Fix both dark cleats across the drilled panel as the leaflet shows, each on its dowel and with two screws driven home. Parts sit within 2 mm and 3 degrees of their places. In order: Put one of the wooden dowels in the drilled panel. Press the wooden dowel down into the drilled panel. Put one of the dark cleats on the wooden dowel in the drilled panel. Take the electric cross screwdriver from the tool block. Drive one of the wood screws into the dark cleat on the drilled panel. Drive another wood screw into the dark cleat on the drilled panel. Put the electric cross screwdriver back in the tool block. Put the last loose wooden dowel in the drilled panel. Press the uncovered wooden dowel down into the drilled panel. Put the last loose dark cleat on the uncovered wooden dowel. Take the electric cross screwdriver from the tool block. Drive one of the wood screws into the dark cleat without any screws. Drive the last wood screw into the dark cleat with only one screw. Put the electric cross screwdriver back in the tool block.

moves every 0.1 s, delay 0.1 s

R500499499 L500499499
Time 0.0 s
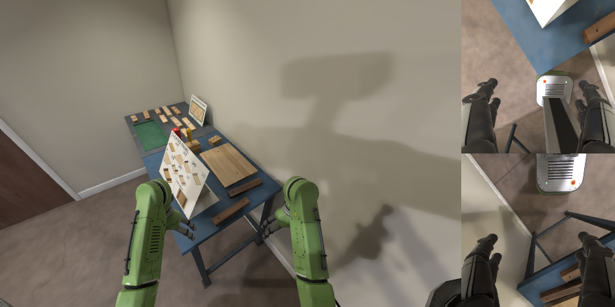C541 R551668324500600500400500497126t518426647i518574647m482574647r482426647e550633252 L446668321500600500600500503126t518574647i518426647m482426647r482574647e451626248 E498541

R500497499 L500497499
R500490499e500491500 L500490499e500491500
R500482499e500483500 L500482499e500483500
R500476499e500477500 L500476499e500477500
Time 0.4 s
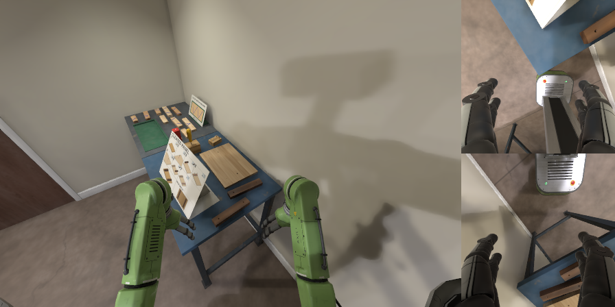C541 R551667324500600500400500497126t518426647i518574647m482574647r482426647e550633252 L446667321500600500600500503126t518574647i518426647m482426647r482574647e451627247 E498541

R500475499e500476500 L500475499e500476500
R500476499e500477500 L500476499e500477500
R500479499e500479500 L500479499e500480500
R500484499e500484499 L500484499e501483499
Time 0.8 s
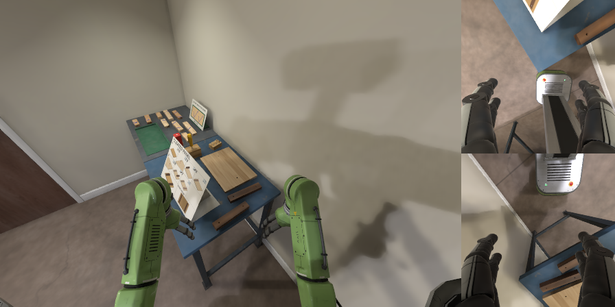C541 R551666324500600500400500497126t518426647i518574647m482574647r482426647e550633253 L446666322500600500600500503126t518574647i518426647m482426647r482574647e451627248 E498541

Re500492499 Le501491499
hold
hold
hold
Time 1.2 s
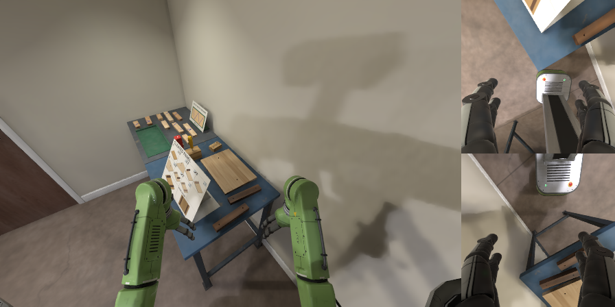C541 R551667324500600500400500497126t518426647i518574647m482574647r482426647e550632252 L446667322500600500600500503126t518574647i518426647m482426647r482574647e451626248 E498541

hold
R505493510500503500500t500503500i500498500m500498500r500502500
R511487522500506500500t500508500i500492500m500492500r500508500e502486523
R521482526500505500500t500512500i500488500m500488500r500512500e505477525
R532480524501503500500t500510500i500489500m500489500r500511500e508475523
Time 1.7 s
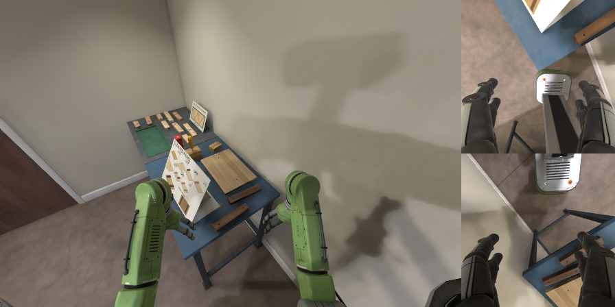C541 R553665328500600500400500500126t518428647i518572647m482572647r482428647e551629258 L446667322500600500600500503126t518574647i518426647m482426647r482574647e451625248 E498541

R540479519501502500500t500507500i500489500m500489500r500510500
R544477513t500505500i500489500m500489500r500511500
R545478509501499499500t500505500i500489500m500489500r500511500
R544479508501498499500t500506500i500489500m500489500r500511500
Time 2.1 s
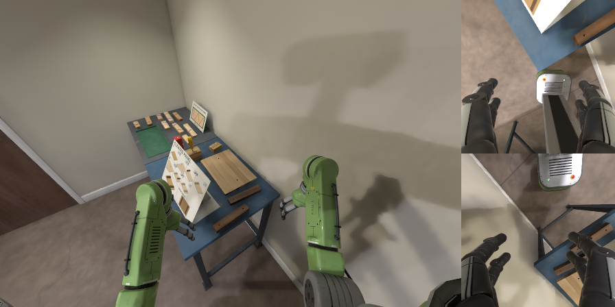C541 R569657338499600499400499504097t518442647i518555647m482555647r482444647e555620267 L446668321500600500600500503126t518574647i518426647m482426647r482574647e451626247 E498541

R539482507t500507500i500489500m500489500r500511500
R533485506500498499500t500508500i500489500m500489500r500511500
R526488505t500509500i500489500m500489500r500511500
R520490504501499499500t500509500i500488500m500488500r500512500
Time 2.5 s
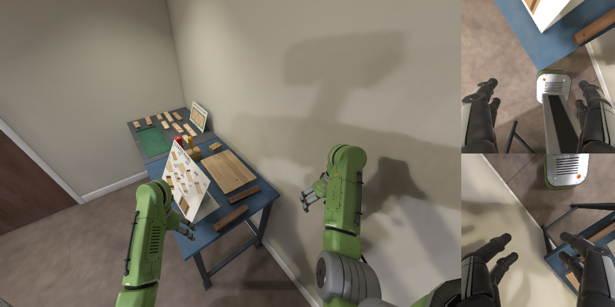C541 R586650341500600500400500502075t518450647i518542647m482542647r482458647e561613274 L446668321500600500600500503126t518574647i518426647m482426647r482574647e450626247 E498541

R511494501t500509500i500488500m500488500r500512500
Rt500509500i500487500m500487500r500513500
Rt500512499i500487499m500487499r500513499
R499499499500500500500t500512499i500494499m500494499r500506499
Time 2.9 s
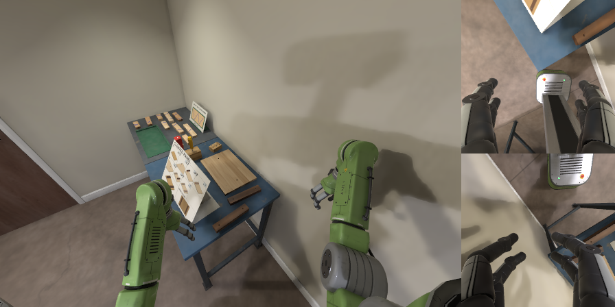C541 R592647343500600500400500501052t518461647i518529647m482529647r482470647e564611275 L446668321500600500600500503126t518574647i518426647m482426647r482574647e450626247 E498541

R499499499t500512500i500495500m500495500r500505500
Rt500511500
Rt500509498i500484495m500484495r500516495
Rt500501500i500499500m500499500r500501500
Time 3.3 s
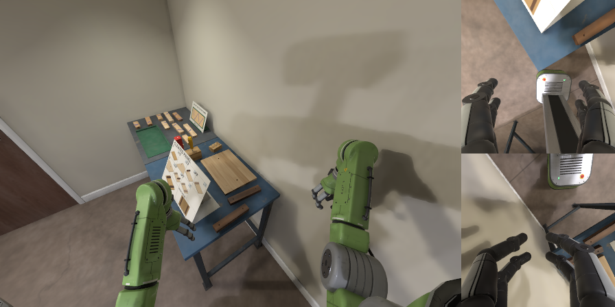C541 R592647343500600500400500501026t518477647i518519647m482520647r482480647e564610276 L446668321500600500600500503126t518574647i518426647m482426647r482574647e451626247 E498541

Rt500504499i500495498m500495498r500505498
Rt500500501i500507502m500507502r500494502 B501505500
B504513500
B507523500
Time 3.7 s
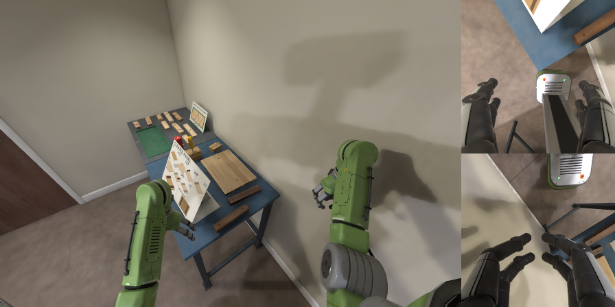C541 R592647343500600500400500501015t518482646i518514645m482514645r482486645e563611276 L445668321500600500600500503126t518574647i518426647m482426647r482574647e450626247 E498541

B510532500
Rr500499500 B512540499
B514547499
B516553500
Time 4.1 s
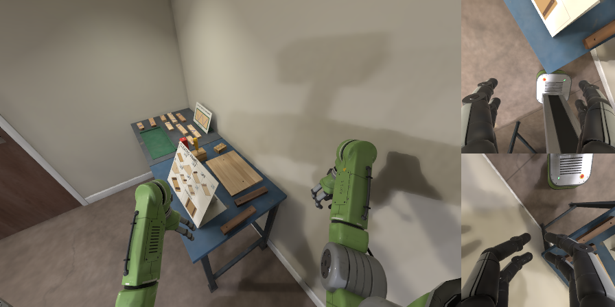C541 R590647343500600500400500501021t518481646i518518646m482518646r482482646e559610277 L444668322500600500600500503126t518574647i518426647m482426647r482574647e446626249 E498541

B518557500
B519560499
B519562499
B519563499
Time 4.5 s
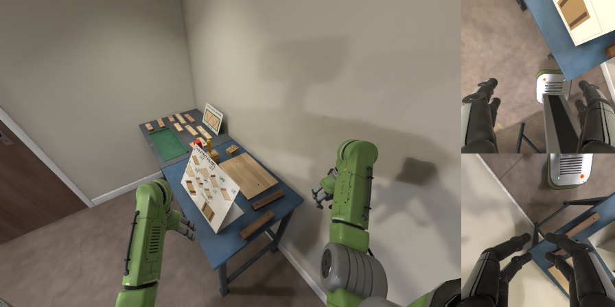C541 R592647343500600500400500501021t518481646i518518646m482518646r482482646e560611277 L445668321500600500600500503126t518574647i518426647m482426647r482574647e447626248 E498541

B518562499
B518560500
B517556500
B515551500
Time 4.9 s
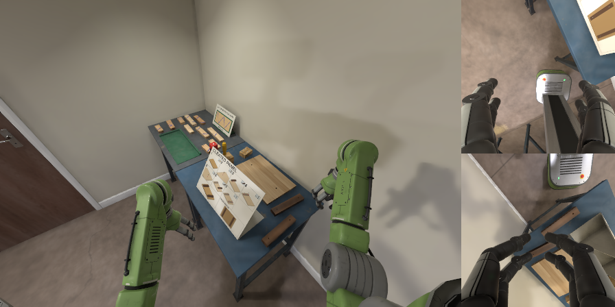C541 R592647343500600500400500501021t518481646i518518646m482518646r482482646e565610275 L446668321500600500600500503126t518574647i518426647m482426647r482574647e451626247 E498541

B513545499
B512537499
B509528500
B506520500
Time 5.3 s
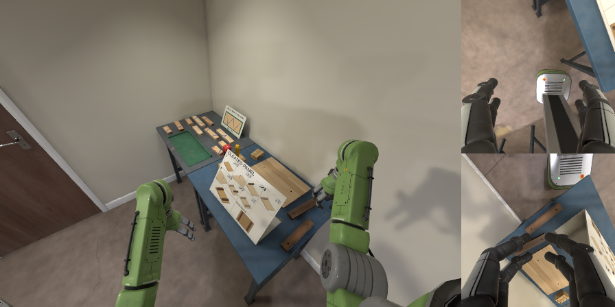C541 R593647342500600500400500501021t518481646i518518646m482518646r482482646e566610275 L446669321501600500600499503126t518574647i518426647m482426647r482574647e452626247 E498541

B503511500
B503505500
B509507499
B519515498
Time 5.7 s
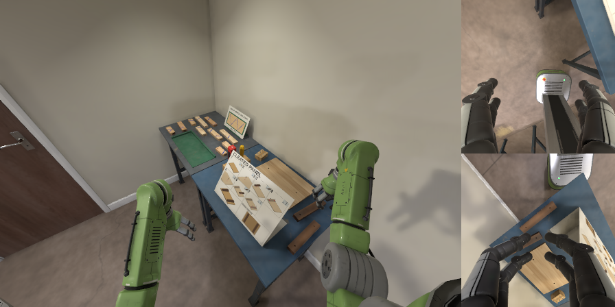C541 R593647342500600500400500501021t518481646i518518646m482518646r482482646e565611275 L446668321500600500600500503126t518574647i518426647m482426647r482574647e452626247 E498541

B528523498
B536530498
B543535498
B547539498
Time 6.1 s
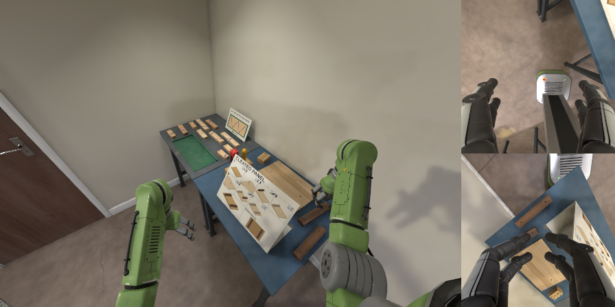C541 R590647344499600501400499501021t518481646i518518646m482518646r482482646e561611278 L444668322500600500600500503126t518574647i518426647m482426647r482574647e448627249 E498541

B549540497
B549540496
B546538497
B541534498
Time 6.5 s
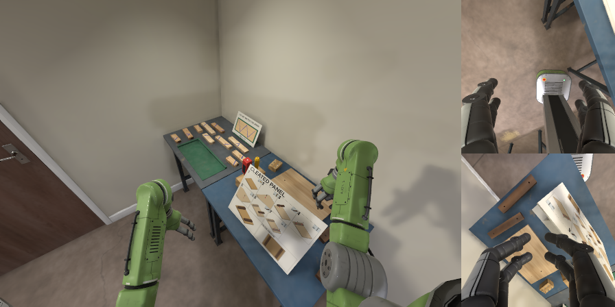C541 R592647343500600500400500501021t518481646i518518646m482518646r482482646e563610278 L446669321500600500600500503126t518574647i518426647m482426647r482574647e449626249 E498541

B535529498
B527522498
B518515499
B509507500
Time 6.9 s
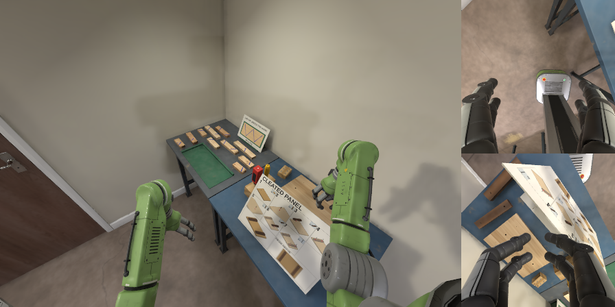C541 R593647342500600500400500501021t518481646i518518646m482518646r482482646e565610274 L446669320500600500600500503126t518574647i518426647m482426647r482574647e452626245 E498541

B506502500
B511501499
B522503498
B532504498
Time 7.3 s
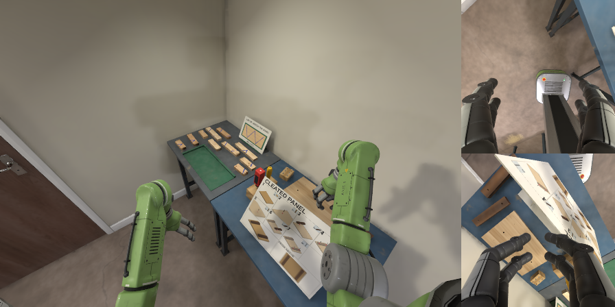C541 R592647342500600500400500501021t518481646i518518646m482518646r482482646e564610276 L446668321500600500600500503126t518574647i518426647m482426647r482574647e451626248 E498541

B540505498
B546506498
B550507498
B551507498
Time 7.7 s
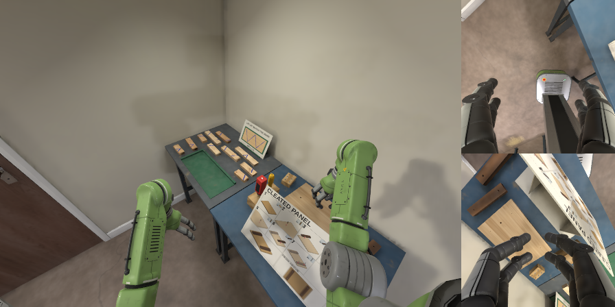C541 R592647343500600500400500500021t518481646i518518646m482518646r482482646e564611277 L445668322500600500600500503126t518574647i518426647m482426647r482574647e450626248 E498541

B550507497
B546506497
B542505498
B535504499
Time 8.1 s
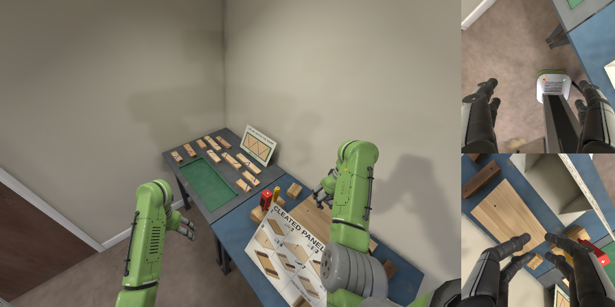C541 R592647342500600500400500501021t518481646i518518646m482518646r482482646e564610275 L446668321500600500600500503126t518574647i518426647m482426647r482574647e451626246 E498541

B528504499
B518503499
B508501499
B507499499
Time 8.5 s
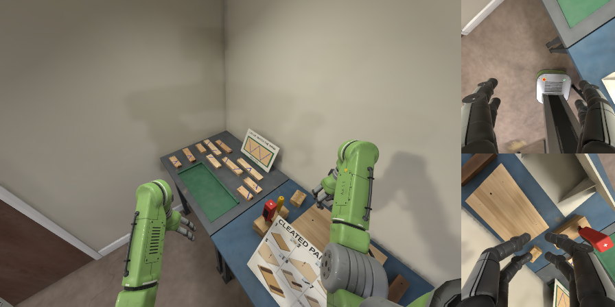C542 R592647341500600500400500501021t518481646i518518646m482518646r482482646e564610273 L446669320500600499600500503126t518574647i518426647m482426647r482574647e451626244 E498541

B515497499
B527496499
B537494499
B545493499
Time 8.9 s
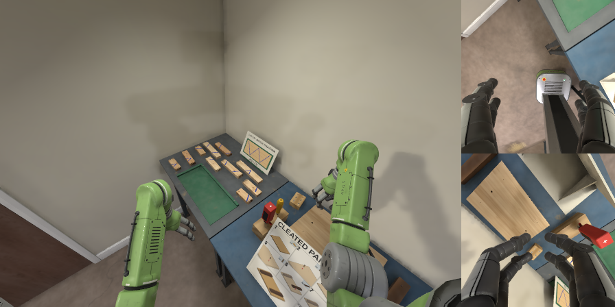C541 R592646345500600501400500501021t518481646i518518646m482518646r482482646e564611281 L446668323500600501600500503126t518574647i518426647m482426647r482574647e451627252 E498541

B548493499
B546493499
B541493499
B534495499
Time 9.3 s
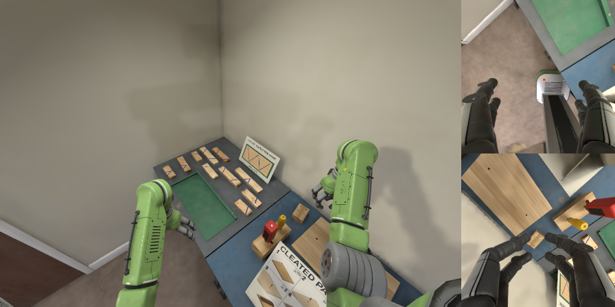C542 R592648342500600499400500501021t518481646i518518646m482518646r482482646e564610273 L446669320500600499600500503126t518574647i518426647m482426647r482574647e450626245 E498541

B523497499
B511498499
hold
hold
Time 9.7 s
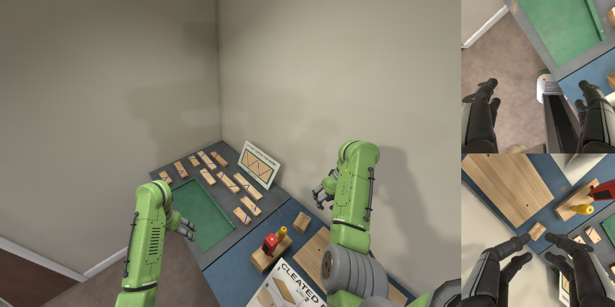C541 R592647341500600500400500501021t518481646i518518646m482518646r482482646e563610273 L446668320500600500600500503126t518574647i518426647m482426647r482574647e450626245 E498541

hold
hold
hold
hold
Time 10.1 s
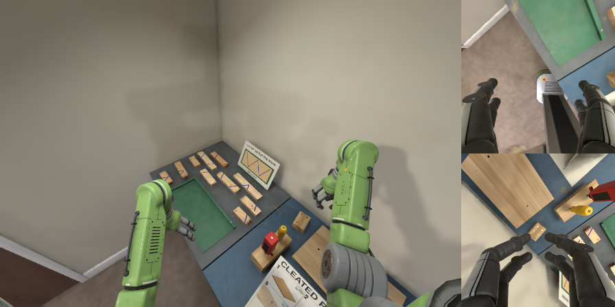C541 R592647343500600500400500501021t518481646i518518646m482518646r482482646e564611277 L446668322500600500600500503126t518574647i518426647m482426647r482574647e451626248 E498541

hold
hold
hold
E496502
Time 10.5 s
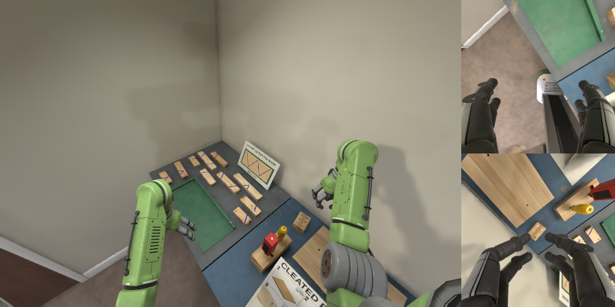C541 R592647343500600500400500501021t518481646i518518646m482518646r482482646e564610275 L446668321500600500600500503126t518574647i518426647m482426647r482574647e450626247 E498541

E476513
E446530
E416546
E402554
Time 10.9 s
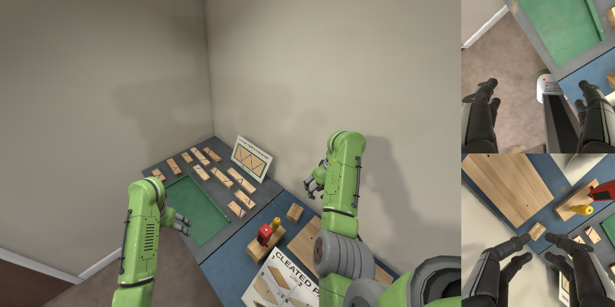C544 R582646351500600500400500492021t518481646i518518646m482518646r482482646e560610282 L438667317500600500599500512126t518574647i518426647m482426647r482574647e449625243 E493544

E408550
E435536
hold
hold
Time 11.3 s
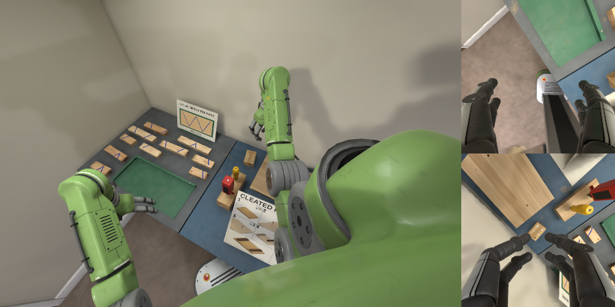C556 R530642374500600500411500455021t518481646i518518646m482518646r482482646e536605301 L410663288500600500588500548126t518574647i518426647m482426647r482574647e448621224 E471556

hold
hold
hold
hold
R497509505500499500500
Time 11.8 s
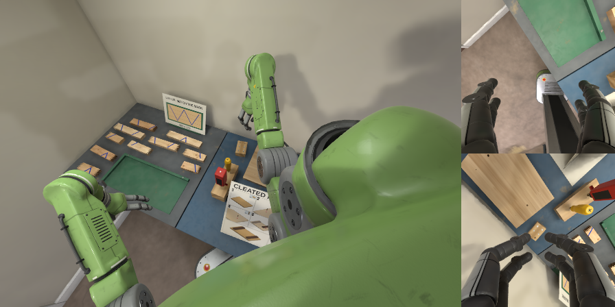C558 R523641376500600500413500451021t518481646i518518646m482518646r482482646e532605303 L407663284500600500585500553126t518574647i518426647m482426647r482574647e448621222 E469557

R495522511
R493532517500498500500e497516512
R493539522501498500500
R492543524501498500500
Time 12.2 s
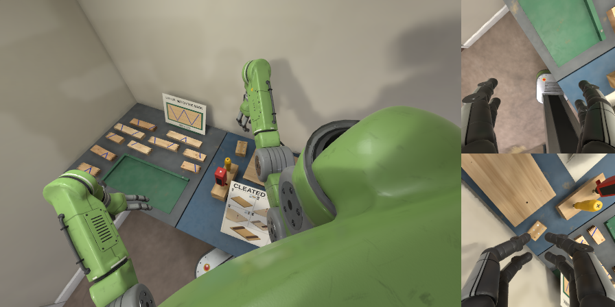C558 R521650380500600499414500449021t518481646i518518646m482518646r482482646e531609308 L407662284500600500585500553126t518574647i518426647m482426647r482574647e448621222 E469557

R491545523501498501500
R491546522502498501500
R492546522502497500500
R492544522
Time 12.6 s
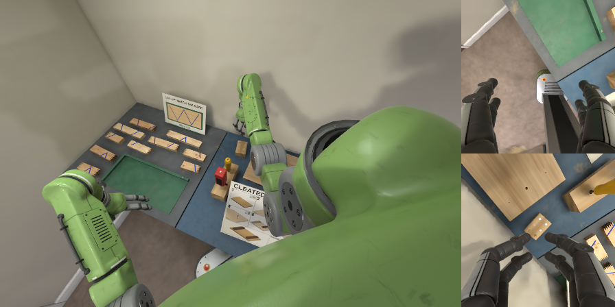C558 R518670391500600499416499446021t518481646i518518646m482518646r482482646e529617316 L407662284500600500585500553126t518574647i518426647m482426647r482574647e448620222 E469557

R492542520502498501500
R492539518502498501500
R493534515502498500500
R495526510
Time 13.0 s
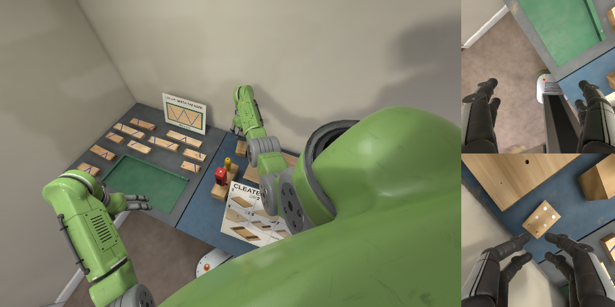C558 R514689400500600498418499443021t518481646i518518646m482518646r482482646e527619325 L407662284500600500585500553126t518574647i518426647m482426647r482574647e448620222 E469557

R497519504
R499510500
R499503499
hold
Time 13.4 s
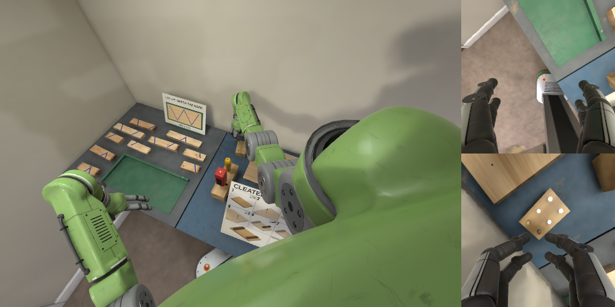C558 R513698403501600499418500443021t518481646i518518646m482518646r482482646e526618329 L407662284500600500585500553126t518574647i518426647m482426647r482574647e448620221 E469557

hold
hold
hold
hold
R501499498
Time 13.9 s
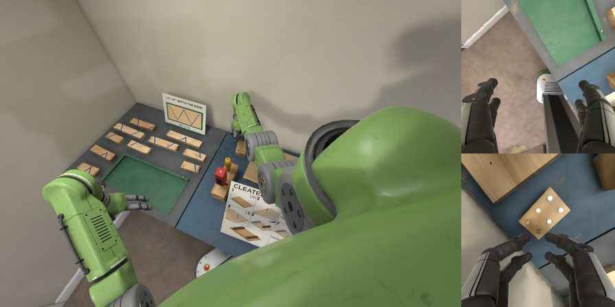C558 R513698403500600500418500443021t518481646i518518646m482518646r482482646e526618329 L407662284500600500585500553126t518574647i518426647m482426647r482574647e448620222 E469557

R501500498
hold
hold
hold
R499508499
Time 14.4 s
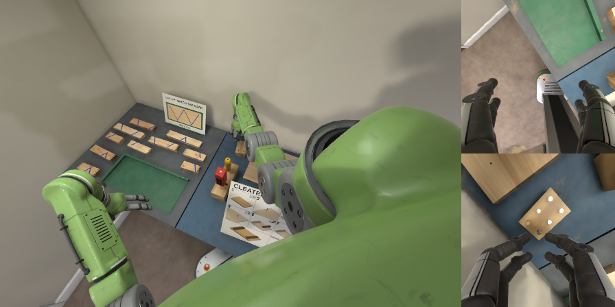C558 R513698403500600500418500443021t518481646i518518646m482518646r482482646e526618329 L407662284500600500585500553126t518574647i518426647m482426647r482574647e448620222 E469557

R498516500
R497517499
R498513499
R499507498
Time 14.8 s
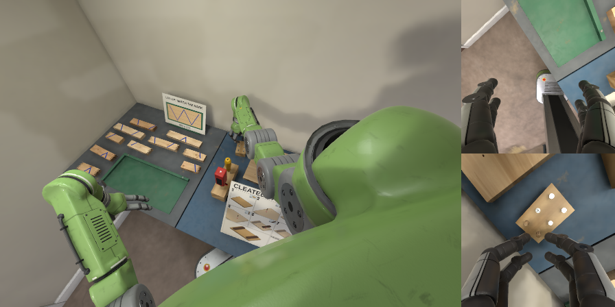C558 R512704403501600500418500443021t518481646i518518646m482518646r482482646e525617331 L407662284500600500585500553126t518574647i518426647m482426647r482574647e448620222 E469557

hold
hold
hold
hold
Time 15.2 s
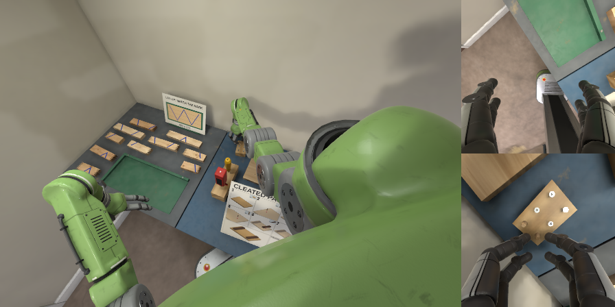C558 R512706403500600500418500443021t518481646i518518646m482518646r482482646e525617331 L407662284500600500585500553126t518574647i518426647m482426647r482574647e448620222 E469557

hold
Re500496502
Re500491503
Re500487505
Re499487506
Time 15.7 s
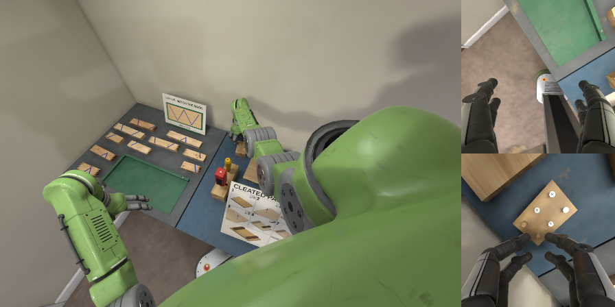C558 R512706403500600500418500443021t518481646i518518646m482518646r482482646e525616332 L407663284500600500585500553126t518574647i518426647m482426647r482574647e448621222 E469557

hold
hold
hold
Rt500505500i500495500m500495500r500504500
hold
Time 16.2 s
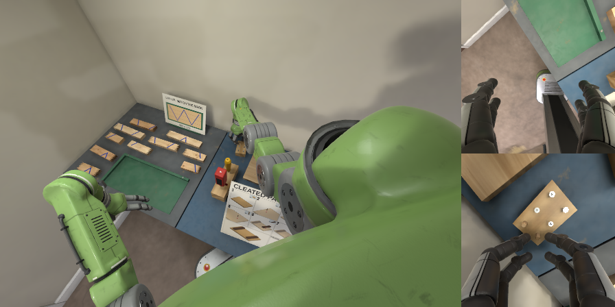C558 R512706403500600500418500443021t518481646i518518646m482518646r482482646e525613333 L407663284500600500585500553126t518574647i518426647m482426647r482574647e448621222 E469557

Rt500505500i500495500m500495500r500504500
Rt500505500i500495500m500495500r500505500
Rt500505500i500495500m500495500
Rt500505500i500495500m500495500r500505500
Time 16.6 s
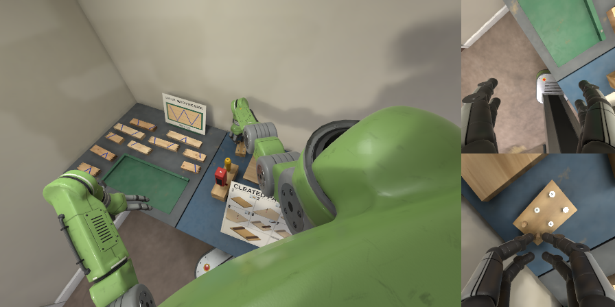C558 R512706403500600500418500443009t518488646i518513647m482513647r482486646e525613333 L407663284500600500585500553126t518574647i518426647m482426647r482574647e448621222 E469557

Rt500502500i500498500m500495500r500505500
Rt500499500i500500499m500495500r500505500
R500498499i500500499m500496500r500505500
R500495499t500504498i500495498m500497498r500503498
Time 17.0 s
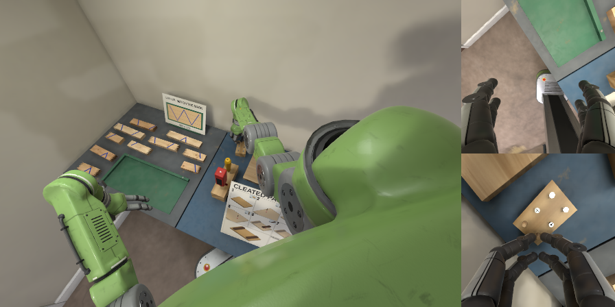C558 R512706403500600500418500443005t518490647i518511647m482507647r482492647e525613333 L407663284500600500585500553126t518574647i518426647m482426647r482574647e448621222 E469557

R500492498t500508497i500490497m500493496r500507496
R500490497t500511496i500485495m500488494r500511494
R500487498i500485494m500488494r500511494e501504494
R500484498r500511495
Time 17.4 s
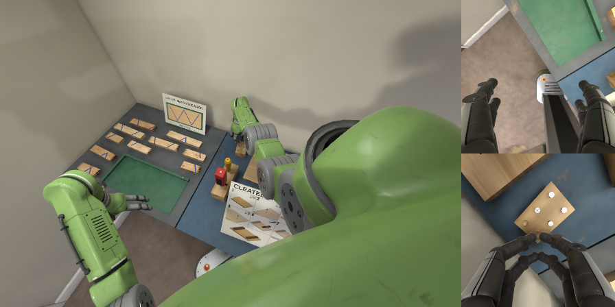C558 R512703403500600500418500443002t518491646i518510647m482506646r482494646e525613332 L407663284500600500585500553126t518574647i518426647m482426647r482574647e448621222 E469557

R502482496
R505482493500499500500
R512484485500496500500
R521486475500494500500
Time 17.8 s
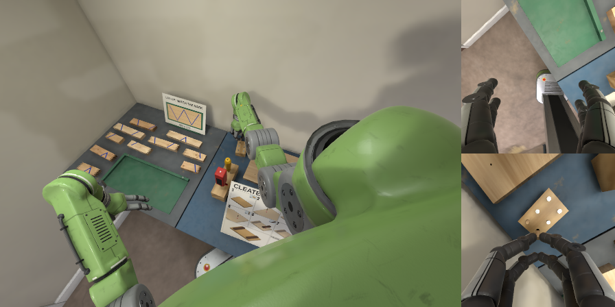C558 R512697402500600500418500442002t518491647i518509647m482505646r482494645e526615328 L407662284500600500585500553126t518574647i518426647m482426647r482574647e448620222 E469557

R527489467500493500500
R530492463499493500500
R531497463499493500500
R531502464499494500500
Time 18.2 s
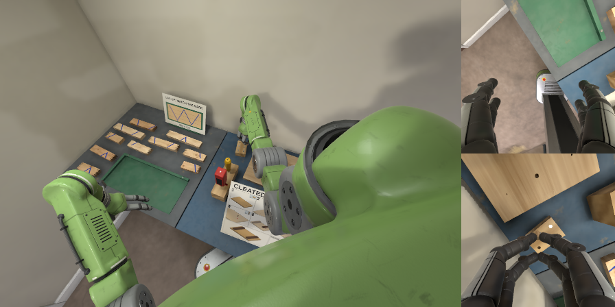C558 R523691390500600501424501434002t518491647i518509647m482505646r482494645e532621312 L407662284500600500585500553126t518574647i518426647m482426647r482574647e448620222 E469557

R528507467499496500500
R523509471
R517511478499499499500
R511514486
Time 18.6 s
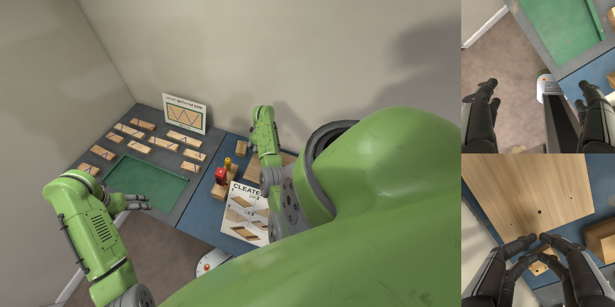C558 R534693378499600501429500430002t518491647i518509647m482505646r482494645e536625299 L407662284500600500585500553126t518574647i518426647m482426647r482574647e448620222 E469557

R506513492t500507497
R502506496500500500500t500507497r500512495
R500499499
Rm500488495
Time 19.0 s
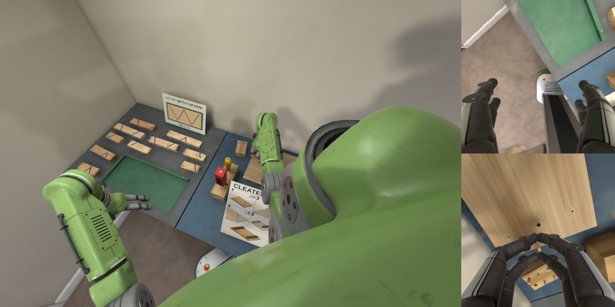C558 R538698372500600500429500429000t518494646i518506645m482505646r482494646e537627295 L407662284500600500585500553126t518574647i518426647m482426647r482574647e448620222 E469557

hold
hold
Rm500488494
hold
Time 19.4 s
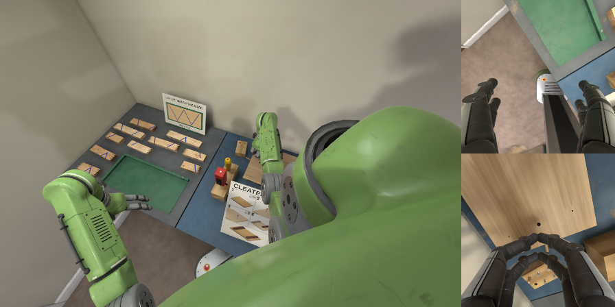C558 R538698372500600501429500429000t518494646i518506645m482505646r482494646e537627295 L407662284500600500585500553126t518574647i518426647m482426647r482574647e448620222 E469557

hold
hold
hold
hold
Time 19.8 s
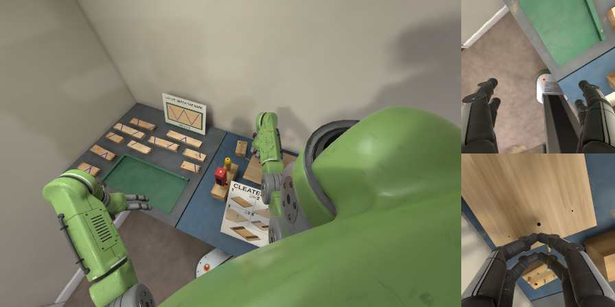C558 R538698372500600501429500429000t518494646i518506645m482505646r482494646e537627295 L407662284500600500585500553126t518574647i518426647m482426647r482574647e448620222 E469557

Rt500502500i500495499m500494498r500506498
Rt500480506i500516505m500516505r500484505
Rt500457507i500540507m500540507r500466507
Rt500446503i500554504m500552504r500442502
Rt500458496i500543499m500552496r500456499
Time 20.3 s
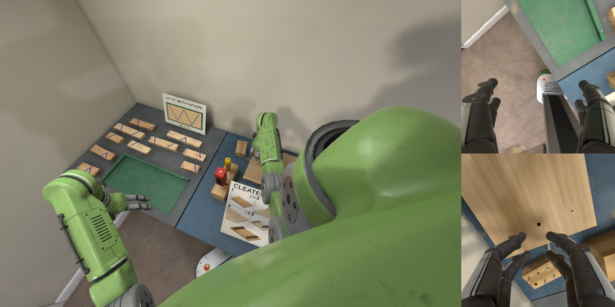C558 R538698372500600501429500429052t518463653i518531652m482530653r482471652e537627295 L407662284500600500585500553126t518574647i518426647m482426647r482574647e448620222 E469557

Rt500474494i500534493m500535493r500465493
Rt500486496
Rt500493498
Rt500497499i500504499m500502499
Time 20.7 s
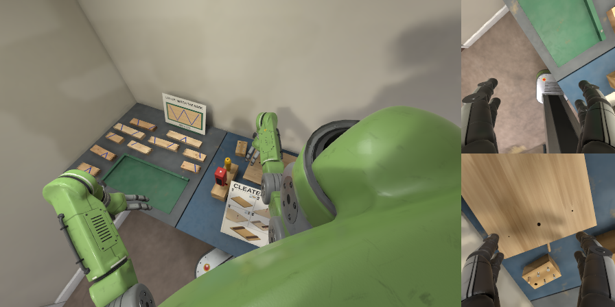C558 R538698372500600501429500429126t518426648i518572647m482573647r482428647e537627295 L407662284500600500585500553126t518574647i518426647m482426647r482574647e448620222 E469557

hold
R498498501500504500500r500499500
R495498503500508500500t500501500
R491498505500513500500
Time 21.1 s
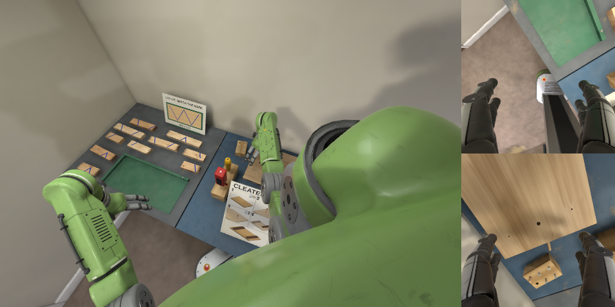C558 R538697373500600501426500432126t518425647i518574647m482574647r482426646e537627296 L407662284500600500585500553126t518574647i518426647m482426647r482574647e448620222 E469557

R489498507500516500500
R489498508500517500500
R488499507500518500500
R488499507500519500500
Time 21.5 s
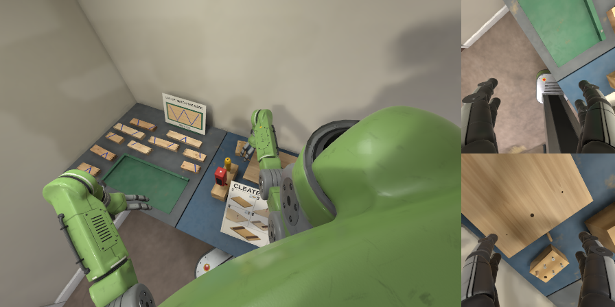C558 R533697376500600500412500452126t518426647i518574647m482574647r482426646e536627299 L407662284500600500585500553126t518574647i518426647m482426647r482574647e448620222 E469557

R488499508500518500500
R487501508500518500500
R487502508501518500500
R486502509501518500500
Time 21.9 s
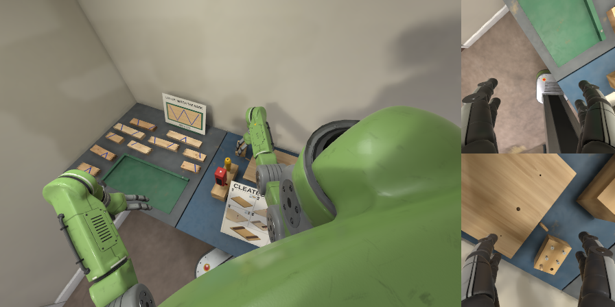C558 R528697380501600500403501475126t518426647i518574647m482574647r482426646e534627303 L407662284500600500585500553126t518574647i518426647m482426647r482574647e448620222 E469557

R486502509500518501500
R486503509500518501500
R486503508501518500500
R486504508501518500500
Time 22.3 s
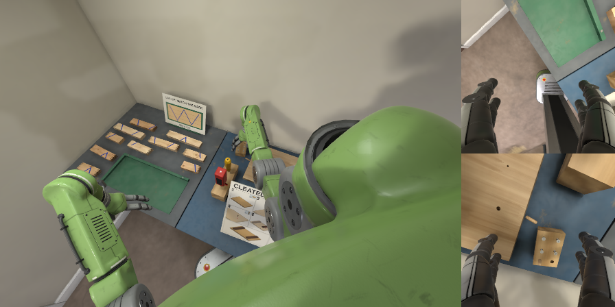C558 R521699384500600500400500506126t518426647i518574647m482574647r482426646e531627308 L407662284500600500585500553126t518574647i518426647m482426647r482574647e448620222 E469557

R486504508500518500500
R487504508500516500500
R489503507501514500500
R491503505501511501500
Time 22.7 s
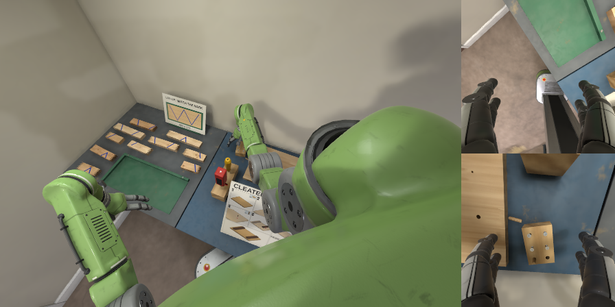C558 R516701388501600499404501529126t518426647i518574647m482574647r482426646e529627313 L407662284500600500585500553126t518574647i518426647m482426647r482574647e448620222 E469557

R493501504501509501500
R496500501500505500500
hold
hold
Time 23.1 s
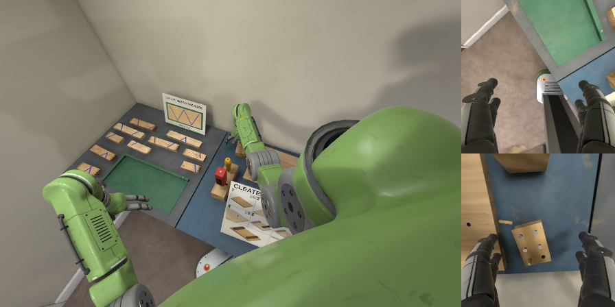C558 R513702390500600499409501541126t518426647i518574647m482574647r482426646e527626315 L407662284500600500585500553126t518574647i518426647m482426647r482574647e448620222 E469557

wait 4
R501499499
hold
hold
R500509499
R501520498501501500500
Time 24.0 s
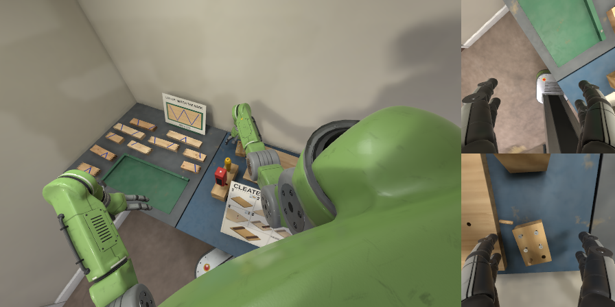C558 R513702390500600500409500541126t518426647i518574647m482574647r482426646e527626315 L407662284500600500585500553126t518574647i518426647m482426647r482574647e448620222 E469557

R501522499
R501520499
R501515499
R501511498
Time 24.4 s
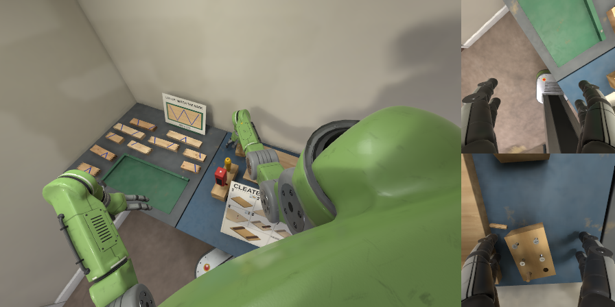C558 R513712390500600500409500542126t518426647i518574647m482574647r482426646e527627317 L407662284500600500585500553126t518574647i518426647m482426647r482574647e448620222 E469557

R500505499
hold
R500499499
hold
hold
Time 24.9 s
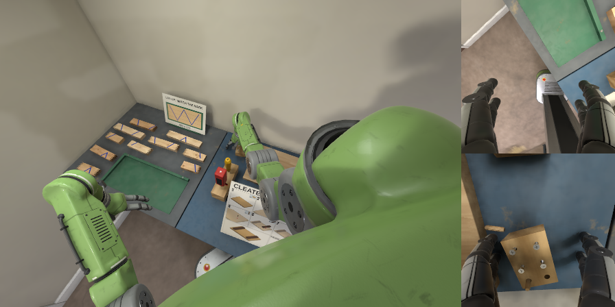C558 R513715390500600500409500542126t518426647i518574647m482574647r482426646e527628317 L407662284500600500585500553126t518574647i518426647m482426647r482574647e448620222 E469557

R499499497
R497499496
R496500495
R497499494
R497499494
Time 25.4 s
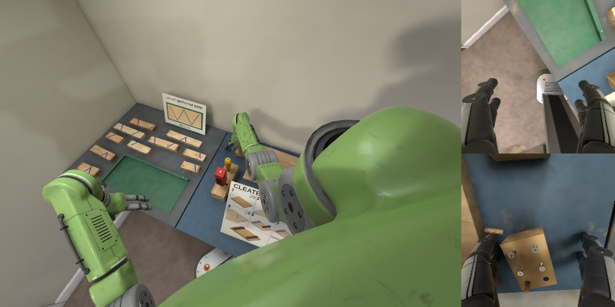C558 R512715389500600500409500542126t518426647i518574647m482574647r482426646e527629316 L407662284500600500585500553126t518574647i518426647m482426647r482574647e448620222 E469557

R497499494
R497500493
R497499494
R497499495
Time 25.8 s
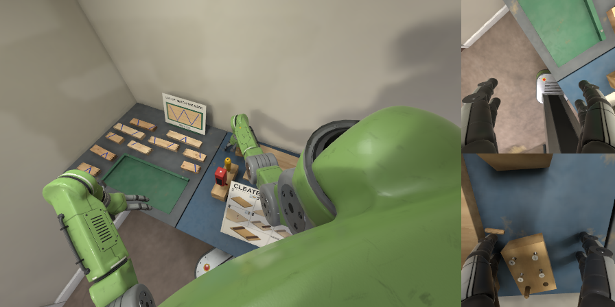C558 R511715386500600500409500542126t518426647i518574647m482574647r482426646e527630314 L407662284500600500585500553126t518574647i518426647m482426647r482574647e448620222 E469557

R497499495
R497499494
R498499494
R498499494
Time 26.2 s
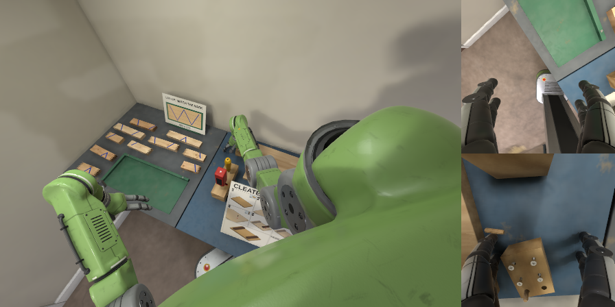C558 R510715384500600500409500542126t518426647i518574647m482574647r482426646e526631312 L407662284500600500585500553126t518574647i518426647m482426647r482574647e448620222 E469557

R497499495
R497499494
R497499493
R497499494
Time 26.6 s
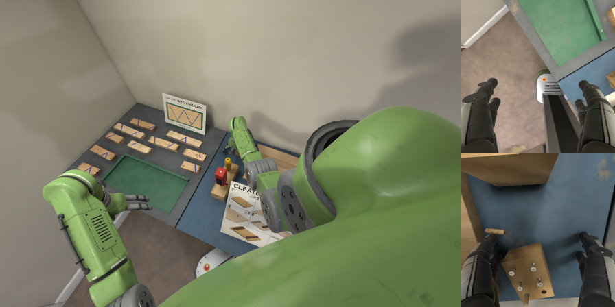C558 R508715382500600500409500542126t518426647i518574647m482574647r482426646e526632310 L407662284500600500585500553126t518574647i518426647m482426647r482574647e448620222 E469557

R497499495
hold
R500500498
hold
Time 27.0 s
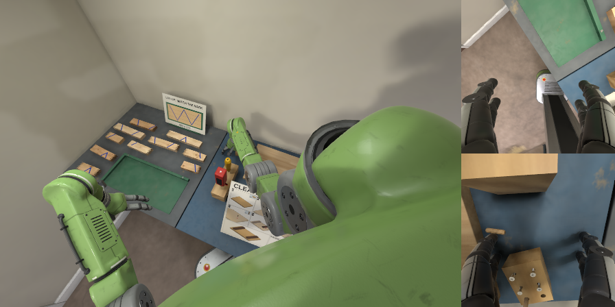C558 R507715381500600500409500542126t518426647i518574647m482574647r482426646e526632308 L407662284500600500585500553126t518574647i518426647m482426647r482574647e448620222 E469557

hold
hold
Re500495502
hold
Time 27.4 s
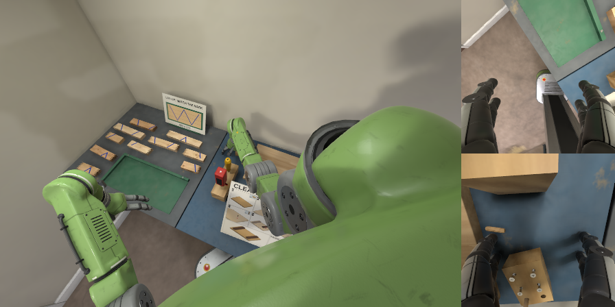C558 R507715380500600500409500542126t518426647i518574647m482574647r482426646e526632308 L407662284500600500585500553126t518574647i518426647m482426647r482574647e448620222 E469557

Re499489504
Re499485505
Re499485505
hold
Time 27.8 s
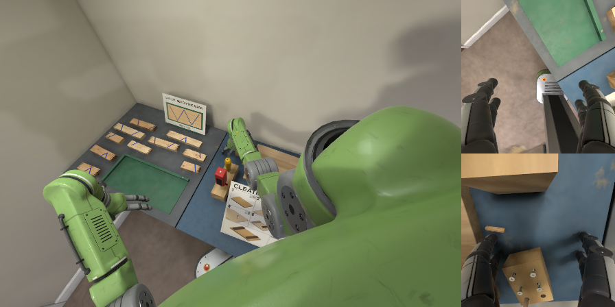C558 R507715380500600500409500542126t518426647i518574647m482574647r482426646e526628309 L407663284500600500585500553126t518574647i518426647m482426647r482574647e448621222 E469557

hold
hold
R500499497
R499498495
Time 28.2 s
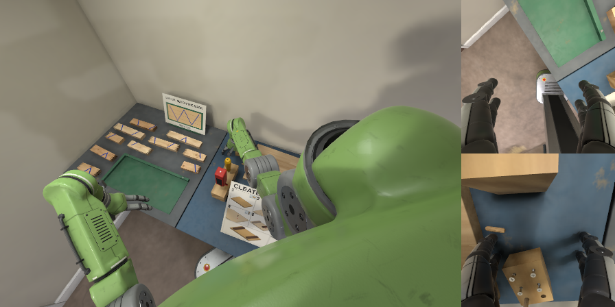C558 R507715380500600500409500542126t518426647i518574647m482574647r482426646e526626310 L407663284500600500585500553126t518574647i518426647m482426647r482574647e448621222 E469557

R498498494
R498499494500499500500
R498500495
R498499496
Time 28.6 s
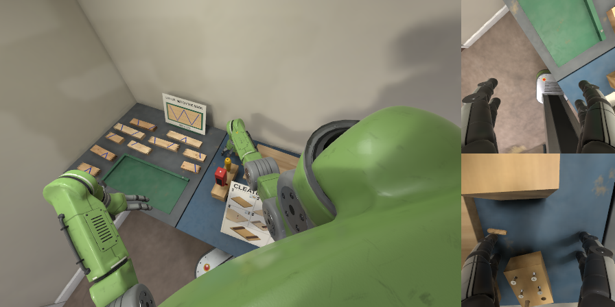C558 R507715379500600500409500542126t518426647i518574647m482574647r482426646e526627308 L407663284500600500585500553126t518574647i518426647m482426647r482574647e448621222 E469557

R499499497
R500499498
R501495500
R502489501
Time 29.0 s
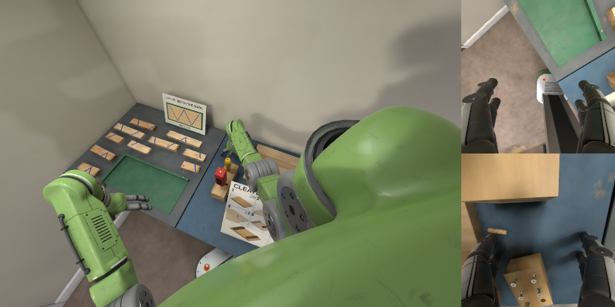C558 R506715378500600500409500541126t518426647i518574647m482574647r482426646e526627307 L407663284500600500585500553126t518574647i518426647m482426647r482574647e448621222 E469557

R502481501
R501473501e501489499
R501468502
R502467502
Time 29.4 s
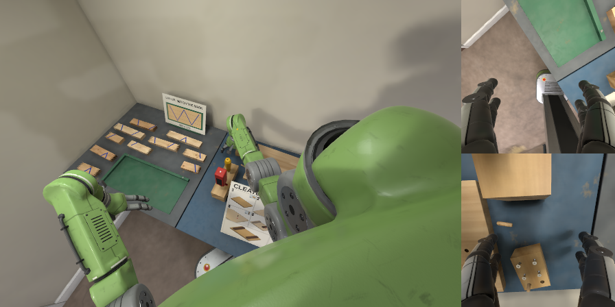C558 R507705379500600501409500541126t518426647i518574647m482574647r482426646e526625306 L407663284500600500585500553126t518574647i518426647m482426647r482574647e448621222 E469557

R502471503
R502477503499497500500
R502488502499478500500
R502496500500458500500
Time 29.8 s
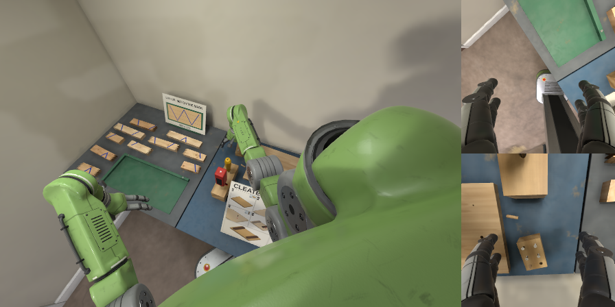C558 R507695380500600500408500540126t518426647i518574647m482574647r482426646e527621306 L407663284500600500585500553126t518574647i518426647m482426647r482574647e448621222 E469557

R501499499500449500500
R500499499500448500500e499491503
R500499499500448500500
R500499498500448500500
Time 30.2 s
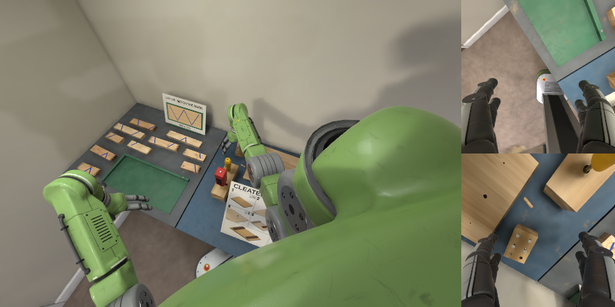C558 R508694380500600500408500462126t518426647i518574647m482574647r482426646e527618307 L407663284500600500585500553126t518574647i518426647m482426647r482574647e448621222 E469557

R500499499500448500500
R501499499501447500500
R501499499501447500500
R500499499500448500500e499499501
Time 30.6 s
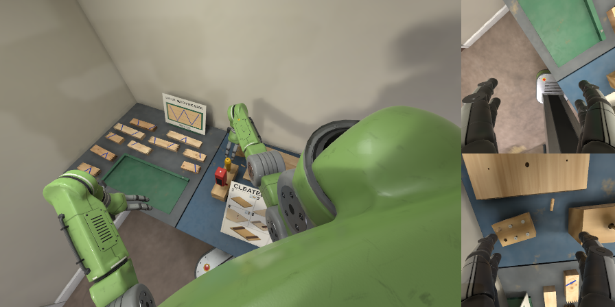C558 R508694380500600500463500407126t518426647i518574647m482574647r482426646e527616307 L407663284500600500585500553126t518574647i518426647m482426647r482574647e448621222 E469557

R500499499500448500500e499503501
R500499499500447500500
R500499499500448500500
R500499499501448500500
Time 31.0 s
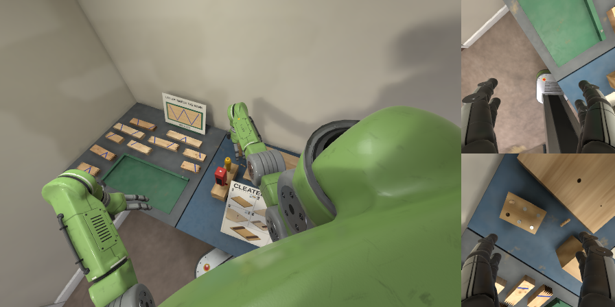C558 R508693380499600500531500405126t518426647i518574647m482574647r482426646e527615307 L407662284500600500585500553126t518574647i518426647m482426647r482574647e448620222 E469557

R500499499501447500500
R500501498500451500500
R500506495500470500500
R500512492501489500500
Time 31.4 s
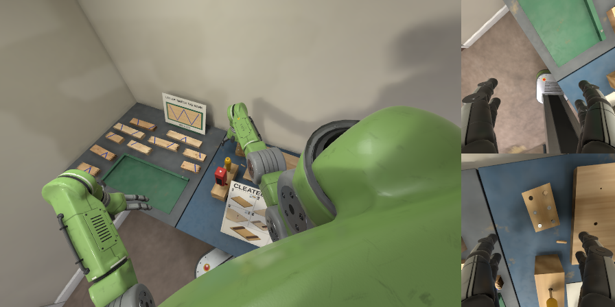C558 R508694380500600500591500458126t518426647i518574647m482574647r482426646e526613308 L407662284500600500585500553126t518574647i518426647m482426647r482574647e448620222 E469557

R500517491
R500519493
R500517495
R500512498
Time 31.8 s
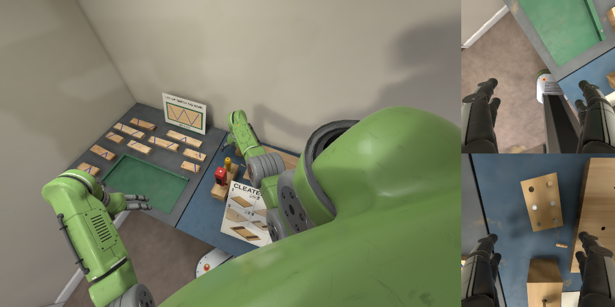C558 R508701378500600500593500462126t518426647i518574647m482574647r482426646e527616306 L407662284500600500585500553126t518574647i518426647m482426647r482574647e448620222 E469557

R500506499
hold
hold
R500506499
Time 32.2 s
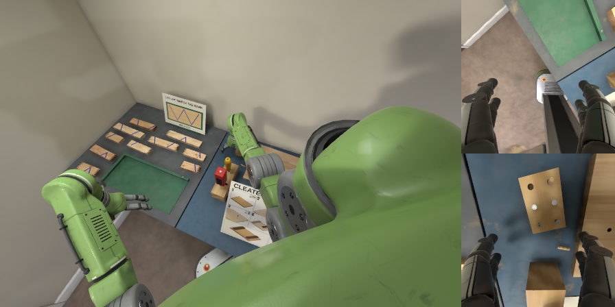C558 R508704377500600500593500462126t518426647i518574647m482574647r482426646e527617306 L407662284500600500585500553126t518574647i518426647m482426647r482574647e448620222 E469557

R500514500499501500500
R499517501
R499516501
R500513499501500500500
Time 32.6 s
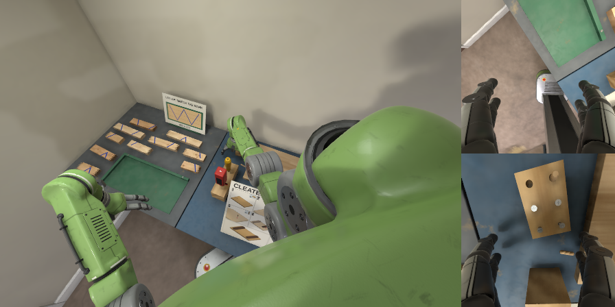C558 R507710378500600499592500461126t518426647i518574647m482574647r482426646e526619308 L407662284500600500585500553126t518574647i518426647m482426647r482574647e448620222 E469557

R501509498
R501505498
R500502499
R498501498
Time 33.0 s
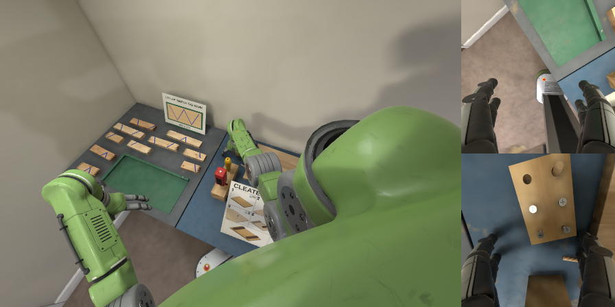C558 R507714377500600500592500461126t518426647i518574647m482574647r482426646e526621309 L407662284500600500585500553126t518574647i518426647m482426647r482574647e448620222 E469557

R497500496
R498500495
R499499494
R499499494
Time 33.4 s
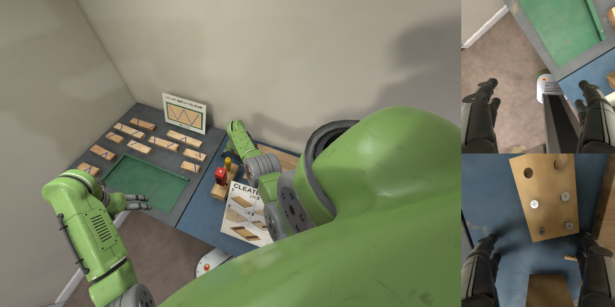C558 R507714376500600500592500461126t518426647i518574647m482574647r482426646e525621308 L407662284500600500585500553126t518574647i518426647m482426647r482574647e448620222 E469557

R499499494
R499500494
R498499495
R497498496
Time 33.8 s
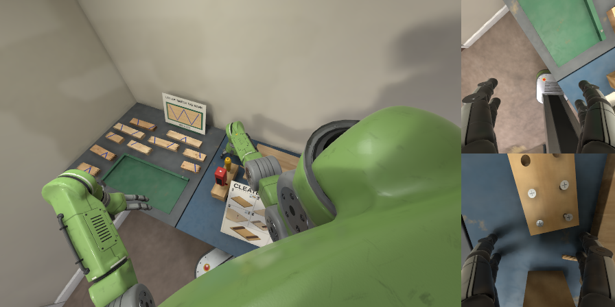C558 R506715374500600500592500461126t518426647i518574647m482574647r482426646e526622306 L407662284500600500585500553126t518574647i518426647m482426647r482574647e448620222 E469557

R498499496
R498500495
R497500495
R497500496
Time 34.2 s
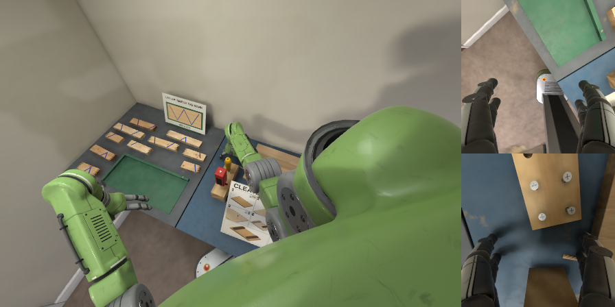C558 R505714373500600500592500461126t518426647i518574647m482574647r482426646e526622304 L407662284500600500585500553126t518574647i518426647m482426647r482574647e448620222 E469557

R496499497
R496499497
R496499497
R497499498
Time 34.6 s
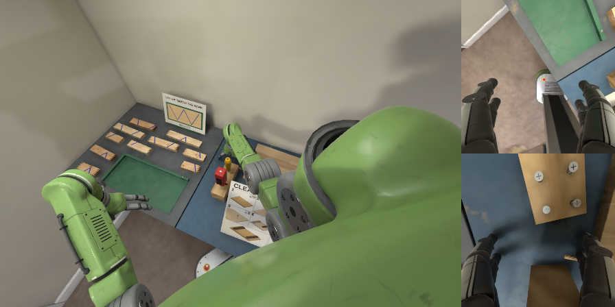C558 R503714372500600500592500461126t518426647i518574647m482574647r482426646e525622304 L407662284500600500585500553126t518574647i518426647m482426647r482574647e448620222 E469557

R497499499
R498499499
hold
hold
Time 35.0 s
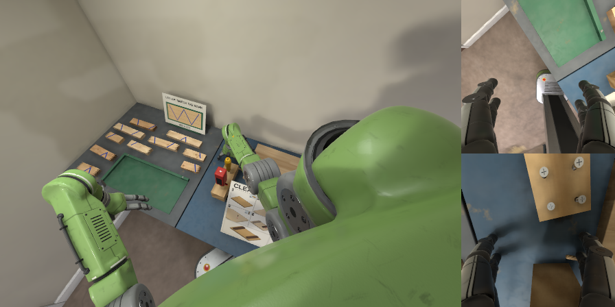C558 R502714371500600500592500461126t518426647i518574647m482574647r482426646e525622304 L407662284500600500585500553126t518574647i518426647m482426647r482574647e448620222 E469557

hold
R504501498
R507502497e503504497
R507501496e504506494
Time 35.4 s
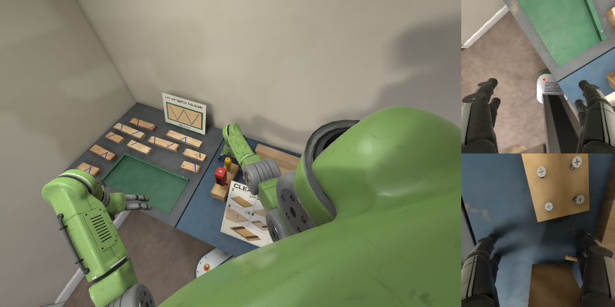C558 R503715371500600500592500461126t518426647i518574647m482574647r482426646e525622303 L407662284500600500585500553126t518574647i518426647m482426647r482574647e448620222 E469557

R506500494e503506493
R504500493e503504493
R501500492e502502494
R499500492e501501494
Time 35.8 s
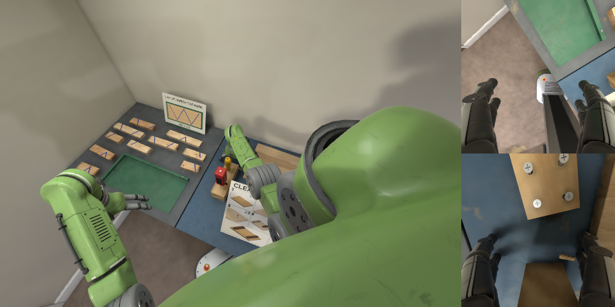C558 R505714369500600500592500461126t518426647i518574647m482574647r482426646e526624300 L407661284500600500585500553126t518574647i518426647m482426647r482574647e448620222 E469557

R499500493e500501495
R499500495i500499500e500500497
R499500497e500500499
R498500499t500501499e499500501
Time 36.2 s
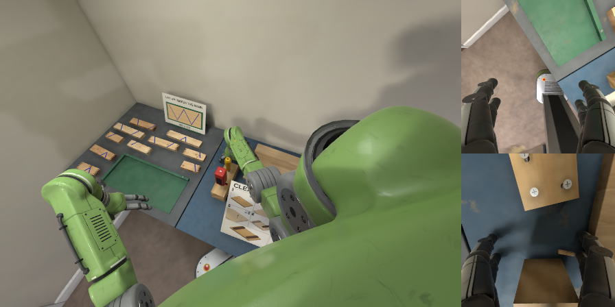C558 R504715367500600500592500461126t518426647i518574647m482574647r482426646e527624298 L407662284500600500585500553126t518574647i518426647m482426647r482574647e448620222 E469557

R497499500e498500502
R497499502e498499504
R497499503t500499500e498499505
R496500502e498499504
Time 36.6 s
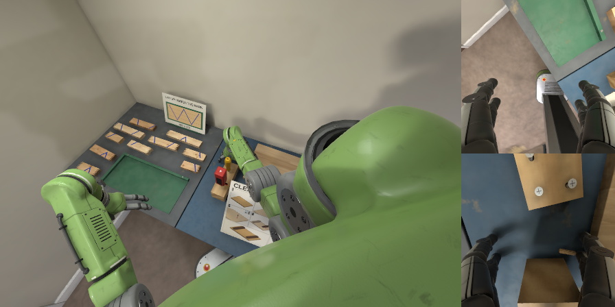C558 R503714368500600500592500461126t518427646i518574647m482574646r482426646e526624299 L407661284500600500585500553126t518574647i518426647m482426647r482574647e448620222 E469557

R495500502e497500504
R496500502
R497500501
R496500502
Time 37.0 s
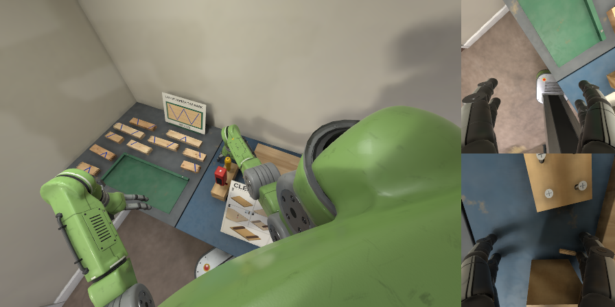C558 R501714369500600500592500461126t518426646i518574646m482574646r482426646e525624300 L407661284500600500585500553126t518574647i518426647m482426647r482574647e448620222 E469557

R496500502
R497500502
R497500502
R496500502r500501500
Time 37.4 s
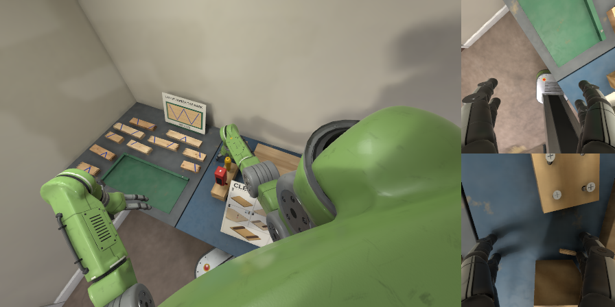C558 R499714370500600500592500461126t518426646i518574646m482574646r482426646e524623302 L407661284500600500585500553126t518574647i518426647m482426647r482574647e448620222 E469557

R496500502
R496500502
R496500502t500501501
R496500502
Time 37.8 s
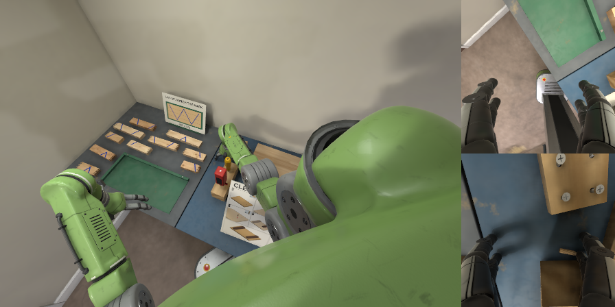C558 R498714371500600500592500461126t518426646i518574646m482574646r482427647e523623304 L407661284500600500585500553126t518574647i518426647m482426647r482574647e448620222 E469557

R496500502r500499500
hold
Rm500499501
Rt500499500
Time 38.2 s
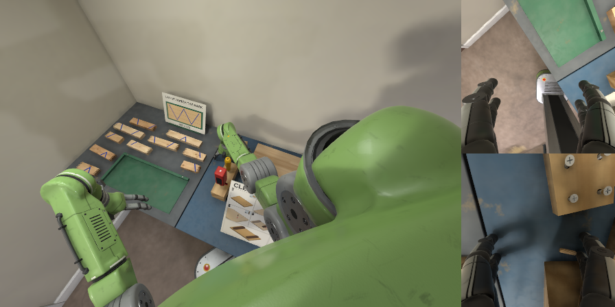C558 R496714372500600500592500461126t518427647i518574646m482574647r482426646e522623305 L407661284500600500585500553126t518574647i518426647m482426647r482574647e448620222 E469557

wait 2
R500499499500499501500
R499498500m500499500
R498498501501500502500t500500499
R497498502
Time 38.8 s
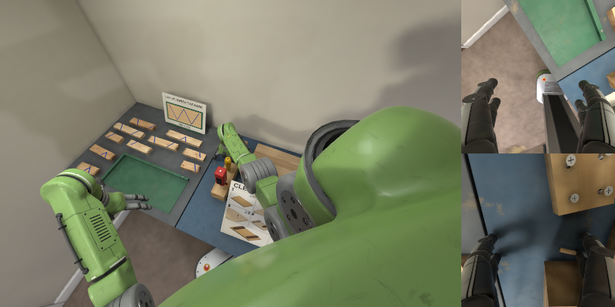C558 R496714372499600500593501462126t518426647i518574646m482574647r482426646e522623305 L407661284500600500585500553126t518574647i518426647m482426647r482574647e448620222 E469557

R498498502501500502500
R497498502501500503500
R496498502
R496498502501500502500m500501500
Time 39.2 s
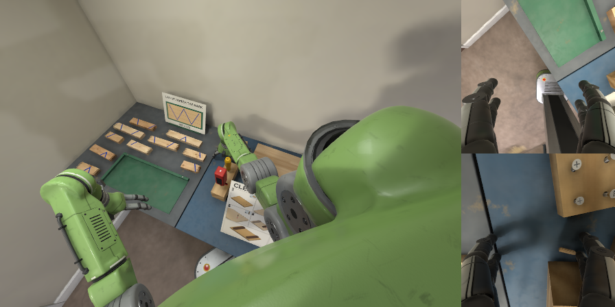C558 R495713373496600501592504462126t518426646i518574647m482574647r482426646e523623305 L407661284500600500585500553126t518574647i518426647m482426647r482574647e448620222 E469557

R496498502502500502500
R496498502501500502500
R496498502501500502500m500499500
R496498503501500502500
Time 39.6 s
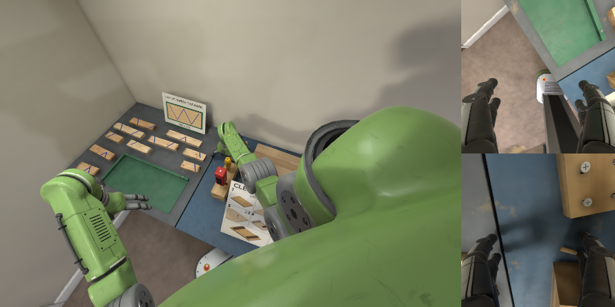C558 R492713375493600503592507462126t518426646i518574647m482575647r482426646e522623305 L407661284500600500585500553126t518574647i518426647m482426647r482574647e448620222 E469557

R496498503501500502500
R496497503501500502500
R496497503501500502500
R496498503501500503500
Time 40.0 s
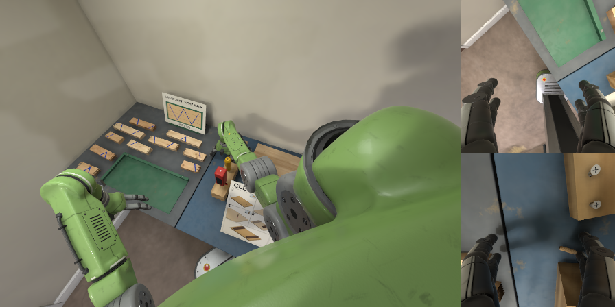C558 R491712376491599504592510462126t518426646i518574647m482574647r482426646e522623306 L407661284500600500585500553126t518574647i518426647m482426647r482574647e448620222 E469557

R496498502
R496498502501500502500
R496499502
R496499503
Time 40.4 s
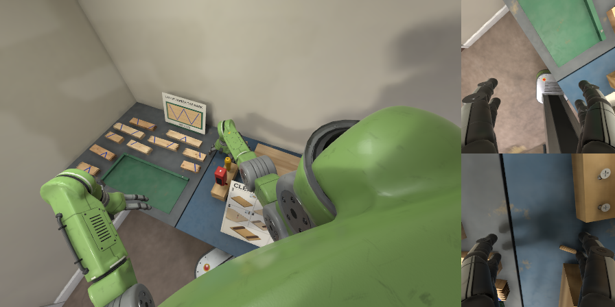C558 R488711378487599505592514462126t518426646i518574647m482574647r482426646e522623306 L407661284500600500585500553126t518574647i518426647m482426647r482574647e448620222 E469557

R495499503
R495500503
R496500502
R496499502
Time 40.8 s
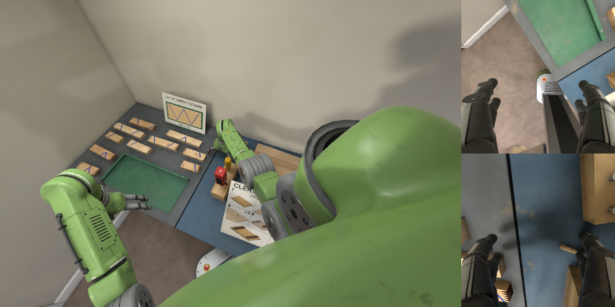C558 R486712379487599505592514462126t518426646i518574647m482574646r482426646e521623308 L407661284500600500585500553126t518574647i518426647m482426647r482574647e448620222 E469557

R496499502
R496499503
hold
hold
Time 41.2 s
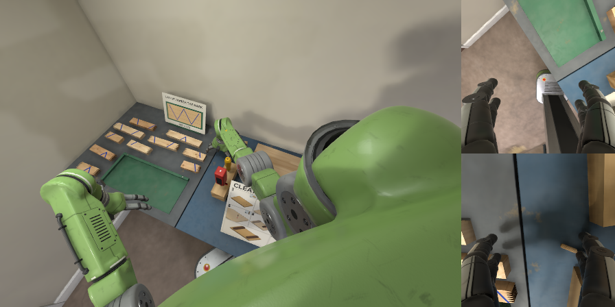C558 R484711381487599505592514462126t518426646i518574647m482574646r482426646e519622310 L407661284500600500585500553126t518574647i518426647m482426647r482574647e448620222 E469557

R500499499
Ri500501500
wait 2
R500499499i500499500
R500498500
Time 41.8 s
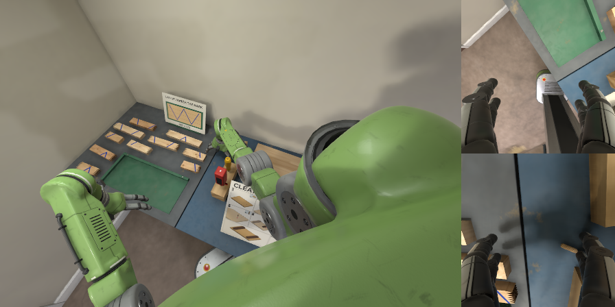C558 R484711381487599505592514462126t518426646i518575647m482574646r482426646e519622310 L407661284500600500585500553126t518574647i518426647m482426647r482574647e448620222 E469557

hold
hold
hold
R499499500
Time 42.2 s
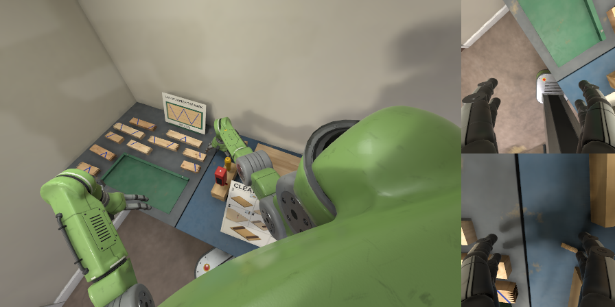C558 R484711381487599505592514462126t518426646i518574647m482574646r482426646e519622310 L407661284500600500585500553126t518574647i518426647m482426647r482574647e448620222 E469557

R498499502
R498499502
R498500502
R497500502
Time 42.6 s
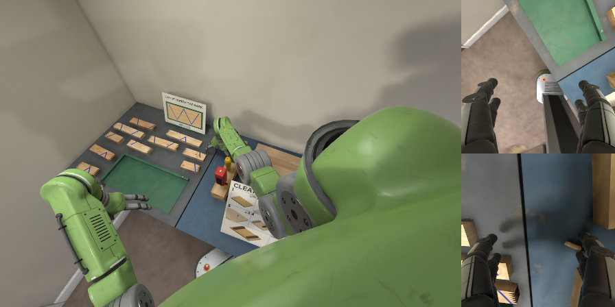C558 R483711382487599505592514462126t518426646i518574647m482574646r482426646e519622311 L407661284500600500585500553126t518574647i518426647m482426647r482574647e448620222 E469557

R497499502
R498496500
R500492498
R502484497
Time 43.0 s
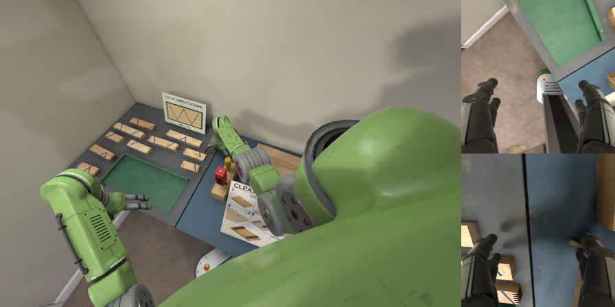C558 R482710383487599505592514462126t518426646i518574647m482574646r482426646e518621313 L407661284500600500585500553126t518574647i518426647m482426647r482574647e448620222 E469557

R502476496
R502470496499500496500
R503469495497500493500
R503473496496500492500
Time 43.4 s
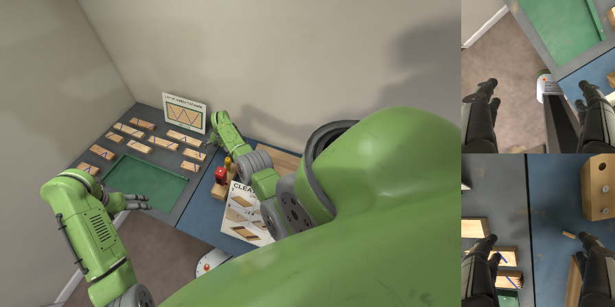C558 R483702382489599505592512462126t518426646i518574647m482574646r482426646e519619310 L407661284500600500585500553126t518574647i518426647m482426647r482574647e448620222 E469557

R503482497496500492500
R501490499497500494500
hold
hold
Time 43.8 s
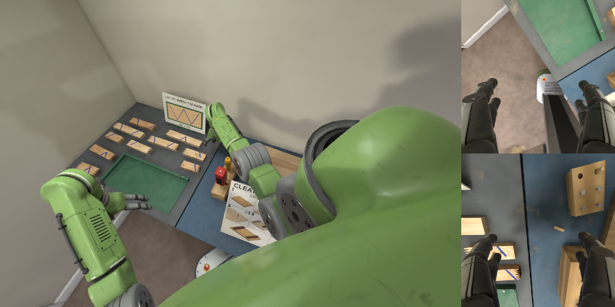C558 R484693381500600500592500462126t518426646i518574647m482574646r482426646e516614312 L407661284500600500585500553126t518574647i518426647m482426647r482574647e448620222 E469557

hold
R501499498
R501500498500499500500t500504500i500497500m500497500r500503500
R502501499500495500500t500510500i500491500m500491500r500509500
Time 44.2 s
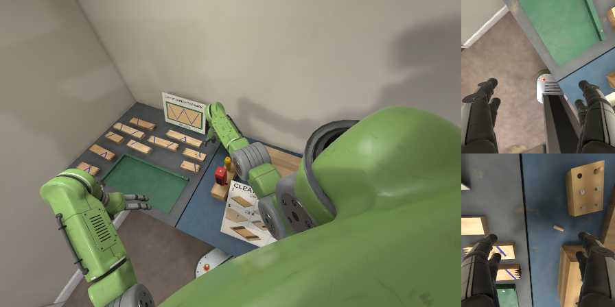C558 R484693380500600500592500462126t518426646i518573647m482574647r482426647e516614312 L407661284500600500585500553126t518574647i518426647m482426647r482574647e448620222 E469557

R503503500500490500500t500513500i500488500m500488500r500512500
R503505500500486500500t500511500i500489500m500489500r500511500
R504505500500484500500t500507501i500489500m500489500r500511500
R504505499501482500500t500505500i500489500m500489500r500511500
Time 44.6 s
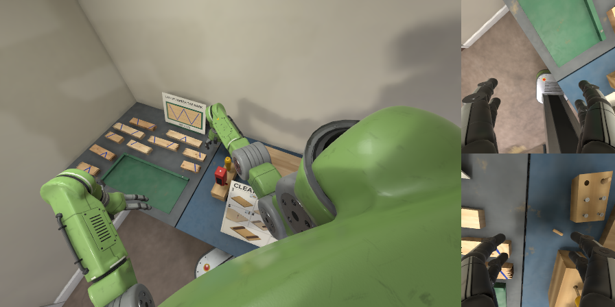C558 R485695381500600500597500478103t518441646i518560647m482560647r482440647e516614312 L407661284500600500585500553126t518574647i518426647m482426647r482574647e448620222 E469557

R504506499501481500500t500504500i500489500m500489500r500511500
R504507499500482500500t500505499i500489498m500489499r500511499
R504506499500482500500t500507500i500489494m500489495r500511495
R505506498500481500500t500508500i500488488m500488489r500512489
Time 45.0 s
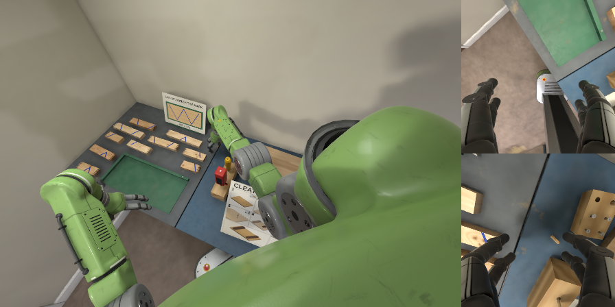C558 R487698381500600500600500505082t518447646i518545646m482546646r482454646e517614313 L407661284500600500585500553126t518574647i518426647m482426647r482574647e448620222 E469557

R505506499500482500500t500509498i500487486m500487485r500513485
R505506499500482500500t500509495i500489490m500489489r500511489
R504506499500482501500t500509491i500489495m500489494r500511494
R504506499500482501500t500510489i500490499m500490499r500510499
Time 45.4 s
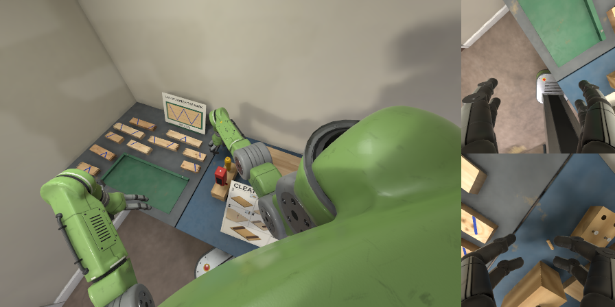C558 R489701381500600500595500530057t518457644i518531632m482531632r482469632e517615313 L407661284500600500585500553126t518574647i518426647m482426647r482574647e448620222 E469557

R504505500501482500500t500511490i500495500m500495500r500505500
R504505499501481500500t500510493i500495500m500495500r500505500
R505506499500481500500t500509497i500496500m500495500r500505500
R505506499500482500500t500507499m500496500
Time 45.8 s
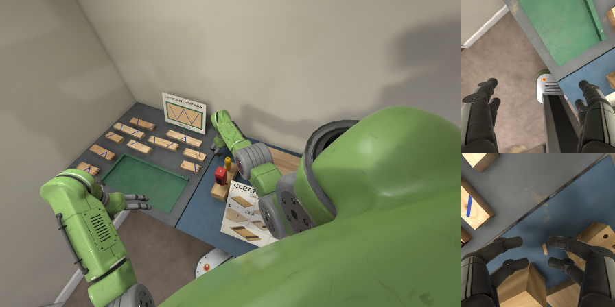C558 R490704381500600500581500558032t518473631i518521631m482522631r482478631e518615313 L407661284500600500585500553126t518574647i518426647m482426647r482574647e448620222 E469557

R504505499500483500500t500505500
R504504499500484500500t500504500
R503503500500487500500t500501500
R503503499500490500500t500501498i500496498m500496498r500504498
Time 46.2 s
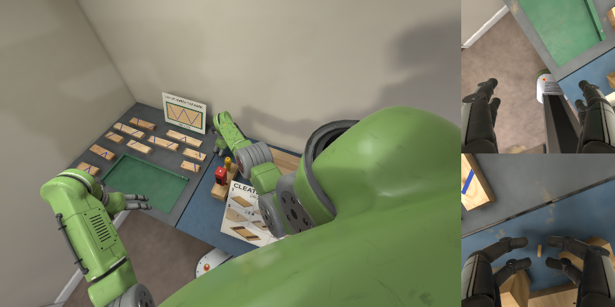C558 R492706381500600500564500577023t518479631i518519631m482519631r482482631e518615314 L407661284500600500585500553126t518574647i518426647m482426647r482574647e448620222 E469557

R502503499500492500500t500502500i500499500m500499500r500500499
Rm500501500r500499500
R501499499501499500500i500502501m500502501
hold
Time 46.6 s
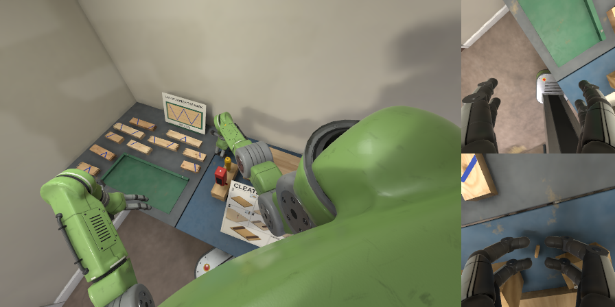C558 R493708381500600499557501582020t518481631i518517630m482517630r482483630e519615314 L407661284500600500585500553126t518574647i518426647m482426647r482574647e448620222 E469557

Ri500501500
hold
hold
R499507499500502500500e499506503 Le499499501
R499515498499504500500
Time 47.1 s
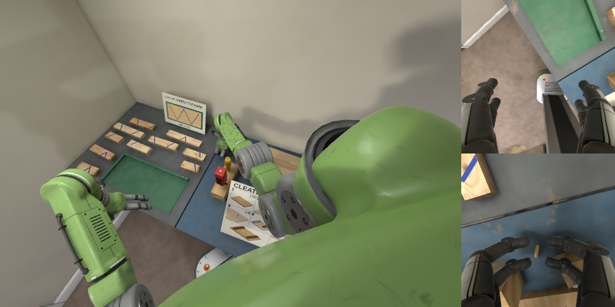C558 R493708381500600500557500582021t518481631i518519631m482518631r482482630e519615314 L407661284500600500585500553126t518574647i518426647m482426647r482574647e448620222 E469557

R499518498499503500500
R499515499500502500500
R500513498501502500500
R500509499501501500500
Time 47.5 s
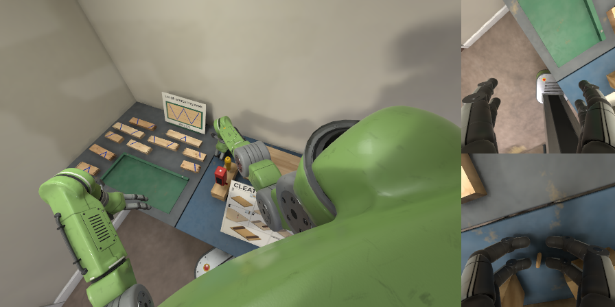C558 R492714380500600499560501580021t518481631i518519631m482518631r482482630e518618316 L407660284500600500585500553126t518574647i518426647m482426647r482574647e448619222 E469557

R500504499
hold
hold
hold
hold
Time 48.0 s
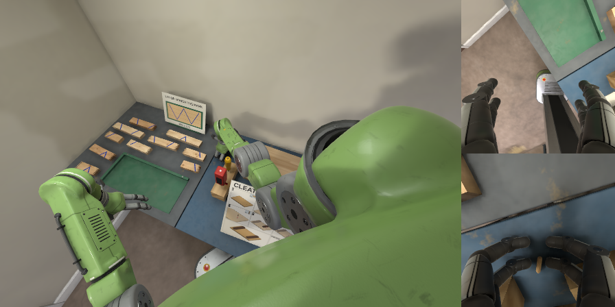C558 R492717381500600500561500579021t518481631i518519631m482518631r482482630e517619316 L407660284500600500585500553126t518574647i518426647m482426647r482574647e448619222 E469557

R501500499
hold
R500501499
hold
R500501499
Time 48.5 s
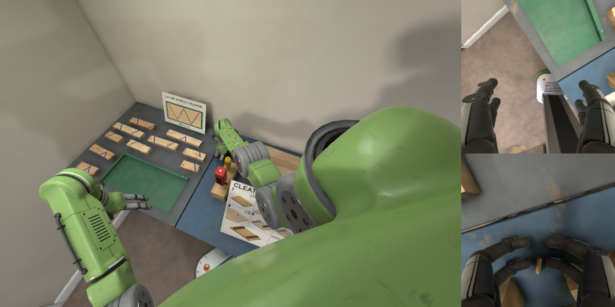C558 R492717381500600500561500579021t518482631i518518630m482518631r482482630e517619317 L407660284500600500585500553126t518574647i518426647m482426647r482574647e448619222 E469557

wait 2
Rt500503500i500497500m500497500r500502500
Rt500505500i500495500m500495500r500505500
hold
R501500498t500503500i500495500m500495500r500505500
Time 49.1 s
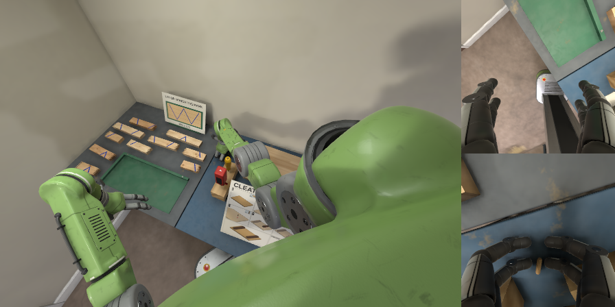C558 R492717381500600500561500579015t518484630i518516630m482516630r482483630e517619317 L407660284500600500585500553126t518574647i518426647m482426647r482574647e448619222 E469557

Rt500503500i500496500m500495500r500505500
Ri500496500m500495500r500505500
Rt500503500i500496500m500495500r500505500
R500501499t500503500i500496500m500500501r500500501
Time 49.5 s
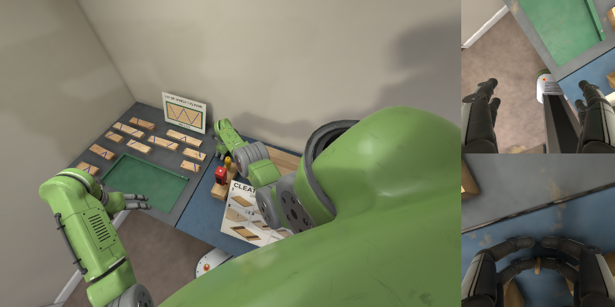C558 R492717381500600500561500579006t518488630i518511630m482510630r482489630e517619317 L407660284500600500585500553126t518574647i518426647m482426647r482574647e448619222 E469557

Rt500504500i500496500m500501500r500499500
Rt500504500i500496500
R501500499t500504500
Rt500499500i500499500m500499500r500501500
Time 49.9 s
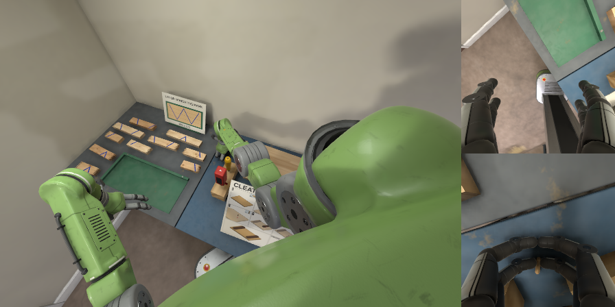C558 R492717381500600500561500579000t518493630i518507630m482510630r482490630e517619317 L407660284500600500585500553126t518574647i518426647m482426647r482574647e448619222 E469557

Rt500501499i500497498m500495498r500505498
Rt500501498i500496497m500494497r500506497
Rt500503498i500495497
R500500499i500496498
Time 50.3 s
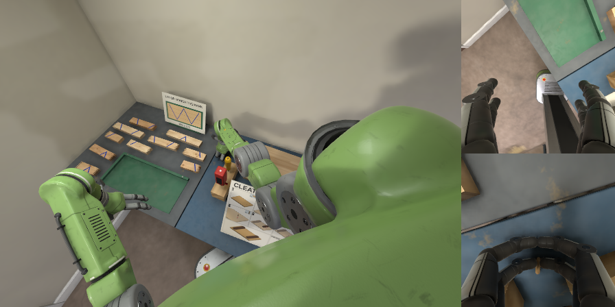C558 R492717381500600500561500579000t518493630i518506630m482509630r482491630e517619317 L407660284500600500585500553126t518574647i518426647m482426647r482574647e448619222 E469557

Rt500502499
hold
hold
R500498499
R501495499e501502497
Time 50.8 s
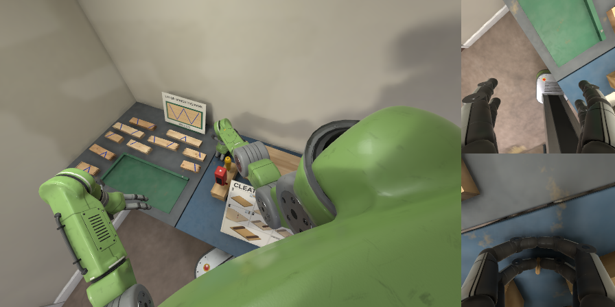C558 R492717381500600499561500579000t518493630i518505629m482509630r482491630e517619317 L407660284500600500585500553126t518574647i518426647m482426647r482574647e448619222 E469557

R501493499e502504495
R501491499e502503495
R500488499e502501496
R500486499e502501495
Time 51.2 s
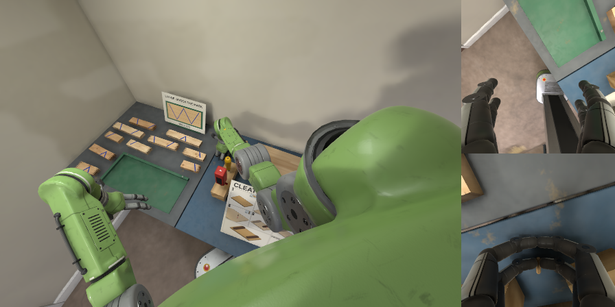C558 R492715380500600500561500579000t518493630i518505629m482509630r482491630e518620315 L407660284500600500585500553126t518574647i518426647m482426647r482574647e448618222 E469557

R500484499e502502495
R500485499e501500496
R500490500e500499499
R501496499
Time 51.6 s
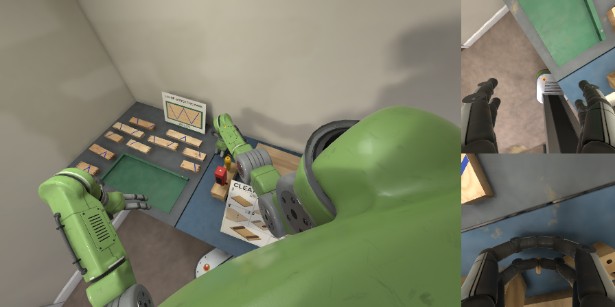C558 R492708381500600500561500579000t518493630i518505629m482509630r482491630e519621312 L407660284500600500585500553126t518574647i518426647m482426647r482574647e448618222 E469557

hold
hold
R498487497e499491499
R495474494500501500500
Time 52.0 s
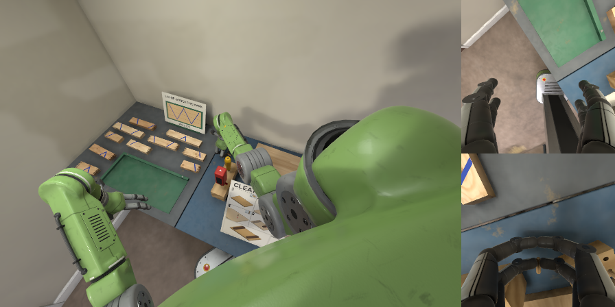C558 R492708380500600500561500579000t518493630i518505629m482509630r482491630e519621312 L407660284500600500585500553126t518574647i518426647m482426647r482574647e448619222 E469557

R486470486500505500500
R477472477500509500500
R469473472500512500500
R466476468500513500500
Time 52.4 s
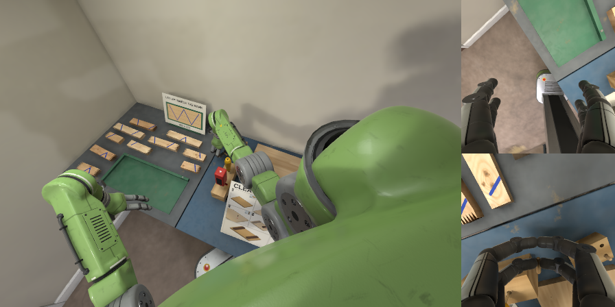C558 R486698375500600500566500575000t518493630i518505629m482509630r482491630e518619306 L407662284500600500585500553126t518574647i518426647m482426647r482574647e448620222 E469557

R465480463499513500500
R466483459499513500500
R471488455499513500500
R475493452499512500500
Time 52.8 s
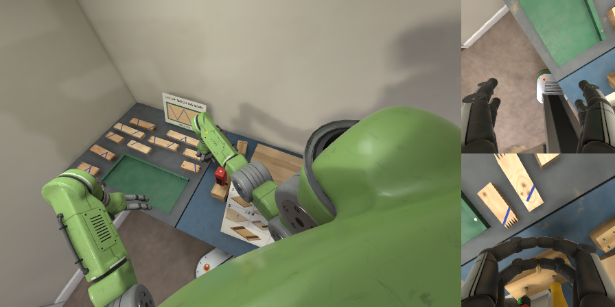C558 R472689360500600501580500561000t518493630i518505629m482509630r482491630e516619297 L407662284500600500585500553126t518574647i518426647m482426647r482574647e448620222 E469557

R478496450499512500500
R480497449499512501500
R482498450500512501500
R485499453501512501500
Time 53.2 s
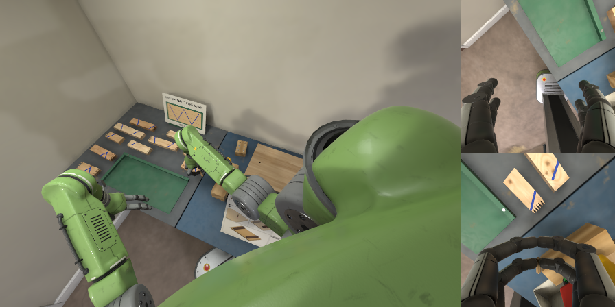C558 R462686339500600501589500545000t518493630i518505629m482509630r482491630e518621286 L407662284500600500585500553126t518574647i518426647m482426647r482574647e448620222 E469557

R491500465507508503500
R497502479513504505500
R500502486516502506500
R501502487517502507500
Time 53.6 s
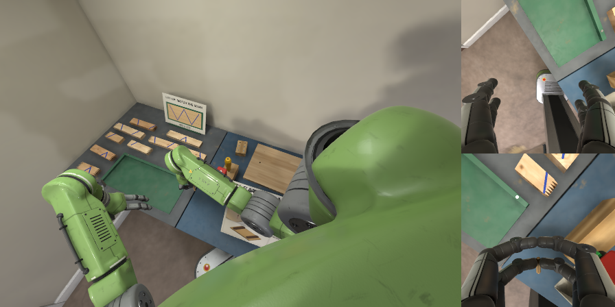C558 R457686325496599512594499534000t518493630i518505629m482509630r482491630e525625275 L407662284500600500585500553126t518574647i518426647m482426647r482574647e449620222 E469557

R502501487518502507500
R502502488518501506500
R502503489518501506500
R502504489518502506500
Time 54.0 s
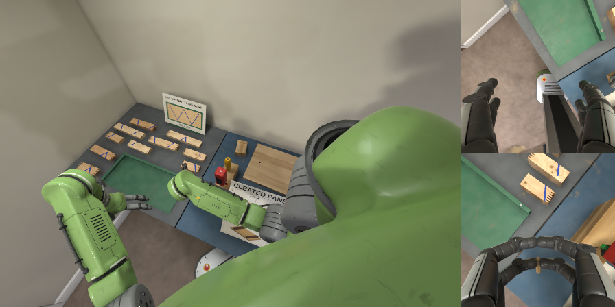C558 R457687320488592538595500531000t518493630i518505629m482509630r482491630e536629268 L407662284500600500585500553126t518574647i518426647m482426647r482574647e448620223 E469557

R503504489518502506500
R503504489518502505500
R503504490518502505500
R502504491518502505500
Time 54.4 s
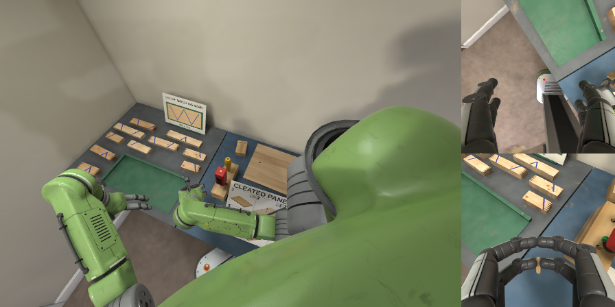C558 R458688317482579559596500529000t518493630i518505629m482509630r482491630e545632267 L407662284500600500585500553126t518574647i518426647m482426647r482574647e448620223 E469557

R502505492518501505500
R502506492518501505500
R502506493518502505500
R502505494518502505500
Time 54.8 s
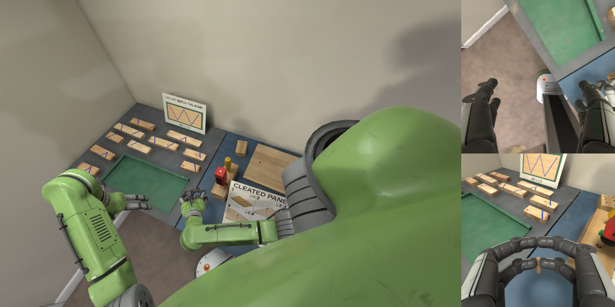C558 R458690313478556580597500526000t518493630i518505629m482509630r482491630e546635269 L407662284500600500585500553126t518574647i518426647m482426647r482574647e448620223 E469557

R501506494519502504500
R501508494518502504500
R502514493517501504500
R503521492517501504500
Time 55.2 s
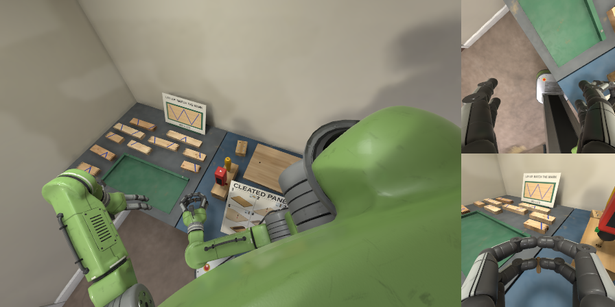C558 R459692311478530593597500523000t518493630i518505629m482509630r482491630e540639269 L407662284500600500585500553126t518574647i518426647m482426647r482574647e448620223 E468557

R502523493515500503500
R501521496511500502500
R501517498508500502500
R501512499505500502500
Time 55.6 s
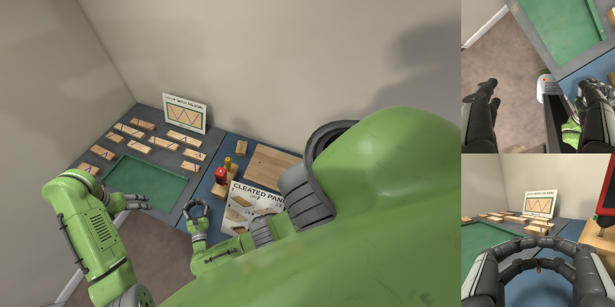C558 R459700309477508597597500523000t518493630i518505629m482509630r482491630e528644265 L407662284500600500585500553126t518574647i518426647m482426647r482574647e448620223 E469557

R501506500502500500500
hold
R501500500
hold
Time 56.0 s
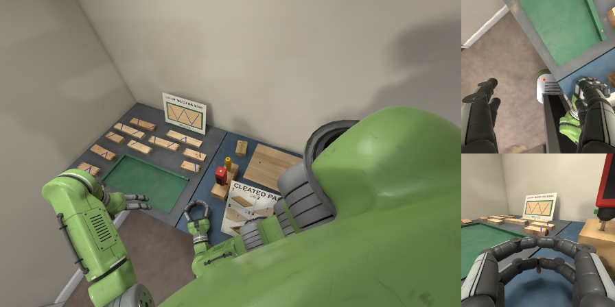C558 R460703309477502597597500523000t518493630i518505629m482509630r482491630e522645263 L407662284500600500585500553126t518574647i518426647m482426647r482574647e448620223 E469557

hold
hold
R501504500
R501507500
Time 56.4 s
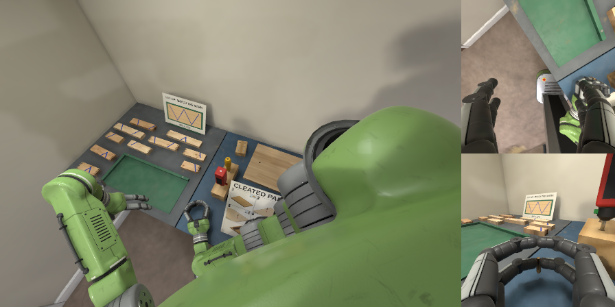C558 R459704309477503597597500523000t518493630i518505629m482509630r482491630e522645263 L407662284500600500585500553126t518574647i518426647m482426647r482574647e448620223 E469557

R501507500
R501506499
R501504499
R501503499
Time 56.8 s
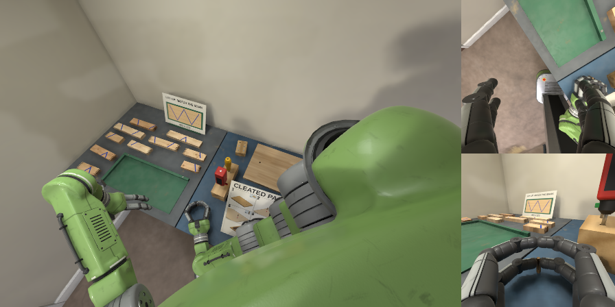C558 R460707309477503597597500523000t518493630i518505629m482509630r482491630e519645262 L407662284500600500585500553126t518574647i518426647m482426647r482574647e448620223 E469557

hold
hold
hold
hold
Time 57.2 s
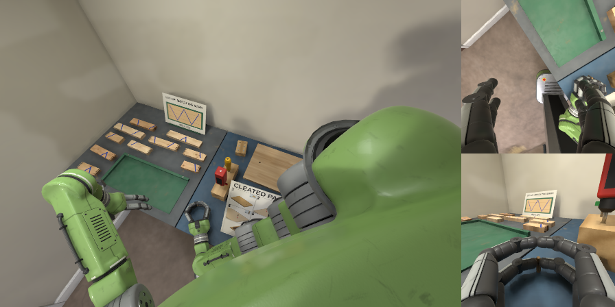C558 R460707309477503597597500523000t518493630i518505629m482509630r482491630e519645262 L407662284500600500585500553126t518574647i518426647m482426647r482574647e448620223 E469557

hold
Rm500496498r500504498
Rt500497500i500502499m500500499r500500499
Rt500490501i500510501m500507500r500493500
Rt500487502i500515501m500511501r500489501
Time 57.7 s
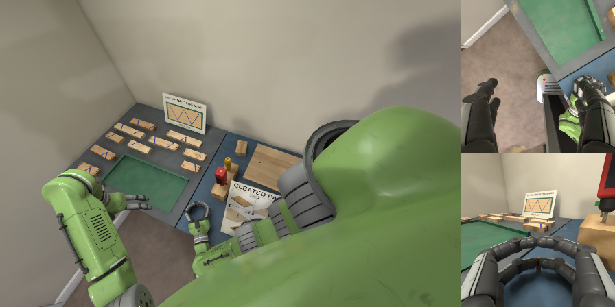C558 R460708309477503597597500523000t518491630i518506629m482510630r482490630e519645262 L407662284500600500585500553126t518574647i518426647m482426647r482574647e448620223 E469557

Rt500490501m500511501r500489501
hold
Ri500503500r500497500
Rm500501500
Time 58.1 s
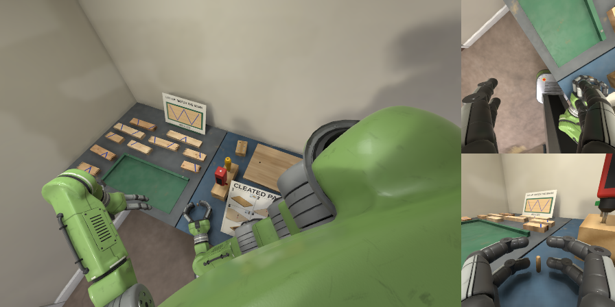C558 R460708309477503597597500523024t518479631i518520630m482521631r482479630e519645262 L407662284500600500585500553126t518574647i518426647m482426647r482574647e448620223 E469557

hold
hold
hold
hold
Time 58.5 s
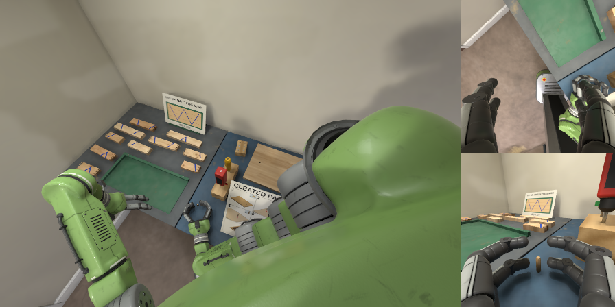C558 R460708309477503597597500523025t518479631i518521630m482521631r482479630e519645262 L407662284500600500585500553126t518574647i518426647m482426647r482574647e448620223 E469557

hold
R501498500
R501495500
R501491500
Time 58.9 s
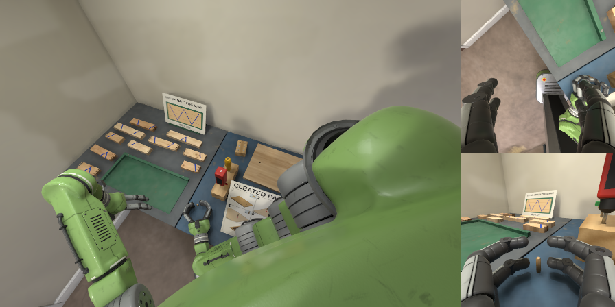C558 R460707309477503597597500523025t518479631i518521630m482521631r482479630e519645262 L407662284500600500585500553126t518574647i518426647m482426647r482574647e448620223 E469557

R501487500e510497503
R501482500e512495504
R502481500
R502483500
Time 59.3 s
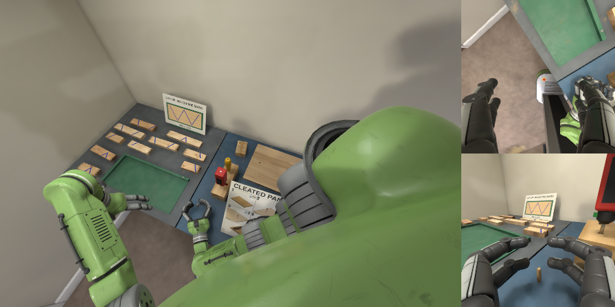C558 R460702309477503597597500523025t518479631i518521630m482521631r482479630e524644264 L407663284500600500585500553126t518574647i518426647m482426647r482574647e448620223 E469557

R501487499
R501493499
hold
R500499500
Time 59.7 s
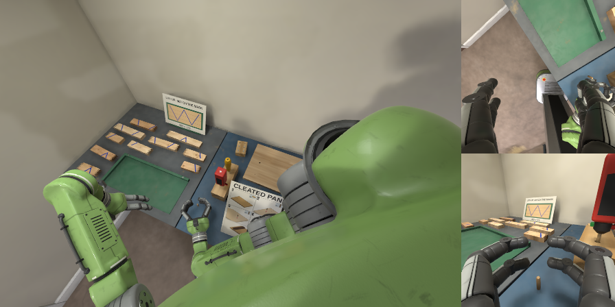C558 R460697309477503597597500523025t518479631i518521630m482521631r482479630e528643265 L407663284500600500585500553126t518574647i518426647m482426647r482574647e448620223 E469557

hold
Ri500501501m500500501r500500501
Rt500493507i500508507m500507507r500493507
Rt500478515i500524516m500524516r500476516
Rt500462515i500537515m500536515r500464515
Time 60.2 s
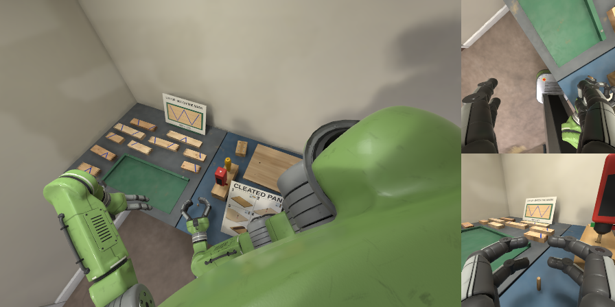C558 R460697309477503597597500523026t518479631i518521631m482522631r482478631e528643265 L407663284500600500585500553126t518574647i518426647m482426647r482574647e448620223 E469557

Rt500458507i500539508m500539508r500461508
Rt500470501i500530501m500530501r500470501
hold
hold
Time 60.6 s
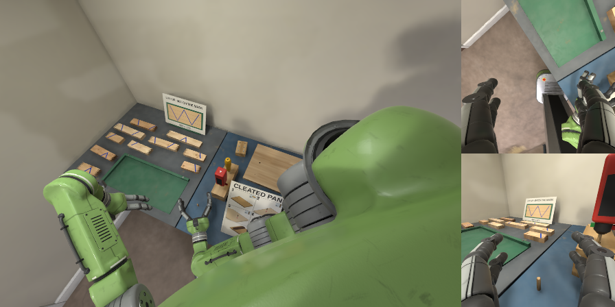C558 R460697309477503597597500523121t518431648i518568648m482568648r482432648e528643265 L407663284500600500585500553126t518574647i518426647m482426647r482574647e448620223 E469557

hold
R501499499496501500500t500506500i500497500m500497500r500503500
R501498498491502499500t500512500i500491500m500491500r500509500
R501497498487503498500t500511499i500489499m500489499r500511499
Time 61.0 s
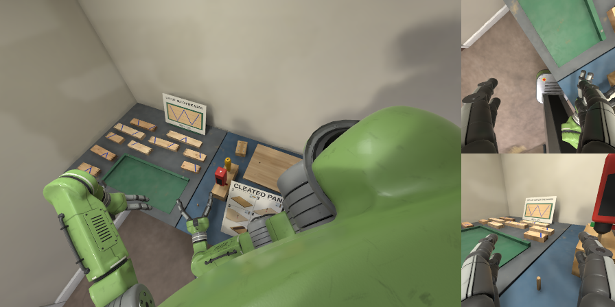C558 R460697309478505597597500522126t518428647i518573647m482573647r482427647e529643265 L407663284500600500585500553126t518574647i518426647m482426647r482574647e448620223 E469557

R500496498485504497500t500509499i500490499m500490499r500510499
R500496497484505497500t500506499i500489499m500490499r500510499
R499496497483505497500t500505500i500488500m500488500r500512500
R500496497482504498500t500504500i500487500m500488500r500512500
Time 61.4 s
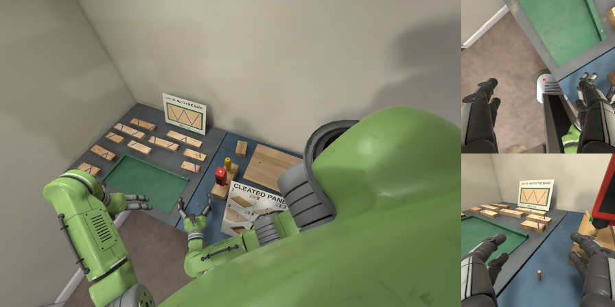C558 R460697308484527595599500517101t518442646i518559646m482559647r482441646e533641267 L407663284500600500585500553126t518574647i518426647m482426647r482574647e448620223 E469557

R500496497482504498500t500506500i500487500m500488500r500513500
R500497498483505498500t500507500i500488500m500488500r500512500
R499497498483505498500t500508500i500488500m500488500r500512500
R499497498483504499500t500509500i500488500m500488500r500512500
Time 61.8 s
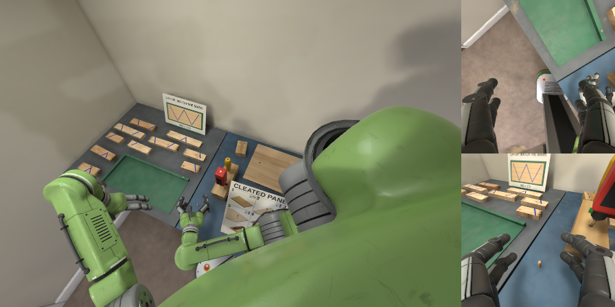C558 R460696307491552585600500510078t518449646i518543646m482544647r482456646e536638268 L407663284500600500585500553126t518574647i518426647m482426647r482574647e448620223 E469557

R500497499483504500500t500509500i500488500m500488500r500512500
R500498499483505500500t500509500i500488500m500488500r500512500
R499498498482505499500t500511500i500488500m500488500r500512500
R499498497482505500500t500512500i500490500m500489500r500511500
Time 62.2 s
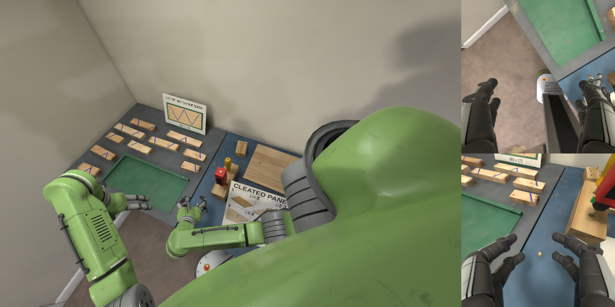C558 R459696306497572569600501503052t518460646i518529646m482530647r482470647e536636268 L407663284500600500585500553126t518574647i518426647m482426647r482574647e448620223 E469557

R500499498483505500500t500512500i500495500m500495500r500505500
R501500499483505500500t500512500i500497500m500496500r500504500
R500500499483505501500t500501500i500498500
R500501499483504502500t500503499i500491498m500491498r500509498
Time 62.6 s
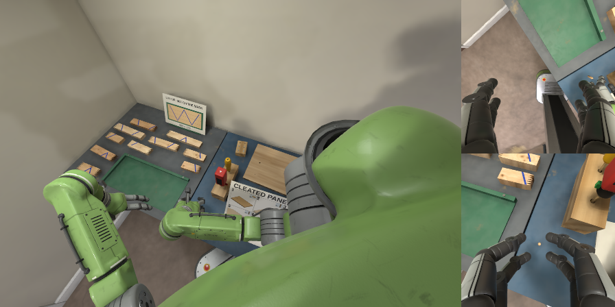C558 R459696305502588548600500496028t518475647i518520646m482520647r482480647e534634268 L407663284500600500585500553126t518574647i518426647m482426647r482574647e448620223 E469557

R500502499483504502500t500504500i500499500m500499500r500501500
R501502499483505502500t500503499i500498499m500498499r500502499
R501504499483505502500t500506499i500495498m500494498r500506498
R501508499485504502500t500502501i500502501m500502501r500498501
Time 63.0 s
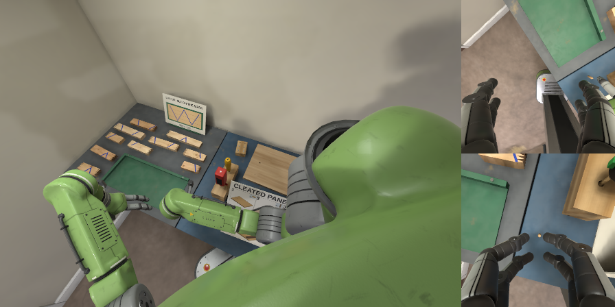C558 R459697304502596527599501490020t518479646i518516646m482516646r482484646e532633269 L407663284500600500585500553126t518574647i518426647m482426647r482574647e448620223 E469557

R501511499487503502500t500501500i500499500m500499500r500501500
R501512499490502502500t500500501i500505502m500505502r500495502
R501510499493502501500
R501505499496501501500m500503501
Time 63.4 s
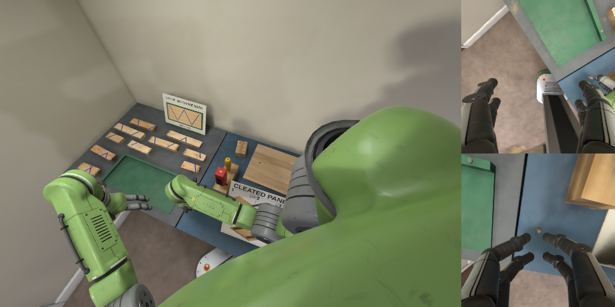C558 R459702303500600504599501484018t518481646i518515646m482515646r482485646e530634271 L407663284500600500585500553126t518574647i518426647m482426647r482574647e448620222 E469557

Rr500498500
hold
hold
R501509500
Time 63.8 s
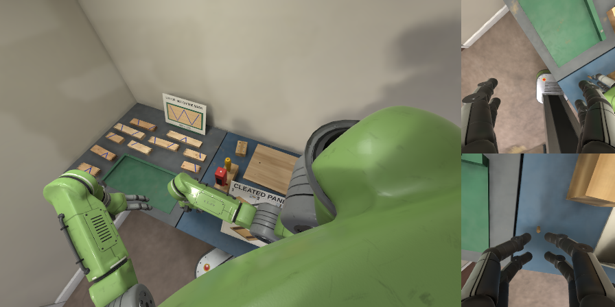C558 R459703303499600500599501483020t518482647i518518647m482518647r482482647e529634271 L407663284500600500585500553126t518574647i518426647m482426647r482574647e448620222 E469557

R502518501
R502518500500500499500
R501513500
R501507499
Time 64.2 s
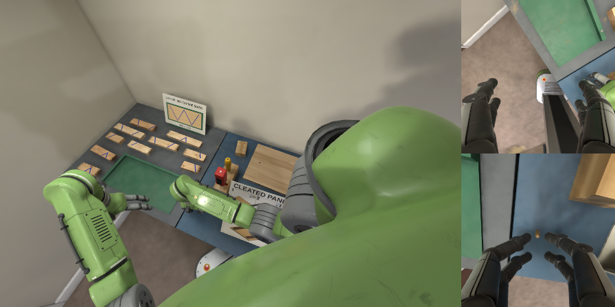C558 R459709303500600500599500483020t518482647i518518647m482518647r482481647e529636271 L407663284500600500585500553126t518574647i518426647m482426647r482574647e448620222 E469557

R501502499
hold
hold
Re500495500
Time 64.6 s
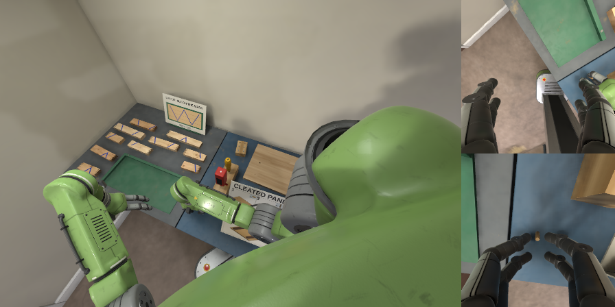C558 R459711303500600500599500483020t518482647i518518647m482518647r482481647e529636271 L407663284500600500585500553126t518574647i518426647m482426647r482574647e448620222 E469557

Re499490501
Re498486501
Re497484501
Re497483501
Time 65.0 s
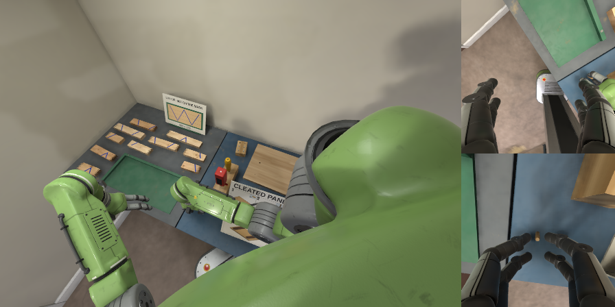C558 R459711303500600500599500483020t518482647i518518647m482518647r482481647e528633272 L407663284500600500585500553126t518574647i518426647m482426647r482574647e448620222 E469557

Re496483502
Re496483502
hold
hold
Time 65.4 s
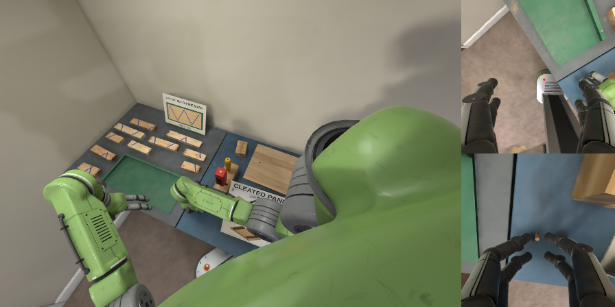C558 R459711303500600500599500483020t518482647i518518647m482518647r482481647e526625273 L407663284500600500585500553126t518574647i518426647m482426647r482574647e448620223 E469557

hold
Rt500505500i500494500m500494500r500505500
hold
Rt500505500i500494500m500494500r500505500
Rt500505500i500494500m500494500r500505500
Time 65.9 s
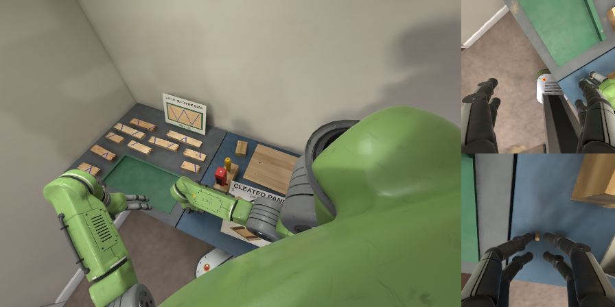C558 R459711303500600500599500483013t518486647i518515647m482514647r482484647e526625273 L407663284500600500585500553126t518574647i518426647m482426647r482574647e448620222 E469557

Rt500505500i500494500m500494500r500505500
Rt500505500i500494500m500494500r500505500
Rt500500499i500499499m500495499r500506499
Rt500500499r500506500
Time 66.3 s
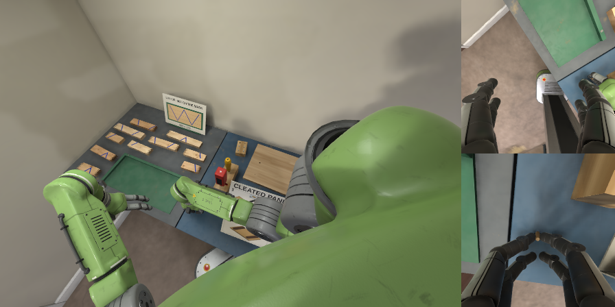C558 R459711303500600500599500483004t518490647i518510648m482508647r482490647e526625273 L407663284500600500585500553126t518574647i518426647m482426647r482574647e448620223 E469557

R501499500t500505498i500493497m500496498r500503498
R500496500t500509497i500488496m500491496r500507496
R500493500t500512496i500484494m500487494r500511494
R501491499i500483493m500486493r500512494
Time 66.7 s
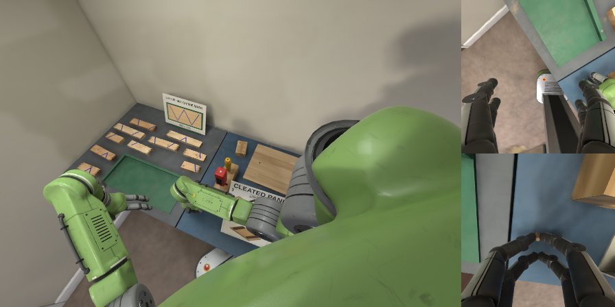C558 R459711303500600500599500483004t518490647i518510647m482506647r482493646e526625273 L407663284500600500585500553126t518574647i518426647m482426647r482574647e448620222 E469557

R501488499
R500485499
R500483502t500511495m500488494
R501482509
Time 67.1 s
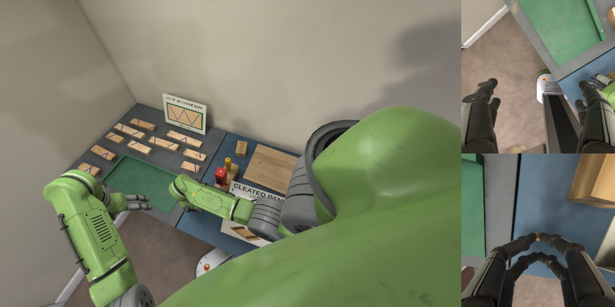C558 R459706303500600500599500483002t518491647i518509647m482504646r482493646e527623272 L407663284500600500585500553126t518574647i518426647m482426647r482574647e448620222 E469557

R501483517500503500500e498499503
R502486523500510500500e495500506
R501487529500515500500
R501486539500517500500
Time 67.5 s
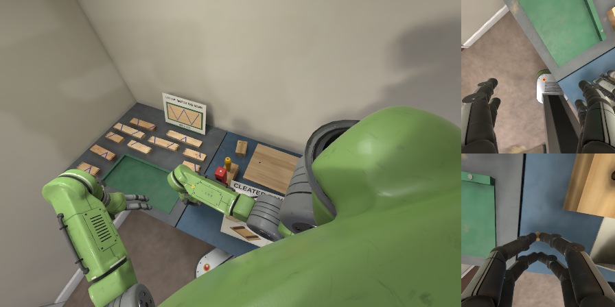C558 R459699309500600500598500479002t518491647i518509647m482504646r482493646e526621274 L407662284500600500585500553126t518574647i518426647m482426647r482574647e448620223 E469557

R501485545500518500500
R501484545500519500500
R503484544501519499500
R507484544501518499500
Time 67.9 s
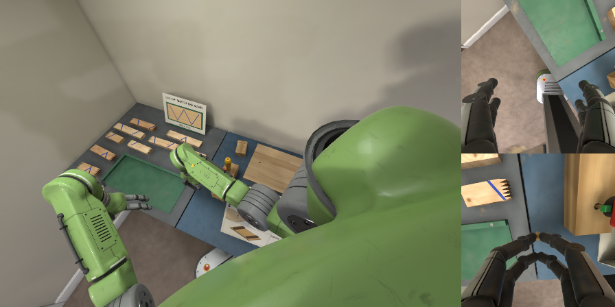C558 R460692328499600499587500451002t518491647i518509647m482504646r482493646e520619281 L407662284500600500585500553126t518574647i518426647m482426647r482574647e448620222 E469557

R512483545501518500500
R516484544501518500500
R520486543501518500500
R523488542500518500500
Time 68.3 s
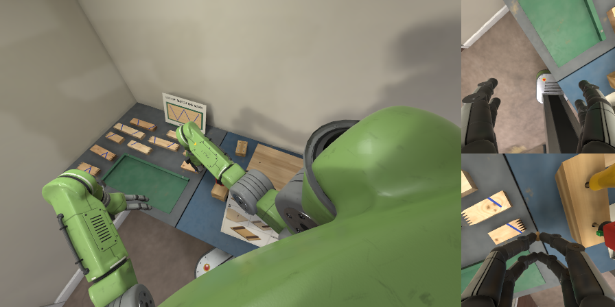C558 R464685348500600500570500429002t518491647i518509647m482504646r482493646e516617291 L407662284500600500585500553126t518574647i518426647m482426647r482574647e449620222 E469557

R527491539500518500500
R532493536501518500500
R537497530501518500500e509497514
R541499524501519500500e512498510
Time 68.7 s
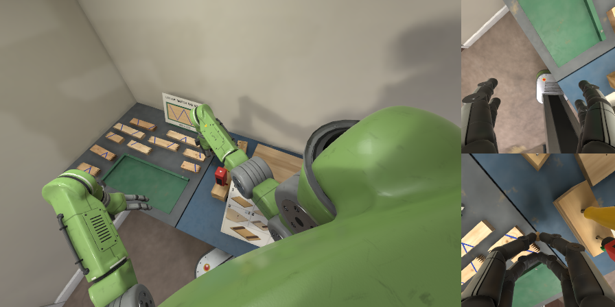C558 R476681365500600499548500412002t518491647i518509647m482504646r482493646e517615300 L407662284500600500585500553126t518574647i518426647m482426647r482574647e449620222 E469557

R544502518501519499500t500509496i500486494m500490495r500510496e514501506
R546504513501518499500i500487495m500491496r500508497e515504502
R547506507500518500500t500506498i500491497m500495498r500504499e517505498
R549509503500518500500i500490496m500494497r500505497
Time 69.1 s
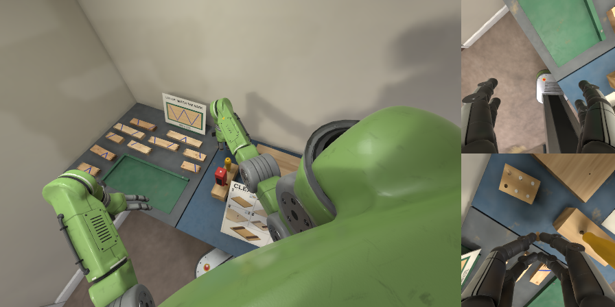C558 R494683374500600500522500402002t518491647i518509648m482504646r482493646e523615303 L407662284500600500585500553126t518574647i518426647m482426647r482574647e448620222 E469557

R550511499500518499500r500506498
R548512496500518499500t500507497i500489495m500493497r500507497
R547513493501518499500t500508496i500488495m500492496r500508497
R546515490501518499500
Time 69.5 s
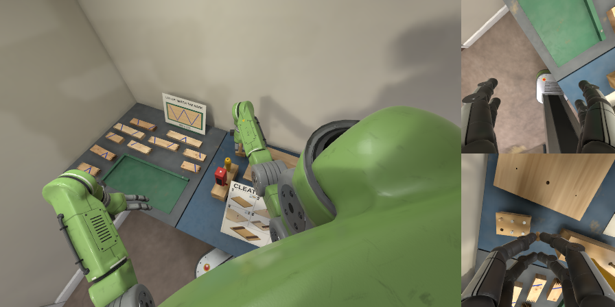C558 R515687375499600500494500400003t518491647i518510648m482504646r482492646e530618299 L407662284500600500585500553126t518574647i518426647m482426647r482574647e448620222 E469557

R540514489500517500500t500509496i500487495m500491496r500509496
R530512491500514500500i500486494m500490496r500510496
R521513493500510499500t500508496i500488494m500492496r500508496
R515514495t500506498i500491497m500495498r500505498
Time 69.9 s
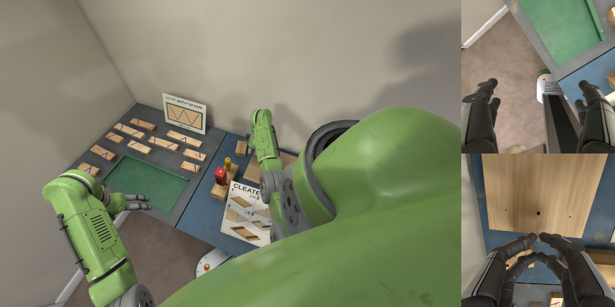C558 R532694371499600501470500405002t518491647i518509648m482504646r482493646e535622295 L407662284500600500585500553126t518574647i518426647m482426647r482574647e448620222 E469557

R510512496
R505506497
Ri500491496
hold
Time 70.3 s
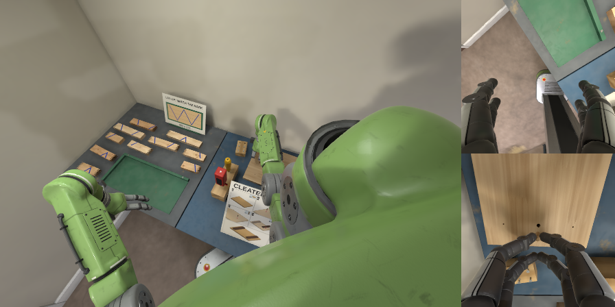C558 R537698370500600500466500406003t518491647i518510648m482505646r482492646e537624293 L407662284500600500585500553126t518574647i518426647m482426647r482574647e448620222 E469557

hold
R501507498
R502515497
R502515497
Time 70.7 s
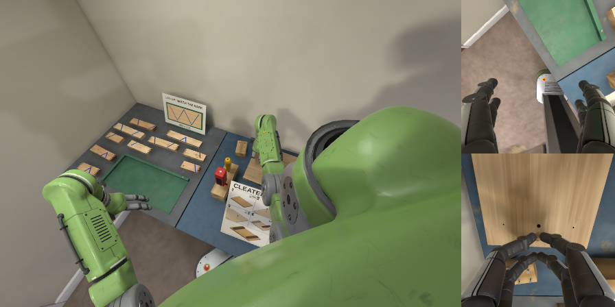C558 R537699370500600500466500406003t518491647i518510648m482505646r482492646e537624294 L407662284500600500585500553126t518574647i518426647m482426647r482574647e448620222 E469557

R501510499
R500505499
hold
hold
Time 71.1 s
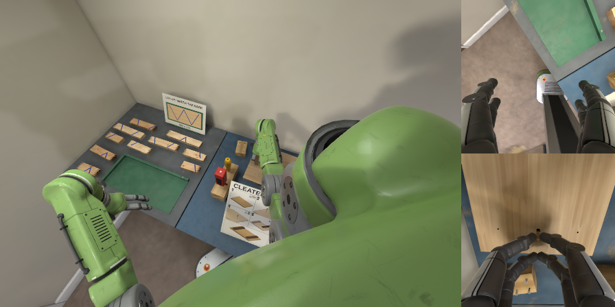C558 R538705369500600500466500406003t518491647i518510648m482505646r482492646e537626294 L407662284500600500585500553126t518574647i518426647m482426647r482574647e448620222 E469557

hold
R502499498
R503500498
R503500498
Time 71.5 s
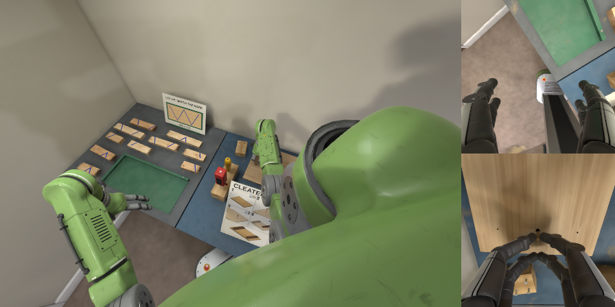C558 R538705369500600500466500406003t518491647i518510648m482505646r482492646e537626293 L407662284500600500585500553126t518574647i518426647m482426647r482574647e448620222 E469557

hold
hold
hold
R499501499500501499500
R499502499
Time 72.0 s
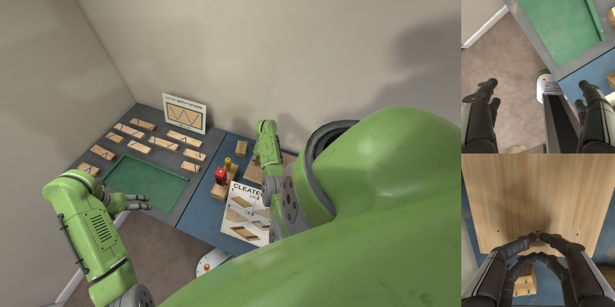C558 R539705369500600500466500406003t518491647i518510648m482505646r482492646e537626293 L407662284500600500585500553126t518574647i518426647m482426647r482574647e448620222 E469557

R499503499500500500500
R499503499
R500503499
R501503499
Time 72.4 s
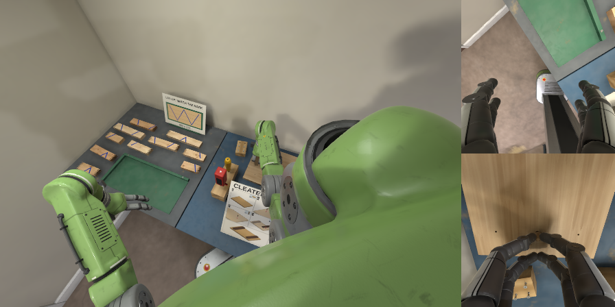C558 R538707369500600500465500406003t518491647i518510648m482505646r482492646e537627294 L407662284500600500585500553126t518574647i518426647m482426647r482574647e448620222 E469557

hold
R500501499t500507497i500490496m500493497r500506497
Rt500508496i500489496m500492496r500508497
Rt500507497i500491497m500493497r500506498
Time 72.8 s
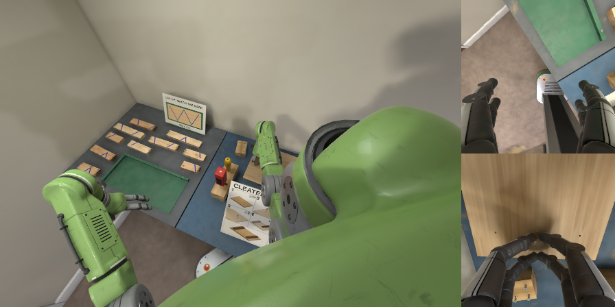C558 R539707369501600500466500406002t519491647i518509647m482505646r482493646e537627294 L407662284500600500585500553126t518574647i518426647m482426647r482574647e448620222 E469557

Rt500506498i500492497m500494498r500505498
R499499499t500502499i500497499m500498499r500502499
R499497499t500499500i500501500m500501500r500499500
R500493499t500499500m500502500
R501488499t500499500i500502500m500502500r500498500
R500487501t500498500i500502500m500502500r500498500
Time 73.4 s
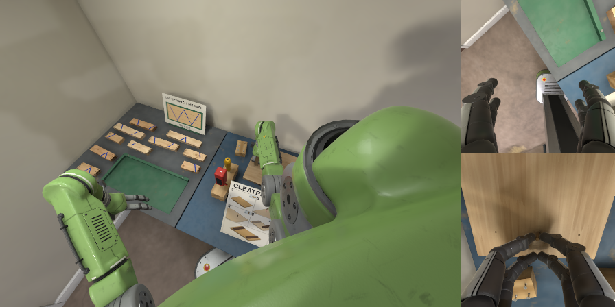C558 R538706369500600500465500406005t519489648i518511648m482506647r482491646e537627293 L407662284500600500585500553126t518574647i518426647m482426647r482574647e448620222 E469557

R499488502t500495500i500505500m500508500r500494500
Rt500495499i500505499m500509500r500494500
R500497500t500497499m500507500
hold
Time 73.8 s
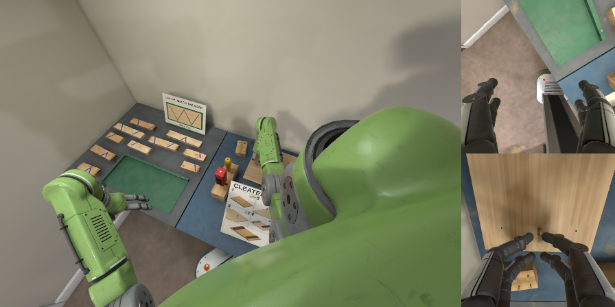C558 R538702370500600500465500406013t519485647i518515647m482512646r482486646e537625294 L407662284500600500585500553126t518574647i518426647m482426647r482574647e448620222 E469557

hold
Rt500503500i500497500m500497500r500502500
Rt500505500i500495500m500495500r500504500
Rt500505500i500495500m500495500r500504500
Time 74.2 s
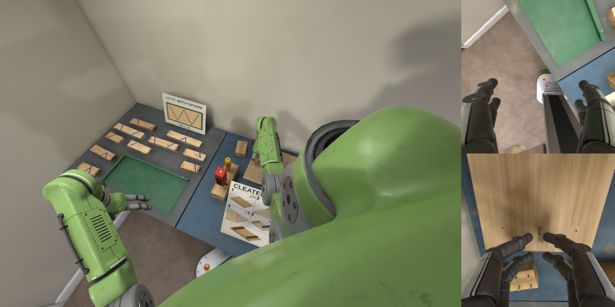C558 R538702370500600500465500406013t519485647i518515647m482514647r482485646e537625294 L407662284500600500585500553126t518574647i518426647m482426647r482574647e448620222 E469557

Rt500505500i500495500m500495500r500505500
Rt500505500i500495500m500495500r500505500
Rt500505500i500495500m500495500r500505500
R500500499t500505500i500494500m500495500r500505500
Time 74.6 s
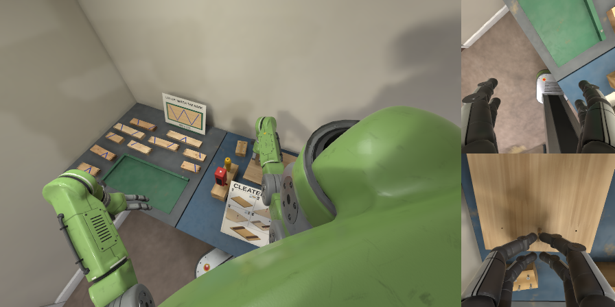C558 R538702370500600500465500406001t519492647i518509647m482508647r482491647e537625294 L407662284500600500585500553126t518574647i518426647m482426647r482574647e448620222 E469557

R501503499t500501499i500498499m500498499r500501499
R501505499t500511495i500483492m500483492r500516493
R501505499t500525485i500465477m500466477r500534478e500498502
R500504499t500535474i500453459m500454459r500546460
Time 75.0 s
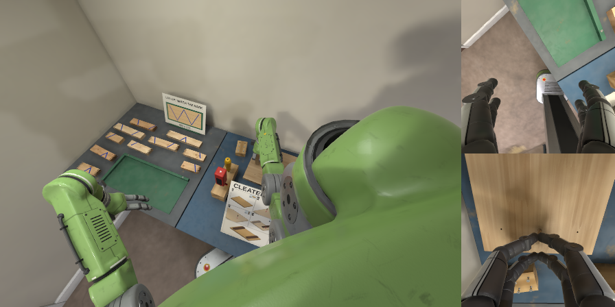C558 R539703370500600500466500406000t519495646i518506646m482505646r482494646e537626294 L407662284500600500585500553126t518574647i518426647m482426647r482574647e448620222 E469557

R500502499t500536471i500451454m500452454r500548455
hold
R500505498
R500508498
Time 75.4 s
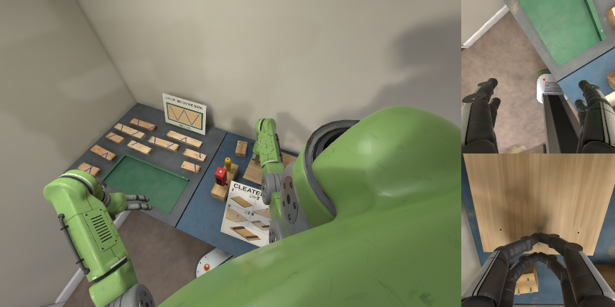C558 R539704370501600500465500406000t519497645i518506646m482504646r482495645e537625295 L407663284500600500585500553126t518574647i518426647m482426647r482574647e448620222 E469557

R500510497r500547456
R500513497
R500515497i500452455
R500516496i500452456
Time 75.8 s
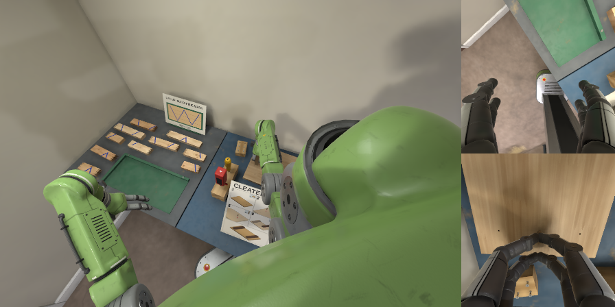C558 R539706371501600501465501406000t519497645i518505645m482504646r482495645e537626296 L407663284500600500585500553126t518574647i518426647m482426647r482574647e448620223 E469557

R500516496
R500514497i500453458
R501509499
R501505499
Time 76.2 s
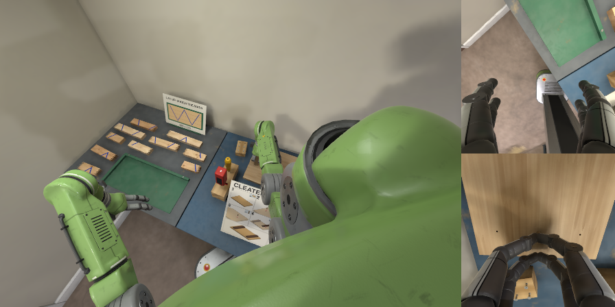C557 R539707371502600501465501406000t519495645i518504644m482504646r482495645e537627296 L407663285500600500585500553126t518574647i518426647m482426647r482574647e448620224 E469557

R501505499
R500505499
Ri500453457
hold
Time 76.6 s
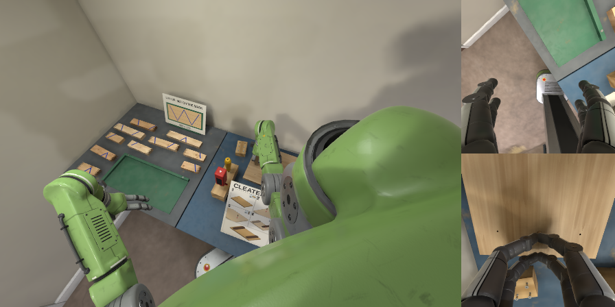C558 R539707370501600500465501406000t519496645i518504645m482504646r482495645e537626295 L407663284500600500585500553126t518574647i518426647m482426647r482574647e448620223 E469557

R500504499t500535473i500454458m500453456r500547457
R500499499t500522484i500467475m500467473r500534474
R501492499t500492498i500501497m500501496r500499496
R507485497500502501500t499470501i500529502m500529501r500472501
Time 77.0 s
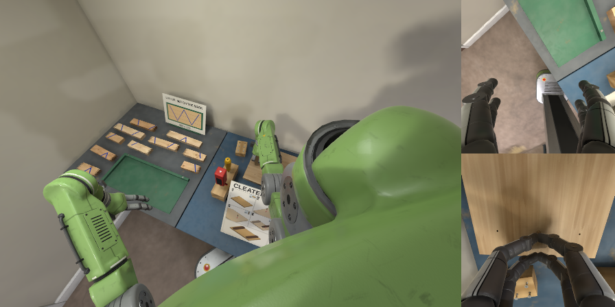C558 R538707370501600500465500406000t519496645i518504645m482504646r482495645e537626295 L407663284500600500585500553126t518574647i518426647m482426647r482574647e448620223 E469557

R514482494501505500500t499469502i500533502m500532502r500468502
R519485491500511500500t500478502i500528503
R522487490500516500500
R526488488500518500500r500496500
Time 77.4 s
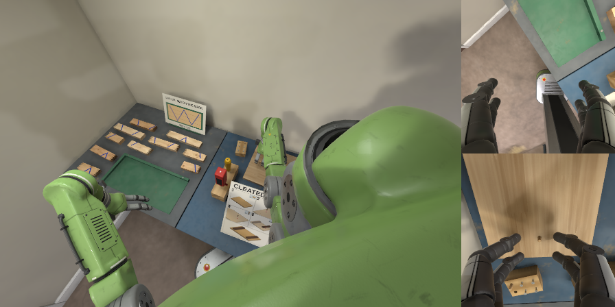C558 R544700368500600500457501410051t518465646i518533647m482532647r482467647e538625291 L407663284500600500585500553126t518574647i518426647m482426647r482574647e448620222 E469557

R529489485500519500500
R530490484499519500500
R530490483499518500500
R530491481500519500500
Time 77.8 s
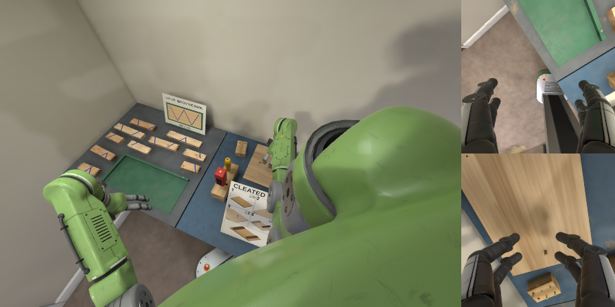C558 R556696362500600501434500425057t519463647i518537647m482536647r482463647e540624287 L407663284500600500585500553126t518574647i518426647m482426647r482574647e448620222 E469557

R530492480500519499500
R530493480499518499500e503495492
R531494481499518500500
R532495481499519500500
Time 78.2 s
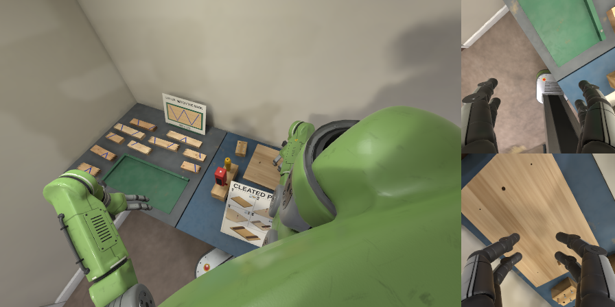C558 R570692353500600500414500449057t519463647i518537647m482537647r482463647e542623282 L407663284500600500585500553126t518574647i518426647m482426647r482574647e448620222 E469557

R532494481500519499500
R532495480500519499500
R532497479500518500500
R533499480500518500500
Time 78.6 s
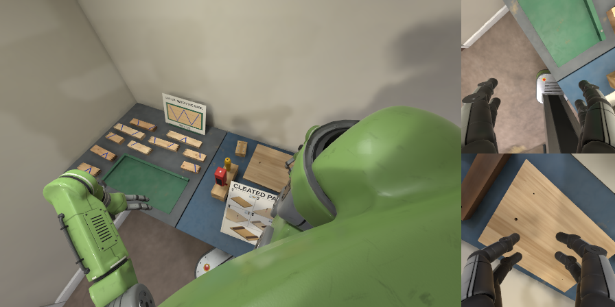C558 R585690345500600501403500476057t519463647i518537647m482537647r482463647e543623279 L407663284500600500585500553126t518574647i518426647m482426647r482574647e448620222 E469557

R533500481499519499500
R533502480499519499500
R533504480500519500500
R533506479500519500500
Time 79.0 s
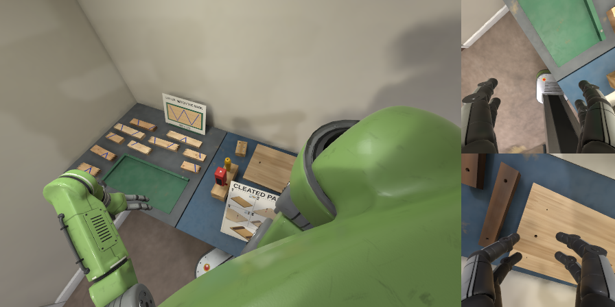C558 R599691337500600500400500505057t519463647i518537647m482537647r482463647e547624280 L407663284500600500585500553126t518574647i518426647m482426647r482574647e448620222 E469557

R534508478500518499500
R534510479500518499500
R532510481500518499500
R525509485499516499500
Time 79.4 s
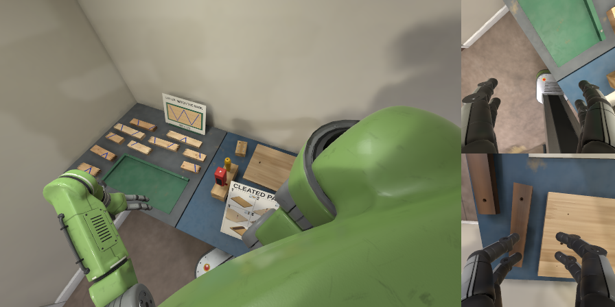C558 R614695328500600501405500532057t519463647i518537647m482537647r482463647e552625281 L407663284500600500585500553126t518574647i518426647m482426647r482574647e448620222 E469557

R518508488499514499500
R513510490500509499500
R511511492
R506507495
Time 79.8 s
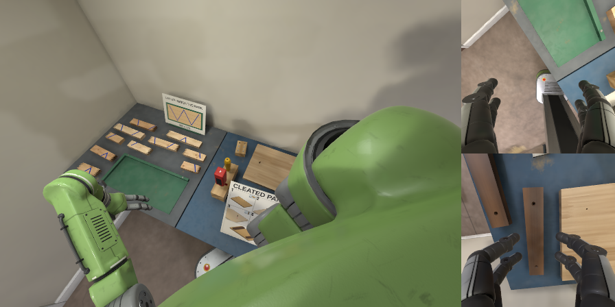C558 R622699323500600500412500548057t519463647i518537647m482537647r482463647e557627282 L407663284500600500585500553126t518574647i518426647m482426647r482574647e448620222 E469557

R502502497500500500500
hold
hold
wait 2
R499510500
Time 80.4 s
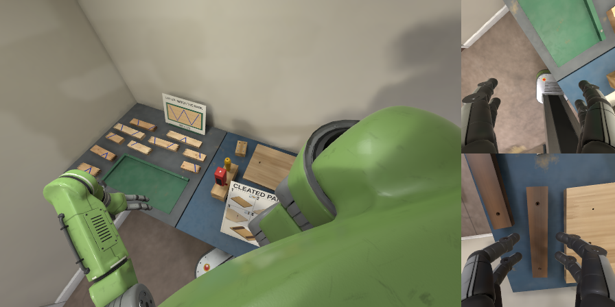C558 R623701323500600500412500548057t519463647i518537647m482537647r482463647e558627282 L407663284500600500585500553126t518574647i518426647m482426647r482574647e448620222 E469557

R498521500500499500500e501503501
R498525499
R499522499
R499518498
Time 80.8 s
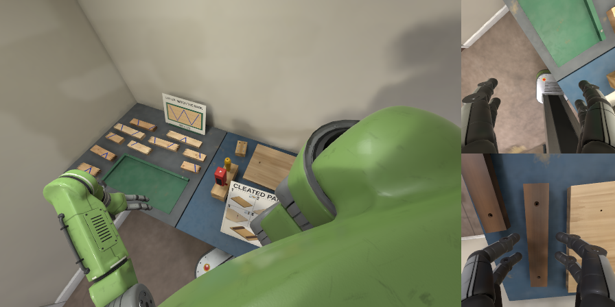C558 R622708323500600500412500547057t519463647i518537647m482537647r482463647e559629283 L407663284500600500585500553126t518574647i518426647m482426647r482574647e448620222 E469557

R499513498
R499506499
hold
hold
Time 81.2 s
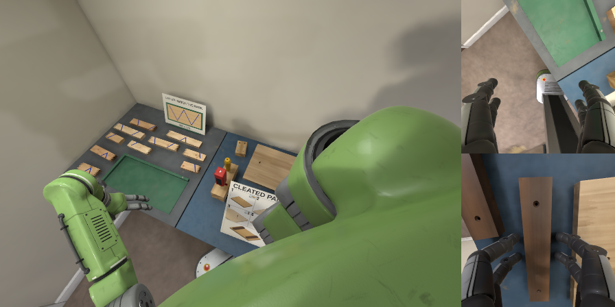C558 R622714323500600500412500548057t519463647i518537647m482537647r482463647e560630283 L407663284500600500585500553126t518574647i518426647m482426647r482574647e448620222 E469557

hold
Rt500505500i500495500m500495500r500505500
hold
Rt500505500i500495500m500495500r500505500
Rt500505500i500495500m500495500r500505500
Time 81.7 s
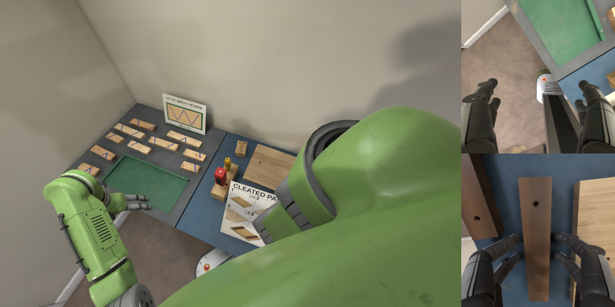C558 R622714323500600500412500547051t519467647i518534647m482533647r482467647e560631283 L407663284500600500585500553126t518574647i518426647m482426647r482574647e448620222 E469557

Rt500505500i500495500m500495500r500505500
Rt500505500i500494500m500495500r500505500
Rt500505500i500494500m500495500r500505500
Rt500499500i500494500m500495500r500505500
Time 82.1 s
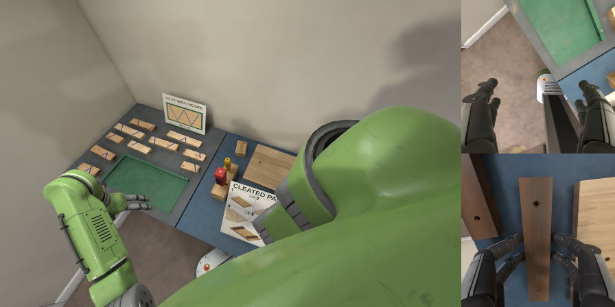C558 R622714323500600500412500547041t519472647i518529647m482529647r482471647e560631283 L407663284500600500585500553126t518574647i518426647m482426647r482574647e448620222 E469557

R500497499t500501500i500498500m500499500r500501500
R500494499t500517494i500477491m500477492r500523492
R500489500t500533485i500458477m500458478r500543477
R500484500t500542476i500446463m500446463r500554463
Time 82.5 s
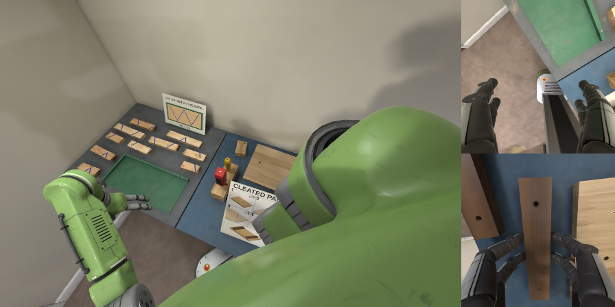C558 R622713323500600500412500547035t519474647i518525647m482525647r482474647e560630283 L407663284500600500585500553126t518574647i518426647m482426647r482574647e448620222 E469557

R500485500
R500492499t500540478m500447464r500552465
hold
hold
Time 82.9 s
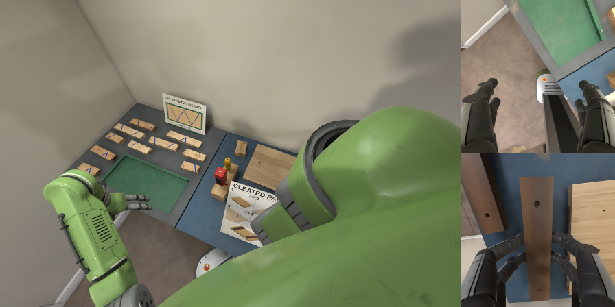C558 R622708323500600500412500547032t519476645i518525646m482524646r482476646e559629282 L407663284500600500585500553126t518574647i518426647m482426647r482574647e448620222 E469557

hold
R490493505500499500500
R480487512500497500500
R470485519500496499500
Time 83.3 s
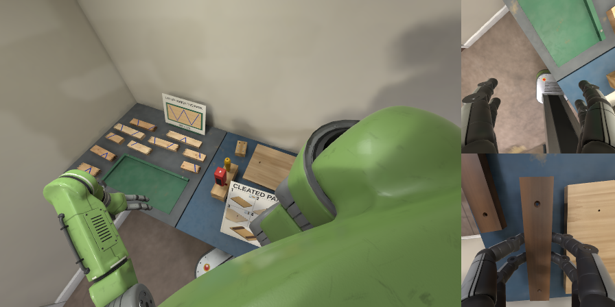C558 R619707324500600500411500546032t519476645i518525646m482524646r482476646e558629282 L406662284500600500585500553126t518574647i518426647m482426647r482574647e447620222 E468557

R463486524501496500500
R460488528501496500500
R460490530500497501500
R460491530500498501500
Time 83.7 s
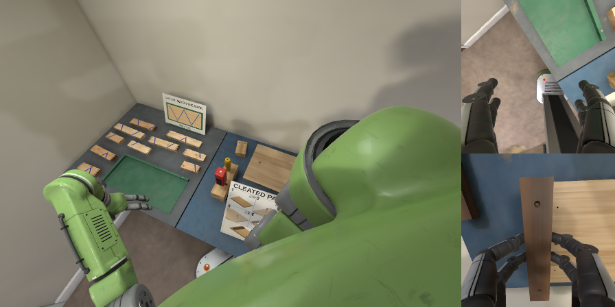C558 R604701336501600500409501541032t519476645i518525646m482524646r482476646e551629281 L407663284500600500585500553126t518574647i518426647m482426647r482574647e448620222 E469557

R462492528e491496504
R460494527501499501500e492497505
R459496527e493500506
R460497528e494501509
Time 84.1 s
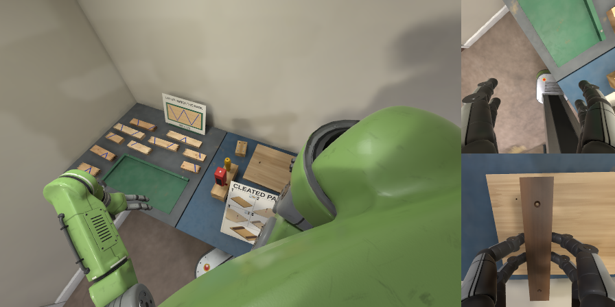C558 R586699348501600500408501539032t519476645i518525646m482524646r482476646e546628283 L407662284500600500585500553126t518574647i518426647m482426647r482574647e448620222 E468557

R461498528e495500511
R461500527
R461501526
R467501523501501501500
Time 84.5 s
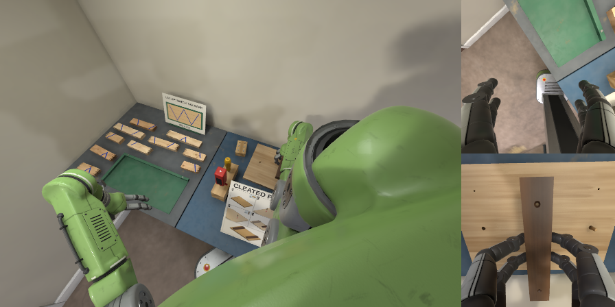C558 R569698361501600500408501539032t519476645i518525646m482524646r482476646e544628288 L407662284500600500585500553126t518574647i518426647m482426647r482574647e448620222 E469557

R473501518
R480500513
R485499509
R492499505
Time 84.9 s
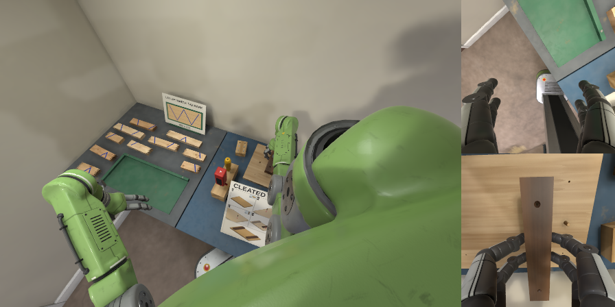C558 R558699368500600500408500540032t519476645i518525646m482524646r482476646e542628293 L407662284500600500585500553126t518574647i518426647m482426647r482574647e448620222 E469557

R498499501500500500500
R500498499
hold
hold
hold
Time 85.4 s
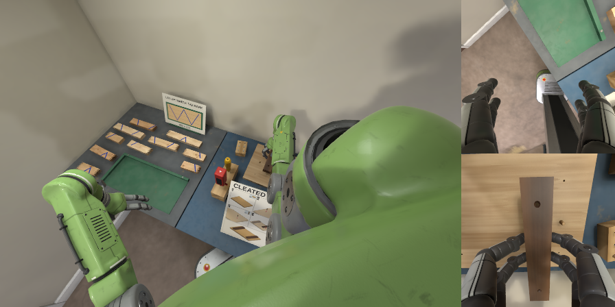C558 R557699369500600500408501540032t519476645i518525646m482524646r482476646e542628294 L407662284500600500585500553126t518574647i518426647m482426647r482574647e448620222 E469557

R489500496
R478501493
R473502491
R473503492501501500500
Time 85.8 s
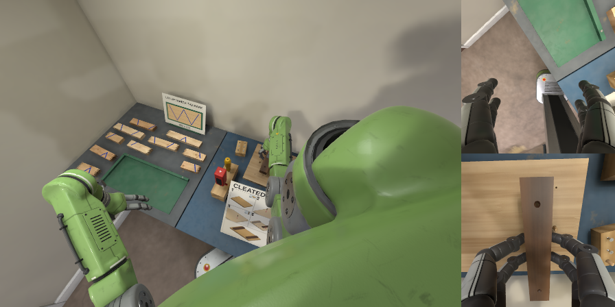C558 R551699368501600500408501540032t519476645i518525646m482524646r482476646e540629292 L407662284500600500585500553126t518574647i518426647m482426647r482574647e448620222 E468557

R476503493
R482503494500500501500
R489504496
R495506497
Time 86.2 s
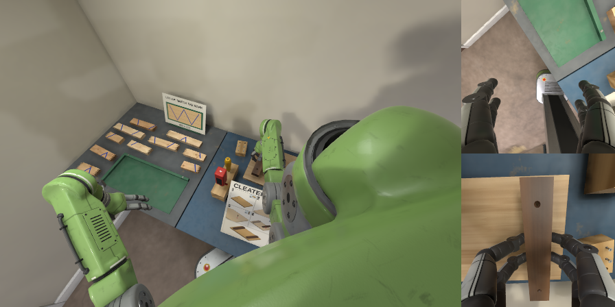C558 R542701365500600500409500541032t519476645i518525646m482524646r482476646e538630289 L407662284500600500585500553126t518574647i518426647m482426647r482574647e448620222 E469557

R499505498
R500503498
R501502498
hold
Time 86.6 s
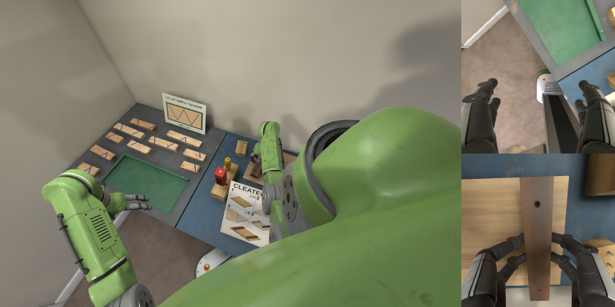C558 R541704365500600500409500541032t519476645i518525646m482524646r482476646e537631288 L407662284500600500585500553126t518574647i518426647m482426647r482574647e448620222 E469557

R500501499
R500502499
R499504498
R499505498
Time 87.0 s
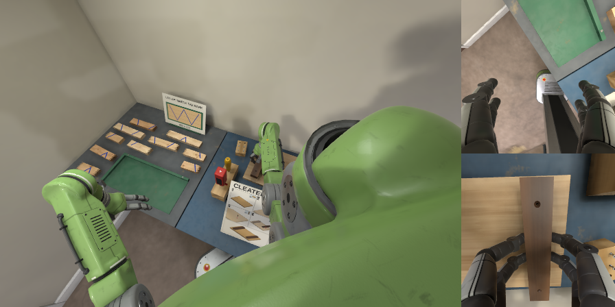C558 R541705365500600500409500541032t519476645i518525646m482524646r482476646e538631288 L407662284500600500585500553126t518574647i518426647m482426647r482574647e448620222 E469557

R499505497
hold
hold
hold
R500505496500499500500t499539479m501447463
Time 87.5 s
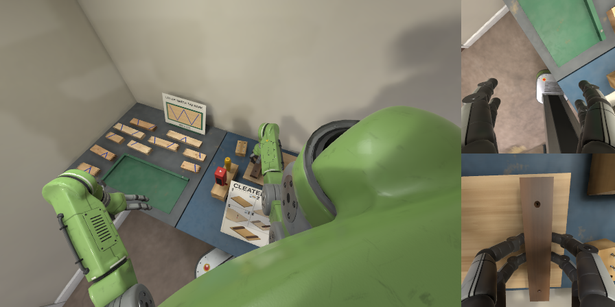C558 R541706365500600501409500541032t519476645i518525646m482524646r482476646e537632288 L407662284500600500585500553126t518574647i518426647m482426647r482574647e448620222 E469557

R500507496
R500509496499499500500
R500511495
R499513495
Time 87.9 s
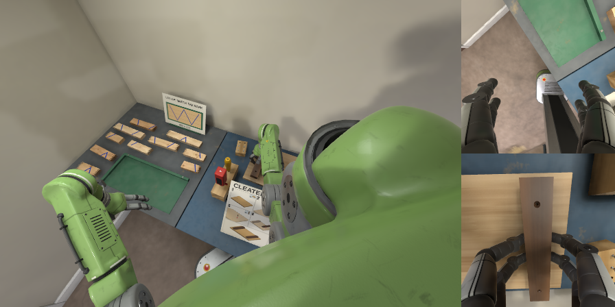C558 R541706365500600501408500540032t518476646i518525646m482524646r482476646e538632289 L407662284500600500585500553126t518574647i518426647m482426647r482574647e448620223 E469557

R499514495
R500516494t500539478m500448465
R500518494
R500519494
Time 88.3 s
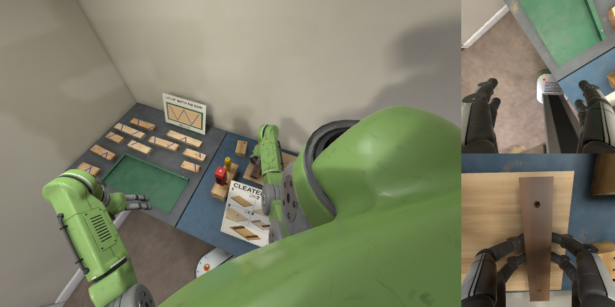C558 R541708366500600502408500540032t518476645i518525646m482524646r482476645e538633289 L407662285500600500585500553126t518574647i518426647m482426647r482574647e448620223 E469557

R500520494
R500521493
R500522493
hold
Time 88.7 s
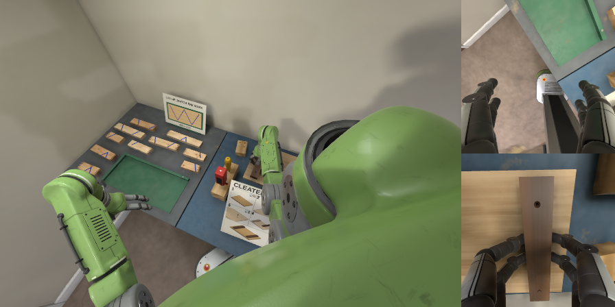C557 R541709366500600502408499540032t518476645i518525646m482524646r482476645e538633290 L407662285500600500585500553126t518574647i518426647m482426647r482574647e448620224 E469557

R499519493
R499515494
R500511495e500498499
R500506496
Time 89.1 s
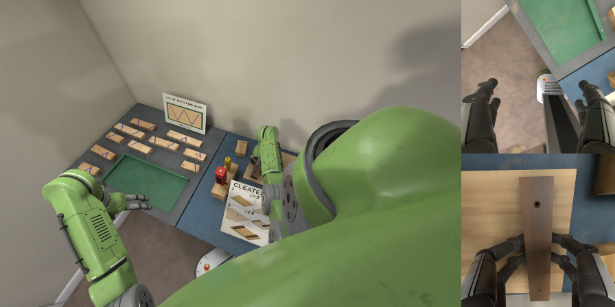C558 R541709366500600502408499540032t518476645i518525646m482524645r482476645e538633290 L407662285500600500585500553126t518574647i518426647m482426647r482574647e448620224 E469557

R500503498
R500502498
hold
hold
R500499499500500500500 L500498499
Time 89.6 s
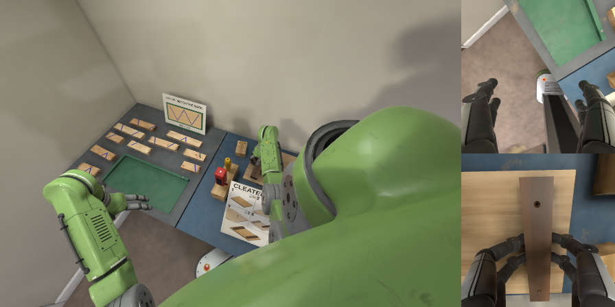C558 R541710365500600501408500540032t518476645i518525646m482524646r482476645e538632289 L407662284500600500585500553126t518574647i518426647m482426647r482574647e448620222 E469557

hold
hold
hold
R500499499500500500500 L500497498
hold
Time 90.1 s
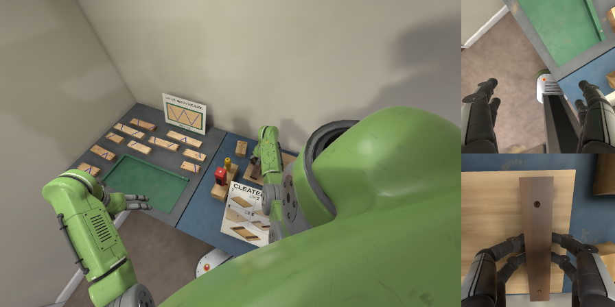C558 R541710365500600501408499540032t518476645i518524646m482524646r482476645e537633288 L407662284500600500585500553126t518574647i518426647m482426647r482574647e448620222 E469557

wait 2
Rt500529487i500459479m500459479r500540480 L500500499
Rt500509497i500486496m500486496r500513496
Rt500499500i500500501m500500501r500500501
Rt500499500i500501500m500501500r500499500
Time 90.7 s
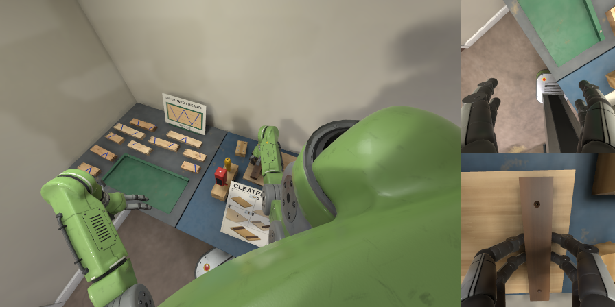C558 R541710365500600501408499540033t518475645i518525646m482525646r482476646e538633288 L407661284500600500585500553126t518574647i518426647m482426647r482574647e448619222 E469557

Rt500499500i500501500m500501500
Rt500499499i500501499m500501499r500499499
Rt500494500i500506500m500506500r500494500
Rt500487501i500514500m500514500r500486500
Rt500483501i500517500m500518500r500482500
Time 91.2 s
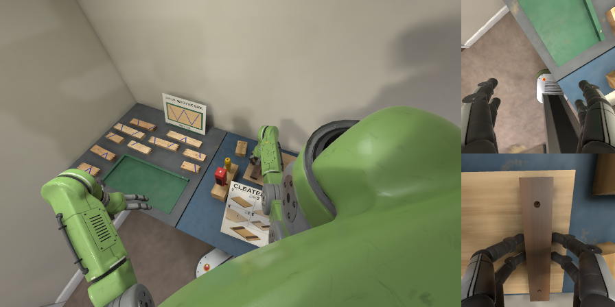C558 R541710365500600501408499540045t518469645i518530646m482530646r482470646e538632288 L407661284500600500585500553126t518574647i518426647m482426647r482574647e448619222 E469557

Rt500484501i500516500m500516500r500483501
Rt500491500
Rr500495500
Rt500499500
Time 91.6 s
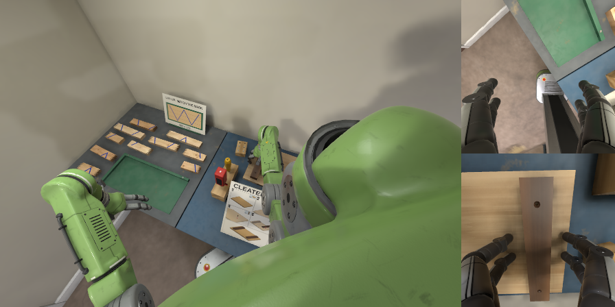C558 R541710365500600501408499540079t518452647i518547647m482547646r482452647e538632289 L407661284500600500585500553126t518574647i518426647m482426647r482574647e448619222 E469557

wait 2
R500498498
R500497498
hold
R500497499499500500500
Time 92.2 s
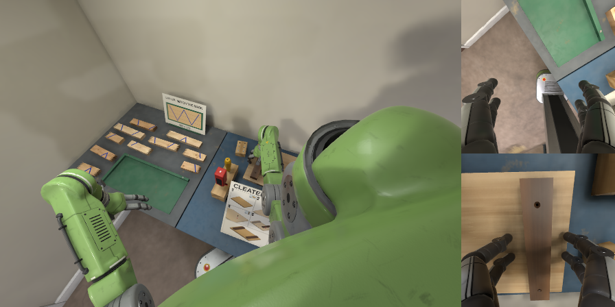C558 R541709365500600501408499540081t518451647i518549647m482548646r482451646e538632288 L407661284500600500585500553126t518574647i518426647m482426647r482574647e448619222 E469557

R500493499
R500488499
R500484499
R500481499
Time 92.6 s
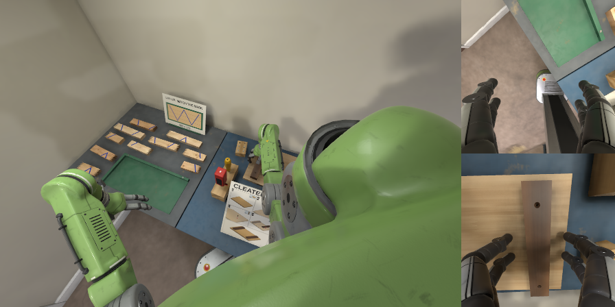C558 R541706365500600500408500540081t518451647i518549647m482548646r482451646e537632288 L407661284500600500585500553126t518574647i518426647m482426647r482574647e448619222 E469557

R499479500
R499480499500496500500
R500488499500484500500
R501496499500470499500
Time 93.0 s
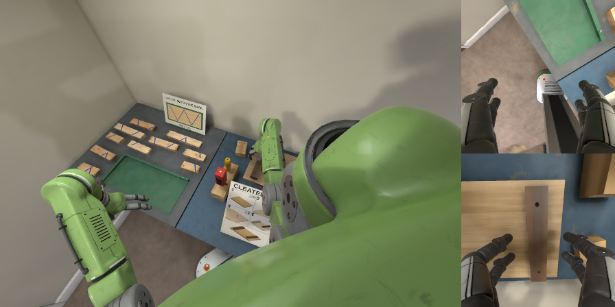C558 R541698365500600501407500538081t518451647i518549647m482548646r482451646e537629288 L407661284500600500585500553126t518574647i518426647m482426647r482574647e448619222 E469557

R501500499500460499500
R500499499500454500500
R500499499500452500500
R500498499500452500500
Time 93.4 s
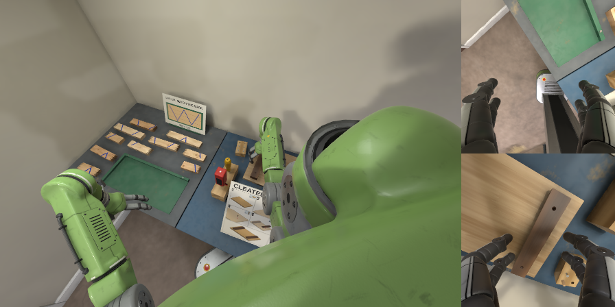C558 R541697365500600501400500492081t518451647i518549647m482549646r482451646e537628288 L407661284500600500585500553126t518574647i518426647m482426647r482574647e448619222 E469557

R500499498500452500500e500491501
R500499499500451500500
R501500499500452499500
R501499499501452499500
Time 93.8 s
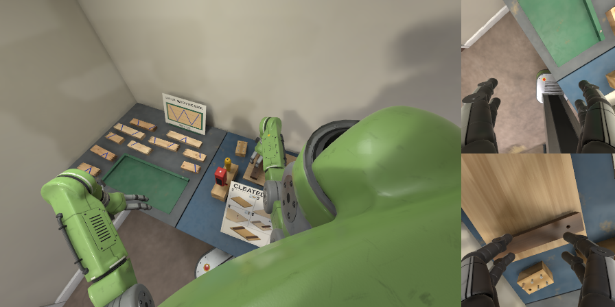C558 R541697365500600500438500421081t518451647i518549647m482549646r482451646e537625288 L407661284500600500585500553126t518574647i518426647m482426647r482574647e448619222 E469557

R501499499500452500500
R500499499500453500500
R500500499500458500500
R498497499500465500500
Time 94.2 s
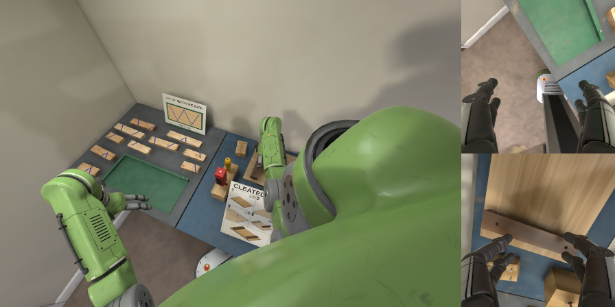C558 R541697365500600500506500400081t518451647i518549647m482549646r482451646e538623288 L407661284500600500585500553126t518574647i518426647m482426647r482574647e448619222 E469557

R489489498500475500500
R483485497500485500500
R488489498
hold
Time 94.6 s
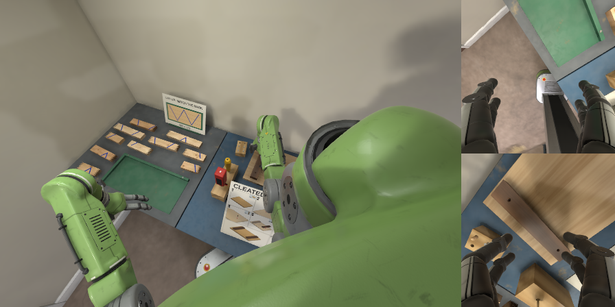C558 R537693364500600500544500410081t518451647i518549647m482549646r482451646e537621288 L407661284500600500585500553126t518574647i518426647m482426647r482574647e448619222 E469557

R500499499500500500500
hold
R497496499500498500500
R484484498500492500500
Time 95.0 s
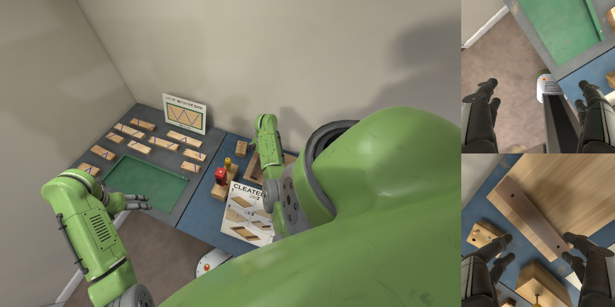C558 R536692364500600500545500411081t518451647i518549647m482549646r482451646e536620288 L407661284500600500585500553126t518574647i518426647m482426647r482574647e448619222 E469557

R470473496500485500500e494494496
R465468495500481500500e493498497
R465468494500481500500
R466468493500481501500
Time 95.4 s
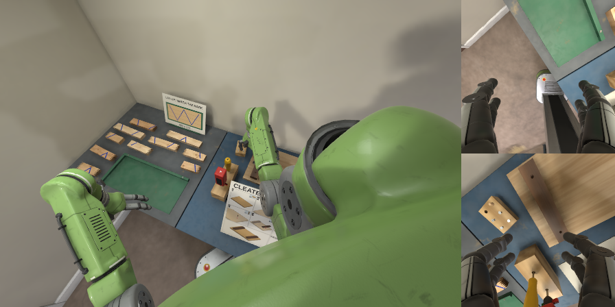C558 R524680363500600501564501423081t518451647i518549647m482549646r482451646e534618286 L407661284500600500585500553126t518574647i518426647m482426647r482574647e448619222 E469557

R467469491499481501500
R469471490499481500500
R471473489499481500500
R472474487499481500500
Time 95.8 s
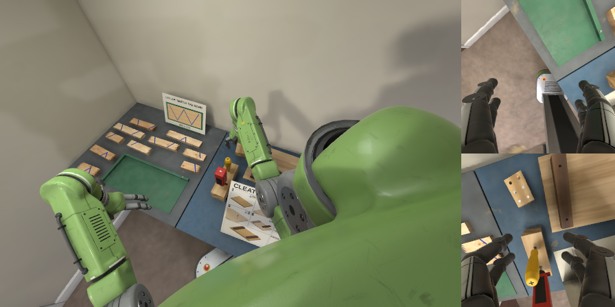C558 R510667359500600501583500445081t518451647i518549647m482549646r482451646e532613285 L407661284500600500585500553126t518574647i518426647m482426647r482574647e448619222 E469557

R474474486500481501500
R476477485500481501500
R478480483499481500500
R482483481499481500500
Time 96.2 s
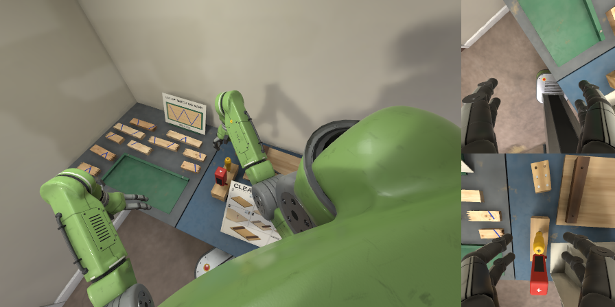C558 R499657354500600501596500471081t518451647i518549647m482549646r482451646e530612284 L407661284500600500585500553126t518574647i518426647m482426647r482574647e448619222 E469557

R486486479499481500500
R489490477499481500500
R490492476500481500500
R493496474500481500500
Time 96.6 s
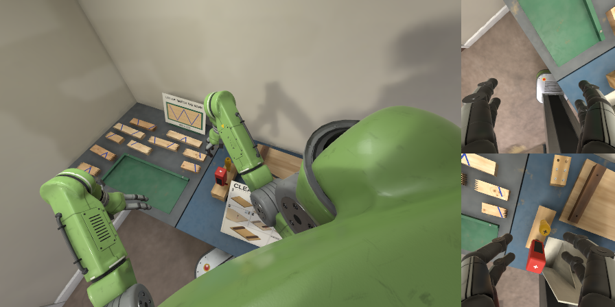C558 R492652344500600501600500500081t518451647i518549647m482549646r482451646e529613281 L407661284500600500585500553126t518574647i518426647m482426647r482574647e448619222 E469557

R496500472499481500500
R498505473499481500500
R499509475499483500500
R500514478499486500500
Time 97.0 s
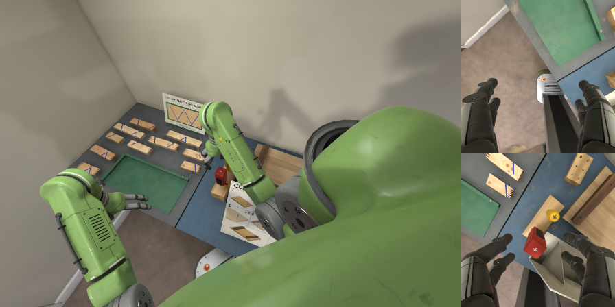C558 R490652333500600501596500528081t518451647i518549647m482549646r482451646e532615274 L407661284500600500585500553126t518574647i518426647m482426647r482574647e448619223 E469557

R499518482499490500500
R499520489500495500500
R500519494
R500512498
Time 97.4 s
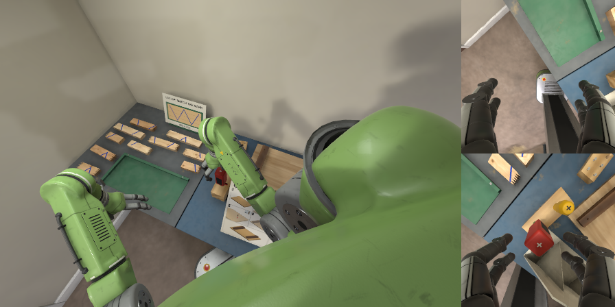C558 R490660327500600501592500540081t518451647i518549647m482549646r482451646e536619269 L407661284500600500585500553126t518574647i518426647m482426647r482574647e448619223 E469557

Re499506501 Le500499500
hold
hold
hold
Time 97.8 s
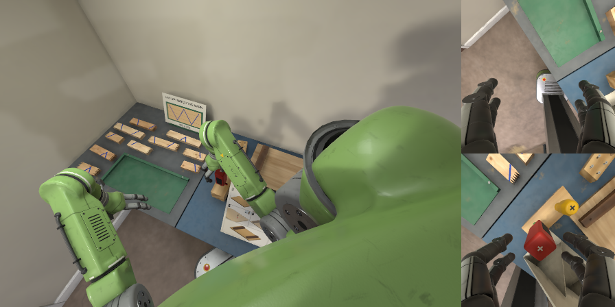C558 R490662327500600501592500540081t518451647i518549647m482549646r482451646e536622269 L407660284500600500585500553126t518574647i518426647m482426647r482574647e448618223 E469557

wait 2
R501500499
R501501499
R501501499
hold
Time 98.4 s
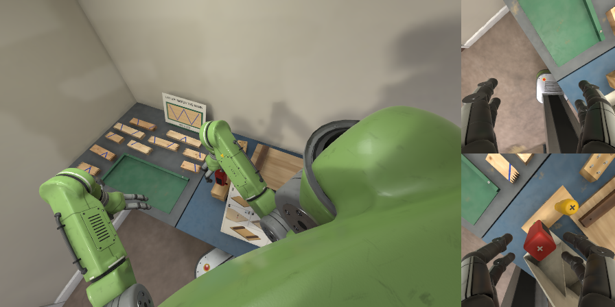C558 R490662327500600501592500540081t518451647i518549647m482549646r482451646e536622269 L407660284500600500585500553126t518574647i518426647m482426647r482574647e448618223 E469557

R501500499
hold
R501501499t500503500i500498500m500497500r500503500
R500509500500501500500t500506500i500492500m500495500r500508500
R500518501499502500500t500505500i500495500m500495500r500505500
R500526501499502500500t500508500i500495500m500495500r500505500
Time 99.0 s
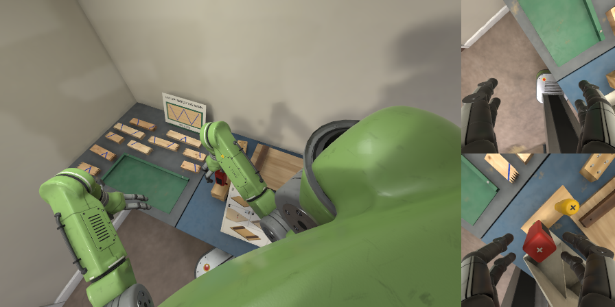C558 R490664327500600501592500539076t518454647i518546647m482546646r482454646e536623269 L407660284500600500585500553126t518574647i518426647m482426647r482574647e448618223 E469557

R500530501t500502500i500495500m500495500r500505500
R501527500t500504500m500495500r500505500
R502522499t500508499i500487499m500486499r500513499
R502516499t500501500i500499500m500499500r500501500
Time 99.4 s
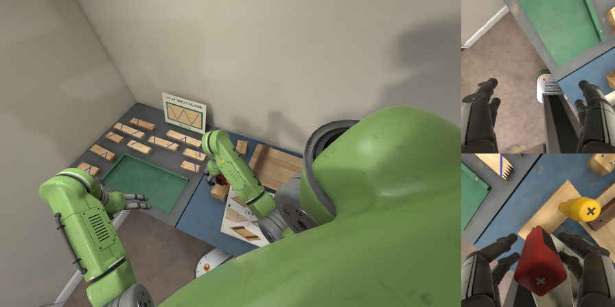C558 R490675328500600499593500538065t518459647i518541647m482541646r482459646e536629269 L407660284500600500585500553126t518574647i518426647m482426647r482574647e448618222 E469557

R501511499t500499500i500501500m500501500
R500506499
Rr500498500
hold
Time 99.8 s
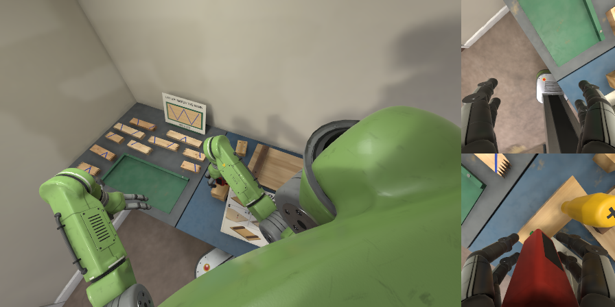C558 R490682328500600499593500538059t518462646i518537646m482537646r482462646e536632268 L407660284500600500585500553126t518574647i518426647m482426647r482574647e448618223 E469557

hold
Rt500505500i500495500m500495500r500505500
R501500499500501500500
Rt500505500i500495500r500505500
Rt500505500i500495500m500495500r500505500
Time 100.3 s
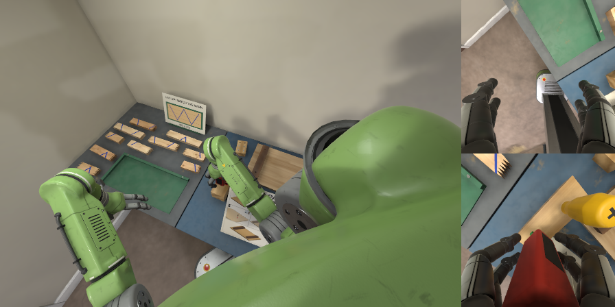C558 R490682328500600500593500537052t518466647i518534646m482534646r482465646e537632268 L407660284500600500585500553126t518574647i518426647m482426647r482574647e448618223 E469557

Rt500505500i500495500r500505500
Rt500505500i500495500m500495500r500505500
Rt500505500i500495500m500495500r500505500
Rt500505500i500495500m500495500r500505500
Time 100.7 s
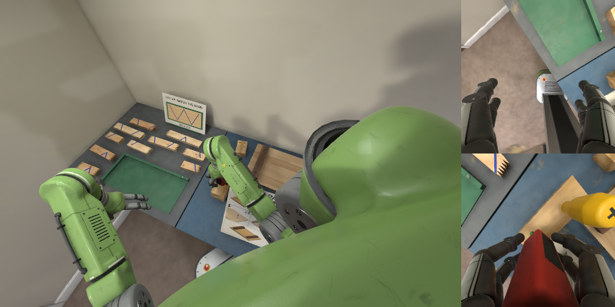C558 R490682328500600500593500537042t518471647i518529646m482530646r482470646e537632268 L407660284500600500585500553126t518574647i518426647m482426647r482574647e448618223 E469557

Rt500505500i500495500m500496500r500505500
Rt500505500i500495500m500496500r500505500
Rt500505500i500495500m500496500r500505500
Rt500505500i500495500m500496500r500505500
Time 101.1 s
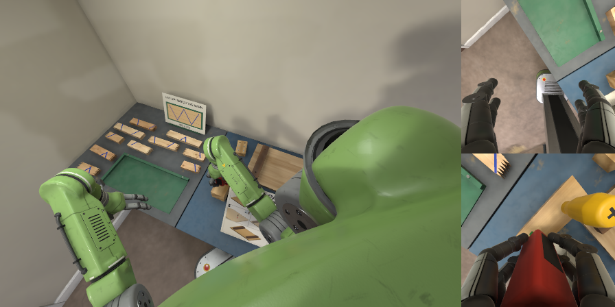C558 R490682328500600500593500537028t518478647i518523646m482524646r482477646e537632268 L407660284500600500585500553126t518574647i518426647m482426647r482574647e448618223 E469557

Rt500501500i500499500m500496500r500505500
Rt500499500m500496500r500501500
R501497499t500514495i500480493m500482494r500519493
R501494499t500528487i500463481m500465482r500535481
R500488499t500532483i500457474m500459475r500542474
R501481498t500533480i500454469m500456471r500544470
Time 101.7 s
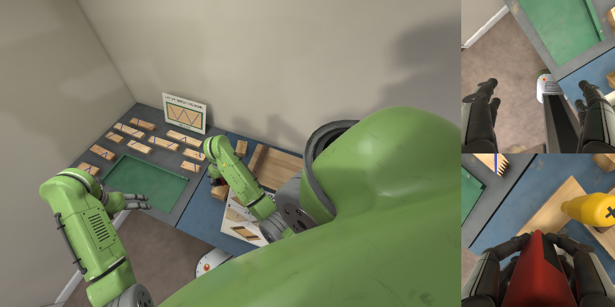C558 R490681327500600499593500537020t519482646i518519646m482519646r482482646e537632268 L407660284500600500585500553126t518574647i518426647m482426647r482574647e448618222 E469557

R501475498t499535478i500451464m500453466r500547466
R501470499t499536477i500449462m500452464r500548464
R500469498i500449461
R500471498
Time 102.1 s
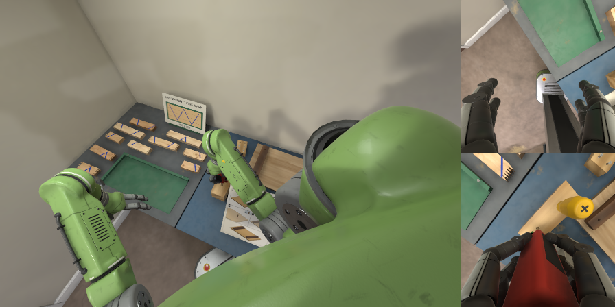C558 R490671327500600500593500537018t520484645i518519646m482518645r482483645e536627268 L407660284500600500585500553126t518574647i518426647m482426647r482574647e448618222 E469557

R499473501
R498477507500501500500
R495480513500504500500
R492482520500510500500
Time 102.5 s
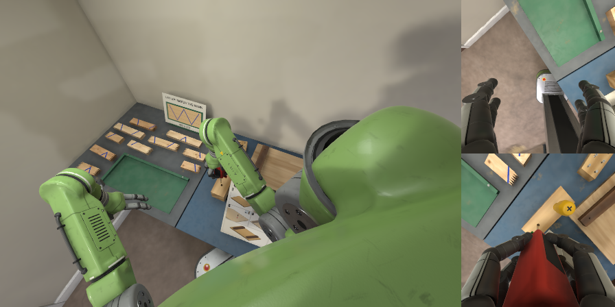C558 R490661328500600500593500537018t520484645i518519646m482518645r482483645e535621270 L407660284500600500585500553126t518574647i518426647m482426647r482574647e448618223 E469557

R491483527500515500500
R493484534500517500500
R497486537501518500500
R503489538501518500500
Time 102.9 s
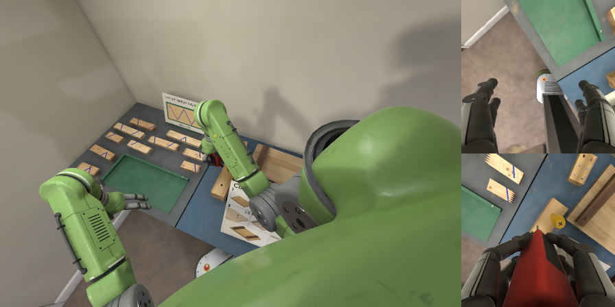C558 R486653340500600499598500517018t520485645i518519646m482517645r482483645e527616281 L407660284500600500585500553126t518574647i518426647m482426647r482574647e448618222 E469557

R510493538501518500500
R515496537501518500500
R519500535501518500500e499495522
R523504535501517501500e502494520
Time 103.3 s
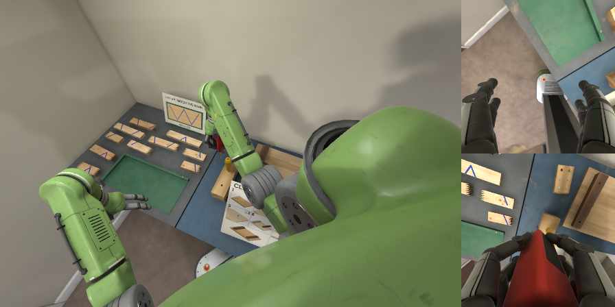C558 R489651357500600499600500490018t520485645i518519646m482517645r482483645e523614293 L407660284500600500585500553126t518574647i518426647m482426647r482574647e448618222 E469557

R526508534502517501500t497535478i501450462m501452464r501548464e504498519
R529510532502518500500
R532510531501518500500
R533511530501518500500i501449461m501452463r501548464
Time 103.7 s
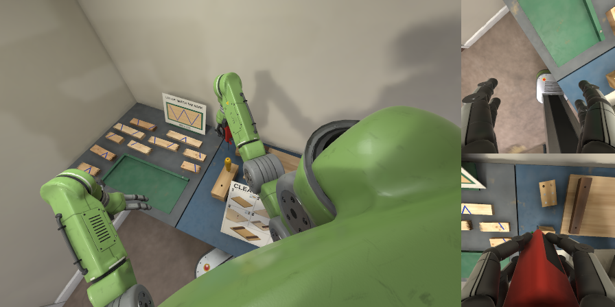C558 R499655372500600499593500464018t520485645i518519646m482518645r482483645e524613302 L407661284500600500585500553126t518574647i518426647m482426647r482574647e448619222 E469557

R532513528501518500500i501449461m501452463r501548464
R530514525502517499500i501449461m501452463r501548464
R526514521502516499500i501449461m501452463r501548464
R519512515501514500500i501449461m501452463r501548464
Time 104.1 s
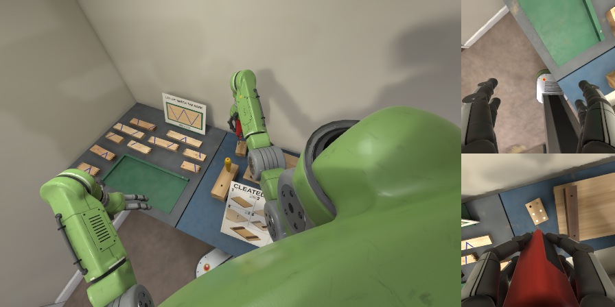C558 R513661385500600499581500441018t520485645i518519646m482517645r482483645e528615311 L407661284500600500585500553126t518574647i518426647m482426647r482574647e448619222 E469557

R514511509501511500500i501449461m501452463r501548464
R510512506i501449461m502452463r502548464
R507511504t497534478i502449461m502452463r502548464
Ri502449461m502452463r502548464
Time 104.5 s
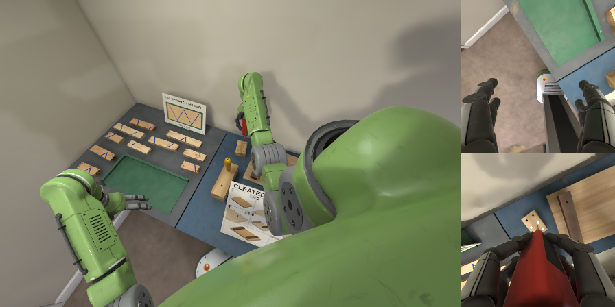C558 R520667390500600499570500429018t520485645i518519646m482517645r482483645e530617315 L407661284500600500585500553126t518574647i518426647m482426647r482574647e448619222 E469557

R501500499i502449461m502452463r502548464
Ri502449461m502452463r502548464
Ri502449461m502452463r502548464
Ri502449461m502452463r502548464
Ri502449461m502452463r502548464
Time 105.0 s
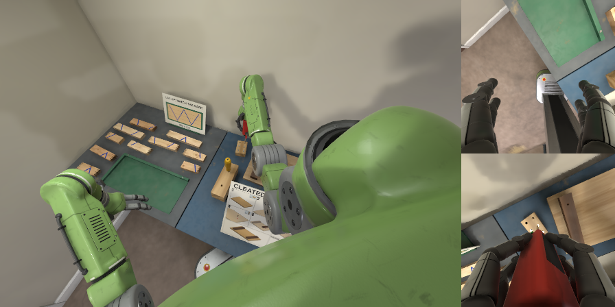C558 R521669391500600500571500429018t520484645i518519646m482518645r482483645e530618315 L407661284500600500585500553126t518574647i518426647m482426647r482574647e448619222 E469557

Ri502449461m502452463r502548464
Rt497534479i502449461m502452463r502548464
Ri502449461m502452463r502548464
Ri502449461m502452463r502548464
R499497498i502449461m502452463r502548464
Ri502449461m502452463r502548464
Ri502449461m502452463r502548464
R500498498i502449461m502452463r502548464
Ri502449461m502452463r502548464
Ri502449461m502452463r502548464
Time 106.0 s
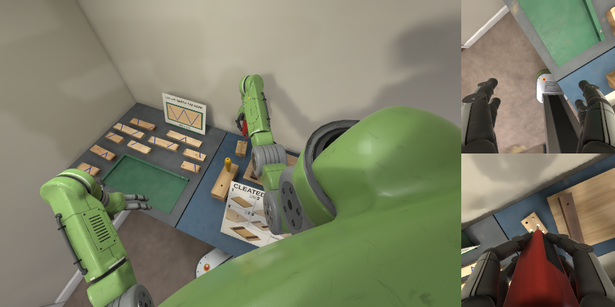C558 R520668391500600500571500429018t520484645i518519646m482518645r482483645e530618315 L407661284500600500585500553126t518574647i518426647m482426647r482574647e448619222 E469557

R499503497i502449461m502452463r502548464
R499509495i502449461m502452463r502548464
R499509495i502449461m502452463r502548464
R500504498i502449461m502452463r503548464
R500502499i502449461m503452463r503548464
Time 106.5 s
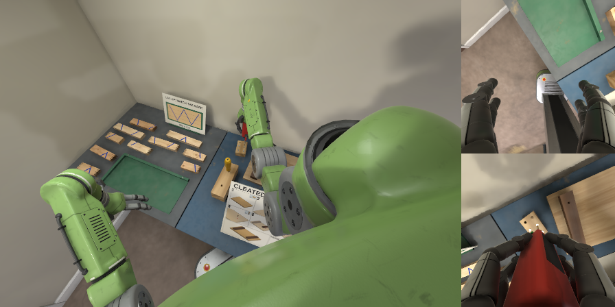C558 R520672390500600500571500429018t520484645i518519646m482518645r482483645e530620314 L407661284500600500585500553126t518574647i518426647m482426647r482574647e448619222 E469557

R500502499i503449461m503452463r503548464
R500502499i503449461m503452463r503548464
R500502499i503449461m503452463r503548464
R500502498i503449460m503452462r503548464
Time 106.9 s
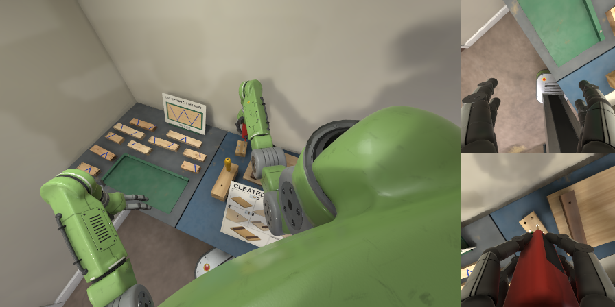C558 R520674390500600500571500429018t520484645i518519646m482518645r482483645e530621314 L407661284500600500585500553126t518574647i518426647m482426647r482574647e448619222 E469557

R500502497i503449460m503452462r503548464
R500502497i503449460m503452462r503548464
Ri503449460m503452462r503548464
R500498499i503449460m503452462r503548464
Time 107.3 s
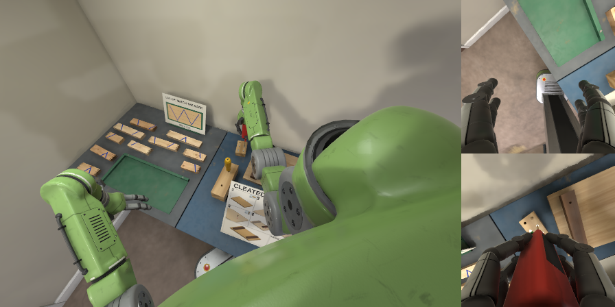C558 R520674390500600500571500429018t520484645i518519646m482517645r482483645e530621314 L407661284500600500585500553126t518574647i518426647m482426647r482574647e448619222 E469557

R500493499i503449460m503452462r503548464
R500486500i503449460m503452462r503548464
R500481499i503449460m503452462r503548464
R500478498i503449460m503452462r503548464
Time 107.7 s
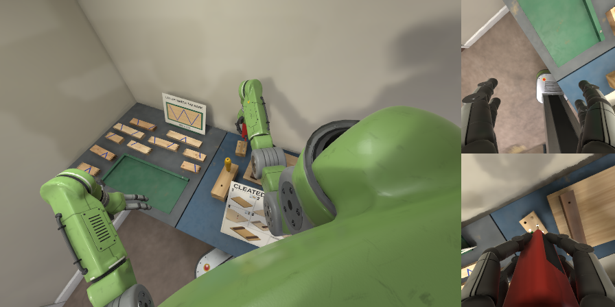C558 R520672390500600500571500429018t520484645i518519646m482517645r482483645e530620314 L407661284500600500585500553126t518574647i518426647m482426647r482574647e448619221 E469557

R500478497i503449460m503452462r503548464
R500484498i503449460m503452462r503548464
Ri503449460m503452462r503548464
Ri503449460m503452462r503548464
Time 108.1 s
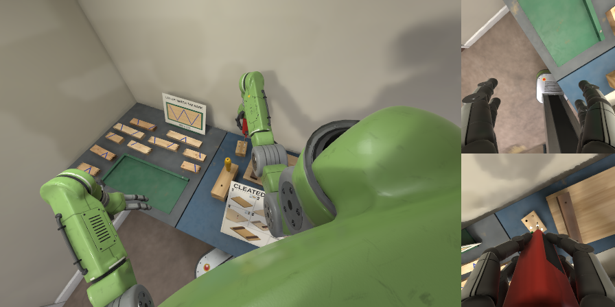C558 R520665390500600500571500429018t520484645i518518646m482517645r482483645e530617314 L407661284500600500585500553126t518574647i518426647m482426647r482574647e448619222 E469557

Ri503449460m503452462r503548464
R501497499i503449460m503452462r503548464
R503491498500501500500i503449460m503452462r503548464
R506485496500503500500t497534480i503449460m503452462r503548464
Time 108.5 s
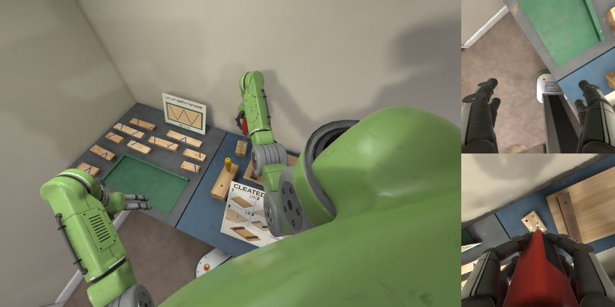C558 R520664390500600500571500429018t520484645i518518646m482517645r482483645e530616314 L407661284500600500585500553126t518574647i518426647m482426647r482574647e448619221 E469557

R511485496500508500500i503449460m503452462r504548464
R516489497500513500500i503449460m503452462r504548464
R522491496499516501500i503449460m503452462r504548464
R528491495499517501500i503449460m504452462r504548464
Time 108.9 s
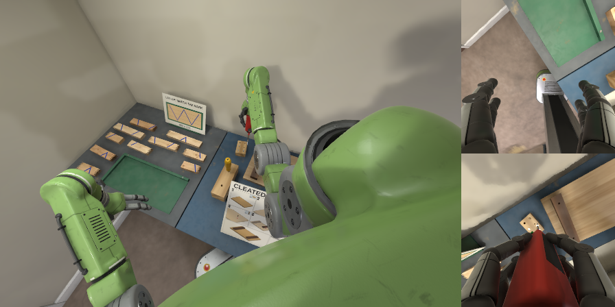C558 R525659389500600500562500421018t520484645i518518646m482517645r482483645e532615314 L407661284500600500585500553126t518574647i518426647m482426647r482574647e448619222 E469557

R534494494499518500500i503449460m504452462r504548464
R537499493499518500500i504449460m504452462r504548464
R534502493499517500500i504449460m504452462r504548464
R529504494499516500500i504449460m504452462r504548464
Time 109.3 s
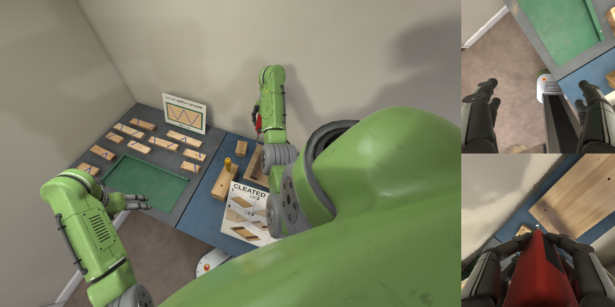C558 R539658387499600499539500408018t520484645i518518646m482517645r482483645e538615313 L407661284500600500585500553126t518574647i518426647m482426647r482574647e448619222 E469557

R521504496499515500500i504449460m504452462r504548464
R514504497500513500500i504449460m504452462r504548464
R510504497500509500500t496534480i504449460m504452462r504548464
R507506496500505500500i504449460m504452462r504548464
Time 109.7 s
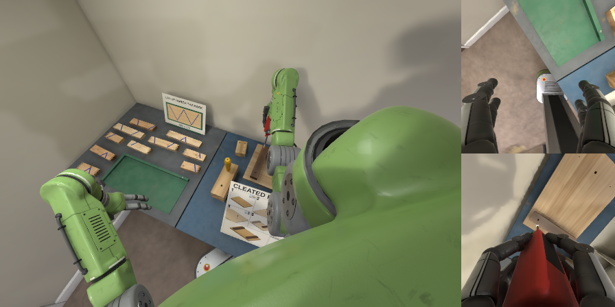C558 R549660386497600498517499401018t520484645i518518646m482517645r482483645e541617313 L407661284500600500585500553126t518574647i518426647m482426647r482574647e448619222 E469557

R504503497500503500500i504449460m504452462r504548464
Ri504449460m504452462r504548464
Ri504449460m504452462r504548464
Ri504449460m504452462r504548464
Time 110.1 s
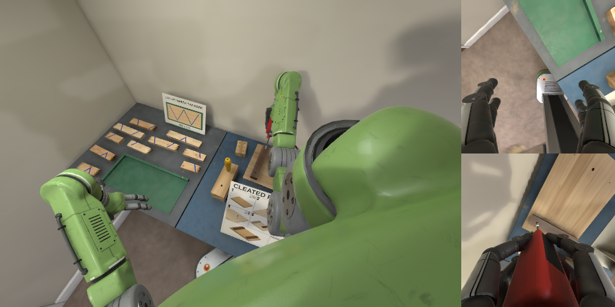C558 R551662385497600498512498401018t519484645i518518646m482517645r482483645e542618312 L407661284500600500585500553126t518574647i518426647m482426647r482574647e448619222 E469557

Ri504449460m504452462r504548464
Ri504449460m504452462r504548464
Ri504449460m504452462r504548464
Ri504449460m504452462r504548464
Ri504449460m504452462r504548464
R498500499i504449460m504452462r504548464
R497502499i504449460m504452462r504548464
R498502500i504449460m504452462r504548464
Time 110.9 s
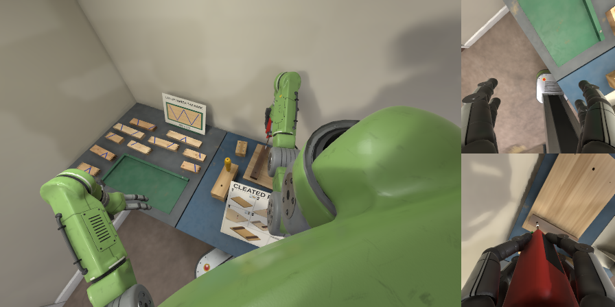C558 R550663386497600498512498401018t519484645i518518646m482517645r482483645e542618312 L407661284500600500585500553126t518574647i518426647m482426647r482574647e448619222 E469557

R499502499i504449460m504452462r504548464
R500502499i504449460m504452462r504548464
R500502499i504449460m504452462r505548464
R500501499i504449460m504452462r505548464
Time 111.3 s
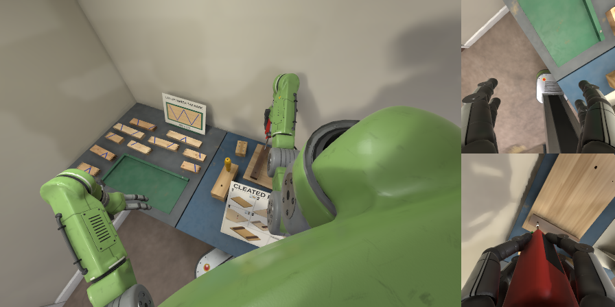C558 R550665386497600498512498401018t519484645i518518646m482517645r482483645e542619312 L407661284500600500585500553126t518574647i518426647m482426647r482574647e448619222 E469557

R500502498i504449460m504452462r505548464
Ri504449460m504452462r505548464
Ri504449460m504452462r505548464
Ri504449460m504452462r505548464
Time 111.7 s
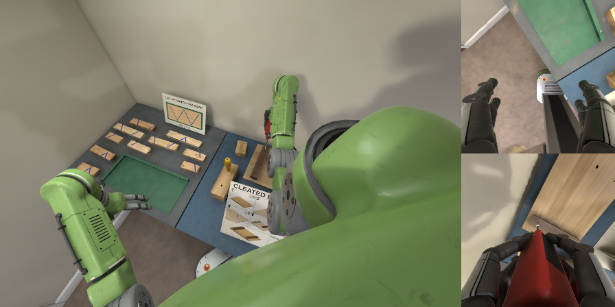C558 R550666386497600498512498401018t519484645i518518646m482517645r482483645e542620312 L407661284500600500585500553126t518574647i518426647m482426647r482574647e448619222 E469557

Ri504449460m505452462r505548464
R500498499i504449460m505452462r505548464
R500503499i504449460m505452462r505548464
R500508498i505449459m505452461r505548464
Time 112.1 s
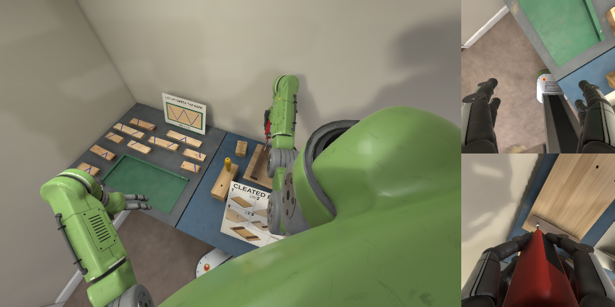C558 R550666386497600498512498401018t519484645i518518646m482517645r482483645e542620312 L407661284500600500585500553126t518574647i518426647m482426647r482574647e448619222 E469557

R499510498i505449459m505452461r505548464
R499510498i505449459m505452461r505548464
R500510498i505449460m505452462r505548464
R500509497i505449460m505452462r505548464
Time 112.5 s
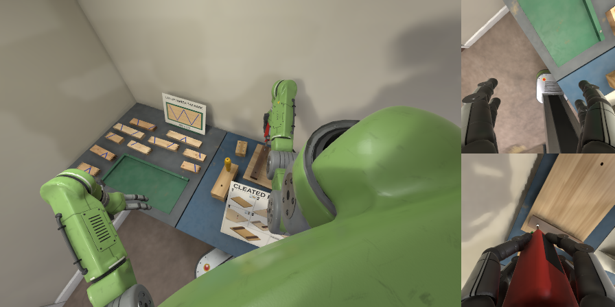C558 R550671386497600498512498401018t519484645i518518646m482517645r482483645e542622312 L407661284500600500585500553126t518574647i518426647m482426647r482574647e448619222 E469557

R499512495i505449460m505452462r505548464
R499517494i505449460m505452462r505548464
R500518495t499536476i500450462m500452464
hold
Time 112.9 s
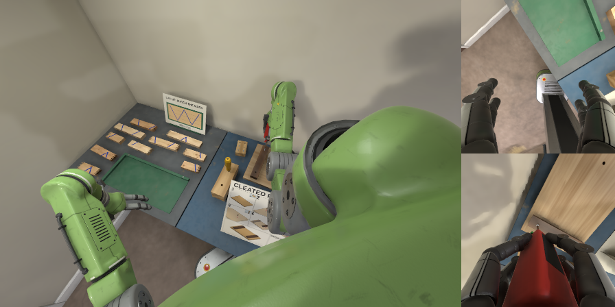C557 R550672387498600500512500401018t519484645i518518645m482517645r482483645e543624313 L407661285500600500585500553126t518574647i518426647m482426647r482574647e448619224 E469557

R501519498
hold
R500519497
hold
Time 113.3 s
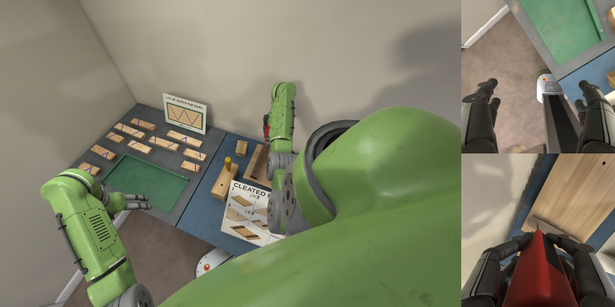C557 R551672387498600500512500401017t520485644i518519645m482517645r482483645e543624313 L407661285500600500585500553126t518574647i518426647m482426647r482574647e448619224 E469557

hold
R501519497
hold
hold
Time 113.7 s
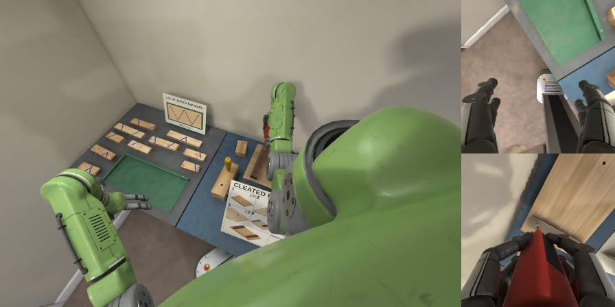C557 R551673387498600499512500401017t520485644i518519645m482517645r482483645e542624314 L407661285500600500585500553126t518574647i518426647m482426647r482574647e448619224 E469557

R501519497
hold
hold
R501519497
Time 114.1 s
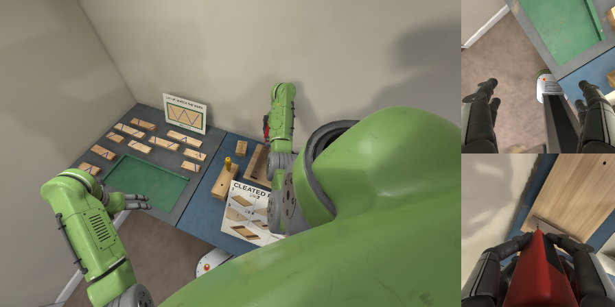C557 R551673387498600499512500401017t520485644i518519645m482517645r482483645e543624313 L407661285500600500585500553126t518574647i518426647m482426647r482574647e448619224 E469557

R500519497
hold
R500519497
hold
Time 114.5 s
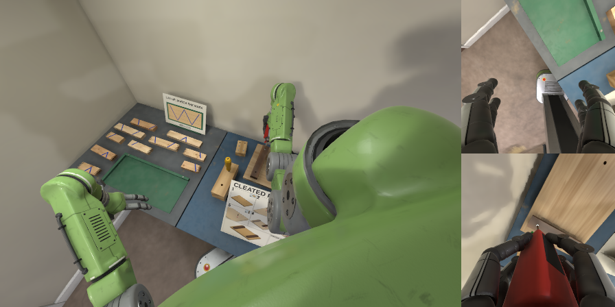C557 R551673387498600499513500401017t520485644i518519645m482517645r482483645e542624314 L407661285500600500585500553126t518574647i518426647m482426647r482574647e448619224 E469557

R500519496
hold
R501519497
R501519497
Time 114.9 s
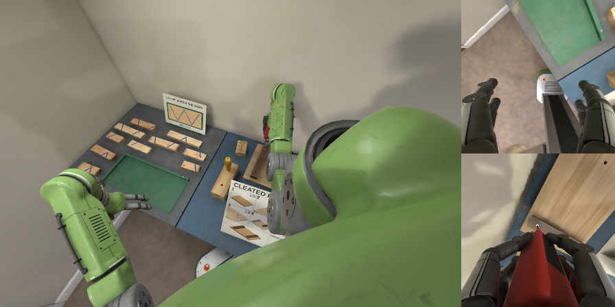C557 R550674387498600499513500401017t520485644i518519645m482517645r482483645e542624313 L407661285500600500585500553126t518574647i518426647m482426647r482574647e448619224 E469557

hold
R500520497
hold
hold
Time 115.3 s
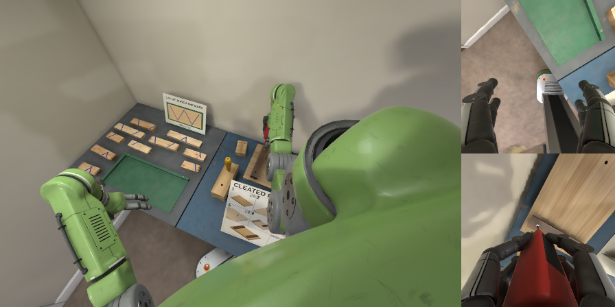C557 R550674387498600500513500401017t520485644i518519645m482517645r482483645e542625313 L407661285500600500585500553126t518574647i518426647m482426647r482574647e448619224 E469557

R501520497
R501520497
hold
R501520497
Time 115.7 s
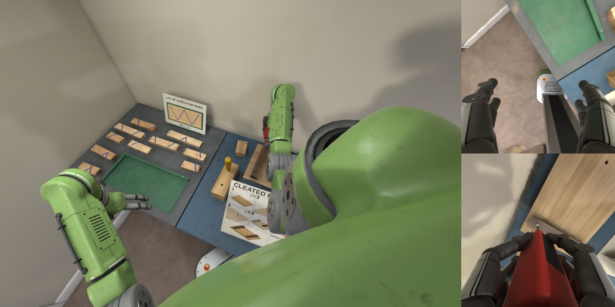C557 R551675387498600499513500401017t520485644i518519645m482517645r482483645e542625313 L407661285500600500585500553126t518574647i518426647m482426647r482574647e448619224 E469557

R501520497
hold
R501521497
hold
R500522496
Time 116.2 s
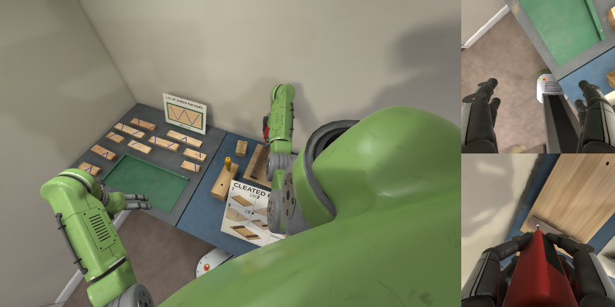C557 R551675388498600499514500401017t520485644i518519645m482517645r482483645e543625314 L407661285500600500585500553126t518574647i518426647m482426647r482574647e448619224 E469557

hold
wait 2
R501516498
R502509499
R502501500
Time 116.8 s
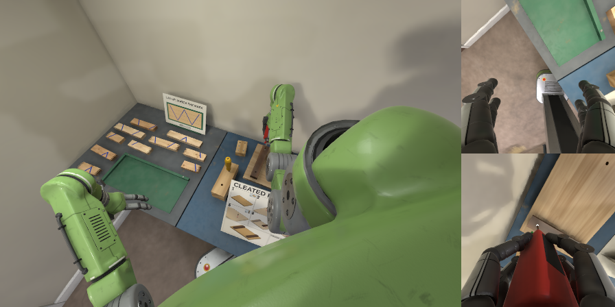C557 R550675387498600499514499401017t520485644i518519645m482517645r482483645e542625314 L407661285500600500585500553126t518574647i518426647m482426647r482574647e448619224 E469557

R501493500
R497483500
R492475499501499500500
R480476500501493500500
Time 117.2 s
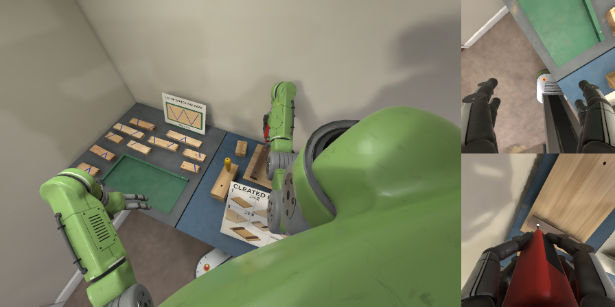C558 R550673385497600497513498401017t521485644i518519645m482517645r482484645e542623311 L407661284500600500585500553126t518574647i518426647m482426647r482574647e448619221 E469557

R469480502500487500500
R460485506500484500500
R454490508500483500500
R452496508500483500500
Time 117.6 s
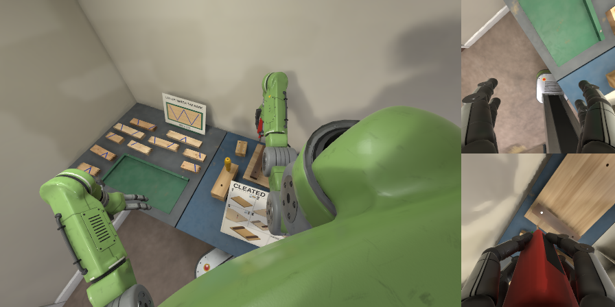C558 R538664388498600498529499404017t521485644i518519645m482517645r482484645e537618315 L407661284500600500585500553126t518574647i518426647m482426647r482574647e448619222 E469557

R454499507500484500500
R461502505501485500500
R470506504501488500500
R481510502501492501500
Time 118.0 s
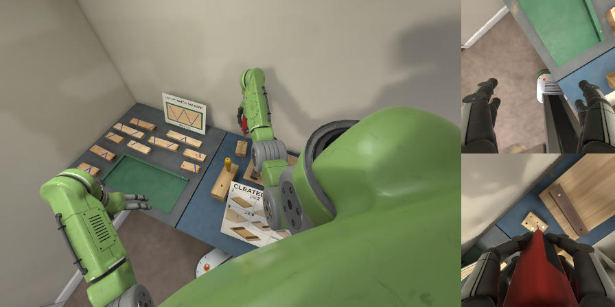C558 R519664391499600497551498414017t521485644i518519645m482517645r482484645e530616318 L407661284500600500585500553126t518574647i518426647m482426647r482574647e448619221 E469557

R490511500
R496507499500499500500
hold
hold
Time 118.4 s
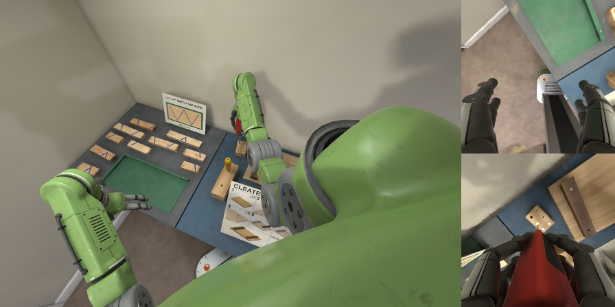C558 R513668392499600497558498418017t521485644i518519645m482517645r482484645e527617319 L407661284500600500585500553126t518574647i518426647m482426647r482574647e448619222 E469557

hold
hold
R500504498
R499510498
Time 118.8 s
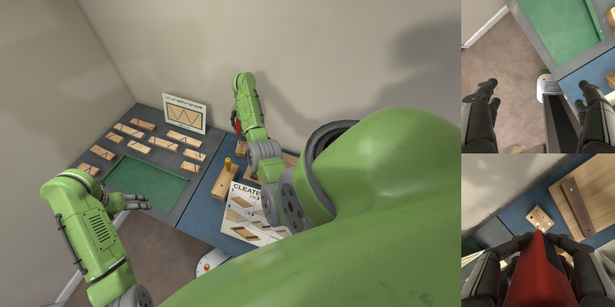C558 R513669393499600497558498418017t521485644i518519645m482517645r482484645e527617319 L407661284500600500585500553126t518574647i518426647m482426647r482574647e448619222 E469557

R499509498
R500504499
R501502499
R501501498
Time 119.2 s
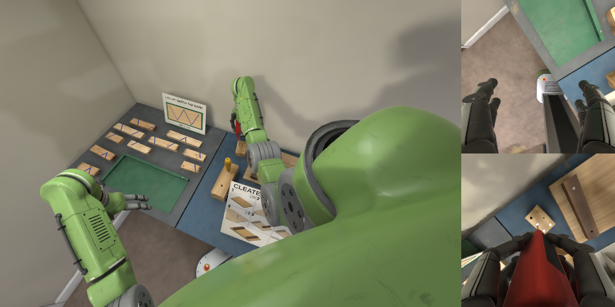C558 R513673392499600497558498418017t521485644i518519645m482517645r482484645e527619319 L407661284500600500585500553126t518574647i518426647m482426647r482574647e448619222 E469557

R500502498
R500503498
R500502498
R500503498
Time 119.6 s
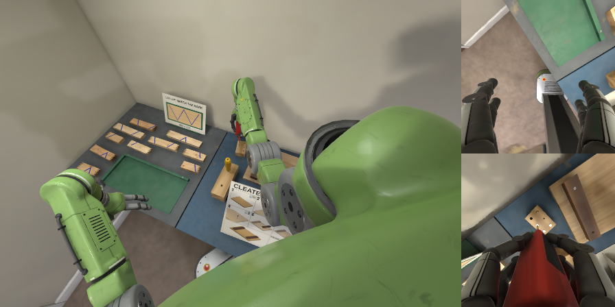C558 R513674393499600497558498418017t521485644i518519645m482517645r482483645e527620319 L407661284500600500585500553126t518574647i518426647m482426647r482574647e448619222 E469557

R500504498t497534478
R500503498500500500500
R501499498
R501492500
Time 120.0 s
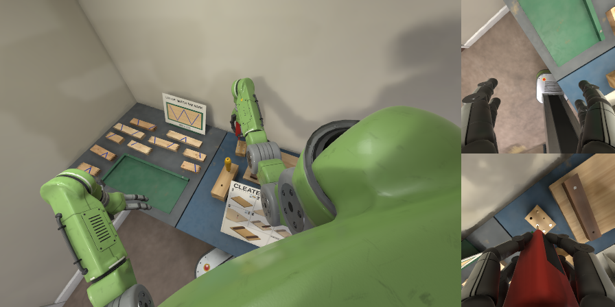C558 R512674393499600497558498418017t521485644i518519645m482517645r482484645e527620319 L407661284500600500585500553126t518574647i518426647m482426647r482574647e448619222 E469557

R500485500
R500480499
R500478497
R500478497
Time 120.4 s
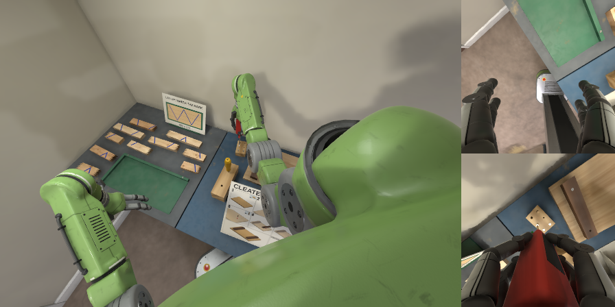C558 R513669392499600497558498418017t521485644i518519645m482517645r482484645e527618318 L407661284500600500585500553126t518574647i518426647m482426647r482574647e448619221 E469557

R500485498
L500500499
hold
hold
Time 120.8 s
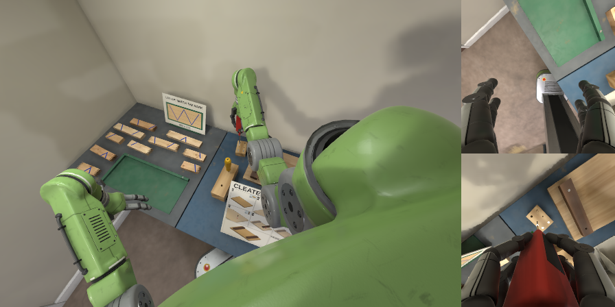C558 R513664392499600497558498418017t521485644i518519645m482517645r482484645e527616319 L407661284500600500585500553126t518574647i518426647m482426647r482574647e448619222 E469557

R503489493500499500500
R507481484500497500500
R513480472500495500500
R519484461500492500500
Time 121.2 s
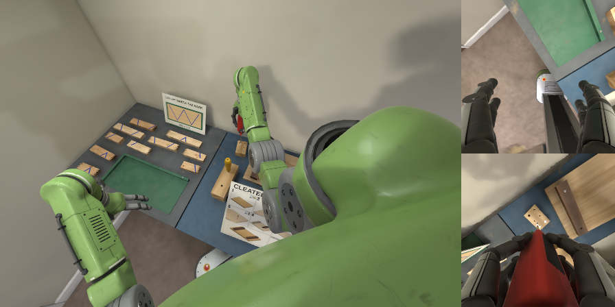C558 R514661389499600497559498419017t521485644i518519645m482517645r482484645e528615316 L407661283500600500585500553126t518574647i518426647m482426647r482574647e448619221 E469557

R522489455499490500500e511496460
R523494453499489500500e511495458
R522499452498488500500e510500457
R522503453498488500500
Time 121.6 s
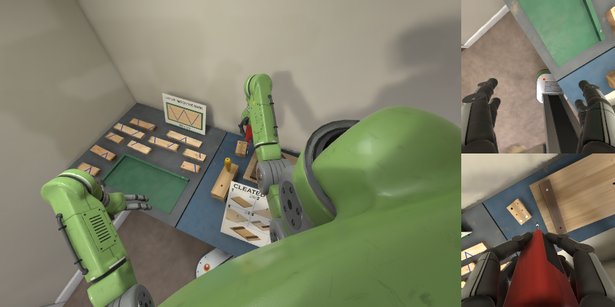C558 R524656370499600498571499430017t521485644i518519645m482517645r482484645e532615300 L407661284500600500585500553126t518574647i518426647m482426647r482574647e448619222 E469557

R519505458498490500500
R517507464498492500500e505507468 Le500499500
R513510473499494500500
R509512481499496499500
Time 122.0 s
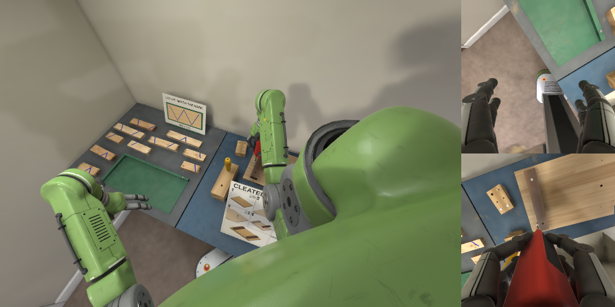C558 R532659353499600497580499440017t521485644i518519645m482517645r482484645e536617283 L407661284500600500585500553126t518574647i518426647m482426647r482574647e448618222 E469557

R505507490499498499500
hold
R500499498
hold
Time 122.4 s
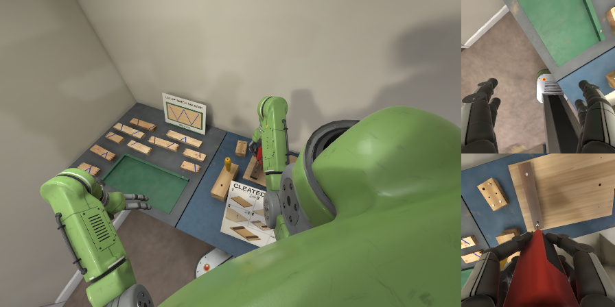C558 R534662350499600496582498443017t521485644i518519645m482517645r482484645e536619278 L407661284500600500585500553126t518574647i518426647m482426647r482574647e448618222 E469557

hold
hold
R501501497
R502504496
R502504497
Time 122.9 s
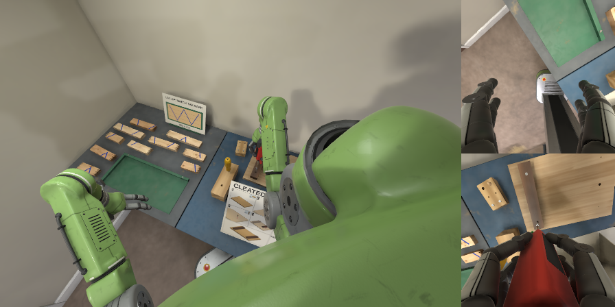C558 R534662350500600496582498443017t521485644i518519645m482517645r482484645e536619277 L407661284500600500585500553126t518574647i518426647m482426647r482574647e448618222 E469557

R501502499
R500502499
R500503499
R500503499
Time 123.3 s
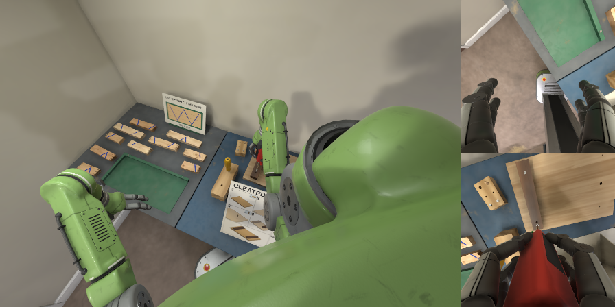C558 R534664349500600496582498443017t521485644i518519645m482517645r482484645e536621277 L407661284500600500585500553126t518574647i518426647m482426647r482574647e448618222 E469557

R500502499
R500501499
hold
hold
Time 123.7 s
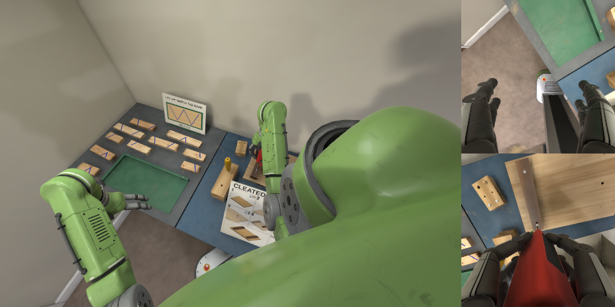C558 R534666349500600496582498443017t521485644i518519645m482517645r482484645e536622277 L407661284500600500585500553126t518574647i518426647m482426647r482574647e448618222 E469557

hold
R500504498
R500509498
R500511499
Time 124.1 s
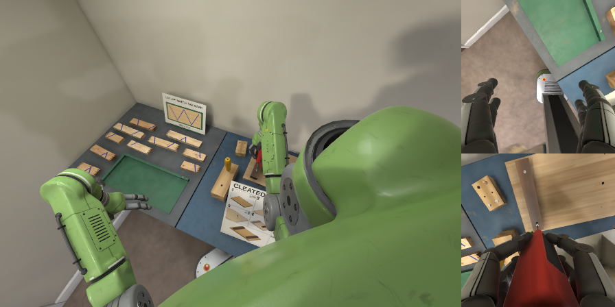C558 R534667349499600496582498443017t521485644i518519645m482517645r482484645e536622277 L407661284500600500585500553126t518574647i518426647m482426647r482574647e448618222 E469557

R500510499
R500509498
R500508497
R500511496
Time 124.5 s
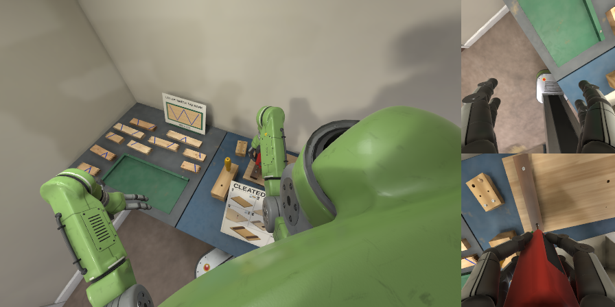C558 R534671349500600496582498442017t521485644i518519645m482517645r482484645e536625276 L407661284500600500585500553126t518574647i518426647m482426647r482574647e448618222 E469557

R501514496
R502515496
R502515497
hold
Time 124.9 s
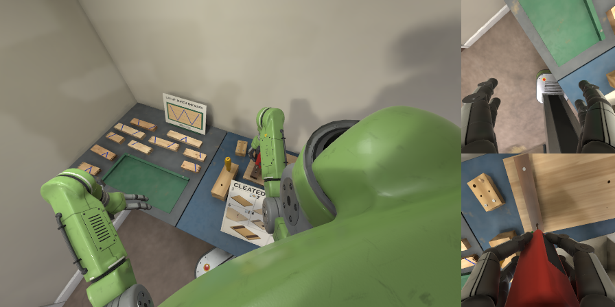C557 R535672350500600498582499443017t521485644i518519645m482517645r482484645e537626277 L407661285500600500585500553126t518574647i518426647m482426647r482574647e448618224 E469557

R501516498
R501516497
R501516497
R501516497
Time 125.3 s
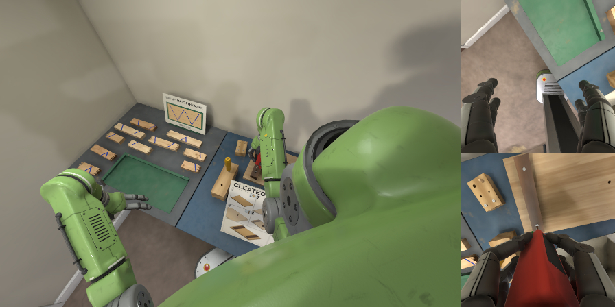C558 R534672350500600498582499443017t521485644i518519645m482517645r482484645e537626277 L407661285500600500585500553126t518574647i518426647m482426647r482574647e448618224 E469557

hold
R501516498
R501516498
hold
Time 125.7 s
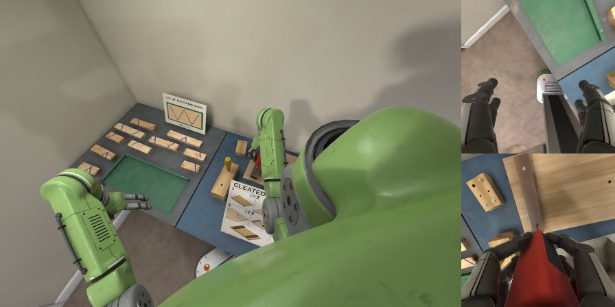C558 R534673350500600498582499443017t521485644i518519645m482517645r482484645e537626277 L407661285500600500585500553126t518574647i518426647m482426647r482574647e448618224 E469557

R502516497
R502516497
R501517497
hold
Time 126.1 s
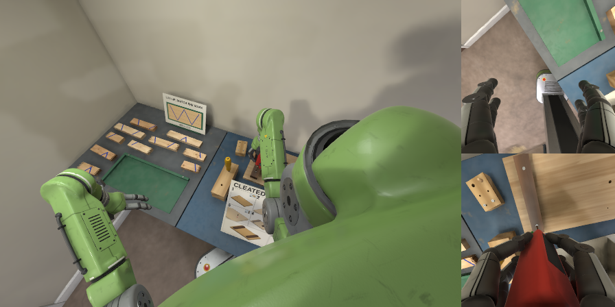C558 R535673350500600498582499443017t521485644i518519645m482517645r482484645e537627277 L407661285500600500585500553126t518574647i518426647m482426647r482574647e448618224 E469557

R502516498
R502516498
R501516497
R501516497
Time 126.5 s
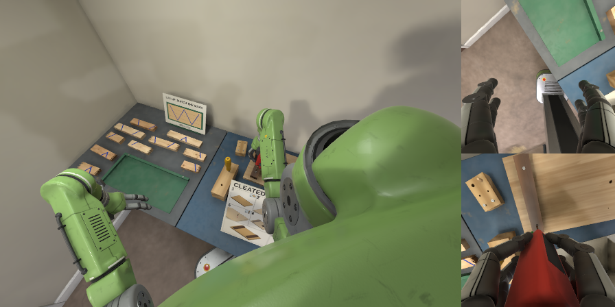C558 R535673350500600498582499443017t521485644i518519645m482517645r482484645e537627277 L407661285500600500585500553126t518574647i518426647m482426647r482574647e448618224 E469557

R501516497
R501516497
R501516497
hold
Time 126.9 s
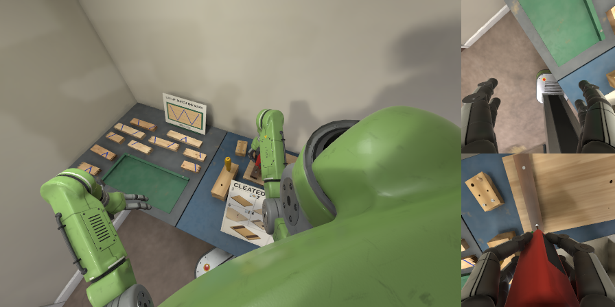C558 R534674350500600498582499443017t521485644i518519645m482517645r482484645e537627277 L407661285500600500585500553126t518574647i518426647m482426647r482574647e448618224 E469557

R501516498
R502516498
R502516497
R501516497
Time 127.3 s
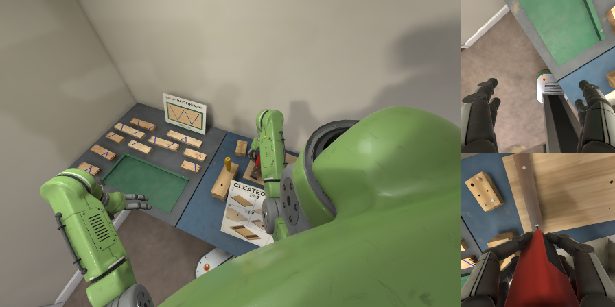C558 R534674350500600498582499443017t521485644i518519645m482517645r482484645e537627277 L407661285500600500585500553126t518574647i518426647m482426647r482574647e448618224 E469557

R501516497
hold
R502517497
hold
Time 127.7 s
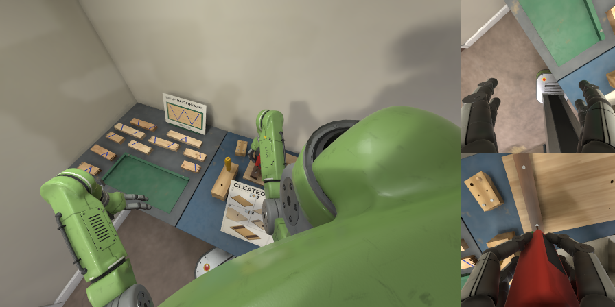C558 R534674350500600498582499443017t521485644i518519645m482517645r482484645e537627277 L407661285500600500585500553126t518574647i518426647m482426647r482574647e448618224 E469557

hold
R501517497
hold
R501518497
hold
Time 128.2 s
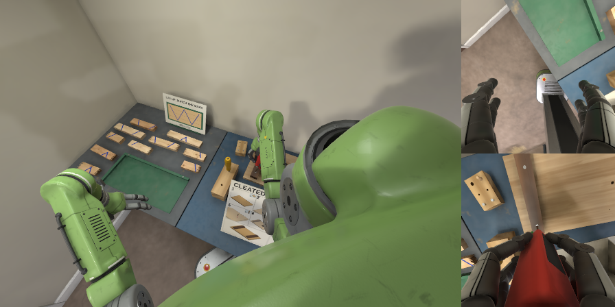C557 R534675350500600498583499444017t521485644i518519645m482517645r482484645e537627277 L407661285500600500585500553126t518574647i518426647m482426647r482574647e448618224 E469557

hold
R501513498
R501507499
R501500501
R500491502
R497480503
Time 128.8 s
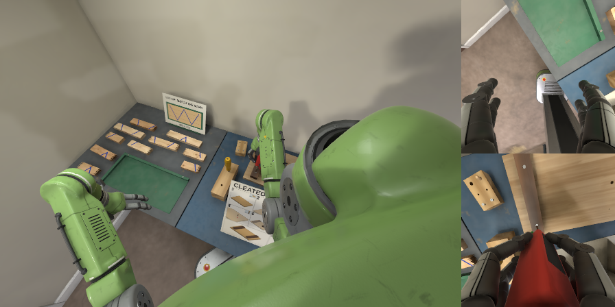C558 R534674349500600497583498444017t521485644i518519646m482517645r482484645e536627276 L407661284500600500585500553126t518574647i518426647m482426647r482574647e448618223 E469557

R492471503500500500500
R484472506500494500500
R476476510500488500500
R468480516500484500500
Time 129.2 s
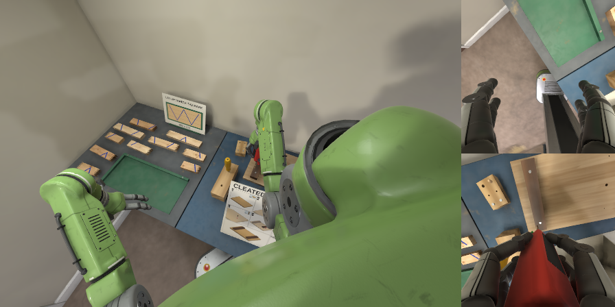C558 R530665352500600496584498446017t521485644i518519646m482517645r482484645e536621279 L407661284500600500585500553126t518574647i518426647m482426647r482574647e448618222 E469557

R461482518500482501500
R456482516500483501500
R453482512501484500500
R452483505501483500500
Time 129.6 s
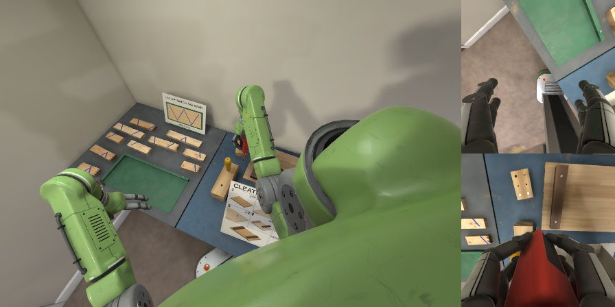C558 R517658358501600495594498466017t521485644i518519646m482517645r482484645e531615289 L407661284500600500585500553126t518574647i518426647m482426647r482574647e448618222 E469557

R452486497501483501500
R455490488501483501500
R460494479500482501500
R471501469500482501500
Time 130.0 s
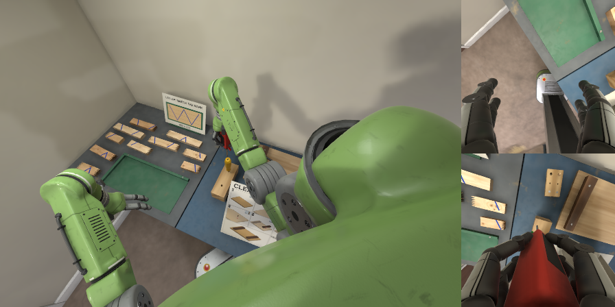C558 R494652358503600497600497494017t521485644i518519646m482517645r482484645e524610293 L407661284500600500585500553126t518574647i518426647m482426647r482574647e449618222 E469557

R483508460500482501500
R497513455500483501500
R507516454500485501500
R511515461499486500500
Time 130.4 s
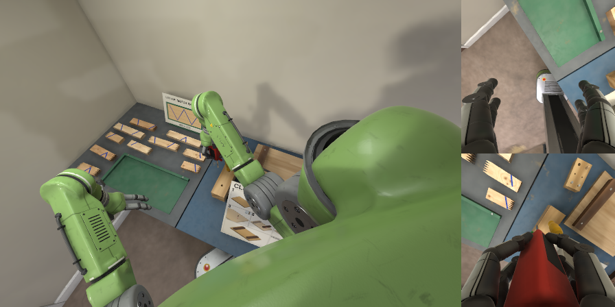C558 R485655343503600498598498521017t521485644i518519646m482517645r482484645e526612283 L407661284500600500585500553126t518574647i518426647m482426647r482574647e449618222 E469557

R511514470499488500500
R509514479499493500500
R507513485
R504507491
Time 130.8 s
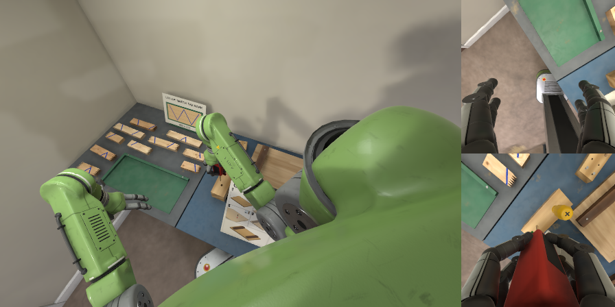C558 R489661330503600498593498537017t521485644i518519646m482517645r482484645e533616272 L407661284500600500585500553126t518574647i518426647m482426647r482574647e448618223 E468557

hold
hold
hold
hold
hold
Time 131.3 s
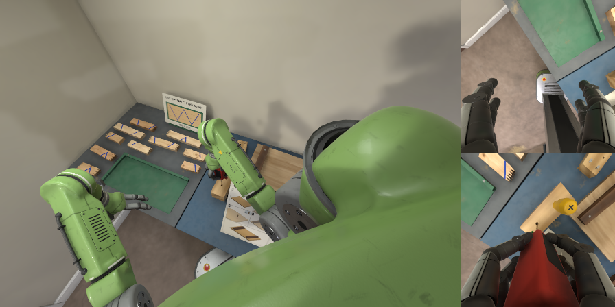C558 R490663327503600497593498537017t521485644i518519646m482517645r482484645e535618270 L407661284500600500585500553126t518574647i518426647m482426647r482574647e448618222 E469557

hold
hold
R501500500
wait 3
R499502499501499499500
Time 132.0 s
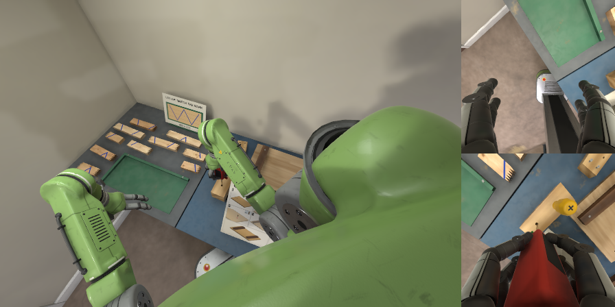C558 R490664328503600497593498537017t521485644i518519646m482517645r482484645e535618270 L407661284500600500585500553126t518574647i518426647m482426647r482574647e448618222 E469557

R497506499
R498507500
R500507500
R501509499
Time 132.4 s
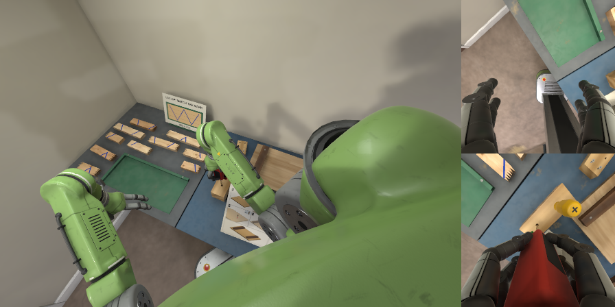C558 R489666328504600498592497538017t521485644i518519646m482517645r482484645e534619270 L407661284500600500585500553126t518574647i518426647m482426647r482574647e448618222 E469557

R501512498
R500517498
R500520499
R500520500
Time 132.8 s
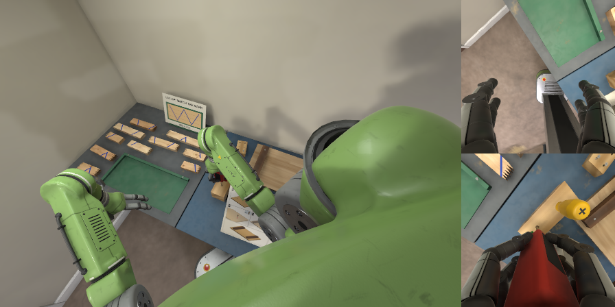C558 R489672328504600498593497538017t521485644i518519646m482517645r482484645e535622270 L407661284500600500585500553126t518574647i518426647m482426647r482574647e448618222 E469557

R500519500
R500515499
R500510498
R500504498
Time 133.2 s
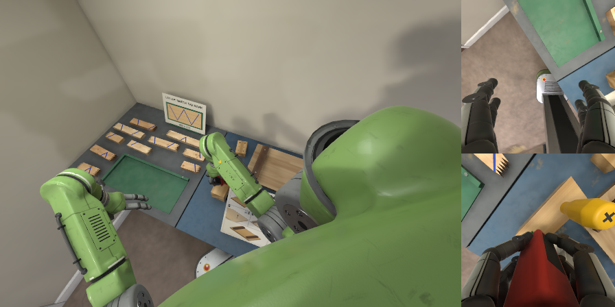C558 R489681328504600498593497538017t521485644i518519646m482517645r482484645e535626270 L407661284500600500585500553126t518574647i518426647m482426647r482574647e448618222 E469557

hold
hold
R500502499t498527485i500458474m500461476r500539475
Rt499510496i500484494m500485494r500515494
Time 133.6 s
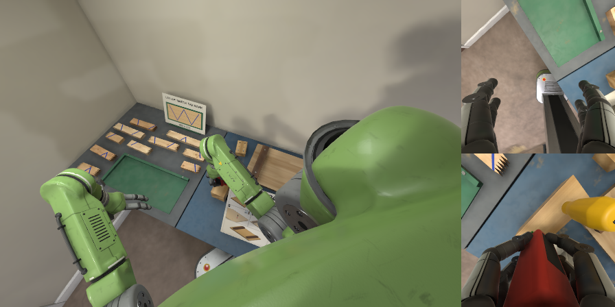C558 R489683328504600498593497538017t521485644i518519645m482517645r482484645e535627269 L407661284500600500585500553126t518574647i518426647m482426647r482574647e448618222 E469557

Rt500499500i500500501m500500501r500500501
Rt499499500i500501500m500501500r500499500
Rt499499500i500501500m500501500r500499500
R501502499t499498500i500501500m500502500r500498500
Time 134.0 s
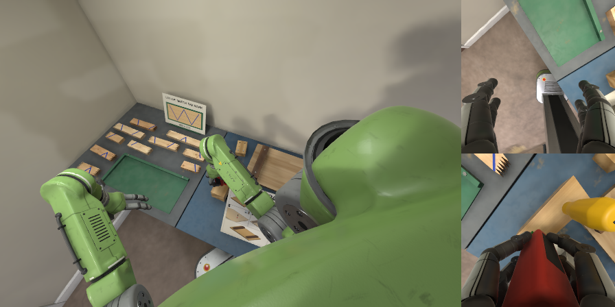C558 R489683328504600498592497538021t522483645i518521646m482519646r482482646e535627270 L407661284500600500585500553126t518574647i518426647m482426647r482574647e448618223 E469557

Rt499494500i500505500m500505500r500493500
Rt498485501i500512500m500513501r500485501
Rt498479501i500520499m500521500r500478500
Rt499481501i500519500m500519500r500481500
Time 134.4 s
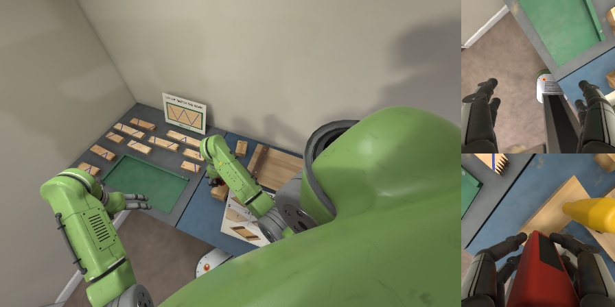C558 R489683328504600498592497538034t520476645i518526646m482525646r482475646e535627269 L407661284500600500585500553126t518574647i518426647m482426647r482574647e448618222 E469557

Rt499489501i500511500m500511500r500489500
hold
R501498499
R501492499501500502500
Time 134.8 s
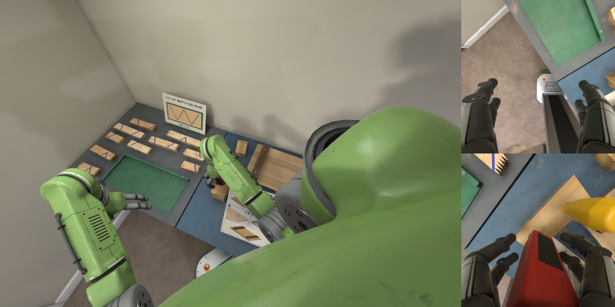C558 R489683328504600498593497538070t518457647i518543646m482543646r482457646e535627269 L407661284500600500585500553126t518574647i518426647m482426647r482574647e448618222 E469557

R502484499502500504500
R501472499502500503500
R500462499
R500458499
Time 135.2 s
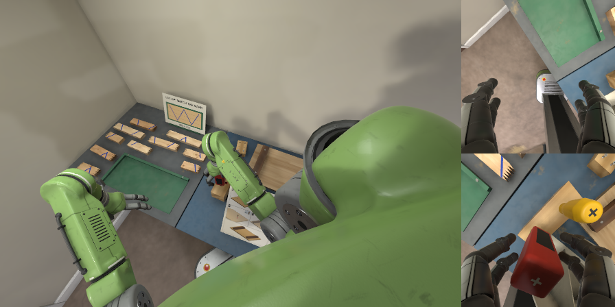C558 R489674328500600501593500538070t518457647i518543646m482543646r482457646e537625268 L407661284500600500585500553126t518574647i518426647m482426647r482574647e448618222 E469557

R501460499e496485506
R501470500e496491505
R501481502
R503487510499501500500
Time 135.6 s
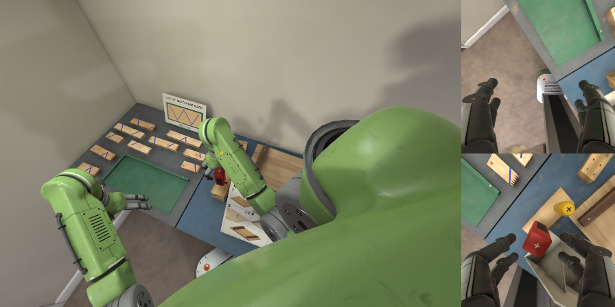C558 R489660328500600501593500538070t518457647i518543646m482543646r482457646e535620269 L407661284500600500585500553126t518574647i518426647m482426647r482574647e448619222 E469557

R506488520499503500500e491497514
R509489532500504500500e487499522
R511491541500505500500
R512498544500507500500
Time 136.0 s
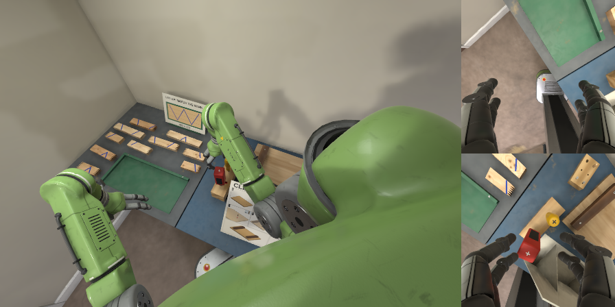C558 R492654339499600500594501534070t518457647i518543646m482543646r482457646e531617276 L407661284500600500585500553126t518574647i518426647m482426647r482574647e448618223 E469557

R513506544501509500500
R515514542501509500500
R517519540501509500500e496505525
R517524537502510500500e499506523
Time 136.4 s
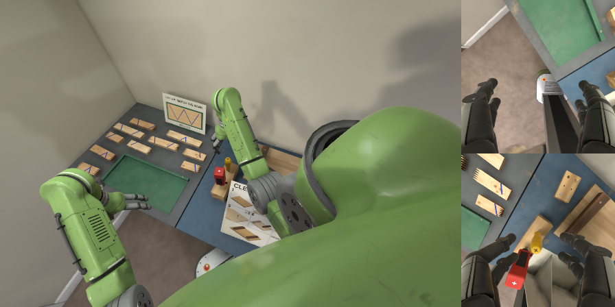C558 R498658358500600499598501521070t518457647i518543646m482543646r482457646e527617289 L407661284500600500585500553126t518574647i518426647m482426647r482574647e448618222 E469557

R518528535502510500500
R519531533502510500500
R520532533502510500500
R521534531502510500500
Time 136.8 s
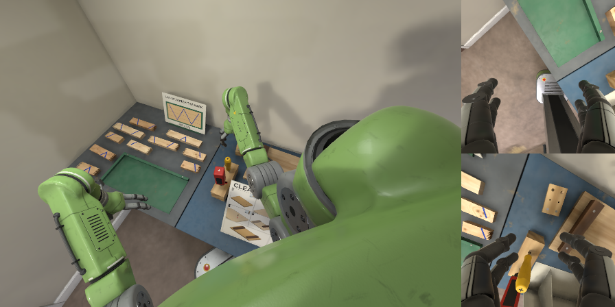C558 R504668372500600499600500508070t518457647i518543646m482543646r482457646e527620300 L407660284500600500585500553126t518574647i518426647m482426647r482574647e448618222 E469557

R522535530502510500500
R522535528501510500500
R522532526502509500500
R520530522502509500500
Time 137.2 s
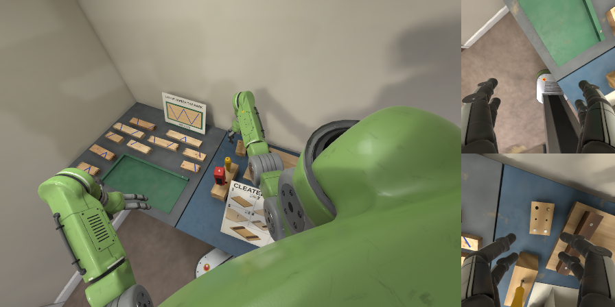C558 R515685387500600498600500492070t518457647i518543646m482543646r482457646e528623310 L407660284500600500585500553126t518574647i518426647m482426647r482574647e448618222 E469557

R516527517502508500500
R511523510
R505519504
R502511501
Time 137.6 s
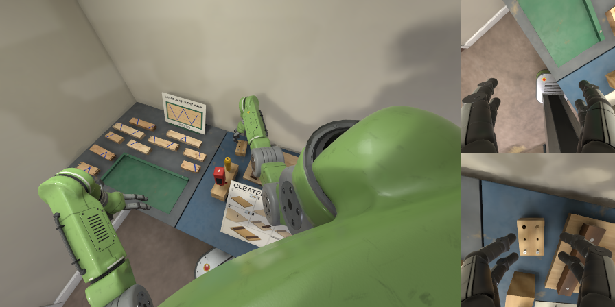C558 R521695393500600499599500483070t518457647i518543646m482543646r482457646e530624317 L407660284500600500585500553126t518574647i518426647m482426647r482574647e448618222 E469557

R500503499
hold
hold
hold
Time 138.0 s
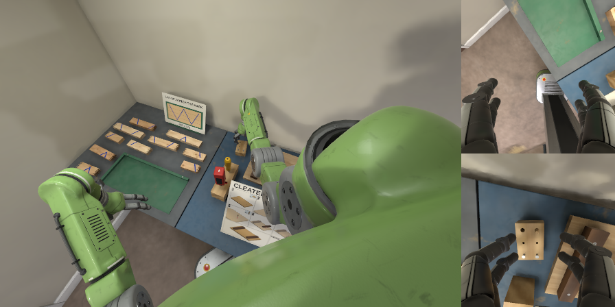C558 R521698394500600500599500483070t518457647i518543646m482543646r482457646e531625318 L407660284500600500585500553126t518574647i518426647m482426647r482574647e448618222 E469557

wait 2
R500497499
hold
R500498498
hold
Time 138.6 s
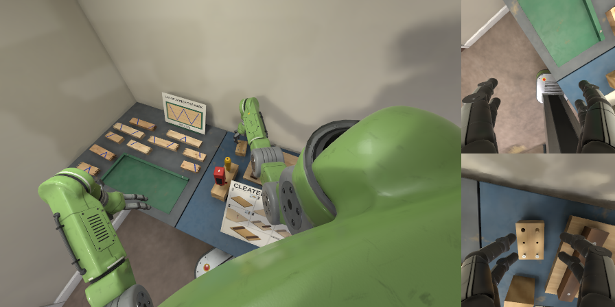C558 R521697394500600500599500483070t518457647i518543646m482543646r482457646e530625317 L407660284500600500585500553126t518574647i518426647m482426647r482574647e448618222 E469557

hold
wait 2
Re500490503
Re500484504
Re500483504
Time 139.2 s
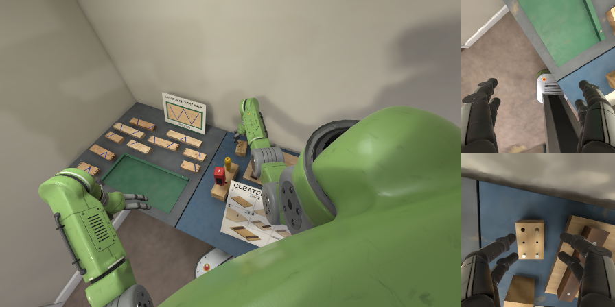C558 R521697394500600500599500483070t518457647i518543646m482543646r482457646e530623317 L407660284500600500585500553126t518574647i518426647m482426647r482574647e448617222 E469557

Re500485504
Re499484505
hold
hold
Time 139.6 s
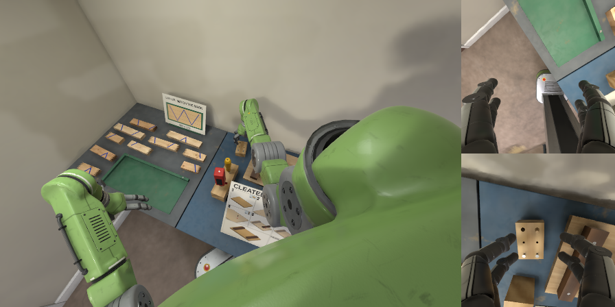C558 R521699394500600500599500483070t518457647i518543646m482543646r482457646e530618319 L407661284500600500585500553126t518574647i518426647m482426647r482574647e448619222 E469557

hold
Rt500505500i500495500m500495500r500505500
Rt500510500i500490500m500490500r500510500
Rt500512500i500488500m500488500r500512500
Rt500512500i500488500m500488500r500512500
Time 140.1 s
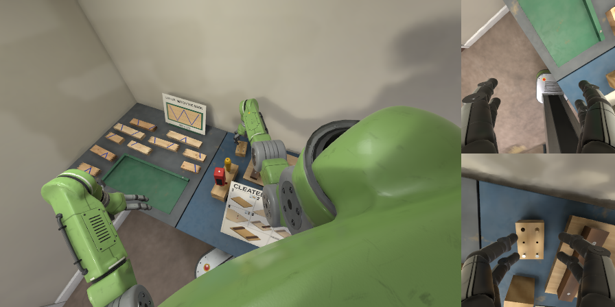C558 R521699394500600500599500483061t518462647i518539646m482538646r482461646e530617319 L407661284500600500585500553126t518574647i518426647m482426647r482574647e448619222 E469557

Rt500512500i500488500m500488500r500512500
Rt500512500i500488500m500488500r500512500
Rt500506500i500490500m500495500r500505500
Rt500504500i500496500m500495500r500505500
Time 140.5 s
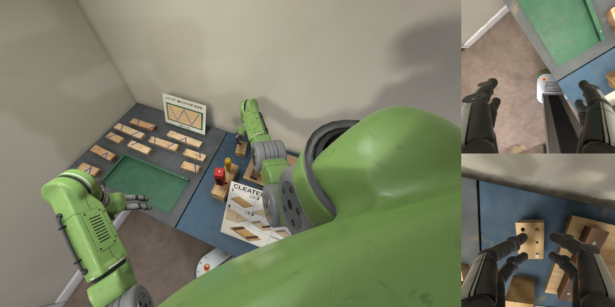C558 R521699394500600500599500483030t518478647i518524646m482524646r482476646e530617319 L407661284500600500585500553126t518574647i518426647m482426647r482574647e448619222 E469557

Rt500503499i500498499m500497499r500503499
Rt500509497i500490496m500488496r500512496
R499502499500501500500t500501500i500500501m500500501r500501500
R498510500t500497501i500501502m500502502
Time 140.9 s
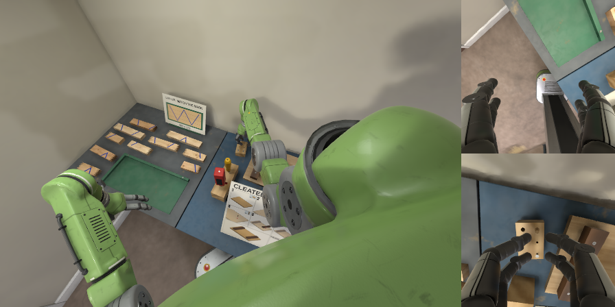C558 R521699394500600500599500483020t518482646i518519646m482519646r482481646e530617319 L407661284500600500585500553126t518574647i518426647m482426647r482574647e448619222 E469557

R498516501m500504502r500496502
R500515501
R500510499
R500504498
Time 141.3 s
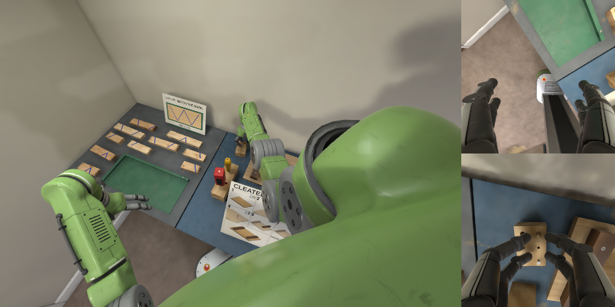C558 R521705394500600500598500483021t518481647i518518647m482518647r482481646e530618321 L407661284500600500585500553126t518574647i518426647m482426647r482574647e448619222 E469557

R500500499
hold
hold
Rt500504500i500495500m500495500r500504500
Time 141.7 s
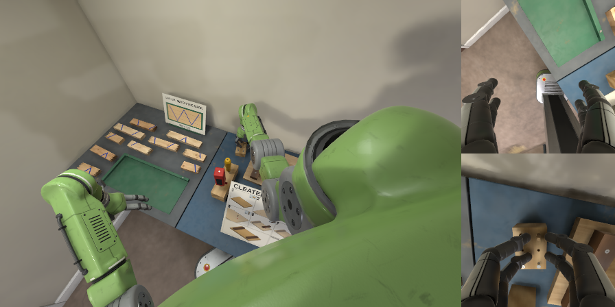C558 R521706394500600500598500482021t518481647i518518647m482519647r482481646e530619321 L407661284500600500585500553126t518574647i518426647m482426647r482574647e448619222 E469557

Rt500505500i500494500
Rt500505500i500494500m500495500r500504500
Rt500505500i500494500m500495500r500504500
Rt500505500i500494499m500495500r500504500
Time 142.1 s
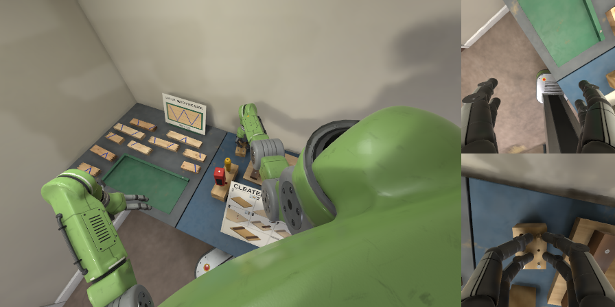C558 R521706394500600500598500482011t518486647i518513647m482514647r482485646e530619321 L407661284500600500585500553126t518574647i518426647m482426647r482574647e448619222 E469557

Rt500505500i500494499m500495500r500505500
Rt500501500i500499500m500494500r500505500
Rm500494500r500505500
Rt500499499r500505500
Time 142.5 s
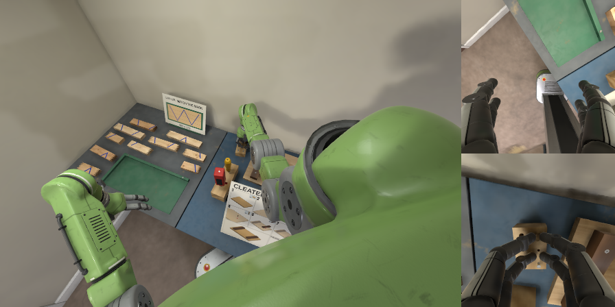C558 R521706394500600500598500482004t518490647i518510647m482508647r482490646e530619321 L407661284500600500585500553126t518574647i518426647m482426647r482574647e448619222 E469557

R500496498t500502499i500497499m500498499r500501500
R500493498t500506498i500492497m500494497r500505497
R500490499
R500488499m500494497
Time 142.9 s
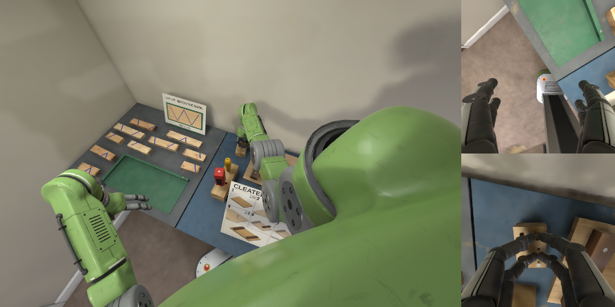C558 R521705394500600500598500482001t518491646i518508647m482505647r482492647e530619321 L407661284500600500585500553126t518574647i518426647m482426647r482574647e448619222 E469557

R500486499t500503499i500495498m500493497r500506498
R502483498t500504498i500494497m500492496r500507497
R507481493t500505498i500493497m500491496r500509497
R515481487500502501500t500506498i500491496m500490495r500510496e507495486
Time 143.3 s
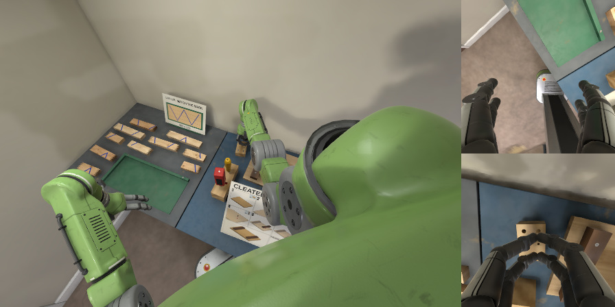C558 R521699394500600500598500483000t518493646i518505646m482505646r482492646e530617319 L407661284500600500585500553126t518574647i518426647m482426647r482574647e448619222 E469557

R527482479499503500500t500506497i500490495m500488494r500511495
R535484472499504500500t500507497i500489495m500487494r500513494
R539487468499506500500
R541490467499507500500t500507497
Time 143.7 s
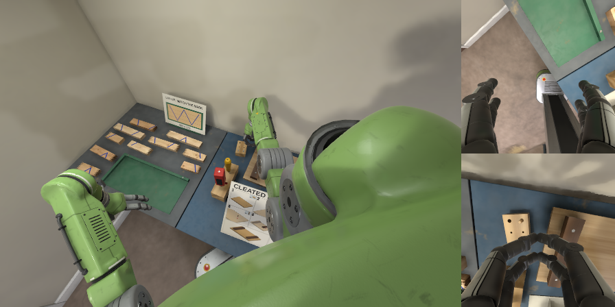C558 R532691386499600501598501479000t518494645i518505645m482504646r482493646e535617309 L407661284500600500585500553126t518574647i518426647m482426647r482574647e448618222 E469557

R541492467499508500500
R542495467499510499500
R543498467499510499500
R543500467499510500500
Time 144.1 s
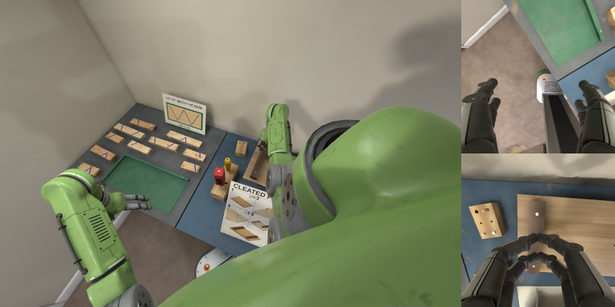C558 R549688373499600501594501467000t518494646i518505645m482504646r482493646e540618296 L407661284500600500585500553126t518574647i518426647m482426647r482574647e448619222 E469557

R543502466499511500500
R544504466499511499500e505507480
R543506466499510499500
R542508467499510499500
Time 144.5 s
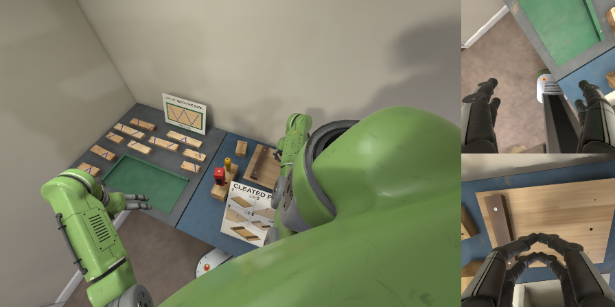C558 R568688359499600501588501452000t518494646i518505645m482504646r482493646e543619286 L407661284500600500585500553126t518574647i518426647m482426647r482574647e448618222 E469557

R540510467500509499500
R538512467500508500500
R534512470499508500500
R528512477499507499500
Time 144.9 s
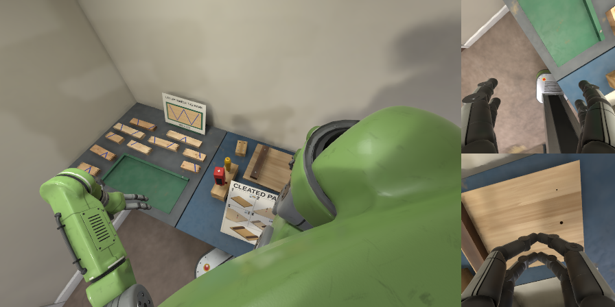C558 R586692345499600501580502441000t518494646i518505645m482504646r482493646e544621280 L407661284500600500585500553126t518574647i518426647m482426647r482574647e448618222 E469557

R520514484
R511512490
R504506495
hold
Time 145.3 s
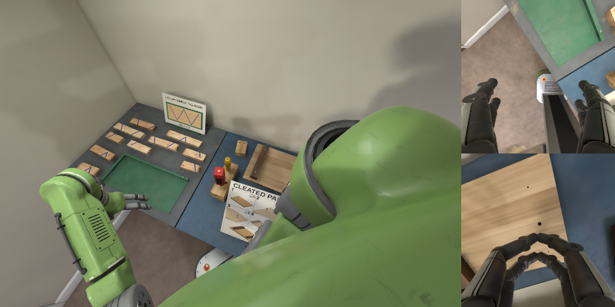C558 R594697338499600500577501436000t518494646i518505645m482504646r482493646e546623279 L407661284500600500585500553126t518574647i518426647m482426647r482574647e448618222 E469557

R500499499
hold
hold
R490493507t500506497i500490495m500488494r500511495
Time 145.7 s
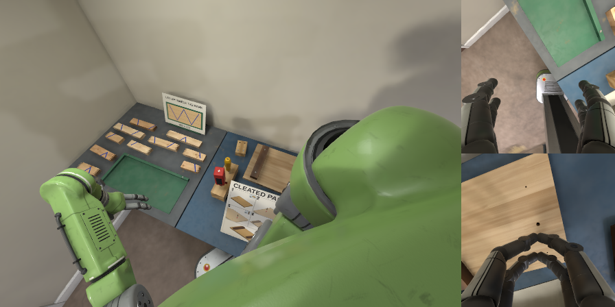C558 R595698337499600500577500436000t518494646i518505645m482504646r482493646e546623279 L407661284500600500585500553126t518574647i518426647m482426647r482574647e448618222 E469557

R479488516500498500500t500500499i500498498m500497497r500504497
R470486524500496500500t500492501i500508501m500508500r500494500
R464488528500495500500t500489501i500513501m500514501r500489501
R461488530500495500500
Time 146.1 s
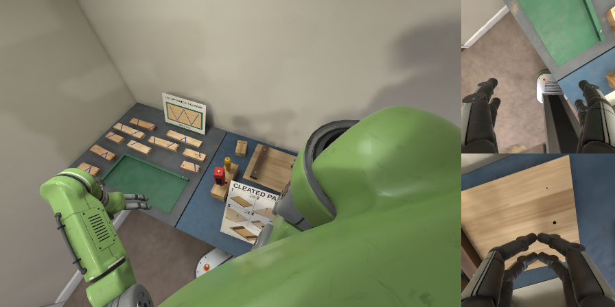C558 R585693346500600500579500439003t518489646i518509645m482508646r482491645e545622280 L407661284500600500585500553126t518574647i518426647m482426647r482574647e448618222 E469557

R460489531501495501500r500493501
R460490531501495501500t500498500m500503500
R459491530500495501500
R459493530500494501500i500501500
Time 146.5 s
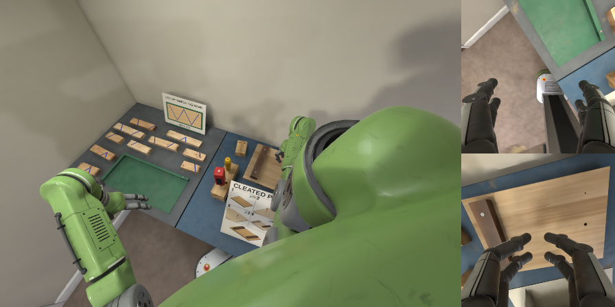C558 R568689359500600500584500445020t518482647i518518646m482518647r482482647e543621285 L407661284500600500585500553126t518574647i518426647m482426647r482574647e448618222 E469557

R459495530501494500500e494495521
R459497529501494500500
R459500530501493501500
R460502531501492501500
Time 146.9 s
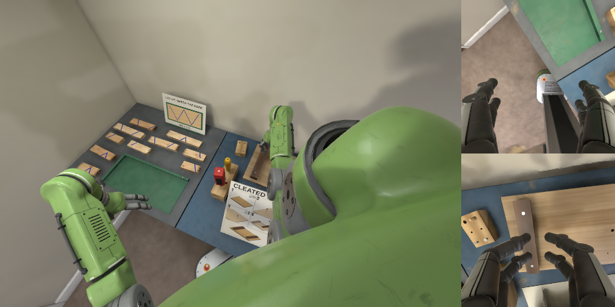C558 R549688373501600499588499453021t518481647i518518646m482518647r482481647e540620295 L407661284500600500585500553126t518574647i518426647m482426647r482574647e448618222 E469557

R460502531501492501500
R461505530501492501500
R462509528501491501500
R466511525501491500500
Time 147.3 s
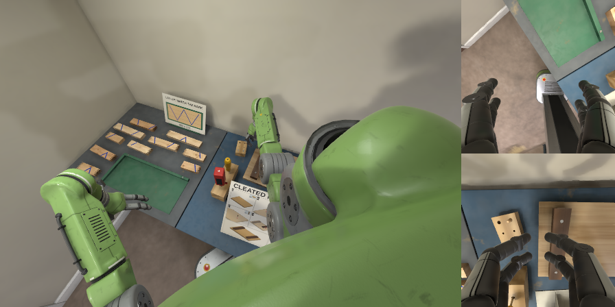C558 R532690386500600499594499465021t518481647i518519646m482518647r482481647e535618308 L407661284500600500585500553126t518574647i518426647m482426647r482574647e448618222 E469557

R473513521501492500500
R482515514502495501500
R490515508
R497509503
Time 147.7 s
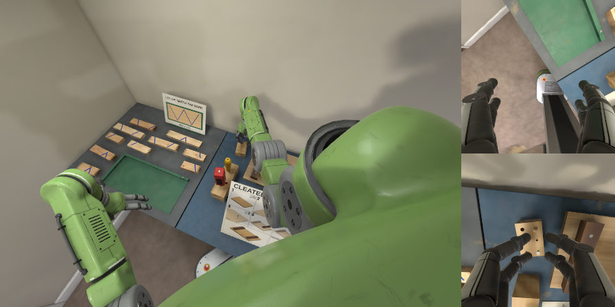C558 R521697394501600500597499474021t518481647i518519646m482518647r482481647e531617318 L407661284500600500585500553126t518574647i518426647m482426647r482574647e449618221 E469557

hold
hold
R501500499500500500500
hold
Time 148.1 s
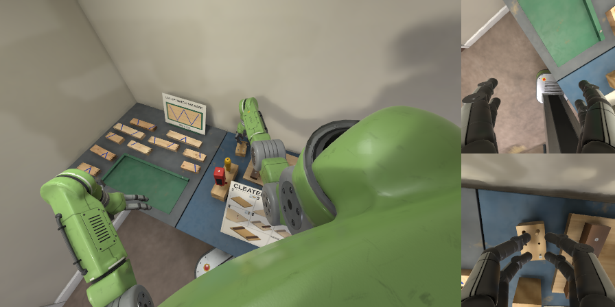C558 R521698395500600500596500474021t518481647i518519646m482518647r482481647e530617320 L407661284500600500585500553126t518574647i518426647m482426647r482574647e448618222 E469557

R500499499
R500500498
R499508497
R499516496
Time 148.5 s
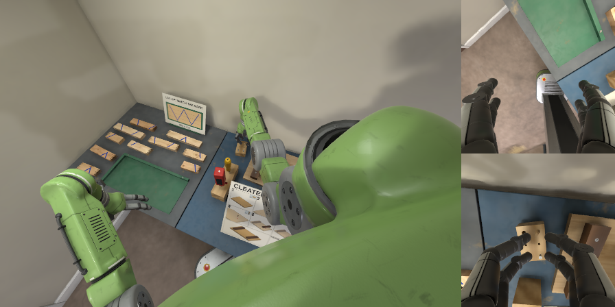C558 R521699395500600500596500474021t518481647i518519646m482518647r482481647e530617320 L407661284500600500585500553126t518574647i518426647m482426647r482574647e448618222 E469557

R499517497
R499513498
R499507499
hold
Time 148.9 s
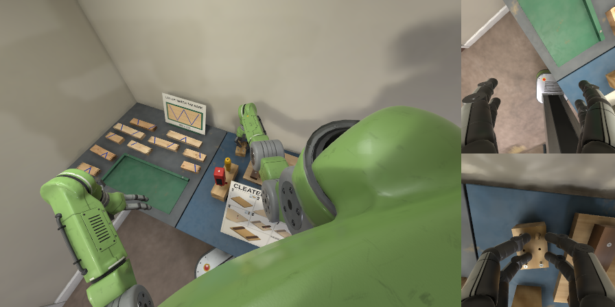C558 R520706394500600500597500474021t518481647i518519646m482518647r482481647e530619321 L407661284500600500585500553126t518574647i518426647m482426647r482574647e448618222 E469557

hold
hold
R501499498t500505500i500496500m500495500r500505500
hold
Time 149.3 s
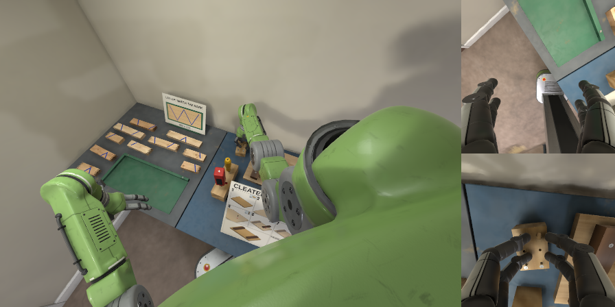C558 R520706394500600500596500474021t518481647i518518646m482518647r482482647e530620321 L407661284500600500585500553126t518574647i518426647m482426647r482574647e448618222 E469557

Rt500505500i500496500m500495500r500506500
Rt500505500i500496500m500495500r500506500
Rt500505500i500496500m500495500r500506500
Rt500505500i500496500m500495500r500506500
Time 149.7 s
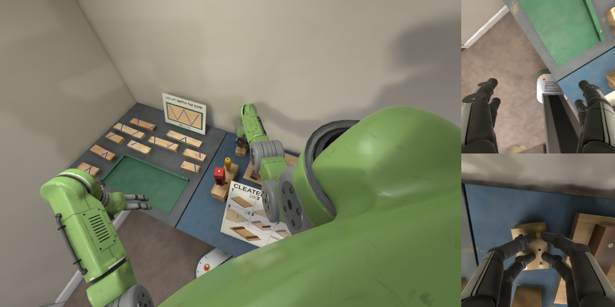C558 R520706394500600500596500474008t518489647i518513646m482512647r482489647e530620321 L407661284500600500585500553126t518574647i518426647m482426647r482574647e448618222 E469557

Rt500505500i500495500m500494500r500506500
Rt500499500i500501500m500494500
Rt500505498i500493497m500494497r500506497
Rt500510495i500485493m500487493r500513493
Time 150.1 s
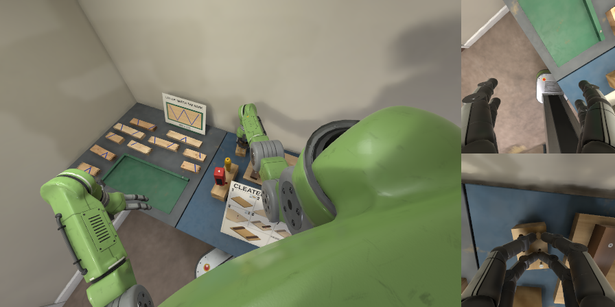C558 R520706394500600500597500474006t518490647i518512647m482507648r482493648e530620321 L407661284500600500585500553126t518574647i518426647m482426647r482574647e448618222 E469557

Rt500515492i500479489m500481488r500520488
Rt500515492i500478489m500480488r500521488
Rt500516492i500478489m500479488r500521488
hold
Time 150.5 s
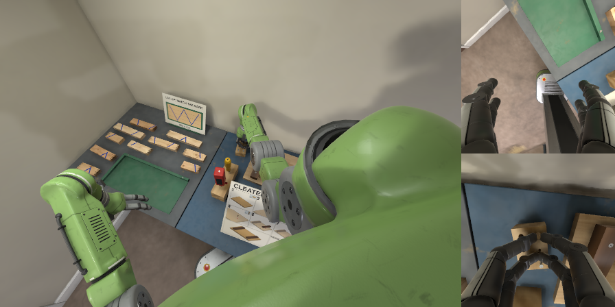C558 R520706394500600500596500474001t518493646i518510646m482506645r482495646e530620321 L407661284500600500585500553126t518574647i518426647m482426647r482574647e448618222 E469557

hold
Rm500480489
Rt500513494i500481491m500483491r500518490
Rt500508496i500488495m500489495r500511494
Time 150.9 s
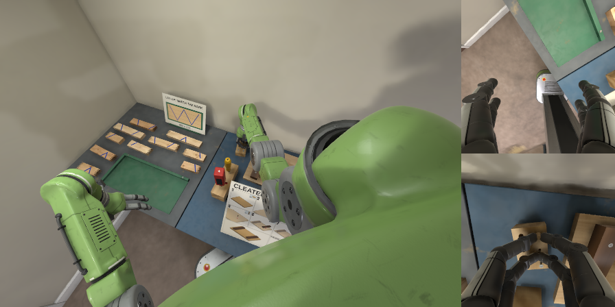C558 R520706394500600500597500474001t518493646i518510646m482506646r482495646e530620321 L407661284500600500585500553126t518574647i518426647m482426647r482574647e448618222 E469557

Rt500506497i500490496m500492496r500509496
Rt500507497
R500497499
R500494499
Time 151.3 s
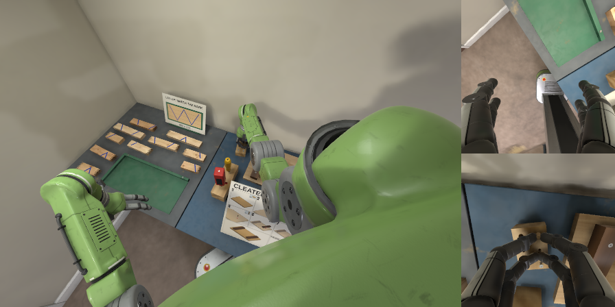C558 R520706394500600500596500474002t518492646i518510646m482506646r482495646e530620321 L407661284500600500585500553126t518574647i518426647m482426647r482574647e448618222 E469557

R499492499
R499490498
R500486498
R502483498
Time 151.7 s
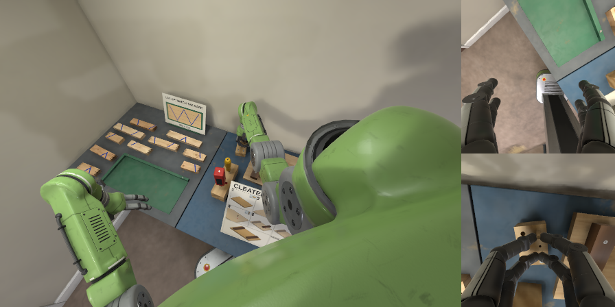C558 R520703394500600500596500474002t518492646i518510646m482506646r482495646e530619320 L407661284500600500585500553126t518574647i518426647m482426647r482574647e448618222 E469557

R506481495
R512481490
R522483481t500509496i500489496m500490495r500511495
R531484474t500510496i500487495m500487494r500513494
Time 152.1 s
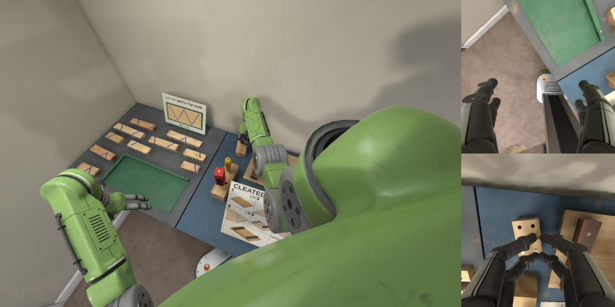C558 R524695391500600501597500474002t518492646i518510646m482506646r482495646e531618316 L407661284500600500585500553126t518574647i518426647m482426647r482574647e448618222 E469557

R538487469499503500500t500512495i500484493m500485493r500515492e514499471
R541490467499505500500t500513494i500482492m500483492r500517491
R541492468499505500500t500514493i500479490m500481490r500519490
R541495468499506500500t500515492i500477488m500479488r500521488
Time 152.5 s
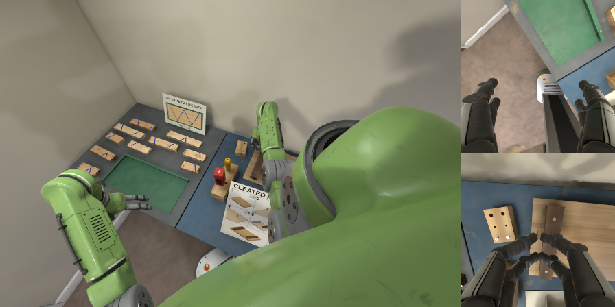C558 R540690379499600501595501469001t518493646i518511646m482506646r482495646e537619303 L407661284500600500585500553126t518574647i518426647m482426647r482574647e448619222 E469557

R542497468499508499500i500478489m500479489
R544498467499508499500
R545500466499508500500
R546503466499509500500
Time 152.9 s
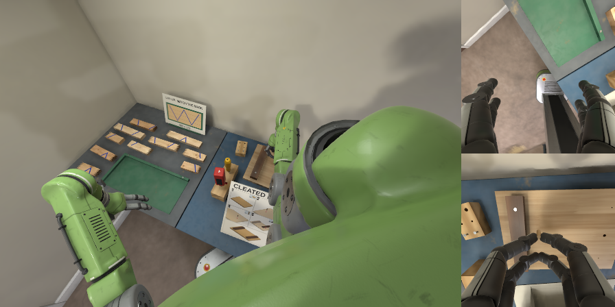C558 R559688365499600501591501459001t518493646i518510646m482506646r482495646e541620291 L407662284500600500585500553126t518574647i518426647m482426647r482574647e448619222 E469557

R544506466499510499500
R541509465499510499500
R540510466499509499500t500512494
R540511468500509499500
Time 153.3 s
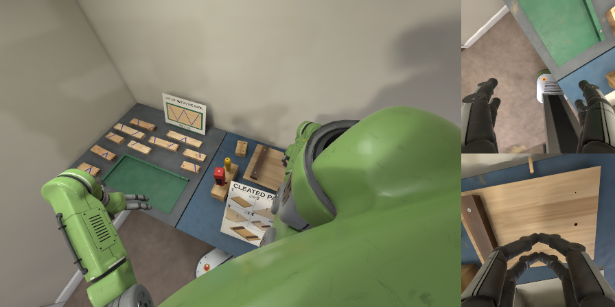C558 R578691351499600500584501446000t518496645i518507645m482506646r482495646e543621283 L407661284500600500585500553126t518574647i518426647m482426647r482574647e448619222 E469557

R536512472500509499500
R531512476499508500500e505500497
R523513482499505500500
R515513488
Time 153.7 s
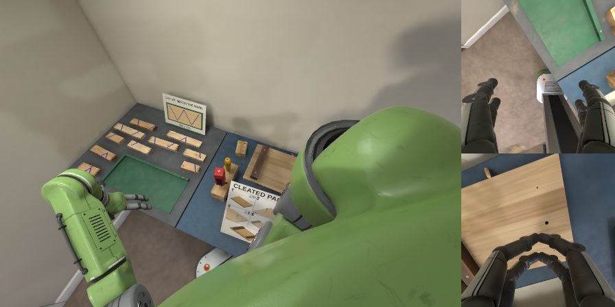C558 R592696340499600500577501436000t518496645i518507645m482506646r482495646e545623280 L407661284500600500585500553126t518574647i518426647m482426647r482574647e448619222 E469557

R507508494
R502502497500500499500
hold
R499499499
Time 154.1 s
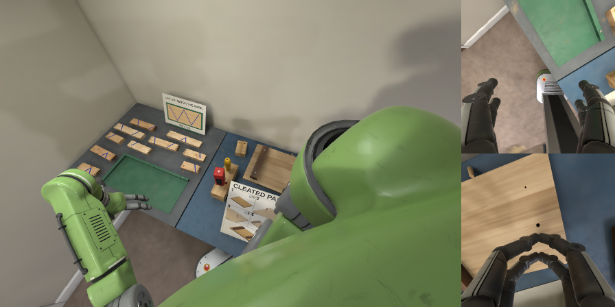C558 R595700338499600500577501436000t518496645i518507645m482506646r482495646e546623280 L407661284500600500585500553126t518574647i518426647m482426647r482574647e448619222 E469557

hold
hold
R497500503500505499500t500511494i500483491m500480489r500520489
R494500507500510499500t500494503i500500501m500498500r500502500
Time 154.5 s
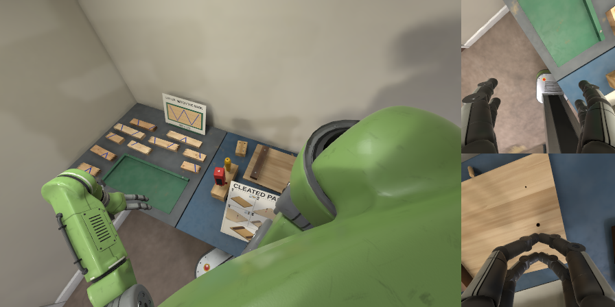C558 R595699338500600500576500435000t518496645i518507645m482506646r482495646e546623280 L407661284500600500585500553126t518574647i518426647m482426647r482574647e448619222 E469557

R492499511499513499500t500457508i500538508m500538507r500462507
R490500514499516499500t500436503i500561503m500564502r500435502
R489501516499517499500t500443497i500560498m500561498r500438498
R489501516499517499500
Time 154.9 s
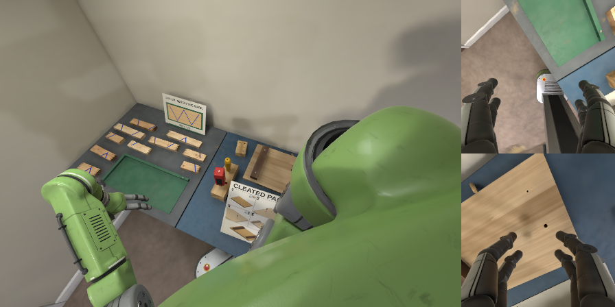C558 R591700343501600498561498420089t518445652i518550652m482550653r482450653e546624282 L407661284500600500585500553126t518574647i518426647m482426647r482574647e448619222 E469557

R490500516498518499500
R490499516498518499500m500505498
R490499515499517499500t500499499
R489501515499517500500
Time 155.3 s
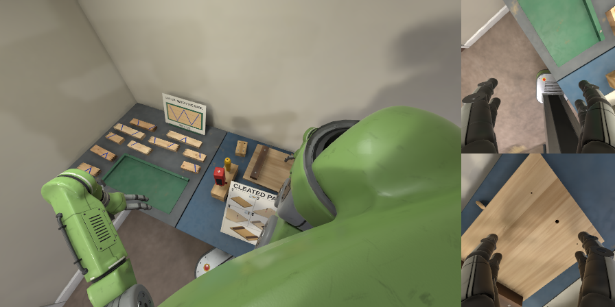C558 R587700350502600495540495409126t518426647i518573647m482573647r482427647e547625287 L407661284500600500585500553126t518574647i518426647m482426647r482574647e448619222 E469557

R489500515499518500500
R490500515499518500500
R490500515499517500500
R489500516498517500500
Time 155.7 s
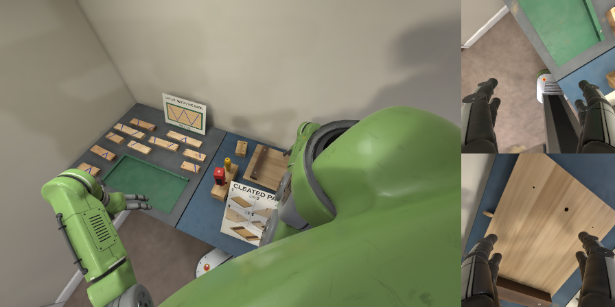C558 R582701357501600492511492401126t518426646i518574647m482574647r482427647e549626293 L407661284500600500585500553126t518574647i518426647m482426647r482574647e448619222 E469557

R489500516498517500500
R489501516499517500500
R489501515499517500500
R490500514499517500500
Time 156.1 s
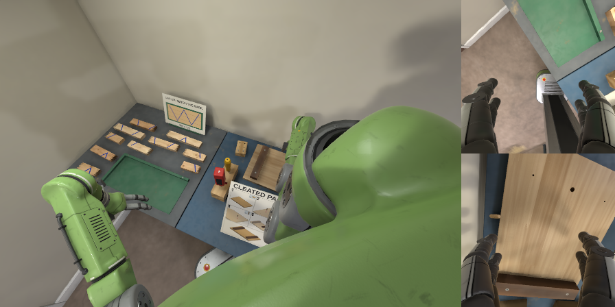C558 R577702365499599489485489402126t518426646i518574647m482574647r482426647e550625300 L407661284500600500585500553126t518574647i518426647m482426647r482574647e448619222 E469557

R491499512499515501500
R492500510499513501500
R494500509500510500500
R495499507500507500500
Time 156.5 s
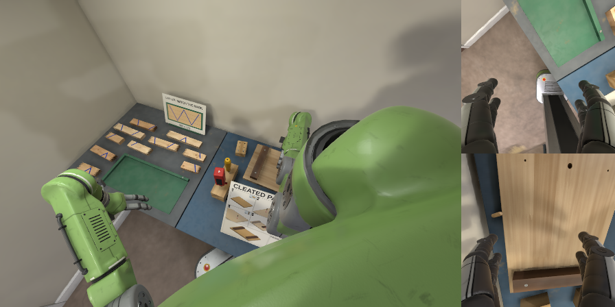C558 R573702370496599487464486408126t518426646i518574647m482574647r482426647e550624306 L407661284500600500585500553126t518574647i518426647m482426647r482574647e448619222 E469557

hold
hold
hold
hold
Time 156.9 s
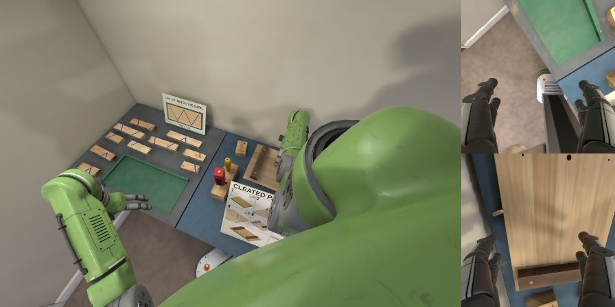C558 R572702372495599487460486409126t518426646i518574647m482574647r482426647e551624308 L407661284500600500585500553126t518574647i518426647m482426647r482574647e448619222 E469557

R500506499500501500500
R499513499501501501500
R500516499
R501516499
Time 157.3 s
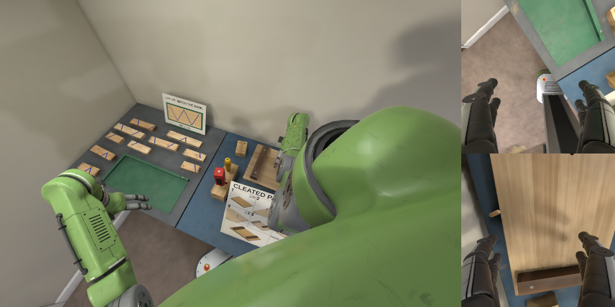C558 R572706372494599488460486410126t518426646i518574647m482574647r482426647e551625309 L407661284500600500585500553126t518574647i518426647m482426647r482574647e448619222 E469557

R500513498
R500509498
R500505499
R500503499
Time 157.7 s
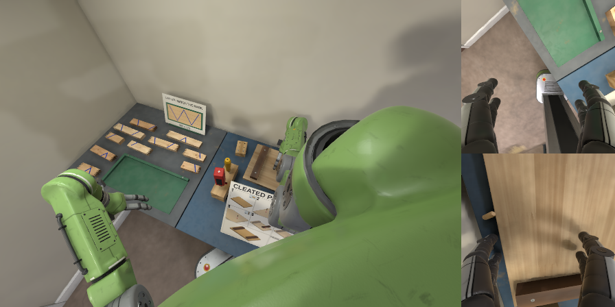C558 R573711372494599488460486410126t518426646i518574647m482574647r482426647e551627310 L407661284500600500585500553126t518574647i518426647m482426647r482574647e448619222 E469557

R499501497
R498499496
R498498496
R498499496
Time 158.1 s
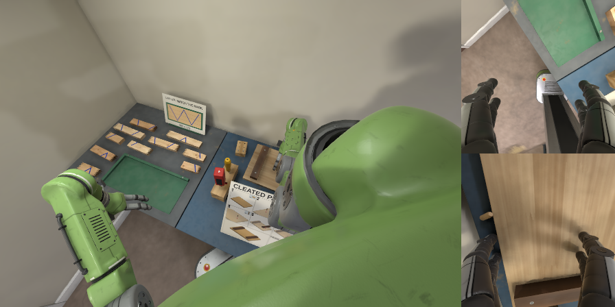C558 R572712371494599488460487410126t518426646i518574647m482574647r482426647e551627309 L407661284500600500585500553126t518574647i518426647m482426647r482574647e448619222 E469557

R498499496
R498499496
R498499496
R498499495t500502501
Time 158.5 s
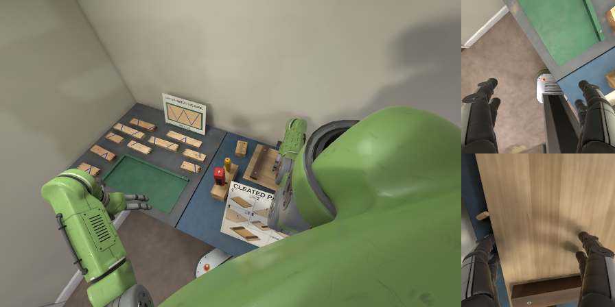C558 R572712370494599488459487410126t518424646i518574647m482574647r482424646e551628308 L407661284500600500585500553126t518574647i518426647m482426647r482574647e448619222 E469557

R498499494
R497499494r500504501
R497499493t500504502
R497499492t500505502
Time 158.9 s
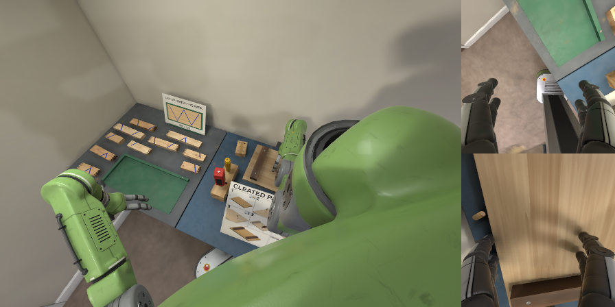C558 R571712368494599488460487409126t518423646i518574647m482574647r482424646e550628306 L407661284500600500585500553126t518574647i518426647m482426647r482574647e448619222 E469557

R496499491r500505502
R496499490t500505502
R495499489t500506502r500506502
R495500488r500506502
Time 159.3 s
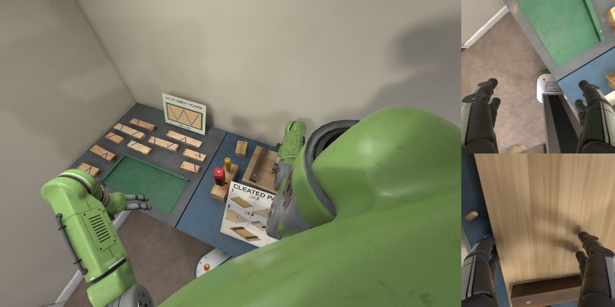C558 R570712366494599488460487409126t518424646i518574647m482574647r482424646e549629303 L407661284500600500585500553126t518574647i518426647m482426647r482574647e448619221 E469557

R494500488t501506502
R494499488r500505502
R494499488499500500500t500505502
R495499489
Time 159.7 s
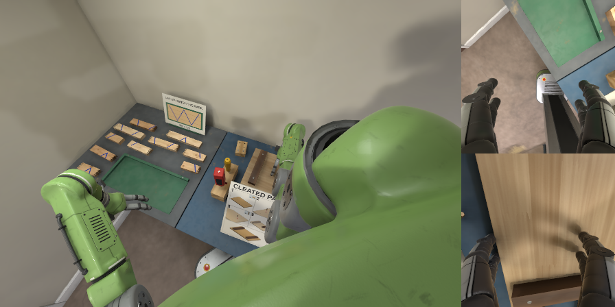C558 R568712362494599489460487409126t519426646i518574647m482574647r482426646e547630299 L407661284500600500585500553126t518574647i518426647m482426647r482574647e448619222 E469557

R496500491r500505502
R497500493t500506502
R498500495
Rr500505502
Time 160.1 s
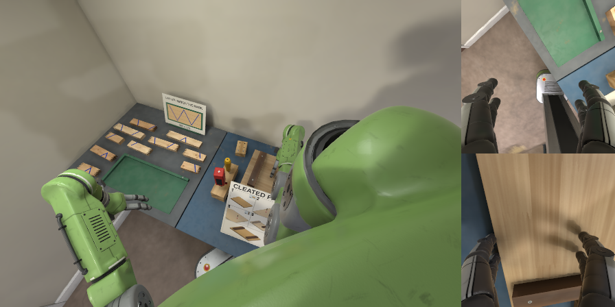C558 R567712360494599488459487410126t519426647i518574647m482574647r482426646e546631296 L407661284500600500585500553126t518574647i518426647m482426647r482574647e448619222 E469557

Rr500504502
Rt500504501
Rr500503502
R499498498
R500495500t500503501r500503501
R501487502
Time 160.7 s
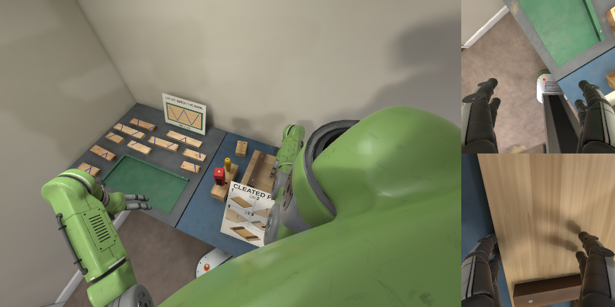C558 R567711360494599488459487410126t519427647i518574647m482574647r482427648e546631296 L407661284500600500585500553126t518574647i518426647m482426647r482574647e448619222 E469557

R501479503r500502500
R502477504t500499500r500499499
R503480504t500497499r500497499
R502488502t500497499r500496499
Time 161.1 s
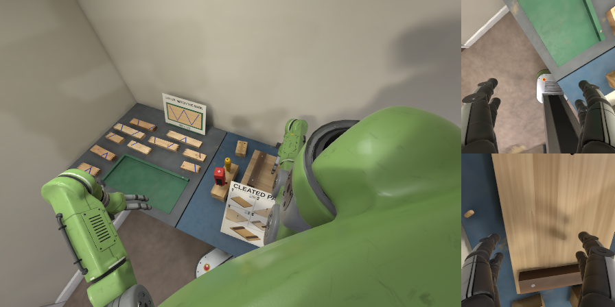C558 R568704362494599488460487410126t519429648i518574647m482574647r482430648e547629298 L407661284500600500585500553126t518574647i518426647m482426647r482574647e448619222 E469557

Rt500498499
R500499499
hold
R500499499
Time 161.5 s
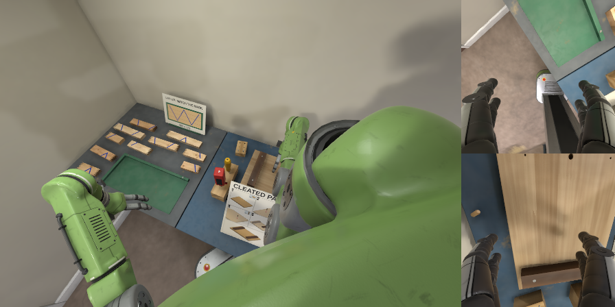C558 R568701363494599488460486410126t519426647i518574647m482574647r482426647e547627298 L407661284500600500585500553126t518574647i518426647m482426647r482574647e448619222 E469557

Re500496501
hold
hold
hold
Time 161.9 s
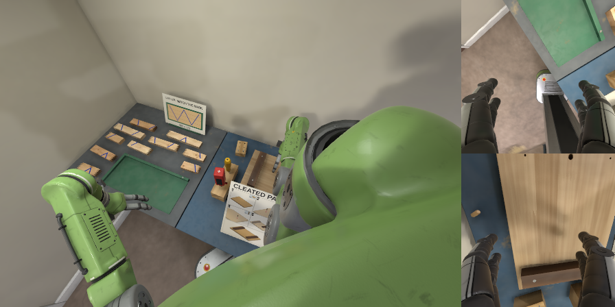C558 R568701363494599488460486410126t519426646i518574647m482574647r482426647e547626298 L407661284500600500585500553126t518574647i518426647m482426647r482574647e448619222 E469557

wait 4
R503499501501505500500t500504500i500497500m500497500r500503500
R507500503501511499500t500509500i500491500m500491500r500509500
R510500504502515499500t500512500i500488500m500488500r500511500
R511500505502517499500t500510500i500489500m500489500r500510499
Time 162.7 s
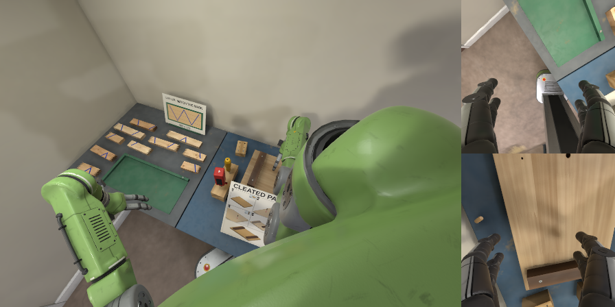C558 R570702364494599489450487414117t519433647i518567647m482567647r482432647e548627299 L407661284500600500585500553126t518574647i518426647m482426647r482574647e448619222 E469557

R512500505502519499500t500507500i500489500m500489500r500510499
R513501505502519499500t500505500i500489500m500489500r500511500
R513501505502519498500t500505500i500489500m500489500r500512500
R513502505502519498500t500506500i500489499m500489499r500512500
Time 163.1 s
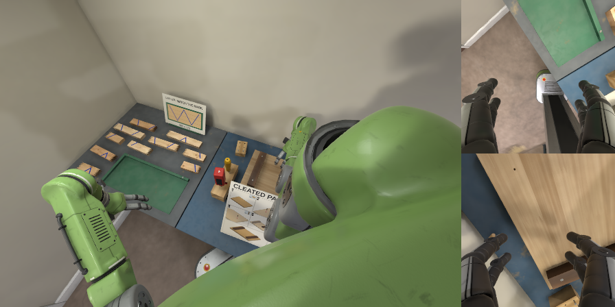C558 R575702367493600494428490431093t519443647i518553647m482553647r482446647e550628300 L407661284500600500585500553126t518574647i518426647m482426647r482574647e448619222 E469557

R512501506502519498500t500507500i500489494m500489495r500511495
R512501506501519498500t500508500i500488489m500488490r500512490
R511501505501518498500t500508498i500487485m500487485r500513485
R510502504501518498500t500509495i500489490m500489489r500511489
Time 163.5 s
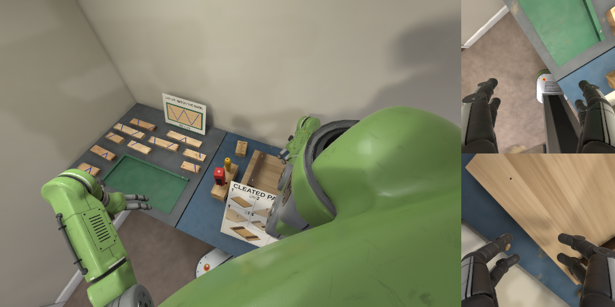C558 R580703370494600497413493452071t519451647i518539641m482539642r482460642e552629302 L407661284500600500585500553126t518574647i518426647m482426647r482574647e448619222 E469557

R510502505501519498500t500509491i500490495m500490494r500510494
R510502505501519498500t500510488i500490498m500490498r500510498
R510502504501519498500t500511489i500494499m500494499r500506499
R509501504500519498500t500509494i500495500m500495500r500506500
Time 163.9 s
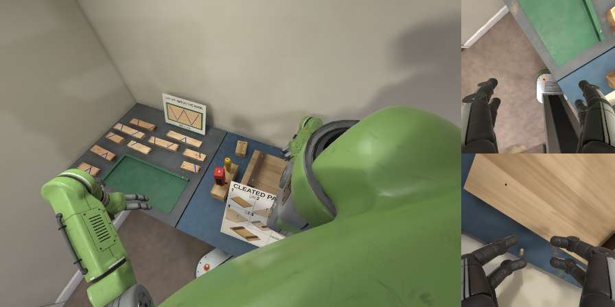C558 R585705372496600500402496482042t519466635i518524631m482524631r482476631e554629304 L407661284500600500585500553126t518574647i518426647m482426647r482574647e448619222 E469557

R508502504500518498500t500508497i500496500m500495500r500505500
R507502503500518498500t500507499m500496500
R506502502500516499500t500506500
R506501501501514499500t500504500i500499500
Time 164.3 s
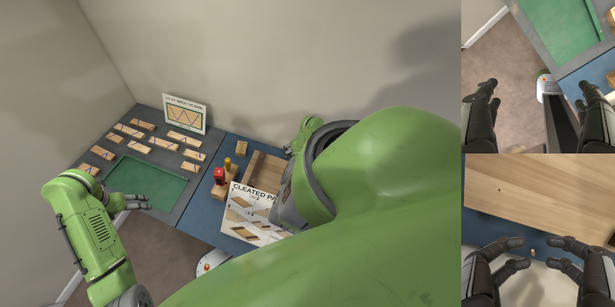C558 R589706374499600500400499507028t519475631i518520631m482519631r482481631e556629306 L407661284500600500585500553126t518574647i518426647m482426647r482574647e448619222 E469557

R504500500501511499500t500504500
R503500500500508499500t500502499i500494498m500494498r500506498
Rt500502500i500499500m500500501r500501500
R500499499500501500500m500501500r500499500
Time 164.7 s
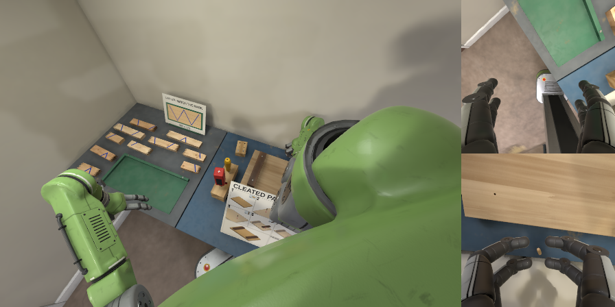C558 R591707375500600500403500525019t519481630i518516630m482516630r482484630e557629307 L407661284500600500585500553126t518574647i518426647m482426647r482574647e448619222 E469557

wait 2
Ri500501500
hold
R500500499
R504502500502500499500
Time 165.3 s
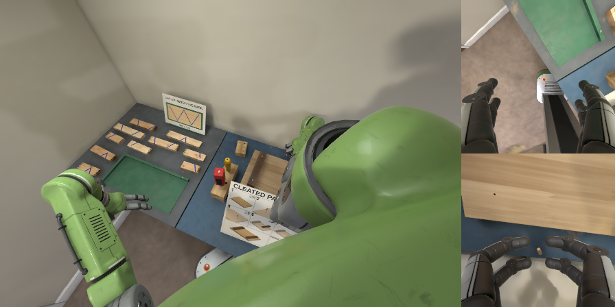C558 R591707375500600500403500525020t519481631i518518630m482518630r482482630e557629308 L407661284500600500585500553126t518574647i518426647m482426647r482574647e448619222 E469557

R508504502505500498500
R510507503506500498500
R509508502506500499500
R506510501
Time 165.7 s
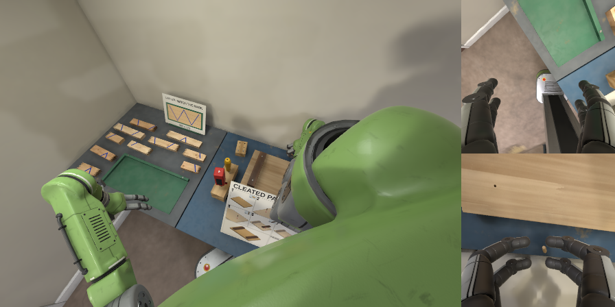C558 R594709376502600505403500525021t519481631i518518630m482518630r482482630e557630307 L407661284500600500585500553126t518574647i518426647m482426647r482574647e448619222 E469557

R502511499
R500510499
R499508499
R499504499
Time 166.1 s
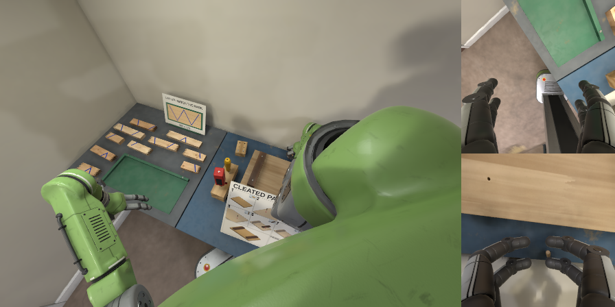C558 R595714377502600508403500525021t519481631i518518630m482518630r482482630e558631307 L407661284500600500585500553126t518574647i518426647m482426647r482574647e448619222 E469557

R499504498
R500503499
R500503499
R500502499
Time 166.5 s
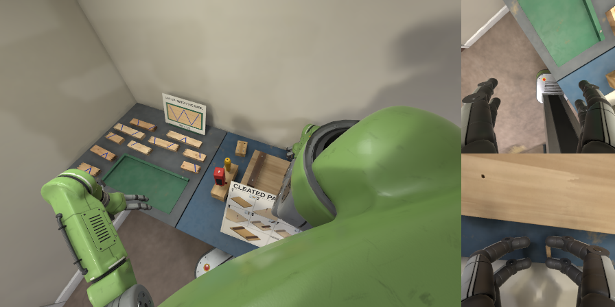C558 R595716377502600508403500525021t519481631i518518630m482518630r482482630e558631307 L407661284500600500585500553126t518574647i518426647m482426647r482574647e448619222 E469557

R500502499
R500502499
hold
R500500499
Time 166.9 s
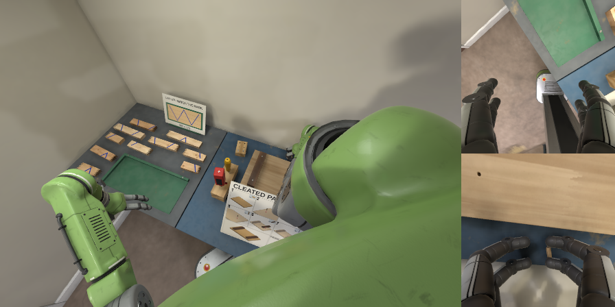C558 R595718377502600508403500525021t519481631i518518630m482518630r482482630e559631308 L407661284500600500585500553126t518574647i518426647m482426647r482574647e448619222 E469557

hold
R500495498
R499491498
R499486499
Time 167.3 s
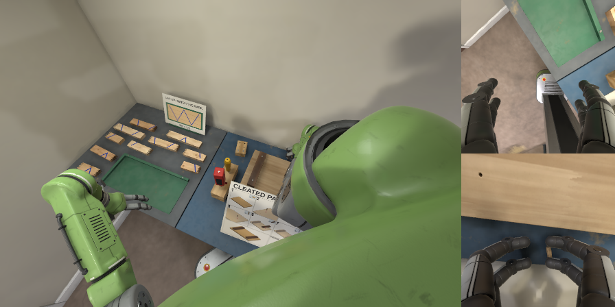C558 R595717377502600508403500525021t519481631i518518630m482518630r482482630e559631308 L407661284500600500585500553126t518574647i518426647m482426647r482574647e448619222 E469557

R500482499
R500487499
hold
hold
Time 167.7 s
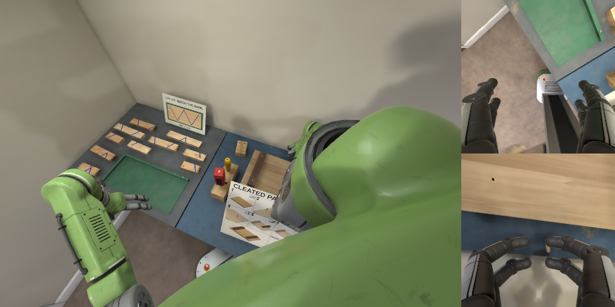C558 R596712377502600509403500525021t519481631i518518630m482518630r482482630e558631306 L407661284500600500585500553126t518574647i518426647m482426647r482574647e448619222 E469557

hold
R494501496497501500500
R489503494495501501500
R488503494495501502500
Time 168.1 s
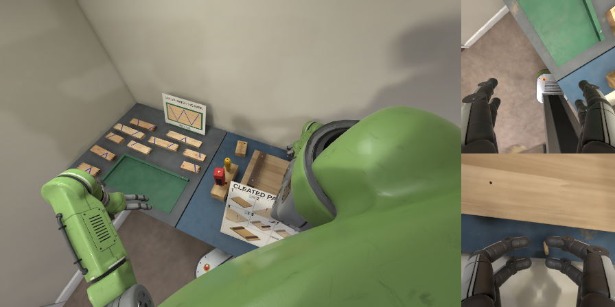C558 R594712376502600505403501525021t519481631i518518630m482518630r482482630e557631307 L407661284500600500585500553126t518574647i518426647m482426647r482574647e448619222 E468557

R490502495495501501500
R494501497
hold
hold
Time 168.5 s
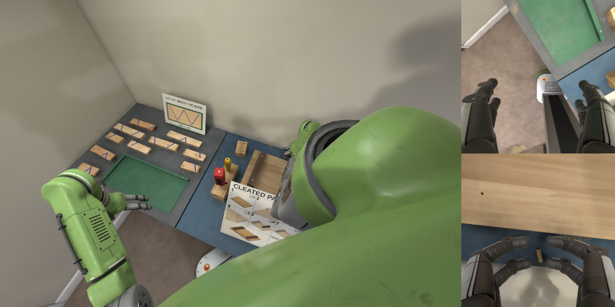C558 R590714375501600500404501526021t519481631i518518630m482518630r482482630e557630308 L407661284500600500585500553126t518574647i518426647m482426647r482574647e448619222 E469557

hold
R499500501500507501500
R499501503500513501500
R499505503500510500500
R499508500
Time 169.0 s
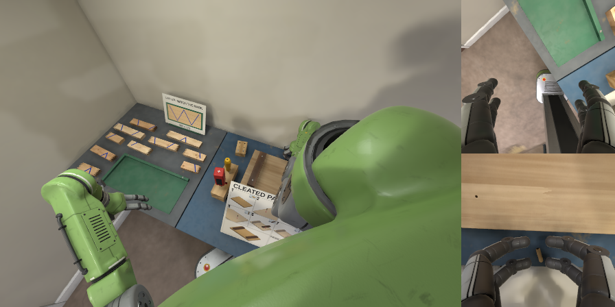C558 R590714376500600500407500536021t519481631i518518630m482518630r482482630e557630310 L407661284500600500585500553126t518574647i518426647m482426647r482574647e448619222 E469557

R499508499
R500506499
R500505498
R499504498
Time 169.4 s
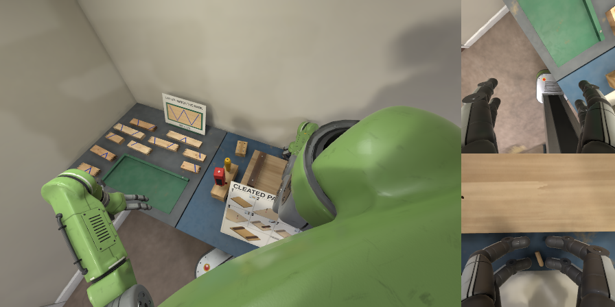C558 R590718376500600500408500539021t519481631i518518630m482518630r482482630e558630311 L407661284500600500585500553126t518574647i518426647m482426647r482574647e448619222 E469557

R499502498
R499500497
hold
hold
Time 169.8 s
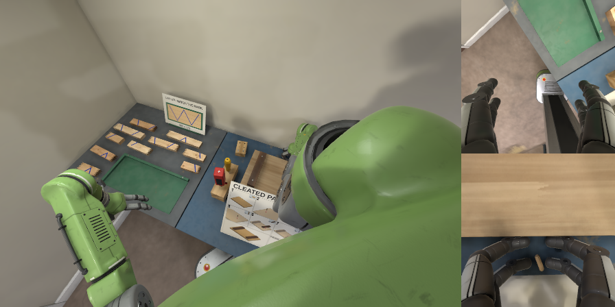C558 R590719376500600500408500538021t519481631i518518630m482518630r482482630e558630311 L407661284500600500585500553126t518574647i518426647m482426647r482574647e448619222 E469557

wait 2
R500500498
hold
R499501499
R499501499
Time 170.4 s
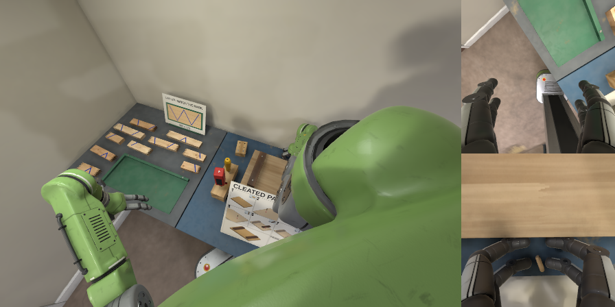C558 R590719375500600500408500538020t519482631i518518630m482518630r482482630e558631310 L407661284500600500585500553126t518574647i518426647m482426647r482574647e448619222 E469557

hold
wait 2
Rt500505500i500496500m500496500r500505500
hold
Ri500496500m500496500
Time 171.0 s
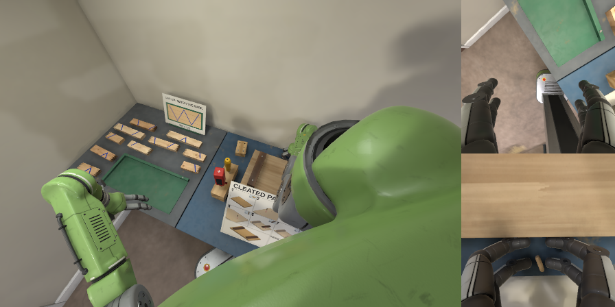C558 R590720376500600500408500538018t519483630i518518630m482518630r482483630e558631311 L407662284500600500585500553126t518574647i518426647m482426647r482574647e448619222 E469557

Rt500503500i500496500m500496500r500504500
Ri500496501m500496501r500504501
Rt500503501i500496501m500496501r500504501
Rt500503500i500496500m500496500r500505500
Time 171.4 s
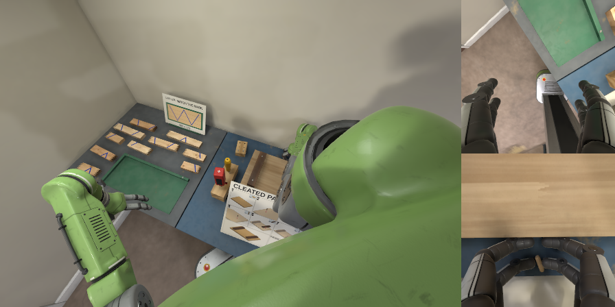C558 R590720376500600500408500538008t519488630i518512630m482512630r482488630e558631311 L407661284500600500585500553126t518574647i518426647m482426647r482574647e448619222 E469557

Rt500504500i500495500m500495500r500505500
Rt500504500i500495500m500500499r500500499
Rt500504500i500495500r500499500
Rt500499500i500499500m500499500r500501500
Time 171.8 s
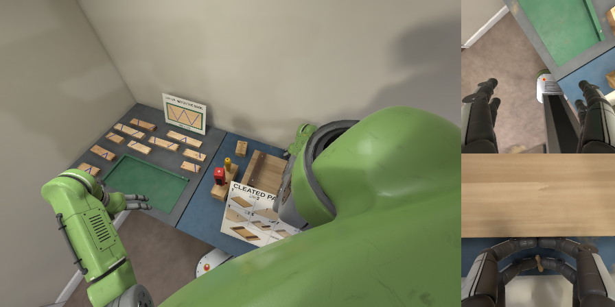C558 R590719376500600500408500538000t519492631i518507631m482510631r482491631e558631311 L407661284500600500585500553126t518574647i518426647m482426647r482574647e448619222 E469557

R500500498t500500499i500497498m500495498r500505498
Rt500502498i500496497m500493497r500507497
hold
hold
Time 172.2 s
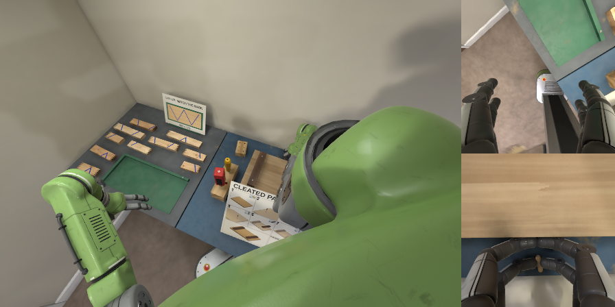C558 R590720376500600500408500538000t519492630i518506630m482510630r482491630e558631311 L407661284500600500585500553126t518574647i518426647m482426647r482574647e448619222 E469557

hold
R499496499 L500497499
R499493499
R500491499
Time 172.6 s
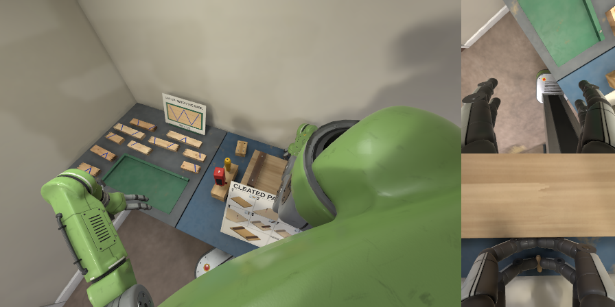C558 R590719375500600500408500539000t519493630i518506630m482510630r482492630e558631310 L407661284500600500585500553126t518574647i518426647m482426647r482574647e448618222 E469557

R500489499
R500487499 L499500498
R499485499
R500485498
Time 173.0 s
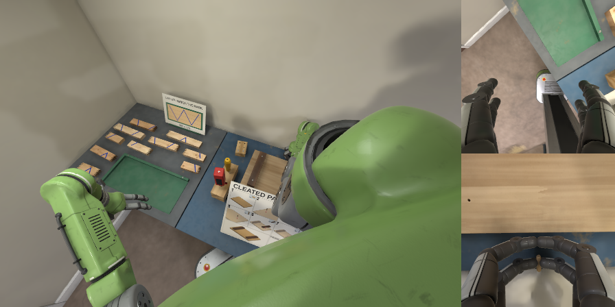C558 R590715376500600500408500538000t519493630i518506630m482510630r482492630e557631309 L407661284500600500585500553126t518574647i518426647m482426647r482574647e448618222 E469557

R501485498
R500491498
hold
hold
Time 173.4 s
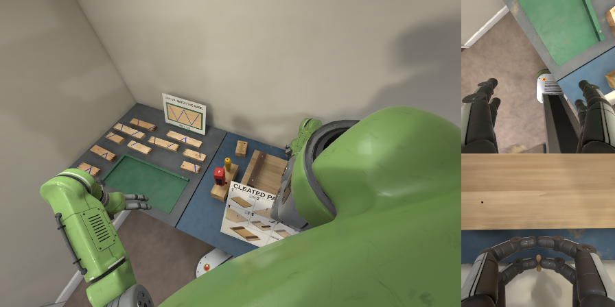C558 R590710375500600500408500539000t519493630i518506630m482510630r482492630e556630308 L407661284500600500585500553126t518574647i518426647m482426647r482574647e448618222 E469557

R500499499
hold
R500499499
R500500499
hold
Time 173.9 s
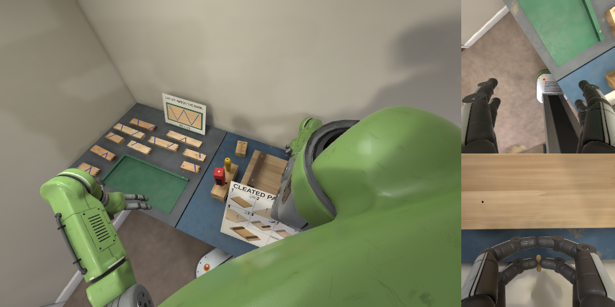C558 R590710375500600500408500538000t519493630i518506630m482510630r482492630e556630308 L407661284500600500585500553126t518574647i518426647m482426647r482574647e448618222 E469557

hold
hold
R499489499
R497478499
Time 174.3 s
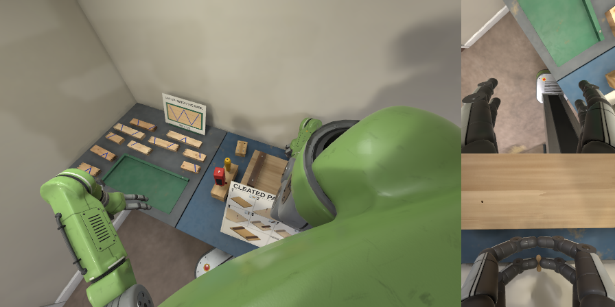C558 R590710375500600500408500538000t519493630i518506630m482510630r482492630e556630308 L407661284500600500585500553126t518574647i518426647m482426647r482574647e448618222 E469557

R492470498500499500500
R488468497500496500500
R486474498499490499500
R485482498497484498500
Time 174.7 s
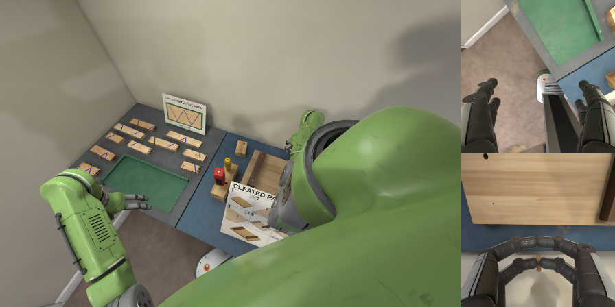C558 R586697375501600500406501534000t519493630i518506630m482510630r482492630e554629305 L407661284500600500585500553126t518574647i518426647m482426647r482574647e448618222 E469557

R482486499497482497500
R479486498498482497500
R478486497498482498500
R479485497498482497500
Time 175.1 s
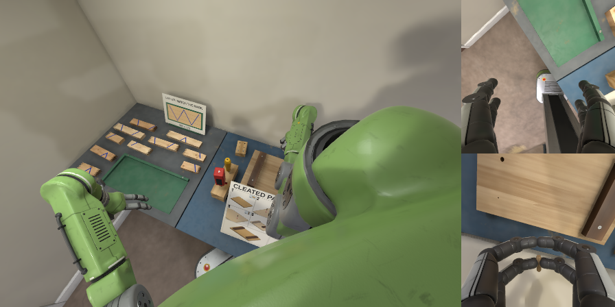C558 R579691374506600498400506508000t519493630i518506630m482510630r482492630e550628303 L407661284500600500585500553126t518574647i518426647m482426647r482574647e448618222 E469557

R478486497499481497500
R477486497499481497500
R476486497499482497500
R474485497499482497500
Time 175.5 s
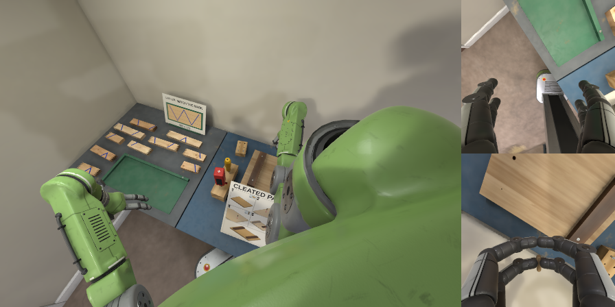C558 R569685374511599499403511480000t519493630i518506630m482510630r482492630e545627300 L407661284500600500585500553126t518574647i518426647m482426647r482574647e448618222 E469557

R471484496500482496500
R470483496500482496500
R469483496500483496500
R469483496501483496500
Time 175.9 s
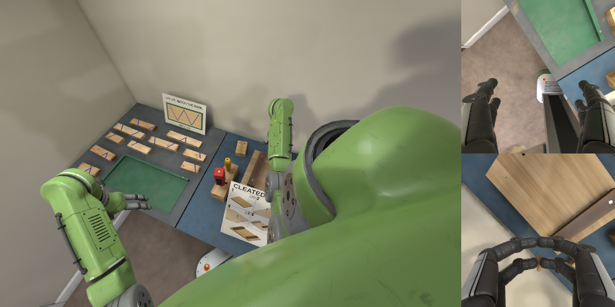C558 R557678373517598503413516454000t519493630i518506630m482510630r482492630e540626296 L407661284500600500585500553126t518574647i518426647m482426647r482574647e448618222 E469557

R468483496501482496500
R468483497501482496500
R466482499501482496500e491491492
R464481499502482496500
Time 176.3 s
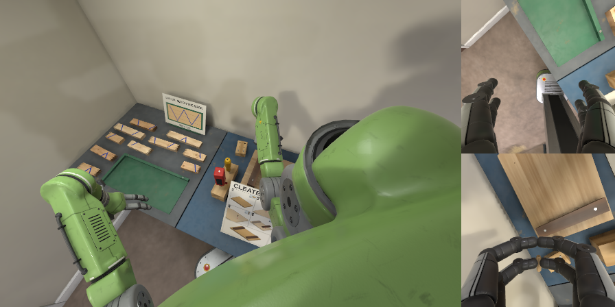C558 R543671372522597510429523433000t519493630i518506630m482510630r482492630e535625291 L407661284500600500585500553126t518574647i518426647m482426647r482574647e448618222 E469557

R463480498503482496500
R463480498503483496500
R462480499503483496500
R462480499503482497500
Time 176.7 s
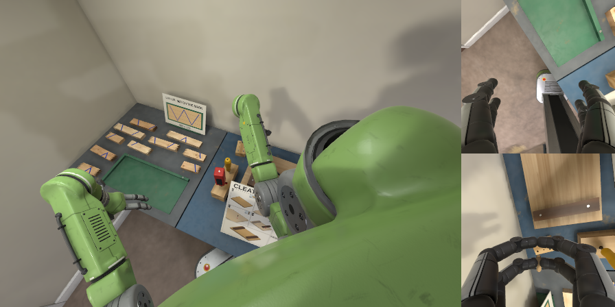C558 R527662372525595521451530418000t519493630i518506630m482510630r482492630e532622288 L407661284500600500585500553126t518574647i518426647m482426647r482574647e448618222 E469557

R462480499503482497500
R462481498504482497500
R461482498505482497500
R461483498504482498500
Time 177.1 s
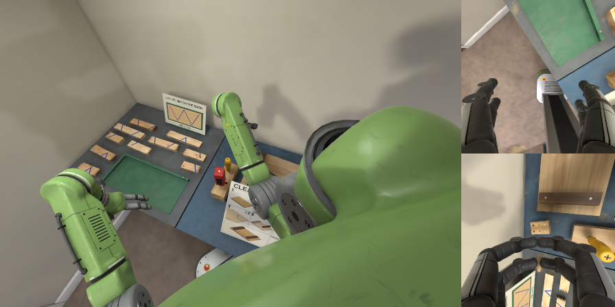C558 R510654372523592533477537410000t519493630i518506630m482510630r482491630e528619286 L407661284500600500585500553126t518574647i518426647m482426647r482574647e448618222 E469557

R461482498504482499500
R461482497505483499500
R463483498505483499500
R465484499505482499500
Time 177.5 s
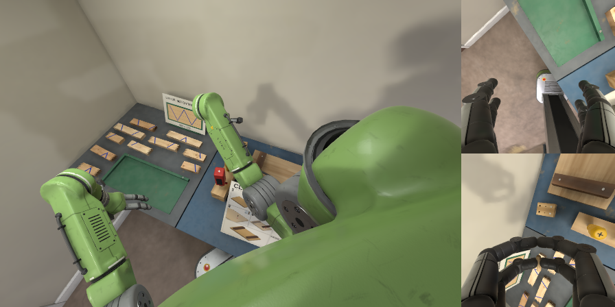C558 R492646372515589544502544410000t519493630i518506630m482510630r482491630e524618286 L407661284500600500585500553126t518574647i518426647m482426647r482574647e448618222 E469557

R466485500505481499500
R466486500504482500500
R467486500504482501500
R469487500504483501500
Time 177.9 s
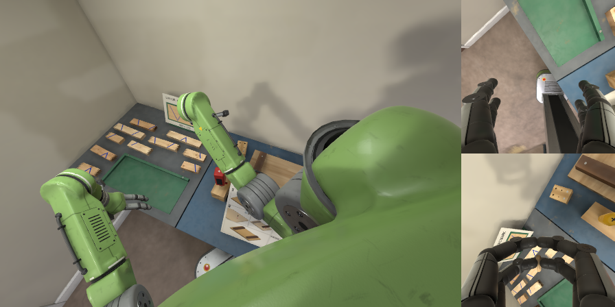C558 R477640373504585552527549417000t519493630i518506630m482510630r482491630e521617286 L407661284500600500585500553126t518574647i518426647m482426647r482574647e448618222 E469557

R472487500504485501500
R476489499504487501500
R482491499503489501500e498496500
R488493498502492501500
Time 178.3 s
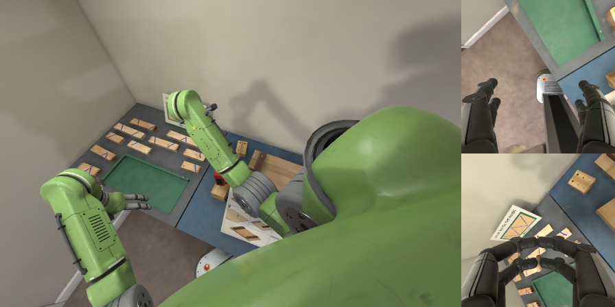C558 R464635373491582556544554428000t519493630i518506630m482510630r482491630e518617287 L407661284500600500585500553126t518574647i518426647m482426647r482574647e449618222 E469557

R494496498
R499498499
hold
hold
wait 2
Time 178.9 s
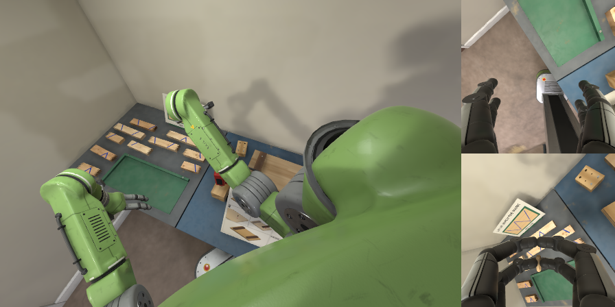C558 R462633373488582557547555431000t519493630i518506630m482510630r482491630e518615287 L407661284500600500585500553126t518574647i518426647m482426647r482574647e448618222 E469557

R502500499
hold
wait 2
B496501500
B485503502
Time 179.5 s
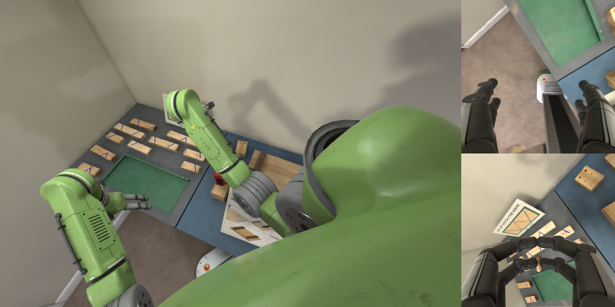C558 R462634373488582557547555431000t519493630i518506630m482510630r482491630e518616287 L407661284500600500585500553126t518574647i518426647m482426647r482574647e448618222 E469557

B470505504
B457507505
B448509506
B445510507
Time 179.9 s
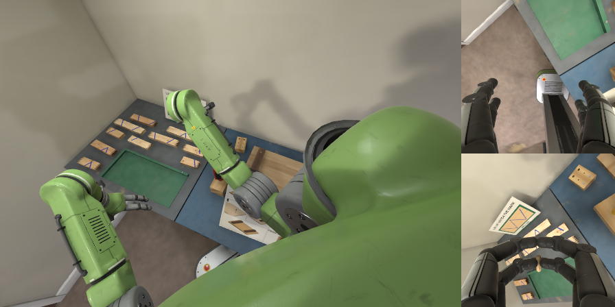C558 R463635371488582556547554430000t519493630i518506630m482510630r482491630e521615280 L408661282500600499585500553126t518574647i518426647m482426647r482574647e452618215 E469557

B449509506
B458508505
R497505509 B471505504
B486502502
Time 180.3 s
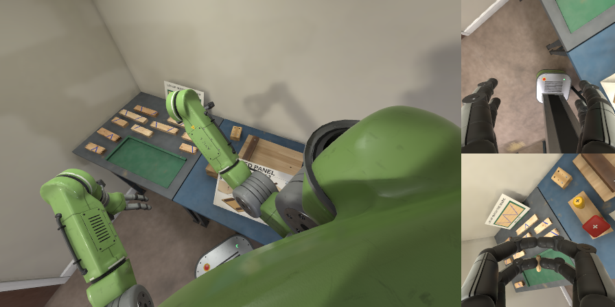C557 R461632374488581557547556431000t519493630i518506630m482510630r482491630e516616291 L406660286500600501585500553126t518574647i518426647m482426647r482574647e447619226 E468557

B492500501
B485499502
B472497505
B459496508
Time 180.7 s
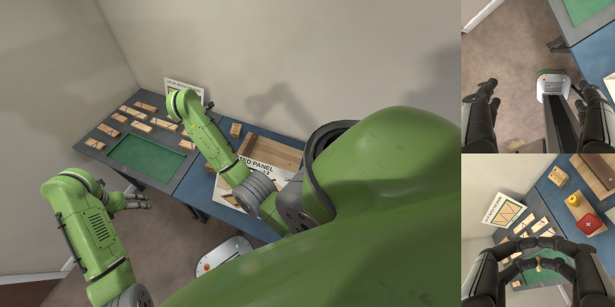C558 R462634373488582556547555430000t519493630i518506630m482510630r482491630e519616286 L407661284500600500585500553126t518574647i518426647m482426647r482574647e450618221 E468557

B448495509
B442495510
B440495511
B442494511
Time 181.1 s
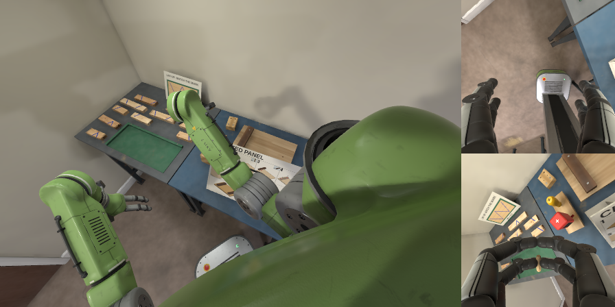C558 R463633372488581557547555431000t519493630i518506630m482510630r482491630e519616287 L408661283500600500585500553126t518574647i518426647m482426647r482574647e449618221 E469557

B447494510
B455496508
B464497506
B476498504
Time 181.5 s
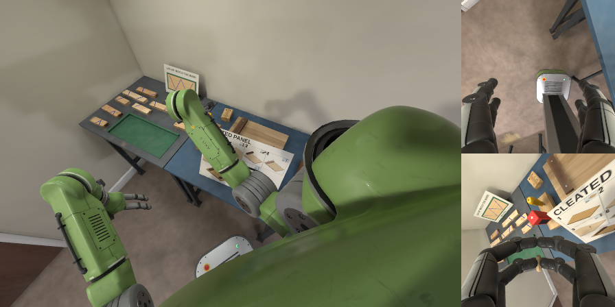C558 R462633374488581557547555431000t519493630i518506630m482510630r482491630e518616287 L406661285500600500585500553126t518574647i518426647m482426647r482574647e449618222 E468557

B489499502
B493497502
B487490504
B476483507
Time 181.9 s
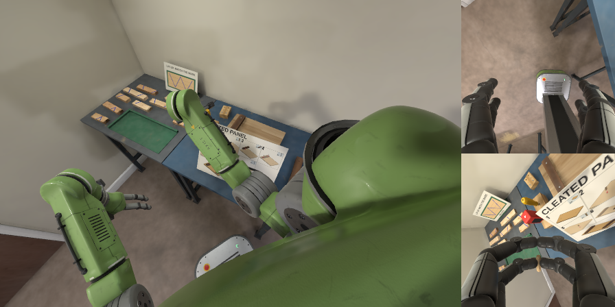C557 R462633374488581557547555431000t519493630i518506630m482510630r482491630e517616289 L407661285500600500585500553126t518574647i518426647m482426647r482574647e448618224 E468557

B466477509
B458471511
B452467513
B448465514
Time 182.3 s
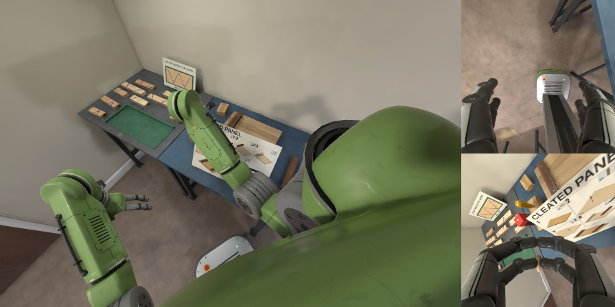C558 R464634372488582556547555430000t519493630i518506630m482510630r482491630e521616285 L409661283501600500585500553126t518574647i518426647m482426647r482574647e452618219 E469557

B447464515
B449465514
B453467513
B459471512
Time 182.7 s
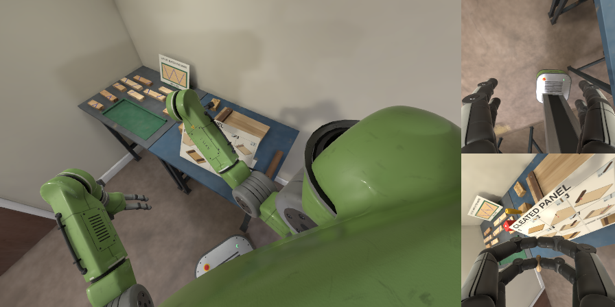C558 R462633373488581557547555431000t519493630i518506630m482510630r482491630e517616289 L406661285500600500585500553126t518574647i518426647m482426647r482574647e447618223 E468557

B466476510
B474482507
B484489504
B494495502
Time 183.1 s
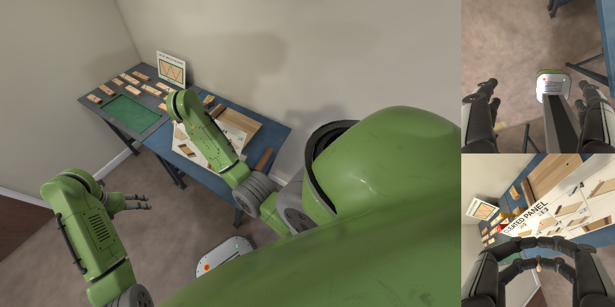C558 R461633373488581557546555431000t519493630i518506630m482510630r482491630e516616288 L406660284500600500585500553126t518574647i518426647m482426647r482574647e446618223 E468557

B497493504
B495482508
B491470513
B488460517
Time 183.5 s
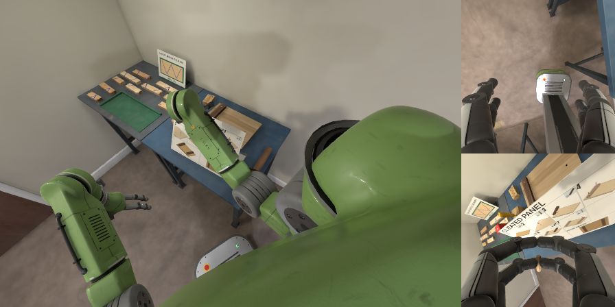C558 R462634373488582557547555431000t519493630i518506630m482510630r482491630e520616289 L407661284500600500585500553126t518574647i518426647m482426647r482574647e451618223 E468557

B485451521
B484445523
B483443525
B483443525
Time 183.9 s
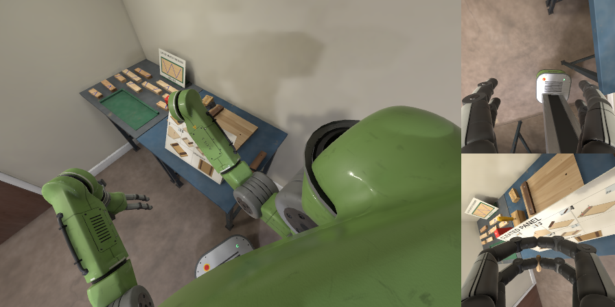C558 R463633373488581557546555431000t519493630i518506630m482510630r482491630e518616288 L408661284500600500585500553126t518574647i518426647m482426647r482574647e449618223 E469557

B484445524
B486450522
B488458519
B490467515
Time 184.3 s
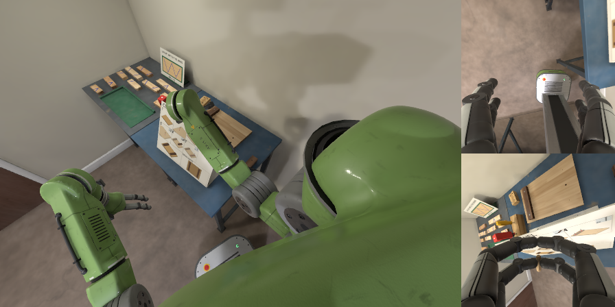C558 R462634373488582556547555431000t519493630i518506630m482510630r482491630e519616288 L406661284500600500585500553126t518574647i518426647m482426647r482574647e450618222 E468557

B493477510
B497488505
B500494502
B502490502
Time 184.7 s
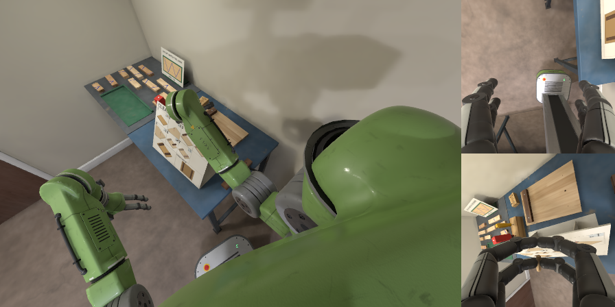C558 R461634373488582556546555431000t519493630i518506630m482510630r482491630e515616287 L405660284500600500585500553126t518574647i518426647m482426647r482574647e446618222 E468557

B504480504
B506469506
B508459508
B509452509
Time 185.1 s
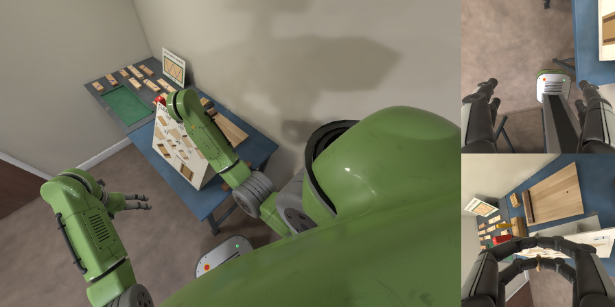C557 R463633374489581557547555431000t519493630i518506630m482510630r482491630e523616291 L408662285501600500585499553126t518574647i518426647m482426647r482574647e453618226 E469557

B511447511
B512443512
B512441513
B512441512
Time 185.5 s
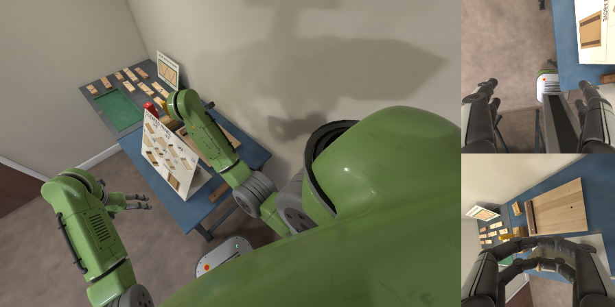C558 R462634373488582557546555431000t519493630i518506630m482510630r482491630e517616287 L406661284500600500585500553126t518574647i518426647m482426647r482574647e447618222 E468557

B512442512
B511445511
B510449510
B509455509
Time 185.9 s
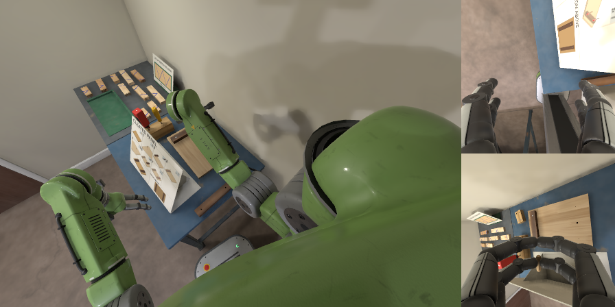C558 R462634373488582556547555431000t519493630i518506630m482510630r482491630e518616287 L407661284500600500585500553126t518574647i518426647m482426647r482574647e448618222 E469557

B507464508
B505473506
B503482504
hold
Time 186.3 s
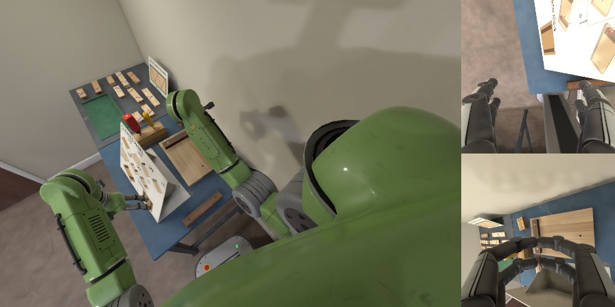C558 R461634372488582556546555430000t519493630i518506630m482510630r482491630e516616286 L406661283500600500585500553126t518574647i518426647m482426647r482574647e447618221 E468557

hold
hold
hold
hold
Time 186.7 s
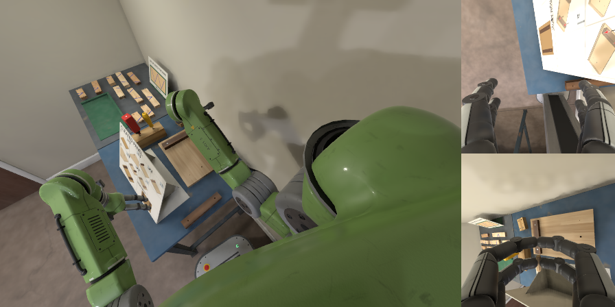C558 R462633373488582557547555431000t519493630i518506630m482510630r482491630e518616287 L407661284500600500585500553126t518574647i518426647m482426647r482574647e449618222 E468557

hold
hold
hold
hold
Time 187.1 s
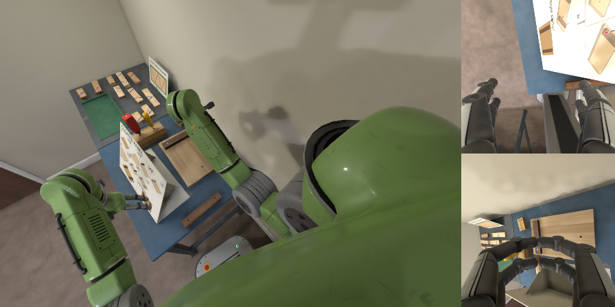C558 R462634373488582557547555431000t519493630i518506630m482510630r482491630e518616287 L407661284500600500585500553126t518574647i518426647m482426647r482574647e448618222 E469557

hold
R499499497504501499500
R499500497508503499500
R500501497512504498500
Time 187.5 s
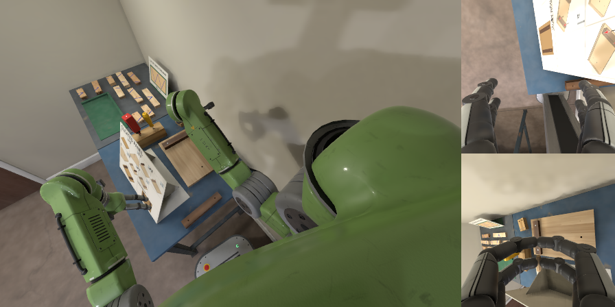C558 R462634373489580558547556432000t519493630i518506630m482510630r482491631e518616287 L407661284500600500585500553126t518574647i518426647m482426647r482574647e449618222 E469557

R500503496515504497500
R501505496517504497500
R503507497518503497500
R504509498518503496500
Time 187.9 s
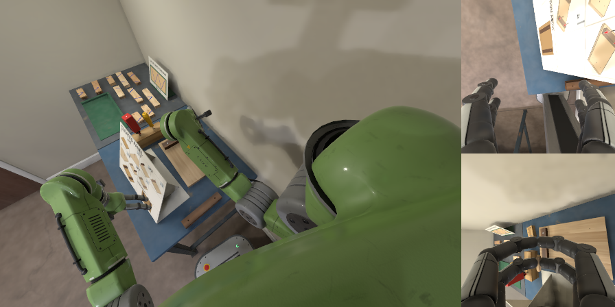C558 R462635372495567574545568442000t519493630i518506630m482510630r482491631e520622281 L407661284500600500585500553126t518574647i518426647m482426647r482574647e448618222 E469557

R506510499518502495500
R507511500518501494500
R508512500517500493500
R509513499516499493500
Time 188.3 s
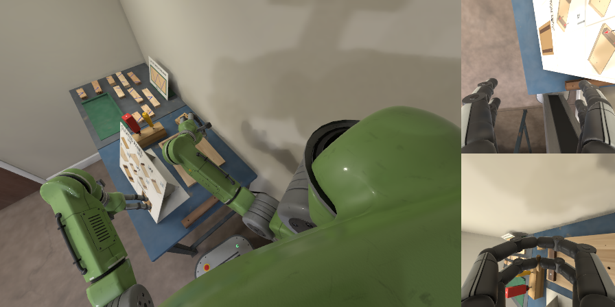C558 R464638372501548588548577458000t519493630i518506630m482510630r482491631e525628275 L407661284500600500585500553126t518574647i518426647m482426647r482574647e448618222 E469557

R509514499516498492500
R509515498516497491500
R508516497516496491500
R508517497515495490500
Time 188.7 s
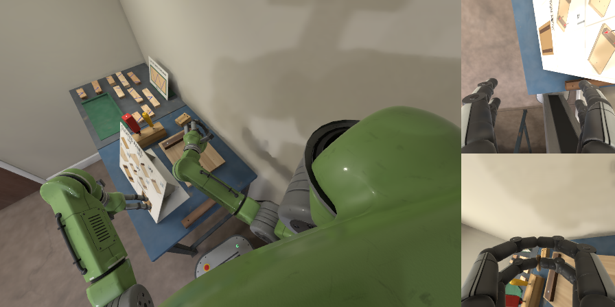C558 R467644372503522597559578480000t519493630i518506630m482510630r482491631e531634271 L407661284500600500585500553126t518574647i518426647m482426647r482574647e448618222 E469557

R507517497514495490500
R506518497513494490500
R505519497513493489500
R505521496512492489500
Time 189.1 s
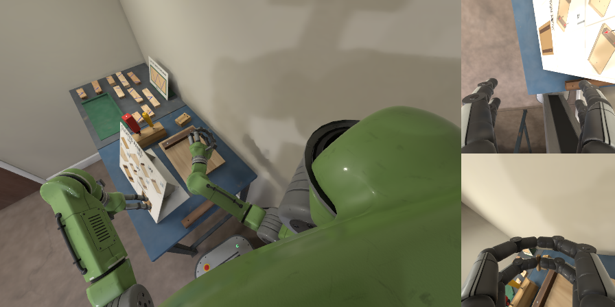C558 R470651372497501600571570501000t519493630i518506630m482510630r482491631e536638268 L407661284500600500585500553126t518574647i518426647m482426647r482574647e448618222 E469557

R504521494511491489500
R502521493511491489500
R500521492510490489500
R498522492509489489500
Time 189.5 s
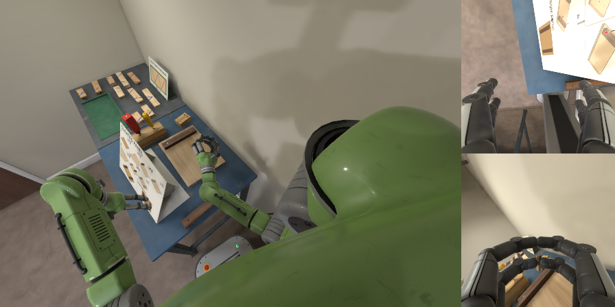C558 R471660370483486598580555522000t519493630i518506630m482510630r482491631e540642266 L407661284500600500585500553126t518574647i518426647m482426647r482574647e448618222 E469557

R497522491508488489500
R496523490506487489500
R494523489505487489500
R492523489505486489500
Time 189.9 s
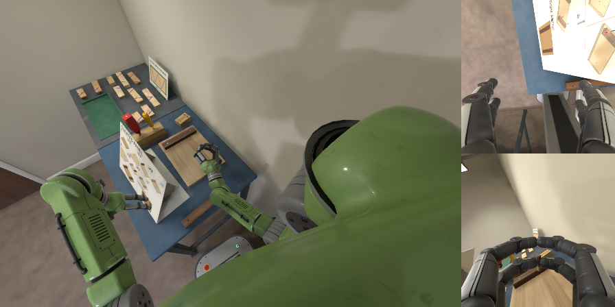C558 R468670366463480591582538542000t519493630i518506630m482510630r482491631e541645264 L407661284500600500585500553126t518574647i518426647m482426647r482574647e448618222 E469557

R491523489504485489500
R491522489502485489500
R490520490502485490500
R490519492501485489500
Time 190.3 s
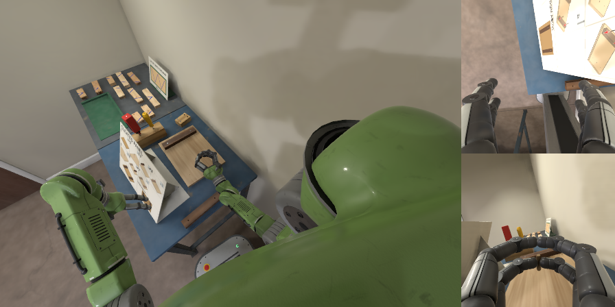C558 R464680361442483580577522560000t519493630i518506630m482510630r482491631e541646263 L407661284500600500585500553126t518574647i518426647m482426647r482574647e448618222 E469557

R491517495500486488500
R492513499500487488500
R494512503500487487500
R498514508500490487500
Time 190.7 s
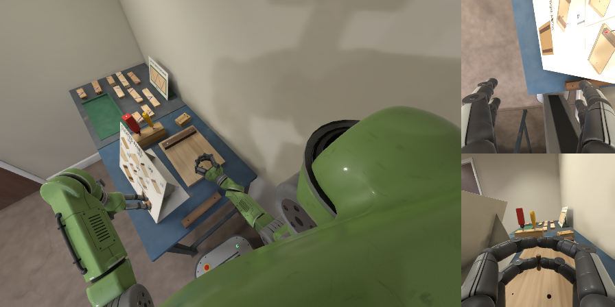C558 R459688359425493566565510575000t519493630i518506630m482510630r482491631e539647265 L407661284500600500585500553126t518574647i518426647m482426647r482574647e448618222 E469557

R502518510500493489500
R502518506500496493500
R501517501
R500512499
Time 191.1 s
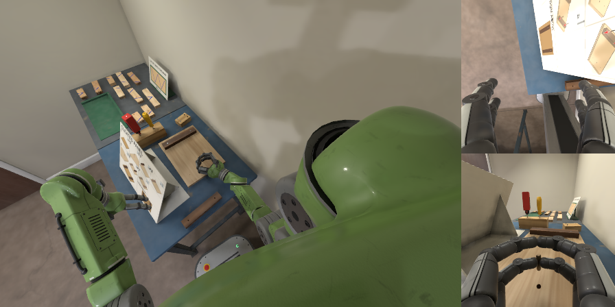C558 R459696362418505557557500582000t519493630i518506630m482510630r482491631e536646270 L407661284500600500585500553126t518574647i518426647m482426647r482574647e448618222 E469557

R501508498
R500504498
R500501499
hold
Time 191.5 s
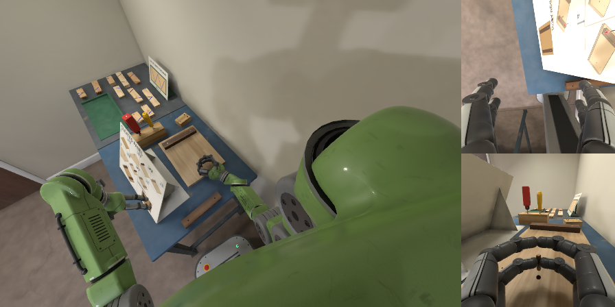C558 R459700362418505557557500582000t519493630i518506630m482510630r482491631e535647272 L407661284500600500585500553126t518574647i518426647m482426647r482574647e448618222 E469557

hold
hold
R501502498501500501500
R501505498501500502500
R501506498
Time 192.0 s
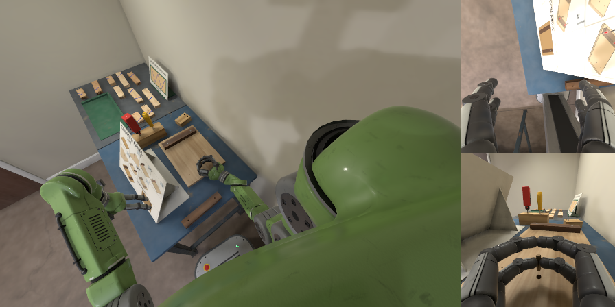C558 R459701362418504557557500582000t519493630i518506630m482510630r482491631e534647273 L407661284500600500585500553126t518574647i518426647m482426647r482574647e448618222 E469557

R501506499
R500505499
R500504499
R500504499
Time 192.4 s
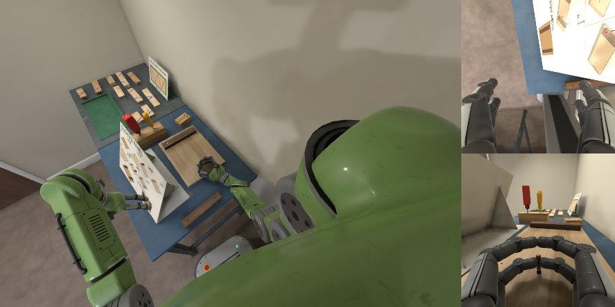C558 R459703362418504557557500582000t519493630i518506630m482510630r482491631e533647275 L407661284500600500585500553126t518574647i518426647m482426647r482574647e448618222 E469557

R500504500
R500504500
R501503499
hold
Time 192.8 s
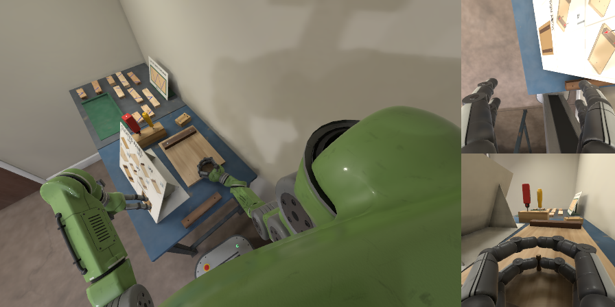C558 R459705362418504557557500582000t519493630i518506630m482510630r482491631e532648277 L407661284500600500585500553126t518574647i518426647m482426647r482574647e448618222 E469557

hold
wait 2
R501501499
R501502498
R501502498
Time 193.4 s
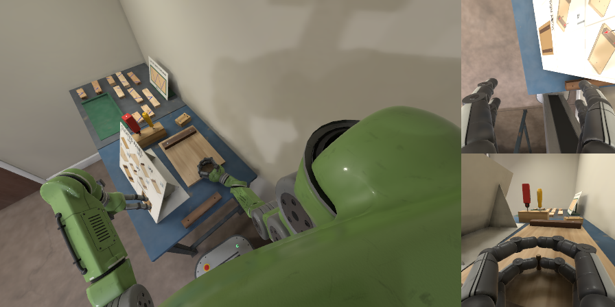C558 R459705362418504557557500582000t519493630i518506630m482510630r482491631e532648277 L407661284500600500585500553126t518574647i518426647m482426647r482574647e448618222 E469557

R501502499
hold
hold
hold
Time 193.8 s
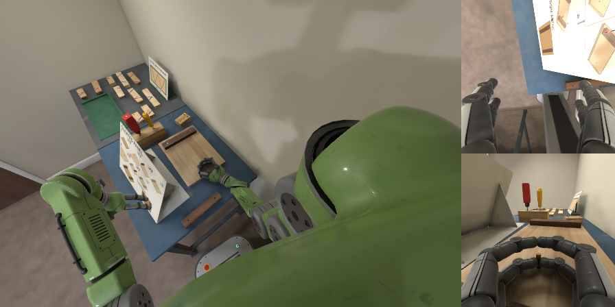C558 R459706362418504557557500582000t519493630i518506630m482510631r482491631e532648278 L407661284500600500585500553126t518574647i518426647m482426647r482574647e448618223 E469557

Rt500500499i500498498m500496497r500504497
Rt500495500i500504500m500501499r500498499
Rt500490501i500511501m500507500r500492500
Rt500489501i500513501m500509500r500490500
Ri500510501m500508501
Rt500497500
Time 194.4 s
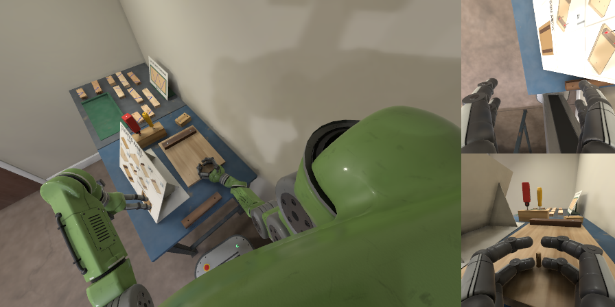C558 R459706361418504557557500582014t519484631i518514630m482515630r482485630e532648278 L407661284500600500585500553126t518574647i518426647m482426647r482574647e448618222 E469557

hold
R500499499
R501499498
R503498497
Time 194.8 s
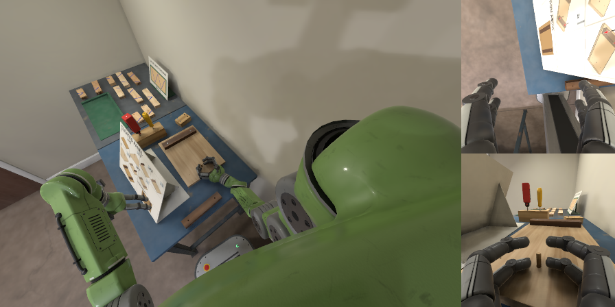C558 R459706361418504557557500582022t519481631i518519631m482519631r482481630e532648278 L407661284500600500585500553126t518574647i518426647m482426647r482574647e448618222 E469557

R505494496
R506489495
R506482495
R505475497
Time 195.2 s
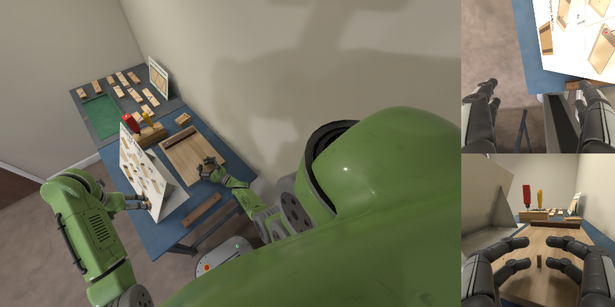C558 R461704360418504557557500582022t519481631i518519631m482519631r482481630e534648273 L407661284500600500585500553126t518574647i518426647m482426647r482574647e448618222 E469557

R502473499
R501474499
R500481499501500501500
hold
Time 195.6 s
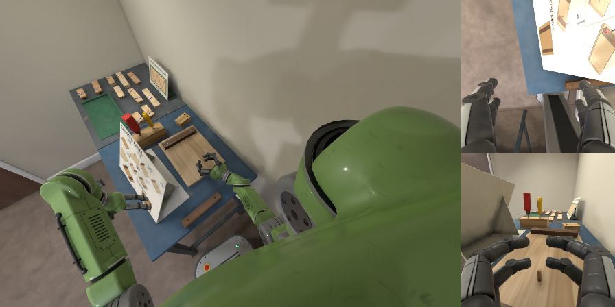C558 R462692360418504557557500582022t519481631i518519631m482519631r482481630e537646266 L407661284500600500585500553126t518574647i518426647m482426647r482574647e448618223 E469557

hold
hold
Rt500498502i500502502m500502502r500498502
R501499499t500487511i500513511m500514511r500486511
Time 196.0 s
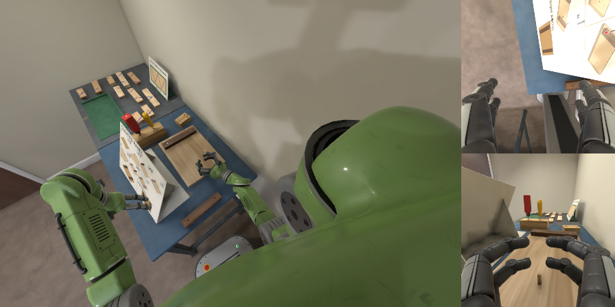C558 R462691360418503557557500582022t519480631i518519631m482519631r482481630e538645265 L407661284500600500585500553126t518574647i518426647m482426647r482574647e448618222 E469557

Rt500470516i500533517m500533517r500466517
Rt500457513i500542513m500542513r500458513
Rt500465505i500536505m500536505r500464505
Rt500476499i500524499m500524499r500476499
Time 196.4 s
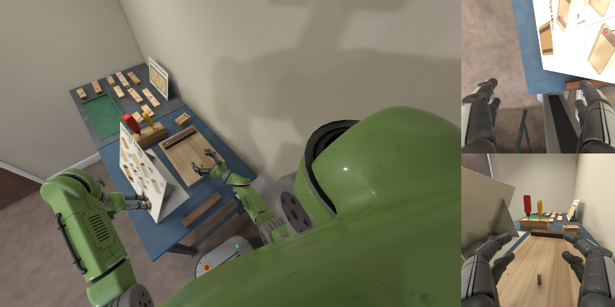C558 R462691360418503557557500582098t519442648i518556648m482557648r482443648e538645265 L407661284500600500585500553126t518574647i518426647m482426647r482574647e448618222 E469557

hold
hold
hold
R501494501503503501500t500510500i500494500m500495500r500506500
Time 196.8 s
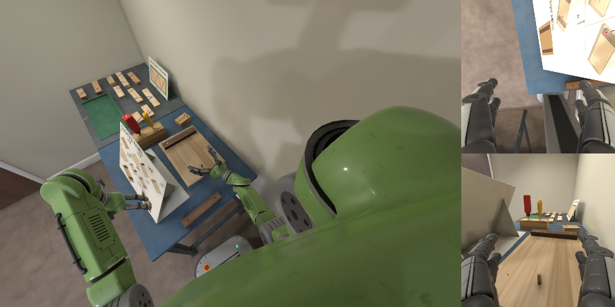C558 R462691360418503557557500582126t519426646i518573647m482574647r482426647e538645265 L407661284500600500585500553126t518574647i518426647m482426647r482574647e448618222 E469557

R501488502506505503500t500514500i500489500m500489500r500512500
R503481504508508506500i500489500m500489500r500512500
R505476507510511507500t500507499i500490499m500490499r500511499
R507476511510514506500t500505500i500489500m500490500r500511500
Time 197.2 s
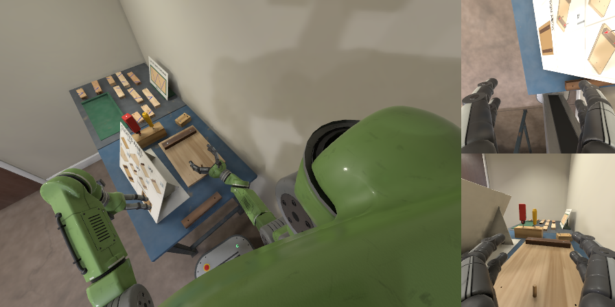C558 R463685362424493564565496576105t519440647i518562647m482562647r482439647e538646264 L407661284500600500585500553126t518574647i518426647m482426647r482574647e448618222 E469557

R508478514509516506500t500505500i500489500m500489500r500511500
R509482517506517505500t500505500i500488500m500489500r500512500
R509485519504518504500t500506500i500489500m500489500r500512500
R508488522501518504500t500507500i500489500m500489500r500512500
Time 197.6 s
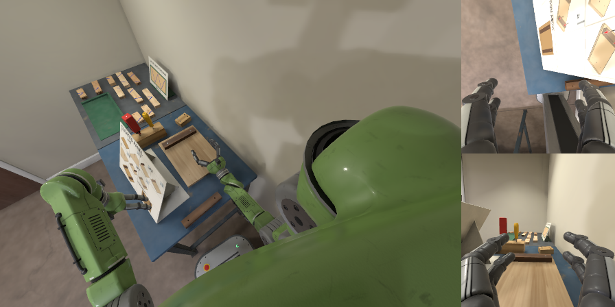C558 R467676369442480579581494558085t519447646i518548647m482549647r482453647e539647265 L407661284500600500585500553126t518574647i518426647m482426647r482574647e448618222 E469557

R507490523499518504500t500508500i500488500m500489500r500512500
R505492524496518504500t500509500i500488500m500488500r500512500
R503494524494518504500t500509500i500488500m500488500r500512500
R500495523492517504500t500509500i500488500m500488500r500512500
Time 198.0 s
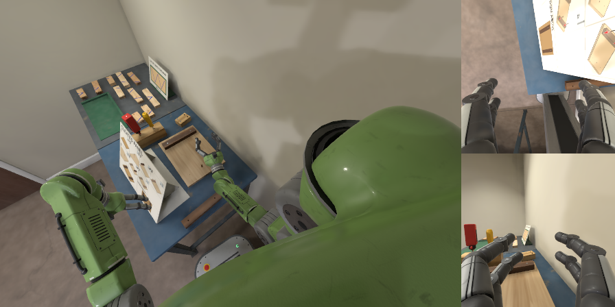C558 R470672380466480592594500535060t519457646i518534647m482535647r482467647e535647270 L407661284500600500585500553126t518574647i518426647m482426647r482574647e448618222 E469557

R498497522490516504500t500512500i500487500m500487500r500512500
R497499520488515505500t500512500i500487500m500487500r500511500
R497501518488514505500t500512500i500494500m500494500r500505500
R497503515487513505500t500512500i500495500m500494500r500505500
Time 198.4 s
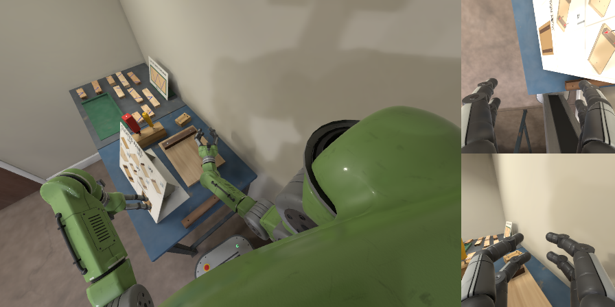C558 R469672389489492599599510512031t519471647i518519647m482521647r482481647e527644277 L407661284500600500585500553126t518574647i518426647m482426647r482574647e448618222 E469557

R498503512486512505500t500506500i500498499m500497499r500502499
R498504509485511505500t500509497i500483494m500481494r500517494
R499507506485510505500t500502500i500499500m500498500r500501500
R499508504485510505500t500504499i500495499m500495499r500504499
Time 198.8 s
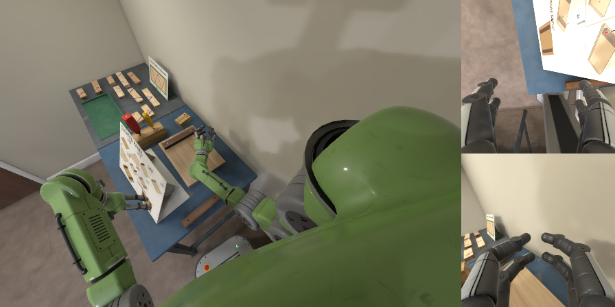C558 R469675394506512599598518492010t519483645i518509644m482510644r482490644e520640283 L407661284500600500585500553126t518574647i518426647m482426647r482574647e448618222 E469557

R499510502484509505500t500515495i500484492m500484492r500516492
R499511499483509505500t500500501i500504501m500503501r500497501
R500511497483508505500t500496502i500510503m500509503r500491503
R499511494484507505500t500494503
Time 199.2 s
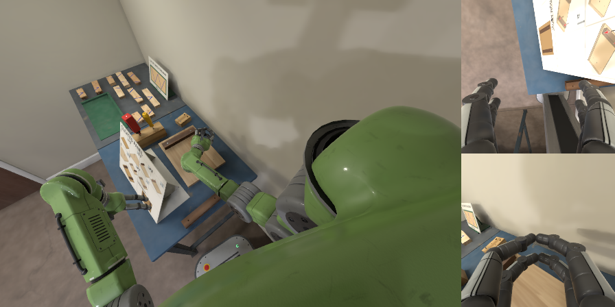C558 R468680395517536592594521474003t519488645i518507644m482508644r482492644e514636288 L407661284500600500585500553126t518574647i518426647m482426647r482574647e449618222 E469557

R500512492483507505500
R499511490483507505500r500498501
R498510489483506505500m500501500
R498511486482505504500
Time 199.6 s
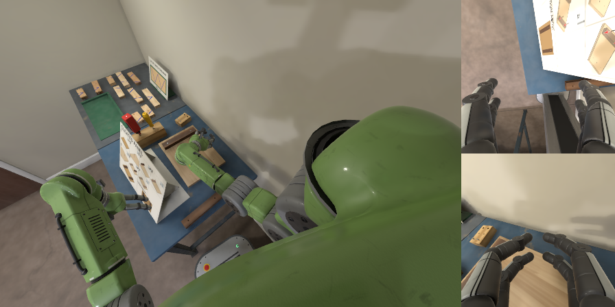C558 R468687391522558578590519460015t519484647i518515646m482515646r482484646e510632292 L407661284500600500585500553126t518574647i518426647m482426647r482574647e449618222 E469557

R497510485482504505500
R497510483482503505500
R496509481482503505500
R495508479482503506500
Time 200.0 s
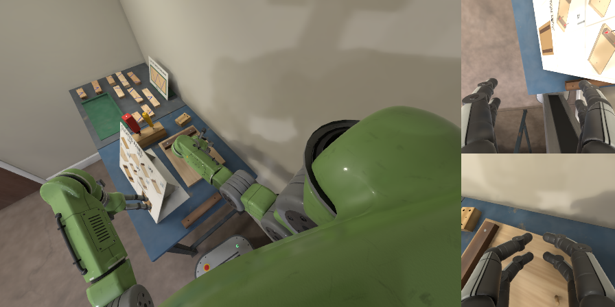C558 R466692384521578559586513451015t519484647i518516646m482516646r482484647e508628294 L407661284500600500585500553126t518574647i518426647m482426647r482574647e449618222 E469557

R494507478482502506500
R493504478482501506500
R493502477483501507500
R494502475483501507500
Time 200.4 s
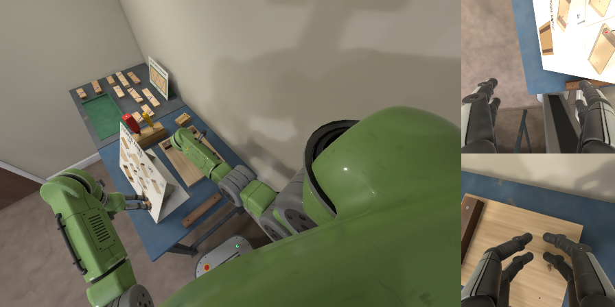C558 R463695375516591538584508446015t519484647i518516646m482516646r482484647e507625297 L407661284500600500585500553126t518574647i518426647m482426647r482574647e449618222 E469557

R493500475482500507500
R492497476482499508500
R492495477484499508500
R495499481488499505500
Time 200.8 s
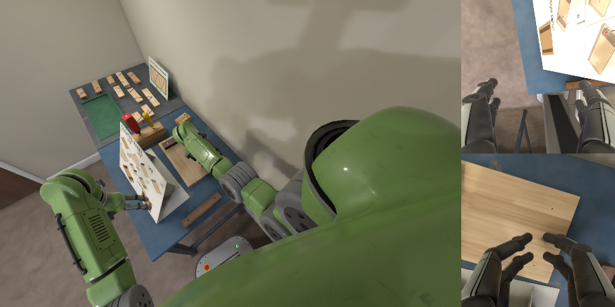C558 R459695362504599511584502445015t519484647i518516646m482516646r482484647e508623299 L407661284500600500585500553126t518574647i518426647m482426647r482574647e449618222 E469557

R497504488492500503500
R499510494496500502500
R500513498
R501513500
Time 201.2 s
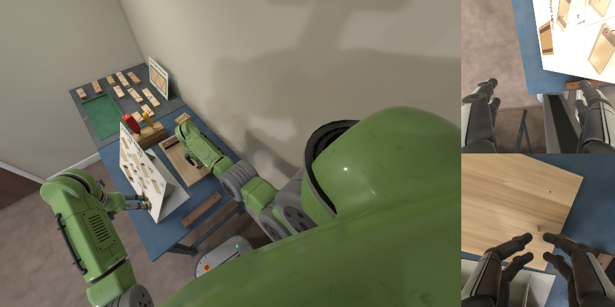C558 R457698357500600501584500446015t519484647i518516646m482516646r482484647e508622300 L407661284500600500585500553126t518574647i518426647m482426647r482574647e449618222 E469557

R501510500
R501507499
R501504500
R501502500
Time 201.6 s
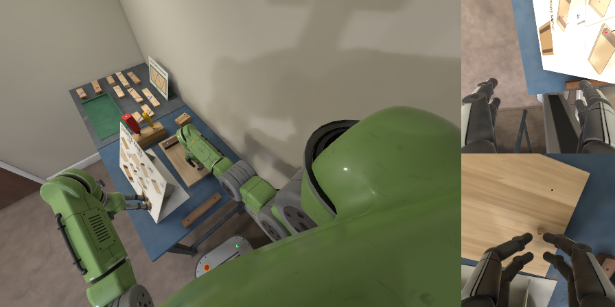C558 R457702358500600500584500446015t519484647i518516646m482516646r482484647e508624300 L407661284500600500585500553126t518574647i518426647m482426647r482574647e449618222 E469557

hold
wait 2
Rt500506500i500496500m500495500r500505500
hold
Rt500506500i500496500r500505500
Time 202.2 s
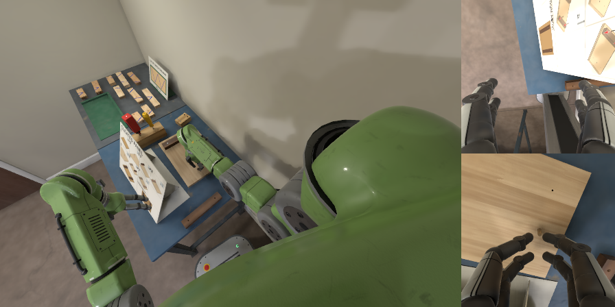C558 R457703358500600501584501446011t519487647i518514646m482513646r482486647e508624301 L407661284500600500585500553126t518574647i518426647m482426647r482574647e449618222 E469557

Rt500506500i500496500m500495500r500506500
Rt500505500i500496500m500495500r500505500
Rt500505500i500496500m500495500r500506500
R501500499i500496500m500495500
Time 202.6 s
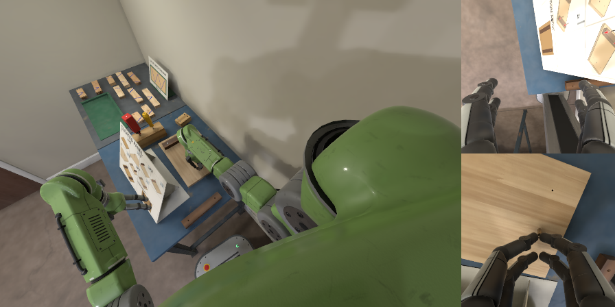C558 R457703358500600501584501446000t519494647i518509646m482508647r482492647e508624301 L407661284500600500585500553126t518574647i518426647m482426647r482574647e449618222 E469557

R501502499499500500500i500495500
R501503499t500505497i500493497m500493497r500508496
R501503499t500512494i500484492m500483491r500519491
R501503499t500522487i500470481m500469480r500533479
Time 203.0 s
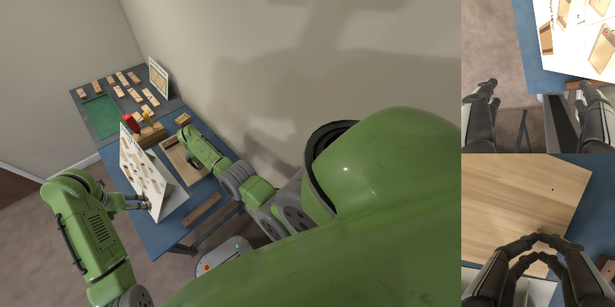C558 R457704358500600500584500446000t519495647i518507647m482506647r482494647e507624301 L407661284500600500585500553126t518574647i518426647m482426647r482574647e449618222 E469557

Rt500537471i500452456m500452454r500550453
R501501499t500538470i500452455m500451453r500549452
R501505499
R502508498t500535472i500452457m500453456r500547455
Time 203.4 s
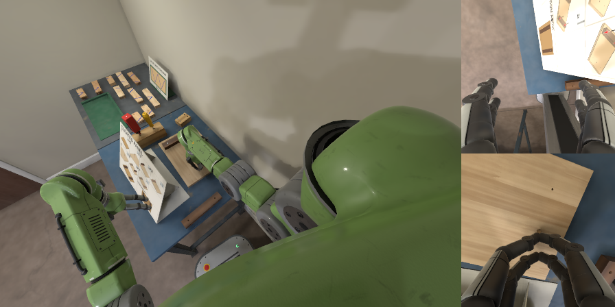C558 R457705358500600500584500446000t519498646i518507646m482505646r482496646e507624301 L407661284500600500585500553126t518574647i518426647m482426647r482574647e448618222 E469557

R502510497t500532476i500455463m500456462r500544461
R502512497t500529479i500459469m500459468r500541467
R502514496t500525483i500464475m500464474r500537473
R502514496t500522486i500469480m500468479r500532478
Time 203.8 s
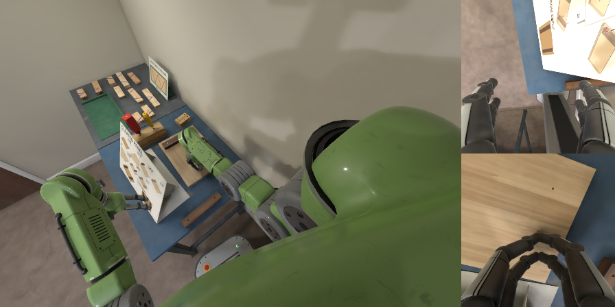C558 R457707358500600501584501446000t519498646i518507646m482505646r482496646e507625302 L407661284500600500585500553126t518574647i518426647m482426647r482574647e448618223 E469557

R502513496t500518490i500474485m500473484r500527483
R502511497t500513493i500479490m500479489r500521488
R502506498t500509496i500485494m500485493r500515492
R502503499t500505499i500491498m500491496r500509496
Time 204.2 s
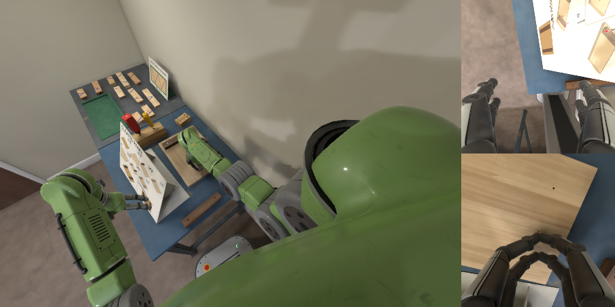C558 R457707358500600502584501446000t519498645i518508645m482505647r482495647e506625302 L407661285500600500585500553126t518574647i518426647m482426647r482574647e448618223 E469557

hold
hold
hold
Rt500501499i500493498m500493497r500507497
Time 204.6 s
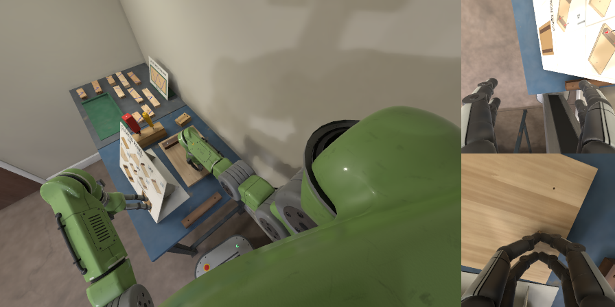C558 R457707358500600501584500446000t519499646i518509646m482506647r482495647e507625302 L407661284500600500585500553126t518574647i518426647m482426647r482574647e448618222 E469557

R501500499t500498499i500496498m500497498r500504498
R501494499t500485501i500509500m500510500r500490500
R501487495t500472501i500524501m500525500r500474500
R503481487500501501500t500470500i500528501m500529500r500470500
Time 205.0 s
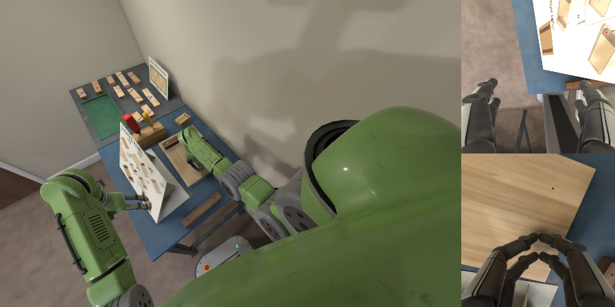C558 R458705357500600500584500446007t519489647i518512646m482511647r482490647e507625301 L407661284500600500585500553126t518574647i518426647m482426647r482574647e449618222 E469557

R506481473500502500500
R507482461500503500500
R507485454500505500500
R508489452499506499500
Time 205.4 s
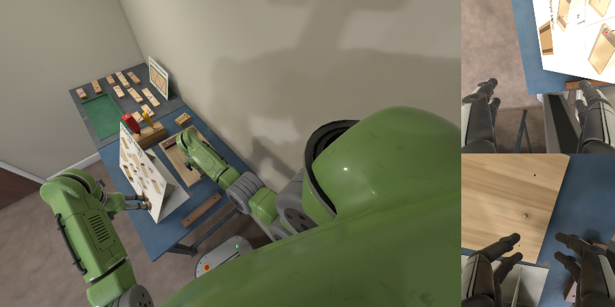C558 R460697345499600501582501443056t519464647i518536647m482536647r482464647e513626292 L407661284500600500585500553126t518574647i518426647m482426647r482574647e449618222 E469557

R509493451499506499500e521500471
R508495451499507499500
R508497452499507500500
R509501453499508500500
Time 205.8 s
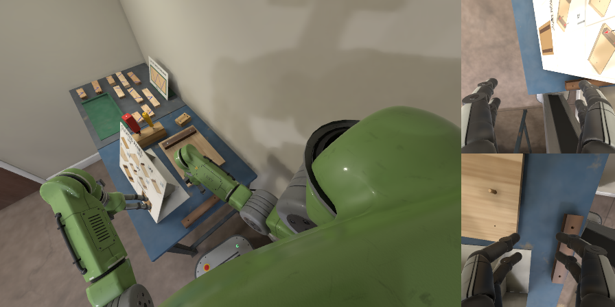C558 R463694324500600501576501435057t519463646i518537647m482537647r482463647e523627279 L407661284500600500585500553126t518574647i518426647m482426647r482574647e448618222 E469557

R509505456499508500500
R508507463499507500500
R507511471499506500500
R505514481
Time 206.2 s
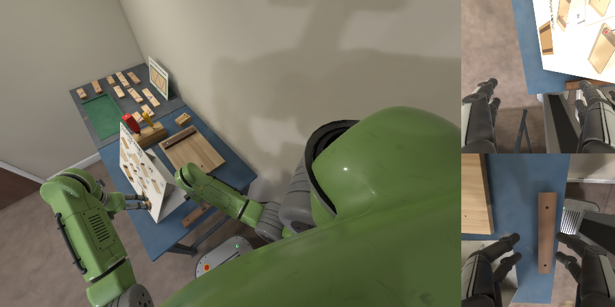C558 R466696308499600501568501427057t519463646i518537647m482537647r482463647e533629270 L407661284500600500585500553126t518574647i518426647m482426647r482574647e448618223 E469557

R503511489499502500500
R501505496
R501501499
hold
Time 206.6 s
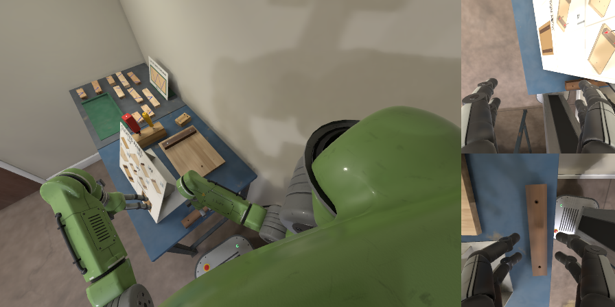C558 R467700304499600500566501425057t519463646i518537647m482537647r482463647e536630268 L407661284500600500585500553126t518574647i518426647m482426647r482574647e448618222 E469557

hold
hold
R501511499500499500500
R501522500
R501526500500499499500
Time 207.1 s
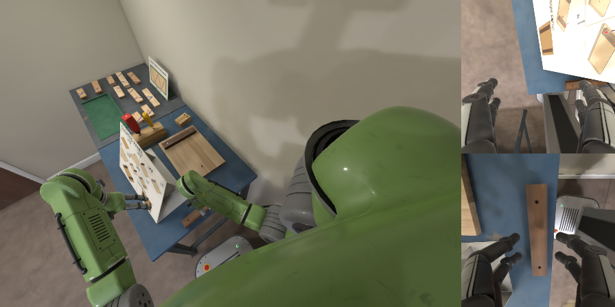C558 R467700304499600500566501425057t519463646i518537647m482537647r482463647e536631268 L407661284500600500585500553126t518574647i518426647m482426647r482574647e448618223 E469557

R500523500
R500518500
R500513500
R501506499
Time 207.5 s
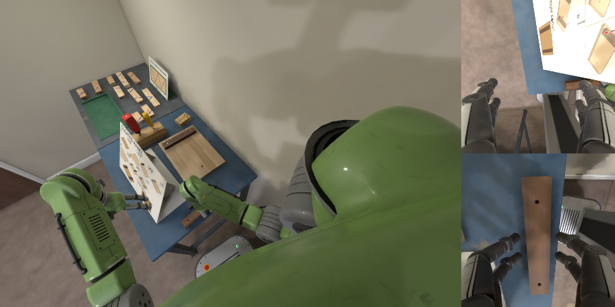C558 R467711304501600500567499426057t519463646i518537647m482537647r482463647e534634269 L407661284500600500585500553126t518574647i518426647m482426647r482574647e448618222 E469557

R501501499
hold
hold
Rt500503500i500497500m500497500r500503500
Rt500505500i500495500m500495500r500505500
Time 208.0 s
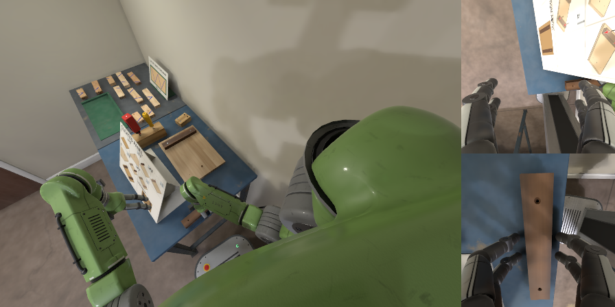C558 R467714304500600500567500426057t519463646i518537647m482537647r482463647e534634269 L407661284500600500585500553126t518574647i518426647m482426647r482574647e448618223 E469557

Ri500495500m500495500r500505500
R501500499t500505500i500495500m500495500r500505500
Rt500505500i500495500m500495500r500505500
Rt500505500i500494500m500495500r500505500
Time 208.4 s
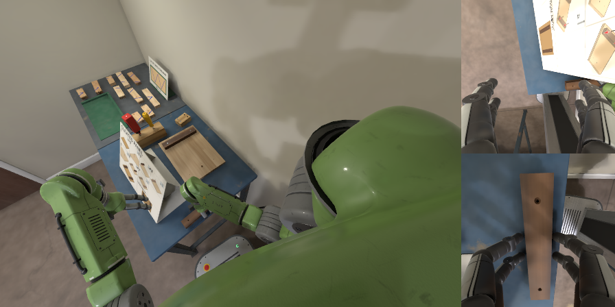C558 R467714304500600500567500426047t519469647i518532647m482532647r482468647e534634269 L407661284500600500585500553126t518574647i518426647m482426647r482574647e448618222 E469557

Rt500505500i500494500m500495500r500506500
Rt500505500i500494500m500495500r500506500
Rt499500500i500499500m500499500r500506500
Rt500508497i500487496m500488496r500512496
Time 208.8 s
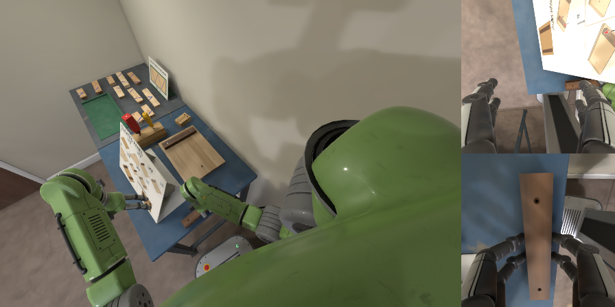C558 R467714304500600500567500426036t519474647i518527647m482527647r482474647e534634269 L407661284500600500585500553126t518574647i518426647m482426647r482574647e448618223 E469557

Rt500524490i500464484m500465485r500534484
Rt500537480i500448467m500449469r500550468
R500498500t500540478i500446463m500446464r500553464
R500495500t500539478r500552464
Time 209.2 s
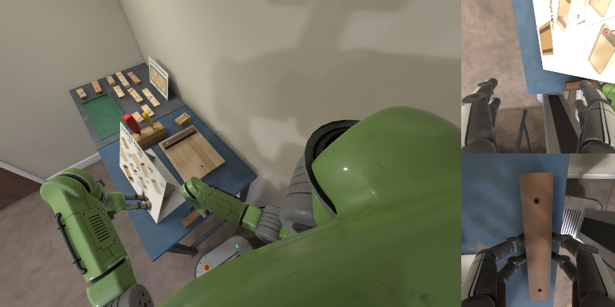C558 R467714304501600500567500426032t519476646i518525646m482525646r482476646e534634269 L407661284500600500585500553126t518574647i518426647m482426647r482574647e448618222 E469557

R500491499
R501487499
R501484499t500538479
R500489499
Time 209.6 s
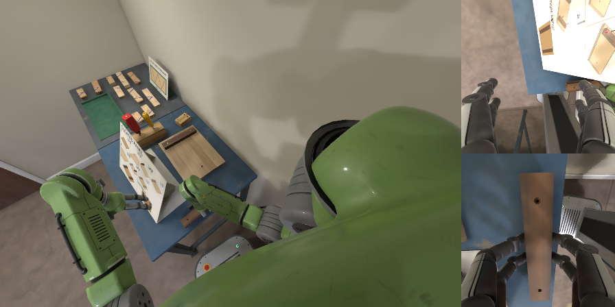C558 R467710304500600500567500426032t519477645i518525646m482525646r482477646e534633269 L407661284500600500585500553126t518574647i518426647m482426647r482574647e448618222 E469557

R500496500
hold
R501499499
R501498501
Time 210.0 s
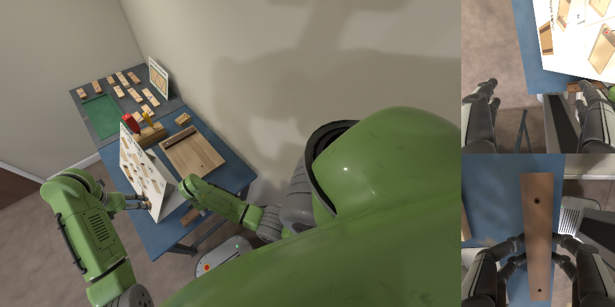C558 R467708304500600500567500426032t519477645i518525646m482525646r482477646e534633269 L407661284500600500585500553126t518574647i518426647m482426647r482574647e448618222 E469557

R503493510500499500500
R504487521500498500500
R505484533
R506484542500498500500
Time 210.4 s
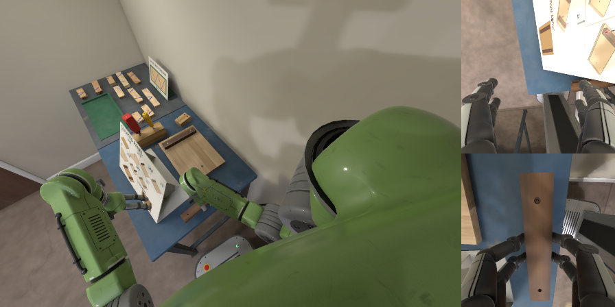C558 R468705310500600500568499427032t519477645i518525646m482525646r482477646e533632270 L407661284500600500585500553126t518574647i518426647m482426647r482574647e448618223 E469557

R505484548
R503486550
R499488550e479490527
R495491549501501500500
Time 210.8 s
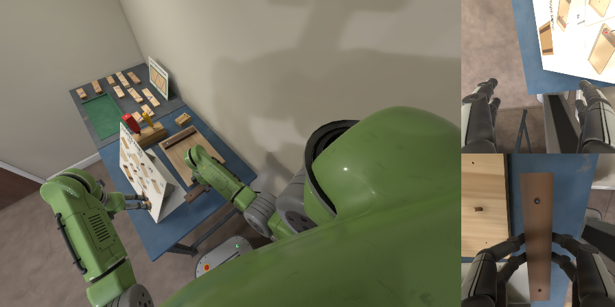C558 R469699332500600499569499428032t519477645i518525646m482525646r482477646e526630277 L407661284500600500585500553126t518574647i518426647m482426647r482574647e448618222 E469557

R489494548501502500500
R482497545501503500500
R475500541502503500500
R470503536502503501500
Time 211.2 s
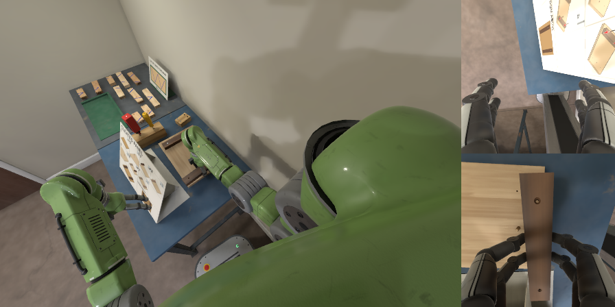C558 R463697352501600499567499426032t519477645i518525646m482525646r482477646e515625293 L407661284500600500585500553126t518574647i518426647m482426647r482574647e448618222 E469557

R470504529501503501500
R472504521
R477503514501502501500
R483501510
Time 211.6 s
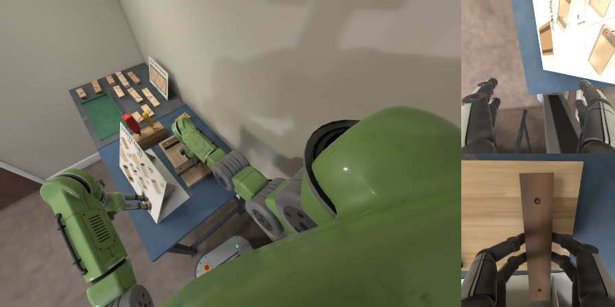C558 R451700364501600499565499424032t519477645i518525646m482525646r482477646e502620307 L407661284500600500585500553126t518574647i518426647m482426647r482574647e449618221 E469557

R491500505
hold
hold
hold
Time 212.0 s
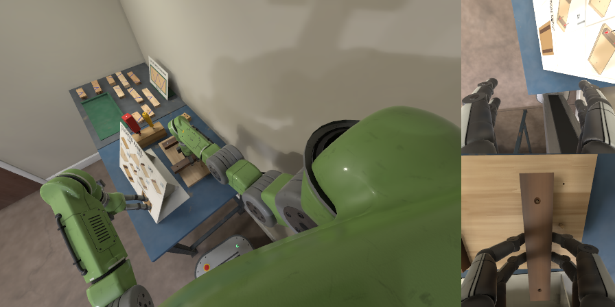C558 R448700366500600500564500423032t519477645i518525646m482525646r482477646e498617311 L407661284500600500585500553126t518574647i518426647m482426647r482574647e449618222 E469557

hold
hold
R510500496501501500500
R520501493
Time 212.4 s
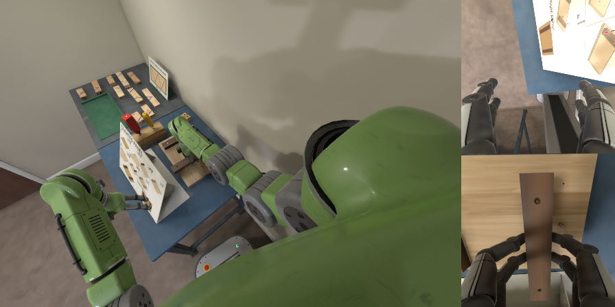C558 R448700366500600500564500423032t519477645i518525646m482525646r482477646e498617311 L407661284500600500585500553126t518574647i518426647m482426647r482574647e449618222 E468557

R526501491
R526500493
R521502494500501500500
R515504495
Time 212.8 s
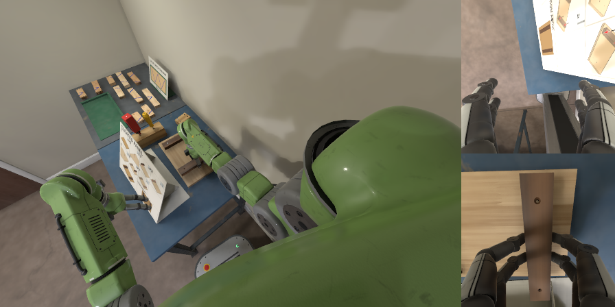C558 R458701363499600501563501422032t519477645i518525646m482525646r482477646e506622305 L407661284500600500585500553126t518574647i518426647m482426647r482574647e448618222 E469557

R509506497
R504507498
R501505499
R501503499
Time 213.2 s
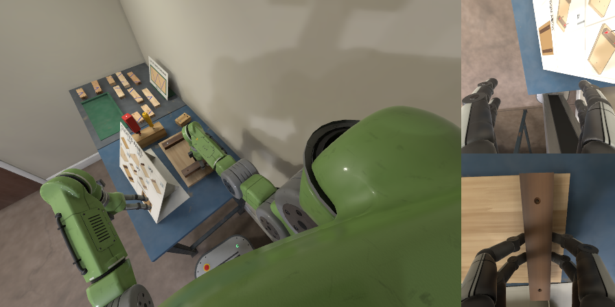C558 R461704362500600501562501422032t519477645i518525646m482525646r482477646e509625303 L407661284500600500585500553126t518574647i518426647m482426647r482574647e449618222 E469557

R501501499
R501501499
R501501499
R501502499
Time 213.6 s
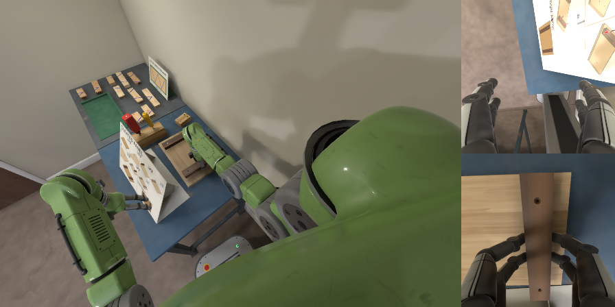C558 R461705363500600501562501422032t519477645i518525646m482525646r482477646e509625303 L407661284500600500585500553126t518574647i518426647m482426647r482574647e449618222 E469557

R501505498
R502508497
R502508497
R502508497
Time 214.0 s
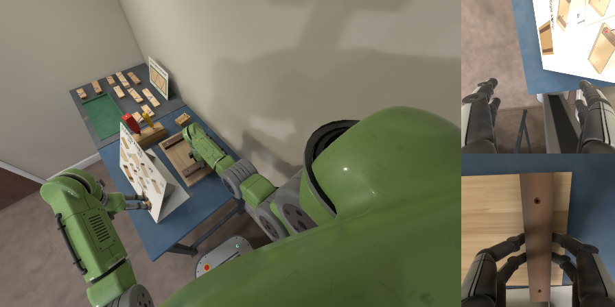C558 R461705363499600501562502422032t519477645i518525646m482525645r482477645e508625304 L407661284500600500585500553126t518574647i518426647m482426647r482574647e448618223 E469557

R502508497499500499500
hold
hold
R502510497
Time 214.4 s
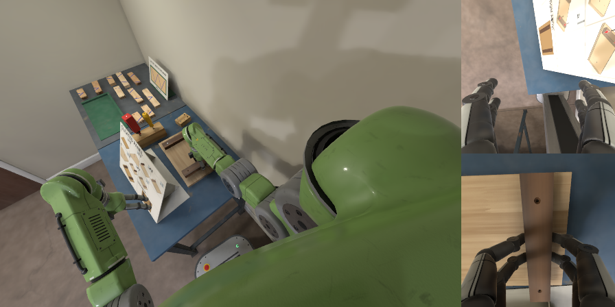C558 R461705363500600501562501422032t519477645i518525646m482525645r482477645e508625304 L407661284500600500585500553126t518574647i518426647m482426647r482574647e448618223 E469557

R502512496
R503513496
hold
hold
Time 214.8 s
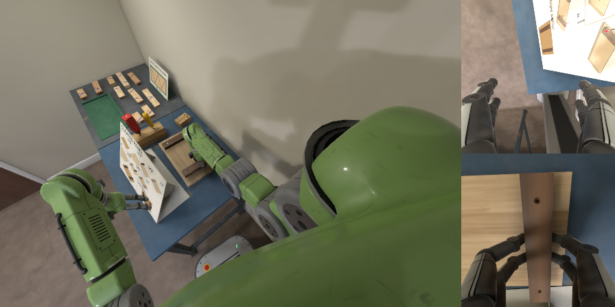C558 R461706364499600501562501422032t519477645i518525646m482525645r482477645e508625305 L407661285500600500585500553126t518574647i518426647m482426647r482574647e448618223 E468557

R501504497
R500497498
R493489501
R486482503
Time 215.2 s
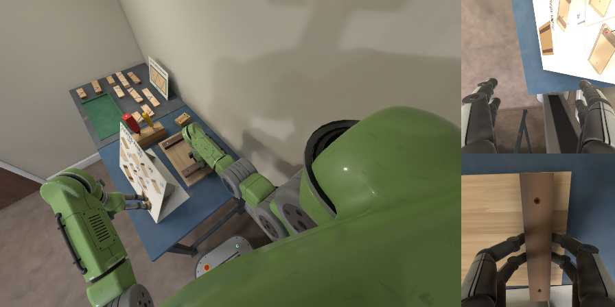C558 R461705362500600500562500422032t519477645i518525646m482525645r482477646e508625303 L407661284500600500585500553126t518574647i518426647m482426647r482574647e448618222 E469557

R479485505500499500500
R475494505
R476497506
R482498505
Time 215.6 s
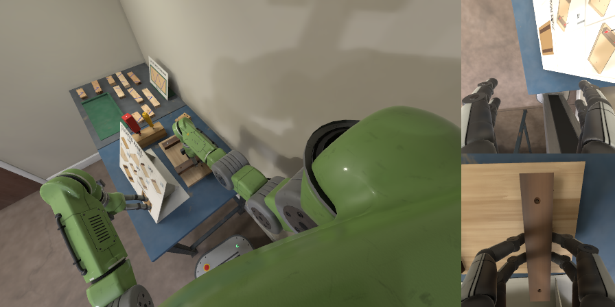C558 R453700365500600500563500422032t519477645i518525646m482525645r482477646e502620308 L407661284500600500585500553126t518574647i518426647m482426647r482574647e449618222 E469557

R491498502
hold
R501499498500499501500
hold
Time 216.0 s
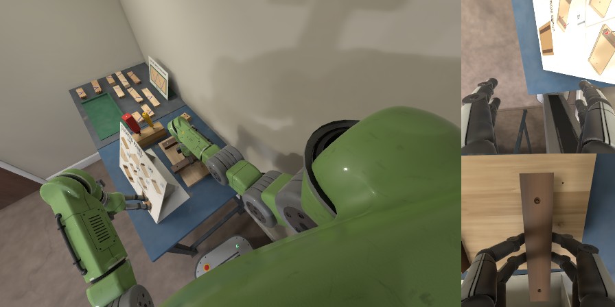C558 R448700366500600500563500422032t519477645i518525646m482525645r482477646e498618310 L407661284500600500585500553126t518574647i518426647m482426647r482574647e449618221 E469557

R501498499
hold
hold
R511500497
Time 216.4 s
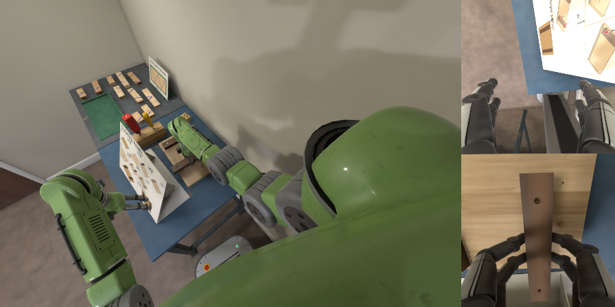C558 R447700366500600500564500423032t519477645i518525646m482525645r482477646e498618311 L407661284500600500585500553126t518574647i518426647m482426647r482574647e449618222 E468557

R522500494501501500500
R526501492e518508488
R525501493500501500500
R521502494
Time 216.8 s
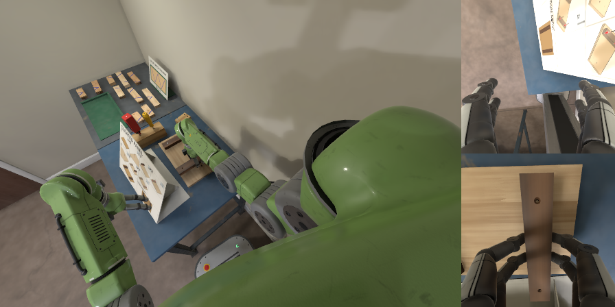C558 R456701364500600501563501422032t519477645i518525646m482525645r482477645e504621306 L407661284500600500585500553126t518574647i518426647m482426647r482574647e449618222 E469557

R515503496
R509505498
R505507499
R502505499
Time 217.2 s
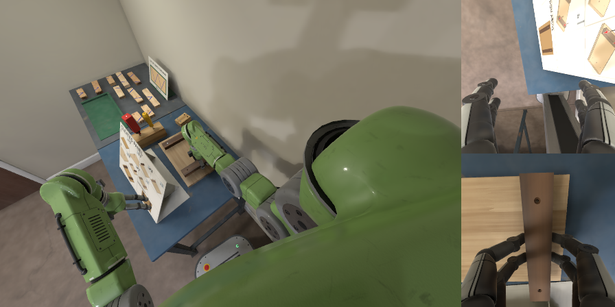C558 R461703363500600500562500422032t519477645i518525646m482525645r482477646e508623303 L407661284500600500585500553126t518574647i518426647m482426647r482574647e448618222 E468557

R501503499
hold
R501501499
R501502499
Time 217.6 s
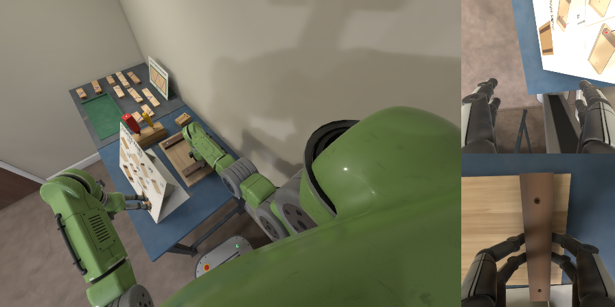C558 R462704363500600500562500422032t519477645i518525646m482525645r482477645e508624303 L407661284500600500585500553126t518574647i518426647m482426647r482574647e449618222 E469557

R501504499
R501505499
R501507498
hold
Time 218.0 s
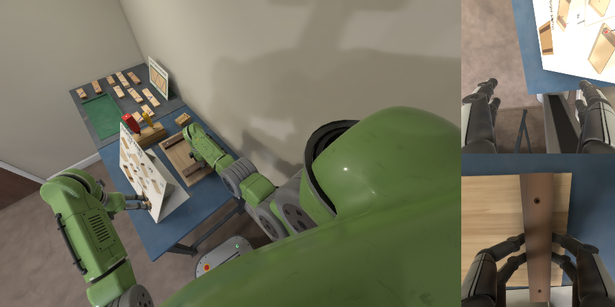C558 R462706363500600501562501422032t519477645i518525646m482525645r482477645e508624304 L407661284500600500585500553126t518574647i518426647m482426647r482574647e448618222 E469557

R501507498
hold
hold
R502510498
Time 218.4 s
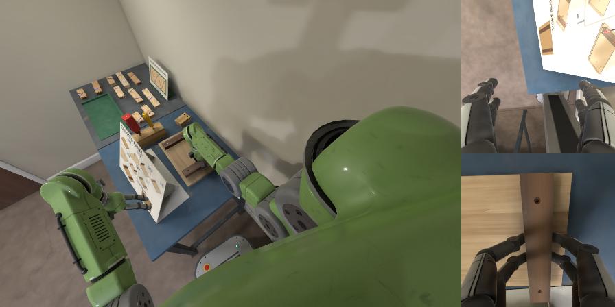C558 R461706364499600501562501422032t519477645i518525646m482525645r482477645e508624305 L407661284500600500585500553126t518574647i518426647m482426647r482574647e448618223 E469557

R502511498
R502512498
hold
hold
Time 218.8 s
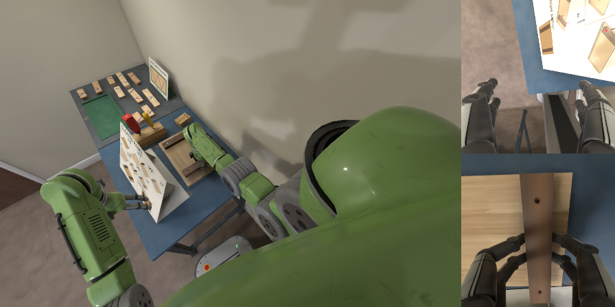C558 R461706364499600501563501422032t519477645i518525646m482525645r482477645e507624306 L406661285500600500585500553126t518574647i518426647m482426647r482574647e448618224 E469557

R501503499
R500495500
R494488502
R486482503
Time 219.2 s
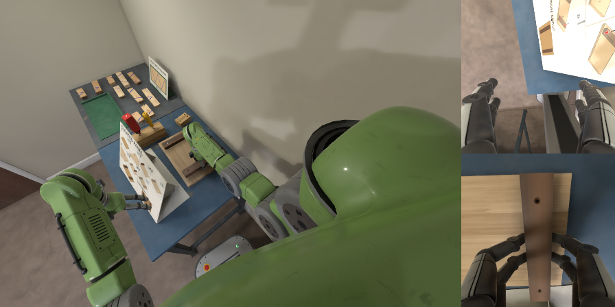C558 R461704363500600500562500422032t519477645i518525646m482525645r482477645e508624304 L407661284500600500585500553126t518574647i518426647m482426647r482574647e448618222 E469557

R479485504
R475492505500499500500
R476496506
R480498505
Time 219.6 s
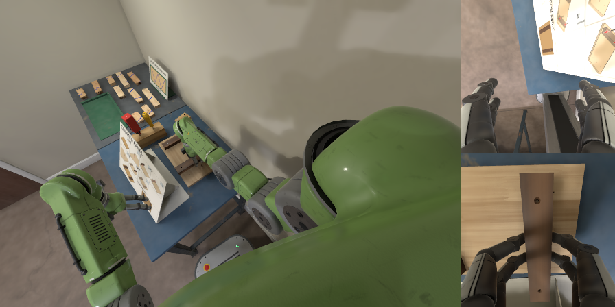C558 R453700365500600500563500422032t519477645i518525646m482525645r482477645e502620308 L407661284500600500585500553126t518574647i518426647m482426647r482574647e449618222 E469557

R489498503
hold
hold
R502498499
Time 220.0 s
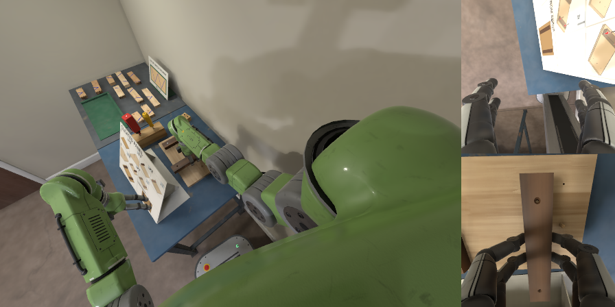C558 R448700366500600500563500422032t519477645i518525646m482525645r482477645e498617311 L407661284500600500585500553126t518574647i518426647m482426647r482574647e449618221 E469557

hold
hold
hold
hold
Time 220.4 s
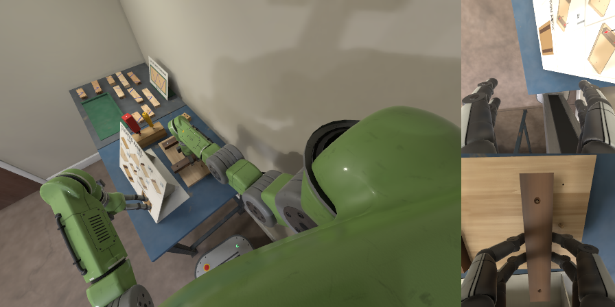C558 R448700367500600500563500422032t519477645i518525646m482525645r482477645e498617311 L407661284500600500585500553126t518574647i518426647m482426647r482574647e449618222 E468557

R510500496
R520502492
R526503490
R525502492
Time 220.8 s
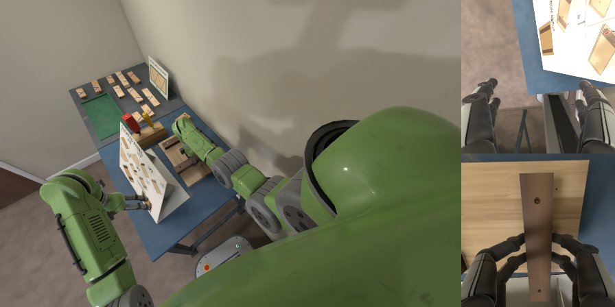C558 R452700365500600500563500422032t519477645i518525646m482525645r482477645e502619308 L407661284500600500585500553126t518574647i518426647m482426647r482574647e449618221 E469557

R521503493500501500500
R515504495
R509506496
R505506498
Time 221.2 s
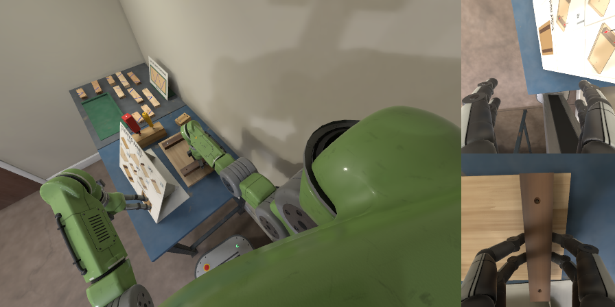C558 R461702363499600501562501422032t519477645i518525646m482525645r482477645e508623304 L407661284500600500585500553126t518574647i518426647m482426647r482574647e448618222 E468557

R502504499
R501502499
R500502499
R500502499
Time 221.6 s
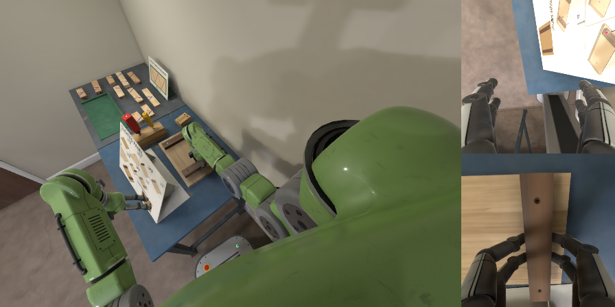C558 R462705362500600500562500422032t519477645i518525646m482525645r482477645e509624303 L407661284500600500585500553126t518574647i518426647m482426647r482574647e449618222 E469557

R500501499
R501502499
R501505498
R502508498
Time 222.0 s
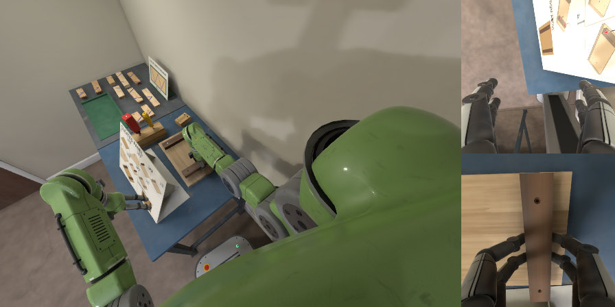C558 R461705363500600500562500422032t519477645i518525646m482525645r482477645e508624304 L407661284500600500585500553126t518574647i518426647m482426647r482574647e449618222 E469557

hold
hold
R502508498
hold
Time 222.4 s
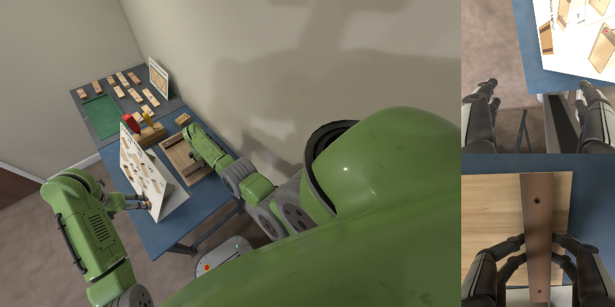C558 R461706364499600501562501422032t519477645i518525646m482525645r482477645e508624305 L407661285500600500585500553126t518574647i518426647m482426647r482574647e448618223 E469557

hold
R502511497
R502513497
hold
hold
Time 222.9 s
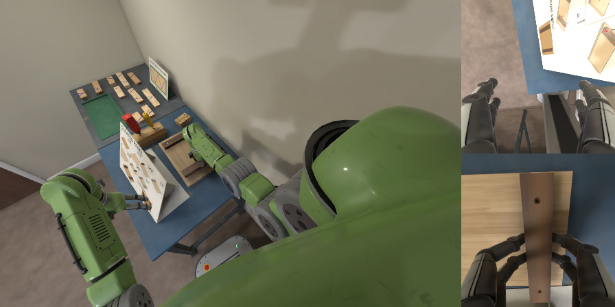C558 R461706364499600501562501422032t519477645i518525646m482525645r482477645e507625305 L407661285500600500585500553126t518574647i518426647m482426647r482574647e448618223 E469557

hold
R502506498
R501498499
R495490501
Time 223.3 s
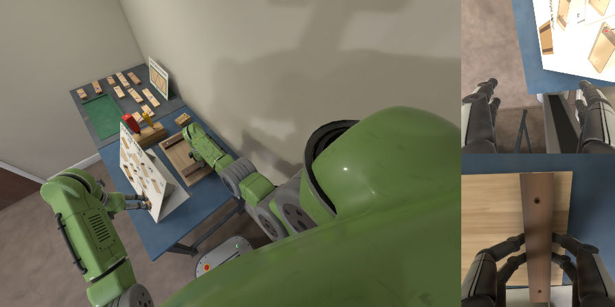C558 R461706364499600501562501422032t519477645i518525646m482525645r482477645e507625305 L407661285500600500585500553126t518574647i518426647m482426647r482574647e448618223 E469557

R487484503
R479486505500499500500
R474493507
R475496507
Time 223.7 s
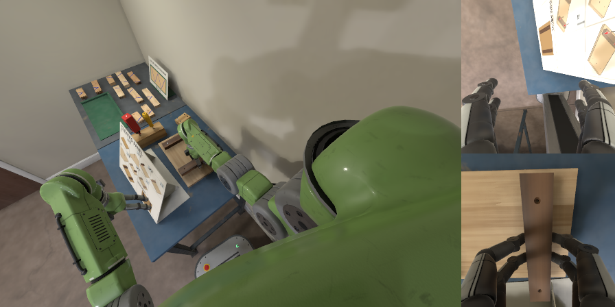C558 R456701364500600500563500422032t519477645i518525646m482525645r482477645e504621306 L407661284500600500585500553126t518574647i518426647m482426647r482574647e449618222 E469557

R481496505
R491497503
R498498500
hold
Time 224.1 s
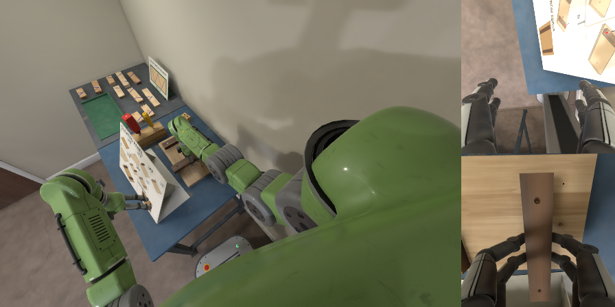C558 R448700367500600500563499422032t519477645i518525646m482525645r482477645e498617311 L407661284500600500585500553126t518574647i518426647m482426647r482574647e449618222 E469557

R502498499501499501500
hold
R501499499500500500500
hold
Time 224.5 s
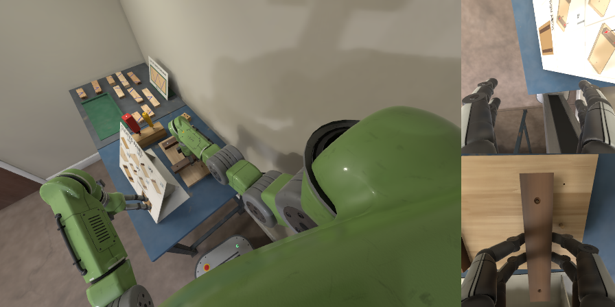C558 R448700367500600500564501423032t519477645i518525646m482525645r482477645e498617311 L407661284500600500585500553126t518574647i518426647m482426647r482574647e449618222 E469557

hold
R512501496
R523502492
R527502490500501500500
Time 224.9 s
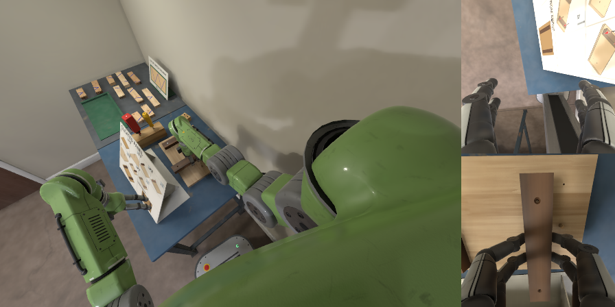C558 R450700366500600500564500423032t519477645i518525646m482525645r482477645e500618310 L407661284500600500585500553126t518574647i518426647m482426647r482574647e449618222 E469557

R526501491
R521503493
R515504495
R508506497e503500498
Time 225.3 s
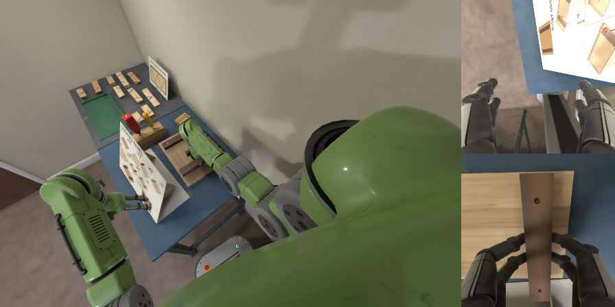C558 R459702363500600500563501422032t519477645i518525646m482525645r482477645e507623304 L407661284500600500585500553126t518574647i518426647m482426647r482574647e448618222 E468557

R504508498
R502504499
R501500498500501500500
hold
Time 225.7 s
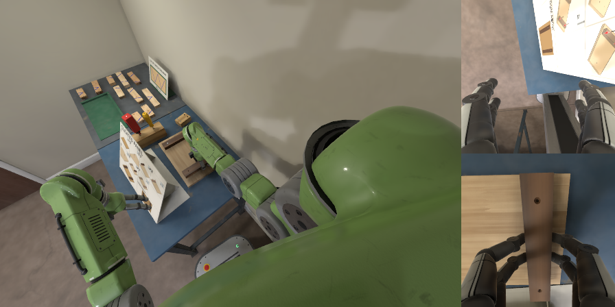C558 R462705362500600500563500422032t519477645i518525646m482525645r482477645e509624303 L407661284500600500585500553126t518574647i518426647m482426647r482574647e449618222 E469557

hold
hold
hold
R500500500
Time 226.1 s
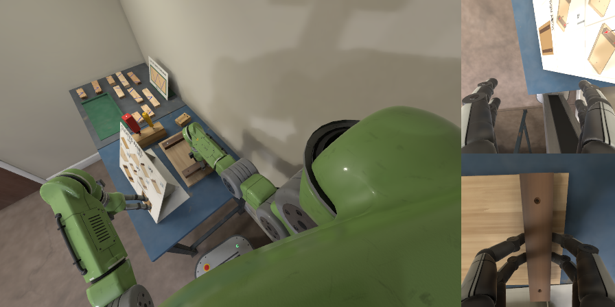C558 R462705362500600500562500422032t519477645i518525646m482525645r482477645e509624303 L407661284500600500585500553126t518574647i518426647m482426647r482574647e449618222 E469557

R499500501
hold
R500499499
hold
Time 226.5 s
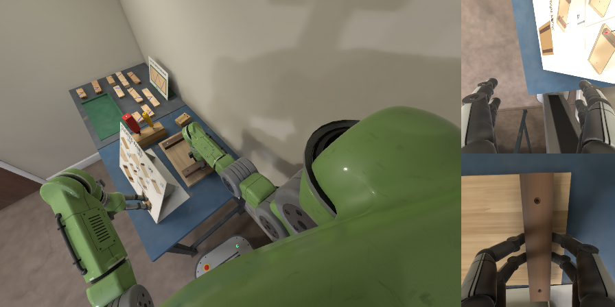C558 R462705362500600500562500422032t519477645i518525646m482525645r482477645e508624303 L407661284500600500585500553126t518574647i518426647m482426647r482574647e449618222 E469557

hold
R501499499
R501500499
R501501499
R501502499
R501502499
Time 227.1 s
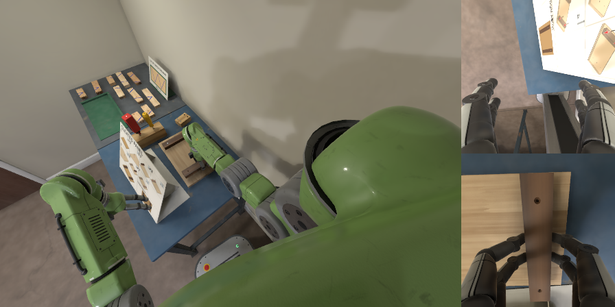C558 R462705362500600500562500422032t519477645i518525646m482525645r482477645e508624303 L407661284500600500585500553126t518574647i518426647m482426647r482574647e449618222 E469557

R501502499
hold
hold
hold
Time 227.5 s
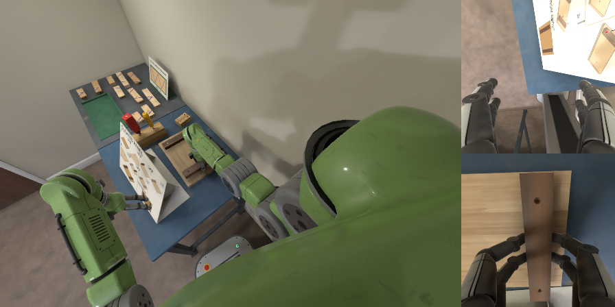C558 R462706362500600500562500422032t519477645i518525646m482525645r482477645e508624304 L407661284500600500585500553126t518574647i518426647m482426647r482574647e449618222 E469557

R501505499
R502510498
R502511498
R503512497
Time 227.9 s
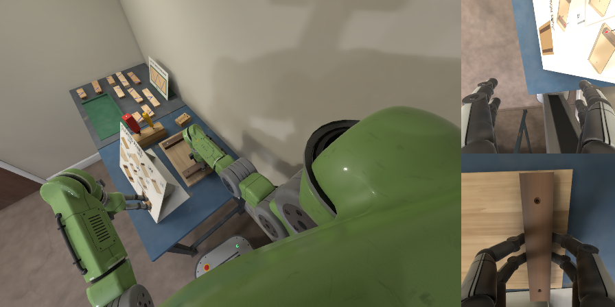C558 R461708363500600500562500422032t519477645i518525646m482525645r482477645e508625304 L407661284500600500585500553126t518574647i518426647m482426647r482574647e448618223 E469557

R503514496
R503516496
R504517495
R504519495
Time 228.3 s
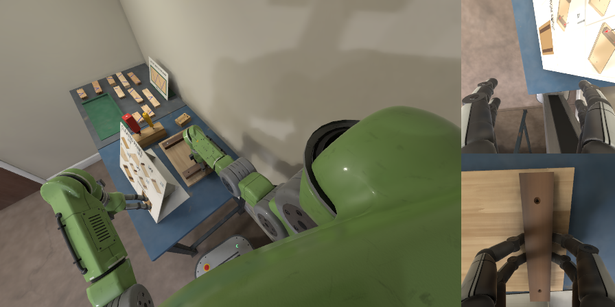C558 R461709363500600501562501422032t519477645i518525646m482525645r482477645e507625305 L407661285500600500585500553126t518574647i518426647m482426647r482574647e448618223 E469557

R504521495
R504522495i500447465m500448466
R505522494
R505523494
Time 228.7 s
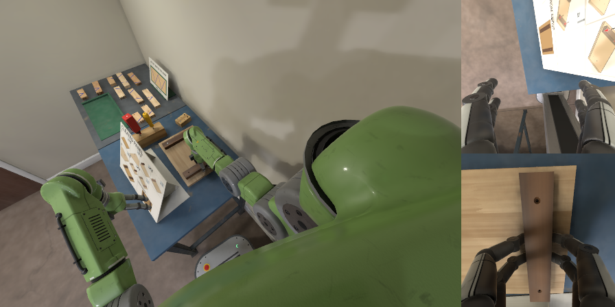C557 R461710364500600501562501422032t519477645i518525645m482525645r482477645e507625306 L407661285500600500585500553126t518574647i518426647m482426647r482574647e448619224 E469557

hold
R504521495
R504517495
R503512496
R501508497
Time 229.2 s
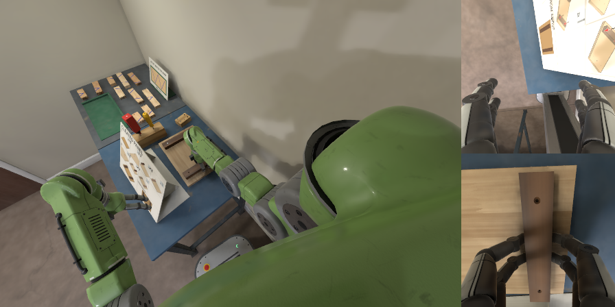C558 R461710364499600501562501422032t519477645i518525645m482525645r482477645e507625306 L407661285500600500585500553126t518574647i518426647m482426647r482574647e448618224 E468557

R501504498
R501503498
hold
hold
R500499499500500500500 L501498499
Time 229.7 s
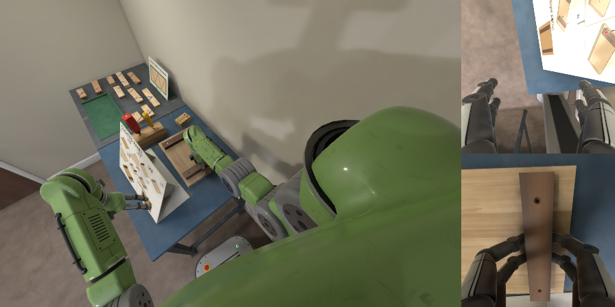C558 R461710362500600501562501422032t519477645i518525646m482525645r482477645e507625304 L407661284500600500585500553126t518574647i518426647m482426647r482574647e448618223 E469557

hold
hold
L500499499
R501499499 L500497499
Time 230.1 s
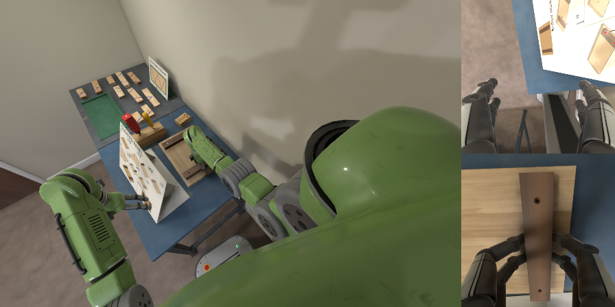C558 R461710362500600501562500422032t519477645i518525646m482525645r482477645e508625304 L407660284500600500585500553126t518574647i518426647m482426647r482574647e448618222 E469557

hold
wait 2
Rt500528487i500458479m500459480r500540479
Rt500509498i500486497m500487497r500513497
Rt500499500i500500501m500500501r500500501
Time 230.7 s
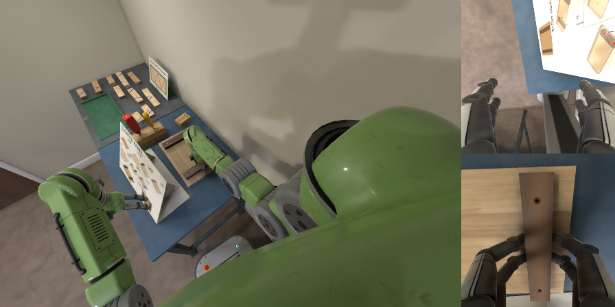C558 R462710362500600501562500422032t519477645i518525646m482525645r482477645e508625304 L407660284500600500585500553126t518574647i518426647m482426647r482574647e449618222 E469557

Rt500499500i500501500m500501500r500499500
Rt500499499i500501499m500501499r500499499
Rt500499499i500501499m500501499r500499499
Rt500494500i500506500m500505500r500494500
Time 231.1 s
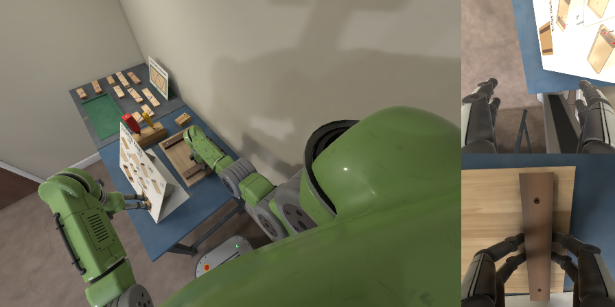C558 R462710362500600500562500422038t519474645i518528646m482528646r482473646e508625304 L407660284500600500585500553126t518574647i518426647m482426647r482574647e448618222 E469557

Rt500486501i500513500m500513500r500486500
Rt500483501i500517500m500517500r500482500
Rt500484501i500516500m500516501r500483501
hold
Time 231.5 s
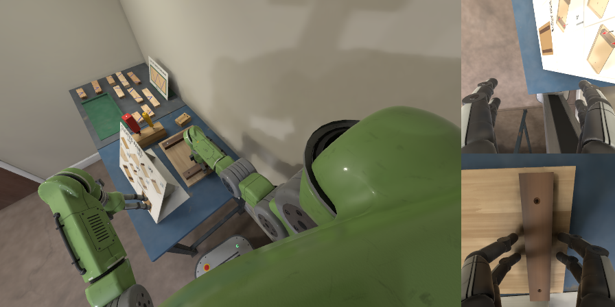C558 R462710362500600500562500422067t519458646i518542646m482542646r482459646e508625304 L407660284500600500585500553126t518574647i518426647m482426647r482574647e448618222 E469557

Rr500495500
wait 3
R501500500
hold
hold
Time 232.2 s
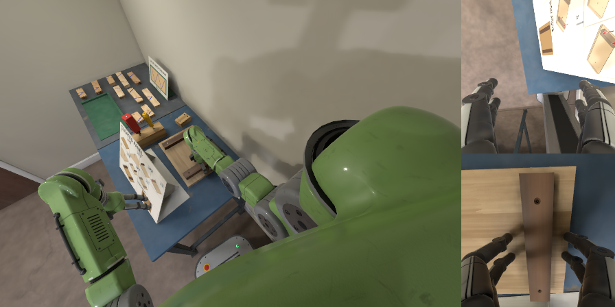C558 R462710362500600500562500422081t519451647i518549646m482549647r482451646e508625304 L407660284500600500585500553126t518574647i518426647m482426647r482574647e448618222 E469557

R500498499
R500493499
R501487499
R502479499
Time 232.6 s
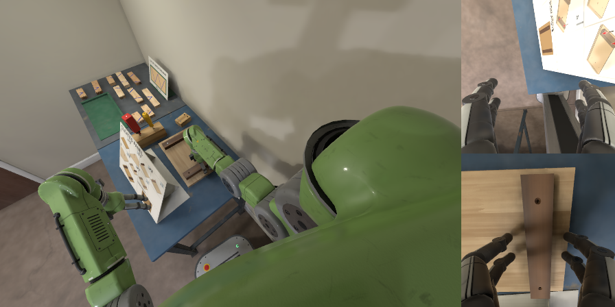C558 R462709362500600500562500422081t519451647i518549646m482549647r482451646e508625304 L407660284500600500585500553126t518574647i518426647m482426647r482574647e448618222 E469557

R503472500500499500500
R505466501499494500500
R508461502499489500500
R509455503500485499500
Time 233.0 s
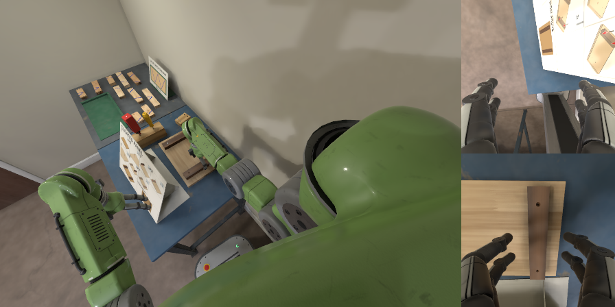C558 R463695363499600500567501426081t519451647i518549646m482549647r482451646e510623302 L407660284500600500585500553126t518574647i518426647m482426647r482574647e448618222 E469557

R509452502500483499500
R510452501499482499500
R512452501499482499500
R512451502499482500500
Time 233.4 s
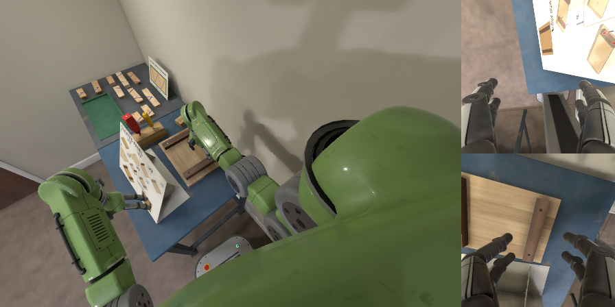C558 R466678364500600501581501442081t519451647i518549646m482549647r482451646e512616301 L407660284500600500585500553126t518574647i518426647m482426647r482574647e448618222 E469557

R512451502499482500500
R512452503499483499500
R512455503499484499500
R509458502500485499500e500480506
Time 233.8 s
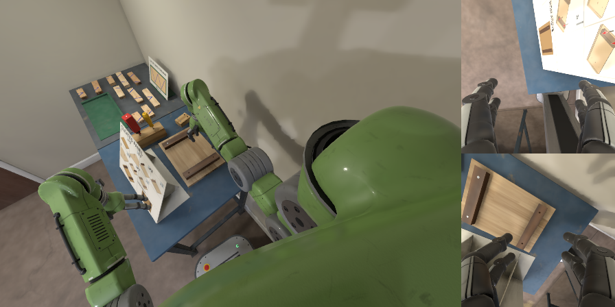C558 R471657365499600500594501465081t519451647i518549646m482549647r482451646e514605301 L407660284500600500585500553126t518574647i518426647m482426647r482574647e448618222 E469557

R507464501500487499500e498488506
R506472501500490499500e498490506
R504480501499493499500e498491506
R502489500499496500500
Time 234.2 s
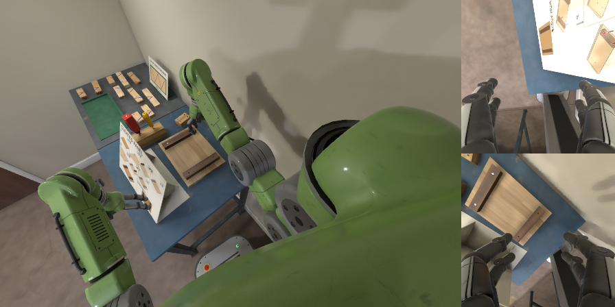C558 R475640366500600501599500485081t519451647i518549646m482549647r482451646e515599302 L407660284500600500585500553126t518574647i518426647m482426647r482574647e448618222 E469557

hold
R501499499
hold
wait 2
B500503499
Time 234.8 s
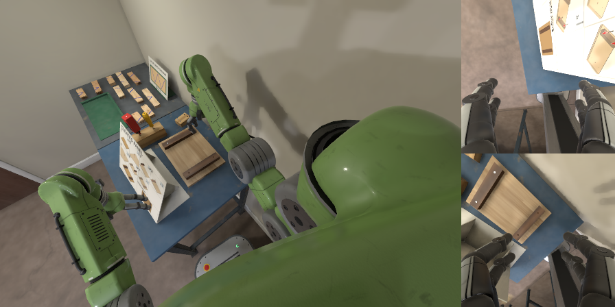C558 R475639366500600500599500487081t519451647i518549646m482549647r482451646e514598303 L407660284500600500585500553126t518574647i518426647m482426647r482574647e448618222 E469557

B498510498
B496520496
B495530493
B494540491
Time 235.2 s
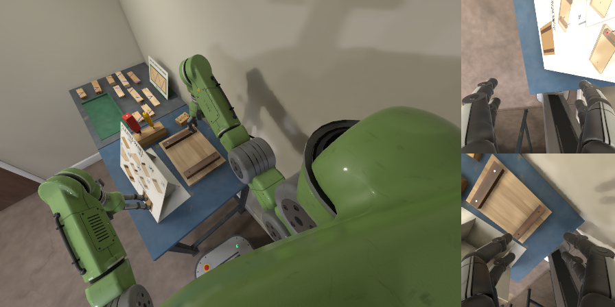C558 R474639366499600499599500487081t519451647i518549646m482549647r482451646e512598301 L406660283500600500585500553126t518574647i518426647m482426647r482574647e446618220 E468557

B492547490
B491553488
B491557487
B491559486
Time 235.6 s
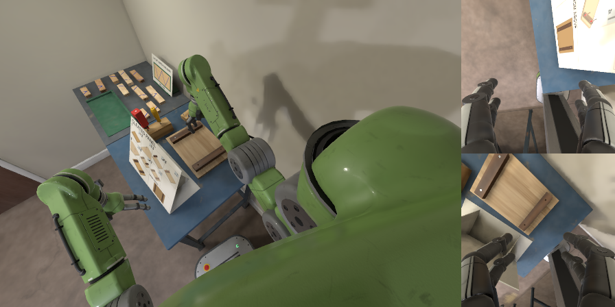C558 R474639366500600500599500487081t519451647i518549646m482549647r482451646e514598303 L406660284500600500585500553126t518574647i518426647m482426647r482574647e448618222 E468557

B491559486
B491558487
B491555488
B492551489
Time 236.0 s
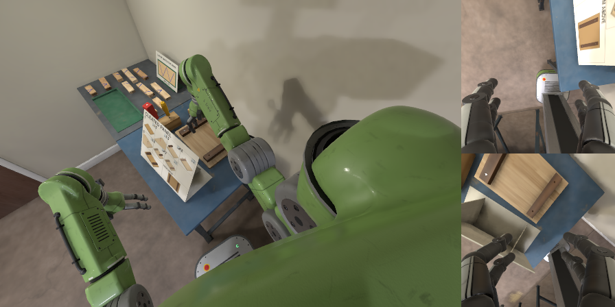C558 R475639366500600500599500487081t519451647i518549646m482549647r482451646e514598304 L407660284500600500585500553126t518574647i518426647m482426647r482574647e448618222 E469557

B493545490
B494536492
B495527493
B497518496
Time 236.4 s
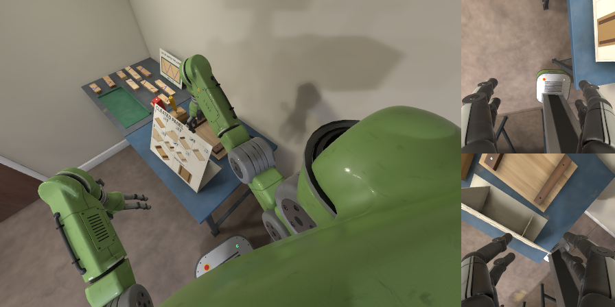C558 R475638367500600500599500487081t519451647i518549646m482549647r482451646e514598303 L407660285500600500585499553126t518574647i518426647m482426647r482574647e448618222 E469557

B499508498
B501506497
B505514493
B509526488
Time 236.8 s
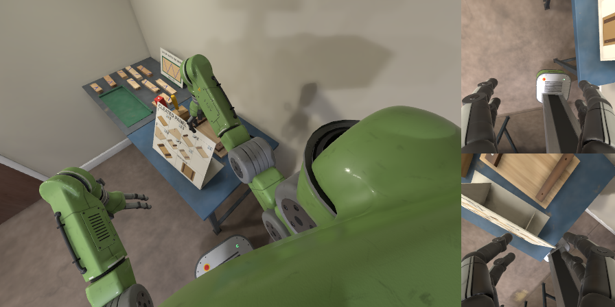C558 R475639367500600500599500487081t519451647i518549646m482549647r482451646e515598304 L408660285500600500585500553126t518574647i518426647m482426647r482574647e449618223 E469557

B512537484
B515546481
B518552478
B519555475
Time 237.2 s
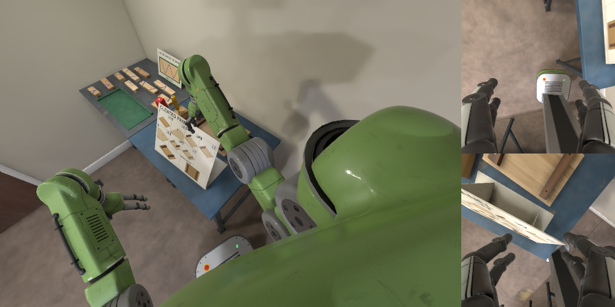C558 R473639366499600499599501487081t519451647i518549646m482549647r482451646e511598303 L405660283500600500585500553126t518574647i518426647m482426647r482574647e446618221 E468557

B519556474
B518554476
B517550478
B515544480
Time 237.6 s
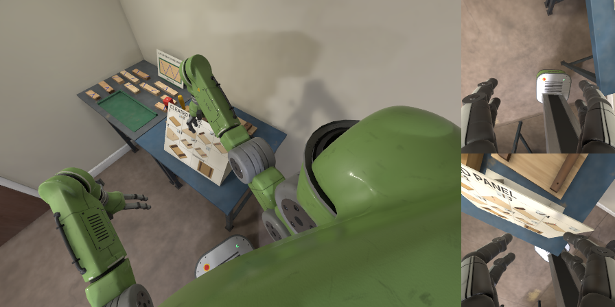C558 R475639366500600500599500487081t519451647i518549646m482549647r482451646e515598304 L407660284500600500585500553126t518574647i518426647m482426647r482574647e449618223 E469557

B512535484
B509525489
B505514494
B503506497
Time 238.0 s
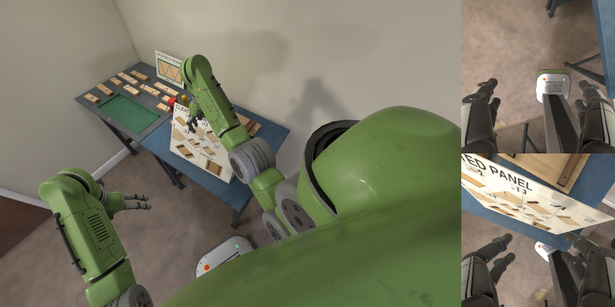C558 R476639366500600500599500487081t519451647i518549646m482549647r482451646e517598304 L408660284501600500585499553126t518574647i518426647m482426647r482574647e451618223 E469557

B508505497
B517510495
B527516493
B535522491
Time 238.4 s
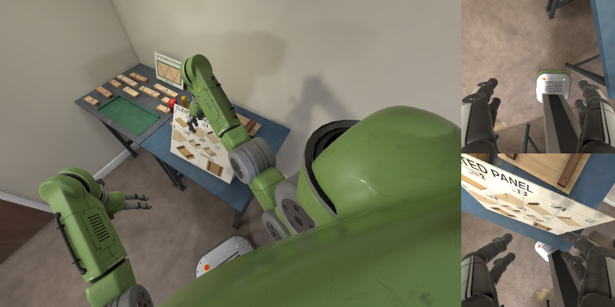C558 R474638367499600500599501487081t519451647i518549646m482549647r482451646e511598305 L406659284499600500585500553126t518574647i518426647m482426647r482574647e445618223 E468557

B543527489
B548530488
B551531487
B551531486
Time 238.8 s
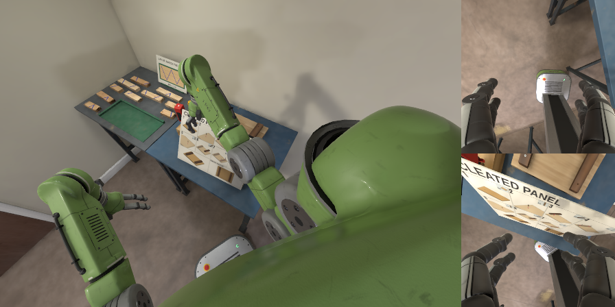C558 R474639366500600500599500487081t519451647i518549646m482549647r482451646e511598305 L406660284500600500585500553126t518574647i518426647m482426647r482574647e445618225 E468557

B550530486
B547528487
B542526488
B536522490
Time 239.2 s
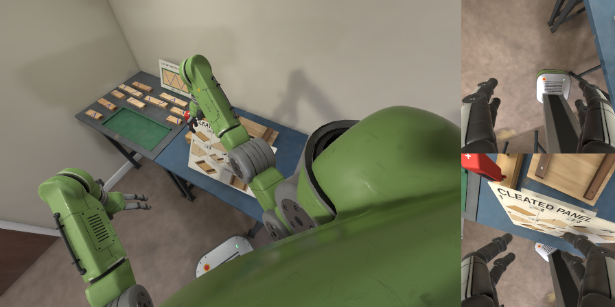C558 R475639366500600500599500487081t519451647i518549646m482549647r482451646e513598304 L407660284500600500585500553126t518574647i518426647m482426647r482574647e446618223 E469557

B528518493
B519512495
B509506497
B506502498
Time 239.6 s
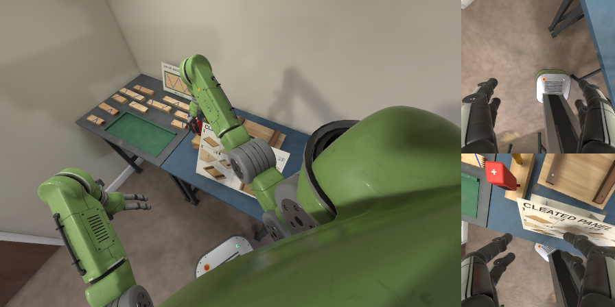C558 R476639365500600500599500487081t519451647i518549646m482549647r482451646e516598302 L408660283501600500585500553126t518574647i518426647m482426647r482574647e450617221 E469557

B512502497
B522505495
B532508493
B541510491
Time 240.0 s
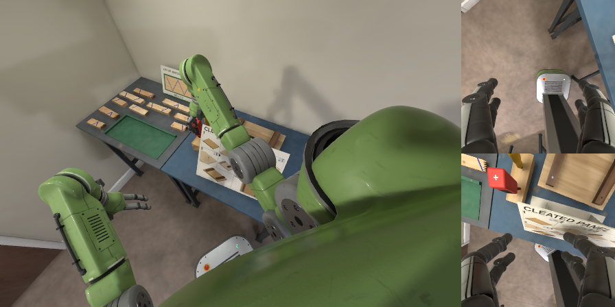C557 R474638367499600500599501487081t519451647i518549646m482549647r482451646e511598306 L406659285499600501585500553126t518574647i518426647m482426647r482574647e445618225 E468557

B547511489
B549511489
B547511489
B544510489
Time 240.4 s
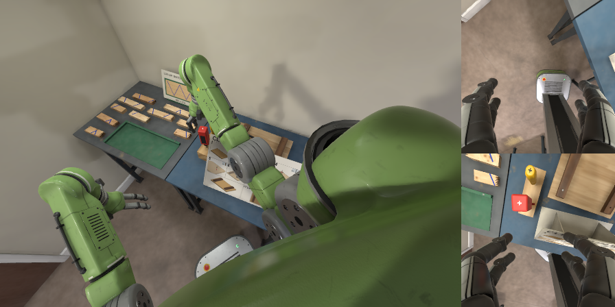C558 R475639366500600499599500487081t519451647i518549646m482549647r482451646e516598303 L407660284500600500585500553126t518574647i518426647m482426647r482574647e450618222 E469557

B538508490
B530506493
B520505496
B509503498
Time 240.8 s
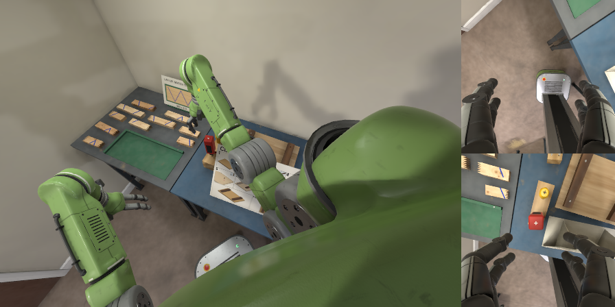C558 R475639365500600500599500487081t519451647i518549646m482549647r482451646e515598302 L407660283500600500585500553126t518574647i518426647m482426647r482574647e449618221 E469557

B507501499
B514500499
B526500498
B536500497
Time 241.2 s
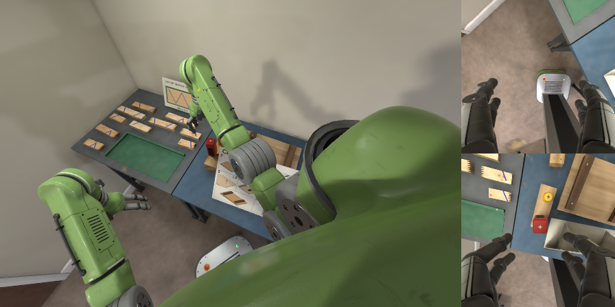C557 R475638366500600500599500487081t519451647i518549646m482549647r482451646e514598305 L407659284500600501585500553126t518574647i518426647m482426647r482574647e448618223 E469557

B543500497
B546500497
B545500497
B539500497
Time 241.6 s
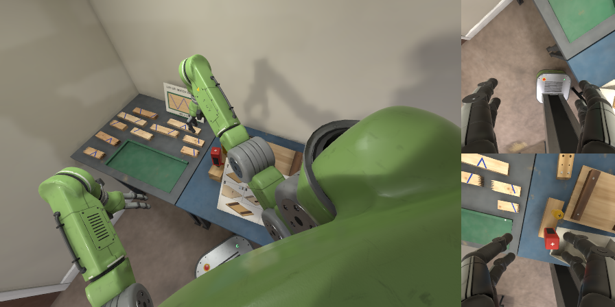C558 R475639366500600499599500487081t519451647i518549646m482549647r482451646e514598303 L407660284500600500585500553126t518574647i518426647m482426647r482574647e448618222 E468557

B530500498
B520500499
hold
hold
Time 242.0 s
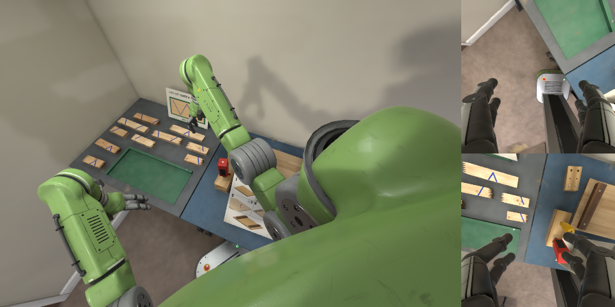C558 R476639365500600499599500487081t519451647i518549646m482549647r482451646e516597301 L408660283500600500585500553126t518574647i518426647m482426647r482574647e450617219 E469557

hold
hold
hold
hold
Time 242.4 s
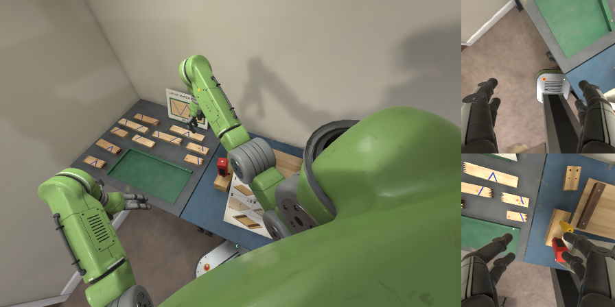C558 R475638366500600500599500487081t519451647i518549646m482549647r482451646e514598304 L407660284500600500585500553126t518574647i518426647m482426647r482574647e448618223 E468557

hold
R501499499
hold
hold
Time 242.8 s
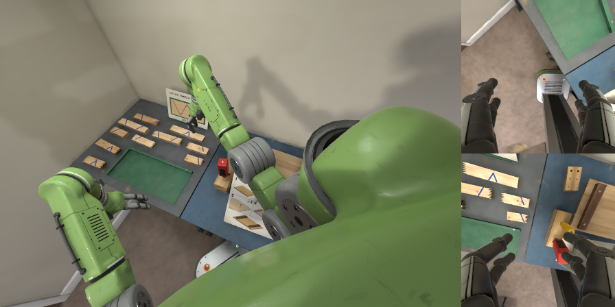C558 R475639366500600499599500487081t519451647i518549646m482549647r482451646e515598303 L407660284500600500585500553126t518574647i518426647m482426647r482574647e449618221 E469557

R507505488500495500500e505508492
R513514477500490500500
R520519467500486500500
R525520461500483500500
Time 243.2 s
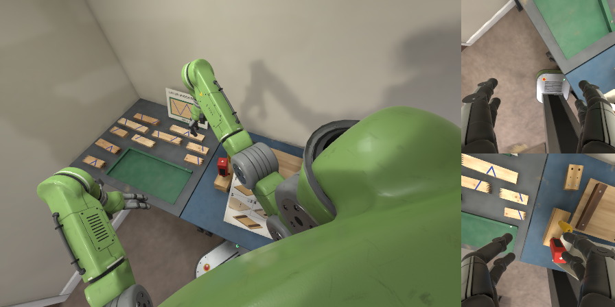C558 R477641362500600500600500494081t519451647i518549646m482549647r482451646e517600299 L407659284500600500585500553126t518574647i518426647m482426647r482574647e448617222 E469557

R528522460500481500500
R527524463500481499500
R521527470499484499500
R515530477499487499500
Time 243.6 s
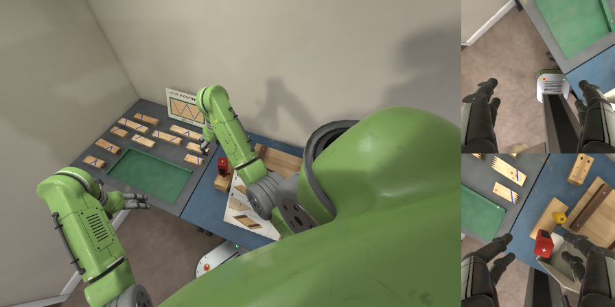C558 R488650346499600501598501521081t519451647i518549646m482549647r482451646e527612283 L407659284500600500585500553126t518574647i518426647m482426647r482574647e448617223 E469557

R509527484499490500500
R505521488499492500500
R502511493
R501503497
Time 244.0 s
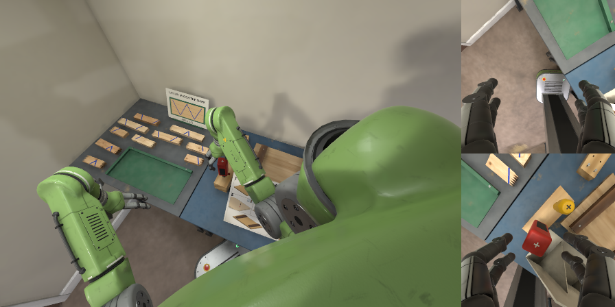C558 R493661338499600500593500537081t519451647i518549646m482549647r482451646e532618275 L407659284500600500585500553126t518574647i518426647m482426647r482574647e448617223 E469557

hold
hold
hold
R500509501500496500500t499504500i500497500m500498500r500503500
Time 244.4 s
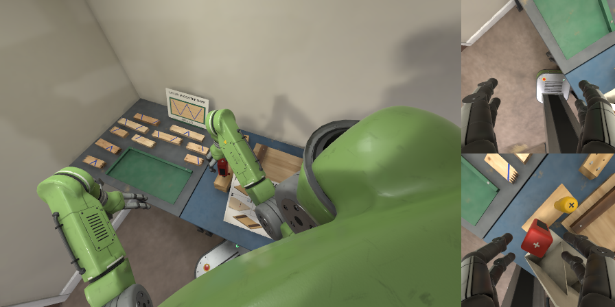C558 R493662338499600500593500537081t519451647i518549646m482549647r482451646e533619274 L407659284500600500585500553126t518574647i518426647m482426647r482574647e448617223 E469557

R500520502500493500500t499506500i500491500m500492500r500509500
R501527503500493500500t500505500i500495500m500490500r500505500
R501529503500494500500t500503500i500495500m500496500r500505500
R500527501t500503500i500495500m500496500r500505500
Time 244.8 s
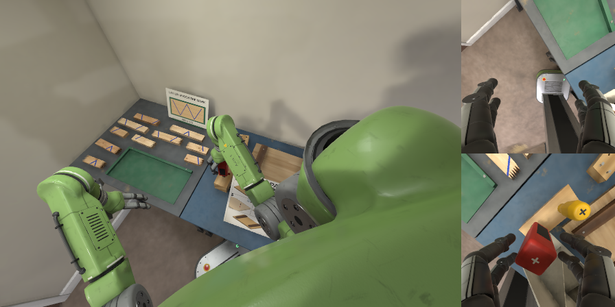C558 R493672339500600499589500546070t518457647i518543646m482541647r482457646e532622275 L407659284500600500585500553126t518574647i518426647m482426647r482574647e448617223 E469557

R501523498t500504500
R501517497t500504500i500494500m500493499r500506500
R500512498t500516497i500478496m500477495r500522496
R500506499t500503500i500495500m500496500r500504500
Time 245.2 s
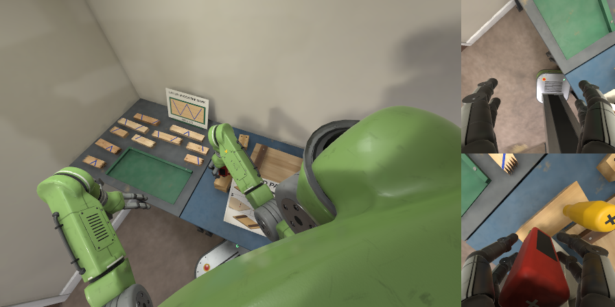C558 R493681339500600499588500547058t518462647i518536646m482536646r482464646e533627274 L407659284500600500585500553126t518574647i518426647m482426647r482574647e448617222 E469557

Rt500497501i500506501m500507501r500494501e501507499
Rt500493501
hold
Rt500503500i500496500m500496500r500504500
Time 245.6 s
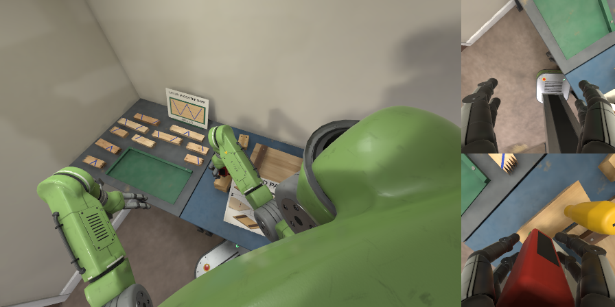C558 R493682339500600500588500547056t518463647i518536647m482536647r482464647e533628274 L407659284500600500585500553126t518574647i518426647m482426647r482574647e448617223 E469557

Rt500505500i500495500m500495500r500505500
Rt500505500i500495500m500495500r500505500
Rt500505500i500495500m500495500r500505500
Rt500505500i500495500m500495500r500505500
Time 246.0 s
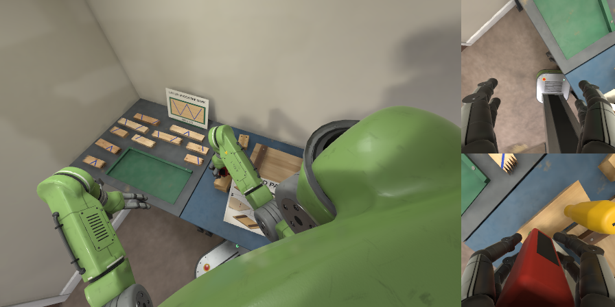C558 R493682339500600500588500547050t518467647i518533647m482533647r482467647e533628274 L407659284500600500585500553126t518574647i518426647m482426647r482574647e448617223 E469557

Rt500505500i500494500m500495500r500505500
Rt500505500i500494500m500495500r500506500
Rt500505500i500494500m500495500r500506500
Rt500505500i500494500m500495500r500506500
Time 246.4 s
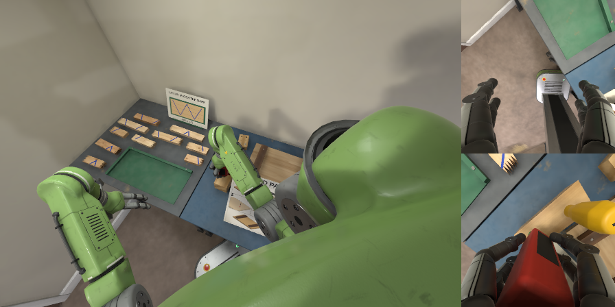C558 R493682339500600500588500547036t518474647i518526647m482527647r482474647e533628274 L407659284500600500585500553126t518574647i518426647m482426647r482574647e448617223 E469557

Rt500505500i500498500m500495500r500506500
Rt500499500m500495500r500506500
R501496499i500500499m500495500r500506500
R501491499t500498500m500495500r500500499
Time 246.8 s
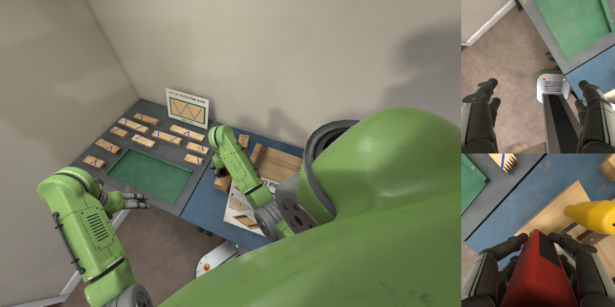C558 R493682339500600500588500547032t518476647i518524647m482521647r482480647e533628274 L407659284500600500585500553126t518574647i518426647m482426647r482574647e448617222 E469557

R501484499m500495500
R501478499m500494500
R500474499t500502499i500498499m500498499r500502499
R500471498t500518494i500477492m500478490r500524491
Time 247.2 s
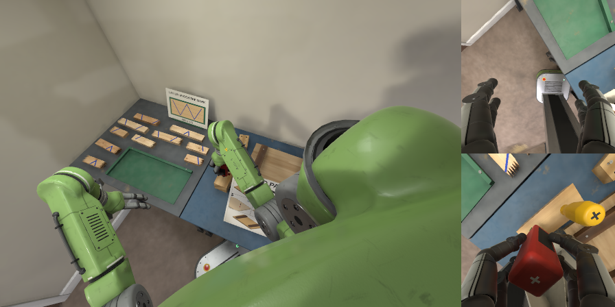C558 R493674339500600500588500547034t518474647i518524646m482516647r482479646e533626274 L407659284500600500585500553126t518574647i518426647m482426647r482574647e448617222 E469557

R500470499t500533485i500458478m500460474r500542476
R500472500t500540476i500449464m500450459r500550462
R498475505500501500500t499538477r500548464
R496478511500503500500r500547464
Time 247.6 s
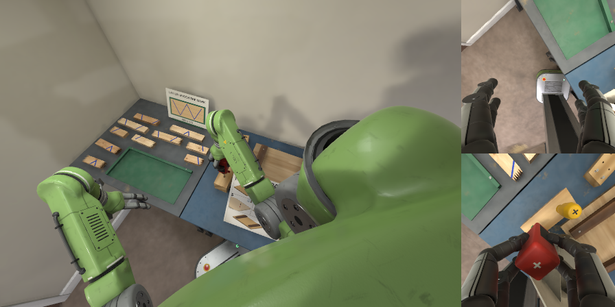C558 R493663339500600500588500547025t520480645i518521645m482514646r482485645e532620275 L407659284500600500585500553126t518574647i518426647m482426647r482574647e448617222 E469557

R492479521500509500500t498536478m500452460
R489481531501515500500
R492483540502518500500
R498487544502518500500
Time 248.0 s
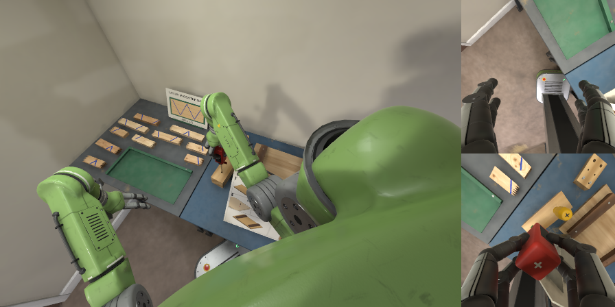C558 R489655350500600499595500532024t520480645i518521645m482514646r482485645e527615285 L407659284500600500585500553126t518574647i518426647m482426647r482574647e448617223 E468557

R507492545501518500500
R516497544501519501500
R524501542502519501500
R530505540502519500500
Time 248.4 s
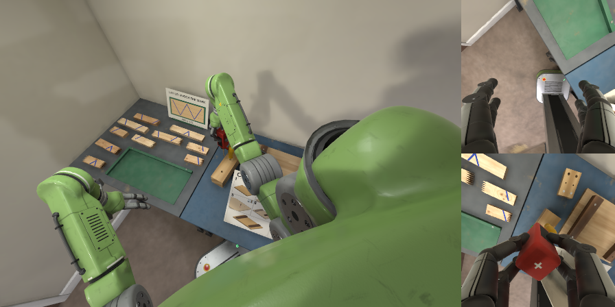C558 R493653369500600498600500504024t520480645i518521645m482514646r482485645e522612300 L407659284500600500585500553126t518574647i518426647m482426647r482574647e449617222 E469557

R535509537502518500500
R538513534501518500500
R539516530501518500500
R537516525502518500500
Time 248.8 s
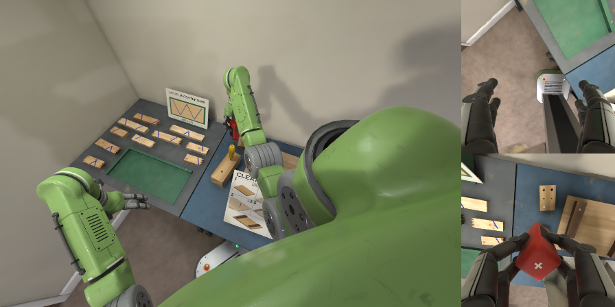C558 R508658386500600499597500477024t520480645i518521645m482514646r482485645e525613312 L407659284500600500585500553126t518574647i518426647m482426647r482574647e448617222 E469557

R530514518502516500500
R522513513501514500500t498535480i501449464m501452460r501546464e508502508
R515514508501509500500
R511514504
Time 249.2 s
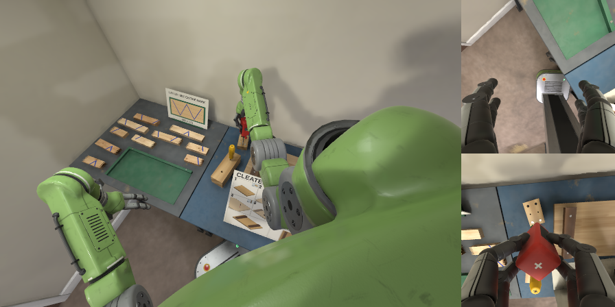C558 R519665394499600499590500456024t520480645i518521645m482514646r482485645e529615318 L407659284500600500585500553126t518574647i518426647m482426647r482574647e448617222 E469557

R507514500i501450465m501452461r501547465
Rt498535479i500450464r500547464
hold
hold
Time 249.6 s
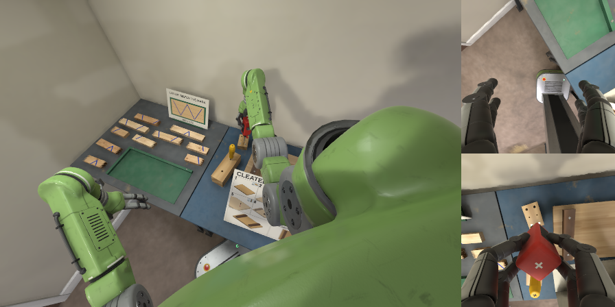C557 R521665397498600501589502455024t520481645i518521645m482514645r482485644e531615322 L407660285500600500585500553126t518574647i518426647m482426647r482574647e448618224 E469557

hold
hold
hold
hold
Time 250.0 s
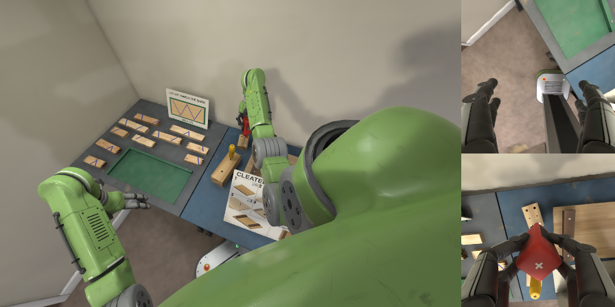C558 R521665397499600501589502455024t520481644i518521645m482514645r482486644e531615321 L407660285500600500585500553126t518574647i518426647m482426647r482574647e448618223 E469557

hold
hold
hold
hold
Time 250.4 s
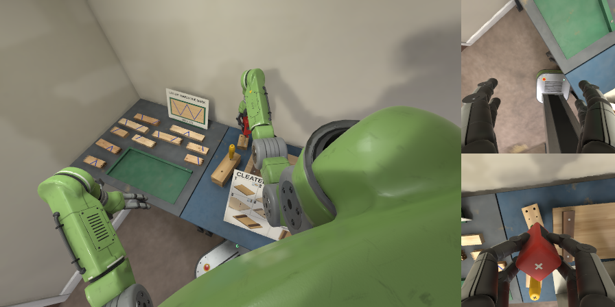C558 R522665397500600502589501455024t520481644i518521645m482514645r482486645e531615321 L407660285500600500585500553126t518574647i518426647m482426647r482574647e448618223 E469557

hold
hold
hold
hold
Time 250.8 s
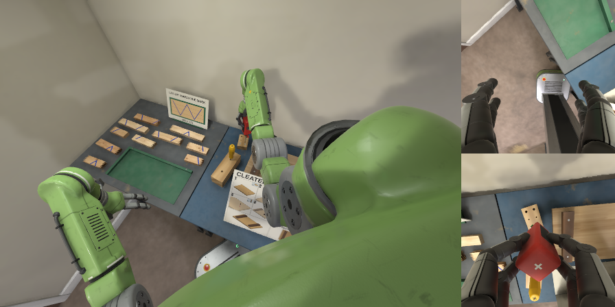C558 R522665397500600502589501455024t520481644i518521645m482514645r482485645e530615321 L407659285500600500585500553126t518574647i518426647m482426647r482574647e448617223 E469557

hold
hold
hold
hold
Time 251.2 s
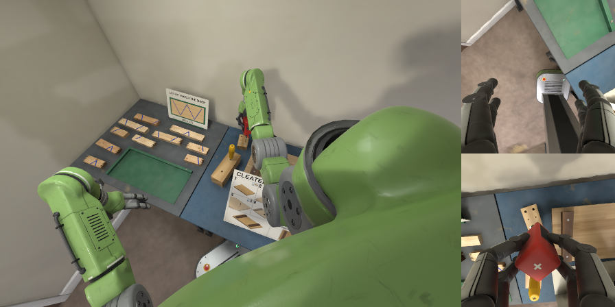C558 R522665397501600502589500455024t520481645i518521645m482514645r482485645e530615321 L407659285500600500585500553126t518574647i518426647m482426647r482574647e448618223 E469557

hold
hold
hold
hold
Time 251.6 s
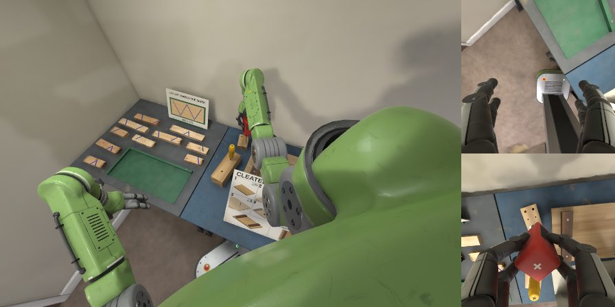C558 R522665397501600501589499454024t520481645i518521645m482514645r482485645e530615321 L407659285500600500585500553126t518574647i518426647m482426647r482574647e448617223 E469557

hold
hold
hold
hold
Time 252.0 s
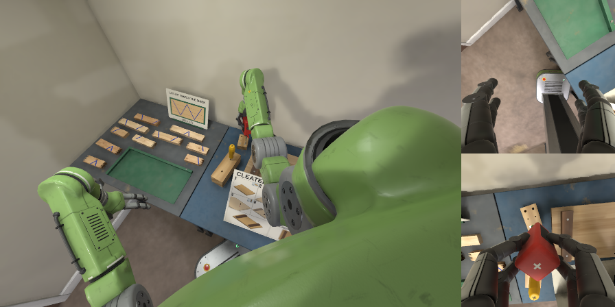C558 R522665397501600501589499454024t520481645i518521645m482514645r482485645e530615321 L407659285500600500585500553126t518574647i518426647m482426647r482574647e448617224 E469557

hold
hold
hold
hold
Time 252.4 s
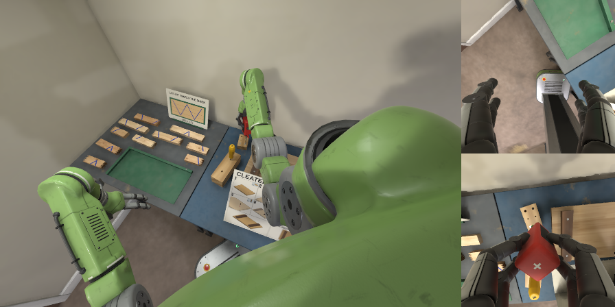C558 R522665397501600501589499454024t520481645i518521645m482514645r482485645e530615322 L407659285500600500585500553126t518574647i518426647m482426647r482574647e448617224 E469557

hold
hold
hold
hold
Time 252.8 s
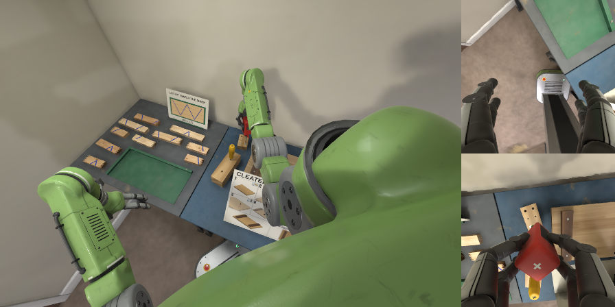C558 R522665397501600501589499454024t520481645i518521645m482514645r482485645e530615322 L407659285500600500585500553126t518574647i518426647m482426647r482574647e448617224 E469557

hold
hold
hold
hold
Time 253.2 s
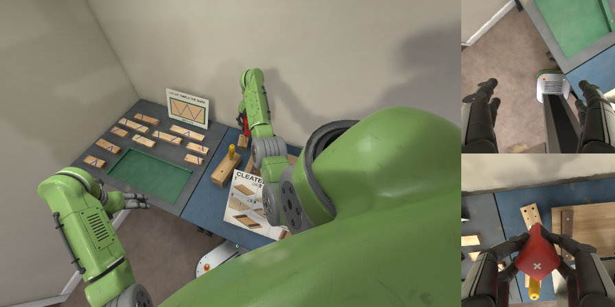C558 R522665397501600501589499454024t520481645i518521645m482514645r482485645e530615322 L407659285500600500585500553126t518574647i518426647m482426647r482574647e448617224 E469557

hold
hold
hold
R500510498
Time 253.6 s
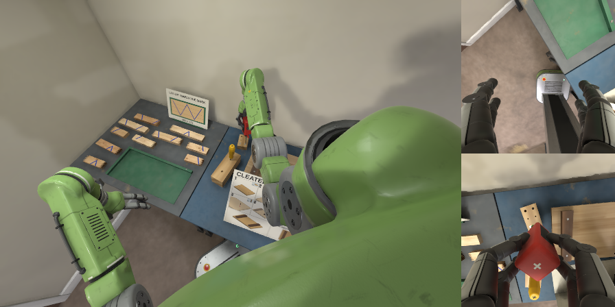C558 R522665397501600501589499454024t520481645i518521645m482514645r482485645e530615322 L407659285500600500585500553126t518574647i518426647m482426647r482574647e448617224 E469557

R500507498
R500504498
R500501498
hold
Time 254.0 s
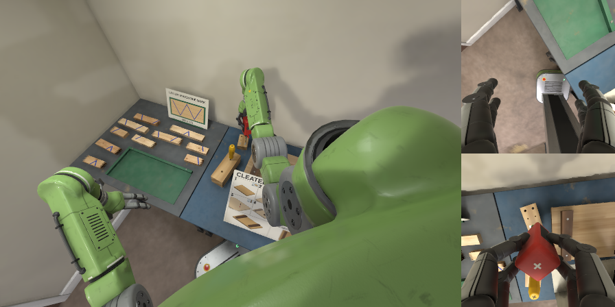C558 R522665396501600500589499455024t520481645i518521645m482514645r482485645e530614320 L407659284500600500585500553126t518574647i518426647m482426647r482574647e448617222 E469557

hold
hold
hold
R500501498500500500500
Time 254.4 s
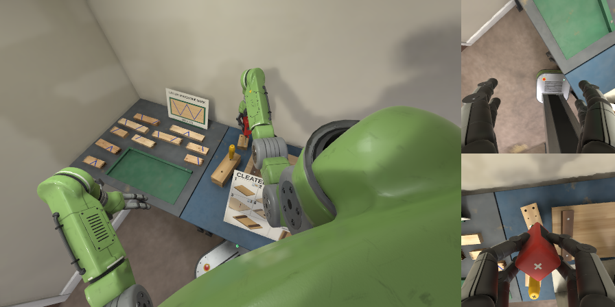C558 R522665396500600500589500455024t520481644i518521645m482514645r482485645e531614320 L407659284500600500585500553126t518574647i518426647m482426647r482574647e448617222 E469557

hold
hold
hold
hold
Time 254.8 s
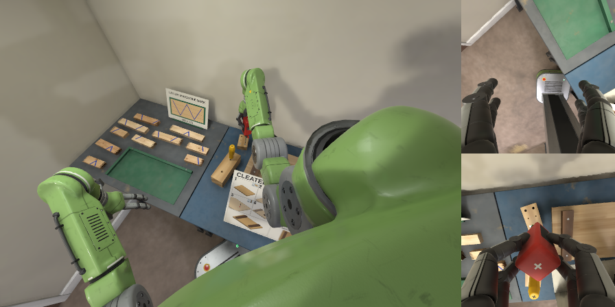C558 R522665396500600500589500455024t520481644i518521645m482514645r482485645e530615320 L407659284500600500585500553126t518574647i518426647m482426647r482574647e448617222 E469557

hold
hold
hold
hold
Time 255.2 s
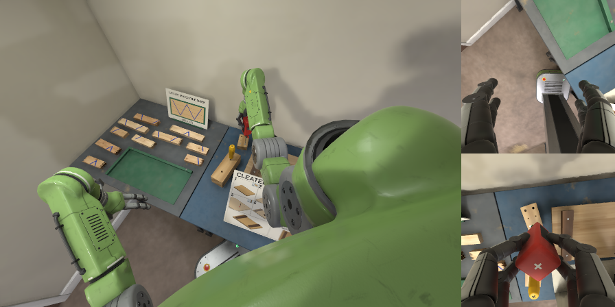C558 R522665396500600500589500455024t520481644i518521645m482514645r482485645e530615320 L407659284500600500585500553126t518574647i518426647m482426647r482574647e448617222 E469557

hold
R500498499 L500499499
hold
hold
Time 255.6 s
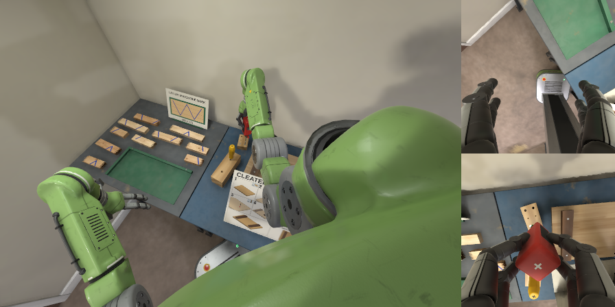C558 R522665396500600500589500455024t520481644i518521645m482514645r482485645e530614320 L407659284500600500585500553126t518574647i518426647m482426647r482574647e448617222 E469557

hold
hold
R500499498t499521491i500468485m500469483r500530484
Rt500502499i500496499m500497499r500503499
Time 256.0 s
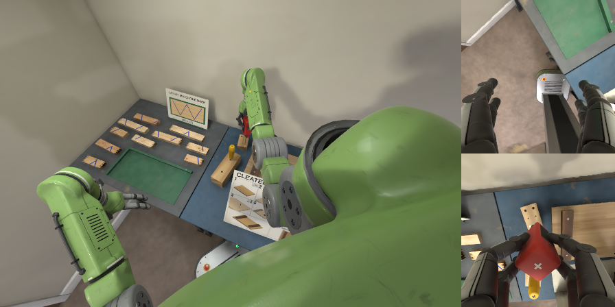C558 R522665395500600500589500455024t520481645i518521645m482514645r482485645e530614319 L407659284500600500585500553126t518574647i518426647m482426647r482574647e448617222 E469557

Rt500499500i500501500m500501500r500499500
Rt499499500i500501500m500501500r500499500
R500500499t499499500i500501500m500501500r500499500
Rt499498500i500502500m500502500r500498500
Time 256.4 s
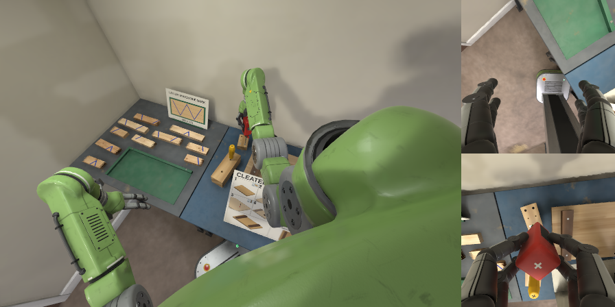C558 R522665396500600500589500455029t521478645i518523646m482516646r482483645e531614320 L407659284500600500585500553126t518574647i518426647m482426647r482574647e448617222 E469557

Rt500497500i500502500m500503500r500497500
Ri500502500
hold
Rt500501500
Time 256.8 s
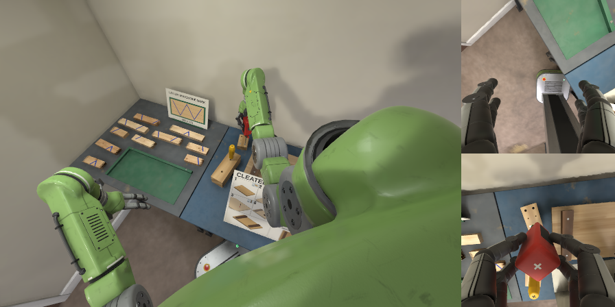C558 R522665396500600500589500455034t520475645i518526646m482519646r482480645e531614320 L407659284500600500585500553126t518574647i518426647m482426647r482574647e448617222 E469557

R500501499t499501500m500505500r500496500
R500504500t499500501i500500501m500507500r500495501
R500508501t499499501r500495501
R500511502t499498501
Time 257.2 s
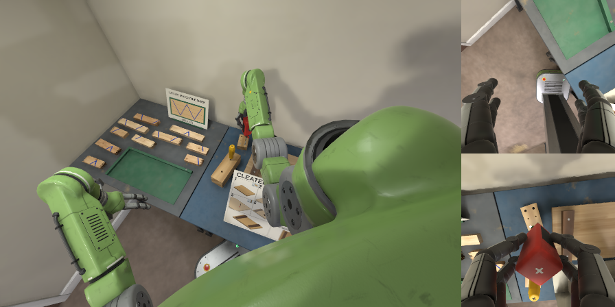C558 R522666396500600500589500455034t519475646i518526646m482524646r482477646e530615320 L407659284500600500585500553126t518574647i518426647m482426647r482574647e448617222 E469557

R500512502r500498500
R501513501
R501513500r500499500
R500510500
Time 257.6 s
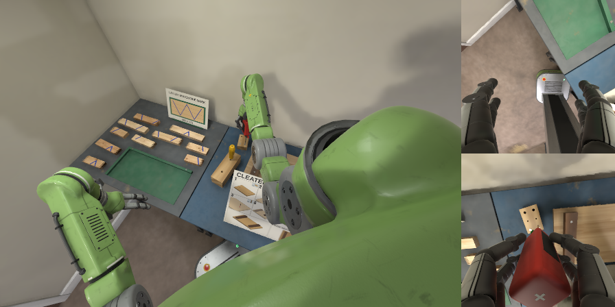C558 R522672397500600500589500455036t519474646i518526647m482526646r482474646e531617320 L407659284500600500585500553126t518574647i518426647m482426647r482574647e448617222 E469557

R500506500
R500504499
R500502498
hold
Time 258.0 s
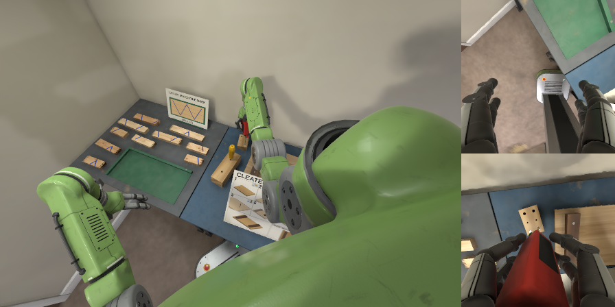C558 R522676397500600500589500455036t519474646i518526647m482526646r482474646e531618321 L407659284500600500585500553126t518574647i518426647m482426647r482574647e448617222 E469557

hold
R500499499
hold
hold
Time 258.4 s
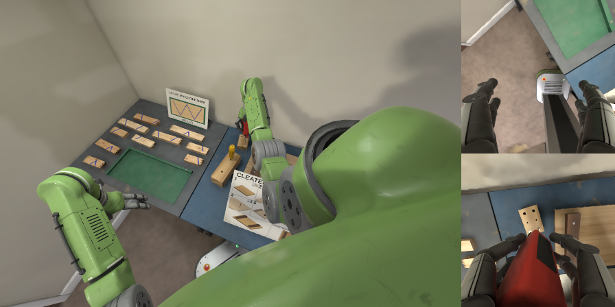C558 R522676397500600500589500455036t519474646i518526647m482526646r482474646e531618320 L407659284500600500585500553126t518574647i518426647m482426647r482574647e448617222 E469557

R500498499t500502500i500497500m500498500r500502500
Rt500504500i500495500m500496500r500504500
R500498499t500504500i500495500m500496500
Rt500504500i500495500m500496500r500504500
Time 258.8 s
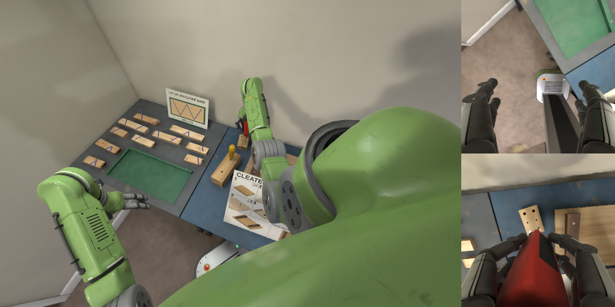C558 R522675397500600500589500455030t519476646i518523647m482524646r482476646e531618321 L407659284500600500585500553126t518574647i518426647m482426647r482574647e448617222 E469557

Rt500504500i500495500m500496500r500504500
Rt500504500i500495500m500496500r500504500
Rt500501500i500498499m500499500r500501500
Rt500515494i500477490m500478491r500522491
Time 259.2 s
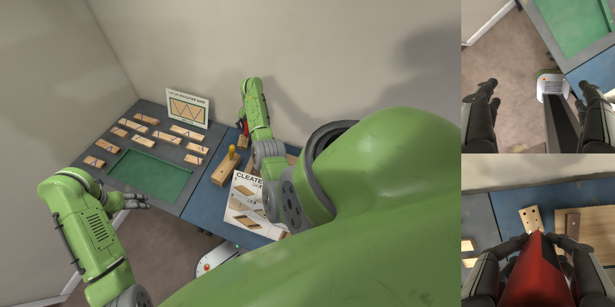C558 R522675397500600500589500455024t519479647i518520647m482521647r482478647e531618321 L407659284500600500585500553126t518574647i518426647m482426647r482574647e448617222 E469557

Rt500530484i500458474m500459476r500542476
Rt500538475i500449460m500450462r500551461
Rt499536477i500450462m500452464r500550463
Rt498533480i500452465m500454467r500547467
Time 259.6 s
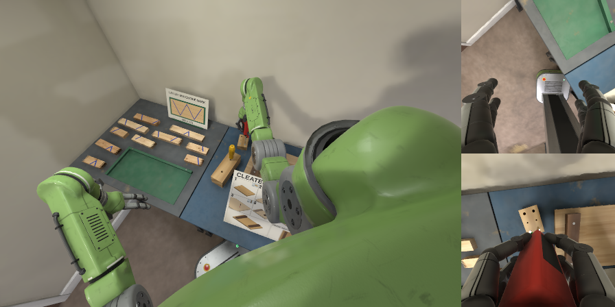C558 R522676397500600500589500455017t520484644i518517645m482517645r482482645e531618320 L407659284500600500585500553126t518574647i518426647m482426647r482574647e448617222 E469557

R499496499t498527486i500458473m500460475r500541475
R499495498t499524488i500461477m500463479r500537479
R499494498
hold
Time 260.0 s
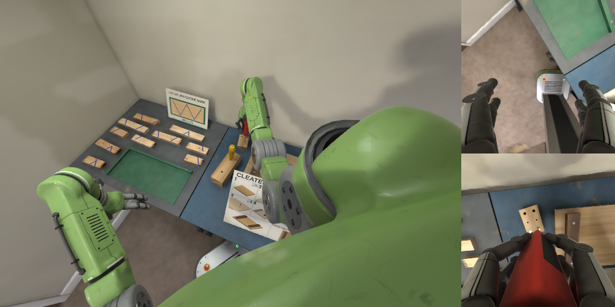C558 R522675397500600500589500455018t520483645i518517646m482517645r482482645e530618320 L407659284500600500585500553126t518574647i518426647m482426647r482574647e448617222 E469557

Rt498528485i500457472m500459474r500542474
Rt498531482i500453467m500455469r500546469
R500497499t498535479i500450462m500452464r500549464
R500496499
R500493499
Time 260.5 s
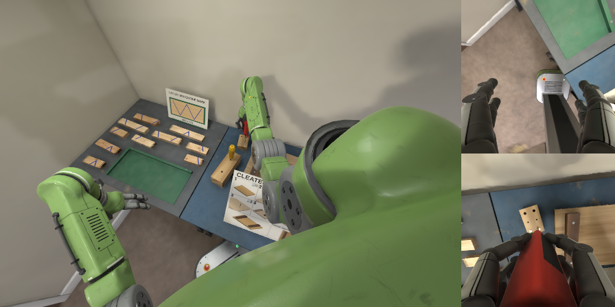C558 R522674397500600500589500455017t519483645i518517645m482517645r482482645e530618320 L407659284500600500585500553126t518574647i518426647m482426647r482574647e448617222 E469557

R500491498t499534479
R500490496499500500500
R500491495
R499494495499500499500
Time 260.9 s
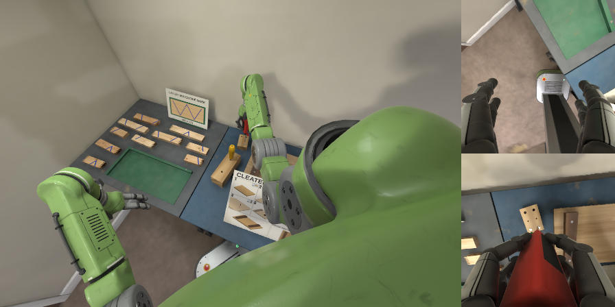C558 R522672397500600500589500455017t520484644i518517645m482517645r482482645e530617320 L407659284500600500585500553126t518574647i518426647m482426647r482574647e448617222 E469557

R499496496
hold
hold
hold
hold
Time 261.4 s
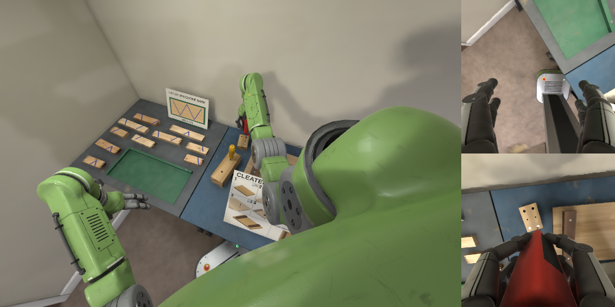C558 R522671396501600499589499455017t520484644i518517645m482517645r482482645e530616320 L407659284500600500585500553126t518574647i518426647m482426647r482574647e448617222 E469557

hold
hold
R500499498
Rt498534479m501452463r501549463
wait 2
R499500498
R499503497
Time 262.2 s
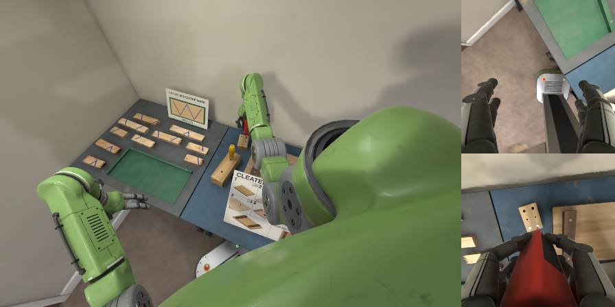C558 R522671396501600498589499455017t520484645i518517645m482517645r482482645e530616320 L407659284500600500585500553126t518574647i518426647m482426647r482574647e448617222 E469557

R500504497
R500502498
R500501499
R500501499i501450462m501452463r501549464
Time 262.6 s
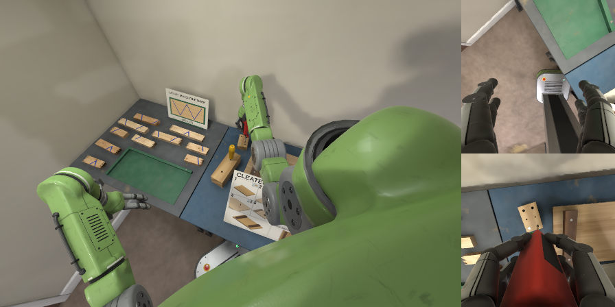C558 R521673395501600498589499455017t520484644i518517645m482517645r482482645e530617320 L407659284500600500585500553126t518574647i518426647m482426647r482574647e448617222 E469557

R500502498
R500503498i501450462m501452463r501549464
R500504497i501451462m501452463r501549463
R500505497i501451462m501452463r501549463
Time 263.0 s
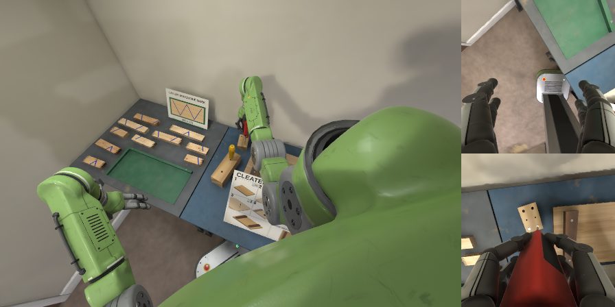C558 R521674396501600499589499455017t520484644i518517645m482517645r482482645e530618320 L407659284500600500585500553126t518574647i518426647m482426647r482574647e448617222 E469557

Rt498533480i501450463m501452463r501549464
Ri501450463m501452463r501549464
R500499498i501451463m501452463r501549464
R500494498i501451462m501452463r501549464
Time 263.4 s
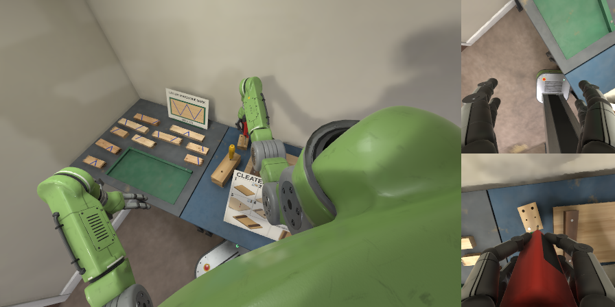C558 R521674396501600499589499455017t520484644i518517645m482517645r482482645e530618320 L407659284500600500585500553126t518574647i518426647m482426647r482574647e448617222 E469557

R501487499i501451463m502452463r502549464
R501480499i502451462m502452463r502549463
R501478498i502451462m502452463r502549463
R500479498i502451462m502452463r502549463
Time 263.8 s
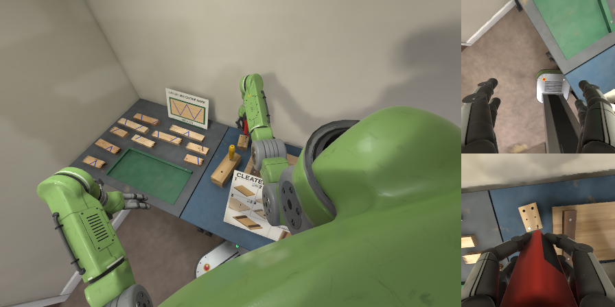C558 R522670395501600499589499455017t520484644i518517645m482517645r482482645e530616319 L407659284500600500585500553126t518574647i518426647m482426647r482574647e448617221 E469557

R500486498i502451462m502452463r502549463
Ri502451462m502452463r502549463
R500498499500500500500i502451462m502452463r502549463
Ri502451462m502452463r502549463
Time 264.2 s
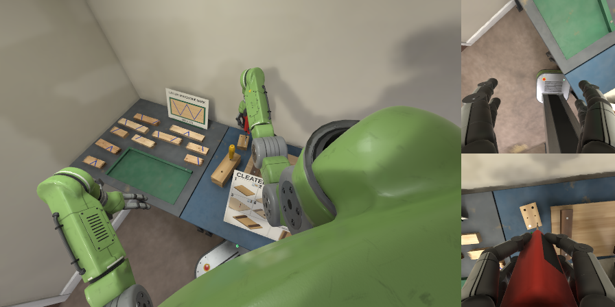C558 R522665395501600499589499455017t520484644i518517645m482517645r482482645e530614320 L407659284500600500585500553126t518574647i518426647m482426647r482574647e448617222 E469557

Ri502451462m502452463r502549463
Ri502451462m502452463r502549463
R503494496i502451462m502452463r502549463
R509486492i502451462m502452462r502549463
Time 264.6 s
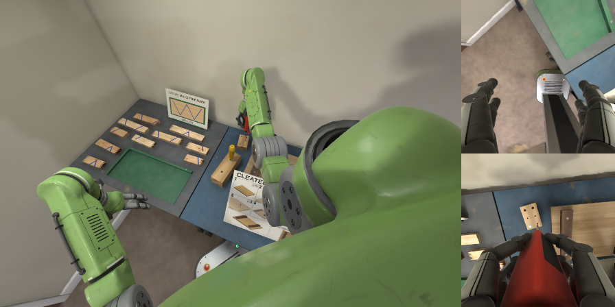C558 R522665395501600499589499455017t520484644i518517645m482517645r482482645e530614320 L407659284500600500585500553126t518574647i518426647m482426647r482574647e448617222 E469557

R518481486500502500500i502451462m502452462r502549463
R529481479500504500500i502451462m502452462r502549463
R537483473500505500500t497533480i502451462m502452462r502549463
R541485470499505500500i502451462m502452462r502549463
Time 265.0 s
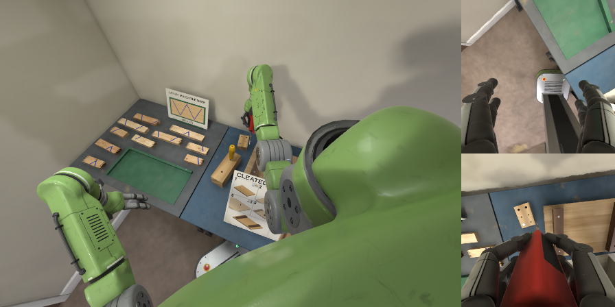C558 R530659390501600499588499452017t520484644i518517645m482517645r482482645e534613315 L407659284500600500585500553126t518574647i518426647m482426647r482574647e448617222 E469557

R542487470499505500500i502451462m502452462r502549463
R541489470499505500500i502451462m502452462r502549463
R541491470499505499500i502451462m502452462r502549463
R542492469499506499500i502451462m502452462r502549463
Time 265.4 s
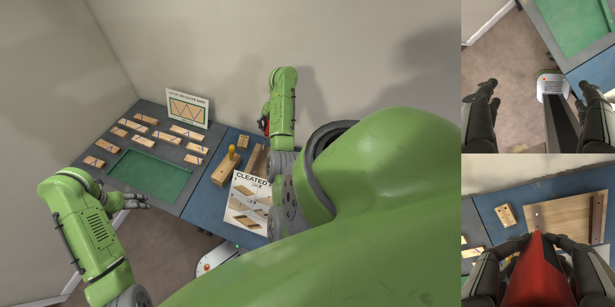C558 R547653378500600500584500446017t519484644i518517645m482517645r482482645e540612305 L407659284500600500585500553126t518574647i518426647m482426647r482574647e448617222 E469557

R543494468499506500500i502451462m502452462r502549463
R542497466499505500500i502451462m502452462r502549463
R542498465499505499500i502451462m502452462r502549463e508502480
R541499465499506499500i502451462m502452462r502549463e507503482
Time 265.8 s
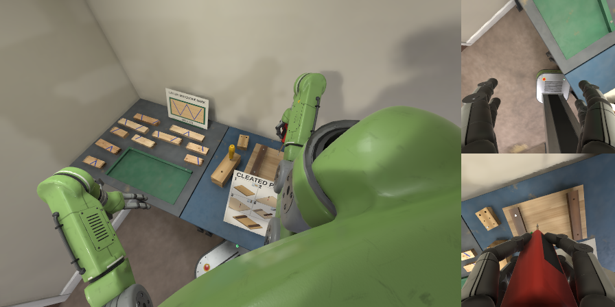C558 R566651365500600500579500439017t519484644i518517645m482517645r482482645e544611294 L407659284500600500585500553126t518574647i518426647m482426647r482574647e448617222 E469557

R538500463499507500500i502451462m502452462r502549463e506505483 Le500499500
R535503461499506500500i502451462m502452462r502549463e504507482 Le500497500
R531508458499506499500i502450462m502452462r502549463
R524511454499507499500i502450462m502452462r502549463
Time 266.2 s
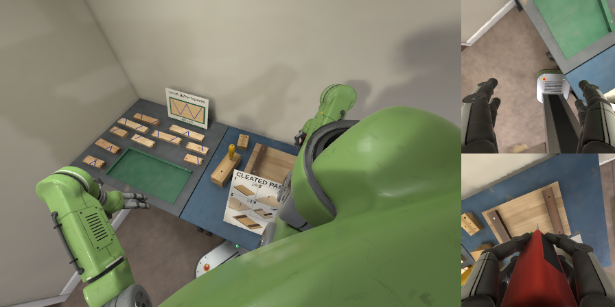C558 R582651350500600499574500432017t519484644i518517645m482517645r482482645e547613286 L406658284500600500585500553126t518574647i518426647m482426647r482574647e448616222 E469557

R515513454499507500500i502450462m502452462r502549463
R506514459499506500500i502450462m502452462r502549463
R501514468499505499500i502450462m502452462r502549463
R500513477i502450462m502452462r502549463
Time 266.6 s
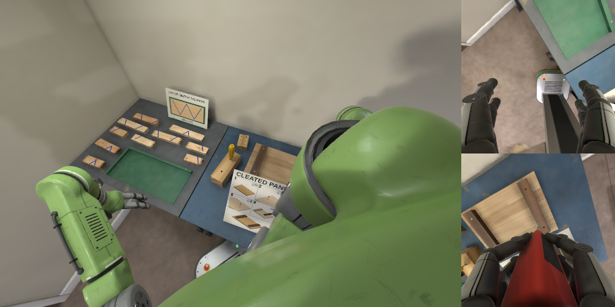C558 R590657332500600499567499425017t519484644i518517645m482517645r482482645e543617276 L406658284500600500585500553126t518574647i518426647m482426647r482574647e448616223 E469557

R500510485499501500500i502450462m502452462r502549463
Ri502450462m502452462r503549463
Ri502450462m502452462r503549463
Rt498533481i503450462m503452462r503549463
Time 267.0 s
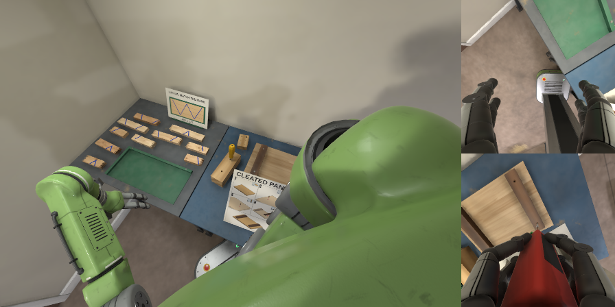C558 R590662326500600499565499424017t519484644i518517645m482517645r482482645e540620272 L407658284500600500585500553126t518574647i518426647m482426647r482574647e448616223 E469557

Ri503450462m503452462r503549463
Ri503450462m503452462r503549463
Ri503450462m503452462r503549463
Ri503450462m503452462r503549463
Ri503450462m503452462r503549463
Rt497533481i503450462m503452462r503549463
R500499499i503450462m503452462r503549463
Ri503450462m503452462r503549463
R500499499i503450462m503452462r503549463
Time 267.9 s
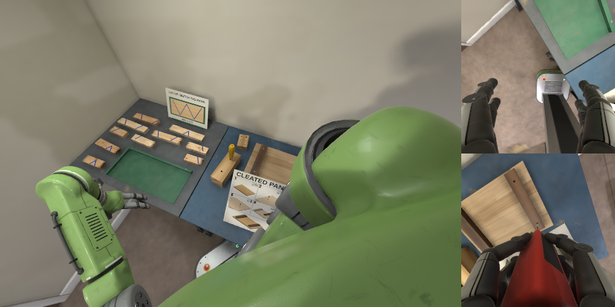C558 R590662326500600498565498424017t519484645i518517645m482517645r482482645e540620272 L407658284500600500585500553126t518574647i518426647m482426647r482574647e448616222 E469557

Ri503450462m503452462r503549463
Ri503450462m503452462r503549463
Ri503450462m503452462r503549463
R500499499i503450462m503452462r503549463
R499501499i503450462m503452462r503549463
R498502499i503450462m503452462r503549463
R498502499i503450462m503452462r503549463
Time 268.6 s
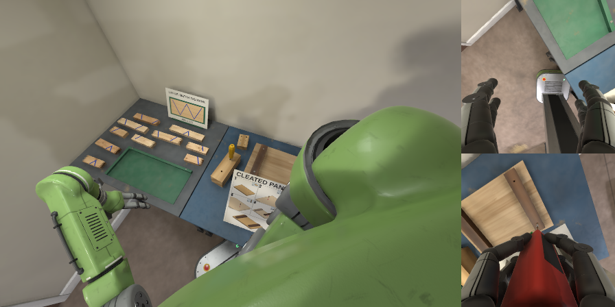C558 R590663326500600498565498424017t519484645i518517645m482517645r482482645e540621272 L407658284500600500585500553126t518574647i518426647m482426647r482574647e448616222 E469557

R499503499i503450462m503452462r503549463
R499503499i503450462m503452462r503549463
R500502499i503450462m503452462r503549463
R500502499i503450462m503452462r503549463
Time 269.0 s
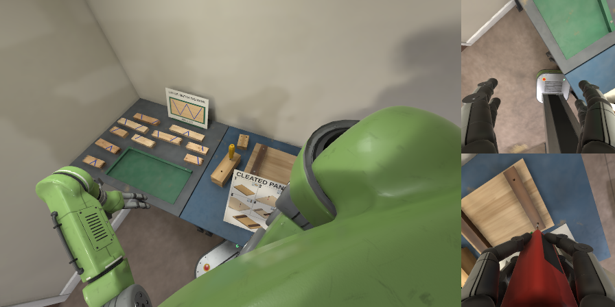C558 R589664326500600498565498424017t519484645i518517645m482517645r482482645e539622271 L407658284500600500585500553126t518574647i518426647m482426647r482574647e448616222 E469557

R500503498i503450462m503452462r503549463
Ri503450462m503452462r503549463
R500499499i503450462m503451462r503549463
Ri503450462m503451462r503549463
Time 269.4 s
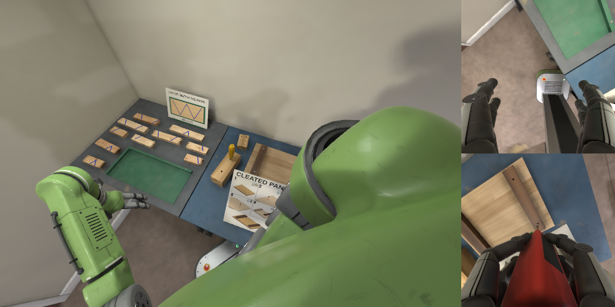C558 R589666326500600498565498424017t519484645i518517645m482517645r482482645e539623271 L407658284500600500585500553126t518574647i518426647m482426647r482574647e448616222 E469557

Ri503450462m503451462r503549463
R499499499i503451462m503452461r503549463
R500504499i503451462m503452461r503549463
R500509498i503450462m503452461r503549463
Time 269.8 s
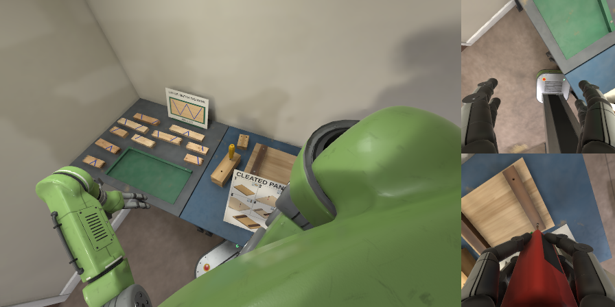C558 R589666326500600498565498424017t519484645i518517645m482517645r482482645e539623271 L407658284500600500585500553126t518574647i518426647m482426647r482574647e448616222 E469557

R500511498i503450462m503452461r503549463
R500510499i503450462m503452461r503549463
R500509499i503451462m503452461r503549463
R498508498i503451462m503452461r503549463
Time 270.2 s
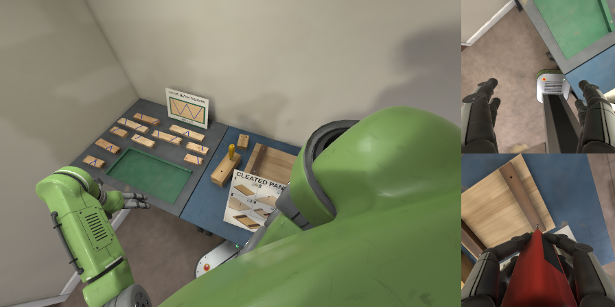C558 R590671326500600498565498424017t519483645i518517645m482517645r482482645e539625271 L407658284500600500585500553126t518574647i518426647m482426647r482574647e448616222 E469557

R497512496i503451462m503452462r503549463
R498516496i503451462m503452462r503549463
R498517497t499534478m500452464r500549464
hold
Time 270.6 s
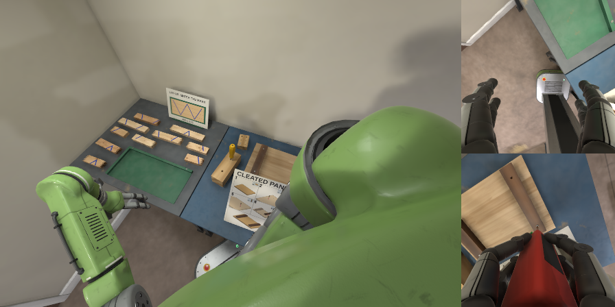C558 R590671327502600500565498424017t519484644i518517645m482517645r482482645e540626272 L407659285500600500585500553126t518574647i518426647m482426647r482574647e449616224 E469557

R499517499
R499517499
R499517498
R499517498
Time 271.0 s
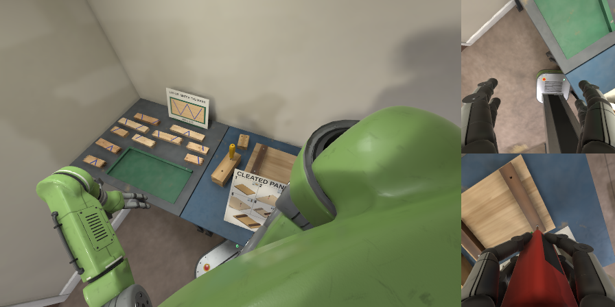C558 R590672326502600499565498424017t520484644i518517645m482517645r482482645e540627272 L407659285500600500585500553126t518574647i518426647m482426647r482574647e449616224 E469557

hold
R498517499
R498517499
R498518498
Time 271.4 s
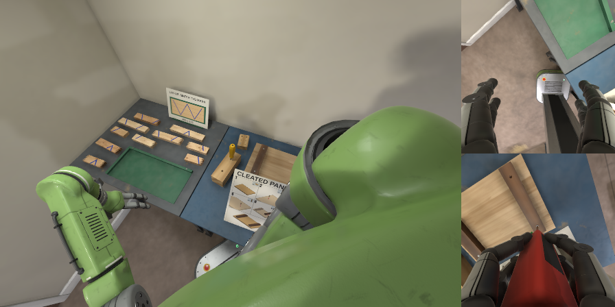C558 R590672327502600499565498424017t520484644i518517645m482517645r482482645e540627272 L407659285500600500585500553126t518574647i518426647m482426647r482574647e449616224 E469557

hold
hold
R499518499
hold
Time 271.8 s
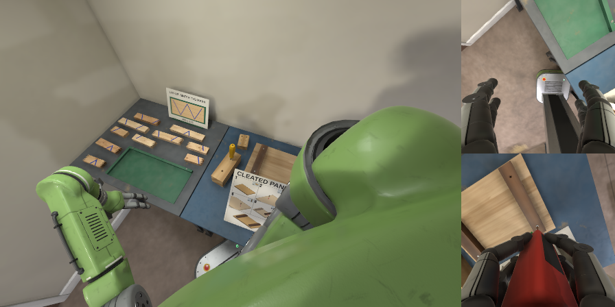C558 R590672326502600499565498424017t520484644i518517645m482517645r482482645e539627272 L407659285500600500585500553126t518574647i518426647m482426647r482574647e449616224 E469557

R499518498
hold
hold
hold
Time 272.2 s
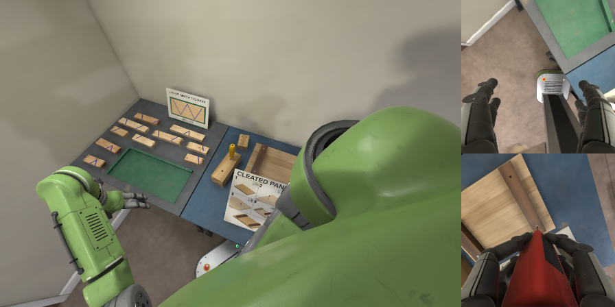C558 R590673326502600499565498424016t520484644i518517645m482517645r482482645e540627272 L407659285500600500585500553126t518574647i518426647m482426647r482574647e449616224 E469557

R499517498
hold
R498517499
R499517499
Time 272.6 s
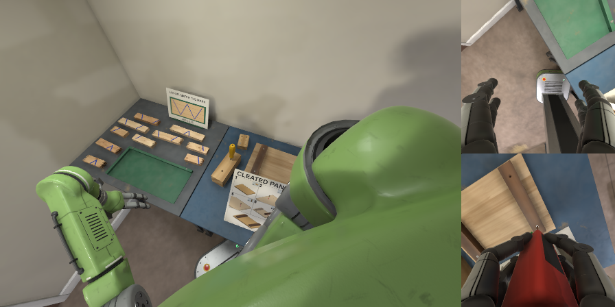C558 R590673326502600499565498424016t520484644i518517645m482517645r482482645e540627272 L407659285500600500585500553126t518574647i518426647m482426647r482574647e449616224 E469557

R499517498
R499517498
R498518498
hold
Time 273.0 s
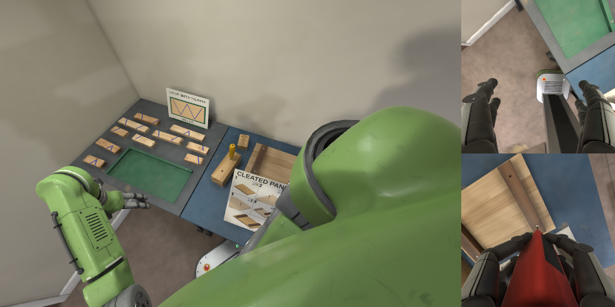C558 R590673326502600499565498424016t520484644i518517645m482517645r482482645e540627272 L407659285500600500585500553126t518574647i518426647m482426647r482574647e449616224 E469557

hold
R499518498
hold
hold
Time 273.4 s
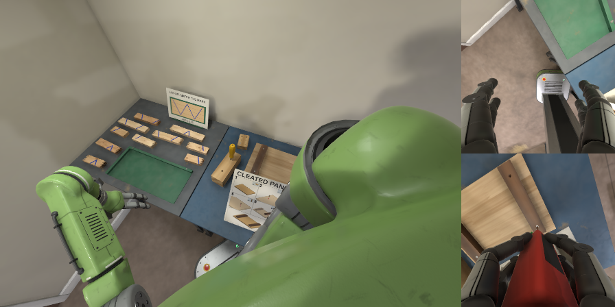C558 R590674326502600499565498424016t520484644i518517645m482517645r482482645e539628271 L407659285500600500585500553126t518574647i518426647m482426647r482574647e449616224 E469557

R498518499
hold
hold
R499518498
R499519498
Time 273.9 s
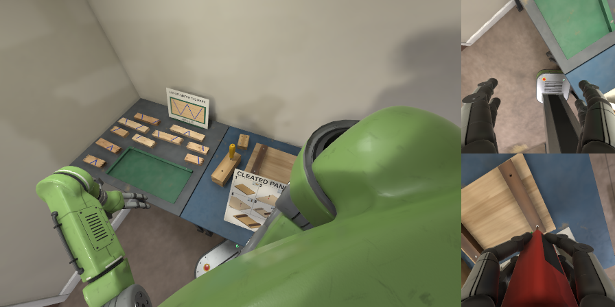C557 R590674327502600499566498425017t520484644i518517645m482517645r482482645e539628272 L407659285500600500585500553126t518574647i518426647m482426647r482574647e449616224 E469557

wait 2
R500513499
R500507500
R501500501
R501493502
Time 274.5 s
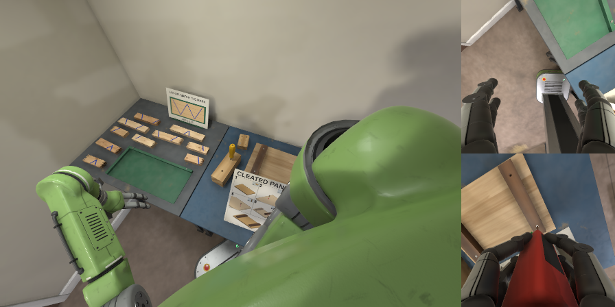C558 R590674326502600499566498425016t520484644i518517645m482517645r482482645e539627271 L407658285500600500585500553126t518574647i518426647m482426647r482574647e449616223 E469557

R500483505
R497474511501502500500
R492475523501503500500
R487479537500504500500
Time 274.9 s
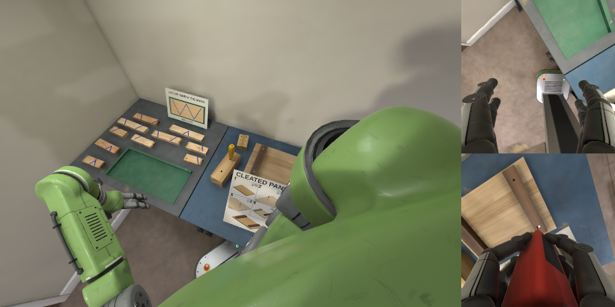C558 R589668328501600498564498424016t521484644i518517645m482517645r482482645e540624272 L406658284500600500585500553126t518574647i518426647m482426647r482574647e447616222 E468557

R479484543
R472489544500500500500
R467492542501498500500e501491521
R462492538501496501500e498491520
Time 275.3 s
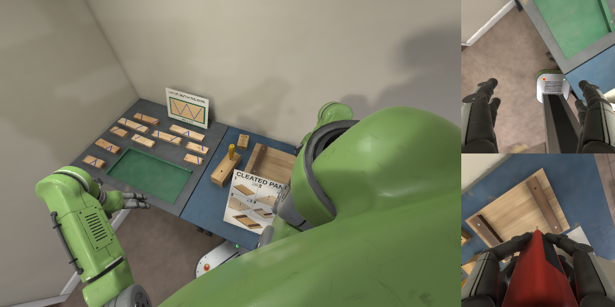C558 R581661346501600497562497422016t521485644i518517645m482517645r482482645e544620283 L406658284500600500585500553126t518574647i518426647m482426647r482574647e448616222 E469557

R458493534501495501500e496495521
R456496532501494500500e494494520
R456497531501493500500e492494520 Le499503501
R456497531501494501500e491496521
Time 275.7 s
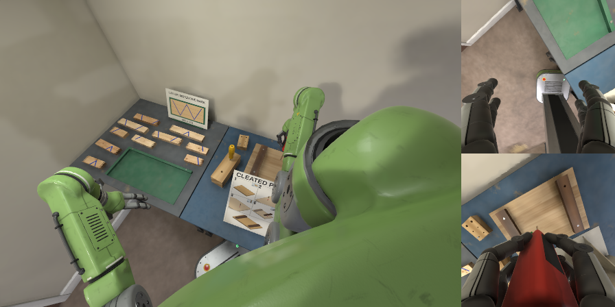C558 R563660362501600497567497426016t521485644i518517645m482517645r482482645e543618292 L407659284500600500585500553126t518574647i518426647m482426647r482574647e448617222 E469557

R455500531501494501500
R455502531501493500500
R455504530502493500500
R455504529502494501500
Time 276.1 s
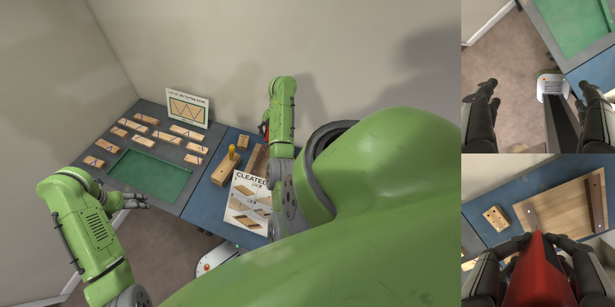C558 R544660376501600497574497433016t521485644i518517645m482517645r482482645e538616303 L407659284500600500585500553126t518574647i518426647m482426647r482574647e448617222 E469557

R457505529501495501500
R460507530501495501500
R464506528502495501500
R469506523502496500500
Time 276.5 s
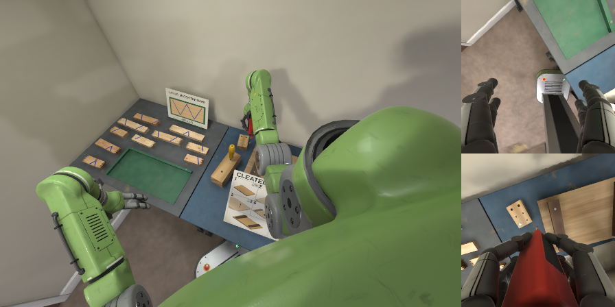C558 R527663388501600497579497438016t521485644i518517645m482516645r482482645e532614316 L407659284500600500585500553126t518574647i518426647m482426647r482574647e448617222 E469557

R478508516501497500500
R486510509
R494506503502500501500
hold
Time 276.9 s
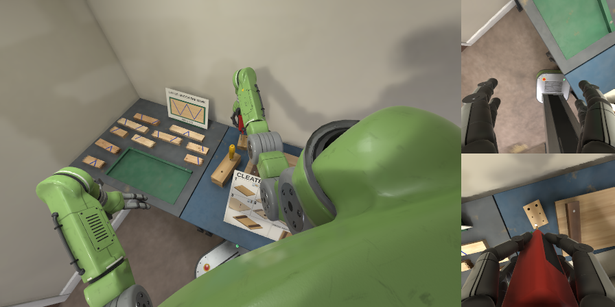C558 R515668397502600497582496443016t521485644i518517645m482516645r482482645e527613323 L407659284500600500585500553126t518574647i518426647m482426647r482574647e448617221 E469557

hold
hold
R500499499
hold
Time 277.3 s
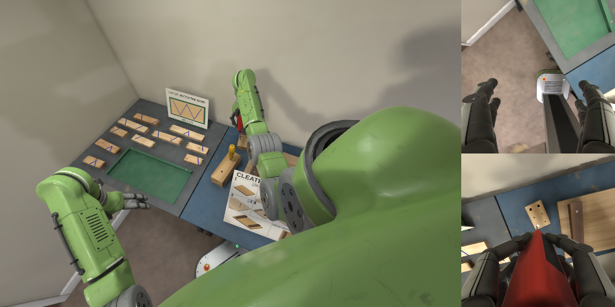C558 R514668398501600498582498442016t521485644i518517645m482516645r482482645e527614323 L407659284500600500585500553126t518574647i518426647m482426647r482574647e448617222 E469557

hold
hold
hold
hold
hold
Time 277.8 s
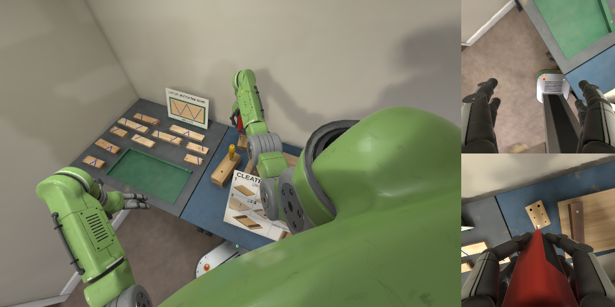C558 R514668398501600498582498442016t521485644i518517645m482516645r482482645e527614323 L407659284500600500585500553126t518574647i518426647m482426647r482574647e448617222 E469557

R500497498
hold
R500498498
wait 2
R500505495
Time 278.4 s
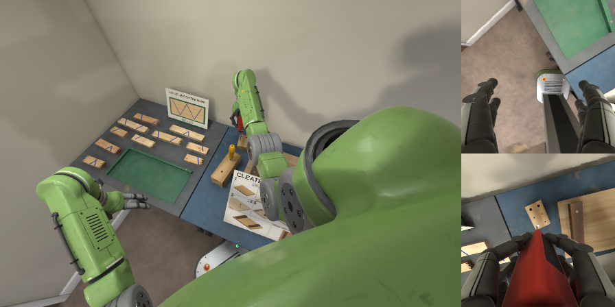C558 R514668398501600498582498442016t521485644i518517645m482516645r482482645e527614323 L407659284500600500585500553126t518574647i518426647m482426647r482574647e448617222 E469557

R500511492
R500509493
R500503497
R500502498
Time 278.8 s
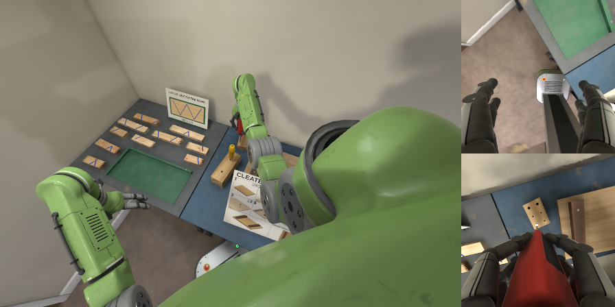C558 R514672396501600498582498442016t521485644i518517645m482516645r482482645e527616321 L407659284500600500585500553126t518574647i518426647m482426647r482574647e448617222 E469557

R500501498
R500501498
R500502497
R500503497
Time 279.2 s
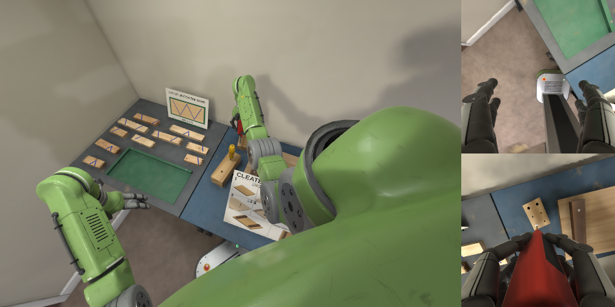C558 R514673396501600498582498442016t521485644i518517645m482516645r482482645e527617321 L407659284500600500585500553126t518574647i518426647m482426647r482574647e448617222 E469557

R500504497
hold
R500501499
R500497499
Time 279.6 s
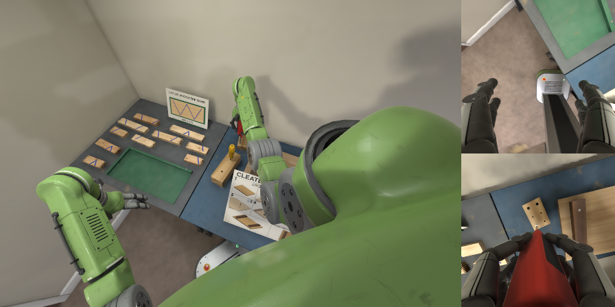C558 R514674396501600499582498442016t521485644i518517645m482516645r482482645e527617321 L407659284500600500585500553126t518574647i518426647m482426647r482574647e448617222 E469557

R500492499
R500485499
R500480498
R499478498
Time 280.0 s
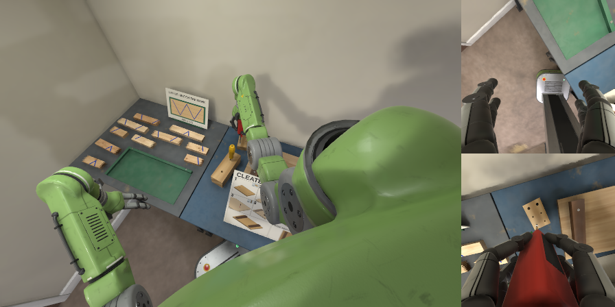C558 R514671395501600498582498443016t521485644i518517645m482516645r482482645e527616320 L407659284500600500585500553126t518574647i518426647m482426647r482574647e448617221 E469557

R499479498
R499486499
Rt497533480i501450461m501453464r501548464
hold
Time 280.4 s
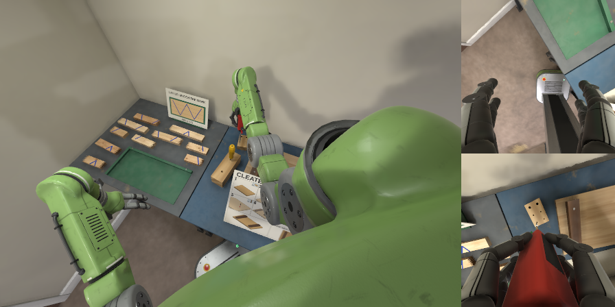C558 R514664396501600498582498442016t521485644i518517645m482516645r482482645e527613321 L407659284500600500585500553126t518574647i518426647m482426647r482574647e448617222 E469557

hold
R508489495
R518481492500501500500
R532480487500502500500
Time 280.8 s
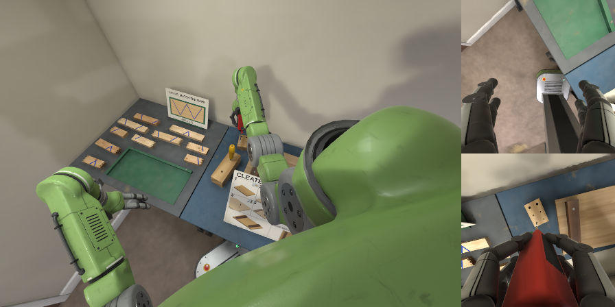C558 R514664395501600498582498443016t521485644i518517645m482516645r482482645e527613320 L407659284500600500585500553126t518574647i518426647m482426647r482574647e448617221 E468557

R544482483499504500500
R549485481499504500500
R551487481499504500500
R552490480499504499500
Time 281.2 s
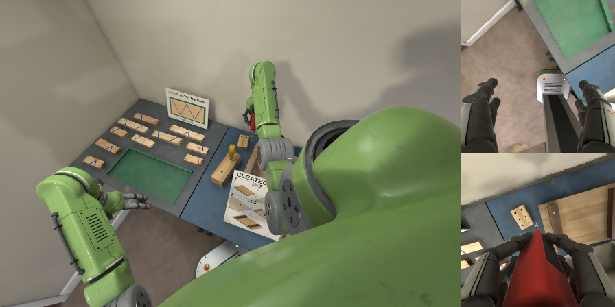C558 R532656389501600498579498439016t521485644i518517645m482516645r482482645e535611315 L407659284500600500585500553126t518574647i518426647m482426647r482574647e448617222 E469557

R553492479499504499500i501450462m501453465r501548465
R552493479499504500500i501450462m501453465r501548465
R552494480499505500500i501450462m501453465r501548465
R552496480499505499500i501450461m501453465r501548464
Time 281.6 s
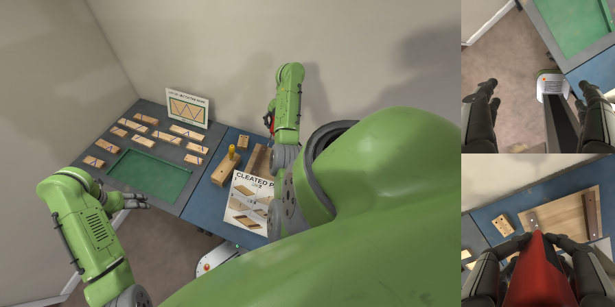C558 R554652381500600498575498434016t521485644i518517645m482516645r482482645e543609309 L407659284500600500585500553126t518574647i518426647m482426647r482574647e448617222 E469557

R552499479499506499500t496533480i501450461m501453465r501548464
R552502478499507499500i501450461m501453465r501548464
R551504479499508499500i501450461m501453465r501548464
R550507480499509500500i501450461m501453464r501548464
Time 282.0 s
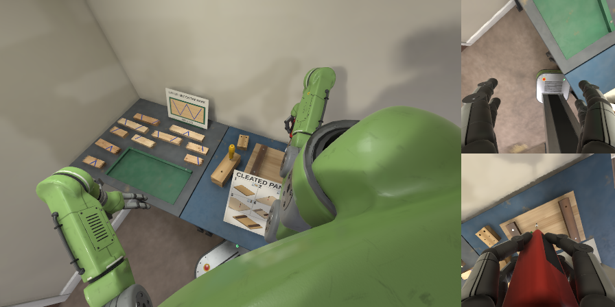C558 R577653373500600497569497428016t521484644i518517645m482516645r482482645e550609305 L407659284500600500585500553126t518574647i518426647m482426647r482574647e448617222 E469557

R547509481499510500500i501450461m501453464r501548464
R542510482500511499500i501450461m501453464r501548464
R536510484500511499500i501450461m501453464r501548464
R526510488500508499500i501450461m501453464r501548464
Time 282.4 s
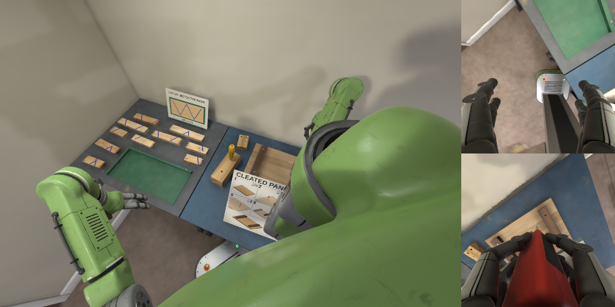C558 R598657365499600495557497418016t521484644i518517645m482516645r482482645e558610304 L406659284500600500585500553126t518574647i518426647m482426647r482574647e448617222 E469557

R516509492500504499500i501450461m501453465r501548464
R508505495500502499500i501450461m501453465r501548464
Ri501450461m501453465r501548464
Ri501450461m501453465r501548464
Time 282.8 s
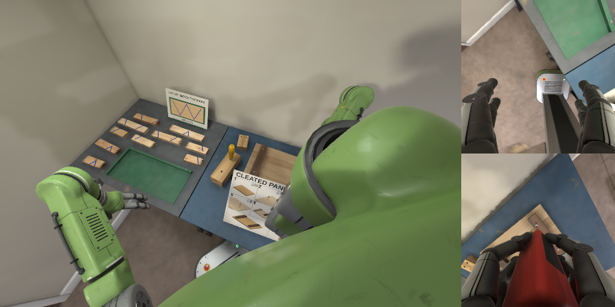C558 R606662362499600495550496414016t521484644i518517645m482516645r482482645e562612303 L406659284500600500585500553126t518574647i518426647m482426647r482574647e447617222 E469557

Ri501450461m501453465r501548464
Ri501450461m501453465r501548465
Ri501450461m501453465r501548465
Ri501450461m501453465r501548464
Ri501450461m501453465r501548464
Ri501450461m501453465r501548465
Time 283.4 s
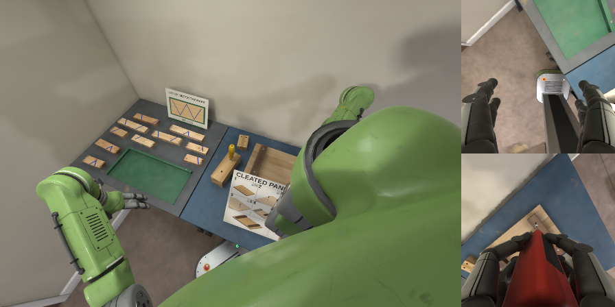C558 R606662362500600495550496414016t521484644i518517645m482516645r482482645e562612303 L406659284500600500585500553126t518574647i518426647m482426647r482574647e448617222 E469557

Ri501450461m501453465r501548465
R499498499i501450461m501453465r501548465
Ri501450461m502453465r501548465
R499498499i501450461m502453465r502548465
Ri501450461m502453465r502548465
Ri501450461m502453465r502548465
Ri501450461m502453465r502548465
R498499498i501450461m502453465r502548465
R496502498i501450461m502453465r502548465
R496504498i501450461m502453465r502548465
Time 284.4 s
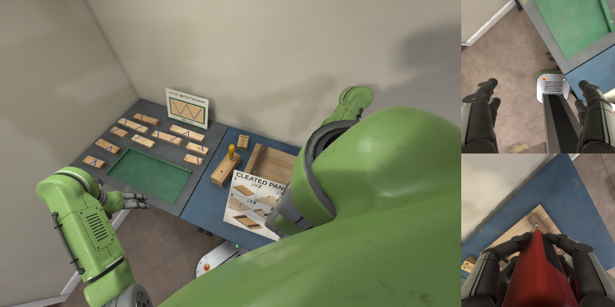C558 R606662362500600495550496414016t521484644i518517645m482516645r482482645e562613303 L406659284500600500585500553126t518574647i518426647m482426647r482574647e447617222 E469557

R497504498i502450461m502453465r502548465
R499503498i502450461m502453465r502548465
R499502498i502450461m502453465r502548465
R500502499i502450461m502453465r502548465
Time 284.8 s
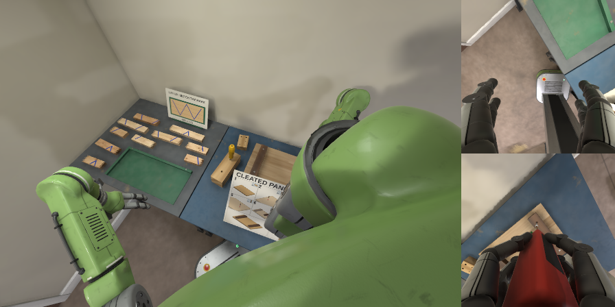C558 R605664362500600495550496414016t521484644i518517645m482516645r482482645e561614303 L406659284500600500585500553126t518574647i518426647m482426647r482574647e448617222 E469557

R500502499i502450461m502453465r502548465
R499503499i502450461m502453465r502548465
Ri502450461m502453465r502548465
Ri502450461m502453465r502548465
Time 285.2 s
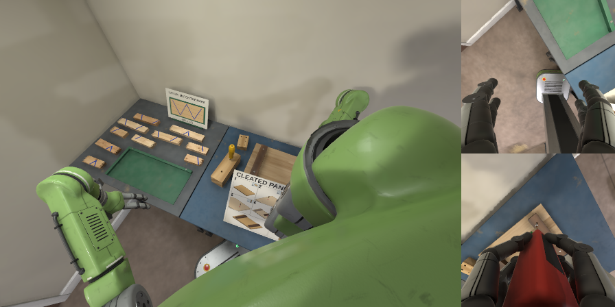C558 R605665363500600496550496414016t521484644i518517645m482516645r482482645e561615303 L406659284500600500585500553126t518574647i518426647m482426647r482574647e448617222 E469557

Ri502450461m502453465r502548465
Ri502450461m502453465r502548465
Ri502450461m502453465r502548465
R499501497i502450461m502453465r502548465
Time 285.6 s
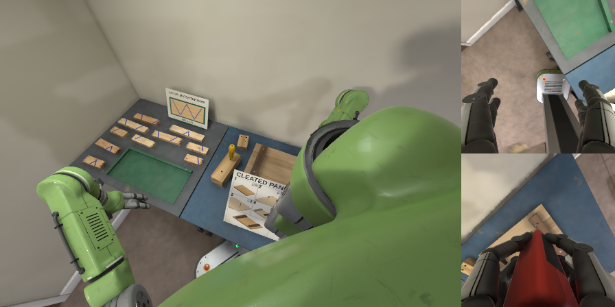C558 R605665363500600496550496414016t521484644i518517645m482516645r482482645e561615303 L407659284500600500585500553126t518574647i518426647m482426647r482574647e448617222 E469557

R500492498i502450461m502453465r502548465
R500488497i502450461m502453465r502548465
R499488497i502450461m502453465r502548465
R499491498i502450461m502453465r502548465
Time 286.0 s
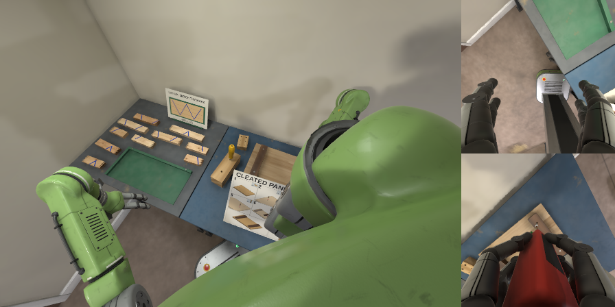C558 R605664362500600495550496414016t521484644i518517645m482516645r482482645e561614303 L406659284500600500585500553126t518574647i518426647m482426647r482574647e447617222 E468557

Ri502450461m502453465r502548465
R500497499i502450461m502453465r502548465
Ri502450461m502453465r502548465
Ri502450461m502453465r502548465
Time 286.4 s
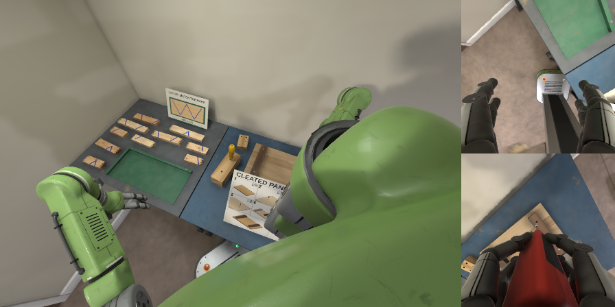C558 R605663362500600495550496414016t521484644i518517645m482516645r482482645e561613303 L406659284500600500585500553126t518574647i518426647m482426647r482574647e448617222 E469557

Ri502450461m502453465r502548465
Ri502450461m502453465r502548465
R500498499i502450461m502453465r502548465
R501500499i502450461m502453465r502548465
R501502499i502450461m502453465r502548465
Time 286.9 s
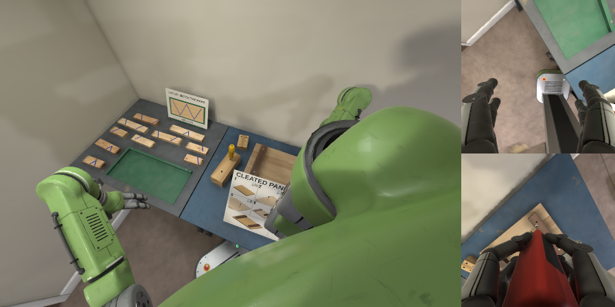C558 R605663362500600495550496414016t521484644i518517645m482516645r482482645e561613303 L406659284500600500585500553126t518574647i518426647m482426647r482574647e448617222 E469557

R501502498i502450461m502453465r502548465
R500502498i502450461m502453465r502548465
R499502498i502450461m502453465r502548465
R499502498i502450461m502453465r502548465
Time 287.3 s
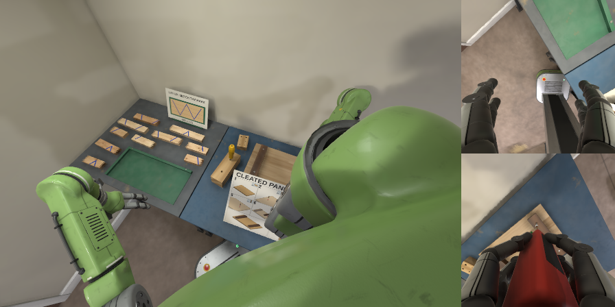C558 R605664362500600495550496414016t521484644i518517645m482516645r482482645e561614303 L406659284500600500585500553126t518574647i518426647m482426647r482574647e447617222 E469557

R499503498i502450461m502453465r502548465
R499503498i502450461m502453465r502548465
Ri502450461m502453465r502548465
R500499499i502450461m502453465r502548465
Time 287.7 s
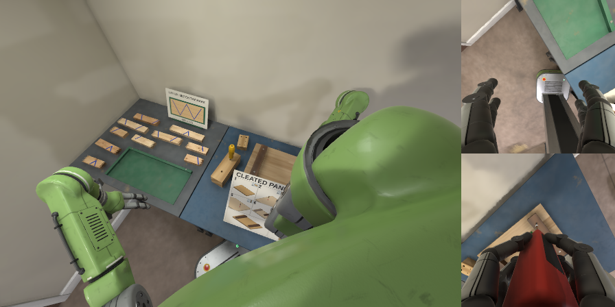C558 R605666362500600495550496414016t521484644i518517645m482516645r482482645e561615303 L406659284500600500585500553126t518574647i518426647m482426647r482574647e448617222 E469557

R500498499i502450461m502453465r502548465
Ri502450461m502453465r502548465
R499499498i502450461m502453465r502548465
R500503499i502450461m502453465r502548465
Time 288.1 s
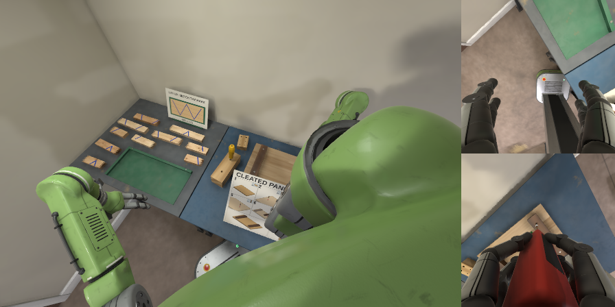C558 R605667362500600495550496414016t521484644i518517645m482516645r482482645e561615303 L406659284500600500585500553126t518574647i518426647m482426647r482574647e447617222 E469557

R500506500i502450461m502453465r502548465
R500509499i502450461m502453465r502548465
R499510498i502450461m502453465r502548465
R499509498i502450461m502453465r502548465
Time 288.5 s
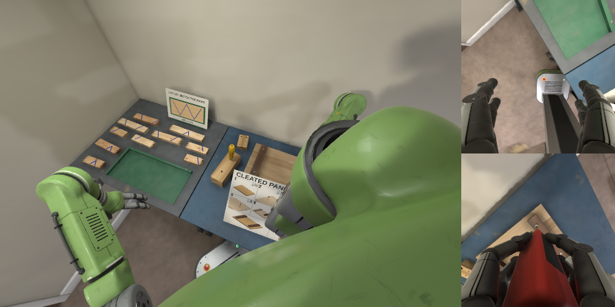C558 R605670363500600495550496414016t521484644i518517645m482516645r482482645e561617303 L406659284500600500585500553126t518574647i518426647m482426647r482574647e448617222 E469557

R499508497i502450461m502453465r502548465
R498513496i502450460m502453465r502548464
R498517497i502450461m502453465r502548465
R499517497
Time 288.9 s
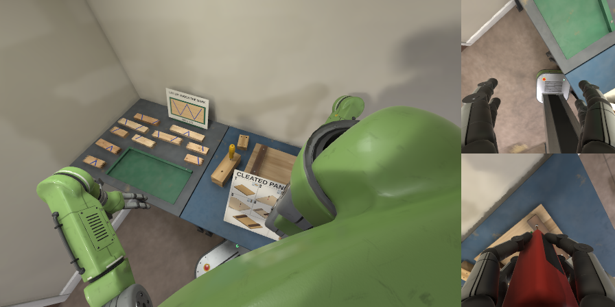C558 R606672363500600496550496414016t521484644i518517645m482516645r482482645e562618304 L407659285500600500585500553126t518574647i518426647m482426647r482574647e448617223 E469557

R499518497499500501500
hold
hold
R499518498
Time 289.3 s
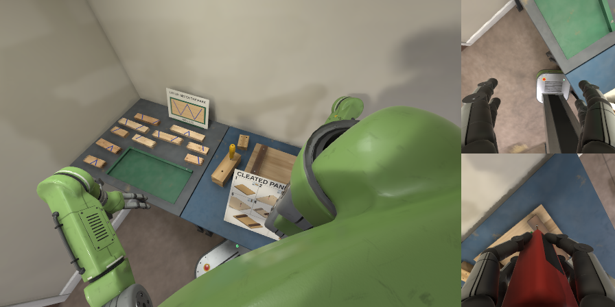C558 R606672364501600497550497414016t521484644i518517645m482516645r482482645e562619304 L407659285500600500585500553126t518574647i518426647m482426647r482574647e449617224 E469557

hold
R499518497
R499518497
hold
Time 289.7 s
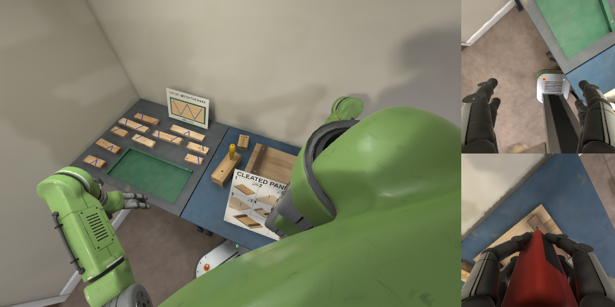C558 R606672364501600496551496414016t521484644i518517645m482516645r482482645e562619304 L407659285500600500585500553126t518574647i518426647m482426647r482574647e449617224 E469557

R499518498
R499518498
R499518497
R499519497
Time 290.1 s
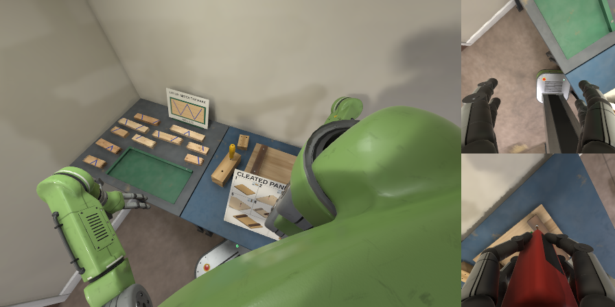C558 R606673364501600496551496414016t521484644i518517645m482516645r482482645e562619304 L407659285500600500585500553126t518574647i518426647m482426647r482574647e449617224 E469557

hold
R500519498
hold
hold
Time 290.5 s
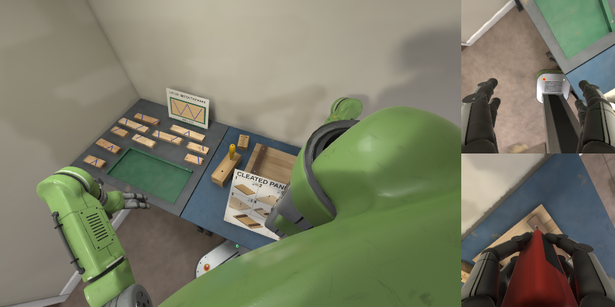C558 R606673364501600496551496414017t521484644i518517645m482516645r482482645e562619304 L407659285500600500585500553126t518574647i518426647m482426647r482574647e449617224 E469557

R499519498
hold
R499519497
hold
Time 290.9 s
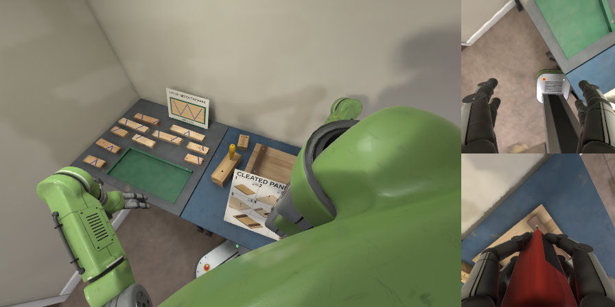C558 R606673364501600496551496414017t521484644i518517645m482516645r482482645e562619304 L407659285500600500585500553126t518574647i518426647m482426647r482574647e449617224 E469557

R500519497
R500519497
hold
R499520497
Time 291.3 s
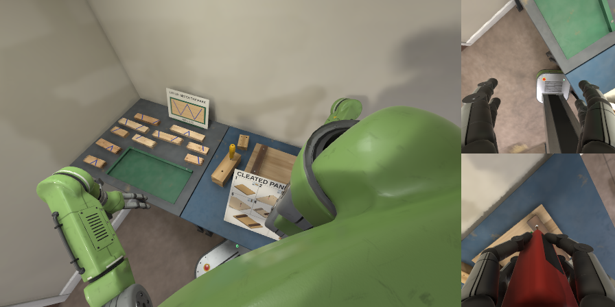C558 R606674364501600496551496414016t521484644i518517645m482516645r482482645e562619304 L407659285500600500585500553126t518574647i518426647m482426647r482574647e449617224 E469557

hold
hold
R500520497
hold
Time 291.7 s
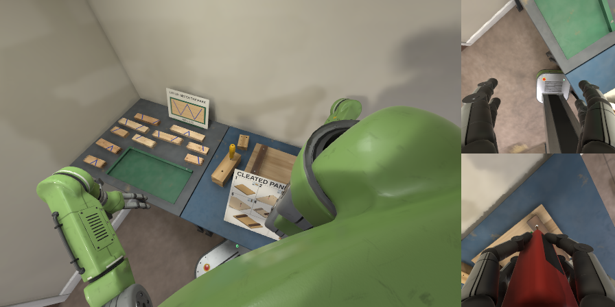C557 R606674364501600497551497414016t521484644i518517645m482516645r482482645e562620304 L407659285500600500585500553126t518574647i518426647m482426647r482574647e449617224 E469557

R499520497
hold
R499520497
hold
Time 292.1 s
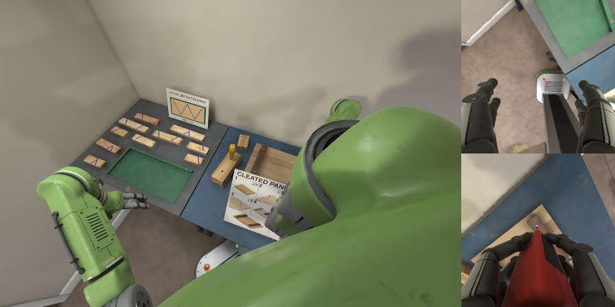C558 R606674364501600497552497415017t520484644i518517645m482517645r482482645e562620304 L407659285500600500585500553126t518574647i518426647m482426647r482574647e449617224 E469557

R499521497
hold
R499522497
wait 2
R500516498
R500509499
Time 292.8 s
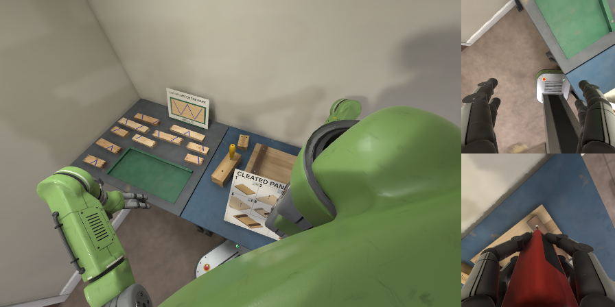C557 R606674364501600497552496415017t520484644i518517645m482517645r482482645e562620305 L407659285500600500585500553126t518574647i518426647m482426647r482574647e449617224 E469557

R501501500
R501492500
R497480499
R490470498501500500500
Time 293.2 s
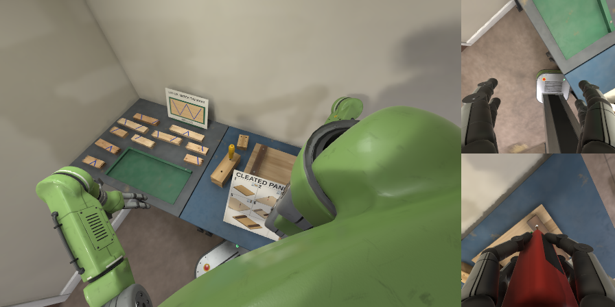C558 R605672362500600495551496414017t520484644i518517645m482516645r482482645e561618302 L406658284500600500585500553126t518574647i518426647m482426647r482574647e447617222 E468557

R476470496501494500500
R465474496500489500500
R457479497499486500500
R452483498499486500500
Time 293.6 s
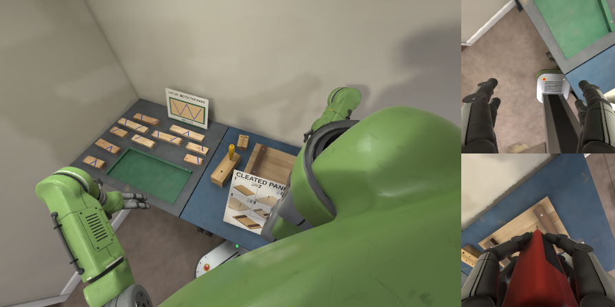C558 R594661362501600496560496420016t520484644i518517645m482516645r482482645e556615300 L406659284500600500585500553126t518574647i518426647m482426647r482574647e448617223 E469557

R451485497499485500500
R450485495500484501500
R449487493500484501500e481497486
R449489492499484501500e483501488
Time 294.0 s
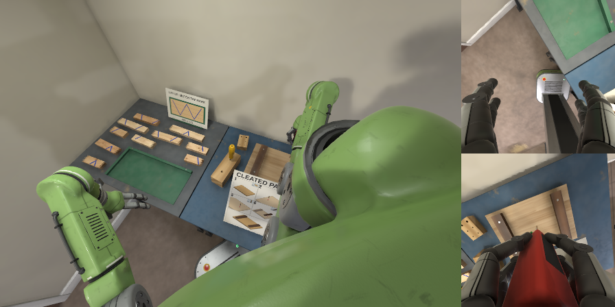C558 R576656361502600496575496434016t520484644i518517645m482516645r482482645e547612293 L407659284500600500585500553126t518574647i518426647m482426647r482574647e448617222 E469557

R449492492499483501500e485501488
R449493492500483501500e486499488
R449494491499483501500e487499487
R449495491499483501500e489500489
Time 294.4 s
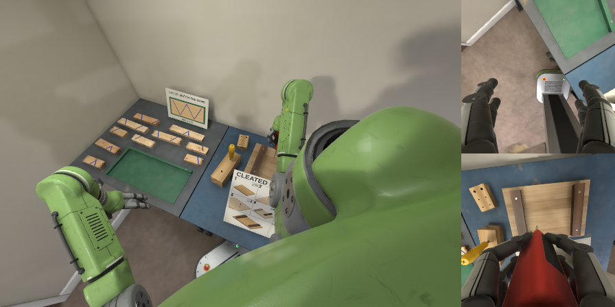C558 R551652358503600497590496457016t520484644i518517645m482516645r482482645e540613288 L407659284500600500585500553126t518574647i518426647m482426647r482574647e448617222 E469557

R449498491500483501500e490503492 Le500500500
R449501491500484501500
R449503491499484501500
R449503491499484501500
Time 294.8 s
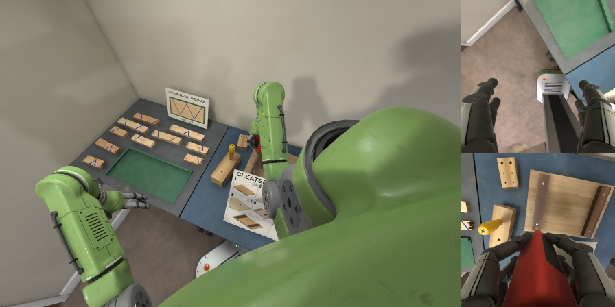C558 R529652355504600497598496480016t520484644i518517645m482516645r482482645e535614284 L407658284500600500585500553126t518574647i518426647m482426647r482574647e448616222 E469557

R449504491500484501500
R450505492500484501500
R451508492500485501500
R453510491500486501500
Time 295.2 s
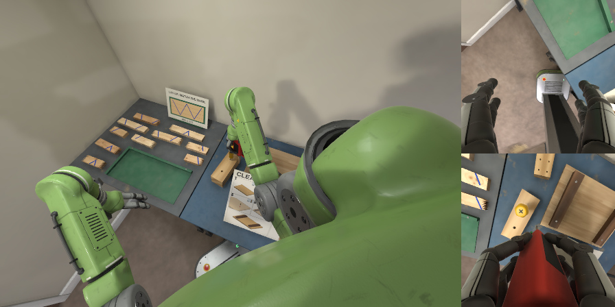C558 R508655351505600497600495504016t520484644i518517645m482516645r482482645e531615284 L407658284500600500585500553126t518574647i518426647m482426647r482574647e448616222 E469557

R460510491500486501500
R469509492500488501500
R478509494501493501500e494503501
R485509496e496501500
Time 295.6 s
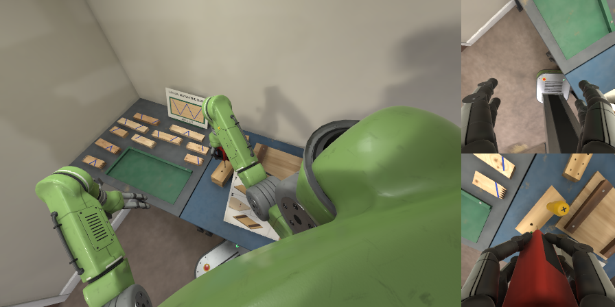C558 R493659348505600498598495521016t520484644i518517645m482516645r482482645e527618285 L407658284500600500585500553126t518574647i518426647m482426647r482574647e448616222 E469557

R493505497
R498501498
hold
hold
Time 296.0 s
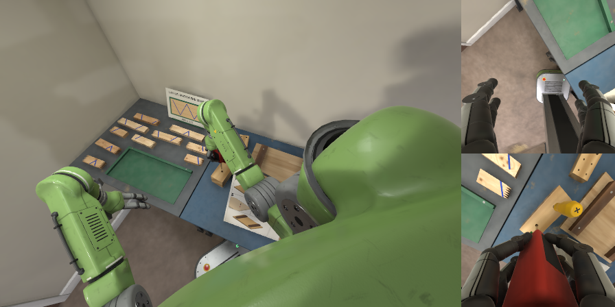C558 R489662347505600498597496523016t520484644i518517645m482516645r482482645e526619285 L407659284500600500585500553126t518574647i518426647m482426647r482574647e448616222 E469557

hold
hold
hold
R502499499
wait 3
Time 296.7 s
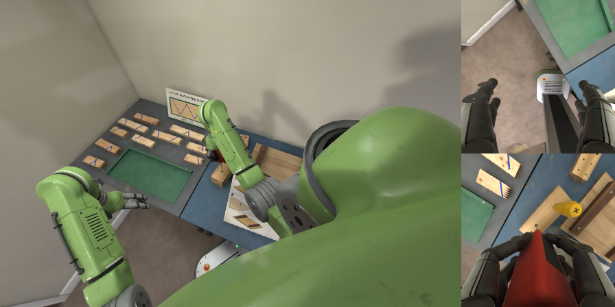C558 R489663347505600499597496523016t520484644i518517645m482516645r482482645e526619285 L407659284500600500585500553126t518574647i518426647m482426647r482574647e448616222 E469557

R500504498499500500500
R501509497
R501509497
R501508498
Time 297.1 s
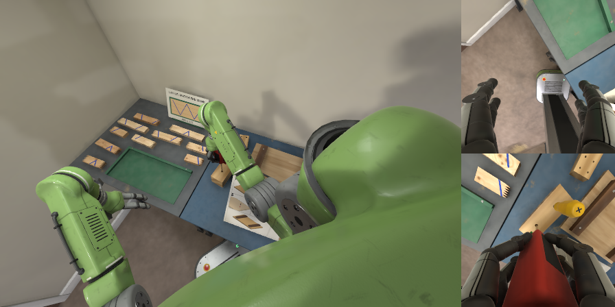C558 R489665347505600498597496523016t520484644i518517645m482516645r482482645e526620285 L407659284500600500585500553126t518574647i518426647m482426647r482574647e448616222 E469557

R501509499
R501511499
R501516499
R501521498
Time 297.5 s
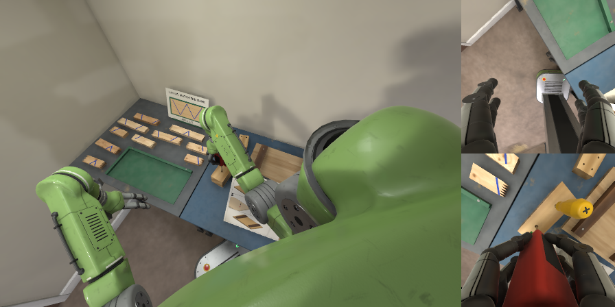C558 R489670347505600497597496523016t520484644i518517645m482516645r482482645e526623284 L407659284500600500585500553126t518574647i518426647m482426647r482574647e448616222 E469557

R500522498
R500521498
R501516499
R501511499
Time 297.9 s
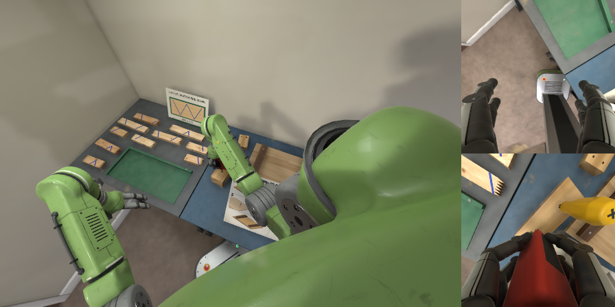C558 R489678347505600497597496523016t520484644i518517645m482516645r482482645e527628283 L407659284500600500585500553126t518574647i518426647m482426647r482574647e448616222 E469557

R501505499
hold
hold
hold
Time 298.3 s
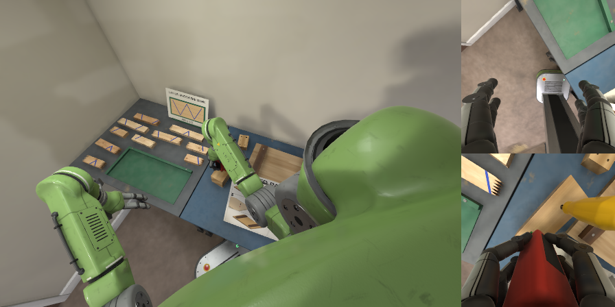C558 R489682347505600498597496523016t520484644i518517645m482516645r482482645e527629284 L407659284500600500585500553126t518574647i518426647m482426647r482574647e448616223 E469557

hold
hold
hold
hold
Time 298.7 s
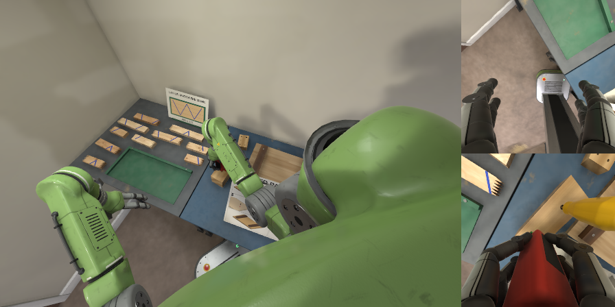C558 R489682347504600498597496523016t520484644i518517645m482516645r482482645e527629283 L407659284500600500585500553126t518574647i518426647m482426647r482574647e448616223 E469557

hold
R500499499
hold
R501499500
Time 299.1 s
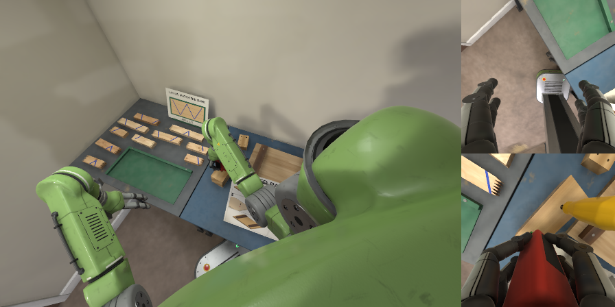C558 R489682347505600498597496523016t520484644i518517645m482516645r482482645e527629284 L407659284500600500585500553126t518574647i518426647m482426647r482574647e448616223 E469557

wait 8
Rt499518491i500470485m500472486r500529486
Rt500499500i500499500m500499500r500501500
Ri500501500m500501500r500499500
Rt499499500i500501500m500502500r500499500
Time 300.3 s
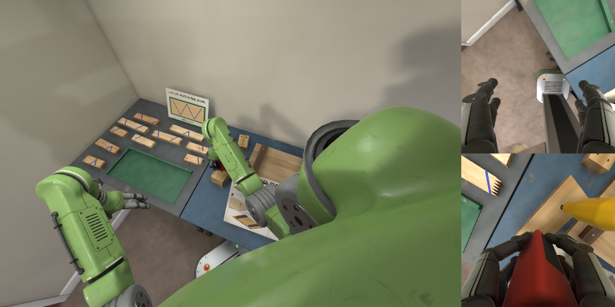C558 R489682347504600498597496523018t521483644i518518646m482517645r482481645e527629283 L407659284500600500585500553126t518574647i518426647m482426647r482574647e448616222 E469557

Rt499499500i500501500m500502500r500499500
Rt499498500i500502500m500502500r500498500
Rt499489501i500511500m500511500r500491500
Rt498480502i500519500m500519501r500483501
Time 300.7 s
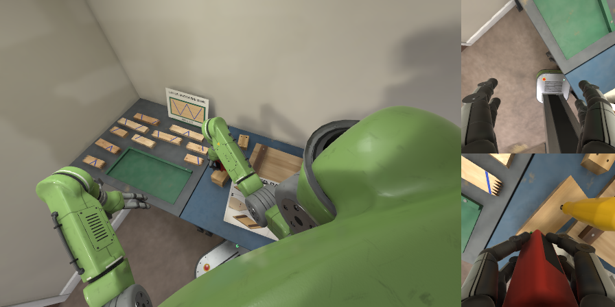C558 R489682347505600498597496523023t521481644i518520646m482520646r482479646e527629283 L407659284500600500585500553126t518574647i518426647m482426647r482574647e448616222 E469557

Rt498477501i500521500m500522500r500480500
Rt499488500i500512500m500513500r500487500
Rt499497500m500505500r500495500
hold
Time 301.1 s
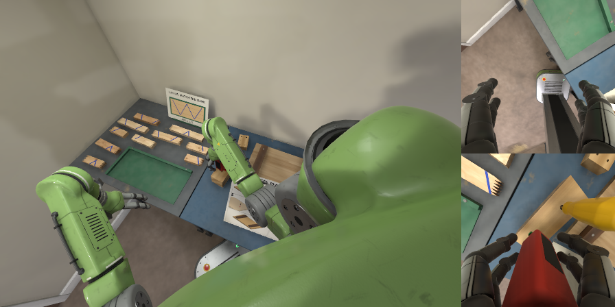C558 R489682347505600498597496523063t519459646i518539646m482539646r482462646e527629283 L407659284500600500585500553126t518574647i518426647m482426647r482574647e448616222 E469557

R501497499501500502500
R501491498502500504500
R501481498502500504500
R501468499
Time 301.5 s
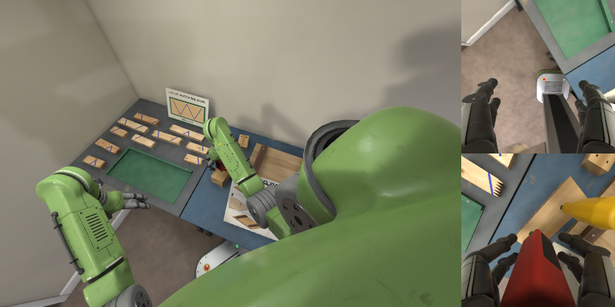C558 R489680347502600499597499523065t518459646i518541646m482541646r482459646e528629282 L407659284500600500585500553126t518574647i518426647m482426647r482574647e448616222 E469557

R501459499
R501457499
R501464499499500500500
R501476499
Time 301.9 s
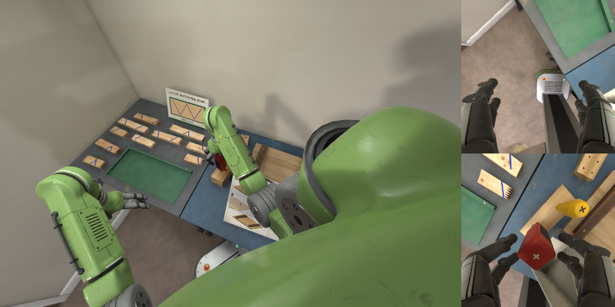C558 R489665347500600501597500523065t518459646i518541646m482541646r482459646e528622283 L407659284500600500585500553126t518574647i518426647m482426647r482574647e448616222 E469557

R503483501499501500500
R508483504500503500500
R517482510500507499500
R527484516500511499500
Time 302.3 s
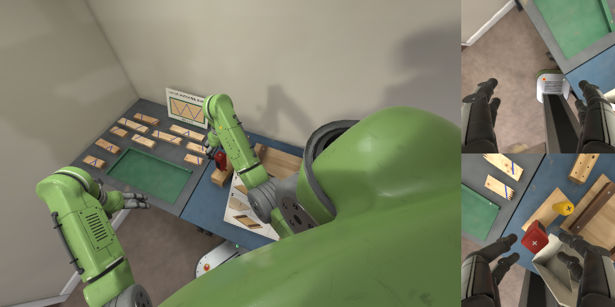C558 R490656347499600500598501522065t518459646i518541646m482541646r482459646e528617284 L407659284500600500585500553126t518574647i518426647m482426647r482574647e448616222 E469557

R535492520500513500500
R540502520500514500500
R543512519500514500500
R543518518500513499500
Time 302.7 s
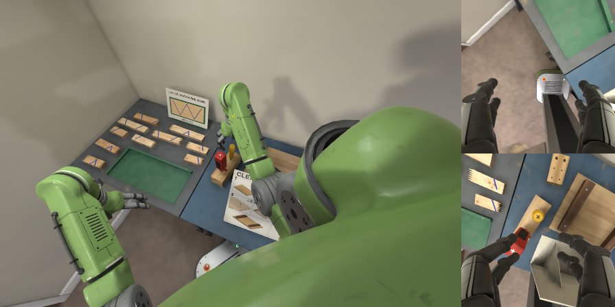C558 R505652356499600500600501502065t518459646i518541646m482541646r482459646e530614287 L407659284500600500585500553126t518574647i518426647m482426647r482574647e448616222 E469557

R541523518500512499500
R539527519501512499500
R537531518501511499500
R535533516501511500500
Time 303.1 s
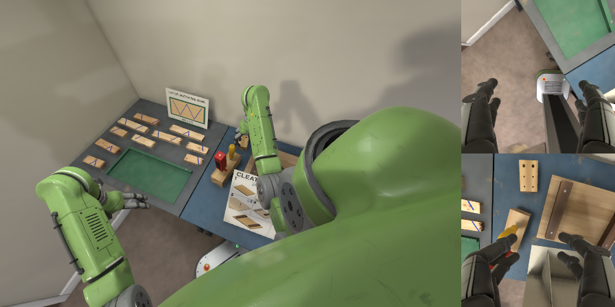C558 R521660364499600499599500486065t518459646i518541646m482541646r482459646e533620292 L407659284500600500585500553126t518574647i518426647m482426647r482574647e448616222 E469557

R532533514501510500500
R529534513501509499500
R523532512501507499500
R518529511502506499500
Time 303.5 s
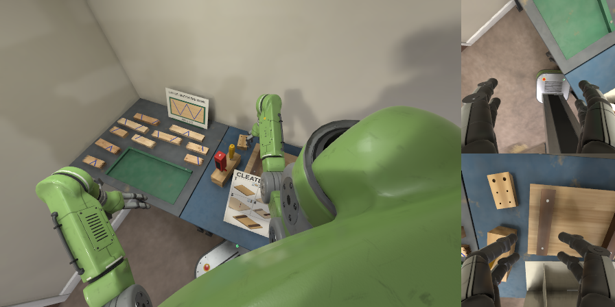C558 R537677371499600498595500468065t518459646i518541646m482541646r482459646e537626296 L407659284500600500585500553126t518574647i518426647m482426647r482574647e448616222 E469557

R513524509502505500500
R510519505501503500500
R506512502501502499500
R502504500
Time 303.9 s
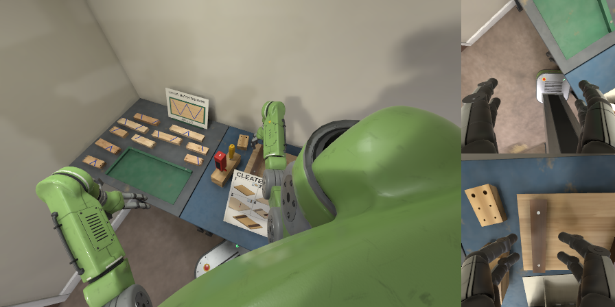C558 R544688376499600499592500462065t518459646i518541646m482541646r482459646e539630299 L407659284500600500585500553126t518574647i518426647m482426647r482574647e448616222 E469557

R500500499
hold
hold
hold
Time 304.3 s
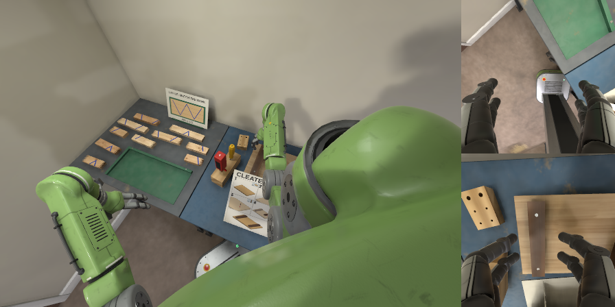C558 R544689376500600499592500461065t518459646i518541646m482541646r482459646e539630300 L407659284500600500585500553126t518574647i518426647m482426647r482574647e448616222 E469557

hold
hold
R499498499
hold
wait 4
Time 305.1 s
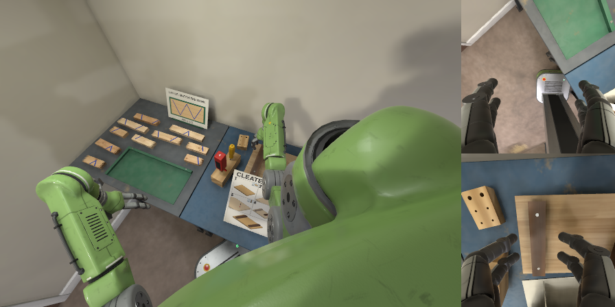C558 R544689376500600500592500461065t518459646i518541646m482541646r482459646e539630299 L407659284500600500585500553126t518574647i518426647m482426647r482574647e448616222 E469557

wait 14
R500507500496500502500t500505500i500495500m500495500r500505500
R500515502492500504500
R500520504489500505500i500494500m500494500r500506500
R500523503488500506500t500516497i500477495m500477495r500523495
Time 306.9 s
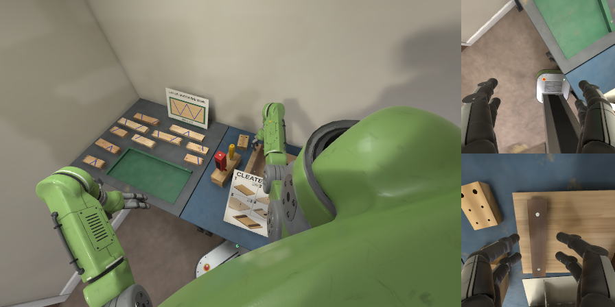C558 R544693377496600491592500461057t518463646i518537646m482537646r482463646e539629304 L407659284500600500585500553126t518574647i518426647m482426647r482574647e448616223 E469557

R501525501492501504500t500504500i500494500m500494500r500506500
R501525500497501502500t500497501i500505501m500505501r500495501
R500520499
R500513498
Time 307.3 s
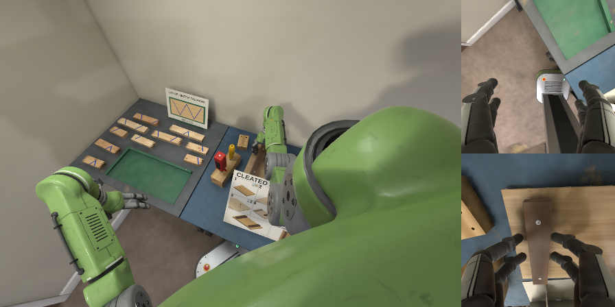C558 R544705377491598480592500460048t518467646i518531646m482531646r482469646e541627313 L407659284500600500585500553126t518574647i518426647m482426647r482574647e448616221 E469557

R500506498
hold
hold
hold
Rt500505500i500495500m500495500r500505500
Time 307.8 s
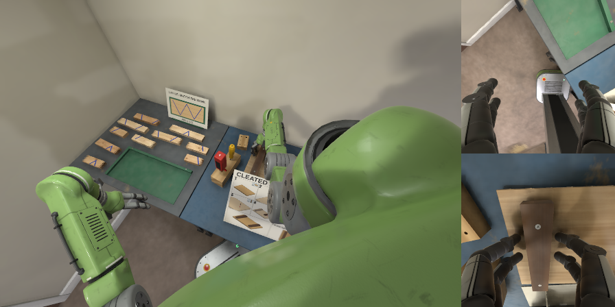C558 R544707377491598481592501460054t518465647i518535646m482535647r482465647e542628315 L407659284500600500585500553126t518574647i518426647m482426647r482574647e448616222 E469557

hold
R500499499t500505500i500495500m500495500r500505500
Rt500505500i500495500m500495500r500505500
Rt500505500i500495500m500495500r500505500
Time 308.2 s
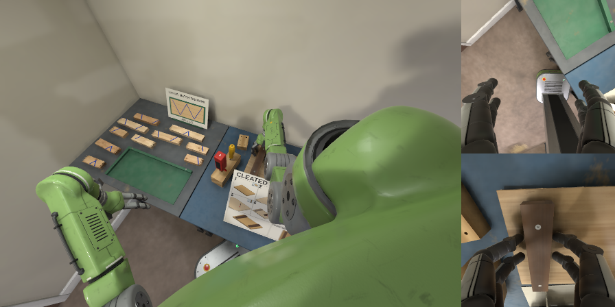C558 R544707377491598481592501460045t518470647i518531647m482531647r482469647e541628314 L407659284500600500585500553126t518574647i518426647m482426647r482574647e448616222 E469557

Rt500505500i500495500m500495500r500505500
Rt500505500i500495500m500499500r500505500
Rt501500500i500501500r500505500
Rt500509497i500487496m500487496r500512496
Rt500525490i500465485m500464485r500533485
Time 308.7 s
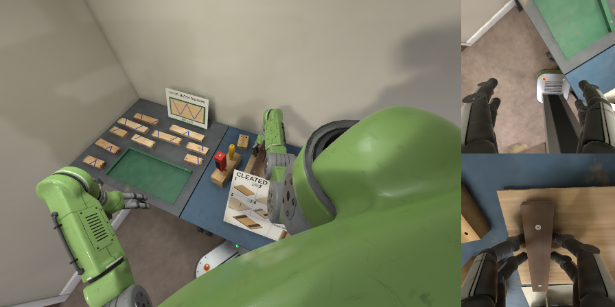C558 R544707378491598481592501460037t518474647i518528647m482528647r482475647e541628314 L407659284500600500585500553126t518574647i518426647m482426647r482574647e448616222 E469557

R500500499t500538480i500448469m500448469r500549469
R501500501t500540476i500446463m500446463r500552464
R502500503500499499500t500539477i500446464m500446464
R503499507r500551465
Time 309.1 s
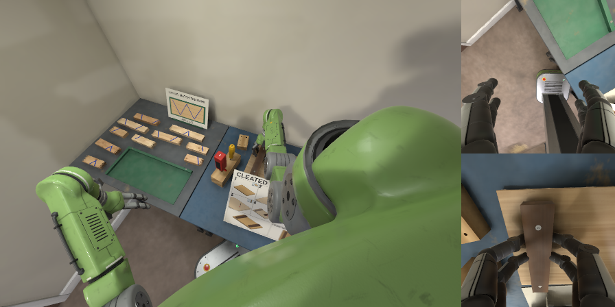C558 R544708378491598481592501460032t518477646i518525646m482526646r482477646e542628315 L407659284500600500585500553126t518574647i518426647m482426647r482574647e448616222 E469557

R504499510500500500500
R506499512t500538478i500447465
R507499513
R507499512
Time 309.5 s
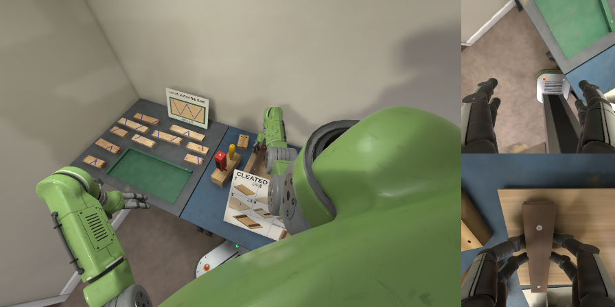C558 R546708382492598481591500459032t518478645i518526646m482525646r482477646e542626319 L407659284500600500585500553126t518574647i518426647m482426647r482574647e448616223 E469557

R506499511
R505499510
R504499508
R503499505
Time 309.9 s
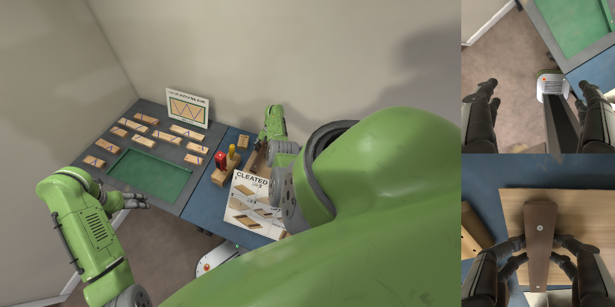C558 R547708386492598481591500458032t519478645i518526646m482525646r482477646e544623324 L407659284500600500585500553126t518574647i518426647m482426647r482574647e448616223 E469557

hold
hold
hold
hold
R500499499500500500500
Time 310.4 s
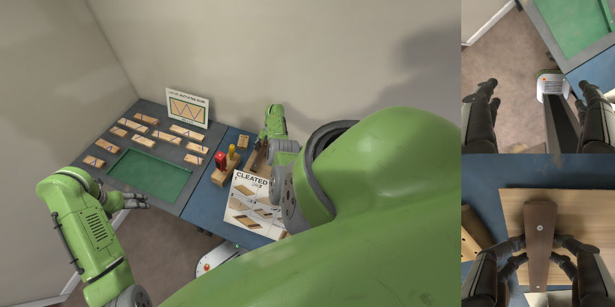C558 R548708386492598481591500459032t519478645i518526646m482525646r482477646e544623325 L407659284500600500585500553126t518574647i518426647m482426647r482574647e448616222 E469557

hold
hold
hold
R500499499500500500500
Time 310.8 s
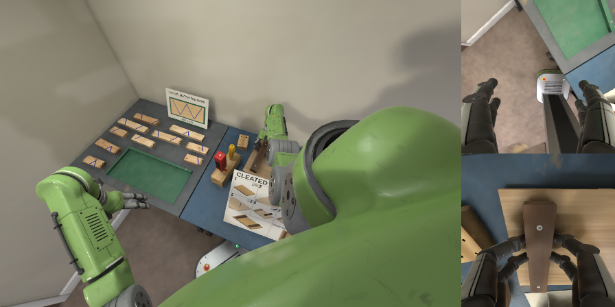C558 R548708386492598481590500457032t518478645i518526646m482525646r482477646e544623324 L407659284500600500585500553126t518574647i518426647m482426647r482574647e448616222 E469557

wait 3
Rt500528487i500458479m500459479r500540479
Rt500509497i500486496m500486496r500513496
Rt500499500i500500501m500500501r500500501
Rt500499500i500501500m500501500r500499500
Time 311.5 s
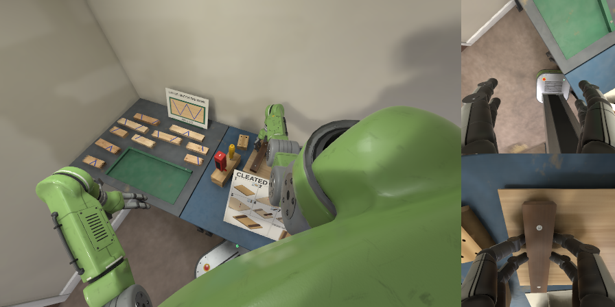C558 R548708386492598481590500457033t518477645i518527646m482526646r482476646e544623324 L407659284500600500585500553126t518574647i518426647m482426647r482574647e448616222 E469557

Rt500499500i500501500m500501500r500499500
Rt500499499i500501499m500501499r500499499
Rt500494500i500505500m500505500r500493500
Rt500486501i500512500m500512500r500486500
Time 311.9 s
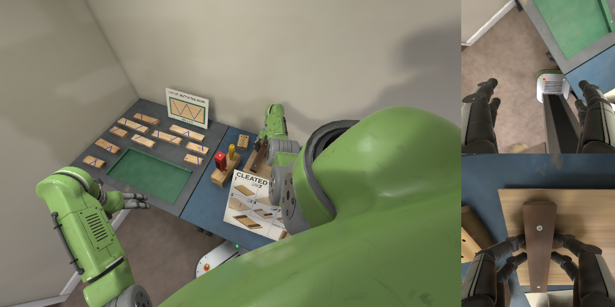C558 R548708386492598481590500457038t518475645i518529646m482528646r482474646e544623324 L407659284500600500585500553126t518574647i518426647m482426647r482574647e448616222 E469557

Rt500483501i500516500m500516500r500483500
Rt500482501i500517500m500517500r500482500
Rt500484500i500515500m500516500r500484500
hold
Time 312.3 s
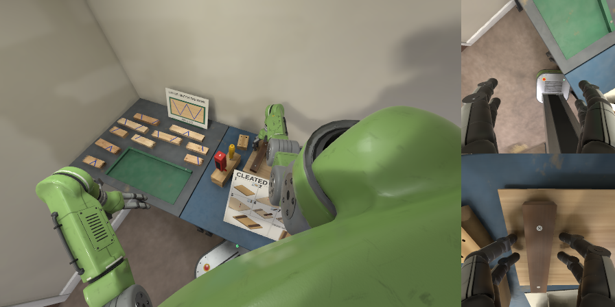C558 R548708386491598481591500457072t518456646i518545647m482544647r482457646e544623324 L407659284500600500585500553126t518574647i518426647m482426647r482574647e448616222 E469557

Rt500495500
hold
hold
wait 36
R500497499500498500500
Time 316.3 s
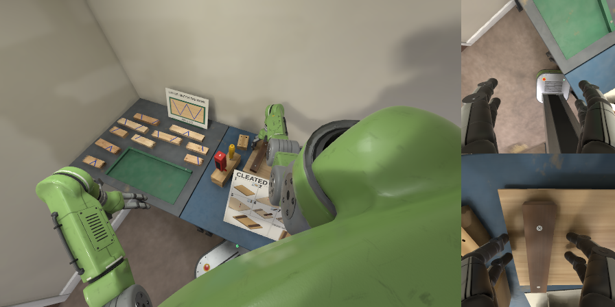C558 R548708386491598481591500457092t518446647i518554647m482554647r482446646e544623324 L407659284500600500585500553126t518574647i518426647m482426647r482574647e448616222 E469557

R501494500500497500500
R501488500
R500483498500499500500
R500477497
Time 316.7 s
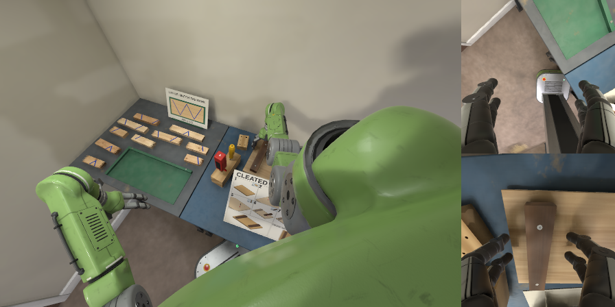C558 R548706386492598481592500460092t518446647i518554647m482554647r482446646e544622324 L407659284500600500585500553126t518574647i518426647m482426647r482574647e448616222 E469557

R502470495501500500500
R505463489502501499500
R507459482503502499500
R508457478504503498500
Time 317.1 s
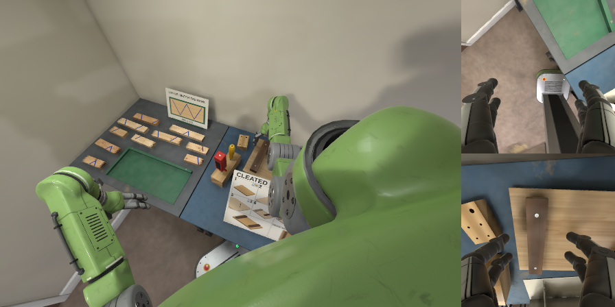C558 R549695385492598483592500460092t518446647i518554647m482554647r482446646e543622318 L407659284500600500585500553126t518574647i518426647m482426647r482574647e448616222 E469557

R508457476504503498500
R509458476503503498500
R509459476503503497500
R509459477503503497500
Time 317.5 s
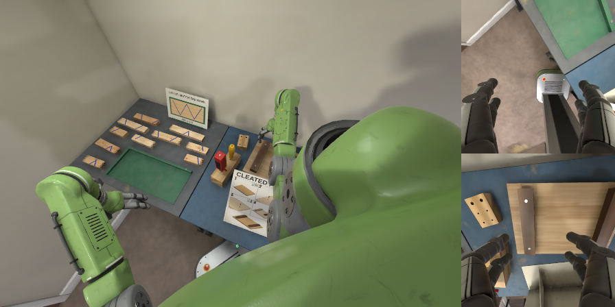C558 R553675375495599491590501456092t518446647i518554647m482554647r482446646e543621305 L407659284500600500585500553126t518574647i518426647m482426647r482574647e448616222 E469557

R509461477503503498500
R508465479503503498500
R507471482502502498500
R506477486501501498500
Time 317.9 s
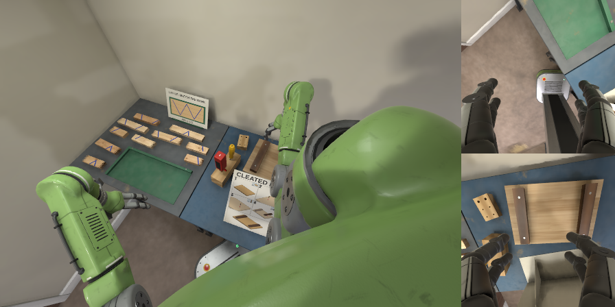C558 R557658366498600499588501452092t518446647i518554647m482554647r482446646e542616294 L407659284500600500585500553126t518574647i518426647m482426647r482574647e448616222 E469557

R505483489500501499500
R503491494500501499500
hold
hold
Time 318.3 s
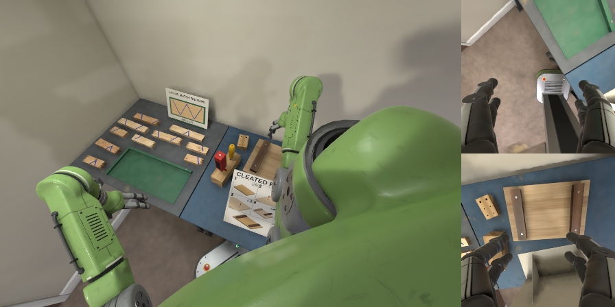C558 R559651363500600501587500450092t518446647i518554647m482554647r482446646e542612291 L407659284500600500585500553126t518574647i518426647m482426647r482574647e448616223 E469557

hold
hold
hold
hold
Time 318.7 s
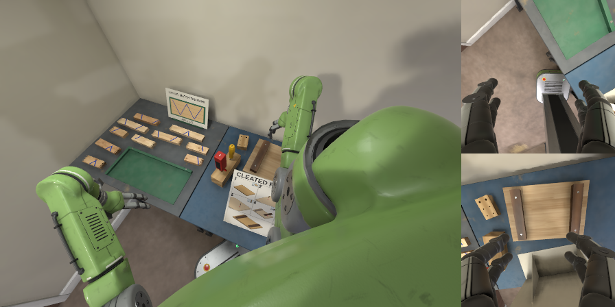C558 R559651362500600500587500450092t518446647i518554647m482554647r482446646e542612291 L407659284500600500585500553126t518574647i518426647m482426647r482574647e448616222 E469557

hold
hold
hold
hold
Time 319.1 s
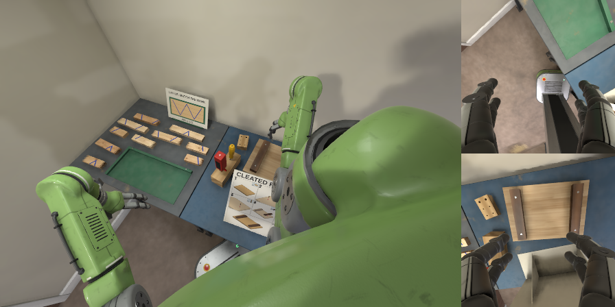C558 R559651362500600500587500450092t518446647i518554647m482554647r482446646e542612291 L407659284500600500585500553126t518574647i518426647m482426647r482574647e448616222 E469557

hold
hold
hold
hold
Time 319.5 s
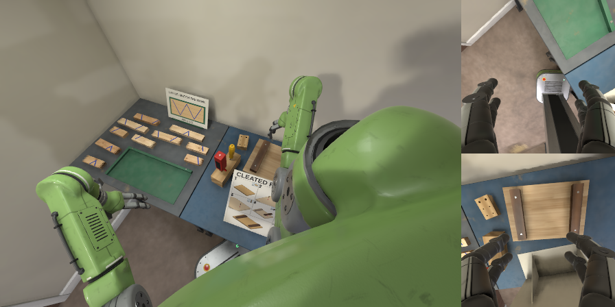C558 R559651362500600500587500450092t518446647i518554647m482554647r482446646e542612291 L407659284500600500585500553126t518574647i518426647m482426647r482574647e448616222 E469557

done
